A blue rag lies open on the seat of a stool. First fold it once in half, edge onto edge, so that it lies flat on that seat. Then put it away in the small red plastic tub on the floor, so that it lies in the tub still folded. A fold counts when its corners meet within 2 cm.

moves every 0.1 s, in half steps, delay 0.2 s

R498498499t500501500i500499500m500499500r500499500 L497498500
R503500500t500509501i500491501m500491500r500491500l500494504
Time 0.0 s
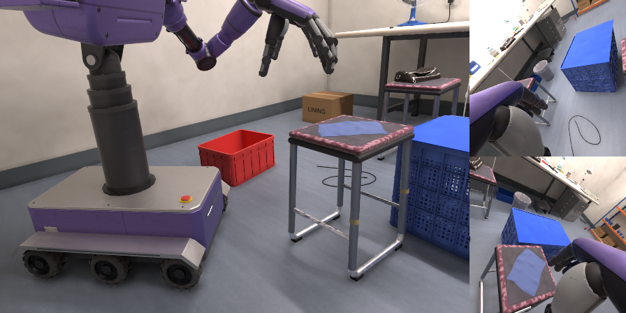C520 R546526507500600500598500482168t526482716i537682718m507683719r478684713l451681680e502452392 L575526661500600500402500518168t526518716i537318718m507317719r478316713l451319680e454522713

R510504497t500512501i500486501m500488500r500488500l500491505
R518510496t500515501i500487500m500488500r500488500l500493504
R526512491t500513500i500489500m500488500r500488500
R530514489501498498500t500513500i500488500m500488500r500488500l501492504
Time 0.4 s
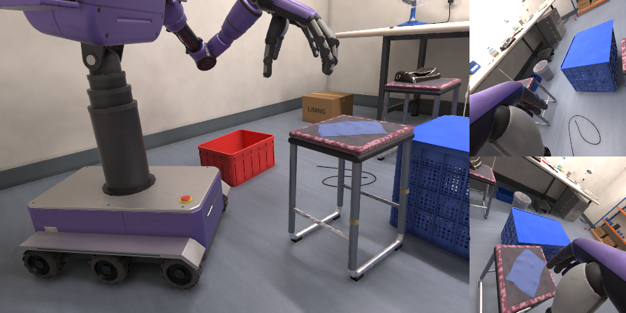C520 R548527506500600500598500483153t526492717i537670720m507673719r478674713l451674684e502453392 L574526661500600500402500518168t526518716i537318718m507317719r478316713l451319680e454522714

R531514491t500513500i500487500m500488500r500488500l501490504
R533514489t500513500i500488500m500488500r500488500l500490504e494512491
R531512491500500497500t500512500i500488500m500488500r500488500l500494502
R533512489t500510500i500488500m500488500r500488500l500489502
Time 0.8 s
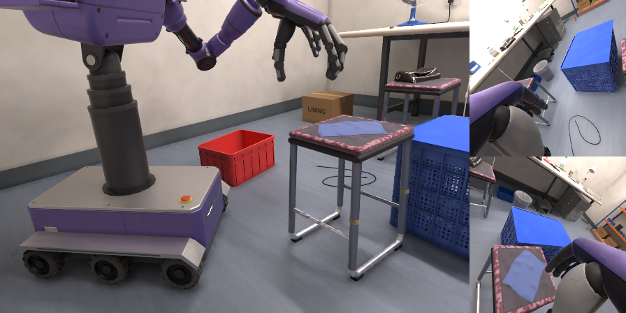C520 R555531504499600500599501484121t526509718i537654719m507658719r478658713l452663688e501455390 L574526661500600500402500518168t526518716i537318718m507317719r478316713l451319680e454522714

R531514491501498496500t500510500i500488500m500488500r500488500l500483502
R533516489t500510500i500488500m500488500r500488500l500485501
R530516489t500509500i500495500m500488500r500488500l500488500
R530516489t500508500i500495500m500495500r500495500l500496500e495516494
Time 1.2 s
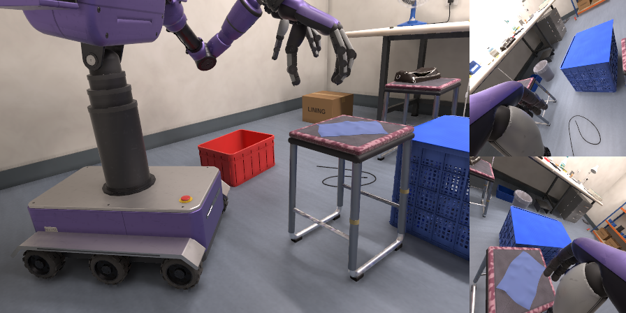C520 R562534502499600499599501485092t526522718i537639719m507643719r478643713l452647691e500456389 L574526661500600500402500518168t526518716i537318718m507317719r478316713l451319680e454522714

R530516489t500502500i500497500m500495500r500496500l500496500e496514495
R530516489501500496500t500502500m500498500l500497500
R529520491t500502500i500498500
R527520493502498497500t501513498i500493499m500496499
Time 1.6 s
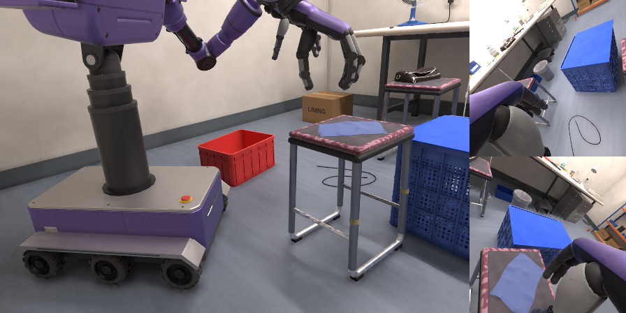C520 R570538499499600499599501485077t526530718i537633719m507633719r478634713l452639691e499457388 L574526661500600500402500518168t526518716i537318718m507317719r478316713l451319680e454522714

R526520491t500503500i500498500m500499500
R526522491501500496500t500498500i500502500m500501500
R525526493
R522526494m500501500e499520504
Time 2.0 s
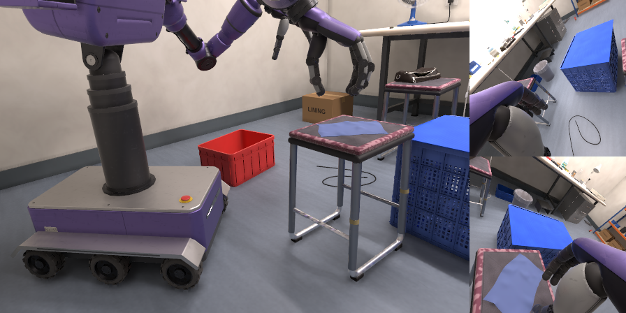C520 R576544497499600499599501487066t527537717i537628719m507630719r478633713l452637691e499460387 L574526661500600500402500518168t526518716i537318718m507317719r478316713l451319680e454522714

R521526491e499518504
R520520492
R515516496
R508508499
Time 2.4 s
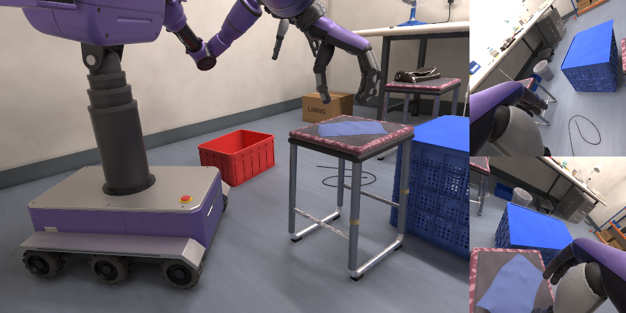C520 R582550496500600499599500487074t527532717i537632719m507632719r478633713l452637691e499462388 L574526661500600500402500518168t526518716i537318718m507317719r478316713l451319680e454522714

hold
hold
hold
R497500500
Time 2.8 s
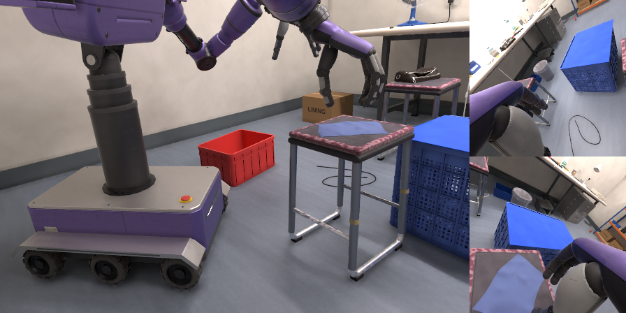C520 R584552495501600500599499486074t527532717i537632719m507632719r478633713l452637691e499464388 L574526661500600500402500518168t526518716i537318718m507317719r478316713l451319680e454522714

hold
hold
R497496500
hold
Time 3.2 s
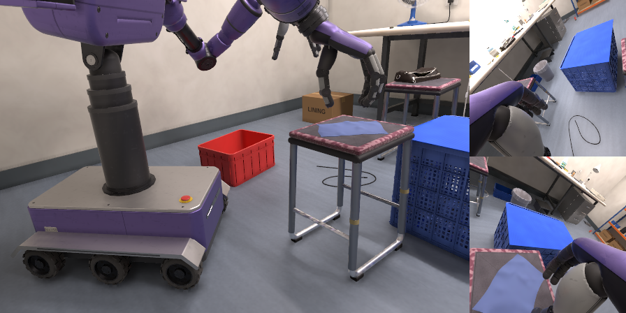C520 R583552495501600500599499486074t527532717i537632719m507632719r478633713l452637691e499464388 L574526661500600500402500518168t526518716i537318718m507317719r478316713l451319680e454522714

hold
hold
R506510512
R514522525
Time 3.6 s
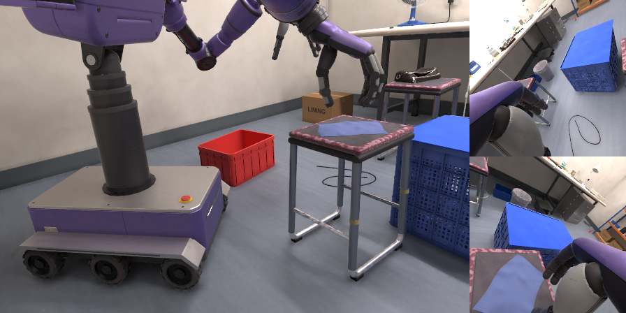C520 R583552495501600500599499486074t527532717i537632719m507632719r478633713l452637691e499464388 L574526661500600500402500518168t526518716i537318718m507317719r478316713l451319680e454522714

R522534535
R526536539e518528550
R527538541501498498500e517528552
R524540539e512534548
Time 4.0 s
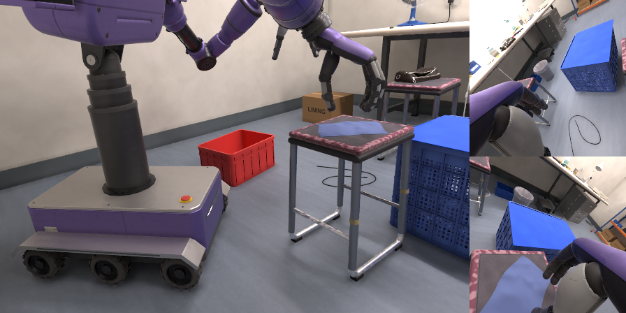C520 R587558501500600500599500486074t527532717i537632719m507632719r478633713l452637691e501467393 L574526661500600500402500518168t526518716i537318718m507317719r478316713l451319680e454522714

R517540527e506536536
R508536516e501534523
R503528507
R499522502
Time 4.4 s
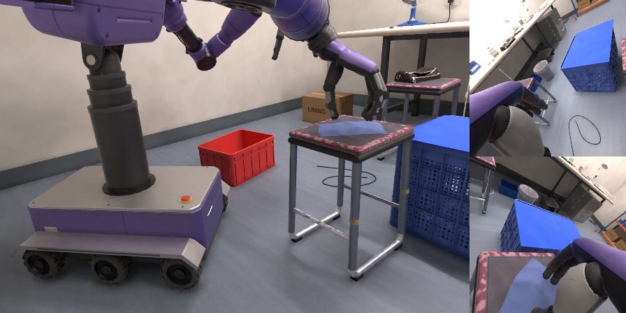C520 R592567508498600499599502487074t527532717i537632719m507632719r478633713l452637691e504471403 L574526661500600500402500517168t526518716i537318718m507317719r478316713l451319680e454522714

hold
hold
R500496500
hold
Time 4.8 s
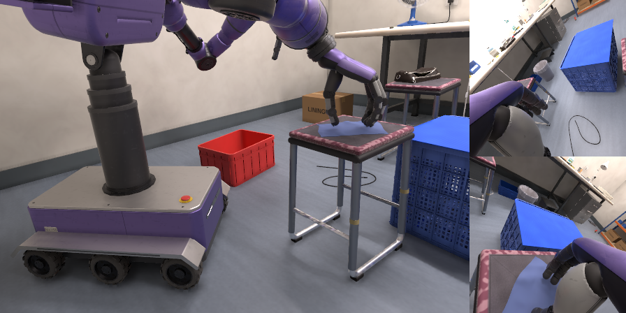C520 R592571509500600500599500487074t527532717i537632719m507632719r478633713l452637691e503475404 L575526661500600500402500518168t526518716i537318718m507317719r478316713l451319680e454522714

hold
R497498500
R497500500
R498504499
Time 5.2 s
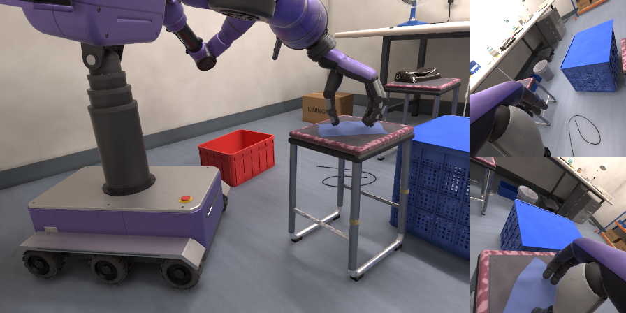C520 R593571509500600500599500487074t527532717i537632719m507632719r478633713l452637691e503475404 L574526661500600500402500518168t526518716i537318718m507317719r478316713l451319680e454522714

R498508499
R499508502
R499508502
R497506500
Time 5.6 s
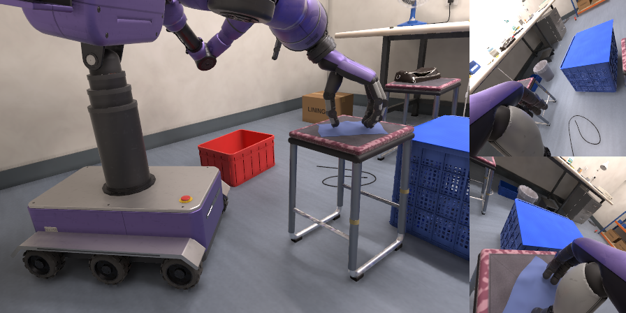C520 R592573508500600500599500487074t527532717i537632719m507632719r478633713l452637691e503475404 L574526661500600500402500518168t526518716i537318718m507317719r478316713l451319680e454522714

R498504499
R498506499
hold
R497508500
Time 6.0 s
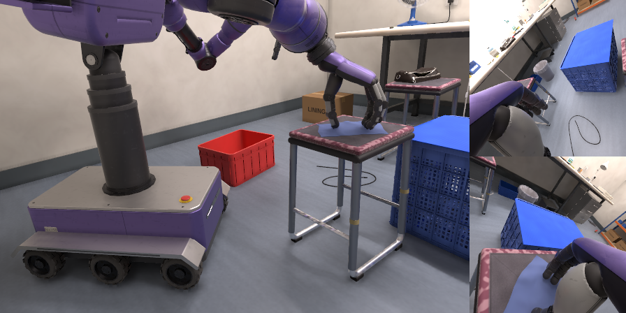C520 R593574509500600500599500487074t527532717i537632719m507632719r478633713l452637691e503476404 L574526661500600500402500518168t526518716i537318718m507317719r478316713l451319680e454522714

Rt499500501
hold
hold
R497510498
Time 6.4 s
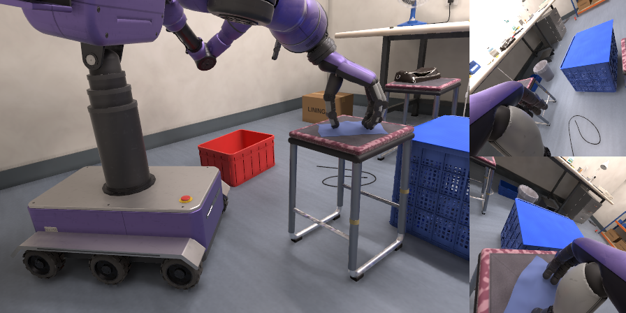C520 R593574509500600500599500487074t526532718i536632719m507632719r478633713l452637691e503477404 L574526661500600500402500518168t526518716i537318718m507317719r478316713l451319680e454522714

hold
Ri501500501m500500501
hold
Rt500509499i500492500m500492500r500492500l500492500
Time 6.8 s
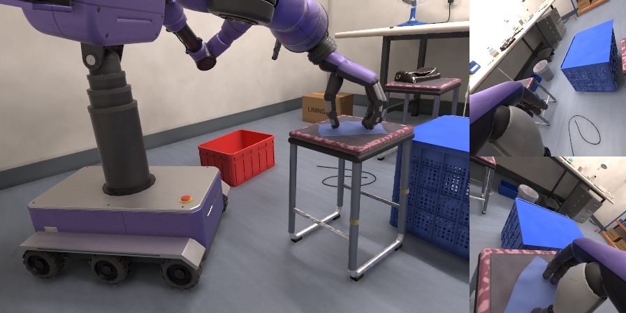C520 R593574509500600501599500487074t526532718i537632719m507632719r478633713l452637691e503477404 L574526661500600500402500518168t526518716i537318718m507317719r478316713l451319680e454522714

R496510499t500513500i500488500m500488500r500488500l500488500
Rt500507500i500498500m500494500r500493500l500493500
Rt501513498i500493499m500498499r500494500l500494500
R498508499t503528493i499485496m500494497r500494500l500494500
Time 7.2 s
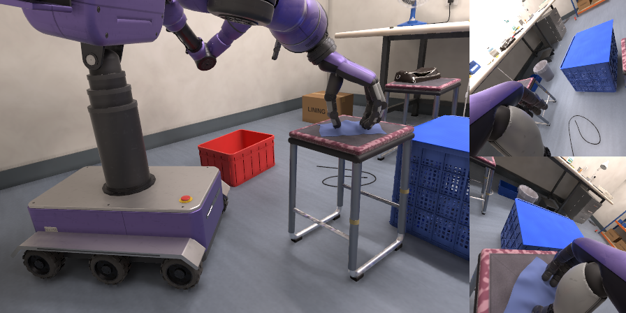C520 R593574509500600500599500487058t526539718i537623720m507623719r478624713l452627691e503477404 L574526661500600500402500518168t526518716i537318718m507317719r478316713l451319680e454522714

Rt504539489i499478495m500489497
Ri499483496r500496500l500496500
Rt501512497i500491499m500493500r500496500l500496500
R497500500t499497503i500498501r500494500l500494500
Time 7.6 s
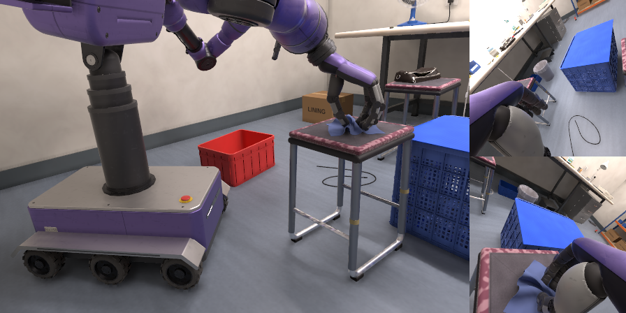C520 R593575509500600500599500487013t529571710i536606715m507614716r478617713l452621691e503477404 L574526661500600500402500518168t526518716i537318718m507317719r478316713l451319680e454522714

Rt498490505i500501502m500499501r500494500l500494500
Rt498487505i500503502m500500502r500494500l500494500
Rt498488504i500504502r500495500l500495500
Rt499491503r500496500l500496500
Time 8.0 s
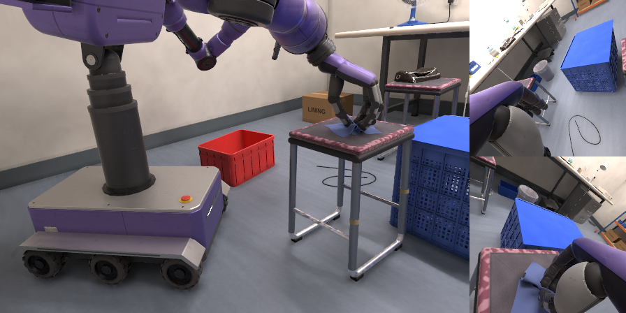C520 R593575509501600500599499487009t528570712i536602716m507610717r478611713l452615691e503477404 L574526661500600500402500518168t526518716i537318718m507317719r478316713l451319680e454522714

Rm500500501r500497500l500497500
Rt500495502i501503501
Rt499491503i501505502m500501501
Rt499491502i501505501m500502501r500501500l500501500
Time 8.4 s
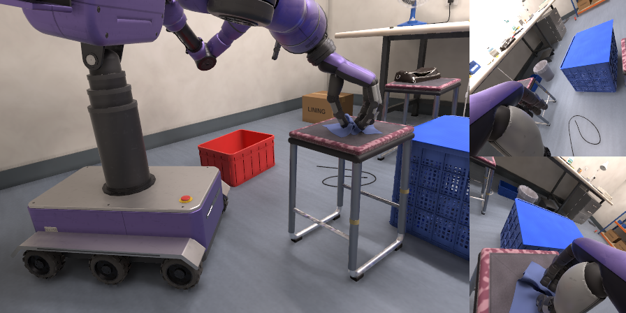C520 R593574509501600500599499487019t527561715i536604718m507609718r478606713l452609691e503477404 L574526661500600500402500518168t526518716i537318718m507317719r478316713l451319680e454522714

Rt499485502i500511501m500509501r499509501l499509501
R496506499t500477502i500518501m500518501r500521500l500518501
Rt500475501i500523500m500520500r500527500l500519501
Rt500478501i500520500m500518500l501518499
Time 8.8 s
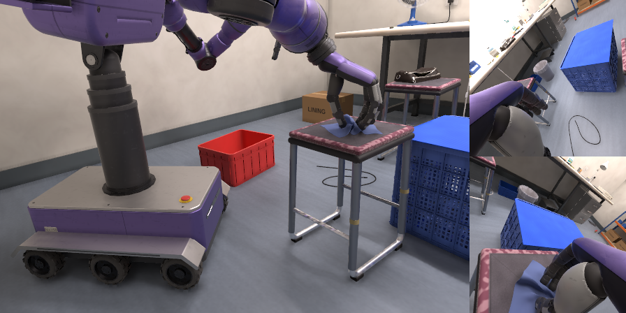C520 R593574509501600500599499487034t526553717i537613719m507614719r478611713l451614692e503477404 L574526661500600500402500518168t526518716i537318718m507317719r478316713l451319680e454522714

Rt500483500i500514500m500513500l500513499
Rt500487500i500504500m500509500l500508499
Rt500490500
Rt500494500
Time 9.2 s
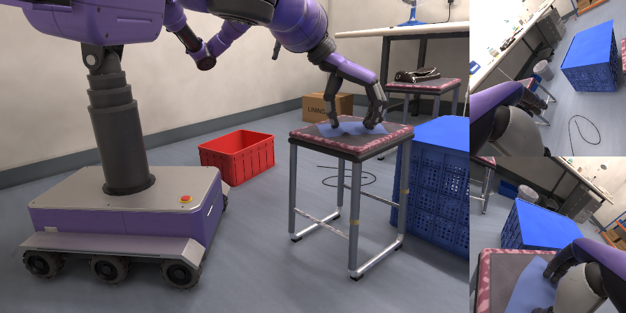C520 R593574509500600500599500487081t526529717i537636719m507636719r478635713l452637691e503477404 L574526661500600500402500518168t526518716i537318718m507317719r478316713l451319680e454522714

Rt500503500r500498500l500498500
Rt501517499i500495500m500497500
Rt502531496i499488499m500493499
Rt503538493i499482498m500490499
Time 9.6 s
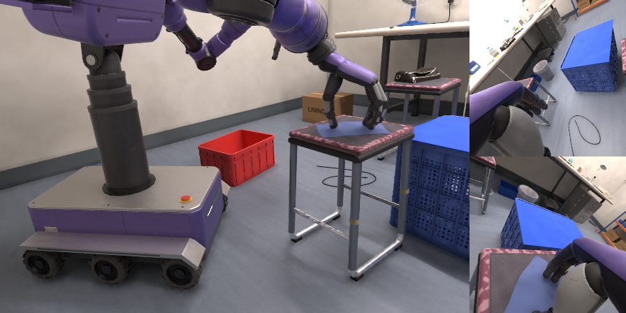C520 R593574509500600500599500487083t526527717i537634719m507639719r478634713l452637691e503477404 L574526661500600500402500518168t526518716i537318718m507317719r478316713l451319680e454522714

Rt502525495m500490499r500496500l500496500
Rt500508499i500491499m500492500r500492500l500492500
Rt499494503i500498501m500494501r500490500l500490500
Rt498488504i501502501m500498501r500491500l500492500
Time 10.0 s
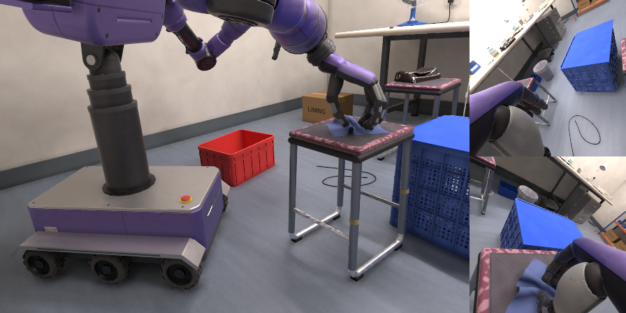C520 R593574509501600500599499487031t529565711i536617717m507627717r478631713l452634691e503477404 L574526661500600500402500518168t526518716i537318718m507317719r478316713l451319680e454522714

Rt498485505i501504502r500493500l500493500
Rt499486504i501505502m500501502
Rm500501501
Rt500493501m500499500r500498500l500498500
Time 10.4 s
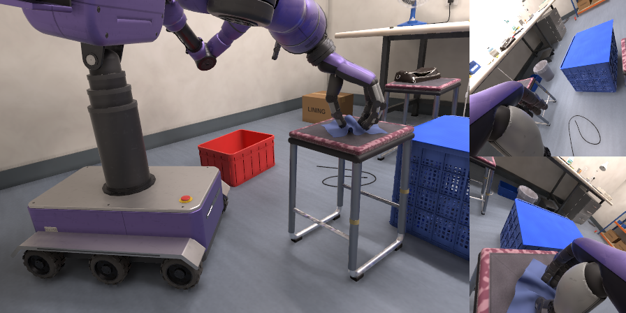C520 R593574509501600500599499487041t527554716i537618718m507624718r478620713l451623691e503477404 L574526661500600500402500518168t526518716i537318718m507317719r478316713l451319680e454522714

Rt500496501i499500500l500498500
R498498499i499500500m500499500
R498500499t500494501i500503500m500502501r500503500l500503500
R497504500t500487501i501510501m500508501r500512500l500512500
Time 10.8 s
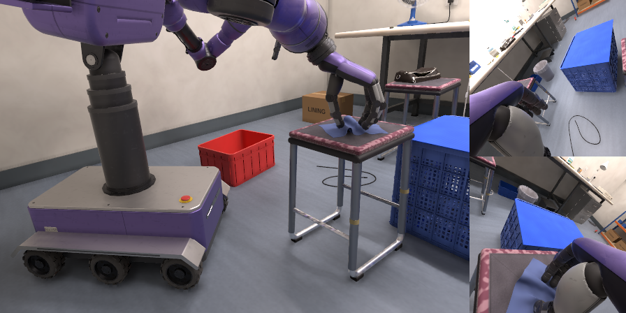C520 R593574509501600500599499487048t527548717i536620719m507624719r478617713l451621691e503477404 L574526661500600500402500518168t526518716i537318718m507317719r478316713l451319680e454522714

Rt500482500i501515500m500512500r500516500l500519500
Rt500482500i500514500m500512500r500516500l500516500
R496506499t500486500i500511500m500509500
Rt500490500i500507500m500506500
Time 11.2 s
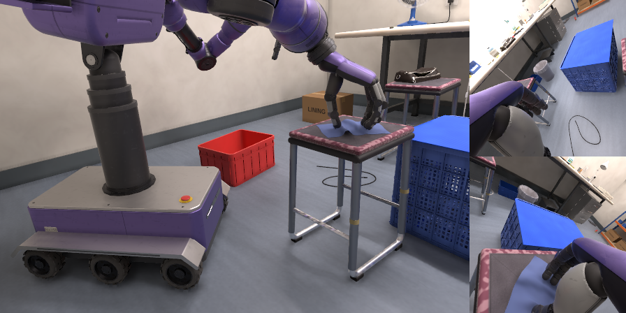C520 R593574509500600500599500487072t527535718i537632720m507633719r478631713l451636692e503477404 L574526661500600500402500518168t526518716i537318718m507317719r478316713l451319680e454522714

Rt500492500
Rt500492500
R498504499i500504500m500501500
R498502499m499500500
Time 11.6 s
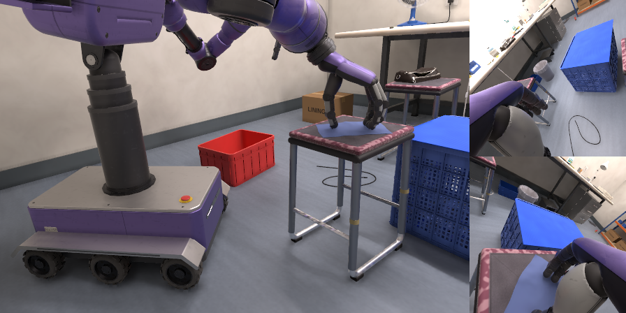C520 R593574509500600500599500487085t526527717i537637719m507640719r478637713l451641691e503477404 L574526661500600500402500518168t526518716i537318718m507317719r478316713l451319680e454522714

Rt499494501
Rt500501500i500499500r500496500l500496500
R497500500t500513500i500493500m501498500
Rt501524497i500487499m501495499
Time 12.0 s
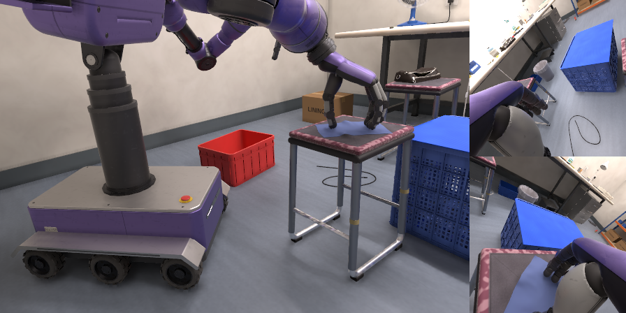C520 R593574509500600500599500487090t526523718i537640719m506639719r478637713l451641691e503477404 L574526661500600500402500518168t526518716i537318718m507317719r478316713l451319680e454522714

Rt502529496i500485498m501493499
Rt501519497i500488498m500492499r500496500l500496500
Rt500504500i500494500m500494500r500493500l500493500
Rt499495502m500495501r500491500l500491500
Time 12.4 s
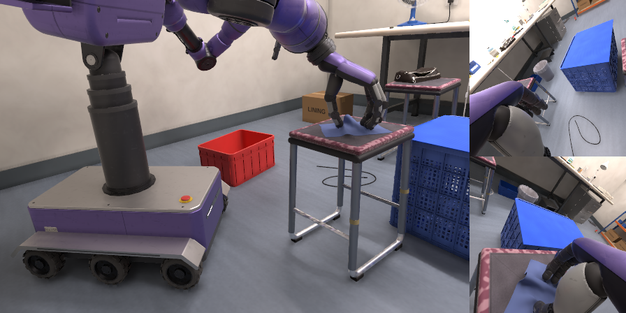C520 R592574509500600500599500487053t528550714i537625718m507633718r478633713l451637691e503477404 L574526661500600500402500518168t526518716i537318718m507317719r478316713l451319680e454522714

Rt499492502i500500501r500493500l500493500
Rt499494502m500497501r500494500l501495500
Rl501496500
Rt500498501r500497500
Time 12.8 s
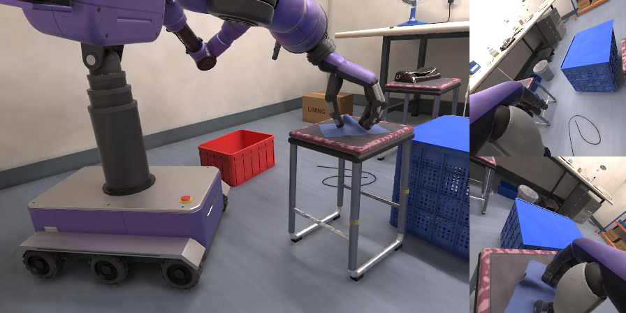C520 R592574509501600500599499487051t527547716i537621718m507628719r478624713l451627691e503477404 L574526661500600500402500518168t526518716i537318718m507317719r478316713l451319680e454522714

Rm500499500l500498500
Ri500499501r500498500l500498500
Rt500497501i500500501
Rm500499500
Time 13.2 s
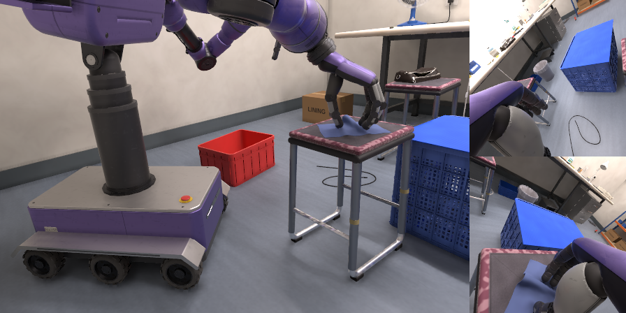C520 R593574509500600500599500487052t527545717i537622719m507626719r478620713l452624691e503477404 L574526661500600500402500518168t526518716i537318718m507317719r478316713l451319680e454522714

R497498500r500499500l500499500
Ri500499500m500499500r500499500l500498500
R498498499m500499500r500498500
R498496499
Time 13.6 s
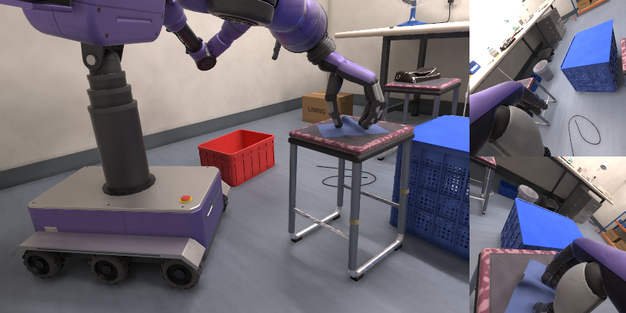C520 R592574509500600500599500487054t526543718i537621719m507625719r478619713l452622691e503477404 L574526661500600500402500518168t526518716i537318718m507317719r478316713l451319680e454522714

Rt499500500
Rm500499500
R499496502t500501500
R499494502t500492500i500509500m500505500r500513500l500513500
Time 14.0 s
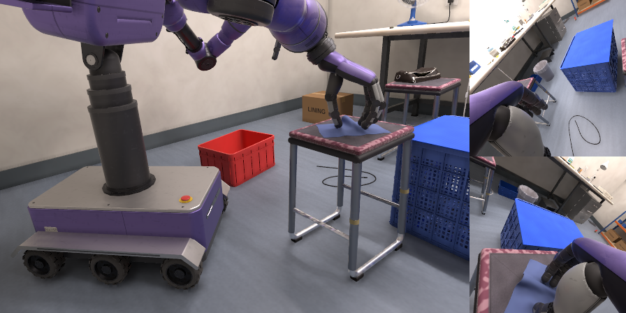C520 R592573509500600500599500487053t526543718i537620719m507624719r478617713l452621692e503477404 L574526661500600500402500518168t526518716i537318718m507317719r478316713l451319680e454522714

Rt500484500i500517500m500514500r500516500l500520500
Ri500515500r500517500l500518499
Rr500510500
hold
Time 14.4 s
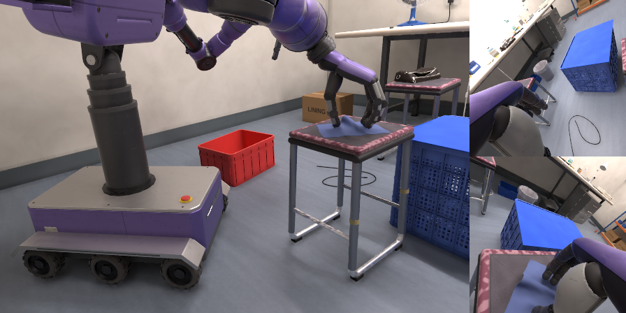C520 R593573509501600500599499487074t526532718i537633719m507633719r478630713l452637692e503476404 L574526661500600500402500518168t526518716i537318718m507317719r478316713l451319680e454522714

hold
hold
hold
hold
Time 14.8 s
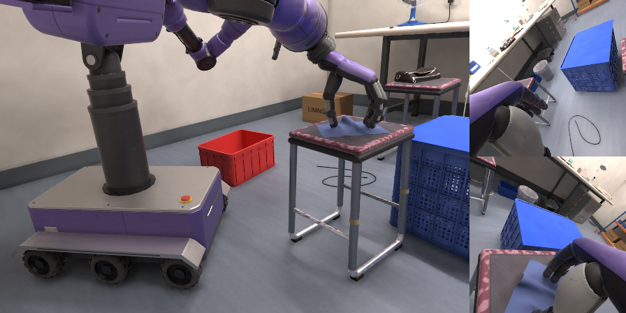C520 R592573509501600500599500487084t526527718i537637719m507637719r478637713l452641691e503476404 L574526661500600500402500518168t526518716i537318718m507317719r478316713l451319680e454522714

R498492499t501511500i500492500m500492500r500491500l500490500
R500486500t501515500i500488500m500488500r500488500l500487500
R504482508501496506500t500514500i500488500m500488500r500487500l500487500
R510484517501492513500t500499500i500499500m499500500r500495499l500496500
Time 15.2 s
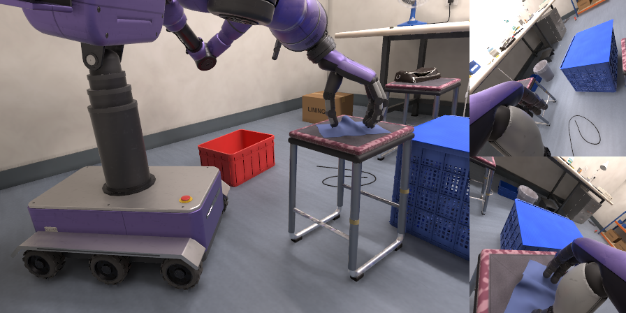C520 R593572509501600500599499487074t526533718i537633719m507633719r478633713l452636691e503476404 L574526661500600500402500518168t526518716i537318718m507317719r478316713l451319680e454522714

R515486520501490516500t500507498i500496499m500498499r500496500l500496500
R517486524502490514500t500501500i500496500m500497500r500497500
R517488524502492511500t500503500i500495500m500496500
R517492524501492508500t500500501i500497501m500496501e513498544
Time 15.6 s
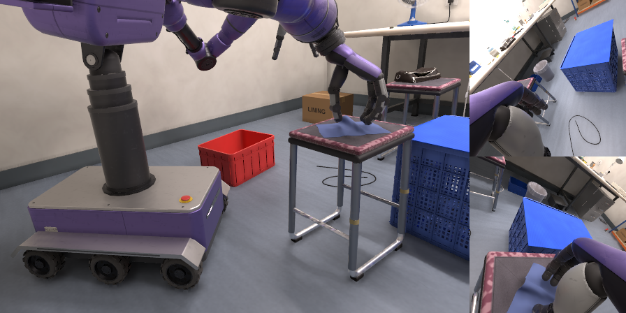C520 R594570512490599500599510494057t527542717i537625719m507626719r478623713l452627691e505474408 L574526661500600500402500517168t526518716i537318718m507317719r478316713l451319680e454522714

R515498523501492508500t500505499i500497500m500499500
R512502521501494506500t501520496i500490498m500495499
R506508512t500503499i500497499m500499499
R499510504501500496500t500494501i500502500m500499500
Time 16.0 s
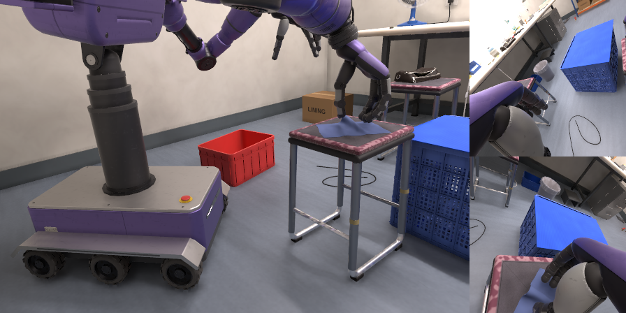C520 R598569517478598500598522500049t527546717i537619719m507622719r478621713l452625691e508471416 L574526661500600500402500517168t526518716i537318718m507317719r478316713l451319680e454522714

hold
Rm500500501
hold
hold
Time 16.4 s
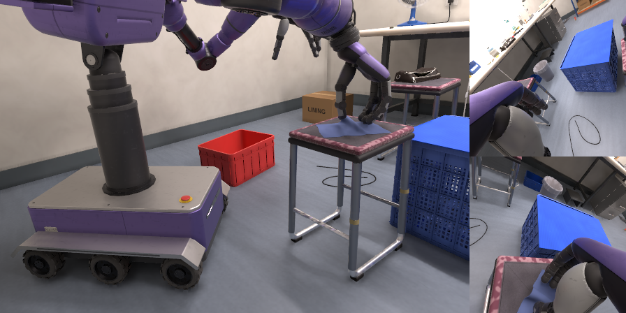C520 R598571518479598500598521501049t527544717i537619719m507621719r478621713l452625691e508472419 L574526661500600500402500518168t526518716i537318718m507317719r478316713l451319680e454522714

R500500500
R499500502
R497502500
R498504499
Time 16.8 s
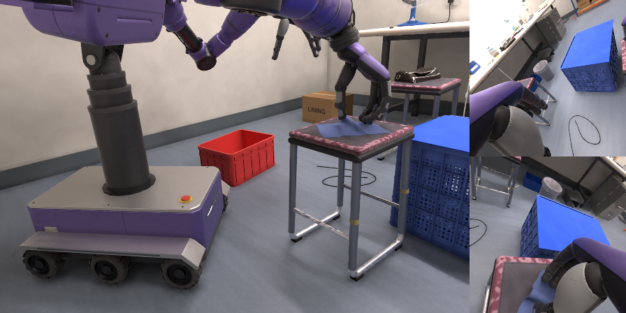C520 R598571518479598500598521501050t527544717i537619719m507620719r478621713l452625691e508473418 L574526661500600500402500518168t526518716i537318718m507317719r478316713l451319680e454522714

R498504499
R497502500
R497502500i500501501
hold
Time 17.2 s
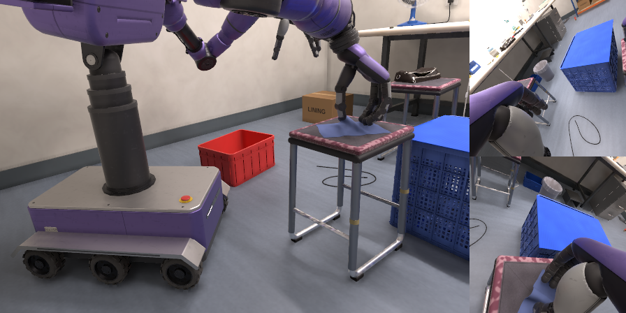C520 R598572518480598500598520501050t527544717i537619719m507620719r478621713l452625691e508473419 L574526661500600500402500518168t526518716i537318718m507317719r478316713l451319680e454522714

Ri500502501
hold
hold
R503504500499504502500i500503501
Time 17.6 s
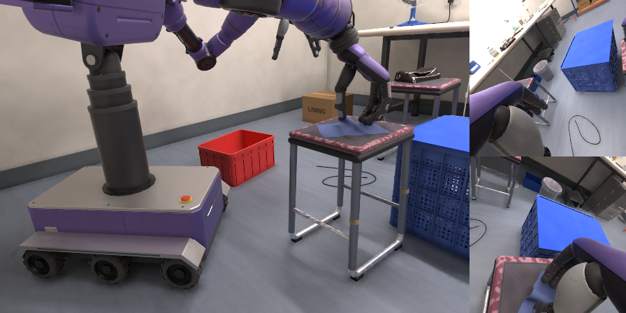C520 R599572518480598500598520501050t527544717i537618719m507620719r478621713l452625691e508473418 L574526661500600500402500518168t526518716i537318718m507317719r478316713l451319680e454522714

R513502499499510502500i501504501
R518502498500514503500
R520502500499514502500i501506501
R520504500500514500500
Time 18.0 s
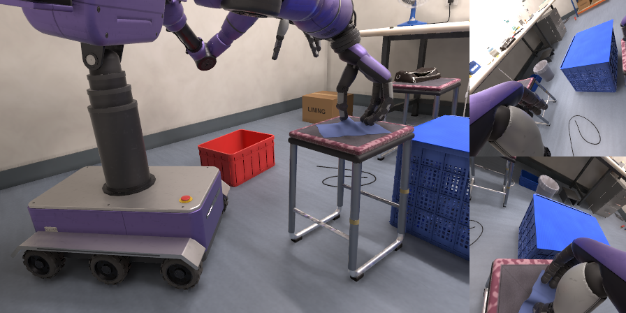C520 R601572518479598501598521496049t527544717i537618719m507620719r478621713l452625691e508473420 L574526661500600500402500518168t526518716i537318718m507317719r478316713l451319680e454522714

R520502500498514499500i500506501
R514502498498512499500i500506501
R504502501i500507501
hold
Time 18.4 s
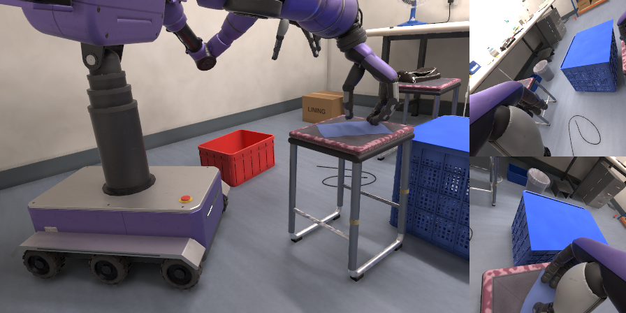C520 R606572518479598504597522485050t527544717i537618719m507620719r478621713l452625691e509474425 L574526661500600500402500518168t526518716i537318718m507317719r478316713l451319680e454522714

Ri500506501
hold
R498494499
R498488499
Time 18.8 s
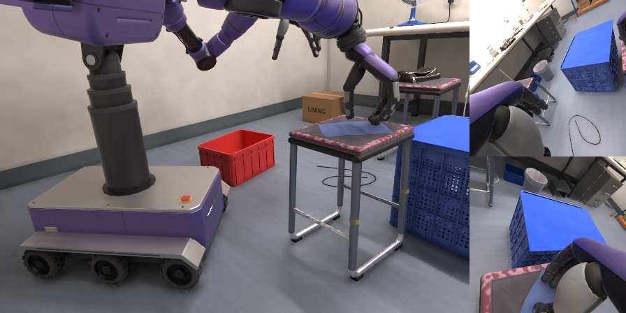C520 R606572519480598504597521484051t527544717i537620719m507620719r478621713l452625691e509474426 L574526661500600500402500518168t526518716i537318718m507317719r478316713l451319680e454522714

R492482494498500499500
R479476488497498493500i500497499
R470480481498496489500i500496499
R463492476498494486500i500496499
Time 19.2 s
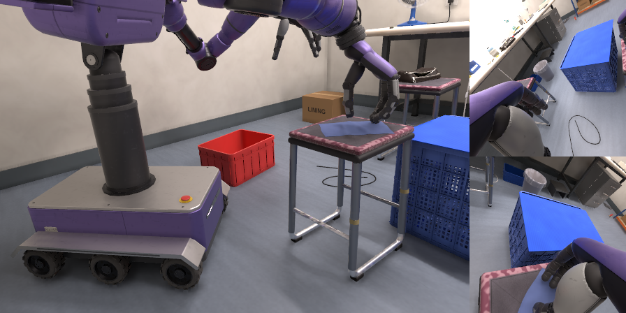C520 R605569518481598503597519484053t527544717i537625720m507620719r478621713l452625691e509473425 L575526661500600500402500518168t526518716i537318718m507317719r478316713l451319680e454522714

R460504474497494488500
R460506474498494489500e485512455
R466504476499494492500
R472502480498496496500
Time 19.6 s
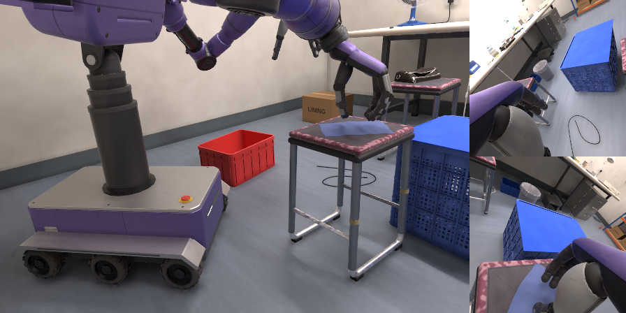C520 R598567512496600501599504487051t527544717i537621719m507620719r478621713l452625691e506473411 L574526661499600500402499518168t526518716i537318718m507317719r478316713l451319680e454522714

R481504489497498500500
hold
hold
hold
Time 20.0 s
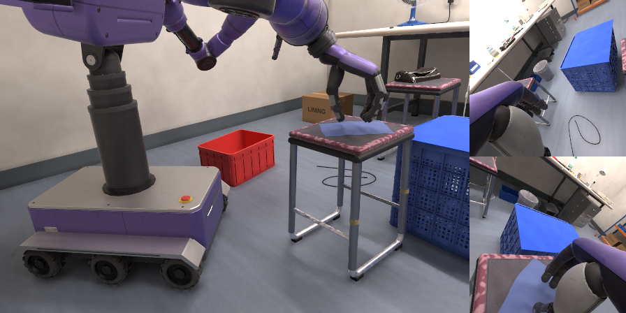C520 R594568509502600500599498490051t527543717i537621719m507620719r478621713l452625691e503474403 L574526661500600500402500518168t526518716i537318718m507317719r478316713l451319680e454522714

hold
hold
R501504498
R504510498
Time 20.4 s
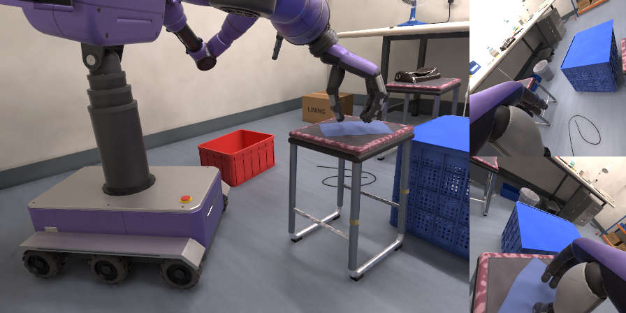C520 R594568509500600500599500490051t527543717i537621719m507620719r478621713l452625691e504473404 L574526661500600500402500518168t526518716i537318718m507317719r478316713l451319680e454522714

R503514500501500498500
R502514501
R500510500
R498506499
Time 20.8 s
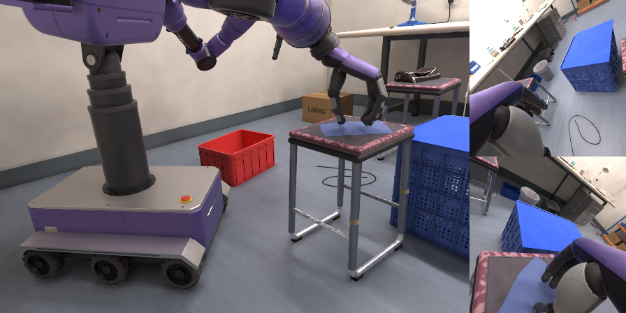C520 R595571508500600500599500490051t527543717i537621719m507620719r478621713l452625691e503475404 L574526661500600500402500518168t526518716i537318718m507317719r478316713l451319680e454522714

R497502500
R497500500
hold
hold
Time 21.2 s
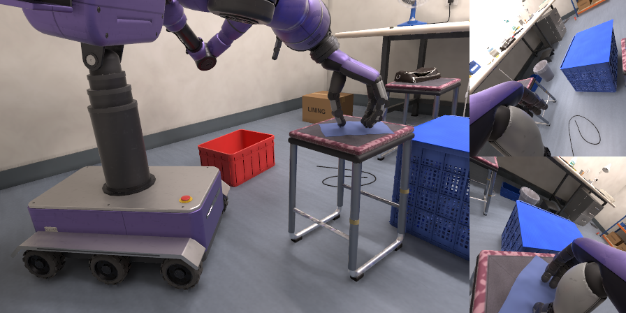C520 R595572508501600500599499490051t527543717i537621719m507620719r478621713l452625691e503476404 L574526661500600500402500518168t526518716i537318718m507317719r478316713l451319680e454522714

R498500499
R500504500
R499506502
R497506500
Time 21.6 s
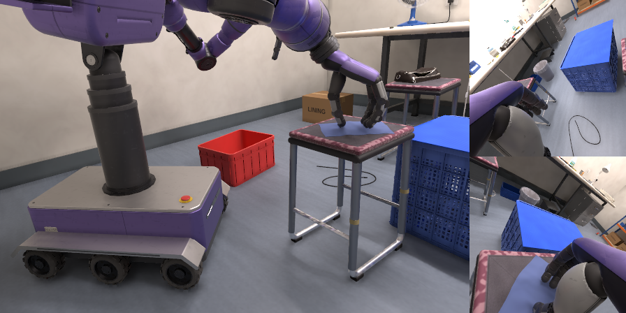C520 R595573508501600500599499490051t527543717i537621719m507620719r478621713l452625691e503476404 L574526661500600500402500518168t526518716i537318718m507317719r478316713l451319680e454522714

R498504499t500503500i500499500m500499500r500495500l500494500
Rt500508498i500496499m500497499
R498506499t501514498i499494499m500496499
Rt501512498r500498500
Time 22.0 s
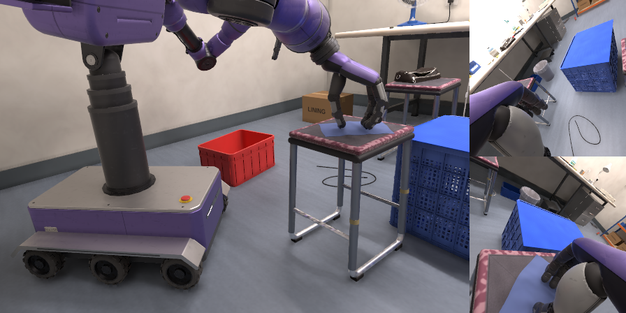C520 R595574508500600500599500490050t527544717i537620719m507620719r478619713l452622691e503477404 L574526661500600500402500518168t526518716i537318718m507317719r478316713l451319680e454522714

R497506500t500505500r500498500l500499500
Rt500499500m500498500r500497500l500497500
R496506499t499496501i501500501r500497500
Rt499495502i501501501l500497500
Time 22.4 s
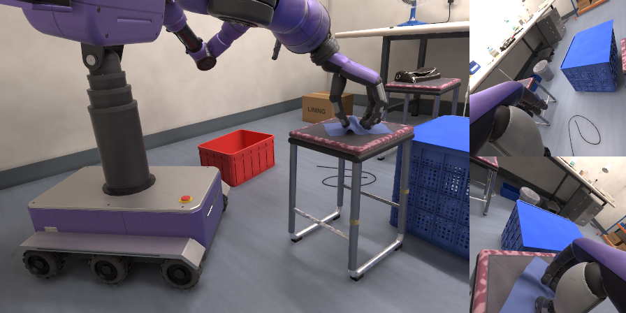C520 R595574509501600500599499490033t527556715i536614718m507616718r478615713l452619691e503477404 L574526661500600500402500518168t526518716i537318718m507317719r478316713l451319680e454522714

Rt499494502m500500501
Rr500498500l500498500
Rm500499500l500498500
Rt500503500i500497500m500497500r500498500
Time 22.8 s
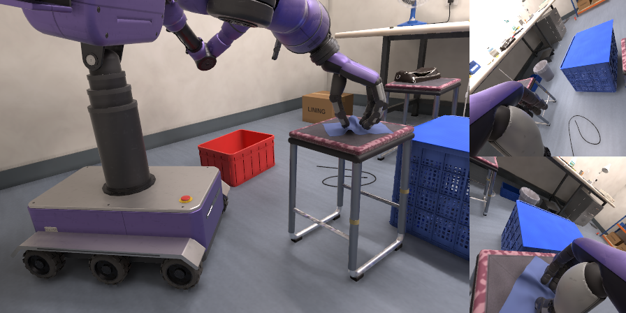C520 R595574508501600500599499490033t527555716i537614719m507615719r478612713l452616691e503477404 L574526661500600500402500518168t526518716i537318718m507317719r478316713l451319680e454522714

Rt501516496i499490498m500494498
Rt503529491i499483496m500491497l500499500
R498508499t503530490i499484495m500490497r500498500l500498500
Ri500489497m500492498r500497500l500497500
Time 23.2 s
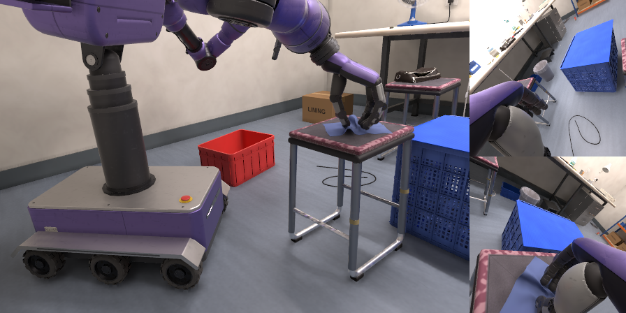C520 R595574508501600500599499490019t527563714i536608717m507610718r478610713l452614691e503477404 L574526661500600500402500518168t526518716i537318718m507317719r478316713l451319680e454522714

Rt501512496i500492498m500495500r500496500l500496500
Rt501512496i500490498m500497500r500496500l500496500
Rt501513495i499489497m500497500r500496500l500496500
Rt501514495i499488497m500496500r500496500l500497500
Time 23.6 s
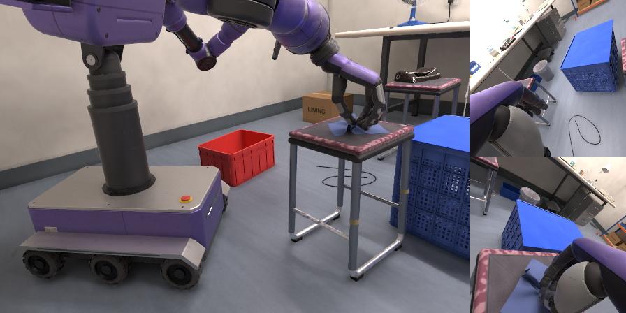C520 R595575508501600500599499490000t529577711i536601716m507601716r478607713l452610691e503478404 L574526661500600500402500518168t526518716i537318718m507317719r478316713l451319680e454522714

R498498499500500500500t501513495r500497500l500497500
R498500499t501516494i500487496m500497499r500497500l500497500
R497504500t502517494i500485496m500497500r500497500l500497500
R497504500499500502500
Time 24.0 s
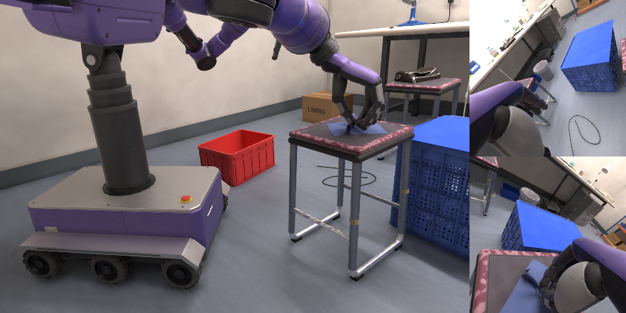C520 R595574508502600500599498490000t528578711i536601717m507597716r478602713l452606691e503478404 L574526661500600500402500518168t526518716i537318718m507317719r478316713l451319680e454522714

R497502500t502517493i499484495m500498500r500498500l500498500
Rt502519492i499483494m500497499r500497500l500497500
R497500500m500496499
R497498500
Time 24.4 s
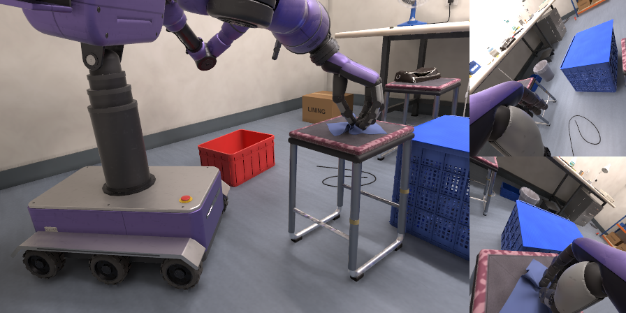C520 R595574508501600500599499490000t528578712i537601718m507595716r478599713l452603691e503478404 L574526661500600500402500518168t526518716i537318718m507317719r478316713l451319680e454522714

R497496500t502520492i498482494r500499500l500499500
R497492500r500499500l500499500
R497488500i498481494m501496499
R498486499t502521491r500498500l500498500
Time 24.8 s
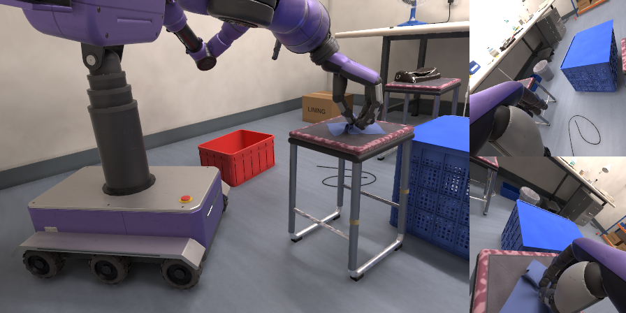C520 R595574508501600500599499490000t528579712i537601718m507594716r478597713l452600691e503478404 L574526661500600500402500518168t526518716i537318718m507317719r478316713l451319680e454522714

R500488500i499480493m501495498
R499492502t502522491m500495498r500498500
Rl500499500
hold
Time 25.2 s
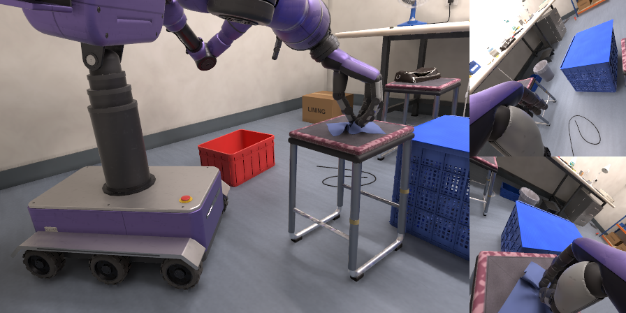C520 R595571508501600500599499490000t528578713i537600719m508593717r478595713l452598691e503477404 L574526661500600500402500518168t526518716i537318718m507317719r478316713l451319680e454522714

Rt502523491i498480493
Rl500499500
Rt502523490i498479493m501494498r500499500
Ri499478492l500499500
Rl500499500
Rt502524489m500493497r500499500
hold
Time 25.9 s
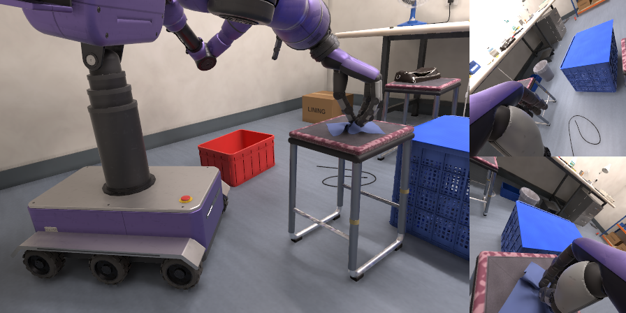C520 R595571508501600500599499490000t528579714i538600720m508593718r478593713l452597691e503476404 L574526661500600500402500518168t526518716i537318718m507317719r478316713l451319680e454522714

hold
Ri497478492l500499500
hold
hold
Rr500499500
Rt503525489
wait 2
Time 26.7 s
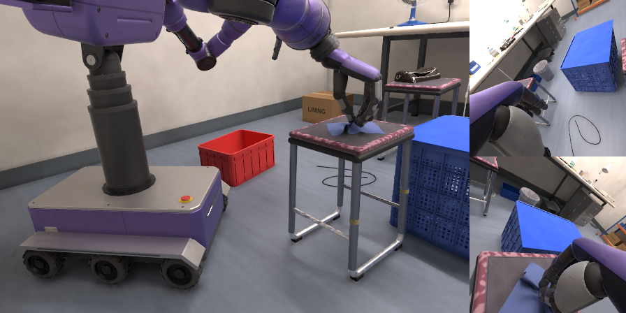C520 R595571508501600500599499490000t528579714i537600720m507592717r478592713l452595691e503476404 L574526661500600500402500518168t526518716i537318718m507317719r478316713l451319680e454522714

hold
hold
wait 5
R498492499
R498486499
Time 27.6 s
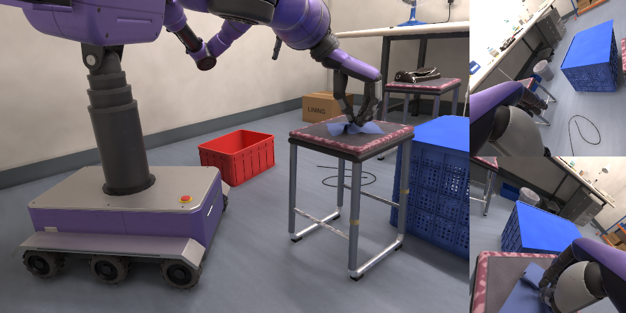C520 R595571508501600500599499490000t528579714i537600720m507593717r478592713l452595691e503476404 L574526661500600500402500518168t526518716i537318718m507317719r478316713l451319680e454522714

R500480500
R499478502
R497476500e504492508
R498476499e506490509
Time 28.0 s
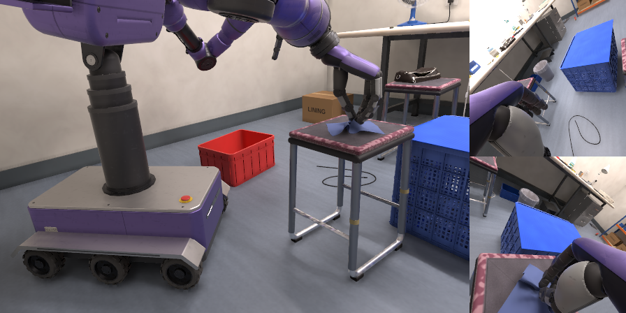C520 R595569508501600500599499490000t528579714i537600720m507593717r478592713l452595691e503476403 L574526661500600500402500518168t526518716i537318718m507317719r478316713l451319680e454522714

R500478500
R497484500
R497490500
hold
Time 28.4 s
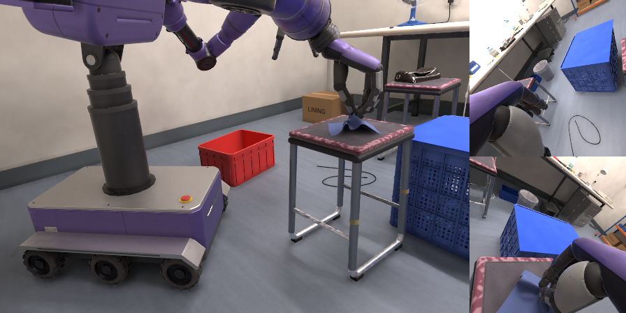C520 R595564508501600500599499490000t528579714i537600720m507593717r478592713l452595691e504472403 L574526661500600500402500518168t526518716i537318718m507317719r478316713l451319680e454522714

hold
hold
hold
hold
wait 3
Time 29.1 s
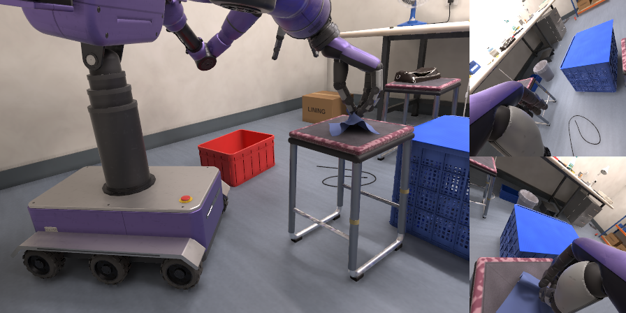C520 R595563508501600500599499490000t528579714i537600720m507593717r478592713l452595691e504472403 L574526661500600500402500518168t526518716i537318718m507317719r478316713l451319680e454522714

hold
hold
hold
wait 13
R498504499
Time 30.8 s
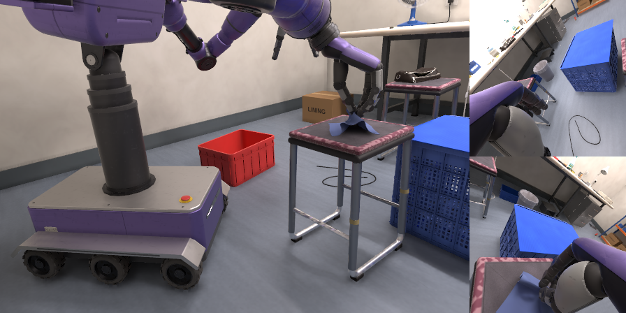C520 R595563508501600500599499490000t528579714i537600720m507593717r478592713l452595691e504472403 L574526661500600500402500518168t526518716i537318718m507317719r478316713l451319680e454522714

R498512499
R497520500
R499522502
R500522500
R498520499
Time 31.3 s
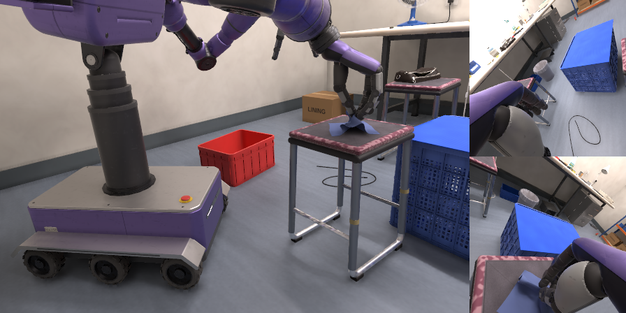C520 R595566508500600500599500490000t528579714i537600720m507593717r478592713l452595691e503474403 L574526661500600500402500518168t526518716i537318718m507317719r478316713l451319680e454522714

R497516500
R497512500e500512510
R497510500
R497506500t503524490
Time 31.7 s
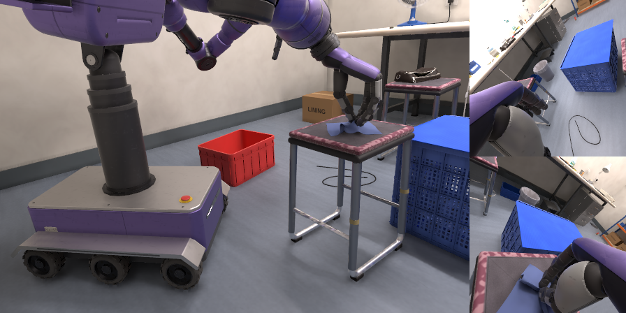C520 R595571508500600500599500490000t528579714i537600720m507593717r478592713l452595691e503477404 L574526661500600500402500518168t526518716i537318718m507317719r478316713l451319680e454522714

R498504499t501512495i499487495m500500499r499506500l500506501
Rt499489501i500503498m500513501r499516500l499515501
Rt499472504i500513500m500518501r501514499l500521500
Rt499468504i500516500m500520502r500518500
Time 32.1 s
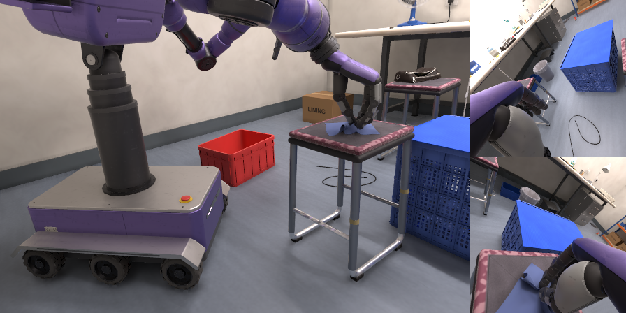C520 R595573508501600500599499490000t528579714i537600720m507593718r478593713l452596691e503477404 L574526661500600500402500518168t526518716i537318718m507317719r478316713l451319680e454522714

R497498500t499478503i500513501r500511500l501510499
Rt500493501i500504500
Rl500502500
hold
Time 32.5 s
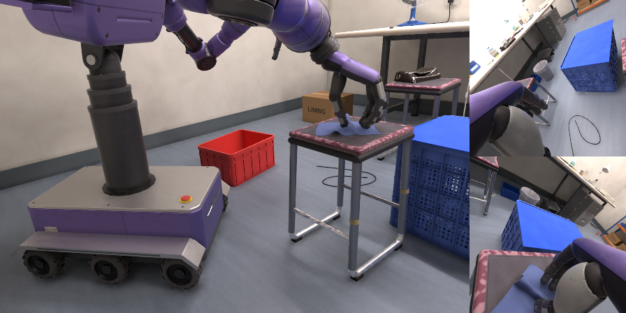C520 R595573508501600500599499490040t526549717i537615719m507614719r478614713l452617691e503477404 L574526661500600500402500518168t526518716i537318718m507317719r478316713l451319680e454522714

Rt500501500
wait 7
R497496500
R497494500
R500494500
R500494500
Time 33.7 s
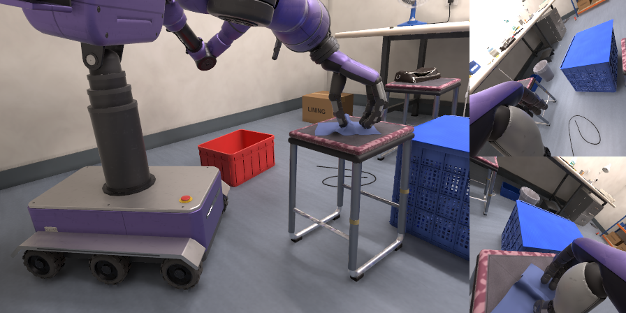C520 R595573508501600500599499490041t527549718i537615719m507615719r478616713l452619691e503477404 L574526661500600500402500518168t526518716i537318718m507317719r478316713l451319680e454522714

R497492500
R497490500
hold
hold
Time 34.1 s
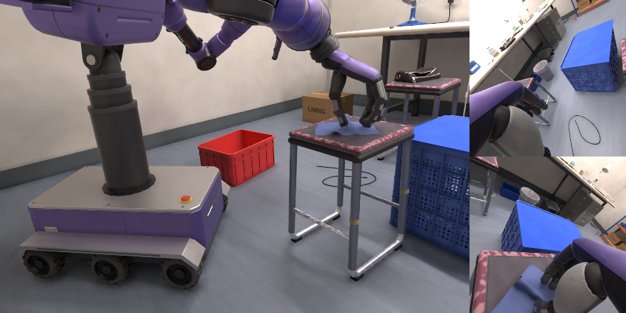C520 R595572508501600500599499490040t527549718i537615719m507615719r478616713l452619691e503477404 L574526661500600500402500518168t526518716i537318718m507317719r478316713l451319680e454522714

hold
R499494504501500506500t500495500i500505500m500505500r500505500l500505500
R503490510502500511500
R510486517502500518500
R514488522501500523500
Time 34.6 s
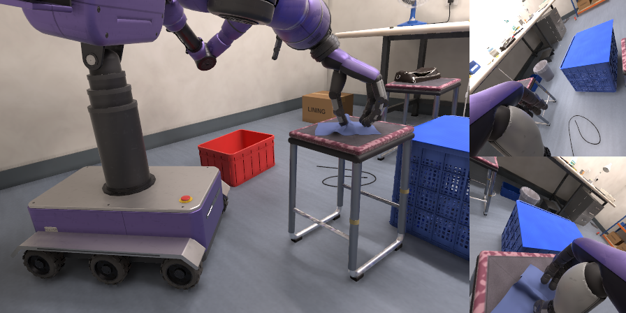C520 R595571509499600500599501490042t527548718i537616719m507616719r478617713l452620691e503476404 L574526661500600500402500518168t526518716i537318718m507317719r478316713l451319680e454522714

R516492526503500524500e521494564
R517496524503500520500
R511500515501500508500
R503504507500500500500
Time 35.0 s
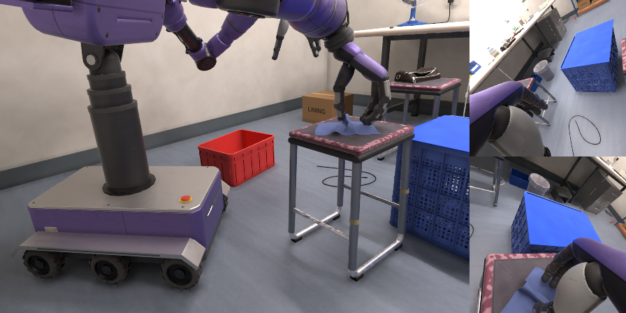C520 R596570513480598502598520490050t526544718i537620719m507620719r478621713l452624691e507473414 L574526661500600500402500517168t526518716i537318718m507317719r478316713l451319680e454522714

R498504499
R498502499
hold
hold
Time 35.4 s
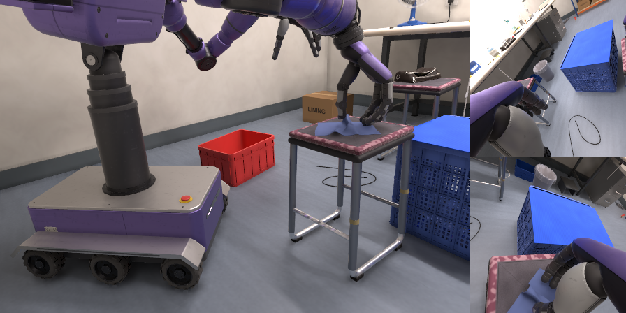C520 R598571516474597502596526491050t526544718i537620719m507620719r478621713l452624691e508473420 L574526661500600500402500518168t526518716i537318718m507317719r478316713l451319680e454522714

hold
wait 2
R497500500
R497502500
R498502499
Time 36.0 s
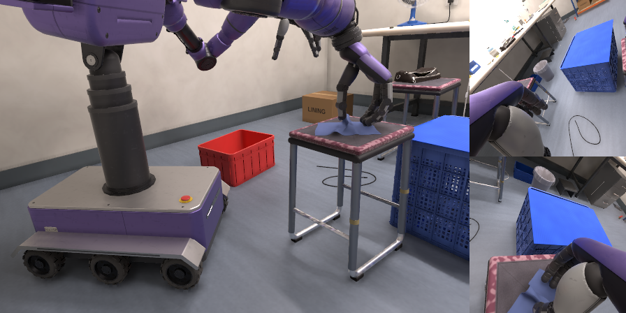C520 R598571516475597502596525491050t526544718i537620719m507620719r478621713l452624691e508473419 L575526661500600500402500518168t526518716i537318718m507317719r478316713l451319680e454522714

R498502499
hold
hold
R497502500
hold
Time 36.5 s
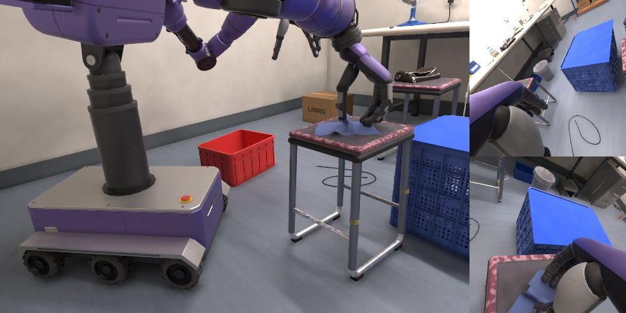C520 R598572516476597502597524491050t526544718i537619719m507620719r478621713l452624691e508474419 L574526661500600500402500518168t526518716i537318718m507317719r478316713l451319680e454522714

hold
R503502500500502500500i500502501
R514502498500504500500
R522500496500504500500
R525502496500506500500i500504501
R524502497500506500500i500504501
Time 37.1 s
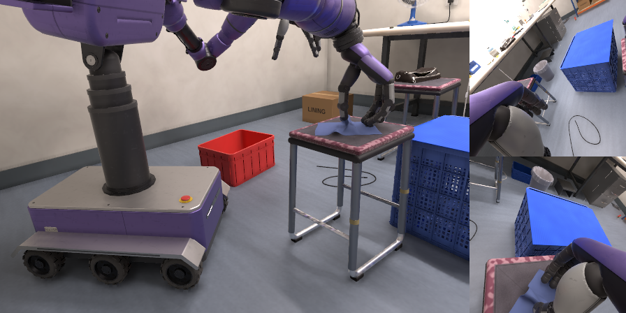C520 R600572515476597503596524489049t526544718i537618719m507620719r478621713l452624691e508474420 L574526661500600500402500518168t526518716i537318718m507317719r478316713l451319680e454522714

R523502499498506499500i500505501
R522502496498506499500
R522502496500506497500i500506501
R517502497
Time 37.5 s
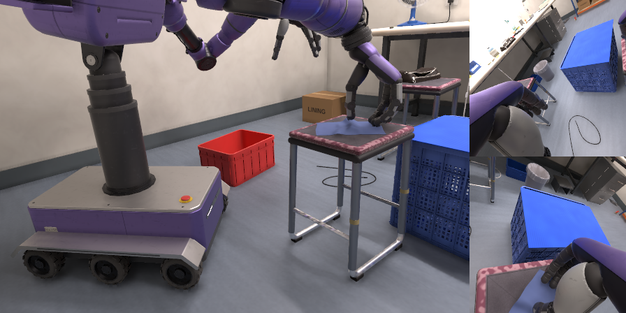C520 R606572515475597504596525485049t526544718i536618719m507620719r478621713l452624691e509474425 L574526661500600500402500518168t526518716i537318718m507317719r478316713l451319680e454522714

R506502499i501507501
hold
hold
hold
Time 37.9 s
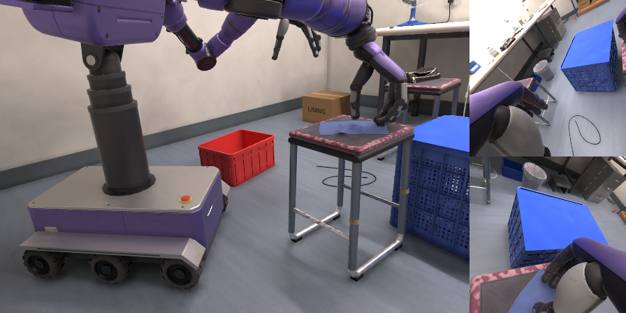C520 R609572515476597504596524483050t526544718i537620719m507620719r478621713l452624691e509474427 L574526661500600500402500518168t526518716i537318718m507317719r478316713l451319680e454522714

R498490499t500506500i500497500m500495500r500495500l500495500
R494480498i500495500
R475480490497500490500t500506500m500495500r500495500l500495500
R454486482497500480500i500494500m500497500r500497500l500497500
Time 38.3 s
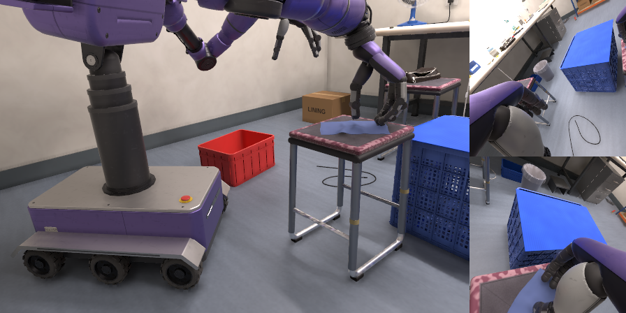C520 R609571514477597504596524483046t527546718i537620720m507618719r478618713l452622691e509474426 L575526661500600500402500518168t526518716i537318718m507317719r478316713l451319680e454522714

R441498480495498477500t500507498i500496499m500498499r500495500l500495500
R444506479495498479500t499500500i500498500m500499500r500499500l500499500e483514448
R454508485497498488500e488512469
R468506487496498495500t500497501e493512485
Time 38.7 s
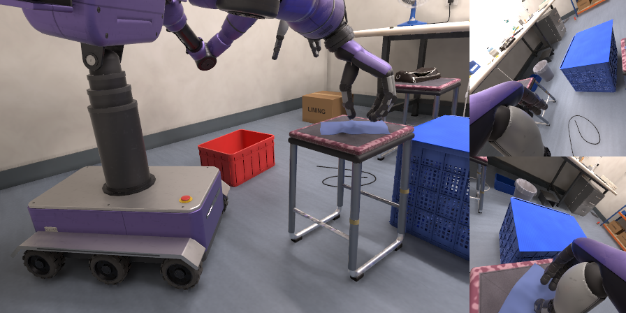C520 R601568510495600502598505482034t527553717i537613719m507613719r478613713l452616691e506474413 L574526661499600500402499518168t526518716i537318718m507317719r478316713l451319680e454522714

R482506494t500499500
R493504500
hold
hold
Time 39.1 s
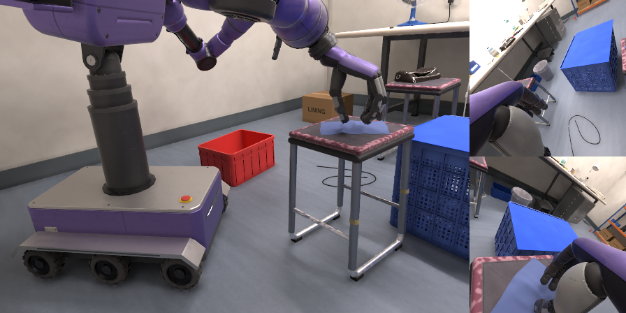C520 R596569508503600500599497483037t526551718i537613719m507614719r478614713l452617691e504475405 L574526661500600500402500518168t526518716i537318718m507317719r478316713l451319680e454522714

hold
hold
R493500500498504499500
R489504502498508499500
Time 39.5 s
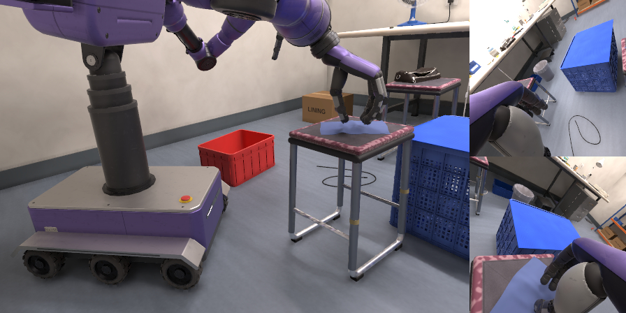C520 R595569508500600500599500483037t526551718i537613719m507614719r478614713l452617691e504475406 L574526661500600500402500518168t526518716i537318718m507317719r478316713l451319680e454522714

R488510503500510500500
R492512501500510500500
R496510499
R497508500
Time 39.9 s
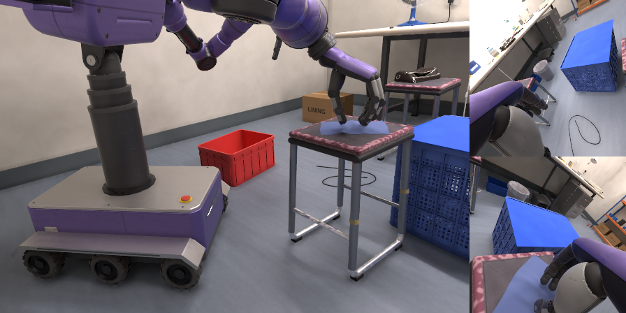C520 R594571508501600500597499477037t526551718i537613719m507614719r478614713l452618691e504476407 L574526661500600500402500518168t526518716i537318718m507317719r478316713l451319680e454522714

hold
hold
hold
hold
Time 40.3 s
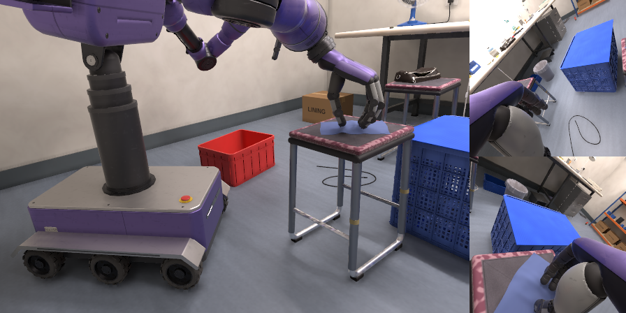C520 R594572508501600500597499476037t526551718i537613719m507614719r478614713l452618691e504478408 L574526661500600500402500518168t526518716i537318718m507317719r478316713l451319680e454522714

hold
R498500499
R498504499
R499506502
R499506502
R497504500
hold
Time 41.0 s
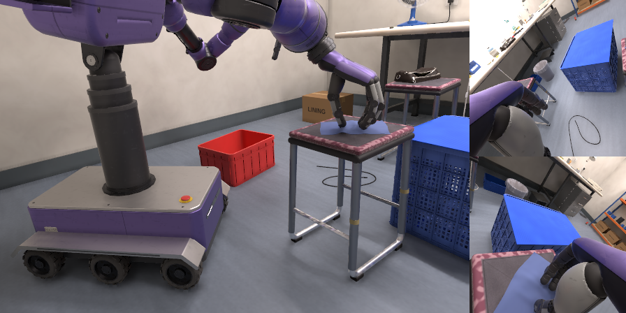C520 R594574508500600500597499476037t526551718i537613719m507614719r478614713l452618691e504478409 L574526661500600500402500518168t526518716i537318718m507317719r478316713l451319680e454522714

R498506499
hold
R498508499
hold
Rt501500500
Ri499500500
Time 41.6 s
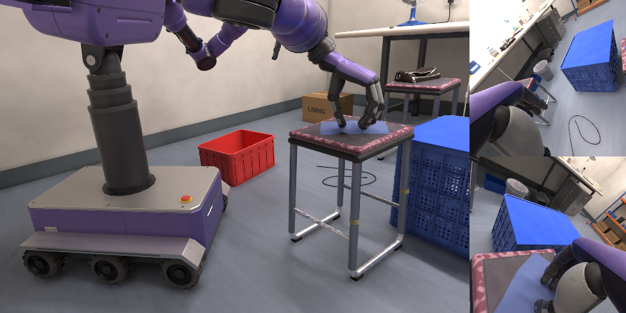C520 R594574508500600500597500476037t526551717i537613719m507614719r478614713l452618691e504478409 L574526661500600500402500518168t526518716i537318718m507317719r478316713l451319680e454522714

R497508500
Rt501500501
hold
Rt501507500i501492500m500491500r500492500l500492500
Rt501512500i501488500m500488500r500488500l500488500
Rt501508498i500497499m500499499r500494500l500494500
Rt502523494i499491497m501496498r500496500l500496500
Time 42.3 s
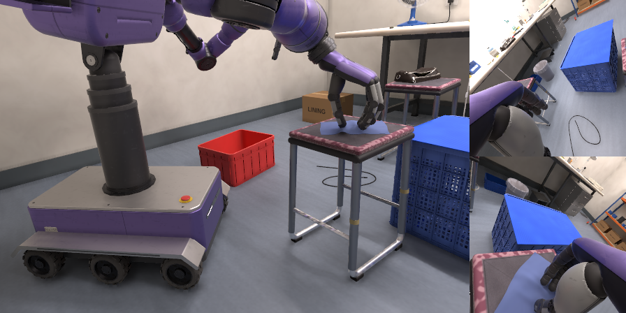C520 R594574509500600500597500476031t526552718i537609720m507609720r478610713l451613691e504478409 L574526661500600500402500518168t526518716i537318718m507317719r478316713l451319680e454522714

R500506497t504536488i499485495m501492497r500496500l500496500
R498504499t504536488i499482495m501488497
R497502500t502521492
Rt503517493i499486495m500496499r500498500l500498500
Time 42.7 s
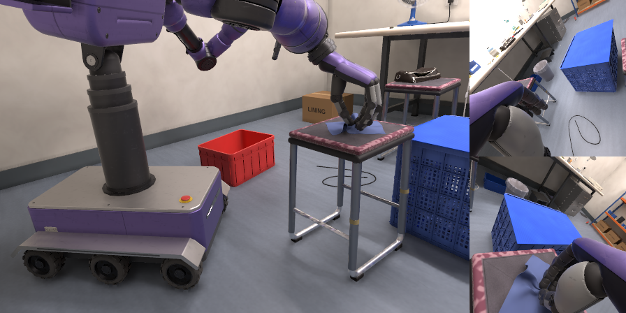C520 R594574508500600500597500476000t527577712i536598717m508600717r478602713l451605691e504479409 L574526661500600500402500518168t526518716i537318718m507317719r478316713l451319680e454522714

Rt502511496i500488496r500498500l500498500
Rt502507497i500490497m500497499r500498500
Rt501504499i500492498m500498500r500498500l500498500
Rt501499501i499494498m500500501r500498500
Rt501497502i499495499l500498500
R498498499500500500500t501501500i499494498
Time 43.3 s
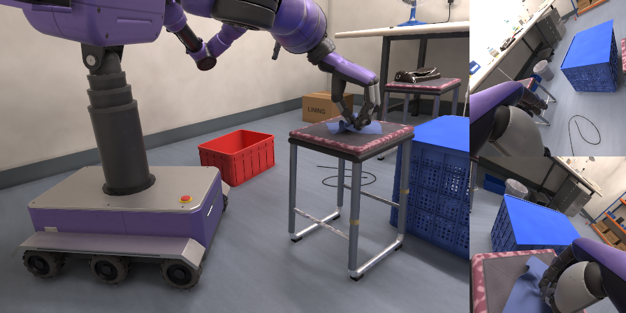C520 R594574508501600500597499476000t527581711i537598718m507597717r478598713l451602691e504479408 L574526661500600500402500518168t526518716i537318718m507317719r478316713l451319680e454522714

R498500499t503513495i499488496m500496498r500499500
R500502500t504521491i499483494m500493497l501499500
Rt504521491
R497500500r500499500
R497498500t504521491l500499500
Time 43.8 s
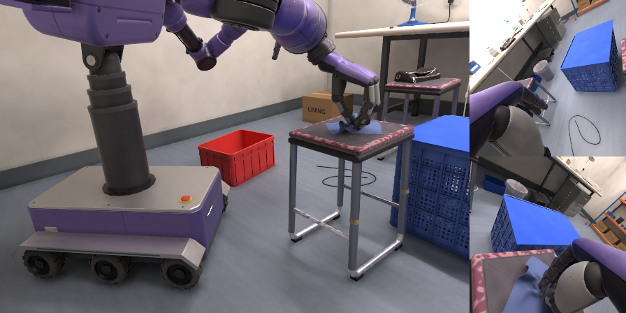C520 R594574508501600500597499476000t526581712i537597718m507595717r478596713l452599691e504479408 L574526661500600500402500518168t526518716i537318718m507317719r478316713l451319680e454522714

Ri498482493m500495498r500499500
R499494502r500499500
R497488500l500499500
R498484499m501495498
R500482500
R499478502t504521491
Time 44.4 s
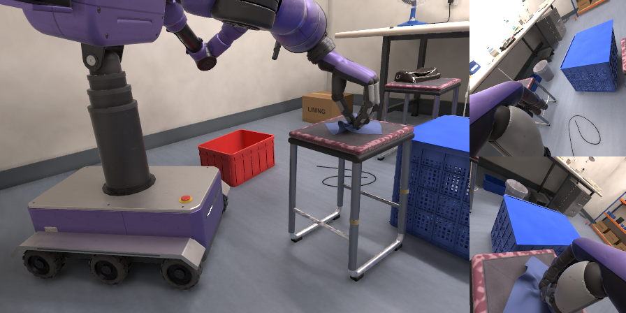C520 R594573509501600500597499476000t526582712i536598719m507594717r478595713l452598691e504478408 L574526661500600500402500518168t526518716i537318718m507317719r478316713l451319680e454522714

R497474500
R497472500r500499500
R497474500i499481493e505490506
R500476500
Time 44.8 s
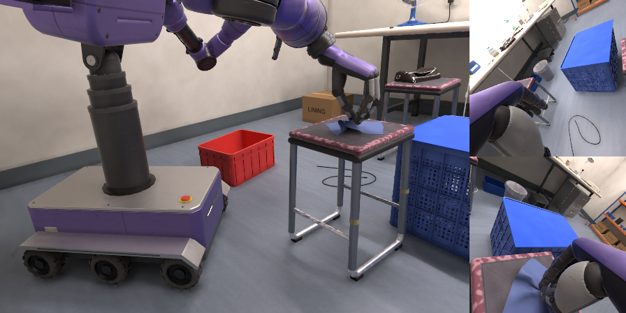C520 R594568508501600500597499476000t526582712i536598719m507594717r478594713l452598691e504477408 L574526661500600500402500518168t526518716i537318718m507317719r478316713l451319680e454522714

R500476500m500496499l500499500
hold
R497496500t500488506i500497501m500501503r500496500l500496500
Rt500489505i500496500m500499502r500498500l500499500
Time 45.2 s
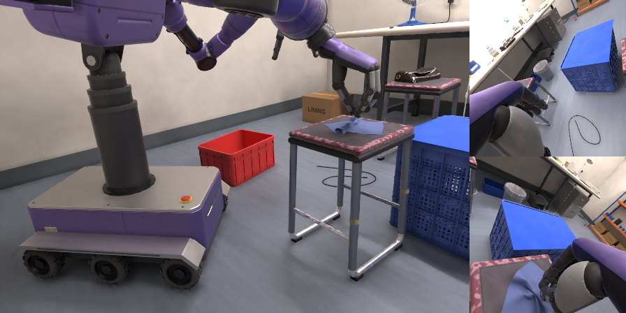C520 R594563509501600500597499476000t526583712i536598719m507592717r478594713l452597691e505473407 L574526661500600500402500518168t526518716i537318718m507317719r478316713l451319680e454522714

Rt500492505i500494500r500499500
Rt501503499i500493498m500498499l500501500
R494498501t501507497i500495498m500500499r500502500l500502500
R488500503500498503500t501495499i500506499m500510500r500511501l499510501
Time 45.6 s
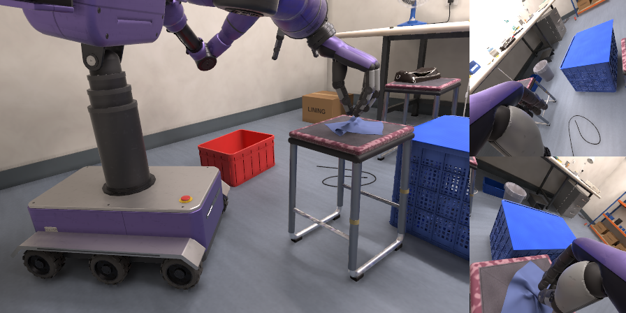C520 R594563509501600500597499476000t526572717i536595720m507592719r478591713l452595691e505473407 L574526661500600500402500518168t526518716i537318718m507317719r478316713l451319680e454522714

R481500506503498507500t500478501i500520500m500516500r500523501l498520501
R471500509503496510500t500470502i500531503m500523501r501519500l500523500
R465500512503494512500i500520501m500518501r501512499l501516499
R462500515502494514500m500513501r500510499l501510499
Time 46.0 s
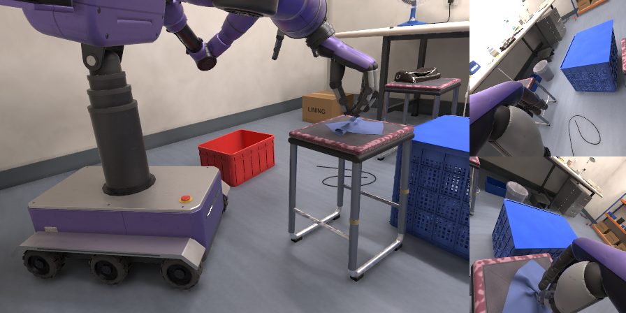C520 R591563509499600501597501477007t527567717i537600719m507600718r478603714l451606692e505474407 L574526661500600500402500518168t526518716i537318718m507317719r478316713l451319680e454522714

R463500513502496514500e501504508
R462500515502496514500e501504508
R463500513502494514500r500501500e501508508
R463504513502494514500
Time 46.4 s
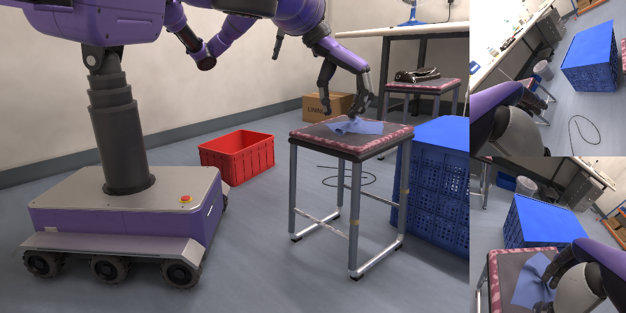C520 R583564512489599502597511481050t526544718i537620720m507620719r478620713l452624691e504474406 L574526661500600500402500518168t526518716i537318718m507317719r478316713l451319680e454522714

R466510513502496511500
R473518510500496510500
R483526507501496508500
R490526503
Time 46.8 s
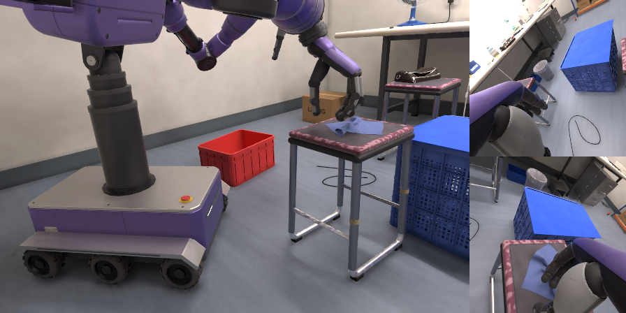C520 R574565515480598504597520484051t526543718i537620720m507620720r478621713l452624691e504475406 L574526661500600500402500518168t526518716i537318718m507317719r478316713l451319680e454522714

R496518499
hold
R500498500
hold
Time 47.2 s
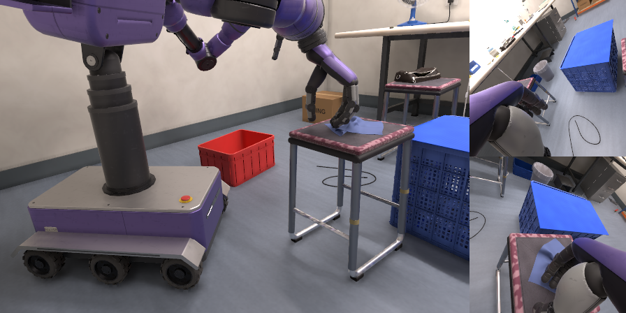C520 R572571516476597504596524486051t526543718i537620720m507620720r478621713l452624691e504478407 L574526661500600500402500518168t526518716i537318718m507317719r478316713l451319680e454522714

hold
hold
R498500499
R498502499
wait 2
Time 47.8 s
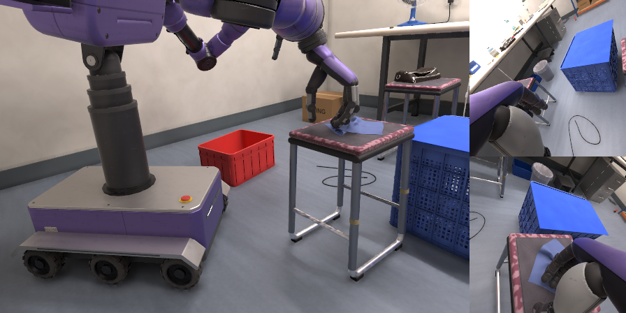C520 R572571516476597504596524486051t526543718i537620720m507620720r478621713l452624691e504478407 L574526661500600500402500518168t526518716i537318718m507317719r478316713l451319680e454522714

R499500502
hold
R497502500
hold
hold
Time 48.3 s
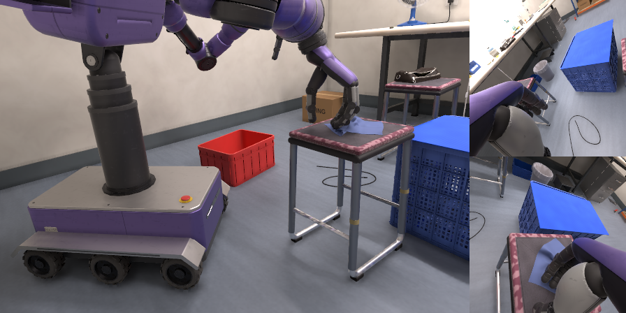C520 R572571516476597504596524486050t526543718i537620720m507620720r478621713l452624691e504479407 L574526661500600500402500518168t526518716i537318718m507317719r478316713l451319680e454522714

R496502502500504500500
R489502509499510502500
R480502515499516502500i500501500
R477504518499518502500
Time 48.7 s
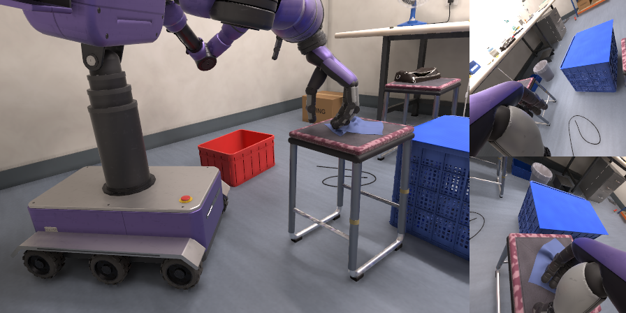C520 R572572516477597504596524485050t526543718i537619720m507620720r478621713l452624691e503479407 L574526661500600500402500518168t526518716i537318718m507317719r478316713l451319680e454522714

R478504516499518502500
R477504518499516502500
R477504518499516502500
R477504518499516502500
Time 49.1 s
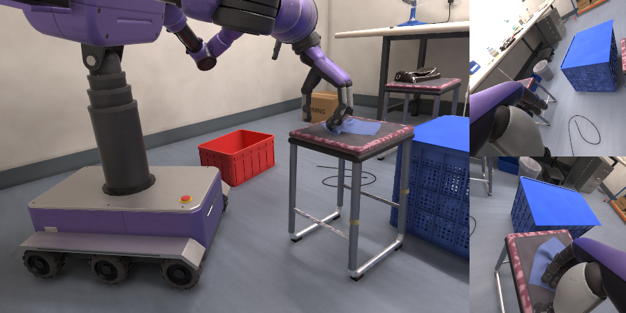C520 R568572519478597508593524472050t526543718i537619719m507620720r478621713l452624691e504481411 L574526661500600500402500518168t526518716i537318718m507317719r478316713l451319680e454522714

R479504519498516503500i501502500
R479504519498518503500
R481504516499514504500
R487504508499506504500
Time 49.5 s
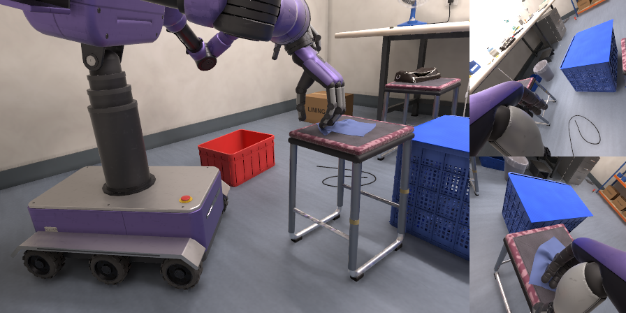C520 R564572523479597510589523460050t526543718i537619719m507620719r478621713l452624691e505484416 L574526661500600500402500518168t526518716i537318718m507317719r478316713l451319680e454522714

Ri500502501
hold
hold
R497490500500500500500t500507500i499497501m500495500r500495500l500495500
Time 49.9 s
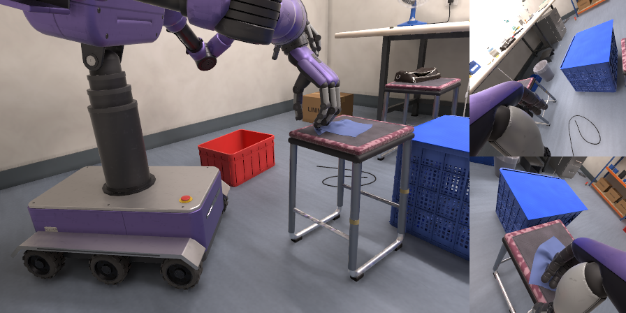C520 R562572525479597511585523453050t526543718i537619719m507620719r478621713l452624691e505485419 L574526661500600500402500518168t526518716i537318718m507317719r478316713l451319680e454522714

R498482499i499496501
R510474493498500499500i500494500m500494500l500495500
R522474484497500498500t500505499i500496499m500498500r500493500l500493500
R531484478496500492500t500501500m500498500r500498500l500498500
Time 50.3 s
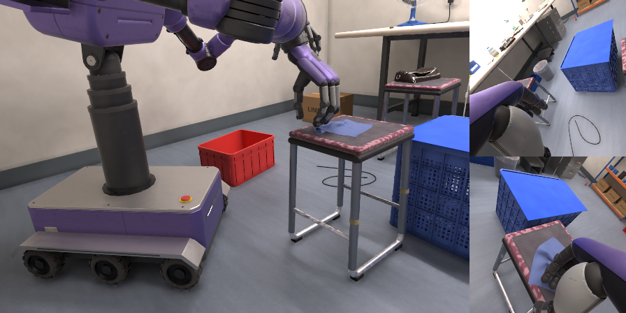C520 R562570525480597511586523454042t526548718i537617720m507616719r478617713l452621691e505484419 L574526661500600500402500518168t526518716i537318718m507317719r478316713l451319680e454522714

R536496474494500488500
R534502473492498487500t500499500e501494496
R536502474492498484500e501492496
R537502472492500484500e500498497
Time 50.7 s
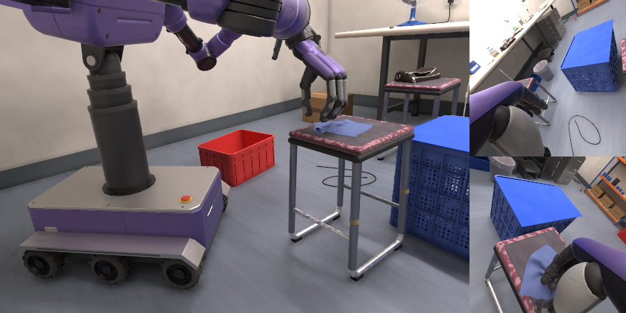C520 R569567520485599508587517453036t526551718i537613719m507613719r478613713l452617691e506482417 L574526661500600500402500518168t526518716i537318718m507317719r478316713l451319680e454522714

R534504473493502485500e498504499
R528504478495502487500e498506499
R518500486497500490500
R509498491
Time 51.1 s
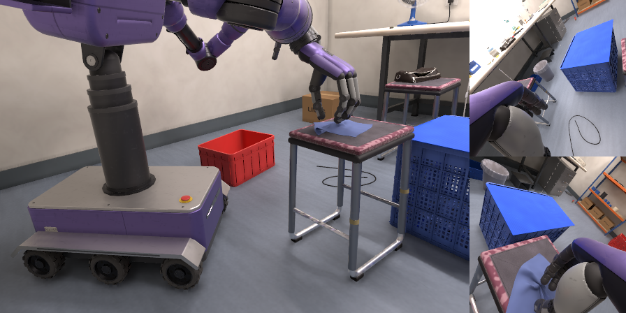C520 R578568514495600501588505453036t526551718i537613719m507613719r478614713l452617691e506479416 L574526661500600500402500518168t526518716i537318718m507317719r478316713l451319680e454522714

hold
hold
hold
R499508502500500497500
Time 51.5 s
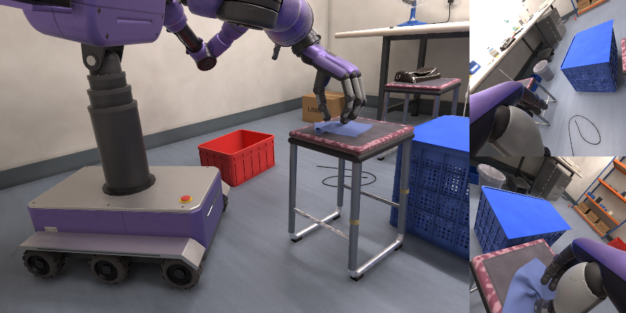C520 R581568512499600500588501453036t526551718i537613719m507613719r478614713l452617691e506479415 L574526661500600500402500518168t526518716i537318718m507317719r478316713l451319680e454522714

R499518502498502496500
R499520502
R499512502
R499504502
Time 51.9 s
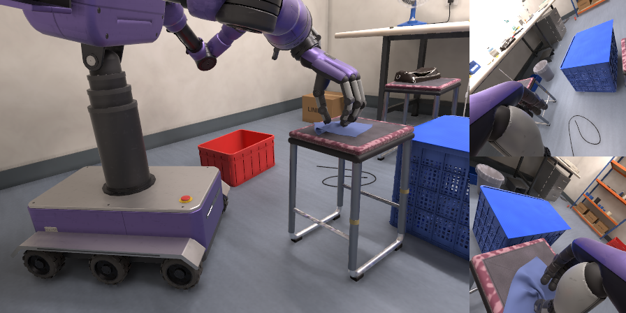C520 R582571512501600499588499452036t526551718i537613719m507613719r478614713l452617691e506480416 L574526661500600500402500518168t526518716i537318718m507317719r478316713l451319680e454522714

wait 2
R497498500
hold
R497500500
R497502500
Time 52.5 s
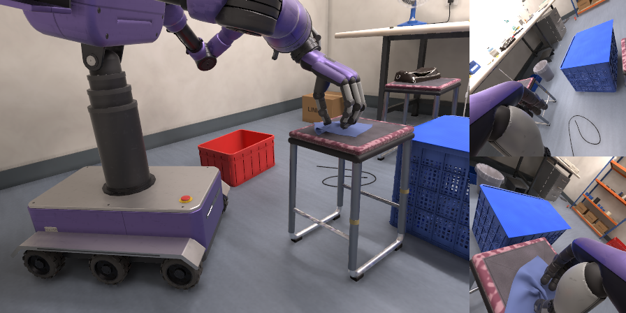C520 R582573512501600499588499452036t526551718i537613719m507613719r478614713l452617691e506481417 L574526661500600500402500518168t526518716i537318718m507317719r478316713l451319680e454522714

R500504500
R500504500
R497504500
R497504500
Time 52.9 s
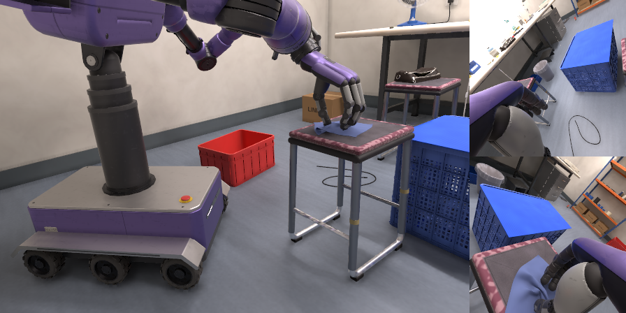C520 R582574512501600499588499452036t526551718i537613719m507613719r478614713l452617691e506482417 L574526661500600500402500518168t526518716i537318718m507317719r478316713l451319680e454522714

hold
hold
Rt500498501
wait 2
R500504497t500494500i500503500m500503500r500503500l500503500
R502504497
R505504496t501490500i500505500m500506500r500505500l500506500
R507504497t501491501r500504500l500504500
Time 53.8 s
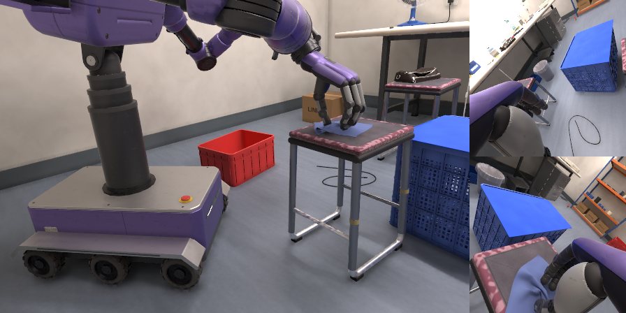C520 R582574512500600500588500452037t526551718i537614719m507614719r478615713l452618691e505482416 L574526661500600500402500518168t526518716i537318718m507317719r478316713l451319680e454522714

R507504497t501489501i500507501m500506500r500506500l500506500
R505504496t501491501
R505504496t502489500i500509500m500505500r500505500l500505500
R505504496i500508500
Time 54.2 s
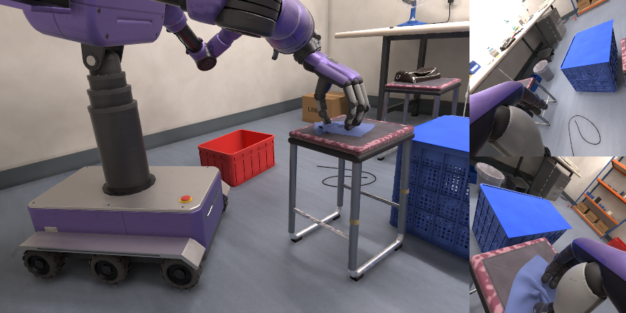C520 R584574511500600500588500452051t525543718i537619719m507620719r478621713l452624691e505482417 L574526661500600500402500518168t526518716i537318718m507317719r478316713l451319680e454522714

R507504497t501491500i500510500m500505500r500505500l500505500
R507504497m500504500r500504500l500504500
R505504496t501493500i500508500m500507500r500506500l500506500
R505504496i501506500m500506500
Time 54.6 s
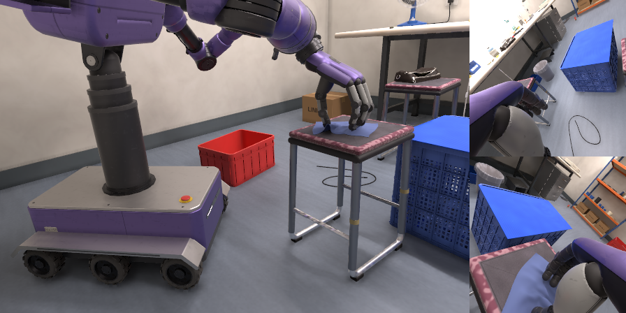C520 R586574511500600500588500452068t526533717i537628719m507625719r478626713l452629691e505482417 L574526661500600500402500518168t526518716i537318718m507317719r478316713l451319680e454522714

R508504496t501493500i501508500m500509500r500506500l500506500
R508504496t501495500m500507500
R506504495t501494500i500509500m499509500r500506500l500506500
R505504496i500505500m499507500
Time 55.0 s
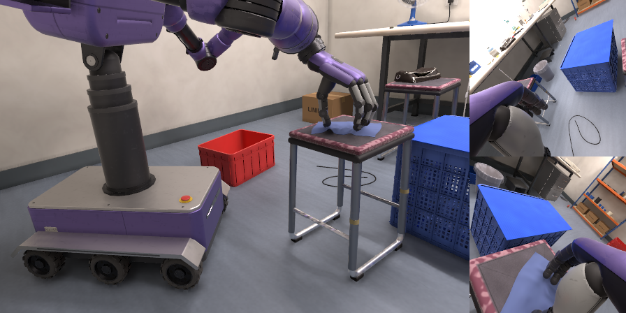C520 R587574510500600500588500452081t527526717i537635719m507633719r478632713l452636691e506482417 L574526661500600500402500518168t526518716i537318718m507317719r478316713l451319680e454522714

R507504497t500493500i500508500m500509500r500505500l500505500
R507504497t500495500
R506504495t500492500i499508500m500508500r500505500l500505500
R506504495m500506500r500504500
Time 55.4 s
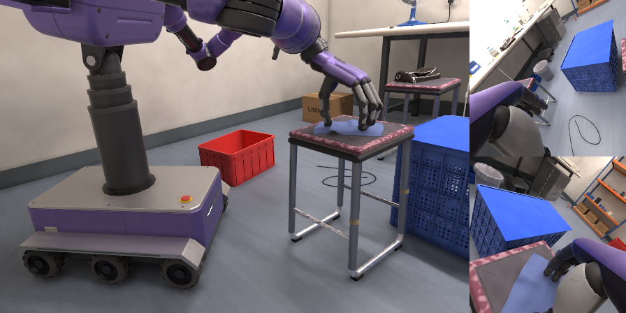C520 R589574509500600500588499452094t527522717i537641719m506642719r478639713l452642691e506482417 L574526661500600500402500518168t526518716i537318718m507317719r478316713l451319680e454522714

R506504495t500492500i499507500m500508500r500506500l500506500
R506504495i500503500
R504504498i501500500
R501504498t500508500i501497500m500499500r500498500l500497500
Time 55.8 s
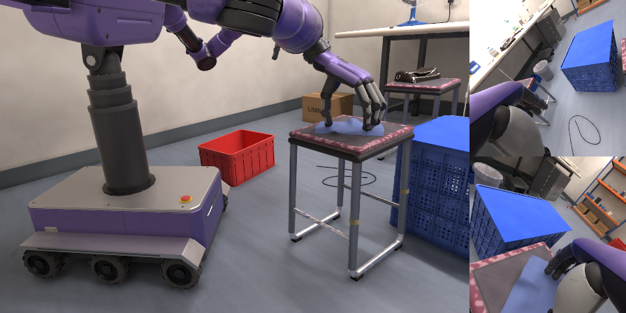C520 R591574509500600500588500452108t526515717i536649719m507648718r478644713l451648691e506482417 L574526661500600500402500518168t526518716i537318718m507317719r478316713l451319680e454522714

Rt501522499i500491500m500494500
Rt502535498i500484500m500490500
Rt502533496i499483499m500489499r500497500l500498500
Rt501519498i500487499m500489500r500492500l500493500
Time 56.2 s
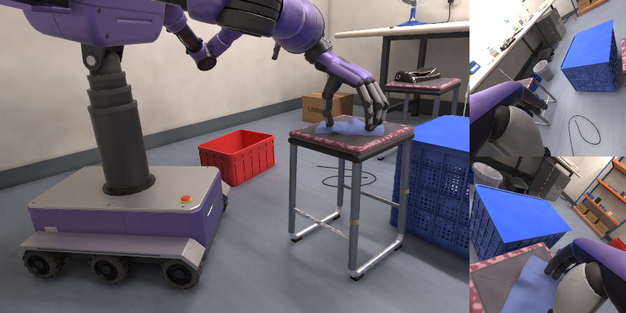C520 R592574508500600500588500452102t526520717i537646719m507649718r478645713l452648691e506482417 L574526661500600500402500518168t526518716i537318718m507317719r478316713l451319680e454522714

Rt500504500i500492500m500490500r500488500l500488500
Rt499494502i500497500r500488500l500488500
Rt498472503i500514501m500507501r500505500l500506500
Rt498466503i501522501m500514501r500514500l501513500
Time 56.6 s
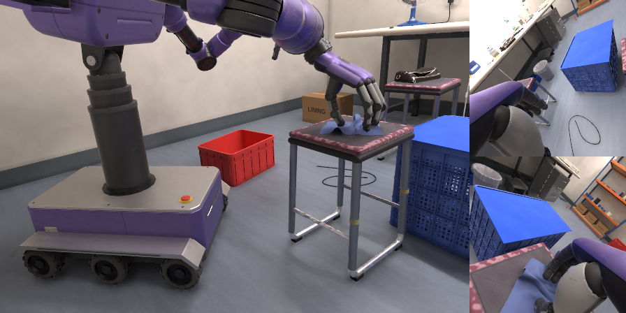C520 R592574508501600499588499452056t528551714i536630718m507637718r478639713l452642691e506482417 L574526661500600500402500518168t526518716i537318718m507317719r478316713l451319680e454522714

Rt499464502i501522501
Rt500474500i500506500r500507500l500506500
Rt500484499i500498500
Ri500495500
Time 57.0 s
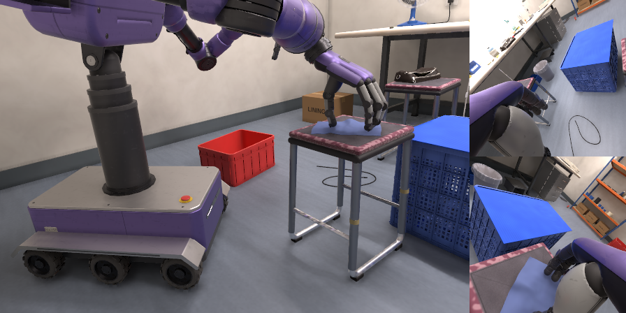C520 R592574508501600500588499452101t526519718i537649720m507645719r478645713l452648691e506482417 L574526661500600500402500518168t526518716i537318718m507317719r478316713l451319680e454522714

Rt501496500m500503501
Rt501499500
Rt501506500i500496499m500499500r500496500l500496500
Rt501524500i499489499m500494499r500494500l500494500
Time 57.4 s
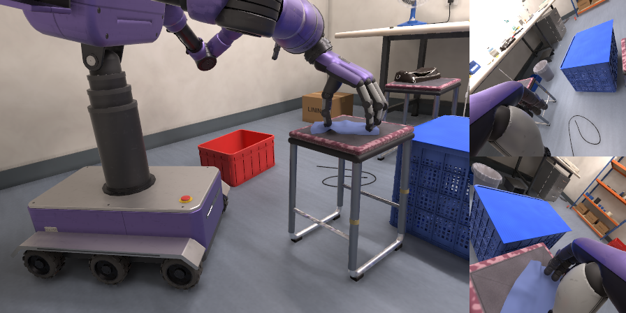C520 R592574508501600499588499452111t526508717i537646720m507645719r478647713l452650691e506482417 L574526661500600500402500518168t526518716i537318718m507317719r478316713l451319680e454522714

R498498499t502540498i499482499m500490499r500494500l500494500
R498496499t502537497i499483499m500489499r500493500l500494500
R497494500t501521497i500487499m500488499r500488500l500489500
R496484502t500505499i500491499m500487500r500484500l500484500 L497498500
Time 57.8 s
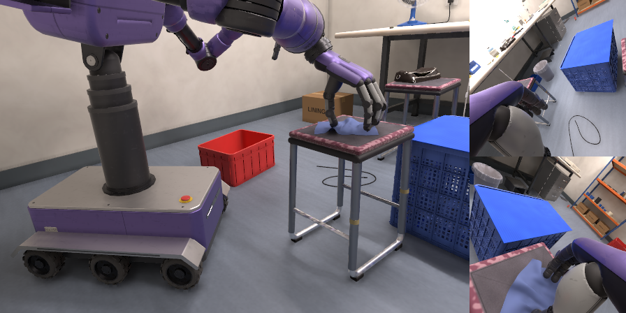C520 R592574508500600499588499452071t527538717i536631719m507637718r478641713l452644691e506482417 L574526661500600500402500518168t526518716i537318718m507317719r478316713l451319680e454522714

R499478502t499495501i501496500r500485500l500486500
R500476500t498480503i501512502m500507502r500505500l500505500
R498478499t499473503i501522502m500519501r500518500l500519500
R498486499t499475502i500523501m500521501r500519500l501517500
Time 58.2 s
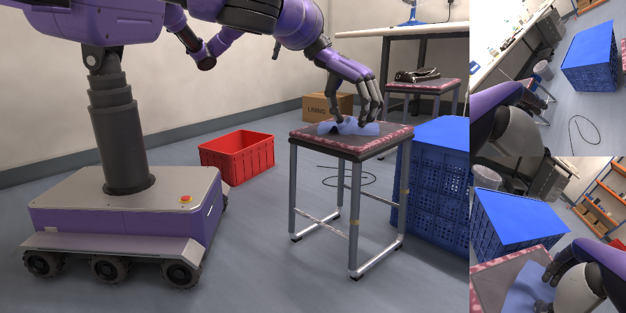C520 R592571508501600500588499452050t527546715i536621718m507623718r478624713l452627691e506481416 L574526661500600500402500518168t526518716i537318718m507317719r478316713l451319680e454522714

Rr500513500l501510499
Rl500506499
R498496499i500501500
R498492499
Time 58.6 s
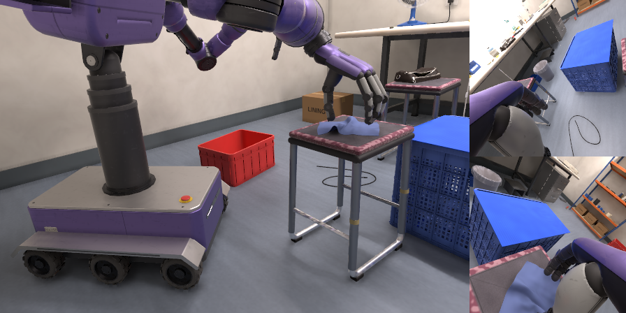C520 R592568508501600499588499452101t526518718i537646719m507645719r478645713l452647691e506480416 L574526661500600500402500518168t526518716i537318718m507317719r478316713l451319680e454522714

R499488502502500501500
R499492502
hold
hold
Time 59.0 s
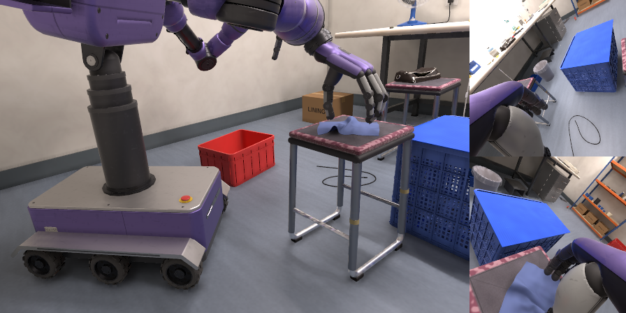C520 R592567508500600500588500452102t526517718i537646719m507646719r478647713l452651691e506479416 L574526661500600500402500518168t526518716i537318718m507317719r478316713l451319680e454522714

R485496504500496503500t500502500i500498500m500498500r500498500l500497500
R470494511504492508500t500510500i500490500m500490500r500490500l500489500
R454494516506488512500t500512500i500488500m500488500r500488500l500487500
R442494520507486515500t500511500i500488500m500488500r500488500l500487500e494506484
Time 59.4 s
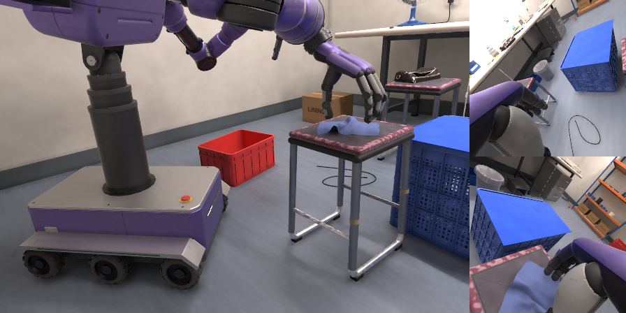C520 R590567509498600501589502454100t526518718i537645719m507645719r478646713l452649691e506479415 L574526661500600500402500518168t526518716i537318718m507317719r478316713l451319680e454522714

R436494523507484517500t500510500i500489500m500495500r500494500l500494500e495504487
R436494523506482519500t500508500i500495500m500495500r500494500l500495500e494508491
R439500523505484521500t500503500i500496500m500495500r500495500l500497500e495512494
R442508522506486519500t500499500i500499500m500499500e496516499
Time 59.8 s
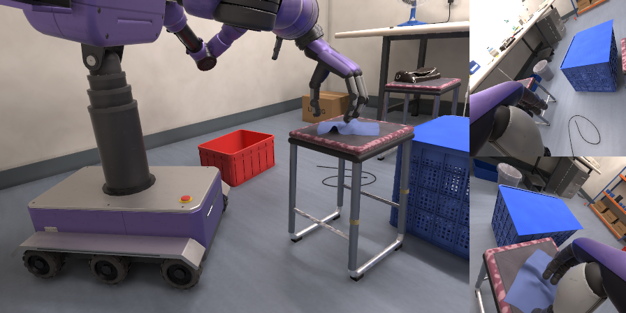C520 R577566514488599505593513465072t526533718i537629720m507632719r478632713l452634691e505479410 L574526661500600500402500518168t526518716i537318718m507317719r478316713l451319680e454522714

R462520515503490512500t501506498i500495499m500498499
R484526506t500501500i500499500m500499500
R496518499500500503500t501508499i500497500m500497500
Rt501512498i500495499m500496499
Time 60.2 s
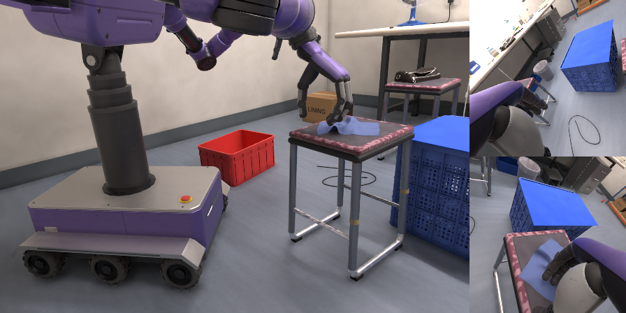C520 R566569518478597506594523474063t527537717i537625719m507628719r478628713l452632691e504481409 L574526661500600500402500518168t526518716i537318718m507317719r478316713l451319680e454522714

R500496500t500499500i500502500m499500500
Rm500501500
R497500500i500505501
hold
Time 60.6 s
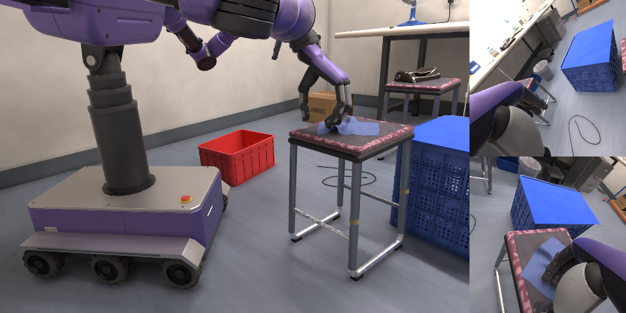C520 R566570517477597506593524474056t527543717i537624719m507626719r478628713l452632691e503482409 L574526661500600500402500518168t526518716i537318718m507317719r478316713l451319680e454522714

hold
R499500502
R499504502
R497504500
R498504499
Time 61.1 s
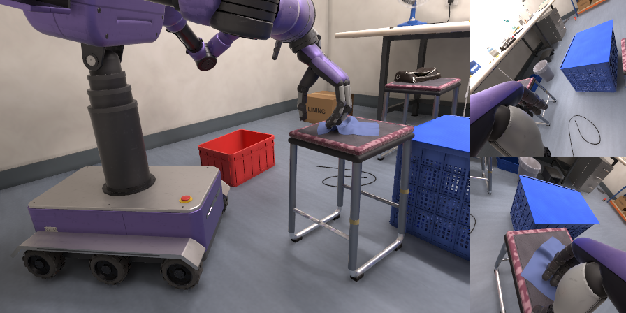C520 R566570518477597506593524473064t526537717i537627720m507627719r478628713l452632691e503483409 L574526661500600500402500518168t526518716i537318718m507317719r478316713l451319680e454522714

R498504499
hold
hold
hold
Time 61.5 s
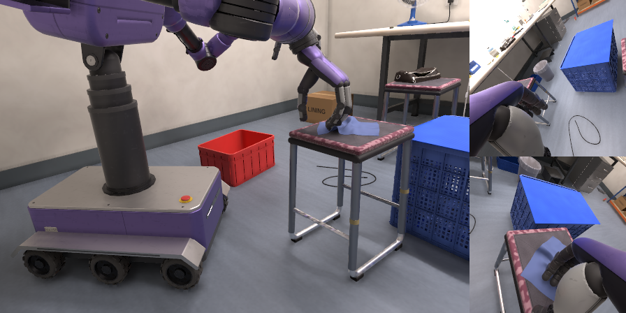C520 R566571518477597506593524474063t526537717i537626719m507627719r478628713l452632691e503483409 L574526661500600500402500518168t526518716i537318718m507317719r478316713l451319680e454522714

hold
R493502500i500502500
R482502497499498502500
R472502497500496503500
R470502498500496503500
R470502498500496503500
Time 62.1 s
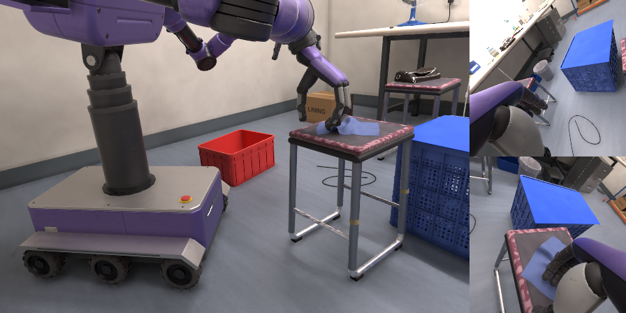C520 R565571517477597506594523474064t526537717i537627719m507627719r478628713l452632691e503483408 L574526661500600500402500518168t526518716i537318718m507317719r478316713l451319680e454522714

R470502498500496503500
R470504498500496503500i500501501
R470504498499496504500
R468502497499494504500
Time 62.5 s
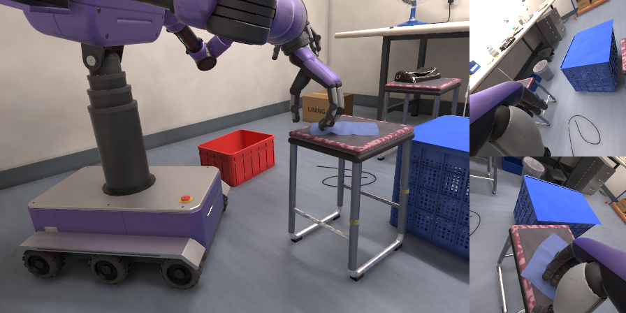C520 R559571517478597506595523477064t526537717i537627719m507627719r478628713l452632691e501485405 L574526661500600500402500518168t526518716i537318718m507317719r478316713l451319680e454522714

R468504497
R470504498499496504500
R470504498499494504500
R471504499
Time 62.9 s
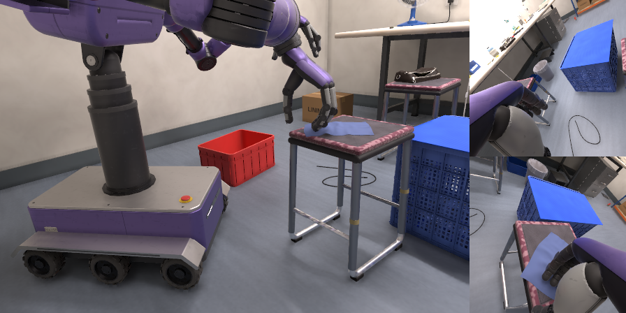C520 R553571516478597505595523480064t526537717i537627720m507627719r478628713l452632691e500486402 L574526661500600500402500518168t526518716i537318718m507317719r478316713l451319680e454522714

hold
R493504500
hold
hold
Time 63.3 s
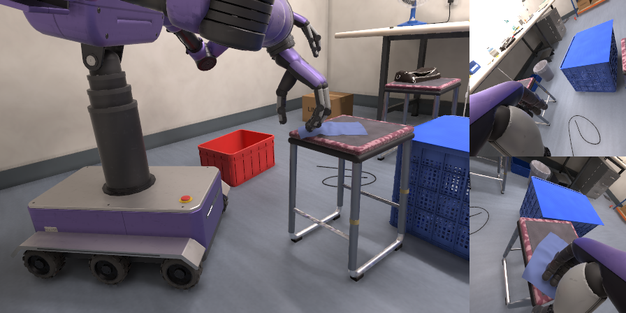C520 R548571516478597505596523482064t526537717i537627720m507627719r478628713l452632691e499487400 L574526661500600500402500518168t526518716i537318718m507317719r478316713l451319680e454522714

R497490500499500502500
R496480499500500503500
R495466497500500503500i500500499
R494456491
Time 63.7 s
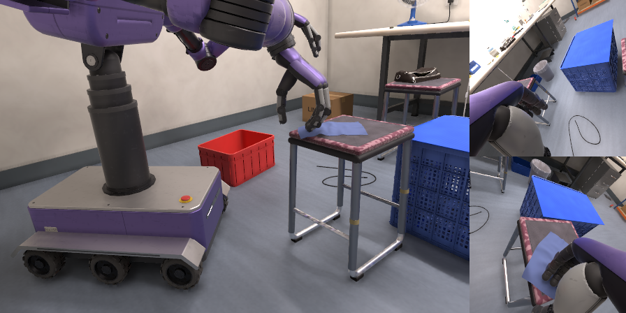C520 R548571516477597504596524482064t526537717i537628720m507627719r478628713l452632691e499486401 L574526661500600500402500518168t526518716i537318718m507317719r478316713l451319680e454522714

R488454486
R484456484e499480484
R484464484
R488472486
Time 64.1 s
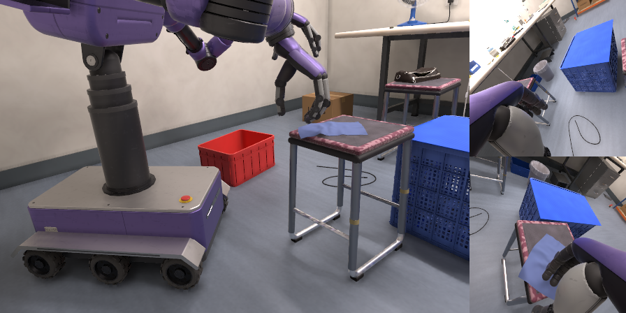C520 R547562514476597505595524482064t526537717i537627719m507627719r478628713l452632691e499483398 L574526661500600500402500518168t526518716i537318718m507317719r478316713l451319680e454522714

R493486490
R497494498
hold
hold
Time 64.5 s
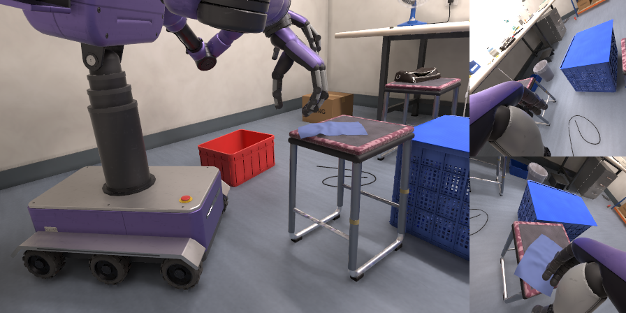C520 R544556511477597505595524482064t526537717i537628719m507627719r478628713l452632691e498480395 L574526661500600500402500518168t526518716i537318718m507317719r478316713l451319680e454522714

hold
Li498500500m500511500r500503500
Li495500500m500545491r500534500l501514507
Li492500499m501588458r501589475l506562509
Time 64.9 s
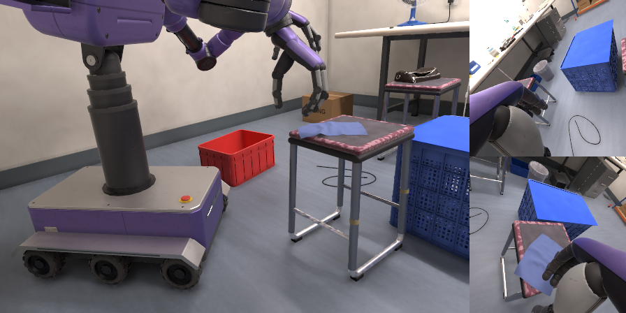C520 R544556511476597505595525482064t526537717i537628719m507627719r478628713l452632691e499479395 L574526661500600500402500518168t526518716i537318718m507317719r478316713l451319680e454522714

Li492500499m503589421r504606424l512605475
Lm504554431r503570409l511592430
Lm502517462r502523439l506544419
Lm501504488r501502481l502508454
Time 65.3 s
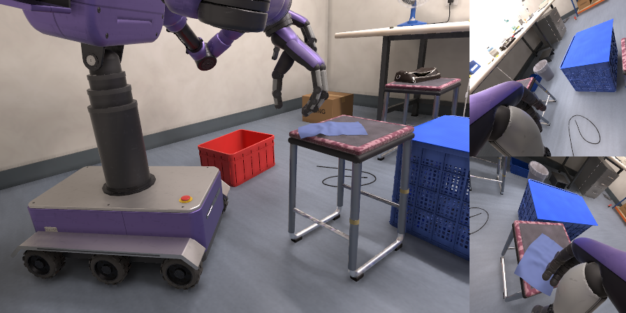C520 R544556511476597505595525482064t526537717i537628719m507627719r478628713l452632691e499479395 L574526661499600500402499517130t526519716i529318718m508407676r479408684l457387687e454522714

Lm501501491r501500496l500499483
Lr501500496l500499495
Ri500501501 Ll500499495
Rt500491502i499511503m500489494r500496498 Lr500500496l501499498
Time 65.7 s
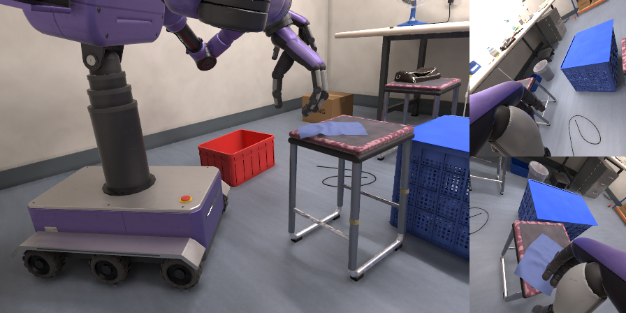C520 R544556511476597505595525482064t526537717i537628719m507627719r478628713l452632691e499479395 L574526661500600500402500517122t526519716i527318717m511424634r482431622l463433609e454522714

Rt500473503i496528503m501468473r501470483l503484497
Rt500456501i492544500m503451438r503448453l508456479
Rt500456497i491541496m503465433r504450421l511438442 Lr500499498
Rt500471495i494525494m502483449r503475423l507457427 Lr500499499
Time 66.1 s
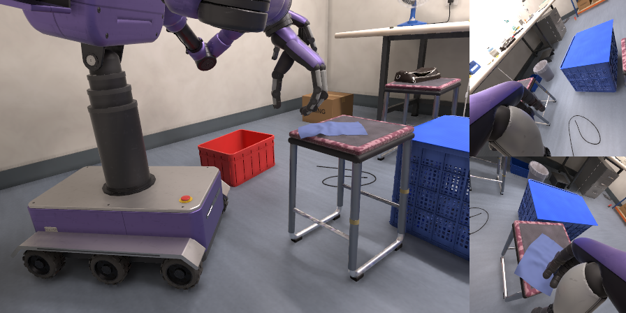C520 R544556511476597505595525482074t526527720i535641722m508612710r478618709l453628690e499479395 L574526661500600500402500518122t526519716i527318717m511424630r483431617l463432604e454522714

Rm501499474r501494459l502483441
Ri499503499m500500486r501500490l501500472
Rr500500497
Rl501500497
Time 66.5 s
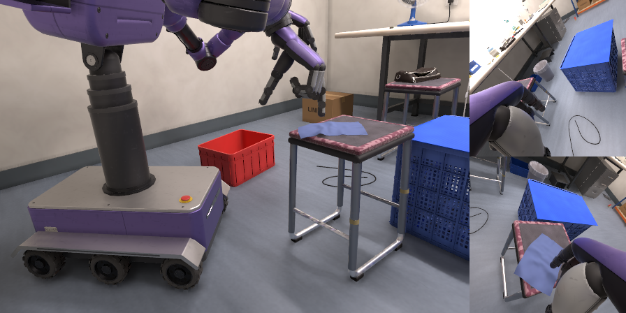C520 R544556511476597504595525482120t526482716i527682717m510576637r482569620l462567615e499479395 L574526661500600500402500518122t526519716i527318717m511424630r483430616l463432604e454522714

R497498498500498497500t500515502i500483503r500502495l500501497 L495500494500502497500t500492501i500516502
R493500493500496493500t500518502i500481502 L489506485496504495500t500488501i500519502
R487500488503494485500t500516501i500484501 L482514470494506491500t500488501i500516501
R484502481505492479500t500511500i500489500 L477522456492508487500t500487500i500512500
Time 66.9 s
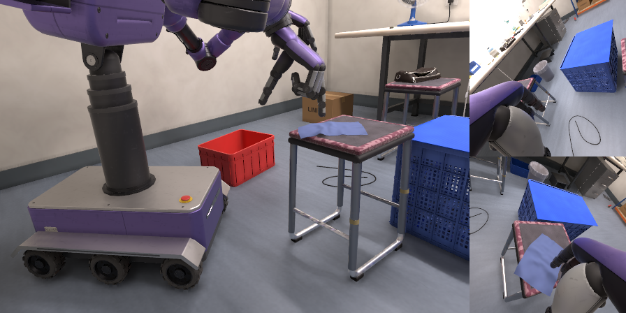C520 R544556511476597504596524483117t526485717i526678718m510577630r483569617l463568605e499479395 L574526661500600500402500518118t526517717i527322718m511424630r483430616l463432604e453522713

R482504477506490477500t500511500i500488500 L472526450490510486500t500487500i500513500
R482504477506490477500t500513500i500488500 L470526449489510485500t500488500i500513500
R481506479505490479500t500511500i500489500e464514447 L471528447489510485500t500487500i500513500
R481506479505490479500t500510500i500488500e463514449 L471528447489510485500t500488500i500512500
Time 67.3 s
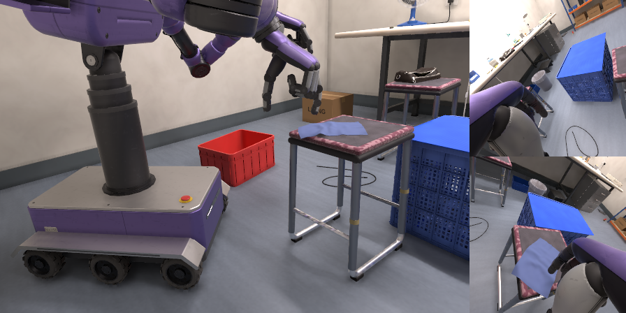C520 R542557507491599506599510490086t526505718i526657720m510577630r483570616l463569604e494481386 L570531652510599494403511524088t527499718i527344719m511424630r483430616l463432604e443532708

R482506477505490479500t500510500i500488500e457520447 L473528449488510486500t500488500i500512500
R480506476505490479500t500509500i500488500e452522446 L473528449488510486500t500489500i500512500
R482506477506492477500t500509500i500488500e450522447 L473528449489510485500t500489500i500512500
R482508477506492477500t500509500i500488500 L473528449489510485500t500490500i500512500
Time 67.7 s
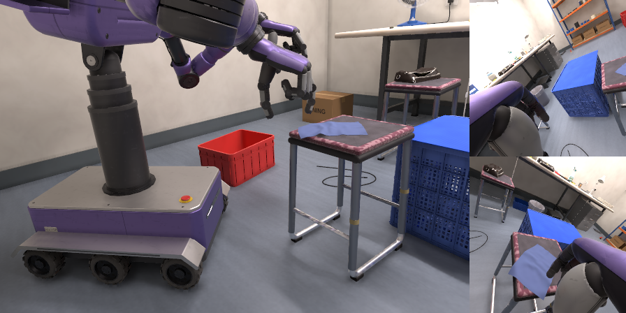C520 R540558502508599510600492498064t526519718i526641719m510577630r483570616l463569604e485484375 L565537639521597485408525530065t526484718i527360719m511424630r483430616l463432604e428544698

R482508477505490479500t500510500i500488500 L473528449488510486500t500490500i500512500
R482510477505490479500t500510500i500488500 L471530447488512486500t500490500i500511500e441530448
R483510476506490477500t500510500i500495500 L471530447487512483500t500490500i499505500
R482512477508490479500t500511500i500494500 L473530449487510483500t500489500i499504500
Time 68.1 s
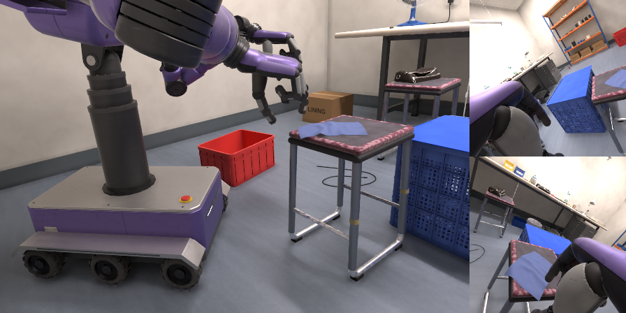C520 R537559498525596515596474505045t526530718i527627720m510576630r483570616l463569604e474489364 L561543627531592476414538534045t526471718i527375719m511424630r483430616l463432604e412552688

R482512477508490479500t500500499i499498500 L475530450488510486500t500494500i499500500
R482512477506490477500t501508498i501487498m500500498r500500498l501500498e433518457 L475530450488510486500t500492499i501511498m500500498r500500498l500500498
R485512477507490476500t500505500i499497500m501500500r500500499l501500500e433516459 L473530449486510485500t500496500i500502500m499500500r500500499l501500500
R485516477507490476500t501514498i501489497m500500498r500500498l501500499e432518464 L473530449486510485500t501491499i501508499m499500499r500500498l500500499
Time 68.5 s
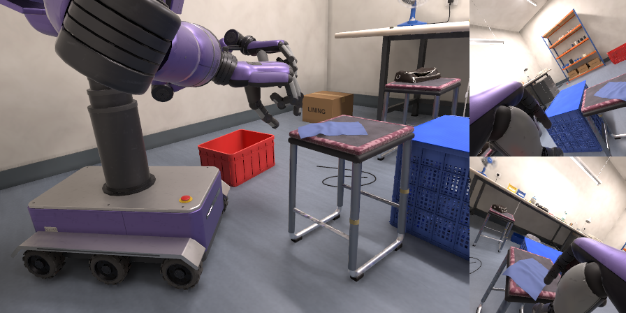C520 R535561493539589521590458512030t526542718i527620720m511576630r483570616l463569604e460494353 L556549615540585466423551538030t526458718i526381720m511424630r483430616l463432604e396555678

R486520478506490477500t502524495i503480494m499500495r500500495l500501496 L473530449486510485500t502481496i502516496m500500495r500499495l500499496
R486520478508490479500t500499500i500501500m499500501r499500501l500500501 L475530450489510485500t500499500i499500500m500500501r500500501l500500501e472498480
R487522481508490479500t499492503i499511503 L475530450489512485500t499506501i499492501m499500503e480500480
R488524482507490476500t498486504l500500503 L476532448488512486500l501500503e487504481
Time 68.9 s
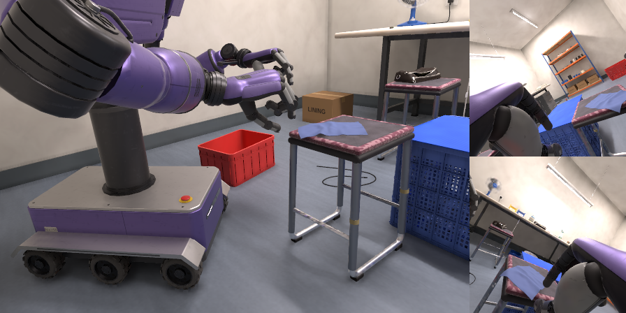C520 R533563489554580528579441516010t528555715i528606717m511576627r483570613l463569602e445498345 L551555603547577456433563539014t527448716i528391718m511424628r483430613l463431602e383555672

R492528484507490476500m499500501r500500501l501500501 L476534448487512488500i500494501l501500501e493510473
R492530487506490477500 L476532448488512486500e497518456
R495532489506490477500 L476532448488512486500m499500499
R499532494506490477500m499500500 L477532446488512486500i500499500e507524446
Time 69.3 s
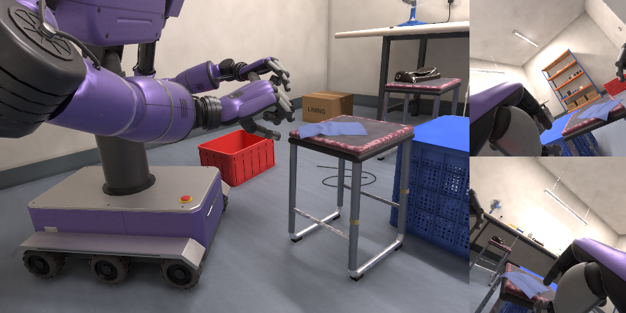C520 R531566486564567537565427519023t526547718i528616720m510576630r482570616l462569604e433501341 L546561591552567446445574538023t526453717i528385719m510424631r483430616l463431604e375554667

R502532497506490477500i500501500 L479532443489514487500e517518473
R503530500505492479500m499500500 L482532443489514487500i500499500m499500500e527512500
R506530502505492479500i500501500m498500500 L484530444489514487500i500499500m498500500e536512511
R508530503505490479500i500501500 L486530443489514487500i501499500e541514512
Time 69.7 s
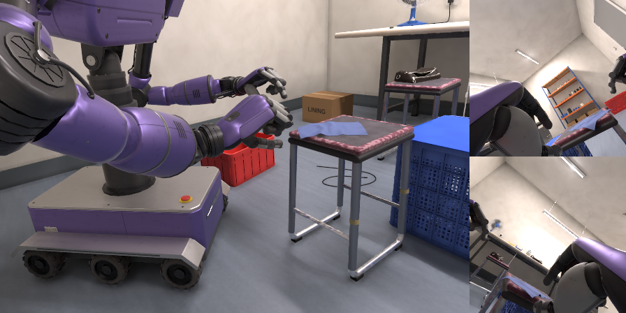C520 R531572485572552545549415521024t526547718i528616720m509576630r482570616l463569604e429507343 L541567578556555437458584536024t526454717i528384719m510424630r483430616l463431605e372558653

R509528504504492481500i501501500 L491530444489512487500m498500500e549516511
R513522507502494487500i501501500 L495528442489514487500i501499500m498500500e558518512
R515518510500496493500i502501500m499500500 L502528442493512490500i502499500e564520507
R519514511i500501500m498500500 L509526443495510494500i500499500m498500500e565518509
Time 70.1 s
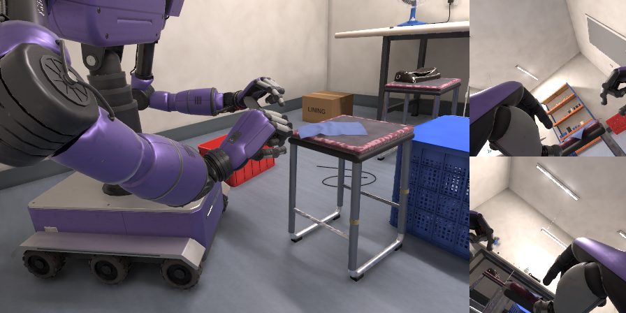C520 R532577486577537552531407519024t526547718i530616720m508577630r482570616l463569604e433513348 L538573565556542429472591531024t526454717i530384719m508423630r483430616l463431605e376560651

R518510513i500501500 L515520442498508496500i500499500e565516509
R519506511 L524516446m498501500e558518498
R518502513i500501500m498499500 L530512448i500499500e555518485
R518504513i500501500 L532512449i500499500m498500499e552518478
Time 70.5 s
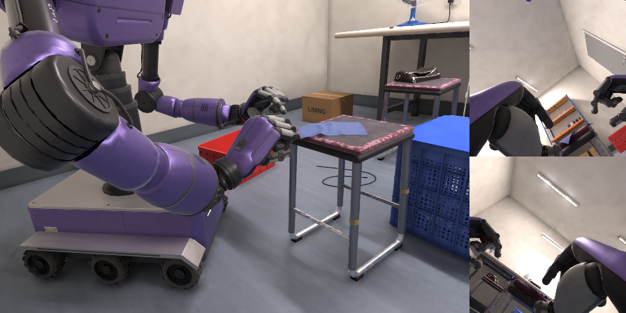C520 R536581489577533554527406519024t526547718i532616720m507577630r482570616l463569604e437516353 L540578552555533423481595527024t526454717i532384719m506423630r483430616l463431605e386564650

R515502510i501501500 L530510455i500499500m498500499e546514477
R511502508m498500500 L523508465i500499500m497500500e537512482
R507498505 L513502482i500499500
Ri500501500m498500500 L505500493i500499500
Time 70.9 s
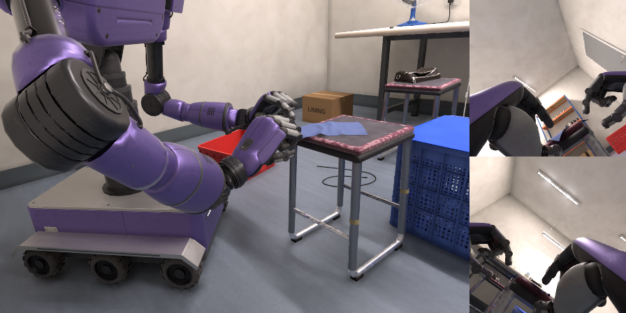C520 R540582491577534554528406520023t526547718i533616720m505576630r482570616l463569604e440518355 L547581540553533422481594527024t526454717i534384719m505424630r483430616l463431605e396568644

hold
R499498502 Li499500500
hold
Ri499500500
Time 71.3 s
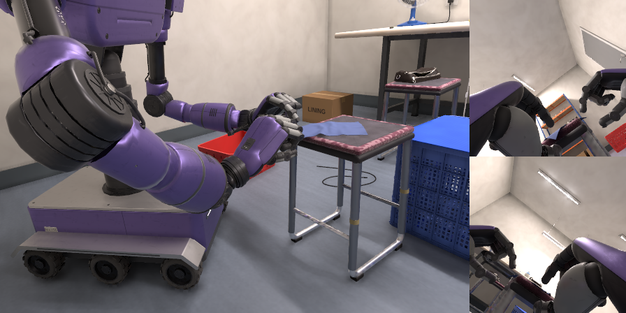C520 R541582492577534554528406520024t526547718i535617720m504576630r482570616l463569604e441518356 L549582538553534423481594528024t526454717i535383719m503424630r483430616l463431605e398568643

L497496500
hold
L497496500
hold
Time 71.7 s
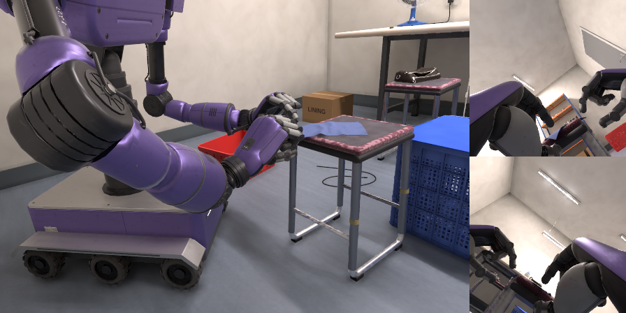C520 R541582492577534554528406520024t526547718i535617720m504576630r482570616l463569604e441518356 L549582538554534423481594528024t526454717i535383720m503424630r483430616l463431605e398568643

hold
hold
hold
hold
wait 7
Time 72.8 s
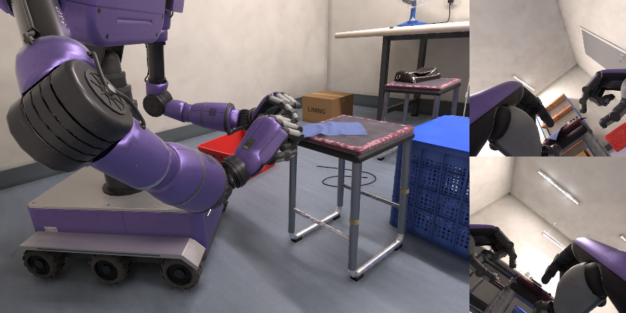C520 R541582492577534554528406520024t526547718i535617720m504576630r482570616l463569604e441518356 L549582538554534423481594528024t526454717i535383720m503424630r483430616l463431605e397568643

hold
hold
hold
hold
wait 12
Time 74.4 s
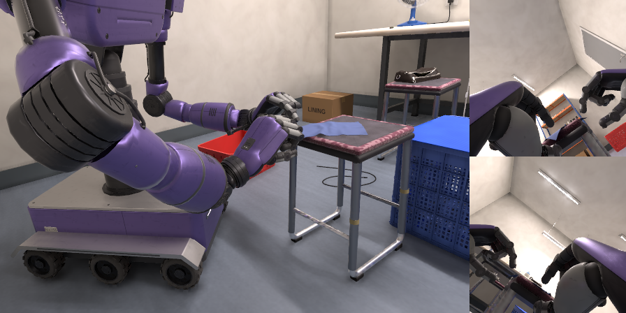C520 R541582492577534554528406520024t526547718i535617720m504576630r482570616l463569604e441518356 L549582538554534423481594528024t526454717i535383720m503424630r483430616l463431605e397568643

hold
hold
hold
hold
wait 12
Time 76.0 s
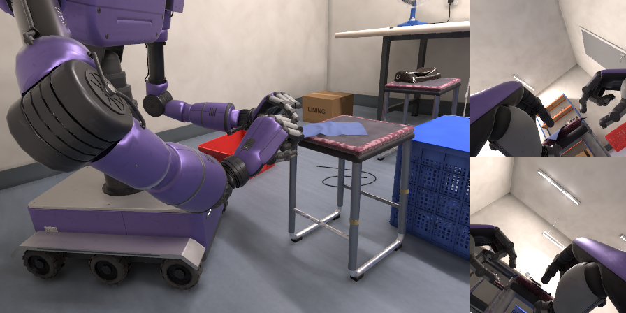C520 R541582492577534554528406520024t526547718i535617720m504576630r482570616l463569604e441518356 L549582538554534423481594528024t526454717i535383720m503424630r483430616l463431605e397568643

hold
hold
hold
hold
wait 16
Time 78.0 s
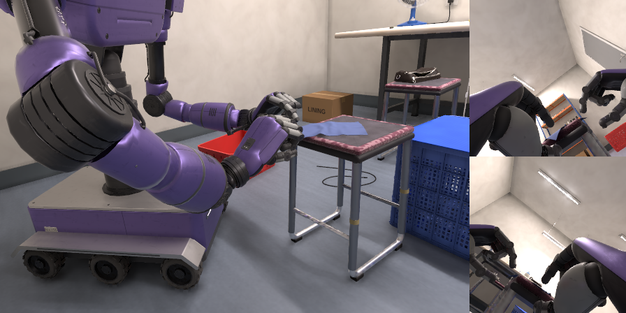C520 R541582492577534554528406520024t526547718i535617720m504576630r482570616l463569604e441518356 L549582538554534423481594528024t526454717i535383720m503424630r483430616l463431605e397568643

hold
hold
hold
hold
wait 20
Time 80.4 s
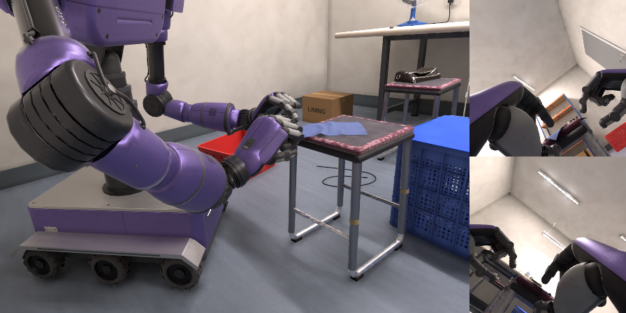C520 R541582492577534554528406520024t526547718i535617720m504576630r482570616l463569604e441518356 L549582538554534423481594528024t526454717i535383720m503424630r483430616l463431605e397568643

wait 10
R508496503 L505500493
R519492508 L513500485
R525490510 L517500480499500502500
R523490509 L517498480
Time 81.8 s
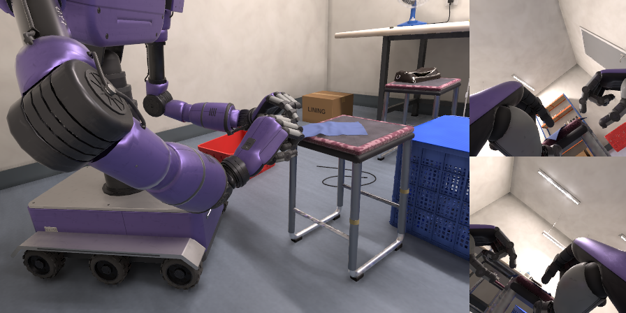C520 R542582492577534554528406520024t526547718i535617720m504576630r482570616l463569604e441518356 L550582538554534423481594528024t526454717i535383720m503424630r483430616l463431605e398569643

R520490510 L514498480
R519490508 L513496482
R514488508500502500500 L509496487
R510488507 L507496490
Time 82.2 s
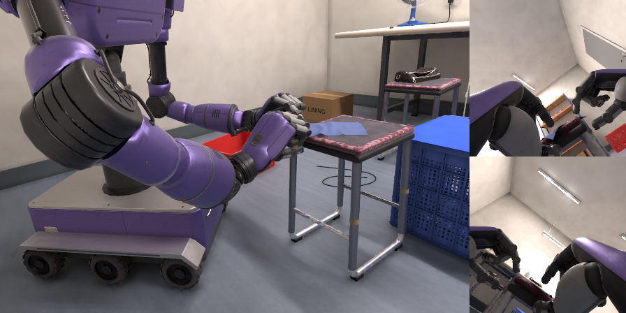C520 R547580494577534554528406520024t526547718i535617720m504576630r482570616l463569604e444518358 L553582533553534422480594528024t526454717i535383720m503424630r483430616l463431605e402570639

R504488505 L503492495
R503488502 L500486497
R503488502501500498500 L497484500e510500507
R503488502t500508499i499501500 L496484502t500497501i499498500e509498509
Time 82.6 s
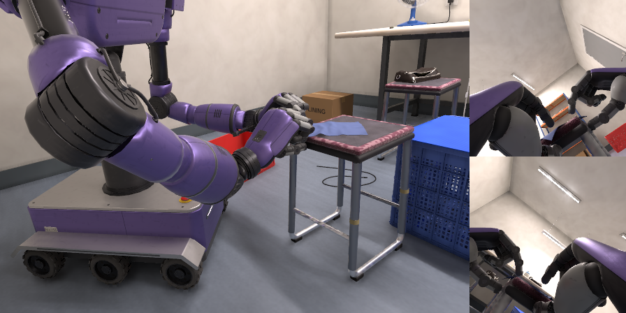C520 R550578496577535553529406520026t526545718i535617720m504576630r482570616l463569604e445518358 L555581530553534422480594528024t526454717i535383720m503424630r483430616l463431605e404570638

R503488502i499493500 L497484505t500490501i499506500e508500506
L497486505t500495500i497506500m501499500e508500503
R500492503t500508499i499492499 L497490505t500494500i496507500m503499500
Ri499497499 L497488505i496508499m504499501
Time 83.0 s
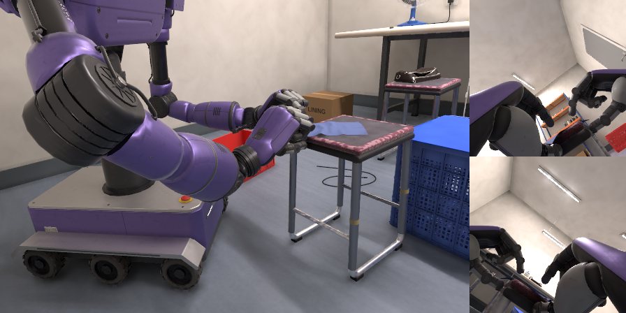C520 R550577496577535553529406520025t526545718i535617720m504576630r482570616l463569604e445517357 L555578531553534423480594528021t526451718i536382720m503424630r483430616l463431605e404570641

R502494501t501508499 L498490503t501491498i497504498m503499500r500500498l500500498
Ri499498500 L499492502t500499500i496500500m502499501r500500499l500501500
R502494501t501508499i500495500 Li497500500
L500496500i497500501m501500501r500500501l500500501
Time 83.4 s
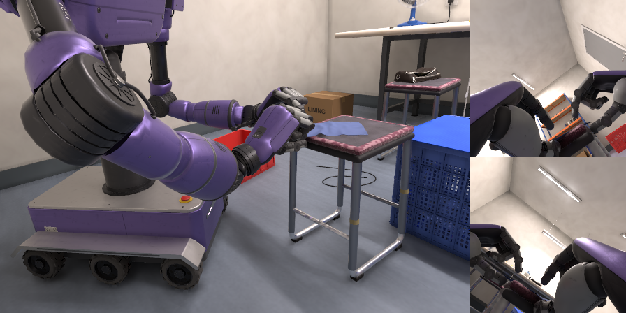C520 R549576496577535553529406520021t525547718i535614720m503575629r482570616l463569604e444517357 L555576532553534423480594528011t527444718i532390719m507424629r483430616l463431604e403569642

Ri499500498m499501500r500500499 Li498504500m501500501
Rt502519496i501489496m500501497r500501496l500500497 Li499504500
Rt503532491i503477492m500499495r500500495l501500496 Lt501486496i500512496m501500498r500499497l501499498
Rt504540486i504470489m500499494r500500495l501501496 Lt500500499i499502500m500499500r500499500l501500500
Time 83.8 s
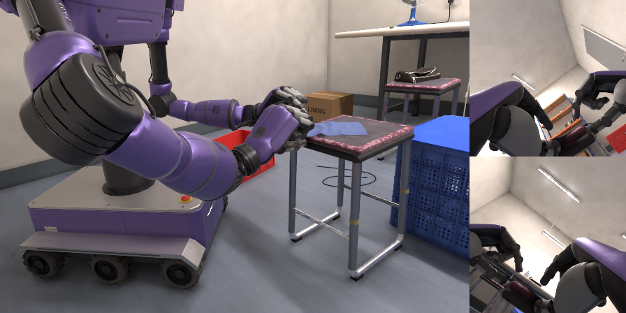C520 R549576495577535553529406520018t526549718i536611720m503575629r482570616l463569604e444517357 L555575531553534423480594528012t526444718i529388720m509424629r483430616l462432604e403569642

Rt503527490i501479492m501499494r500500495l502501496 Lt500502500m500500501r500500501
Ri497489495m503500494r500501495l501501496 Lt499508502i498496502m501500502
Rt503514495i493491497m504500494r500501495l501501496 Lm501500501
Rt504513495i493489496m503500494r500501495l500501496
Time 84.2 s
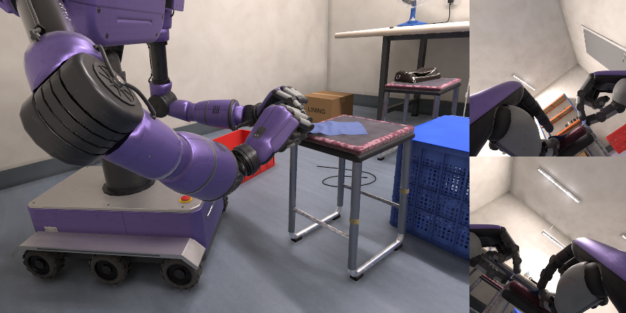C520 R549576496577535554529406520000t527575711i543591713m504575623r482570610l463570599e444517357 L555575532553534423480594528007t527441717i528393720m510424629r483429615l463432604e403569642

Rt505514495i495486495m502500495r500501495l500501496
Rt506513496i496487495m502501495r500501495l500501496
Rt506509498i496490497r500501495l500501496
Rt507504500i496495499m502502497r499502496l500501496
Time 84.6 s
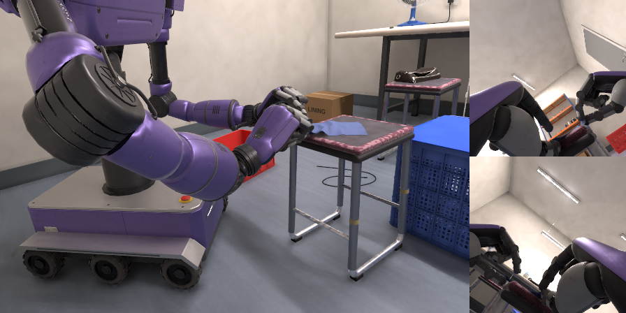C520 R550576496577534554528406519000t522577711i537593714m508575615r483571604l462571594e445517357 L555576531553534423480594528010t526445718i527392720m511424630r483430616l463432604e403569642

Rt507501502i497498500m501502497l500501497
Rt507497503i497501501m501502498r499503498l500501499
Rt507495503i497503501m500502498
Rt507494503i498503501r500502499
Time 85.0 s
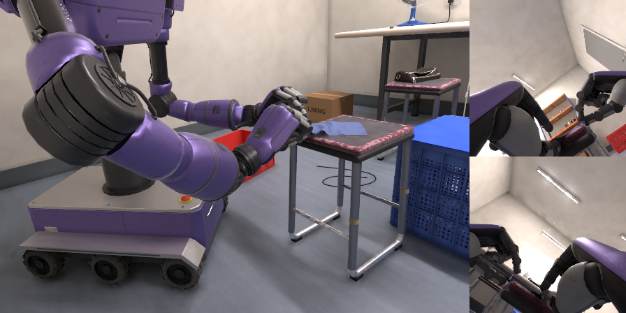C520 R550575496577534554528406519000t520576712i532595716m510577611r483573598l462573589e445517357 L555575531553534423480594528010t526445718i527392720m511424630r483430616l463432604e403569642

Rt505493503i498503501m501501501r500501501l501500501
Rt504493503i499503501m501499504r500500503l502499503
Rt503492503m501499506r500499505l502498504
Rm500499507r500498505l502498505
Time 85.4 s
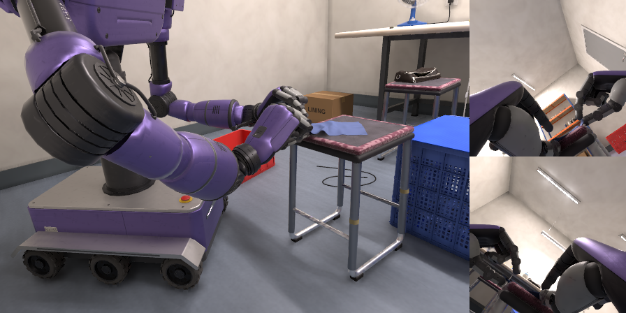C520 R550575495577534553528406519000t524575714i529600718m511579609r483575598l461573589e445517357 L555576532553534423480594528010t526445718i527392720m511424630r483430616l463432604e403569642

Ri499501501m499499507r500498505l501498505 Lt500499500i500502500
R497504500t501491503m499499506r500498505l501498505 L497498500t500494500i500506500
R496504499501500498500m500499506r500499504l501499504 L496500502501498498500
R493504500t501492503i500499500m500500505r500499504l501499503 L496502502t500495500i501507500
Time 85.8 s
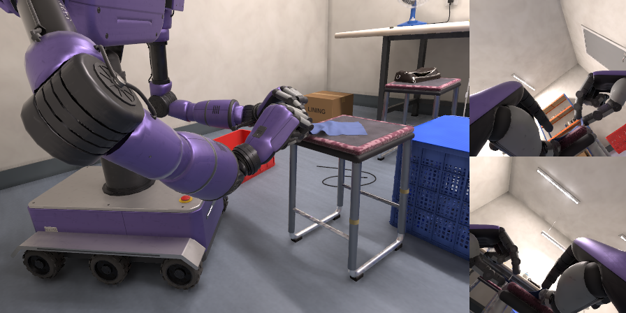C520 R550575495577534554528406519000t525575715i528603719m511577617r483573604l463571594e445517357 L555576531553534423480594528010t526444718i527392720m511424630r483430616l463432604e403569642

R494502501t501481503i499504500m500500504r500500504l500499503 L497502500t500496500i501507500
Rt501478503m500500504l500499503 L499502502t500496500i501506500
R499500502t501475503m500500504r500500504l500500503 L499502502t500496500i501507500
Rt501473504m499500504r500500504l501500503 L497502500t500495500i501507500
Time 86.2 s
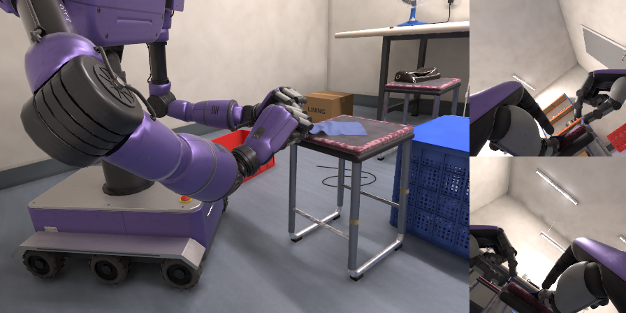C520 R549575495578533554527405518000t526573715i527604720m511576624r483571610l463569599e444517357 L554576532554534423481594528000t526438718i528401720m511424630r483430616l463432604e402569641

Rt501473504m499500504l501500503 L497502500t500495500i501507499
Rt501473505i500501500r500499502 L499502502t500495500i501506499
Rt500472506 L499502502t500494500
Rt500472506 Lt500495498i501506498r500500499
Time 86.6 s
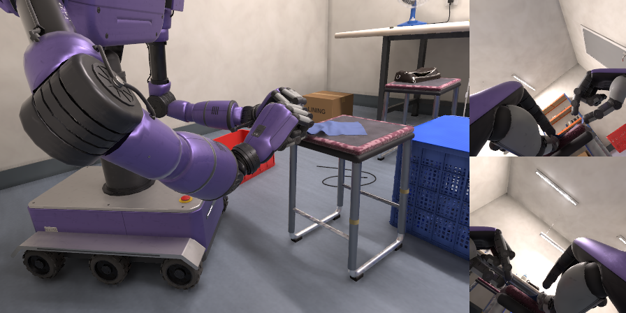C520 R549573495578532554527405518002t527564714i527608720m511576629r483571614l463568603e444517357 L554577532554534423481594528000t527434718i529407721m511424630r483430616l463432604e402569641

Rt500471506 Lt501487496i502513496m500500496r500499496l500499496
Rt500470506 Lt502480493i503518493m500501494r500500495l501500495
Rt500469506 Lt502477493i503519493r500500495l501499495
Rt500468506 Lm500500494r499500495l501499496
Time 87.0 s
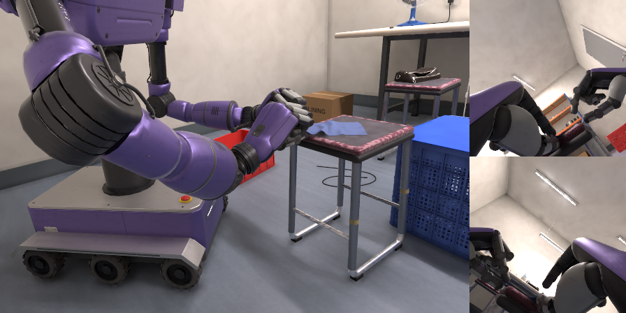C520 R549573495578532554527405518004t527562715i527608720m511576630r483571615l463568604e444517357 L554577532554534423481594528000t526435719i530410720m511424629r483430615l463431604e401569641

Rt500467506 Lm500500494r499500495l501499496
Rt500467506 Lm500500494r500499495l501499496
R499520502t500467506 Lm500500495r500499495l500499496
Rt500466506 Lm500500495r500499495l500499496
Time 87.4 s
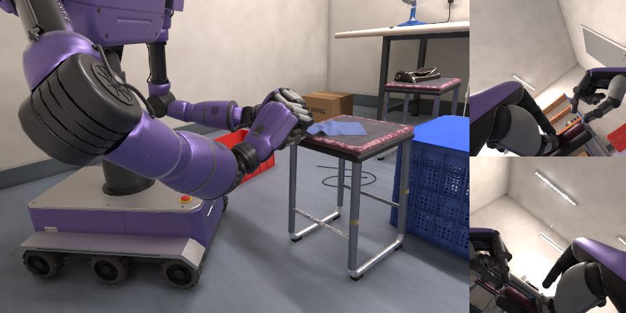C520 R549572495578532554526405518005t527561716i527608720m511576630r483571615l463568604e444517357 L554577532554534423481594528000t526433718i529409720m511424621r483430608l463430597e402569641

Lm500500495r499499495l500499496
Rt500464505 Lm500499495l500499496
Rt500463505 Lr500498497l500499497
Rt499462505 Lm500498498r500498498l500498498
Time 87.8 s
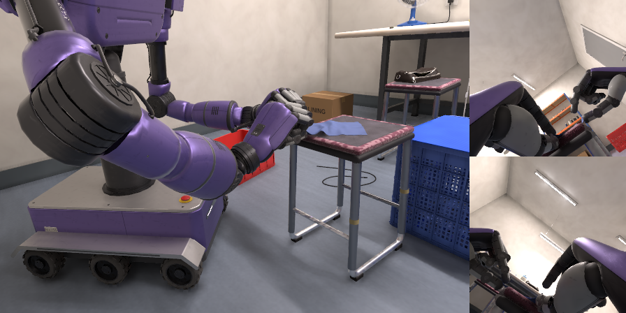C520 R549572495578532554526405518005t527561717i527608720m511576630r483571615l463568604e444517357 L554577532554534423481594528000t526433718i529409720m511424614r483429602l462429592e402569641

Rt499461504 Lm500497498r500497498
Rt499460504
Rt499460504 Lr499498499
Rt499459504
R498516503t499459504
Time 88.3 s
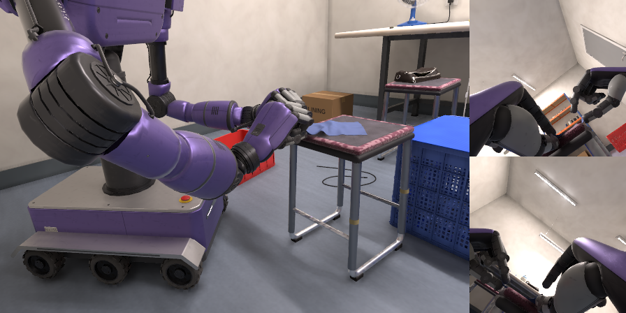C520 R549572495578531554526405517006t527560717i527608720m511576630r483571615l463568604e444517357 L554577532554534423481594528000t526433718i529409720m511421609r483426598l461426589e402569641

R495504504t499458504e510498503
R497480500499500502500t500512499
R497480500493500507500t500532498
R500492500489500512500t500532497
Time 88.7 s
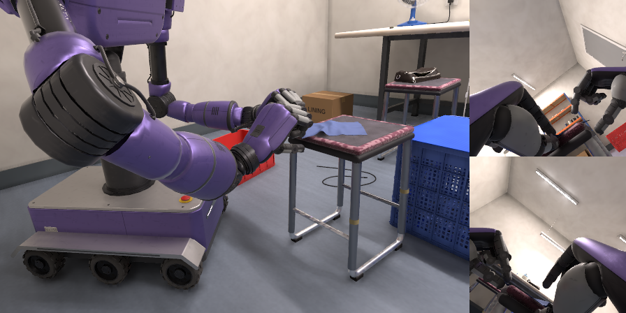C520 R549573496578533554527406518046t526520721i527608720m511576630r483570615l463568604e444517357 L554577532554534423480594528000t526433718i529409720m511421609r482425598l461426589e402570641

R500502503488498516500t501517497
R504506505489498519500
R505506503487500518500
R504506505490500515500t500501500
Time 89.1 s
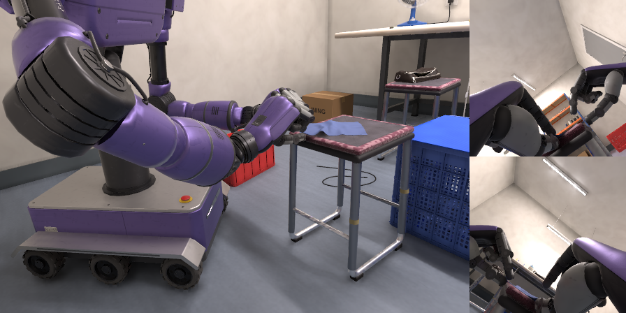C520 R549573496573545551537411526012t526554718i527608720m511576630r483570615l463568604e444512352 L554577532554534423481594528000t526433718i529409720m511421609r482425598l461426589e402570641

R504502505493500510500
R503500502497498505500
hold
hold
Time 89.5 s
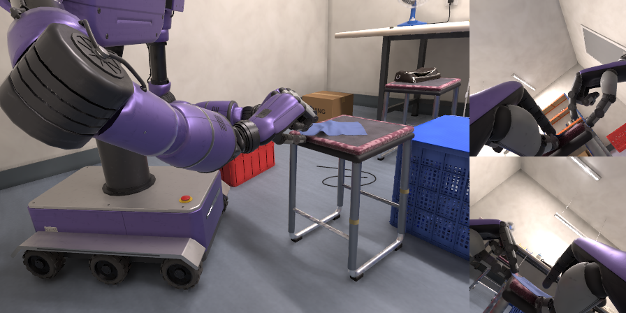C520 R550575497568556547546417532010t527556718i527608720m511576630r483570615l463568604e444508351 L554577532554534423481594528000t526433718i529409720m511421609r482425598l461426589e402570641

hold
hold
hold
hold
hold
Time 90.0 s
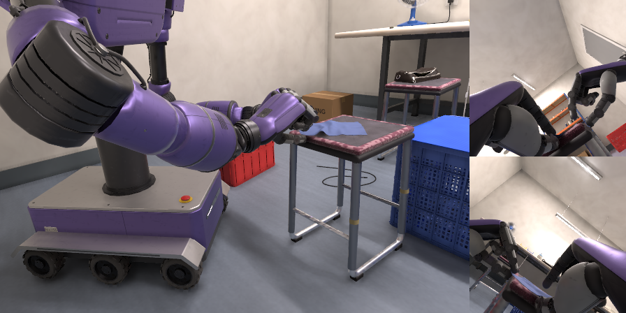C520 R550575497568556548546417532010t527556718i527608720m511576630r483570615l463568604e445508350 L554577532554534423481594528000t526433718i529409720m511421609r482425598l461426589e402570641

hold
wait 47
Re497512508
Re484522506
Re477528505
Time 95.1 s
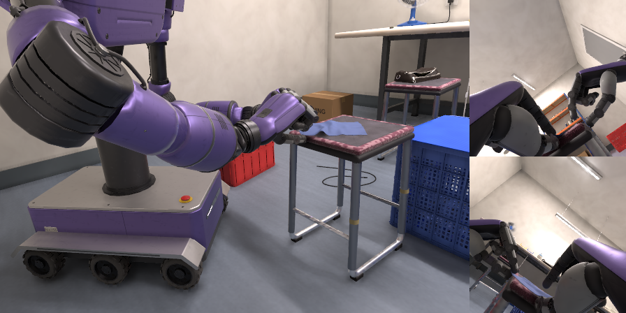C520 R550575497568556548546417532010t527556718i527608720m511576630r483570615l463568604e445508350 L554577532554534423481594528000t526433718i529409720m511421609r482425598l461426589e402570641

R497498500e475530507
Re474532509
Re473532510
Re475532511
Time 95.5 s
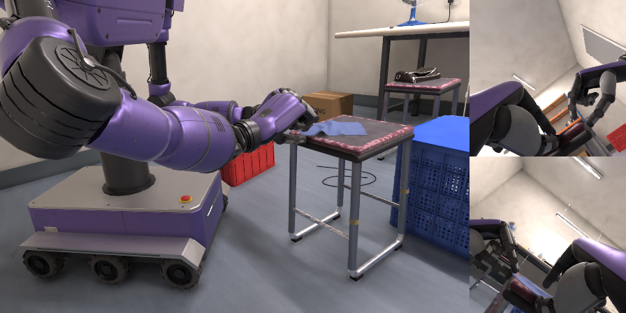C520 R550575497567557547547418533010t527556718i527608720m511576630r483570615l463568604e439512350 L554577532554534423481594528000t526433718i529409720m511421609r482425598l461426589e402569641

R497498500501502498500e476532513
Re476534513
Re475534514
Rt500502500i500497500e475532514
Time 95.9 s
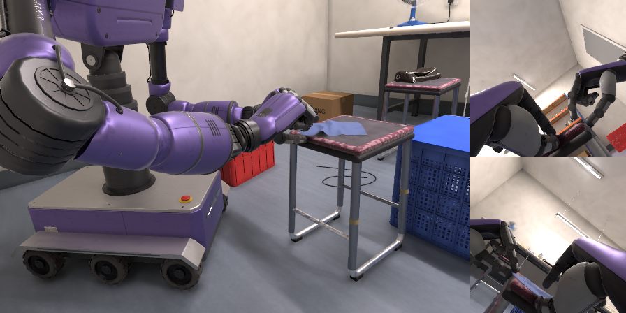C520 R550575497567557547547418533010t527556718i527608720m511576630r483570615l463568604e432517351 L554577532554534423480594528000t526433718i529409720m511421609r482425598l461426589e402569641

R498498499t499504500i500495500
R494502498500502500500t499504500i500494500
R494504498t499504500i500494500
R494504498t500504500i500494500
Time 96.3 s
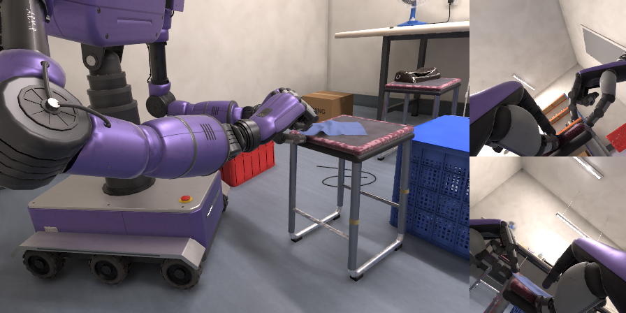C520 R550575497567557547547418533007t527557718i527606720m511576630r483570615l463568604e427522352 L554577532554534423481594528000t526433718i529409720m511421609r482425598l461426589e402570641

R496504499t501504500i501494500
R496504499t500504500i501494500
R496504499t500504500i501494500
R497504498t500504500i501494500
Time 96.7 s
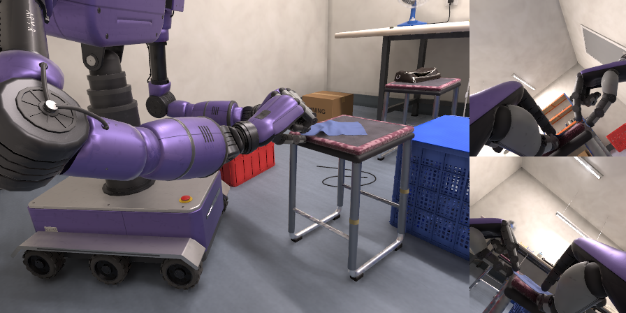C520 R549576496568557546547418532000t526563718i528598720m511576630r483570615l463568604e426523352 L554577532554534423480594528000t526433718i529409720m511421609r482425598l461426589e402570641

R497502498t500504500i501494499
Rt500505500i501494499
R497500500t500506500i500497499
Rt500507499
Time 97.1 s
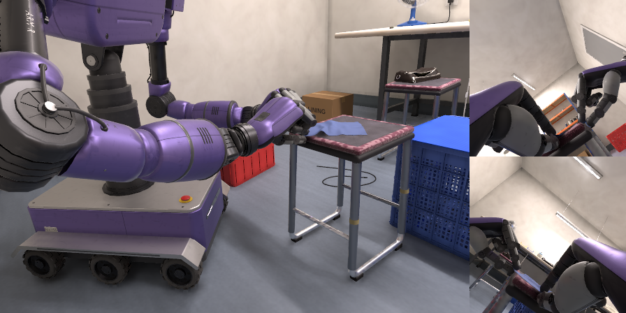C520 R549577495568557547547418532000t526566718i529593721m510576630r483570615l463568604e425523352 L554577532554534423481594528000t526433718i529409720m511421609r482425598l461426589e402570641

R500494500501502506500t500503499i500497499 L500492500501500506500
R503486500502502511500t501508497i502490497m500500498r500500499l500500499 L501484498502498514500
R507474500503504520500t502514495i503483495m501499494r500500495l501500496 L504474498505498521500
R509466501505506523500t502520494i504479493l501501495e530472492 L507466497507496527500
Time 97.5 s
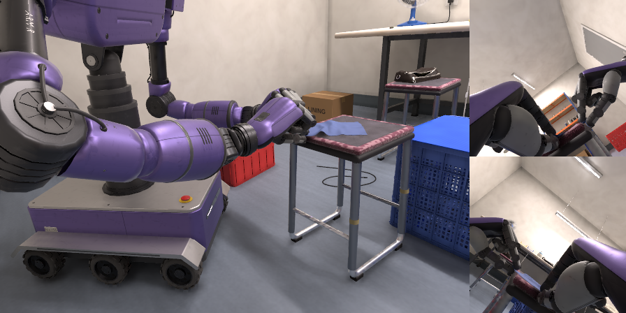C520 R548577495567558546549418531000t526569718i528594721m510576630r483570615l463568604e425523352 L554577532554535423479594528000t526433718i529409720m511421609r482425598l461426589e402569642

R509468501504506522500m500500494r500500495l501501495e540464492 L507466500506496526500e555478591
R508476499503504517500m500500494r500500495l501501496 L506472502504496518500e552480569
R506482499502502514500t501522493i502481493m500500494r500501495l501501496 L506480499503498512500
R508480499503504512500m500500495r499501495l501501496 L508478499502498511500
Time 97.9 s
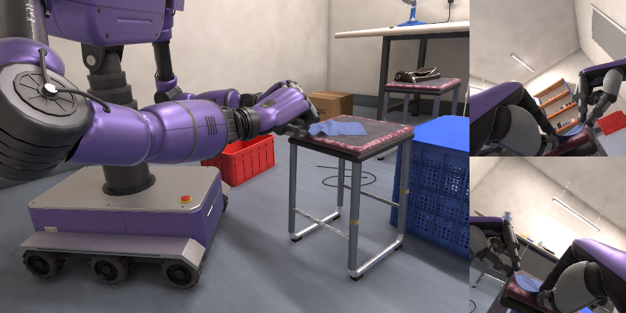C520 R550572495559566546563427526000t527567719i530590720m511575624r483570610l463569599e430517349 L556572531546549426460586531000t526433718i529409720m511421609r482425598l461426589e410565661

R507482500502504511500m500500495r499501495l500501496 L507474493500498510500
R507486500500502510500m500500495r499501495l500501496 L506472485500500507500
R507488500501502508500m500501495r500501495l500501496 L504480491501502508500e631430579
R507488500501502508500m500501496r500502496l500501497 L506490509503500510500e629414580
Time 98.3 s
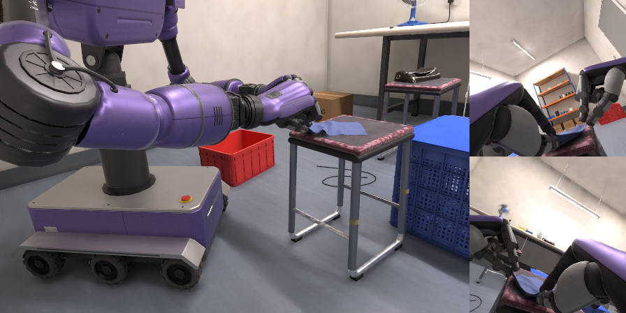C520 R552569495552571546571433522000t526567719i529589719m511576617r483571604l463571594e434512348 L557569530542555428449580532000t526433719i529409720m511421609r482425598l461426589e427556681

R507488500501502508500m500502497l500501498 L508490513503500507500e602430553
R506488499501502508500m500502498r499503498l500501498 L504484501501502508500e585446529
R507490497500502507500l500501499 L507492500505502511500e586444525
R511486498501502508500m500501499r499503499 L513488502506502512500e585442519
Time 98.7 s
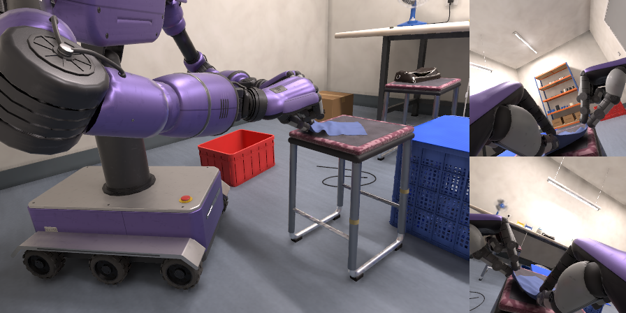C520 R553567495548574547576438520000t526567719i529589719m511577611r483573599l462572590e439508347 L559566530540558429444577531000t526433719i529409720m511421609r482425598l461426589e451540697

R513484499502502514500 L514486500506502516500e592434516
R517484497503502517500 L516484499504500518500e592430512
R518482496503504517500 L517484500507500517500e587432506
R518482496503504517500 L520482500508500520500e585434502
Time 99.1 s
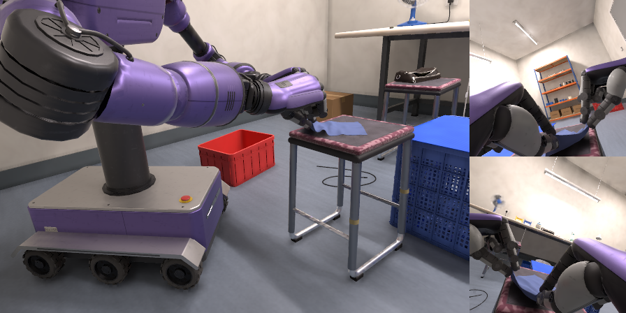C520 R555565495543577547581444517000t526567719i529589719m511579610r482575598l461573589e443503347 L561564530534563430436570532000t526433719i529409720m511421609r482425598l461426589e467528702

R521482495502504518500 L521482498506500522500e586432497
R523482495502504518500 L521482498508500520500
R518484496501504516500 L518484496506500516500e571436490
R510490497500502510500 L511488495505500511500e564438489
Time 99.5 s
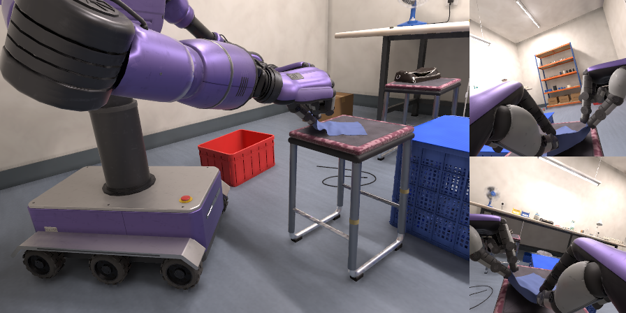C520 R559562494534580549588455513000t526567719i529589719m511579610r482576598l461573589e450494347 L565562529525570433425558532000t526433719i529409720m511421609r482425598l461426589e482515704

R508492499500502507500 L507492497504500508500e560442489
R508494499501502506500 L509494501504500508500e557442486
R508494499501502506500 L508492499504500508500e557436486
R508492499501502506500 L506490495504502508500e561430480
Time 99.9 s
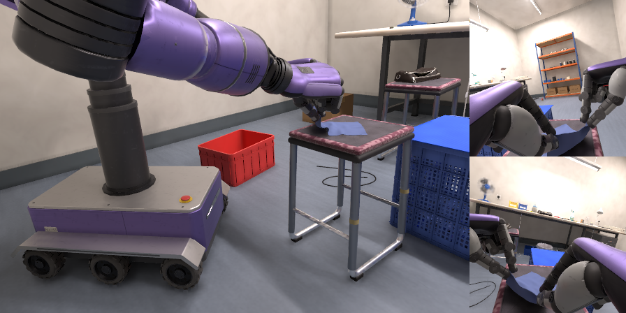C520 R562560493527582550593463510000t526567719i529589719m511579610r482576598l461573589e455488347 L568560528519573435419550532000t526433719i529409720m511421609r482425598l461426589e494502703

R508494499500502507500 L506492495504502508500e564424477
R507496497500502507500 L510496500506500509500e559424476
R510492497501502506500 L510494503506500509500e557420472
R510492497500502507500 L507492497505500511500e559416466
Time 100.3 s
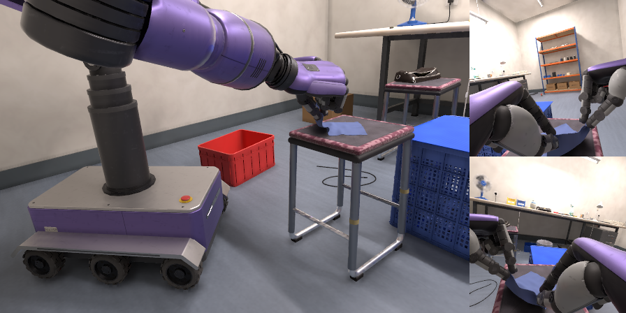C520 R564560493523583550594468509000t526567719i529589719m511579610r482576598l461573589e458484348 L569559527515575435417545532000t526433719i529409720m511421609r482425598l461426589e505489701

R510494497500502507500 L509496494505500511500e561414460
R510494497500502507500 L513496499506500509500e559408456
R510496497501502508500 L512494501506500509500e553410454
R510494500501502508500 L511492498507500510500e549410452
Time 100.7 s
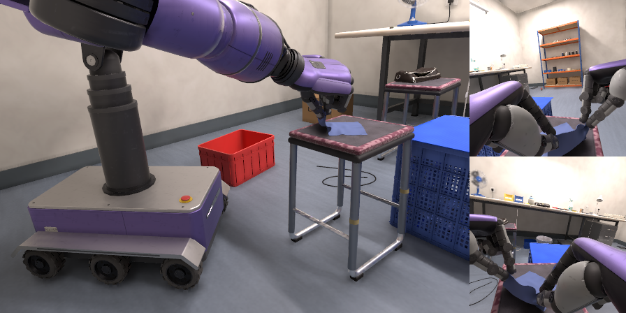C520 R566559493519584551596473507000t526567719i529589719m511579610r482576598l461573589e461480348 L571558527510576436413539532000t526433719i529409720m511421609r482425598l461426589e514473697

R510494500500502507500 L511496495507502510500e548416443
R511494498500502507500 L511496498507500510500e545414441
R512494497501504508500 L514494498506500512500e546406429
R518492496502504511500 L521494498507498515500e547390418
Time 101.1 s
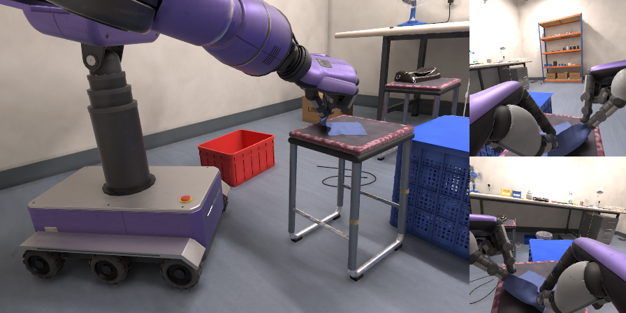C520 R569558492515584552598480505000t526567719i529589719m511579610r482576598l461573589e464476349 L574558527505577437411532532000t526433719i529409720m511421609r482425598l461426589e522456690

R522496494502504514500 L525496496510498517500e545386402
R525494493503504517500 L525494496510498520500e538392399
R529496494504506522500 L533496494513498524500e534394387
R539494491504508525500e534468524 L543496491512496528500e530398379
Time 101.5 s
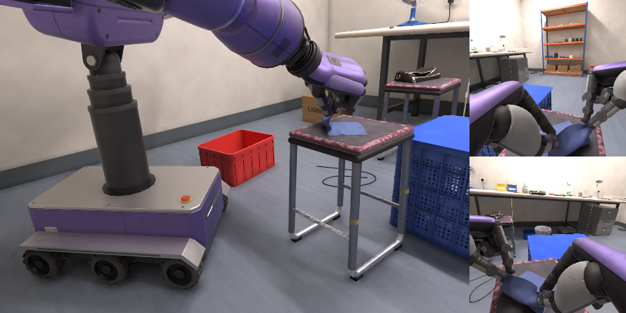C520 R573558492509584554599488502000t526567719i529589719m511579610r482576598l461573589e468470351 L578557527497578438408522531000t526433718i529409720m511421609r482425598l461426589e530436678

R541500490503508527500e556430545 L545502493512496531500e525426390
R541500490503508527500e565416557 L543500491511498530500e521462412
R544500490502508528500e555450554 L540508496511496530500
R542506486500510527500e541500546 L539508491512494528500
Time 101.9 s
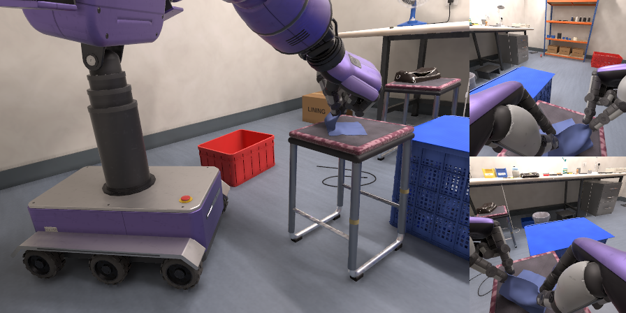C520 R579559490495581558600508498000t526567719i529589719m511579610r482576598l461573589e476458356 L586558525480578441405499530000t526433718i529409720m511421609r482425598l461426589e534418661

R535512488501510526500 L533510489513492527500e524506421
R530512492504508525500 L532512493511492525500e522526435
R528518495504508525500 L534520497512492528500e524550446
R527524493503510527500 L532526493509494529500e525572454
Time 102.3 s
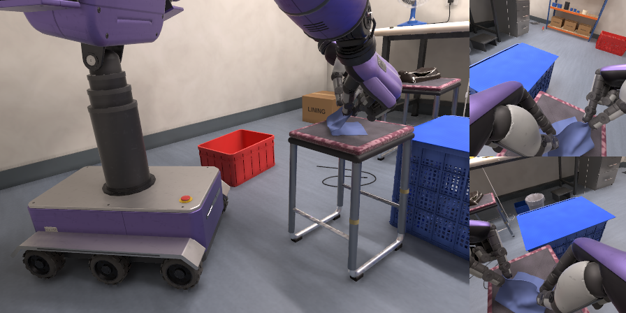C520 R588560488480576562595531493000t526567719i529589719m511579610r482576598l461573589e484453365 L593560524461574445408472528000t526433718i529409720m511421609r482425598l461426589e537416650

R522518496504508522500 L524522497508496523500e521574464
R517510497502506514500 L517510497506496516500e515568476
R504512498500504507500 L507510500504496508500e511548478
hold
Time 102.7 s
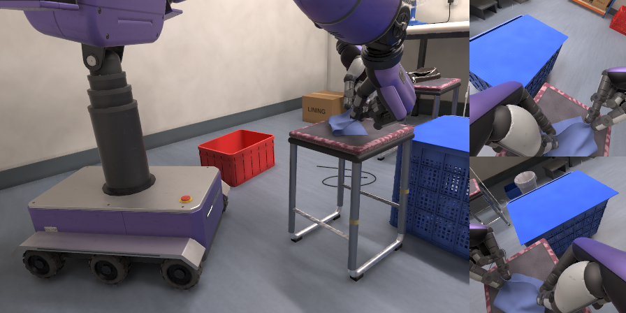C520 R593564488469568567586549491000t526567719i529589719m511579610r482576598l461573589e490460373 L599564523447567448416451522000t526433718i529409720m511421609r482425598l461426589e541426642

R497498498498502499500
R498494499
hold
hold
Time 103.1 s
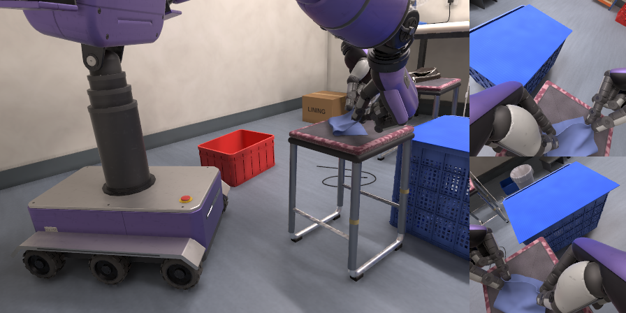C520 R594565487466565568583555490000t526567719i529589719m511579610r482576598l461573589e491462374 L600565523443565449419445520000t526433718i529409720m511421609r482425598l461426589e542429641

hold
R499498502 L497498500
hold
hold
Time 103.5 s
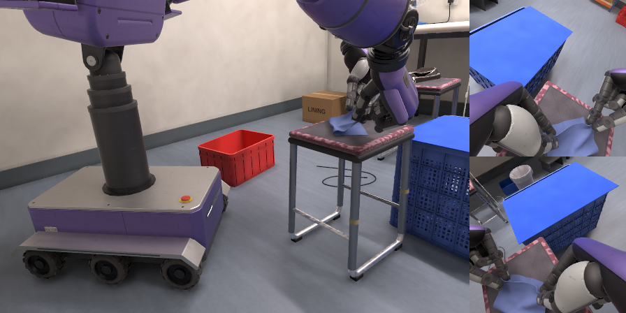C520 R594565487466565568583554489000t526567719i529589719m511579610r482576598l461573589e491462374 L600566523444565449419445520000t526433718i529409720m511421609r482425598l461426589e542428641

hold
L498496499
hold
hold
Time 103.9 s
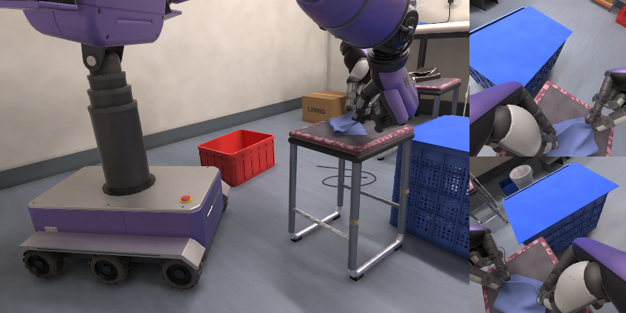C520 R594566487466565568583554489000t526567719i529589719m511579610r482576598l461573589e491462374 L600566523444565449418445520000t526433718i529409720m511421609r482425598l461426589e542429641

hold
hold
hold
hold
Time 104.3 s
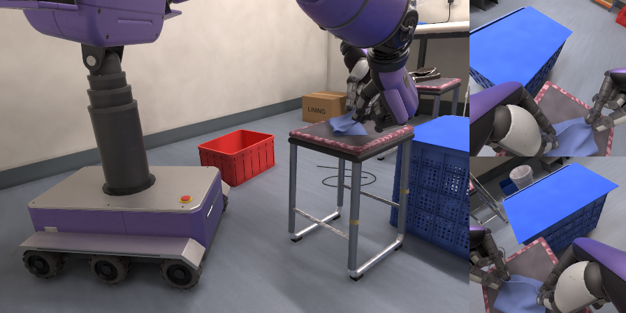C520 R594565487466565568583554489000t526567719i529589719m511579610r482576598l461573589e491462374 L600566523444565449418446520000t526433718i529409720m511421609r482425598l461426589e542429641

hold
hold
hold
hold
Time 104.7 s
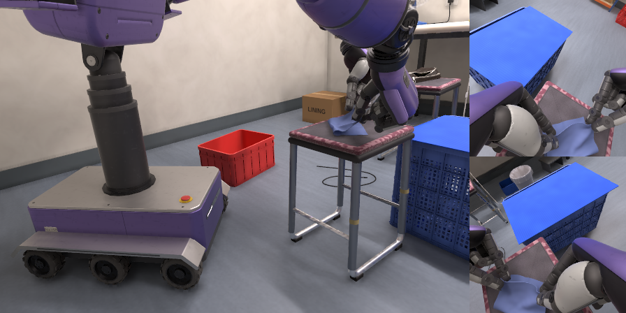C520 R594565487466565568583554489000t526567719i529589719m511579610r482576598l461573589e491462374 L600566523444565449418446519000t526433718i529409720m511421609r482425598l461426589e542429641

hold
hold
hold
hold
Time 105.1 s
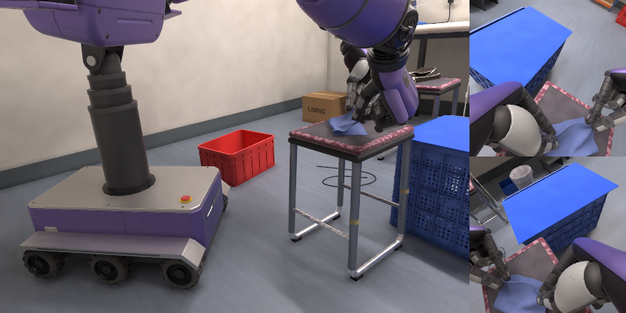C520 R594565487466565568583554489000t526567719i529589719m511579610r482576598l461573589e491462374 L600566523444565449418446519000t526433718i529409720m511421609r482425598l461426589e542429641

hold
hold
hold
hold
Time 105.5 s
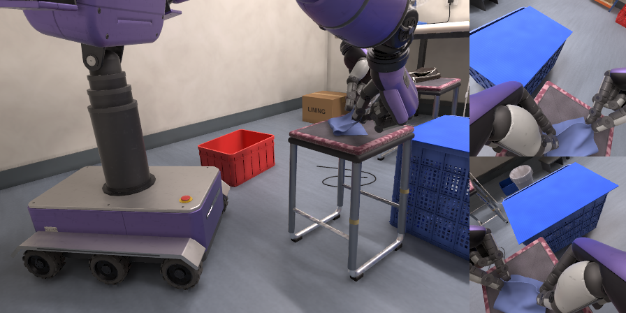C520 R594565487466565568583554489000t526567719i529589719m511579610r482576598l461573589e491462374 L600566523444565449418446519000t526433718i529409720m511421609r482425598l461426589e542429641

hold
hold
hold
hold
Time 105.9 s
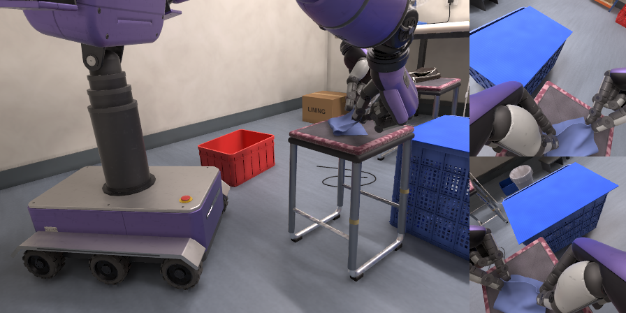C520 R594565487466565568583554489000t526567719i529589719m511579610r482576598l461573589e491462374 L600566523444565449418446519000t526433718i529409720m511421609r482425598l461426589e542429641

hold
hold
hold
hold
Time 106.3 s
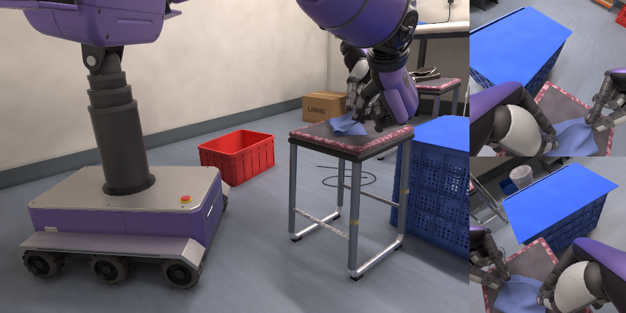C520 R594565487466565568583554489000t526567719i529589719m511579610r482576598l461573589e491462374 L600566523444565449418446519000t526433718i529409720m511421609r482425598l461426589e542429641

hold
hold
hold
hold
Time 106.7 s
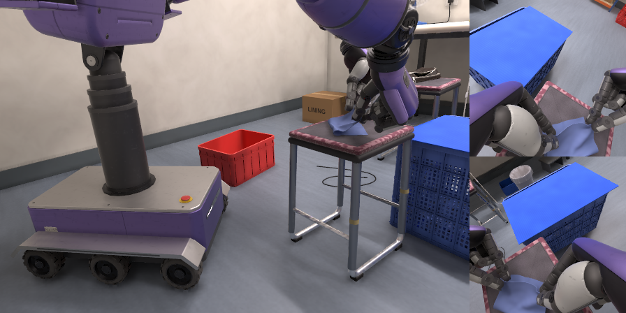C520 R594565487466565568583554489000t526567719i529589719m511579610r482576598l461573589e491462374 L600566523444565449418446519000t526433718i529409720m511421609r482425598l461426589e542429641

hold
hold
hold
hold
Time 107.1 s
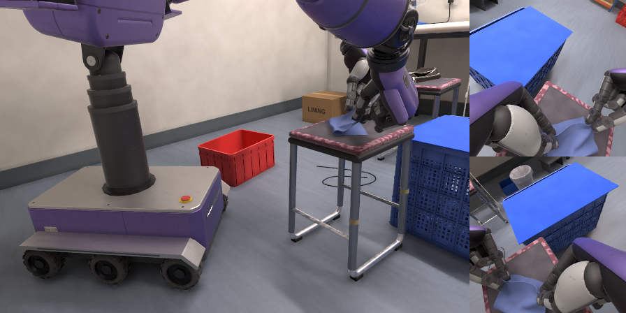C520 R594565487466565568583554489000t526567719i529589719m511579610r482576598l461573589e491462374 L600566523444565449418446519000t526433718i529409720m511421609r482425598l461426589e542429641

hold
hold
hold
hold
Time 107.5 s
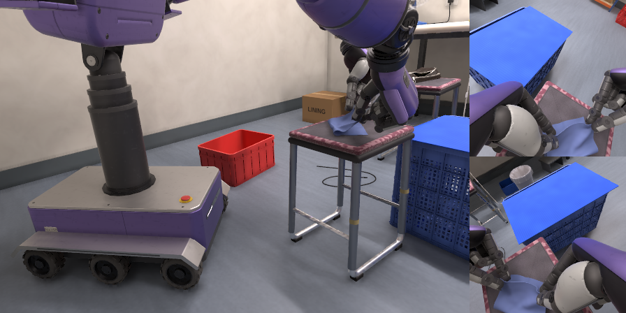C520 R594565487466565568583554489000t526567719i529589719m511579610r482576598l461573589e491462374 L600566523444565449418446519000t526433718i529409720m511421609r482425598l461426589e542429641

hold
hold
hold
hold
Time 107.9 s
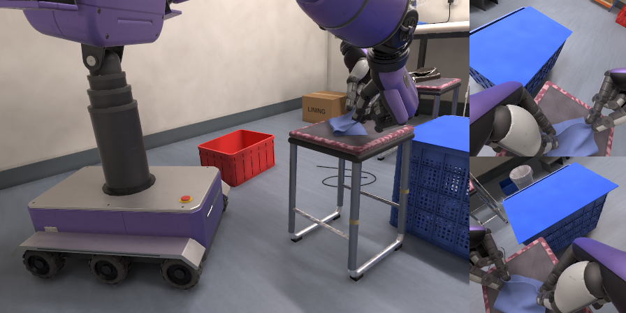C520 R594565487466565568583554489000t526567719i529589719m511579610r482576598l461573589e491462374 L600566523444565449418446519000t526433718i529409720m511421609r482425598l461426589e542429641

hold
hold
hold
hold
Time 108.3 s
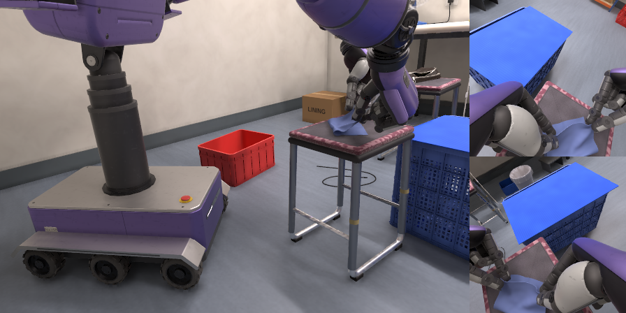C520 R594565487466565568583554489000t526567719i529589719m511579610r482576598l461573589e491462374 L600566523444565449418446519000t526433718i529409720m511421609r482425598l461426589e542429641

hold
hold
hold
hold
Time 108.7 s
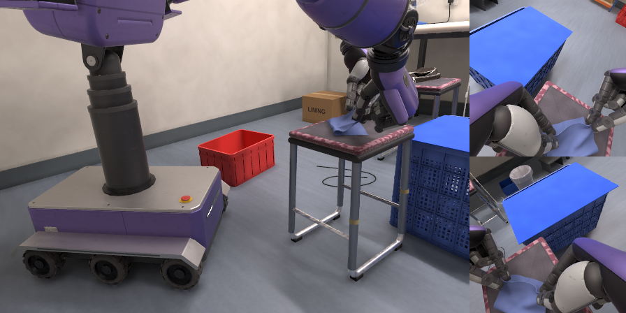C520 R594565487466565568583554489000t526567719i529589719m511579610r482576598l461573589e491462374 L600566523444565449418446519000t526433718i529409720m511421609r482425598l461426589e542429641

hold
hold
hold
hold
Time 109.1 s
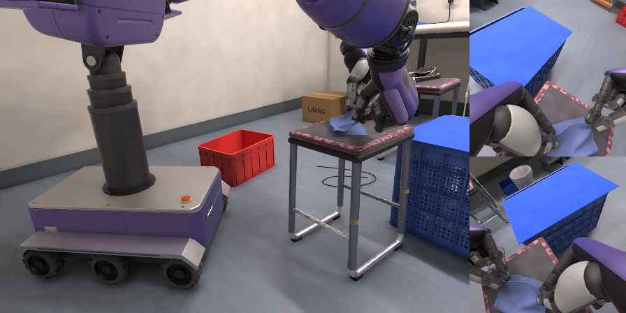C520 R594565487466565568583554489000t526567719i529589719m511579610r482576598l461573589e491462374 L600566523444565449418446519000t526433718i529409720m511421609r482425598l461426589e542429641

hold
hold
hold
hold
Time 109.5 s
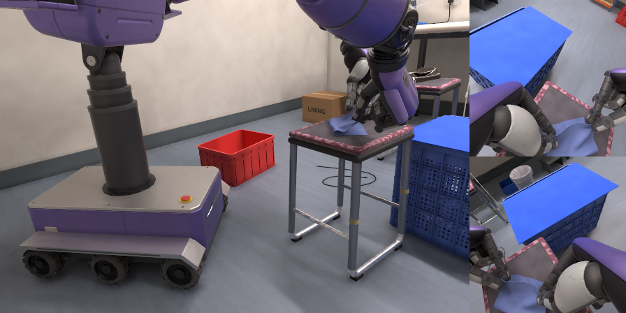C520 R594565487466565568583554489000t526567719i529589719m511579610r482576598l461573589e491462374 L600566523444565449418446519000t526433718i529409720m511421609r482425598l461426589e542429641

hold
hold
hold
hold
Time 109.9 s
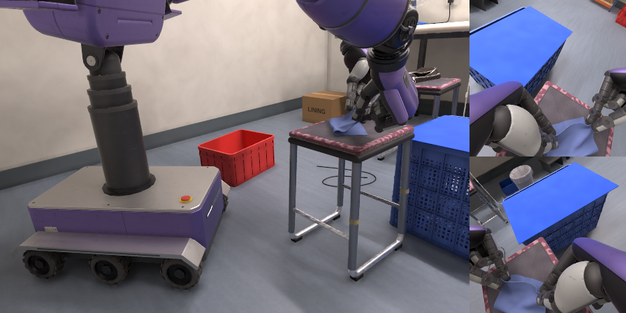C520 R594565487466565568583554489000t526567719i529589719m511579610r482576598l461573589e491462374 L600566523444565449418446519000t526433718i529409720m511421609r482425598l461426589e542429641

hold
hold
hold
hold
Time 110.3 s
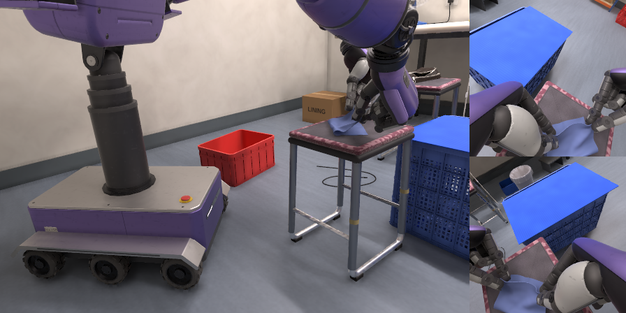C520 R594565487466565568583554489000t526567719i529589719m511579610r482576598l461573589e491462374 L600566523444565449418446519000t526433718i529409720m511421609r482425598l461426589e542429641

hold
hold
hold
hold
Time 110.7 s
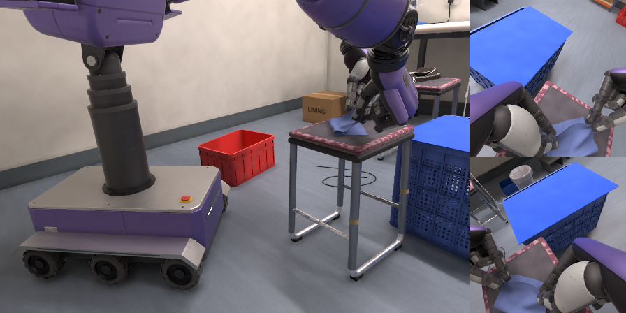C520 R594565487466565568583554489000t526567719i529589719m511579610r482576598l461573589e491462374 L600566523444565449418446519000t526433718i529409720m511421609r482425598l461426589e542429641

hold
hold
hold
hold
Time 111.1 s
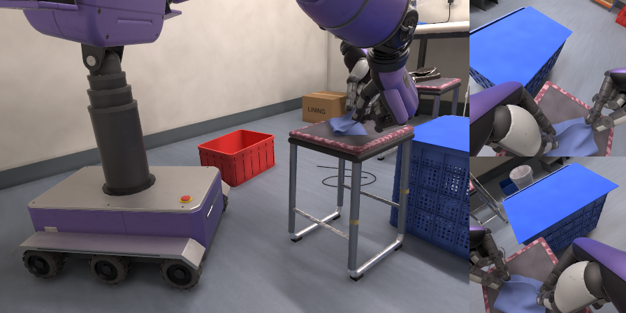C520 R594565487466565568583554489000t526567719i529589719m511579610r482576598l461573589e491462374 L600566523444565449418446519000t526433718i529409720m511421609r482425598l461426589e542429641

hold
hold
hold
hold
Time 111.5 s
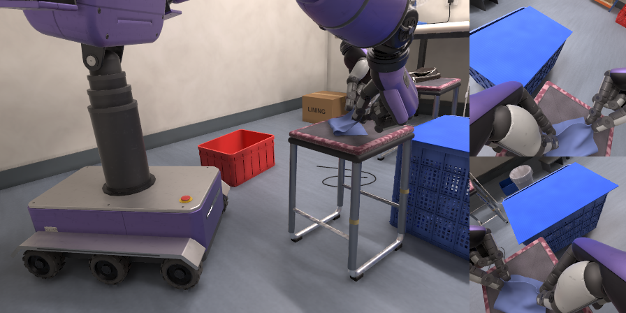C520 R594565487466565568583554489000t526567719i529589719m511579610r482576598l461573589e491462374 L600566523444565449418446519000t526433718i529409720m511421609r482425598l461426589e542429641

hold
hold
hold
hold
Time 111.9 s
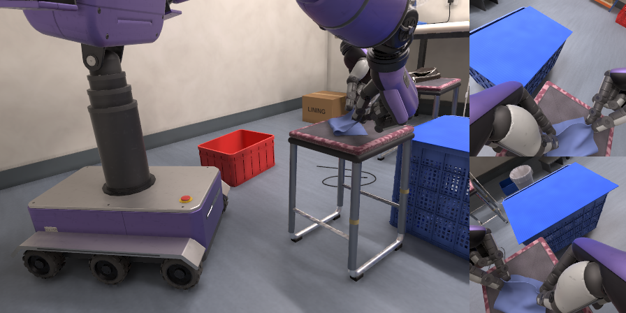C520 R594565487466565568583554489000t526567719i529589719m511579610r482576598l461573589e491462374 L600566523444565449418446519000t526433718i529409720m511421609r482425598l461426589e542429641

hold
hold
hold
hold
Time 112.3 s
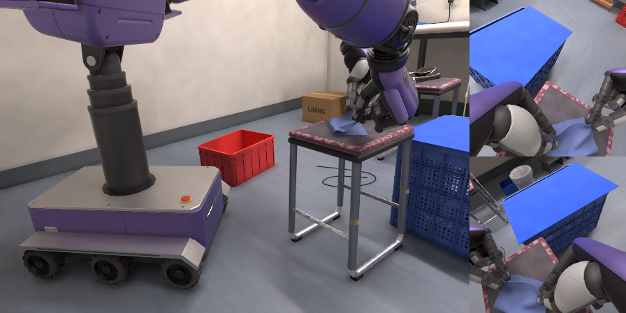C520 R594565487466565568583554489000t526567719i529589719m511579610r482576598l461573589e491462374 L600566523444565449418446519000t526433718i529409720m511421609r482425598l461426589e542429641

hold
hold
hold
hold
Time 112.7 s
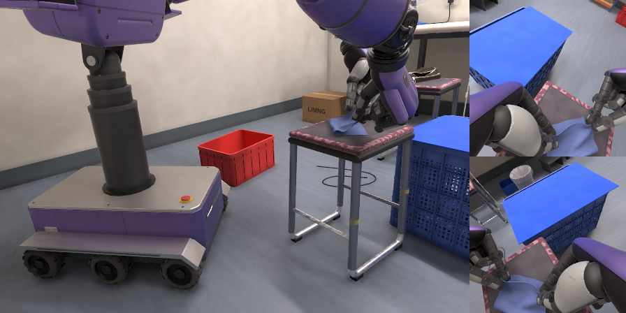C520 R594565487466565568583554489000t526567719i529589719m511579610r482576598l461573589e491462374 L600566523444565449418446519000t526433718i529409720m511421609r482425598l461426589e542429641

hold
hold
hold
hold
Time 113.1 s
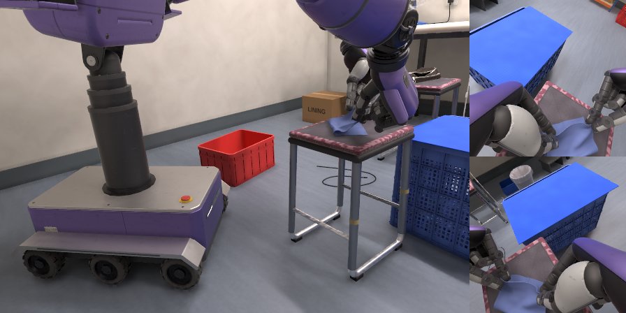C520 R594565487466565568583554489000t526567719i529589719m511579610r482576598l461573589e491462374 L600566523444565449418446519000t526433718i529409720m511421609r482425598l461426589e542429641

hold
hold
hold
hold
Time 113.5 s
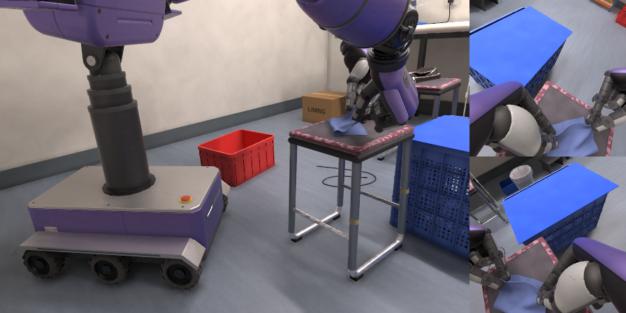C520 R594565487466565568583554489000t526567719i529589719m511579610r482576598l461573589e491462374 L600566523444565449418446519000t526433718i529409720m511421609r482425598l461426589e542429641

hold
hold
hold
hold
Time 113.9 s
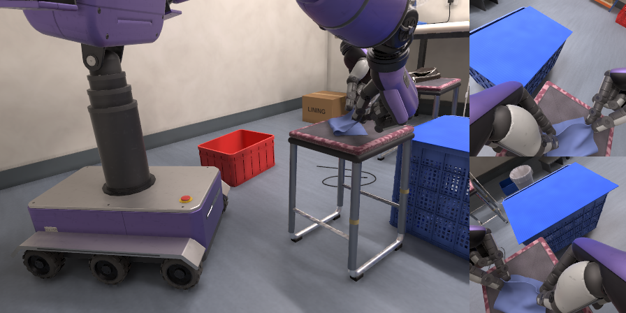C520 R594565487466565568583554489000t526567719i529589719m511579610r482576598l461573589e491462374 L600566523444565449418446519000t526433718i529409720m511421609r482425598l461426589e542429641

hold
hold
hold
hold
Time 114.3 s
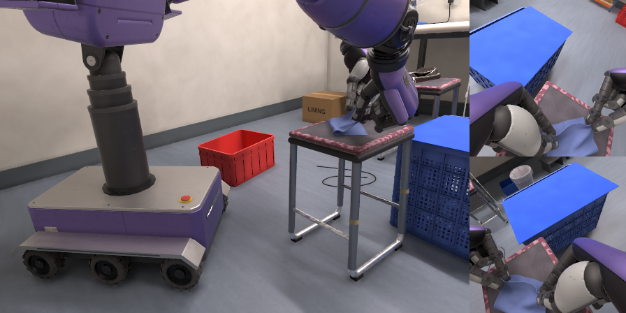C520 R594565487466565568583554489000t526567719i529589719m511579610r482576598l461573589e491462374 L600566523444565449418446519000t526433718i529409720m511421609r482425598l461426589e542429641

hold
hold
hold
hold
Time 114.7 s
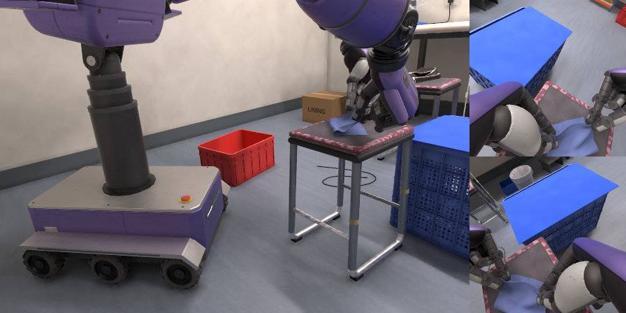C520 R594565487466565568583554489000t526567719i529589719m511579610r482576598l461573589e491462374 L600566523444565449418446519000t526433718i529409720m511421609r482425598l461426589e542429641

hold
hold
hold
hold
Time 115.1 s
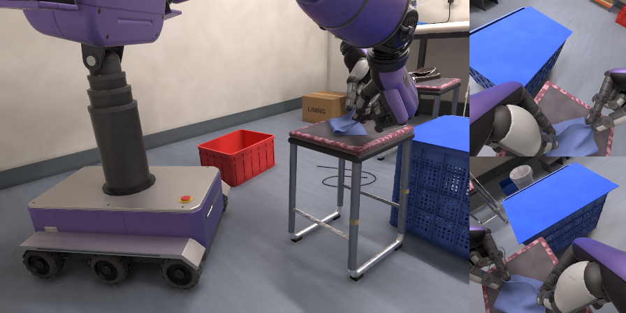C520 R594565487466565568583554489000t526567719i529589719m511579610r482576598l461573589e491462374 L600566523444565449418446519000t526433718i529409720m511421609r482425598l461426589e542429641

hold
hold
hold
hold
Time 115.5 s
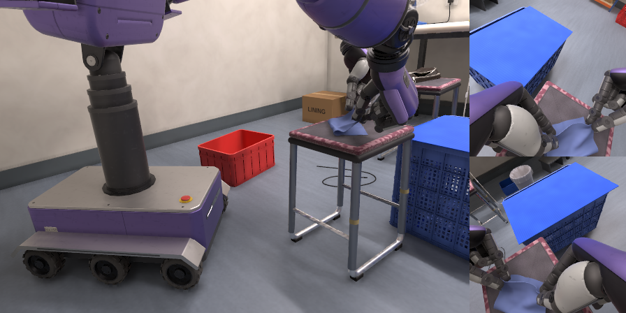C520 R594565487466565568583554489000t526567719i529589719m511579610r482576598l461573589e491462374 L600566523444565449418446519000t526433718i529409720m511421609r482425598l461426589e542429641

hold
hold
hold
hold
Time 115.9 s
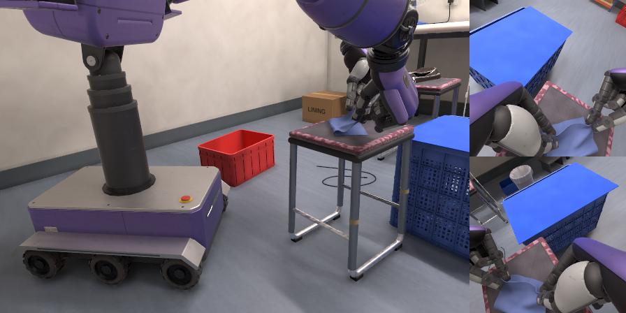C520 R594565487466565568583554489000t526567719i529589719m511579610r482576598l461573589e491462374 L600566523444565449418446519000t526433718i529409720m511421609r482425598l461426589e542429641

hold
hold
hold
hold
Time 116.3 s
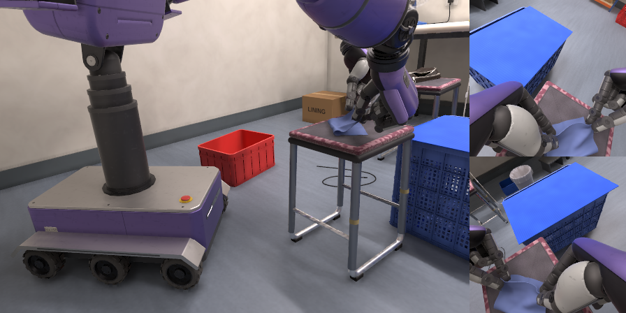C520 R594565487466565568583554489000t526567719i529589719m511579610r482576598l461573589e491462374 L600566523444565449418446519000t526433718i529409720m511421609r482425598l461426589e542429641

R501502498 L502502501
R505510496 L504508501500498500500e508544489
R508516496 L507514500e507554493
R505518496 L508518503e509558491
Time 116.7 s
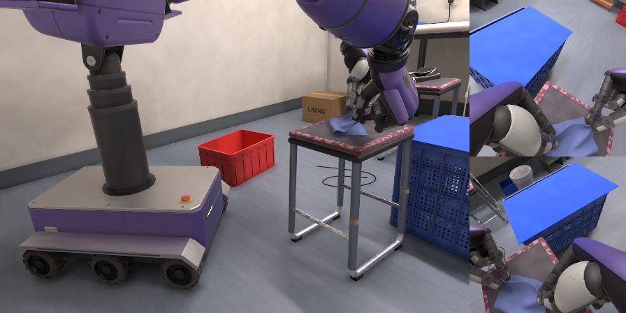C520 R594566487466565568583554489000t526567719i529589719m511579610r482576598l461573589e491462375 L601566523444565449418446519000t526433718i529409720m511421609r482425598l461426589e542429641

R505518496 L504516501e507558493
R504516498 L503516500e505558496
R501512498 L503512500e505552493
R500508500i503482494 L502506501i503520493e503546495
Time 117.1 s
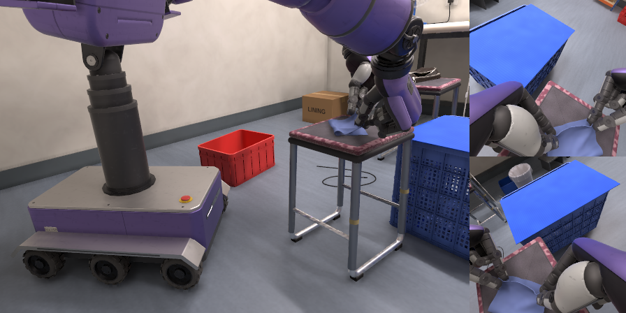C520 R596570486466565568583555490000t526567719i529589719m511579610r482576598l461573589e492465377 L602570523444565449419445519000t526433718i529409720m511421609r482425598l461426589e542435642

Rt501514495i501490497m500499504r500499503l501499503 Lt501487496i501512496m500501503r500501503l501501502e503540495
Rt501500498i499510502m500497512r500498505l501498506 Lt500500498i498491501m500503511r500502506l502504508
Rt500491499i499507498m500498512r500496514l502494511 Lt500509499i499493498m500505515r500504514l502506511
R498496499t500490499i498516499m500500511r500496512l502497511 Lt501511500i499487499m500502515r500502508l501503511
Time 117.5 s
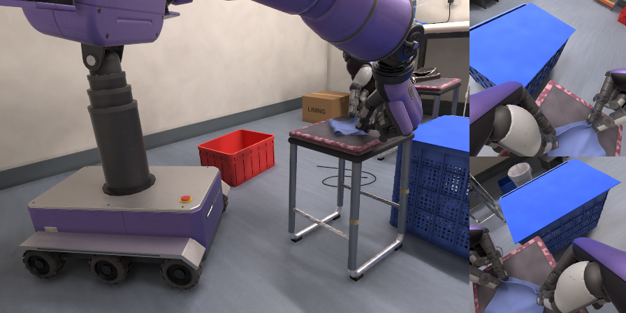C520 R597573486466565568583554490000t526567719i529590720m511579610r482575599l461573589e492467377 L603572523444565448419445519000t526433718i529409720m511421610r482426598l461426589e542439643

Rt500490500i498515498m500500505 Lt500511501i498486500
Rt500496500m500500504r500500504l501500503 Lt500504500i498490501r500500504l501500503
Ri499505501m500500504r500500503l500500502 Lm500499502l501500503
Ri499504502
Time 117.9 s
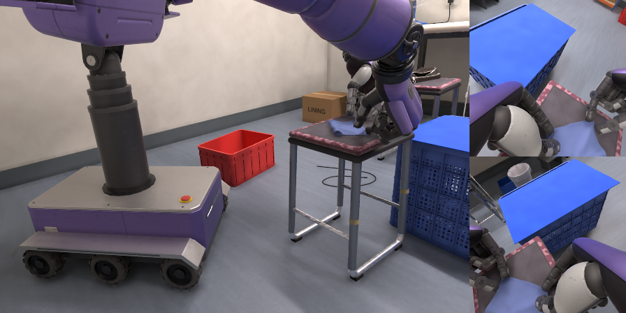C520 R597572486466565568583554489006t526557717i528602718m511577625r482571613l463569602e492467377 L603572523445565448418445519006t526443718i528397719m511424628r482429610l462431602e542439644

R498496499i499504502m499500503 L499496502r500500503e503534492
R498494499 L499494502i499497500e502538497
R500494497i499505501 L500492503e502538497
R501494496 L502492504i500499500e503540495
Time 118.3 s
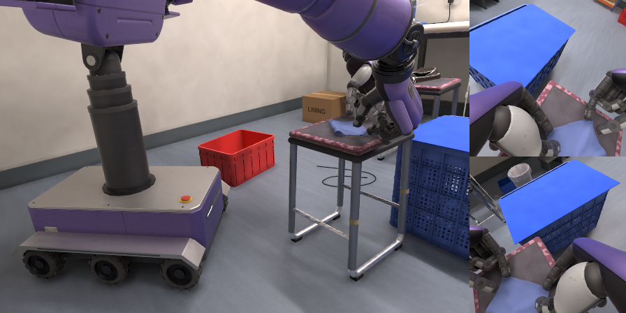C520 R597572486466565568583554489008t526556717i527605719m511577629r482571615l462568604e492466377 L603572523445565448418445519009t526443717i527394719m511423630r483429614l463431605e542440644

R504492491 L507492505e503544495
R505492489m500499500 L509492509e503544495
R506492485i500499500 L512492511e501546498
R507494483t500497500i500502499 L517492514t500503500i499497500e501548498
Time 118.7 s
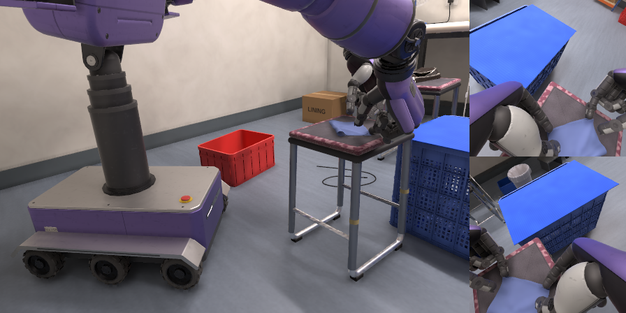C520 R598571485466565568583554489010t526556717i527608720m511577630r482571615l462568604e492466377 L604571524445565448418445519009t526444717i527393719m511423630r483429616l463431605e542442647

R512490477 L517490517e501548498
R514484473t500496500i499504500 L519486518t500505500i499495500e501550498
R514474473t500496500i499505500 L522476521
R513468475t500495500i500506500 L522468521t500504500i499495500
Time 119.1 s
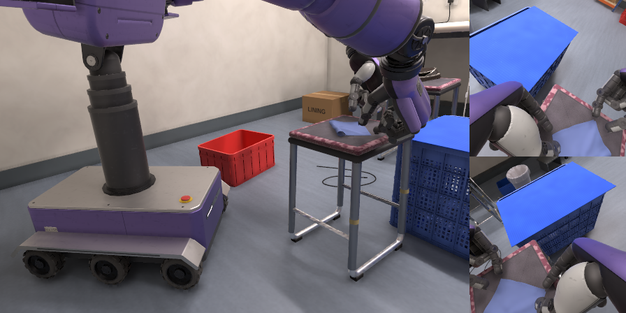C520 R600570481466565568583554489012t526554717i527608719m511576631r482571615l462568604e492466376 L608569527445565448418445519012t526446717i527391719m511423630r483429616l463431605e541446650

R511468478i500505500m499500500 L518466516t500503500i500496500m499501500
R507470483 L513468512
R503480492i500501500 L505480506i501498500
R500490497m499500499 Lm499500500
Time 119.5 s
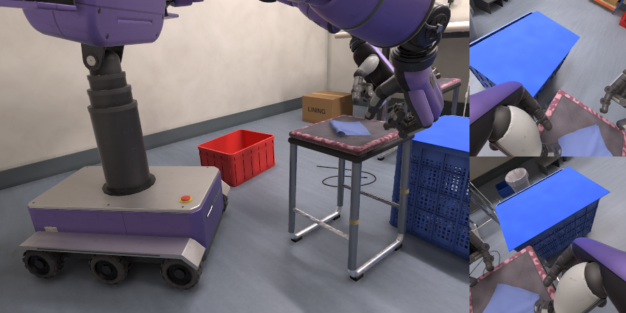C520 R603564475466565568583554489020t526549717i527614719m511576630r482571615l462568604e491464375 L613563531445565448418445519019t526450717i527387719m511423630r483429616l463431605e540446653

Ri501501500
Rm499500499 Lm499500500
Rm498499500 Li500499500m499500499
Ri501501500 Li501499500
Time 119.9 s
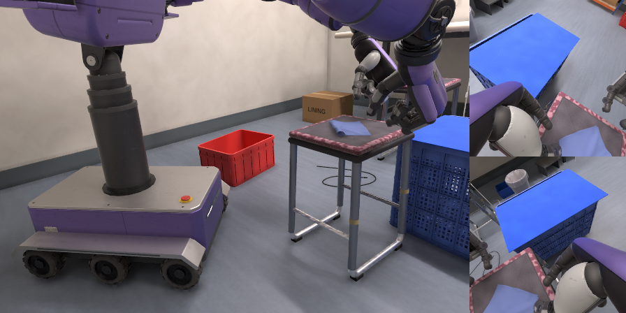C520 R604562474466565568583554489020t526549717i528614719m510577630r482571615l462568604e491463375 L614561532445565448418445519020t526451717i528386719m510423631r483429616l463431605e540446653

R498496499m498499500 L499496502m498501499
R498494499i501501500m498500499 L499494502m498501500
Ri501501500 Li501499500m498501500
Ri501501500m498500500 Li501499500m498500500
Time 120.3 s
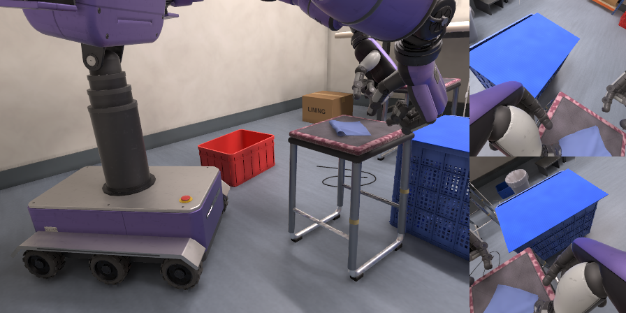C520 R604562474466565568583554489020t526549717i530614719m508576631r482571615l462568604e491464374 L614561532445565448418445519020t526451717i529386719m509423630r483429616l463431605e540446653

Ri501501501
Ri501501501m498500500 Lm498500500
R495494497497498500500t500498500i500503500 L497496498500504497500t500508500i502491501
R492486484491496499500i500503500m498500500e513490517 L491492491500512493500m498500500
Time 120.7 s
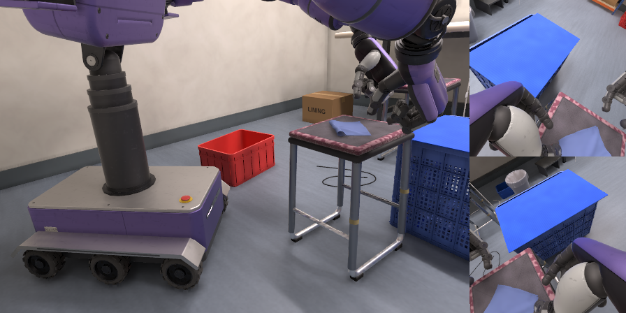C520 R604561474466565568583554489021t526549717i533614719m506576630r482571615l462568604e491463374 L614561532445565448418445519020t526451717i531386719m507424630r483429616l463431605e540445653

R490478473485494494500i500503500 L487490488499520487500i502492500m498500500
R487472463480492493500i501502500m498500500 L483486483498526482500
R484472461477490494500m498500500 L482486480498530482500i500499500m498500500e505524472
R482474460476490495500m498500500 L481486479498530482500e507522470
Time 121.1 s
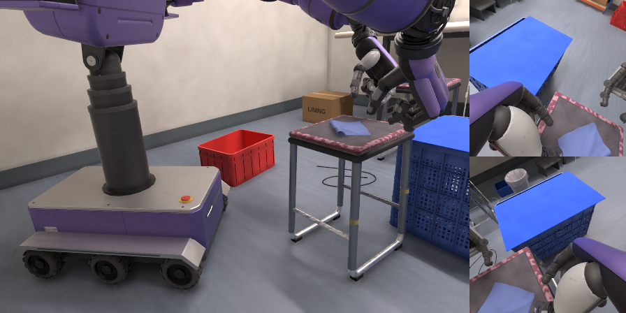C520 R603559470466570563585552488024t526547717i534617720m505576630r482571615l462569604e490458373 L613560531444568453418450527032t526458717i534378720m505424630r483429616l463431605e540446653

R479474460476488495500i500501500m498500500 L479484478497530480500e507530476
R475474463476488495500 L478486479497530480500i500501500e506530477
R471478465476488495500i499500500 L478488479496530482500e506528475
R470476466476488495500 L478486479496530482500e506528475
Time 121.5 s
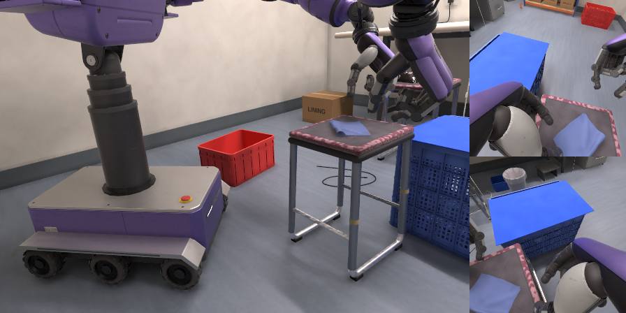C520 R599554460467581548588545485024t526547717i536618719m503576630r482571615l462569604e488447369 L609558527445576466420463547033t526459717i535376720m504424630r483429616l463431605e541446651

R466476468477488498500 L478488479497530480500
R462480470477490498500 L475494480498530482500m499500500
R461484472477490498500 L475496480497530483500
R459482471477488498500 L475494480496528482500
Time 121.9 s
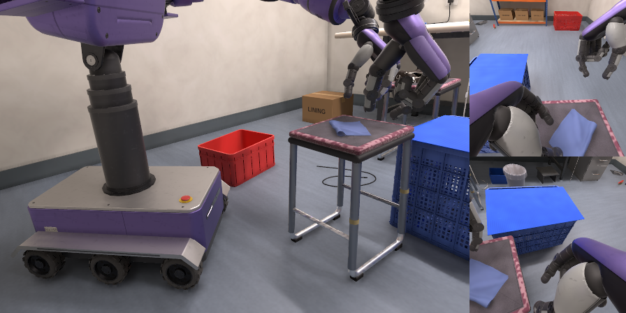C520 R594551452469589533591538485024t526547717i537618720m503576630r482571615l462569604e485436366 L605556524449583476428474564033t526459717i536376720m504424630r483429616l463431605e541447650

R460482474477488498500e505474511 L477496481496528482500
R457484474477488498500e503474510 L474498481497530483500
R457484474477488498500e505478511 L474500481497530483500i500501500e505528472
R457486474477490498500e505480511 L474502481497530483500e505528472
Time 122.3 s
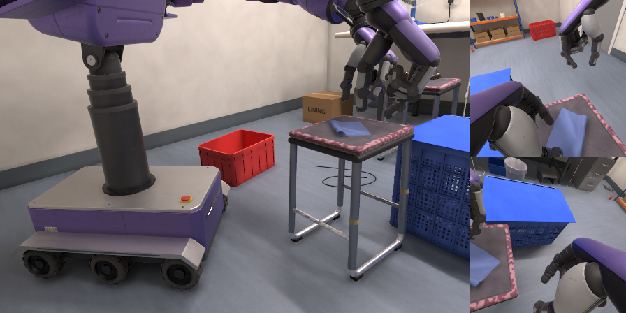C520 R585547444472595513594530485024t526547717i537618720m503576630r482571615l462569604e481427363 L600556519458590488445486582032t526459717i536376720m503424630r483429616l463431605e541449649

R457484474477490498500e506480512 L477502481496530482500m499500500e504532474
R457486474476490500500 L477510484496530482500
R460488474477490501500 L479512485497530483500
R464490479480492500500 L479516488498530482500
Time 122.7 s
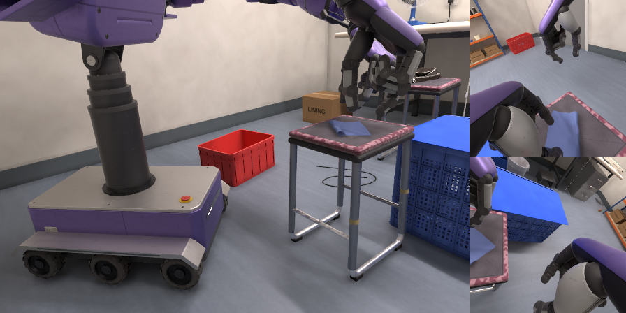C520 R576544437477597495597522488024t526547717i537618720m503576630r482571615l462569604e477419361 L596557516470595495465494593032t526459717i537377720m503424630r483429616l463431605e542451647

R472494485484494501500 L483518490497530480500
R478494489489494502500 L488522496497530483500e502538477
R486496492492496504500 L491524499497530483500
L493522500497530483500
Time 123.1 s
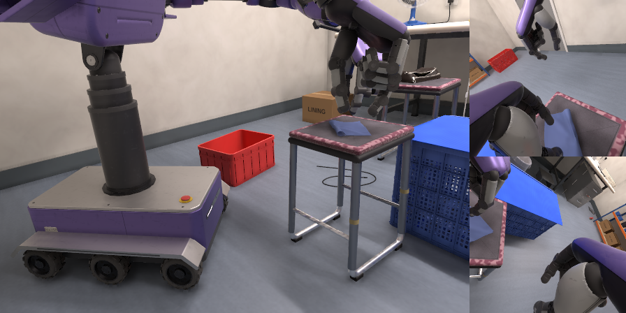C520 R569541431482596480598516490024t526547717i537618720m503576630r482571615l462569604e475415361 L593561513484599499489499599032t526459717i537377720m503424630r483429616l463431605e542455645

R497498500498500503500 L493522500498526486500
R499496502 L496522502498518489500
L497520500499510494500
L497514500
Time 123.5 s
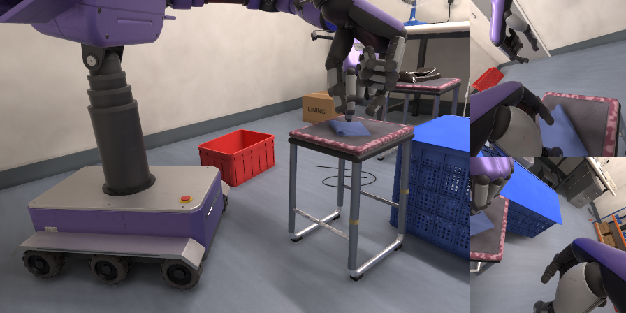C520 R567541429481595476598517491024t526547717i537618720m503576630r482571615l462569604e475414361 L592567513497600499512501599032t526459717i537377720m503424630r483429616l463431605e542460644

R497498500 L497508500
Lr499500500
hold
hold
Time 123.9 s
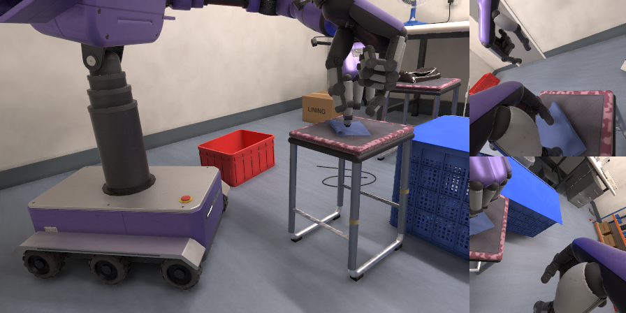C520 R567541430481595476598518491024t526547717i537618720m503576630r482571615l462569604e475414362 L592571513500600499517501599032t526459717i537377720m503424630r483429616l463431605e542463644

hold
hold
R497500500r499500500 L497500500
hold
hold
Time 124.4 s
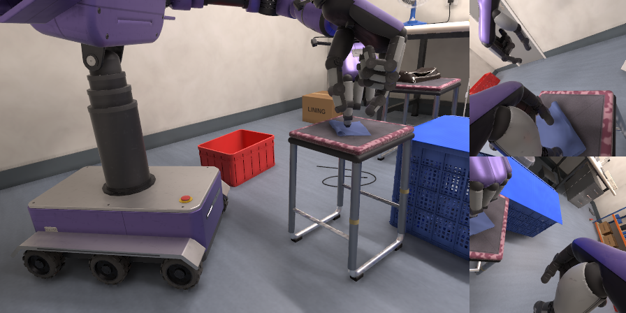C520 R567541430481595476598518491024t526547717i537618720m503576630r482571615l462569604e475414362 L592571513500600499516501599032t526459717i537377720m503425630r482429616l463431605e542463644

L500498500
hold
hold
Rr501500500
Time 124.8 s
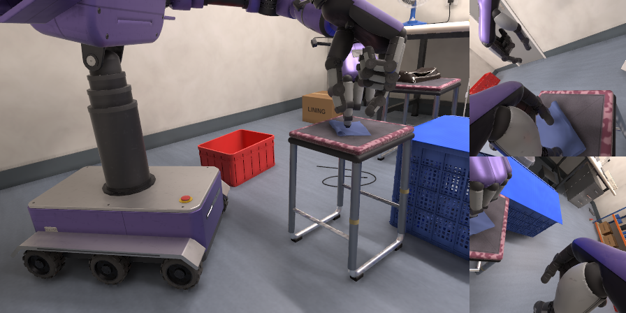C520 R567541430481595476598518491024t526547717i537618720m503576630r482570615l462569604e476414362 L592571513500600499516501599032t526459717i537377720m503425630r482429616l463431605e542463644

hold
Lr501500500
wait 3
Lt500503500i499497499
L497500500r499500500
L497504500i499498500
L497506500
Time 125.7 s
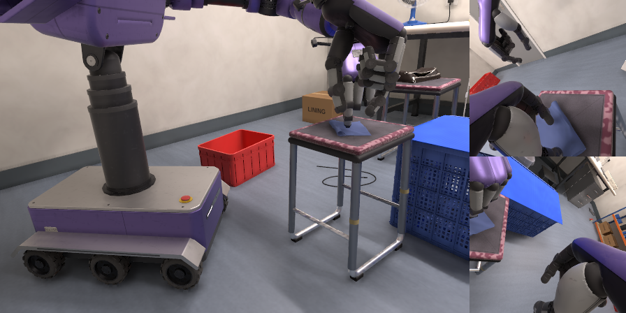C520 R567541430481595476598518491024t526547717i537618720m503576630r482571615l462569604e476414361 L592571513500600499516501599034t526460717i537375719m503424630r483429616l463431605e542463644

L500506500
Rr499500500 L500504500i498501500m501499501
L497504500i496501500m502499501
L497506500t501493499i494501499m504499500r500500499l501500499
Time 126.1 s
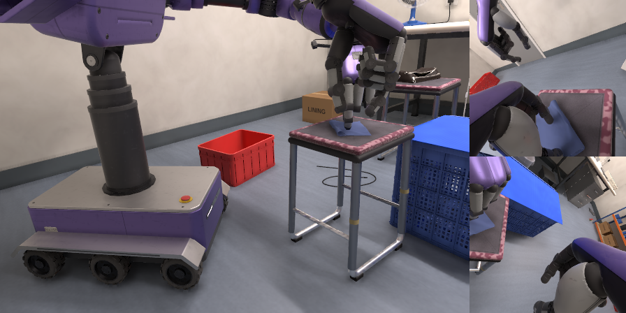C520 R567541430481595476598518491024t526547717i537618720m503576630r482571615l462569604e476414361 L592573513500600499516501599037t526462717i537373720m503425629r482429615l463431605e542464643

L499506502t502482497i496512497m504500496r500499495l501500495
L497508500t502473495i498522495m504501494r501500495
L497506500m503500494r500500495l501499495
Rr501500500 Lt500492499i498508499m502500494r500499495l501499496
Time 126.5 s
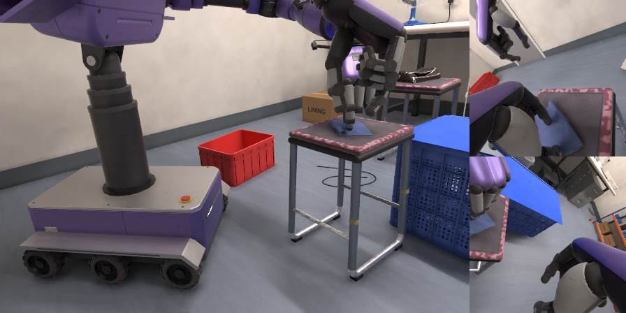C520 R567541430481595476598518491024t526547717i537618720m503576630r482570615l462569604e476414361 L592574513500600499516501599023t527451716i532378718m507425627r482429612l463431602e541465643

Lt500503502i498497502m501500494r500499495l501499496
Lt499507503i497493502m501500495r500499495l501499496
Lt499507503i497494502m501500495r500499495l501499496
Lt499506502i498495501m501499495r500499495l500499496
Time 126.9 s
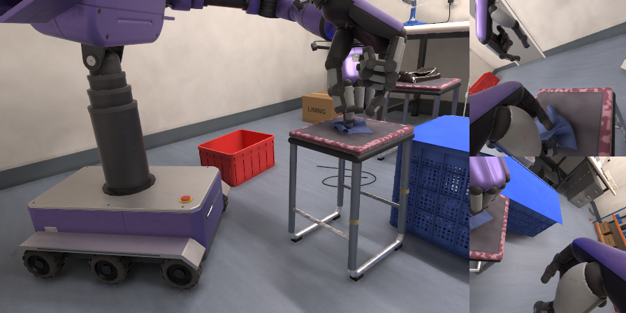C520 R567541430481595476598518491024t526547717i537618720m503576630r482571615l462569604e476414362 L592574512500600499516501599004t527437714i530390717m510425618r483429606l463430596e541466643

L499504502t500499501i500504500m500498498r499498497
Lt501488497i501514497m501498499r499498499
L498506503t502481495i502521495m501498499r499498499l500499499
Lt502482495i502518495m500498498r500498498l500499498
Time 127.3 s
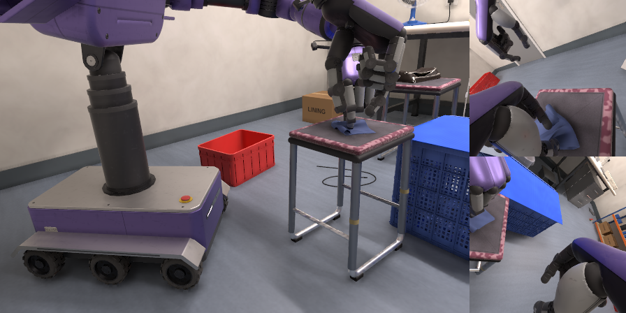C520 R567541430481595476598518491024t526547717i537618720m503576630r482571615l462569604e476414362 L592574512500600499516501599008t527440715i528387718m511424614r483428601l462429592e541465643

Lt501489497i501511497m500499497r500498497l500499498
Rr499500500 L499504502t501491497i501510497
Lt501490497i501511497l501499499
Lt501489497i502512497r500499499
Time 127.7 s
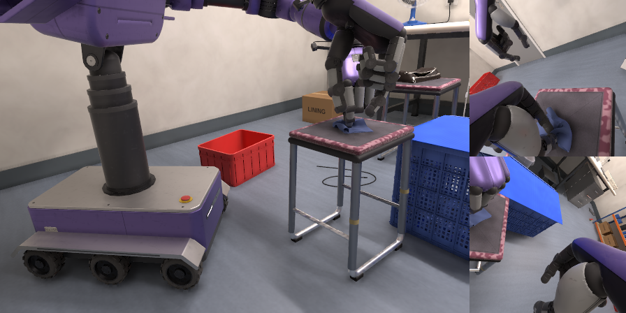C520 R567541430481595476598518491024t526547717i537618720m503576630r482571615l462569604e476414362 L592575513500600499516501599000t528426712i529400715m512422611r482425599l461427590e541466643

Li502513496m500499499
Lt501488497i502514496
Lt501487496i502515495
Rr501500500 Lr499500499
L497506500
Lt501489497i502513496
Lt501491497i502512496
Li501511497
Lt500493498i501510497
L497498500t500490497i501512496
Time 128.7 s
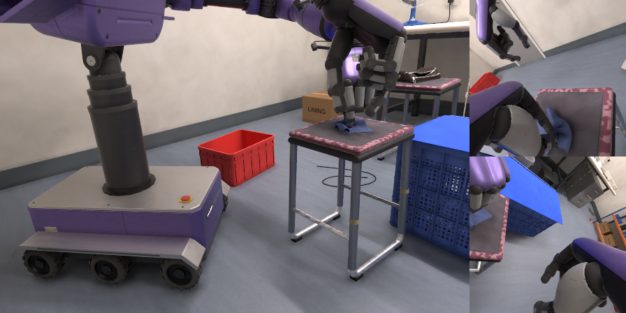C520 R567541430481595476598518491024t526547717i537618720m503576630r482571615l462569604e476414362 L592574512500600499516501599000t528426714i529399717m512421609r482425598l461427589e541466643

L499502502t501486495i502516495
L499506502t502485494i503517494
Li503518494
Rr499500500 L499504502
L498502503
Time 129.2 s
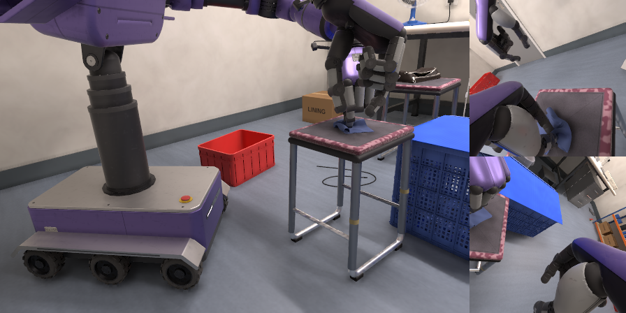C520 R567541430481595476598518491024t526547717i537618720m503576630r482571615l462569604e476414361 L592574512500600499516501599000t527426714i528399717m512421609r482425598l461427589e541466643

L498500503
L499496502
L497492500
L497482500
Rr501500500 L498470499t501484495
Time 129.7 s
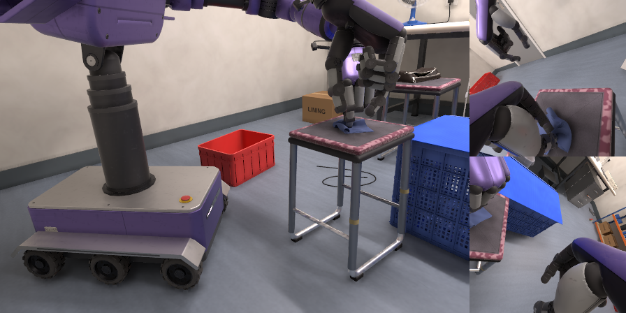C520 R567541430481595476598518491024t526547717i537618720m503576630r482570616l462569604e476414361 L592574513500600499516501599000t528426714i528400717m512421609r482425598l461427589e541466643

L498456499e503490485
L497448500e505482486
L502438501t501484494i503519493
L499436502
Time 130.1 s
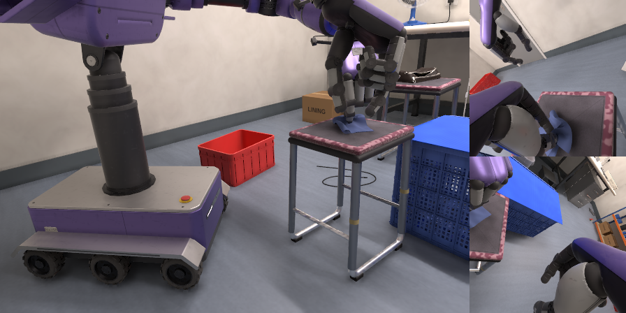C520 R567541430481595476598518491024t526547717i537618720m503576630r482571616l462569604e476414362 L592569512500600499516501599000t527425714i528399717m512421609r482425598l461427589e541462644

L499432502502500501500
L498432499e504480483
L498442499e505482479
L498456499
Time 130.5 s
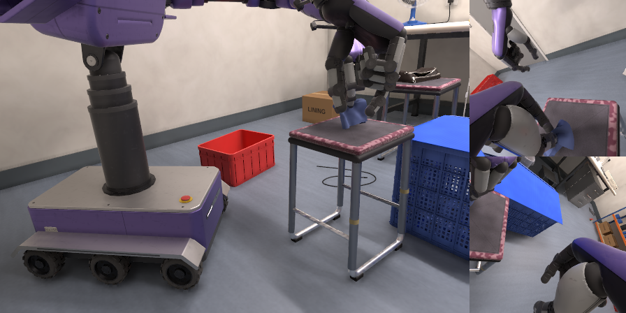C520 R567541430480595476598518491024t526547717i537618720m503576630r482571616l462569604e476414362 L592555513501600499516501599000t527425715i528399717m512421609r482425598l461427589e542455647

Rr499500500 L500476500
hold
hold
L497500500
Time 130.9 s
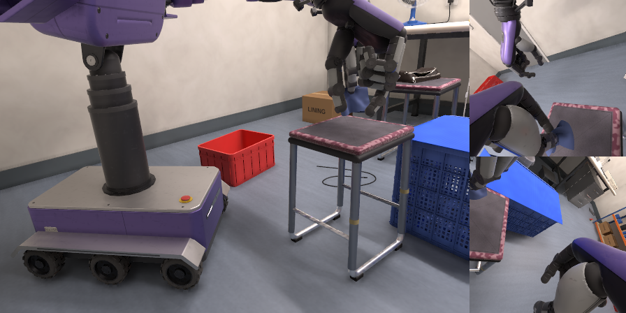C520 R567541430481595476598518491024t526547717i537618720m503576630r482571616l462569604e476414362 L592545512500600499516501599000t527425715i528399717m512421609r482425598l461427589e542449647

hold
hold
Rr501500500
hold
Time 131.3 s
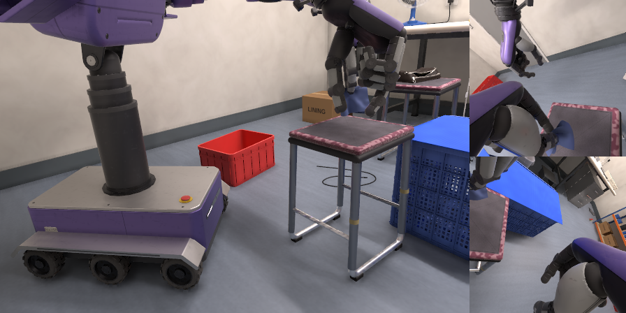C520 R567541430481595476598518491024t526547717i537618720m503576630r482570616l462569604e476414362 L592545513500600499516501599000t527425715i528399717m512421609r482425598l461427589e542450647

hold
hold
hold
hold
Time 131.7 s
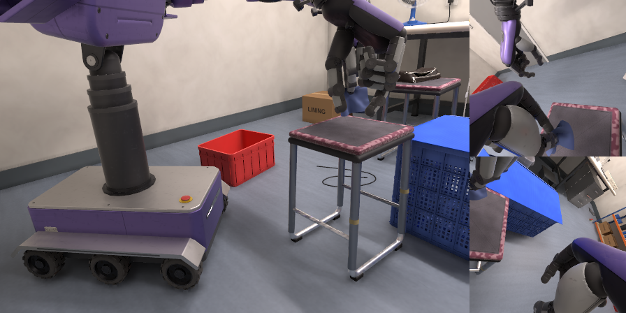C520 R567541430481595476598518491024t526547717i537618720m503576630r482571616l462569604e476414362 L592545513500600499516501599000t527425715i528399717m512421609r482425598l461427589e542450647

hold
hold
hold
Rr499500500
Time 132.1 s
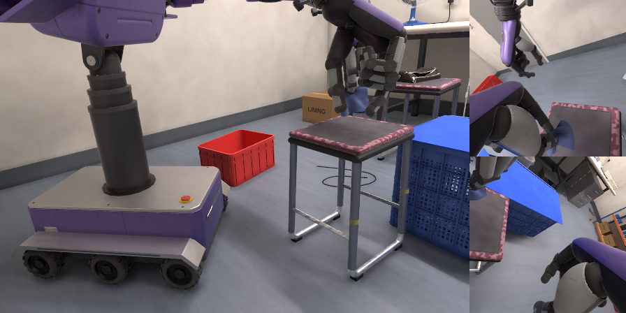C520 R567541430481595476598518491024t526547717i537618720m503576630r482571616l462569604e476414362 L592545513500600499516501599000t527425715i528399717m512421609r482425598l461427589e542450647

hold
hold
hold
hold
hold
hold
Rr501500500
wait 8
Rr499500500 L488496516
L478496534500502500500
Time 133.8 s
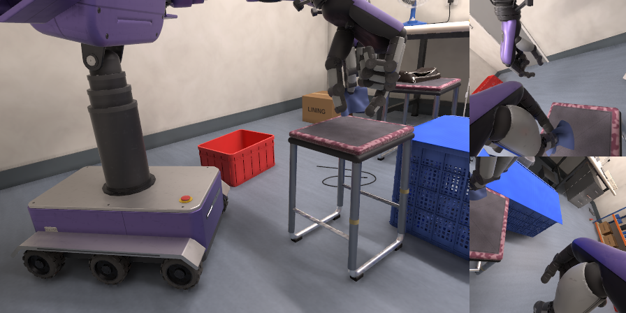C520 R567541430481595476598518491024t526547717i537618720m503576630r482570616l462569604e476414362 L592545513500600499516501599000t527425715i528399717m512421609r482425598l461427589e542450647

L468496556498504499500
L458496569500506500500e486510551
L451498583500508503500e479508564
L447496588500510503500e475514566
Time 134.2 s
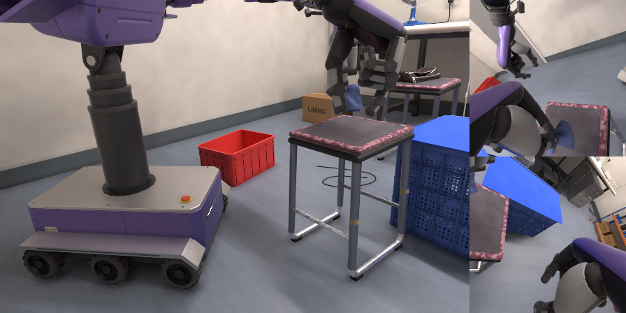C520 R567541430480595476598518491024t526547717i537618720m503576630r482570616l462569604e476414362 L587545521501600499518501598000t527425715i528399717m512421609r482425598l461427589e540449655

Rr501500500 L446498592502510504500e471516568
L446498592503508507500e470514562
L445498594503508507500e468516558
L447500595504510505500e467514553
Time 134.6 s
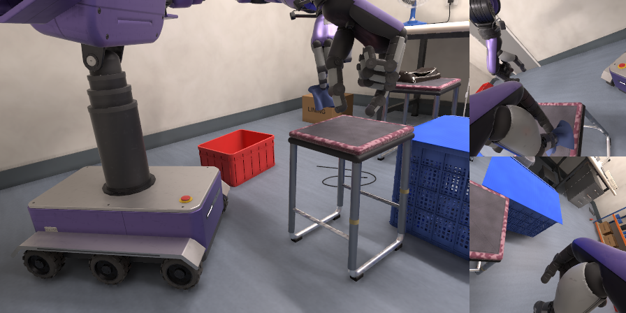C520 R567541430480595476598518491024t526547717i537618720m503576630r482570616l462569604e476414362 L575545540503600498524501597000t527425715i528399717m512421609r482425598l461427589e532448675

L445502594505510506500e466514552
L445504591504508508500e465514549
L446508592504508508500e463512548
L446508592504510505500e460516545
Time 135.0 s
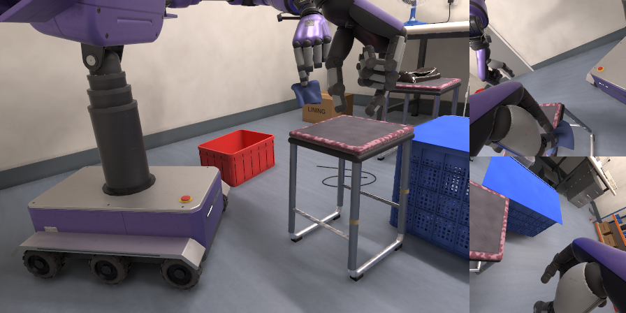C520 R567541430480595476598518491024t526547717i537618720m503576630r482570616l462569604e476414362 L563545561503600498530501595000t527425715i528399717m512421609r482425598l461427589e520448694

Rr499500500 L446510592504510505500e459514544
R499498502 L446514592505510506500e459510540
L446520592505508506500e459510537
L448520590505508506500
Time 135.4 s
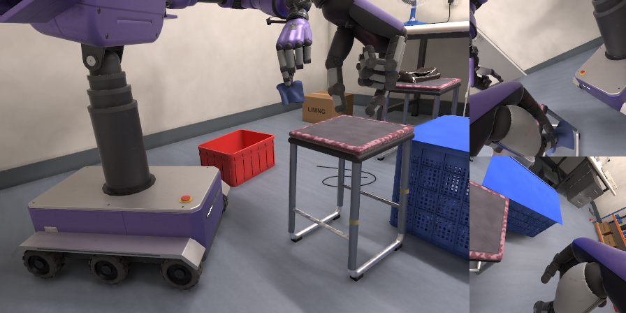C520 R567541430481595476598518491024t526547717i537618720m503576630r482570616l462569604e476414362 L551547581503600498536501593000t527425715i528399717m512421609r482425598l461427589e506450710

L445522591504510505500
L448524590503510507500
L446526592505508506500
Rr501500500 L448530590505508506500
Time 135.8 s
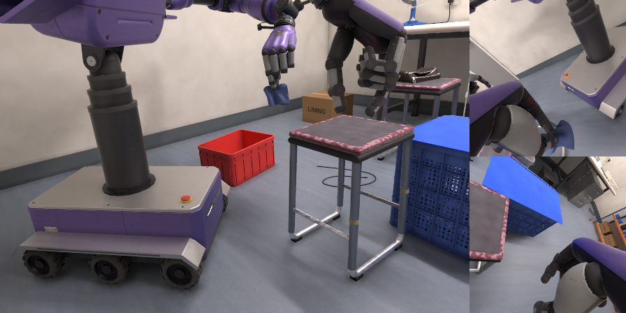C520 R567541430481595476598518491024t526547717i537618720m503576630r482570616l462569604e476414362 L539552601503600498542501591000t527425715i528399717m512421609r482425598l461427589e490452723

L447530588504508505500e456502523
L447532588504508505500e459500520
L449532589505508503500e461502516
L449534589505510503500
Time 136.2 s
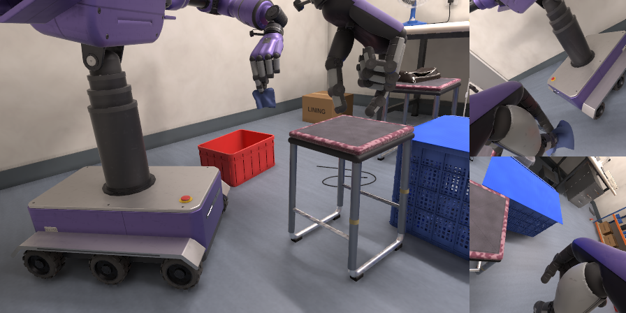C520 R567541430480595476598518491024t526547717i537618720m503576630r482570616l462569604e476414362 L528558620501600498547501588000t527425715i528399717m512421609r482425598l461427589e472452733

L448534590504510505500
L449532589504508505500
L449534589505508503500
Rr499500500 L449534589505508503500
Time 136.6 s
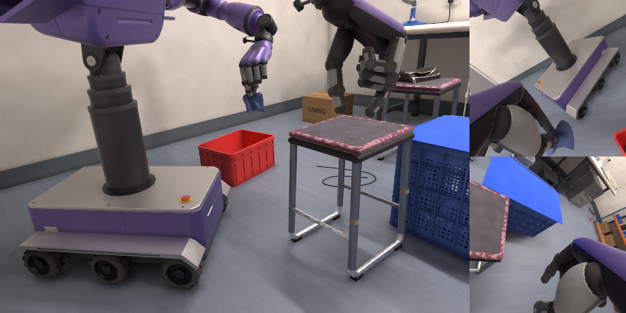C520 R567541430481595476598518491024t526547717i537618720m503576630r483570616l462569604e476414362 L516566639501600497553502585000t527425715i528399717m512421609r482425598l461427589e456452739

L448534590505508503500
L448534590505508503500
L448538586505508503500
L448542586505510503500
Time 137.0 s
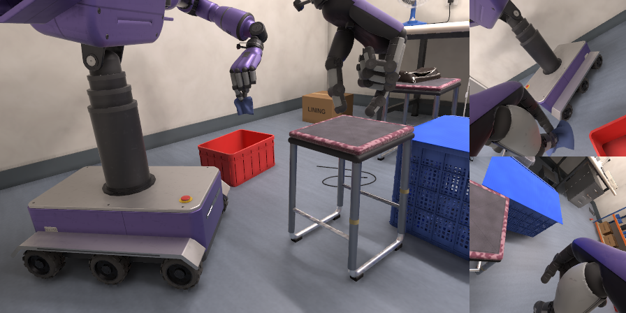C520 R567541430480595476598518491024t526547717i537618720m503576630r482570616l462569604e476414362 L505573658501600498557501582000t528425715i528399717m512421609r482425598l461427589e440450743

L451546585503510502500e489504502
L451548583503508502500e494506501
Rr501500500 L453554579505508503500e507508500
L458560576505508503500
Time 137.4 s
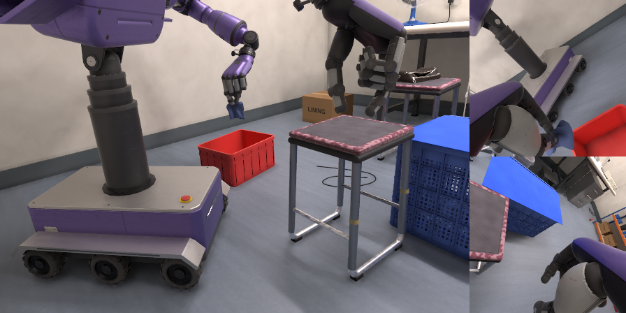C520 R567541430481595476598518491024t526547717i537618720m503576630r482570616l462569604e476414361 L494583677501600497563502578000t528425715i528399717m512421609r482425598l461427589e429448744

L460572570504508501500
L464580560504508501500
L469586549
L476590540
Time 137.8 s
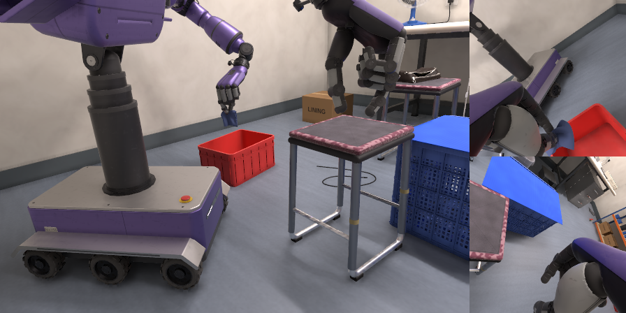C520 R567541430481595476598518491024t526547717i537618720m503576630r483570616l462569604e476414362 L485598692500600498567502574000t528425715i528399717m512421609r482425598l461427589e427448744

L479586532
L485574528
R498498499r499500500 L488556521
L491540516
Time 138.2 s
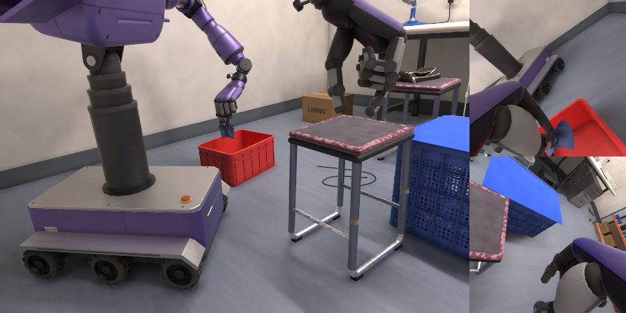C520 R567541430481595476598517491024t526547717i537618720m503576630r483570616l462569604e476414361 L480618701498600498568502573000t528425715i528399717m512421609r482425598l461427589e438451743

L496518509
L497502500
hold
hold
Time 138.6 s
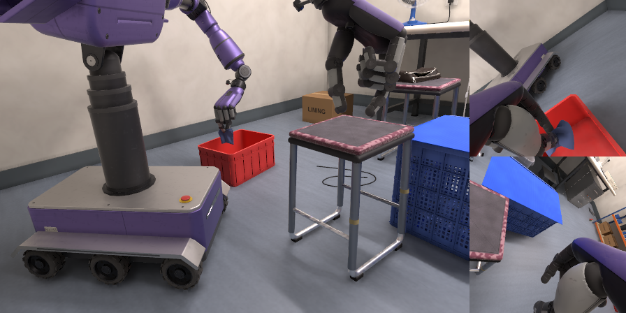C520 R567541430481595476598518491024t526547717i537618720m503576630r482570616l462569604e475414361 L478625704499600499568501573000t528425715i528399717m512421609r482425598l461427589e444454742

hold
Rr501500500
hold
L500500500
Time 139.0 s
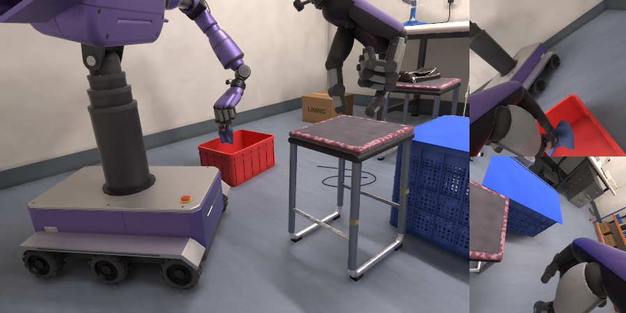C520 R567541430481595476598518491024t526547717i537618720m503576630r482570616l462569604e476414362 L478625704499600500568501573000t528425715i528399717m512421609r482425598l461427589e444454742

hold
hold
hold
hold
hold
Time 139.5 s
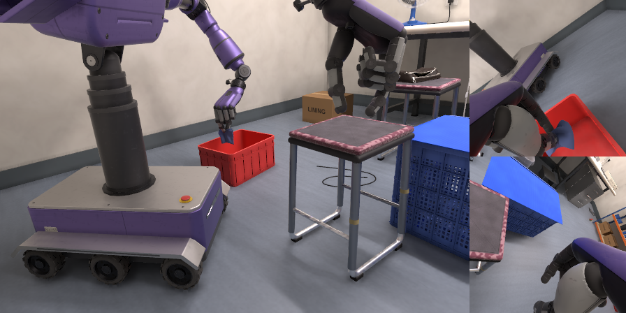C520 R567541430481595476598518491024t526547717i537618720m503576630r483570616l462569604e476414362 L478625704499600500568501573000t528425715i528399717m512421609r482425598l461427589e444454742

Rr499500500
hold
hold
hold
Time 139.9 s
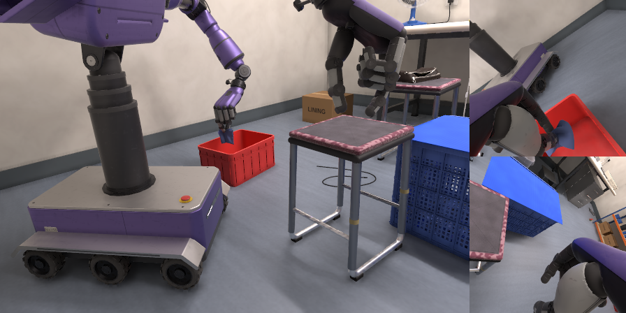C520 R567541430481595476598518491024t526547717i537618720m503576630r482570616l462569604e476414362 L478625704499600500568501573000t528425715i528399717m512421609r482425598l461427589e444454742

hold
hold
hold
Rr501500500
hold
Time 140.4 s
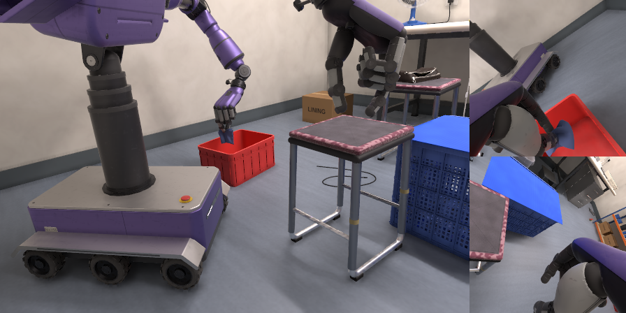C520 R567541430481595476598518491024t526547717i537618720m503576630r482570616l462569604e476414362 L478625704499600500568501573000t528425715i528399717m512421609r482425598l461427589e444454742

hold
hold
hold
hold
hold
Rr499500500
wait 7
Rr501500500
hold
hold
hold
hold
hold
hold
Rr499500500
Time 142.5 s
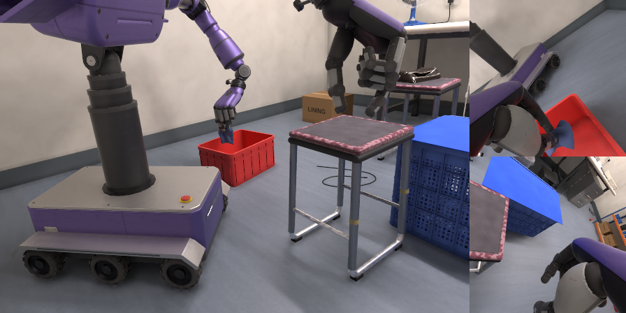C520 R567541430481595476598518491024t526547717i537618720m503576630r483570616l462569604e476414362 L478625704499600500568501573000t528425715i528399717m512421609r482425598l461427589e444454742

hold
hold
hold
hold
hold
hold
Rr501500500
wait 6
Rr499500500
hold
hold
hold
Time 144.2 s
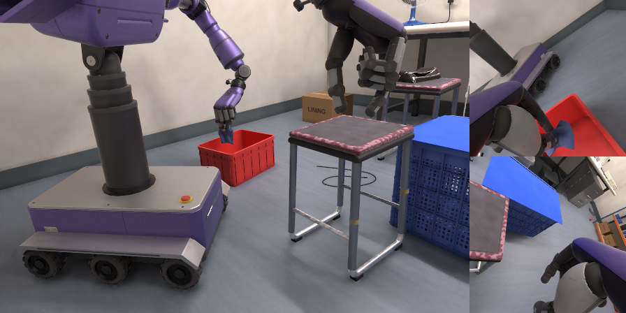C520 R567541430481595476598518491024t526547717i537618720m503576630r482570616l462569604e476414362 L478625704499600500568501573000t528425715i528399717m512421609r482425598l461427589e444454742

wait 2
L498518499
L497540498500502500500
Rr501500500 L495560497
L496568495
L495574497
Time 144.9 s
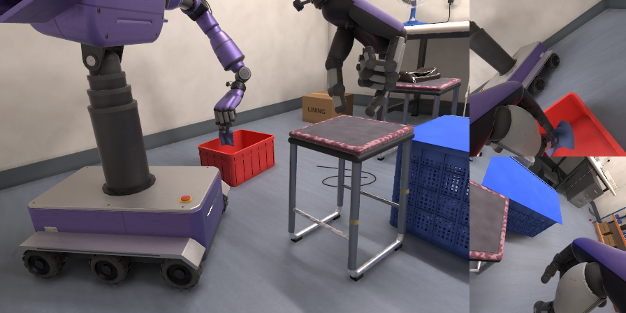C520 R567541429481595476598518491024t526547717i537618720m503576630r482570616l462569604e476414361 L478630703499600500568501573000t528425715i528399717m512421609r482425598l461427589e448456741

L497578498
L497578498
L497578498
Rr499500500 L498572499
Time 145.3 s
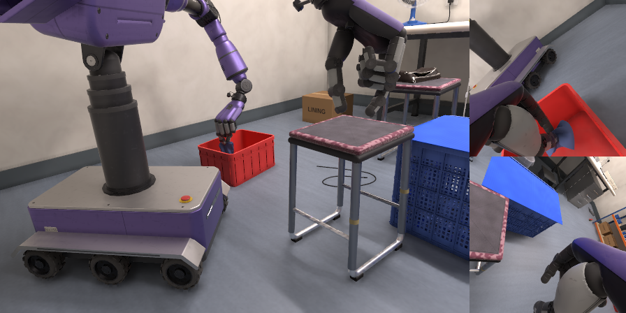C520 R567541430481595476598517491024t526547717i537618720m503576630r483570616l462569604e475414361 L477647702498600499568502573000t528425715i528399717m512421609r482425598l461427589e461466736

L498566499
L500558503
L504552505e509558477
L511542513e501554481
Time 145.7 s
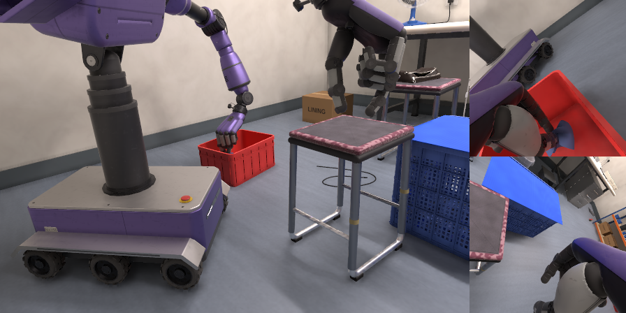C520 R567541430481595476598517491024t526547717i537618720m503576630r482570616l462569604e475414361 L477664702498600499568502573000t528425715i528399717m512421609r482425598l461427589e470480729

L518534520e501548481
L524526525e501544481
Rr501500500 L522522531e498542482
L521518532e497540483
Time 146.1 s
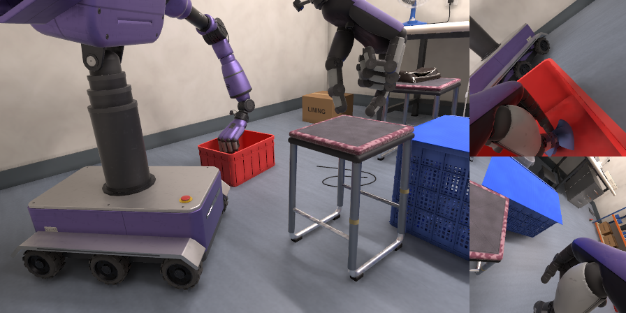C520 R567541430481595476598518491024t526547717i537618720m503576630r482570616l462569604e476414361 L479674704498600499569502573000t528425715i528399717m512421609r482425598l461427589e470491725

L518518533e497538483
L515518528e496540482
L509518526e493538483
L504518525e494536484
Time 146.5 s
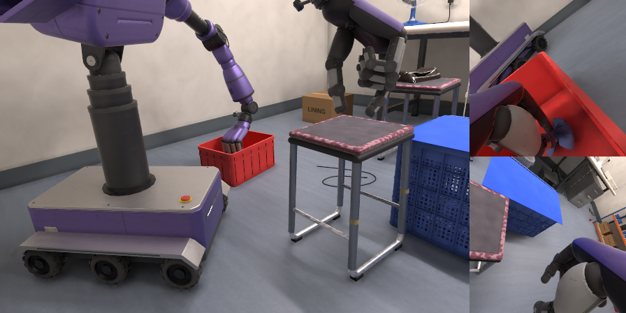C520 R567541430481595476598518491024t526547717i537618720m503576630r483570616l462569604e476414361 L484679711498600498568503573000t528425715i528399717m512421609r482425598l461427589e469499722

Rr499500500 L498520520e496534485
L494518515e496528485
L496514509e498524486
L498506506
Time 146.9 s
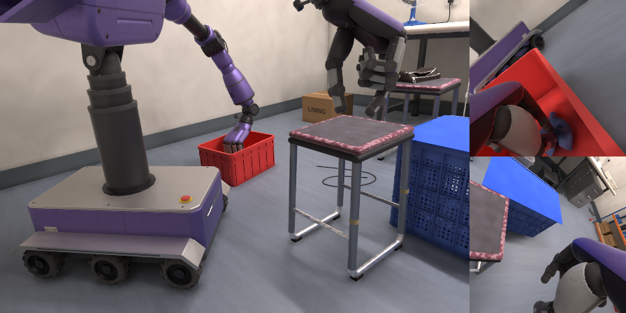C520 R567541430481595476598518491024t526547717i537618720m503576630r482570616l462569604e476414361 L485684717498600498568502573000t528425715i528399717m512421609r482425598l461427589e466506720

hold
L500498500
hold
hold
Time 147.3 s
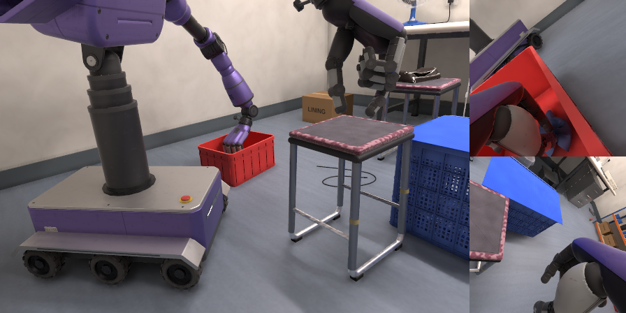C520 R567541430481595476598518491024t526547717i537618720m503576630r482570616l462569604e476414362 L484686718499600499569501573000t528425715i528399717m512421609r482425598l461427589e465508719

Rr501500500
hold
L500502500
hold
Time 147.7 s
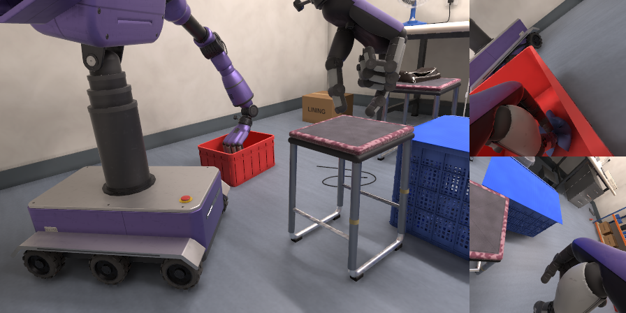C520 R567541430481595476598518491024t526547717i537618720m503576630r482570616l462569604e476414362 L485686718499600500569501573000t528425715i528399717m512421609r482425598l461427589e465508719

L498502499
L498502499
L498502499
Rr499500500 L500502500
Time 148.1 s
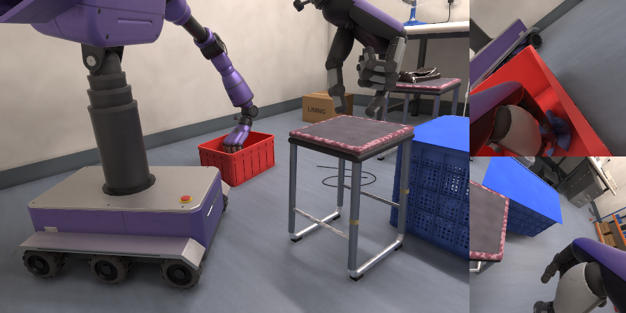C520 R567541430481595476598518491024t526547717i537618720m503576630r483570616l462569604e476414361 L485686718499600499569501573000t528425715i528399717m512421609r482425598l461427589e465509719

L500502500
hold
hold
hold
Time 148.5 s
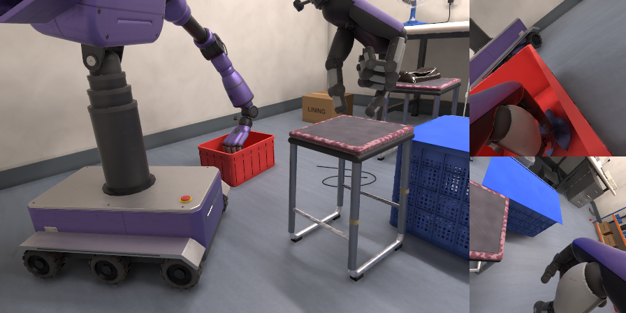C520 R567541430481595476598518491024t526547717i537618720m503576630r482570616l462569604e476414362 L485687718499600499569501573000t528425715i528399717m512421609r482425598l461427589e465510718

hold
hold
hold
Rr501500500
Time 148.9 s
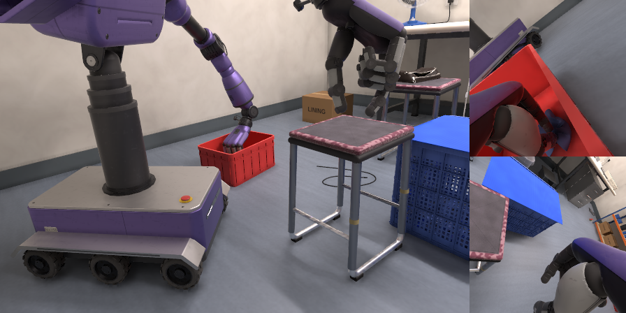C520 R567541430481595476598518491024t526547717i537618720m503576630r482570616l462569604e476414362 L485687718499600500569501573000t528425715i528399717m512421609r482425598l461427589e465510718

Lt501484494
Lt501495497i502510496m499501503r500501503l501501502
Lt499518502i499491501m499501508r500503507l502504508
Lt498535503i498476502m500505514r500504514l501503509
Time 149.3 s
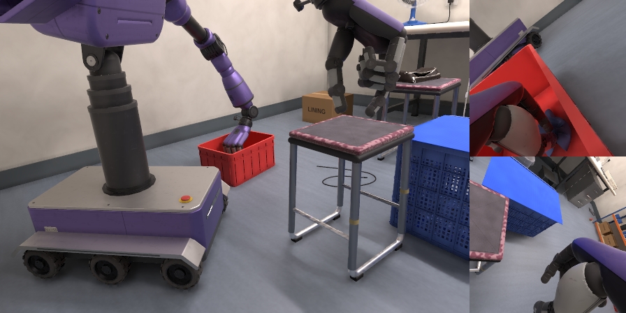C520 R567541430481595476598518491024t526547717i537618720m503576630r482570616l462569604e476414362 L485687718499600500569501573000t528425715i528399717m512421609r482425598l461427589e465510718

Lt499538504i498472503m500501511r500502508l501502506
Lt500523501i499482501m500500506l500501503
Rr499500500 Lt500508500m500500504r500500504l500500503
Lm500500504r500500504l500500503
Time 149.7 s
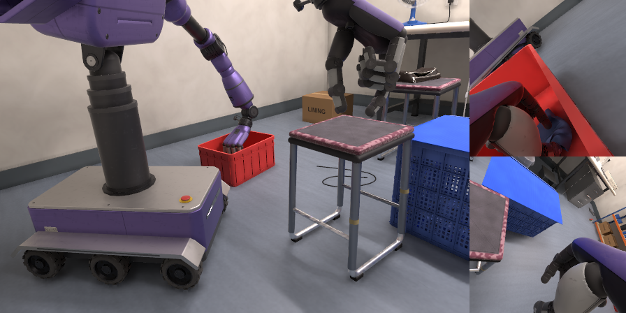C520 R567541430481595476598518491024t526547717i537618720m503576630r483570616l462569604e476414362 L485687718499600500569501573028t526456717i527378719m511425622r482429610l462430598e465510718

Lm500500504l501500503
Lm499499504r500501503l501500503
Lr500501502l501501502
L498500499l501501502
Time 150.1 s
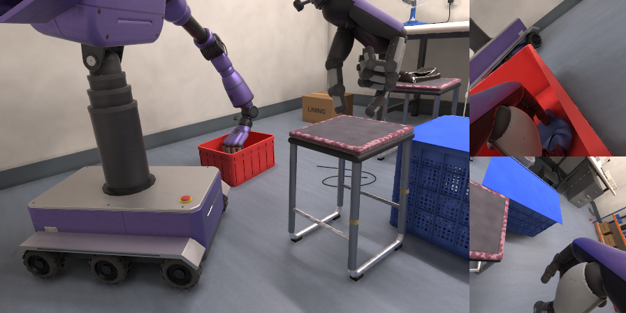C520 R567541430481595476598518491024t526547717i537618720m503576630r482570616l462569604e476414362 L485687718499600500569501573039t526464717i527372719m511424627r482429614l462431601e465510718

Lm500500501
L500500500
hold
Rr501500500
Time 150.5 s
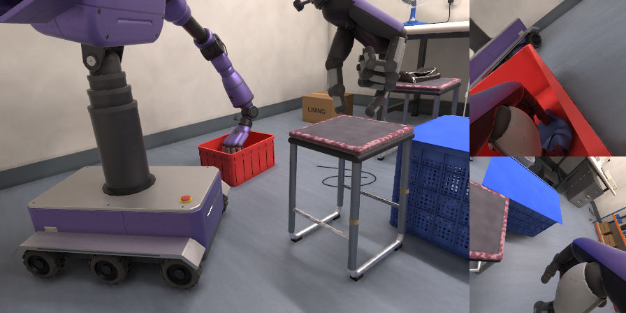C520 R567541430481595476598518491024t526547717i537618720m503576630r482570616l462569604e476414361 L484688718499600500569501573040t526464718i527372719m511424629r482430616l463432604e465510718

hold
hold
hold
hold
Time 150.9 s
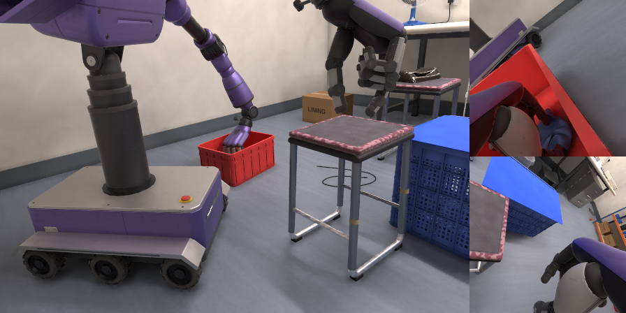C520 R567541430481595476598518491024t526547717i537618720m503576630r482570616l462569604e476414362 L485688718499600500569501573040t526464718i527372719m511424630r482430616l463432604e466510718

hold
hold
Rr499500500
hold
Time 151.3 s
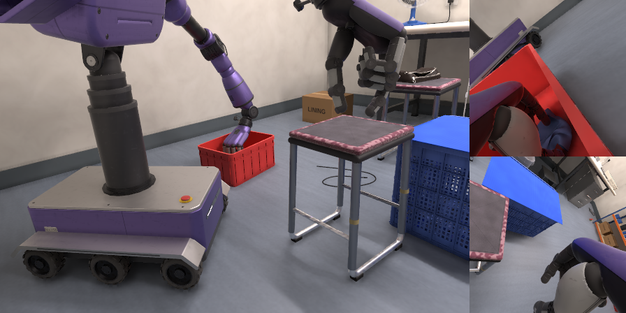C520 R567541430481595476598518491024t526547717i537618720m503576630r483570616l462569604e476414362 L485688718499600500569501573040t526464718i527372719m511424630r482430616l463432604e466510718

hold
hold
hold
hold
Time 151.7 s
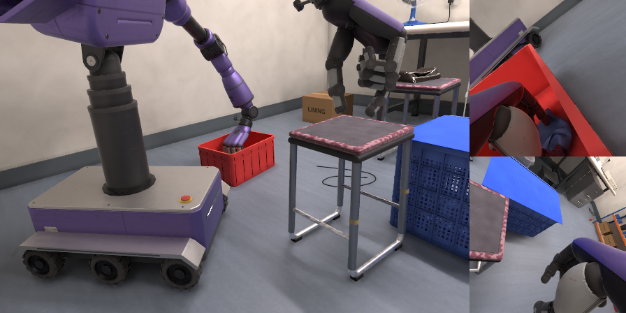C520 R567541430481595476598518491024t526547717i537618720m503576630r482570616l462569604e476414362 L485688718499600500569501573040t526464718i527372719m511424630r482430616l463432604e466510718

hold
hold
Rr501500500
hold
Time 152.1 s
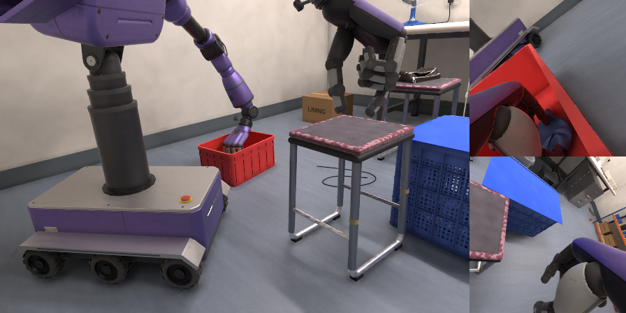C520 R567541430481595476598518491024t526547717i537618720m503576630r482570616l462569604e476414362 L485688718499600500569501573040t526464718i527372719m511424630r482430616l463432604e466510718

hold
hold
hold
hold
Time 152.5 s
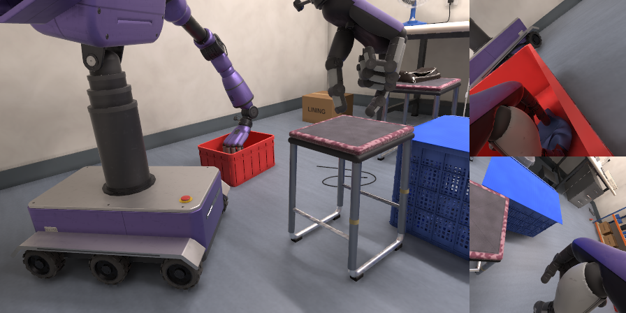C520 R567541430481595476598518491024t526547717i537618720m503576630r483570616l462569604e476414362 L485688718499600500569501573040t526464718i527372719m511424630r482430616l463432604e466510718

Rr499500500
hold
hold
hold
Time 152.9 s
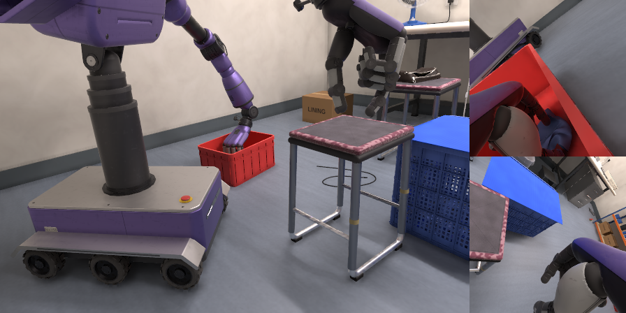C520 R567541430481595476598518491024t526547717i537618720m503576630r482570616l462569604e476414362 L485688718499600500569501573040t526464718i527372719m511424630r482430616l463432604e466510718

hold
hold
hold
hold
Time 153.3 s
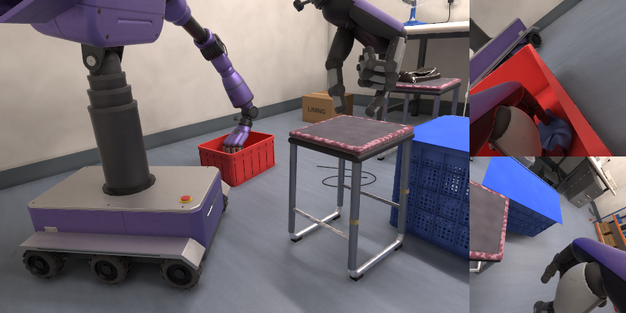C520 R567541430481595476598518491024t526547717i537618720m503576630r482570616l462569604e476414362 L485688718499600500569501573040t526464718i527372719m511424630r482430616l463432604e466510718

Rr501500500
hold
hold
hold
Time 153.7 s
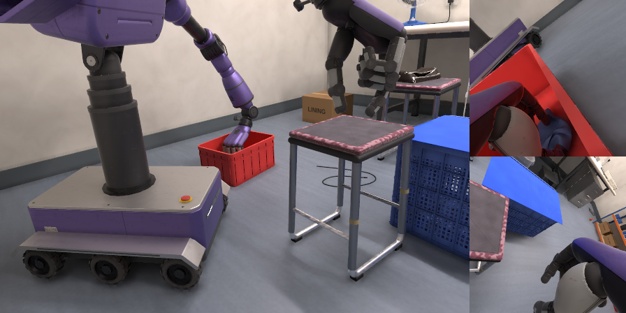C520 R567541430481595476598518491024t526547717i537618720m503576630r482570616l462569604e476414362 L485688718499600500569501573040t526464718i527372719m511424630r482430616l463432604e466510718

hold
hold
hold
Rr499500500
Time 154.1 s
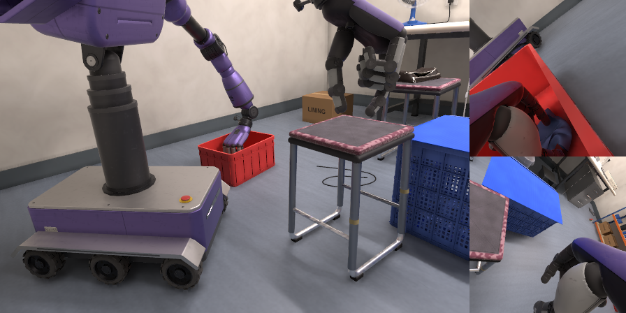C520 R567541430481595476598518491024t526547717i537618720m503576630r483570616l462569604e476414362 L485688718499600500569501573040t526464718i527372719m511424630r482430616l463432604e466510718

hold
hold
hold
hold
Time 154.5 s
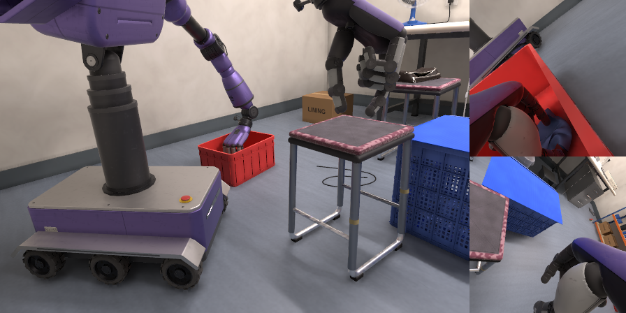C520 R567541430481595476598518491024t526547717i537618720m503576630r482570616l462569604e476414362 L485688718499600500569501573040t526464718i527372719m511424630r482430616l463432604e466510718

hold
hold
hold
Rr501500500
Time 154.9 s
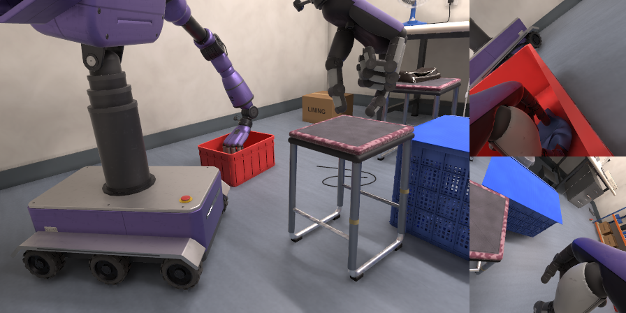C520 R567541430481595476598518491024t526547717i537618720m503576630r482570616l462569604e476414362 L485688718499600500569501573040t526464718i527372719m511424630r482430616l463432604e466510718

hold
hold
hold
hold
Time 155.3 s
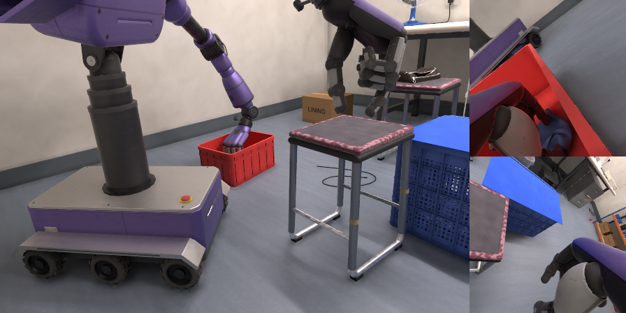C520 R567541430481595476598518491024t526547717i537618720m503576630r482570616l462569604e476414362 L485688718499600500569501573040t526464718i527372719m511424630r482430616l463432604e466510718

hold
L498492499t500489500i499507500
Rr499500500 L498484499t500484500i499511500
L498478499500490500500t500485500i500511500
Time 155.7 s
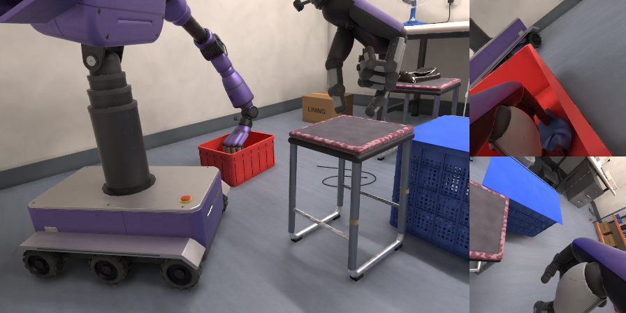C520 R567541430481595476598518491024t526547717i537618720m503576630r483570616l462569604e476414362 L485688718499600500569501573040t526464718i527372719m511424630r482430616l463432604e466510718

L500476497498478499500t500494500i500512500e476498513
L498478496498474499500t500496500i500510500e468500514
L496480495497472500500t500494499i500506499m500500499r500500498l500500499e470500511
L495484489498472499500t500498500i500503500m500500501r500499500l501500500e467502511
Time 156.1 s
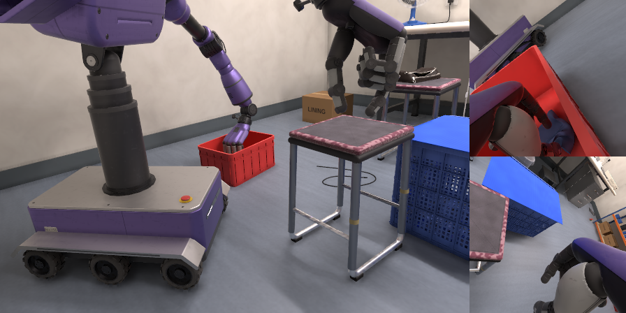C520 R567541430481595476598518491024t526547717i537618720m503576630r482570616l462569604e476414362 L485684718499600500563500578018t526448718i527383720m511424629r482430616l463432604e462506722

L494488484498472499500t501495498i502508498m499500499r500500499l501500499e466506510
L496498482497472498500t501487496i503517496m499500495r500499495l501499496e468512504
L496508485497472498500t500498500i501503499m499499500r500500499l501500500e471522499
Rr501500500 L495516487497474498500t500493499i501505499m499500497r500499497l500500498e471530492
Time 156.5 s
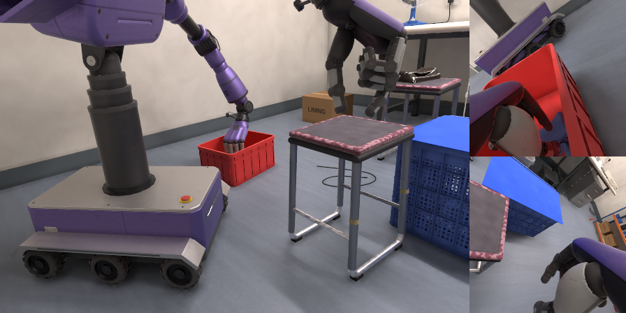C520 R567541430480595476598518491024t526547717i537618720m503576630r482570616l462569604e476414362 L484680715499600501544500590010t526444717i527391719m511424629r483430615l463432604e454503726

L497518493497480498500t499509503i499489503m499500504r500500504l500500503e476536485
L500520497500488497500l500500502e483538483
L497522500e491536481
L498520496i499497501e498534482
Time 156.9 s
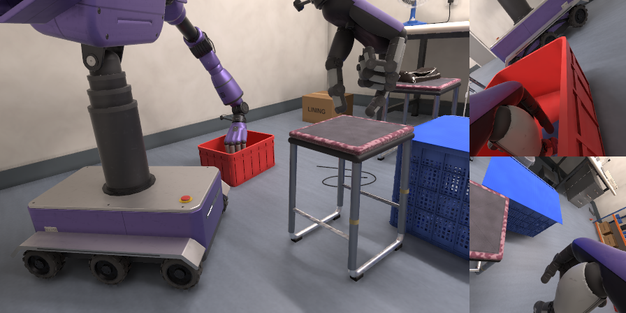C520 R567541429481595476598518491024t526547717i537618720m503576630r482570616l462569604e476414362 L484683712499600499526501596000t527437716i530399717m510424627r483429613l463431602e448507726

L497514500e502526484
Li499499500e503518490
Rr499500500 Li499499500m501500500
Lt500502501i498499500
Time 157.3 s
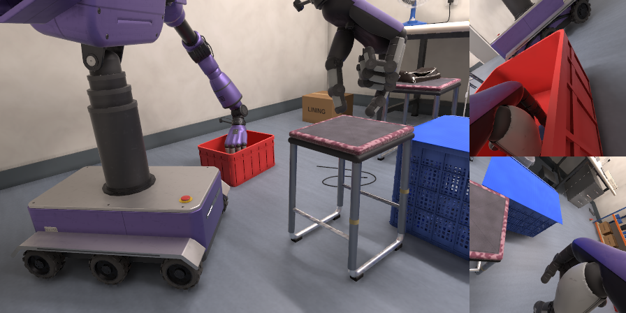C520 R567541429481595476598518491024t526547717i537618720m503576630r483570616l462569604e476414362 L484687713500600499525501597010t526444717i529392720m509424630r483429616l463432604e446512723

hold
L498504499
Lt500503500
hold
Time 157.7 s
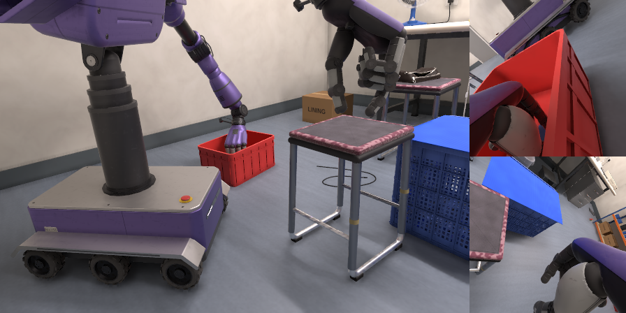C520 R567541429481595476598518491024t526547717i537618720m503576630r482570616l462569604e476414362 L484687713500600500525500597010t526444718i527391720m511424630r483429616l463432604e445512724

hold
hold
Rr501500500 Lt501503501
hold
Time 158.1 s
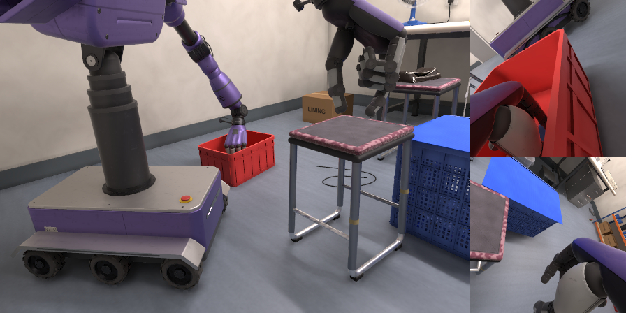C520 R567541429481595476598518491024t526547717i537618720m503576630r482570616l462569604e476414362 L484687713500600500525500597011t526445717i527391720m511424630r483429616l463432604e445512724

hold
Lt500503501
hold
hold
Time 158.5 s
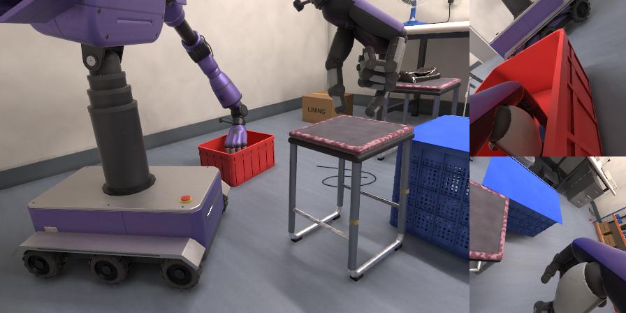C520 R567541429481595476598518491024t526547717i537618720m503576630r483570616l462569604e476414362 L484687712500600500525500597011t527445717i527391720m511424630r483429616l463432604e445512724

hold
Rr499500500
Lt500503501
hold
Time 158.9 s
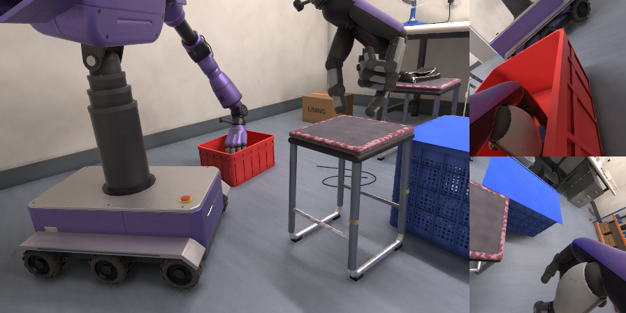C520 R567541429481595476598518491024t526547717i537618720m503576630r483570616l462569604e476414362 L484687712500600500525500597011t527445717i527391720m511424630r483429616l463432604e445512724

hold
hold
hold
hold
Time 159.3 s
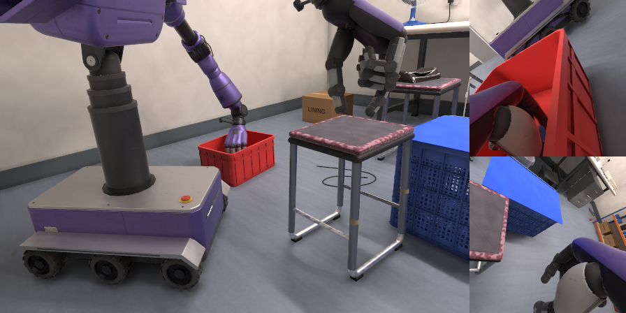C520 R567541429481595476598518491024t526547717i537618720m503576630r482570616l462569604e476414362 L484687712500600500525500597011t527445718i527391720m511424630r483429616l463432604e445512724

hold
Rr501500500
Lt499504501
hold
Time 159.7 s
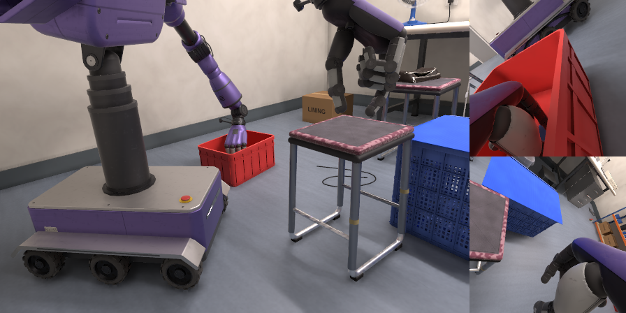C520 R567541429481595476598518491024t526547717i537618720m503576630r482570616l462569604e476414362 L484687712500600500525500597011t527445718i527391720m511424630r483429616l463432604e445512724

hold
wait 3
Rr499500500
hold
hold
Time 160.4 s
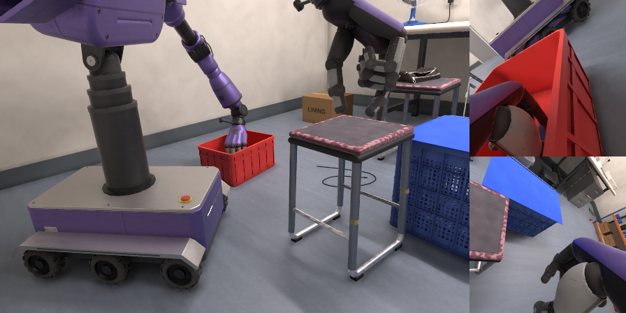C520 R567541429481595476598518491024t526547717i537618720m503576630r482570616l462569604e476414362 L484687712500600500525500597012t526445718i527391720m511424630r483429616l463432604e445512724

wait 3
Lt500503501
hold
Rr501501500
hold
hold
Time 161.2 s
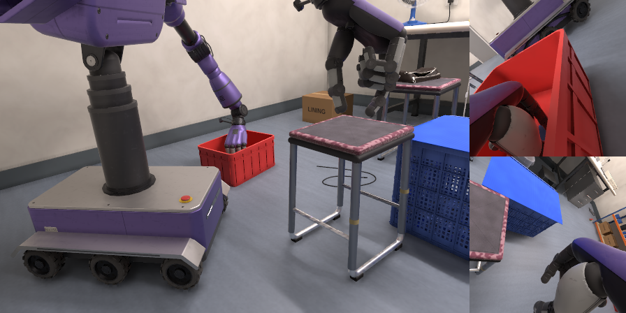C520 R567541429481595476598518491024t526547717i537618720m503576630r482570616l462569604e476414362 L484687712500600500525500597011t526445718i527391720m511424630r483429616l463432604e445512724

Lt500504500
hold
hold
Rr499500500
hold
Lt500503501
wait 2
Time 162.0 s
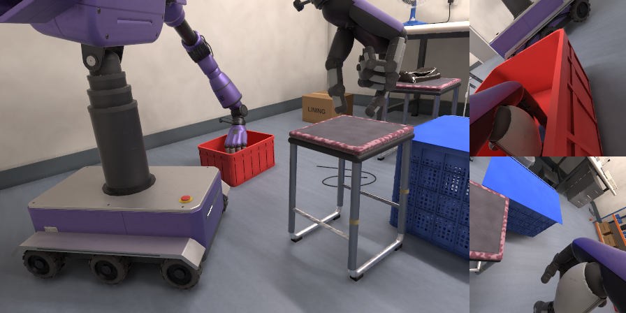C520 R567541429481595476598518491024t526547717i537618720m503576630r482570616l462569604e476414362 L484687712500600500525500597012t526446717i527391720m511424630r483429616l463432604e445512724

L498502499500500500500t500505501i499498500
L497502498511500498500
L498500496523500495500t500508501i499496500
L497496493527500493500
L498496496526500491500t500506500i499493500
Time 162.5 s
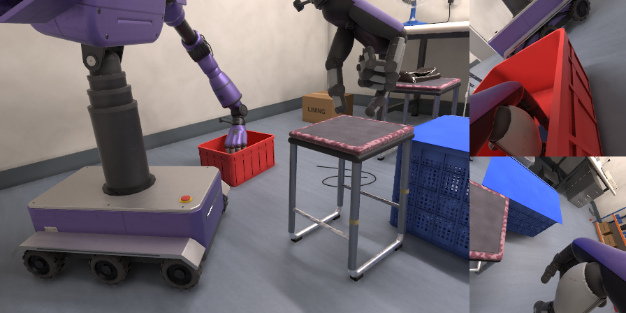C520 R567541430481595476598518491024t526547717i537618720m503576630r482570616l462569604e476414362 L484687713500600504525496597014t526447718i527390720m511424630r483429616l463432604e445509725

L498498496512502494500t500501499i499492500
Rr501500500 L500500497500506497500i499490500
L497500493496508499500i499489501
L493500485497508500500t500502500i499487501
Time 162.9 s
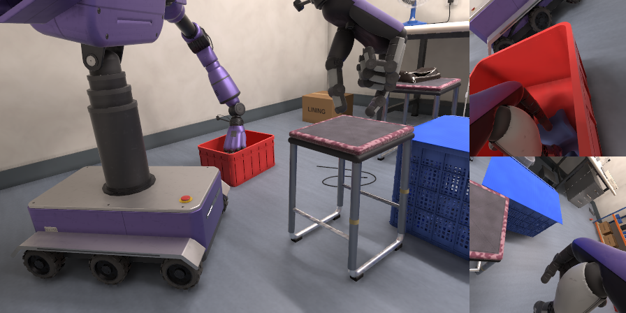C520 R567541429481595476598518491024t526547717i537618720m503576630r482570616l462569604e476414362 L484686712505597523524476594022t526455718i527389718m511423631r483429616l463432604e445499730

L490502480498512499500i498489501
L489504475498516499500i498490501
L487504471499518502500i498491502
Rr499500500 L486504468500518500500t500497500i499494501m500500499
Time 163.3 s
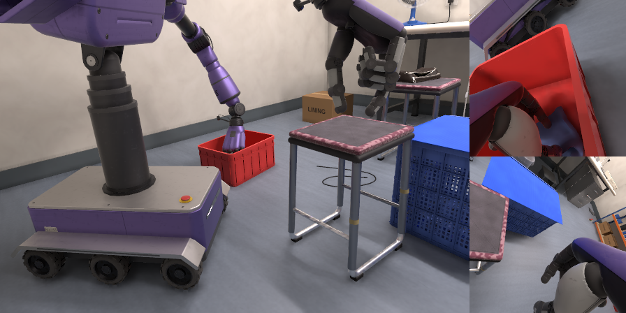C520 R567541429481595476598518491024t526547717i537618720m503576630r483570616l462569604e476414362 L483686710507597521531478592027t526455718i527381718m511424631r483429616l463432604e446499730

L486506465500518500500t501492499i501502500m500500496r500500497l501500498
L484506467502518501500t501486497i501509498m500501494r500500495l501499495
L486504468500516500500i501509499m500501494r500500495
L488502472499514502500t500495499i500503500m500500494r500500495l501499496
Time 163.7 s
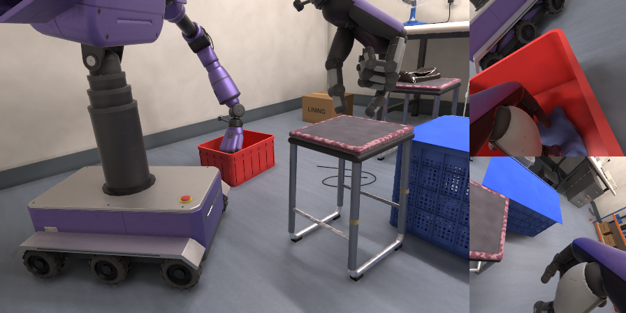C520 R567541429481595476598518491024t526547717i537618720m503576630r482570616l462569604e476414362 L481686703511598520544478587024t526453717i527382718m511423629r483429615l463432604e447499730

L490500480499510502500t500501501i499498501m500500494r500499495l501499496
L493500485500508500500t500503501i499495501m500500495r500499495l501499496
Lt500503501m500500495r500499495l500499496
L498502496i499495502m500499496r499499496l500499497
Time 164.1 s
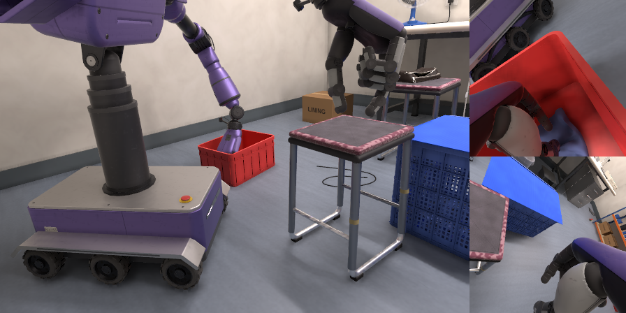C520 R567541430481595476598518491024t526547717i537618720m503576630r482570616l462569604e476414362 L479687697512597519553478582010t527443715i528390717m511424621r483429609l463430598e448500729

Lt500502501i499495502m500499500r499498499l500500499
Rr501500500 Lt500502501m500500503r499499502l501501503
Lm500500506r500500504l501502504
Lm500500506r500501505l501501504
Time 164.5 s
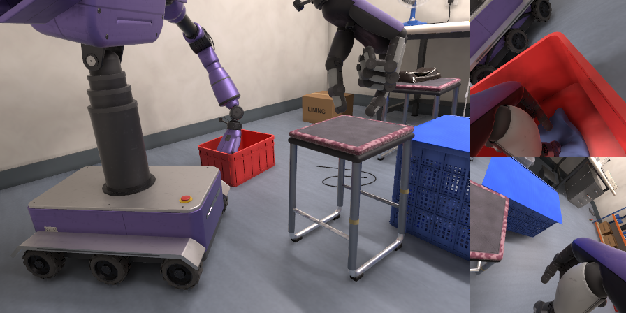C520 R567541429481595476598518491024t526547717i537618720m503576630r482570616l462569604e476414362 L478687696513597519555477581014t527446717i528389718m511423616r483428604l462429594e448500729

Lm500500505l501501503
Lr500500503l501501503
Lm500500503
Rr499500500 Lr500500502
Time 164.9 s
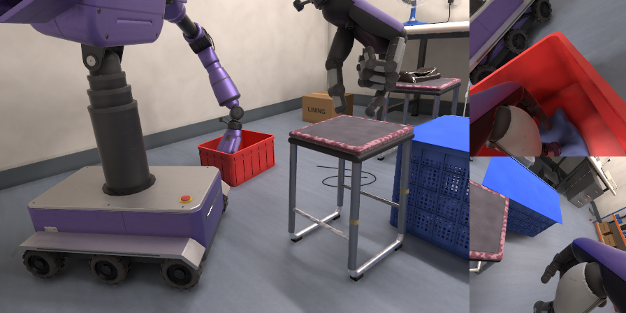C520 R567541429481595476598518491024t526547717i537618720m503576630r483570616l462569604e476414362 L478687696513598518555478581015t527448717i528389718m511424623r483429609l463430598e448500729

Ll500500501
Lm499500501l500500501
Lm499500501r500500501
Ll501500501
Lm500500501
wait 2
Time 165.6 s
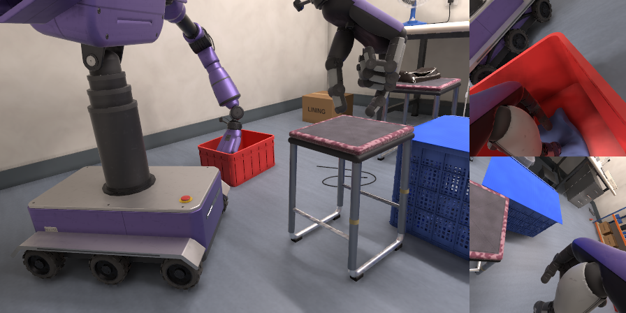C520 R567541429481595476598518491024t526547717i537618720m503576630r482570616l462569604e476414362 L478687696513598518555478581015t527448717i528388718m511424626r483429612l463431602e448500729

Lm500499501
L500504500500500500500r500501501
Rr501500500
hold
hold
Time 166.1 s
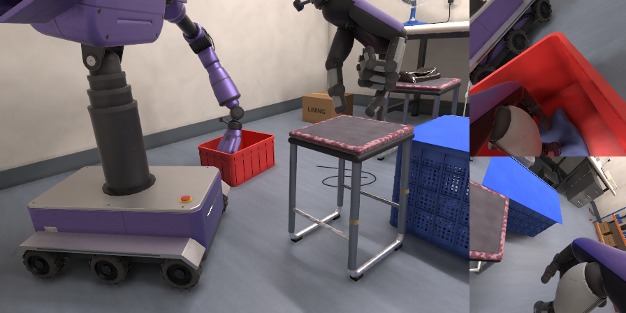C520 R567541429481595476598518491024t526547717i537618720m503576630r482570616l462569604e476414362 L478687696512598518555478581015t527448717i528388718m511424627r483429613l463432602e448500729

hold
hold
hold
Rr499500500
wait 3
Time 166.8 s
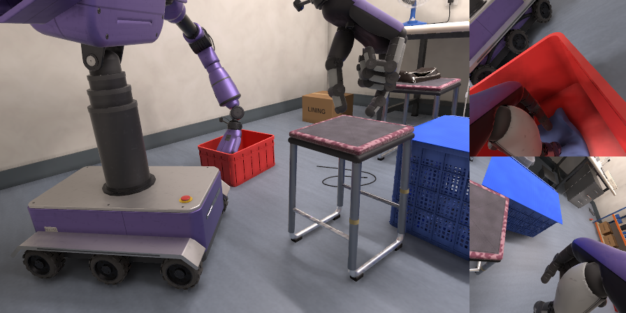C520 R567541429481595476598518491024t526547717i537618720m503576630r482570616l462569604e476414362 L478687696512598518555478581015t527448717i528388718m511424627r483430613l463431602e448500729

hold
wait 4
Rr501500500
hold
hold
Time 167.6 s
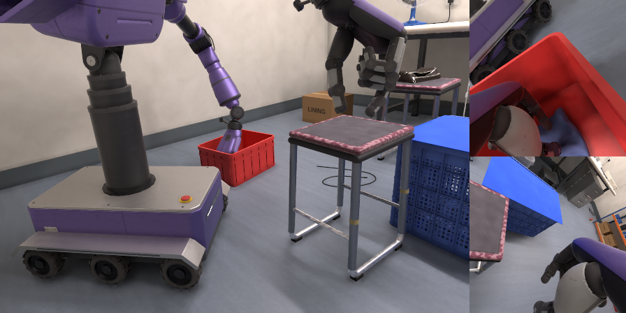C520 R567541429481595476598518491024t526547717i537618720m503576630r482570616l462569604e476414362 L478687696512598518555478581015t527448717i528388718m511424627r483430613l463431602e448500729

hold
hold
hold
Rr499500500
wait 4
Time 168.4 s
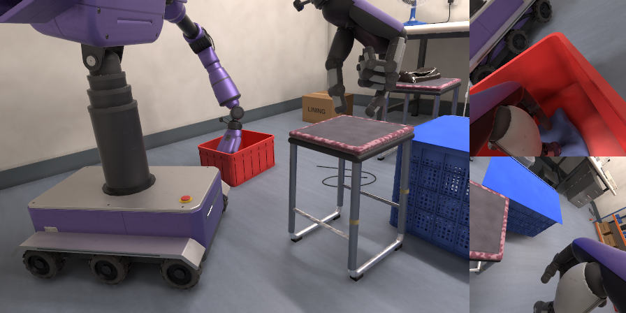C520 R567541429481595476598518491024t526547717i537618720m503576630r482570616l462569604e476414362 L478687696512598518555478581015t527448717i528388718m511424627r483430613l463431602e448500729

hold
hold
hold
Rr501500500
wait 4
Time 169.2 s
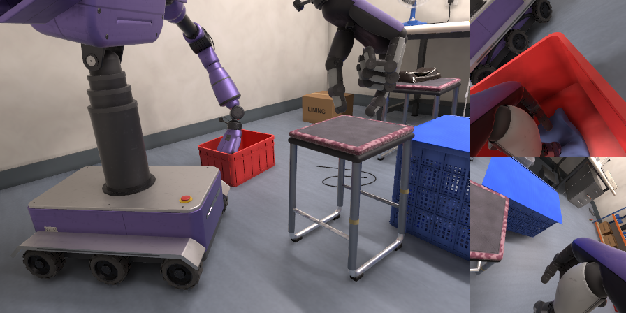C520 R567541429481595476598518491024t526547717i537618720m503576630r483570616l462569604e476414362 L478687696512598518555478581015t527448717i528388718m511424627r483430613l463431602e448500729

hold
Rr499500500
hold
hold
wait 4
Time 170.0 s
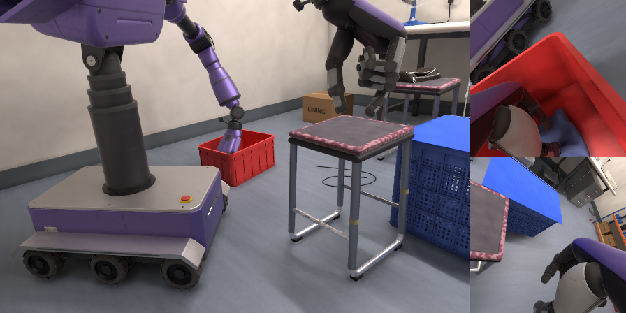C520 R567541429481595476598518491024t526547717i537618720m503576630r482570616l462569604e476414362 L478687696512598518555478581015t527448717i528388718m511424627r483430613l463431602e448500729

hold
Rr501500500
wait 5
Rr499500500
hold
hold
hold
hold
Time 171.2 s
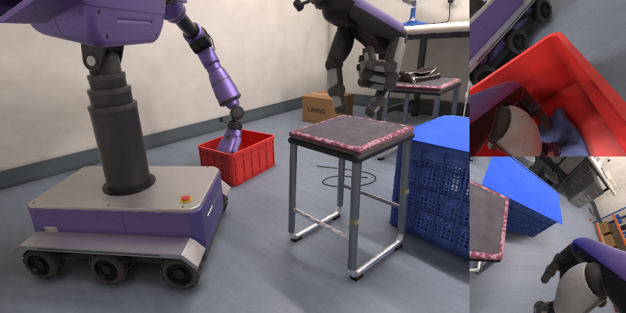C520 R567541429481595476598518491024t526547717i537618720m503576630r482570616l462569604e476414362 L478687696512598518555478581015t527448717i528388718m511424627r483430613l463431602e448500729

hold
hold
hold
Rr501500500
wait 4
L502492501500500500500
L504484501497500500500t500502500i499494501m500500501l500500501
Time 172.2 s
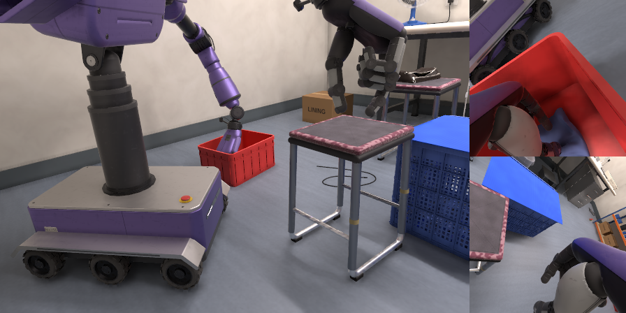C520 R567541429481595476598518491024t526547717i537618720m503576630r483570616l462569604e476414362 L478687696512598518555478581015t527448717i528388718m511424627r483430613l463431602e448500729

Rr499500499 L508480503493498503500t500507500i499494500m500500502r500500501
L509478504490498507500t500511500i499493500m500500502r500500502l500500502
L517482504489498509500t500510500i499494500m500500502
L525488503489498509500
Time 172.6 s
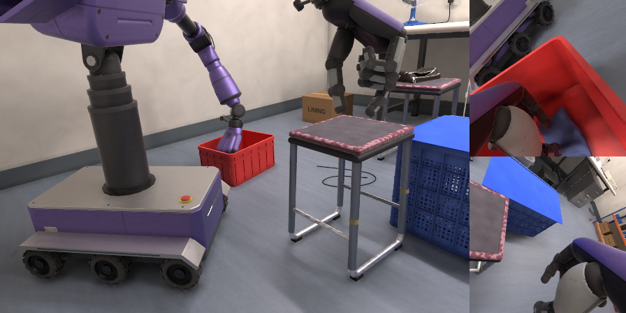C520 R567541429481595476598518491024t526547717i537618720m503576630r482570616l462569604e476414362 L479684696511598516555481581020t526450717i527383719m511424628r483430614l463432603e448499730

L528498503489498509500
L526506501489498509500
L518516498493498507500
L510522500497500505500
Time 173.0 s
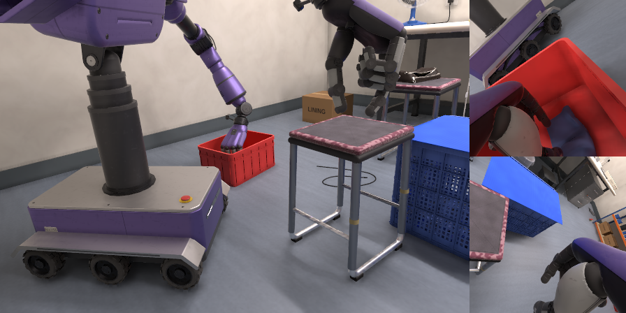C520 R567541429481595476598518491024t526547717i537618720m503576630r482570616l462569604e476414361 L484681696503600504555495583033t526460717i526377719m511424630r483430615l462432604e449502728

L503522500
Rr501500500 L503518500
L500508500
hold
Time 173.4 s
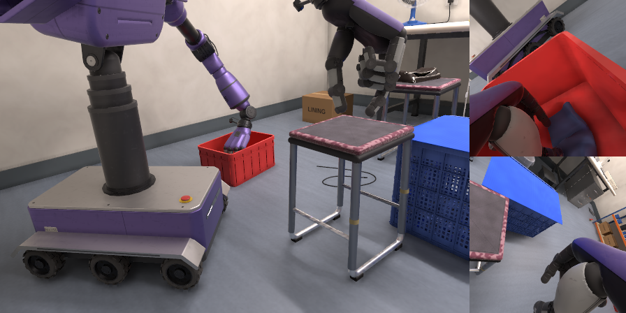C520 R567541430481595476598518491024t526547717i537618720m503576630r482570616l462569604e475414361 L486686696500600500555500584033t526460717i526377719m511424630r483430615l462432604e451510723

hold
hold
hold
Rr499500500
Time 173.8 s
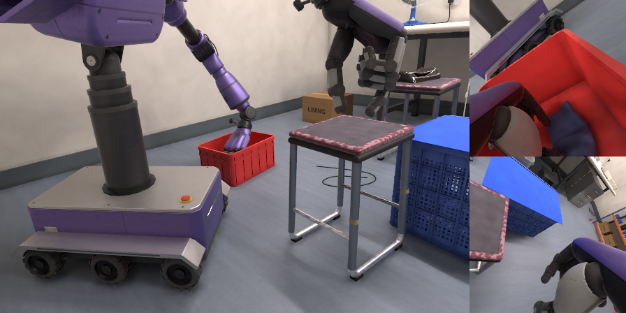C520 R567541430481595476598518491024t526547717i537618720m503576630r483570616l462569604e476414362 L486686696500600501555499584033t526460717i526377719m511424630r483430615l462432604e451511723

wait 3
L498500499
L493504495502498497500
L492508494505498493500
L493508495
L498508499t500502500i500498500
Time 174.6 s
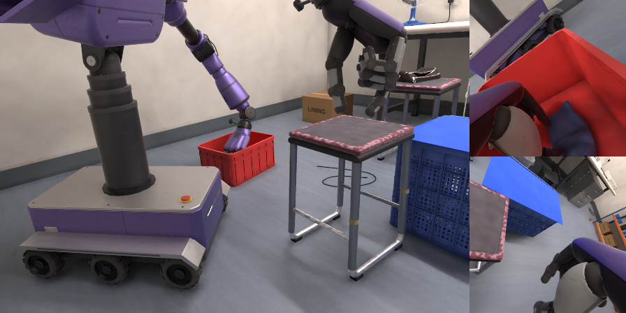C520 R567541430481595476598518491024t526547717i537618720m503576630r482570616l462569604e476414362 L486687695501600502554498584033t526460717i526377719m511424630r483430615l462432604e451511723

Rr501500500 Li500496501
L500504500i500495501
Li499494501
Lt500503501i499492501
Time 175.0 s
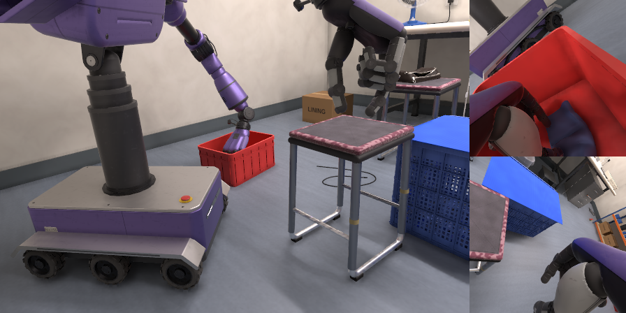C520 R567541429481595476598518491024t526547717i537618720m503576630r482570616l462569604e476414362 L485688695502600503554496584034t526461717i527378719m511424630r483430615l462432604e450511723

Li499491501
Lt500502500i499491501
hold
Rr499500500 L496506499
hold
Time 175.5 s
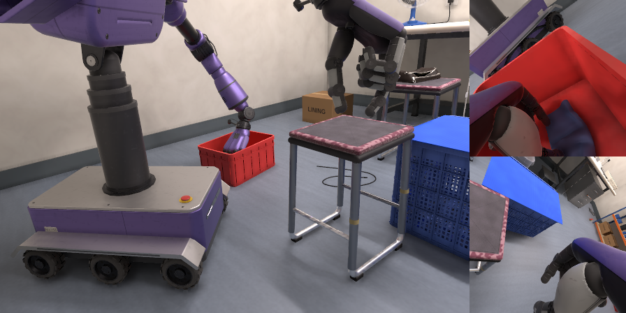C520 R567541429481595476598518491024t526547717i537618720m503576630r483570616l462569604e476414362 L486687695503600503554496584040t526464718i526372719m511424630r483430615l462432604e450510723

Lt500503500i499492500
Li499491500
hold
L497504498
Lt499502500
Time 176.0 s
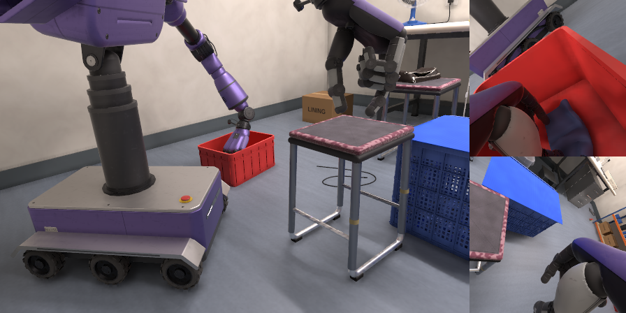C520 R567541429481595476598518491024t526547717i537618720m503576630r482570616l462569604e476414362 L485687695502600502554497584044t527466718i526368719m511424630r483430615l462432604e450511723

Lt500502500
L497506500i501497501
Rr501501500 Li501498501
Li501499501
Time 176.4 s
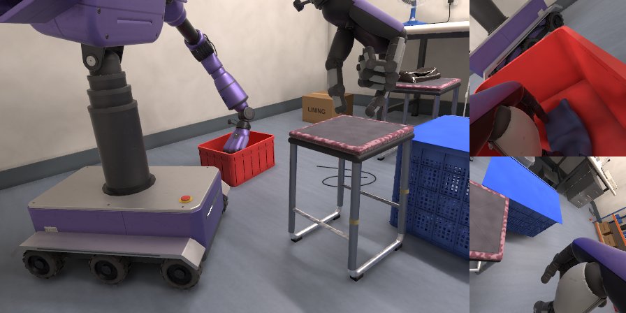C520 R567541429481595476598518491024t526547717i537618720m503576630r482570616l462569604e476414362 L485687695503600502554497584047t526468718i525365719m511424630r483430615l462432604e450510723

hold
Li501500500
hold
Li501500500
Rr499500500 Lt500498500i500501500
Lt500493499i500507499m500500497r499500497l501500498
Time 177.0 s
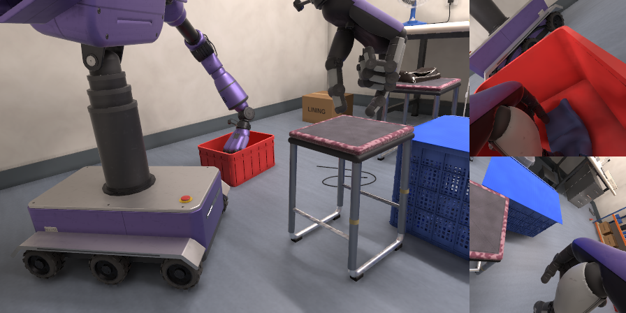C520 R567541429481595476598518491024t526547717i537618720m503576630r483570616l462569604e476414362 L486687695502600502554497584048t527469718i526366719m511424630r483430615l462432604e450511723

Lt500487499i501512499m500501494r500500495l501499495
Lt500487499i501513499r500500495
Lt500493499m500500494r500500495l501499496
Lt500497500m500500494r500499495l501499496
Lm500500494r500499495l501499496
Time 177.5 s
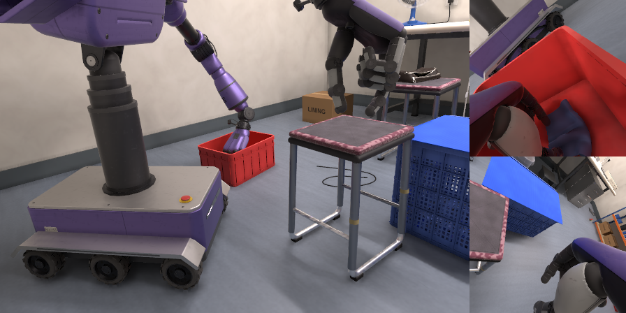C520 R567541429481595476598518491024t526547717i537618720m503576630r482570616l462569604e476414362 L485688695502600502554497584031t527457717i527375718m511424625r483430611l463431600e450511723

Lt500500501i500500501m500500495r500499495l500499496
Lt500501501m500499496r499498497l500499497
Li500499501m500499500r499498499l500500499
Lm500500503r499499502l501501502
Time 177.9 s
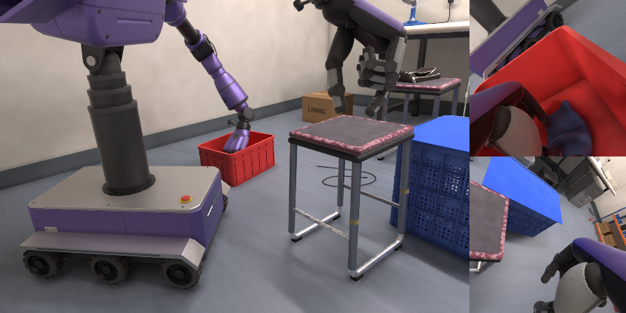C520 R567541429481595476598518491024t526547717i537618720m503576630r482570616l462569604e476414362 L485688695503600502554497584027t527454717i527379718m511424618r483429605l463429595e450511723

Lm500500505r500500504l501502504
Rr501500500 Lm500500505r500501505l501501505
Lm500500505r500501504l501501504
Lm500500504r500501503
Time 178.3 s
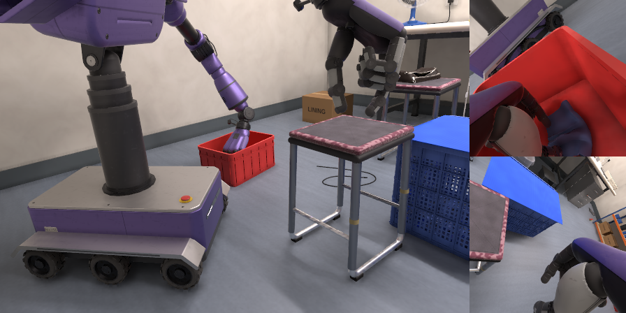C520 R567541429481595476598518491024t526547717i537618720m503576630r482570616l462569604e476414362 L485688695502600502554497584028t526456717i527378719m511424619r483428606l463430596e450511723

Lt500501500m500500503r500500502l501500502
Lm500500503r500500502
Ll500500502
Rr499500500
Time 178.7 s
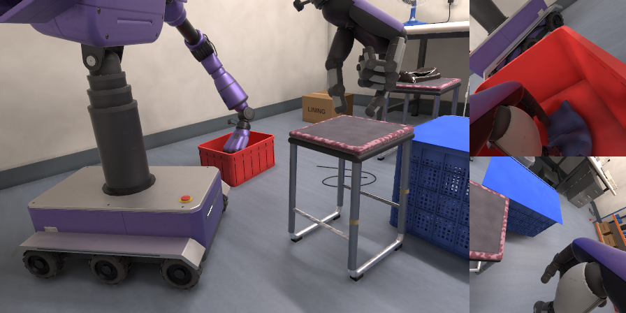C520 R567541429481595476598518491024t526547717i537618720m503576630r483570616l462569604e476414362 L485688695502600502554497584029t526456717i527378719m511424625r483429611l463431600e450511723

Lr500500501
hold
Lm499500501
hold
L500496500500500500500i499499500r500500501
L499492502501500498500t500502500i499498500m500500502l501500501
L496486502504496498500t500505500i499496500m500500503r500501502l501501502
L496478502503482500500t500506500r500501503
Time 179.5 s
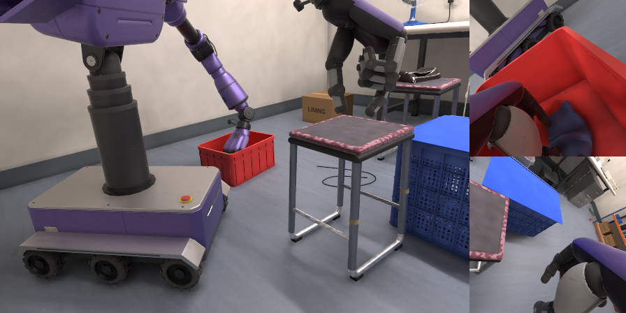C520 R567541430481595476598518491024t526547717i537618720m503576630r482570616l462569604e476414362 L486687695502600502554497584029t526456717i527378719m511424627r483429613l462431602e450510723

L499472504498470499500
L499472509496466499500l500500501
Rr501500500 L495478514496464499500
L496484517496464499500
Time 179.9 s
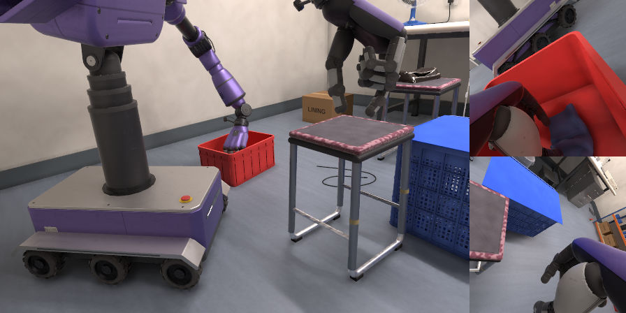C520 R567541430480595476598518491024t526547717i537618720m503576630r482570616l462569604e476414362 L485683695502600505540495592037t526462717i526374719m511424630r483430616l463432604e447505727

L494490523497464498500
L493496524497464498500e481496506
L491504523497464498500e477506501
L496510522498464499500e461522496
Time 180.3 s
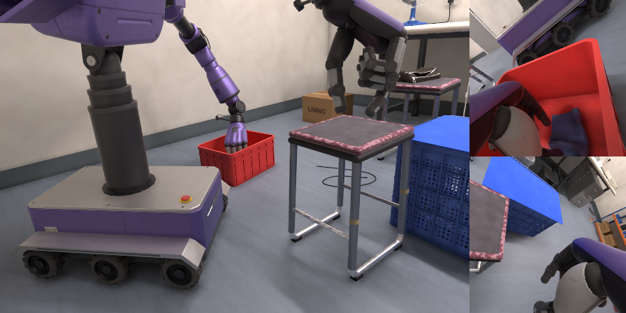C520 R567541430480595476598518491024t526547717i537618720m503576630r483570616l462569604e476414362 L484679699501600504516496599037t526463717i526374719m511424630r483430616l463432604e441500731

Rr499500500 L496516517498470499500e455534490
L494524508500482497500e469538485
L498524503e484536484
L500520500501498498500e494534484
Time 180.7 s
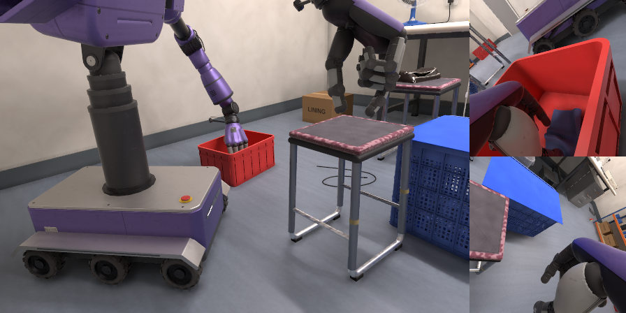C520 R567541430481595476598518491024t526547717i537618720m503576630r482570616l462569604e476414362 L483682703499600502487498599037t526463717i526374719m511424630r483430616l463432604e433502731

L500514500e497524488
hold
L498500499
hold
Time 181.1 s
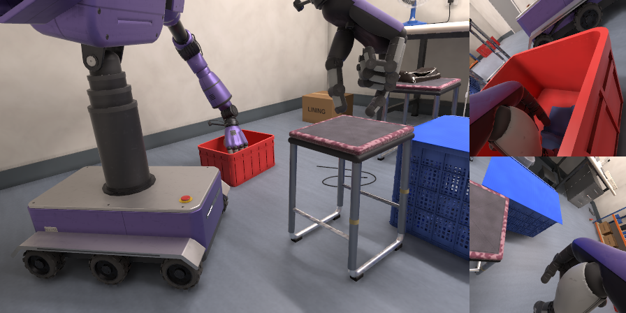C520 R567541430481595476598518491024t526547717i537618720m503576630r482570616l462569604e476414361 L483686703500600502485499599037t526463717i526374719m511424630r483430616l463432604e430508728

hold
hold
Rr501500500
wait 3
L499502502
L499508502497500500500
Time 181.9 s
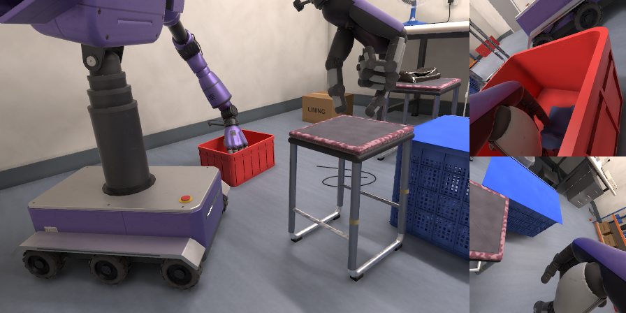C520 R567541430481595476598518491024t526547717i537618720m503576630r483570616l462569604e476414361 L483686703500600502485498599037t526463717i526374719m511424630r483430616l463432604e430508729

Rr499500500 L499514502496500499500
L498514499
L498514499
L498512499
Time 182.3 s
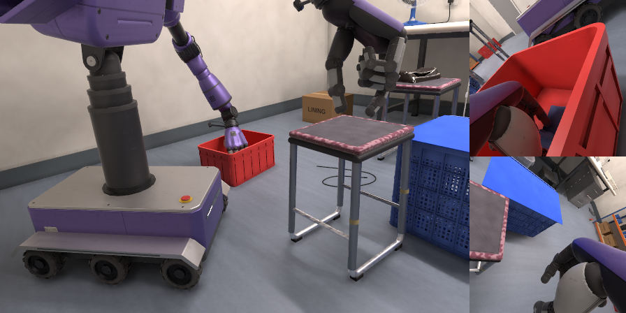C520 R567541429481595476598518491024t526547717i537618720m503576630r482570616l462569604e476414361 L483688703501600500485500599038t527463717i526374719m511424630r483430616l463432604e429511727

L497510500500500500500t500501500i500496501
L497508500t499502500
L497506500t499505500i499492501
Li499491501
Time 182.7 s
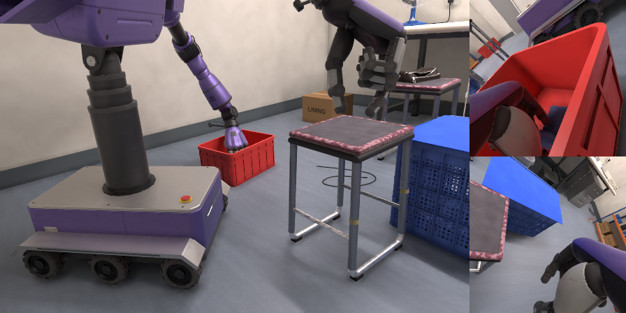C520 R567541429481595476598518491024t526547717i537618720m503576630r482570616l462569604e476414361 L483688703500600500485500599038t527463717i527374719m511424630r483430616l463432604e429511727

L497508500t500505501i499491501
Rr501500500 Lt500504501
hold
hold
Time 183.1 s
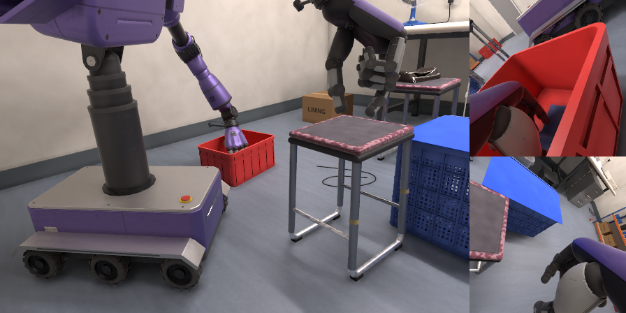C520 R567541429481595476598518491024t526547717i537618720m503576630r482570616l462569604e476414361 L483688703501600499485501599044t526467717i526368720m511424630r483430616l463432604e429511727

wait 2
L497506500i500498500
Rr499500500
L497508500t501501500
Li500499500
Lt501503500i500496500
Lt501504500
Lt501507500i500494500
Li499494500
Lt500506500
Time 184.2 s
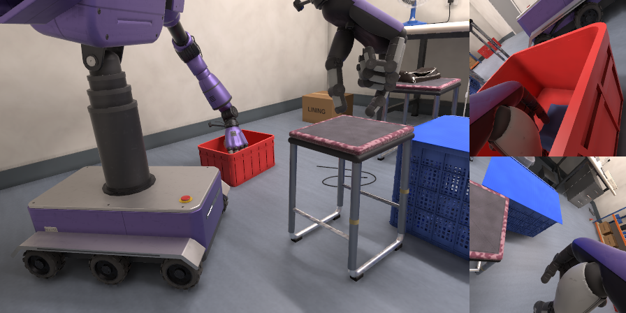C520 R567541429481595476598518491024t526547717i537618720m503576630r482570616l462569604e476414361 L483688703501600500485500599048t526469718i526366719m511424630r483430616l463432604e429511727

hold
Rr501500500 Lt500507500i500494500
hold
Lt500507500i500493500
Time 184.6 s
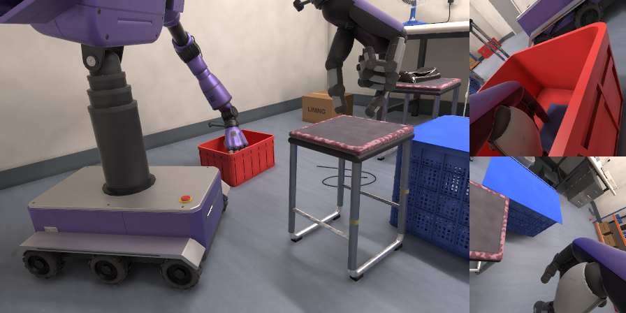C520 R567541429481595476598518491024t526547717i537618720m503576630r482570616l462569604e476414361 L483688703501600500485500599054t526474717i526363719m511424630r483430616l463432604e429511727

Lt500506500
Lt500505500i500495500
hold
Lt500496500i501503500m500500499r500500499l501500499
Rr499500499 Lt500489500i501511500m500500495r500499495l501499496
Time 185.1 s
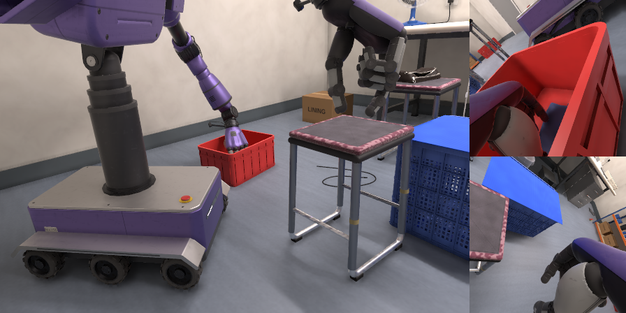C520 R567541429481595476598518491024t526547717i537618720m503576630r483570616l462569604e476414361 L483688703501600500485500599061t526479717i526358719m511424630r483430616l463432604e429511727

Lt501481499i502518499m500501494r500500495l501499495
Lt501481499i501518499m500500494r500500495l501499495
Lt501486499i501513499m500500494r499500495l501499496
Lt500491499i500508499m501500494r499500495l501499496
L496506499t500496500i500504500m501500495r500499495l501499496
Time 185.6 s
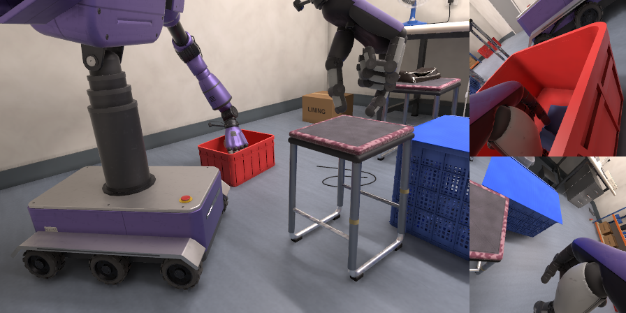C520 R567541429481595476598518491024t526547717i537618720m503576630r482570616l462569604e476414361 L483688703501600500485500599038t527463717i527374718m511425624r483430611l463431600e429511727

Lt500497500m500500495r500499495l500499496
Lt500499501m500500495r500499495l500499496
Lt500500501i499500501m500499496r499499496l500499497
Lt500501501i499499501m500498499r499497498l500499499
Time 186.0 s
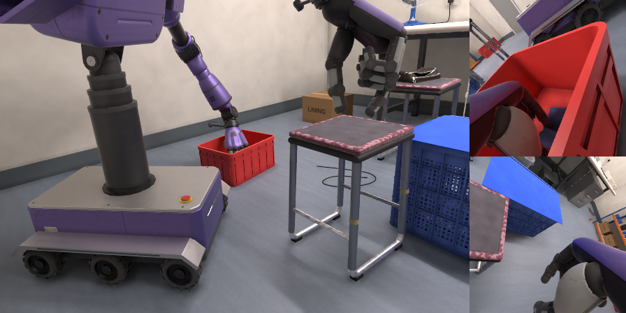C520 R567541429481595476598518491024t526547717i537618720m503576630r482570616l462569604e476414361 L483688703501600500485500599027t526456716i527381718m512424617r483429605l463429594e429511727

Rr501500500 Lm500499503r499498502l501500502
Lm500500506r500499504l501501504
Lm500501507r500501505l501502505
Lm500500506r500501505l501502504
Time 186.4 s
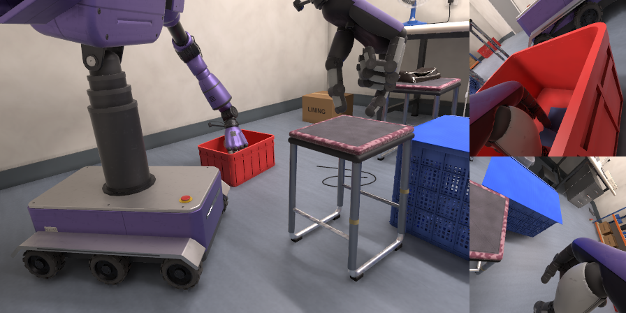C520 R567541429481595476598518491024t526547717i537618720m503576630r482570616l462569604e476414361 L483688703501600500485500599027t526456717i527381718m511423614r482427602l462428592e429511727

Li500498501m500500505r500501504l501501504
Lt500502501m500500504r500501504l501501503
Rr499500500 Lm499500503l500500503
Lm499500503r500500502
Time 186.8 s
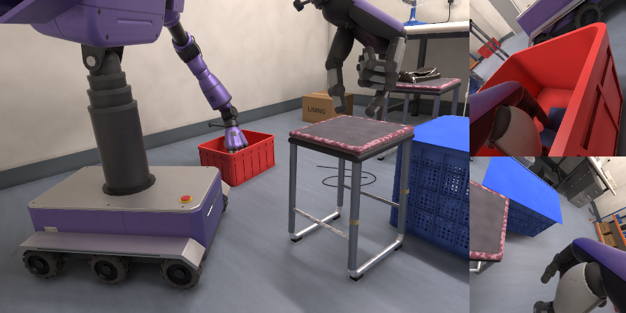C520 R567541429481595476598518491024t526547717i537618720m503576630r483570616l462569604e476414361 L483688703500600500485500599027t526455717i527381718m512424622r483429608l463431598e429511727

Lt500501500i499499500r500500502
Ll501500501
Lm500499502
Lr500500501
hold
Lm500500501
hold
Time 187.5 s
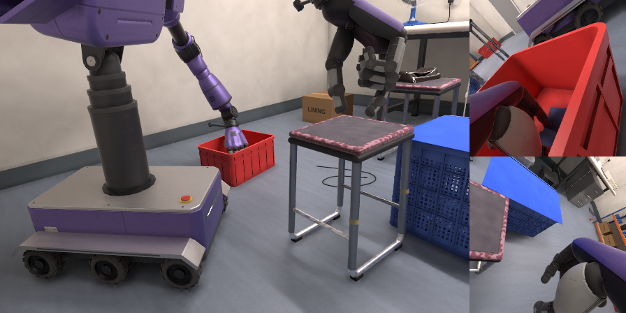C520 R567541429481595476598518491024t526547717i537618720m503576630r482570616l462569604e476414361 L483688703500600500485500599027t526455717i527381719m511424627r483429613l463431602e429511727

Rr501500500
hold
hold
hold
Ll500500501
hold
hold
Rr499500500
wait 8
Rr501501500
hold
hold
hold
hold
Rr499500500
hold
hold
hold
Lt500502501i500499501
Lt500507501i500494501m500500501r500500501
Lt500514501i499486501m500500502r500500502l501501501
Lt500517500i499483500m500500503l501501502
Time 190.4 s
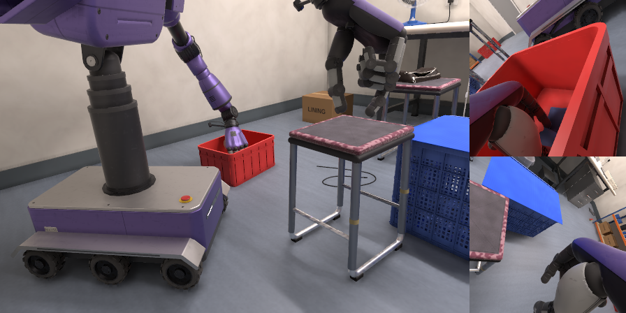C520 R567541429481595476598518491024t526547717i537618720m503576630r482570616l462569604e476414361 L483688703501600500485500599027t526455717i527381719m511424627r483429613l462431603e429511727

Lt500516500i499484500r500500502
Lt501512500i500488500
Lt501509500i500491500
Rr501500500 Li500494501
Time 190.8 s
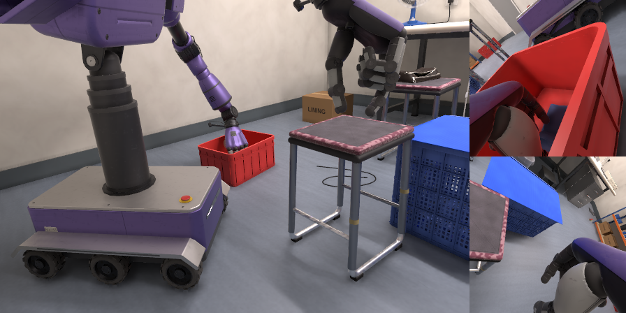C520 R567541429481595476598518491024t526547717i537618720m503576630r482570616l462569604e476414361 L483688703501600500485500599050t526471717i526365719m511424630r483429615l463432604e429511727

hold
hold
L497506500t500509500i500490500
L497500500t500511500i500488500
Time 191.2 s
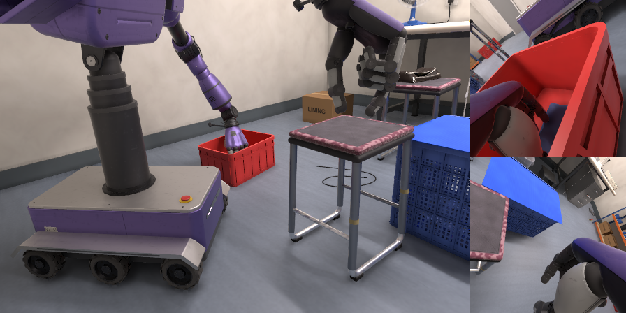C520 R567541429481595476598518491024t526547717i537618720m503576630r483570616l462569604e476414361 L483688703501600500485500599058t526477717i526361719m511424630r483429616l463432605e429511727

L496490499i501489500e496502499
Rr499500500 L497474500t500506500i501493500e491492506
L500464500t500493500i500503500m500500499r500500499l500500499
L499468502500506500500t501480500i501517500m500500495r500500495l500499496
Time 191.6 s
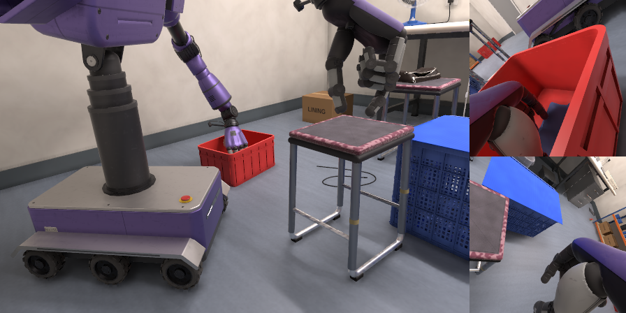C520 R567541430481595476598518491024t526547717i537618720m503576630r483570616l462569604e476414361 L483686703500600500485500599074t526487717i527349719m511424630r483429616l463432605e428511727

L496474499497512500500t500495500i500504500m500499500r500501500l500499500
L500476500497522500500i500501500r500500502l500500501
L500476500499530502500i499495500m500500503
L497476500499532502500
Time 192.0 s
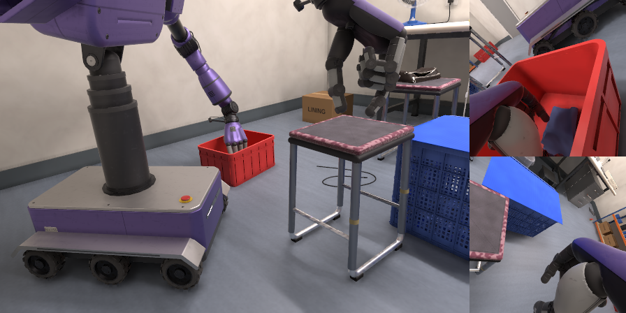C520 R567541430481595476598518491024t526547717i537618720m503576630r482570616l462569604e476414362 L483680703501600500492500600059t527476717i527357720m511424628r483430614l463431603e428504731

L496476502499530502500
L494476501499530502500
L493476500498532503500
L493476500500532503500
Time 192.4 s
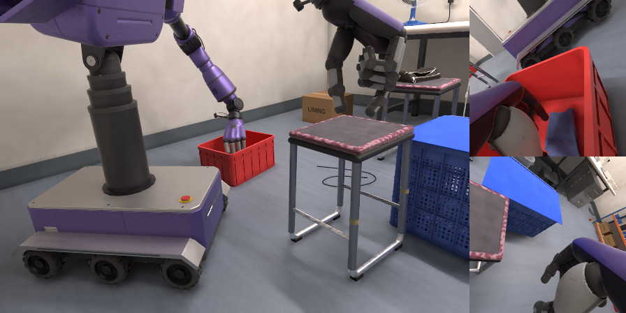C520 R567541429481595476598518491024t526547717i537618720m503576630r482570616l462569604e476414362 L482675703501600500517500599066t526481717i526355720m511424630r483429616l462432604e432501732

Rr501500500 L490478500500530503500e530496497
L488478499500530503500e527498497
L490478500499528502500e522502496
L490482500498522503500
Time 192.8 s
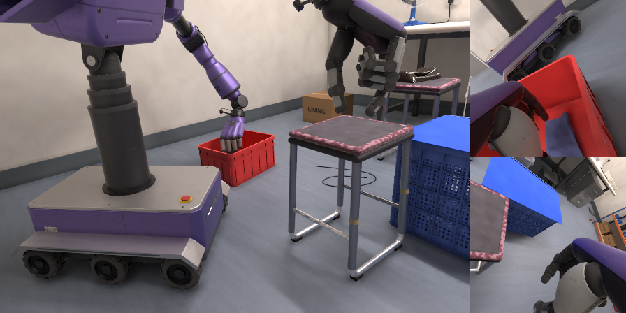C520 R567541429481595476598518491024t526547717i537618720m503576630r482570616l462569604e476414362 L480670703501600500541500591066t526481717i526355720m511424630r483429616l462432604e437497733

L496490499499514502500
L494496501
Rr499500500 L498498499499502502500
hold
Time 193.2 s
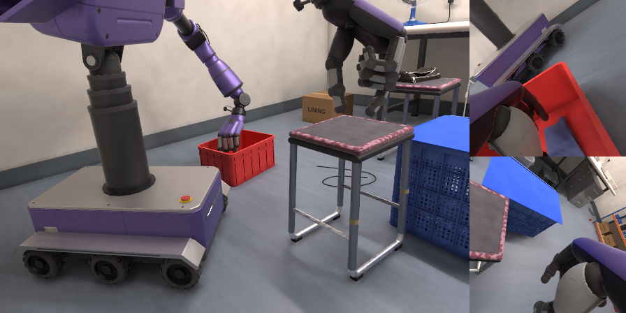C520 R567541430481595476598518491024t526547717i537618720m503576630r483570616l462569604e476414362 L479667703500600500555500584066t526481717i526355720m511424630r483429616l462432604e440495733

hold
hold
hold
hold
hold
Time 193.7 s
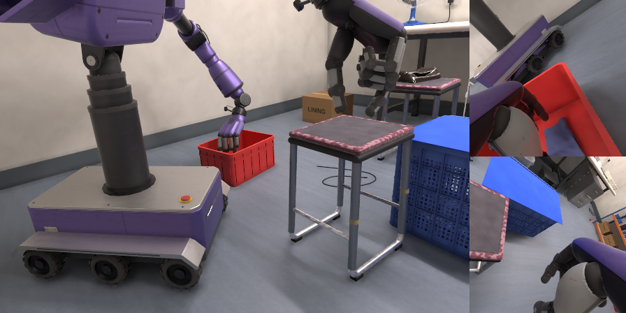C520 R567541430481595476598518491024t526547717i537618720m503576630r482570616l462569604e476414362 L479667703499600499555501584066t526481717i526355720m511424630r483429616l462432604e440495733

hold
hold
hold
Rr501500500
hold
hold
hold
hold
hold
Rr499500500
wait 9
Rr501500500
hold
hold
hold
hold
hold
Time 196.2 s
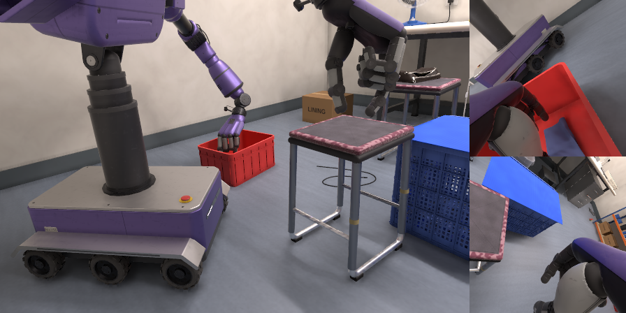C520 R567541430481595476598518491024t526547717i537618720m503576630r483570616l462569604e476414362 L479667703499600499555501584066t526481717i526355720m511424630r483429616l462432604e440495733

hold
Rr499500499
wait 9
Rr501500500
hold
hold
hold
hold
hold
Rr499500500
hold
hold
hold
hold
hold
hold
hold
L497504493500490500500t500493501i500505500
L496508485500478500500t500486501i500512500
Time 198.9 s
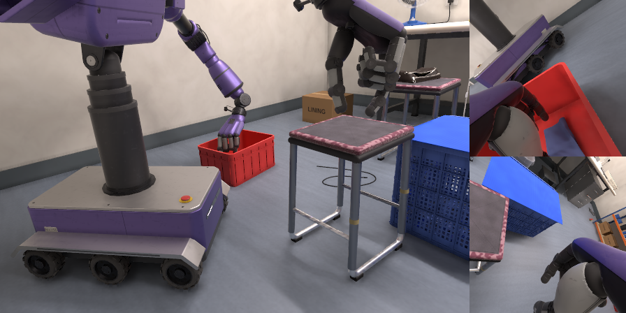C520 R567541430481595476598518491024t526547717i537618720m503576630r482570616l462569604e476414362 L479667703499600499555501584066t526481717i526355720m511424630r483429616l462432604e440495733

Rr501500500 L496512478500470500500t500487500i500512500
L496512475501468498500t500489500i500512500
L495512472500466497500t500491500i500513500
L493514473500466497500t500491500i500513500
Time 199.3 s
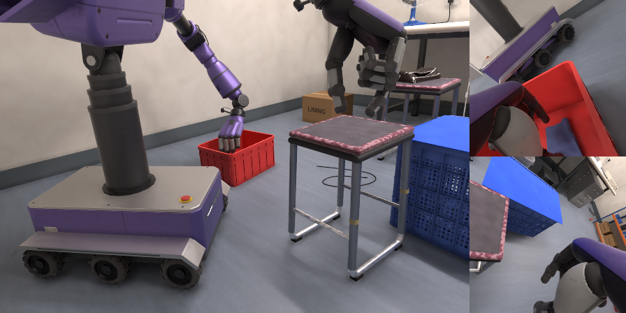C520 R567541430481595476598518491024t526547717i537618720m503576630r482570616l462569604e476414362 L478669700498600499542501591049t527470718i526365720m511424630r483429616l462432604e438496733

L494514474498466499500t500491500i500506500
L494516474497464498500t500496500i500505500e480510498
Rr499500500 L496516475498464496500e480512498
L496518478500466497500t500495499i500509499m500500498r500500498l501500498
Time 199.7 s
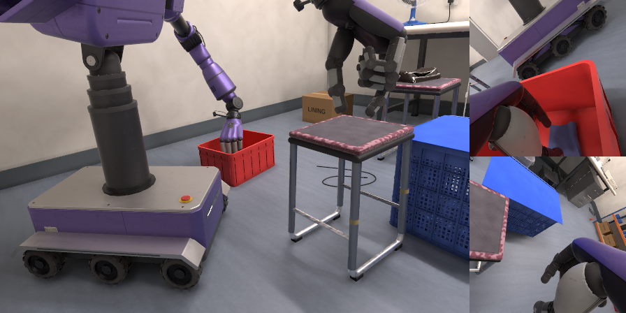C520 R567541430481595476598518491024t526547717i537618720m503576630r483570616l462569604e476414362 L477672694498600500516500599031t527459718i527378720m511424630r483429616l462432604e433496734

L497520480500468497500t500498500i500501500m500500501r499500500l501500500
L496524485500468497500e459532488
L497528490500476497500t500501500r500500501e458540482
L496528495500488497500i499499500
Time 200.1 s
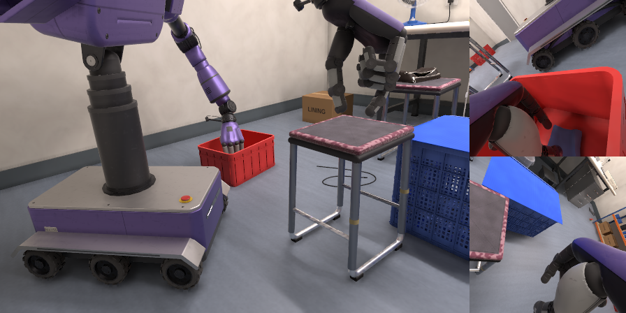C520 R567541430481595476598518491024t526547717i537618720m503576630r482570616l462569604e476414362 L477677689498600500489500599024t526454718i527384719m511424629r483430615l463432603e427498733

L500528497
L498524499
Rr501500500 L498516499
L500512500
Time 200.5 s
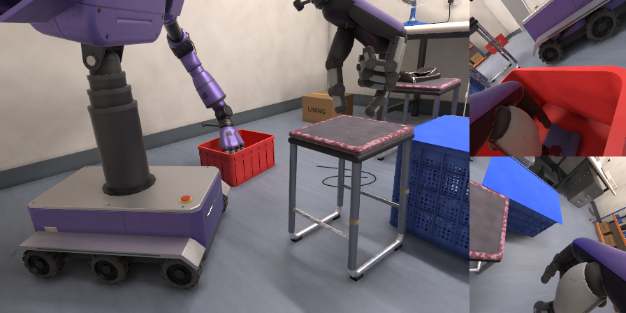C520 R567541430481595476598518491024t526547717i537618720m503576630r482570616l462569604e476414362 L477683688499600499477501597026t527455718i527381720m511424630r483430616l463432604e421506730

hold
hold
hold
hold
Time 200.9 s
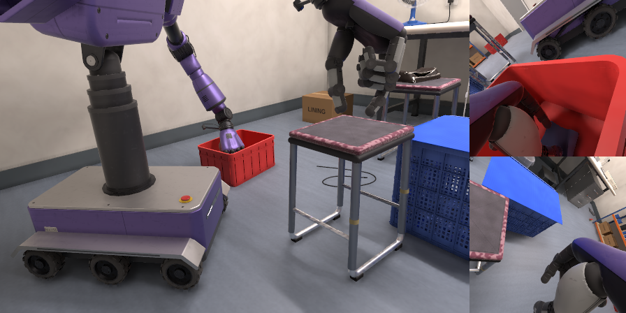C520 R567541430481595476598518491024t526547717i537618720m503576630r483570616l462569604e476414362 L477686688499600499477501597027t527455718i526381720m511424630r483430616l463432604e420509728

Rr499500500
hold
Li501500500m499500500
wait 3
L498504499
L497512500500500497500
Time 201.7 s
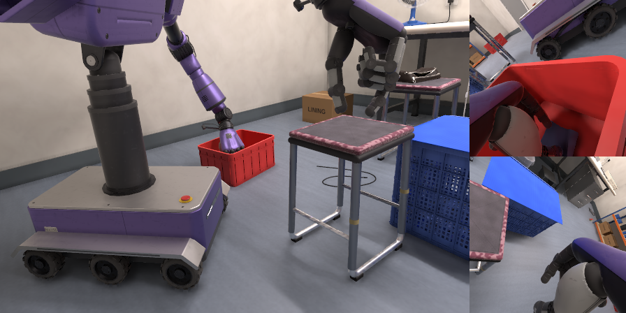C520 R567541430481595476598518491024t526547717i537618720m503576630r482570616l462569604e476414362 L477686688499600499477501597026t527455718i528381720m511424630r483430616l463432604e420509728

L497514500
Rr501500500 L499512502
L498512499i499500499
L497508500t499498500i498502499
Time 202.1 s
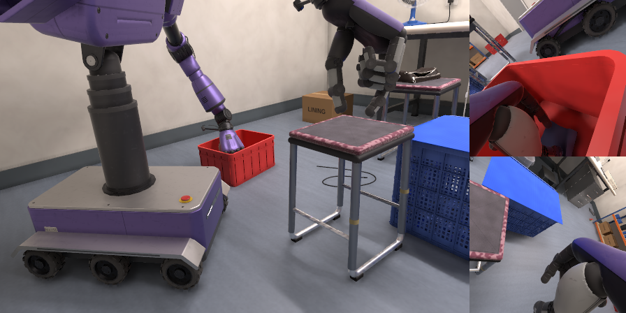C520 R567541429481595476598518491024t526547717i537618720m503576630r482570616l462569604e476414362 L477688688501600499477501597026t527455717i528381720m511424630r483430616l463432604e419511727

L497506500t500494499i500507499m500500498r500500499l500500499
Lt501484497i501516497m500500495r500500495l500499496
L500504500t502475494i503524494m500501494l501499495
Lt502477494i503522494m500500494r500500495l502499496
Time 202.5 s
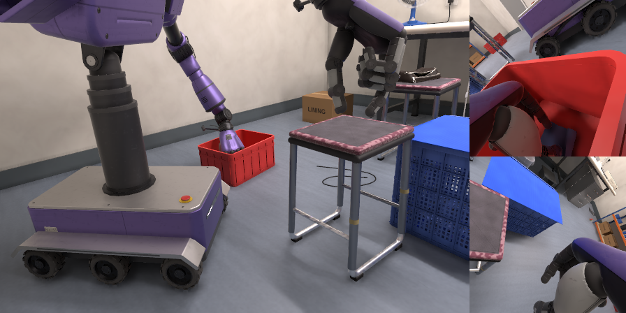C520 R567541429481595476598518491024t526547717i537618720m503576630r483570616l462569604e476414362 L477688688500600500477500597022t527453717i527385719m511424629r483430615l463432604e419510727

Rr499500500 L498502499t501485496i502514496m500500494r500500495l501499496
L498502499t500494499i500505499m500500494r500499495l501499496
L499502502t499499501i499501501m500500495r500499495l500499496
L499504502t499502502i499498502m500500495r499499495l500499496
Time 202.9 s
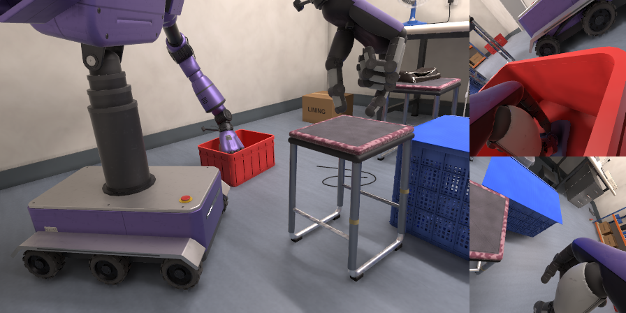C520 R567541430481595476598518491024t526547717i537618720m503576630r482570616l462569604e476414362 L477689688501600499477501597000t528432713i530405714m511424621r483430608l463430597e419512727

Lt499504502i499496502m500500495r499499495l500499496
Lt499505503i499494503m500500495r499499495l500499496
Lt499506503i499493503m500499496r500498496l500499497
Lm500498498r500498499l500499499
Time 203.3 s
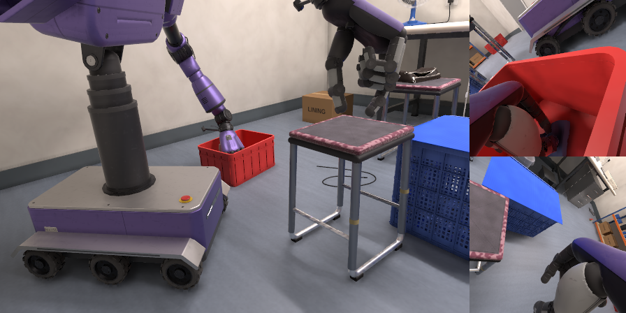C520 R567541429481595476598518491024t526547717i537618720m503576630r482570616l462569604e476414362 L477689688501600499477501597000t528433714i529405715m511424615r483429602l462428592e419512727

Lt499507502i498493502m500499502r500499502l501500502
Rr501501500 Lt499509502i498491502m500499507r500504505l501501505
Lt499512502i498489502m500501515r500502509l501503511
L497506500t499511502i498489502l501502506
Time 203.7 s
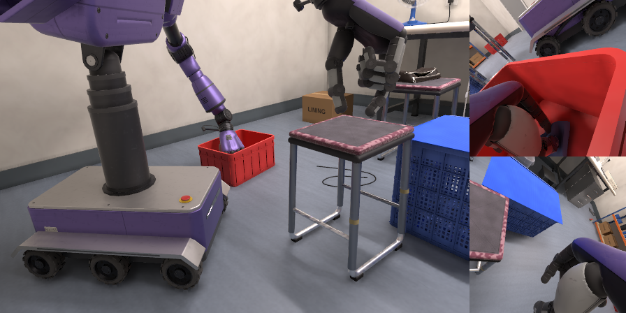C520 R567541429481595476598518491024t526547717i537618720m503576630r482570616l462569604e476414362 L477688688501600499477501597000t527435716i529401717m511423613r483427601l462428592e419511727

Lt499511502i498490502m499501509r500500505l500501504
Lt500505502i499495502m499500505r500500507l501501505
Lt501496500i500501500m500500502r500500505l501501504
Rr499500500 Lt501486497i501511497m500500496r500499500l501500499
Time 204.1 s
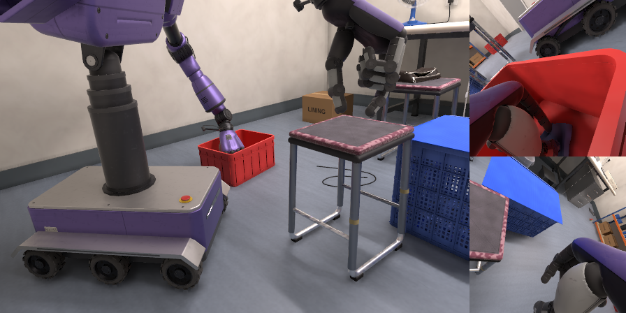C520 R567541429481595476598518491024t526547717i537618720m503576630r483570616l462569604e476414362 L477688688501600499477501597008t526442717i527393718m511424627r483430609l462430600e419511727

L497506500t502477493i503520493m500501494r500500495l501499496
Lm500501494r500500495l501499496
Lt501485495i502513496m500500494r500500495l501499496
L499504502m500500494r500499495l501499496
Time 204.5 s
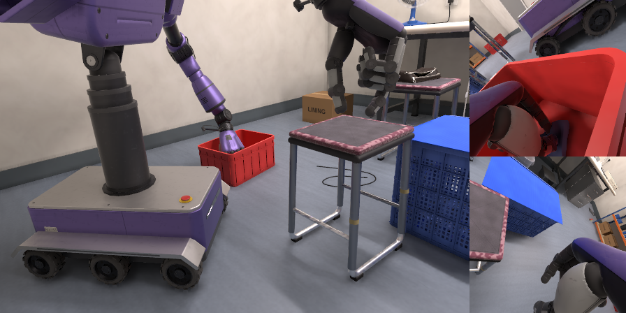C520 R567541430481595476598518491024t526547717i537618720m503576630r482570616l462569604e476414362 L477689688501600499477501597000t527430714i529404715m511425624r483430610l463430600e419511727

Li502513496m500500495r500499495l500499496
Lt501485495i502514495m500500495r499499495l500499496
L498506499t501487496i502511496m500500495r499499495l500499496
Lm500500495r499499495l500499496
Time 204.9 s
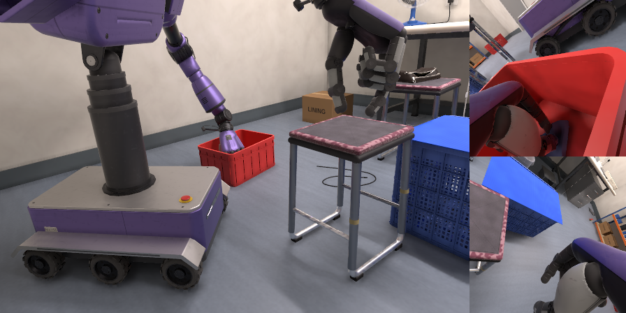C520 R567541429481595476598518491024t526547717i537618720m503576630r482570616l462569604e476414362 L477689688501600499477501597000t527430714i529404716m511424618r483429605l463429595e419512727

Lt502483495i503515495m500499495r500498497l500499496
Lt502483494r500498498l500499497
L497506500m500498497r499497498
Rr501500500 L497506500t501482494i502517494m500498498
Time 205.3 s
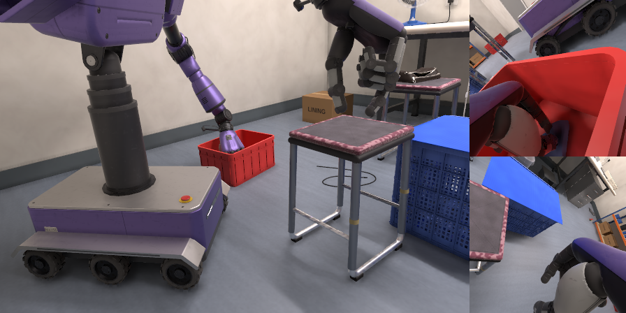C520 R567541429481595476598518491024t526547717i537618720m503576630r482570616l462569604e476414362 L477688688501600499477501597000t528429715i529404716m512423612r483428599l462427590e419512727

Lr499498499
hold
Lt502481494
Lt502481493
Li503518493
Rr499500500 Lt502481493
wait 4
L500502500
L498504499
L498504499
L497502500
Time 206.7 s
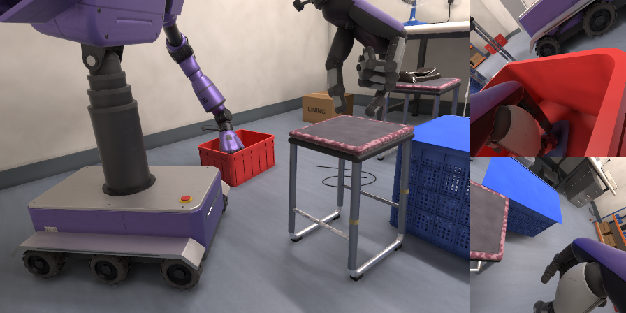C520 R567541429481595476598518491024t526547717i537618720m503576630r482570616l462569604e476414362 L477688688500600499477501597000t527429715i529404717m512421609r482425598l461427589e419511727

L497500500
L498498499
Rr501500500 L500496500
L500492500
L499486502
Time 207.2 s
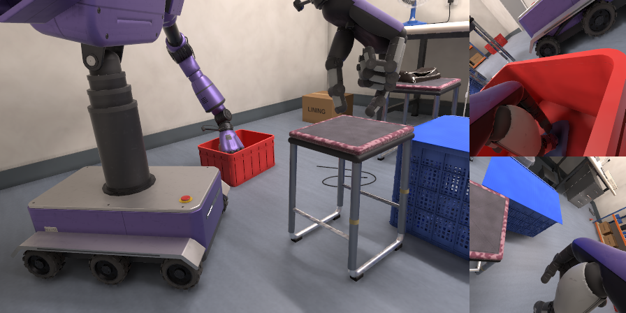C520 R567541430481595476598518491024t526547717i537618720m503576630r482570616l462569604e476414362 L476688688501600499477501597000t527429715i529404717m512421609r482425598l461427589e419511727

L499478502
L500466503
L498458503
Rr499500499 L498452506
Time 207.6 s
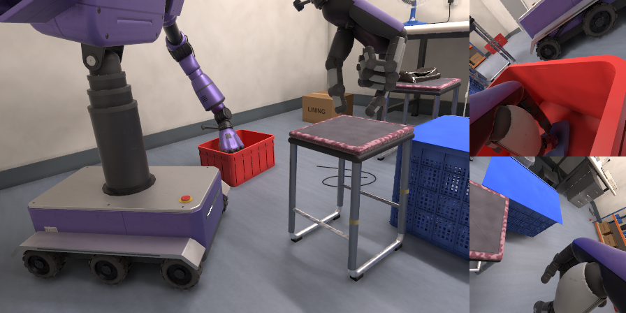C520 R567541430481595476598518491024t526547717i537618720m503576630r483570616l462569604e476414362 L477685688501600500477501597000t527429715i529404717m512421609r482425598l461427589e418508729

L497448508e516454522
L497446510e513456519
L500448517e504464515
L499452522e503466512
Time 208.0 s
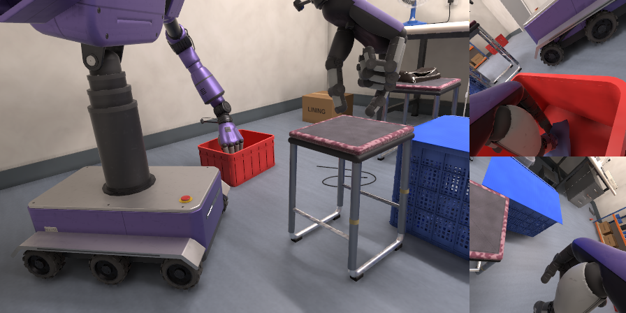C520 R567541430480595476598518491024t526547717i537618720m503576630r482570616l462569604e476414362 L477675689501600500477500597000t527429715i529404717m512421609r482425598l461427589e419497734

L500454524e502470511
L505454528499502502500e499474509
L502458531e495480507
L503466527e495488504
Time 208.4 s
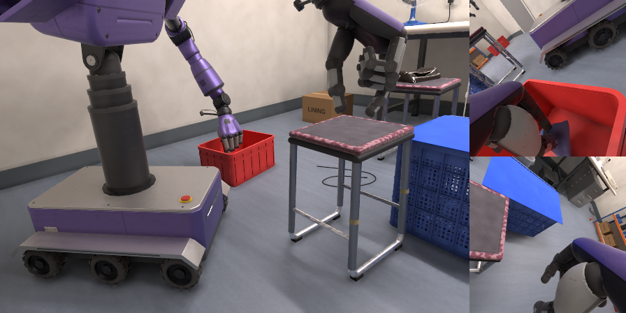C520 R567541430480595476598518491024t526547717i537618720m503576630r482570616l462569604e476414362 L477664693501600500477501597000t527429715i529404717m512421609r482425598l461427589e418487738

L500476520e499494502
Rr501500500 L500488510e507500500
Le517502500
hold
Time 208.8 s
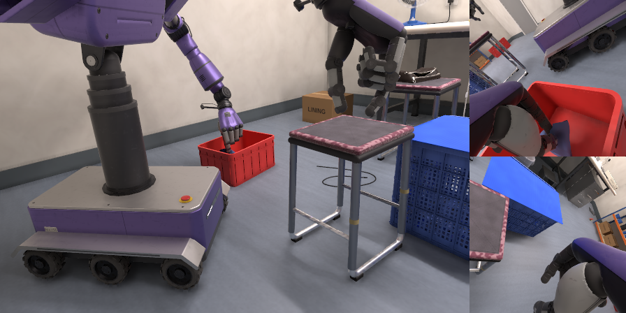C520 R567541430480595476598518491024t526547717i537618720m503576630r482570616l462569604e476414362 L478656699501600499478501598000t527429715i529404717m512421609r482425598l461427589e415481740

hold
hold
hold
Rr499500500 L497498500
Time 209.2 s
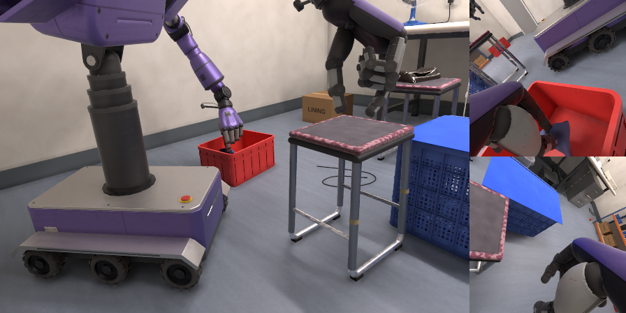C520 R567541429481595476598518491024t526547717i537618720m503576630r483570616l462569604e476414362 L478656699500600499478501598000t527429715i529404717m512421609r482425598l461427589e416481740

L496496502
hold
hold
hold
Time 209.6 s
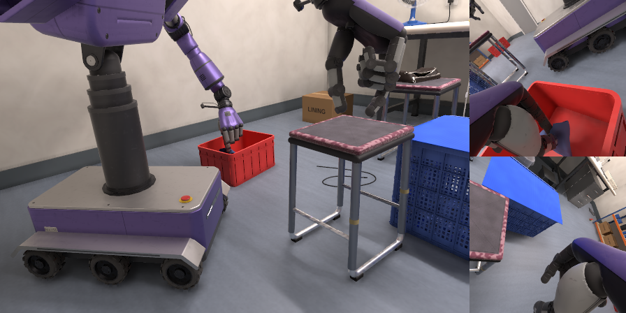C520 R567541430481595476598518491024t526547717i537618720m503576630r482570616l462569604e476414362 L478655699500600499478501598000t527429715i529404717m512421609r482425598l461427589e416481740

hold
hold
hold
hold
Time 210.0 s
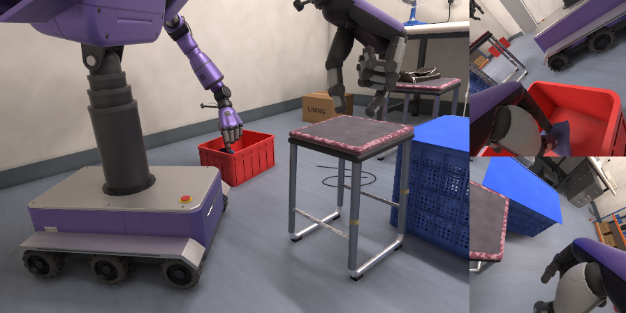C520 R567541430481595476598518491024t526547717i537618720m503576630r482570616l462569604e476414362 L478655700500600499478501598000t527429715i529404717m512421609r482425598l461427589e416481740

hold
hold
Rr501500500
hold
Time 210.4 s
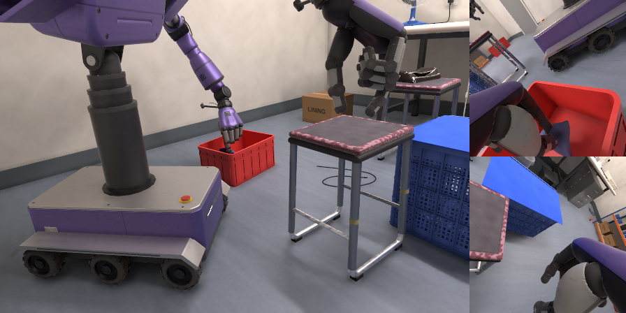C520 R567541430481595476598518491024t526547717i537618720m503576630r482570616l462569604e476414362 L478655700500600499478501598000t527429715i529404717m512421609r482425598l461427589e416481740

hold
hold
hold
hold
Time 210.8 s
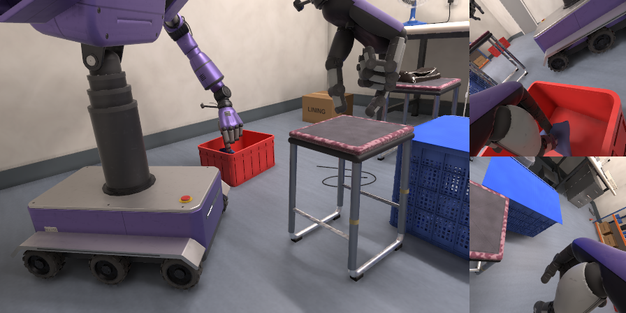C520 R567541430481595476598518491024t526547717i537618720m503576630r483570616l462569604e476414362 L478655700500600499478501598000t527429715i529404717m512421609r482425598l461427589e416481740

Rr499500500
hold
hold
hold
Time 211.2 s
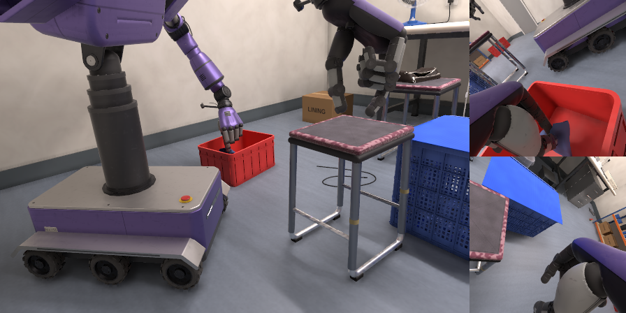C520 R567541430481595476598518491024t526547717i537618720m503576630r482570616l462569604e476414362 L478655700500600499478501598000t527429715i529404717m512421609r482425598l461427589e416481740

hold
hold
hold
hold
hold
Rr501500500
hold
hold
hold
hold
hold
Rr499500500
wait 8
Rr501500500
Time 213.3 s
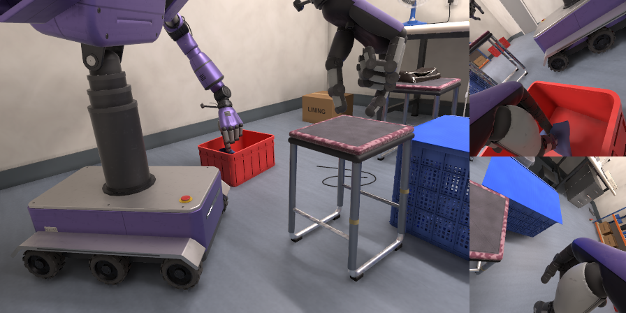C520 R567541430481595476598518491024t526547717i537618720m503576630r482570616l462569604e476414362 L478655700500600499478501598000t527429715i529404717m512421609r482425598l461427589e416481740

hold
hold
hold
hold
hold
Rr499500500
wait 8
Rr501500500
hold
L500498500
L510498510
L523498524
L536498538500502500500
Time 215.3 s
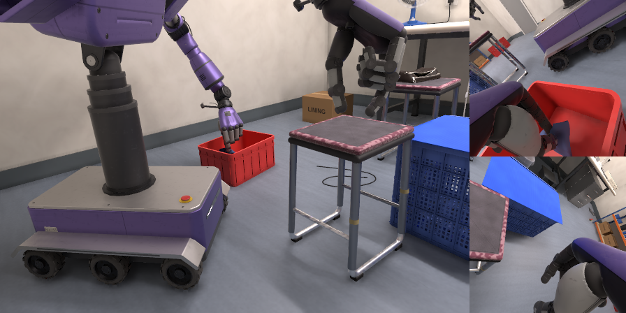C520 R567541430481595476598518491024t526547717i537618720m503576630r483570616l462569604e476414362 L478655700500600499478501598000t527429715i529404717m512421609r482425598l461427589e416481740

L545500550500504500500
Rr499500500 L552500554
L552500554502502501500e538536488
L554500556e544538487
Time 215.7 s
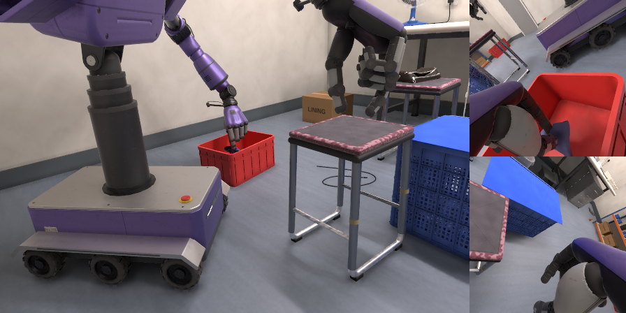C520 R567541430481595476598518491024t526547717i537618720m503576630r483570616l462569604e476414361 L487656709501600498480502598000t527429715i529404717m512421609r482425598l461427589e418485739

L554498556504502501500e540538485
L543498546e535534486
L534500534504502498500e529528487
L516506516
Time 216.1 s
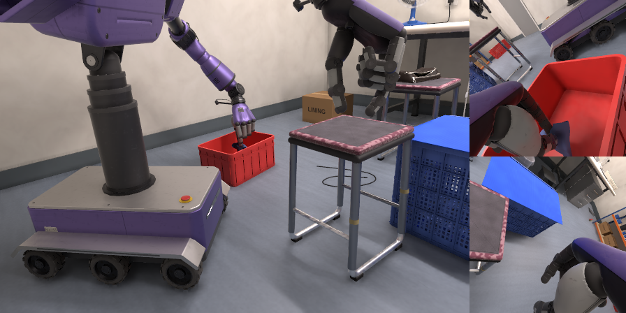C520 R567541430481595476598517491024t526547717i537618720m503576630r482570616l462569604e475414361 L499656721500600497482503598000t527429715i529404717m512421609r482425598l461427589e424493736

L495510497
L480512480
Rr501501500 L474512471
L472510467
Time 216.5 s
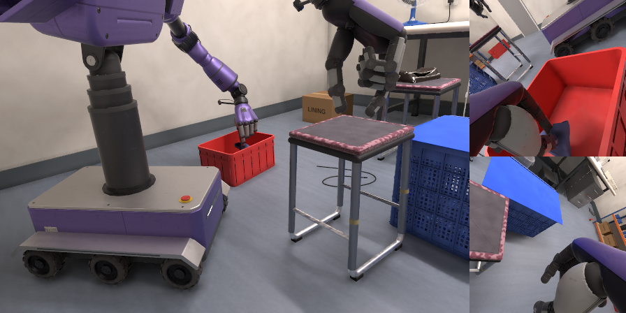C520 R567541430481595476598518491024t526547717i537618720m503576630r482570616l462569604e476414362 L501657723500600498483502598000t527429715i529404717m512421609r482425598l461427589e427497734

L470508466500500500500
L467508467
L469508468
L470508466e491502499
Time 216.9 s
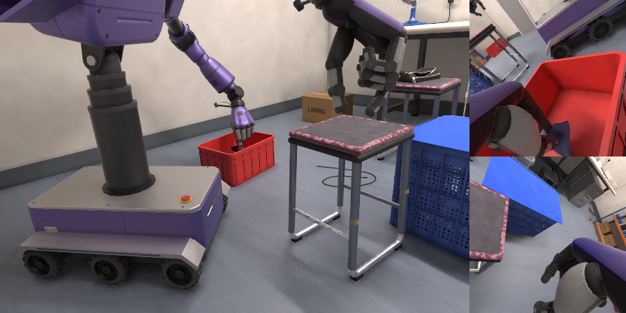C520 R567541430481595476598518491024t526547717i537618720m503576630r483570616l462569604e476414362 L495660716500600500483500598000t527429715i529404717m512421609r482425598l461427589e424495735

Rr499500500 L468508465e496502499
L470508466
L470508466
L472508467
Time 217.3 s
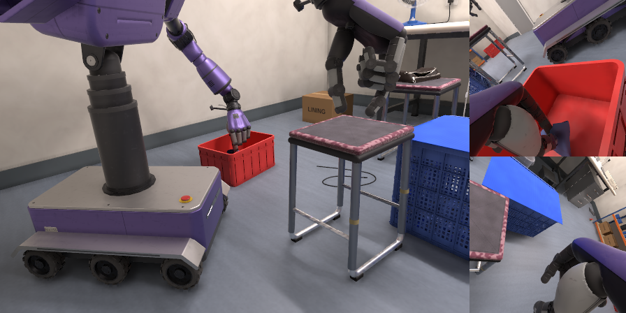C520 R567541429481595476598518491024t526547717i537618720m503576630r482570616l462569604e476414362 L488663708500600500483500598000t527429715i529404717m512421609r482425598l461427589e421493736

L472510470
L479510475
L481510482
L488504489
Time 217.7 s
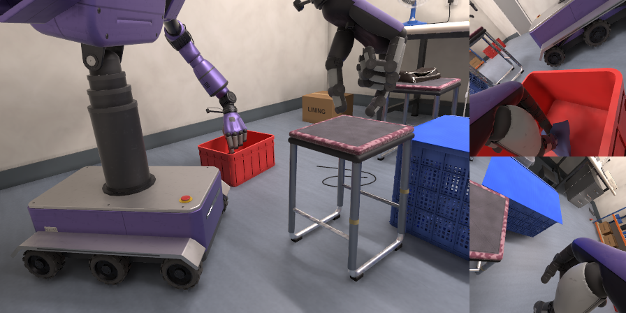C520 R567541430481595476598518491024t526547717i537618720m503576630r482570616l462569604e476414362 L482665701500600500483500598000t527429715i529404717m512421609r482425598l461427589e417493736

L493500495
hold
hold
hold
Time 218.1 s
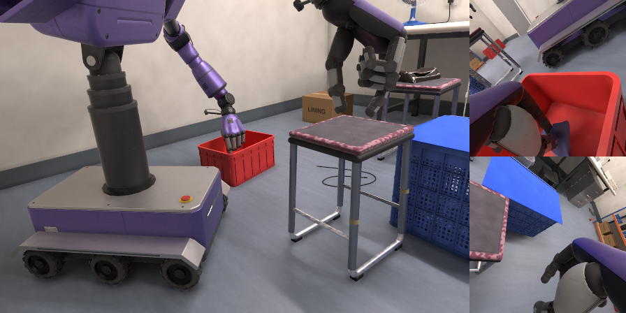C520 R567541430481595476598518491024t526547717i537618720m503576630r482570616l462569604e476414362 L480666699500600499483501598000t527429715i529404717m512421609r482425598l461427589e416494735

L500498500
Rr501500500
L501498498
hold
L500498500
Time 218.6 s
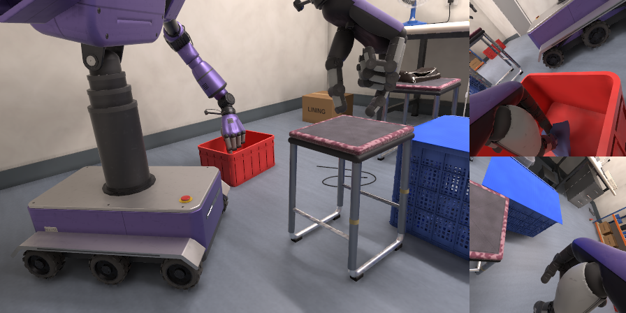C520 R567541430481595476598518491024t526547717i537618720m503576630r482570616l462569604e476414362 L480666699500600499483501598000t527429715i529404717m512421609r482425598l461427589e416495735

hold
hold
Rr499500499
hold
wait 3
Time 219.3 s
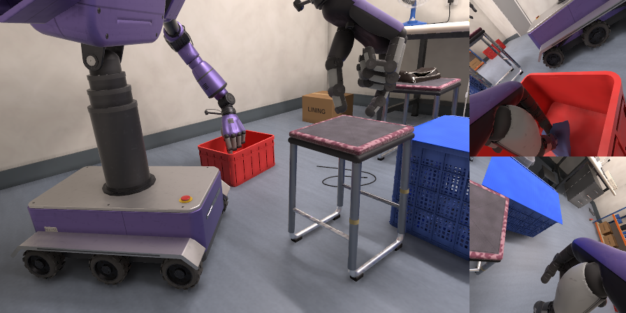C520 R567541430481595476598518491024t526547717i537618720m503576630r482570616l462569604e476414362 L481666699500600499483501598000t527429715i529404717m512421609r482425598l461427589e416495735

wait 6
Rr501500500
hold
hold
hold
hold
Rr499500500
hold
hold
hold
hold
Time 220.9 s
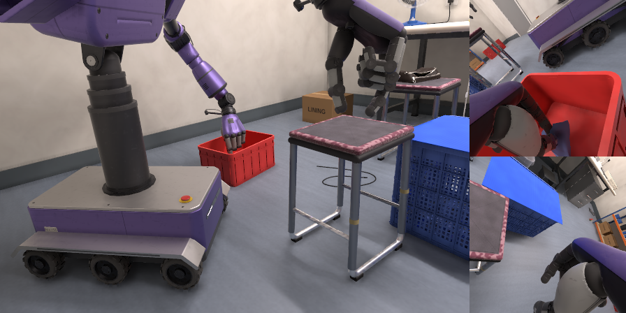C520 R567541430481595476598518491024t526547717i537618720m503576630r482570616l462569604e476414362 L481666699500600499483501598000t527429715i529404717m512421609r482425598l461427589e416495735

hold
hold
hold
hold
hold
Rr501500500
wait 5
Rr499500500
hold
hold
hold
hold
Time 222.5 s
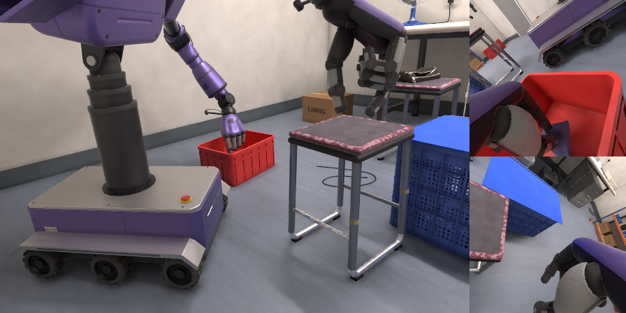C520 R567541430481595476598518491024t526547717i537618720m503576630r482570616l462569604e476414362 L481666699500600499483501598000t527429715i529404717m512421609r482425598l461427589e416495735

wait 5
Rr501500500
hold
hold
L488500499
L478502496
L470502493e497498500
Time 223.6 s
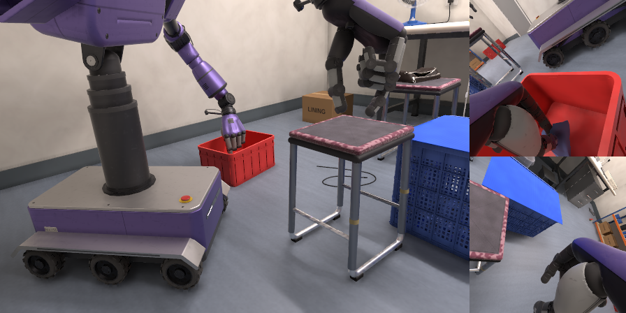C520 R567541430481595476598518491024t526547717i537618720m503576630r483570616l462569604e476414362 L481666699500600499483501598000t527429715i529404717m512421609r482425598l461427589e416495735

Rr499500500 L469502492501500498500e499498502
L466502493e494498501
L465504490
L469504492
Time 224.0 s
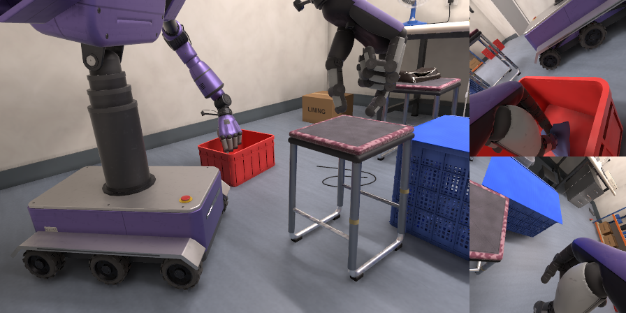C520 R567541430481595476598518491024t526547717i537618720m503576630r482570616l462569604e476414362 L474667698500600500483500598000t527429715i529404717m512421609r482425598l461427589e414493736

L475504494
L487502498
hold
hold
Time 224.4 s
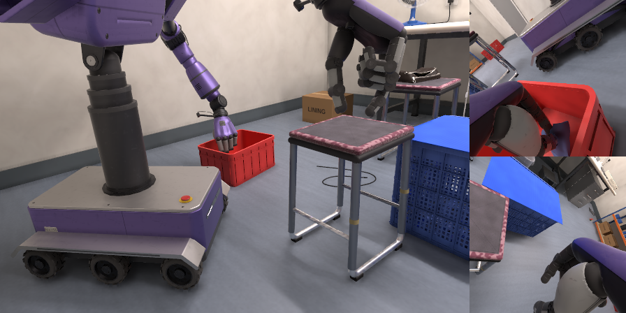C520 R567541430481595476598518491024t526547717i537618720m503576630r482570616l462569604e476414362 L468668696501600500483500598000t527429715i529403717m512421609r482425598l461427589e410493736

hold
Rr501500500
hold
hold
hold
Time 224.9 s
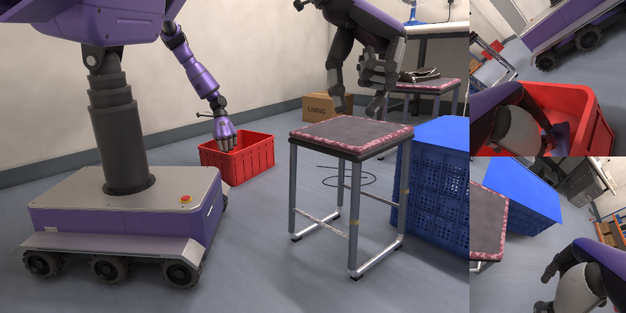C520 R567541430481595476598518491024t526547717i537618720m503576630r483570616l462569604e476414362 L468669696500600500483500599000t527429715i529403717m512421609r482425598l461427589e409493735

hold
hold
Rr499500500
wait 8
Rr501500500
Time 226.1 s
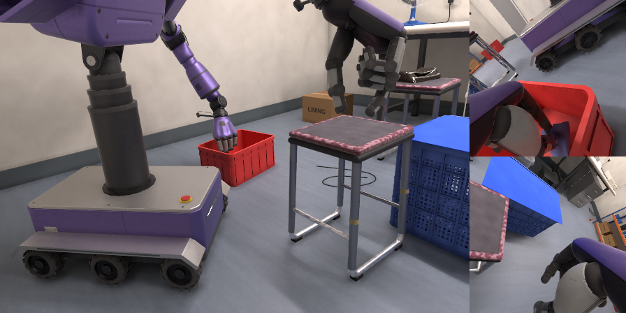C520 R567541430481595476598518491024t526547717i537618720m503576630r482570616l462569604e476414362 L468668696500600500483500599000t527429715i529403717m512421609r482425598l461427589e410493735

hold
hold
hold
hold
hold
Rr499500499
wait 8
Rr501500500
hold
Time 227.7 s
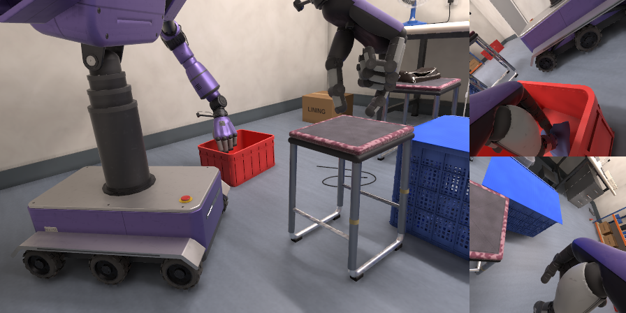C520 R567541430481595476598518491024t526547717i537618720m503576630r482570616l462569604e476414362 L468668696500600500483500599000t527429715i529403717m512421609r482425598l461427589e410493735

hold
hold
hold
hold
Rr499500500
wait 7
L498480499
Rr501500500 L498462499497500500500e520466514
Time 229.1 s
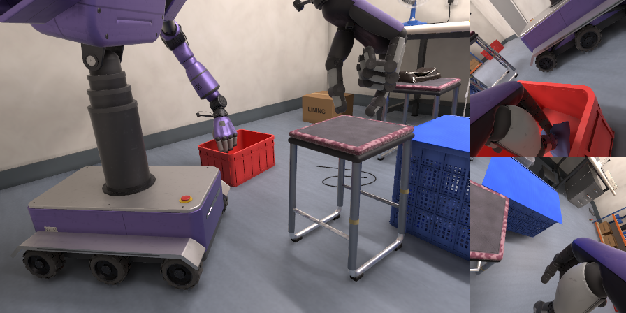C520 R567541430481595476598518491024t526547717i537618720m503576630r482570616l462569604e476414362 L468668696500600500483500599000t527429715i529403717m512421609r482425598l461427589e410493735

L498448499e535446520
L495442497
L495442497
L492450497499502502500
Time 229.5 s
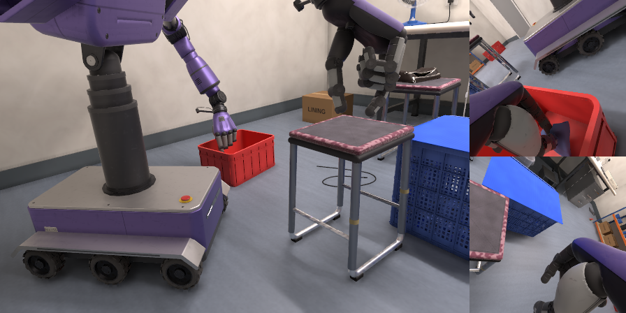C520 R567541430480595476598518491024t526547717i537618720m503576630r483570616l462569604e476414362 L468660696501600499482501598000t527429715i529403717m512421609r482425598l461427589e412484738

L494458498
L495460497
Rr499500500 L491460491e508470506
L486460485e495476504
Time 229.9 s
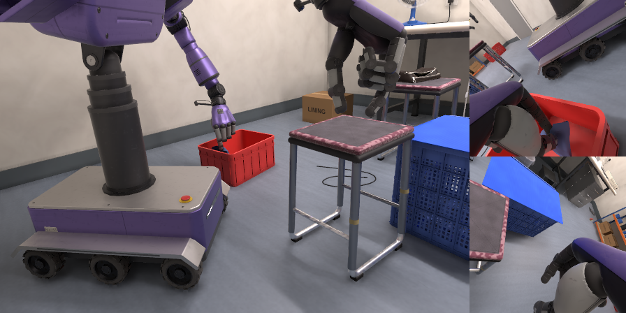C520 R567541430480595476598518491024t526547717i537618720m503576630r483570616l462569604e476414362 L468649695501600499483501599000t527429715i529403717m512421609r482425598l461427589e414472742

L484460481e486480502
L481462479e477482501
L467468467e467488498
L453476452e455498495
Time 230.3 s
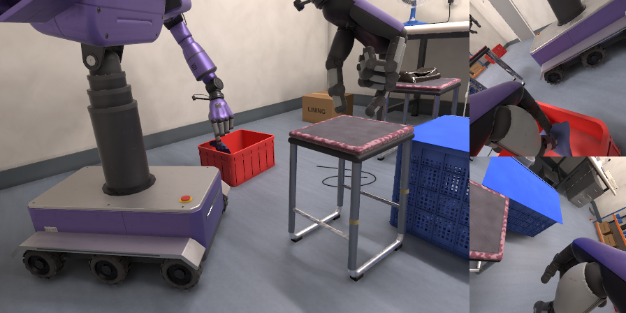C520 R567541430480595476598518491024t526547717i537618720m503576630r482570616l462569604e476414362 L465640692501600499483501599000t527429715i529403717m512421609r482425598l461427589e409465743

L446484444e444512489
L445492443e445516488
L450496447e444522485
Rr501501500 L453498452e441532480
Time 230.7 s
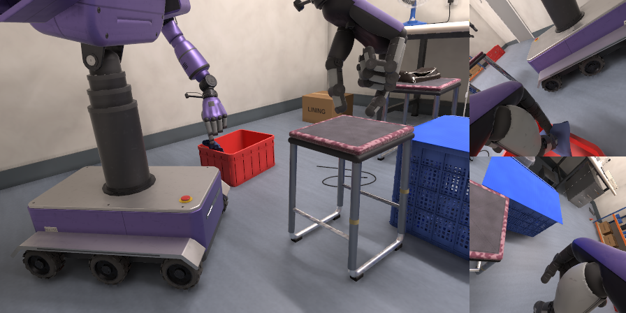C520 R567541429480595476598518491024t526547717i537618720m503576630r482570616l462569604e476414362 L455636682500600500483500599000t527429715i529403717m512421609r482425598l461427589e396463741

L457498457e440534477
L460498459e440534474
L464498462e445534473
L467500464e453528476
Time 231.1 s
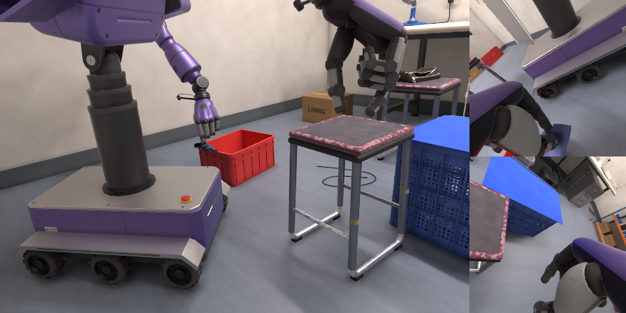C520 R567541430481595476598518491024t526547717i537618720m503576630r483570616l462569604e476414362 L445635671500600500484500599000t527429715i529403717m512421609r482425598l461427589e381467736

Rr499500500 L466498468e459528475
L469494471e457524474
L476486475e457518474
L481476479e457516471
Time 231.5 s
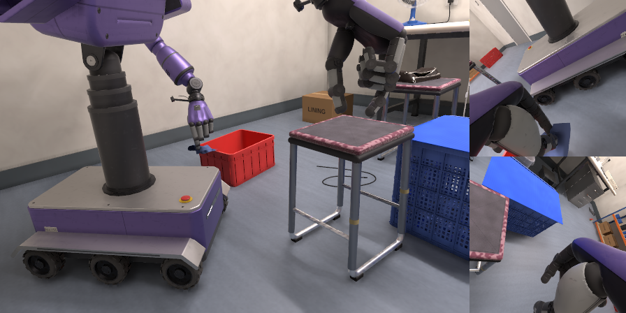C520 R567542430480595476598518491024t526547717i537618720m503576630r482570616l462569604e476414362 L438635664500600499483501599000t527429715i529403717m512421609r482425598l461427589e367473730

L487456488e449506468
L498432496e440504460
L505416506e433510449
L517412517e444526448
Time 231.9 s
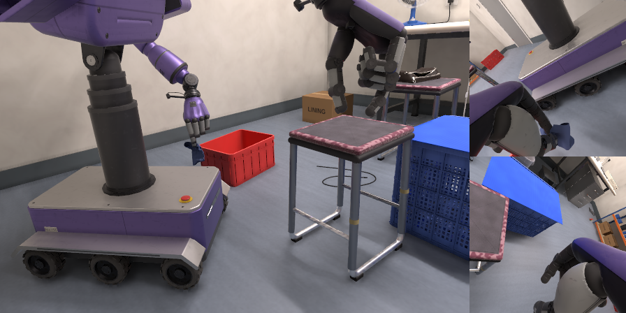C520 R567541430480595476598518491024t526547717i537618720m503576630r482570616l462569604e476414362 L434627660501600499483501599000t527429715i529403717m512421609r482425598l461427589e352474721

L540432541e473558459
L562462564e513584482
L573488577e559572525
Rr501500500 L579498579
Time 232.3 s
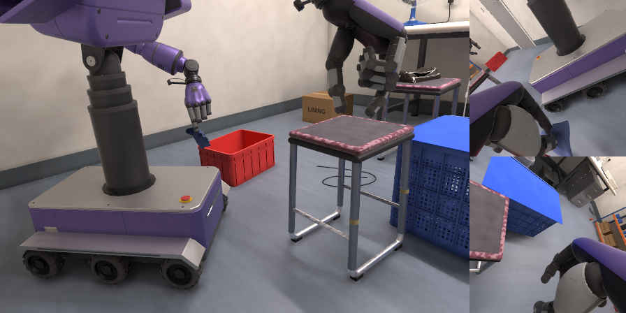C520 R567541429480595476598518491024t526547717i537618720m503576630r482570616l462569604e476414362 L441610666502600498483502599000t527429715i529403717m512421609r482425598l461427589e336478706

L579502579
L578504580
L576512579
L577520578
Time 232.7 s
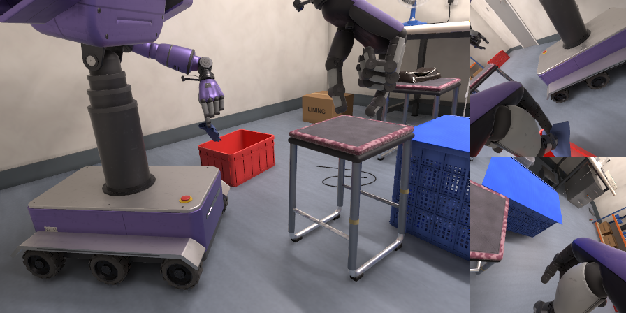C520 R567541430481595476598518491024t526547717i537618720m503576630r483570616l462569604e476414361 L457610683500600497483503599000t527429715i529403717m512421609r482425598l461427589e347490712

L575532574
Rr499500500 L570542570e595522539
L567552568
L565556567
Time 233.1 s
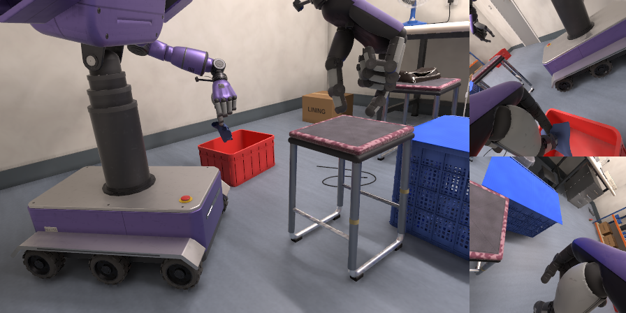C520 R567541430481595476598517491024t526547717i537618720m503576630r483570616l462569604e476414361 L474616699499600496483504599000t527429715i529403717m512421609r482425598l461427589e365496721

L562560564
L560562560
L555562554
L548560549
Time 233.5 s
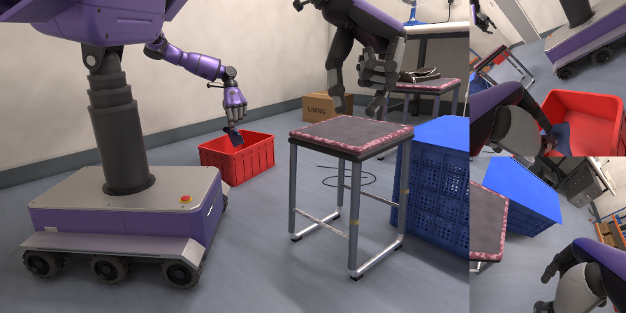C520 R567541430481595476598517491024t526547717i537618720m503576630r482570616l462569604e476414361 L488629714498600496484504599000t527429715i529403717m512421609r482425598l461427589e385504726

L542564545
L538570537e576524498
L529566528e572514500
L521552525e552518493
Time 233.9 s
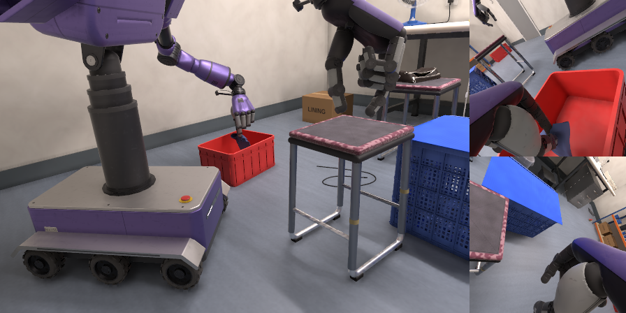C520 R567541430481595476598517491024t526547717i537618720m503576630r482570616l462569604e475414361 L498644724498600495483505599000t527429715i529403717m512421609r482425598l461427589e404513724

Rr501500500 L514530515
L504514505
hold
hold
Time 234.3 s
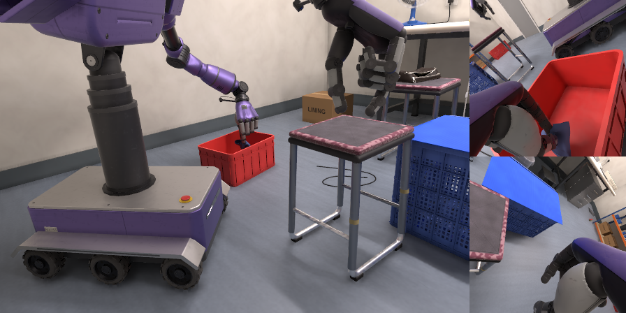C520 R567541430481595476598517491024t526547717i537618720m503576630r482570616l462569604e476414361 L502654728498600496483504599000t527429715i529403717m512421609r482425598l461427589e416518723

hold
hold
Rr499500500
hold
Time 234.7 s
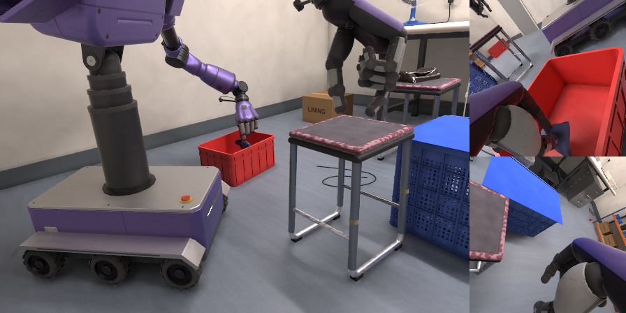C520 R567541430481595476598518491024t526547717i537618720m503576630r483570616l462569604e476414362 L503654728500600499483501599000t527429715i529403717m512421609r482425598l461427589e415517723

hold
hold
hold
hold
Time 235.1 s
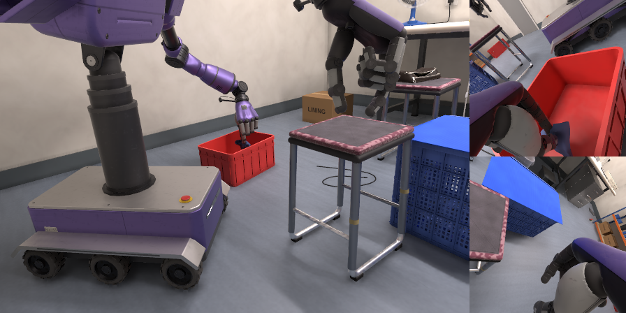C520 R567541430481595476598518491024t526547717i537618720m503576630r482570616l462569604e476414362 L503654728500600499483501599000t527429715i529403717m512421609r482425598l461427589e414517723

hold
hold
hold
hold
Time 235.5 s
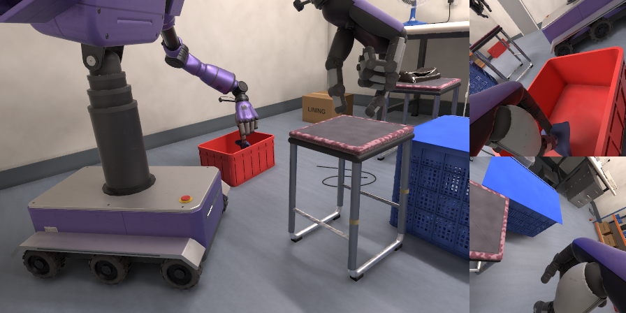C520 R567541430481595476598518491024t526547717i537618720m503576630r482570616l462569604e476414362 L503654728500600499483501599000t527429715i529403717m512421609r482425598l461427589e414517723

Rr501500500
hold
hold
hold
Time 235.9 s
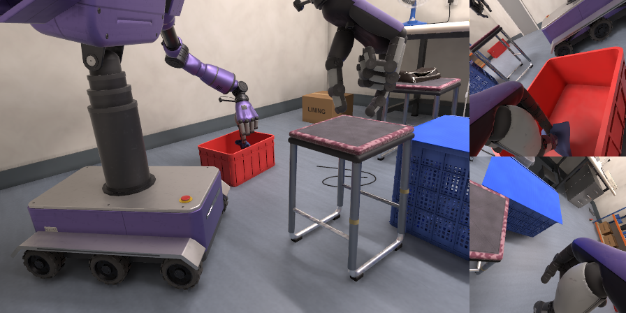C520 R567541430481595476598518491024t526547717i537618720m503576630r482570616l462569604e476414362 L503654728500600499483501599000t527429715i529403717m512421609r482425598l461427589e414517723

hold
hold
Rr499500499
hold
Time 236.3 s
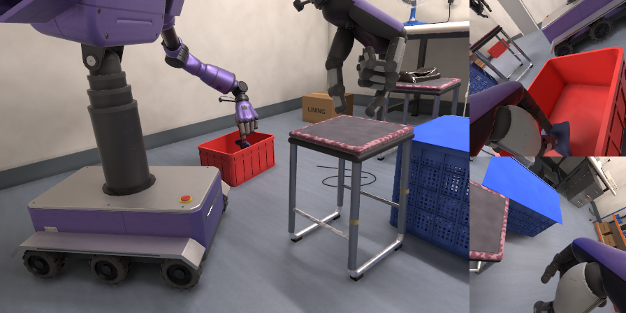C520 R567541430481595476598518491024t526547717i537618720m503576630r483570616l462569604e476414362 L503654728500600499483501599000t527429715i529403717m512421609r482425598l461427589e414517723

hold
hold
hold
hold
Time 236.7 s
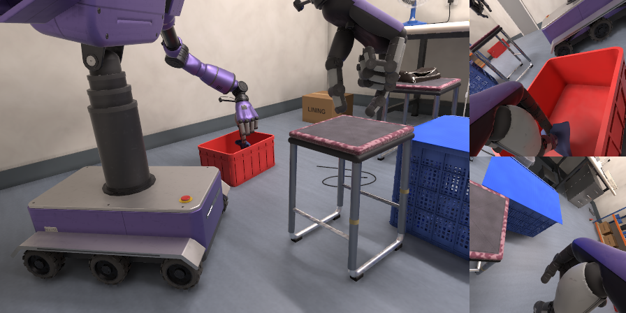C520 R567541430481595476598518491024t526547717i537618720m503576630r482570616l462569604e476414362 L503654728500600499483501599000t527429715i529403717m512421609r482425598l461427589e414517723

hold
hold
hold
hold
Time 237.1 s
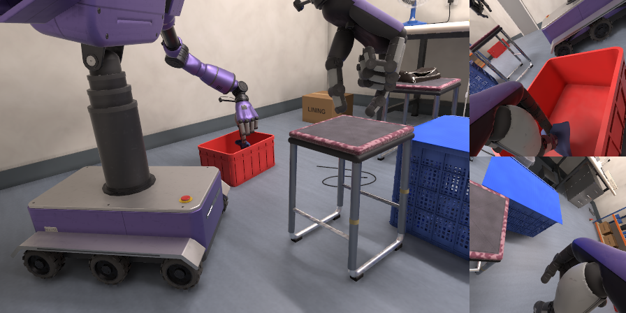C520 R567541430481595476598518491024t526547717i537618720m503576630r482570616l462569604e476414362 L503654728500600499483501599000t527429715i529403717m512421609r482425598l461427589e414517723

Rr501500500
hold
hold
hold
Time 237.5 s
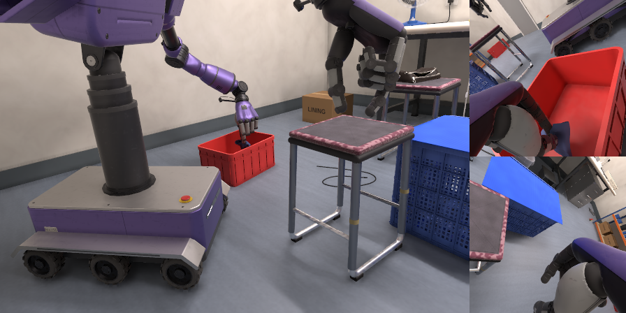C520 R567541430481595476598518491024t526547717i537618720m503576630r482570616l462569604e476414362 L503654728500600499483501599000t527429715i529403717m512421609r482425598l461427589e414517723

hold
hold
Rr499500500
hold
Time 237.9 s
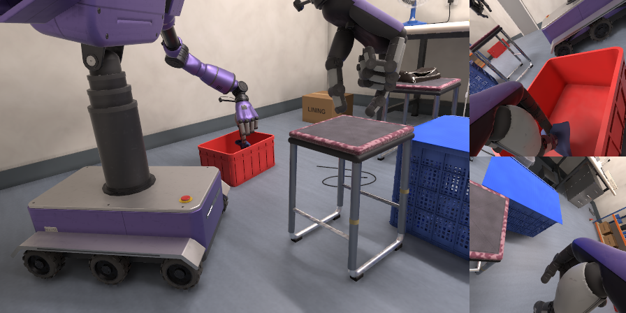C520 R567541430481595476598518491024t526547717i537618720m503576630r483570616l462569604e476414362 L503654728500600499483501599000t527429715i529403717m512421609r482425598l461427589e414517723

hold
hold
hold
hold
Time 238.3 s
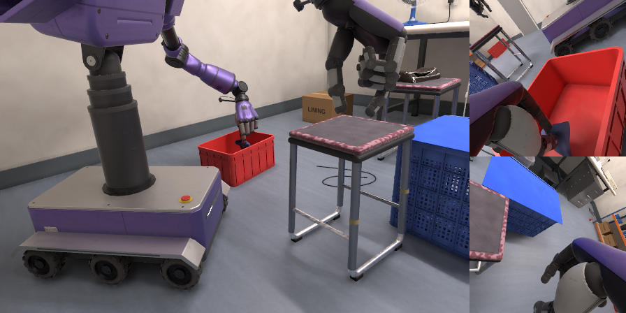C520 R567541430481595476598518491024t526547717i537618720m503576630r482570616l462569604e476414362 L503654728500600499483501599000t527429715i529403717m512421609r482425598l461427589e414517723

hold
hold
hold
Rr501500500
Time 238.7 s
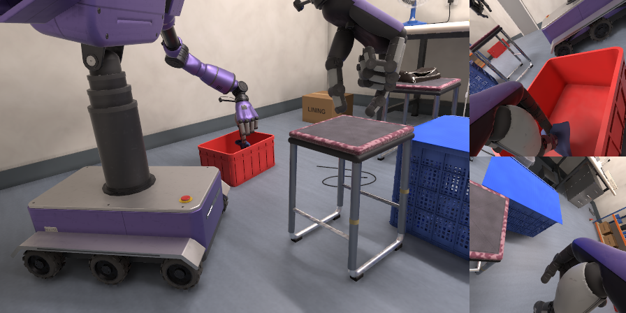C520 R567541430481595476598518491024t526547717i537618720m503576630r482570616l462569604e476414362 L503654728500600499483501599000t527429715i529403717m512421609r482425598l461427589e414517723

hold
hold
L505504496501494498500
L511510491504484498500
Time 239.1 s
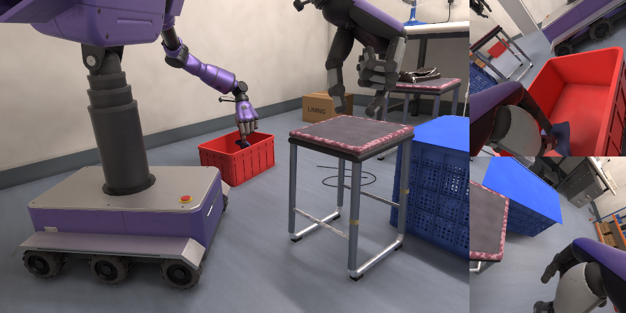C520 R567541430481595476598518491024t526547717i537618720m503576630r483570616l462569604e476414362 L503654728500600499483501599000t527429715i529403717m512421609r482425598l461427589e414517723

L513520482504480498500
Rr499500500 L513526475501480498500
L503528468500482497500
L491526464501484496500
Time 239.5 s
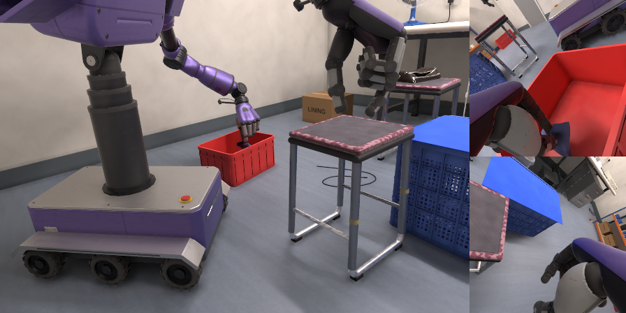C520 R567541429481595476598518491024t526547717i537618720m503576630r483570616l462569604e476414362 L505658726500600500472499596000t527429715i529403717m512421609r482425598l461427589e412519722

L480522463501490496500
L468518465
L463514466
L458512465e470502493
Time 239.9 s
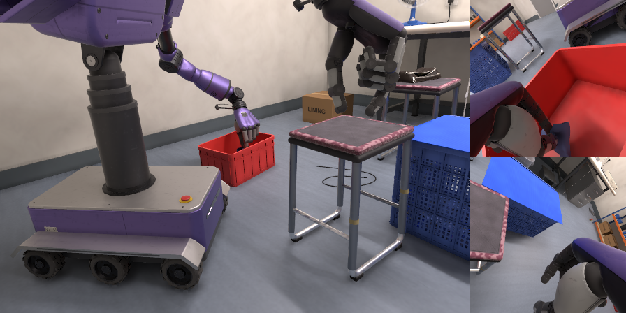C520 R567541430481595476598518491024t526547717i537618720m503576630r482570616l462569604e476414362 L503664718500600501462499593000t527429715i529403717m512421609r482425598l461427589e406522719

L458510465e475500494
L457510467e476502493
Rr501500500 L459512468
L459514468
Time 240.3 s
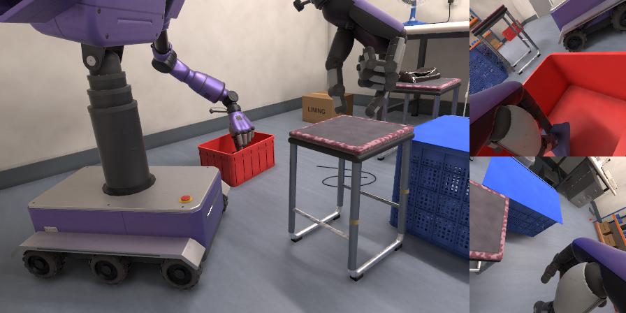C520 R567541429480595476598518491024t526547717i537618720m503576630r482570616l462569604e476414362 L494666711501600501462499593000t527429715i529403717m512421609r482425598l461427589e397522717

L463514469
L467516471
L470516473
L474514479497500500500
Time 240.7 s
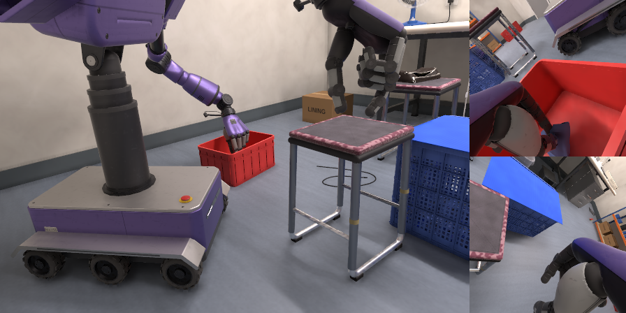C520 R567541429481595476598518491024t526547717i537618720m503576630r483570616l462569604e476414362 L486670704501600501462499593000t527429715i529403717m512421609r482425598l461427589e389522715

Rr499500500 L484508488
hold
hold
hold
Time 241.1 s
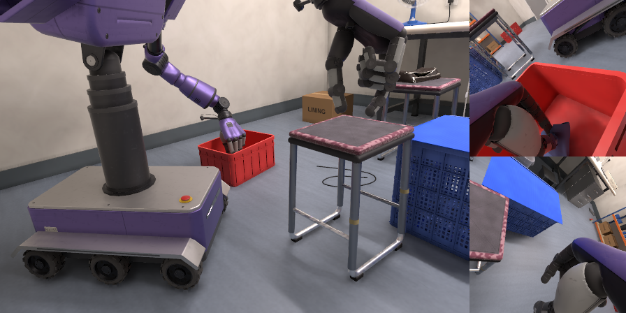C520 R567541430481595476598518491024t526547717i537618720m503576630r482570616l462569604e476414362 L481673700501600500462500593000t527429715i529403717m512421609r482425598l461427589e385523713

L500500500
hold
hold
hold
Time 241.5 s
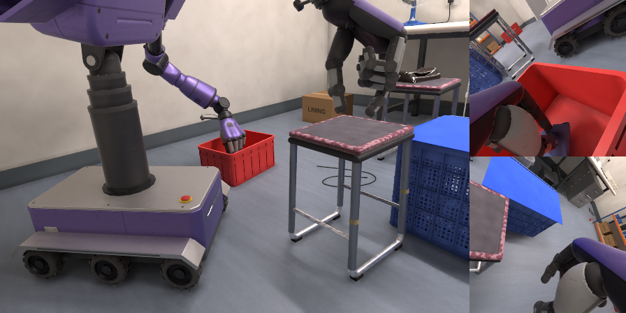C520 R567541430481595476598518491024t526547717i537618720m503576630r482570616l462569604e476414362 L481673700501600500462500593000t527429715i529403717m512421609r482425598l461427589e386524713

L493506495500506500500
Rr501500500 L488514489499508502500
L483522483499506502500
L482526480
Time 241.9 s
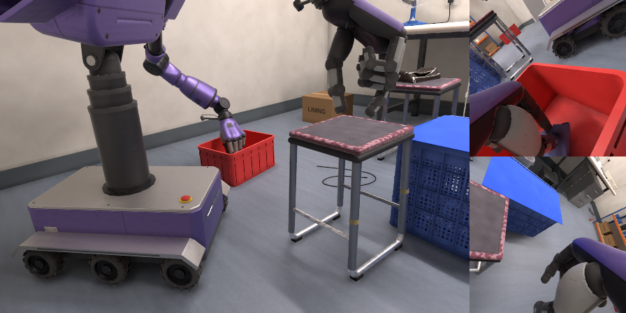C520 R567541429481595476598518491024t526547717i537618720m503576630r482570616l462569604e476414362 L480674699501600500465501594000t527429715i529403717m512421609r482425598l461427589e386524712

L482530480
L482532480
L481530482
Rr499500500 L485526487
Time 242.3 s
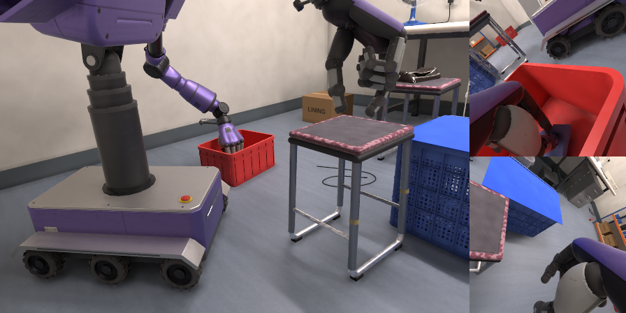C520 R567541430481595476598518491024t526547717i537618720m503576630r483570616l462569604e476414362 L476680695500600499467501594000t527429715i529403717m512421609r482425598l461427589e387527710

L488522489
L491518491
L496514495
L498508499
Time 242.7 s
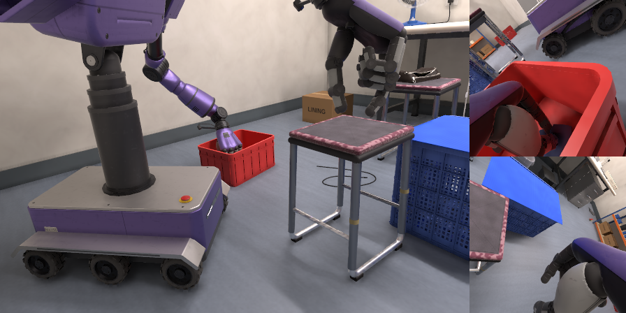C520 R567541430481595476598518491024t526547717i537618720m503576630r482570616l462569604e476414361 L473686692500600499467501594000t527429715i529403717m512421609r482425598l461427589e386531706

L498504499
hold
hold
Rr501501500
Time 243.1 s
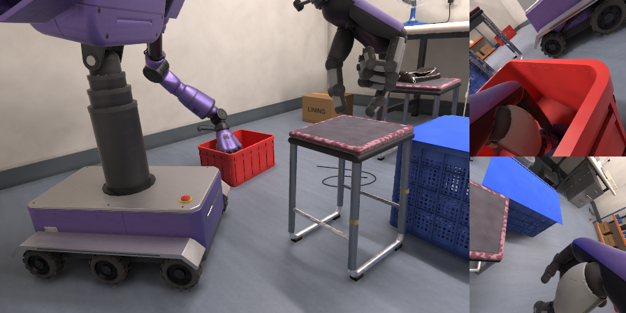C520 R567541430481595476598518491024t526547717i537618720m503576630r482570616l462569604e476414362 L473688691500600499467501594000t527429715i529403717m512421609r482425598l461427589e387533705

hold
hold
L500502500
hold
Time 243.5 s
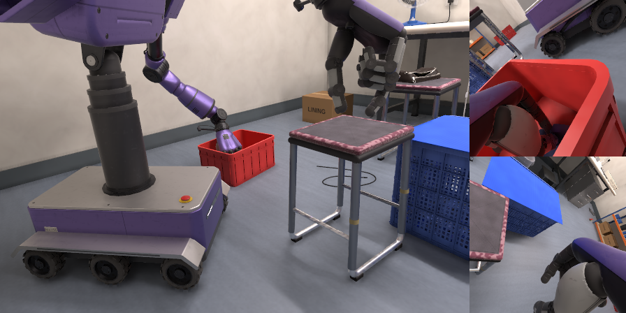C520 R567541430481595476598518491024t526547717i537618720m503576630r483570616l462569604e476414362 L473688691500600499467501594000t527429715i529403717m512421609r482425598l461427589e386533705

Rr499500500 L500502500
L499504502
hold
hold
hold
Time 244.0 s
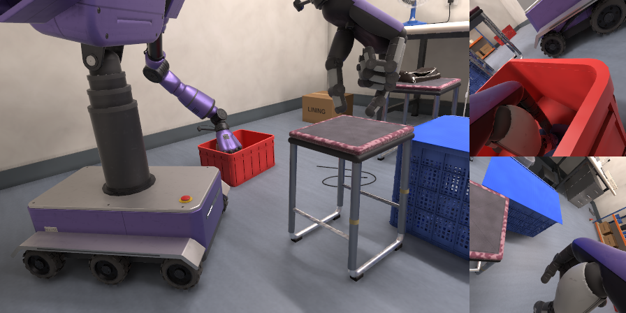C520 R567541429481595476598518491024t526547717i537618720m503576630r482570616l462569604e476414362 L473688691500600499467501594000t527429715i529403717m512421609r482425598l461427589e387533705

hold
hold
hold
hold
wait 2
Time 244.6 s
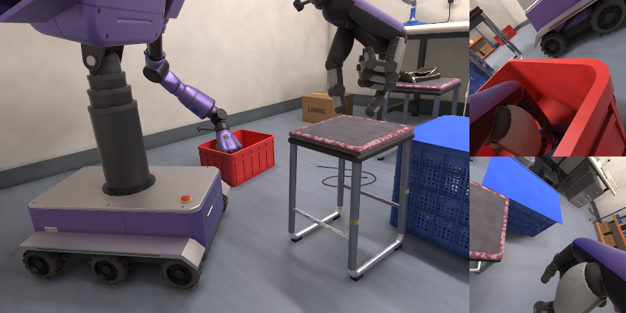C520 R567541429481595476598518491024t526547717i537618720m503576630r482570616l462569604e476414362 L473688691500600499467501594000t527429715i529403717m512421609r482425598l461427589e387533705

Rr501500500
hold
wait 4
Rr499500500
hold
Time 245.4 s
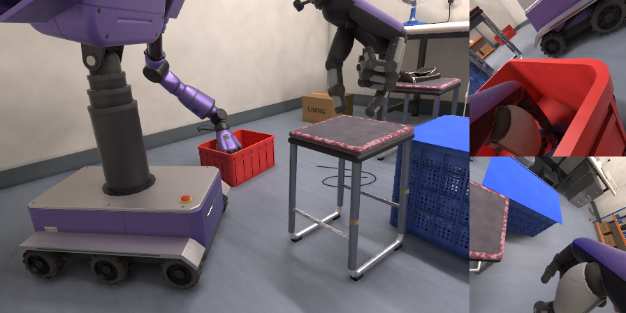C520 R567541429481595476598518491024t526547717i537618720m503576630r483570616l462569604e476414362 L473688691500600499467501594000t527429715i529403717m512421609r482425598l461427589e387533705

hold
hold
hold
hold
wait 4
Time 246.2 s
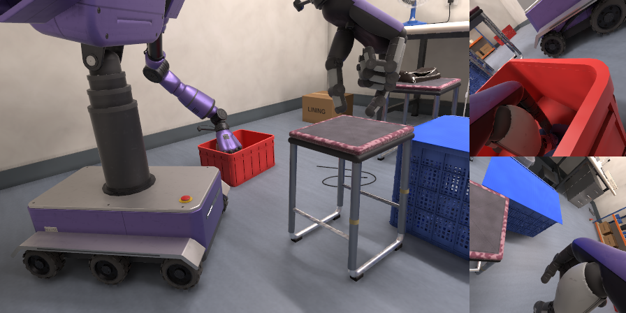C520 R567541429481595476598518491024t526547717i537618720m503576630r482570616l462569604e476414362 L473688691500600499467501594000t527429715i529403717m512421609r482425598l461427589e387533705

hold
Rr501500500
L500500500i503518493
Lt501488496i502513496m500501503r500501503l501501503
L500500500t500502500i500501500m499501508r501506506l501501506
Lt499513502i498491502m499505514r500503510l502505510
Lt499515502i498489502m499501511l501503507
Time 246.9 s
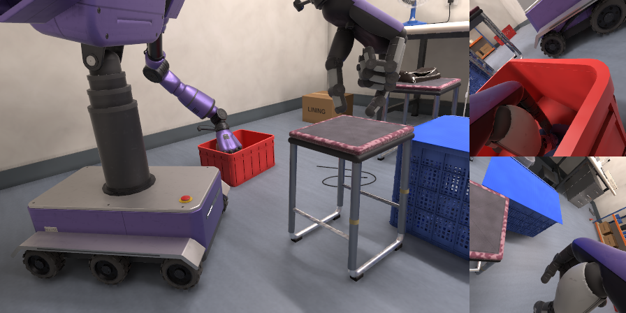C520 R567541430481595476598518491024t526547717i537618720m503576630r483570616l462569604e476414362 L473688691500600499467500594000t527429715i529403717m512421610r482426599l461427589e387533705

Rr499500499 Lt499515503m500500506r500500505l500501504
Lt500512502m500500504r500500504l500500503
Li500499500m500501506l501500503
Lt500510501i499497500m500500504r500500504l501500503
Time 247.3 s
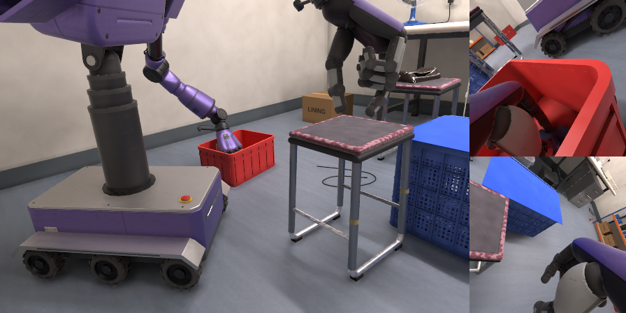C520 R567541429481595476598518491024t526547717i537618720m503576630r482570616l462569604e476414362 L473688691500600499467501594006t526441717i527394719m511424623r482429609l462431599e387533705

Lt500517501i499490500m500499503r500500504l501500503
Lt500518501m500499502
Lt501515500r500500502l501501502
hold
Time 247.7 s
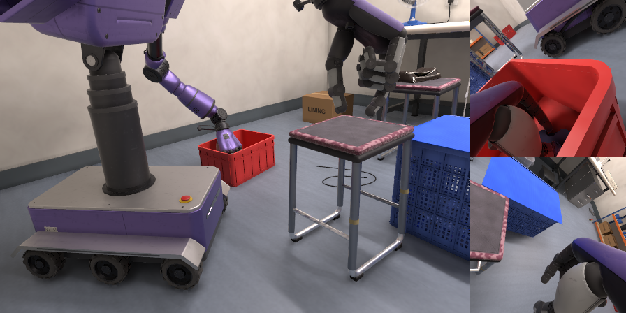C520 R567541429481595476598518491024t526547717i537618720m503576630r482570616l462569604e476414362 L473688691500600500467500594017t526450717i527390719m511424629r483430613l462431602e386532705

Lt501504500
Lt501500501
Lt501498501
Rr501500500 Lt501497501
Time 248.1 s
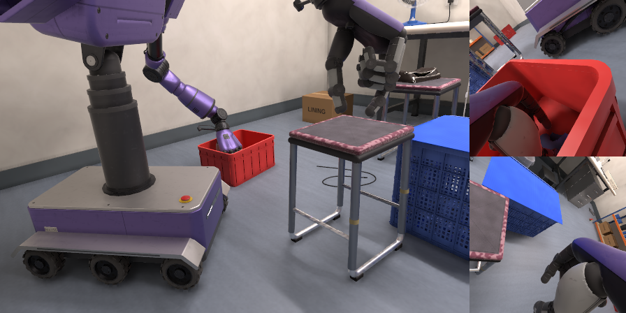C520 R567541429481595476598518491024t526547717i537618720m503576630r482570616l462569604e476414362 L473688691500600500467500594032t526462717i526383719m511424630r483430615l463432605e386532705

Lt501496500
Lt501495500
Lt500494500
Lt500499500i500494500
L498498499t500505500i500491500
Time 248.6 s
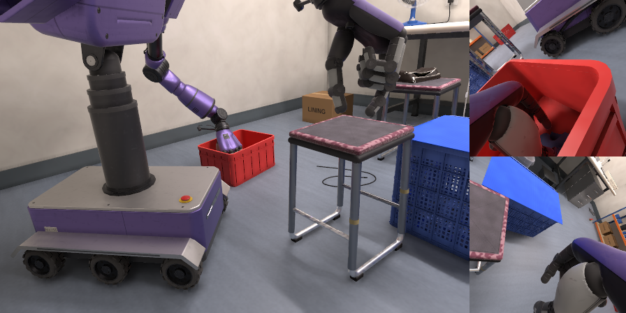C520 R567541429481595476598518491024t526547717i537618720m503576630r483570616l462569604e476414362 L473688692500600500467500594029t527459718i526383719m511424630r483430615l463432605e386532705

Rr499500500 L498492499t500507500
L498478499t500506499
L500462500t500502500
L500452500t500499500
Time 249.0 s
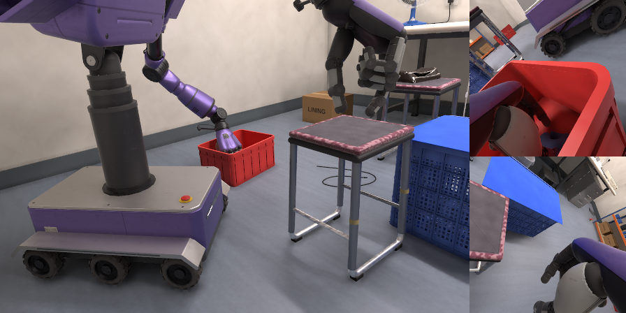C520 R567541430481595476598518491024t526547717i537618720m503576630r482570616l462569604e476414362 L473687691500600500467500594037t526463718i527375719m511424630r483430615l463432605e386532705

L499446502
L500432500
L503420500
L513418502497500500500e499452536
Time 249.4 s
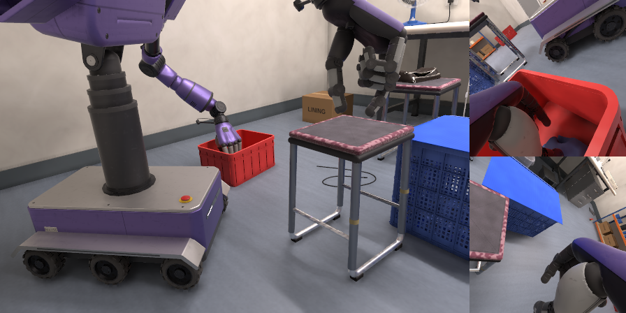C520 R567541430480595476598518491024t526547717i537618720m503576630r482570616l462569604e476414362 L473675692500600500466500594038t526463718i527374719m511424630r483430615l463432605e381525709

L525424503e514460535
L541432505e531472532
L554438507e542480530
Rr501500500 L563442508e553486528
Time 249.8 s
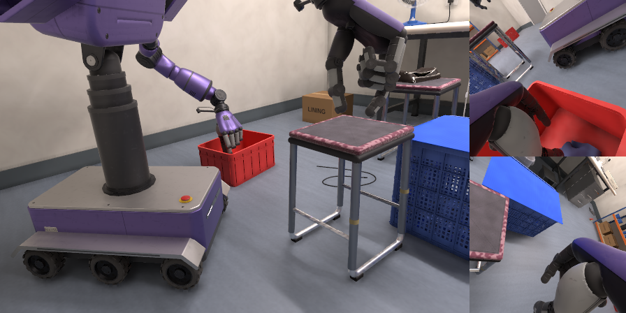C520 R567541430480595476598518491024t526547717i537618720m503576630r482570616l462569604e476414362 L477658692501600500466500594037t526463718i527374719m511424630r483430615l463432605e377514716

L566448508497500500500e557490526
L559458508e552496520
L538470505
L519482501
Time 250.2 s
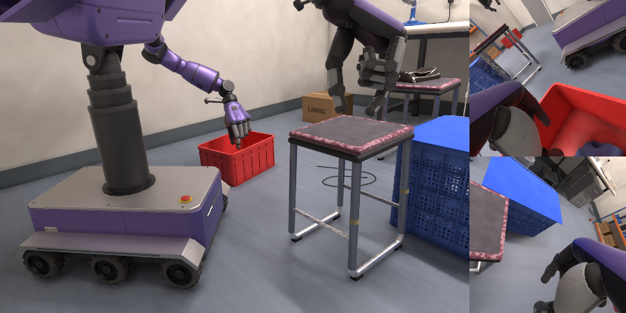C520 R567541430481595476598518491024t526547717i537618720m503576630r483570616l462569604e476414362 L491646694501600500466501594037t526463718i527374719m511424630r483430615l463432605e384509722

hold
Rr499500500 L500500500
hold
hold
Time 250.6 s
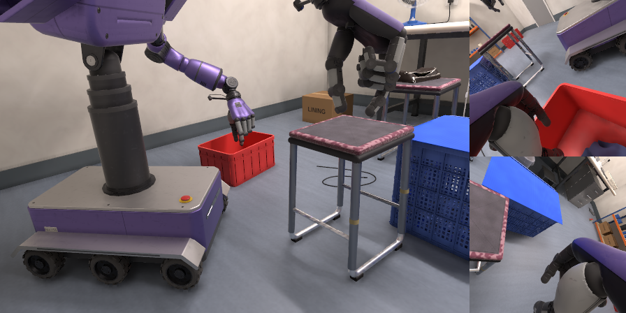C520 R567541430481595476598518491024t526547717i537618720m503576630r483570616l462569604e476414362 L495643694500600499466501594037t526463718i527374719m511424630r483430615l463432605e388508724

hold
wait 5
Rr501500500
hold
hold
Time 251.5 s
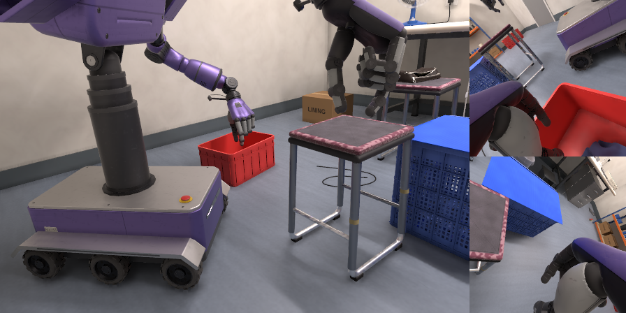C520 R567541430481595476598518491024t526547717i537618720m503576630r482570616l462569604e476414362 L495643694501600499466501594037t526463718i527374719m511424630r483430615l463432605e388508724

hold
hold
hold
Rr499500500
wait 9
Rr501500500
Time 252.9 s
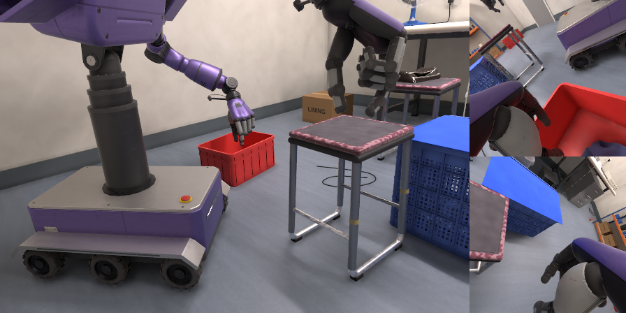C520 R567541430481595476598518491024t526547717i537618720m503576630r482570616l462569604e476414362 L495643694501600499466501594037t526463718i527374719m511424630r483430615l463432605e388508724

hold
hold
hold
hold
hold
hold
Rr499500500
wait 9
Rr501500500
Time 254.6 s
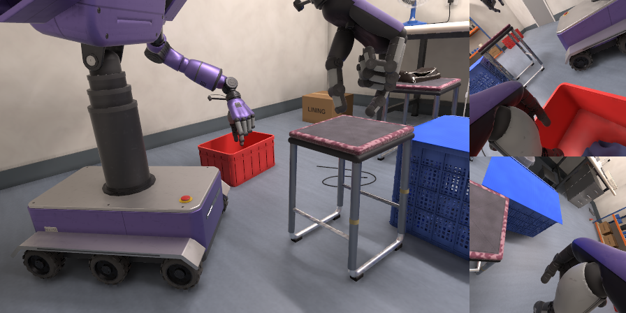C520 R567541430481595476598518491024t526547717i537618720m503576630r482570616l462569604e476414362 L495643694501600499466501594037t526463718i527374719m511424630r483430615l463432605e388508724

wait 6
Rr499500499
hold
hold
hold
hold
L486512502503498502500
L473526503508498503500
L460538504510498503500
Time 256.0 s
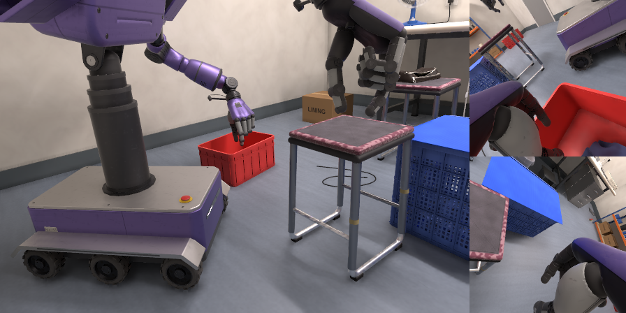C520 R567541430481595476598518491024t526547717i537618720m503576630r482570616l462569604e476414362 L495643694500600499466501594037t526463718i527374719m511424630r483430615l463432605e388508724

L452544505512496504500
L448550504515496503500
Rr501500500 L449550506515496503500
L449548503515496503500
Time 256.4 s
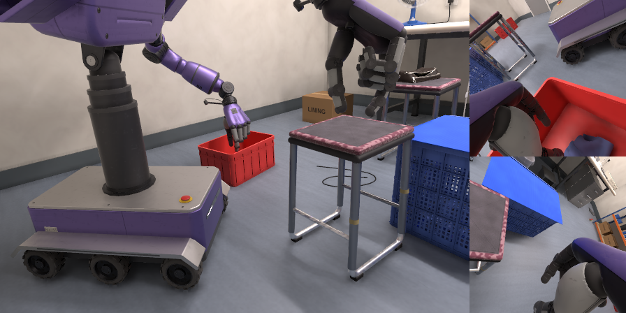C520 R567541430481595476598518491024t526547717i537618720m503576630r482570616l462569604e476414362 L486653696496600508463491593037t526463718i527374719m511424630r483430615l463432605e385508723

L450548504513496502500
L452552505510498503500
L458556504509498501500
L470562503
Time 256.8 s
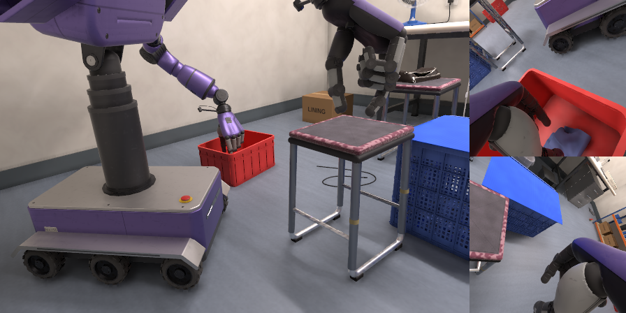C520 R567541430481595476598518491024t526547717i537618720m503576630r483570616l462569604e476414362 L474664698491598519461479590037t526463718i527374719m511424630r483430615l463432605e382509722

L483564503501500498500
Rr499500500 L492552501
L497536500
L500524503
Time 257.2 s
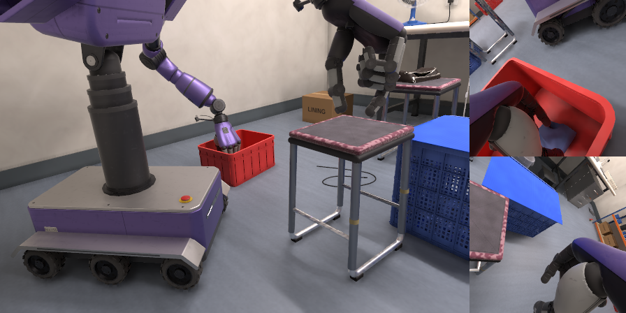C520 R567541430481595476598518491024t526547717i537618720m503576630r483570616l462569604e476414361 L469679699490597522460476589037t526463718i527374719m511424630r483430615l463432605e382516717

L503520502
L502514504
L502510504
L500504503
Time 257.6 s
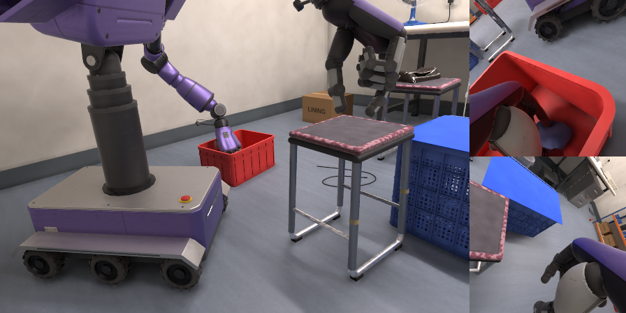C520 R567541430481595476598518491024t526547717i537618720m503576630r482570616l462569604e476414361 L469685699490597521461476589037t526463718i527374719m511424630r483430615l463432605e384521714

hold
hold
Rr501501500 Li499499500
hold
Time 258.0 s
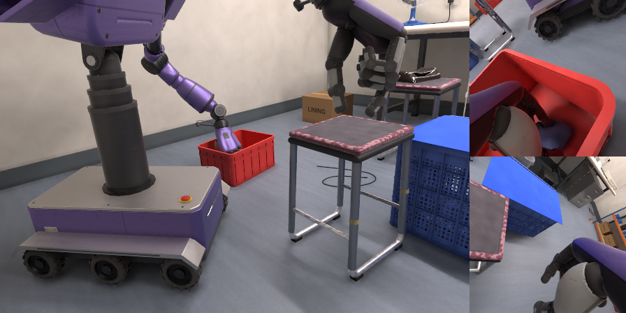C520 R567541430481595476598518491024t526547717i537618720m503576630r482570616l462569604e476414362 L469685700491597521460477589037t526463718i527375719m511424630r483430615l463432605e384522713

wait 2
Li500498501
Rr499500500
L500504500502500501500i500497501
Li499497500
hold
L497504498i499496500
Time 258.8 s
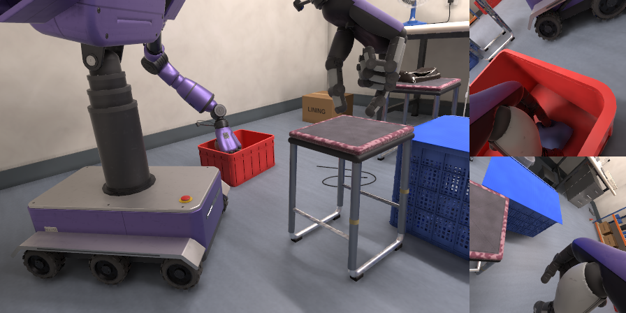C520 R567541429481595476598518491024t526547717i537618720m503576630r482570616l462569604e476414362 L469685700490597522460476589037t526463718i527375720m511424630r483430615l463432605e384522713

L495504494
L494504488i499495501
L492504484
L491504481i499494501
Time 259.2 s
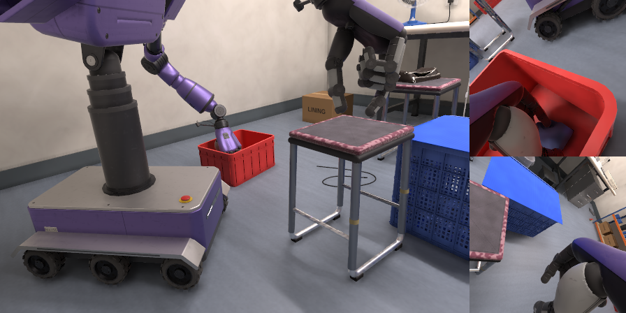C520 R567541429481595476598518491024t526547717i537618720m503576630r482570616l462569604e476414362 L469686699490597522460476589037t526462718i526376719m511424630r483430615l463432605e384522713

L491504481
L492506484
Rr501500500 L493506490i500494501
hold
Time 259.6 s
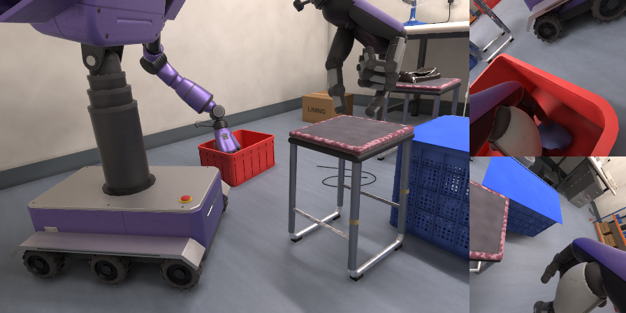C520 R567541429481595476598518491024t526547717i537618720m503576630r482570616l462569604e476414362 L468685695491597522460476589037t526462718i526375719m511424630r483430615l463432605e383522713

Li500493501
hold
Li499492500
Rr499500500
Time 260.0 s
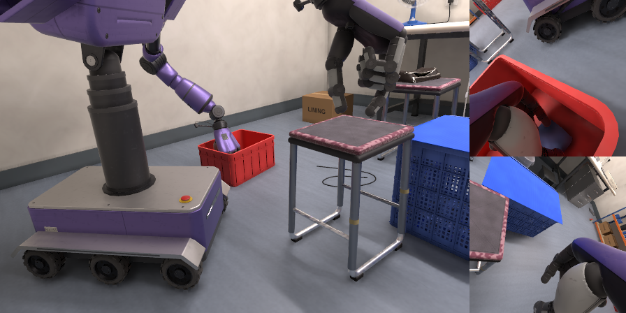C520 R567541429481595476598518491024t526547717i537618720m503576630r483570616l462569604e476414362 L468685694491597522460476589037t526462718i526375719m511424630r483430615l463432605e382522712

hold
hold
hold
hold
Li500493502
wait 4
Rr501500500
hold
Li499493501
hold
hold
hold
Rr499500500
hold
hold
hold
Li499494500
hold
hold
hold
L498496499
L497490500
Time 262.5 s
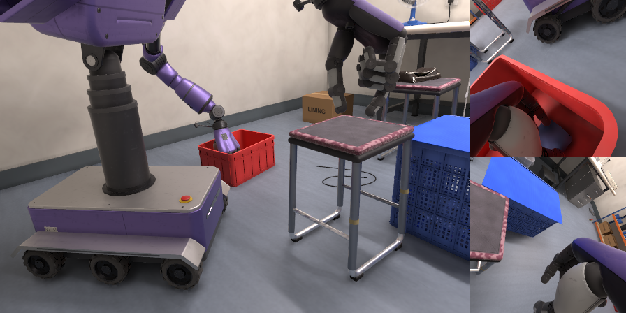C520 R567541429481595476598518491024t526547717i537618720m503576630r482570616l462569604e476414362 L468685694491597521460477589038t526462718i526373719m511424630r483430615l463432605e382522712

Rr501500500 L499480502
L500468500500502500500t500493500i500504500
L509458511494504498500i501513500
L519456526488506496500t500490499i501508499m500500498r500500499l500500499
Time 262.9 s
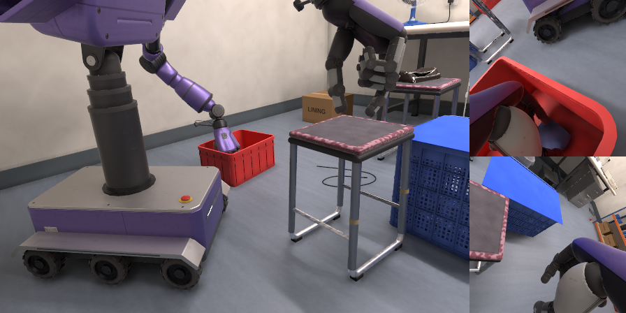C520 R567541430481595476598518491024t526547717i537618720m503576630r482570616l462569604e476414362 L467683694490597522460476589040t526462718i526368720m511424630r483430615l463432605e382520714

L529462538483508496500t500498500i500503500m499500500r500500501l500499500
L540470544481510496500t500498500i500502500r500500501l500499500
Rr499500500 L549484548480510498500t501491498i501512498m500500498r500500497l501500498
L553494546484508498500t500501500i500503500m500500501r499500500l501500500
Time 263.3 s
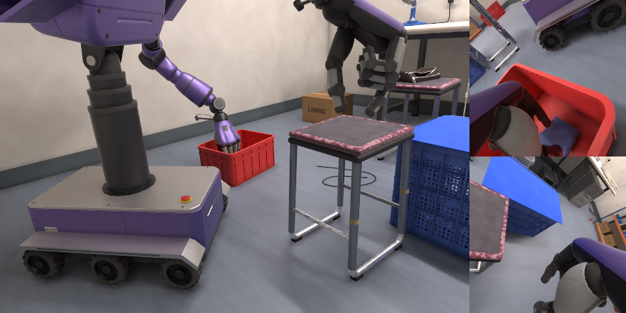C520 R567541429481595476598518491024t526547717i537618720m503576630r483570616l462569604e476414362 L471674699495599515464484592027t526453717i527377719m511424629r483430615l463432604e381515717

L545500537488506499500i499502500
L533500526493504500500r500500502l500500501
L518500516
L507500505503500502500
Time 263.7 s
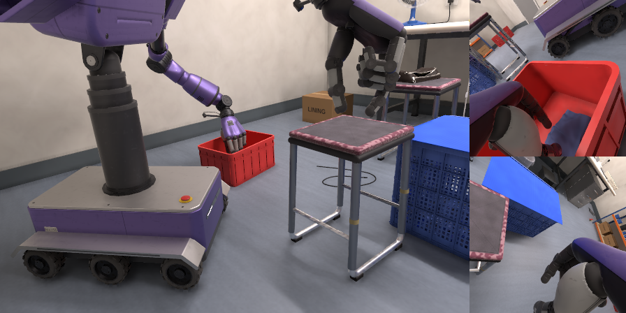C520 R567541430481595476598518491024t526547717i537618720m503576630r482570616l462569604e476414361 L482672707500600501471499596024t527453717i527381719m511424630r482430615l463431604e392522716

hold
hold
L497498500i500501500
hold
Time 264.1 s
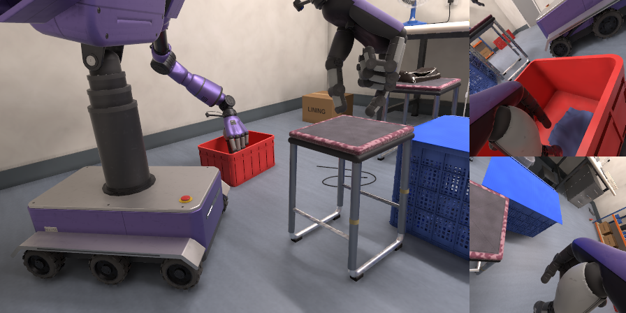C520 R567541430481595476598518491024t526547717i537618720m503576630r482570616l462569604e476414362 L484672709499600499472500596026t526455718i526380719m511424630r483430616l463431604e396523716

Rr501500500 L497498500i501501500m499499500
L497500500
L497500500
hold
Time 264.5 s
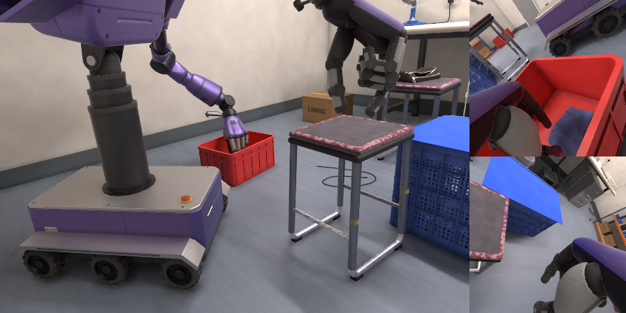C520 R567541430481595476598518491024t526547717i537618720m503576630r482570616l462569604e476414362 L484672709499600500472500596027t526455718i527380719m511424630r483430616l463431604e395523716

hold
hold
hold
Rr499500500 Lm499500500
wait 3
Li501500500m499500500
hold
Lm498500500
Li501500500
hold
Li501500500
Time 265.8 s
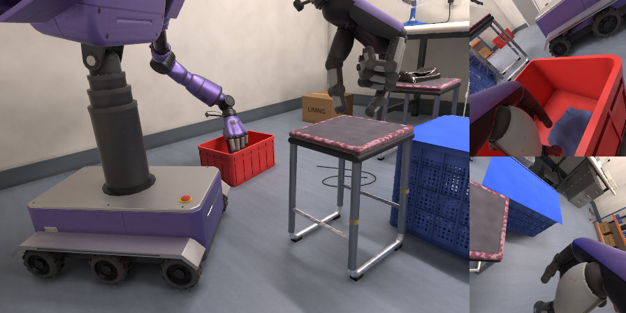C520 R567541430481595476598518491024t526547717i537618720m503576630r482570616l462569604e476414362 L484672709499600500472500596027t526455718i530381720m508424630r483430616l463431604e395523716

Rr501500499 Li501500500
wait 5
Rr499500500
Lm499500500
hold
hold
hold
Li501500500
hold
L501512498498496499500m499500500
L503530500498488499500
Rr501500500 L503546500498484499500
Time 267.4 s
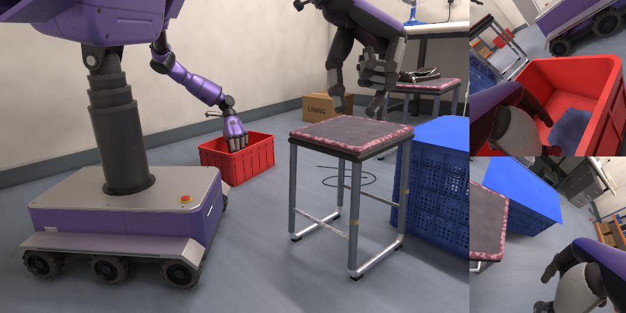C520 R567541430481595476598518491024t526547717i537618720m503576630r482570616l462569604e476414362 L484672709499600500472500596026t526455718i533381720m507424630r483430616l463431604e395523716

L504550498500484497500
L503546500502488497500
L502536501
L503520500
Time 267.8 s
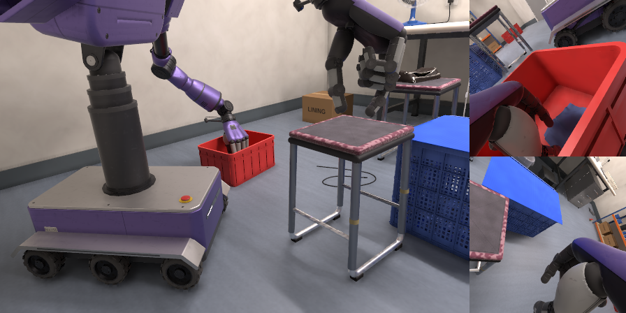C520 R567541430481595476598518491024t526547717i537618720m503576630r482570616l462569604e476414361 L485681708500600497462502592026t526455718i533381720m506424630r483430616l463431604e397531710

Li499500500
Rr499500500 Li496500500m501500500
Lt500492499i496503499m502500498r500500498l501500498
Lt501485497i498511497m502501494r500500495l501499495
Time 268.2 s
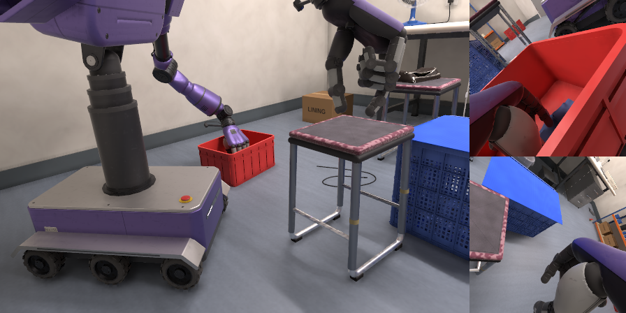C520 R567541430481595476598518491024t526547717i537618720m503576630r483570616l462569604e476414361 L485686708501600498460502591026t526455718i533381720m506424630r483430616l463431604e398534707

L499500502500500500500t501482496i500515496m501500496r500500496l501500497
L500506500t500493498i500508498
L500512500t500508501i499495501m501499503r500500502l500501502
L498514499t499517503i498487503m501500504r500500504l500500503
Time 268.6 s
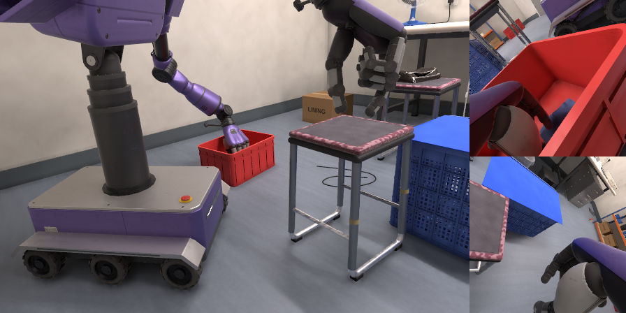C520 R567541430481595476598518491024t526547717i537618720m503576630r482570616l462569604e476414362 L485686709501600499460501591008t527442715i531390717m508425624r483430612l463431600e398534707

L500512500502500501500m501500504l500500503
L497512500t499512503i498493502m500500503
L497510500t499506502i496498501m501499502
Rr501500500 L496508499t499499501i497499500m501499500r500500499
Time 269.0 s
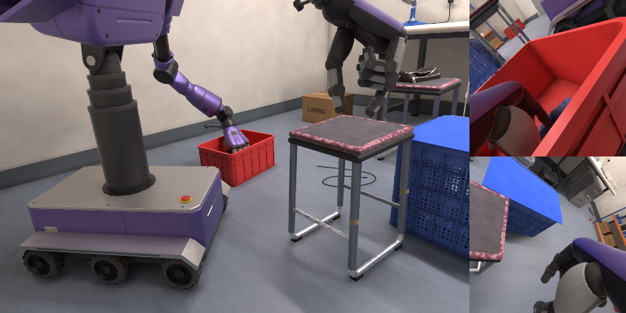C520 R567541429481595476598518491024t526547717i537618720m503576630r482570616l462569604e476414362 L485688709500600499460501591017t527448716i530385718m510425628r483430615l463431603e400535706

L496508499t500488498i499510498m501499496r500499496l501499496
Lt502481495i502517495m500501494r500500495
L497506500t502481495i502517495m500500494r500500495l501499496
Lt502485496i502514496m500500494r500500495l501499496
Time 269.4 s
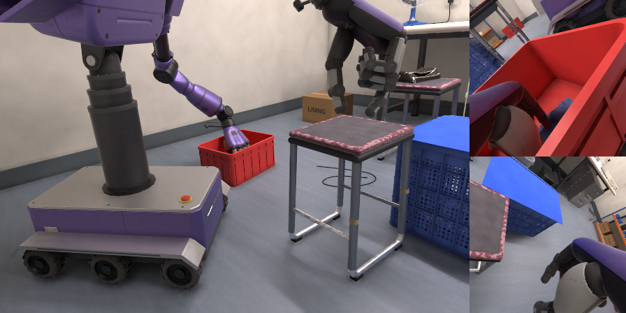C520 R567541429481595476598518491024t526547717i537618720m503576630r482570616l462569604e476414362 L485688709500600500460500592014t526446716i527387718m511424628r483430614l463431603e399535706

L498502499t500493499i500506499m500500494r500499495l501499496
L500502497t500499501i500502501m500500495r500499495l501499496
Rr499500500 L498504499t499502502i499498502m500500495r499499495l500499496
L498506499t499504502i499496502m500500495r499499495l500499496
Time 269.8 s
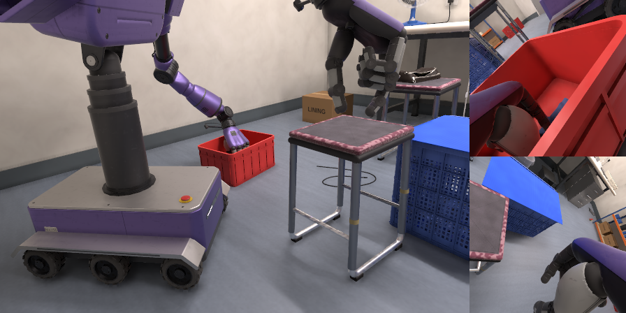C520 R567541429481595476598518491024t526547717i537618720m503576630r483570616l462569604e476414362 L485689709500600500460500592000t528429712i529402714m511424619r483430607l463430597e400536706

Lt499505502i499495502m500499495r499499495l500499496
Lt499507503i499494503m500499496l500499496
L497508500t498507503i498493503m500499498r500499498l500499498
Lt498509503i498492503m500500503r500500502l501501502
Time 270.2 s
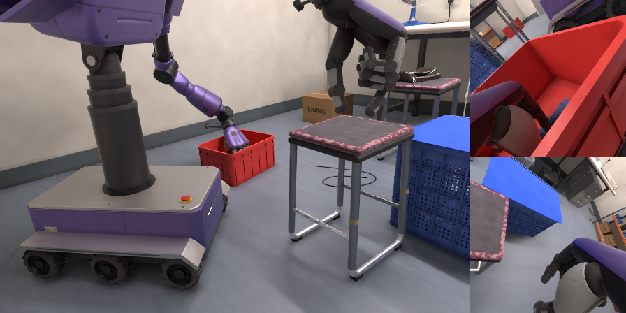C520 R567541429481595476598518491024t526547717i537618720m503576630r482570616l462569604e476414362 L485689709500600500460500592000t528429714i529402716m511424613r483429602l462428592e400536706

Lt499512502i498491502m500501512r500501507l501502506
L497508500t499514502i498490502m500501510r500501514l501502509
Lt499513502i498491502r500501512l500502506
Lt500511502i499492502m499500504l500501503
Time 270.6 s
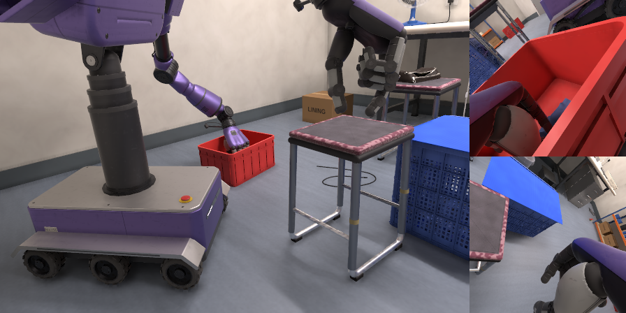C520 R567541429481595476598518491024t526547717i537618720m503576630r482570616l462569604e476414362 L485688709500600499460501592000t527434715i528399717m512424616r483429603l462429593e400535706

Rr501501500 Lt500505502i499497502m499500509r500500503l501502506
L496508499t501494499i501503499m499500506r500499499l501501503
Lt502483496i502514496m500499498r500499495l501500499
L496508499t502475493i503522493m500501494r500500495l501499496
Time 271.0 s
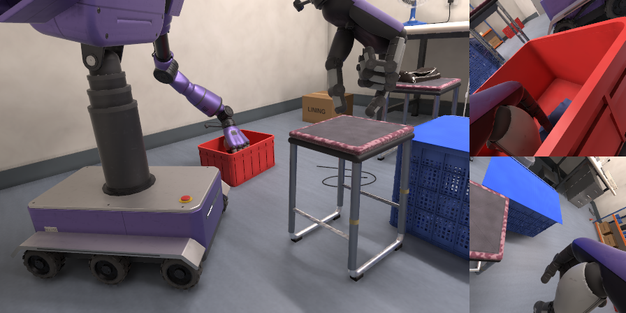C520 R567541429481595476598518491024t526547717i537618720m503576630r482570616l462569604e476414362 L485688709500600500460500592008t526443716i528394719m511425625r483430615l462431600e400535706

Lm500500494r500500495l501499496
Lt501486496m500500494r500499495l501499496
Rr499500500 L498506499t501485495i502514495m500500495r499499495l501499496
Lt501484495m500500495r499499495l501499496
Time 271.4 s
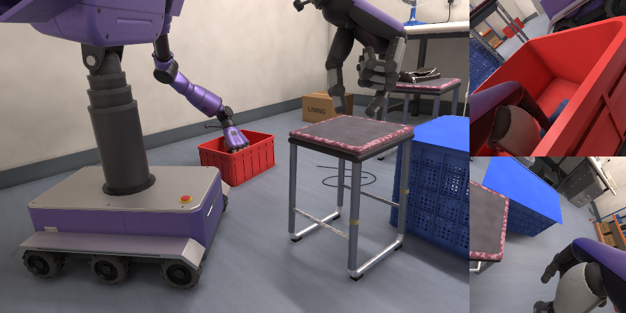C520 R567541429481595476598518491024t526547717i537618720m503576630r483570616l462569604e476414362 L485689709500600500460500592000t527430714i529404716m511425623r483430610l463431599e400535706

Li503515495m500500495r499499495l500499496
Lt502483495m500500495r500499495l500499496
Li503516494m500499495r500499495l500499496
Lt501482494i502517494m500499496r500498497l500499497
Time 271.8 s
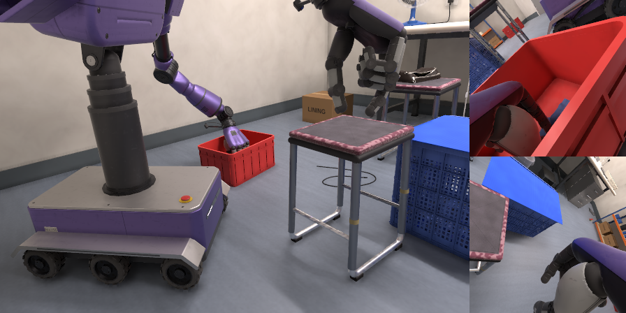C520 R567541429481595476598518491024t526547717i537618720m503576630r482570616l462569604e476414362 L485689709500600500460500592000t527430714i529404716m511424617r483429604l463429594e400535706

Lm500498497r499498498l500498498
Lm500498497r499497498l500499499
Li503518493
hold
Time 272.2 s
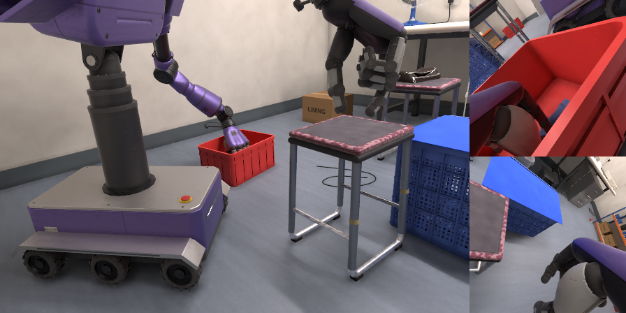C520 R567541429481595476598518491024t526547717i537618720m503576630r482570616l462569604e476414362 L485688709500600500460500592000t527429715i529404717m511422611r483427599l462427589e400535706

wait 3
Rr501500500
hold
hold
L498502499
L498504499
Rr499500500
hold
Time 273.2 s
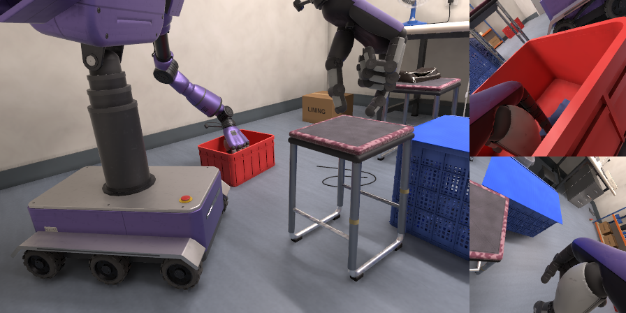C520 R567541429481595476598518491024t526547717i537618720m503576630r483570616l462569604e476414362 L485688709500600500460500592000t527430715i529404717m511421609r482425598l461427589e400535706

L498502499
L498500499
L498498499
L498494499
L498484499
L498474499
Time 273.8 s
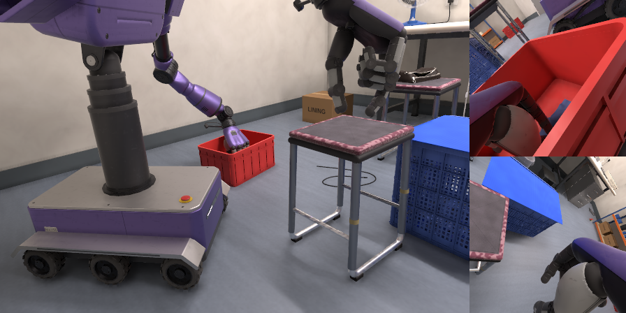C520 R567541430481595476598518491024t526547717i537618720m503576630r482570616l462569604e476414362 L485688709500600500460500591000t527430715i529404717m511421609r482425598l461427589e399535706

L500460500
L498450499
Rr501500500 L497444498
L496440499
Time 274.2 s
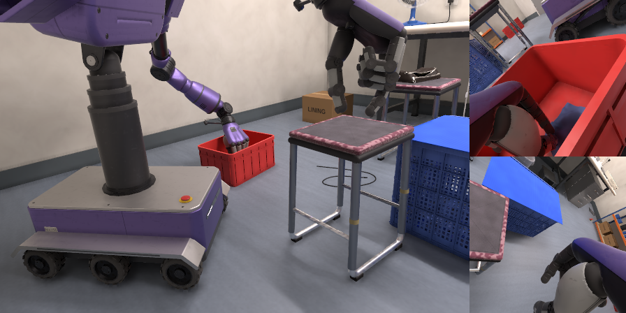C520 R567541430480595476598518491024t526547717i537618720m503576630r482570616l462569604e476414362 L485681708500600501460500591000t527429715i529404717m511421609r482425598l461427589e395531709

L496436499e486462527
L497436498e490460527
L496438495496504499500
L496438495496510499500
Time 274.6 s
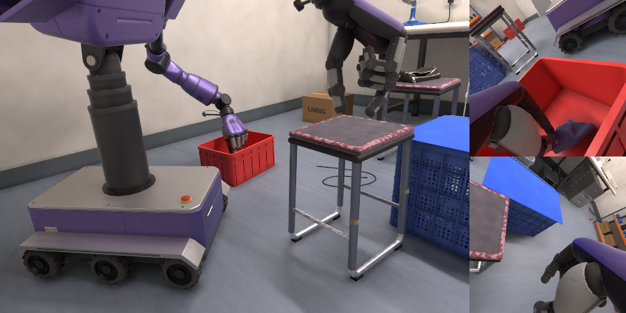C520 R567541430480595476598518491024t526547717i537618720m503576630r483570616l462569604e476414362 L484667708500600501460499591000t527429715i529404717m511421609r482425598l461427589e388522714

Rr499500500 L493438490496520502500
L488442482498530503500
L484452471498534503500
L475462460496534502500
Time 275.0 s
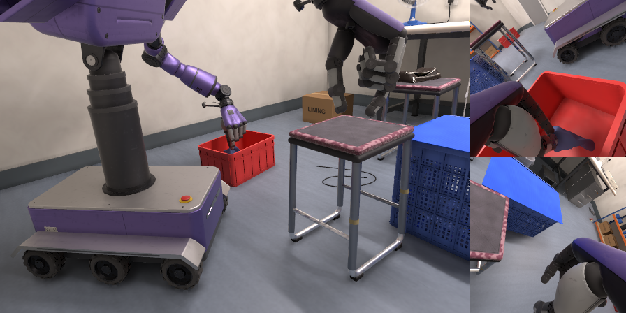C520 R567541429480595476598518491024t526547717i537618720m503576630r482570616l462569604e476414362 L483653706501600501470500595000t527429715i529404717m511421609r482425598l461427589e384513720

L472478450496534502500e534482522
L468492445498534503500
L469500443498534503500
L468500445496532502500
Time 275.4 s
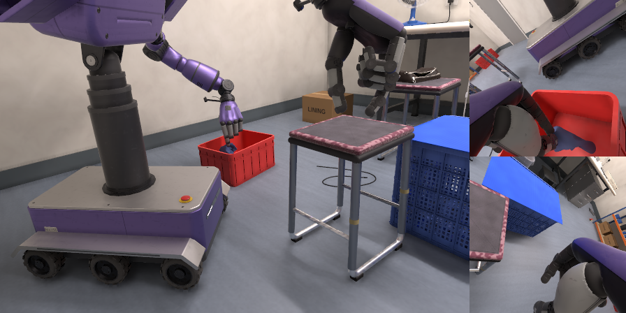C520 R567541429481595476598518491024t526547717i537618720m503576630r482570616l462569604e476414362 L478647697501600501496499600000t527429715i529404717m511421609r482425598l461427589e386505725

L475500455496526502500
L482500470496518502500
L492498484496508502500
Rr501500500 L496498495
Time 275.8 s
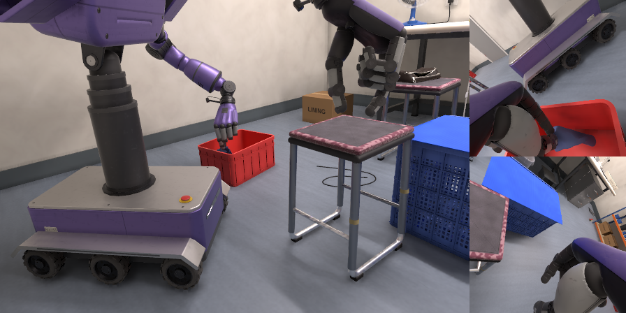C520 R567541430481595476598518491024t526547717i537618720m503576630r482570616l462569604e476414361 L472647686500600501519499598000t527429715i529404717m511421609r482425598l461427589e390503727

L498500499497500500500
L499500502
L499500502497500500500
hold
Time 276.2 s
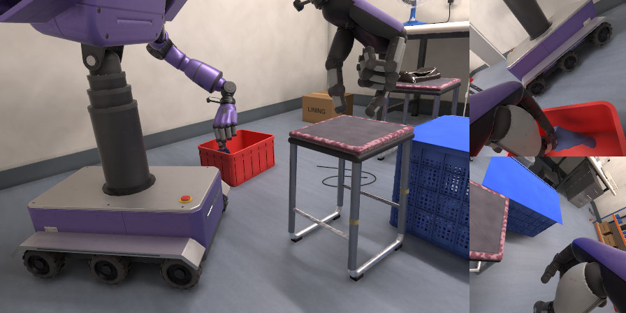C520 R567541430481595476598518491024t526547717i537618720m503576630r483570616l462569604e476414362 L472647684500600500521500598000t527429715i529404717m511421609r482425598l461427589e391503727

hold
Rr499500500
hold
hold
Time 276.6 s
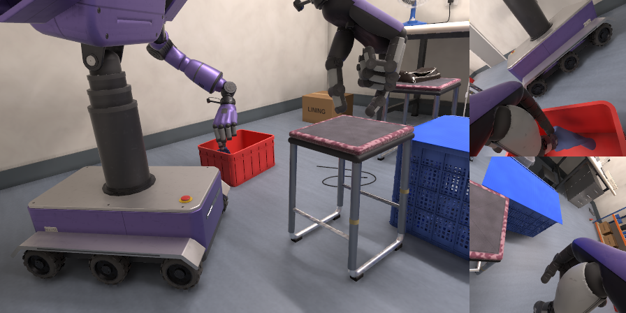C520 R567541430481595476598518491024t526547717i537618720m503576630r483570616l462569604e476414362 L472647685500600499521501598000t527429715i529404717m511421609r482425598l461427589e391504727

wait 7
Rr501500500
hold
hold
hold
hold
hold
Rr499500499
hold
hold
hold
hold
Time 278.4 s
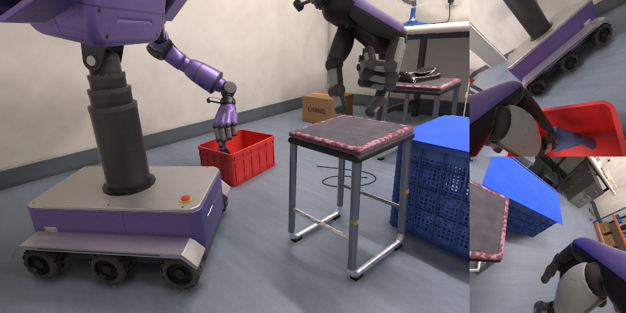C520 R567541430481595476598518491024t526547717i537618720m503576630r482570616l462569604e476414362 L472647685500600499521501598000t527429715i529404717m511421609r482425598l461427589e391504727

hold
L506500485500486500500
L514504470498474499500
L518512461498468499500
Rr501500500 L518518458498466499500
L516524464501466498500
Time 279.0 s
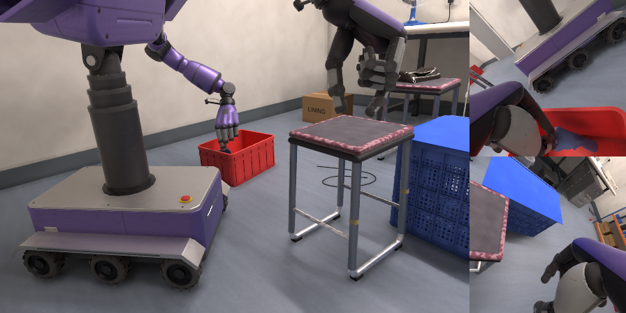C520 R567541430481595476598518491024t526547717i537618720m503576630r482570616l462569604e476414362 L474648681499600498508502600000t527429715i529404717m511421609r482425598l461427589e389506725

L515530479500468497500e483530476
L517530500498478496500e495530479
L519528521499488494500t502482494
L520522537
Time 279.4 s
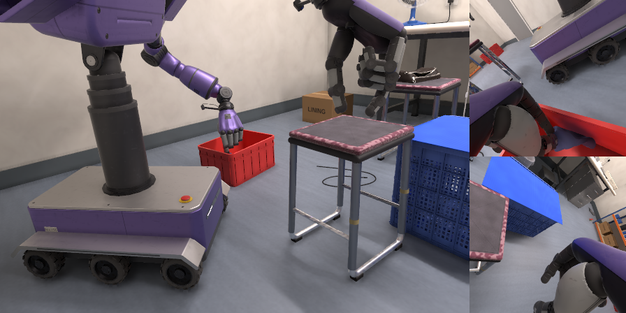C520 R567541429481595476598518491024t526547717i537618720m503576630r483570616l462569604e476414362 L477654675498600499483501599000t527429715i529404717m511421609r482425598l461427589e384512720

Rr499500500 L522518545500498497500
L524516549i503519493
L525516550t502481493
L524514552
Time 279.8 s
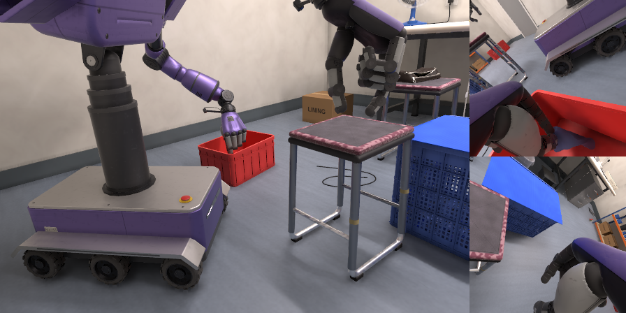C520 R567541430481595476598518491024t526547717i537618720m503576630r482570616l462569604e476414361 L482659683500600497480503598000t527429715i529404717m511421609r482425598l461427589e385517718

L524512552
L524514552504498501500
L524514552504496501500
L523516551503496500500
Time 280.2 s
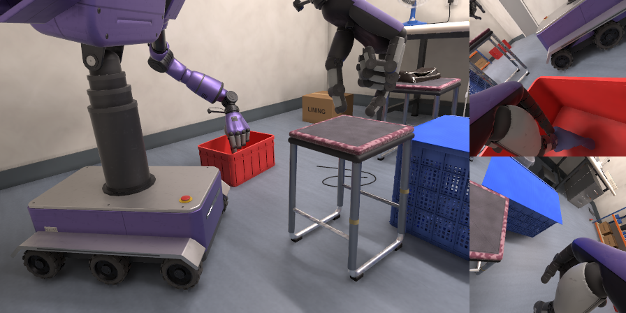C520 R567541430481595476598518491024t526547717i537618720m503576630r482570616l462569604e476414361 L488663694500600496479504598000t527429715i529404717m511421609r482425598l461427589e392520717

L523516551503496500500
L521520550504494501500
Rr501500500 L521520547e546512498
L518522540506496499500e544512497
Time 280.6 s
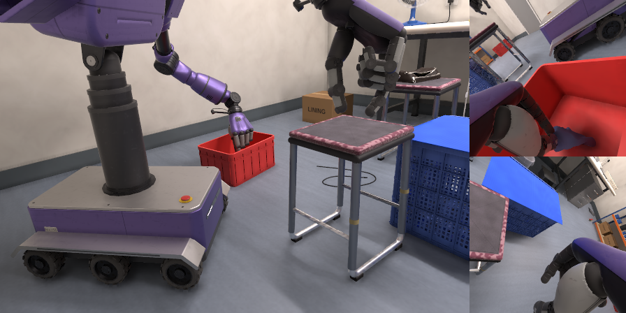C520 R567541430481595476598517491024t526547717i537618720m503576630r482570616l462569604e476414361 L493667706500600496476504597000t527429715i529404717m511421609r482425598l461427589e400524716

L516520533506496499500
L509512519
L502502504504498501500
L498498499
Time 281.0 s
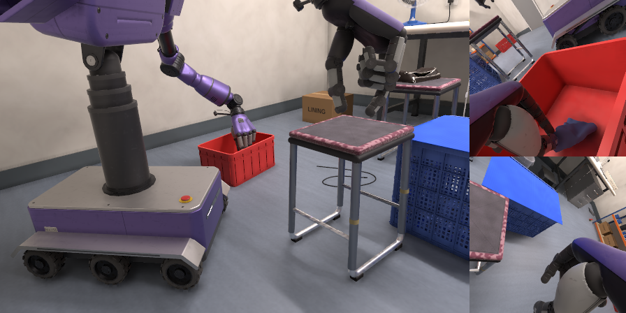C520 R567541430481595476598518491024t526547717i537618720m503576630r483570616l462569604e476414361 L497671714500600496473504596000t527429715i529404717m511421609r482425598l461427589e408528715

Rr499500500
hold
L498498499501500498500
hold
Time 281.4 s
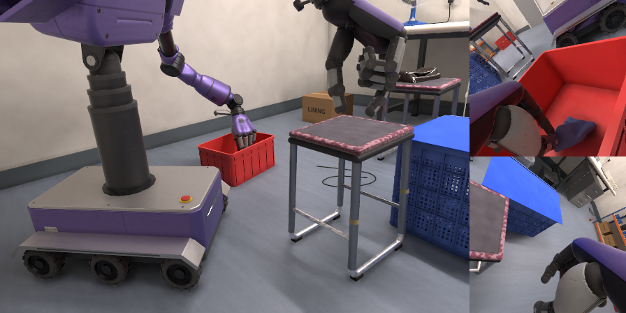C520 R567541430481595476598518491024t526547717i537618720m503576630r482570616l462569604e476414362 L497672714500600498473502596000t527429715i529404717m511421609r482425598l461427589e408527715

hold
hold
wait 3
Rr501500500
hold
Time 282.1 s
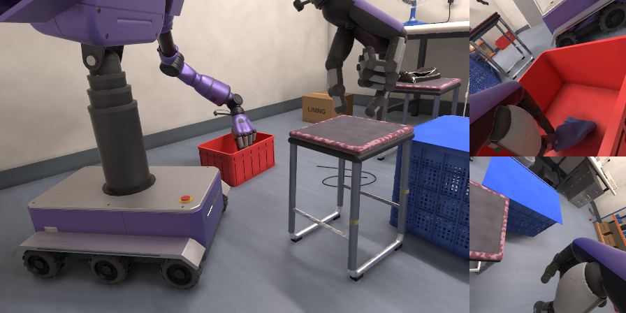C520 R567541430481595476598518491024t526547717i537618720m503576630r483570616l462569604e476414362 L497671714500600498473502596000t527429715i529404717m511421609r482425598l461427589e408527715

hold
hold
hold
hold
Rr499500500
hold
hold
hold
hold
hold
hold
hold
Rr501501500
hold
hold
hold
hold
Rr499500500
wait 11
Rr501500500
hold
hold
hold
hold
hold
Rr499500500
hold
hold
Le511512491
L500500500e506526477
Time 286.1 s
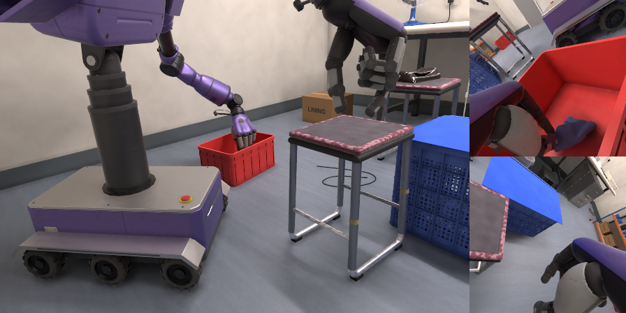C520 R567541430481595476598518491024t526547717i537618720m503576630r482570616l462569604e476414362 L497671714500600498473502596000t527429715i529404717m511421609r482425598l461427589e408527715

Le503538468
L500500500e503540465
Le507540463
Le510538463
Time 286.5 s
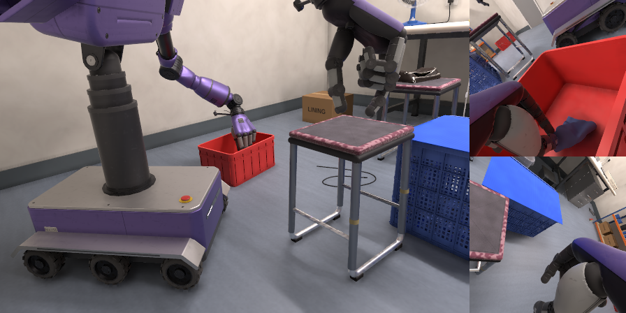C520 R567541430481595476598518491024t526547717i537618720m503576630r482570616l462569604e476414362 L497672714501600498473502596000t527429715i529404717m511421609r482425598l461427589e406531711

Le512538462
Rt501496500i499502500 Le512538462
Ri499503500r501500500 L501486498e506524475
L500466500
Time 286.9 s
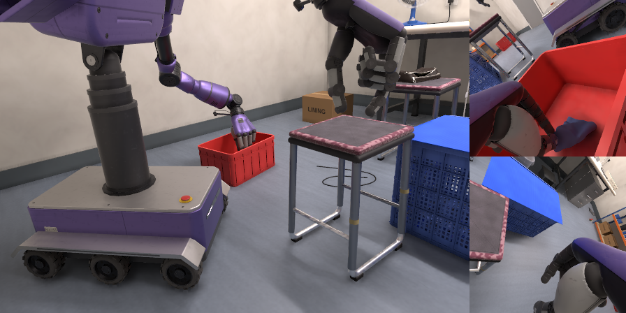C520 R567541430481595476598518491024t526547717i537618720m503576630r482570616l462569604e476414362 L497672714501600497473503596000t527429715i529404717m511421609r482425598l461427589e405539703

Rt500499500 L500438500
L500416500
L498402499
Rr499500499 L498396499
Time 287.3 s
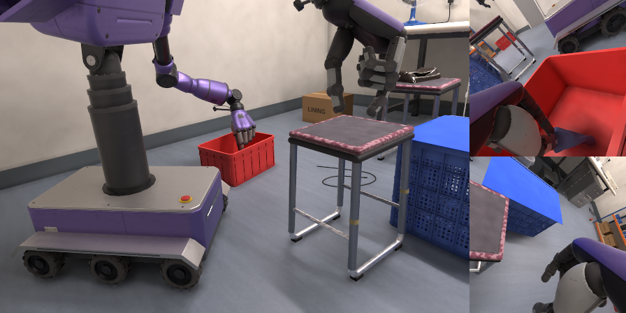C520 R567541430480595476598518491030t526543717i537621720m503576630r483570616l462569604e476414362 L497662714501600499473501596000t527429715i529404717m511421609r482425598l461427589e401540701

L498394499
L500394500
L501394498
L500396493
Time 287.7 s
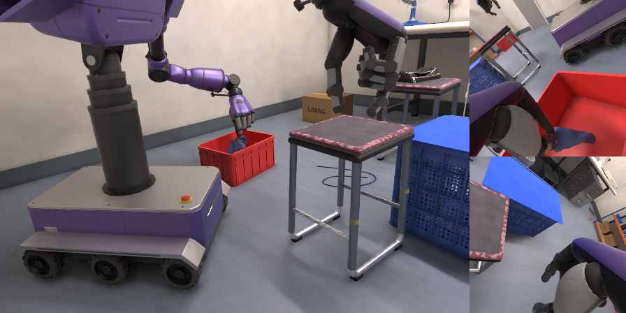C520 R567541430480595476598518491030t526543717i537621720m503576630r482570616l462569604e476414362 L497638714501600501473500596000t527429715i529404717m511421609r482425598l461427589e390532706

L503396485495504504500
L506398475495508504500
L510400465496508502500
L511404457496510502500
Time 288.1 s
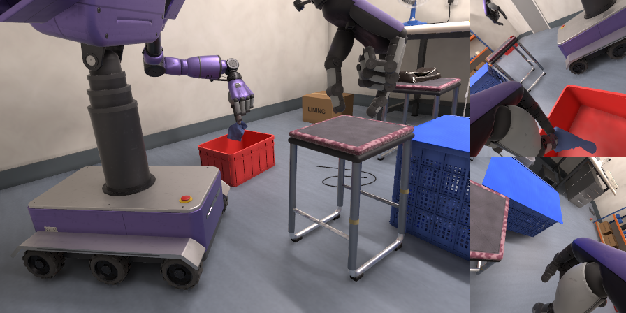C520 R567541430480595476598518491030t526543717i537621720m503576630r482570616l462569604e476414362 L498615712501600500474501597000t527429715i529404717m511421609r482425598l461427589e384525710

L514410446496510502500
L517416438498510503500
L518422430495510504500
L522428422494510501500
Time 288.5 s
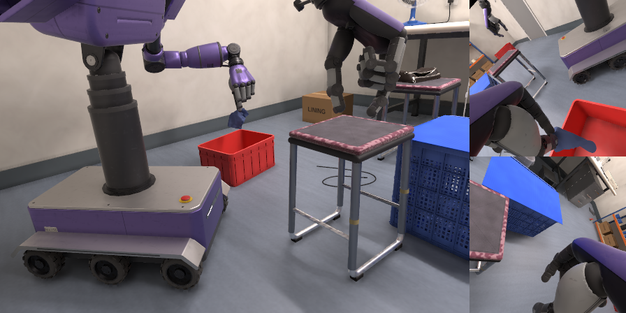C520 R567541430480595476598518491030t526543717i537621720m503576630r482570616l462569604e476414362 L500594701501600500481500598000t527429715i529404717m511421609r482425598l461427589e383520714

L522438415494510501500
L524442411494510501500
R496496495 L525446410496510499500
R493494483 L525446410496508499500
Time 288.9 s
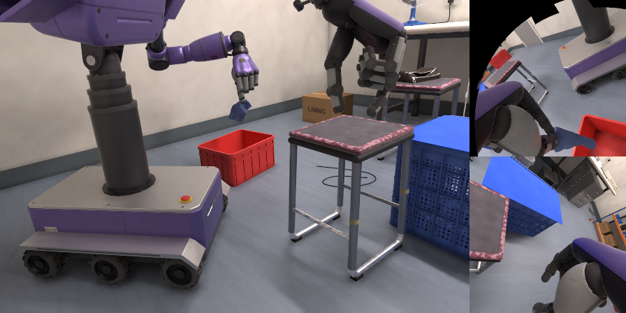C520 R567541429481595476598518491030t526543717i537621720m503576630r482570616l462569604e476414362 L505579684500600501488499599000t527429715i529404717m511421609r482425598l461427589e389518718

R491492469 L524446409494508498500
R489490457 L524446409492510497500
R486488451e477506476 L524446409492508497500
R486486451 L525444410492508497500
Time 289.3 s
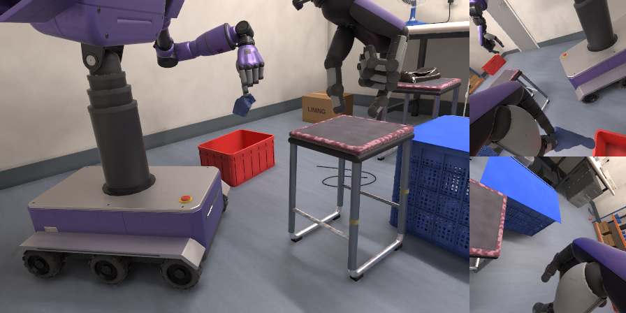C520 R566540425481595475598517492030t526543717i537621720m503576630r482570616l462569604e473414359 L511568663499600502496498600000t527429715i529404717m511421609r482425598l461427589e401516722

R486486451 L525444410492508497500
R486490448 L525446410492508497500
R487490453e483510483 L522450415492508494500
R489490460 L521456426490506493500
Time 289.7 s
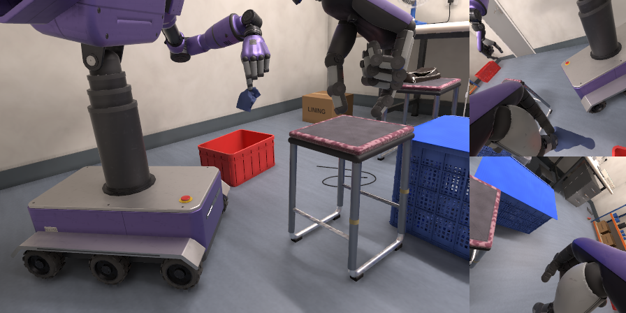C520 R563538413482595476598517492030t526543717i537621720m503576630r482570616l462569604e464414351 L516557643497600503503497600000t527429715i529404717m511421609r482425598l461427589e419510727

R490490466e490520486 L518460434487504493500
R491492469e495528487 L516466440487504493500e553492494
R491494471e499528492 L514474446e550472502
R493494475e499522494 L512478452489502495500e545464505
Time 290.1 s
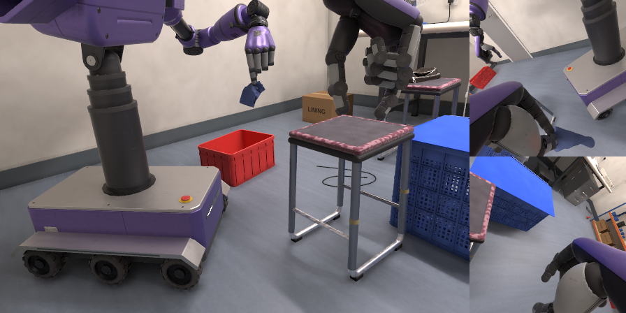C520 R561536405482595476598517492030t526543717i537621720m503576630r482570616l462569604e456416345 L520548627498600503509497600000t527429715i529404717m511421609r482425598l461427589e439502730

R492494477e502512497 L512476452488502496500e545490493
R491494474 L513476450489502495500
R493492475 L513480448491504496500
R493492475 L511482447492504497500
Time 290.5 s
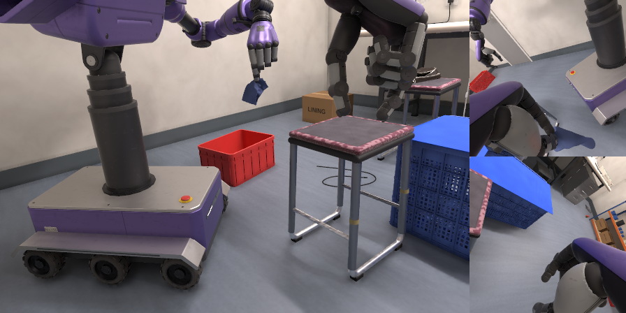C520 R560535399481595476598517492030t526543717i537621720m503576630r482570616l462569604e452419341 L523544616498600503512497599000t527429715i529404717m511421609r482425598l461427589e451493731

R491492474r501500500 L512482445492502497500
R492494477 L513480438494504498500
R492494480 L514480426494506498500
R494496484 L516480416495506497500
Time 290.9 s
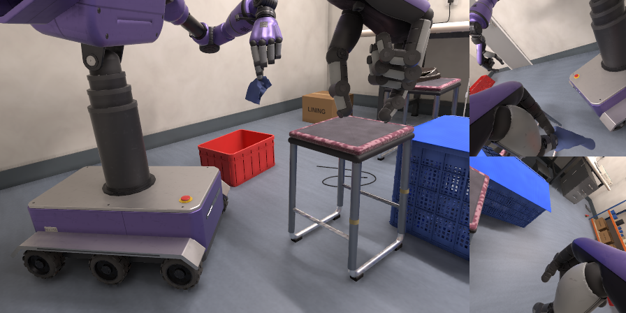C520 R558534393481595476598517492030t526543717i537621720m503576630r482570616l462569604e447420338 L526541604499600501515499599000t527429715i529404717m511421609r482425598l461427589e463501724

R496496492r499500500 L518482407497508498500
L519482398495508497500
L518488392495508497500
L517490394495508497500
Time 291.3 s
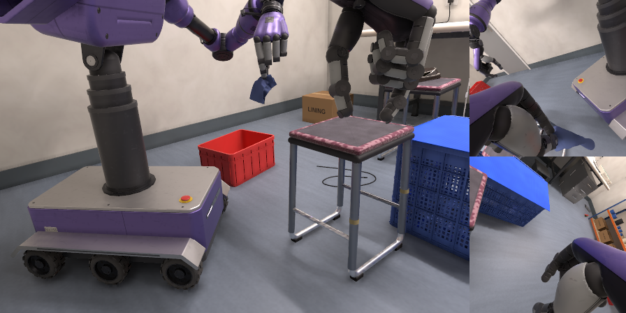C520 R558533391481595476598517492030t526543717i537621720m503576630r482570616l462569604e444421336 L530537585499600501522499598000t527429715i529404717m511421609r482425598l461427589e481511708

L515492393495508497500
L515494393493508495500
L516498396493508495500
L517498394492508497500e542524400
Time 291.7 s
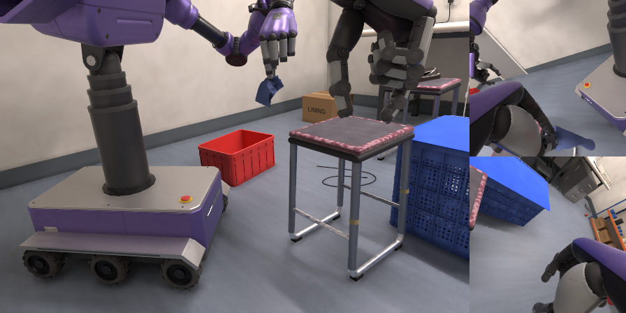C520 R558533391481595476598517491030t526543717i537621720m503576630r482570616l462569604e444421336 L534536561498600502529498596000t527429715i529404717m511421609r482425598l461427589e500517685

L515496393492508497500
L515496393493506495500
L516496396496506495500
L516498396495508497500
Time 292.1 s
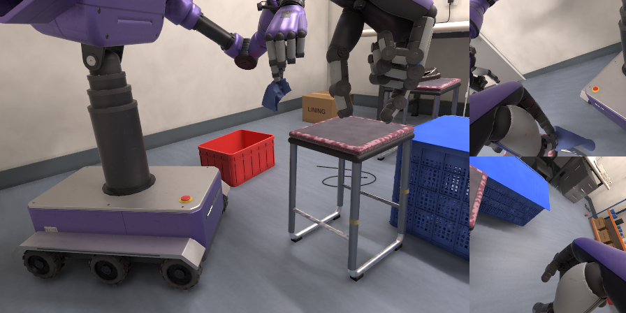C520 R558534391481595476598517491030t526543717i537621720m503576630r482570616l462569604e445421336 L538536537498600501536499593000t527429715i529404717m511421609r482425598l461427589e513520662

L515498393493508495500
L515500393493506495500
L516502396
L515508397493500495500
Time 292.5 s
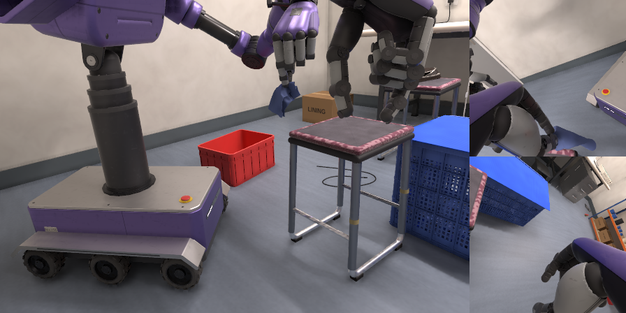C520 R558534391481595476598517491030t526543717i537621720m503576630r482570616l462569604e445420336 L542536514498600502542499591000t527429715i529404717m511421609r482425598l461427589e522517639

L516514396e517480436
L513516413e516474457
L507506456
hold
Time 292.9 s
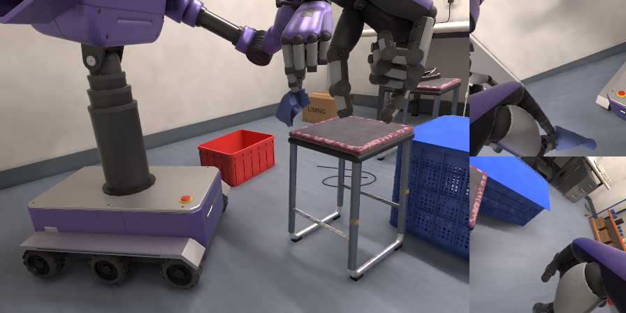C520 R558534391481595476598518491030t526543717i537621720m503576630r482570616l462569604e445421336 L545539491498600503544498590000t527429715i529404717m511421609r482425598l461427589e527512619

hold
Rr501500500
hold
L500500500498500499500
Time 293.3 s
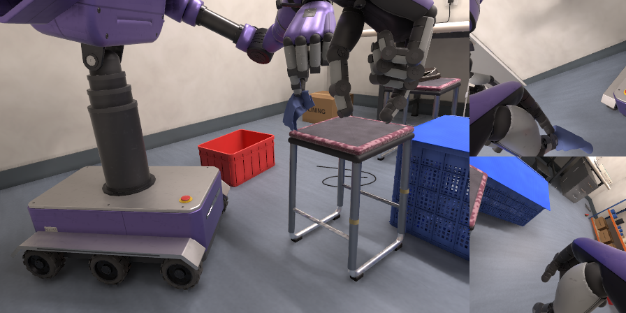C520 R557533391481595476598518491030t526543717i537621720m503576630r482570616l462569604e445420336 L546539488500600501543500590000t527429715i529404717m511421609r482425598l461427589e528510617

hold
hold
Rr499500500 L512524467496498499500
L521550436494498498500
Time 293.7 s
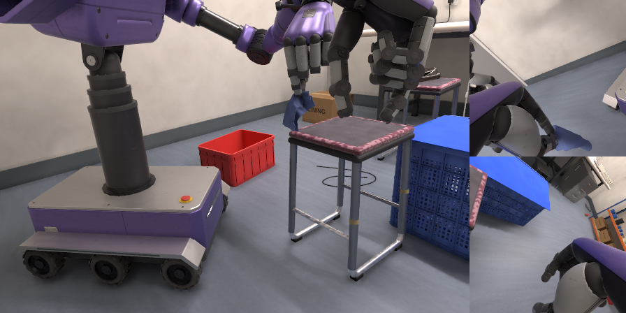C520 R558533391481595476598518491030t526543717i537622720m503576630r483570616l462569604e445420336 L546539487500600499543500590000t527429715i529404717m511421609r482425598l461427589e528511618

L515580442
L507590463
L500580480
L500562490
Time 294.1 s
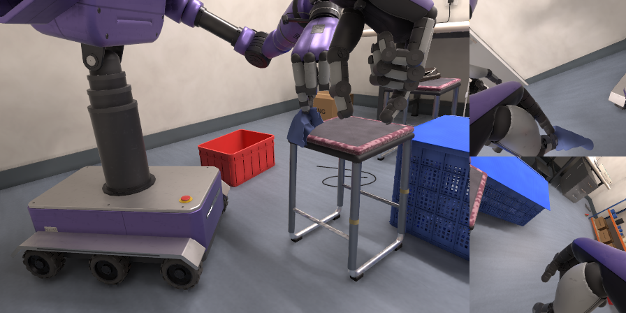C520 R557534390481595476598518491030t526543717i537622720m503576630r482570616l462569604e445420336 L550553477499600499543502590000t527429715i529404717m511421609r482425598l461427589e526514610

L514538505
L528520520
L542510530
L549506538
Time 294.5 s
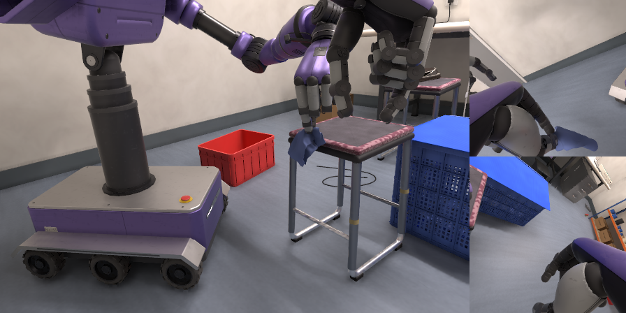C520 R558533390481595476598518491030t526543717i537622720m503576630r482570616l462569604e445420336 L552565476501600498542502591000t527429715i529404717m511421609r482425598l461427589e522519609

L554502541
L555498540
L552498537
L554500538501498498500
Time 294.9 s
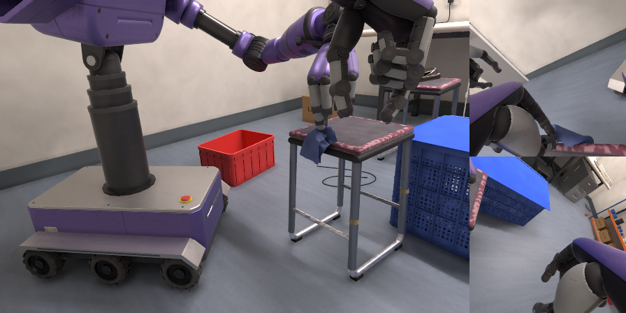C520 R558533391481595476598518491030t526543717i537622720m503576630r482570616l462569604e445420336 L563566484501600496542503591000t527429715i529404717m511421609r482425598l461427589e523518614

L555498540
L552494540
L552492540
L551492539
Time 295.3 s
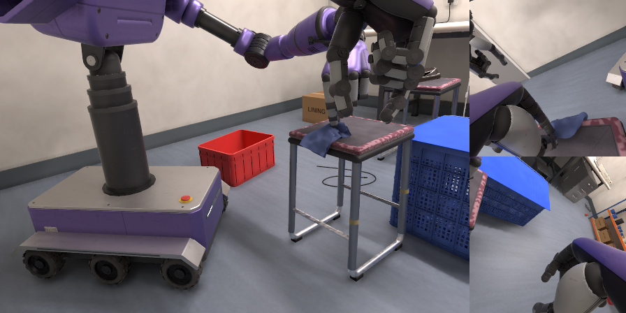C520 R558534391481595476598518491030t526543717i537622720m503576630r482570616l462569604e445420336 L576566493500600496542503591000t527429715i529404717m511421609r482425598l461427589e525515617

L550494541
L547494541
L544494539
Rr501500500 L540496534e514474490
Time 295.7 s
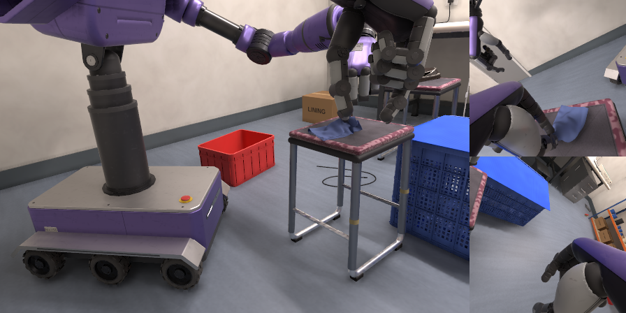C520 R558534390481595476598518491030t526543717i537622720m503576630r482570616l462569604e445420336 L587565502500600496542503591000t527429715i529404717m511421609r482425598l461427589e528511619

L532500528
L524498522
L509498511
hold
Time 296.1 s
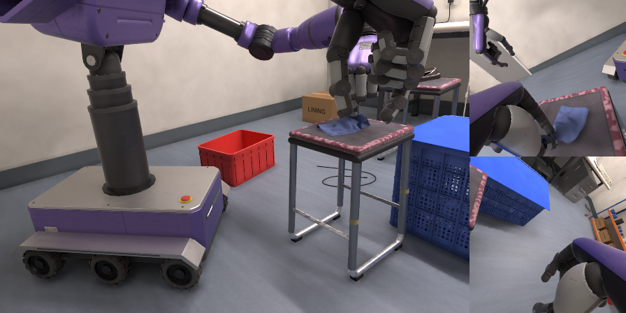C520 R558533391481595476598518491030t526543717i537622720m503576630r483570616l462569604e445420336 L596565509500600496542503591000t527429715i529404717m511421609r482425598l461427589e530507621

Rr499500500
hold
L499496502
hold
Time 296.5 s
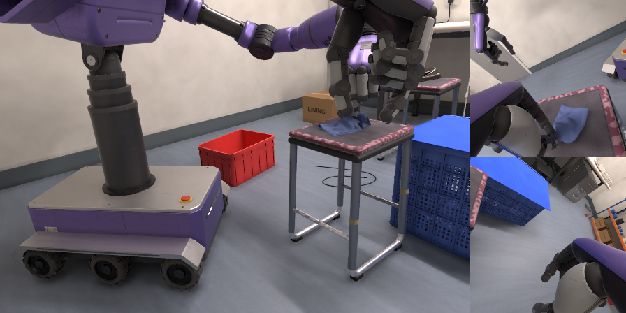C520 R557534391481595476598518491030t526543717i537622720m503576630r482570616l462569604e445420336 L597565510501600497542503591000t527429715i529404717m511421609r482425598l461427589e530506621

hold
hold
hold
hold
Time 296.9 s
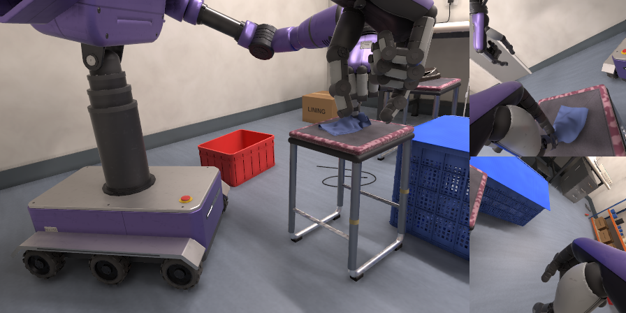C520 R558533391481595476598518491030t526543717i537622720m503576630r482570616l462569604e445420336 L597565510501600497542503591000t527429715i529404717m511421609r482425598l461427589e530506621

hold
hold
hold
hold
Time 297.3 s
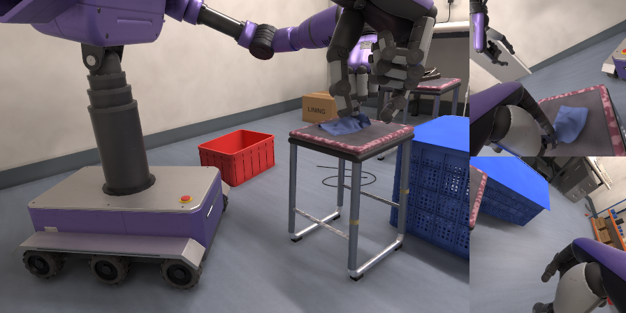C520 R558533391481595476598518491030t526543717i537622720m503576630r482570616l462569604e445420336 L597565510501600497542503591000t527429715i529404717m511421609r482425598l461427589e530506621

hold
hold
hold
hold
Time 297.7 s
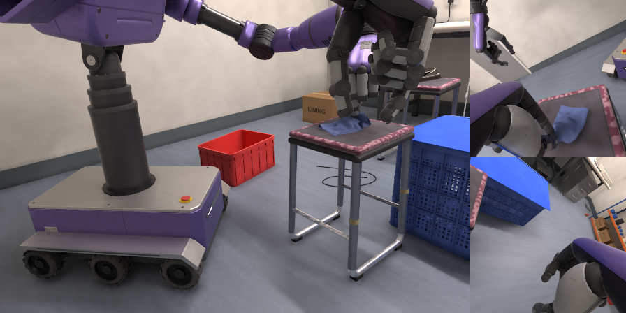C520 R557533391481595476598518491030t526543717i537622720m503576630r482570616l462569604e445420336 L597565510501600497542503591000t527429715i529404717m511421609r482425598l461427589e530506621

hold
hold
hold
Rr501500500
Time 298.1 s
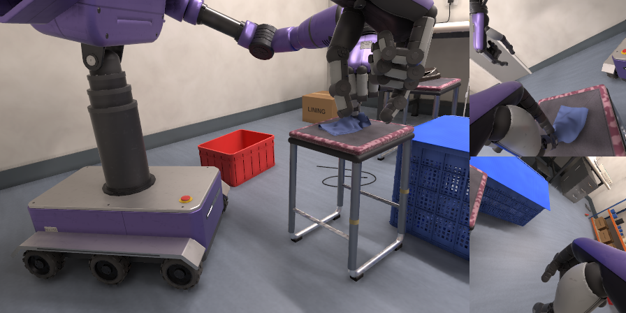C520 R557533391481595476598518491030t526543717i537622720m503576630r482570616l462569604e445420336 L597565510501600497542503591000t527429715i529404717m511421609r482425598l461427589e530506621

hold
hold
hold
hold
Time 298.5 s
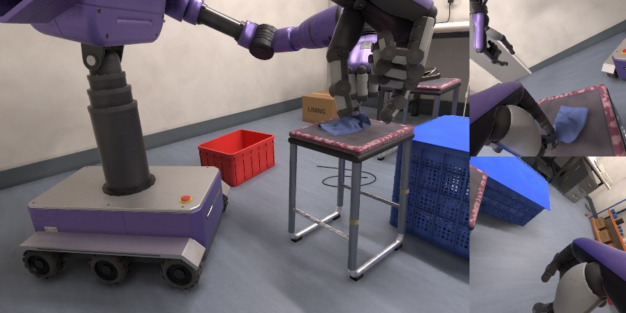C520 R557533391481595476598518491030t526543717i537622720m503576630r482570616l462569604e445420336 L597565510501600497542503591000t527429715i529404717m511421609r482425598l461427589e530506621

Rr499500499
hold
hold
hold
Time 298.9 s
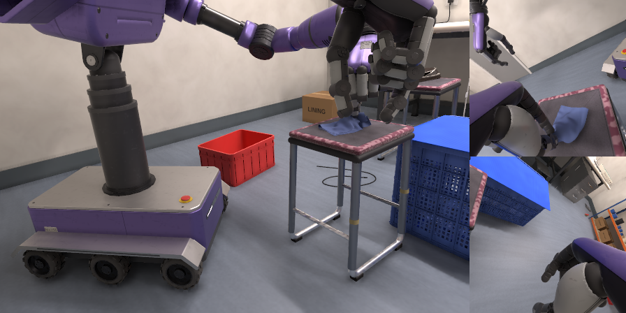C520 R557533391481595476598518491030t526543717i537622720m503576630r482570616l462569604e445420336 L597565510501600497542503591000t527429715i529404717m511421609r482425598l461427589e530506621

hold
hold
hold
hold
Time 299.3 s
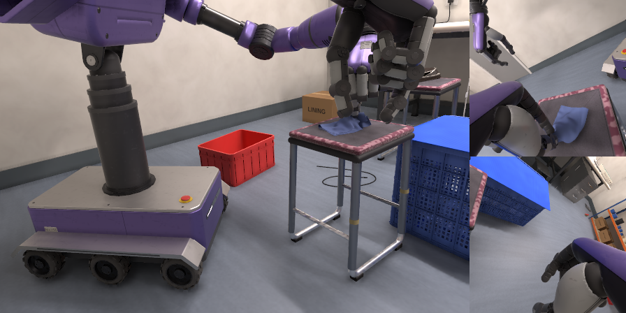C520 R557533391481595476598518491030t526543717i537622720m503576630r482570616l462569604e445420336 L597565510501600497542503591000t527429715i529404717m511421609r482425598l461427589e530506621

hold
hold
hold
hold
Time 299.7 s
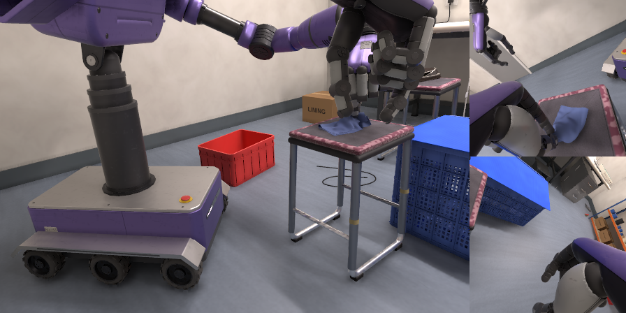C520 R557533391481595476598518491030t526543717i537622720m503576630r482570616l462569604e445420336 L597565510501600497542503591000t527429715i529404717m511421609r482425598l461427589e530506621

hold
hold
hold
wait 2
Rr501500500
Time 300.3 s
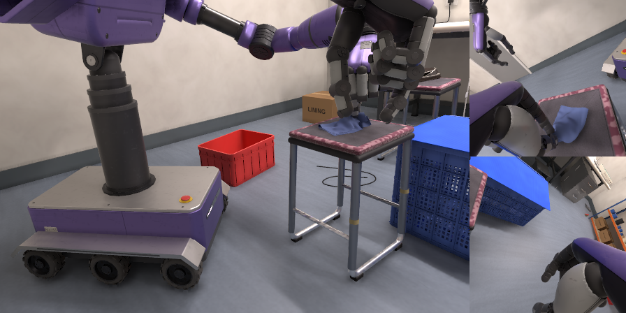C520 R557533391481595476598518491030t526543717i537622720m503576630r482570616l462569604e445420336 L597565510501600497542503591000t527429715i529404717m511421609r482425598l461427589e530506621

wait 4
Rr499500500
hold
hold
hold
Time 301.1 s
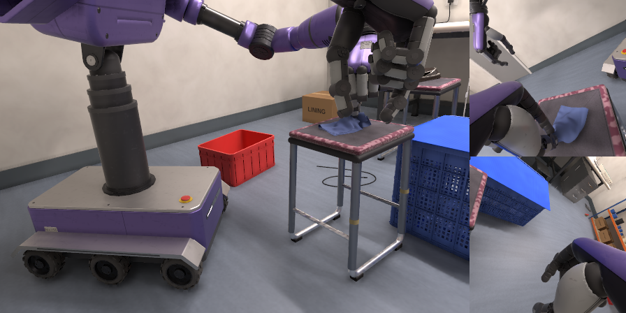C520 R557533391481595476598518491030t526543717i537622720m503576630r482570616l462569604e445420336 L597565510501600497542503591000t527429715i529404717m511421609r482425598l461427589e530506621

hold
hold
hold
hold
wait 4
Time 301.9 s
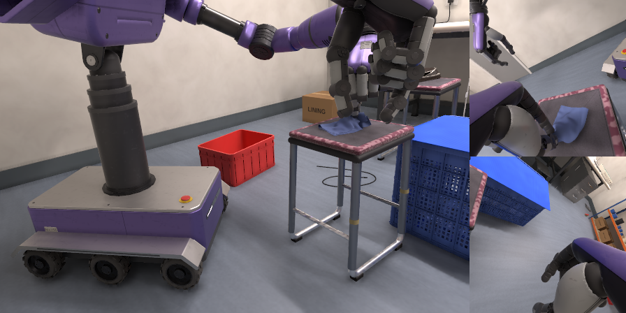C520 R557533391481595476598518491030t526543717i537622720m503576630r482570616l462569604e445420336 L597565510501600497542503591000t527429715i529404717m511421609r482425598l461427589e530506621

hold
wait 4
Rr501500500
hold
hold
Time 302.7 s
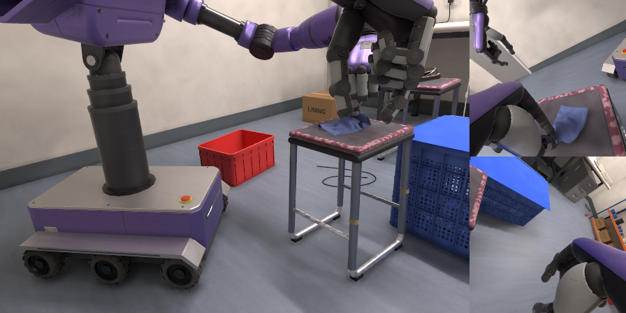C520 R558533391481595476598518491030t526543717i537622720m503576630r482570616l462569604e445420336 L597565510501600497542503591000t527429715i529404717m511421609r482425598l461427589e530506621

hold
hold
Rr499500500
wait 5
L498500499503492502500
L500502497506482502500
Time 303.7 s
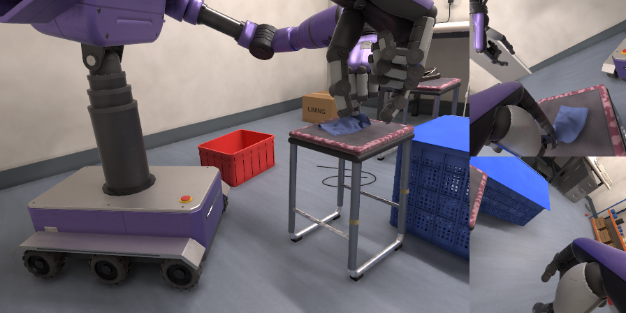C520 R558533391481595476598518491030t526543717i537622720m503576630r482570616l462569604e445420336 L597565510501600497542503591000t527429715i529404717m511421609r482425598l461427589e530506621

L502504497504476501500
L501504498500472500500
L504504501498470499500
L504506501497470498500
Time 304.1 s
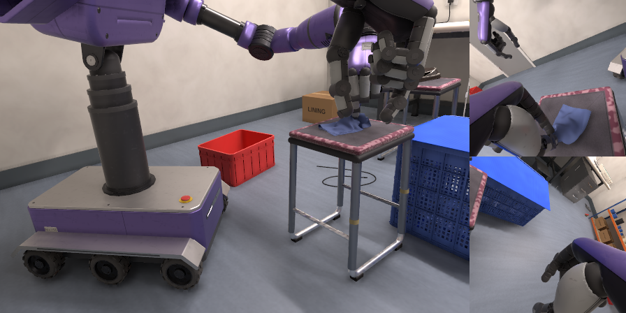C520 R557534390481595476598518491030t526543717i537622720m503576630r482570616l462569604e445420336 L597566509499600500530500595000t527429715i529404717m511421609r482425598l461427589e530507622

L501508498497474498500
L500510500498478499500
L499512502498486499500
Rr501501500 L499514502498494499500
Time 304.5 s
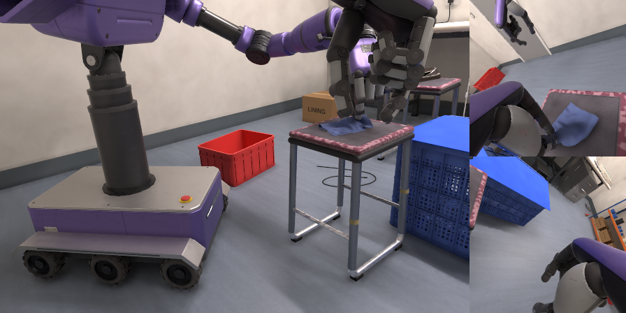C520 R557533391481595476598518491030t526543717i537622720m503576630r482570616l462569604e445420336 L598568509500600500508500600000t527429715i529404717m511421609r482425598l461427589e526512629

L498516503
L497516505
L495512504
L496508502500500497500
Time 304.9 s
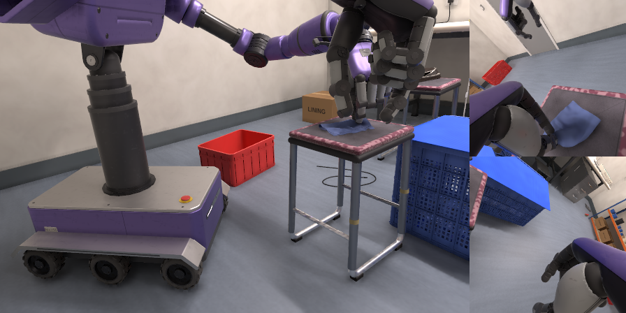C520 R558533391481595476598518491030t526543717i537622720m503576630r482570616l462569604e445420336 L598571509500600499501501600000t527429715i529404717m511421609r482425598l461427589e524515630

Rr499500500
L499500502500500500500
hold
hold
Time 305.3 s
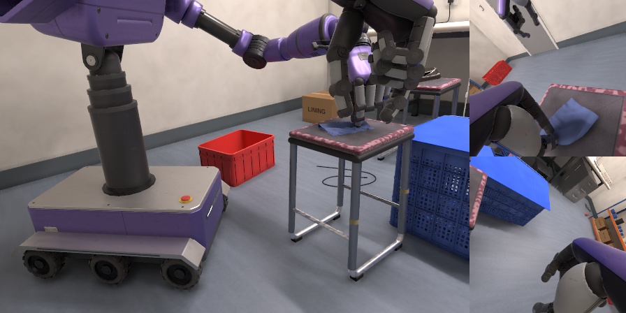C520 R557533391481595476598518491030t526543717i537622720m503576630r482570616l462569604e445420336 L598574510501600499501501600000t527429715i529404717m511421609r482425598l461427589e523517631

hold
hold
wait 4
L498502503t501491497i502510496m500501503r500500502l501501502
L498502506t500515502i499487501m500503511r500502507l502503506
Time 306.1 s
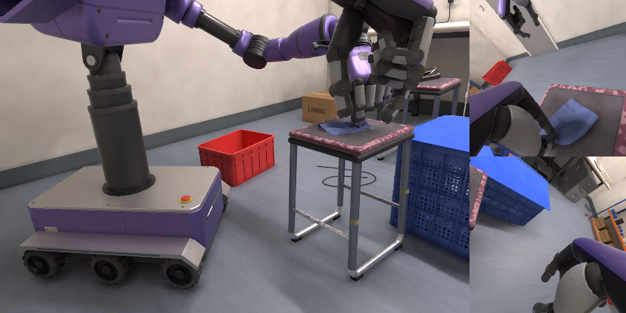C520 R557533391481595476598518491030t526543717i537622720m503576630r482570616l462569604e445420336 L598574510500600499501501600000t527429715i529404717m511421609r482425598l461427589e523516631

L500502507t499536503i498467502m499501512r500504514l502504512
L500502507t499541502i497464502m499501515r500502509l501503508
L498500506t499531501i497465502
L497502508t500512500i499479500m500502507r500500504l500500503
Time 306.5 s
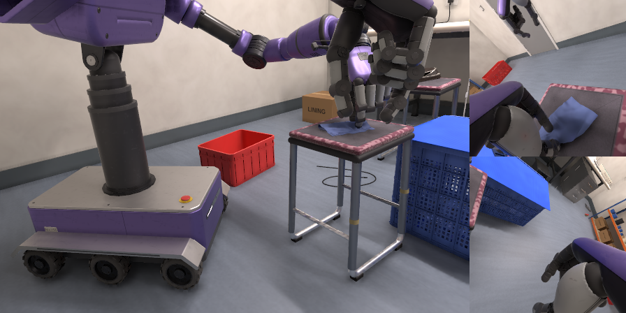C520 R557533391481595476598518491030t526543717i537622720m503576630r482570616l462569604e445420336 L598574511501600499501501600021t527452718i528385718m511423620r482429608l463431598e523517632

L497502508t500502500i499486499m500500503r500502505
L498502506t500498500i500494500m500500502r500500504l501500503
L498502506t500498500i500499500r500500502l501500502
L498502506i500503500r500500501
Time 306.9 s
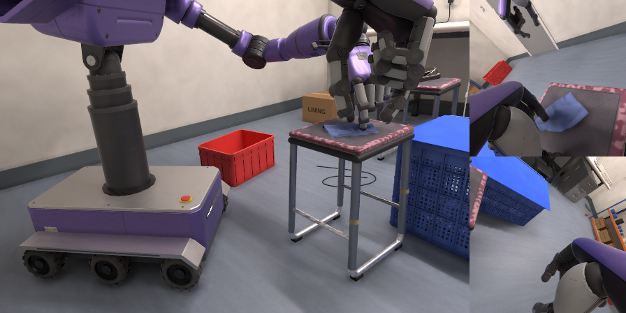C520 R557533391481595476598518491030t526543717i537622720m503576630r482570616l462569604e445420336 L598574512501600499501501600054t526470717i526356719m511424629r483430614l462431602e523517633

L498502506i501506500
L498502506i501507500
L497502508t501502500i501507501
L497502508i500507501
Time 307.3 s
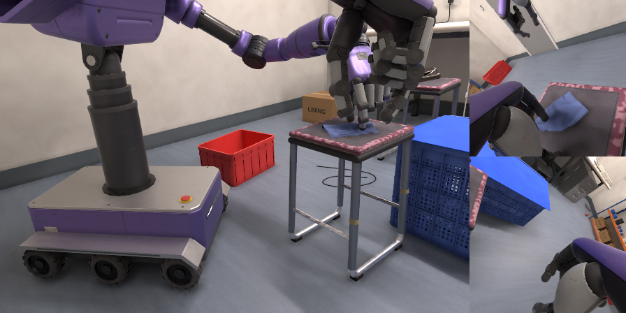C520 R557533391481595476598518491030t526543717i537622720m503576630r482570616l462569604e445420336 L598574513501600499501501600050t526468717i526359719m511424630r483430615l463431604e523517634

Rr501500500 L499502509i500506501e506494492
L499500509i500505500
L499496509t499500500i500504500
L497492505i500503500
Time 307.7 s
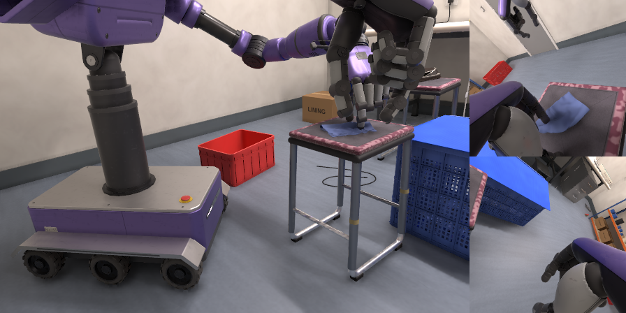C520 R557533390481595476598518491030t526543717i537622720m503576630r482570616l462569604e445420336 L598573515501600499501501600048t527469717i526366720m511424630r483430615l463431604e523517636

L498482503
Rr499500500 L499470502i500500499
L500458500i500499499
L498448499i500498500
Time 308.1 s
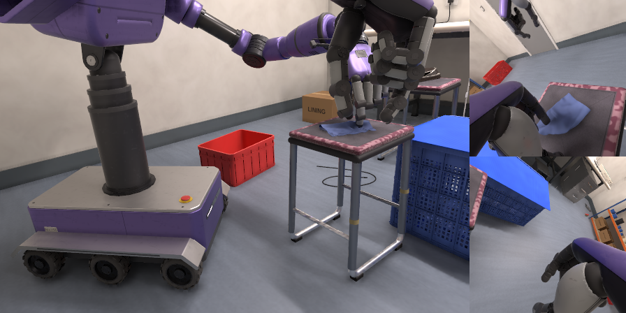C520 R558533391481595476598518491030t526543717i537622720m503576630r483570616l462569604e445420336 L598571516501600499501501600047t526469717i526369720m511424630r483430615l463431604e523516637

L498442499
L498442499
L500446500
L500458500
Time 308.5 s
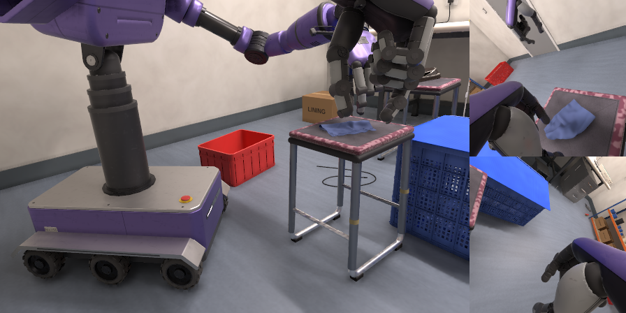C520 R557533391481595476598518491030t526543717i537622720m503576630r482570616l462569604e445420336 L598560516501600499501501600048t526469717i527367720m511424630r483430615l463431604e525512637

L499472502
L497488500
hold
L498498499
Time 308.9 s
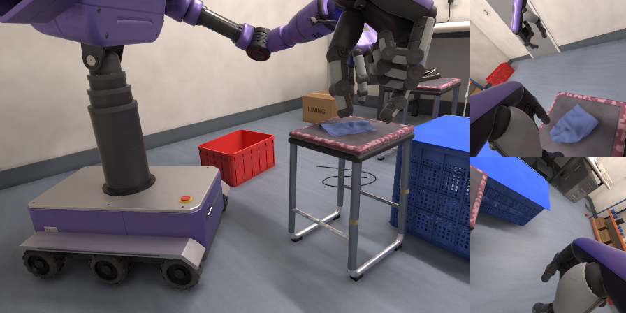C520 R557533391481595476598518491030t526543717i537622720m503576630r482570616l462569604e445420336 L598552516501600499501501600048t526469717i527367720m511424630r483430615l463431604e527509637

hold
hold
hold
hold
hold
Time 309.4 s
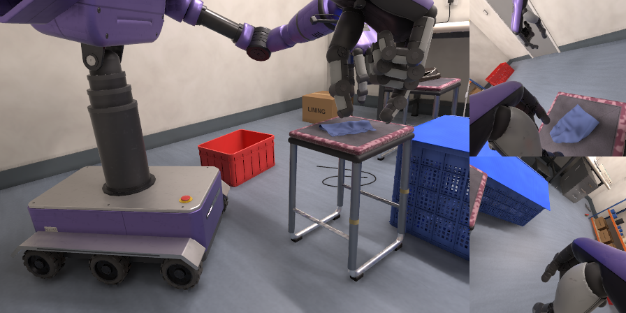C520 R558533391481595476598518491030t526543717i537622720m503576630r482570616l462569604e445420336 L598552516500600499501501600048t526469717i527367720m511424630r483430615l463431604e528508637

hold
hold
hold
hold
hold
Rr501500500
hold
hold
hold
hold
Rr499500499
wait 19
Rr501500500
hold
hold
hold
hold
Rr499500500
hold
hold
hold
hold
hold
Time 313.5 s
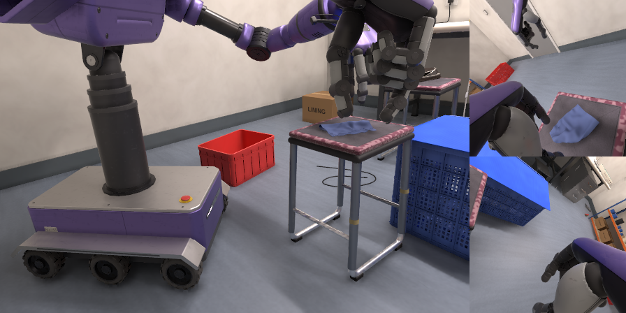C520 R558533391481595476598518491030t526543717i537622720m503576630r482570616l462569604e445420336 L598552516500600499501501600048t526469717i527367720m511424630r483430615l463431604e528508637

hold
hold
hold
hold
hold
hold
hold
hold
hold
hold
hold
hold
hold
Rr501500500
hold
hold
hold
hold
Rr499500500
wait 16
Rr501500500
hold
hold
hold
hold
Rr499500500
hold
hold
hold
hold
hold
hold
hold
hold
hold
hold
hold
hold
hold
hold
Rr501500500
hold
hold
hold
hold
Rr499500500
hold
hold
hold
hold
hold
hold
hold
hold
hold
hold
hold
hold
hold
Rr501500500
hold
hold
hold
hold
Rr499500499
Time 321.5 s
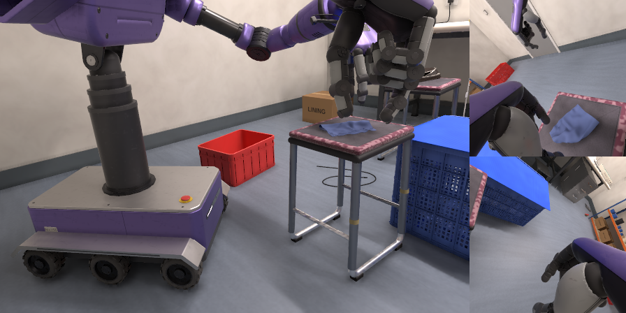C520 R557533391481595476598518491030t526543717i537622720m503576630r482570616l462569604e445420336 L598552516500600499501501600048t526469717i527367720m511424630r483430615l463431604e528508637

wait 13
Rr501500500
hold
hold
hold
hold
Rr499500500
hold
hold
hold
hold
hold
hold
hold
hold
hold
hold
hold
hold
Rr501501500
hold
hold
hold
hold
Rr499500500
hold
hold
L497498500500498500500t501499500i500501500
L494498498503492500500
L488500496503484500500
L481500492504474501500
L477500491506468499500
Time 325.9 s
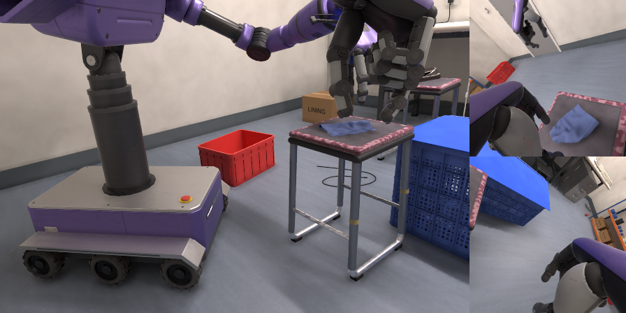C520 R558533391481595476598518491030t526543717i537622720m503576630r482570616l462569604e445420336 L598552515500600500498500600047t526469717i527367720m511424630r483430615l463431604e527509637

L474500489506466499500
L474502489506466502500
L475504490506466502500
L475502490506466502500
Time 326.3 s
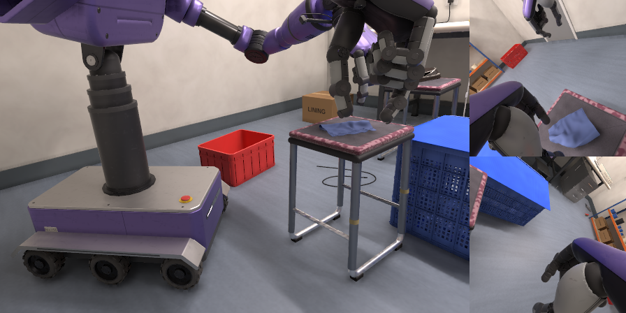C520 R557533390481595476598518491030t526543717i537622720m503576630r482570616l462569604e445420336 L593553514499600504474496596046t527468717i527367720m511424630r483430615l463431604e525512639

L474502489508468503500
L475502490508468503500
L477504488507468505500e502506470
L477504488507466505500
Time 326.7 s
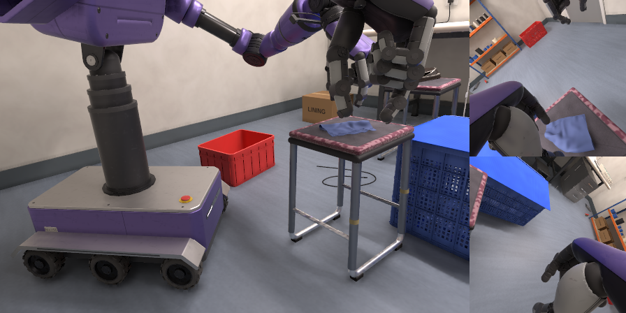C520 R557533391481595476598518491030t526543717i537622720m503576630r482570616l462569604e445420336 L588554512496600507448492585046t527468717i527367720m511424630r483430615l463431604e524515638

L475502490507466505500
L475504490508468506500
L477506491508468506500
L477508491508468506500
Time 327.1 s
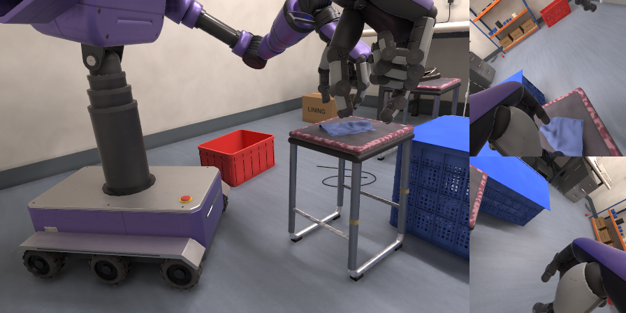C520 R557534390481595476598518491030t526543717i537622720m503576630r482570616l462569604e445420336 L583555509490599508426487566046t527468717i527367720m511424630r483430615l463431604e523517633

L477510491507468505500
L479512492505466506500e499504457
L481514492507466507500e511484468
Rr501500500 L485516494507468507500e514480473
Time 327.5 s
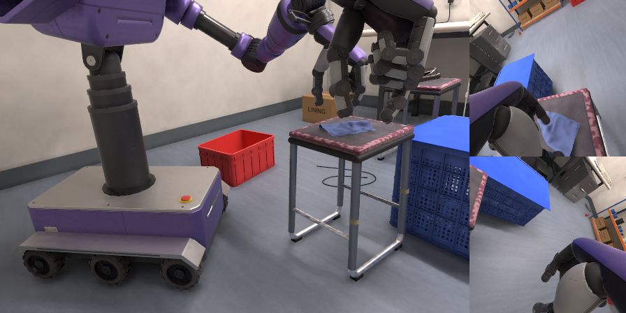C520 R557533391481595476598518491030t526543717i537622720m503576630r482570616l462569604e445420336 L578557507484598507412482544046t527468717i527367720m511424630r483430615l463431604e522520625

L488518496505476506500e508488479
L490522497502486504500e505494489
L494522498502494501500e507492497
L496522499e505494503
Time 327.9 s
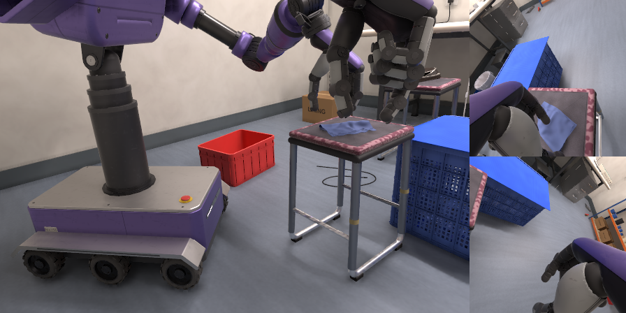C520 R557534391481595476598518491030t526543717i537622720m503576630r482570616l462569604e445420336 L574561506477597504405477520046t527468717i527367720m511424630r483430615l463431604e523518621

Rr499500500 L497520500e500500503
L499520502
L499518502
L499514502
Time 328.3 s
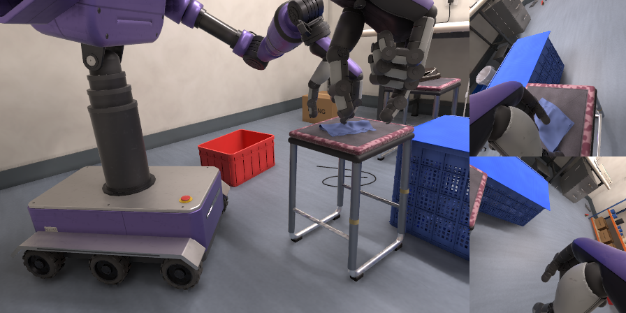C520 R558533391481595476598518491030t526543717i537622720m503576630r482570616l462569604e445420336 L573566505477597505404476517046t527468717i527367720m511424630r483430615l463431604e524517622

L497508500
L497506500
hold
hold
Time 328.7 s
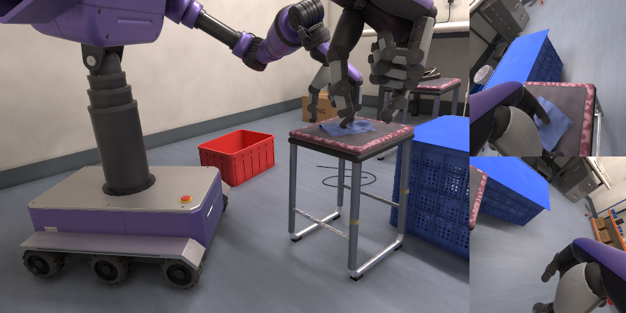C520 R557533391481595476598518491030t526543717i537622720m503576630r482570616l462569604e445421336 L573569506476597504405476517046t527468717i527367720m511424630r483430615l463431604e523519622

hold
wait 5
L500500500
L500504500
L497506500
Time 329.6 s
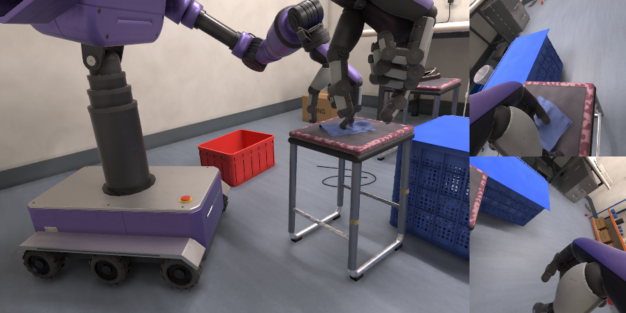C520 R557533391481595476598518491030t526543717i537622720m503576630r482570616l462569604e445421336 L573570506476597504404476517046t527468717i527367720m511424630r483430615l463431604e523519622

L497506500
L497506500
Rr501500500 Lt499500500
hold
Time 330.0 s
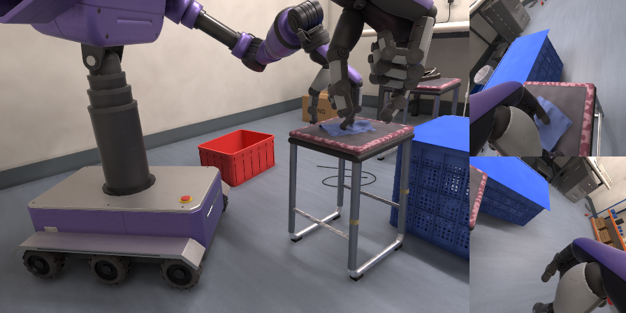C520 R557533391481595476598518491030t526543717i537622720m503576630r482570616l462569604e445420336 L574571505477597504404477517046t527468717i527369719m511424630r483430615l463431604e522519623

hold
Li499498500
hold
Rr499500500
hold
L494502501
L487502501
L481504499i500498501
L475504497
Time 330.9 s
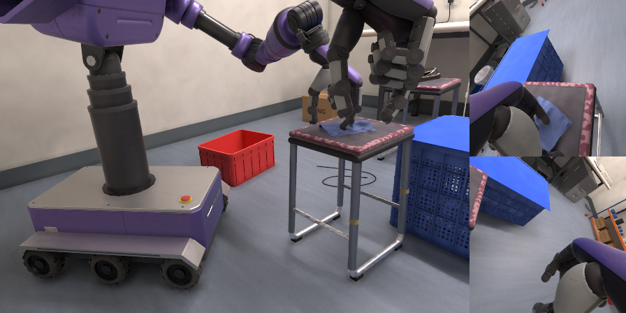C520 R557534391481595476598518491030t526543717i537622720m503576630r482570616l462569604e445421336 L573571505477597504404477517046t526468717i526368719m511424630r483430615l463431604e522520623

L468504497
L462504495
L460504494
L462504495
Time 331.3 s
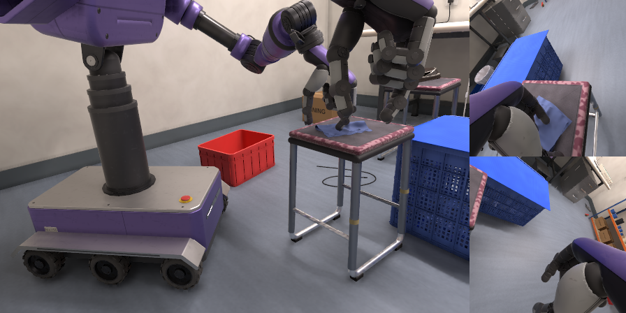C520 R557533391481595476598518491030t526543717i537622720m503576630r482570616l462569604e445420336 L568571505478598504404478517047t526468717i526367720m511424630r483430615l463431604e521521623

L462504495i500501500
L460504494
L460504494
L460504494i501501499
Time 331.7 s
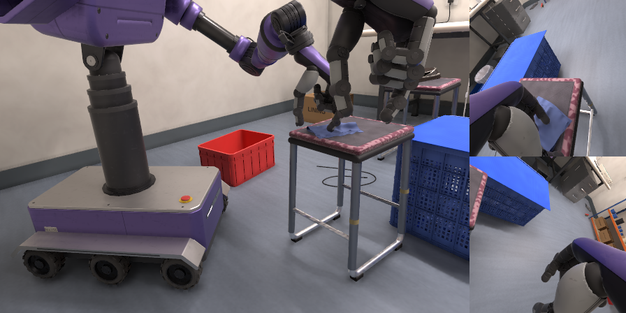C520 R557533391481595476598518491030t526543717i537622720m503576630r482570616l462569604e445421336 L561571503478598503404478517047t526468717i526367720m511424630r483430615l463431604e519524622

L462504495
L465504494
L472502495
Rr501500500 L476502495i500500501
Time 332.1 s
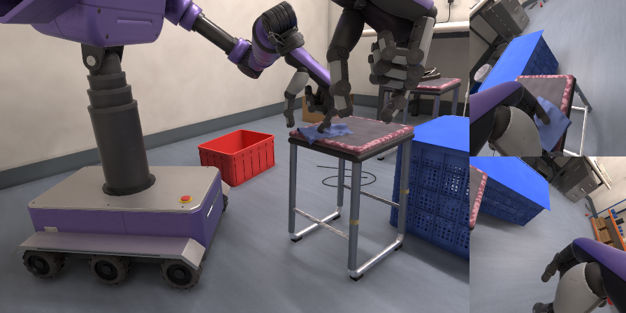C520 R557533391481595476598518491030t526543717i537622720m503576630r482570616l462569604e445421336 L553571502478598503404478517046t526468717i527369719m511424630r483430615l463431604e517526621

L482504497
hold
hold
L496504502i499499500
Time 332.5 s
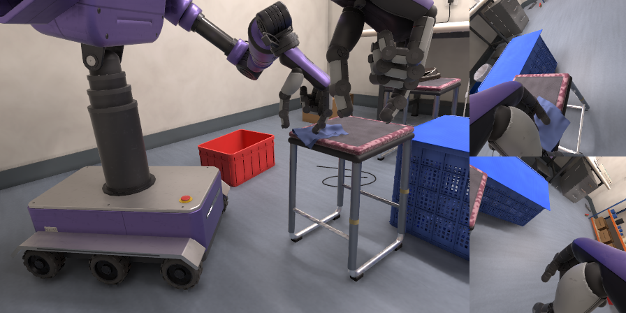C520 R557533391481595476598518491030t526543717i537622720m503576630r482570616l462569604e445420336 L549571501478598504404478517046t526468717i527369719m511424630r483430615l463431604e516527620

Rr499500499
Li499498500
hold
hold
hold
Li499498501
hold
Li499497501
Li500497500
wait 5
Li499496500
hold
hold
Rr501500500
Li500497501
hold
hold
hold
Rr499500500
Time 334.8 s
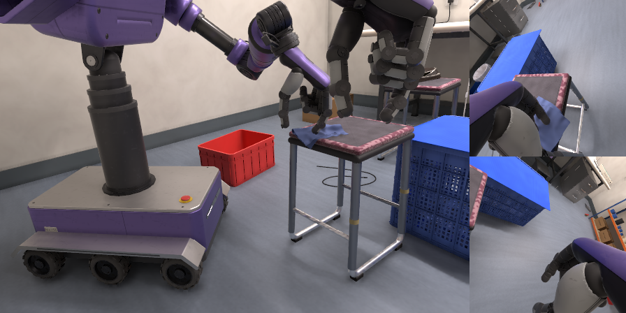C520 R557533391481595476598518491030t526543717i537622720m503576630r482570616l462569604e445420336 L549571501478597504404477517046t526468717i526368720m511424630r483430615l463431604e516527620

hold
Li499496500
hold
hold
hold
Li500496501
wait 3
L499498502e506492502
L497496500e513484502
L499490502e518478503
L496482502500500500500t500503500i499496499e518478503
L492476501498498489500i500498499e508488506
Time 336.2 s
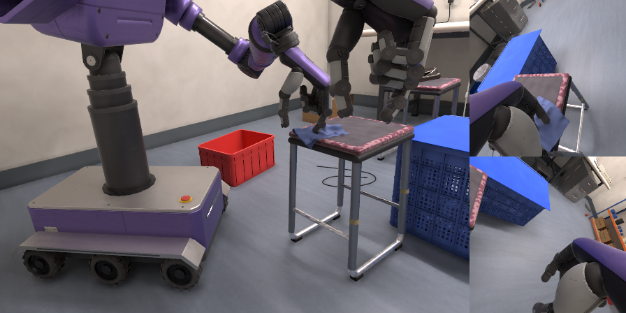C520 R558533391481595476598518491030t526543717i537622720m503576630r482570616l462569604e445421336 L549570501477597504404477517047t526468717i526366720m511424630r483430615l463431604e518525620

L483478500496494478500i500501499e498500506
Rr501500500 L474482499495494469500
L471488496496494465500i500502500
L469496492498494464500
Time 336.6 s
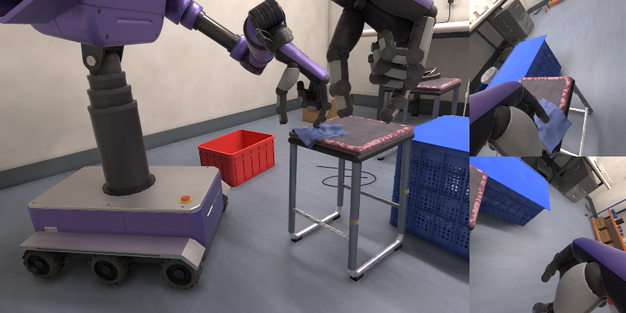C520 R557533391481595476598518491030t526543717i537622720m503576630r482570616l462569604e445420336 L548566501486599502402486515051t526471717i526363719m511424630r483430615l463431604e520522622

L469504488500494466500
L470510486499494467500e490514476
Rr499500500 L470512486499494467500e490514473
L469514488499494467500e486514468
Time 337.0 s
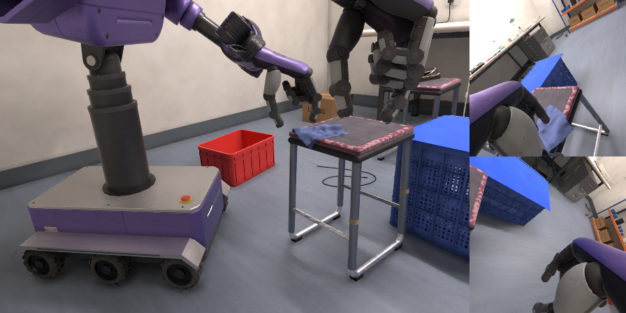C520 R557533390480595476598518491030t526543717i537622720m503576630r482570616l462569604e445420336 L544565500515599498402515510050t526471717i526365719m511424630r483430615l463431604e518526621

L470516486502494467500e485514462
L473518486502494467500e470532463
L475522487502492467500e437566475
L477524488500492466500e421578483
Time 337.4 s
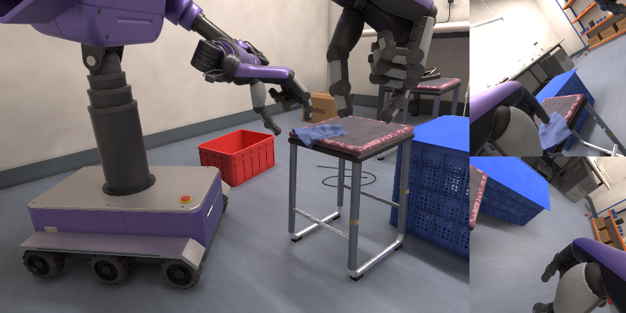C520 R557533391481595476598518491030t526543717i537622720m503576630r482570616l462569604e445420336 L540567497541591498409541504050t526471717i526365719m511424630r483430615l463431604e515528613

L478524489498494464500e421570487
L481528492500494463500e423564491
L486530492500494463500e420560495
L489532495500494463500e420556499
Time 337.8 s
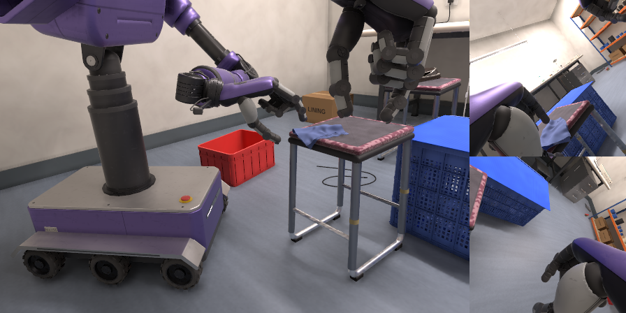C520 R558533390481595476598518491030t526543717i537622720m503576630r482570616l462569604e445420336 L537571495564577502423564499050t526471717i526365719m511424630r483430615l463431604e501542607

L492532497501496464500e424550500
L496532499501498471500e441536500
L500528500501500478500e460522501
L500520500e471516506
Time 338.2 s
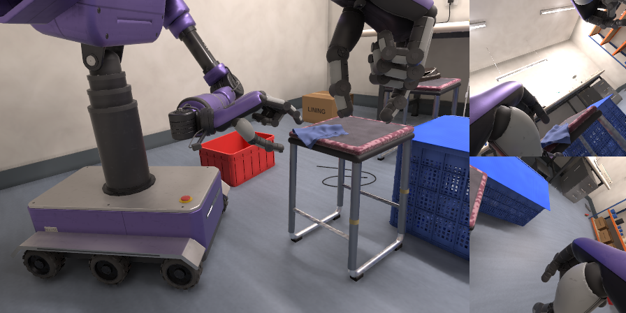C520 R557533391481595476598518491030t526543717i537622720m503576630r482570616l462569604e445421336 L536576494582557507443582496050t526471717i526365719m511424630r483430615l463431604e484554604

Rr501500500 L499514502e477514511
Le489508509
L499500502
hold
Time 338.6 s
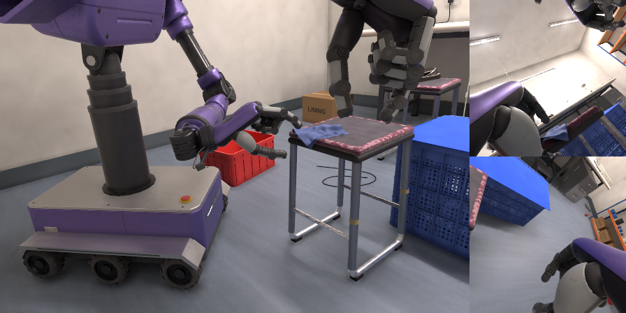C520 R557533391481595476598518491030t526543717i537622720m503576630r482570616l462569604e445421336 L537580494587548508452588496050t526471717i526365719m511424630r483430615l463431604e476558604

hold
Rr499500500
hold
hold
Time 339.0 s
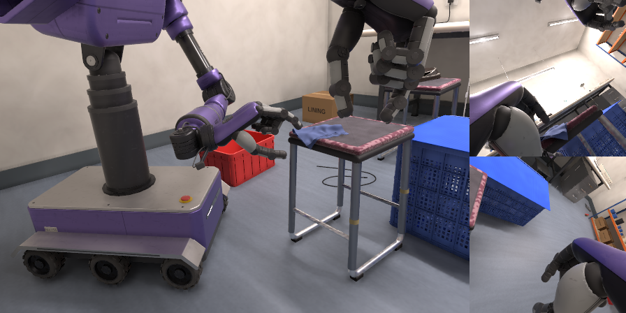C520 R557533391481595476598518491030t526543717i537622720m503576630r482570616l462569604e445420336 L537580494587549507451587496050t526471717i526365719m511424630r483430615l463431604e476559605

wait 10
Rr501501500
hold
hold
hold
Rr499500500
hold
hold
hold
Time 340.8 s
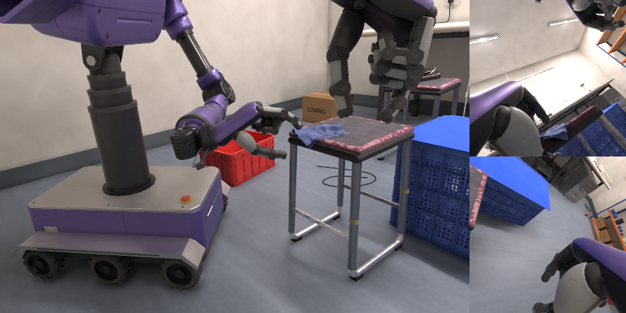C520 R557533391481595476598518491030t526543717i537622720m503576630r482570616l462569604e445421336 L537580494587549507451587496050t526471717i526365719m511424630r483430615l463431604e476559605

hold
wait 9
L509496501e496502502
L519492504e490506507
L528490505500500497500e485510514
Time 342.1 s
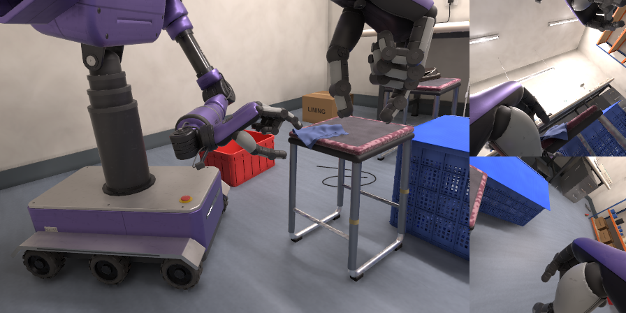C520 R557533391481595476598518491030t526543717i537622720m503576630r482570616l462569604e445421336 L537580494587549507451587496050t526471717i526365719m511424630r483430615l463431604e476559605

Rr501500500 L535490506e481512516
L539494508e478512516
L539494508498502496500e477512515
L534494507e478510514
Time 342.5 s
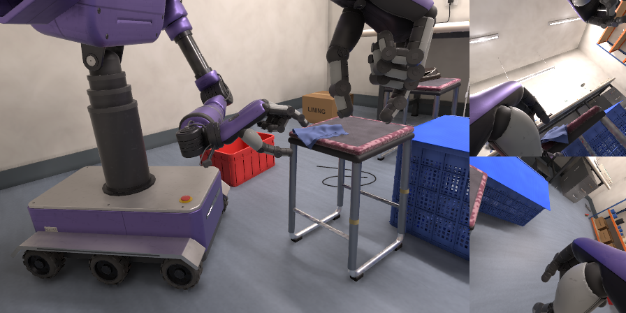C520 R557534391481595476598518491030t526543717i537622720m503576630r482570616l462569604e445421336 L543579494587549508451587496050t526471717i526365719m511424630r483430615l463431604e473561608

L530498507e491504509
Rr499500500 L523496506499502494500
L517498504
L508498503500500497500
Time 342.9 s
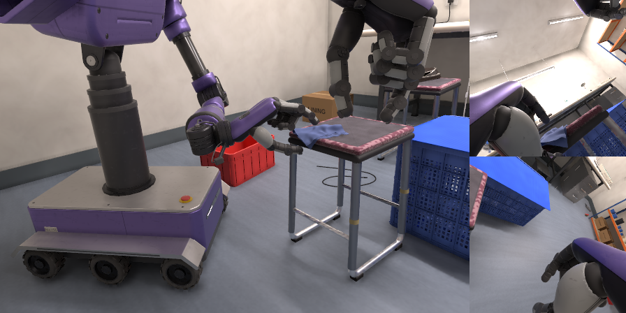C520 R557533391481595476598518491030t526543717i537622720m503576630r483570616l462569604e445420336 L551578496587549508452587496050t526471717i526365719m511424630r483430615l463431604e469562610

hold
hold
hold
hold
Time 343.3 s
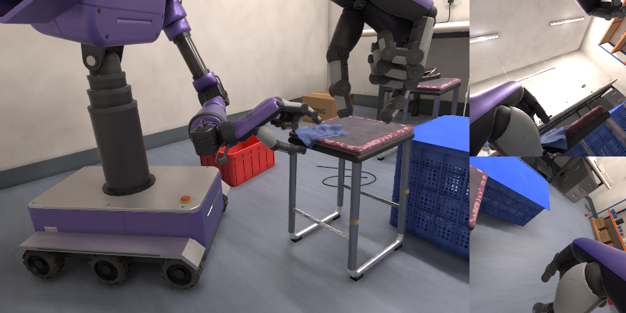C520 R557533391481595476598518491030t526543717i537622720m503576630r482570616l462569604e445420336 L553578496588547507453588496051t526472717i526365719m511424630r483430615l463431604e470562611

hold
hold
hold
Lt500498500
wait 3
Lt500498501
hold
Lt500494500i500505500
hold
L503498502t500494499
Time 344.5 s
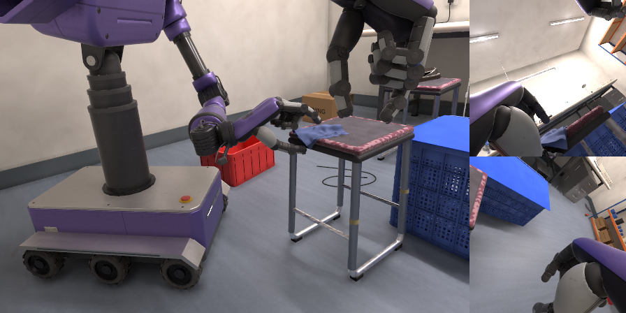C520 R557533391481595476598518491030t526543717i537622720m503576630r482570616l462569604e445420336 L553578496588547507453588496051t526472718i526365719m511424630r483430615l463431604e470562611

Rr501500500 Li500504500
L500496503t500494500i500504500
L499496502i500504500
Lt499494500i500504500
L499498502t499493499i500504500
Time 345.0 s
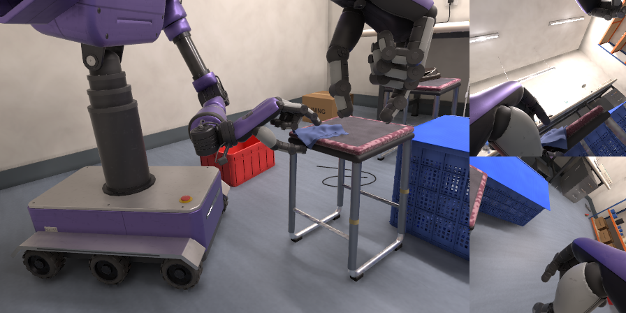C520 R557533391481595476598518491030t526543717i537622720m503576630r482570616l462569604e445420336 L553578496588547507453588496046t527469718i526371719m511424630r483430615l463431604e469562611

Rr499500499 L498498503t499492499i500504500
L496496502t499492499i500504500
Lt498493500i499504500
Lt498493500i499504500
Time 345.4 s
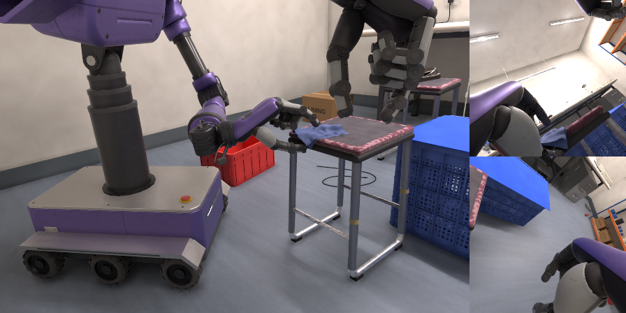C520 R557533391481595476598518491030t526543717i537622720m503576630r482570616l462569604e445420336 L552578496588547507453588496039t528465718i527375719m511424630r483430615l463431604e469562611

L499498502t499492500i500505500
L497496500t499491500i500505500
L496496502i500505500
Lt499497499i499505500
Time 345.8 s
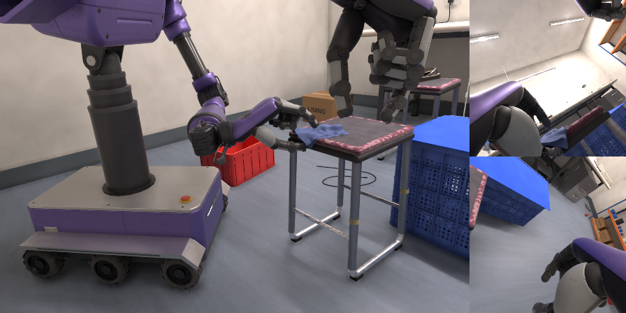C520 R557534391481595476598518491030t526543717i537622720m503576630r482570616l462569604e445420336 L552578496588547507453588496033t527460718i527379720m511424630r483430615l463431604e469563611

L497494500t499497499i500505500
L497494500i500506500
L494496501501500498500i500506500
L494496501i500506500
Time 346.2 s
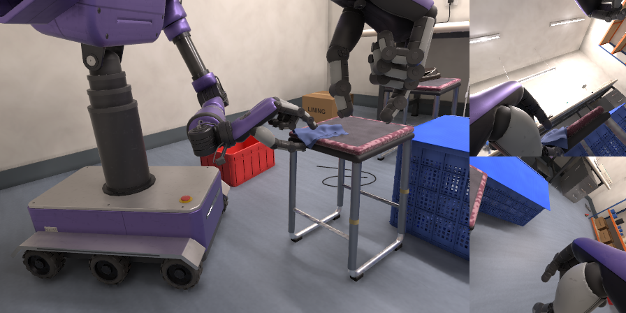C520 R558533391481595476598518491030t526543717i537622720m503576630r482570616l462569604e445420336 L551578496588547507453588496030t527461719i527385720m511424630r483430615l463431604e469563611

L494496501i500506500
L494496501i500506500
L493496500i500507500
Li501507500
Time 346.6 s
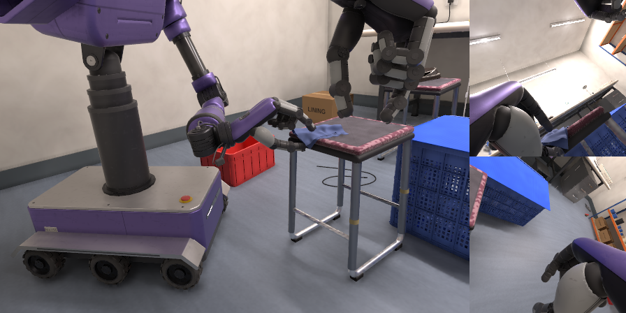C520 R558534390481595476598518491030t526543717i537622720m503576630r482570616l462569604e445420336 L551578496588546507454589496026t527461719i527392720m511424630r483430615l463431604e468563611

L494494498i501507500
Rr501500500 Li501507500
L497498500i501507500
L494498501i501507500
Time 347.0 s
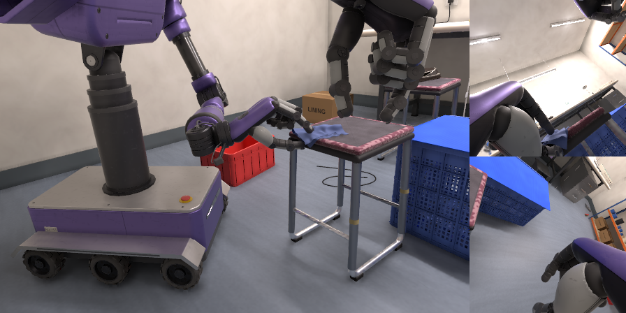C520 R557533391481595476598518491030t526543717i537622720m503576630r482570616l462569604e445420336 L550577496588546507454589496018t527457718i528401720m511424630r483430615l463431604e468563611

Li501507499
Lt500496500i500504499
Rr499500500 Lt500486498i501510497m500500498r500500498l501500499
Lt501477495i503519493m500501494r500500495l501499496
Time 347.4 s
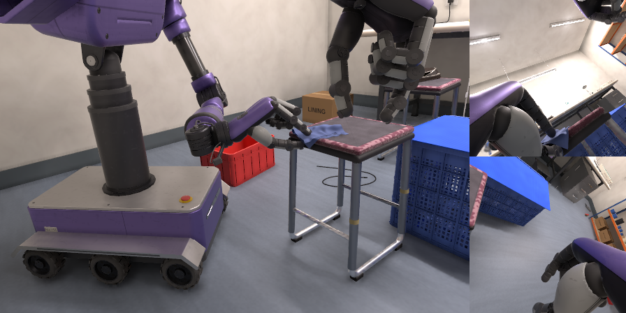C520 R557534391481595476598518491030t526543717i537622720m503576630r483570616l462569604e445421336 L549577496588546507454589496013t527456718i529410720m511424630r483430615l463431604e468563611

Lt502471492i505527489r500500495
Li504524490m500500494r500500495l501499496
Lm500500494r500499495l501499496
Lt500479494i501522490m500500494r500499495l501499496
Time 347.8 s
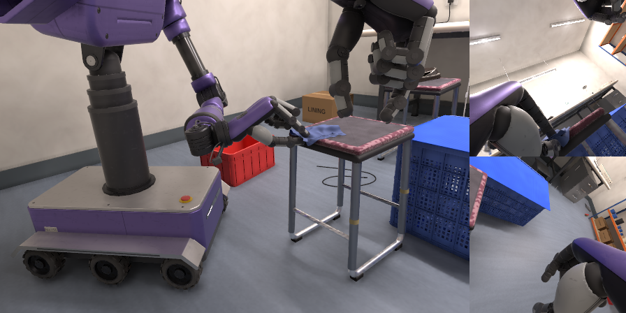C520 R557533391481595476598518491030t526543717i537622720m503576630r482570616l462569604e445420336 L549577496588546507454589496000t528443716i531417718m511425624r483430611l463430600e468563611

Lt499483496i494515493m501500495r500499495l500499496
Lt500482496m501500495r500499495l500499496
Lt503479495i502520492m500500495r499499495l500499496
Lt505477494i505523490m500499495r499499495l500499496
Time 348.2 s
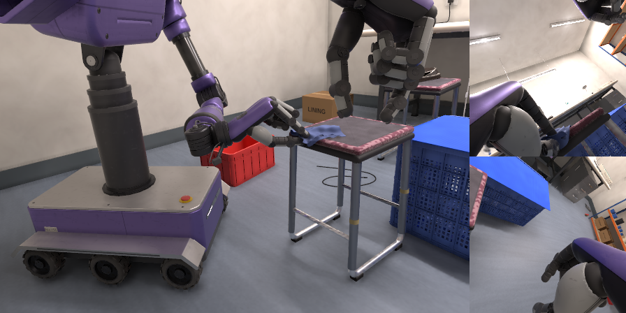C520 R557533390481595476598518491030t526543717i537622720m503576630r482570616l462569604e445421336 L549577496588546507454589496000t524442716i530416718m511424617r483429605l463429595e468563611

Lm500499496r499498496l500499497
Lm500498497
Lm500498498r500497498l500499499
hold
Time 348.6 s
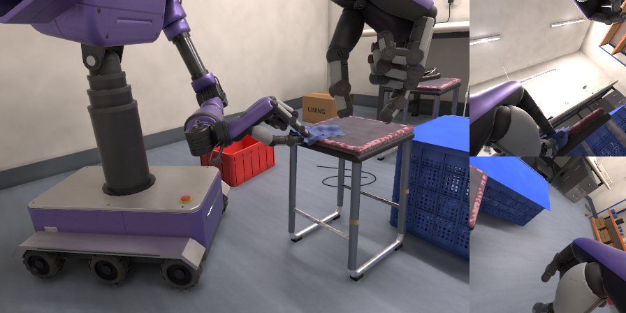C520 R557534391481595476598518491030t526543717i537622720m503576630r482570616l462569604e445420336 L549577496588546507454589496000t524440716i530415718m511423611r482428599l462427590e468563611

Lr500498499
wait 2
Rr501500500
L502500501
L498500499
L494498498
L491492496
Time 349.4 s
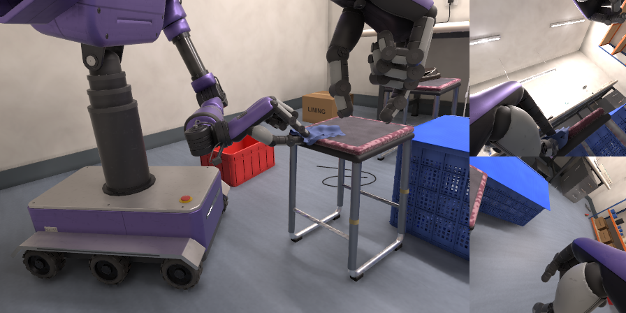C520 R557533391481595476598518491030t526543717i537622720m503576630r482570616l462569604e445420336 L549577496588546507454589496000t524440716i530415718m511421610r483425598l461426589e468563611

Rr499500500 L492482494t505481494i504521491r499499499
L495472497t504488497i503514495m500499499r499499498l501500499
L498468499499500502500t504492498i502510496e511496495
L502466501498500506500t504491498i502511496r500499499e513494499
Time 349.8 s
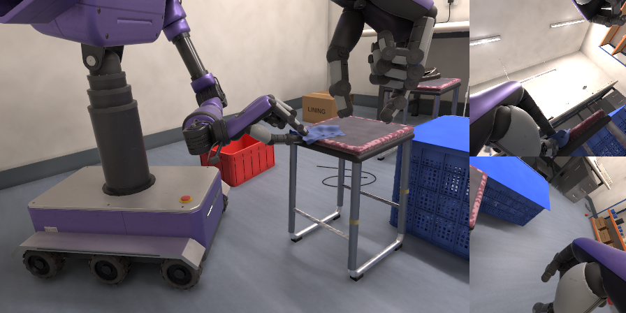C520 R557533390481595476598518491030t526543717i537622720m503576630r482570616l462569604e445421336 L547575495588546507454589496000t524440716i530415718m511421610r482425598l461426589e467563610

L505466503499498512500t503487497i501513495
L507468505499498512500t503483495i502515494
L505476503499500512500t504480494i503517493m500501501
L502488501t504478494i503519492r499500500l501500501
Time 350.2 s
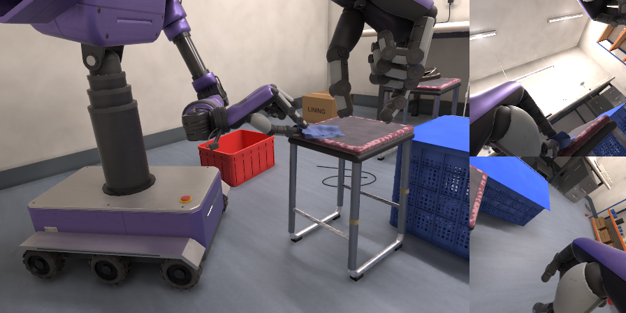C520 R557533391481595476598518491030t526543717i537622720m503576630r482570616l462569604e445420336 L548568495585553508448585495000t524443717i530417717m511420609r482424597l461426588e469562610

Lt505475493i504522491
hold
Lt504482495i503515494m500499499
Lt503489497i501509496m500499498r500499499l500500499
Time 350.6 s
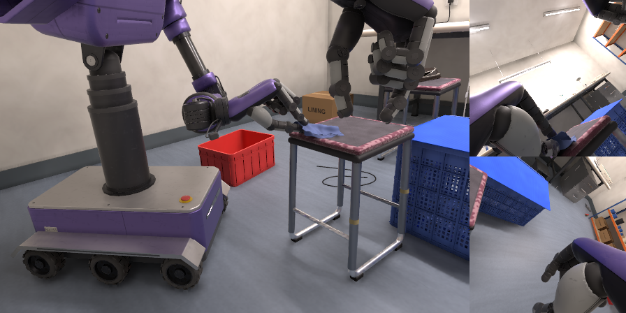C520 R557534391481595476598518491030t526543717i537622720m503576630r482570616l462569604e445420336 L549566496582556507444583495000t524442717i530418717m511421610r482425597l461426589e469562611

Lt503491498i501508497m500499499
Ll501500500
hold
Rr501500500 Lm500501501
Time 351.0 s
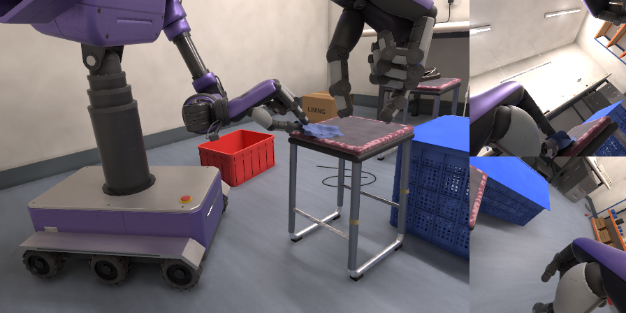C520 R557533391481595476598518491030t526543717i537622720m503576630r482570616l462569604e445420336 L549566496583556507445583495000t524441716i530415718m511420608r482424597l460426588e469562611

hold
hold
hold
hold
Rr499500500
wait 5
Lr500501500
hold
hold
hold
Lr500499500
hold
hold
hold
Rr501500500
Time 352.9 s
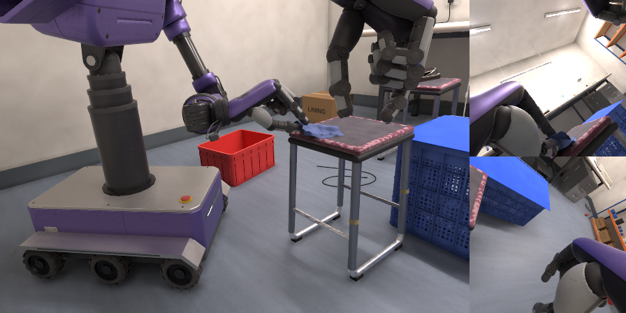C520 R557533391481595476598518491030t526543717i537622720m503576630r482570616l462569604e445420336 L549566496583556507445583495000t524441717i530415718m511421609r483424598l461426589e469562611

hold
hold
hold
hold
Rr499500499
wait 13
Rr501500500
hold
hold
hold
hold
Rr499500500
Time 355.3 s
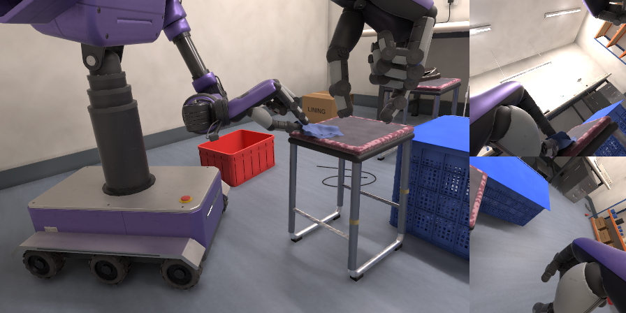C520 R557533391481595476598518491030t526543717i537622720m503576630r482570616l462569604e445420336 L549566496583556507445583495000t524441717i530415718m511421609r483424598l461426589e469562611

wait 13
Rr501501500
hold
hold
hold
hold
Rr499500500
hold
hold
L503490502499502504500
L510478503500504510500
L519462504500506517500t503489498i502511496
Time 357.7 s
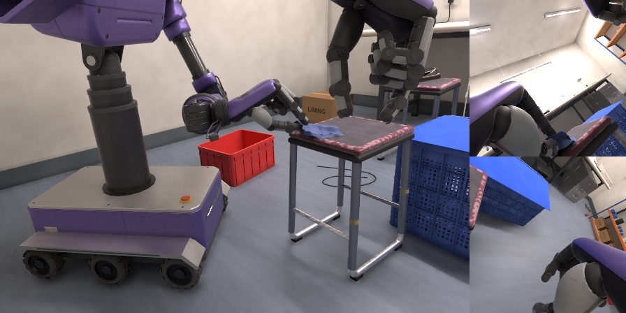C520 R557533391481595476598518491030t526543717i537622720m503576630r482570616l462569604e445420336 L549566496583556507445583495000t524441717i530415718m511421609r483424598l461426589e469562611

L525452506498508523500t504487496i503514494e529488511
L531446508497510528500t504484495i503517493e536484511
L536446508497510528500t504481494i503520492
L537450510499510526500t504479494i503523491
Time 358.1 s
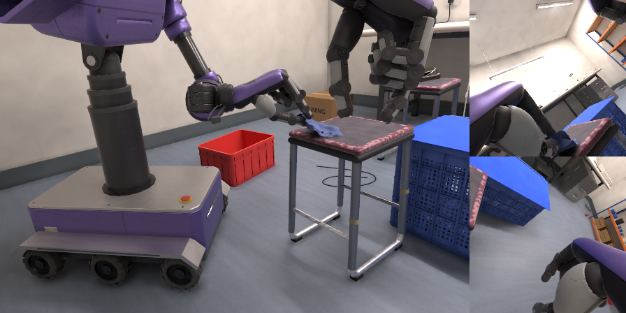C520 R558533390481595476598518491030t526543717i537622720m503576630r482570616l462569604e445420336 L552560496575566504434575498000t524441717i530415718m511421609r483424598l461426589e473561613

L538452512500510524500t505477493i505524490
L541454515501508523500i503523490e542478500
L541454515501508523500e545474495
L542452513501508523500e544472490
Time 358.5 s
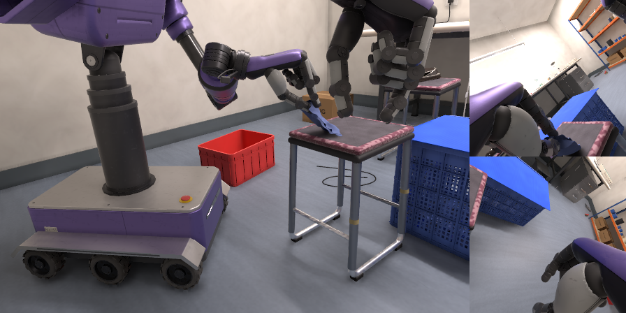C520 R557534391481595476598518491030t526543717i537622720m503576630r482570616l462569604e445420336 L560551498558582498418558504000t526442717i534418718m511421609r483424598l461426589e480557613

L537450510501508523500e544470483
L529450508501508523500
L519450504502508521500
L512458504502506514500
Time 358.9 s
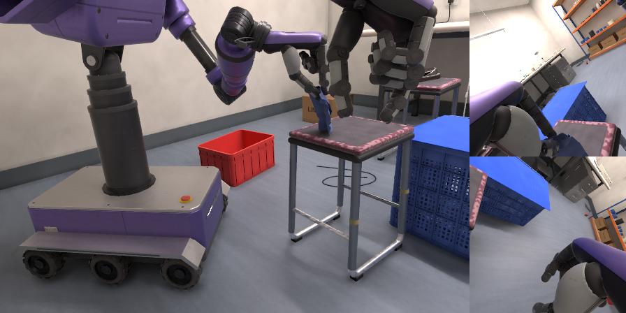C520 R558533391481595476598518491030t526543717i537622720m503576630r482570616l462569604e445420336 L568542500540592496409540511000t524442717i530418717m511421609r483424598l461426589e490551610

L506468502503502510500
L502482501502500504500
L500492500500500500500i504521491
Lt504478493i503518492
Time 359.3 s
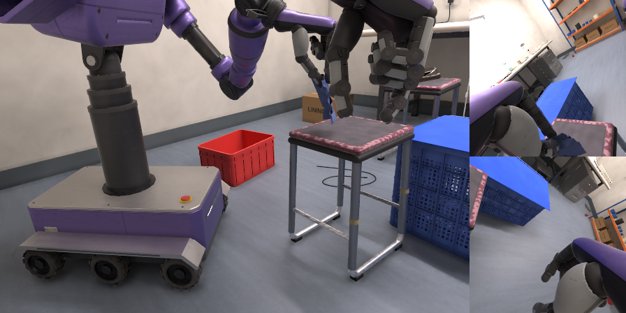C520 R557533391481595476598518491030t526543717i537622720m503576630r482570616l462569604e445421336 L570534501526597495405526517000t524442717i530418717m511421609r483424598l461426589e497545604

Lt503485496i502512496m500499499r499500499
Rr501500500 Lt503490498i501507498l500500499
Ll501500500
hold
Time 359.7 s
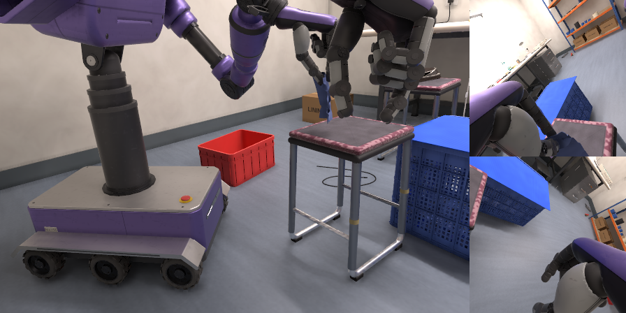C520 R558534390481595476598518491030t526543717i537622720m503576630r482570616l462569604e445421336 L571533501525597495405526517000t524441716i530416718m511421609r482424598l461426589e497545604

Lm500501501
hold
Rr499500500
hold
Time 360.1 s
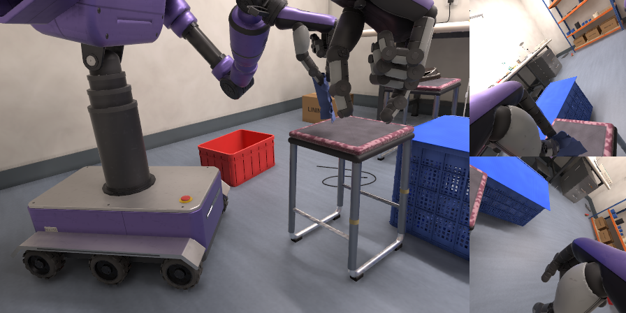C520 R558533391481595476598518491030t526543717i537622720m503576630r483570616l462569604e445420336 L571533501526597495405526517000t524442717i530417718m511421609r482424597l461426588e497545604

hold
hold
hold
hold
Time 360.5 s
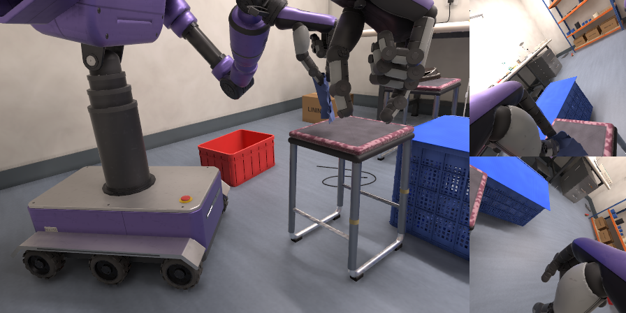C520 R558533391481595476598518491030t526543717i537622720m503576630r482570616l462569604e445420336 L571533501526597495405526517000t524442717i530417718m511421609r482424597l461426588e497545604

hold
hold
hold
hold
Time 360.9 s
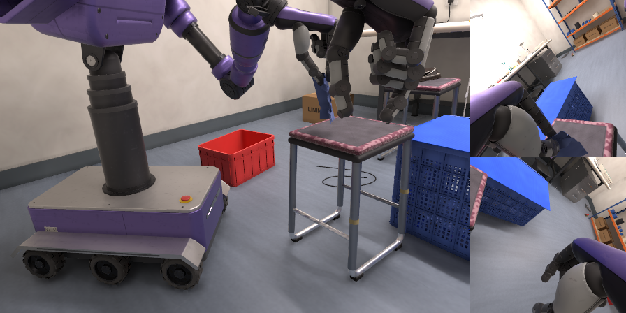C520 R558533391481595476598518491030t526543717i537622720m503576630r482570616l462569604e445420336 L571533501526597495405526517000t524442717i530417718m511421609r482424597l461426588e497545604

hold
hold
hold
hold
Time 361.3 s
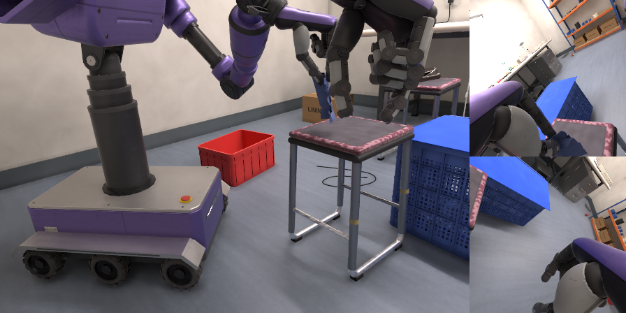C520 R558533391481595476598518491030t526543717i537622720m503576630r482570616l462569604e445420336 L571533501526597495405526517000t524442717i530417718m511421609r482424597l461426588e497545604

hold
hold
hold
hold
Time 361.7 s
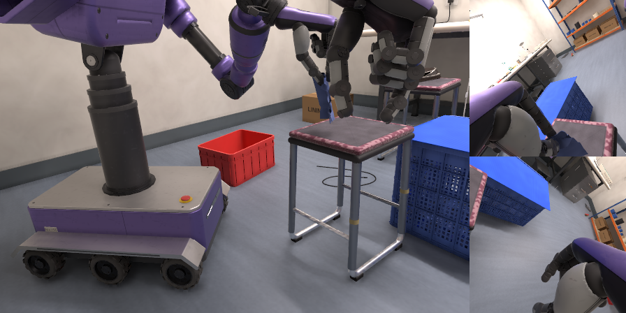C520 R558533391481595476598518491030t526543717i537622720m503576630r482570616l462569604e445420336 L571533501526597495405526517000t524442717i530417718m511421609r482424597l461426588e497545604

hold
Rr501500500
hold
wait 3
Rr499500500
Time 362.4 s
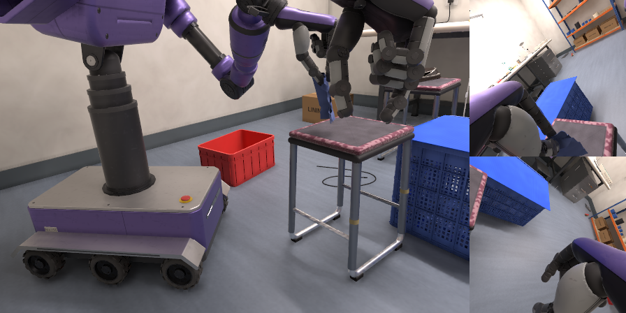C520 R558533391481595476598518491030t526543717i537622720m503576630r482570616l462569604e445420336 L571533501526597495405526517000t524442717i530417718m511421609r482424597l461426588e497545604

hold
hold
hold
hold
hold
hold
hold
hold
hold
hold
hold
hold
hold
hold
hold
hold
Rr501500500
hold
hold
hold
hold
Rr499500499
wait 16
Rr501500500
hold
hold
hold
hold
Rr499500500
hold
hold
hold
hold
hold
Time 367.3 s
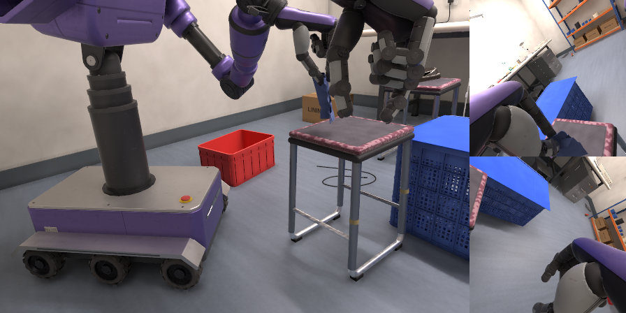C520 R558533391481595476598518491030t526543717i537622720m503576630r482570616l462569604e445420336 L571533501526597495405526517000t524442717i530417718m511421609r482424597l461426588e497545604

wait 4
R501502513501494496500t500496500i498502500
R505506528503488492500i498503500
R506512543505480486500
R508516555507474483500
R508520557510472483500e500530493
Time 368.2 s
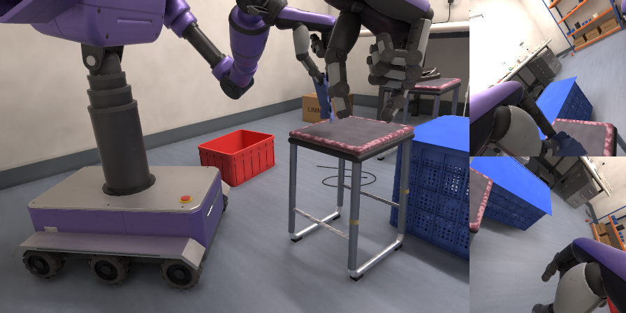C520 R559535395486596476599514498035t526539717i536624720m503576630r482570616l462569604e444422336 L571533501526597495405526517000t524442717i530417718m511421609r482424597l461426588e497545604

R511518557512472484500e501528496
R510518559514472483500r501500500e501530496
R509522556514472483500
R510520554517472483500
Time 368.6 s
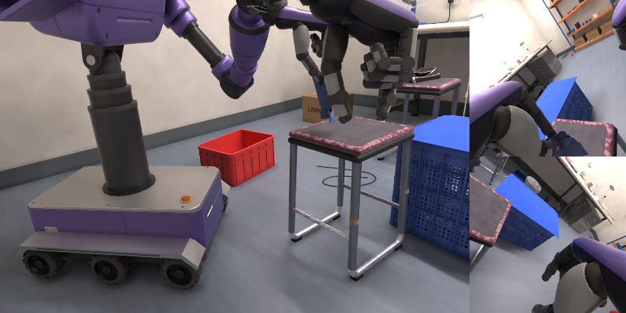C520 R562538406500598479598503517036t526539717i536625720m502576630r482570616l462569604e442426334 L571533501526597495405526517000t524442717i530417718m511421609r482424597l461426588e497544604

R509516556519472484500
R510518554519472484500
R513520554519470484500r499500500
R514520552519470487500e521524508
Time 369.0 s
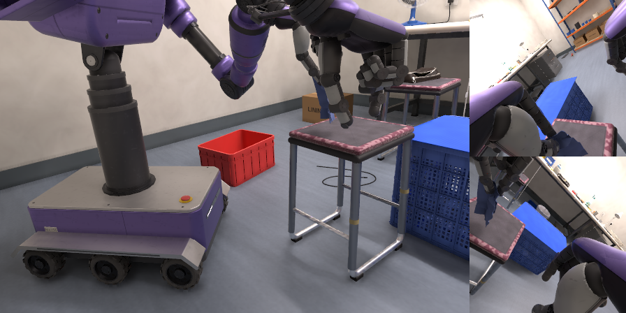C520 R567543421515598492591489541036t526539717i536625720m503576630r482570616l462569604e441432332 L571533501526597495405526517000t524442717i530417718m511421609r482424597l461426588e497545604

R513520554519472487500e532514513
R513518554521472488500 Le506500502
R513522554520472490500 Lt503487497i502511496
R521512550520472490500 Lt504484496i503514495
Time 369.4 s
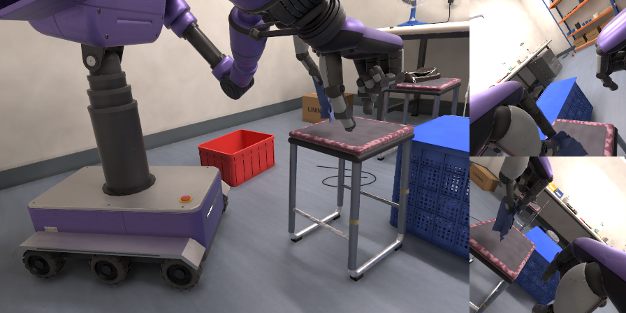C520 R570548435524597508577476559036t526539717i536625720m502576630r482570616l462569604e443435333 L570533501525597495405526517000t524442717i530417718m511421609r482424597l461426588e497545604

R516516546517474493500e603438576 Lt504481494i503518493l501501501e498500503
R517514534513480495500e585478563 Lt503484495i502515494
R505516528510484500500e570494553 Lt504481494i503518492l501500500
R504506518506492499500e547508534 Lt503486496i502513495m500499499
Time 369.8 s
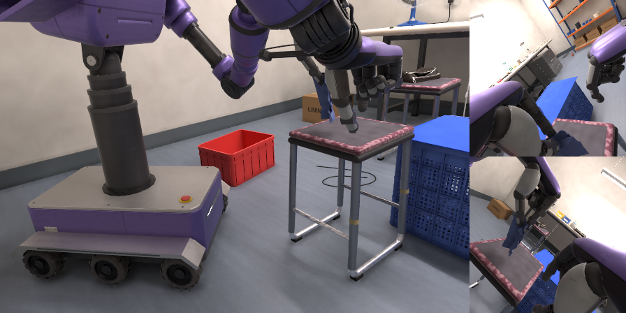C520 R575552446526593527561462570036t526539717i536626720m502576630r482570616l462569604e457425342 L571533501526597495405526517000t524441717i530416718m511421609r482424597l461427589e498544604

R500500507e529506521 Lt503489497i501510496
Re520508514 Lt503491498i501509497
Re516510512 Lm500500501e500500500
Lt503490497i502510496
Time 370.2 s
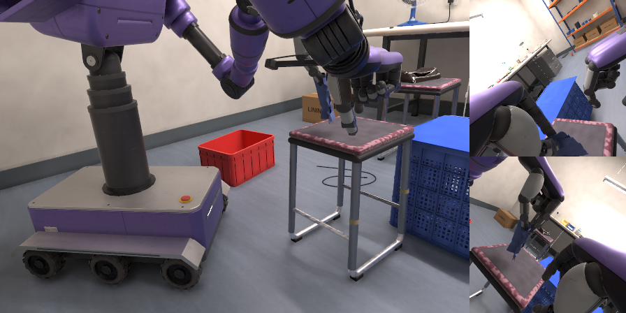C520 R575554450525591532556459572036t526539717i536626720m502576630r482570616l462569604e464424348 L571533501525597495405526517000t524441717i530416718m511420609r482424597l461426588e498545604

Lt503487497i502513495
Lt503484496i502516494
Lt503488497i502513495
Li502512496
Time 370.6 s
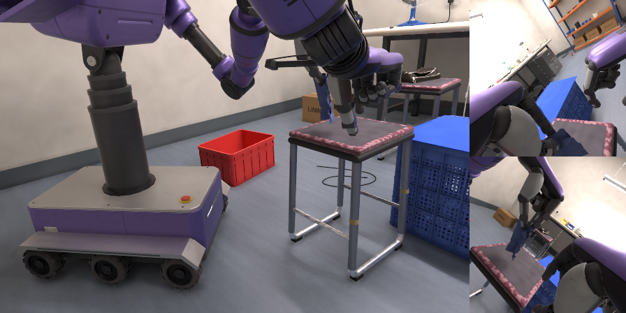C520 R576554450525591532557459571036t526539717i536626720m502576630r482570616l462569604e463425347 L571533501525597495405526517000t524441717i531416718m511421609r482424597l461426588e498545604

R498504499 Lt503490497i501508497
Rr501500500
hold
hold
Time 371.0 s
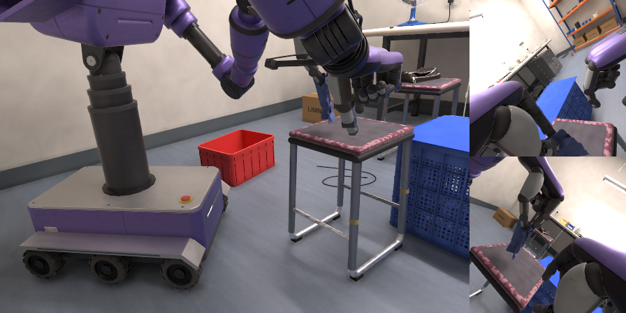C520 R576554450525591532557459572036t526539717i536626720m502576630r482570616l462569604e463425347 L571533501526597495405526517000t524441717i530416718m511421610r482424597l461426588e498545604

hold
hold
Rr499500500
hold
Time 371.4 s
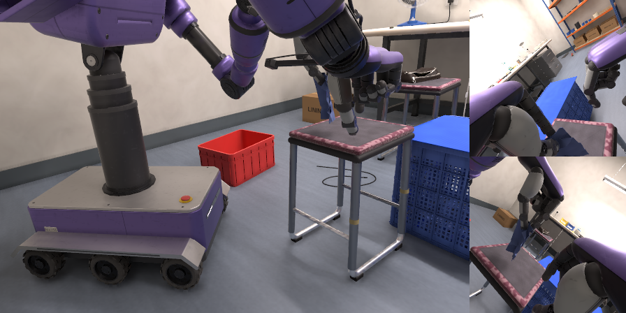C520 R576553450525591532557459572036t526539717i536626720m502576630r482570616l462569604e463425347 L571533501526597495405526517000t524441717i530416718m511421610r482424597l461426588e498545604

hold
Le509494509
Le526480521
Lt503489497i502510496e538470532
Lt503487497i502513495e543464533
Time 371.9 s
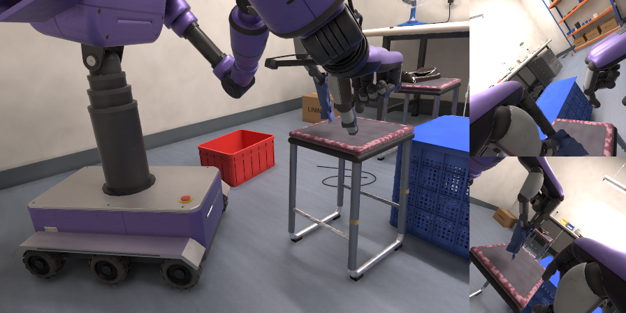C520 R576553450525591532557459572036t526539717i536626720m502576630r482570616l462569604e463425347 L571533501526596495405526517000t524441717i530416718m511421610r482424597l461426588e499544605

Lt504484496i503516494e543462533
Lt504482495i503519493e541462532
Lt504479493i504521491e541460529
Lt504476492i504523490e539458528
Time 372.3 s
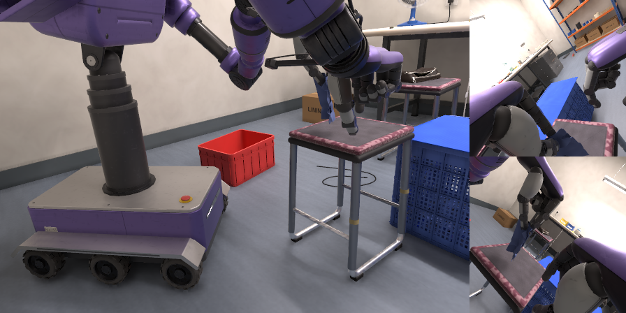C520 R576553450525591532557459572036t526539717i536626720m502576630r482570616l462569604e463425347 L571533501527596496405527517000t524441717i530416718m511421610r482424597l461426588e507537612

Le539456528
Le537456527
R497498500 Lt503476493e534454524
Le533452523
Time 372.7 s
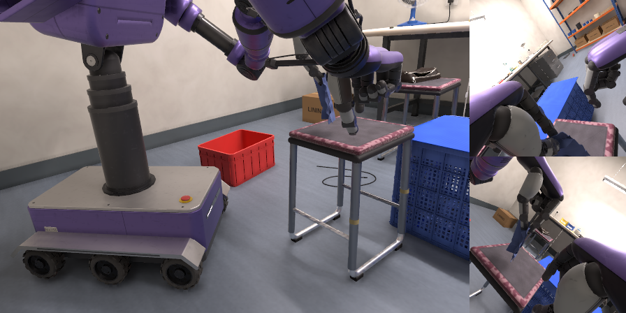C520 R576553450525591532557459572036t526539717i536626720m502576630r482570616l462569604e463425347 L571533501527596496405527516000t526441717i534417718m511421610r482424597l461426588e516527618

Le533452523
Rr501501500 Le532452521
Le529452521
Le526450519
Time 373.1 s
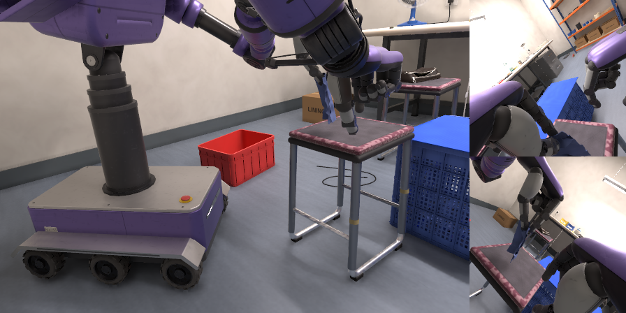C520 R576553450525591532557459572036t526539717i536626720m502576630r482570616l462569604e463424347 L571533501527596495405527517000t526440717i534416718m511421610r482424597l461426588e524517623

Le527448517
Rr499500500 Le526448516
Le524450515
Le522448514
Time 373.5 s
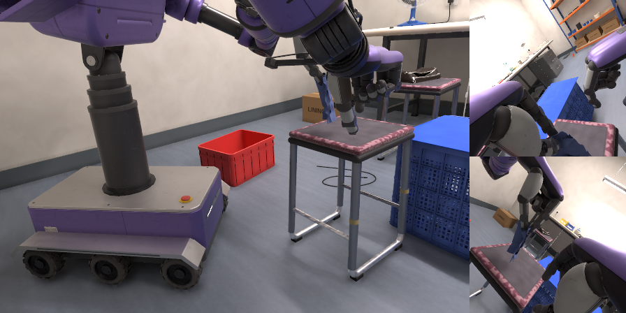C520 R576553450525591532557459572036t526539717i536626720m502576630r482570616l462569604e463424347 L571533501527596495405527516000t526440717i534416718m511421610r482424597l461426588e531505626

Le521446512
Le519446511
L498496499e519446508
Le518444506
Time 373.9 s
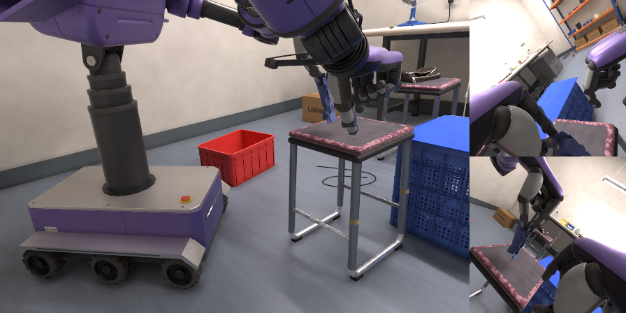C520 R576553450525591532557459572036t526539717i536626720m502576630r482570616l462569604e463424347 L571533501527596495405527517000t526440717i534416718m511421610r482424597l461426588e536493629

Le515444506
Le514444505
Le513444502
Le512444501
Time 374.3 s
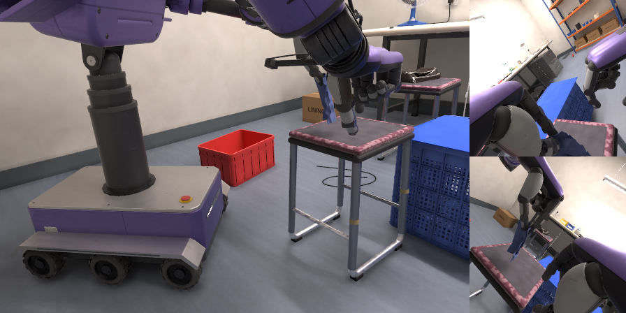C520 R576553450525591532557459572036t526539717i536626720m502576630r482570616l462569604e463424347 L571533501527596495405527517000t526440717i534416718m511421610r482424597l461426588e540480630

Le510444500
Le508444499
Le506444495
Le505444493
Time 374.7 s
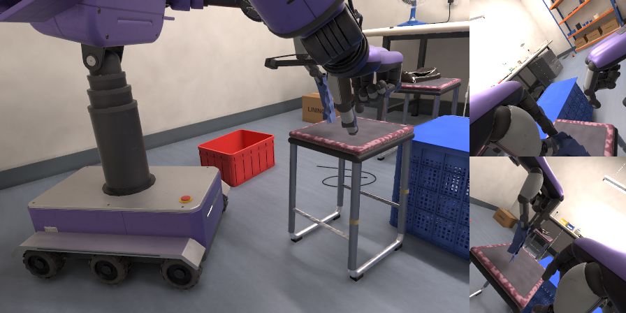C520 R576553450525591532557459572036t526539717i536626720m502576630r482570616l462569604e463425347 L571533501527596495405527517000t526440717i534416718m511421610r482424597l461426588e543466630

Le504444491
Le503444490
Le501444488
Le499442487
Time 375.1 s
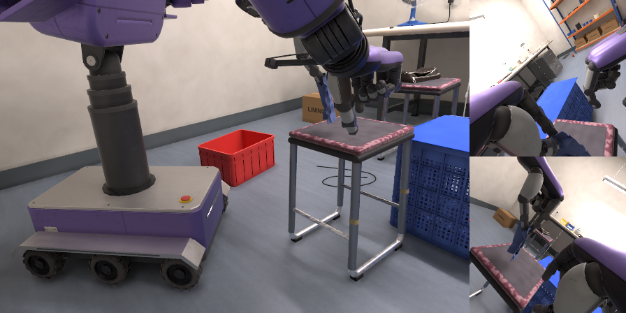C520 R576553450525591532557459572036t526539717i536626720m502576630r482570616l462569604e463424347 L571533501526596495405527517000t526440717i534416718m511421610r482424597l461426588e545452628

Le499446484
Le497448483
L498498499502494504500
L500496493503486507500e500498466
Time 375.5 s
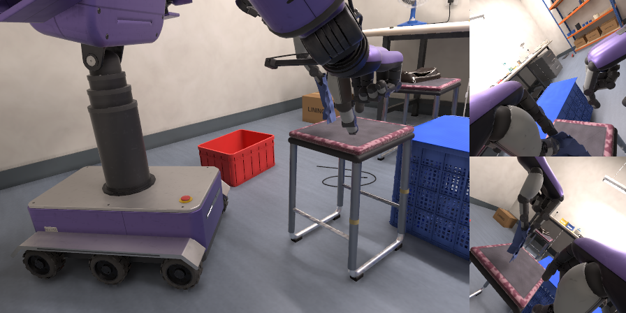C520 R576553450525591532557459572036t526539717i536626720m502576630r482570616l462569604e463424347 L571533501526596495405527517000t526440717i534416718m511421610r482424597l461426588e544438625

L501500488503476512500
Rr501500500 L502502484502470514500
L500504483502468514500
L502502484501466513500t503476492e498524437
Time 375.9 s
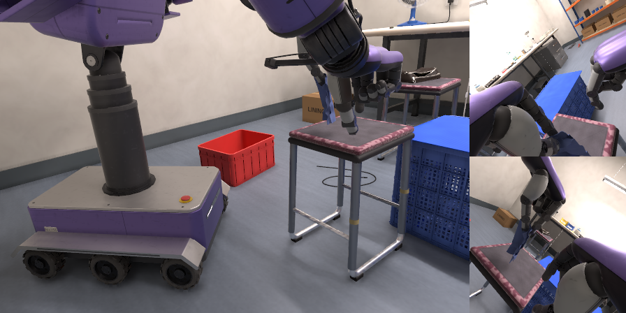C520 R576553450525591532557459572036t526539717i536626720m502576630r482570616l462569604e463424347 L571534499520598498402520504000t526440717i534416718m511421610r482424597l461426588e544434618

L502502484499466512500e494504439
Rr499500500 L500502486499468512500e494508447
L502502487499468512500e495522452
L502506487498468513500
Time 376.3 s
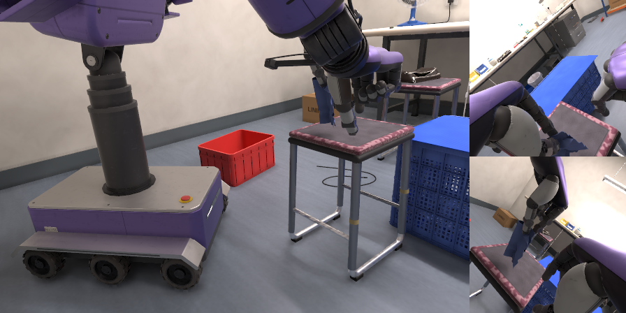C520 R576553450525591532557459572036t526539717i536626720m502576630r482570616l462569604e463425347 L571535496509600501403509477000t526440717i534416718m511421610r482424597l461426588e544436606

L505504486495468511500
L501502488495468511500
L501502488494470508500
L501504488493470510500e495516469
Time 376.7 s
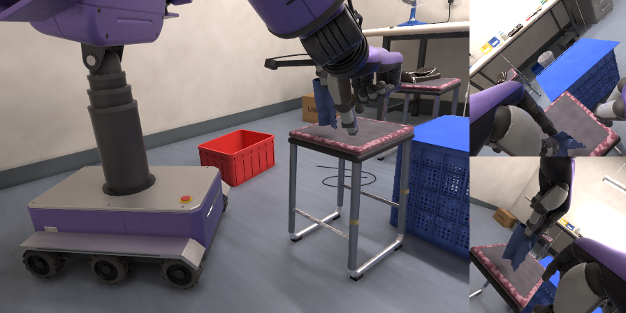C520 R576553450525591532557459572036t526539717i536626720m502576630r482570616l462569604e463425347 L571536493498600499412498453000t526440717i534416718m511421610r482424597l461426588e543440597

L501504491491470509500e495496477
L503502492493474507500e495500479
L501512496493486507500e500520497
L502526501491496509500e505536511
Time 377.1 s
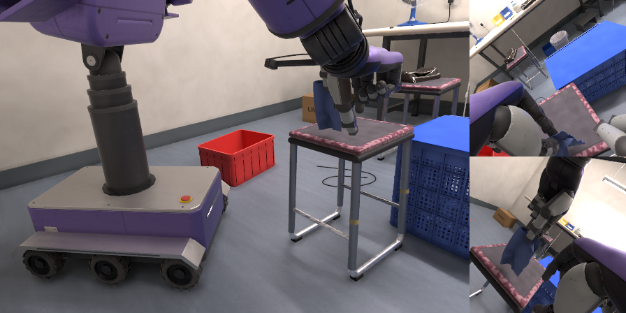C520 R576553450525591532557459572036t526539717i536626720m502576630r482570616l462569604e463425347 L571537490491599492427488433000t525440717i534416718m511421610r482424597l461426588e542442592

L504534505490500510500e506540522
L507530507489502509500e507538525
L517526517490502507500t503479493i500521491e506534536
L530528527490500507500t503476492i500523489e506536539
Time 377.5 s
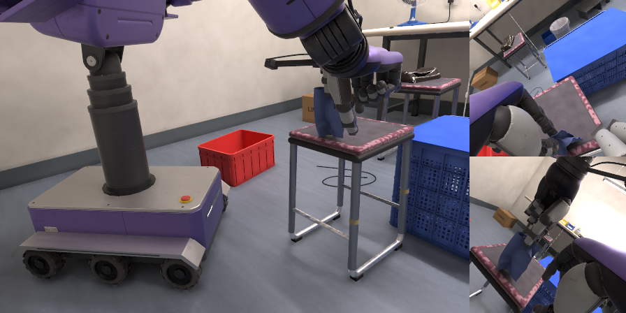C520 R576553450525591532557459572036t526539717i536626720m502576630r482570616l462569604e463425347 L572543490484598485431479431000t525440717i534416718m511421610r482424597l461426588e542446594

L544530534489500509500t503476492e507538542
L554532541489500509500i496521490e506538546
L557534544490500507500e502548546
Rr501500500 L556538542490500507500e500560542
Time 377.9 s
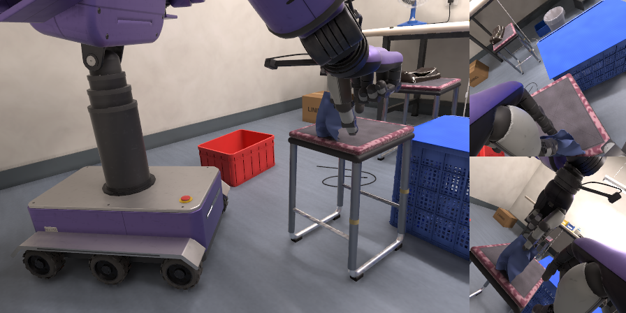C520 R576554450525591532557459572036t526539717i536626720m502576630r482570616l462569604e463425347 L579550495478595479432469433000t522439716i533416718m511421610r482424597l461426588e544451603

L551546539490498507500e498556533
L544552534488498506500
L535548527489498505500
L527542524490498503500
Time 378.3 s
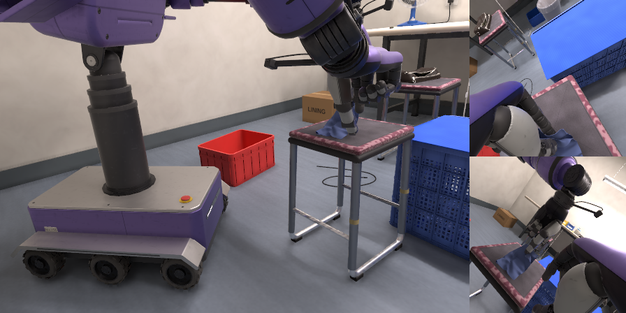C520 R576554450525591532557459572036t526539717i536626720m502576630r482570616l462569604e463425347 L591560503469591473435459436000t520439716i530415718m511421610r482424597l461426588e544459612

Rr499500499 L520534517
L512528511
L507518507
L505510506
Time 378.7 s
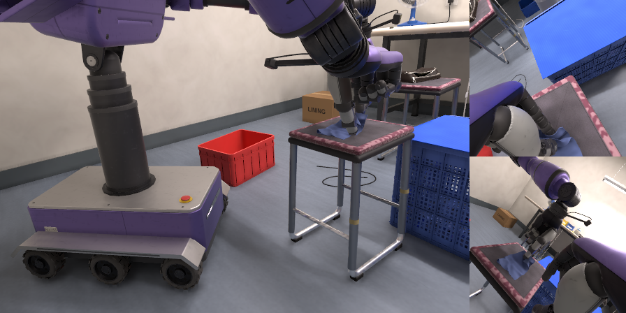C520 R576553450525591532557459572036t526539717i536626720m502576630r482570616l462569604e463425347 L596569507465588467438452438000t521439716i530415718m511421610r482424597l461426588e544467618

L502504504t508480494i504523491
Lt507487497i503516494m500500499
L497498500500500500500t507493499i502510497r500499499
Lt506492498
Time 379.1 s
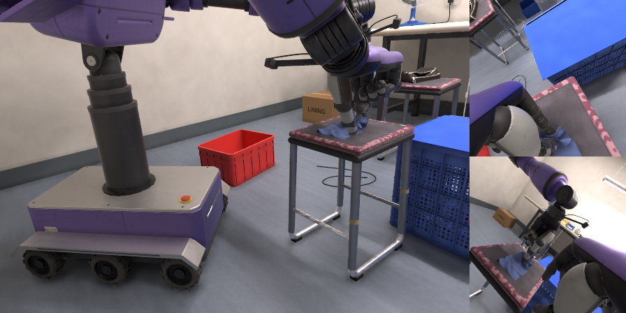C520 R576553450525591532557459572036t526539717i536626720m502576629r482570616l462569604e463425347 L598571508467589467437453438000t521439716i531416718m511421610r482424597l461426588e543468618

hold
Lm500500501r499500500
hold
hold
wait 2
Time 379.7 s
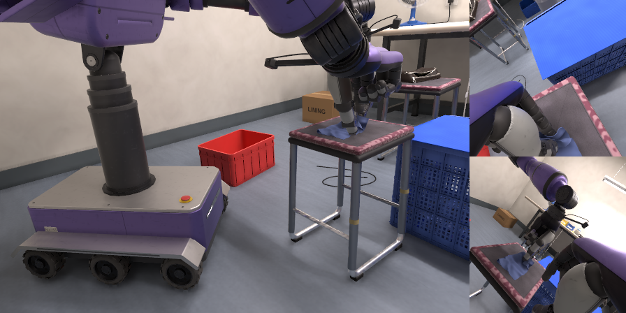C520 R576553450525591532557459572036t526539717i536626720m502576629r482570616l462569604e463425347 L597571508467588467437453438000t521441717i531417718m511421609r482424597l461426588e543469618

hold
hold
hold
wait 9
Rr501500500
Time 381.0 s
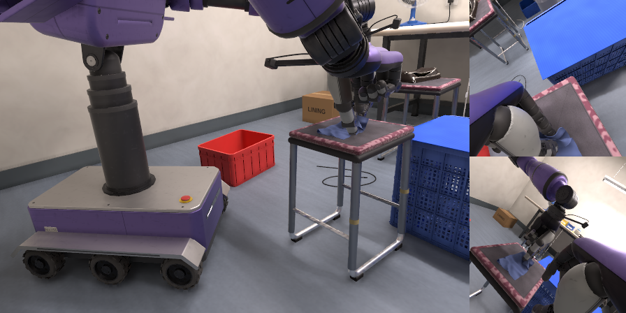C520 R576553450525591532557459572036t526539717i536626720m502576629r482570616l462569604e463425347 L597571508467588467437453438000t521441717i531417718m511421610r482424597l461426588e543469618

hold
hold
hold
Rr499500500
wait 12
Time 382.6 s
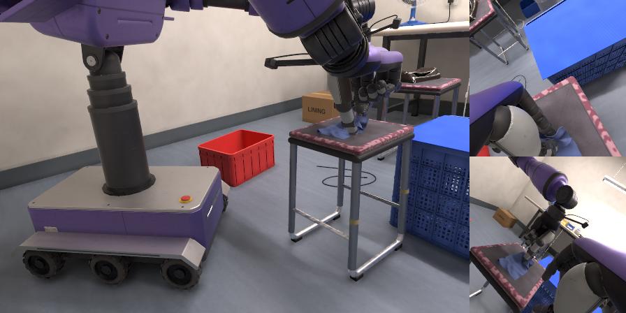C520 R576553450525591532557459572036t526539717i536626720m502576630r482570616l462569604e463425347 L597571508467588467437453438000t522441717i531417718m511421610r482424597l461426588e543469618

hold
hold
hold
hold
Rr501500500
hold
hold
hold
hold
Rr499500500
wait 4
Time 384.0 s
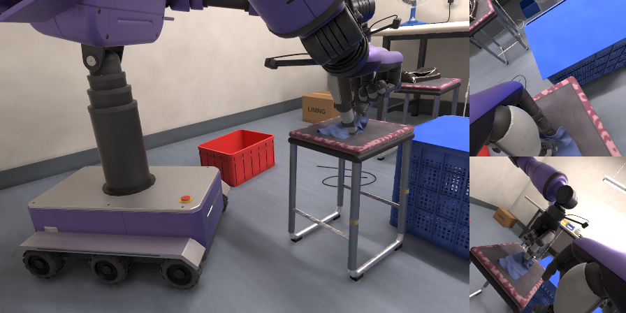C520 R576553450525591532557459572036t526539717i536626720m502576630r482570616l462569604e463425347 L597571508467588467437453438000t522441717i531417718m511421610r482424597l461426588e543469618

hold
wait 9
L498496499i500507497m500501500r500500501l501501501
Lt505496499i499496500m500502505r501503504l502503503
L499494502t505505500i496477504m500501510r501502506l501502505
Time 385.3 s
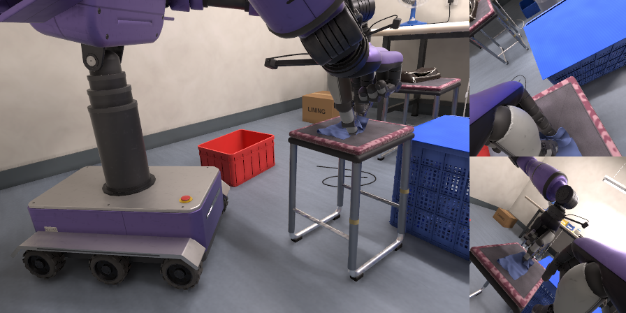C520 R576553450525591532557459572036t526539717i536626720m502576630r482570616l462569604e463425347 L597571508467588467437453438000t522442717i531417718m511421610r482424597l461426588e543469618

L499494502t505510501i496467503m500503515r500504515l502503513
L500492503t502512501i496470502m499500511r500503513l501503511
Rr501500500 Lt500508501i498480500m499498506r500502509l501502508
L502492501i499493499m500500504r500500504l500500503
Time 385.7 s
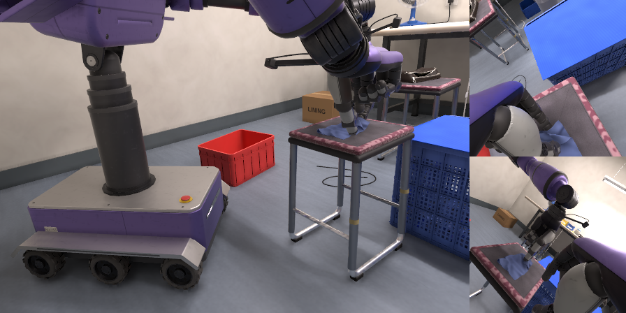C520 R576553450525591532557459572036t526539717i536626720m502576630r482570616l462569604e463425347 L598571508467589467437453438014t526449717i527393721m511424623r483429609l462431598e543468618

L503494502i499495498m500500503r500500502l501500502e498502482
L502494504m500501502
L502492504t500499500i500499500m500501502
Rr499500500 L505492506i500501501
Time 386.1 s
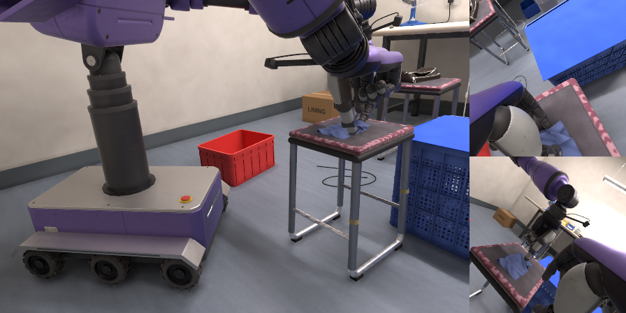C520 R576553450525591532557459572036t526539717i536626720m502576630r482570616l462569604e463425347 L598570509467588467437453438025t526454718i526383719m511423629r483430615l463432604e543467618

L508492506
L511490508
L512488511
L513482512
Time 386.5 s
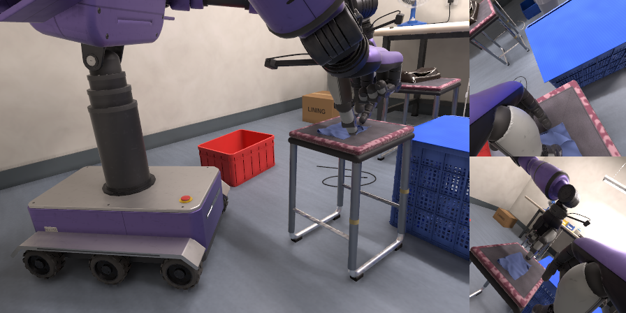C520 R576553450525591532557459572036t526539717i536626720m502576630r482570616l462569604e463425347 L600568510467588467437453438024t526453718i527382720m511424630r483430616l463432604e544466619

L515476513
L516462512
L513452509
L509446509
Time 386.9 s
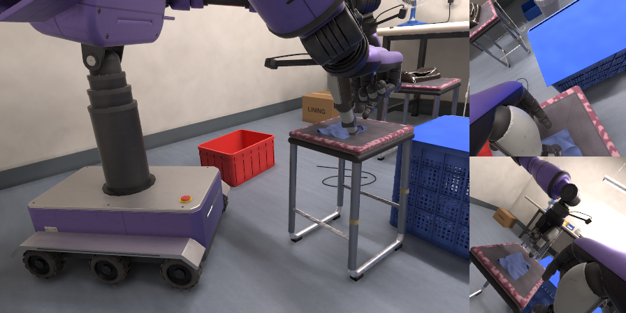C520 R576553450525591532557459572036t526539717i536626720m502576630r482570616l462569604e463425347 L604564512467588467437453438024t526453718i527383720m511424630r483430616l463432604e544465620

L505448506e502480487
L504456505m499500500
L502468504
L502484501
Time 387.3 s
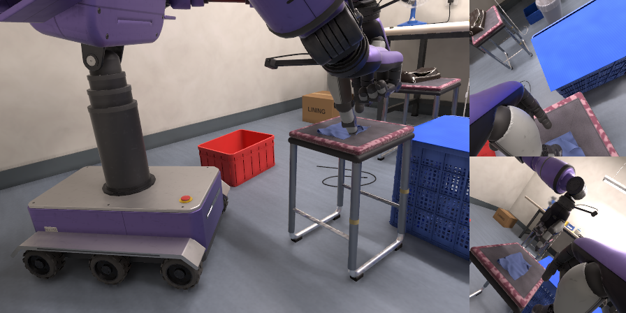C520 R576553450525591532557459572036t526539717i536626720m502576630r482570616l462569604e463424347 L606553514467589467437454438024t526453718i527383720m511424630r483430616l463432604e544459622

Li501500500m499500500
hold
L497498500m499500500
Lm499500500
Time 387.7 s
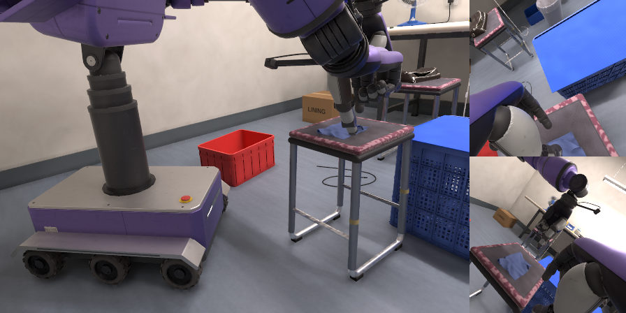C520 R576553450525591532557459572036t526539717i536626720m502576630r482570616l462569604e463425347 L607551514467588467437453438023t526453718i528383720m510424630r483430616l463432604e545457622

hold
Rr501501500 L494500498501502498500t500491500i501508500m499500500
L487502493503508495500t500488500i501512500
L478504486507518490500t500488500i502512500m499500500
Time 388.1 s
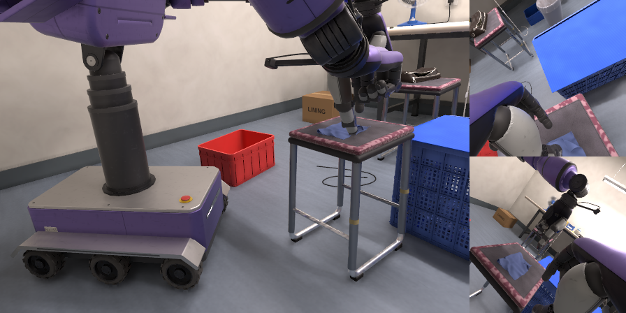C520 R576553450525591532557459572036t526539717i536626720m502576630r482570616l462569604e463425347 L607550514467589467437453438023t526453718i528383720m510424630r483430616l463432604e545457622

L471506482512526487500t500497499i501504499m499500500
Rr499500500 L465510480514528483500t501489497i502511496m499500496r500500497l500499497
L462510478513528482500t500500499i500502499m499500500r499500500l501500500
L462512478511528481500t501491498i502509498m499500497r500500497l500500498e499498477
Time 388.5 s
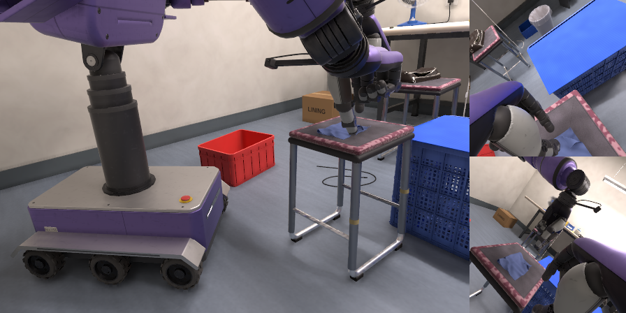C520 R576553450525591532557459572036t526539717i536626720m502576630r482570616l462569604e463425347 L602553512470593478425463446005t526441717i531395719m508424630r483430615l463432604e545456620

L464512479508530481500t501486496i503514496m499500495r500500495l501499496e500498480
L464512479507530483500t502478493i504521492l501499495
L462512480507528483500m500500494r500500495l501499496
L461514482506528482500t499511503i497488503m500500506r500500506l500501505
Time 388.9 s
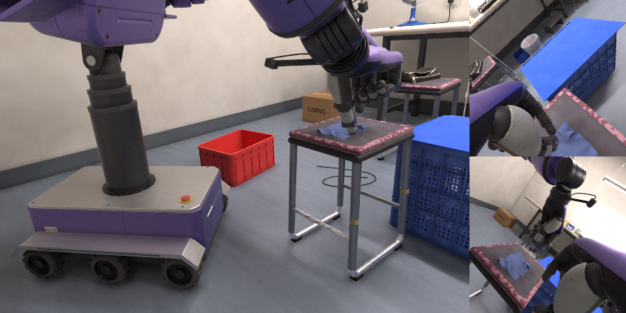C520 R576553450525591532557459572036t526539717i536626720m502576630r482570616l462569604e463424347 L595556508482598492409480463000t528429714i534408716m507424625r483430611l463431600e545453618

L463514483504528481500t498509503i495489504m501500504r500499503l500501503
L464518484501528481500t498510503i496487504m501500507r500500506l500501505e500510500
L468522487500528483500t500495499i500503499m501500500r500500499l501500500
L473526490501520488500t500502501i500499501m500500503r500500502l501500502
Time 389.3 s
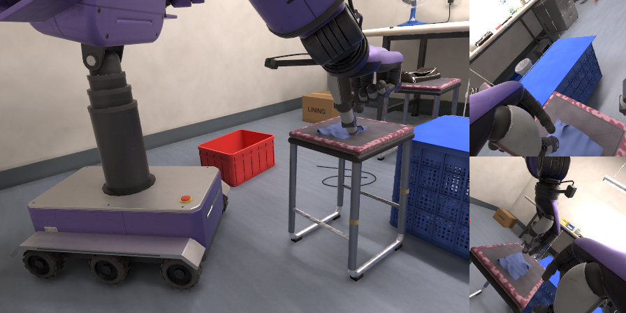C520 R576553450525591532557459572036t526539717i536626720m502576630r482570616l462569604e463424347 L588559504497600500401497484000t527436716i532399719m508424627r483429613l463432602e545452617

L477532494501508496500t501494498i501506498m500500499r500500499l501500499
L486534495t501488496i501511496m501500495r500499496l500499496
L494532498t499503501i501497501m499500501r500500501l500500501e497532493
L497528500t499508503m499500503e497524493
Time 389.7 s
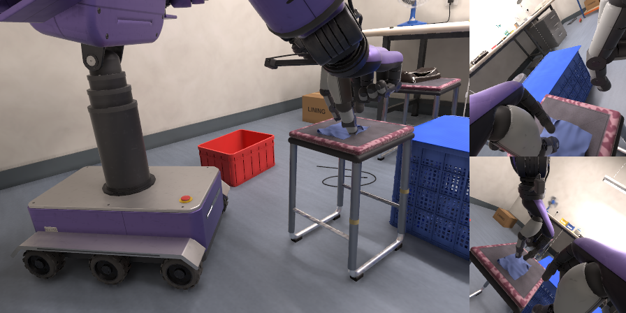C520 R576553450525591532557459572036t526539717i536626720m502576630r482570616l462569604e463424347 L583566502506600501400506497000t527434716i532401718m508424628r483430614l463432603e545454617

L497522500i500492503m500499504l500500503e497522493
L500516500m501500501l500500501e498522496
L500512500e498520496
L497506500i499500500
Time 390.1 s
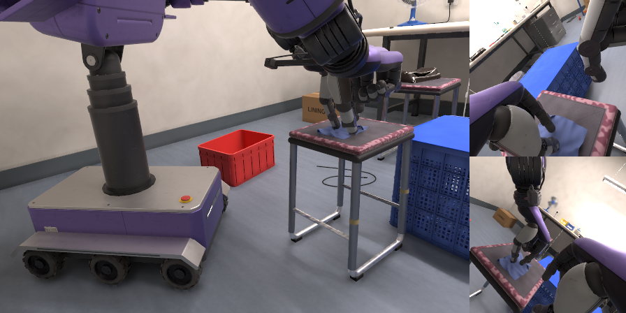C520 R576553450525591532557459572036t526539717i536626720m502576630r482570616l462569604e463425347 L583572502505600501400505496002t526438718i533397720m508424630r483430615l463432604e544458616

Li498500500m501500500
L497502500i497500500
hold
Lm501500500
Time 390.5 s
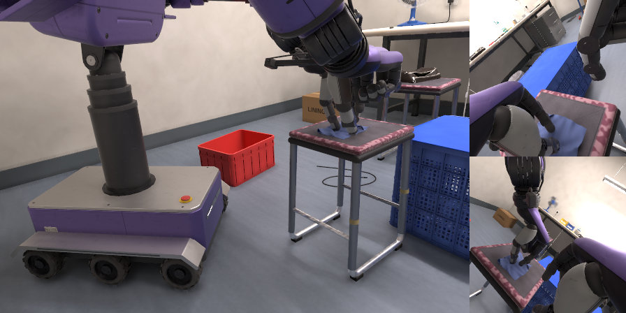C520 R576553450525591532557459572036t526539717i536626720m502576630r482570616l462569604e463424347 L583573502504600500400504496001t526438718i532397720m509424630r483430615l462432604e544459616

Lt500510500i498492500
L500502500500502497500t500521500i497484500
Lt501533499i497477500
Rr501500500 L502502501500500497500t501541498i498474500
L502502501500500497500t501544496i499474499
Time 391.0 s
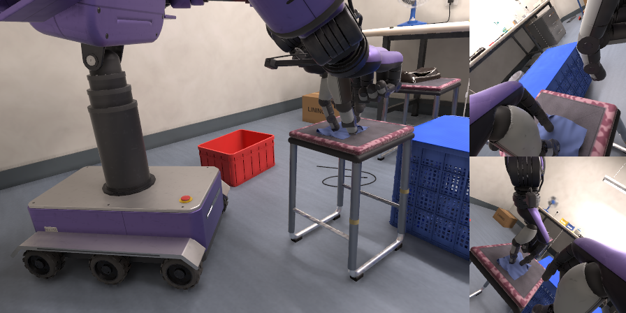C520 R576553450525591532557459572036t526539717i536626720m502576630r482570616l462569604e463424347 L584573502505600500400505497012t526445717i529390720m511424630r483430615l462432604e544459616

L502504501t500543495i499476499
L504502501t500531496
Rr499500500 L504500501500500497500t501516498i500492500
L504498501t500501501
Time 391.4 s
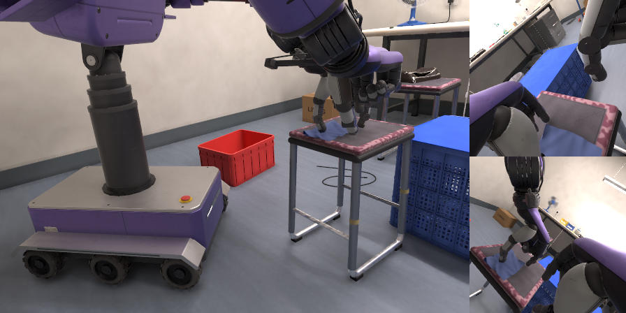C520 R576553450525591532557459572036t526539717i536626720m502576630r482570616l462569604e463425347 L584573502506600500400506497079t527496714i526357719m511424630r483430615l462432604e544459616

L504498501t499488503
L504498501t499483503
L504500501t499483502
L506502502500500500500t500487501
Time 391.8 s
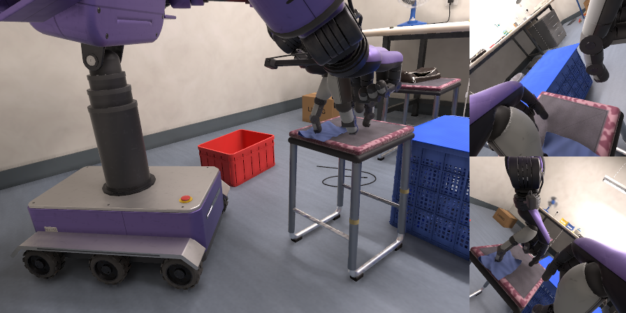C520 R576553450525591532557459572036t526539717i536626720m502576630r482570616l462569604e463424347 L586573502506600499400506497096t527508713i526349719m511424630r483430615l462432604e544459617

L506502502t500492501
L506502502501500498500t500494501
L506502502501500498500t499495501
L507502500t499495501
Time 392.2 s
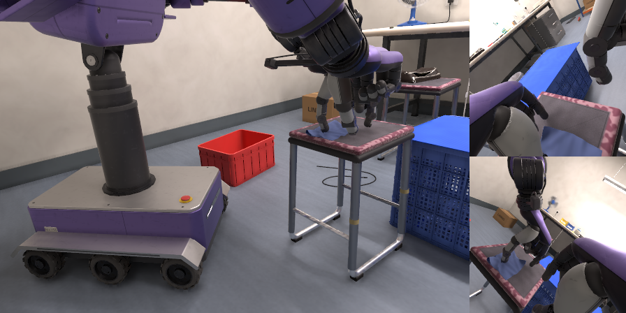C520 R576553450525591532557459572036t526539717i536626720m502576630r482570616l462569604e463425347 L587573502505600500400505497077t527490716i526349719m511424630r483430615l462432604e544459617

L507502500498500499500t500495501
L504502501
L506502502
L506502502
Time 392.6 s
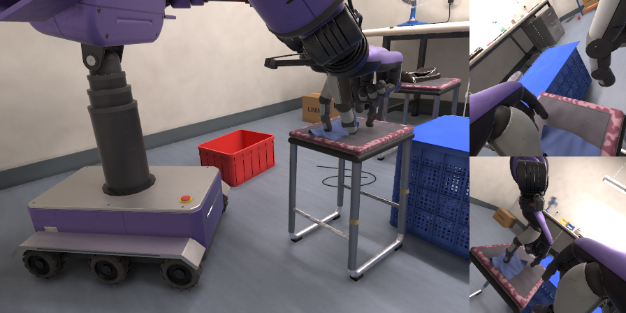C520 R576553450525591532557459572036t526539717i536626720m502576630r482570616l462569604e463425347 L589573502503600500400503497073t526486717i526349719m511424630r483430615l462432604e544459617

L506502502
L505502503e500506490
L505502503e500506490
L506500502t501499501
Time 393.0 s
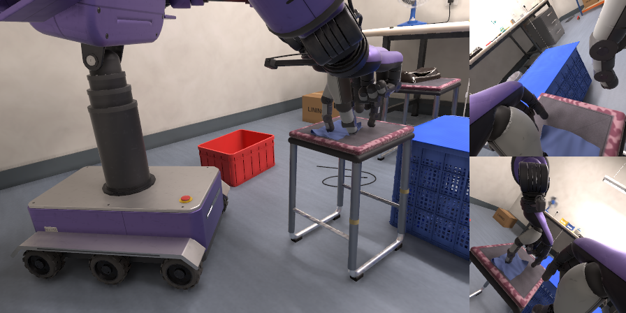C520 R576553450525591532557459572036t526539717i536626720m502576630r482570616l462569604e463425347 L590573502503600500400503497072t526485717i526349719m511424630r483430615l462432604e544459617

L507500500
Rr501500500 L507500500
L504502501t501499500
L504500501t500499500
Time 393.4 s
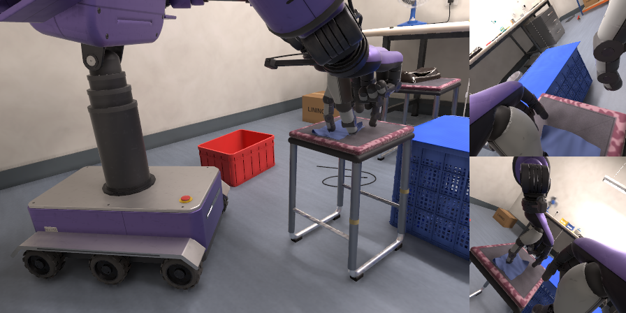C520 R576553450525591532557459572036t526539717i536626720m502576630r482570616l462569604e463425347 L591573502503600500400503497073t526486718i526349719m511424630r483430615l462432604e545458617

L506496502t500499500
L506488502
Rr499500499 L504480501t500500501
L501468498t500501500
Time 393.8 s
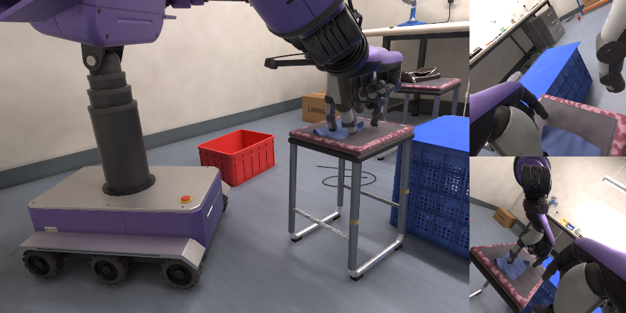C520 R576553450525591532557459572036t526539717i536626720m502576630r482570616l462569604e463425347 L593573502503600500400503497073t526486718i526349719m511424630r483430615l462432604e545458617

L500458500
L499454502t500501499e501482496
L499454502502500501500
L498460499
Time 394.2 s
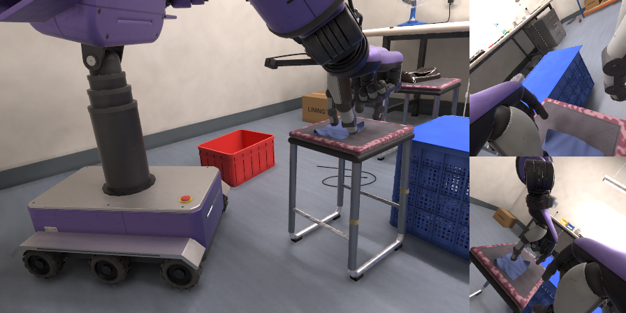C520 R576553450525591532557459572036t526539717i536626720m502576629r482570616l462569604e463424347 L594567502505600499400505497074t526486718i526349719m511424630r483430615l462432604e545455618

L497472500
L497486500
hold
hold
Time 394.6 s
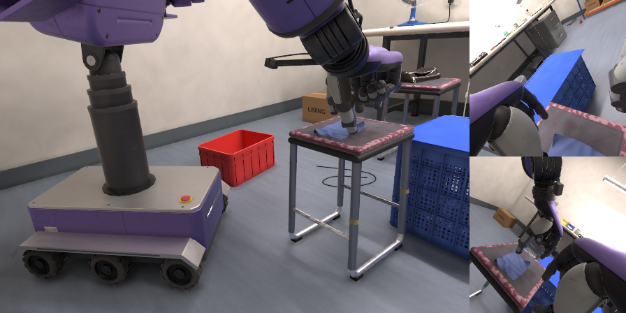C520 R576553450525591532557459572036t526539717i536626720m502576629r482570616l462569604e463424347 L594559502505600500400504497074t526487717i526349719m511424630r483430615l462432604e545450619

hold
L496498499500496500500t500491500i500509500
L491500499500492500500t500487500i500513500
L485502497500488500500t500487500i500512500
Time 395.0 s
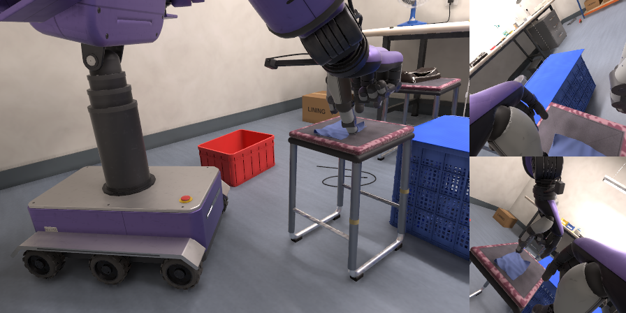C520 R576553450525591532557459572036t526539717i536626720m502576629r482570616l462569604e463424347 L594558502504600500400504497074t526487717i526349719m511424630r483430615l462432604e545450619

L482504497500484500500t500489500i500512500
L481504496503482500500t500491500i500512500e498516462
L481504496503484500500t500491500i500512500e498514459
L481504496503484500500t500491500i500512500e497518463
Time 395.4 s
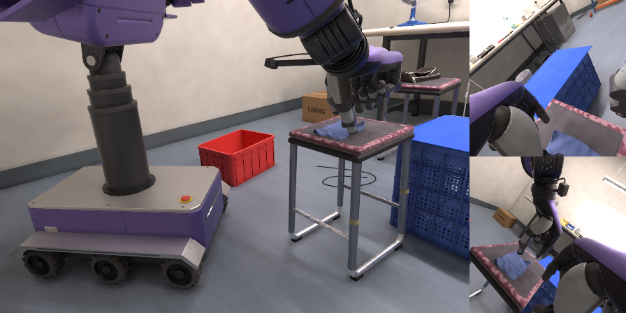C520 R576553450525591532557459572036t526539717i536626720m502576629r482570616l462569604e463424347 L591559502504600499401504486050t527471717i526366719m511424630r483430615l462432604e545452616

L481504496502484501500t500491500i500512500e497522463
L482504494502484501500t500491500i500512500e496522460
L483502496502484501500t500489500i500505500
L481502496502484501500t499490500i499505500
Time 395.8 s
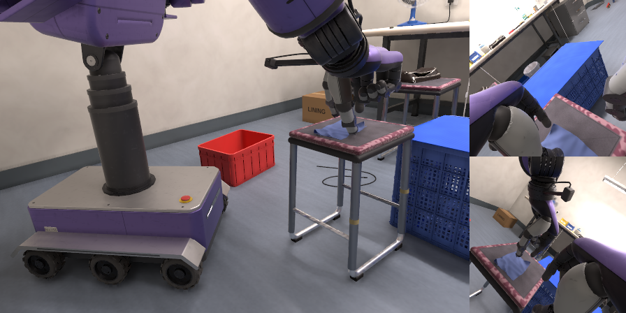C520 R576553450525591532557459572036t526539717i536626720m502576629r482570616l462569604e463425347 L587560501504600500404504473032t527460718i527380720m511424630r483430615l462432604e545453610

L481504496502484501500t499495500i499504500
L482506494503482500500t500501500i499501500
L481506496503482500500t501494499i501507498m500500499r500500499l501500499
L481504496502484501500t501498500i501502499m499500500r500500501l501500500
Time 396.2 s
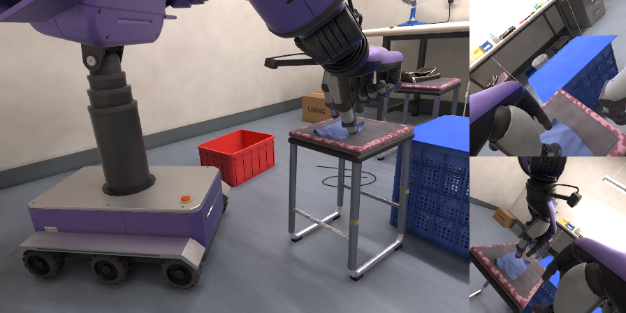C520 R576553450525591532557459572036t526539717i536626720m502576629r482570616l462569604e463425347 L583561500504600501408504461019t526450718i527386720m511424630r483430615l462432604e544456604

Rr501500500 L482504497502484501500t501493498i502508498m499500499r500500499l501500499
L482506497502484501500t501487496i503515496m499500495r500500495l501499496e492518467
L482508497502484501500t502479494i504523493m499501494
L484506498500486500500m499500494r500500495l501499496
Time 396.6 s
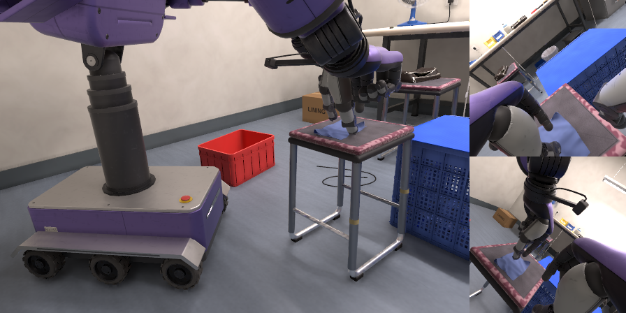C520 R576553450525591532557459572036t526539717i536626720m502576630r482570616l462569604e463425347 L579563499503600501414503448011t527445716i529392718m510424629r483430615l463432604e543460598

Rr499500500 L484508498500490500500t498513504i498484505m499500504r500500504l500500503
L486510500503494500500t498518505i498479506m499500504r500500504l500501503
L486512500i497482505m499500504
L489514502i500494501m499499503r499500502l500500502
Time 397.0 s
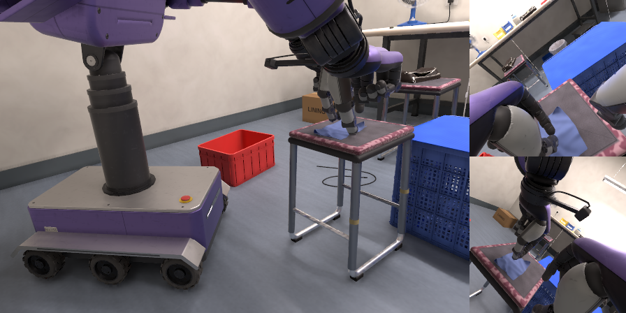C520 R576553450525591532557459572036t526539717i536626720m502576630r482570616l462569604e463425347 L576565499503600502420503440000t527438715i531399717m509425626r483430612l463431601e541462594

L491514506m499499503l500500502
L494516505m498500502
L495514504i501500500
L495512504
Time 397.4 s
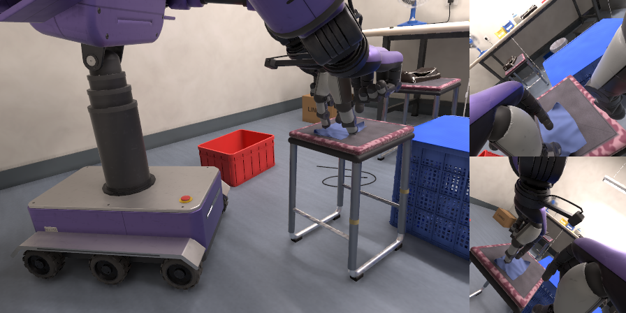C520 R576553450525591532557459572036t526539717i536626720m502576630r482570616l462569604e463425347 L574568499503600503420504440017t526449717i530388720m508424630r482430615l463431604e541464592

L495510504i501500500m499500500
L493506507m498500500
L490504510i501500500
L489502512
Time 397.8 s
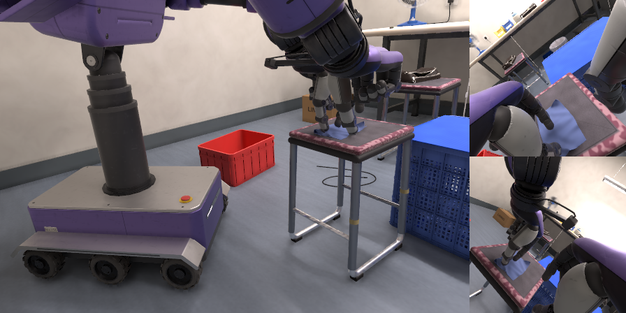C520 R576553450525591532557459572036t526539717i536626720m502576630r482570616l462569604e463425347 L573571500503600503420504440017t526449717i532388720m507424630r482430616l462432604e541467593

L489502512i501499500m498500500e500508507
L492502511i499499500m499500500e500506507
L492500511i498499500m501500500e499506504
L492500511i497499500m502500500
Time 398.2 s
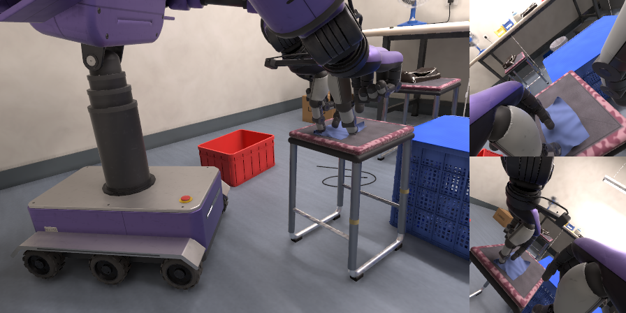C520 R576553450525591532557459572036t526539717i536626720m502576630r482570616l462569604e463424347 L571572503503600502420504440016t526449717i534389719m505424630r482430616l462432604e541467595

L493500510i497499500m502500500
L493502507t500497500i496499500m502500500
Rr501500500 L494500505t501487497i498509497m502500496r500499496l501500497
Lt502478494i500519494m502501494r500500495l501499495
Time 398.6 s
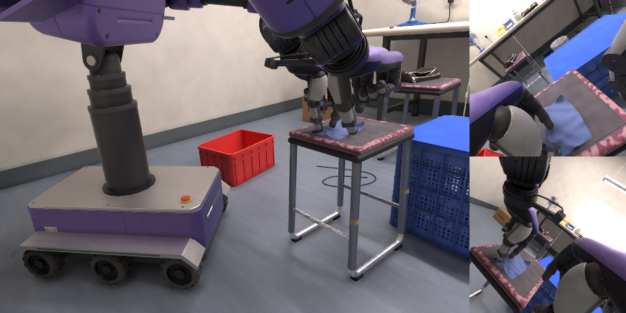C520 R576553450525591532557459572036t526539717i536626720m502576630r482570616l462569604e463424347 L570572505503600502420504440017t526449717i531387719m507424630r482430616l462432604e542467597

Lt502477493i502522493m501501494r500500495l502499495
Lt501488496i501512496m501500494r500500495l501499496
Lt500500501i499500501m501500494r500499495l501499496
Rr499500500 Lt498521506i496483506m501500504r500500504l500501503
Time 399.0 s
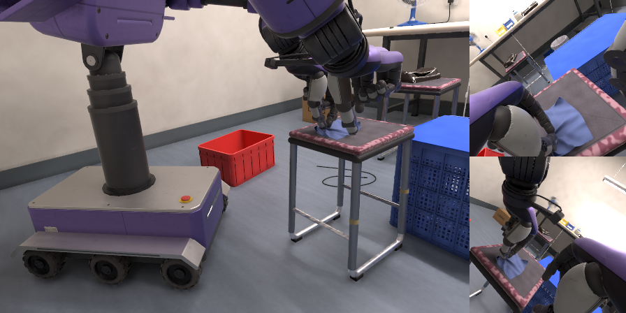C520 R576553450525591532557459572036t526539717i536626720m502576630r482570616l462569604e463424347 L570573505503600503420504440000t528427712i531405714m510425624r482430610l463431600e542467598

Lm501501507r500502505l500500505
Li497487503m500501506
Lm500499504r500500503l500500503
hold
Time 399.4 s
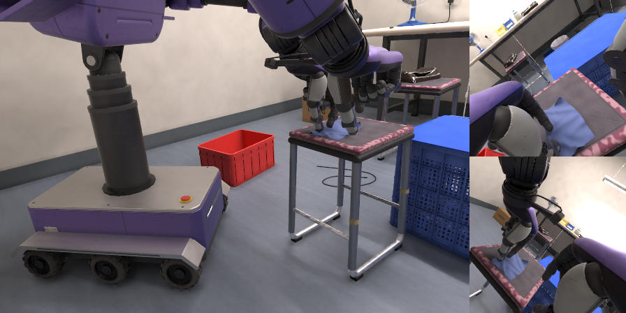C520 R576553450525591532557459572036t526539717i536626720m502576630r482570616l462569604e463424347 L570573505503600503420504440012t526446717i528390720m511425627r483431613l463431602e542467598

Lr500499502
L496500502r500499501l501501501
L495500504
L497500505
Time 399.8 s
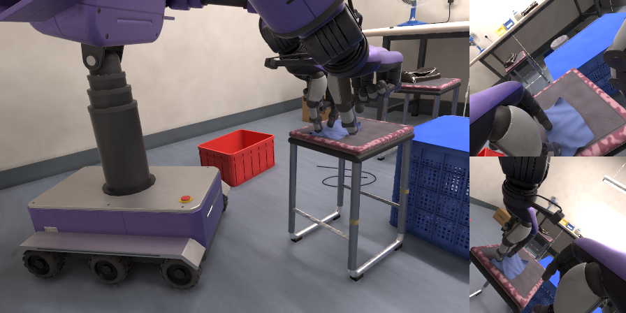C520 R576553450525591532557459572036t526539717i536626720m502576630r482570616l462569604e463424347 L569573505503600503420504440016t526448718i527388719m511424629r483430615l462431604e542467598

hold
hold
hold
L498498503
L495500507
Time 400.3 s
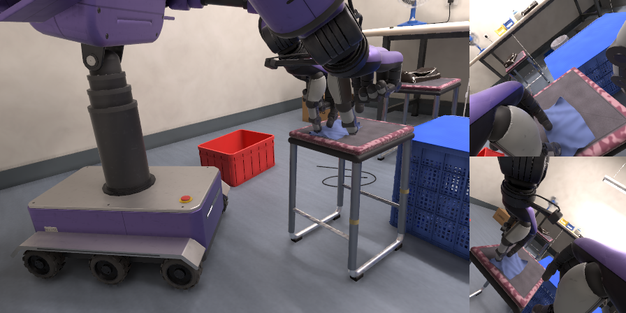C520 R576553450525591532557459572036t526539717i536626720m502576630r482570616l462569604e463424347 L569573506503600503420504440016t526449718i527388719m511424629r483430616l463432605e542467598

L495500507
L494500505
L494502505
L495504504
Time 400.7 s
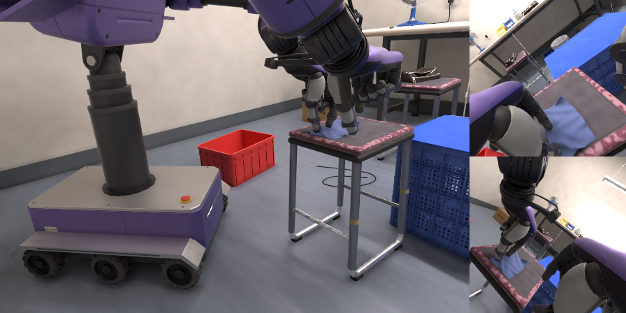C520 R576553450525591532557459572036t526539717i536626720m502576630r482570616l462569604e463424347 L569573507503600502420504440016t526448718i527388719m511424629r483430616l463432605e542467599

L497504505
hold
Rr501500500 L496506502
L497506500
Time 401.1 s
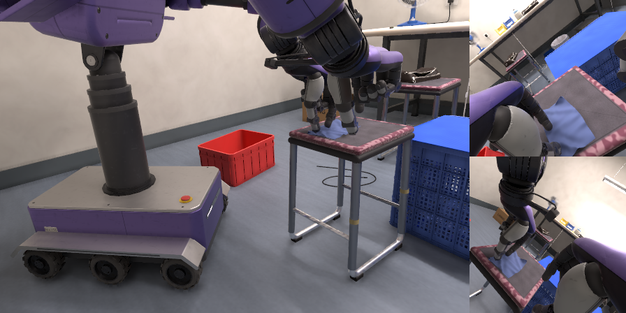C520 R576553450525591532557459572036t526539717i536626720m502576630r482570616l462569604e463424347 L568573508503600502420504440015t527448718i527388719m511424629r483430616l463432605e542468600

Lt499501500
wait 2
R493494490t500497500i498502499r499500500e511502508 L497500500
R486490475e498502499 L499494502
R481486464e490506490 L500488500t498502500
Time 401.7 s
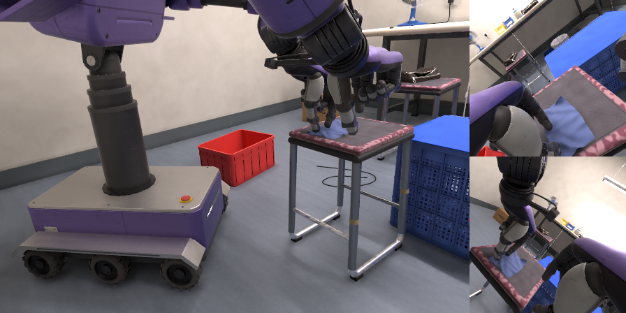C520 R576553450525591532557459572036t526539717i536626720m502576630r482570616l462569604e463425347 L568573508502600502420503440015t527447717i527388719m511424629r483430616l463432605e542468600

R479482460i499500500e487502491 L506480495e500502493
R477492456e490498493 L515486493500496500500t500501500e497500483
R484480457e490498493 L528480488500492497500t501499500
R477486456e494492498 L527492487500490500500
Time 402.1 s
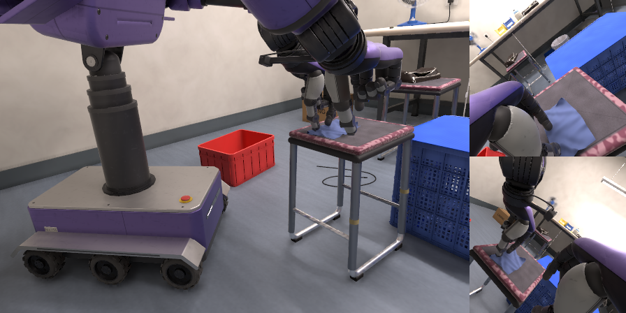C520 R572552443526591531557459572040t526536717i536628719m502576630r482570616l462569604e456425342 L568572508502600503420503440017t525449717i527388719m511424629r483430616l463432605e542467600

R479492458e489496495 L531506488500492500500
R479492460i499499500e493500495 L523512489500494500500e498520486
R482486467e498500499 L512510494e493514483
R489484475e507496505 L507506497e493514490
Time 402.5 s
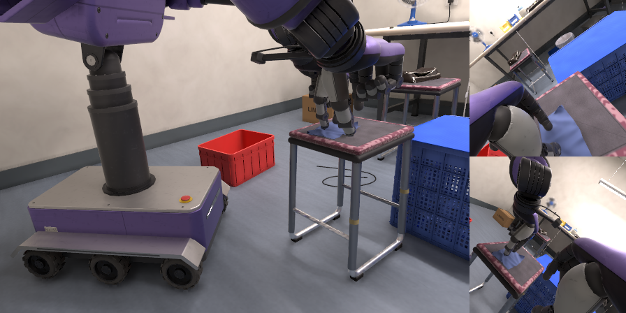C520 R568548433527591532557458571040t526536717i536629719m502576630r482570616l462569604e447424337 L575571505502600503424503435016t526448717i527388719m511424629r483430616l463432605e541467596

R491492481e514498508 L502510501498500496500e493518495
R493502490 L497514500
L497506500
L495506507
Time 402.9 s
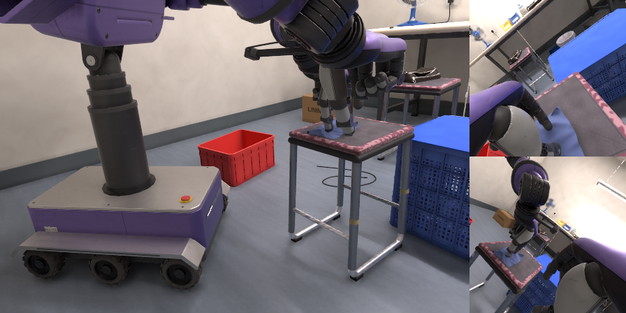C520 R565546427526591532556459571040t526536717i536629719m502576630r482570616l462569604e441424334 L577573504502600504426504433016t526448717i527388719m511424629r483430616l463432605e541468594

L492504514501502498500t501501501
L489504522501504498500
L489504529501504498500
L486506534500504500500t499502500
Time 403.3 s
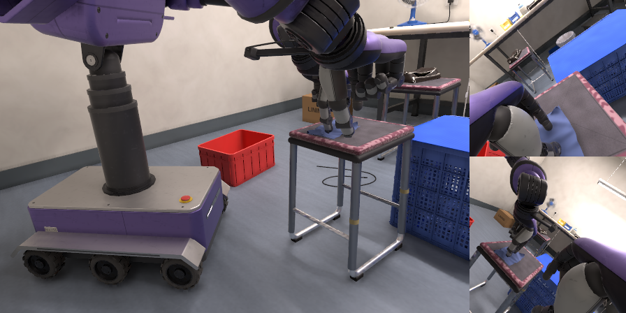C520 R565546427525591532557459571040t526536717i536629719m502576630r482570616l462569604e441423334 L577573505503600503425504434015t527447717i527388719m511424629r483430616l463432605e541468596

L484506536502506501500
L483506537502506501500e504502525
L483504537504504501500t498503501
L483504537504504501500
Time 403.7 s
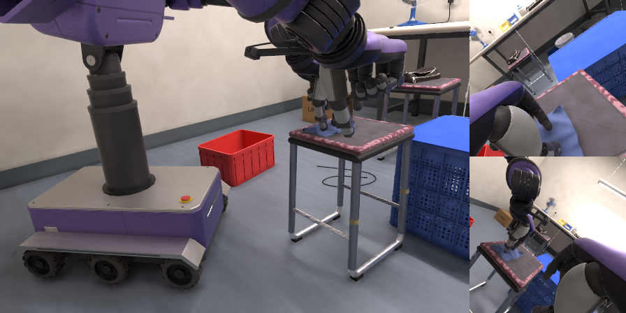C520 R565546427525591532557459572040t526536717i536629719m502576630r482570616l462569604e442423334 L574573512504600501423504437015t527447717i527388719m511424629r483430616l463432605e542468604

L483504537503506502500
L483506537503506502500
L484506536503504502500
L486506534503504502500t498501500
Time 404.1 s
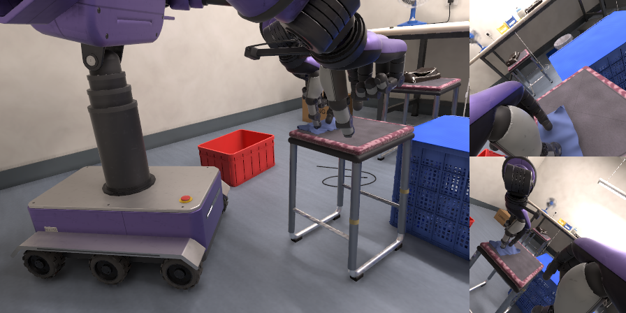C520 R565546427525591532557459572040t526536717i536629719m502576630r482570616l462569604e442423334 L571573519504600501420504440016t527449718i527388719m511424629r483430616l463432605e543466612

L485506531503504500500e500502520
L487506525503504500500
L492506519
L495506511
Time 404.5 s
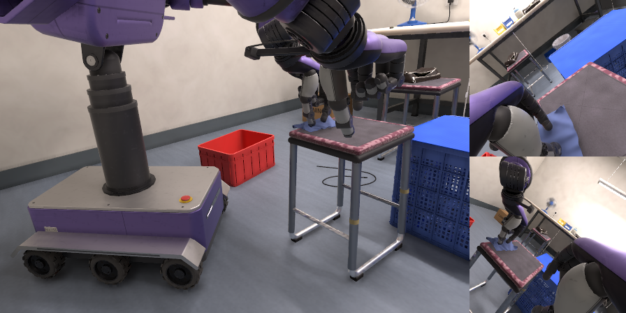C520 R565546427525591532557459572040t526536717i536629719m502576630r482570616l462569604e442423334 L569573526504600501418503443016t527448718i527388719m511424629r483430616l463432605e544465620

hold
hold
hold
L498500503
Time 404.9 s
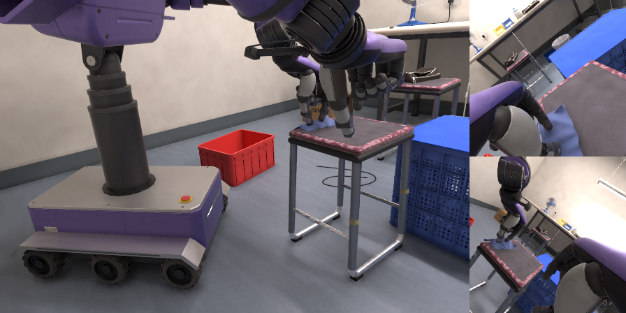C520 R565546427525591532557459572040t526536717i536629719m502576630r482570616l462569604e441423334 L568573528503600501417503444015t526448718i527388719m511424629r483430616l463432605e544465622

L498494503t498502501
L499484502
L498474499t499506500i499495500
L497474500t501512499i499487500
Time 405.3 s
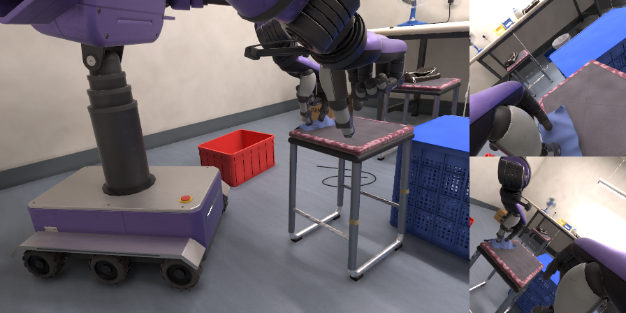C520 R565546427525591532557459572040t526536717i536629719m502576630r482570616l462569604e441423334 L567573529503600502417503444017t525449718i527388719m511424629r483430616l463432605e544465622

L495480504503504500500t501514499i499485500
L491482506506516492500t502510500e502482497
L488478506509526484500t501504500
L485478507510530483500
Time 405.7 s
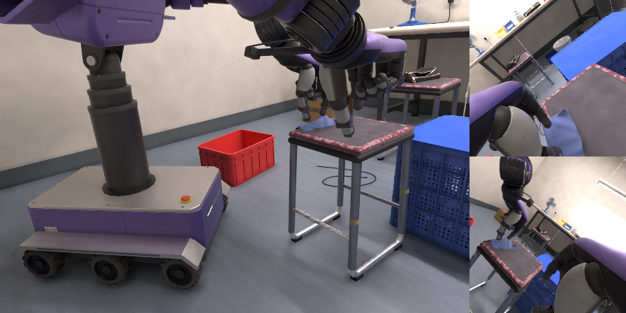C520 R565546427525591532557459572040t526536717i536629719m502576630r482570616l462569604e441423334 L567568529504600503417505445033t525460718i526377719m511424629r483430616l463432605e544462622

L483484510510530483500
L482488514508530481500e500482507
L480492518506528482500e501480513
L480494520504528481500
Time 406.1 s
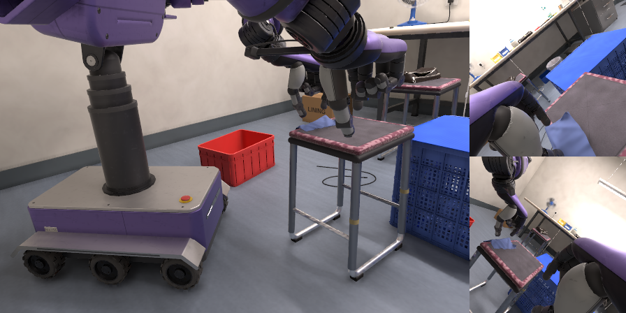C520 R565546427525591532557459572040t526536717i536629719m502576630r482570616l462569604e442423334 L566564531518598507408519466039t526464718i526372719m511424629r483430616l463432605e545456623

L479500522506530482500
L480502520503530482500
L479502522501528481500e499492522
L480504525501526481500e499494519
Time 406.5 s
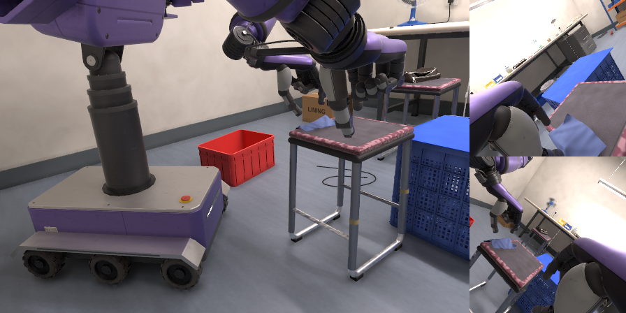C520 R565546427525591532557459572040t526536717i536629719m502576630r482570616l462569604e442423334 L563562535535594505407535490039t526464718i526372719m511424629r483430616l463432605e545451626

L483506524498528482500e496512544
L484506526497528483500e489540573
L483508527496528482500e485556597
L483510524493530483500e475558610
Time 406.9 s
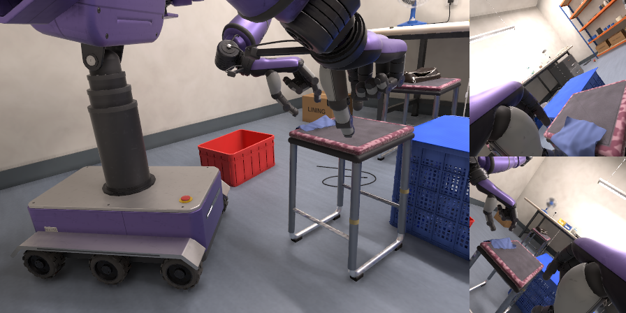C520 R565546427525591532557459572040t526536717i536629719m502576630r482570616l462569604e442423334 L560562539549587495414550511039t526464718i526372719m511424629r483430616l463432605e544449632

L484510526491530481500e467556619
L486512527490530483500e456554626
L486516527487530483500e447552629
L489520526484532484500e439548626
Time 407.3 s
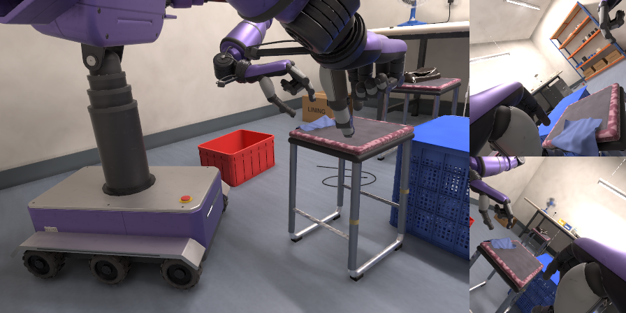C520 R565546427525591532557459572040t526536717i536629719m502576630r482570616l462569604e441423334 L557563543559578481427562529039t526464718i526372719m511424629r483430616l463432605e540460653

L490522525484532484500e434544620
L494524523483532486500e431544606
L496524519482532487500e432542591
L500528517482534487500e436542575
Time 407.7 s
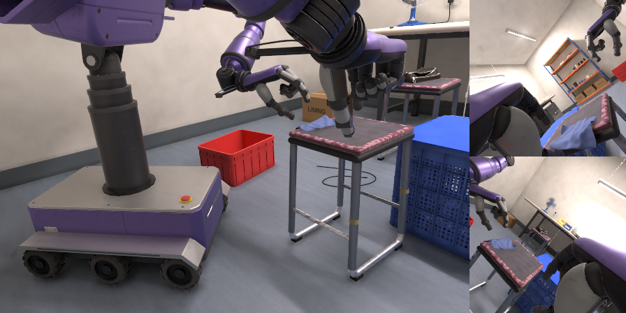C520 R565546427525591532557459572040t526536717i536629719m502576630r482570616l462569604e442423334 L554566547562568462445573540040t526464718i526372719m511424629r483430616l463432605e528470678

L503530517481534489500e447542553
L504530515481532489500e465540529
L505530513484528491500e480540508
L504528508491516496500e490536497
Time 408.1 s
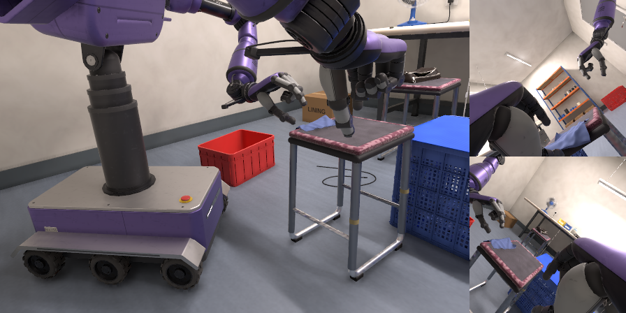C520 R565546427525591532557459572040t526536717i536629719m502576630r482570616l462569604e441423334 L553571548557555440464583542040t526464718i526372719m511424629r483430616l463432605e514479695

Rr501500500 L505524503e492532494
L502516501499498502500e492528494
L502512501e492522497
Le497514498
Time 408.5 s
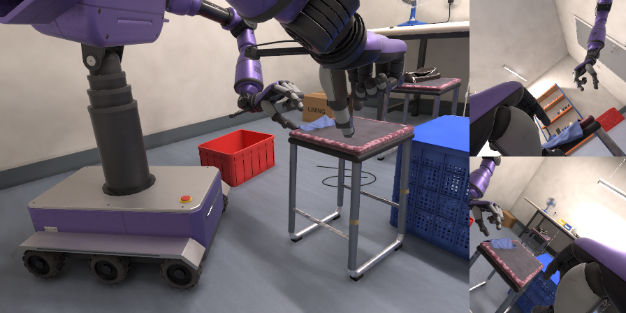C520 R565546427525591532557459572040t526536717i536629719m502576630r482570616l462569604e441423334 L553576549550547428475588540040t526464718i526372719m511424629r483430616l463432605e510485697

Rr499500499
hold
L499498502
hold
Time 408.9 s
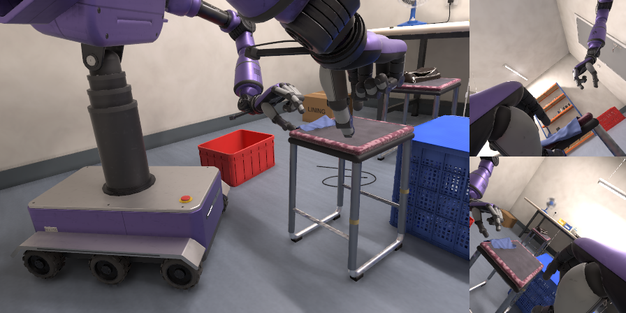C520 R565546427525591532557459572040t526536717i536629719m502576630r482570616l462569604e442423334 L554578549550547428474588539040t526464718i526372719m511424629r483430616l463432605e508488698

hold
hold
L500500500
hold
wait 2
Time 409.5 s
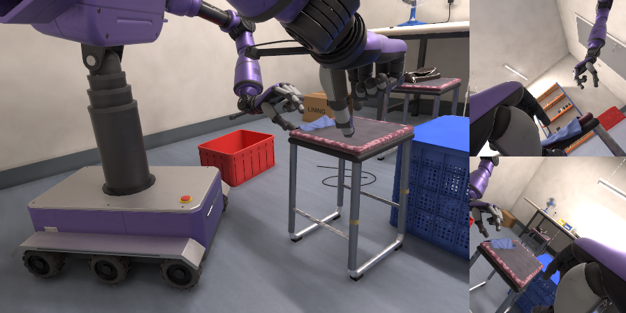C520 R565546427525591532557459572040t526536717i536629719m502576629r481570616l462569604e441423334 L554578549551548428473588539040t526464718i526372719m511424629r483430616l463432605e508488698

L506498492500502500500e506506492
L513498482500506500500e505512489
L519498474500508500500e507514483
L524498470500508500500e516512474
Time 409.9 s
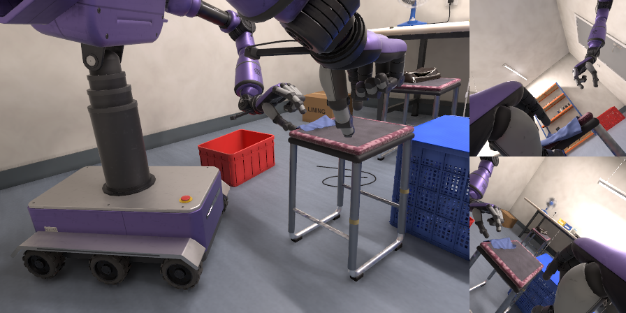C520 R565546427525591532557459572040t526536717i536629719m502576629r481570616l462569604e441423334 L555578548550548427474588540040t526464718i526372719m511424629r483430616l463432605e508488698

L523500467499510502500
L524502466499510502500
L523498467500508500500
L520496472502506501500
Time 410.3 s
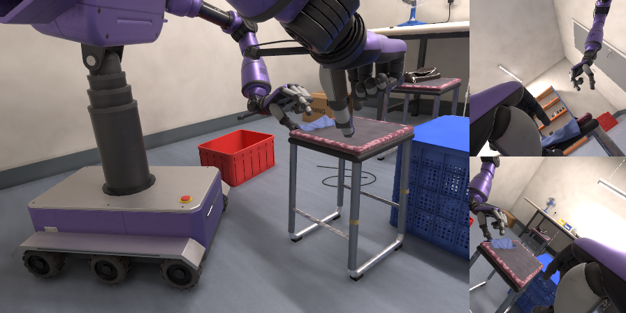C520 R565546427525591532557459572040t526536717i536629719m502576629r481570616l462569604e441423334 L560579540544547423476588541040t526464718i526372719m511424629r483430616l463432605e511489694

L514498480502504501500
L509498487
L505500493501500498500
hold
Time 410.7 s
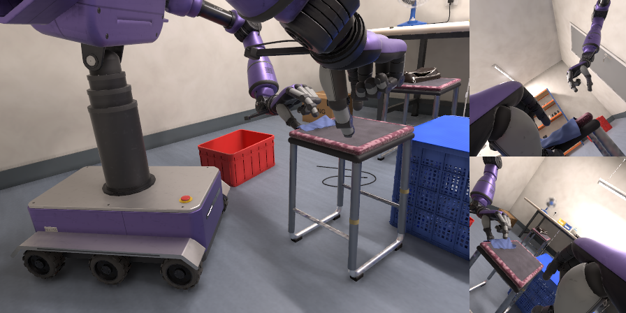C520 R565546427525591532557459572040t526536717i536629719m502576629r481570616l462569604e441423334 L564579534539547421478588542040t526464718i526372719m511424629r483430616l463432605e515489689

hold
hold
L497496500t500493500i500505500
L497496500497498500500
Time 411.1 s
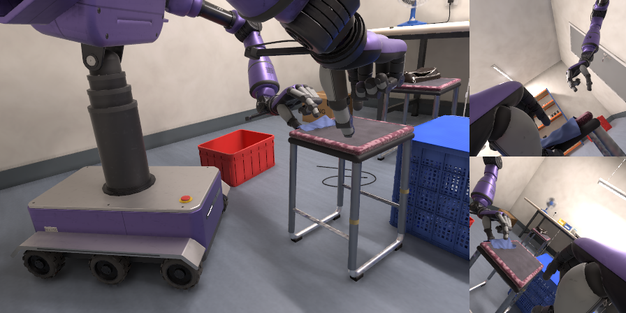C520 R565546427525591532557459572040t526536717i536629719m502576629r481570616l462569604e441423334 L564579534540547421479588542040t526464718i526372719m511424629r483430616l463432605e516489688

L499496502t500493500i500505500
L498498503t500493500i500505500
L499496502t500493500i500505500
L497496500t500494500i500505500
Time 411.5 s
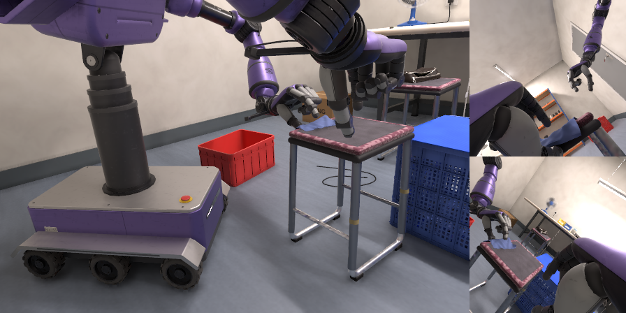C520 R565546427525591532557459572040t526536717i536629719m502576629r481570616l462569604e441423334 L564579534540547421478588541030t526457718i526377719m511424629r483430616l463432605e515490688

L499496502t500495500i500505500
L499496502i499505500
L499496502t500496500i499505500
L497496500t500495500i500506500
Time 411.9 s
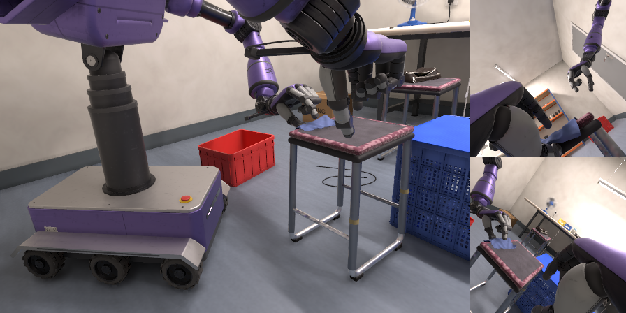C520 R565546427525591532557459572040t526536717i536629719m502576629r481570616l462569604e441423334 L564578535540547421478588541021t526450718i527382720m511424629r483430616l463432605e515490689

L497496500t500495500i500506500
L499496502t500495500i500506500
L499496502t500494500i500506500
L499496502t500494500i501506500
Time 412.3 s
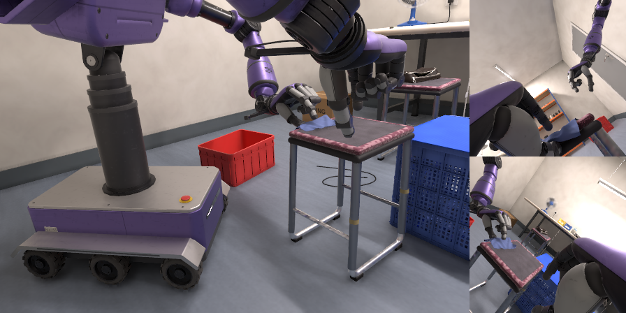C520 R565546427525591532557459572040t526536717i536629719m502576629r481570616l462569604e441423334 L564578535540547421478588541014t526447718i527389720m511424629r483430616l463432605e515489689

L497496500t500493499i501507499
L497496500t500492499i501506500
L499496502t500492499i500505500
L499496502i500504500
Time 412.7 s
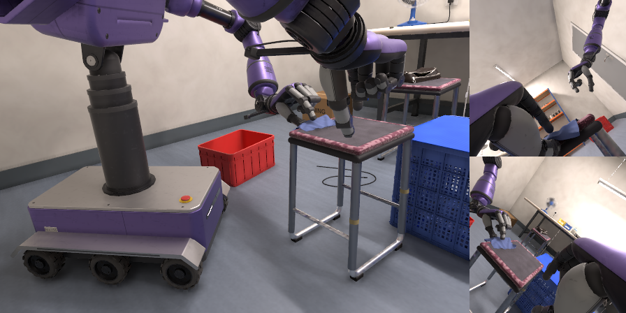C520 R565546427525591532557459572040t526536717i536629719m502576629r481570616l462569604e441423334 L564577536540547421478588541005t526442718i528397719m511424629r483430616l463432605e515489690

L499496502t499494499i500506500
L497496500t500495500i501505500
L496496502t500496500i501506500
L498496503t500496500i501506500
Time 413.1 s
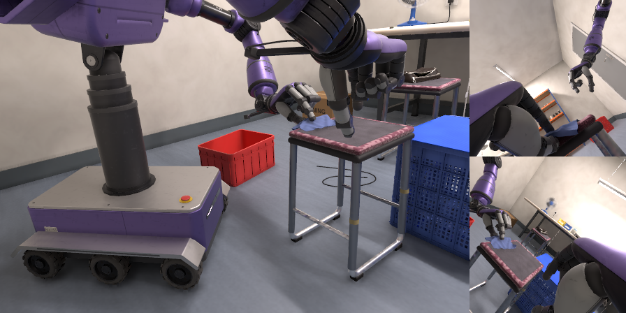C520 R565546427525591532557459572040t526536717i536629719m502576629r481570616l462569604e441423334 L564577536540547421478588541000t526435718i528402720m511424629r483430616l463432605e514489690

L498498503t500495500i501506500
Lt500494500i501507499
Lt500497499i500505499
Lt501487496i502516495m500500498r500499498l500500498
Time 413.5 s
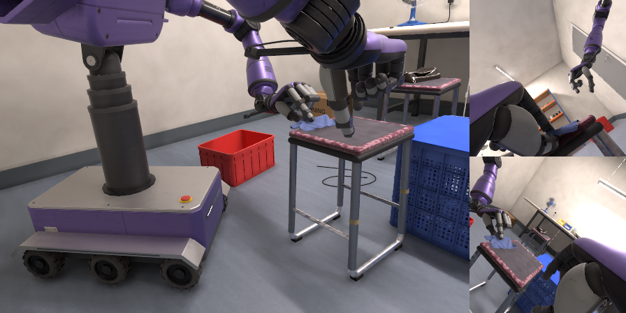C520 R565546427525591532557459572040t526536717i536629719m502576629r481570616l462569604e441423334 L563577536540547421478588541000t526433719i529406721m511424629r483430616l463432605e514488691

Lt502476492i504526491m500500494r500500495l501500495
Lt503469488i506533487r500500495l501499495
Lm500500494r500500495l502499496
Lm500500494r500500495l501499496
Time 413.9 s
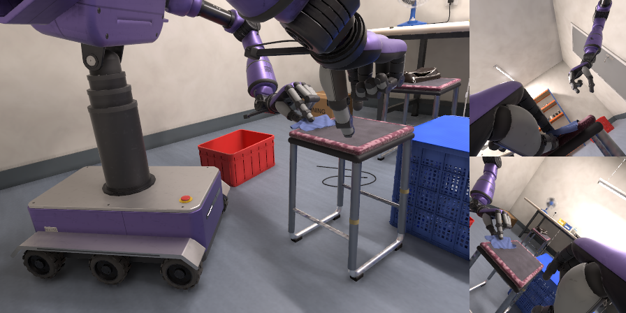C520 R565546427525591532557459572040t526536717i536629719m502576629r481570616l462569604e441423334 L563577536540547421478588541000t526433719i529408720m511424625r483430612l463432601e514488691

Lt503469489m500500495r500499495l501499496
Lm500500495r499499495l500499496
Lm500500495r499499495l500499496
Lm500500495r499499495l500499496
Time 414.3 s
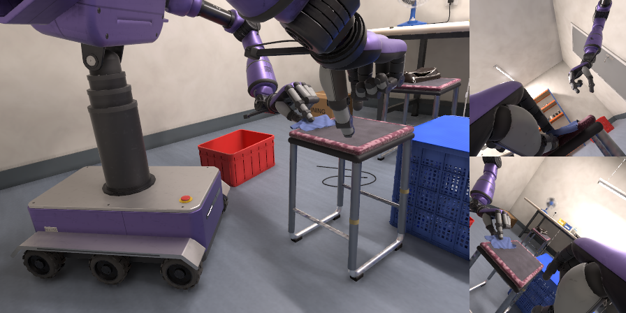C520 R565546427525591532557459572040t526536717i536629719m502576629r481570616l462569604e441423334 L563577536540547421478588541000t526433718i529408720m511424618r483429606l463430596e514488691

Lm500499495r500499495l500499496
Lr500498497l500499497
Lm500498497r500498498l500498498
Rr501500500 Lm500498498r499497498
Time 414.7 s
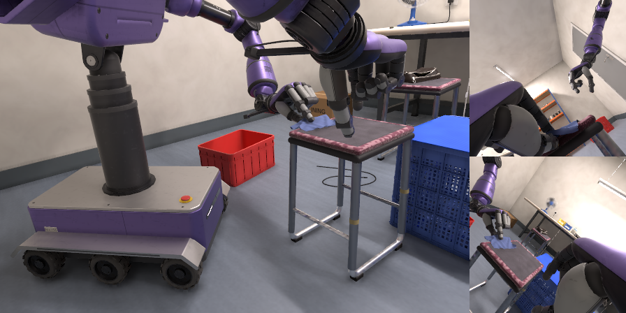C520 R565546427525591532557459572040t526536717i536629719m502576629r481570616l462569604e441423334 L563577536540547421478588541000t526433718i529408720m511423612r483428600l462428591e514488691

Ll500499499
Lr499498499
hold
Rr499500500 Lr500499499
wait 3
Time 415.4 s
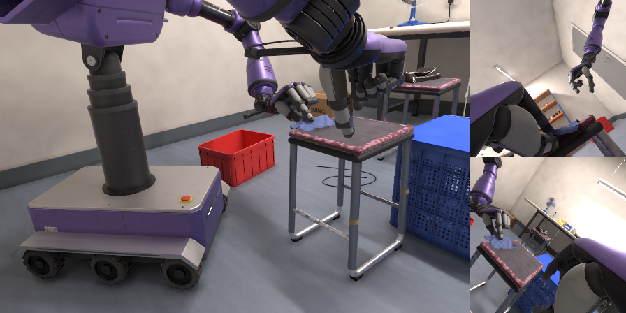C520 R565546427525591532557459572040t526536717i536629719m502576630r482570616l462569604e441423334 L563577536540547421478588541000t526433718i529408720m511421610r482425598l461427589e514488691

hold
hold
hold
hold
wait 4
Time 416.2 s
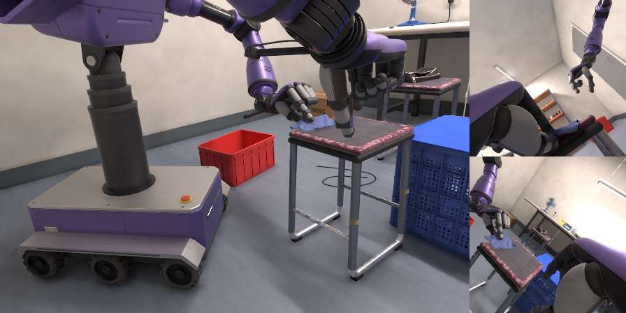C520 R565546427525591532557459572040t526536717i536629719m502576629r481570616l462569604e441423334 L563577536540547421478588541000t526433718i529408720m511421610r482425598l461427589e514488691

hold
hold
hold
hold
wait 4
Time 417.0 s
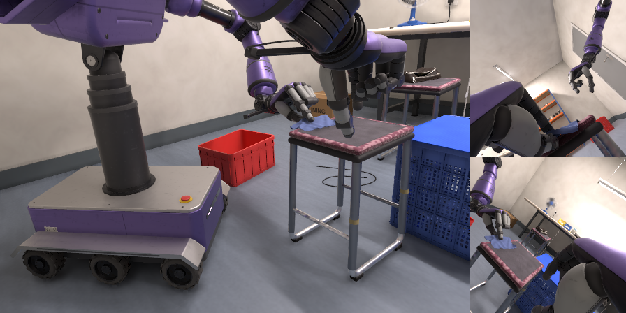C520 R565546427525591532557459572040t526536717i536629719m502576629r481570616l462569604e441423334 L563577536540547421478588541000t526433718i529408720m511421610r482425598l461427589e514488691

hold
hold
hold
hold
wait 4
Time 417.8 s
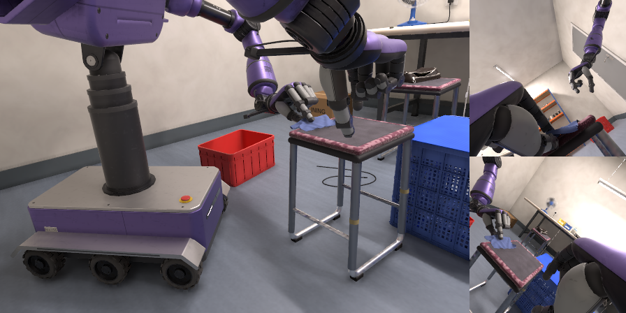C520 R565546427525591532557459572040t526536717i536629719m502576629r481570616l462569604e441423334 L563577536540547421478588541000t526433718i529408720m511421610r482425598l461427589e514488691

hold
hold
hold
hold
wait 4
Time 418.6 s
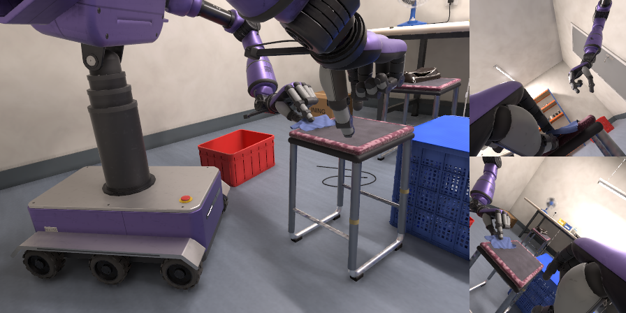C520 R565546427525591532557459572040t526536717i536629719m502576629r481570616l462569604e441423334 L563577536540547421478588541000t526433718i529408720m511421610r482425598l461427589e514488691

hold
hold
hold
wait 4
Rr501501500
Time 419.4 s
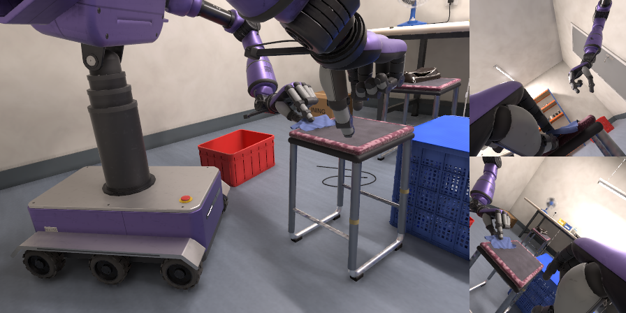C520 R565546427525591532557459572040t526536717i536629719m502576629r481570616l462569604e441423334 L563577536540547421478588541000t526433718i529408720m511421610r482425598l461427589e514488691

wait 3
Rr499500500
L499496502e509498487
L498492503
L496486502
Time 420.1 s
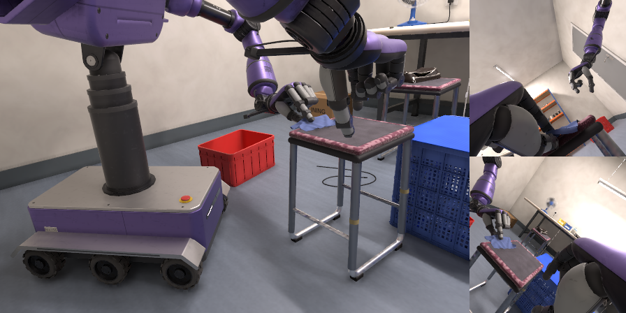C520 R565546427525591532557459572040t526536717i536629719m502576630r482570616l462569604e441423334 L563577536540547421478588541000t526433718i529408720m511421610r482425598l461427589e514488691

L497482500
L501472498506500502500
L501462498515500506500
L501452496522498511500e491452533
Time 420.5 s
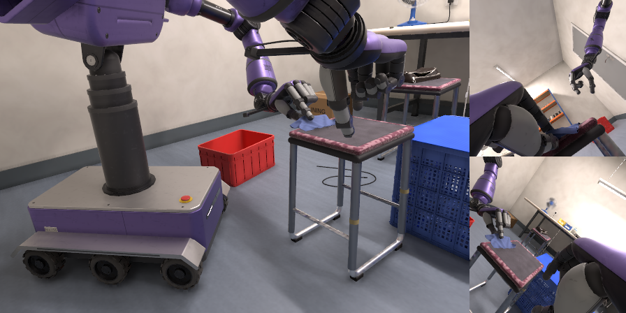C520 R565546427525591532557459572040t526536717i536629719m502576630r482570616l462569604e442423334 L563574537540547421478589541000t526432718i529408720m511421610r482425598l461427589e514486692

L503448492527498514500
L503450492527498514500
L504454491525498513500
L504458488523500512500
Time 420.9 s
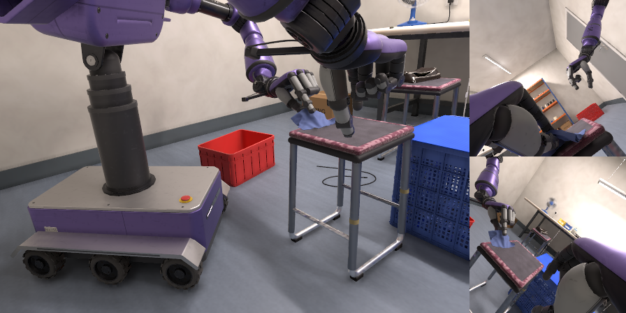C520 R565546427525591532557459572040t526536717i536629719m502576630r482570616l462569604e442423334 L564567536537562431470579554000t526432718i529408721m511421610r482425598l461427589e512476699

L505460486522500511500
L505462486520500510500
L503464485520500510500e542420459
L504464483522498511500e544412448
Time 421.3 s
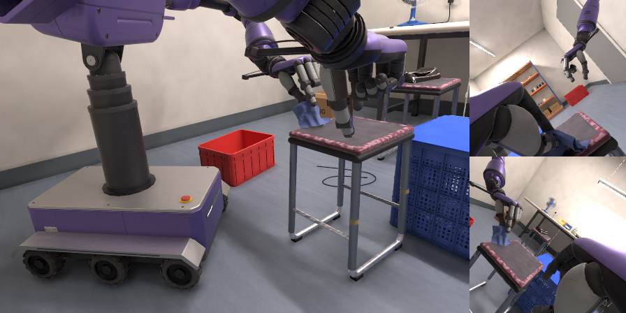C520 R565546427525591532557459572040t526536717i536629719m502576630r482570616l462569604e442423334 L565559534531577444462564567000t526432718i529407721m511421610r482425598l461427589e514461701

L506466485522498511500e544402438
L506466485522500511500e544390425
L509468484525500510500e542380410
L510468483526498511500
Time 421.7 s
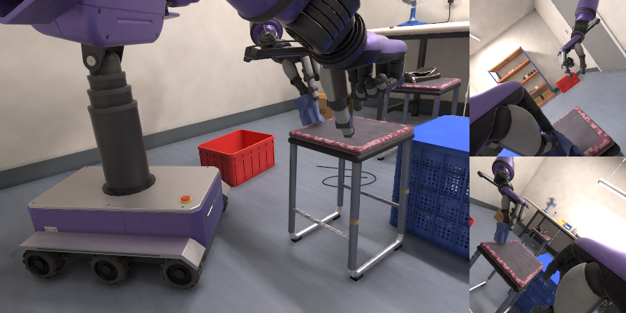C520 R565546427525591532557459572040t526536717i536629719m502576630r482570616l462569604e442423334 L566553532524587456456550575000t526432718i529407721m511421610r482425598l461427589e521442692

L511466481528498513500e531364382
L513464482529498511500e520362369
L510466483529498511500e510362359
L509468484523498509500e500380362
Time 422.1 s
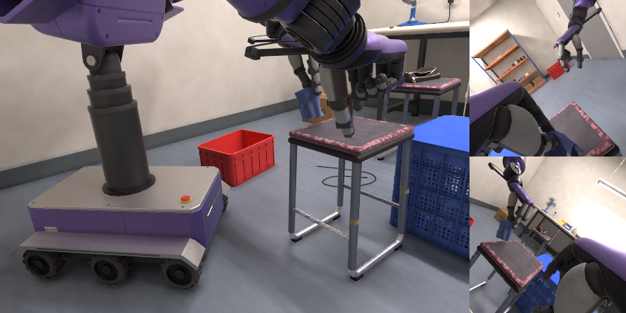C520 R565546427525591532557459572040t526536717i536629719m502576630r482570616l462569604e442423334 L568548529515595471451532581000t526431718i529407721m511421610r482425598l461427589e527416675

L507474487518498506500e497414387
Le502462432
hold
hold
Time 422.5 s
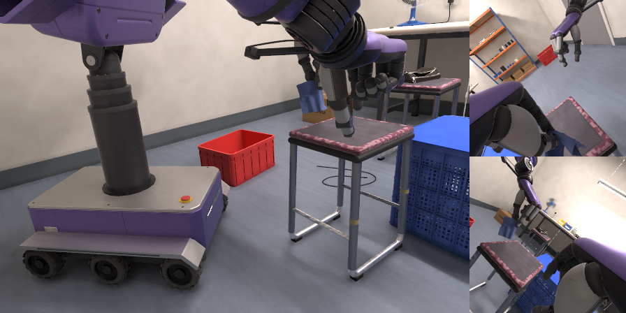C520 R565546427525591532557459572040t526536717i536629719m502576630r482570616l462569604e442423334 L569542527507599486448515584000t526431718i529407721m511421610r482425598l461427589e526391653

hold
hold
hold
hold
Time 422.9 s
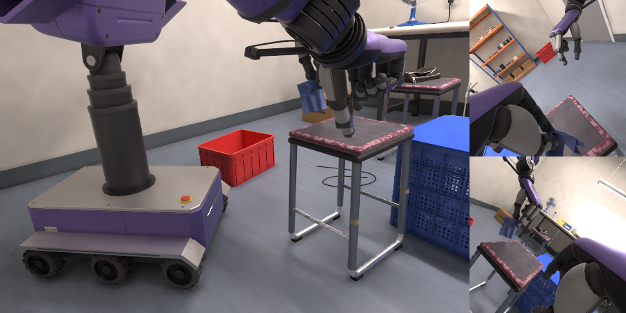C520 R565546427525591532557459572040t526536717i536629719m502576630r482570616l462569604e441423334 L569542527507599488448514584000t526431718i529407721m511421610r482425598l461427589e526388650

hold
hold
hold
hold
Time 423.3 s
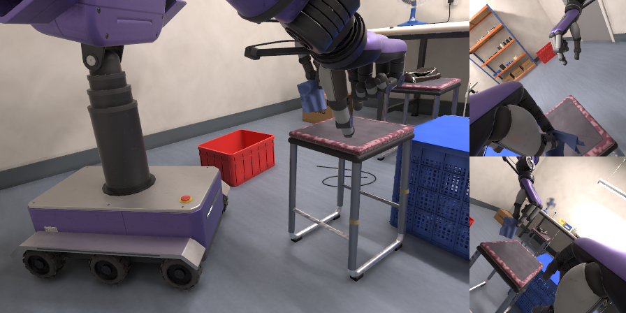C520 R565546427525591532557459572040t526536717i536629719m502576630r482570616l462569604e441423334 L569542527508599488448514584000t526431718i529407721m511421610r482425598l461427589e526388650

hold
hold
hold
hold
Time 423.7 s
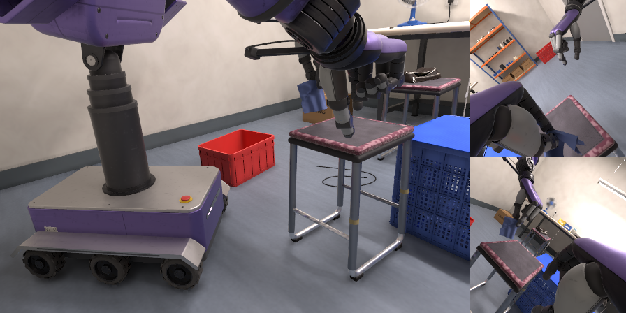C520 R565546427525591532557459572040t526536717i536629719m502576630r482570616l462569604e441423334 L569542527508599488448514584000t526431718i529407721m511421610r482425598l461427589e526388650

hold
hold
hold
hold
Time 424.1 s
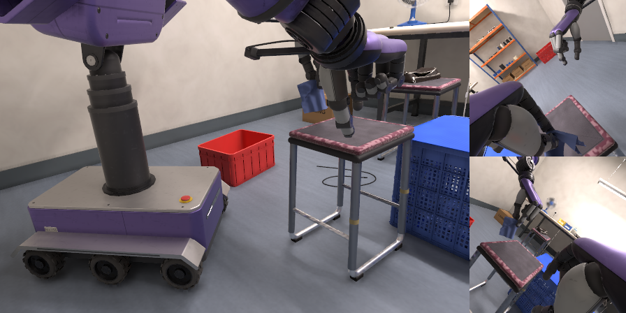C520 R565546427525591532557459572040t526536717i536629719m502576630r482570616l462569604e441423334 L569542527508599488448514584000t526431718i529407721m511421610r482425598l461427589e526388650

hold
L494496515
L487496532e501520533
L481496550e497532559
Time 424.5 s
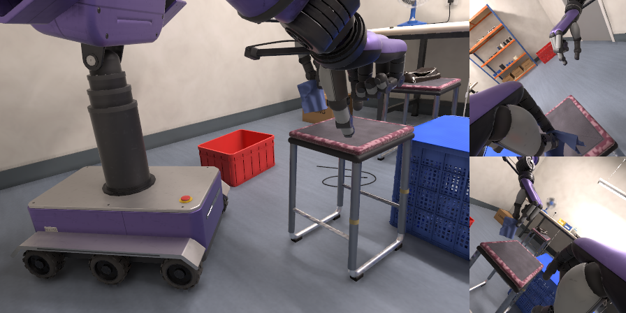C520 R565546427525591532557459572040t526536717i536629719m502576630r482570616l462569604e441423334 L569542527508599488448514584000t526431718i529407721m511421610r482425598l461427589e526388650

L478500565e491538577
L473500579e482544593
L469500588e472546601
L472500581502504504500e470542589
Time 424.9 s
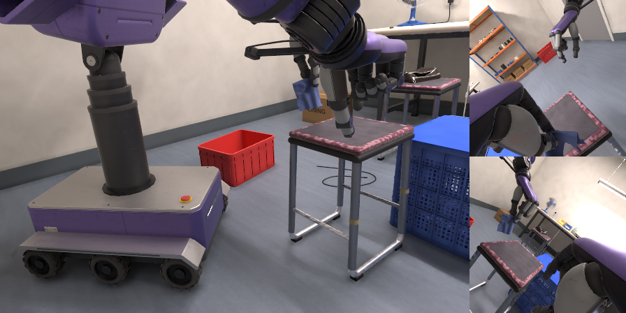C520 R565546427525591532557459572040t526536717i536629719m502576630r482570616l462569604e442423334 L566541537509599488448515584000t526431718i529407721m511421610r482425598l461427589e522392664

L476502564504508505500e476530561
L480500555504512505500e478516541
L480500552504512505500e479510532
L481498550502510504500e480508528
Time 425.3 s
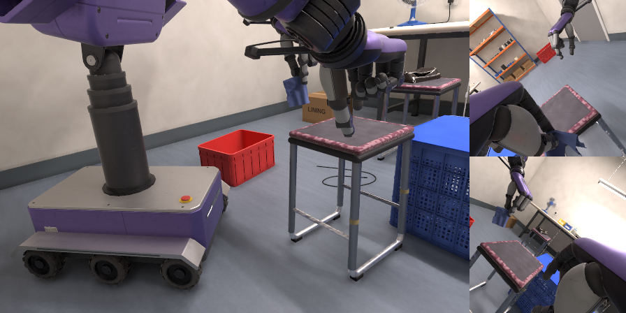C520 R565546427525591532557459572040t526536717i536629719m502576630r482570616l462569604e442423334 L560541555509599488450515585000t526431718i529407721m511421610r482425598l461427589e513403690

L482500546502510504500e483506524
L483500544503510502500e486506517
L482502546505510503500e487504515
L479500546504510505500e483508520
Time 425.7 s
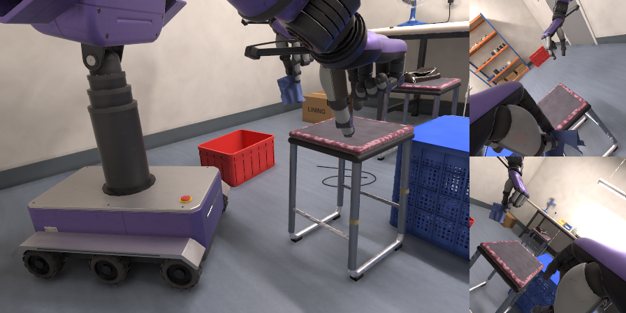C520 R565546427525591532557459572040t526536717i536629719m502576630r482570616l462569604e442423334 L556541566507599488458514590000t526431718i529407721m511421610r482425598l461427589e503410705

L478498551504510505500e477522528
L479500554505512503500e473544535
L479502561505512503500e466556540
L472504576505516503500e456562545
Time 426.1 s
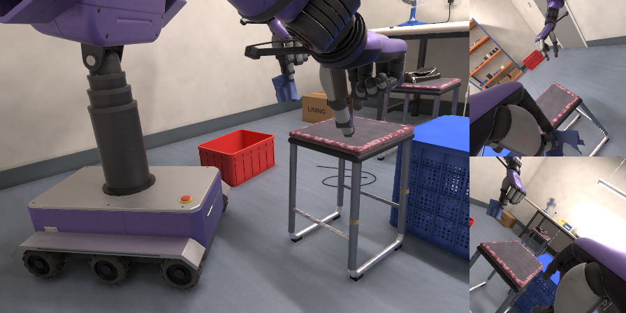C520 R565546427525591532557459572040t526536717i536629719m502576630r482570616l462569604e442423334 L552541577505599489465512593000t526431718i529407721m511421610r482425598l461427589e493416715

L469500591505518503500
L465506600505520506500
L464514602505520506500e440568536
Re519514504 L467514602507520507500e450562525
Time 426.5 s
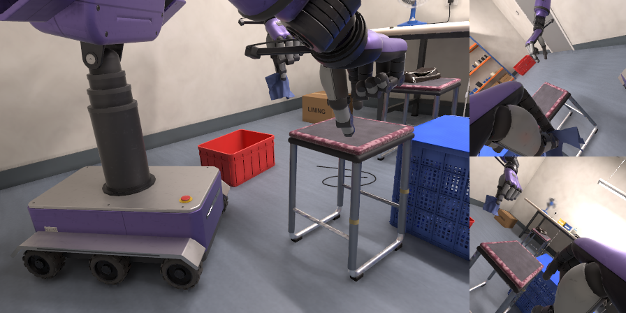C520 R565545427525591532556459572040t526536717i536629719m502576630r482570616l462569604e442422334 L547541593505599490477511597000t526431718i529407721m511421610r482425598l461427589e476430730

L464516605510522507500e463542513
L467518602510522507500
L467524602510520507500
L468526603511520508500
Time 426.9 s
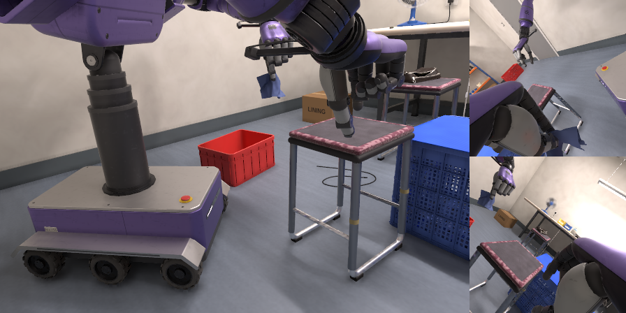C520 R565546427526591532557459571040t526536717i536629719m502576630r482570616l462569604e441423334 L539544616504599491493510599000t526431718i529407721m511421610r482425598l461427589e455448739

L468526600511522508500
L467530597510522507500
L468534600511522505500
L468534600511522505500
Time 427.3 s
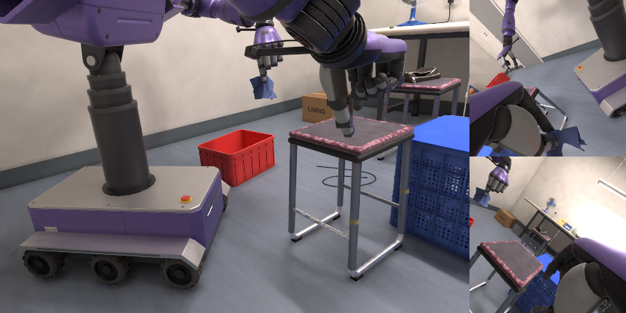C520 R565546427525591532557459572040t526536717i536629719m502576630r482570616l462569604e442423334 L532549638503600493508507599000t526431718i529406721m511421610r482425598l461427589e440454742

L467534597513522507500e517498497
L469536598513520507500e518498498
L469534598511520505500e518494498
L466534599509522504500e518494498
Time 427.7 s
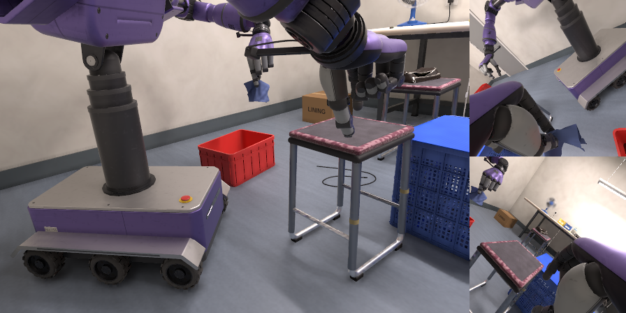C520 R565546427525591532557459572040t526536717i536629719m502576630r482570616l462569604e442423334 L524556659502600495525504597000t526431718i529406721m511421610r482425598l461427589e431458743

L468534600510522503500e520490500
L468534600512522504500e523490499
L467534597512522504500
L469536598510520503500
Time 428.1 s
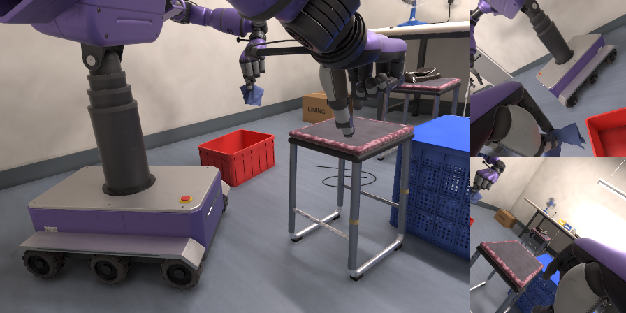C520 R565546427525591532557459572040t526536717i536629719m502576630r482570616l462569604e442423334 L517564681503600497540501592000t526431718i529406721m511421610r482425598l461427589e424460744

L467540597510520503500
L470544594510522503500e532488501
L469548591510522503500
L470558587509518501500
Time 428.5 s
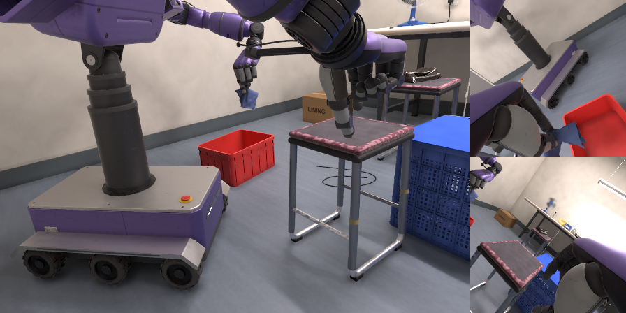C520 R565546427525591532557459572040t526536717i536629719m502576630r482570616l462569604e442423334 L510572703504600499554498584000t525431718i529406721m511421610r482425598l461427589e421461744

L474568577509512501500
L480582562509506501500e560484499
L486592547e574486496
L493592527
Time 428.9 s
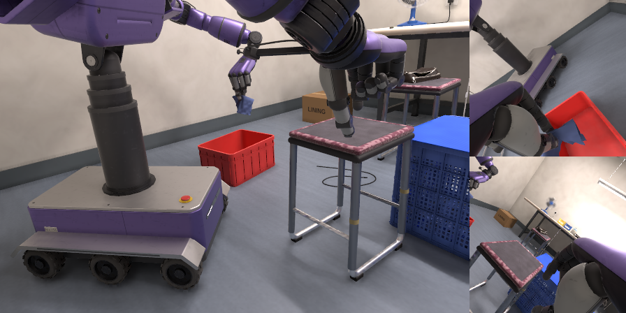C520 R565546427526591532557459572040t526536717i536629719m502576630r482570616l462569604e441423334 L504585721504600501565497576000t525431718i529406721m511421610r482425598l461427589e422460744

L495586511
L497574505
L498560503
L499542502
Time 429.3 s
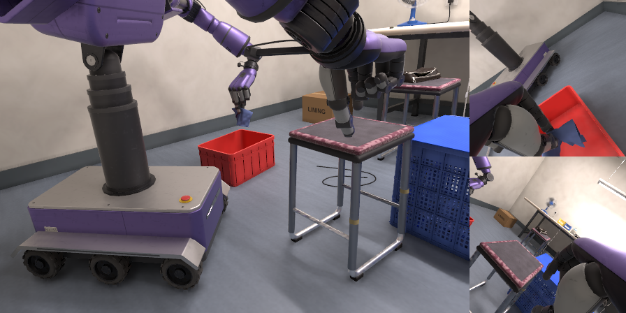C520 R565546427526591532557459571040t526536717i536629719m502576630r482570616l462569604e441423334 L502606727502600503565497576000t525431718i529406721m511421610r482425598l461427589e438456743

L499528502501502496500
L500514500
hold
hold
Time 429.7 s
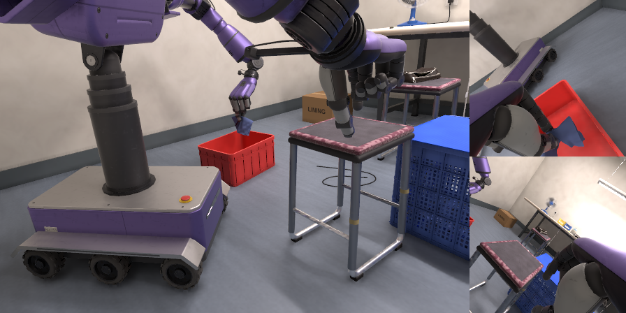C520 R565546427526591532557459571040t526536717i536629719m502576630r482570616l462569604e441423334 L502618728502600504566495575000t525431718i529406721m511421610r482425598l461427589e450454740

hold
hold
hold
L498496499
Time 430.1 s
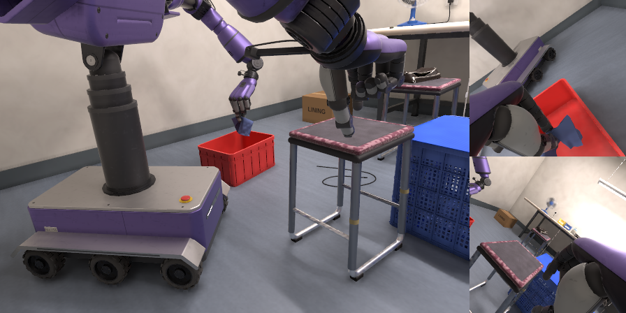C520 R565546427525591532557459572040t526536717i536629719m502576630r482570616l462569604e442423334 L502618728503600504566495575000t525431718i529406721m511421610r482425598l461427589e450454740

hold
hold
L497496500
hold
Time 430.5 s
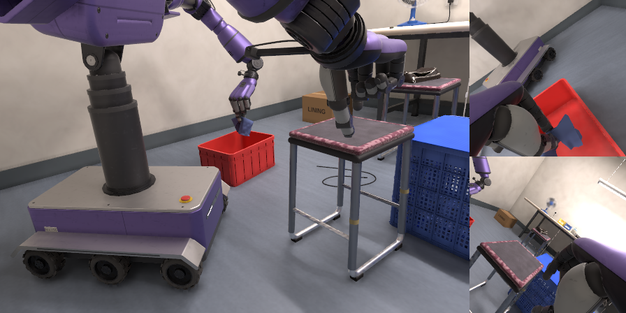C520 R565546427525591532557459572040t526536717i536629719m502576630r482570616l462569604e442423334 L502618728504600504566495575000t525431718i529407721m511421610r482425598l461427589e450454740

hold
hold
hold
hold
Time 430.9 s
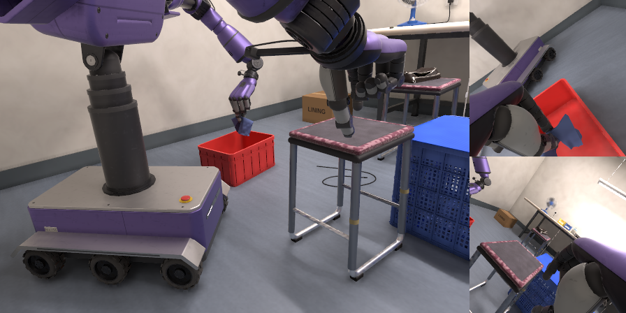C520 R565546427525591532557459572040t526536717i536629719m502576630r482570616l462569604e441423334 L502618728504600504566495575000t525431718i529407721m511421610r482425598l461427589e450454740

hold
hold
hold
hold
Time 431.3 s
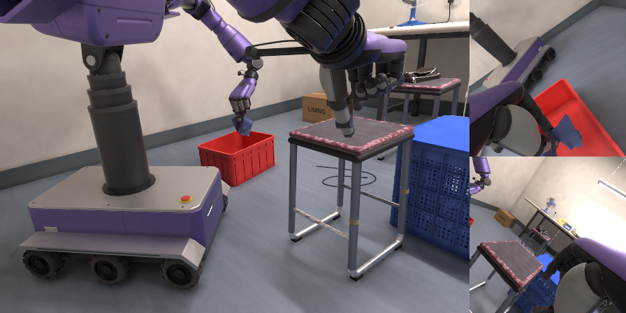C520 R565546427525591532557459572040t526536717i536629719m502576630r482570616l462569604e441423334 L502618728504600504566495575000t525431718i529407721m511421610r482425598l461427589e450454740

hold
hold
hold
hold
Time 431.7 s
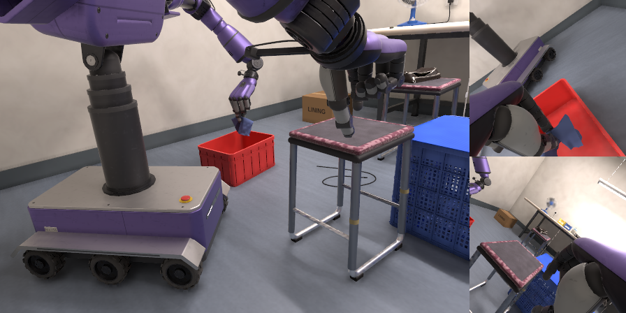C520 R565546427525591532557459572040t526536717i536629719m502576630r482570616l462569604e441423334 L502618728503600504566495575000t525431718i529407721m511421610r482425598l461427589e450454740

hold
hold
hold
hold
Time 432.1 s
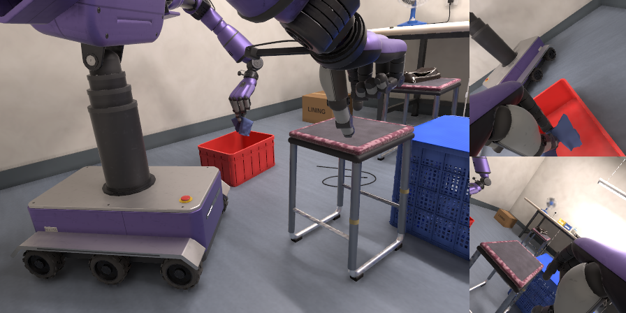C520 R565546427525591532557459572040t526536717i536629719m502576630r482570616l462569604e441423334 L502618728503600504566495575000t525431718i529407721m511421610r482425598l461427589e450454740

hold
hold
hold
hold
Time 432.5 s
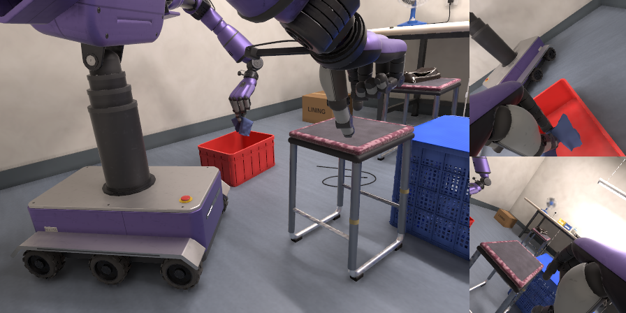C520 R565546427525591532557459572040t526536717i536629719m502576630r482570616l462569604e441423334 L502618728503600504566495575000t525431718i529407721m511421610r482425598l461427589e450454740

hold
hold
hold
hold
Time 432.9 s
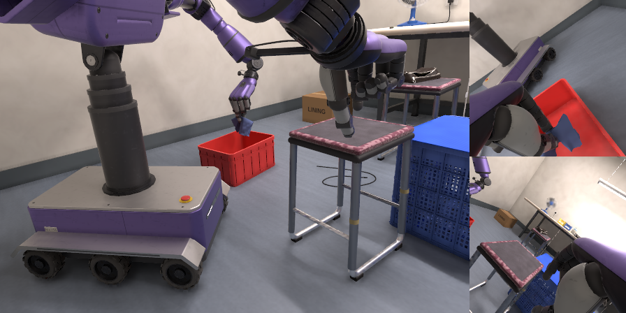C520 R565546427525591532557459572040t526536717i536629719m502576630r482570616l462569604e441423334 L502618728503600504566495575000t525431718i529407721m511421610r482425598l461427589e450454740

hold
hold
hold
hold
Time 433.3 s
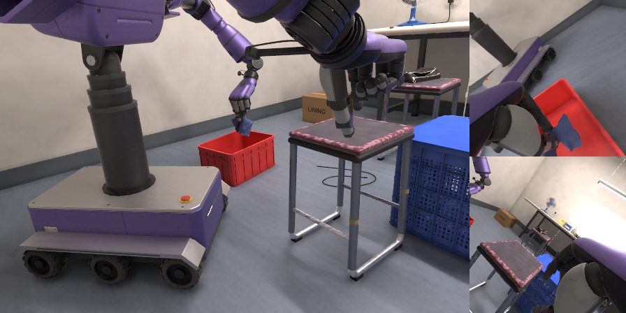C520 R565546427525591532557459572040t526536717i536629719m502576630r482570616l462569604e441423334 L502618728504600504566495575000t525431718i529407721m511421610r482425598l461427589e450454740

hold
hold
hold
hold
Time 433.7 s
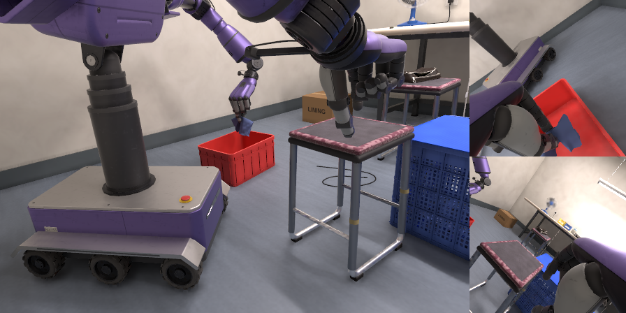C520 R565546427525591532557459572040t526536717i536629719m502576630r482570616l462569604e441423334 L502618728503600504566495575000t525431718i529407721m511421610r482425598l461427589e450454740

hold
hold
hold
hold
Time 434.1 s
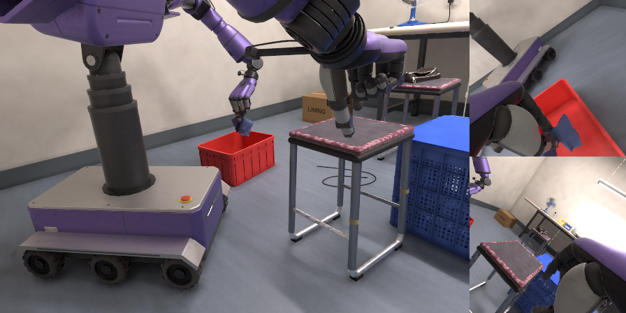C520 R565546427525591532557459572040t526536717i536629719m502576630r482570616l462569604e441423334 L502618728504600504566495575000t525431718i529407721m511421610r482425598l461427589e450454740

hold
hold
hold
hold
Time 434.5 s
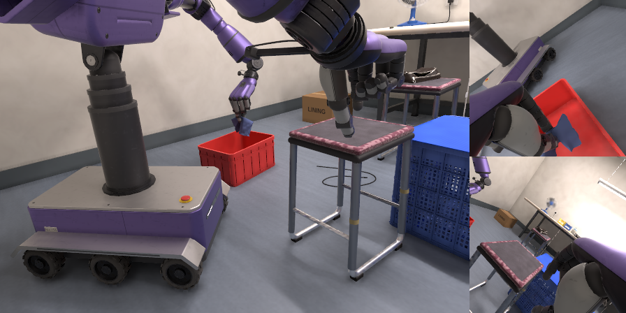C520 R565546427525591532557459572040t526536717i536629719m502576630r482570616l462569604e441423334 L502618728504600504566495575000t525431718i529407721m511421610r482425598l461427589e450454740

hold
hold
hold
hold
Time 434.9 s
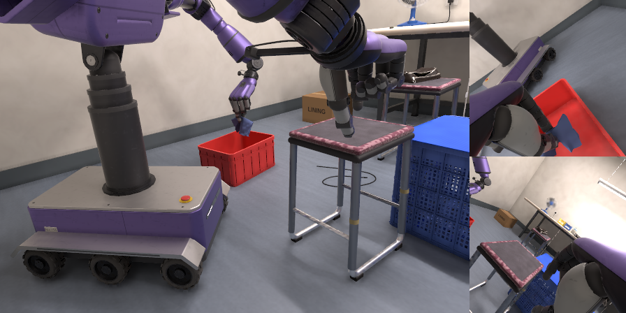C520 R565546427525591532557459572040t526536717i536629719m502576630r482570616l462569604e441423334 L502618728504600504566495575000t525431718i529407721m511421610r482425598l461427589e450454740

hold
hold
hold
hold
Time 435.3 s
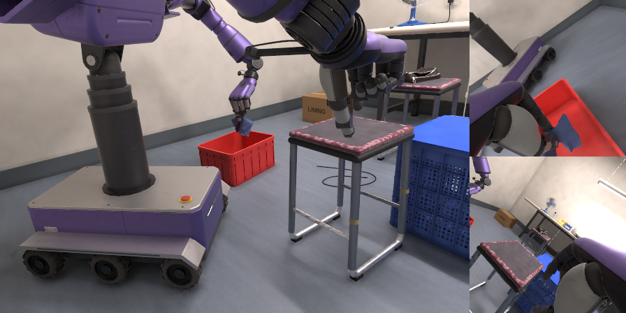C520 R565546427525591532557459572040t526536717i536629719m502576630r482570616l462569604e441423334 L502618728503600504566495575000t525431718i529407721m511421610r482425598l461427589e450454740

hold
hold
hold
hold
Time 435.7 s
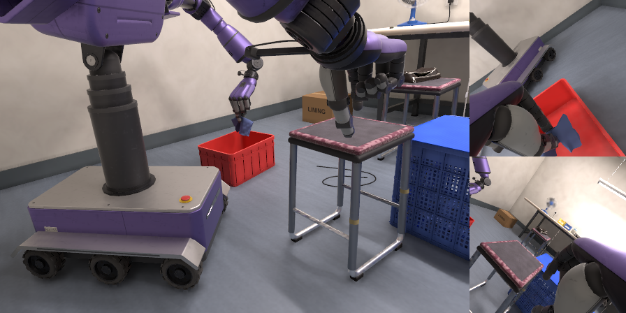C520 R565546427525591532557459572040t526536717i536629719m502576630r482570616l462569604e441423334 L502618728504600504566495575000t525431718i529407721m511421610r482425598l461427589e450454740

hold
hold
hold
hold
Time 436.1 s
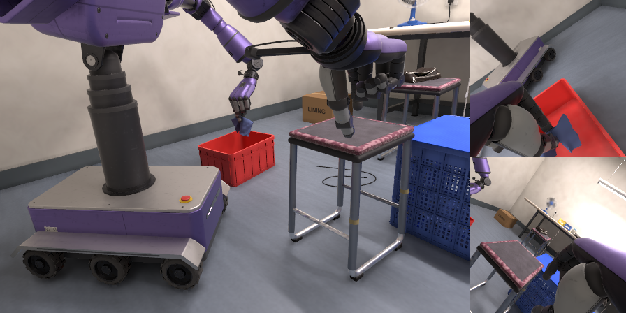C520 R565546427525591532557459572040t526536717i536629719m502576630r482570616l462569604e441423334 L502618728503600504566495575000t525431718i529407721m511421610r482425598l461427589e450454740

hold
hold
hold
hold
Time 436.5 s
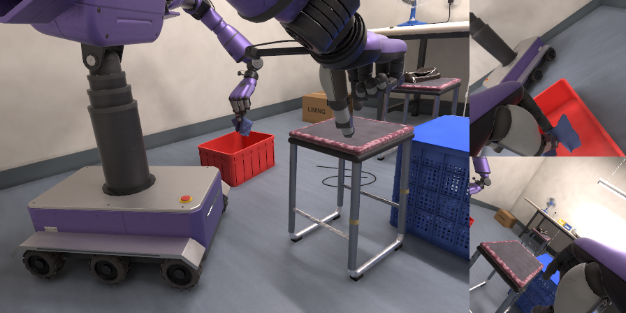C520 R565546427525591532557459572040t526536717i536629719m502576630r482570616l462569604e441423334 L502618728504600504566495575000t525431718i529407721m511421610r482425598l461427589e450454740

hold
hold
hold
hold
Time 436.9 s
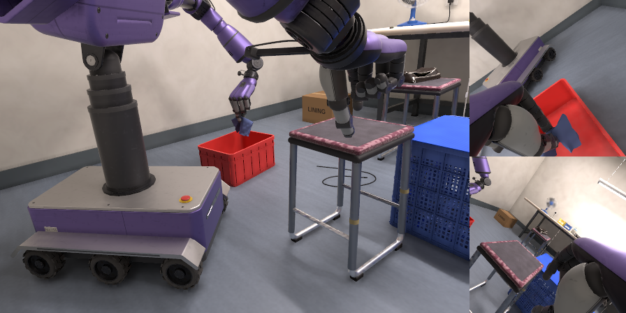C520 R565546427525591532557459572040t526536717i536629719m502576630r482570616l462569604e441423334 L502618728503600504566495575000t525431718i529407721m511421610r482425598l461427589e450454740

hold
hold
hold
hold
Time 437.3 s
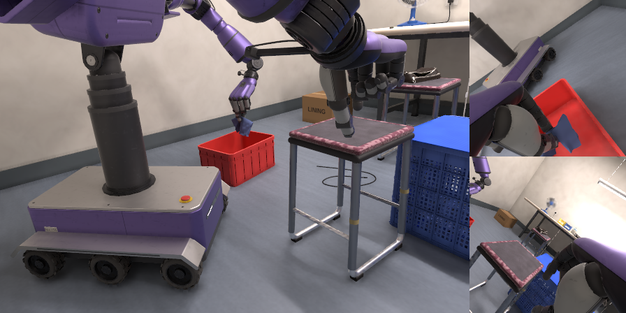C520 R565546427525591532557459572040t526536717i536629719m502576630r482570616l462569604e441423334 L502618728504600504566495575000t525431718i529407721m511421610r482425598l461427589e450454740

hold
hold
hold
hold
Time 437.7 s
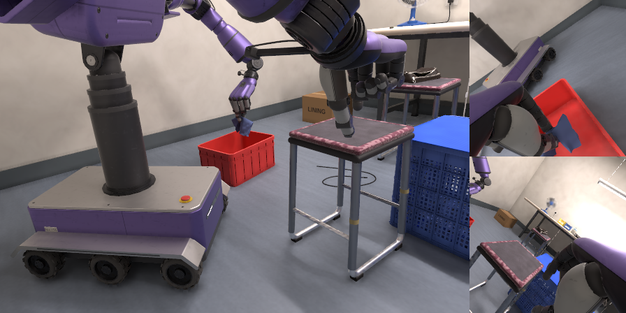C520 R565546427525591532557459572040t526536717i536629719m502576630r482570616l462569604e441423334 L502618728504600504566495575000t525431718i529407721m511421610r482425598l461427589e450454740

hold
hold
hold
hold
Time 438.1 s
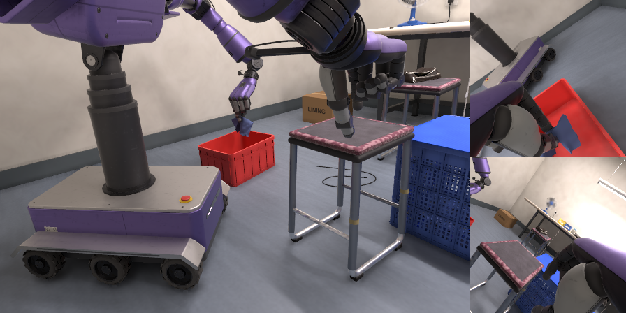C520 R565546427525591532557459572040t526536717i536629719m502576630r482570616l462569604e441423334 L502618728504600504566495575000t525431718i529407721m511421610r482425598l461427589e450454740

hold
hold
hold
hold
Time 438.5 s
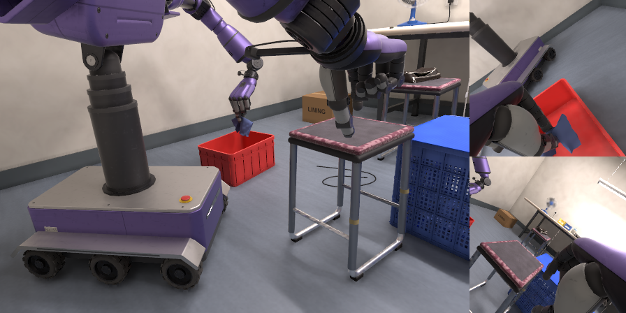C520 R565546427525591532557459572040t526536717i536629719m502576630r482570616l462569604e441423334 L502618728504600504566495575000t525431718i529407721m511421610r482425598l461427589e450454740

hold
hold
hold
hold
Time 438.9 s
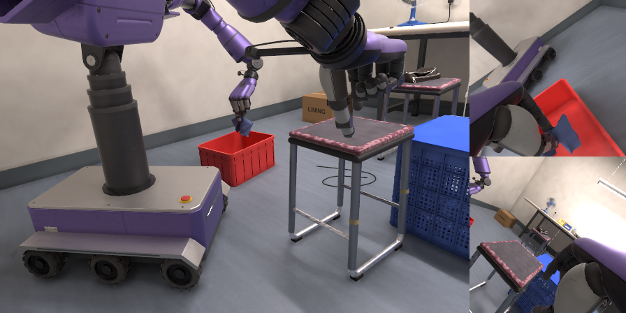C520 R565546427525591532557459572040t526536717i536629719m502576630r482570616l462569604e441423334 L502618728504600504566495575000t525431718i529407721m511421610r482425598l461427589e450454740

hold
hold
hold
hold
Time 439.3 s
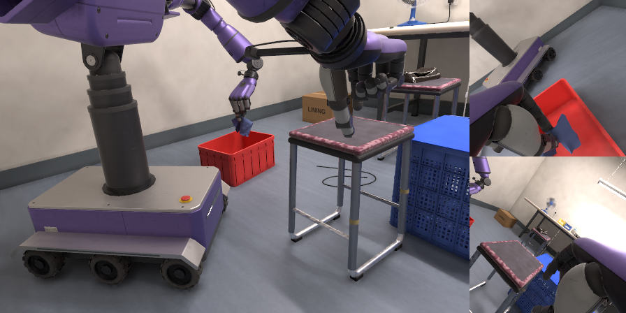C520 R565546427525591532557459572040t526536717i536629719m502576630r482570616l462569604e441423334 L502618728504600504566495575000t525431718i529407721m511421610r482425598l461427589e450454740

hold
hold
hold
hold
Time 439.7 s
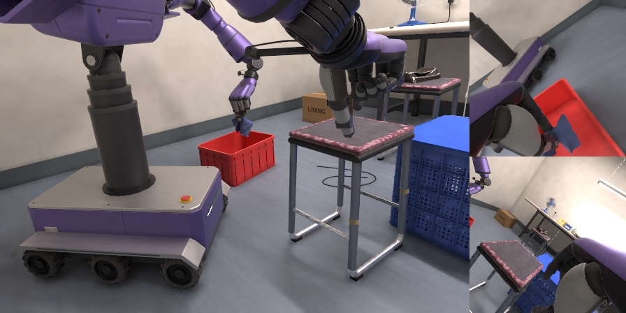C520 R565546427525591532557459572040t526536717i536629719m502576630r482570616l462569604e441423334 L502618728504600504566495575000t525431718i529407721m511421610r482425598l461427589e450454740

hold
hold
hold
hold
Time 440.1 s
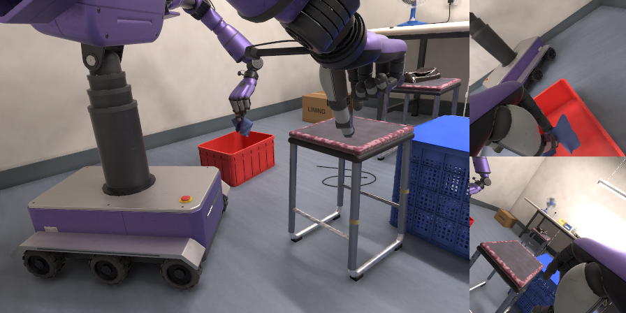C520 R565546427525591532557459572040t526536717i536629719m502576630r482570616l462569604e441423334 L502618728504600504566495575000t525431718i529407721m511421610r482425598l461427589e450454740

L500510500502500497500
L501522498507500493500e525504493
L498538499511500491500e521506491
L498546499514500488500e523508492
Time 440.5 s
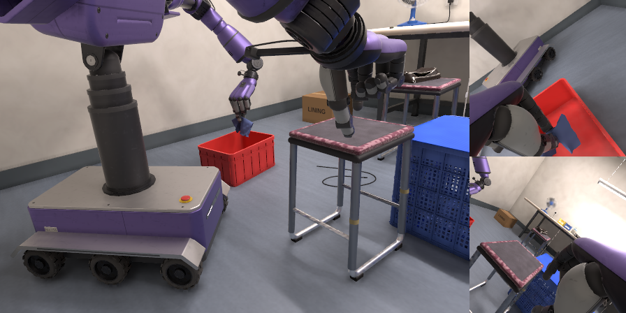C520 R565546427525591532557459572040t526536717i536629719m502576630r482570616l462569604e441423334 L502619728504600505566494575000t525431718i529407721m511421610r482425598l461427589e450454740

L500554497513500485500e526508491
L500556497514500483500e523514492
L501550498514500483500
L500548497512502484500
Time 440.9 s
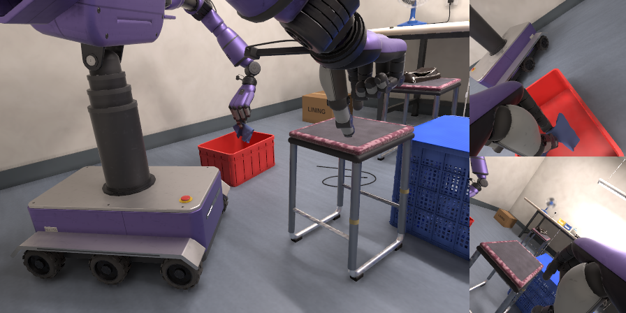C520 R565546427526591532557459572040t526536717i536629719m502576630r482570616l462569604e441423334 L503630728511598515565481574000t525431718i529407721m511421610r482425598l461427589e452456740

L500550497512502484500
L495552497512500484500e524524490
L495552497510500485500e525530489
L496550495508502489500e533534484
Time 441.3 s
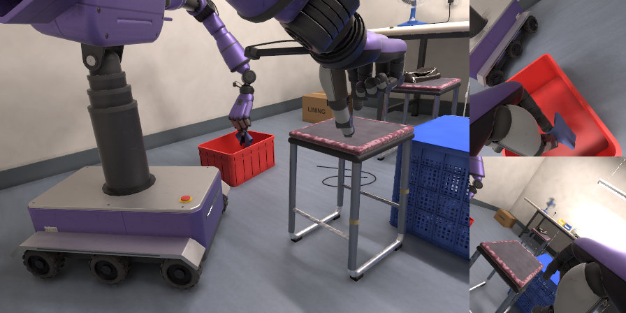C520 R565546427526591532557459572040t526536717i536629719m502576630r482570616l462569604e441423334 L504642729521594527562466571000t525431718i529406721m511421610r482425598l461427589e457458738

L501542496e528534485
L500532497e525534486
L497524500e518528488
L498516499e514524490
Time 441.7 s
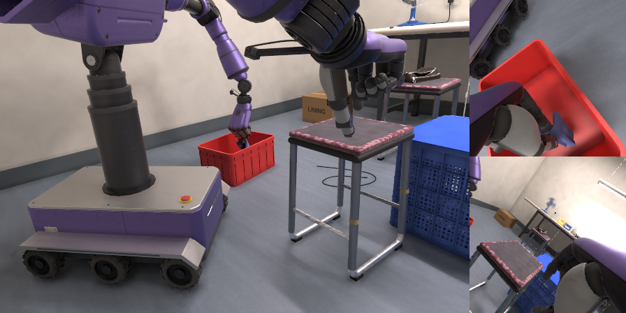C520 R565546427526591532557459572040t526536717i536629719m502576630r482570616l462569604e441423334 L505654728528590534559455567000t525431718i529406721m511421610r482425598l461427589e461464736

L497508500
hold
hold
hold
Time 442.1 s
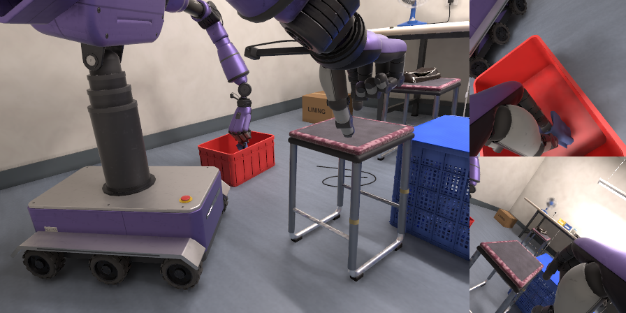C520 R565546427525591532557459572040t526536717i536629719m502576630r482570616l462569604e441423334 L504658729528590533559456568000t525431718i529406721m511421610r482425598l461427589e463468735

hold
hold
hold
hold
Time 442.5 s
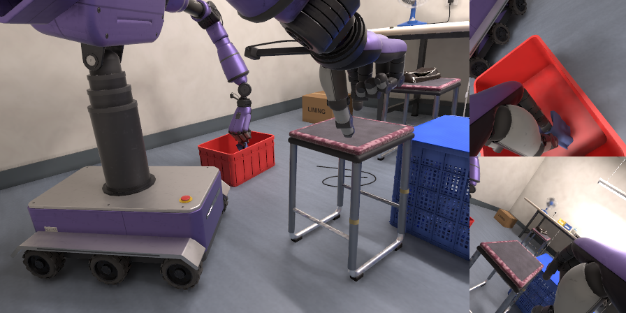C520 R565546427525591532557459572040t526536717i536629719m502576630r482570616l462569604e441423334 L504658728529590533559456568000t525431718i529406721m511421610r482425598l461427589e462468735

hold
hold
hold
hold
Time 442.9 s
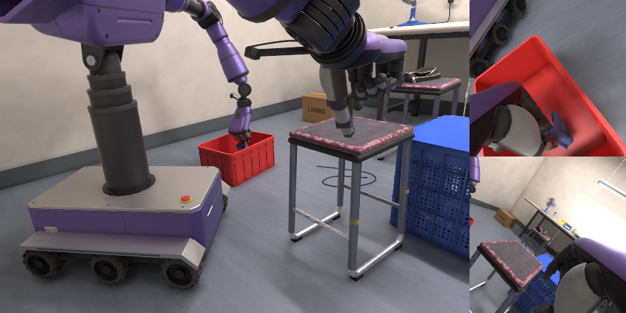C520 R565546427525591532557459572040t526536717i536629719m502576630r482570616l462569604e441423334 L504658728529590533559456568000t525431718i529406721m511421610r482425598l461427589e462468735

hold
hold
hold
hold
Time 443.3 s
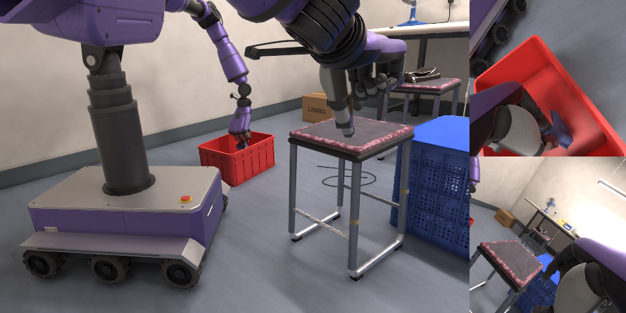C520 R565546427525591532557459572040t526536717i536629719m502576630r482570616l462569604e441423334 L504658728529590533559456568000t525431718i529406721m511421610r482425598l461427589e462468735

hold
hold
hold
hold
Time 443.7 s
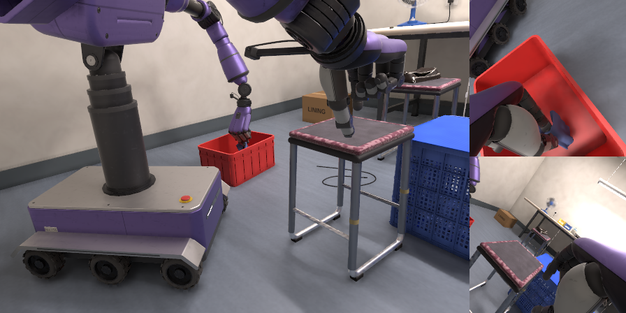C520 R565546427525591532557459572040t526536717i536629719m502576630r482570616l462569604e441423334 L504658728529590533559456568000t525431718i529406721m511421610r482425598l461427589e462468735

hold
hold
hold
hold
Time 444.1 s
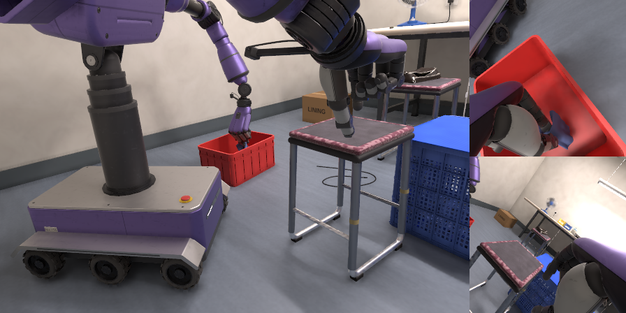C520 R565546427525591532557459572040t526536717i536629719m502576630r482570616l462569604e441423334 L504658728529590533559456568000t525431718i529406721m511421610r482425598l461427589e462468735

hold
hold
hold
hold
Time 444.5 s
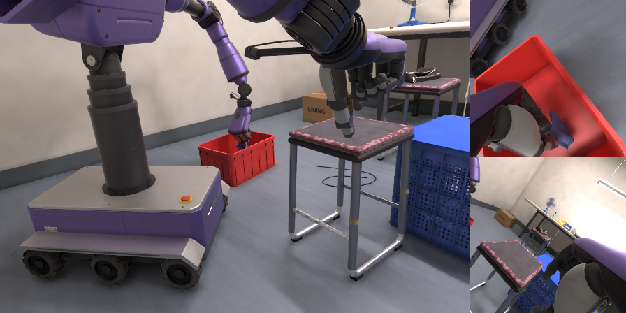C520 R565546427525591532557459572040t526536717i536629719m502576630r482570616l462569604e441423334 L504658728529590533559456568000t525431718i529406721m511421610r482425598l461427589e462468735

hold
hold
hold
hold
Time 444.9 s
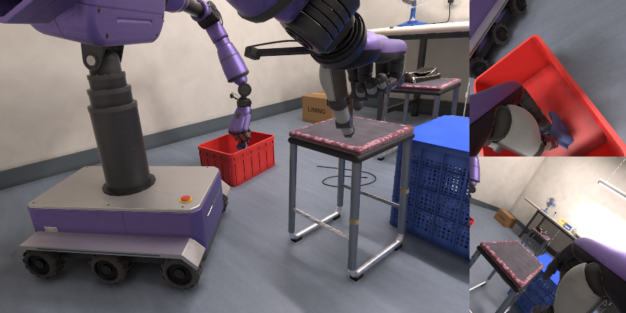C520 R565546427525591532557459572040t526536717i536629719m502576630r482570616l462569604e441423334 L504658728529590533559456568000t525431718i529406721m511421610r482425598l461427589e462468735

hold
hold
hold
hold
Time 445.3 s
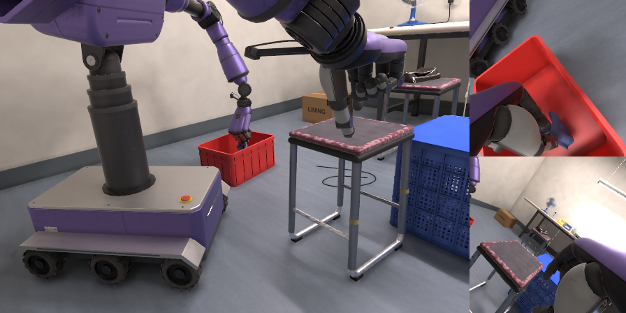C520 R565546427525591532557459572040t526536717i536629719m502576630r482570616l462569604e441423334 L504658728529590533559456568000t525431718i529406721m511421610r482425598l461427589e462468735

hold
hold
hold
hold
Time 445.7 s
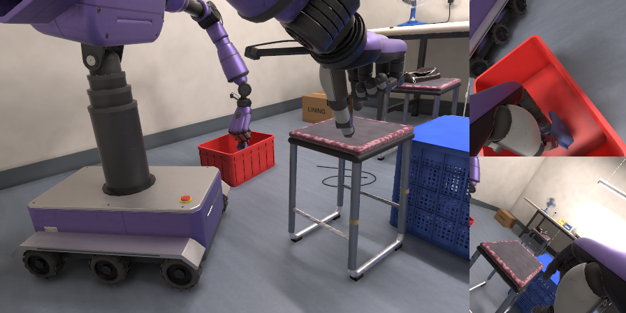C520 R565546427525591532557459572040t526536717i536629719m502576630r482570616l462569604e441423334 L504658728529590533559456568000t525431718i529406721m511421610r482425598l461427589e462468735

hold
hold
hold
hold
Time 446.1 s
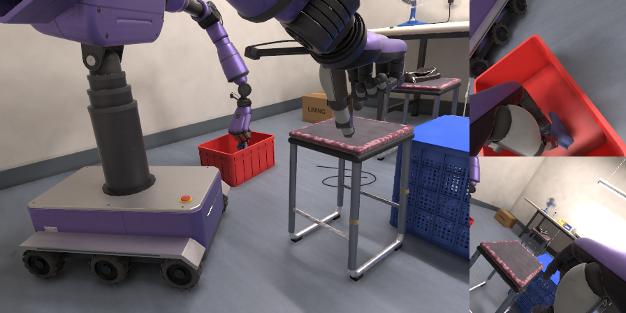C520 R565546427525591532557459572040t526536717i536629719m502576630r482570616l462569604e441423334 L504658728529590533559456568000t525431718i529406721m511421610r482425598l461427589e462468735

hold
hold
hold
hold
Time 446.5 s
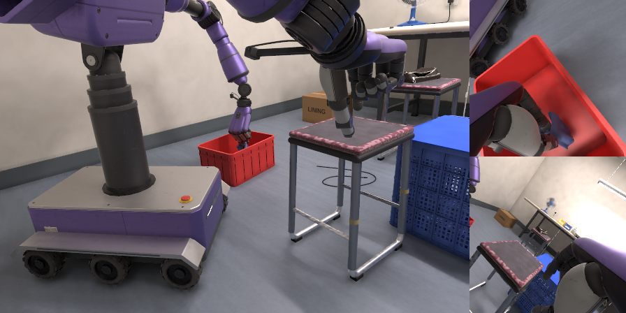C520 R565546427525591532557459572040t526536717i536629719m502576630r482570616l462569604e441423334 L504658728529590533559456568000t525431718i529406721m511421610r482425598l461427589e462468735

hold
hold
hold
hold
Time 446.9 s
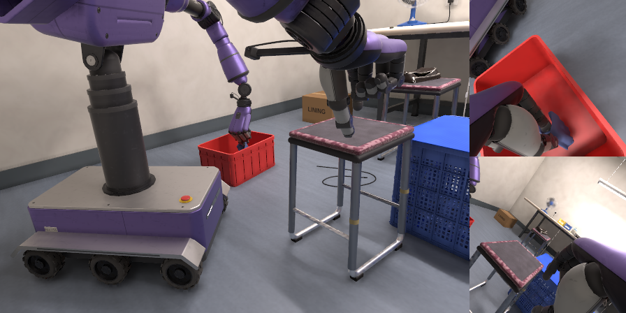C520 R565546427525591532557459572040t526536717i536629719m502576630r482570616l462569604e441423334 L504658728529590533559456568000t525431718i529406721m511421610r482425598l461427589e462468735

hold
hold
hold
hold
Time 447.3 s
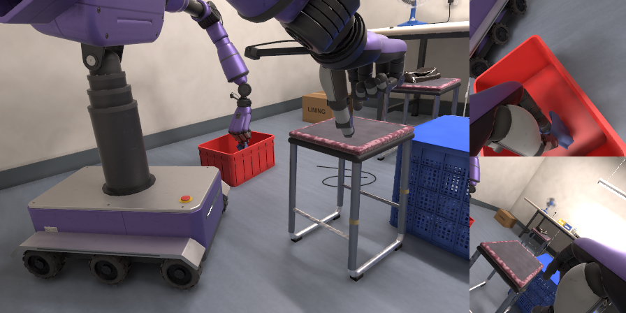C520 R565546427525591532557459572040t526536717i536629719m502576630r482570616l462569604e441423334 L504658728529590533559456568000t525431718i529406721m511421610r482425598l461427589e462468735

hold
hold
hold
hold
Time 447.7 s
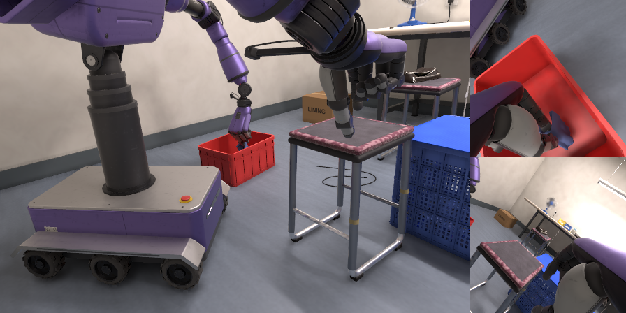C520 R565546427525591532557459572040t526536717i536629719m502576630r482570616l462569604e441423334 L504658728529590533559456568000t525431718i529406721m511421610r482425598l461427589e462468735

hold
hold
Rr501500500
hold
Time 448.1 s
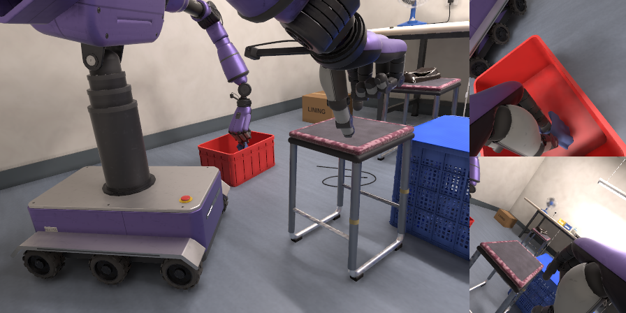C520 R565546427525591532557459572040t526536717i536629719m502576630r482570616l462569604e441423334 L504658728529590533559456568000t525431718i529406721m511421610r482425598l461427589e462468735

hold
hold
Rr499500500
hold
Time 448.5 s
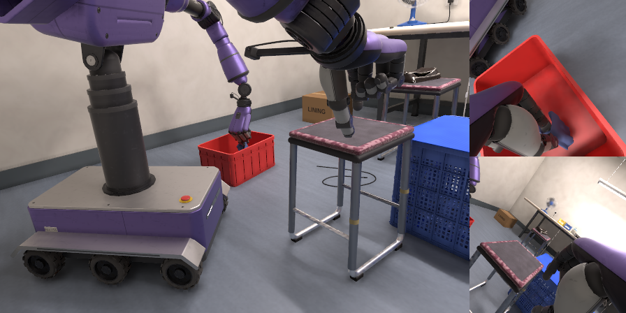C520 R565546427525591532557459572040t526536717i536629719m502576630r482570616l462569604e441423334 L504658728529590533559456568000t525431718i529406721m511421610r482425598l461427589e462468735

hold
hold
hold
hold
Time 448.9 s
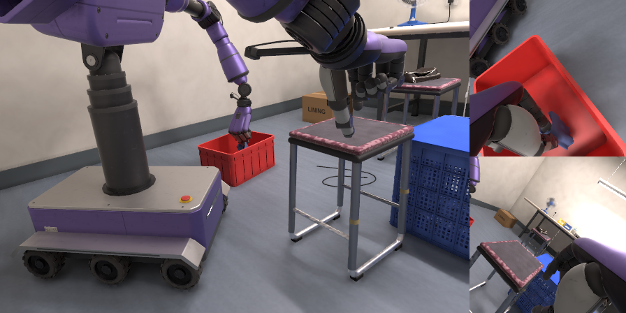C520 R565546427525591532557459572040t526536717i536629719m502576630r482570616l462569604e441423334 L504658728529590533559456568000t525431718i529406721m511421610r482425598l461427589e462468735

hold
hold
hold
hold
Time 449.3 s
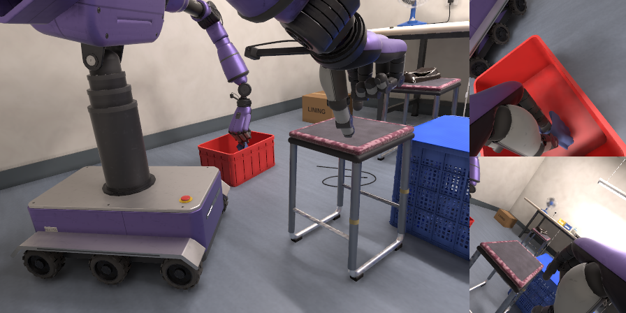C520 R565546427525591532557459572040t526536717i536629719m502576630r481570616l462569604e441423334 L504658728529590533559456568000t525431718i529406721m511421610r482425598l461427589e462468735

hold
hold
hold
hold
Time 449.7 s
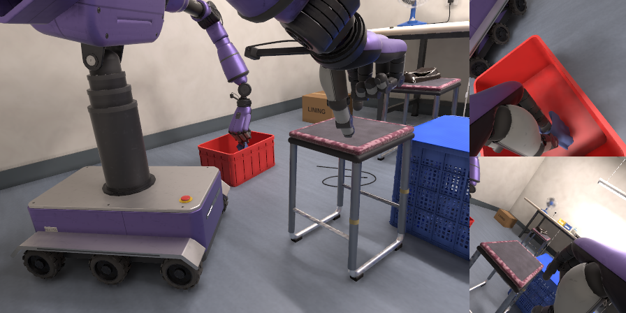C520 R565546427525591532557459572040t526536717i536629719m502576630r481570616l462569604e441423334 L504658728529590533559456568000t525431718i529407721m511421610r482425598l461427589e462468735

hold
hold
hold
hold
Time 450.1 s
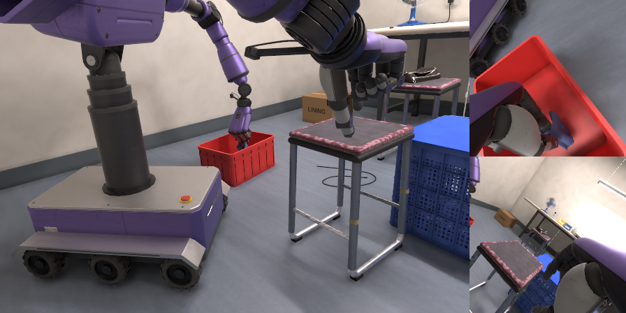C520 R565546427525591532557459572040t526536717i536629719m502576630r481570616l462569604e441423334 L504658728529590533559456568000t525431718i529407721m511421610r482425598l461427589e462468735

hold
hold
hold
hold
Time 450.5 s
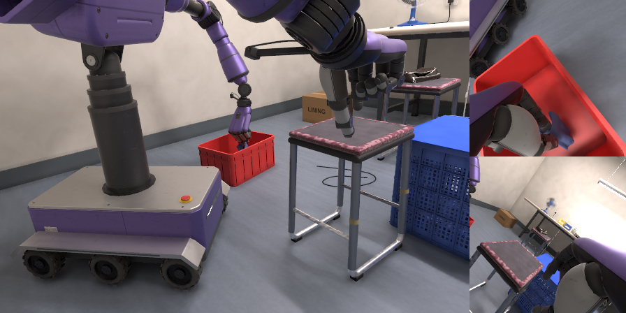C520 R565546427525591532557459572040t526536717i536629719m502576630r481570616l462569604e441423334 L504658728529590533559456568000t525431718i529407721m511421610r482425598l461427589e462468735

hold
hold
hold
hold
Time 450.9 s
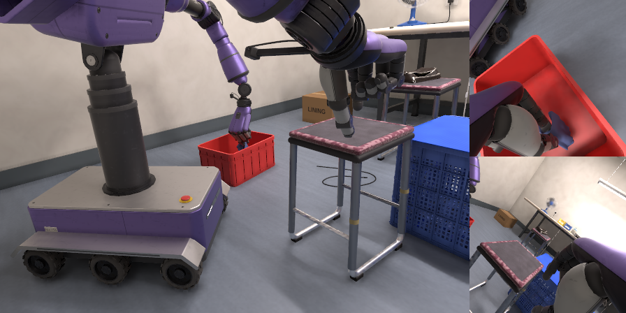C520 R565546427525591532557459572040t526536717i536629719m502576630r481570616l462569604e441423334 L504658728529590533559456568000t525431718i529407721m511421610r482425598l461427589e462468735

hold
hold
L500500500
L505502496
L512506494
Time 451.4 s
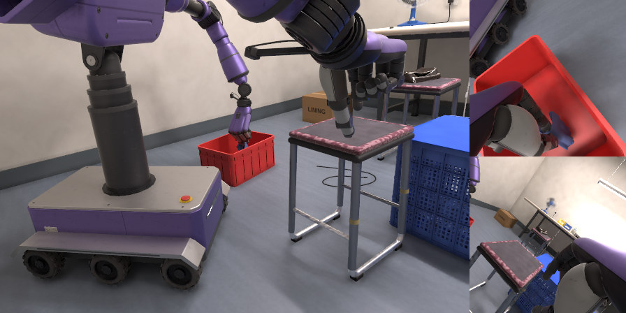C520 R565546427525591532557459572040t526536717i536629719m502576630r481570616l462569604e441423334 L504658728529590533559456568000t525431718i529407721m511421610r482425598l461427589e462468735

L516510492
L517514490
L515516489
L511516488
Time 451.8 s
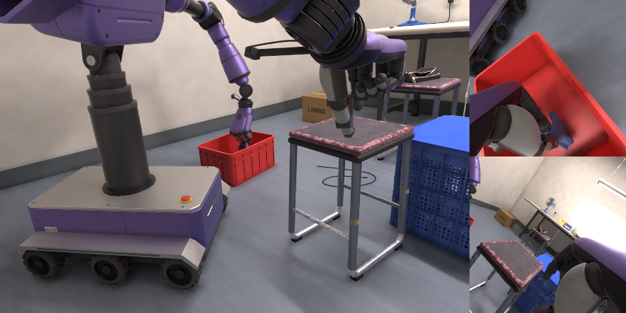C520 R565546427525591532557459572040t526536717i536629719m502576630r481570616l462569604e441423334 L507660727529590533559456568000t525431718i529407721m511421610r482425598l461427589e464470734

L504514491
L497512493
L487512493
L479512492
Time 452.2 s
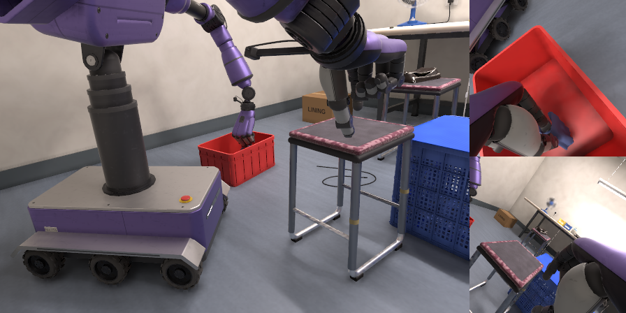C520 R565546427525591532557459572040t526536717i536629719m502576630r481570616l462569604e441423334 L509664725528590533559457568000t525431718i529407721m511421610r482425598l461427589e468473732

L467512491
L461512489
L458510487
L456510486
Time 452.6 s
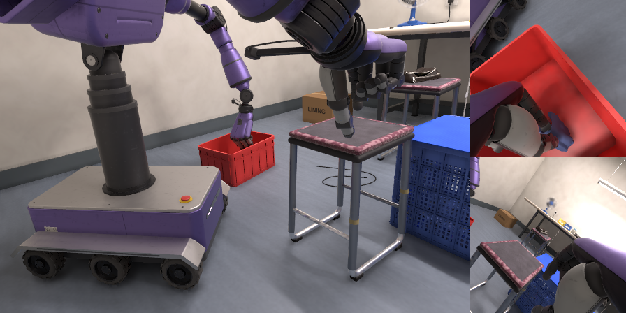C520 R565546427525591532557459572040t526536717i536629719m502576630r481570616l462569604e441423334 L505667724528590533559456568000t525431718i529407721m511421610r482425598l461427589e468475731

L453512483
L454516482
L457518477
L459520475
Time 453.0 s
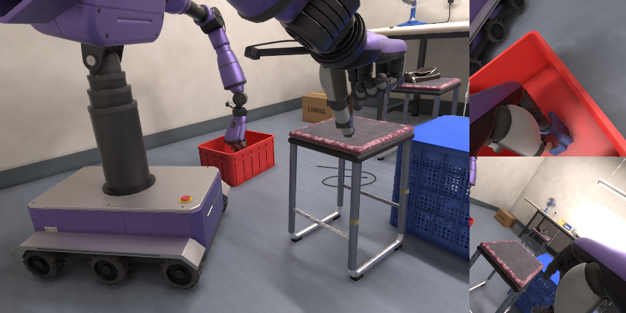C520 R565546427525591532557459572040t526536717i536629719m502576630r481570616l462569604e442423334 L495670721529590534559456567000t525431718i529407721m511421610r482425598l461427589e467476732

L460524476e501530491
L466526476e496534492
L469526475
L476524478
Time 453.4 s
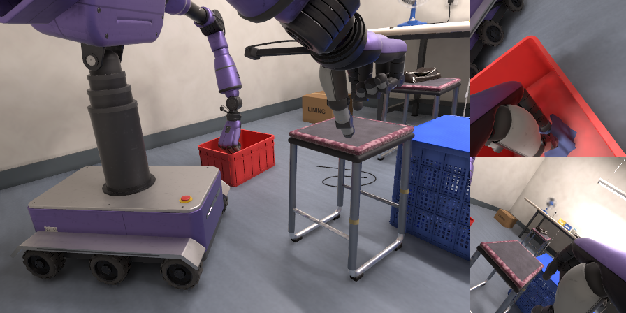C520 R565546427525591532557459572040t526536717i536629719m502576630r481570616l462569604e441423334 L488675716529590533559456568000t526431718i529407721m511421610r482425598l461427589e467479731

L481522482
L483520486
L489514487
L495506494
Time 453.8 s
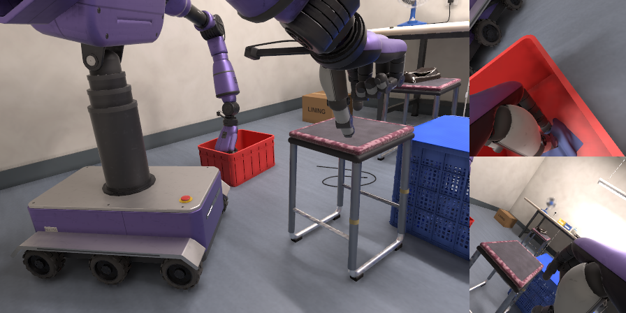C520 R565546427525591532557459572040t526536717i536629719m502576630r481570616l462569604e441423334 L481682711529590533559456568000t526431718i529407721m511421610r482425598l461427589e467485729

L496500495
hold
hold
hold
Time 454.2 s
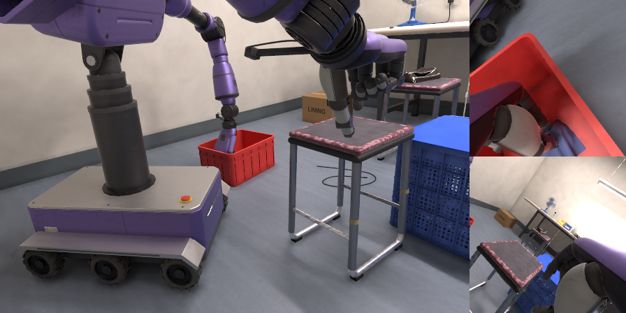C520 R565546427525591532557459572040t526536717i536629719m502576630r481570616l462569604e441423334 L480684710529590533559456568000t526431718i529407721m511421610r482425598l461427589e468487728

hold
hold
hold
hold
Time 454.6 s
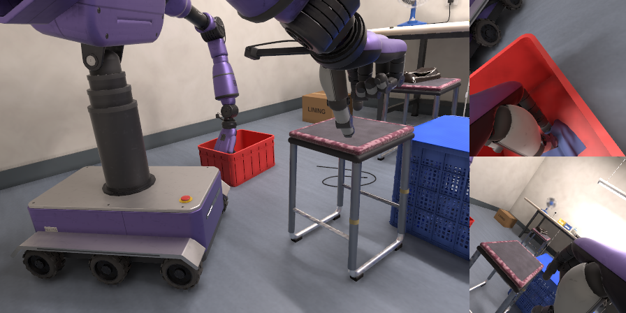C520 R565546427525591532557459572040t526536717i536629719m502576630r481570616l462569604e441423334 L480684709529590533559456568000t526431718i529407721m511421610r482425598l461427589e468487728

hold
hold
hold
hold
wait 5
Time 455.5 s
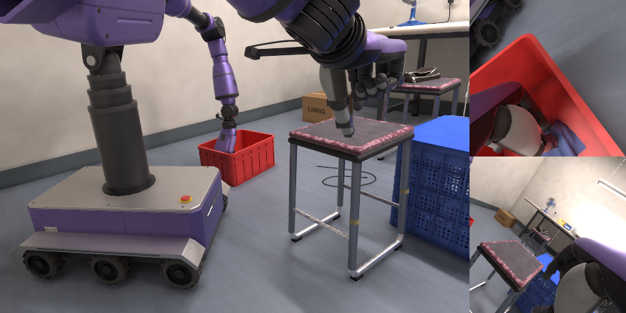C520 R565546427525591532557459572040t526536717i536629719m502576630r481570616l462569604e441423334 L480684709529590533559456568000t526431718i529407721m511421610r482425598l461427589e468487728

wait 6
Rr501500500
hold
hold
hold
Rr499500500
hold
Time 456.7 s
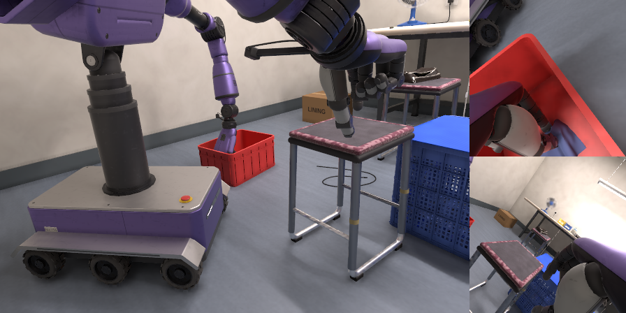C520 R565546427525591532557459572040t526536717i536629719m502576630r482570616l462569604e441423334 L480684709529590533559456568000t526431718i529407721m511421610r482425598l461427589e468487728

hold
hold
hold
hold
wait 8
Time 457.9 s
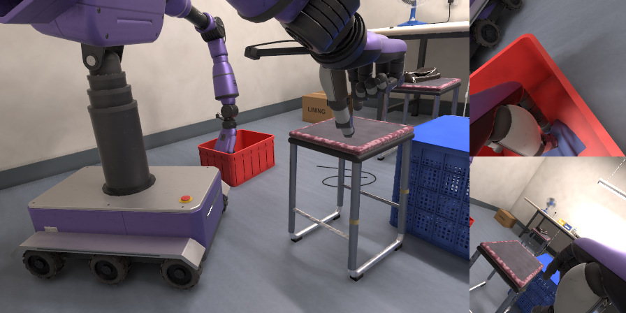C520 R565546427525591532557459572040t526536717i536629719m502576630r481570616l462569604e441423334 L480684709529590533559456568000t526431718i529407721m511421610r482425598l461427589e468487728

hold
hold
hold
hold
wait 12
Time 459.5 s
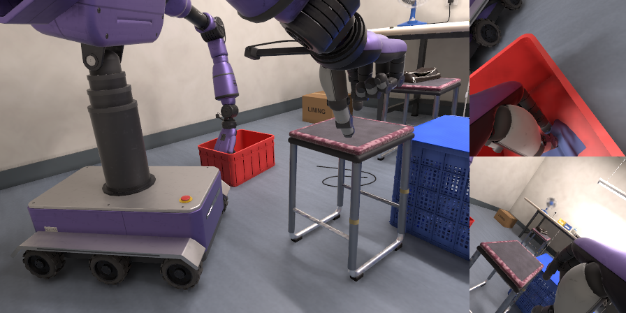C520 R565546427525591532557459572040t526536717i536629719m502576630r481570616l462569604e441423334 L480684709529590533559456568000t526431718i529407721m511421610r482425598l461427589e468487728

hold
hold
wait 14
Rr501500499
hold
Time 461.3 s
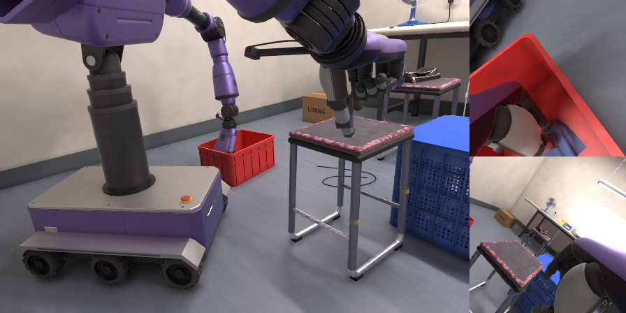C520 R565546427525591532557459572040t526536717i536629719m502576630r481570616l462569604e441423334 L480684709529590533559456568000t526431718i529407721m511421610r482425598l461427589e468487728

hold
hold
Rr499500500
hold
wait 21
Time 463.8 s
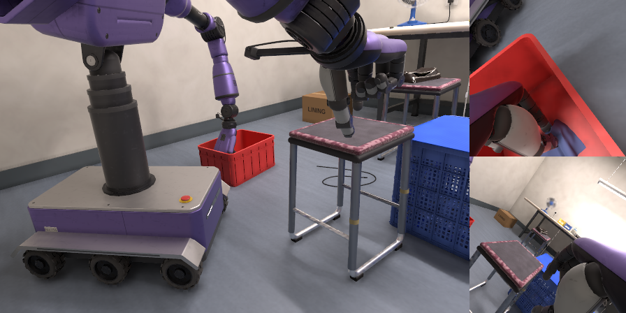C520 R565546427525591532557459572040t526536717i536629719m502576629r481570616l462569604e441423334 L480684709529590533559456568000t526431718i529407721m511421610r482425598l461427589e468487728

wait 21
Rr501500500
hold
hold
hold
Rr499500500
hold
hold
hold
hold
hold
hold
hold
hold
hold
hold
hold
hold
hold
hold
hold
hold
hold
hold
hold
L502488501
L505474503
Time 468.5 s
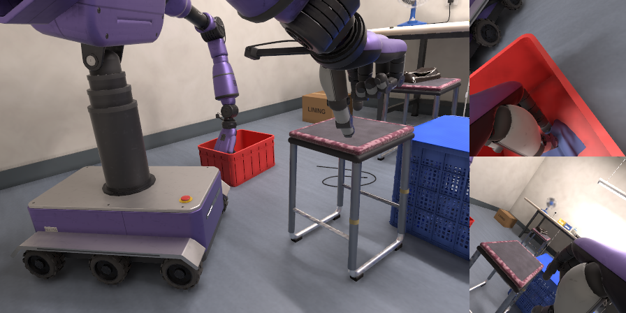C520 R565546427525591532557459572040t526536717i536629719m502576629r481570616l462569604e441423334 L480684709529590533559456568000t526431718i529407721m511421610r482425598l461427589e468487728

L510454510
L514440518
L520426524
L523414526
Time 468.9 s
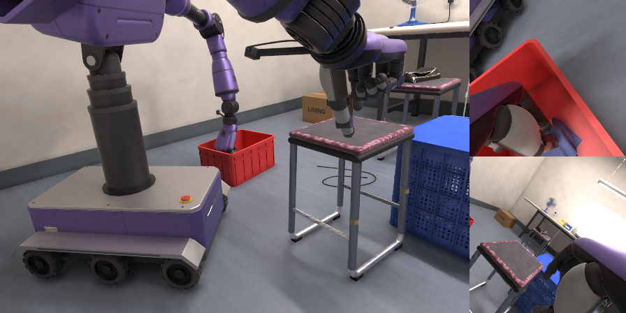C520 R565546427525591532557459572040t526536717i536629719m502576629r481570616l462569604e442423334 L482677711529590533559456568000t526431718i529407721m511421610r482425598l461427589e466482730

L523406524
L516402519
L511396513
L506392509
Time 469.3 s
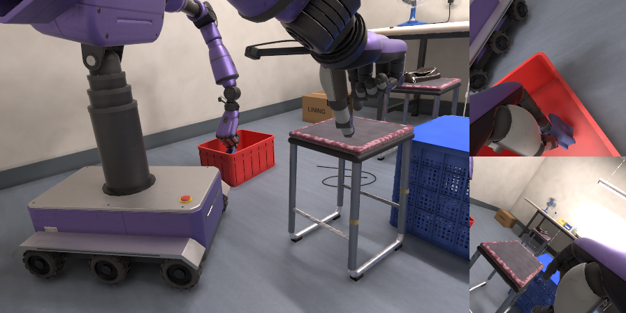C520 R565546427525591532557459572040t526536717i536629719m502576629r481570616l462569604e442423334 L486657716529590532560457568000t526431718i529407721m511421610r482425598l461427589e456467737

L501390506
Re521510505 L500390503e432446513
L500392503500490500500e430456509
L502386501500482500500e427454506
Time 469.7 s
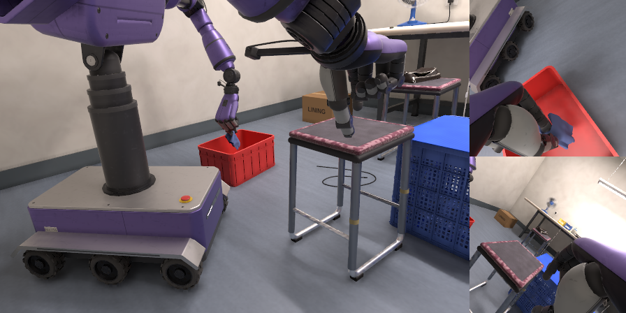C520 R565546427525591532557459572040t526536717i536629719m502576629r481570616l462569604e442423334 L487633717529590532560457568000t526431718i529407721m511421610r482425598l461427589e440451743

L500386500500474503500e434460502
L503394500500468503500e444468499
Rr501500500 L504396498500466503500e448474497
L509392494499466502500e452478495
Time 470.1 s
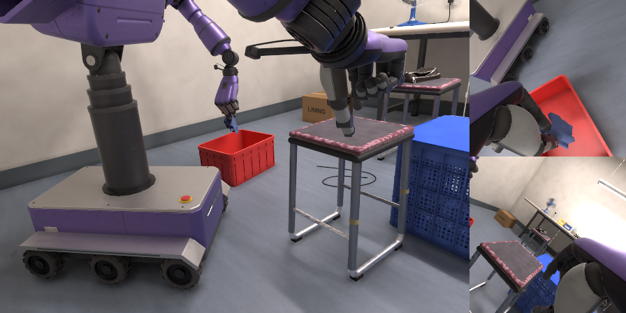C520 R565546427525591532557459572040t526536717i536629719m502576629r481570616l462569604e442423334 L487608717524591535549458576000t526431718i529407721m511421610r482425598l461427589e421438744

L514396483499466502500e466484496
L523402472499466502500e482492497
Rr499500500 L533410457499466502500e504504501
L540418445498466503500e522512504
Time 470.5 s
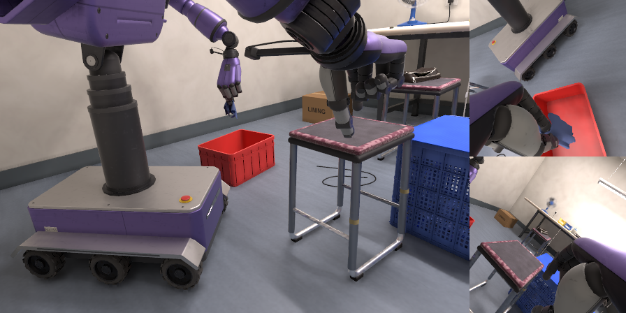C520 R565546427525591532557459572040t526536717i536629719m502576630r482570616l462569604e442423334 L489585714514592538528460587000t526431718i529407721m511421610r482425598l461427589e405431742

L548430433499466502500e543520506
L551440426499466502500e555526510
L557448420497466500500
L558456416496468499500
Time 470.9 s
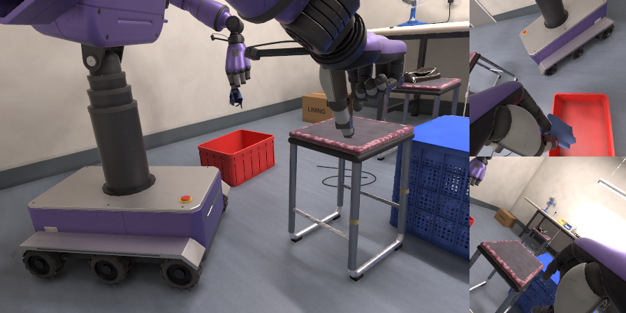C520 R565546427525591532557459572040t526536717i536629719m502576629r481570616l462569604e441423334 L498567701502592538505461592000t526431718i529407721m511421610r482425598l461427589e403431742

L560464413497468498500
L560466413497468498500
L558466412495470497500
L558466412495470497500
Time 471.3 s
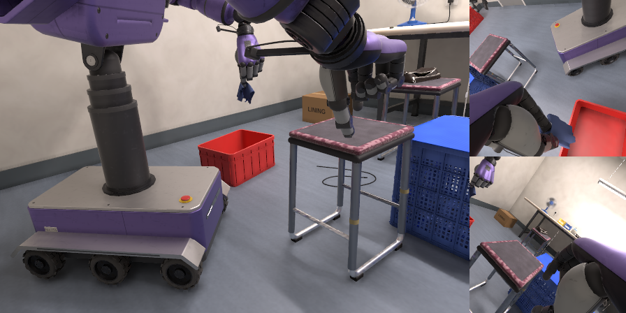C520 R565546427525591532557459572040t526536717i536629719m502576629r481570616l462569604e441423334 L511558683492593537481462591000t526431718i529407721m511421610r482425598l461427589e415435744

L560466413496468495500
L559466414495468494500
L557466413495470494500
L557466413495470494500
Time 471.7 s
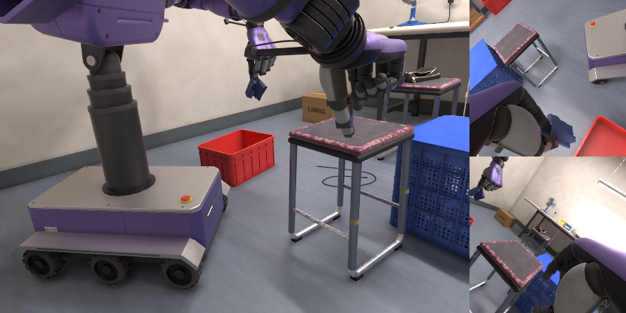C520 R565546427526591532557459571040t526536717i536629719m502576629r481570616l462569604e441423334 L523551664483593532458464583000t526431718i529407721m511421610r482425598l461427589e431441744

L560468413496470495500
L560470413496470495500
L562472414497470493500
L563474415497468493500e610528460
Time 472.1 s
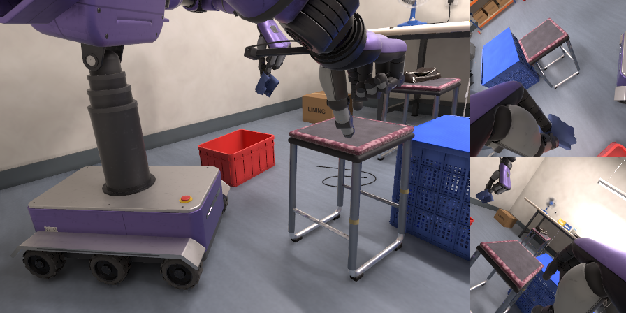C520 R565546427526591532557459571040t526536717i536629719m502576629r481570616l462569604e441424334 L536544644477594525438466571000t526431718i529407721m511421610r482425598l461427589e449448741

L563476415497468493500
L567478417497470493500
L567484417497470493500
L569486417497470493500
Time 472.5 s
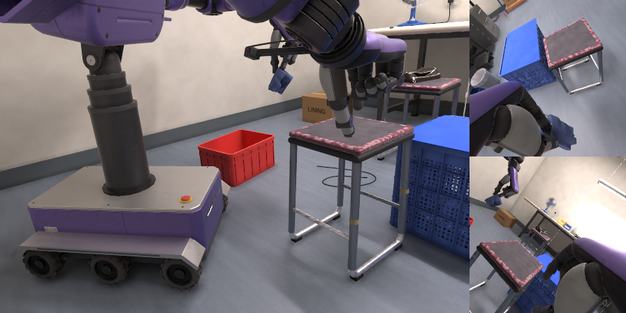C520 R565546427526591532557459571040t526536717i536629719m502576629r481570616l462569604e441423334 L551539625473595517421468552000t526432718i529407721m511421610r482425598l461427589e471454733

L569488417497470493500e605522430
L572490421500470493500
L573494422500470493500
L573496422499468492500
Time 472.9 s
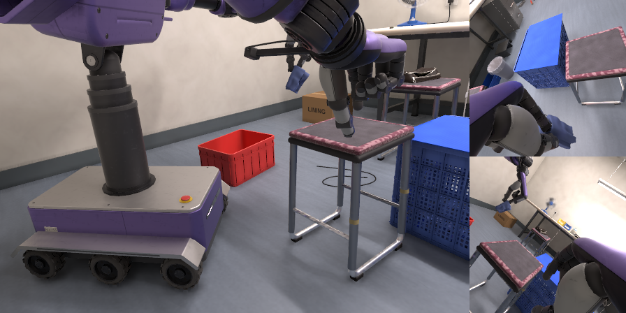C520 R565546427526591532557459571040t526536717i536629719m502576629r481570616l462569604e441424334 L566536607471595509410470531000t527432718i529407721m511421610r482425598l461427589e492458721

L573498422499468492500
L575498423501470491500e583514405
L575500423501470491500e579510399
Rr501501500 L575498423501468491500e573516395
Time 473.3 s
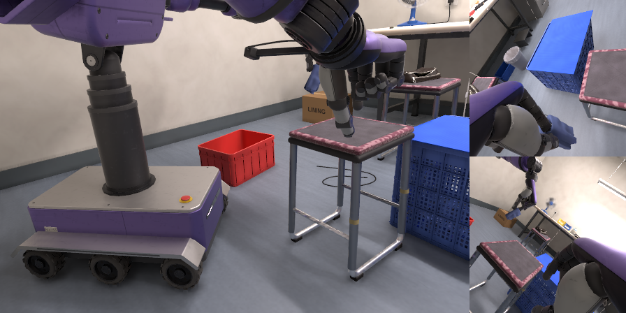C520 R565546427526591532557459571040t526536717i536629719m502576629r481570616l462569604e441424334 L583536590471596501404471508000t527432718i529407721m511421610r482425598l461427589e511462704

L572500424501468491500e568516391
L575500423501468491500e562512389
L572502424501468491500e557512383
Rr499500500 L574502425503468490500e551512381
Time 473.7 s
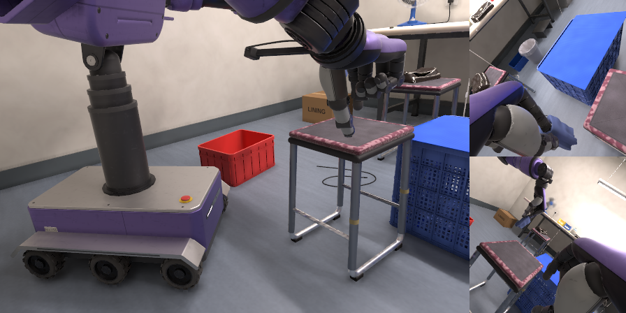C520 R565546427526591532557459571040t526536717i536629719m502576630r482570616l462569604e441424334 L600536572473596495405473483000t527432718i529407721m511421610r482425598l461427589e527463682

L572506424503468490500e545512375
L571512425503468490500e538512372
L563518432503470490500e527512384
L548526446503474490500
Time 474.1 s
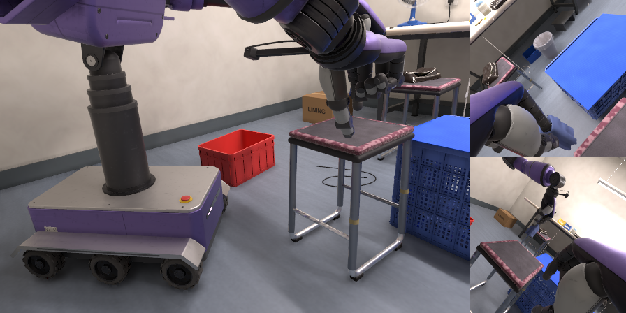C520 R565546427526591532557459571040t526536717i536629719m502576630r482570616l462569604e441424334 L615537558476597491411474462000t527432718i529407721m511421610r482425598l461427589e538463657

L527538470501484488500
L507542493500492490500
L498526503499496492500
hold
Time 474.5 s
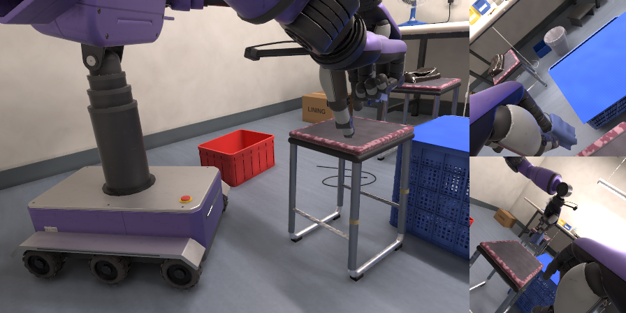C520 R565546427526591532557459571040t526536717i536629719m502576630r481570616l462569604e441424334 L627544545480597489420477445000t527432718i529407721m511421610r482425598l461427589e543465637

hold
hold
L499500502
hold
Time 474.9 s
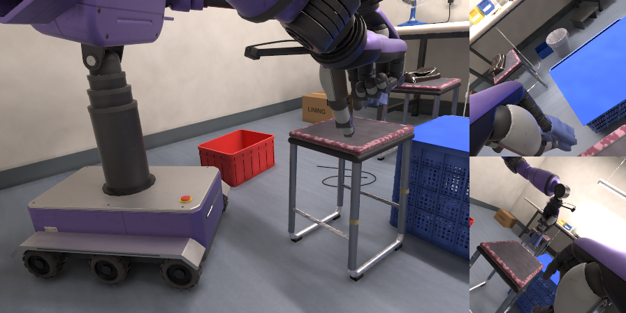C520 R565546427525591532557459572040t526536717i536629719m502576630r481570616l462569604e441423334 L627546546483598488420479444000t527432718i529407721m511421610r482425598l461427589e542467638

hold
L499498502
hold
hold
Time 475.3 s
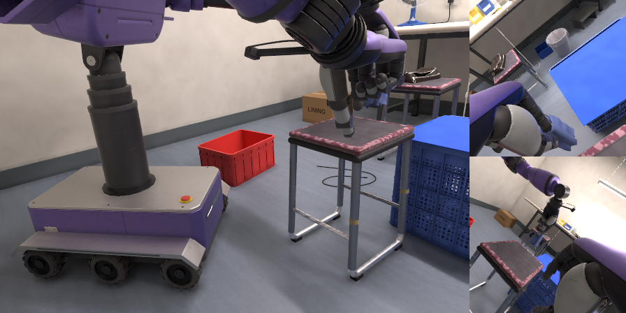C520 R565546427525591532557459572040t526536717i536629719m502576630r481570616l462569604e441423334 L627546546483598488420479444000t527432718i529407721m511421610r482425598l461427589e542467638

hold
hold
hold
hold
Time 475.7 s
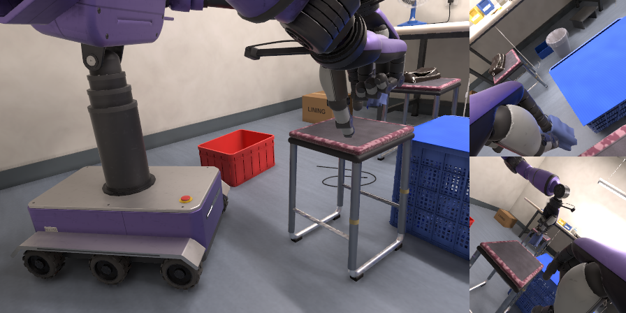C520 R565546427525591532557459572040t526536717i536629719m502576630r481570616l462569604e441423334 L627547546483598488420479444000t527432718i529407721m511421610r482425598l461427589e542467638

hold
hold
hold
hold
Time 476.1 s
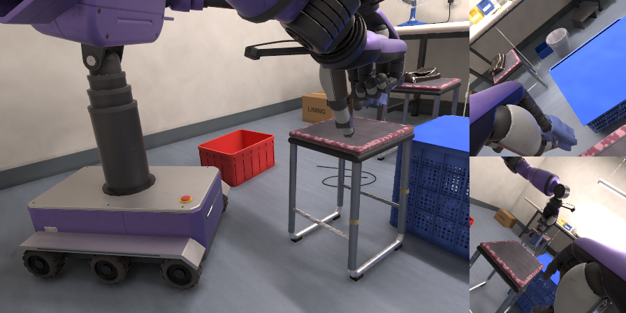C520 R565546427525591532557459572040t526536717i536629719m502576630r481570616l462569604e441423334 L627547546483598488420479444000t527432718i529407721m511421610r482425598l461427589e542467638

hold
hold
hold
hold
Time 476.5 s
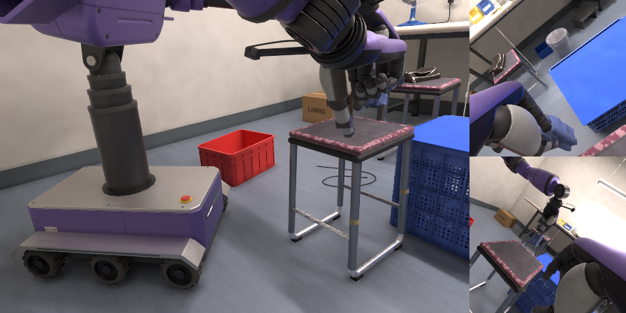C520 R565546427525591532557459572040t526536717i536629719m502576630r481570616l462569604e441423334 L627547546483598488420479444000t527432718i529407721m511421610r482425598l461427589e542467638

hold
hold
hold
hold
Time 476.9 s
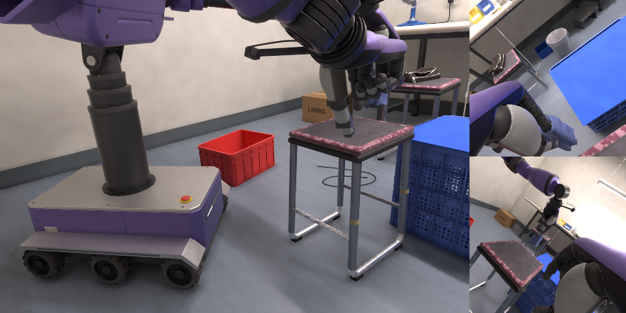C520 R565546427525591532557459572040t526536717i536629719m502576630r481570616l462569604e441423334 L627547546483598488420479444000t527432718i529407721m511421610r482425598l461427589e542467638

hold
hold
hold
hold
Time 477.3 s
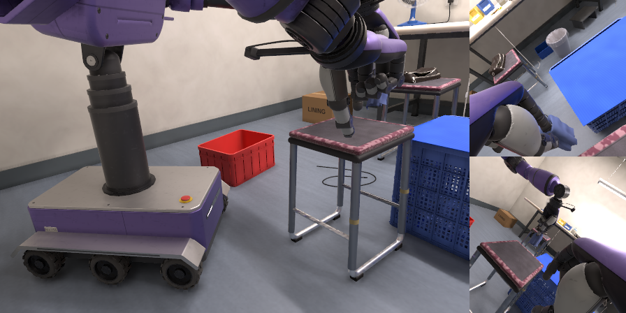C520 R565546427525591532557459572040t526536717i536629719m502576630r481570616l462569604e441423334 L627547546483598488420479444000t527432718i529407721m511421610r482425598l461427589e542467638

hold
hold
hold
hold
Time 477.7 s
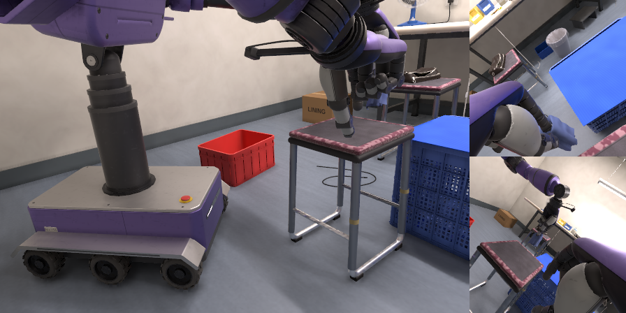C520 R565546427525591532557459572040t526536717i536629719m502576630r481570616l462569604e441423334 L627547546483598488420479444000t527432718i529407721m511421610r482425598l461427589e542467638

hold
hold
hold
hold
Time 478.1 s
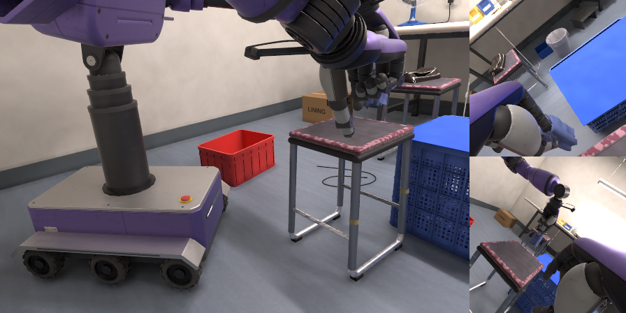C520 R565546427525591532557459572040t526536717i536629719m502576630r481570616l462569604e441423334 L627547546483598488420479444000t527432718i529407721m511421610r482425598l461427589e542467638

hold
hold
hold
hold
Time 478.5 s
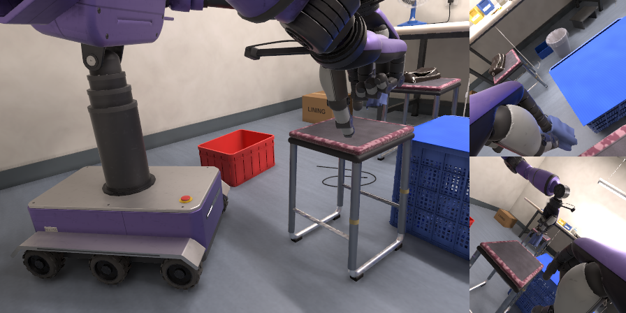C520 R565546427525591532557459572040t526536717i536629719m502576630r481570616l462569604e441423334 L627547546483598488420479444000t527432718i529407721m511421610r482425598l461427589e542467638

hold
hold
hold
hold
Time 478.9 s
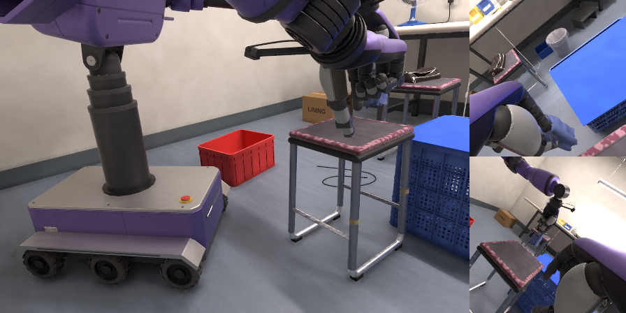C520 R565546427525591532557459572040t526536717i536629719m502576630r481570616l462569604e441423334 L627547546483598488420479444000t527432718i529407721m511421610r482425598l461427589e542467638

hold
hold
hold
hold
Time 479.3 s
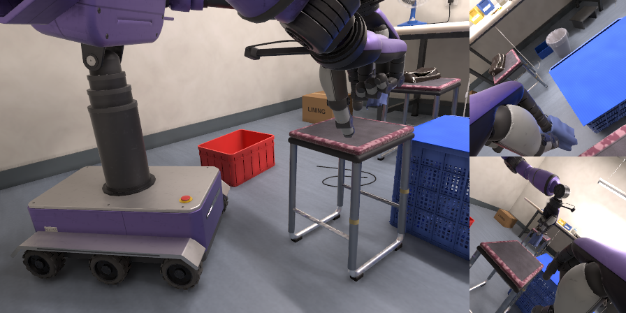C520 R565546427525591532557459572040t526536717i536629719m502576630r481570616l462569604e441423334 L627547546483598488420479444000t527432718i529407721m511421610r482425598l461427589e542467638

hold
hold
hold
hold
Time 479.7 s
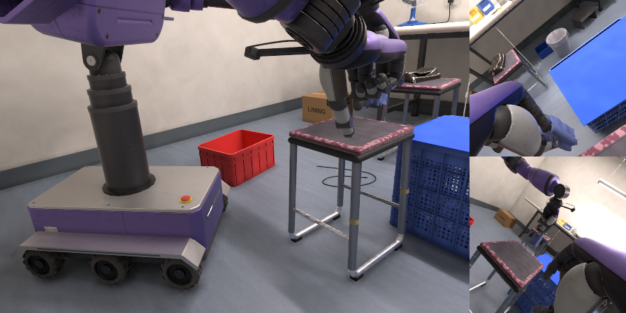C520 R565546427525591532557459572040t526536717i536629719m502576630r481570616l462569604e441423334 L627547546483598488420479444000t527432718i529407721m511421610r482425598l461427589e542467638

hold
hold
hold
hold
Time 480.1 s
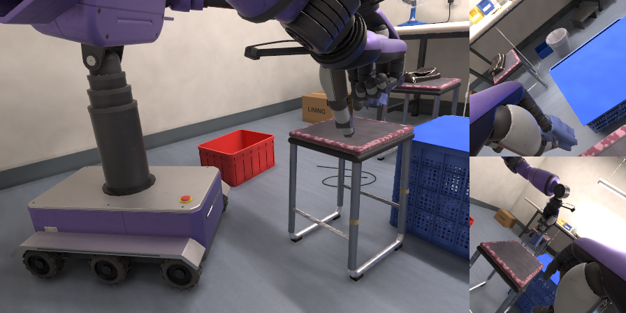C520 R565546427525591532557459572040t526536717i536629719m502576630r481570616l462569604e441423334 L627547546483598488420479444000t527432718i529407721m511421610r482425598l461427589e542467638

hold
hold
hold
hold
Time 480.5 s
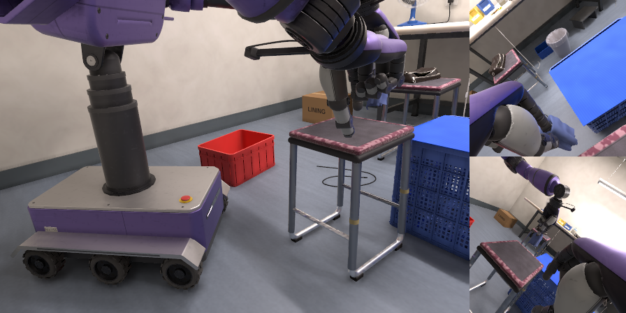C520 R565546427525591532557459572040t526536717i536629719m502576630r481570616l462569604e441423334 L627547546483598488420479444000t527432718i529407721m511421610r482425598l461427589e542467638

hold
hold
hold
hold
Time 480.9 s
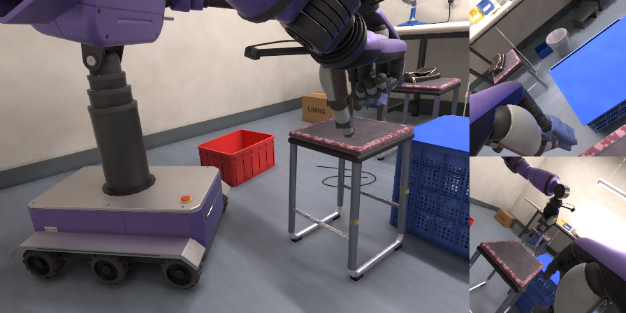C520 R565546427525591532557459572040t526536717i536629719m502576630r481570616l462569604e441423334 L627547546483598488420479444000t527432718i529407721m511421610r482425598l461427589e542467638

hold
hold
L497512498502500497500
L497528498505500493500
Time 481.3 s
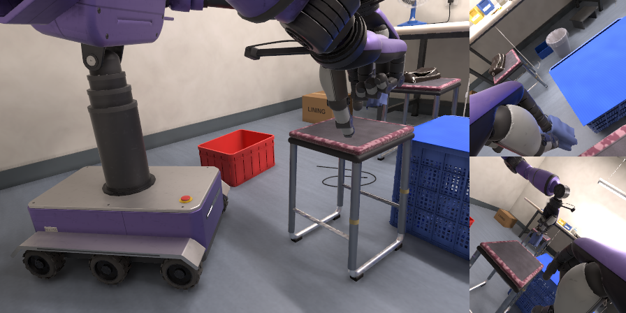C520 R565546427525591532557459572040t526536717i536629719m502576630r481570616l462569604e441423334 L627547546483598488420479444000t527432718i529407721m511421610r482425598l461427589e542467638

L494544498507500490500
L494548498508500489500
L492548497508500489500e497528476
L491546496507500487500e499524474
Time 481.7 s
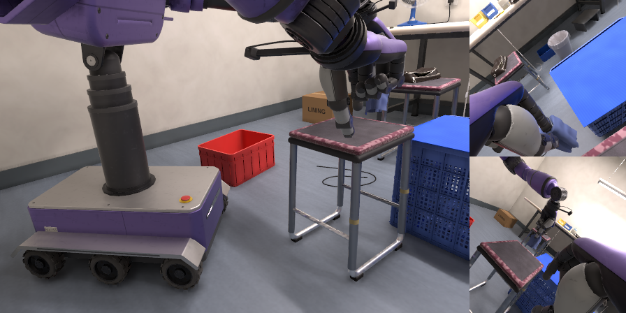C520 R565546427525591532557459572040t526536717i536629719m502576630r481570616l462569604e441423334 L627554546488599492419486444000t527432718i529407721m511421610r482425598l461427589e542470637

L486542492508500486500
L479538488510500485500
L470532481512500484500
L466524476513500482500
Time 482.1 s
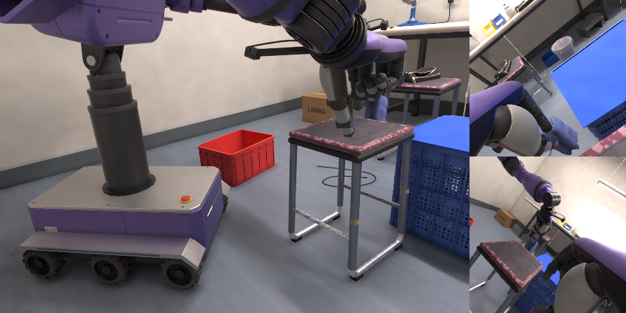C520 R565546427525591532557459572040t526536717i536629719m502576630r481570616l462569604e441423334 L626564545498600498418497443000t527432718i529407721m511421610r482425598l461427589e541474636

L460516474513500482500
L457510471514500483500
L455508470513500485500e499518443
L453506469512498487500e499516440
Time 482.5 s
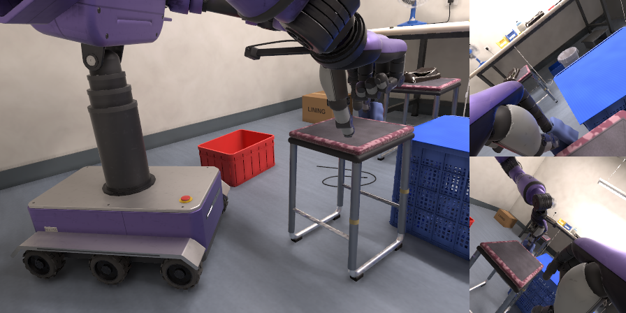C520 R565546427525591532557459572040t526536717i536629719m502576630r481570616l462569604e441423334 L619569540512599507419514444000t527432718i529407721m511421610r482425598l461427589e540479630

L452504468512498487500e495520438
L451504465513500489500e493522438
L452502468511500491500e493522438
L450502467509498491500e490522441
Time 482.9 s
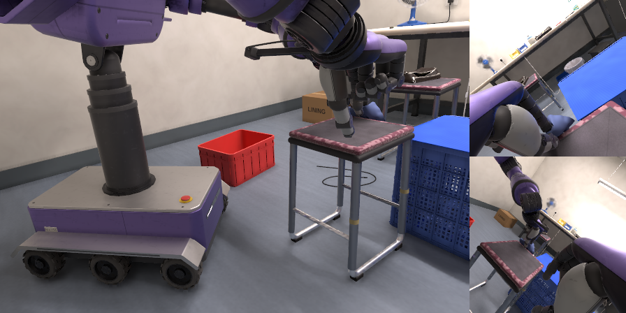C520 R565546427525591532557459572040t526536717i536629719m502576630r481570616l462569604e441423334 L610570534525596515422529445000t527432718i529407721m511421610r482425598l461427589e540482621

L450504467509500491500e490522441
Rr501500500 L452504468509500491500
L452502468506498495500e488518445
L452500468504498498500e495490442
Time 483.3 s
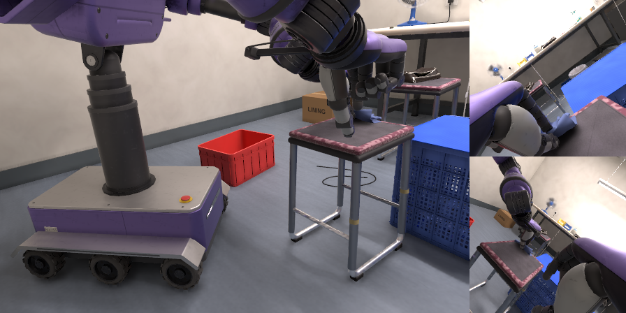C520 R565546427525591532557459572040t526536717i536629719m502576630r481570616l462569604e441423334 L600571527533592521424539448000t527432719i529407721m511421610r482425598l461427589e539485610

L458498470503500500500e502468442
Rr499500499 L461498475e502464450
L468498479e500472458
L477494484e499480467
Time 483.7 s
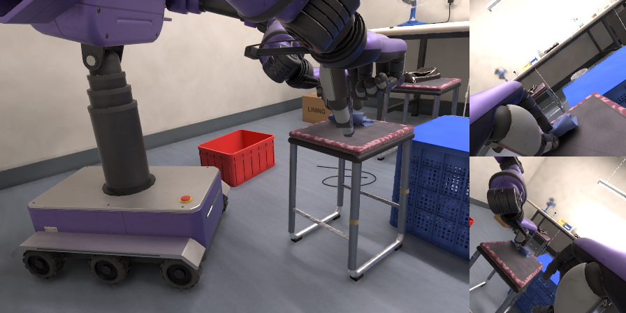C520 R565546427525591532557459572040t526536717i536629719m502576630r482570616l462569604e441423334 L590571520537590523426544448000t527432719i529407721m511421610r482425598l461427589e538482599

L487496491e498492479
hold
hold
L499496502500500503500
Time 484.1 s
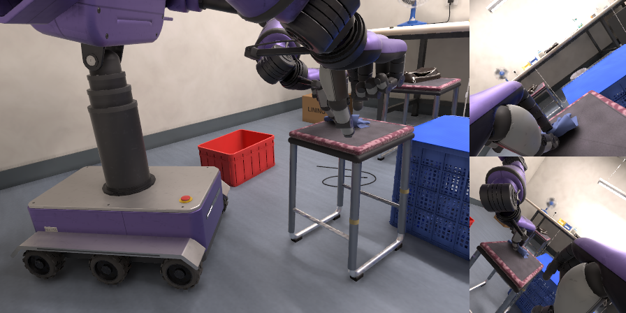C520 R565546427525591532557459572040t526536717i536629719m502576629r481570616l462569604e441423334 L586571517536590524426543448000t527432719i529407721m511421610r482425598l461427589e539477593

hold
hold
hold
hold
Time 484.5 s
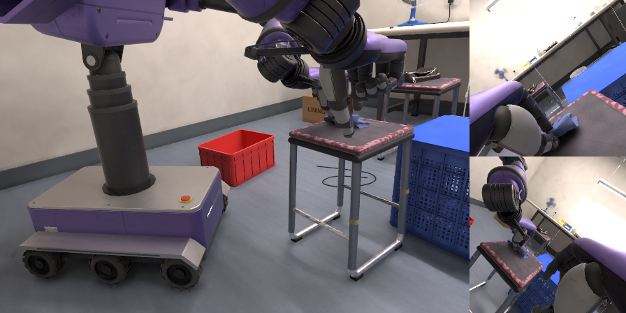C520 R565546427525591532557459572040t526536717i536629719m502576629r481570616l462569604e441423334 L586571517535591524426542448000t527432719i529407721m511421610r482425598l461427589e539477593

hold
hold
hold
hold
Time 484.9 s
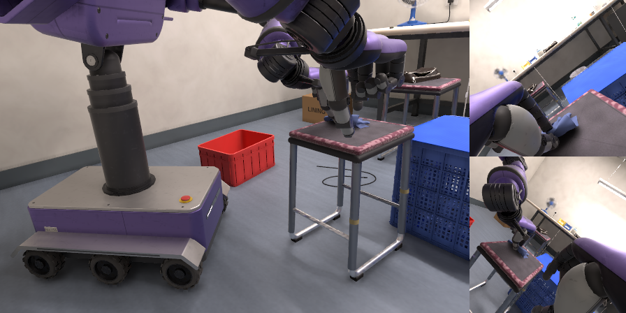C520 R565546427525591532557459572040t526536717i536629719m502576629r481570616l462569604e441423334 L586571517535591524426542448000t527432719i529407721m511421610r482425598l461427589e539477593

hold
hold
hold
hold
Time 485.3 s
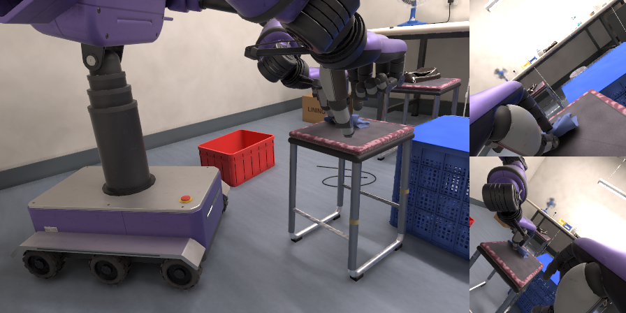C520 R565546427525591532557459572040t526536717i536629719m502576629r481570616l462569604e441423334 L586571517535591524426542448000t527432719i529407721m511421610r482425598l461427589e539477593

hold
hold
hold
hold
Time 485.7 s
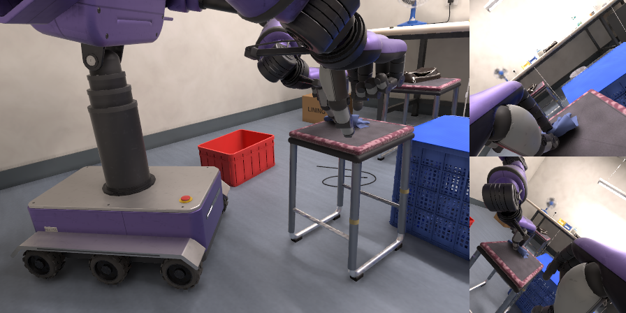C520 R565546427525591532557459572040t526536717i536629719m502576629r481570616l462569604e441423334 L586571517535591524426542448000t527432719i529407721m511421610r482425598l461427589e539477593

hold
hold
hold
hold
hold
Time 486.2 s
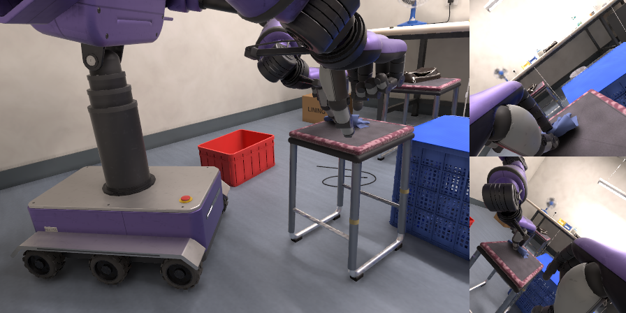C520 R565546427525591532557459572040t526536717i536629719m502576629r481570616l462569604e441423334 L586571517535591524426542448000t527432719i529407721m511421610r482425598l461427589e539477593

hold
hold
hold
hold
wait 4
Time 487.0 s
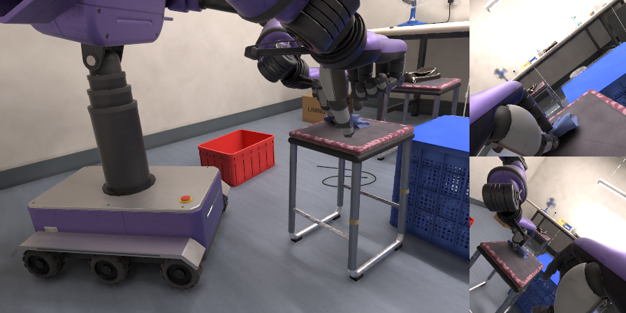C520 R565546427525591532557459572040t526536717i536629719m502576629r481570616l462569604e441423334 L586571517535591524426542448000t527432719i529407721m511421610r482425598l461427589e539477593

hold
hold
hold
hold
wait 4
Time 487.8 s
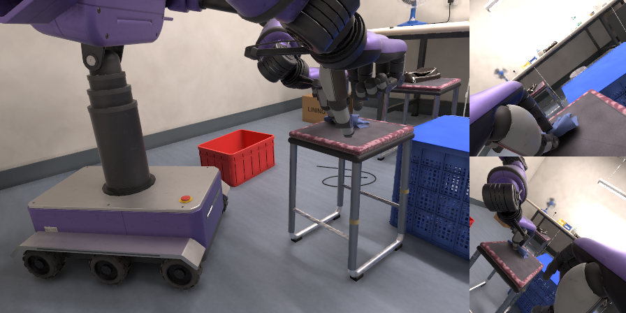C520 R565546427525591532557459572040t526536717i536629719m502576629r481570616l462569604e441423334 L586571517535591524426542448000t527432719i529407721m511421610r482425598l461427589e539477593

hold
hold
hold
hold
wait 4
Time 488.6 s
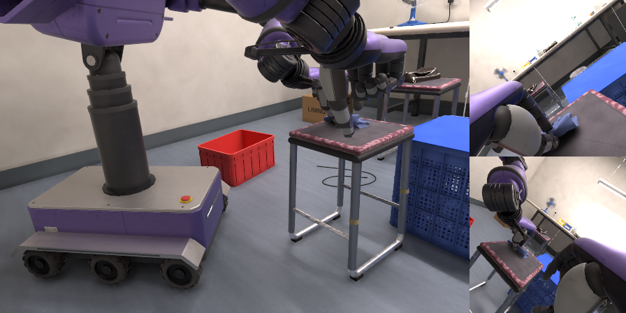C520 R565546427525591532557459572040t526536717i536629719m502576629r481570616l462569604e441423334 L586571517535591524426542448000t527432719i529407721m511421610r482425598l461427589e539477593

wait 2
Lt502470489i505531488
L500496500t501483493i503516494m500501503r500501503l501502503
L498496499t497505498i495490500m500504513r500503510l502505507
L497494500500500503500t501519500i488476500m500500514r500506512l501502510
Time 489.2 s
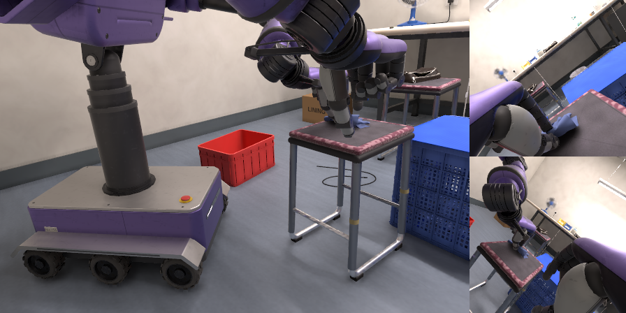C520 R565546427525591532557459572040t526536717i536629719m502576629r481570616l462569604e441423334 L586571517535591524426542448000t529432719i533407721m511421610r482425598l461427589e539477593

L496494499t506523501i493470501m500498513r500503513l501502507
L496494499t501517501i496483499m500500504
L494494498499502502500t500506500i498496499m499500504r500500504l501500503
L494494498t499500500r500499502l501500503
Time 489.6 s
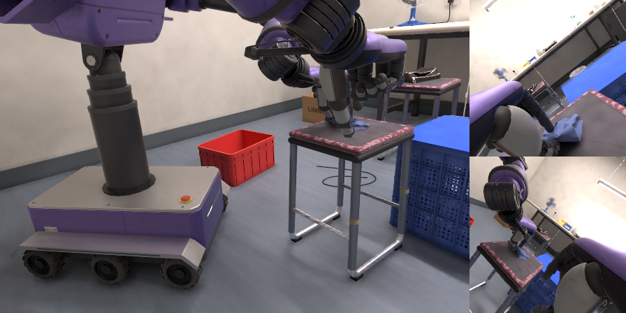C520 R565546427525591532557459572040t526536717i536629719m502576629r481570616l462569604e441423334 L586570517534591524425542449015t527446718i528389721m511422624r483431610l462430599e539476594

L494492498498504503500t500499500m500500503
L492492497497504505500t500499500l500501503
L491492496497506505500m500501502l500501502
L491492496495508507500
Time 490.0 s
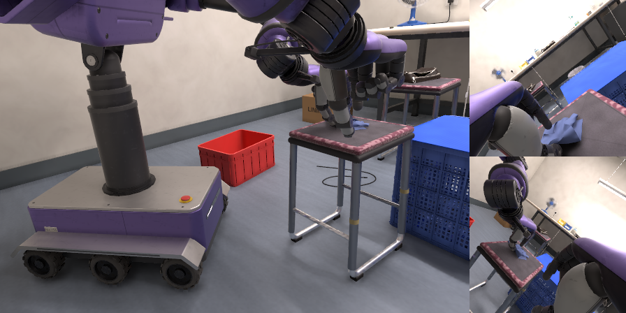C520 R565546427525591532557459572040t526536717i536629719m502576629r481570616l462569604e441423334 L585569517533592523423540450022t526452718i527384720m511423628r483430615l463431602e539475595

L491484496493512510500l501500501
L492476497493516513500
L496464499491522516500e514466559
L499454502490526520500e515456575
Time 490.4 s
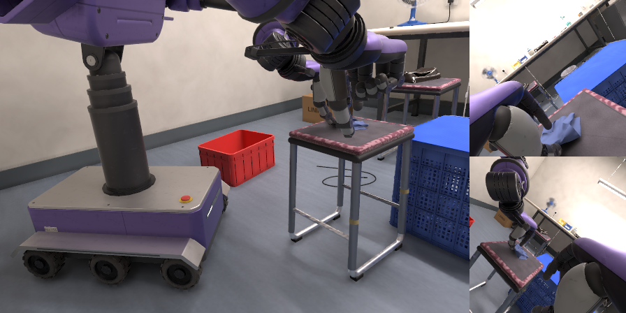C520 R565546427525591532557459572040t526536717i536629719m502576629r481570616l462569604e441423334 L583568515529594517418534454021t526451718i527384720m511424629r483429616l462432604e541473600

L504440505491528523500e513452585
L508432506491530523500e508454592
L511430508492530521500e503454588
L513438509495530521500m499500501e499462580
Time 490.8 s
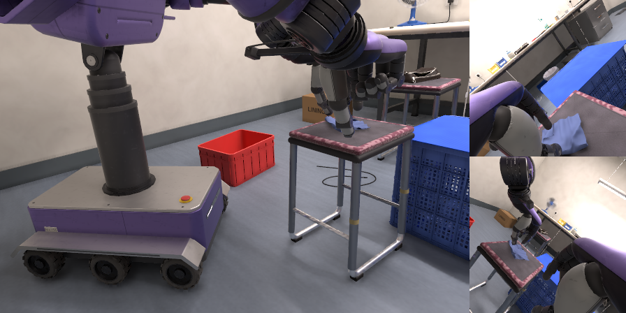C520 R565546427525591532557459572040t526536717i536629719m502576629r481570616l462569604e441423334 L582559515519598508407520469021t526451718i527384720m511424629r483429616l463432604e544463615

L511454508496528517500i500501500e497476566
L508468506495522511500
L503484502497512505500i501501499m499500500
L500492503
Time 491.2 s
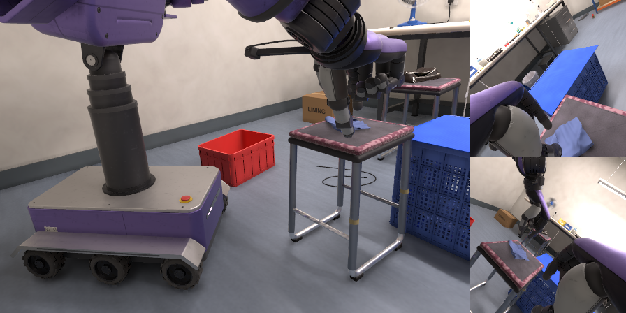C520 R565546427525591532557459572040t526536717i536629719m502576629r481570616l462569604e441423334 L584547516505600502400505492021t526451718i527384720m510424630r483429616l463432604e544452632

Li501500500
Lm499500500
L500500500498498499500t500496500i500501500
L500504500498492499500t500489500i501510500m499500500
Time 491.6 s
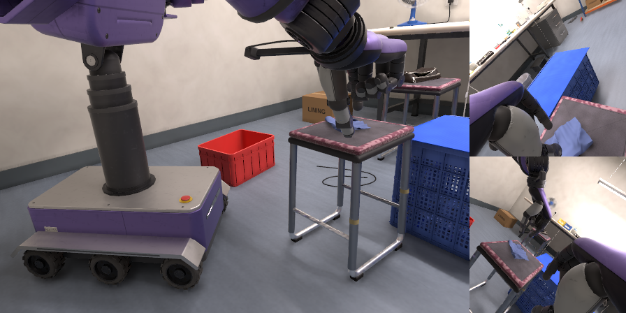C520 R565546427525591532557459572040t526536717i536629719m502576629r481570616l462569604e441423334 L584545516502600501400502497020t526451718i528386719m510424630r483429616l463432604e544451636

L500510500500484500500t500489500i501510500m499500500
L502518501501476498500t500495500i502510500
L502524501501470498500t500497500i501505500m499500500e503528448
L503528502501466498500i501502499
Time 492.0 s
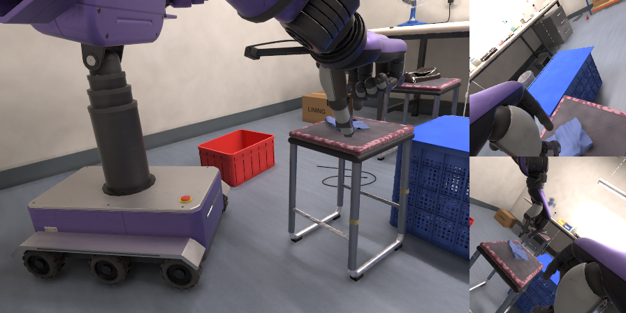C520 R565546427525591532557459572040t526536717i536629719m502576629r481570616l462569604e441423334 L585546516503600500400503491008t526442718i530392720m509424630r483429616l463432604e544453634

L504528501501466498500t501490497i502509497m499500496r500500497l500500497
L503526500503468500500t500498499i500502499m499500500r499500500l501500500
L503526500504468498500t501490497i501509498m499500497r500500497l500500498
L503526500502468497500t501485495i502515495m500500494r500500495l501499496e496532440
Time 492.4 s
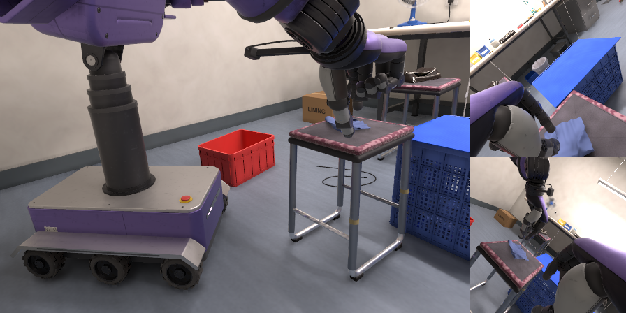C520 R565546427526591532557459572040t526536717i536629719m502576629r481570616l462569604e441423334 L586552516503600500406503466000t527438717i532399718m508424629r483429615l463432604e544458625

L502528501502468497500t502479493i504520492m500500494
L502528501502468497500t499509503i498490503m500500504r500500503l501500503
L501526498501468498500t499508503i497491503m501500504r500500503l500501503e492536443
L500528500503468500500t498508502m501499500r500499499l500500499e491518440
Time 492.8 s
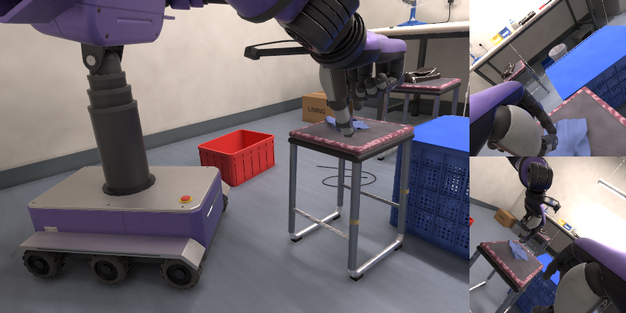C520 R565546427526591532557459571040t526536717i536629719m502576629r481570616l462569604e441423334 L587558517504600502418504443000t528429714i535409716m507424623r483430610l463431599e544464614

L500526500503470500500t499505501i501495501m499500502r500500502l500500502e492506443
L500522500501484498500i501497501m499500503e494508461
L500524500501496498500l500500503e495516479
L499524502l501500501
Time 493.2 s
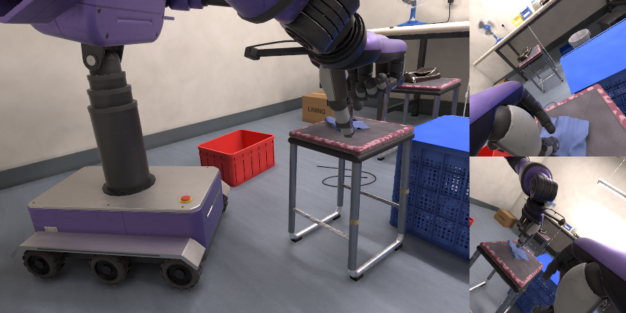C520 R565546427526591532557459571040t526536717i536629719m502576629r481570616l462569604e441423334 L587565517503600503435504424000t526437717i532400719m508424626r483429612l463431601e542468604

L497522500
L498516499
L498516499
L497512500m501500500
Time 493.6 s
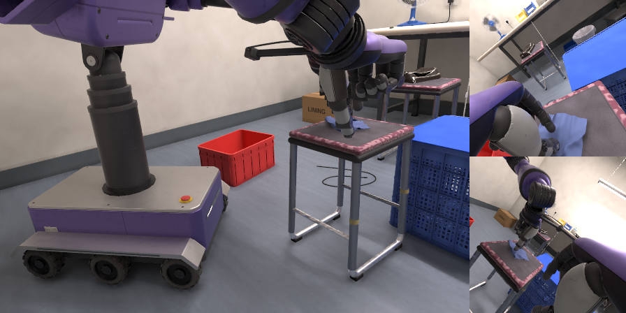C520 R565546427525591532557459571040t526536717i536629719m502576629r481570616l462569604e441424334 L588571517503600504436505423002t526439717i533397720m507424630r483430616l463431604e542470602

L497508500t500499500i499500500
Lt501496499i497505498m502500499r500500499l500500499
Lt501488497i498512496m502500495r500500495l500500496
Lt502482494i500518493m502501494l501499495
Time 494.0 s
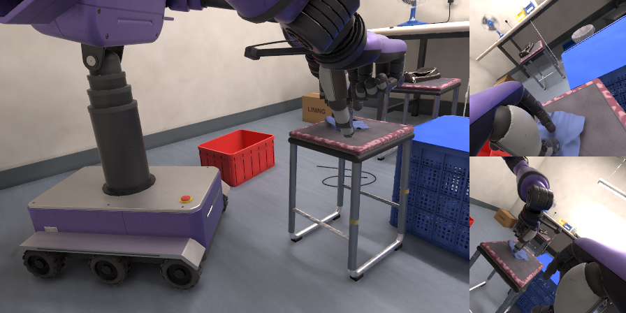C520 R565546427525591532557459572040t526536717i536629719m502576629r481570616l462569604e441423334 L588573517504600504436505423002t526438717i533397720m508424630r483430616l463432604e541472601

Li501515495m501500494r500500495l501499495
L499498502t501491497i501508497m501500494r500500495l501499496
Lt501493498i500507498m501500495r500499495l501499496
Lt501496499i500503499l500500497
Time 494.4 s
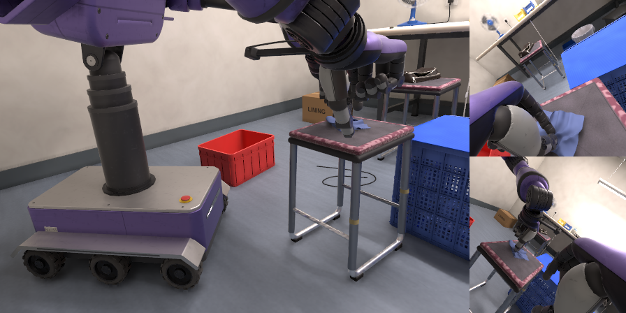C520 R565546427525591532557459572040t526536717i536629719m502576629r481570616l462569604e441423334 L588574517504600504436505423000t527428714i531408716m510424624r483430611l463431600e541472602

L498498499501502498500t500517503i497482503m500500502r499500502l501500501
L500498500t500539505i496456505m500500504r500502505l500500505
Lt500552504i496449503r500503506l500500506
L499502504t499556500m500500504r500500504
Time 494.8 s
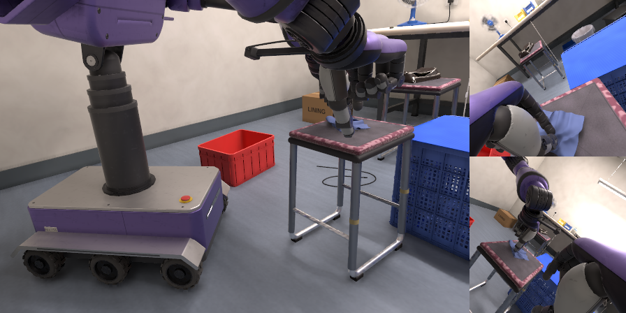C520 R565546427525591532557459572040t526536717i536629719m502576629r481570616l462569604e441423334 L588574517504600504436506424000t527430715i530405717m511424620r483429607l463430596e541472601

L500508507t500546496i500479498m500500507r500499503l500501503
L501508506503500500500t500533495
L501506506t500518496r499499503l500501502
L501502506t503507499i500498500l501501501
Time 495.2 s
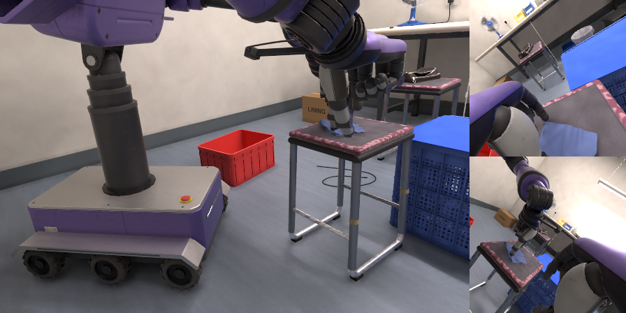C520 R565546427525591532557459572040t526536717i536629719m502576629r481570616l462569604e441423334 L588573517504600503436505424076t527491717i526353720m511424626r483431613l463430602e542471603

L501500506t504498501
L501500506t502492501
L503502507501500498500t499488501
L504502508500500500500t497487501
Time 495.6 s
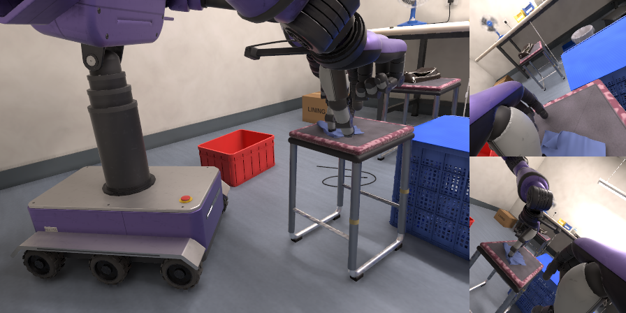C520 R565546427525591532557459572040t526536717i536629719m502576629r481570616l462569604e441423334 L589574518504600504436505424097t529509714i527347719m511424630r482430616l463432604e542472603

L503502507t497488501
L503502507t498490501
L503502507501500498500t499493501
L503502507500500500500t499495501
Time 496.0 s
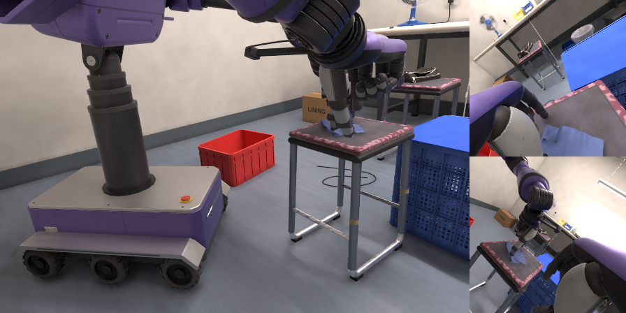C520 R565546427525591532557459572040t526536717i536629719m502576629r481570616l462569604e441423334 L590573519503600503436504424082t527494716i527347719m511424630r482430616l463432604e542472605

L503502507t499495501
L504502505e497504490
L504502505t500496500
L503502507
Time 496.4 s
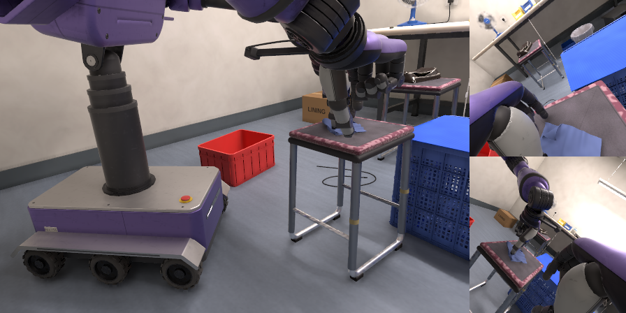C520 R565546427525591532557459572040t526536717i536629719m502576629r481570616l462569604e441423334 L591573521502600502435503424077t526488717i527347719m511424630r482430616l463432604e542471607

L500502507t501498500
L501502508t501499501
L503502507t501500501
L501502506
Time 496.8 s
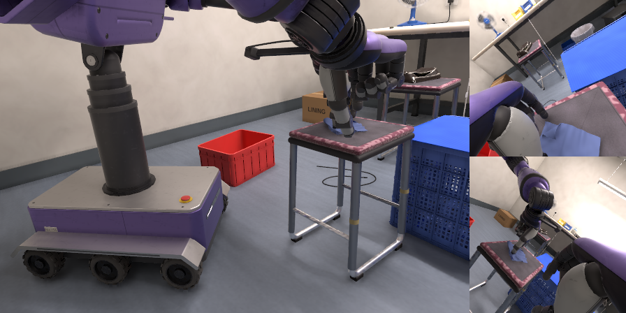C520 R565546427525591532557459572040t526536717i536629719m502576629r481570616l462569604e441423334 L592573522502600502435503424074t526486717i527347719m511424630r482430616l463432604e542471607

L501502506t501500500
Rr501500500 L501502506
L503502507
L503502507t500500501
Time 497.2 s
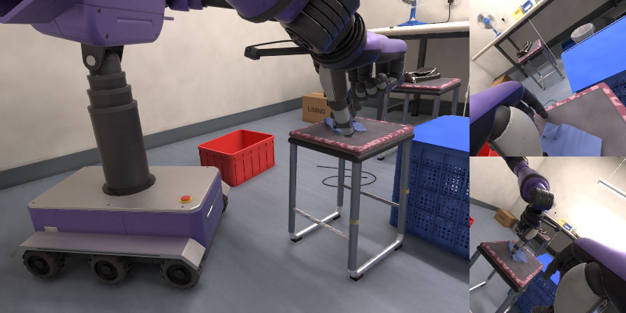C520 R565546427525591532557459572040t526536717i536629719m502576629r481570616l462569604e441423334 L593573523502600502435503424076t526487717i527347719m511424630r482430616l463432604e542470608

L501502506
Rr499500500 L501502506
L501498506
L501492506t500498500
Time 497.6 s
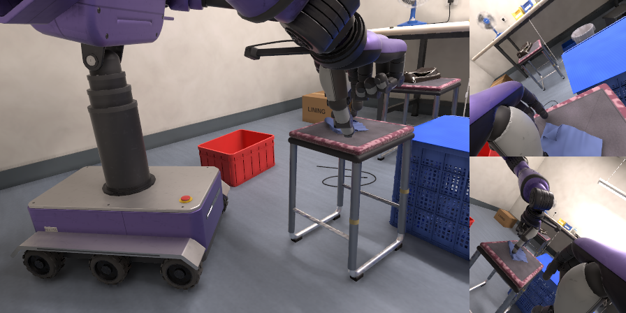C520 R565546427525591532557459572040t526536717i536629719m502576630r482570616l462569604e441423334 L594573524502600502436503424078t526489718i527347719m511424630r482430616l463432604e542470609

L500484503
L500472503500500500500t500500499
L500460503t500501500e502484494
L500452500500504500500e503478495
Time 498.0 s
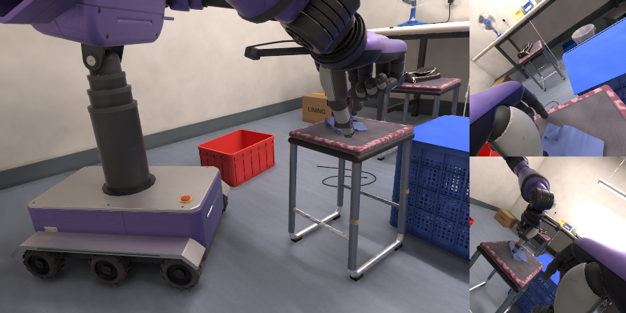C520 R565546427525591532557459572040t526536717i536629719m502576629r481570616l462569604e441423334 L594572525503600503435504424076t526488718i527347719m511424630r482430616l463432604e543470610

L495446497502512501500t500501500e505474503
L493446495502520501500
L495448497500528500500
L497454498502530501500
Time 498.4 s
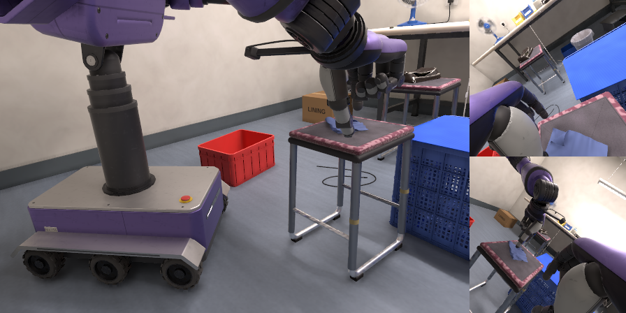C520 R565546427525591532557459572040t526536717i536629719m502576629r481570616l462569604e441423334 L594562525503600502432504427077t526489718i527347719m511424630r482430616l463432604e544463613

L496466499500528503500
L494480498499522502500
L497490498
Le499502494
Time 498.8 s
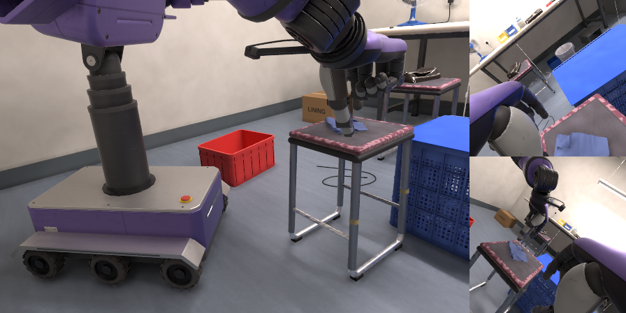C520 R565546427525591532557459572040t526536717i536629719m502576629r481570616l462569604e441423334 L594552524503600503418504444078t526489718i527347719m511424630r482430616l463432604e545456620

hold
L499498502500500500500
Rt500510500m500500501 L494498505501504498500t500494500i500507500
Rt500515500i499494500 L486498512505512493500t500488500i500512500
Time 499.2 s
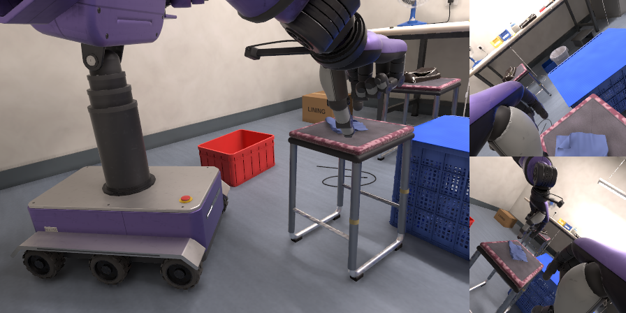C520 R565546427525591532557459572040t526536717i536629719m502576629r481570616l462569604e441423334 L593551523504600502415504447078t526489718i527347719m511424630r482430616l463432604e545454622

Rt500515500 L476496520505518489500t500488500i500512500
Rt500513500i499494500 L469496527506524485500t500489500i500512500
Rt500511500i499493500 L465496532507528483500t500490500i500505500
Rt500509500 L464498533507530483500i500505500e496492546
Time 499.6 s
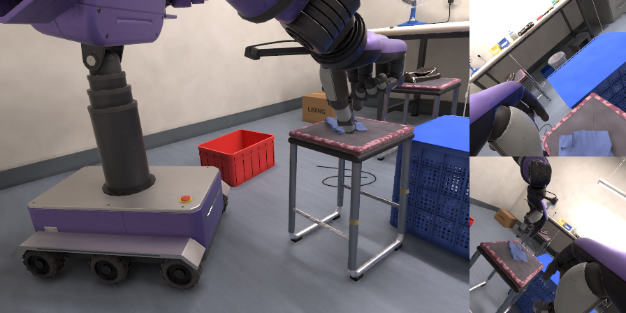C520 R565546427525591532557459572026t527549717i536627720m502575629r481570616l462569604e441423334 L591551526508600504411509455062t526479718i527358719m511424630r482430616l463432604e545453625

Rt500502500i499493499 L466498534507530483500t500498500i500504500e495490548
Rt500502500i499492499 L466498534504528483500i500502500e494492550
R499498504 L466500534503528485500t500493499i500509499m500500498r500499497l500500498e492496553
R504500518497498500500t500502500e536510516 L466504537503528485500t500498500i500503500m499500500r500499500l501500500e489500556
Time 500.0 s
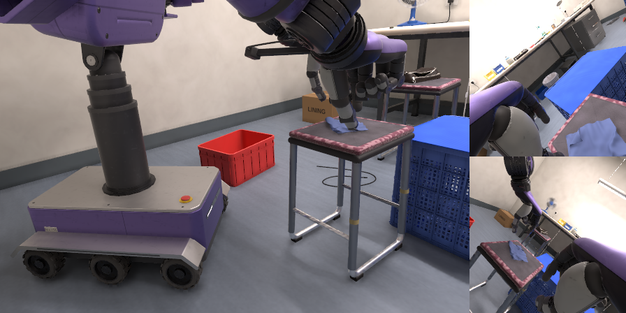C520 R565546427525591532557459572013t526560717i536625720m502575629r481570616l462569604e442423334 L585550533525597505406526478049t527470718i527365720m511424630r482430616l463432604e544449636

R513500534496496502500i499494500e551508524 L466504537502528484500i500499500e486502557
R517500549494494505500i499494500e564504534 L466506537500528483500t500503500i500496500r500500501l500500501e485504563
R521500560492494504500i499493499e572504540 L466510537499528484500e481508568
R522500562490494503500i498492499e577496548 L468514538497528483500e473530582
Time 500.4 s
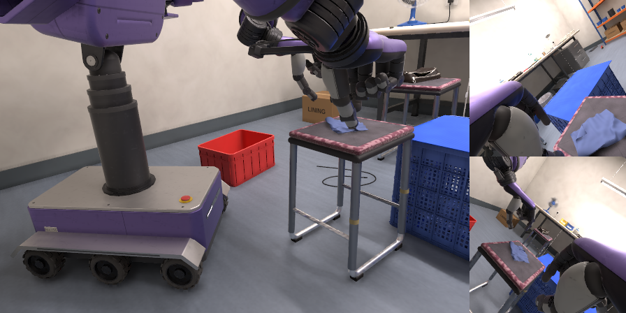C520 R566547430523592531556461573011t526561717i536623720m502575629r481570616l462569604e445423336 L578550541540592499408540501045t527468718i527369719m511424629r482429615l463432604e541447649

R522500562490494503500 L469516537496528485500l501500500e458562607
R523500564493494503500 L468520538493530485500e440576629
R523500564493494503500i499493499 L469520537492530484500e426578634
R520504561492494501500t500498500 L469522537490530483500e412578634
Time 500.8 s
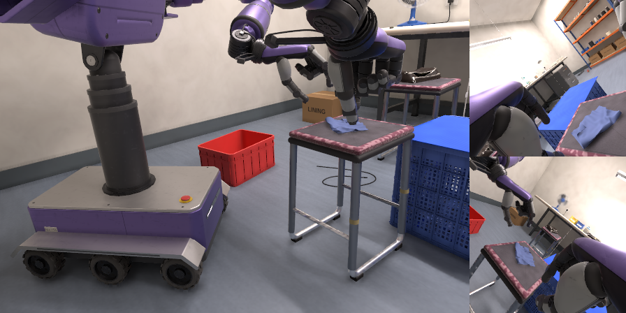C520 R571548443517595527553468579010t526561718i536621720m502574628r481570616l462569604e459419346 L572552547551585488418553521047t527469717i527367719m510424629r483429615l462432604e535452667

R522500562492494501500 L473524537486530482500e401570628
R521498564492492501500 L473526537484532484500e392560620
R523500564492494501500t500499500i498494500 L474532536483532486500e393554605
R522502562492494501500t500499500 L476534537482532484500e407540581
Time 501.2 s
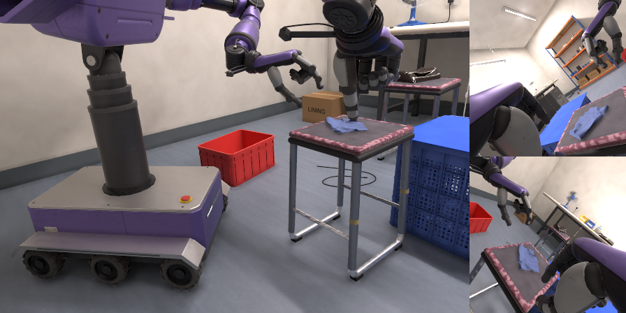C520 R576549457512597522550475583011t526560718i536619720m502574628r481570616l462569604e473413360 L565555554558577472432564536048t527469717i527367719m510424629r483429615l463432604e517468695

R523502561492494501500t500501499i498503499m501502501r500501499l501500500 L479538536483532486500
R523502561492494501500t501510497i500494497m501502498r500501496l501500498e557508578 L482540532482532487500
R520502561492494501500t500502500i498496499m500502502r500501500l501500500e552518569 L489544526483530490500
R520502561492494501500r500500501e549528565 L493548520484530491500
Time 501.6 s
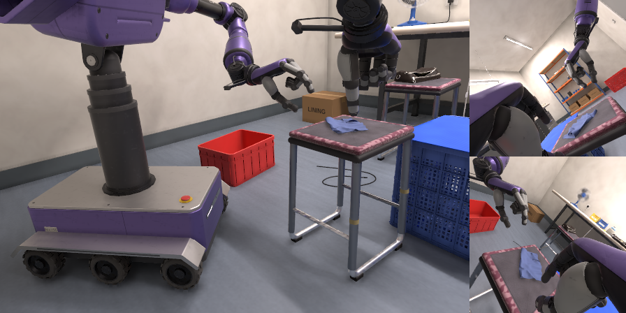C520 R581550471507598516545482587012t526559717i536620720m502574628r481570616l462569604e486407377 L560561559558566452451575544048t527469717i527367719m510424629r483429615l463432604e498475713

R522502562493494500500i498497501e545530564 L497548515486530492500e512532479
R522506562493494500500t500499501i499494500e543536563 L500548510489522495500e511540478
R521508564491494499500e543544560 L500540507494514498500e516534474
R521512560491494499500i499492499e541550556 L499526502497506500500
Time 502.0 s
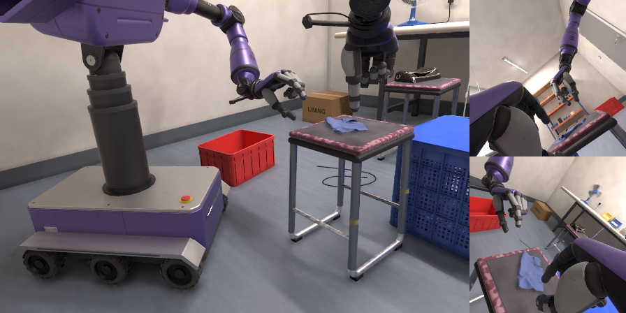C520 R586551484503599510540489591009t526562717i536620720m503575628r482570616l462569604e494407392 L557570562550553431470585543048t527469717i527367719m510424629r483429615l463432604e495479714

R518520557493494500500i498492499e539560552 L502516501e513510485
R518528554496496499500i498492499e535572540 L502508501e509508491
R515536550500498497500e530582527 Le507506493
R515540545i499492499e526590516
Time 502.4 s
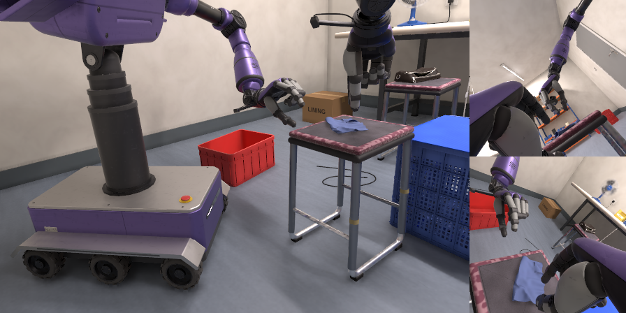C520 R591555497500600503535497594009t526562718i536618720m503574628r482570616l462569604e502412406 L556576563545549425474587542048t527469717i527367719m510424629r483429615l463432604e497484711

R512538541e522590511
R508538530i499492499e517586504
R504534518t501508498i499497498m500502501r500500498l501500499e513578499
R501526506t500500499i498504500m500502502r500500499l501500500e505568489
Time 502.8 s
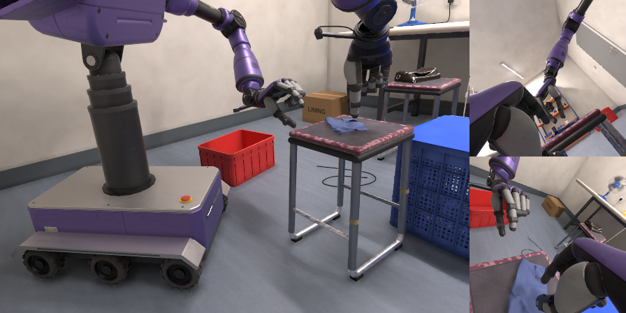C520 R595564507499600502534499594007t526562718i536616720m503574628r482570616l462569604e507425412 L556577563546550426473587542048t527469717i527367719m510424629r483429615l463432604e497483711

R497516500t500499500i498496500r500500501e504558488
R497506498i498496500r500500501e503544492
Ri498493500m500501502e504534501
Ri499492499
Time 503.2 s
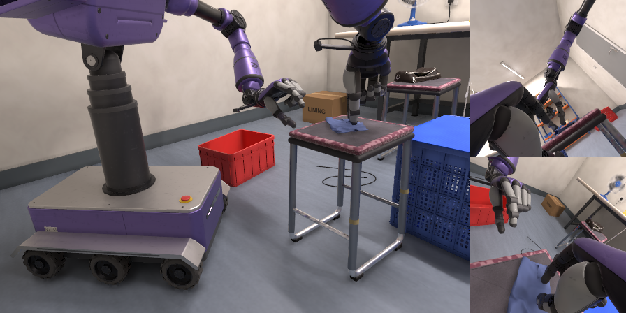C520 R596570510500600502534498594007t527563717i536618720m503575628r482570615l462569604e508433411 L556577563546550426473587543048t527469717i527367719m510424629r483429615l463432604e497483711

hold
Ri499491499
Ri499492499
Ri499492499
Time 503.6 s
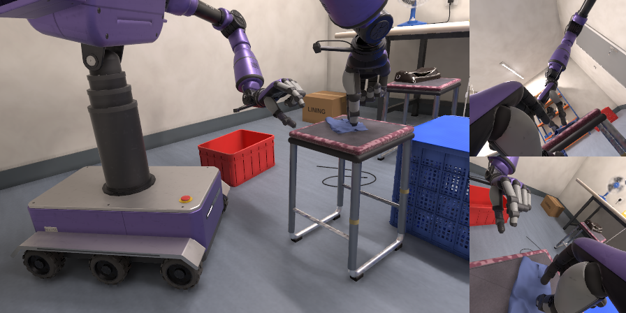C520 R596571510501600503534497594006t526562718i536613720m503575628r482570616l463568604e508433410 L556577563546550426473587542048t527469717i527367719m510424629r483429615l463432604e497483711

Ri499496499
Ri499497500
Rr501500500
hold
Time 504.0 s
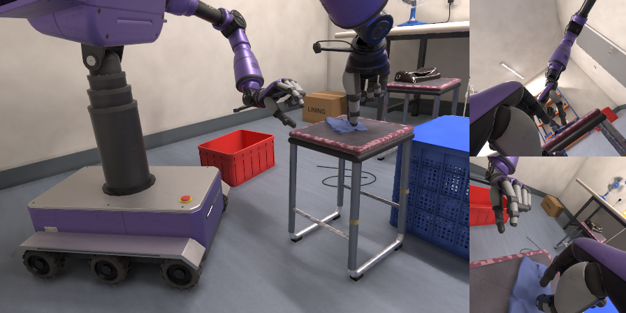C520 R596571510501600503534497594003t526562718i536607720m503575629r482570616l463568604e508433410 L556577563546550426473587542048t527469717i527367719m510424629r483429615l463432604e497483711

Ri500496500
R498500499t500493500i500502500m499501501
R502504494t500484500i499511499e502546497
R505510486501500498500t500477500i498521499e499558484
R503512490t500474500i501526500e501556491
R500510500503500500500t500474500i501527500e503552500
R500504507t500472500i498525500m501500500e504548505
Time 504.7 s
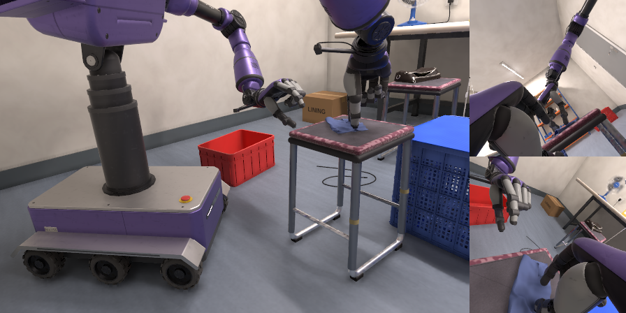C520 R596572508501600503534497594022t526547718i537615719m503576630r483570616l463569604e508436408 L556577563546550426473587542048t527469717i527367719m510424629r483429615l463432604e497483711

R498506506t500468499i496523500m502500500e504548505
R498506506t500472498i495515500m503500500e504548505
R497506508t501479498i495507500m503500500e504548505
R498504506i496502500m503500500e504544505
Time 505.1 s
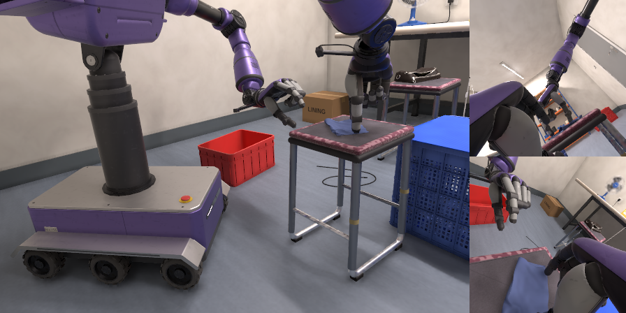C520 R597573509501600503535496594073t526514718i535650720m504576630r483570616l463568604e508440407 L556577563546550426473587542048t527469717i527367719m510424629r483429615l463432604e497483711

R498502506t501497500i496501500e504542505
R500500507t501502501m502500500
R500500507t500506502
R499500509t500508502m502500500
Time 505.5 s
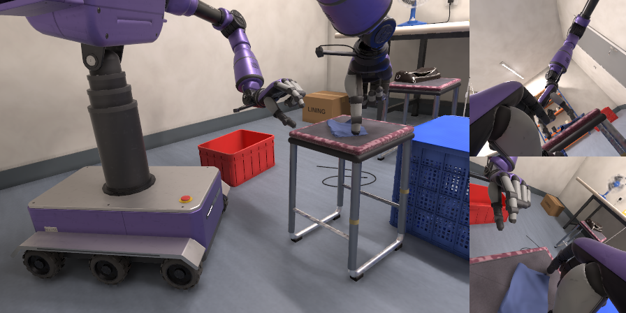C520 R597574510501600503535497594097t526494716i529657720m507576630r483570616l463569604e508441408 L556577563545550426473587543048t527469717i527367719m510424629r483429615l463432604e497483711

R499500509t500510501i499500500
R499502509t500511501
R500502507t500510501
R499502509503500500500t500509501i499499500m501500500
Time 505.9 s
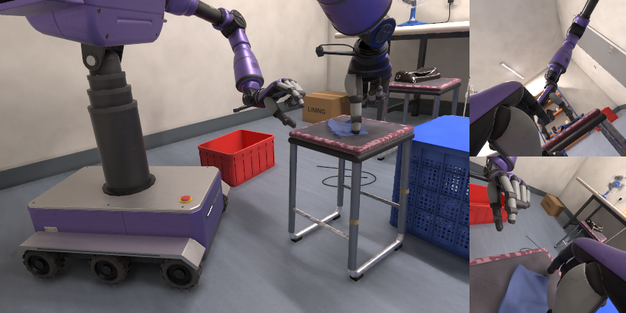C520 R598573511501600503535497594092t526498717i528658720m510576630r483570616l463569604e508441409 L556577563546550426473587542048t527469717i527367719m510424629r483429615l463432604e497483711

R499502509t500508500
R499504509t500507500
R499504509502500497500t501505500
R499502509
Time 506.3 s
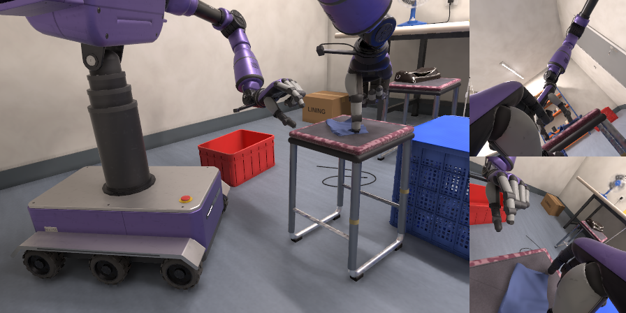C520 R598573513500600502535498594084t526506718i526657720m511576630r483570616l463569604e509441411 L556577563546550426473587542048t527469717i527367719m510424629r483429615l463432604e497483711

R497502510
R498502506
R500502507t500502500
R499502509
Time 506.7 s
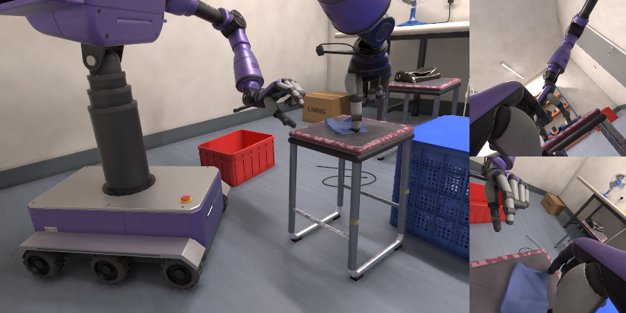C520 R599573514501600501535498594082t526508718i526657720m511576630r483570616l463569604e509441413 L556577563546550426473587542048t527469717i527367719m510424629r483429615l463432604e497483711

R499502509
R499502509t500501501
R497502508
R497502508
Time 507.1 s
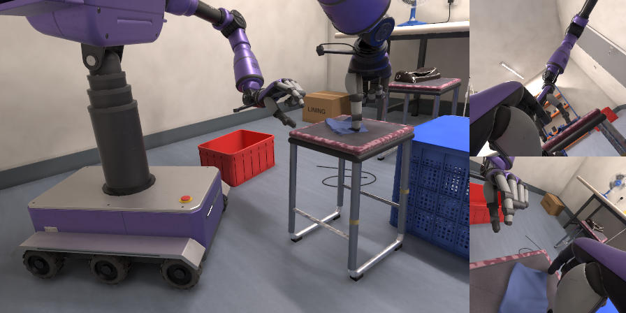C520 R600573515501600502535498594082t526508717i526657720m511576630r483570616l463569604e510441414 L556577563546550426473587542048t527469717i527367719m510424629r483429615l463432604e497483711

R499502509t501502500
R499502509
R499502509
R499498509
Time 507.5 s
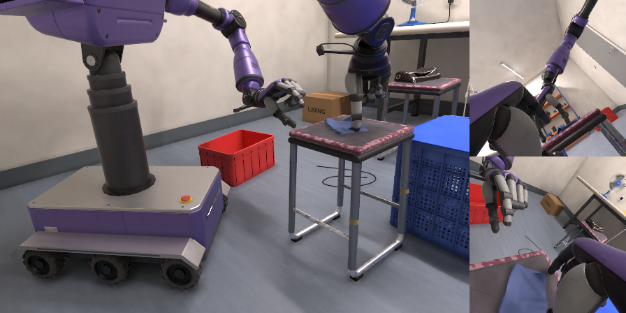C520 R600573516501600502535498594084t526507718i526657720m511576630r483570616l463569604e510441415 L556577563546550426473587542048t527469717i527367719m510424629r483429615l463432604e497483711

R497494508503500500500t501502500
R498486506
R499474504t501500500
R499462502t500498500
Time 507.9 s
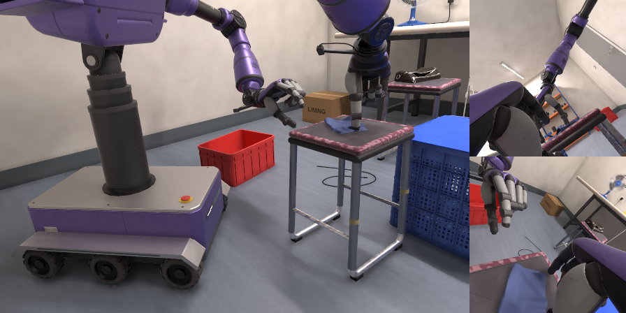C520 R600573518501600502535498594082t526508718i526657720m511576630r483570616l463569604e510442416 L556577563546550426473587542048t527469717i527367719m510424629r483429615l463432604e497483711

R497454498
R493452493
R494454488
R493462485
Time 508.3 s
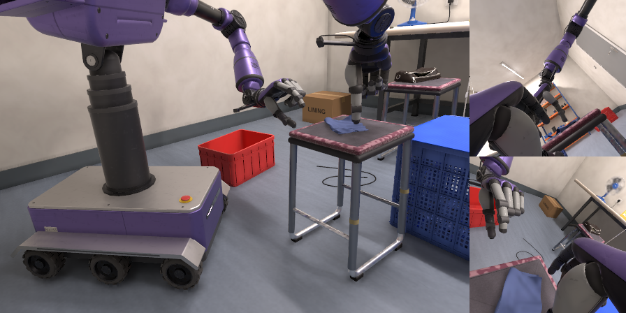C520 R600566518502600503535497594083t527507718i526657720m511576630r483570616l463569604e509436414 L556577563546550426473587542048t527469717i527367719m510424629r483429615l463432604e497483711

R493474485
R494488491
hold
hold
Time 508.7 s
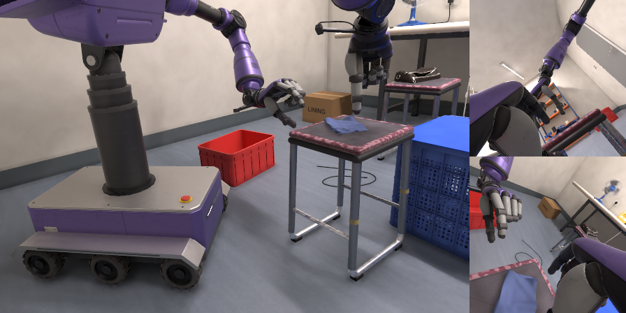C520 R599558515502600503535496594083t527507718i526657720m511576630r483570616l463569604e508430410 L556577563546550426473587542048t527469717i527367719m510424629r483429615l463432604e497483711

hold
hold
hold
R491498496497500500500t500499500i500501500e507528507
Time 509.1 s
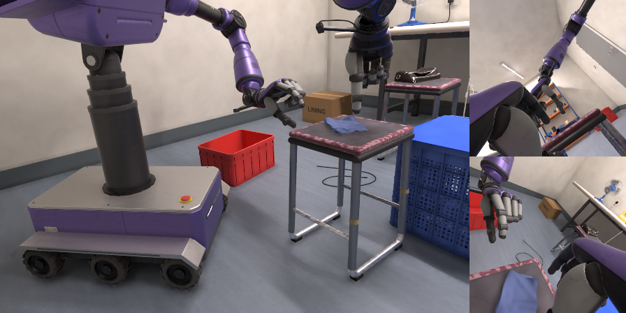C520 R599558515501600503535497594083t527507718i526657720m511576630r483570616l463569604e508430410 L556577563546550426473587542048t527469717i527367719m510424629r483429615l463432604e497483711

R484500491493500503500e506522509
R475500487488500503500e507512515
R470502483484500506500e506510516
R467502481484500506500e507512515
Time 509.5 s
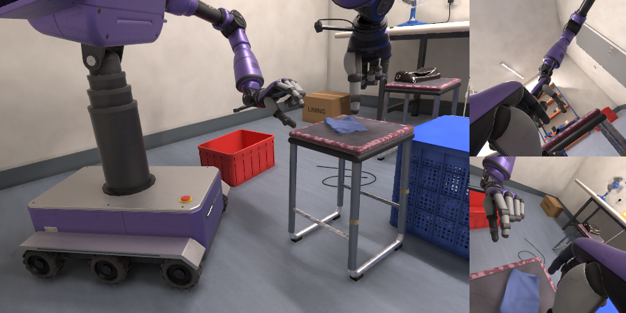C520 R597558513500600500535501594084t527507718i526658720m511576630r483570616l463569604e507429410 L556577563546550426473587542048t527469717i527367719m510424629r483429615l463432604e497484711

R465506480483498507500e507514517
R467510481484498506500e508520516
R469512485487498505500e508522516
R477522488490500503500e508526516
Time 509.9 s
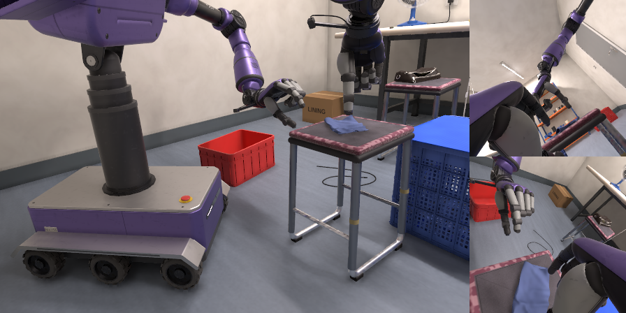C520 R589560508495599487534513593084t527506718i526658720m511576630r483570616l463569604e507425411 L556577563545550426473587542048t527469717i527367719m510424629r483429615l463432604e497484711

R485532494
R490534497
R496526499
R499516502
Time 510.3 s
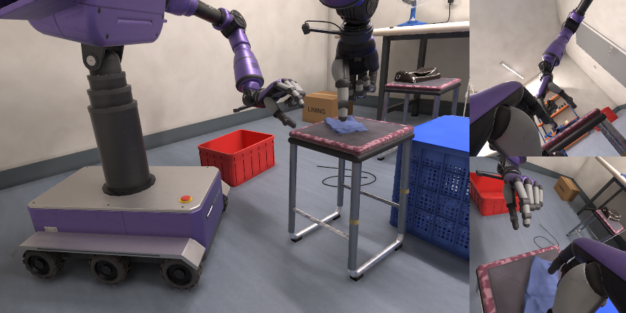C520 R585566505493598482534519592084t527506718i526658720m511576630r483570616l463569604e507425413 L556577563545550426473586542048t527469717i527367719m510424629r483429615l463432604e497483711

R498512503
R495506504500496500500
R493500507500492500500
R492498511500488500500
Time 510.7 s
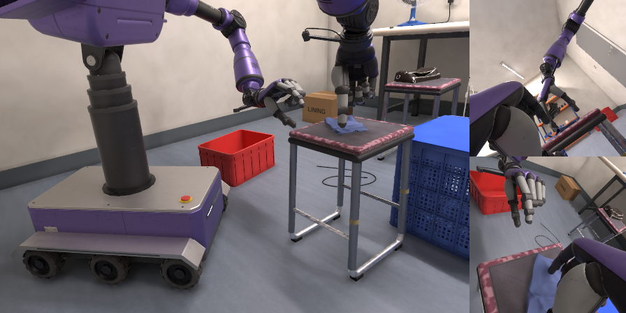C520 R585570506493598482534519592084t527506718i526658720m511576630r483570616l463569604e508428414 L556577563546550426473587542048t527469717i527367719m510424629r483429615l463432604e497483711

R491498516501486498500
R489498519500484500500e507556505
R488498521498482499500e510568507
R489500519500482500500
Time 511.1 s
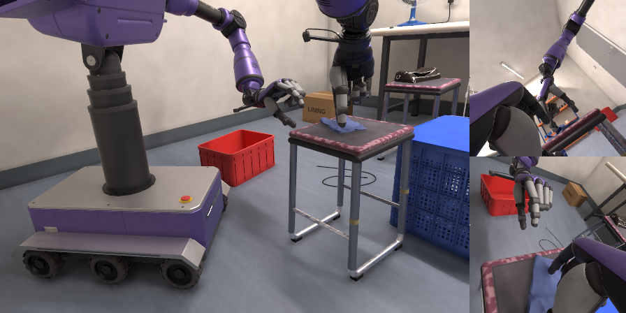C520 R583570508496598482524519595084t527506718i526658720m511576630r483570616l463568604e509431414 L556577563546550426473587542048t527469717i527367719m510424629r483429615l463432604e497483711

R490498517500484500500
R492498514500488500500
R495500511500492500500
hold
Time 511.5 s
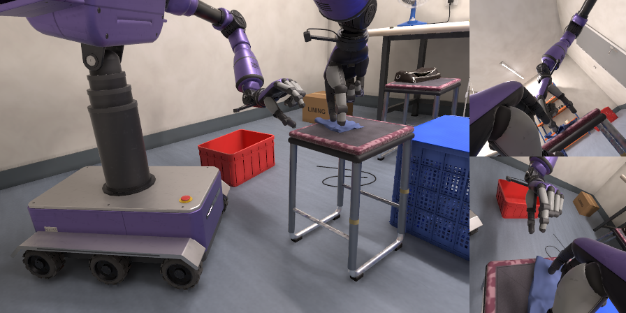C520 R582570512499598481511519598084t527506718i526658720m511576630r483570616l463569604e509438414 L556577563546550426473587542048t527469717i527367719m510424629r483429615l463432604e497483711

hold
R497498500
Ri500501500
Rt499499500
R499494502499500502500i500502500
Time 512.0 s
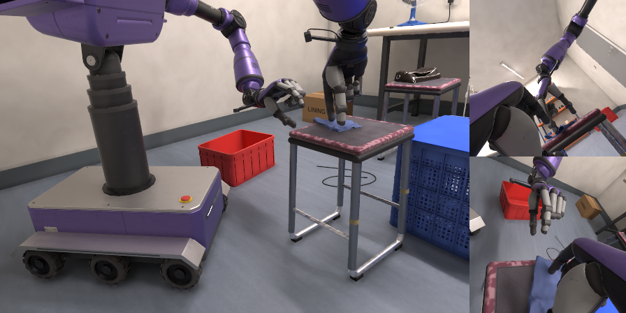C520 R581570513499598481509519598084t527506718i526658720m511576630r483570616l463569604e510439414 L556577563546550426473587542048t527469717i527367719m510424629r483429615l463432604e497483711

R499488502t500499500
R501480498i500501500
R502476494
R503482485i500499500
R504494481
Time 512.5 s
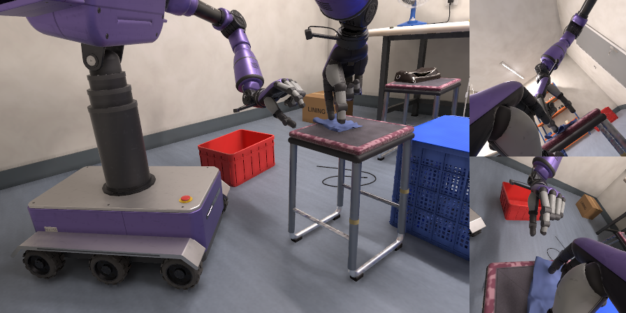C520 R581568513498598481509519598086t526505718i526659720m511576630r483570616l463569604e510438415 L556577563546550426473587542048t527469717i527367719m510424629r483429615l463432604e497483711

R504508481
R500514486
R500516493
R500514497
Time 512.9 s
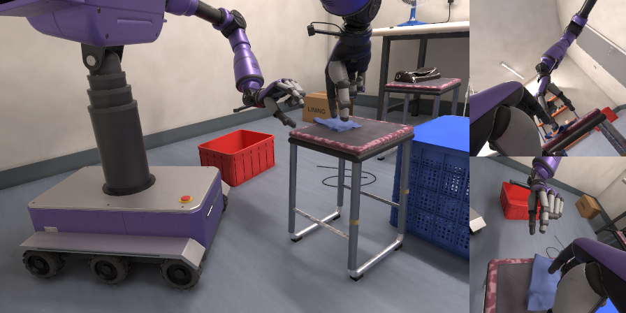C520 R583567510498598481508519598086t526505718i526659720m511576630r483570616l463568604e509438412 L556577563546550426473587542048t527469717i527367719m510424629r483429615l463432604e497483711

R498508499
R497504500
R496502502498498499500
R495502507498494499500
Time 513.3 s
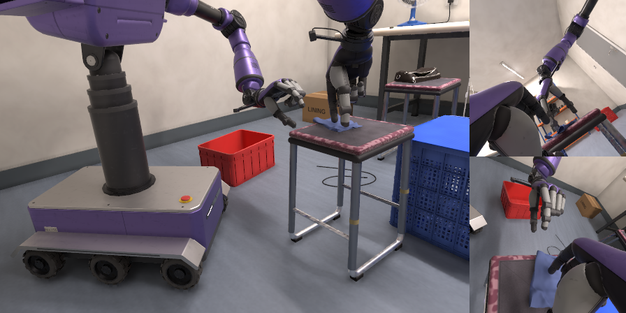C520 R583570509498598481509519598086t526505718i526658720m511576630r483570616l463569604e509440412 L556577563546550426473587542048t527469717i527367719m510424629r483429615l463432604e497483711

R491500513497490500500
R488500516497486500500i501501500
R488502521498484499500
R486502520500482500500i501502500
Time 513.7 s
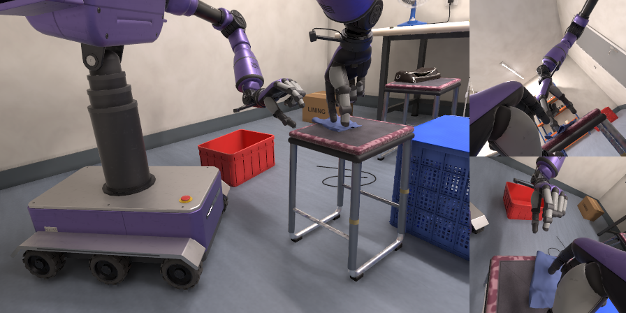C520 R582570510499598481505519598085t526505718i526658720m511576630r483570616l463568604e509441413 L556577563546550426473587542048t527469717i527367719m510424629r483429615l463432604e497483711

R488502521499484502500
R490500517497486500500
R491500513497490500500
R493500510497494500500
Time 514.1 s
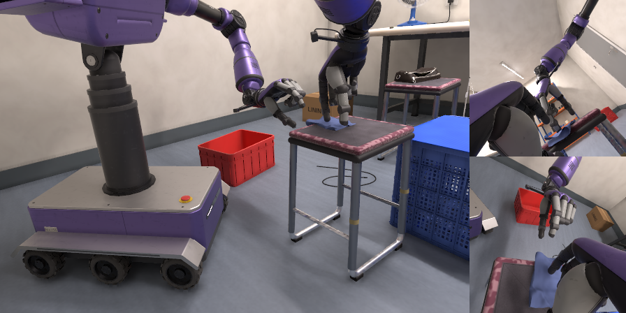C520 R580570514501598482492518598086t526505718i526658720m511576630r483570616l463569604e510444416 L556577563546550426473587543048t527469717i527367719m510424629r483429615l463432604e497483711

hold
hold
hold
hold
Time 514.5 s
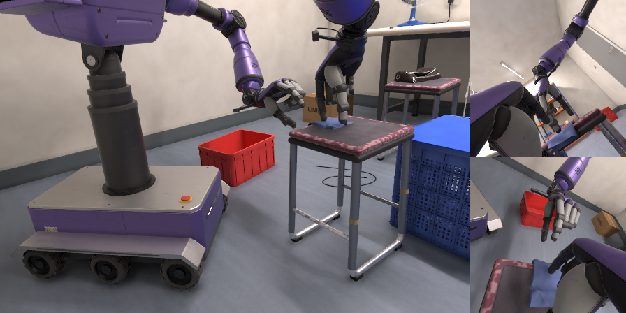C520 R579570517502598481486519597086t526505718i527659720m511576630r483570616l463569604e511445419 L556577563546550426473587542048t527469717i527367719m510424629r483429615l463432604e497483711

hold
hold
Ri499501499
hold
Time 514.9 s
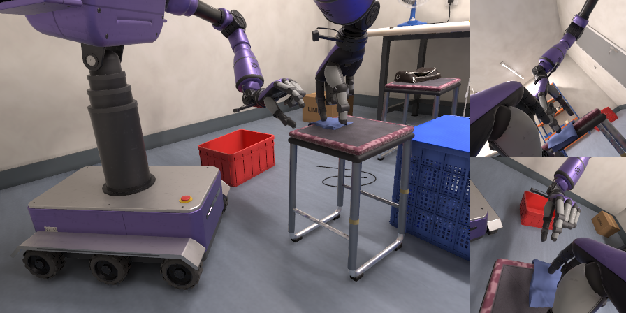C520 R579570517502598481487519597086t526505718i527659720m511576630r483570616l463569604e511445419 L556577563546550426473587542048t527469717i527367719m510424629r483429615l463432604e497483711

hold
R498500499t500499500i500502500
R501500496
R502500494
R503500492
R503500492i500500501
R504500491
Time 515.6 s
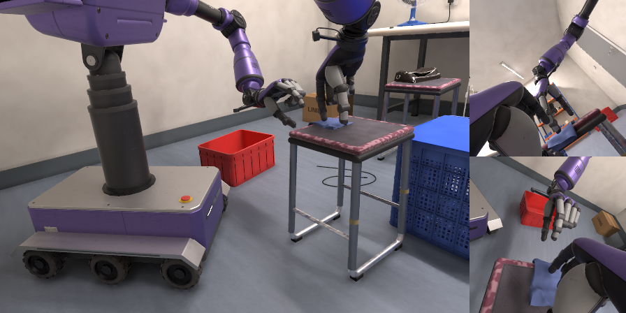C520 R580570516502598481487519597088t526505718i526661719m511576630r483570616l463569604e511445418 L556577563546550426473587542048t527469717i527367719m510424629r483429615l463432604e497483711

R501502491i500499501
R501502491i500498500
R502502494i500497500
hold
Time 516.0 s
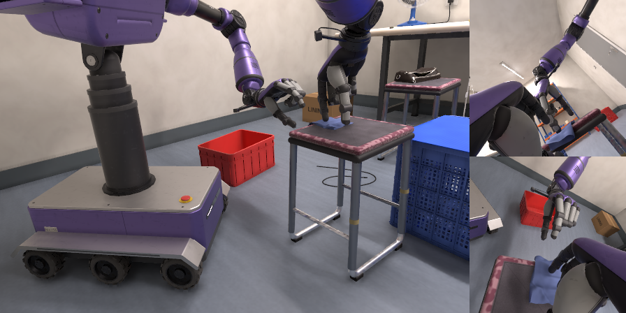C520 R581570515502598482486518597088t526504718i526662720m511576630r483570616l463569604e511445418 L556577563546550426473587542048t527469717i527367719m510424629r483429615l463432604e497483711

Ri500498500
hold
hold
hold
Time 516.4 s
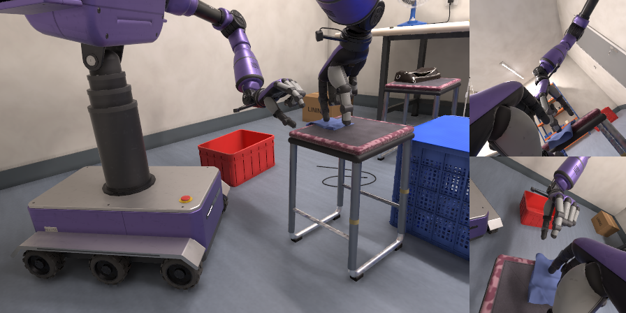C520 R581570514502598482486518597087t526504718i526660719m511576630r483570616l463569604e511446417 L556577563546550426473587542048t527469717i527367719m510424629r483429615l463432604e497483711

Ri501499500
hold
Rt500499500i501500501
R500496497
R498490499
R498480499
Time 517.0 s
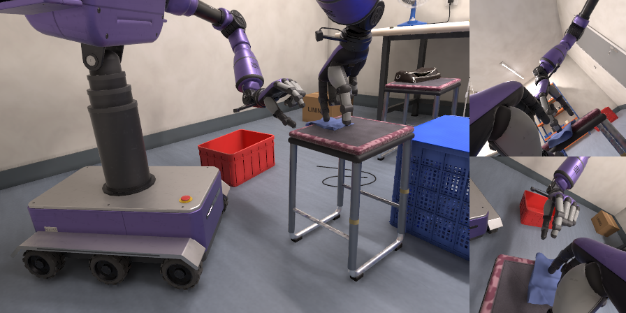C520 R581570514502598482487518597087t526504718i527659720m511576630r483570616l463569604e511446418 L556577563546550426473587542048t527469717i527367719m510424629r483429615l463432604e497483711

R498466499498502499500i499501499 L500498500
R500440480506510499500 L505500489
R497420456514518500500 L515502476
R494428427520524502500 L524504463
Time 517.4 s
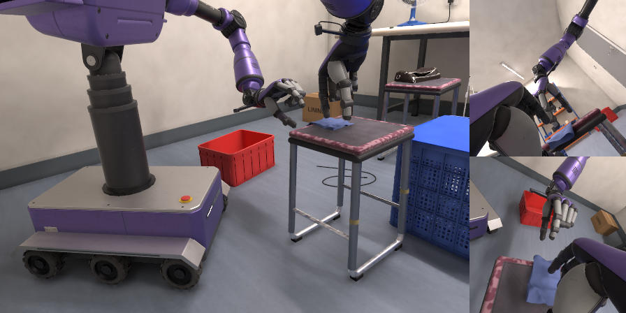C520 R581565513502598481488519597088t526504718i526660720m511576630r483570616l463569604e510443417 L557577562546550426473587542048t527469717i527367719m510424629r483429615l463432604e497484711

R486450409520524502500 L530508458
R483472400520524502500 L535512454
R480482394520524502500 L538510451
R478488393520524502500 L537508452
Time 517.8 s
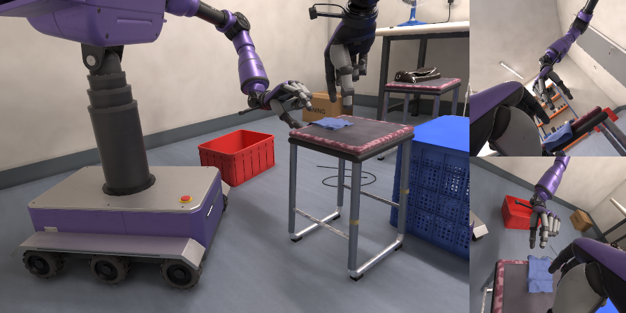C520 R579551498502600494506506600089t526504718i526661719m511576630r483570616l463569604e502434393 L563579554545550426474587542048t527469717i527367719m510424629r483429615l463432604e502487705

R476494392519524501500 L533506457
R476496392517522500500 L527502463
R475494394517522500500 L522500469e524512463
R475494394517524500500 L515500476
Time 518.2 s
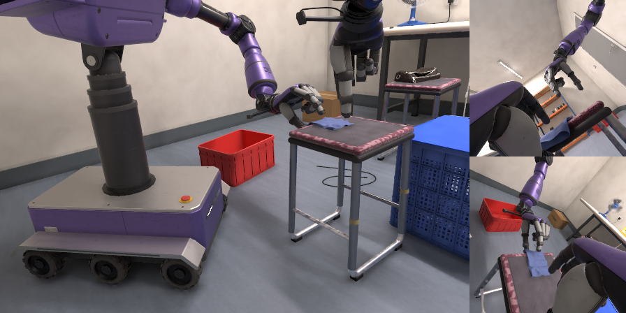C520 R575549476505599509525490596089t526504718i526661719m511576630r483570616l463569604e484437364 L571581544545549425474587542048t527469717i527367719m510424629r483429615l463432604e508491697

R475494394516524499500 L510498485
R475496394515522496500 L503494492
R474496395516522494500 L500488497
R474496395516522494500 L500486500
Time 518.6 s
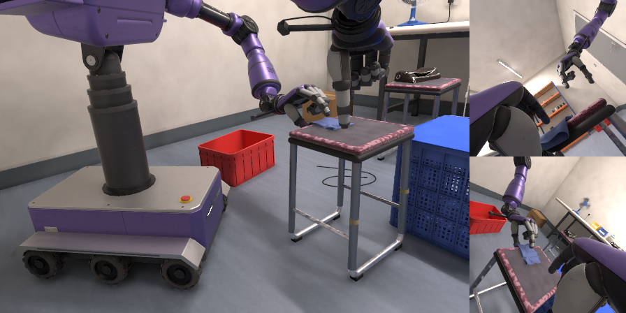C520 R571547454513597521541476588089t526504718i526661719m511576630r483570616l463569604e461443343 L575581539545550426474587542048t527469717i527367719m510424629r483429615l463432604e511492692

R475496398515522496500 L499484502
R479498416512518497500 L496482502
R483500438508514496500 L495482504
R492500467504508498500 L495482507
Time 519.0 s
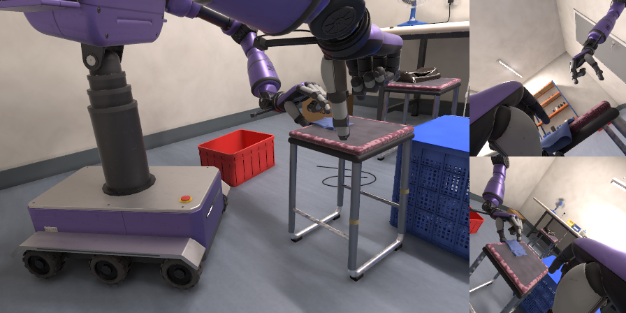C520 R566545432523593529553463576089t526504718i526661719m511576630r483570616l463568604e436452329 L575578539546550427473586543048t527470717i527367719m510424629r483429615l463432604e511491693

L494482508
L495480507
L497480505
L499478502
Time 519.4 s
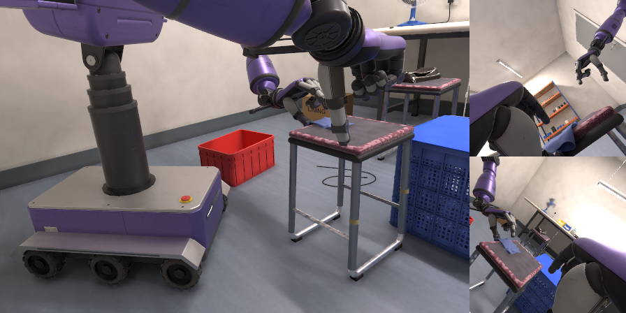C520 R565545427527591531556459572089t526504718i526661719m511576630r483570616l463568604e426456326 L574574540546550427473586543048t527470717i527367719m510424629r483429615l463432604e510489696

L498480499
L500484497
L500486497e514496488
Le512500487
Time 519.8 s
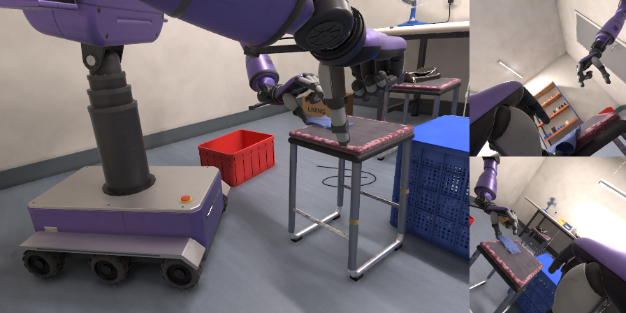C520 R565545427526592531556460572089t526504718i526661719m511576630r483570616l463568604e427455326 L574570540546550427473586543048t527470717i527367719m510424629r483429615l463432604e509487698

hold
R497496500
L500498500
hold
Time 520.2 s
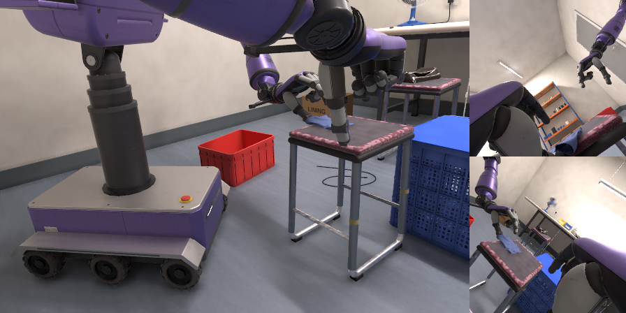C520 R565545427526592531556460572089t526504718i526661719m511576630r483570616l463568604e427455326 L574569540546550427473586543048t527470717i527367719m510424629r483429615l463432604e509486698

hold
L497498500
R499496502
hold
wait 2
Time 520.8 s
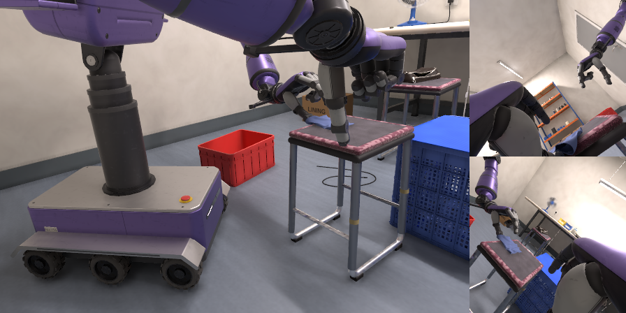C520 R565545426526592531556460572089t526504718i526661719m511576630r483570616l463568604e427455326 L574569540546550426473587542048t527470717i527367719m510424629r483429615l463432604e509486698

L498494499
L500488497501500498500
L503486495
L503484492
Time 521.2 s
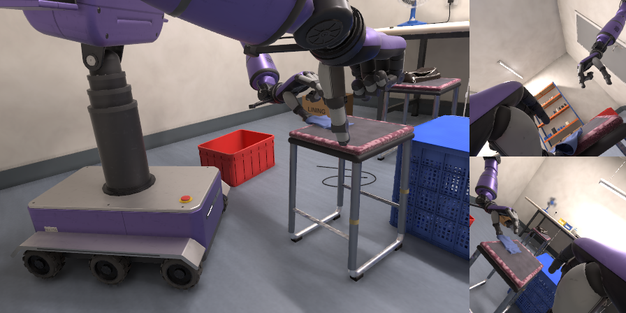C520 R565545427526592531556460572089t526504718i526661719m511576630r483570616l463568604e427455326 L574568540546550426474587542048t527470717i527367719m510424629r483429615l463432604e509486698

L503484492
L504484491
L506488492
L507490490
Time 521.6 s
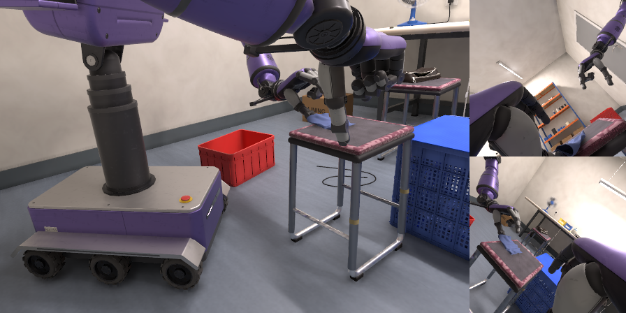C520 R565545427526592531556460572089t526504718i526661719m511576630r483570616l463568604e427455326 L575565538546550427474586543048t527470717i527367719m510424629r483429615l463432604e510485698

L508490489
L509492487t499497500
L507494487t499495500
L505498489t499494500
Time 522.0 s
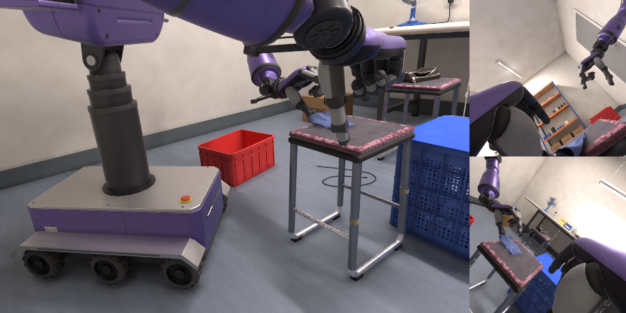C520 R565545427526592531556460572089t526504718i526661719m511576630r483570616l463568604e427455326 L576564536545552427473586544051t527473717i527367719m510424629r483429615l463432604e510483698

L506498492
Lt499494500
hold
hold
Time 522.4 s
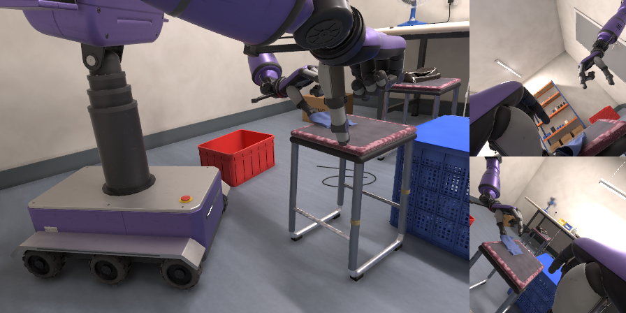C520 R565545427526592531556460572089t526504718i526661719m511576630r483570616l463568604e427455326 L577563535545552427473585544049t526471718i527367719m510424629r483429615l463432604e511483697

L503498495493500495500t499497500i499499500
L505498493492500494500
L503500495i500499500
L503500500t500497500
hold
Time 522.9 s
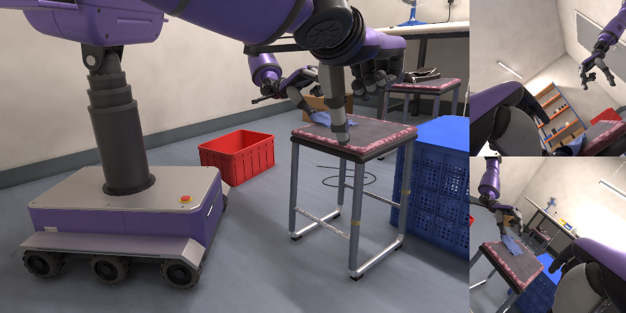C520 R565545427526592531556460572089t526504718i526661719m511576630r483570616l463568604e427455326 L577563535546550426474587543048t526470718i526366719m510424629r483429615l463432604e511484697

L500500500
L500498500t500497500
L500498500
L503498500
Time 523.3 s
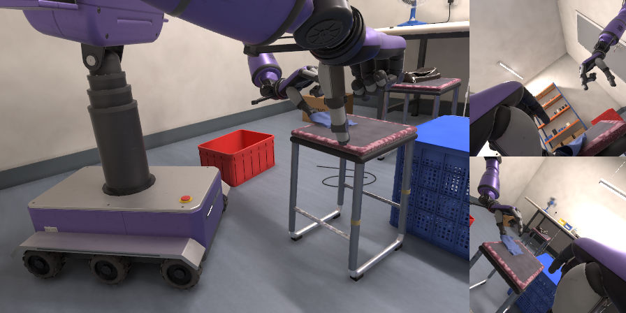C520 R565545427526592531556460572089t526504718i526661719m511576630r483570616l463568604e427455326 L577563536546550426474587542049t526470718i527366719m510424629r483429615l463432604e511485697

L500498500
L500496500
L500496500t500495499
L500494500t500493499
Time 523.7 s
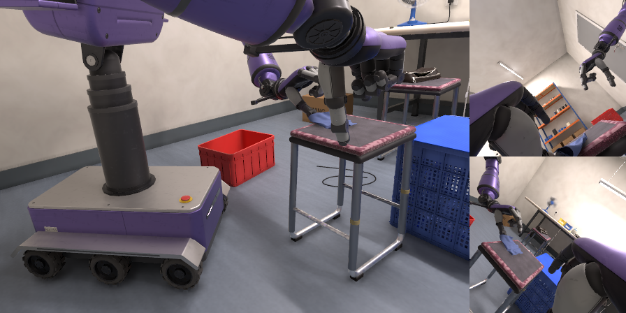C520 R565545427526592531556460572089t526504718i526661719m511576630r483570616l463568604e427455326 L576563536546550426474587542051t526472718i527366719m510424629r483429615l463432604e510485697

Le514504480
Lt500492499
Lt500501500
Lt500504500
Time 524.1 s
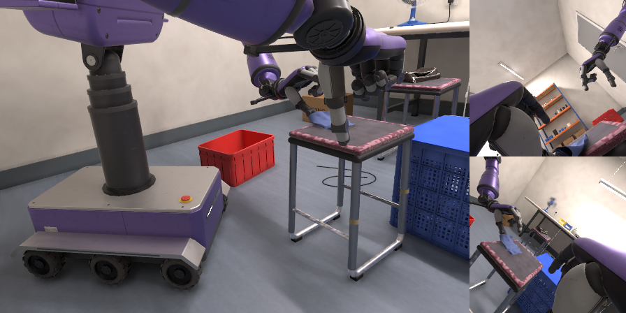C520 R565545427526592531556460572089t526504718i526661719m511576630r483570616l463568604e427455326 L576563537546549426474587541047t526468717i527366719m510424629r483429615l463432604e510484698

hold
hold
hold
hold
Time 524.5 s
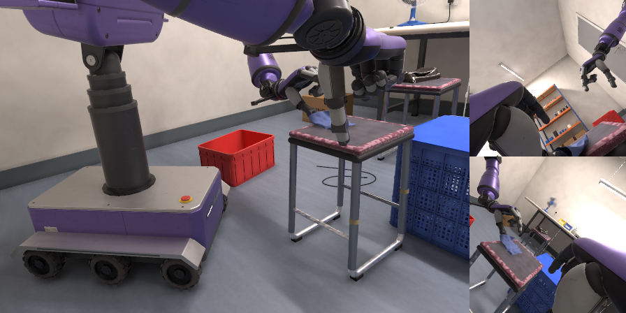C520 R565545427526592531556460572089t526504718i526661719m511576630r483570616l463568604e427455326 L576563537546548426475588541049t527470717i527366719m510424629r483429615l463432604e511484697

hold
hold
R509498521496494502500 L499498502497500500500
R520498544493486507500 L498496503496500499500
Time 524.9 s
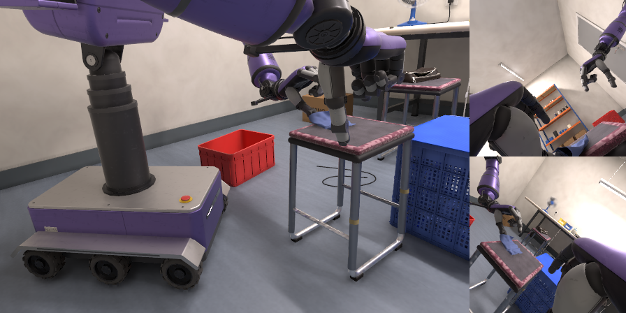C520 R565545427526592531556460572089t526504718i526661719m511576630r483570616l463568604e427455326 L576563537546548426475588541049t527470717i527366719m510424629r483429615l463432604e511484697

R533500570487478511500 L497500505491500496500
R540500585483474510500 L494500508486500492500
R542498592480472508500 L493502507484500491500
R543496595480472508500e638506586 L493502507483500490500
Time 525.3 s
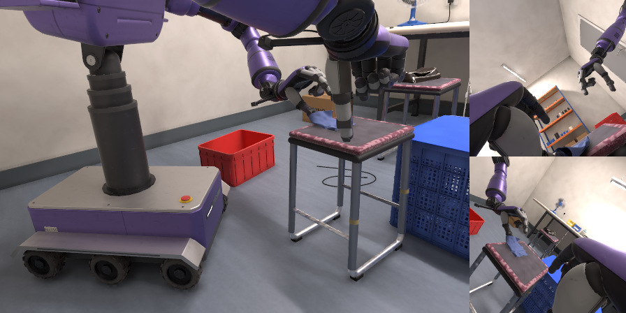C520 R569546435519594529550465579089t526504718i526661719m511576630r483570616l463568604e440453331 L576562537547545424476589538049t526470717i527366719m510424629r483429615l463432604e510486696

R541496594479474505500e622532590 L493502507482500487500
R541502594480474503500e615548597 L493506510482500487500
R540498592482474502500e607548604 L493502507481500489500
R536502590483476500500e600528611 L495504504484500491500
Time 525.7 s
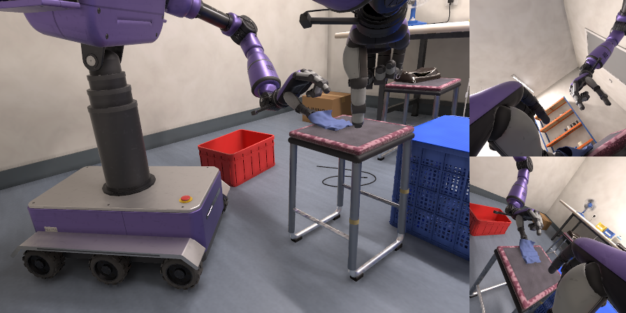C520 R577547455505598518532481593089t526504718i526661719m511576630r483570616l463568604e467452348 L575562539550531419483595526049t526470717i527366719m510424629r483429615l463432604e510493693

R536500587484476498500e594518616 L495500504487500493500
R536498587482476497500e586522623 L496498502491500496500
R531506587481476496500e582518630 L496504502494498498500
R526514590481476496500
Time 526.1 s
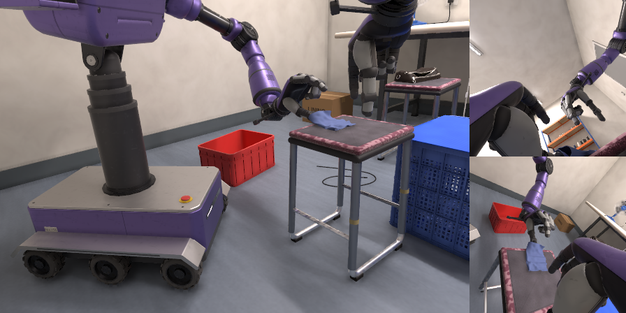C520 R586547474499600506511494599089t526504718i526661719m511576630r483570616l463568604e489457371 L574562541551517416491599514049t526470717i527366719m510424629r483429615l463432604e510500688

R518518592482476494500 L496498499498500499500
R497538586485482494500
R478558573489490492500
R472564553496496492500
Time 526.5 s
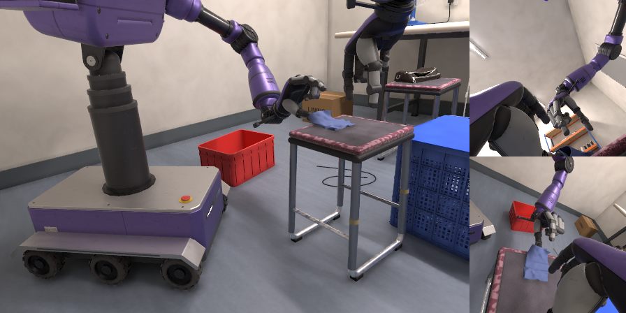C520 R592550492498600493491507599089t526504718i526661719m511576630r483570616l463568604e504457399 L574562541552514416492599511049t526470717i527366719m510424629r483429615l463432604e510503686

R475554539
R481542523
R486532512
R492524504
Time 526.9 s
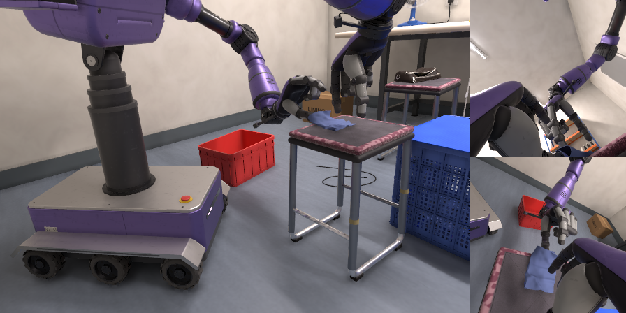C520 R588563505500599486486514598089t526504718i526661719m511576630r483570616l463568604e508461409 L573562541552514416492599511049t526470717i527366719m510424629r483429615l463432604e510503686

R494520501 L500498500
R497510500
hold
hold
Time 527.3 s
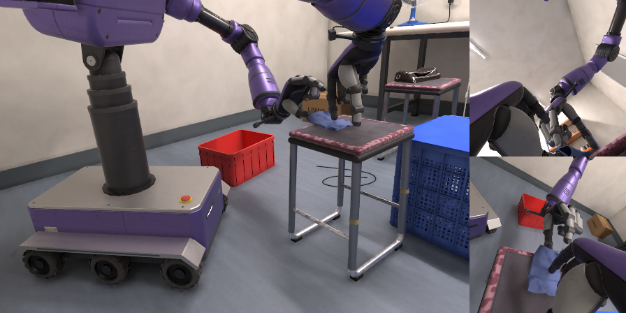C520 R586569507501599487486513598089t526504718i526661719m511576630r483570616l463568604e507465408 L574562541552514416492599511049t526470717i527366719m510424629r483429615l463432604e510503686

hold
hold
hold
R498498499
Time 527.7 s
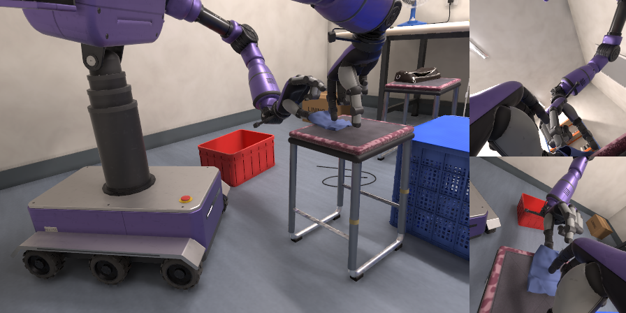C520 R586569507501599488487512598089t526504718i526661719m511576630r483570616l463568604e507465408 L574562541552514416492599511049t526470717i527366719m510424629r483429615l463432604e510503686

hold
hold
hold
hold
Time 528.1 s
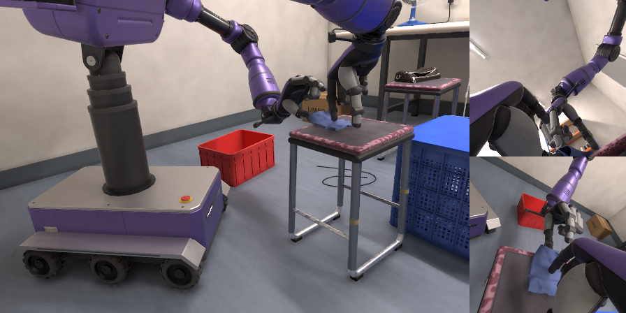C520 R586570507501599488487512598089t526504718i526661719m511576630r483570616l463568604e507465408 L574562541552514416492599511049t526470717i527366719m510424629r483429615l463432604e510503686

R497502500
R496506502
R496508502
R496506502
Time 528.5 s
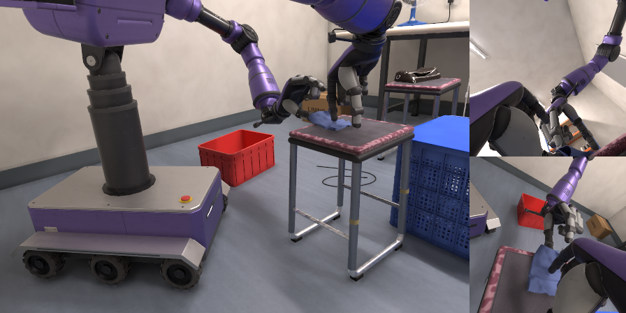C520 R586570507501599488487512598089t526504718i526661719m511576630r483570616l463568604e507466408 L574562541552514416492599511049t526470717i527366719m510424629r483429615l463432604e510503686

R495502504
R494500505
R493500507
R493500507i501500500
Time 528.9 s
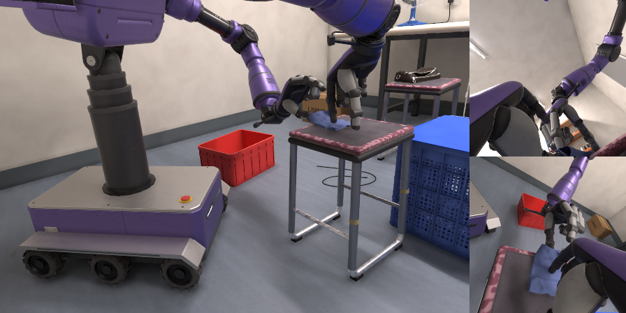C520 R586571508501599488487512598089t526504718i526660719m511576630r483570616l463568604e507467408 L574562541552514416492599511049t526470717i527366719m510424629r483429615l463432604e510503686

R491500509
R491500509498500499500
R491500509
R491500509
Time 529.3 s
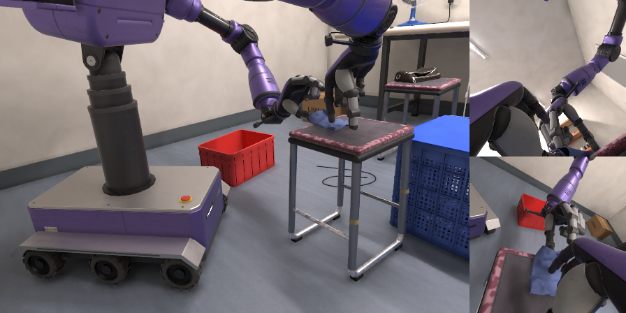C520 R584572509501599488487512598088t526504718i526660719m511576630r483570616l463568604e507467408 L574562541552514416492599511049t526470717i527366719m510424629r483429615l463432604e510503686

R493500507
R494500505i500501501
Ri500502501
Ri500502500
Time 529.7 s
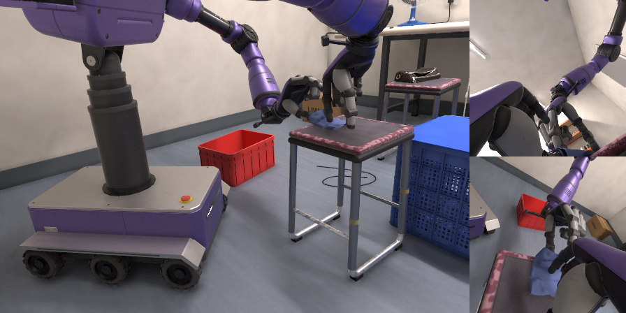C520 R583571511502599488487512598088t526504718i526659719m511576630r483570616l463568604e507466408 L574562541552513416492599511049t526470717i527366719m510424629r483429615l463432604e510503686

hold
Ri500502499 Li499500501
hold
hold
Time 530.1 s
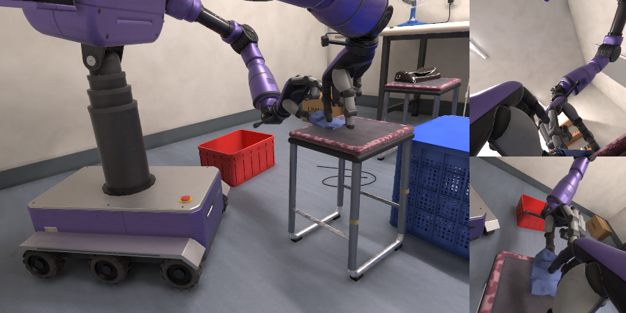C520 R583572511501599489487511598088t526504718i526660720m511576630r483570616l463568604e507467408 L574562541552513415492599511049t526470717i527366719m510424629r483429615l463432604e510503686

hold
L498498499
L497498500503500500500
L494496501504498498500
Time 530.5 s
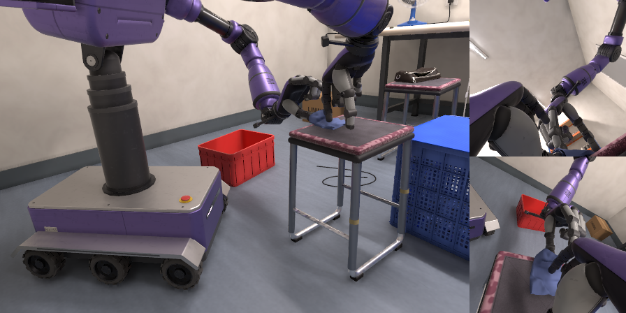C520 R583572511501599489487511598089t526504718i526661719m511576630r483570616l463568604e507467408 L574562541552513415492599511050t526471717i526365720m510424629r483429615l463432604e510503686

L491496506i501502499
L490500510
L491504516
L491506516i500499500
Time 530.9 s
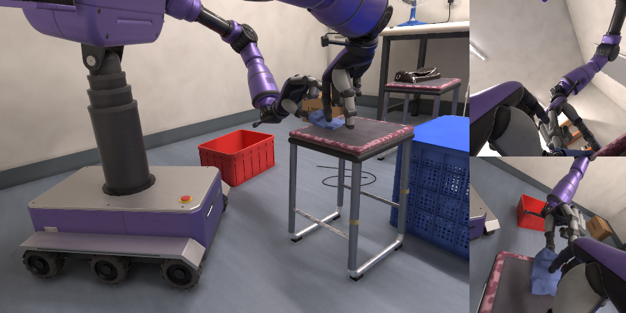C520 R583572512501599489487511598089t526504718i526661719m511576630r483570616l463568604e507466408 L573562542553514416493599512050t526471717i526365720m510424629r483429615l463432604e509502688

Ri501500500 L491510513
L492514511
Ri500499500 L494520508
L495524507
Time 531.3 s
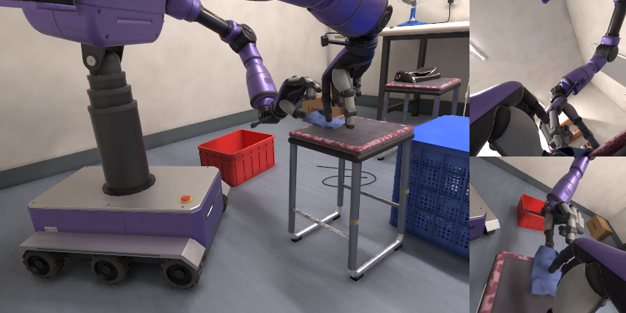C520 R583571512502599488487512598089t526504718i526661719m511576630r483570616l463568604e507466408 L571564545553514416493599513049t526471717i527366719m510424629r483429615l463432604e508502689

L495528507
L495528504
L496528502e506520475
Ri500499501 L496526502502500501500
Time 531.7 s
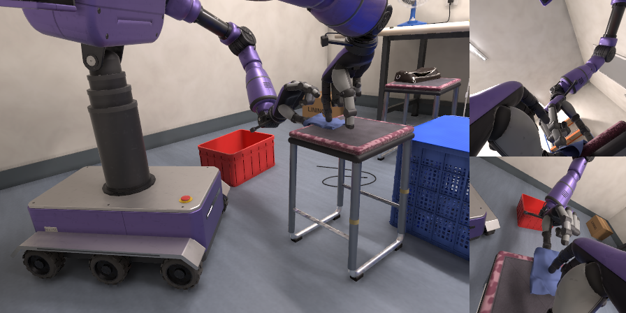C520 R583571512502599488487512598089t526503718i526661719m511576630r483570616l463568604e507466408 L570569547553514416493599512049t526471717i527366719m510424629r483429615l463432604e507506688

L497522505
L497518505
hold
hold
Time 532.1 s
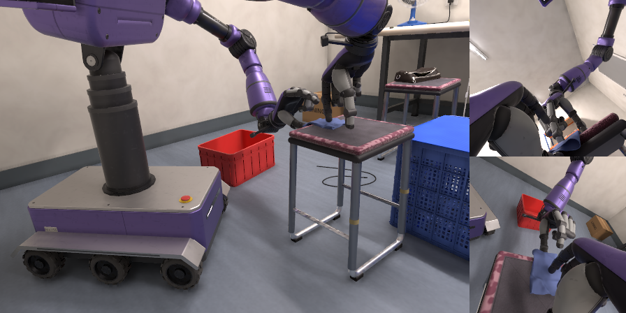C520 R583571512502599489486512598089t526503718i526661720m511576630r483570616l463568604e507466408 L569575548552514416493599512049t526471717i527366719m510424629r483429615l463432604e507509685

hold
hold
Ri500499499
Rt500498500i501501499 L498498499
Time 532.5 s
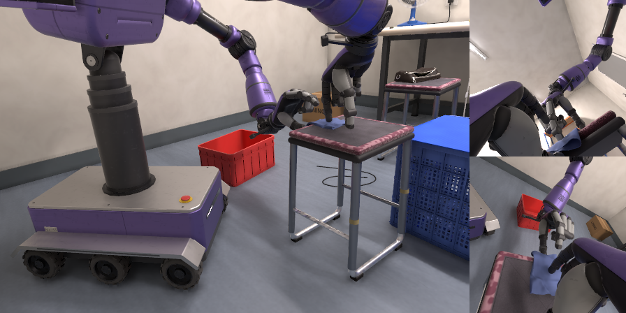C520 R583571512502599489486512598089t526503718i526661720m511576630r483570616l463568604e507466408 L569576548552514416493599512049t526471717i527366719m510424629r483429615l463432604e507509685

R500500497i501502500 L500496497
R501500496t500498500 L501492496
R502500494i500502500 L502490494
R503500492 L503490495
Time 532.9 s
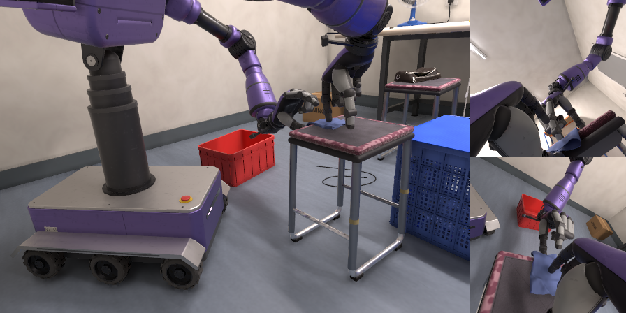C520 R583572511502599488487512598091t526502718i527661719m511576630r483570616l463568604e507466408 L569576548552515416493599513049t526471717i527366719m510424629r483429615l463432604e507509685

R504500491 L503490495
R504500491 L505488493
R504500491 L503488492
R503500492i499499500 L502490494
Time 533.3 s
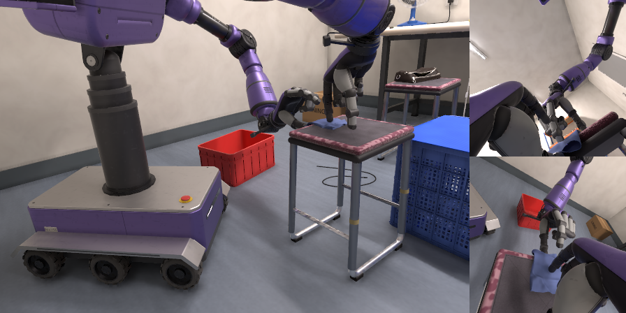C520 R584571510502599489486512598093t526501718i527664719m511576630r483570616l463568604e507467408 L570575546552515416493599513049t526471717i527366719m510424629r483429615l463432604e508508685

R502498494i499498500 L502494497
R502498494 L501498498
L500506500
L497514500
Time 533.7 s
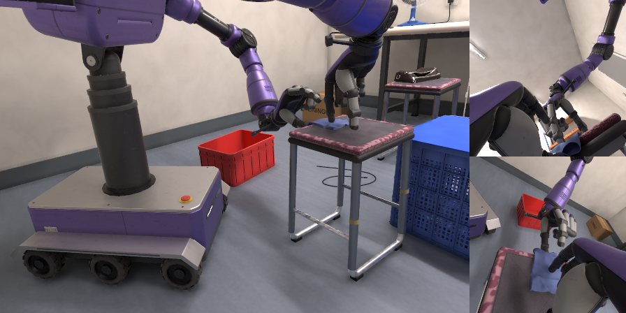C520 R585572509501599489486512598093t526501718i526664719m511576630r483570616l463568604e507467408 L571573545552515416493599513049t526471717i527366719m510424629r483429615l463432604e508508685

R499500502i500499501 L495520504
L494524505
Ri501499501 L494524508
L495518507
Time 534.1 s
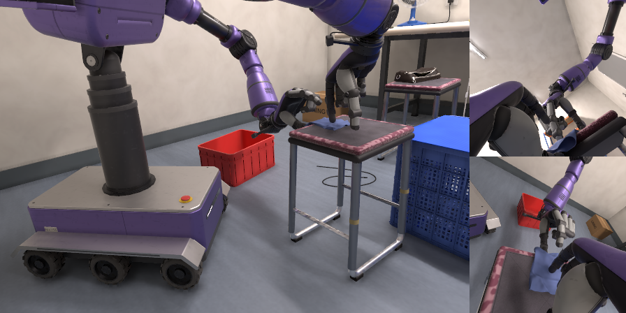C520 R585571508502599488487512598092t526501718i526663719m511576630r483570616l463568604e507467408 L571576545552514416493599512049t526471717i527366719m510424629r483429615l463432604e508510683

hold
hold
hold
Ri500500499
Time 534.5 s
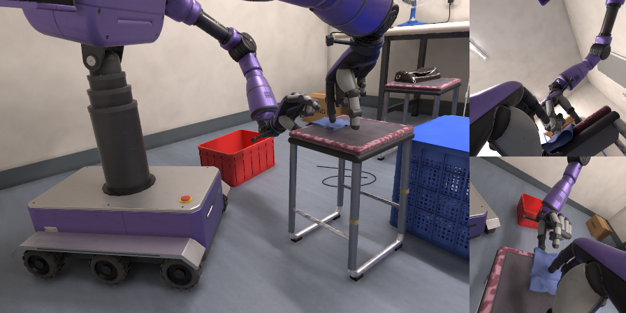C520 R585571508502599489487512598092t526501718i526662720m511576630r483570616l463568604e507467408 L570580546552514416493599512049t526471717i527366719m510424629r483429615l463432604e507512682

hold
R497496500t500498500i500502499
R498490499i500502500
R498480499i500502500 L497496500t500509500i500491500
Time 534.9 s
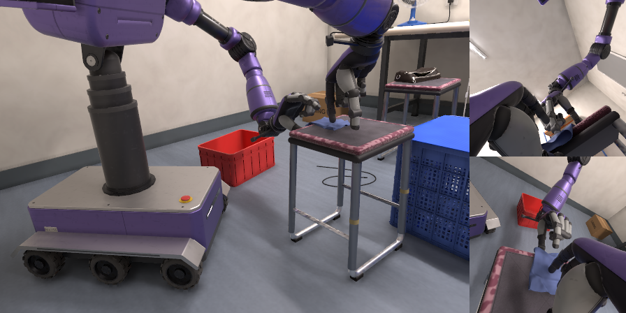C520 R585571508502599488487512598092t526501718i526662719m511576630r483570616l463568604e507467408 L570580546552514416493599513049t526471717i527366719m510424629r483429615l463432604e507512682

R497466500 L494494501499500502500t500517500i500483500
R497456493503502500500 L493492503500500503500t500521500i500479500
R500450480507506500500 L495492504503500502500
R499452467512514501500 L499492502511500505500
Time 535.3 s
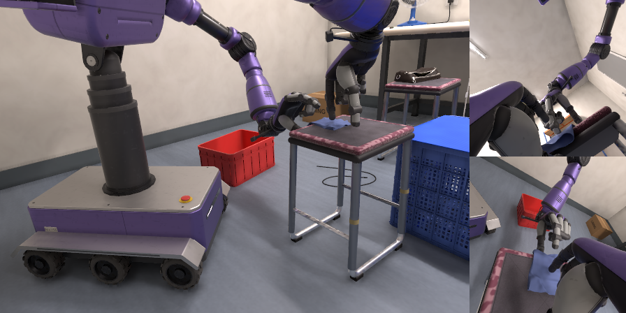C520 R585568508502599488487512598095t526499718i526664719m511576630r483570616l463568604e507464407 L570579546552514416492599512062t526479717i527357719m510424629r483429615l463432604e507512682

R497452463519520504500 L502490497517502510500
R492454463525524503500 L504488491522502514500e514448525
R489456460526526501500 L507492487526502516500
R479462460524526500500 L509492484527502517500
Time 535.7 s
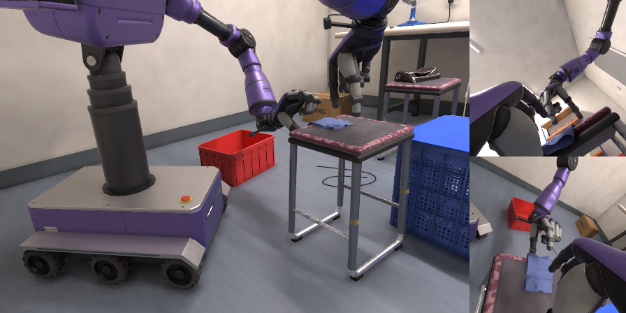C520 R585557503501600496496504600095t526499718i526664719m511576630r483570616l463568604e502461394 L570579546552523418487597519083t526493717i527343719m510424629r483429615l463432604e507506688

R468466462526526499500 L511494481528502515500
R458474465526524499500 L512494479528502515500
R450484467524524497500 L512496477526502516500
R445494470522524496500 L514498478526500516500
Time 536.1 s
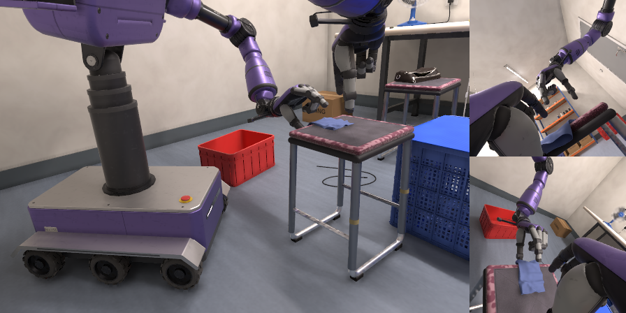C520 R581548496504599514517486597095t526499718i526664719m511576630r483570616l463568604e489463372 L572580543547546425475589539083t526493717i527343719m510424629r483429615l463432604e509494694

R441498475523524495500 L515498476525500513500
R442502478525522493500 L515496476522502511500e527470480
R441506480523522492500 L513498475519502511500e531472473
R450508484518518496500 L511498478516500509500
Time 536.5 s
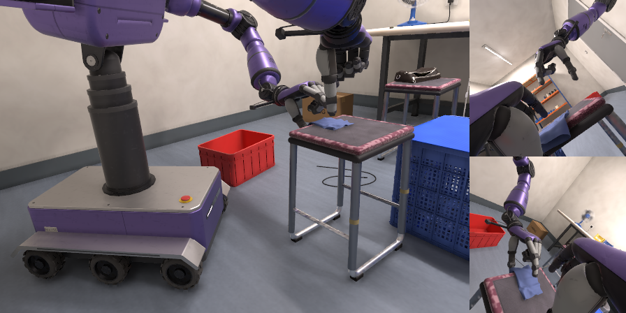C520 R571546491514595529535468588095t526499718i526664719m511576630r483570616l463568604e471466352 L575581538540566436465576555083t526493717i527343719m510424629r483429615l463432604e511485696

R466508493511512498500 L505498489509500504500
R480506500506506499500 L503496495504498501500
R479502505503502500500 L502496497503500500500
R474502509504502501500e489542502 L502498494503500500500
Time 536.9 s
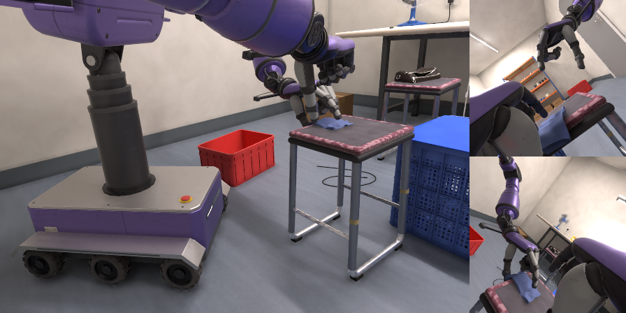C520 R561546487525588540545453576095t526499718i526664719m511576630r483570616l463568604e456466341 L577582534534575444460566564083t526493717i527343719m510424629r483429615l463432604e516479693

R474502509504504501500e473576500 L502498497
R478504504504506498500e463594500 L499498494502500501500
R482504497505508496500e460590501 L500498493503500502500
R480502508505506496500e465584507
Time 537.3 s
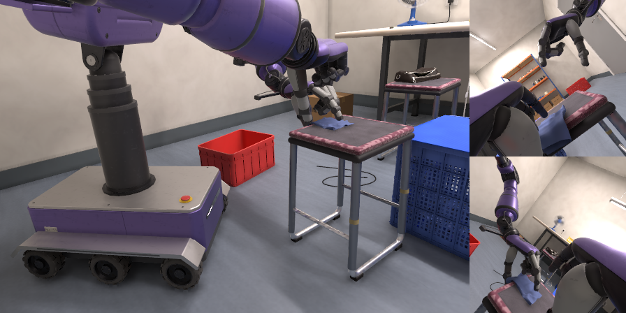C520 R557547488527587542546450573095t526499718i526664719m511576630r483570616l463568604e451472339 L578583533533577445459564565083t526493717i527343719m510424629r483429615l463432604e517479692

R482500514506504495500e471582516 L500496497
R484498516506502495500e472578519
R487502505505504496500e467578518 L500498497
R487504493505506496500e462576519 L500500497502500501500
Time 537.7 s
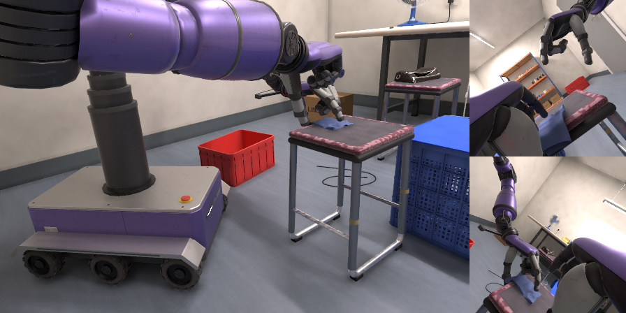C520 R555547488531585543549447569095t526499718i526664719m511576630r483570616l463568604e441490339 L578583533533578446459563566083t526493717i527343719m510424629r483429615l463432604e518478691

R488506489503506495500e459570520
R489504495503506495500e469554519 L500494497501500498500
R488502503505504496500e479544519 L500496497
R487502505504504498500e483540517
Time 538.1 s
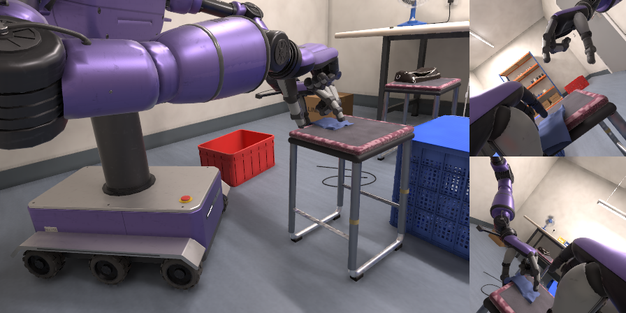C520 R553548486534583544550444566095t526499718i526664719m511576630r483570616l463568604e430506342 L578583532532579447458562566083t526493717i527343719m510424629r483429615l463432604e518477691

R488504503502504497500e483536517 L500500497
R489502502502504497500e481534516 L501498498500500500500
R484502501503506495500e473540520
R480508503505508493500e460556528 L497498500502500501500
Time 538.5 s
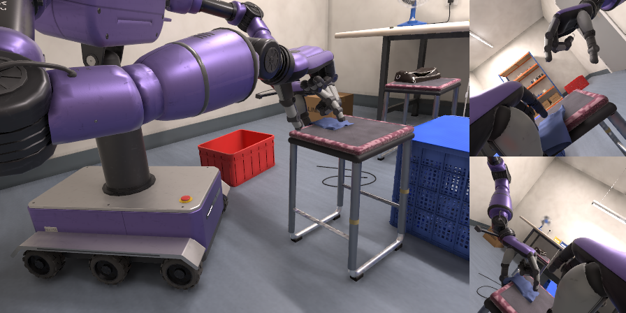C520 R551549486537581545551442563095t526499718i526664719m511576630r483570616l463568604e423514345 L579583532532579447458562567083t526493717i527343719m510424629r483429615l463432604e519477690

R479512502506510495500e448568539
R477512501507510493500e444568541 L498496499
R479512502506510492500e445560539
R478514504506512492500e444558544
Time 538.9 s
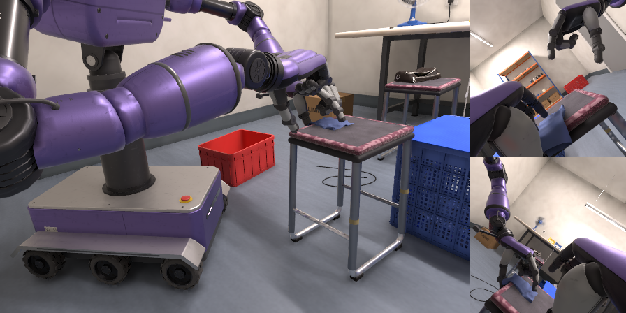C520 R548551485542578546553438557095t526499718i526664719m511576630r483570616l463568604e412525350 L579583532532579448458561567083t526493717i527343719m510424629r483429615l463432604e519477690

R473516503506512492500e437558551
R470520503507514490500e426560558
R470522503508516489500
R470522503507514490500
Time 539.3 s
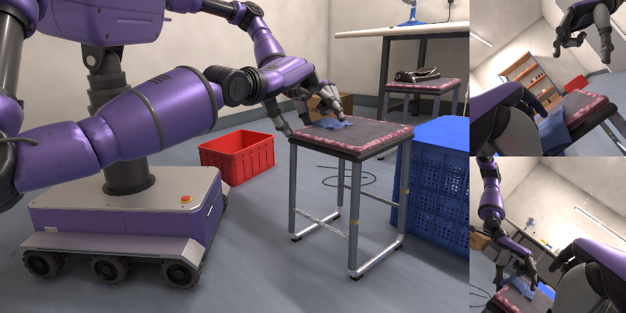C520 R544553485549573547553432550095t526499718i526664719m511576630r483570616l463568604e397537358 L579583532532579448458561567083t526493717i527343719m510424629r483429615l463432604e519476690

R472520505504514491500
R479514505503512492500
hold
hold
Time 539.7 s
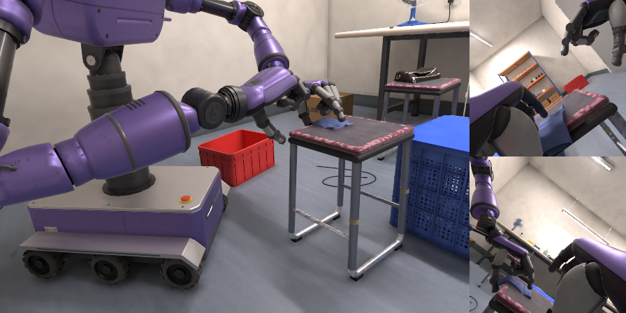C520 R538558484561566545553425539095t526499718i526664719m511576630r483570616l463568604e378547370 L579583531532579448458561567083t526493717i527343719m510424629r483429615l463432604e519476690

hold
hold
hold
hold
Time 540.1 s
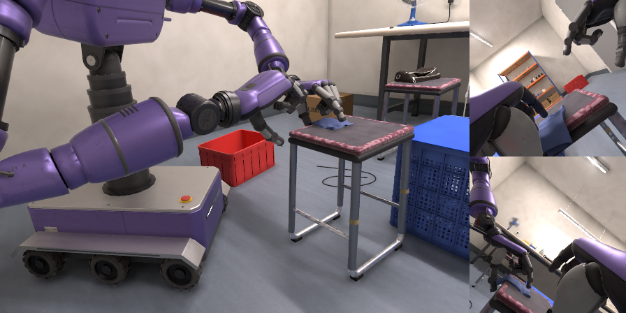C520 R538559485563564543553424537095t526499718i526664719m511576630r483570616l463568604e373550375 L579583532532579448458561567083t526493717i527343719m510424629r483429615l463432604e519476690

L498496499
R498498503
hold
L498498499
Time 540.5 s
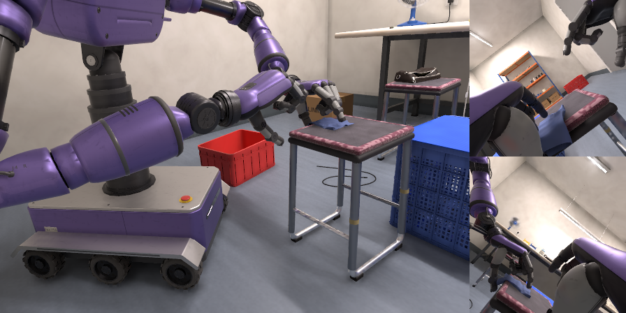C520 R538559485563565543553424537095t526499718i526664719m511576630r483570616l463568604e374550375 L579583532532579448458561567083t526493717i527343719m510424629r483429615l463432604e519476690

hold
Lt500498500i500502500
L500496497
L502494494498500499500
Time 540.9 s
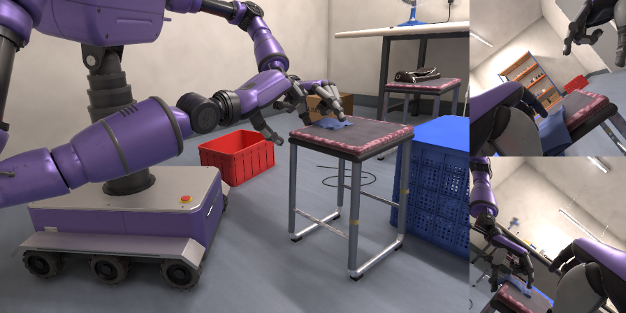C520 R537559485563565543553424537095t526499718i526664719m511576630r483570616l463568604e373550375 L579583531532579448458561567083t526493717i527343719m510424629r483429615l463432604e519476690

L503494492501500498500
L504494491504500501500
L505492489507500505500
L504492491508500506500
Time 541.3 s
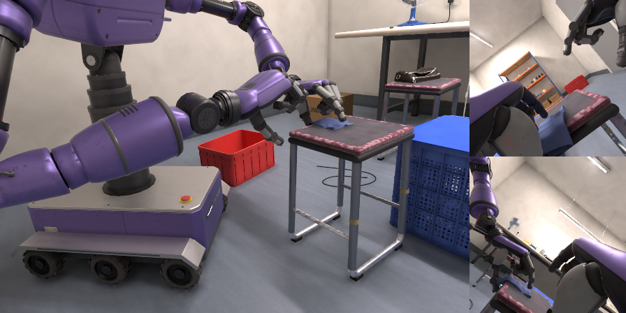C520 R537559485563565543553424538095t526499718i526664719m511576630r483570616l463568604e373550375 L580582530532579448458561567080t526491717i527345719m510424629r483429615l463432604e520476689

L503492492509500504500
L501488496508500503500
L497486500506500502500
L495484504504500501500t500497501
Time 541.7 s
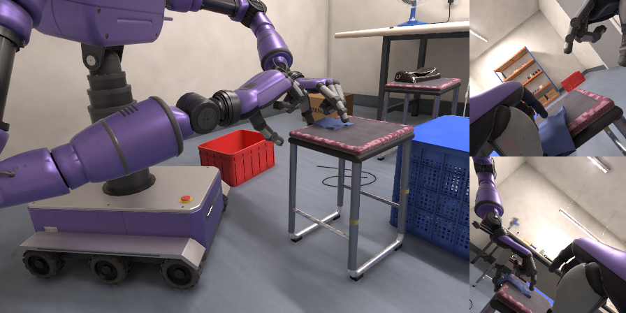C520 R537559485563565543553424537095t526499718i526664719m511576630r483570616l463568604e373550375 L581582529529583452456556570081t526492717i527345719m510424629r483429615l463432604e523471685

L497482505t500496501
L495480507t500495501
L494478505
L495476504t500496500
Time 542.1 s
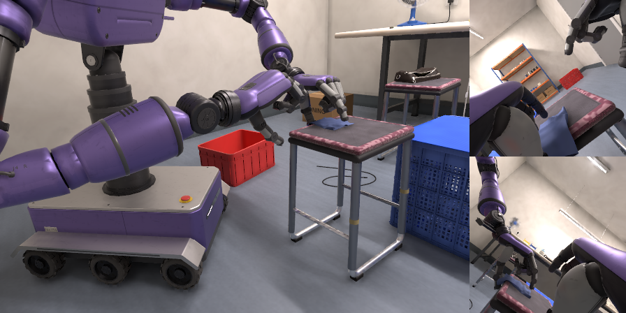C520 R537559485563565543553424537095t526499718i526664719m511576630r483570616l463568604e373550375 L580580530528584454455554572083t526494718i527345719m510424629r483429615l463432604e524466685

L498478503
L496476502e506486495
L498474499e509486491
L501476496t500501500
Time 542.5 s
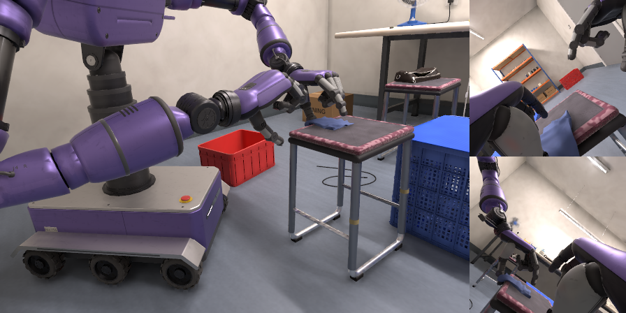C520 R537559485563565543553424537095t526499718i526664719m511576630r483570616l463568604e373550375 L580575531528584455455554572078t526489718i527345719m510424629r483429615l463432604e524463687

L502478497t500502500
L501478496
L501480496
L500486497
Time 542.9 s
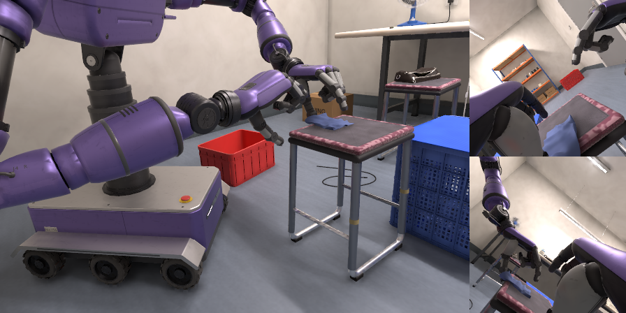C520 R537559485563565543553424537095t526499718i526664719m511576630r483570616l463568604e373551375 L580570530528584454455554572078t526489718i527345719m510424629r483429615l463432604e524459687

L498492499
hold
hold
Lt500497500i500504500
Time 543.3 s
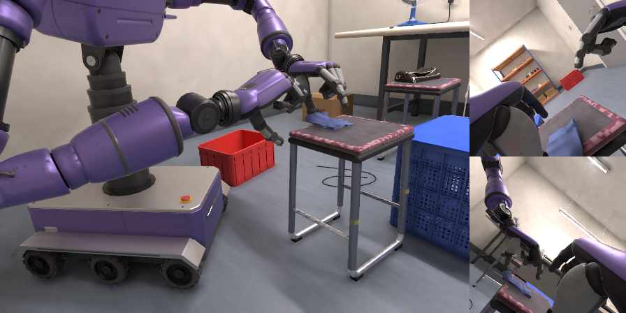C520 R537559485563565543553424537095t526499718i526664719m511576630r483570616l463568604e373551375 L580567530528585455456553572080t526491718i527345719m510424629r483429615l463432604e525456687

L497498500502498501500i500505500
L496498502t500495500i500507500m501500497r500500497l500500498
L495498504t500494500i500506500m501500495r500499496l500499496
L494498505t500494500i500506500r500499495
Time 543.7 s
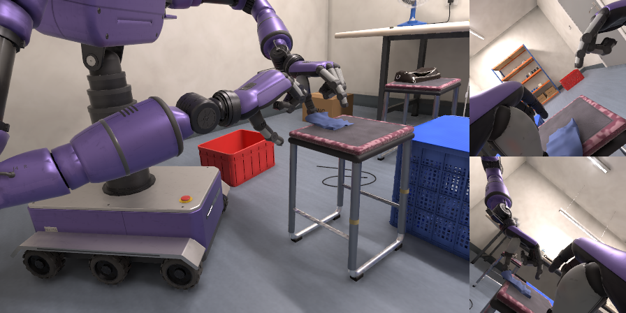C520 R537559485563565543553424538095t526499718i526664719m511576630r483570616l463568604e373551375 L580568530528585455455553572077t526489718i527348719m510424629r483429615l463432604e525456687

L494498505t500493500i500507500m500500496r500499496l501499496
L495496504t500499500i500503500m500500505r500501504l501501504
L495498504t500497500i500504500
L495498504t500497500
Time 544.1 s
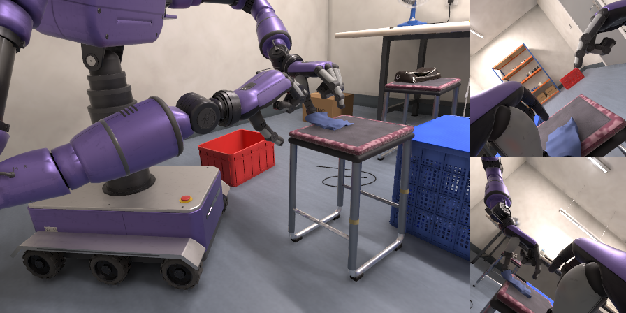C520 R537559485563565543553424537095t526499718i526664719m511576630r483570616l463568604e373551375 L579568531528585456454553572066t527482718i527356719m511424624r483429610l462430600e524456688

L495500504i500505500
L497500505t500496500
L497502505t500496500i500505500
L495500504t500496500
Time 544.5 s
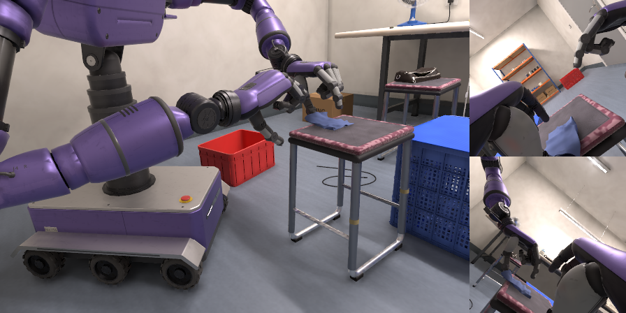C520 R537559485563565543553424537095t526499718i526664719m511576630r483570616l463568604e373551375 L578568532528585455455553572061t527479718i527359719m511424630r483430615l463432604e524456689

L495500504t500496500i500505500
L497502505t500496500e503514492
L495502507t500496500i500504500e502512494
L495500504t500496500i500504500e502516494
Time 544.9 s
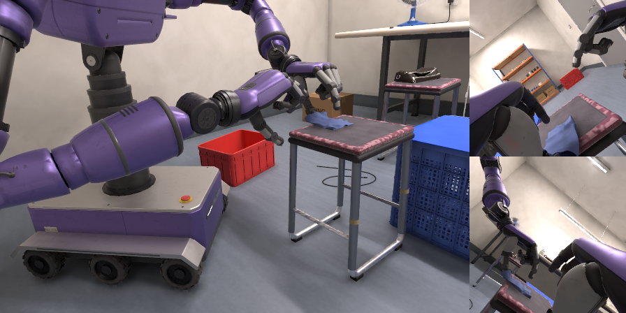C520 R537559485563565543553424537095t526499718i526664719m511576630r483570616l463568604e373551375 L578569533528585455455553572053t527474718i527365719m511424630r483430615l463432604e523457690

L495500504t500495500i500504500e502518494
L497502505t500495500i500504500e502512497
L497500505t500495500i500504500e502516494
L495500504t499495500i499504500e502516494
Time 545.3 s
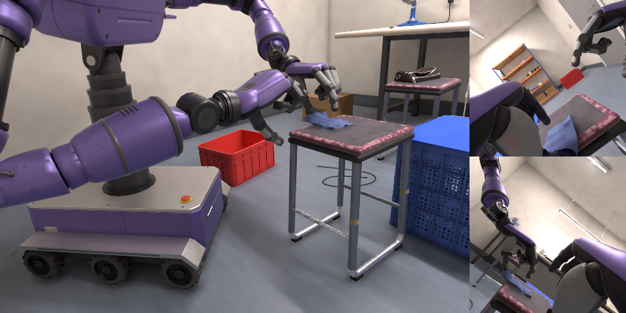C520 R537559485563565543553424538095t526499718i526664719m511576630r483570616l463568604e373550375 L577570534528585456455553572046t527469718i527370719m511424630r483430615l463432605e522457690

L495502504t499494500i499504500e503516492
L497502505t500493500i500504500e503516492
L497500505t500492500i500505500e502516494
L495500504t500493500i500505500e502516494
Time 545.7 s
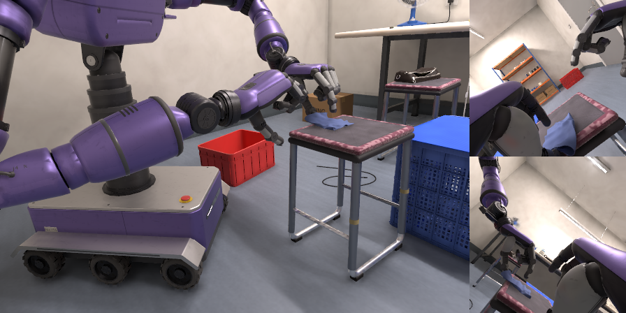C520 R537559485563565543553424538095t526499718i526664719m511576630r483570616l463568604e373551375 L576570535528585456455553572037t526463718i526375719m511424630r483430615l463432605e522458691

L495500504t500493500i500505500e502514494
L497500505i499505500e502514494
L497500505t500495500i499505500e502516494
L495502504i499505500e502512497
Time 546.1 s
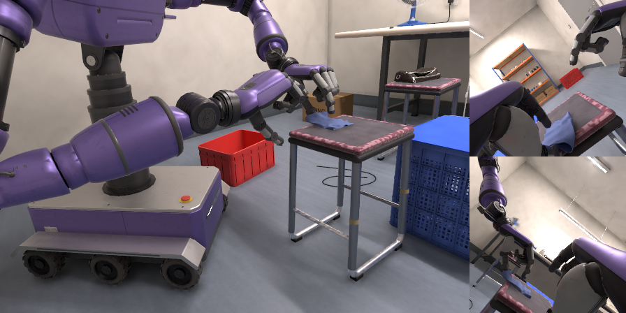C520 R537559485563565543553424537095t526499718i526664719m511576630r483570616l463568604e373550375 L576571536528585455455553572026t526454718i527380719m511424630r483430615l463432605e521458692

L495502504t500496499i500504499l500500499e503516492
L497500505t501488497i502512497m500500496r500499497l500499497e502516494
L497500505t500495500i500505500m499500500r500500501l501500500e502516494
L495502504t500499501i500501501r500500501l501500501e502516494
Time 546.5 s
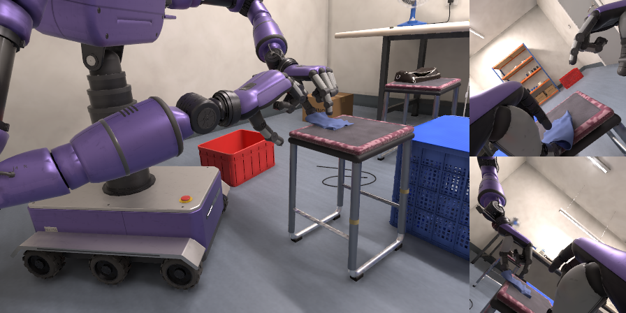C520 R537559485563565543553424537095t526499718i526664719m511576630r483570616l463568604e373550375 L575572537528585455455553572018t526449718i526385719m511424630r483430615l463432604e520459693

L495502504t499501501i499499501e502516494
L497500505t500497500i500504500e502516494
L497500505t500495500e502516494
L495500504i500504500e503514492
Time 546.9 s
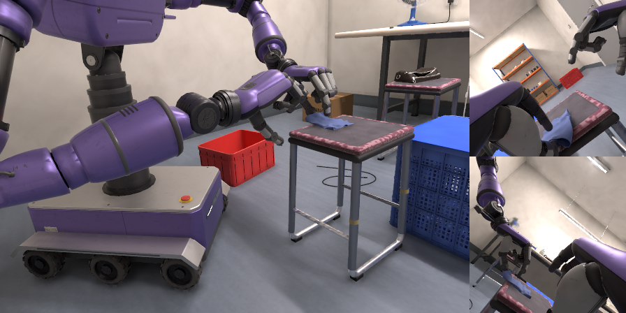C520 R537558485563565543553424537095t526499718i526664719m511576630r483570616l463568604e373550375 L575572538528585455455553572011t526444718i527389719m511424629r483430616l463432604e520459694

L495500504t500496500i500505500e503514492
L494502505t500496500e502514494
L494502505t500496500i500505500e502516494
L495500504t500496500i501505500e503516492
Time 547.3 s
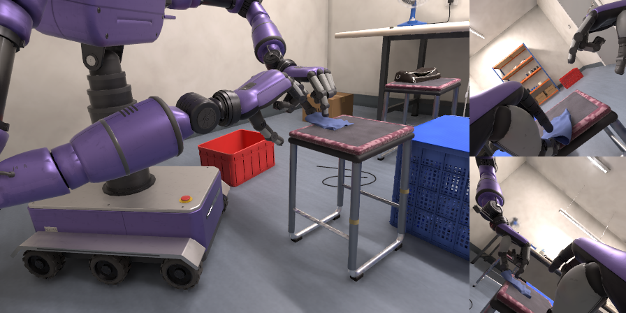C520 R537559485563565543553424537095t526499718i526664719m511576630r483570616l463568604e373550375 L574573539528585455455553572004t526439718i527394720m511424630r483430616l463432604e519460695

L498500503t500496500i501505500e503510495
L499498502t500496500i501505500e504514491
Lt500496500i500505500e504514491
L497498500t500496500i500505500
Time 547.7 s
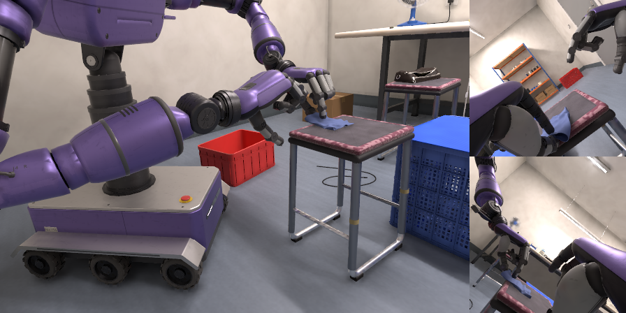C520 R537559485563565543553424537095t526499718i526664719m511576630r483570616l463568604e373551375 L573574540528585455455553572000t527434718i528401720m510424630r483430616l463432604e518461695

Lt499496500i500505500
Lt500495500i501506500
Lt500493499i501507499
Lt500493498i501508498
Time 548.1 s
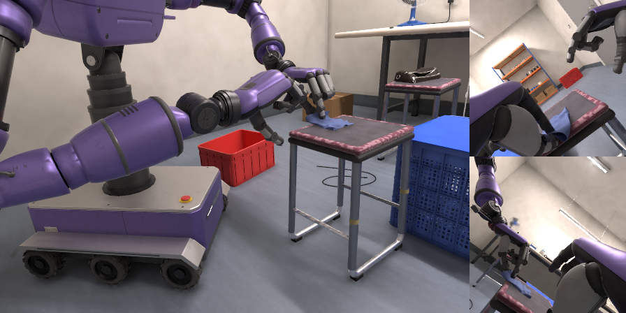C520 R537559485563565543553424537095t526499718i526664719m511576630r483570616l463568604e373550375 L573574540528585455455553572000t526431718i528405720m510424630r483430616l463432604e518461696

Lt501481494i503519494m501500496r500499496l500499496
Lt503471490i505528490m501501494r500500495l501500495
Lt503467488i506532488r500500495l501499495
Lm500500494r500500495l501499496
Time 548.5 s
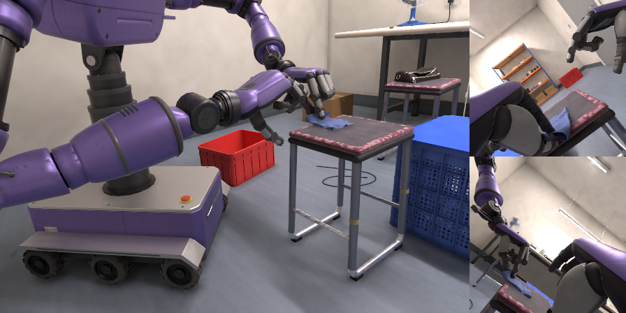C520 R537559485563565543553424537095t526499718i526664719m511576630r483570616l463568604e373550375 L573574540528585455455553572000t526432719i528406721m511424629r483429615l463431604e518461696

Lm500500494r500499495l501499496
Lm500500494r500499495l501499496
Lm500500495r499499495l500499496
Lm500500495r499499495l500499496
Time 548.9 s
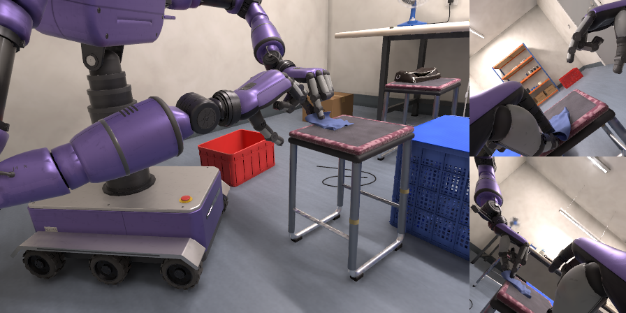C520 R537559485563565543553424537095t526499718i526664719m511576630r483570616l463568604e373550375 L573574540528585455455553572000t526433719i529408720m511424620r483429608l463430597e518461696

Lm500499495r499499495l500499496
Lm500499496r500499496l500499496
Lm500498497r500498497l500499497
Lm500498498r500498498l500499498
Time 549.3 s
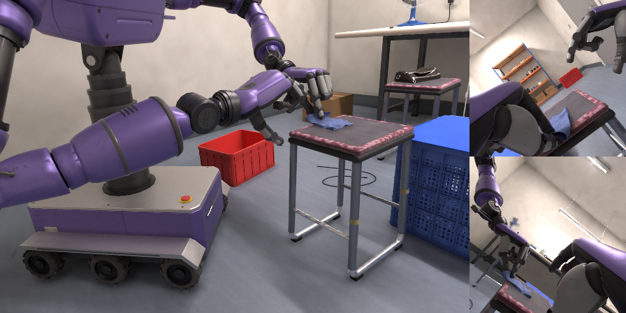C520 R537559485563565543553424537095t526499718i526664719m511576630r483570616l463568604e373550375 L573574540528585455455553572000t526433719i529408720m511424614r483428602l462428592e518461696

Lm500498498r499497498
hold
hold
hold
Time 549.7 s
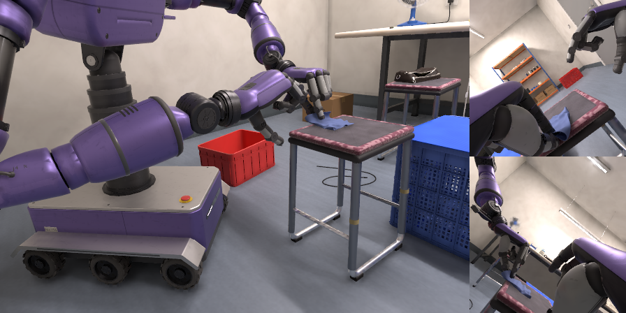C520 R537559485563565543553424537095t526499718i526664719m511576630r483570616l463568604e373550375 L573574540528585455455553572000t526433719i529408720m511422610r483426598l461427589e518461696

hold
hold
hold
hold
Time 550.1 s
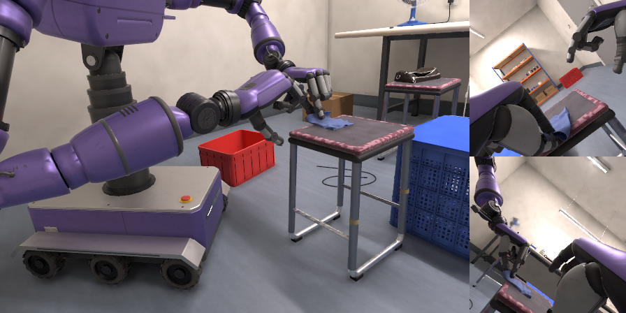C520 R537559485563565543553424537095t526499718i526664719m511576630r483570616l463568604e373550375 L573574540528585455455553572000t526433719i529408720m511421610r482425598l461427589e518461696

hold
hold
hold
hold
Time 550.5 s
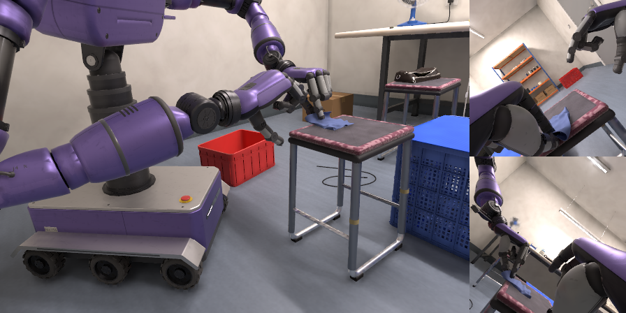C520 R537559485563565543553424537095t526499718i526664719m511576630r483570616l463568604e373550375 L573574540528585455455553572000t526433719i529408720m511421610r482425598l461427589e518461696

hold
hold
hold
hold
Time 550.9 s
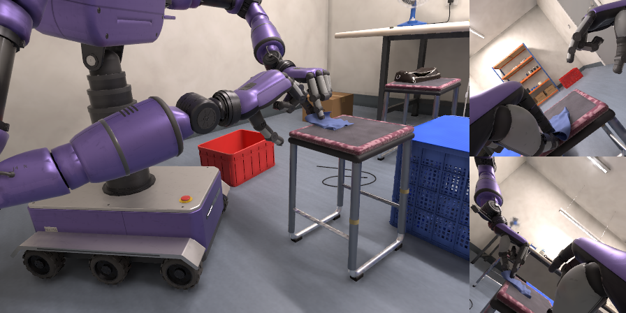C520 R537559485563565543553424537095t526499718i526664719m511576630r483570616l463568604e373550375 L573574540528585455455553572000t526433719i529408720m511421610r482425598l461427589e518461696

hold
hold
hold
hold
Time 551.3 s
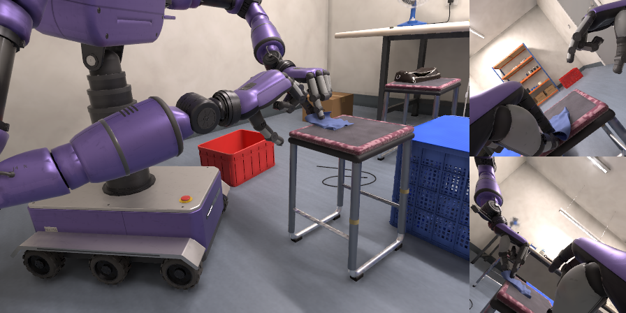C520 R537559485563565543553424537095t526499718i526664719m511576630r483570616l463568604e373550375 L573574540528585455455553572000t526433719i529408720m511421610r482425598l461427589e518461696

hold
hold
hold
hold
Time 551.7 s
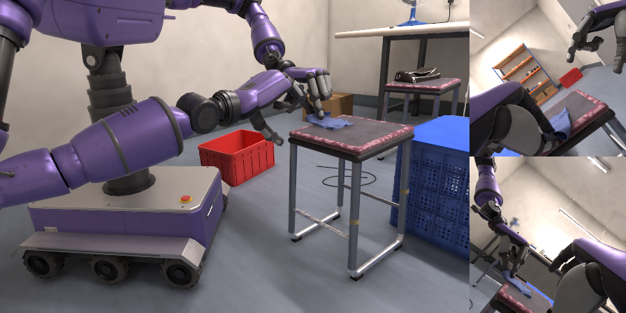C520 R537559485563565543553424537095t526499718i526664719m511576630r483570616l463568604e373550375 L573574540528585455455553572000t526433719i529408720m511421610r482425598l461427589e518461696

hold
hold
hold
hold
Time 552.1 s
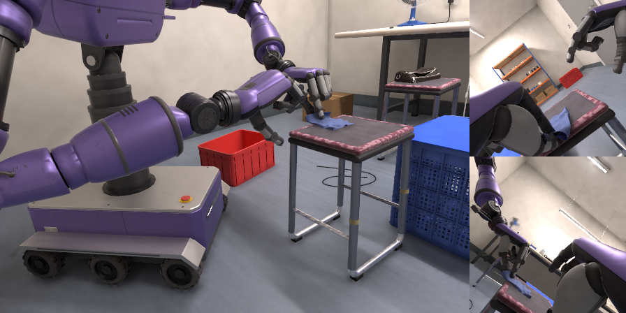C520 R537559485563565543553424537095t526499718i526664719m511576630r483570616l463568604e373550375 L573574540528585455455553572000t526433719i529408720m511421610r482425598l461427589e518461696

hold
hold
hold
hold
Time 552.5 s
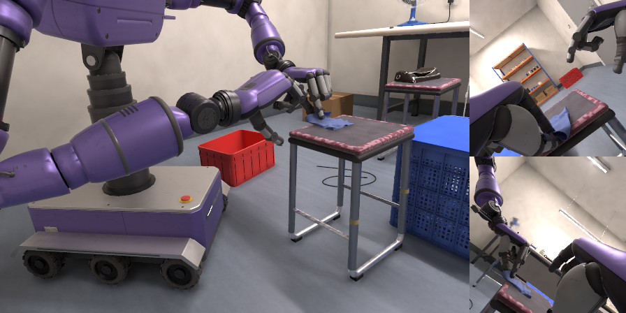C520 R537559485563565543553424537095t526499718i526664719m511576630r483570616l463568604e373550375 L573574540528585455455553572000t526432719i529408720m511421610r482425598l461427589e518461696

hold
hold
hold
hold
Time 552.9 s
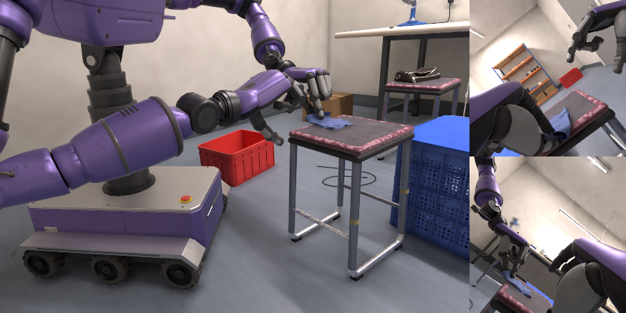C520 R537559485563565543553424537095t526499718i526664719m511576630r483570616l463568604e373550375 L573574540528585455455553572000t526432719i529408720m511421610r482425598l461427589e518461696

L498488499
L500478497e507492493
L501466496e511480488
R498498499 L502458494503502502500e511474488
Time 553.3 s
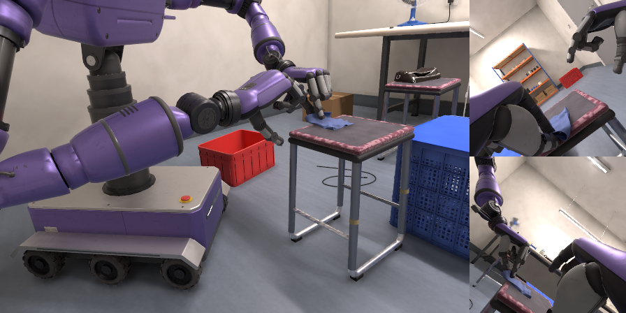C520 R537559485563565543553424538095t526499718i526664719m511576630r483570616l463568604e373551375 L573573540528585455455553572000t526432719i529408720m511421610r482425598l461427589e518460696

L506450492511502505500e520448480
L507446487516500509500e530422465
L507442483517500510500e536404450
L507442483519502511500e538392434
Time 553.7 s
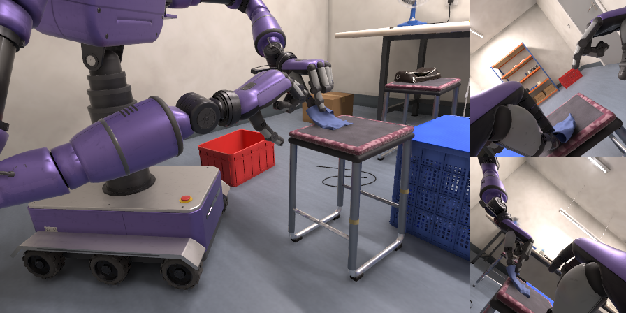C520 R537559485563565543553424537095t526499718i526664719m511576630r483570616l463568604e373550375 L574565539526587458454550573000t526432719i529408720m511421610r482425598l461427589e519452695

L508442486520502510500e534382426
Re515500496 L507438487520500510500e527376421
L504438491522500511500e520370411
L502438494522502511500e511362402
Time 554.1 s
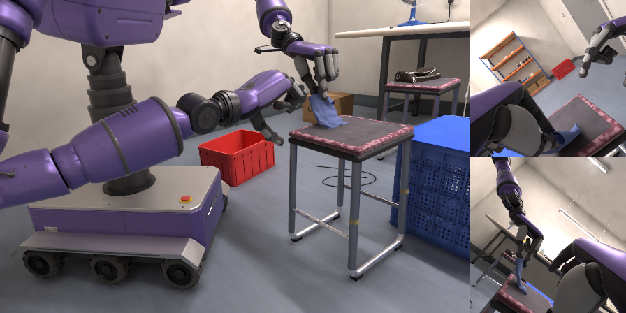C520 R537559485563565543553424537095t526499718i526664719m511576630r483570616l463568604e373551375 L576554536519593468451537579000t526432719i529408720m511421610r482425598l461427589e524430686

L500438497522502511500e502358391
L498444499520500507500e496376396
L500456500518500506500e494406412
L499474502512500504500e499444433
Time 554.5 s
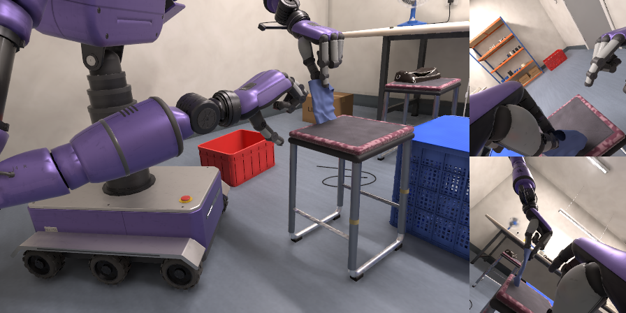C520 R537558485563564543553424537095t526499718i526664719m511576630r483570616l463568604e373550375 L576541536511597480449523583000t526432719i529408720m511421610r482425598l461427589e524403672

L500488500e505474455
Le511496468
L500498500503500500500
hold
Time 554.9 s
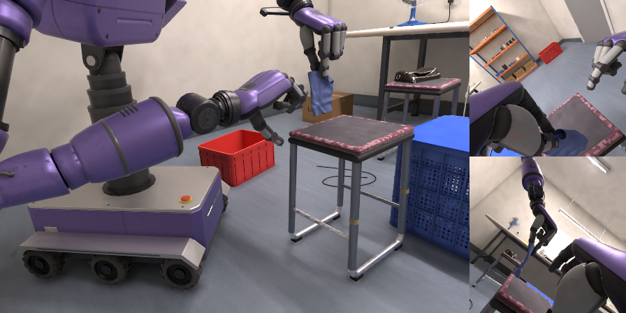C520 R537559485563565543553424537095t526499718i526664719m511576630r483570616l463568604e373550375 L575536536507599487448515584000t526432719i529408720m511421610r482425598l461427589e521389663

hold
hold
hold
hold
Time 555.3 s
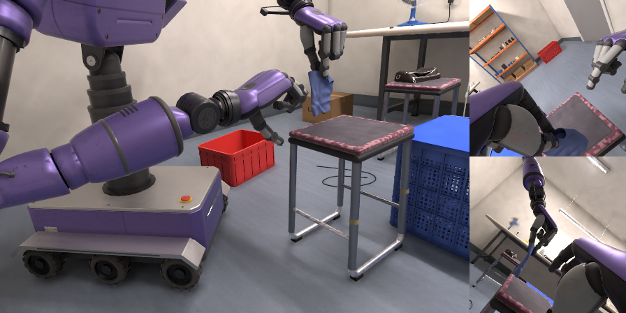C520 R537558485563565543553424537095t526499718i526664719m511576630r483570616l463568604e374551375 L576535536507599488448514584000t526432719i529408720m511421610r482425598l461427589e521387661

hold
hold
hold
hold
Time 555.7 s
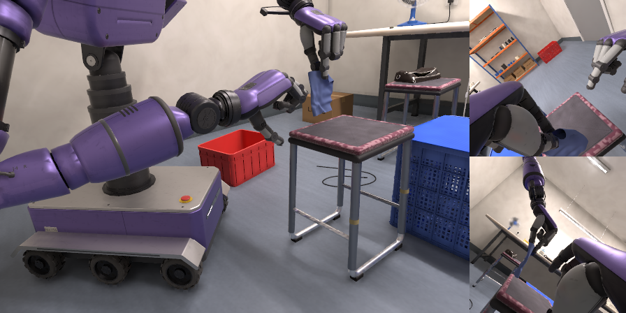C520 R537559485563565543553424537095t526499718i526664719m511576630r483570616l463568604e374551375 L576535536508599488448514584000t526432719i529408720m511421610r482425598l461427589e521387661

hold
hold
hold
hold
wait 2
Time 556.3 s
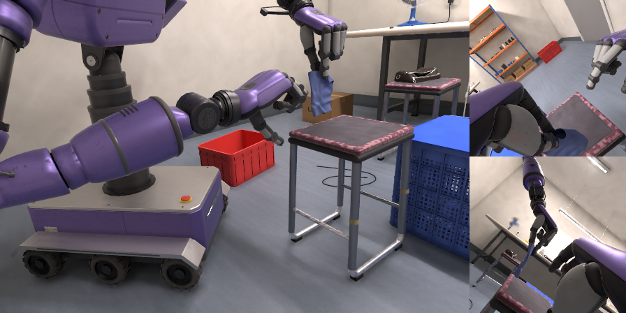C520 R537559485563565543553424537095t526499718i526664719m511576630r483570616l463568604e374551375 L576536536508599488448514584000t526432719i529408720m511421610r482425598l461427589e521387661

hold
hold
hold
hold
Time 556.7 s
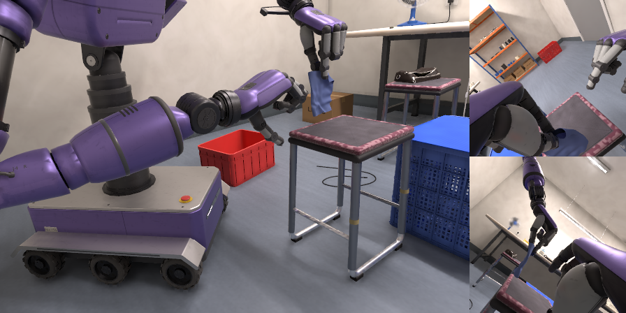C520 R537559485563565543553424537095t526499718i526664719m511576630r483570616l463568604e374551375 L576536536508599488448514584000t526432719i529408720m511421610r482425598l461427589e521387661

hold
hold
hold
hold
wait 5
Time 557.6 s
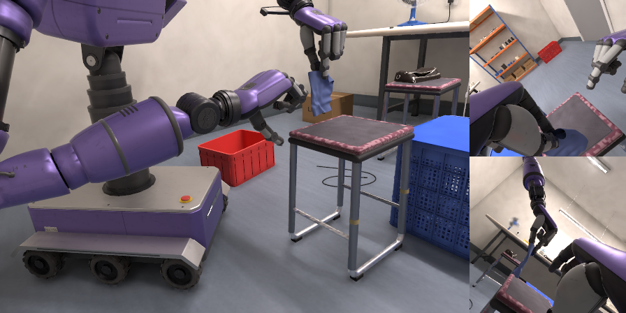C520 R537559485563565543553424537095t526499718i526664719m511576630r483570616l463568604e374551375 L576536536508599488448514584000t526432719i529408720m511421610r482425598l461427589e521387661

hold
hold
hold
hold
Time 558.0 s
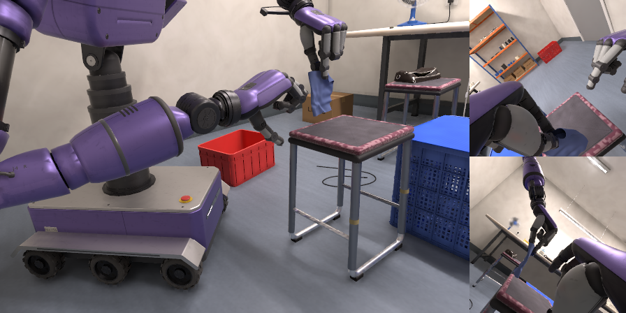C520 R537559485563565543553424537095t526499718i526664719m511576630r483570616l463568604e374551375 L576536536508599488448514584000t526432719i529408720m511421610r482425598l461427589e521387661

hold
hold
hold
hold
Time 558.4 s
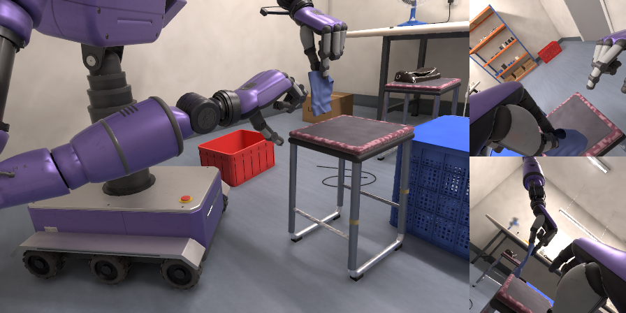C520 R537559485563565543553424537095t526499718i526664719m511576630r483570616l463568604e374551375 L576536536508599488448514584000t526432719i529408720m511421610r482425598l461427589e521387661

hold
hold
hold
hold
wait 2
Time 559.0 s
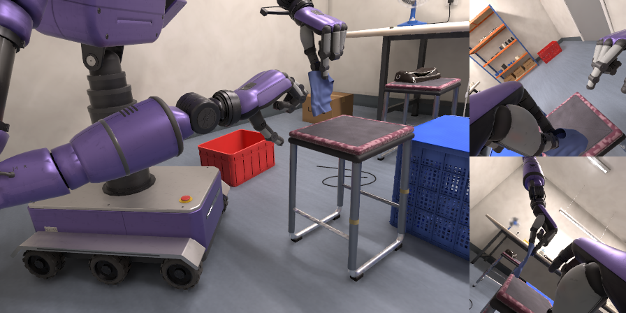C520 R537559485563565543553424537095t526499718i526664719m511576630r483570616l463568604e374551375 L576536536508599488448514584000t526432719i529408720m511421610r482425598l461427589e521387661

hold
hold
hold
hold
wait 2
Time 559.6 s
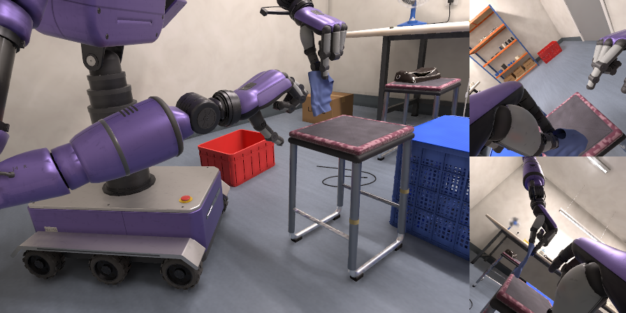C520 R537559485563565543553424537095t526499718i526664719m511576630r483570616l463568604e374551375 L576536536508599488448514584000t526432719i529408720m511421610r482425598l461427589e521387661

hold
hold
hold
hold
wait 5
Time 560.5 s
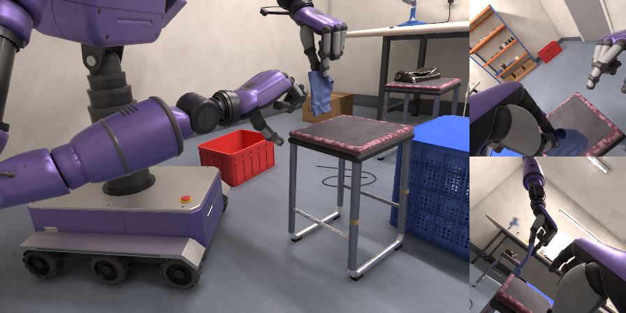C520 R537559485563565543553424537095t526499718i526664719m511576630r483570616l463568604e374551375 L576536536508599488448514584000t526432719i529408720m511421610r482425598l461427589e521387661

hold
hold
hold
hold
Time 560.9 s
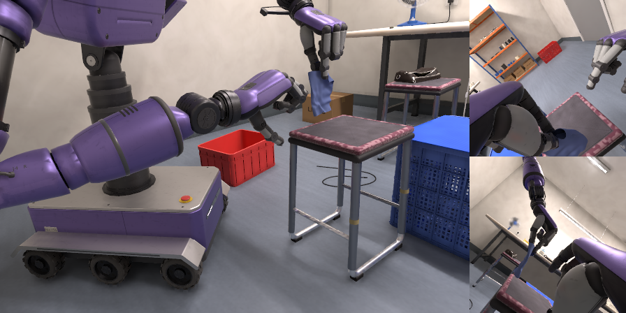C520 R537559485563565543553424537095t526499718i526664719m511576630r483570616l463568604e374551375 L576536536508599488448514584000t526432719i529408720m511421610r482425598l461427589e521387661

hold
hold
hold
hold
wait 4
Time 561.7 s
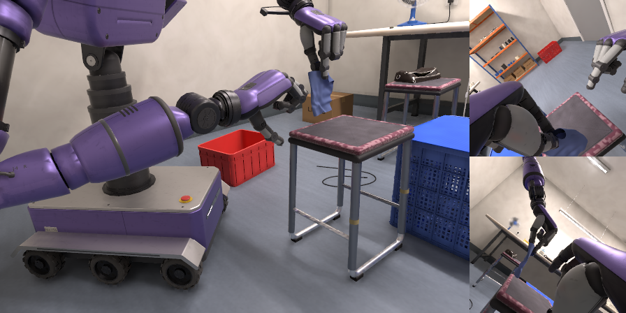C520 R537559485563565543553424537095t526499718i526664719m511576630r483570616l463568604e374551375 L576536536508599488448514584000t526432719i529408720m511421610r482425598l461427589e521387661

hold
hold
hold
hold
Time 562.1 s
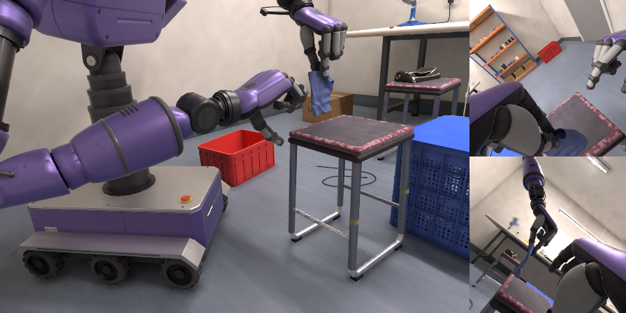C520 R537559485563565543553424537095t526499718i526664719m511576630r483570616l463568604e374551375 L576536536508599488448514584000t526432719i529408720m511421610r482425598l461427589e521387661

hold
hold
hold
hold
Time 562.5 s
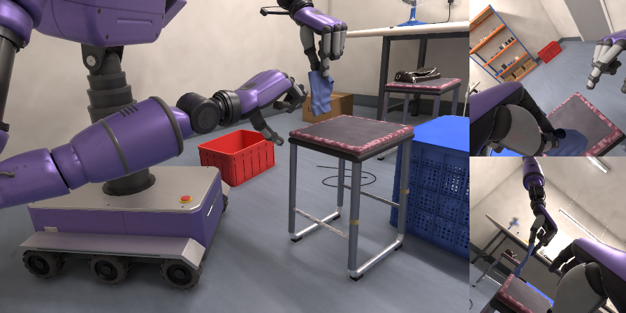C520 R537559485563565543553424537095t526499718i526664719m511576630r483570616l463568604e374551375 L576536536508599488448514584000t526432719i529408720m511421610r482425598l461427589e521387661

hold
hold
hold
hold
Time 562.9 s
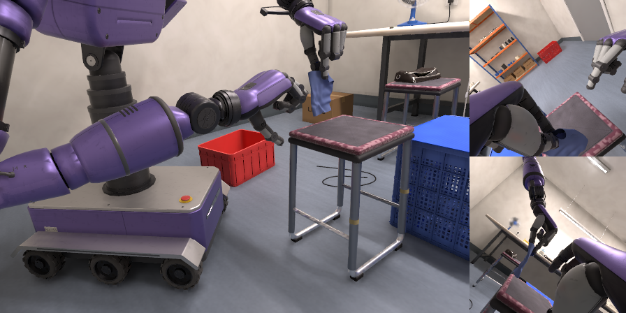C520 R537559485563565543553424537095t526499718i526664719m511576630r483570616l463568604e374551375 L576536536508599488448514584000t526432719i529408720m511421610r482425598l461427589e521387661

hold
hold
hold
hold
hold
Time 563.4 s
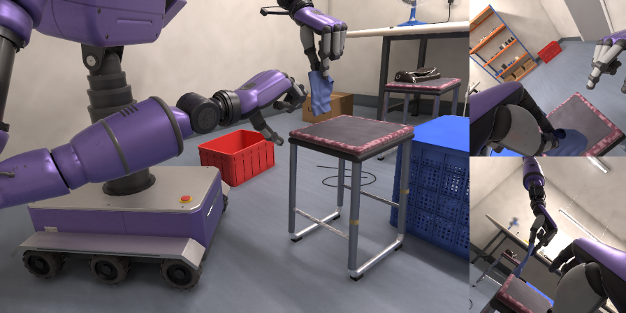C520 R537559485563565543553424537095t526499718i526664719m511576630r483570616l463568604e374551375 L576536536508599488448514584000t526432719i529408720m511421610r482425598l461427589e521387661

hold
hold
hold
hold
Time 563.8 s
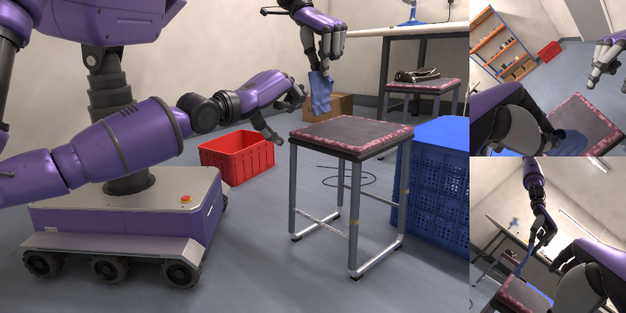C520 R537559485563565543553424537095t526499718i526664719m511576630r483570616l463568604e374551375 L576536536508599488448514584000t526432719i529408720m511421610r482425598l461427589e521387661

hold
hold
hold
hold
hold
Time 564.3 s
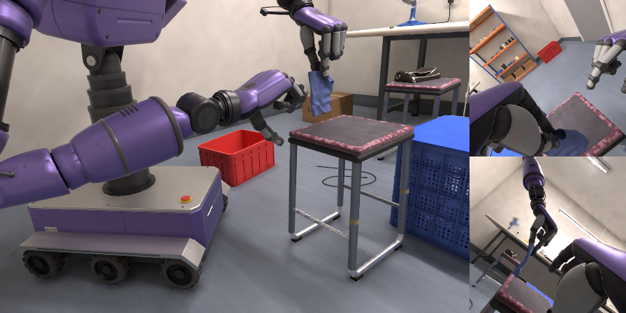C520 R537559485563565543553424537095t526499718i526664719m511576630r483570616l463568604e374551375 L576536536508599488448514584000t526432719i529408720m511421610r482425598l461427589e521387661

hold
hold
hold
hold
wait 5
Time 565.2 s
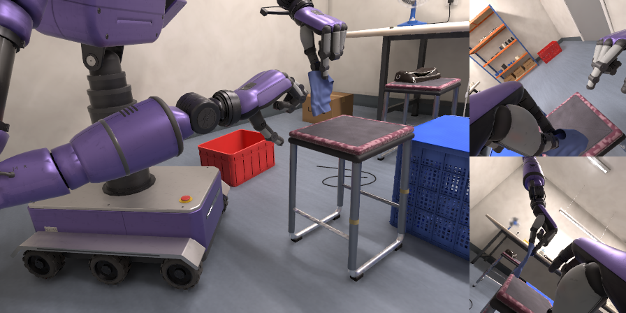C520 R537559485563565543553424537095t526499718i526664719m511576630r483570616l463568604e374551375 L576536536508599488448514584000t526432719i529408720m511421610r482425598l461427589e521387661

hold
hold
hold
hold
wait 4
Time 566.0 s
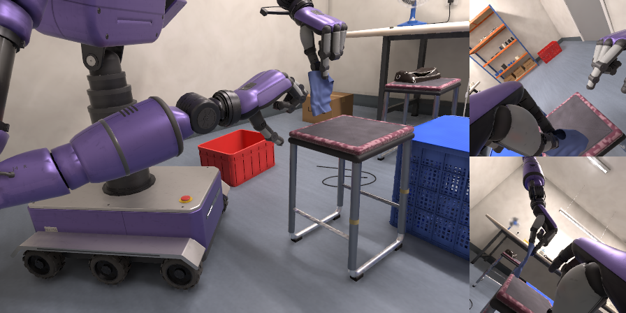C520 R537559485563565543553424537095t526499718i526664719m511576630r483570616l463568604e374551375 L576536536508599488448514584000t526432719i529408720m511421610r482425598l461427589e521387661

hold
hold
hold
hold
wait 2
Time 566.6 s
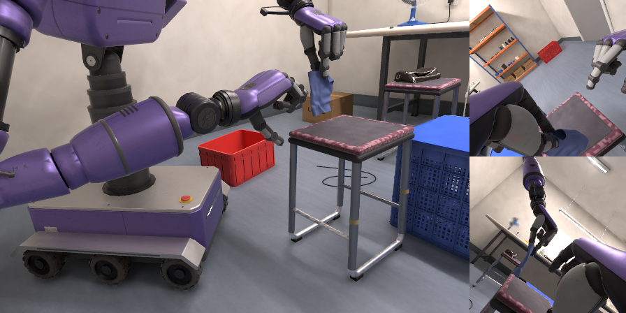C520 R537559485563565543553424537095t526499718i526664719m511576630r483570616l463568604e374551375 L576536536508599488448514584000t526432719i529408720m511421610r482425598l461427589e521387661

hold
hold
hold
hold
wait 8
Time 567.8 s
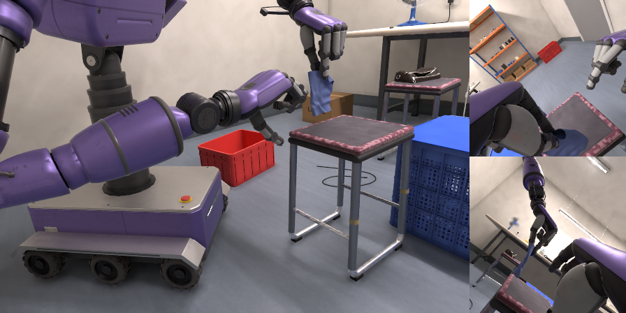C520 R537559485563565543553424537095t526499718i526664719m511576630r483570616l463568604e374551375 L576536536508599488448514584000t526432719i529408720m511421610r482425598l461427589e521387661

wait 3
L489496522e505522521
L480494545e494530553
L472490563498502499500e484534574
L469494571499506502500e477534577
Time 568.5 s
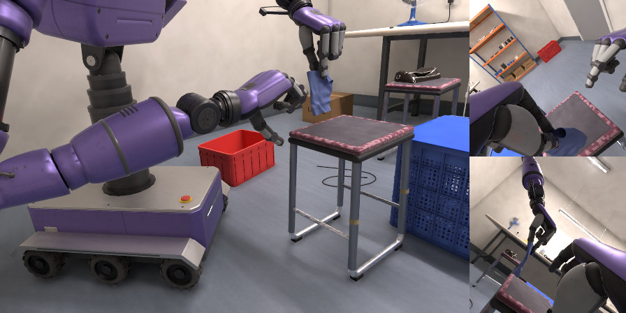C520 R537559485563565543553424537095t526499718i526664719m511576630r483570616l463568604e373550375 L574535539508599489448514584000t526432719i529408720m511421610r482425598l461427589e521388663

L470496569500508503500e475532569
L474500560502508504500e480520545
L475502549504510505500e486506522
L474502543503510507500e490498510
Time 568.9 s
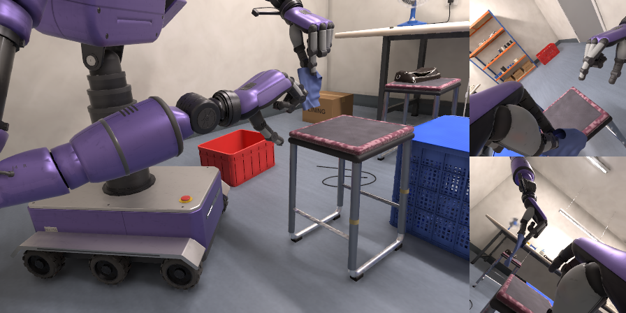C520 R537559485563565543553424537095t526499718i526664719m511576630r483570616l463568604e374550375 L569534554509599488452515586000t526432719i529408720m511421610r482425598l461427589e513397686

L472504542503510507500e490494510
L470504545504512505500e490504515
L469504549505512503500e484530533
L470506555505512503500e479556546
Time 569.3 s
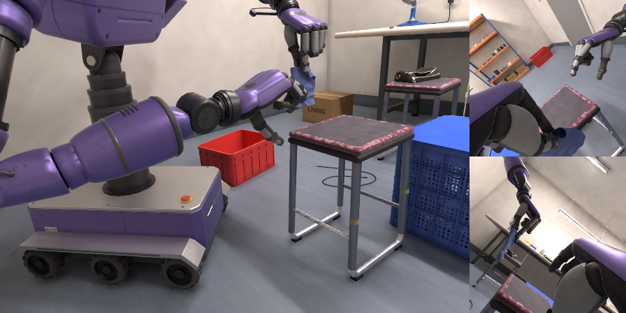C520 R537558485563565543553424537095t526499718i526664719m511576630r483570616l463568604e374550375 L564534565506599488458513590000t526432719i529408720m511421610r482425598l461427589e505403699

L465508563505514503500
L461510575507516505500
L455510586507518505500
L452512594507520505500e446574555
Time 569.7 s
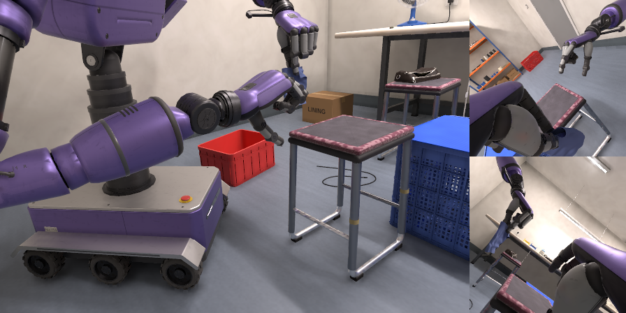C520 R537559485563565543553424537095t526499718i526664719m511576630r483570616l463568604e373550375 L557535578505599490468511594000t526432719i529408720m511421610r482425598l461427589e495412713

Re513504502 L451514595505520506500e445566546
L454516595507520507500e452570537
Re514506500 L456522596509522509500e457568529
L462522598510522507500e463546518
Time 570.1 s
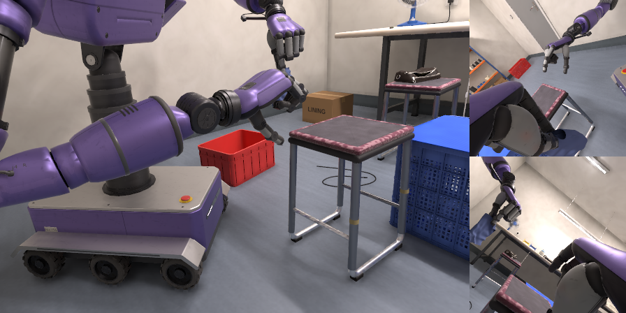C520 R537558485563565544553424537095t526499718i526664719m511576630r483570616l463568604e374550375 L547538598504600491483509598000t526432719i529408720m511421610r482425598l461427589e476431730

L463524599510520507500
L468530600511520508500
L471532599510522507500
L472536601513522507500
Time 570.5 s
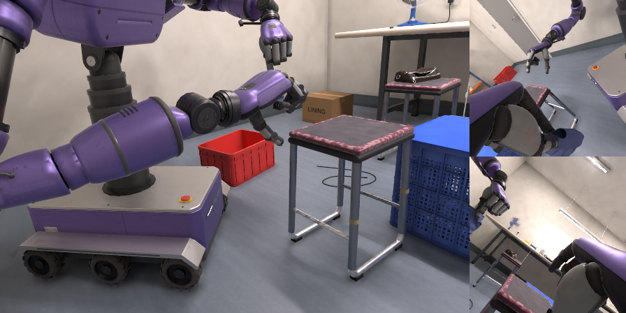C520 R537559485563565543553424537095t526499718i526664719m511576630r483570616l463568604e373551375 L539543620503600494499506600000t526432719i529408720m511421610r482425598l461427589e457447739

L475538600513522507500
L478538600513522507500
L478538600511520505500
L478540600512520504500
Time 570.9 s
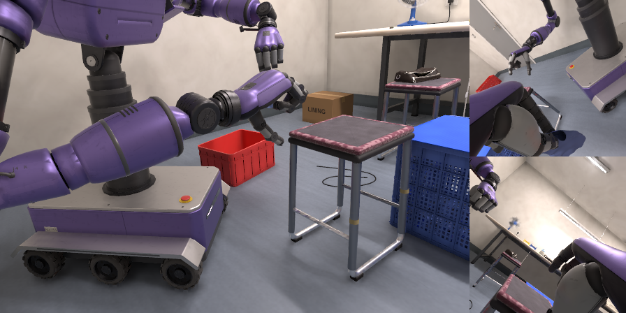C520 R537559485563565543553424537095t526499718i526664719m511576630r483570616l463568604e374551375 L533551642503600497516503599000t525432719i529408720m511421610r482425598l461427589e445452742

L478540600512522504500
L476538599512522504500
L476538599512522504500
L475540600512522504500
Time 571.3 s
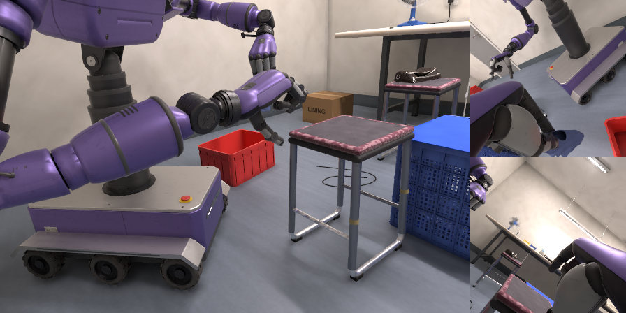C520 R537559485563565543553424537095t526499718i526664719m511576630r483570616l463568604e373551375 L528560664503600499532500595000t525432719i529408720m511421610r482425598l461427589e438455743

L478538600512520501500e521498495
L478538600512520501500e520500497
L477538601512520501500e524494497
L475538600512522501500e524492497
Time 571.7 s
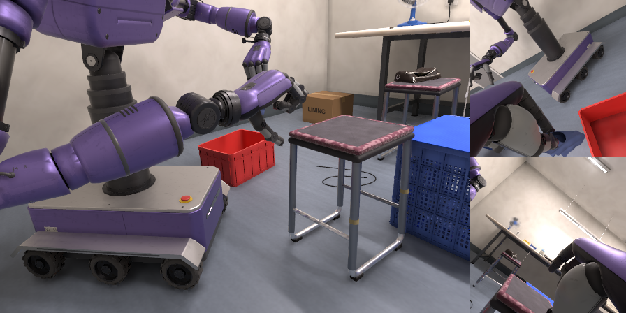C520 R537558485563565543553424537095t526499718i526664719m511576630r483570616l463568604e373551375 L523568686505600502547496588000t525432719i529408720m511421610r482425598l461427589e434457743

L475540600512522501500
L478542600510520500500
L477550594510518500500
L481564585
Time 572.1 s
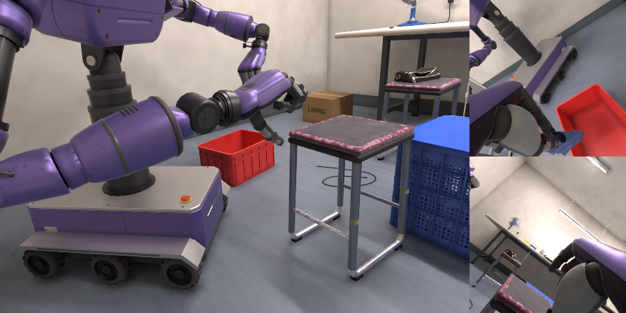C520 R537558485563565543553424537095t526499718i526664719m511576630r483570616l463568604e373550375 L518577708507600504561492579000t525432719i529408720m511421610r482425598l461427589e430458743

L485576573
L489588556
L492596539
L496602522
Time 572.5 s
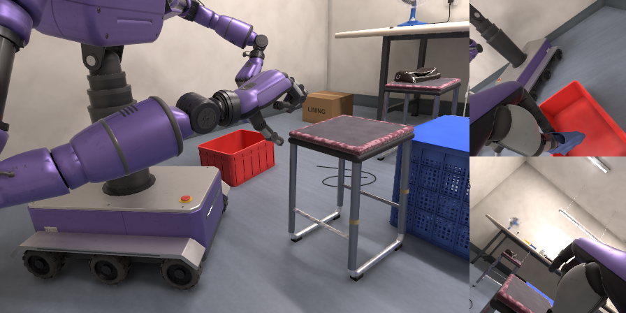C520 R537559485563565543553424538095t526499718i526664719m511576630r483570616l463568604e373550375 L514593725507600505565492576000t525432719i529408720m511421610r482425598l461427589e434456743

L499600512e616490472
L498590506505502496500e612498467
L502580504e599512465
L498578503e587526464
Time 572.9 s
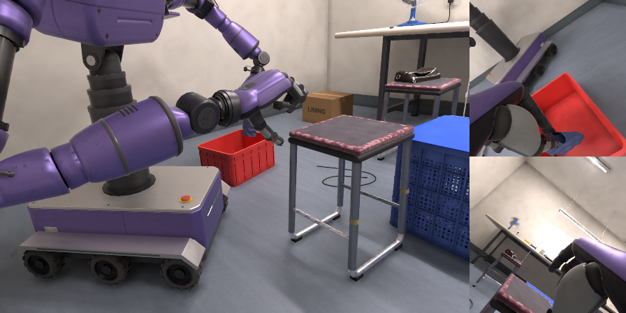C520 R537559485563565543553424538095t526499718i526664719m511576630r483570616l463568604e373550375 L514616729505600507565491576000t525432719i529408720m511421610r482425598l461427589e455453739

L499578502e581538462
L500570503e564544465
L502558501e544550473
L500544500e527544480
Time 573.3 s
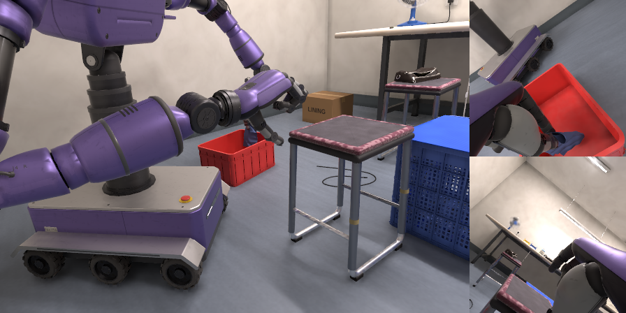C520 R537559485563565543553424538095t526499718i526664719m511576630r483570616l463568604e373551375 L514634730505600508565491575000t525432719i529408720m511421610r482425598l461427589e473458732

L497532500e519534484
L498518499e517522487
Le510514493
hold
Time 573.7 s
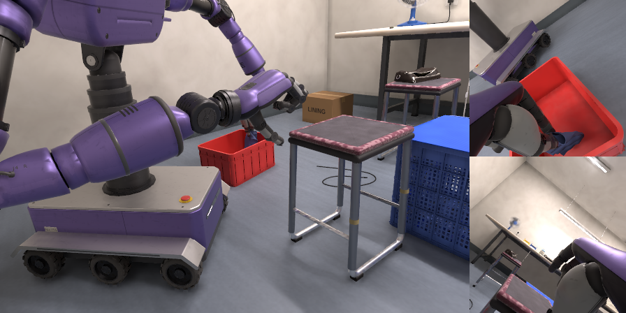C520 R537558485563565543553424538095t526499718i526664719m511576630r483570616l463568604e373550375 L514644730506600508565490575000t525432719i529408720m511421610r482425598l461427589e478466728

hold
hold
hold
hold
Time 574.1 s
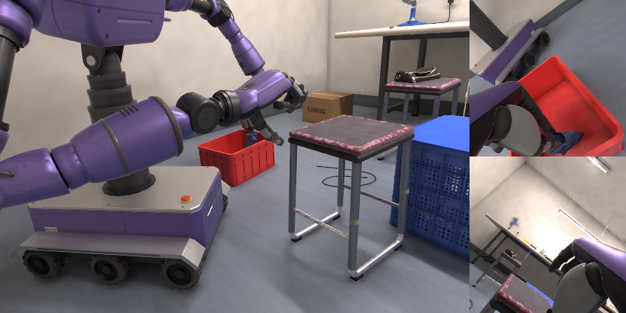C520 R537559485563565543553424538095t526499718i526664719m511576630r483570616l463568604e373550375 L514644730507599508565489575000t525432719i529408720m511421610r482425598l461427589e477466729

hold
hold
hold
hold
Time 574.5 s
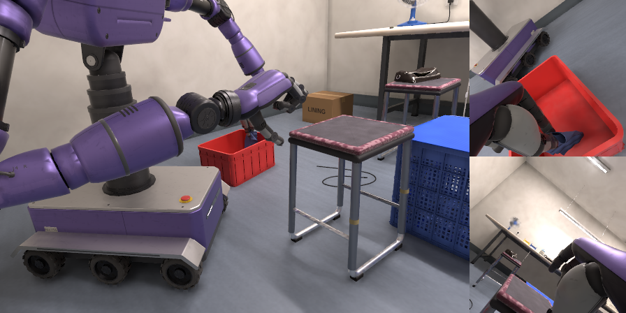C520 R537559485563565543553424537095t526499718i526664719m511576630r483570616l463568604e373551375 L514644730507599508565489575000t525432719i529408720m511421610r482425598l461427589e477466729

hold
hold
hold
hold
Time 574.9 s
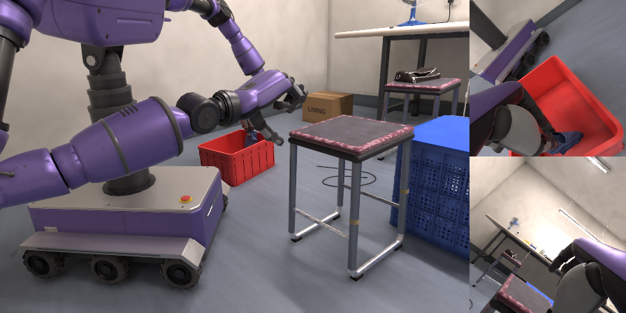C520 R537559485563565543553424538095t526499718i526664719m511576630r483570616l463568604e373551375 L514644730507599508565489575000t525432719i529408720m511421610r482425598l461427589e477466729

hold
L500510500
L498526499e520540482
L498538499e514548480
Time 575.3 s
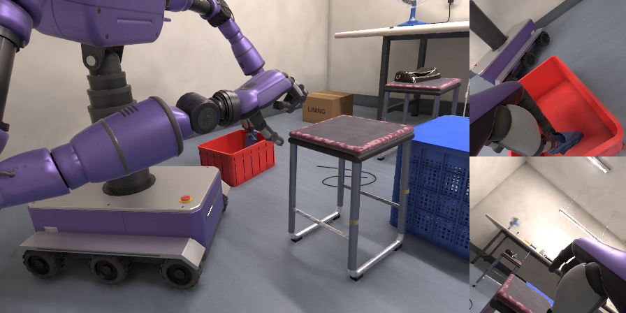C520 R537559485563565543553424537095t526499718i526664719m511576630r483570616l463568604e373551375 L514644730507599508565489575000t525432719i529408720m511421610r482425598l461427589e477466729

L494540498502500497500e509546484
L493534493503500495500e503536490
L488526489506500495500e495524497
L481520482507502493500e484512506
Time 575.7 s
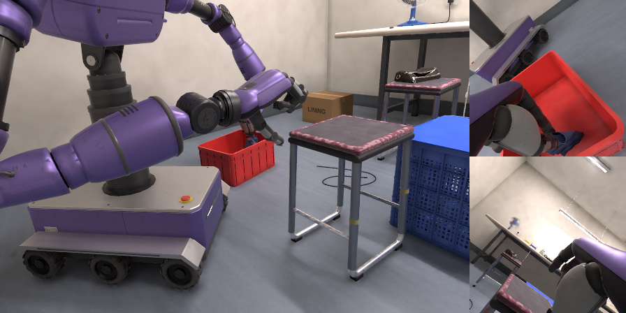C520 R537558485563565543553424538095t526499718i526664719m511576630r483570616l463568604e373550375 L514653729507599509565489575000t525432719i529408720m511421610r482425598l461427589e479474726

L474514474506500492500e477502511
L466512466507500490500e475498514
L464512462508500489500e472496515
L460514459507500490500
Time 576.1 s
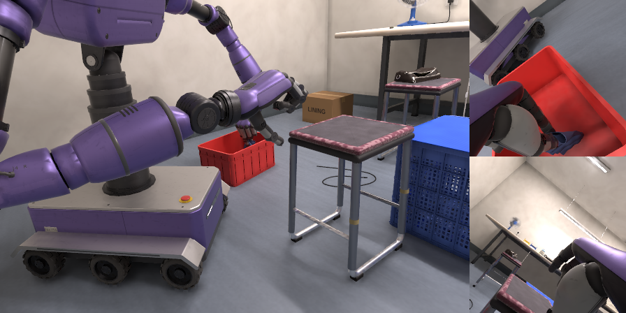C520 R537559485563565543553424538095t526499718i526664719m511576630r483570616l463568604e373551375 L510657726510599514565483574000t525432719i529408720m511421610r482425598l461427589e474476728

L462516463503500492500
L471512469501500496500
L476508478
L487504488497500500500
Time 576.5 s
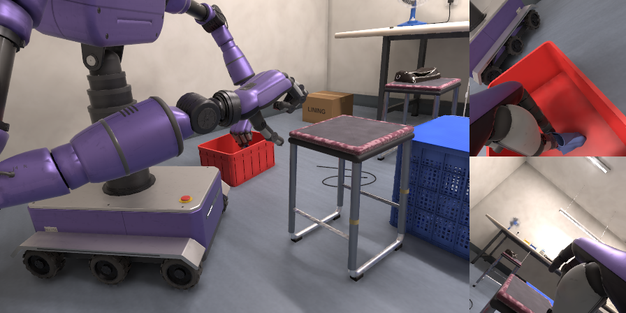C520 R537559485563565543553424537095t526499718i526664719m511576630r483570616l463568604e373550375 L502662717518596522563472572000t525432719i529408720m511421610r482425598l461427589e469473731

L494500498497500500500
L500498500
hold
hold
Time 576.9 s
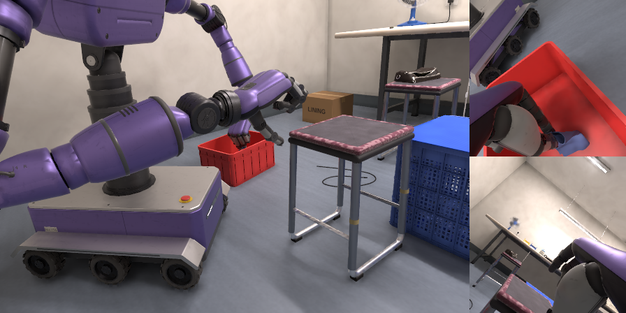C520 R537559485563565543553424538095t526499718i526664719m511576630r483570616l463568604e373550375 L500663715518596522563472572000t525432719i529408720m511421610r482425598l461427589e468473732

hold
L499498502
hold
hold
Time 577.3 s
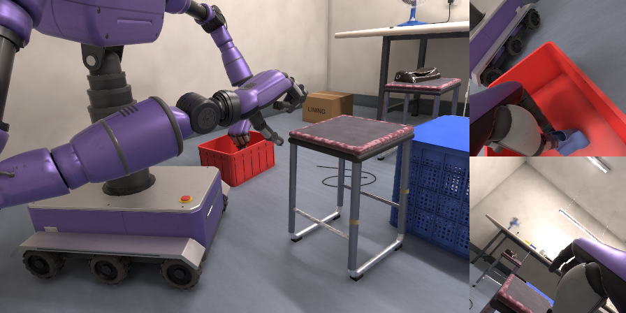C520 R537559485563565543553424537095t526499718i526664719m511576630r483570616l463568604e373550375 L500663715518596521563472573000t525431719i529408720m511421610r482425598l461427589e468474732

hold
hold
hold
L492504494501500498500
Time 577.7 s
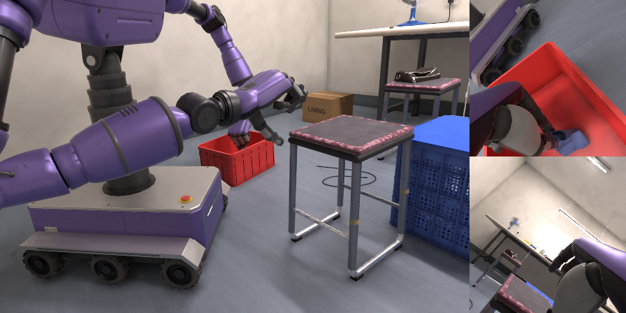C520 R537559485563565543553424537095t526499718i526664719m511576630r483570616l463568604e373551375 L500663715518596521563472572000t525431719i529408720m511421610r482425598l461427589e468474732

L484510484504500498500
L474518474507502493500
L472524467510502490500e505518493
L466528466510500490500e503524492
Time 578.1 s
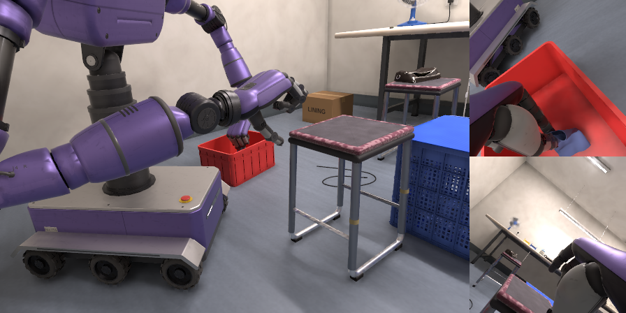C520 R537559485563565543553424538095t526499718i526664719m511576630r483570616l463568604e373550375 L498665713519595523563470572000t525431719i529408720m511421610r482425598l461427589e468474731

L467530464509500491500e508528489
L467530467506500492500
L471528469505500493500e509532487
L473526473502502497500e504534488
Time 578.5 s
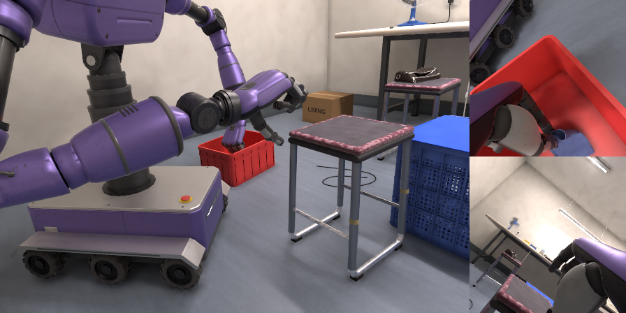C520 R537559485563565543553424538095t526499718i526664719m511576630r483570616l463568604e373550375 L492672706526592531560460569000t525431719i529408720m511421610r482425598l461427589e469478730

L478522479502502497500
L484516484500500497500
L489512487
L493504495
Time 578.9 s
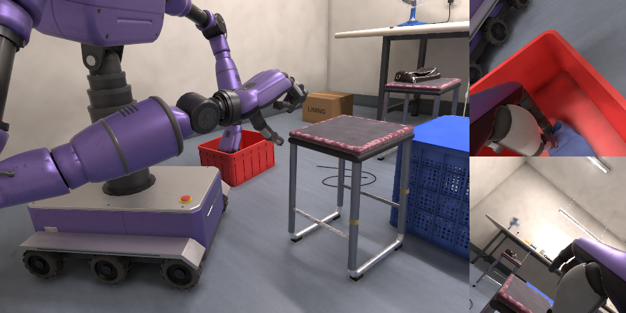C520 R537558485563565543553424538095t526499718i526664719m511576630r483570616l463568604e374550375 L487678702529589534559455567000t525431719i529408720m511421610r482425598l461427589e470483728

hold
hold
hold
hold
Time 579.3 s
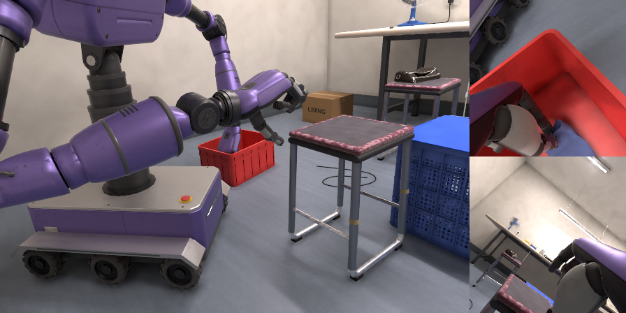C520 R537559485563565543553424538095t526499718i526664719m511576630r483570616l463568604e373550375 L486679701529590533559456568000t525431719i529408720m511421610r482425598l461427589e470485727

R502484518498494503500e536506501
R504470540494488508500e566508501
R507454559489482512500
R507444569488478513500
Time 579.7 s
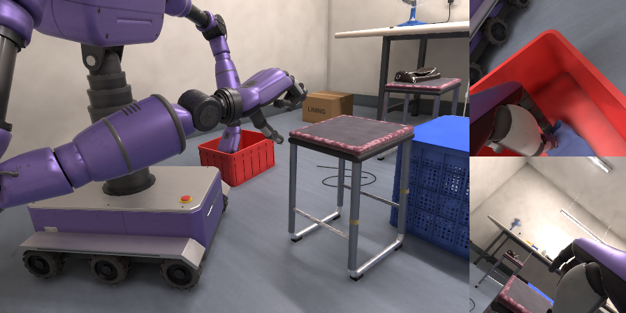C520 R538557488560566545553425540095t526499718i526664719m511576630r483570616l463568604e375551375 L486679701529590533559456568000t525431719i529408720m511421610r482425598l461427589e470485728

R508442572488478513500e636492496
R506444573489476512500e643482497
R508446575490476510500e644478505
R509454580489476512500e646476516
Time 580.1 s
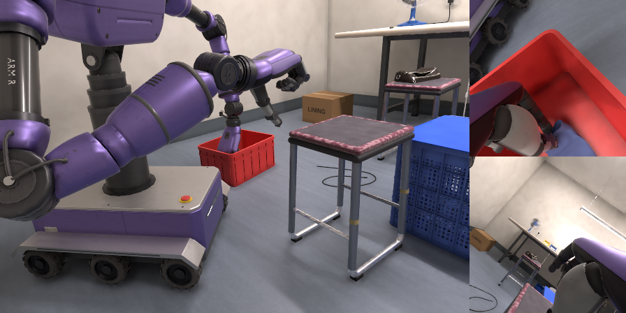C520 R539547503546577545553436555095t526499718i526664719m511576630r483570616l463568604e397553377 L486679701529590533559456568000t525431719i529408720m511421610r482425598l461427589e470485728

R508460585489476512500e645474530
R510468593487474511500e643470544
R511474599486474510500e641464557
R511482604486474510500e636460571
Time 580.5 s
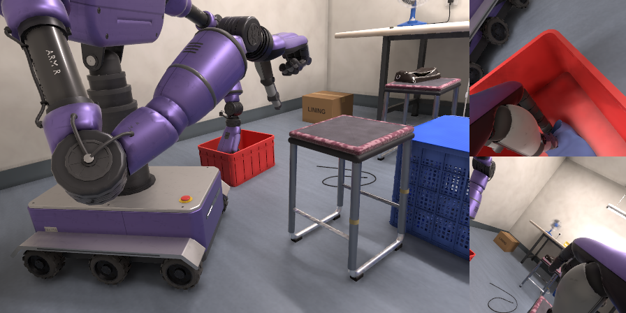C520 R540540520530585543548448570095t526499718i526664719m511576630r483570616l463568604e429548382 L486679701529590533559456568000t525431719i529408720m511421610r482425598l461427589e470485728

R512490610484472508500e627456581
R514500611483472507500e618454589
R511502611484474506500e605452597
R510508610484476506500e591452602
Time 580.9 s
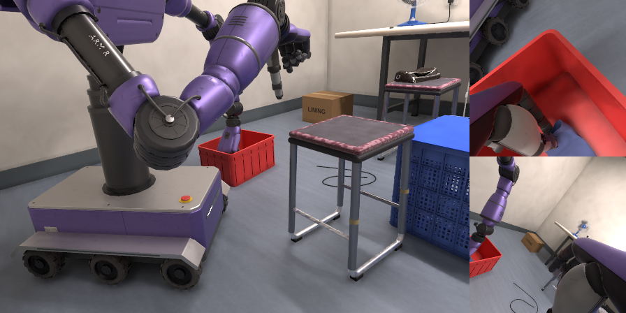C520 R543539543514593534535463586095t526499718i526664719m511576630r483570616l463568604e460539398 L486679701529590533559456568000t525431719i529408720m511421610r482425598l461427589e470485728

R512510610483476503500
R510512606484476501500
R508510599486480500500
R506508595486482495500e556432587
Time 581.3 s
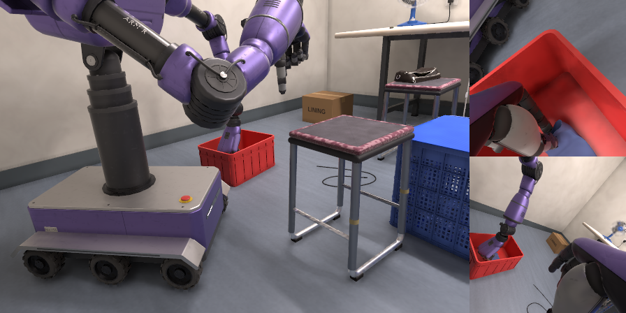C520 R545542566502598520517480597095t526499718i526664719m511576630r483570616l463568604e484525422 L486679701529590533559456568000t525431719i529408720m511421610r482425598l461427589e470485728

R507510593486482495500e562406571
R510510593486482495500e557394578
R510510593489482495500e545396589
R507510593490482493500e529400600
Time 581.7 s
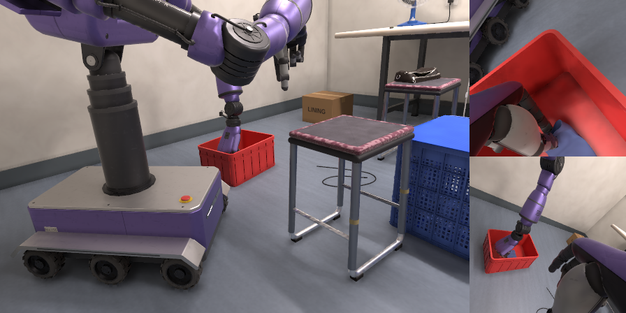C520 R546546586498600505499495600095t526499718i526664719m511576630r483570616l463568604e499506444 L486679701529590533559456568000t525431719i529408720m511421610r482425598l461427589e470485728

R507510583491484491500e514416601
R506508571494488491500e500436589
R505504548499492492500e495464558
R502498521
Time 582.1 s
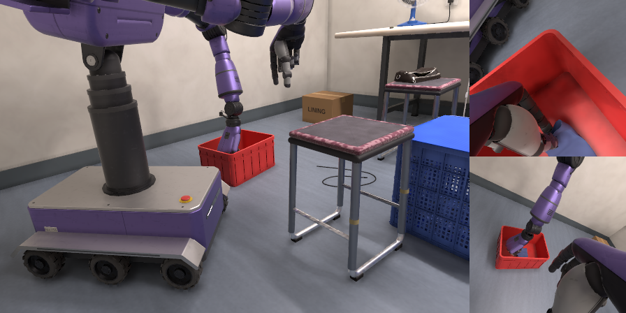C520 R548549605498600491483508598095t526499718i526664719m511576630r483570616l463568604e506481470 L486679701529590533559456568000t525431719i529408720m511421610r482425598l461427589e470485728

hold
hold
hold
L498500499
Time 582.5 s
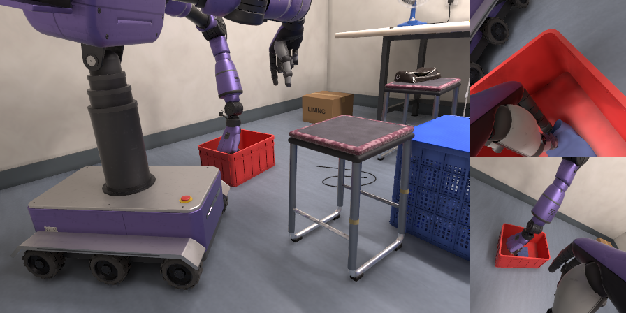C520 R549550609501600490481510598095t526499718i526664719m511576630r483570616l463568604e506474479 L486679701529590533559456568000t525431719i529408720m511421610r482425598l461427589e470485728

L497504500
L499508502
L498512503
L492514504
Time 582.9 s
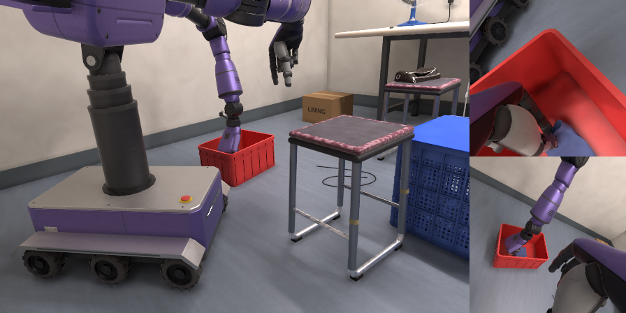C520 R549550609502600492481508598095t526499718i526664719m511576630r483570616l463568604e506475477 L486680701529590533559456568000t525431719i529408720m511421610r482425598l461427589e470485727

L487512508
L485508514
L482506519
L479504519
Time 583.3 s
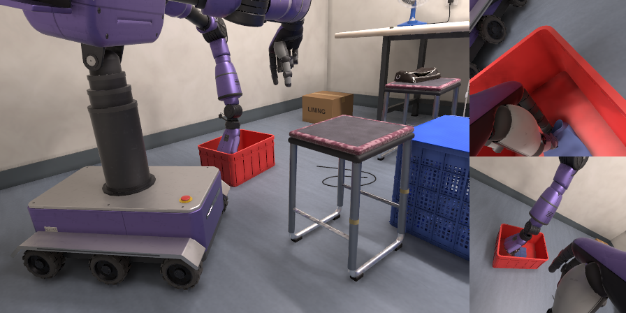C520 R549550609502600492481508598095t526499718i526664719m511576630r483570616l463568604e506475477 L485683703529590533559456568000t525431719i529408720m511421610r482425598l461427589e471488726

L480504520
L480504520
L480504520
L482502519
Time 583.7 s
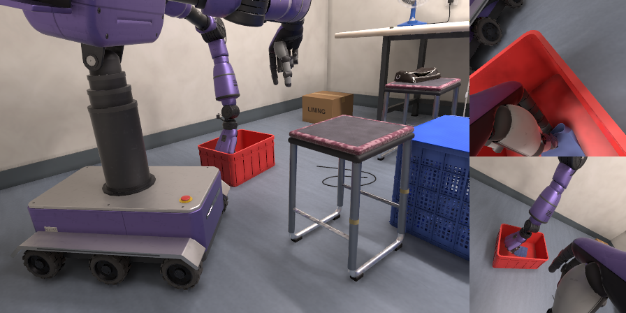C520 R549550609502600492481508598095t526499718i526664719m511576630r483570616l463568604e506475477 L481685707529590533559456568000t525431719i529408720m511421610r482425598l461427589e469488727

L484500516
L489500509
L495498504
L497498500
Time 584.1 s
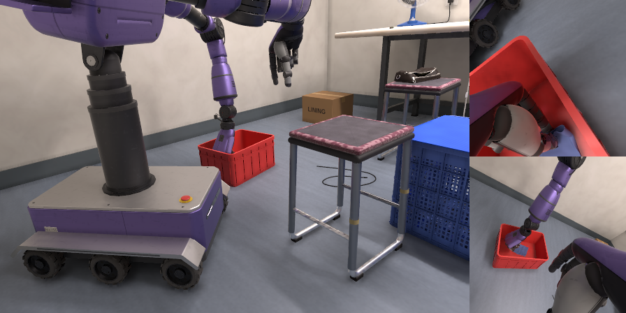C520 R549550609502600492481508598095t526499718i526664719m511576630r483570616l463568604e506475477 L477686711529590533559456568000t525431719i529408720m511421610r482425598l461427589e467488728

hold
hold
hold
hold
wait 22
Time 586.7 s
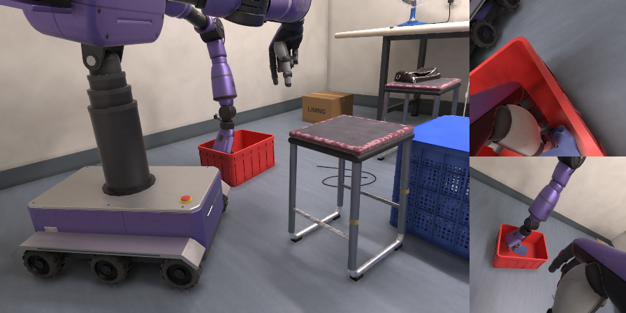C520 R549550609502600492481508598095t526499718i526664719m511576630r483570616l463568604e506475477 L476686712529590533559456568000t525431719i529408720m511421610r482425598l461427589e467488728

hold
hold
hold
hold
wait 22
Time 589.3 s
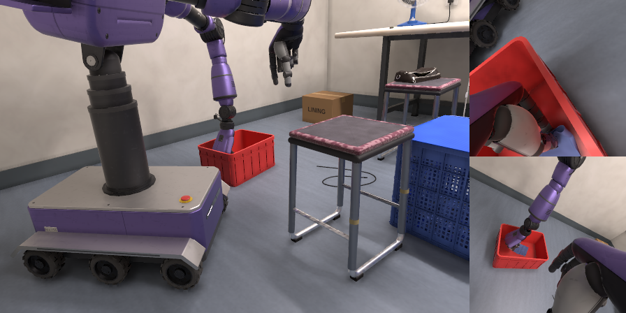C520 R549550609502600492481508598095t526499718i526664719m511576630r483570616l463568604e506475477 L476686712529590533559456568000t525431719i529408720m511421610r482425598l461427589e467488728

hold
hold
hold
hold
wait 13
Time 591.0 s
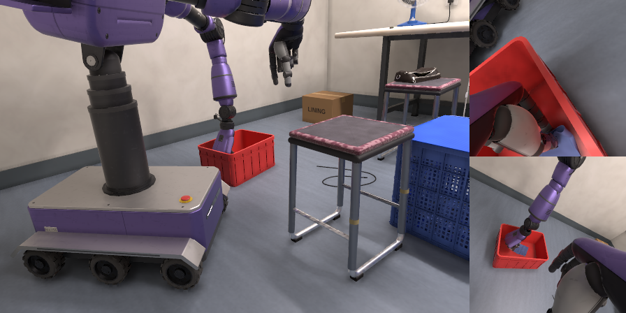C520 R549550609502600492481508598095t526499718i526664719m511576630r483570616l463568604e506475477 L476686712529590533559456568000t525431719i529408720m511421610r482425598l461427589e467488728

hold
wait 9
L500498503497500505500t504469489i505530489
L500498503491500509500t503480492i503518493m500501505r500501503l501501503
L503498500489500509500t502499497i500498498m500503513r500503510l501502505
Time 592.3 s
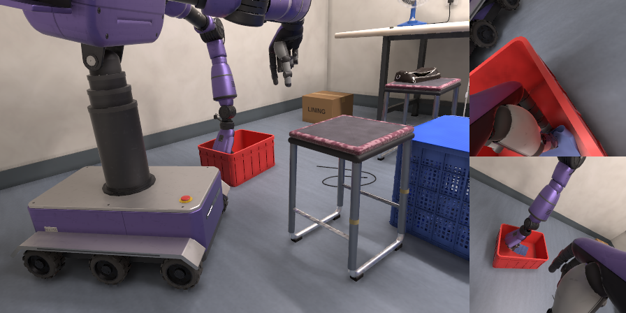C520 R549550609502600492481508598095t526499718i526664719m511576630r483570616l463568604e506475477 L476686712529590533559456568000t525431719i529408720m511421610r482425598l461427589e467488728

L500498500489500509500t502511499i499489500m500504514r501506512l502504513
L502498504489500509500t502514500i497479501m499501513r500503513l501502507
L504500505485496514500t501514501i498485500m499499508
L507502505479492519500t500505500i499495499m500500504r500500503l500500503
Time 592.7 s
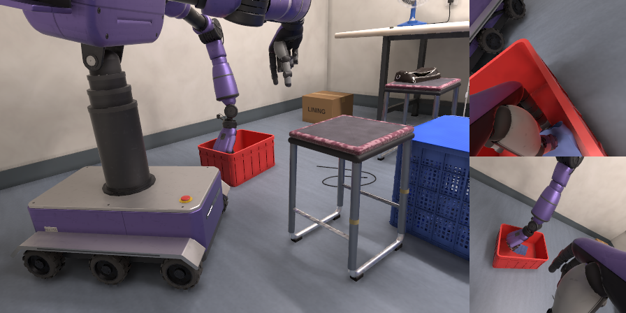C520 R549550609502600492481508598095t526499718i526664719m511576630r483570616l463568604e506475477 L476686711522594526562466570000t526432717i529404719m511425622r483429607l462430595e464489729

L508504506476490520500m500500502r500499502
L508506503474488519500t500499500i500501500e495568469
L504506501480486515500l501501502e489568470
L500506500487486511500l501501502
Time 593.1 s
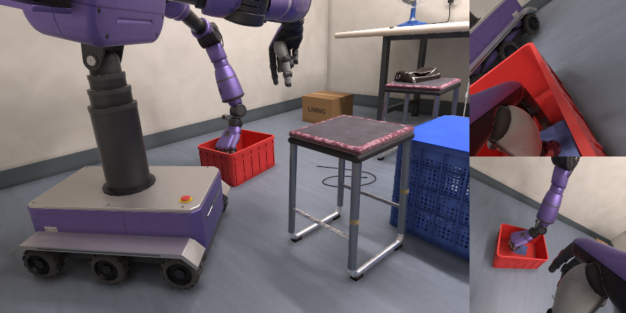C520 R549550609502600492481508598095t526499718i526664719m511576630r483570616l463568604e506475476 L477686711510599513562483576011t527445717i527392719m511424630r483430614l462431601e462496727

L498506499495488507500e492540480
L498504496500490503500
L495504497503494500500
L498502499502496497500e490510497
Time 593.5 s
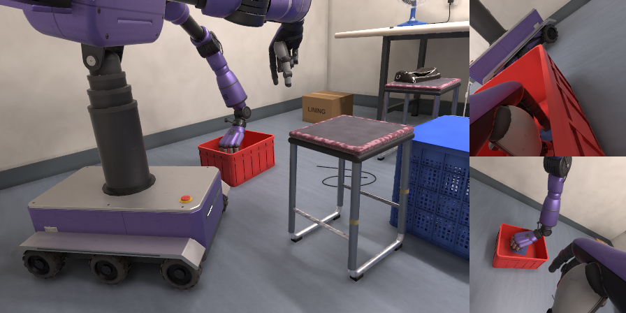C520 R549550609502600492481508598095t526499718i526664719m511576630r483570616l463568604e506475476 L477687710498600496554504584010t527444717i527392719m511424630r483429616l463432604e459507722

L498498499501498498500e491512496
Le499510494
hold
hold
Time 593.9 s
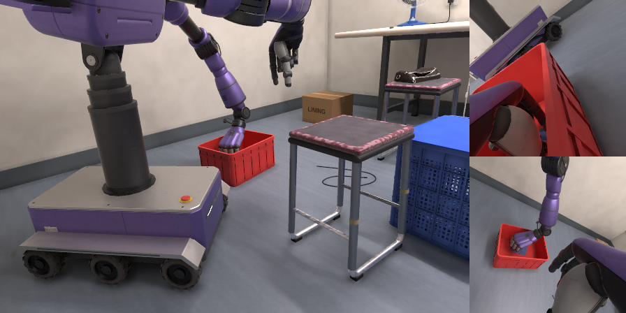C520 R549550609502600492481508598095t526499718i526664719m511576630r483570616l463568604e506475477 L477687709498600496551504586010t527444717i527392720m511424630r483429616l463432604e457508722

L499498502
Lt500506500i499495500
L497500498t500514500i499486500
L495500497t500516500i499484500
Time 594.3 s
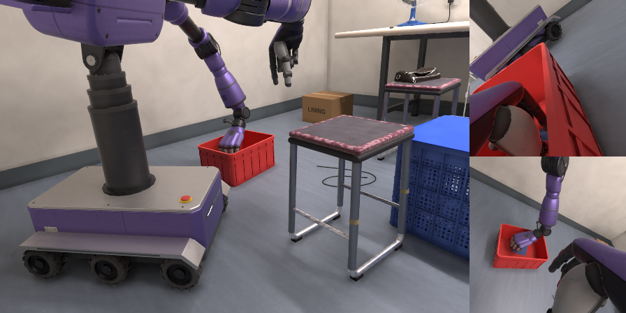C520 R549550609502600492481508598095t526499718i526664719m511576630r483570616l463568604e506475477 L477687710498600497551504586010t527444717i527392720m511424630r483429616l463432604e456508722

L493500495500502500500e493512495
L495498497t500506500e493512495
L496498495500502500500e499512494
L496498495e503510492
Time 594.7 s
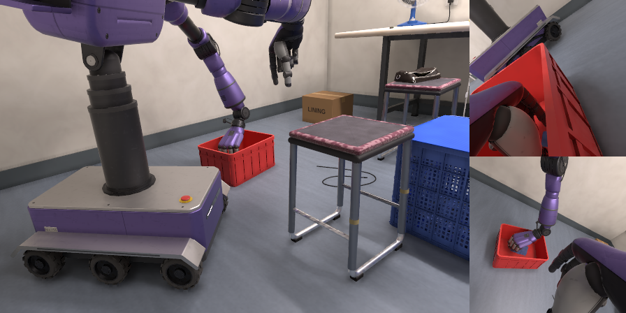C520 R549550609502600492481508598095t526499718i526664719m511576630r483570616l463568604e506475477 L476687709498600497551504586034t526460717i527376720m511424630r483429616l463432604e455508723

L495500494500502500500
L498500496
L496498495500502500500
L496498495500502500500t500499500
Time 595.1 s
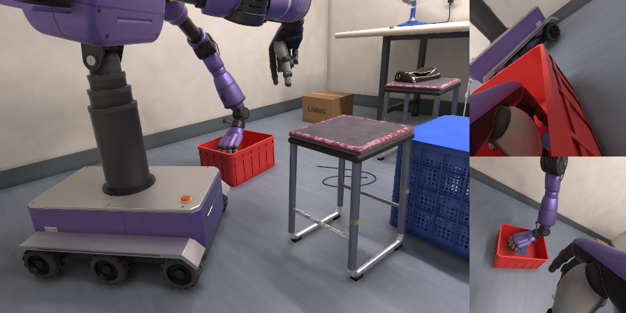C520 R549550609502600492481508598095t526499718i526664719m511576630r483570616l463568604e506475477 L475687708498600497553503585036t526462717i527376720m511424630r483429616l463432604e455508723

L496498495500502500500
L496498495
L495498497
L497498498500502500500
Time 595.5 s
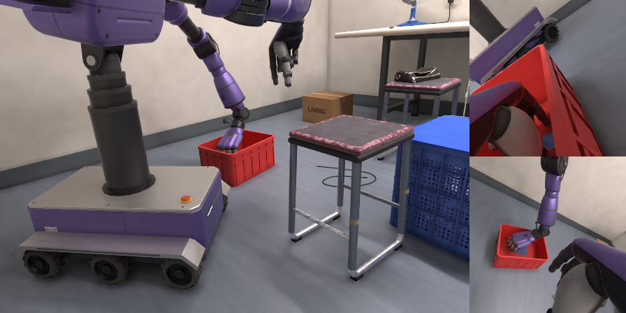C520 R549550609502600492481508598095t526499718i526664719m511576630r483570616l463568604e506475477 L474687707498600498554503584035t526461717i527376720m511424630r483429616l463432604e455508723

hold
hold
hold
L500492500t500501500i500498500
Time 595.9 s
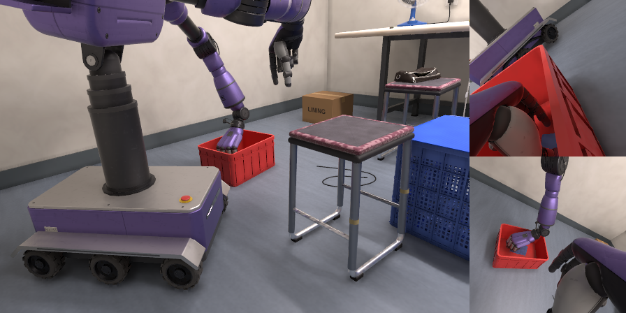C520 R549550609502600492481508598095t526499718i526664719m511576630r483570616l463568604e506475477 L474687706498600498555503584035t526461717i527376720m511424630r483429616l463432604e455507723

L500486500
L499474502
L498462499
L501432498
L504406491
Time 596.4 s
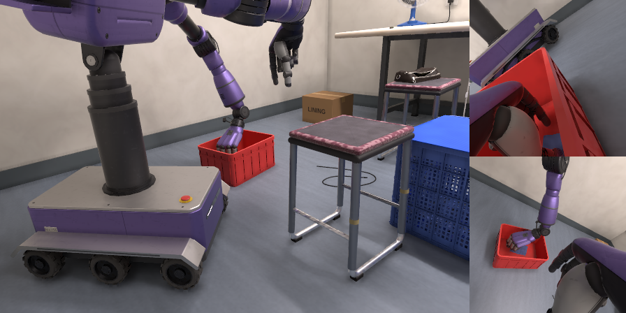C520 R549550609502600492481508598095t526499718i526664719m511576630r483570616l463568604e506475477 L474684706498600498555503584037t526462717i527374720m511424630r483429616l463432604e454504725

L504392491
L503394490e496418529
L503396490497500500500e497418525
L500396486501502498500
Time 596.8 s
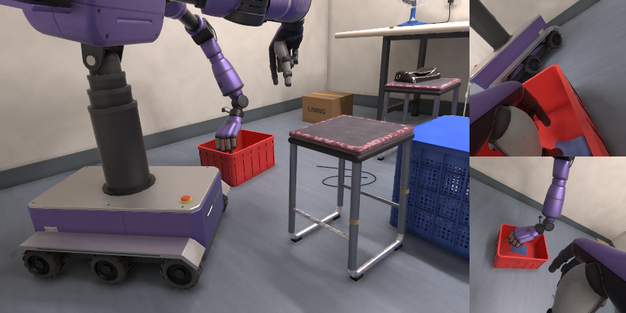C520 R549550609502600492481509598095t526499718i526664719m511576630r483570616l463568604e506475477 L475666705499600500555500584037t526462717i527374720m511424630r483429616l463432604e451486734

L500394486502504497500
L500396483501504498500
L495398479501502498500
L487400473502502497500
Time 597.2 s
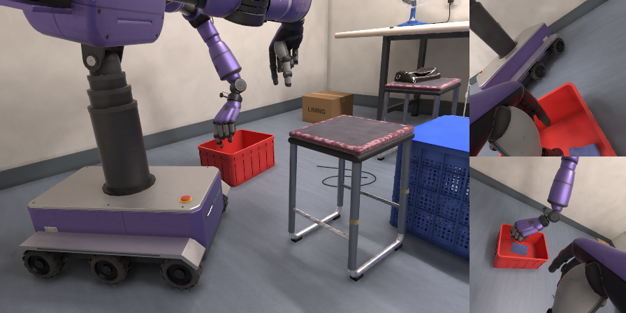C520 R549550609501600492481509598095t526499718i526664719m511576630r483570616l463568604e506475477 L475643702503600504557495582037t526462717i527374720m511424630r483429616l463432604e448462740

L477406464502504497500
L468416455502504497500
L467438457503502500500
L473458469500502500500
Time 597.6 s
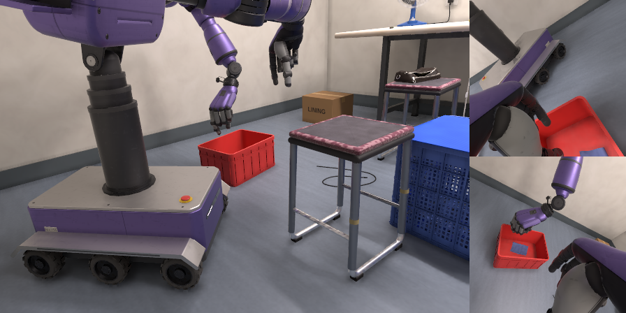C520 R549550609501600491481509598095t526499718i526664719m511576630r483570616l463568604e506475477 L473621696507599509559489580037t526462717i527374720m511424630r483429616l463432604e442441742

L486480485
L495494497
hold
hold
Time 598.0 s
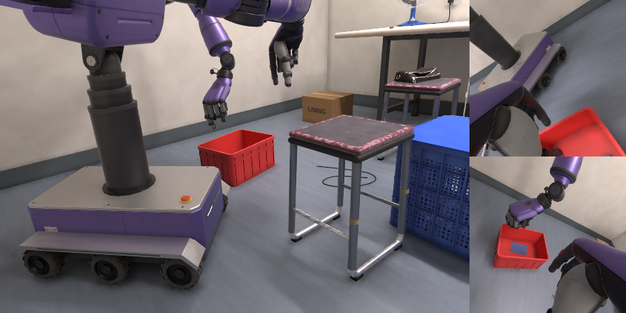C520 R549550609502600492481508598095t526499718i526664719m511576630r483570616l463568604e506475477 L468611689510599512560485579037t526462717i527374720m511424630r483429616l463432604e439431742

hold
hold
hold
hold
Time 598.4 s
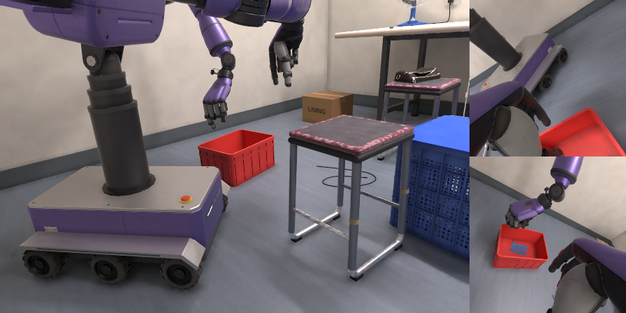C520 R549550609502600492481508598095t526499718i526664719m511576630r483570616l463568604e506475477 L468611689508599510560487579037t526462717i527374720m511424630r483429616l463432604e439431742

hold
hold
hold
hold
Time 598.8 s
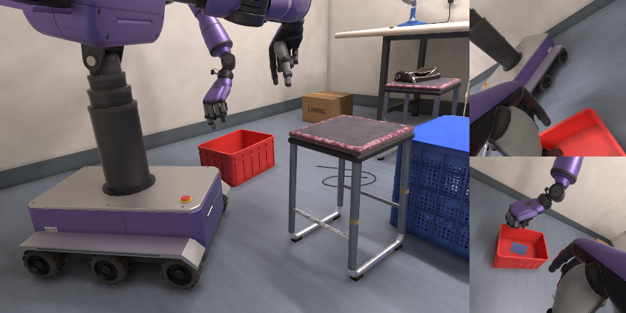C520 R549550609502600492481508598095t526499718i526664719m511576630r483570616l463568604e506475477 L468611689508599510560487579037t526462717i527374720m511424630r483429616l463432604e439431742

hold
hold
hold
hold
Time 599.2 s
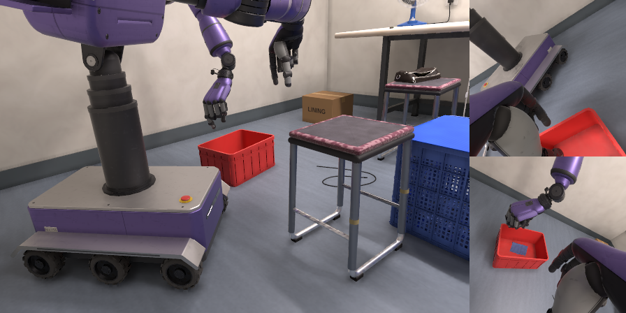C520 R549550609502600492481508598095t526499718i526664719m511576630r483570616l463568604e506475477 L468611689508599510560487579037t526462717i527374720m511424630r483429616l463432604e439431742

done
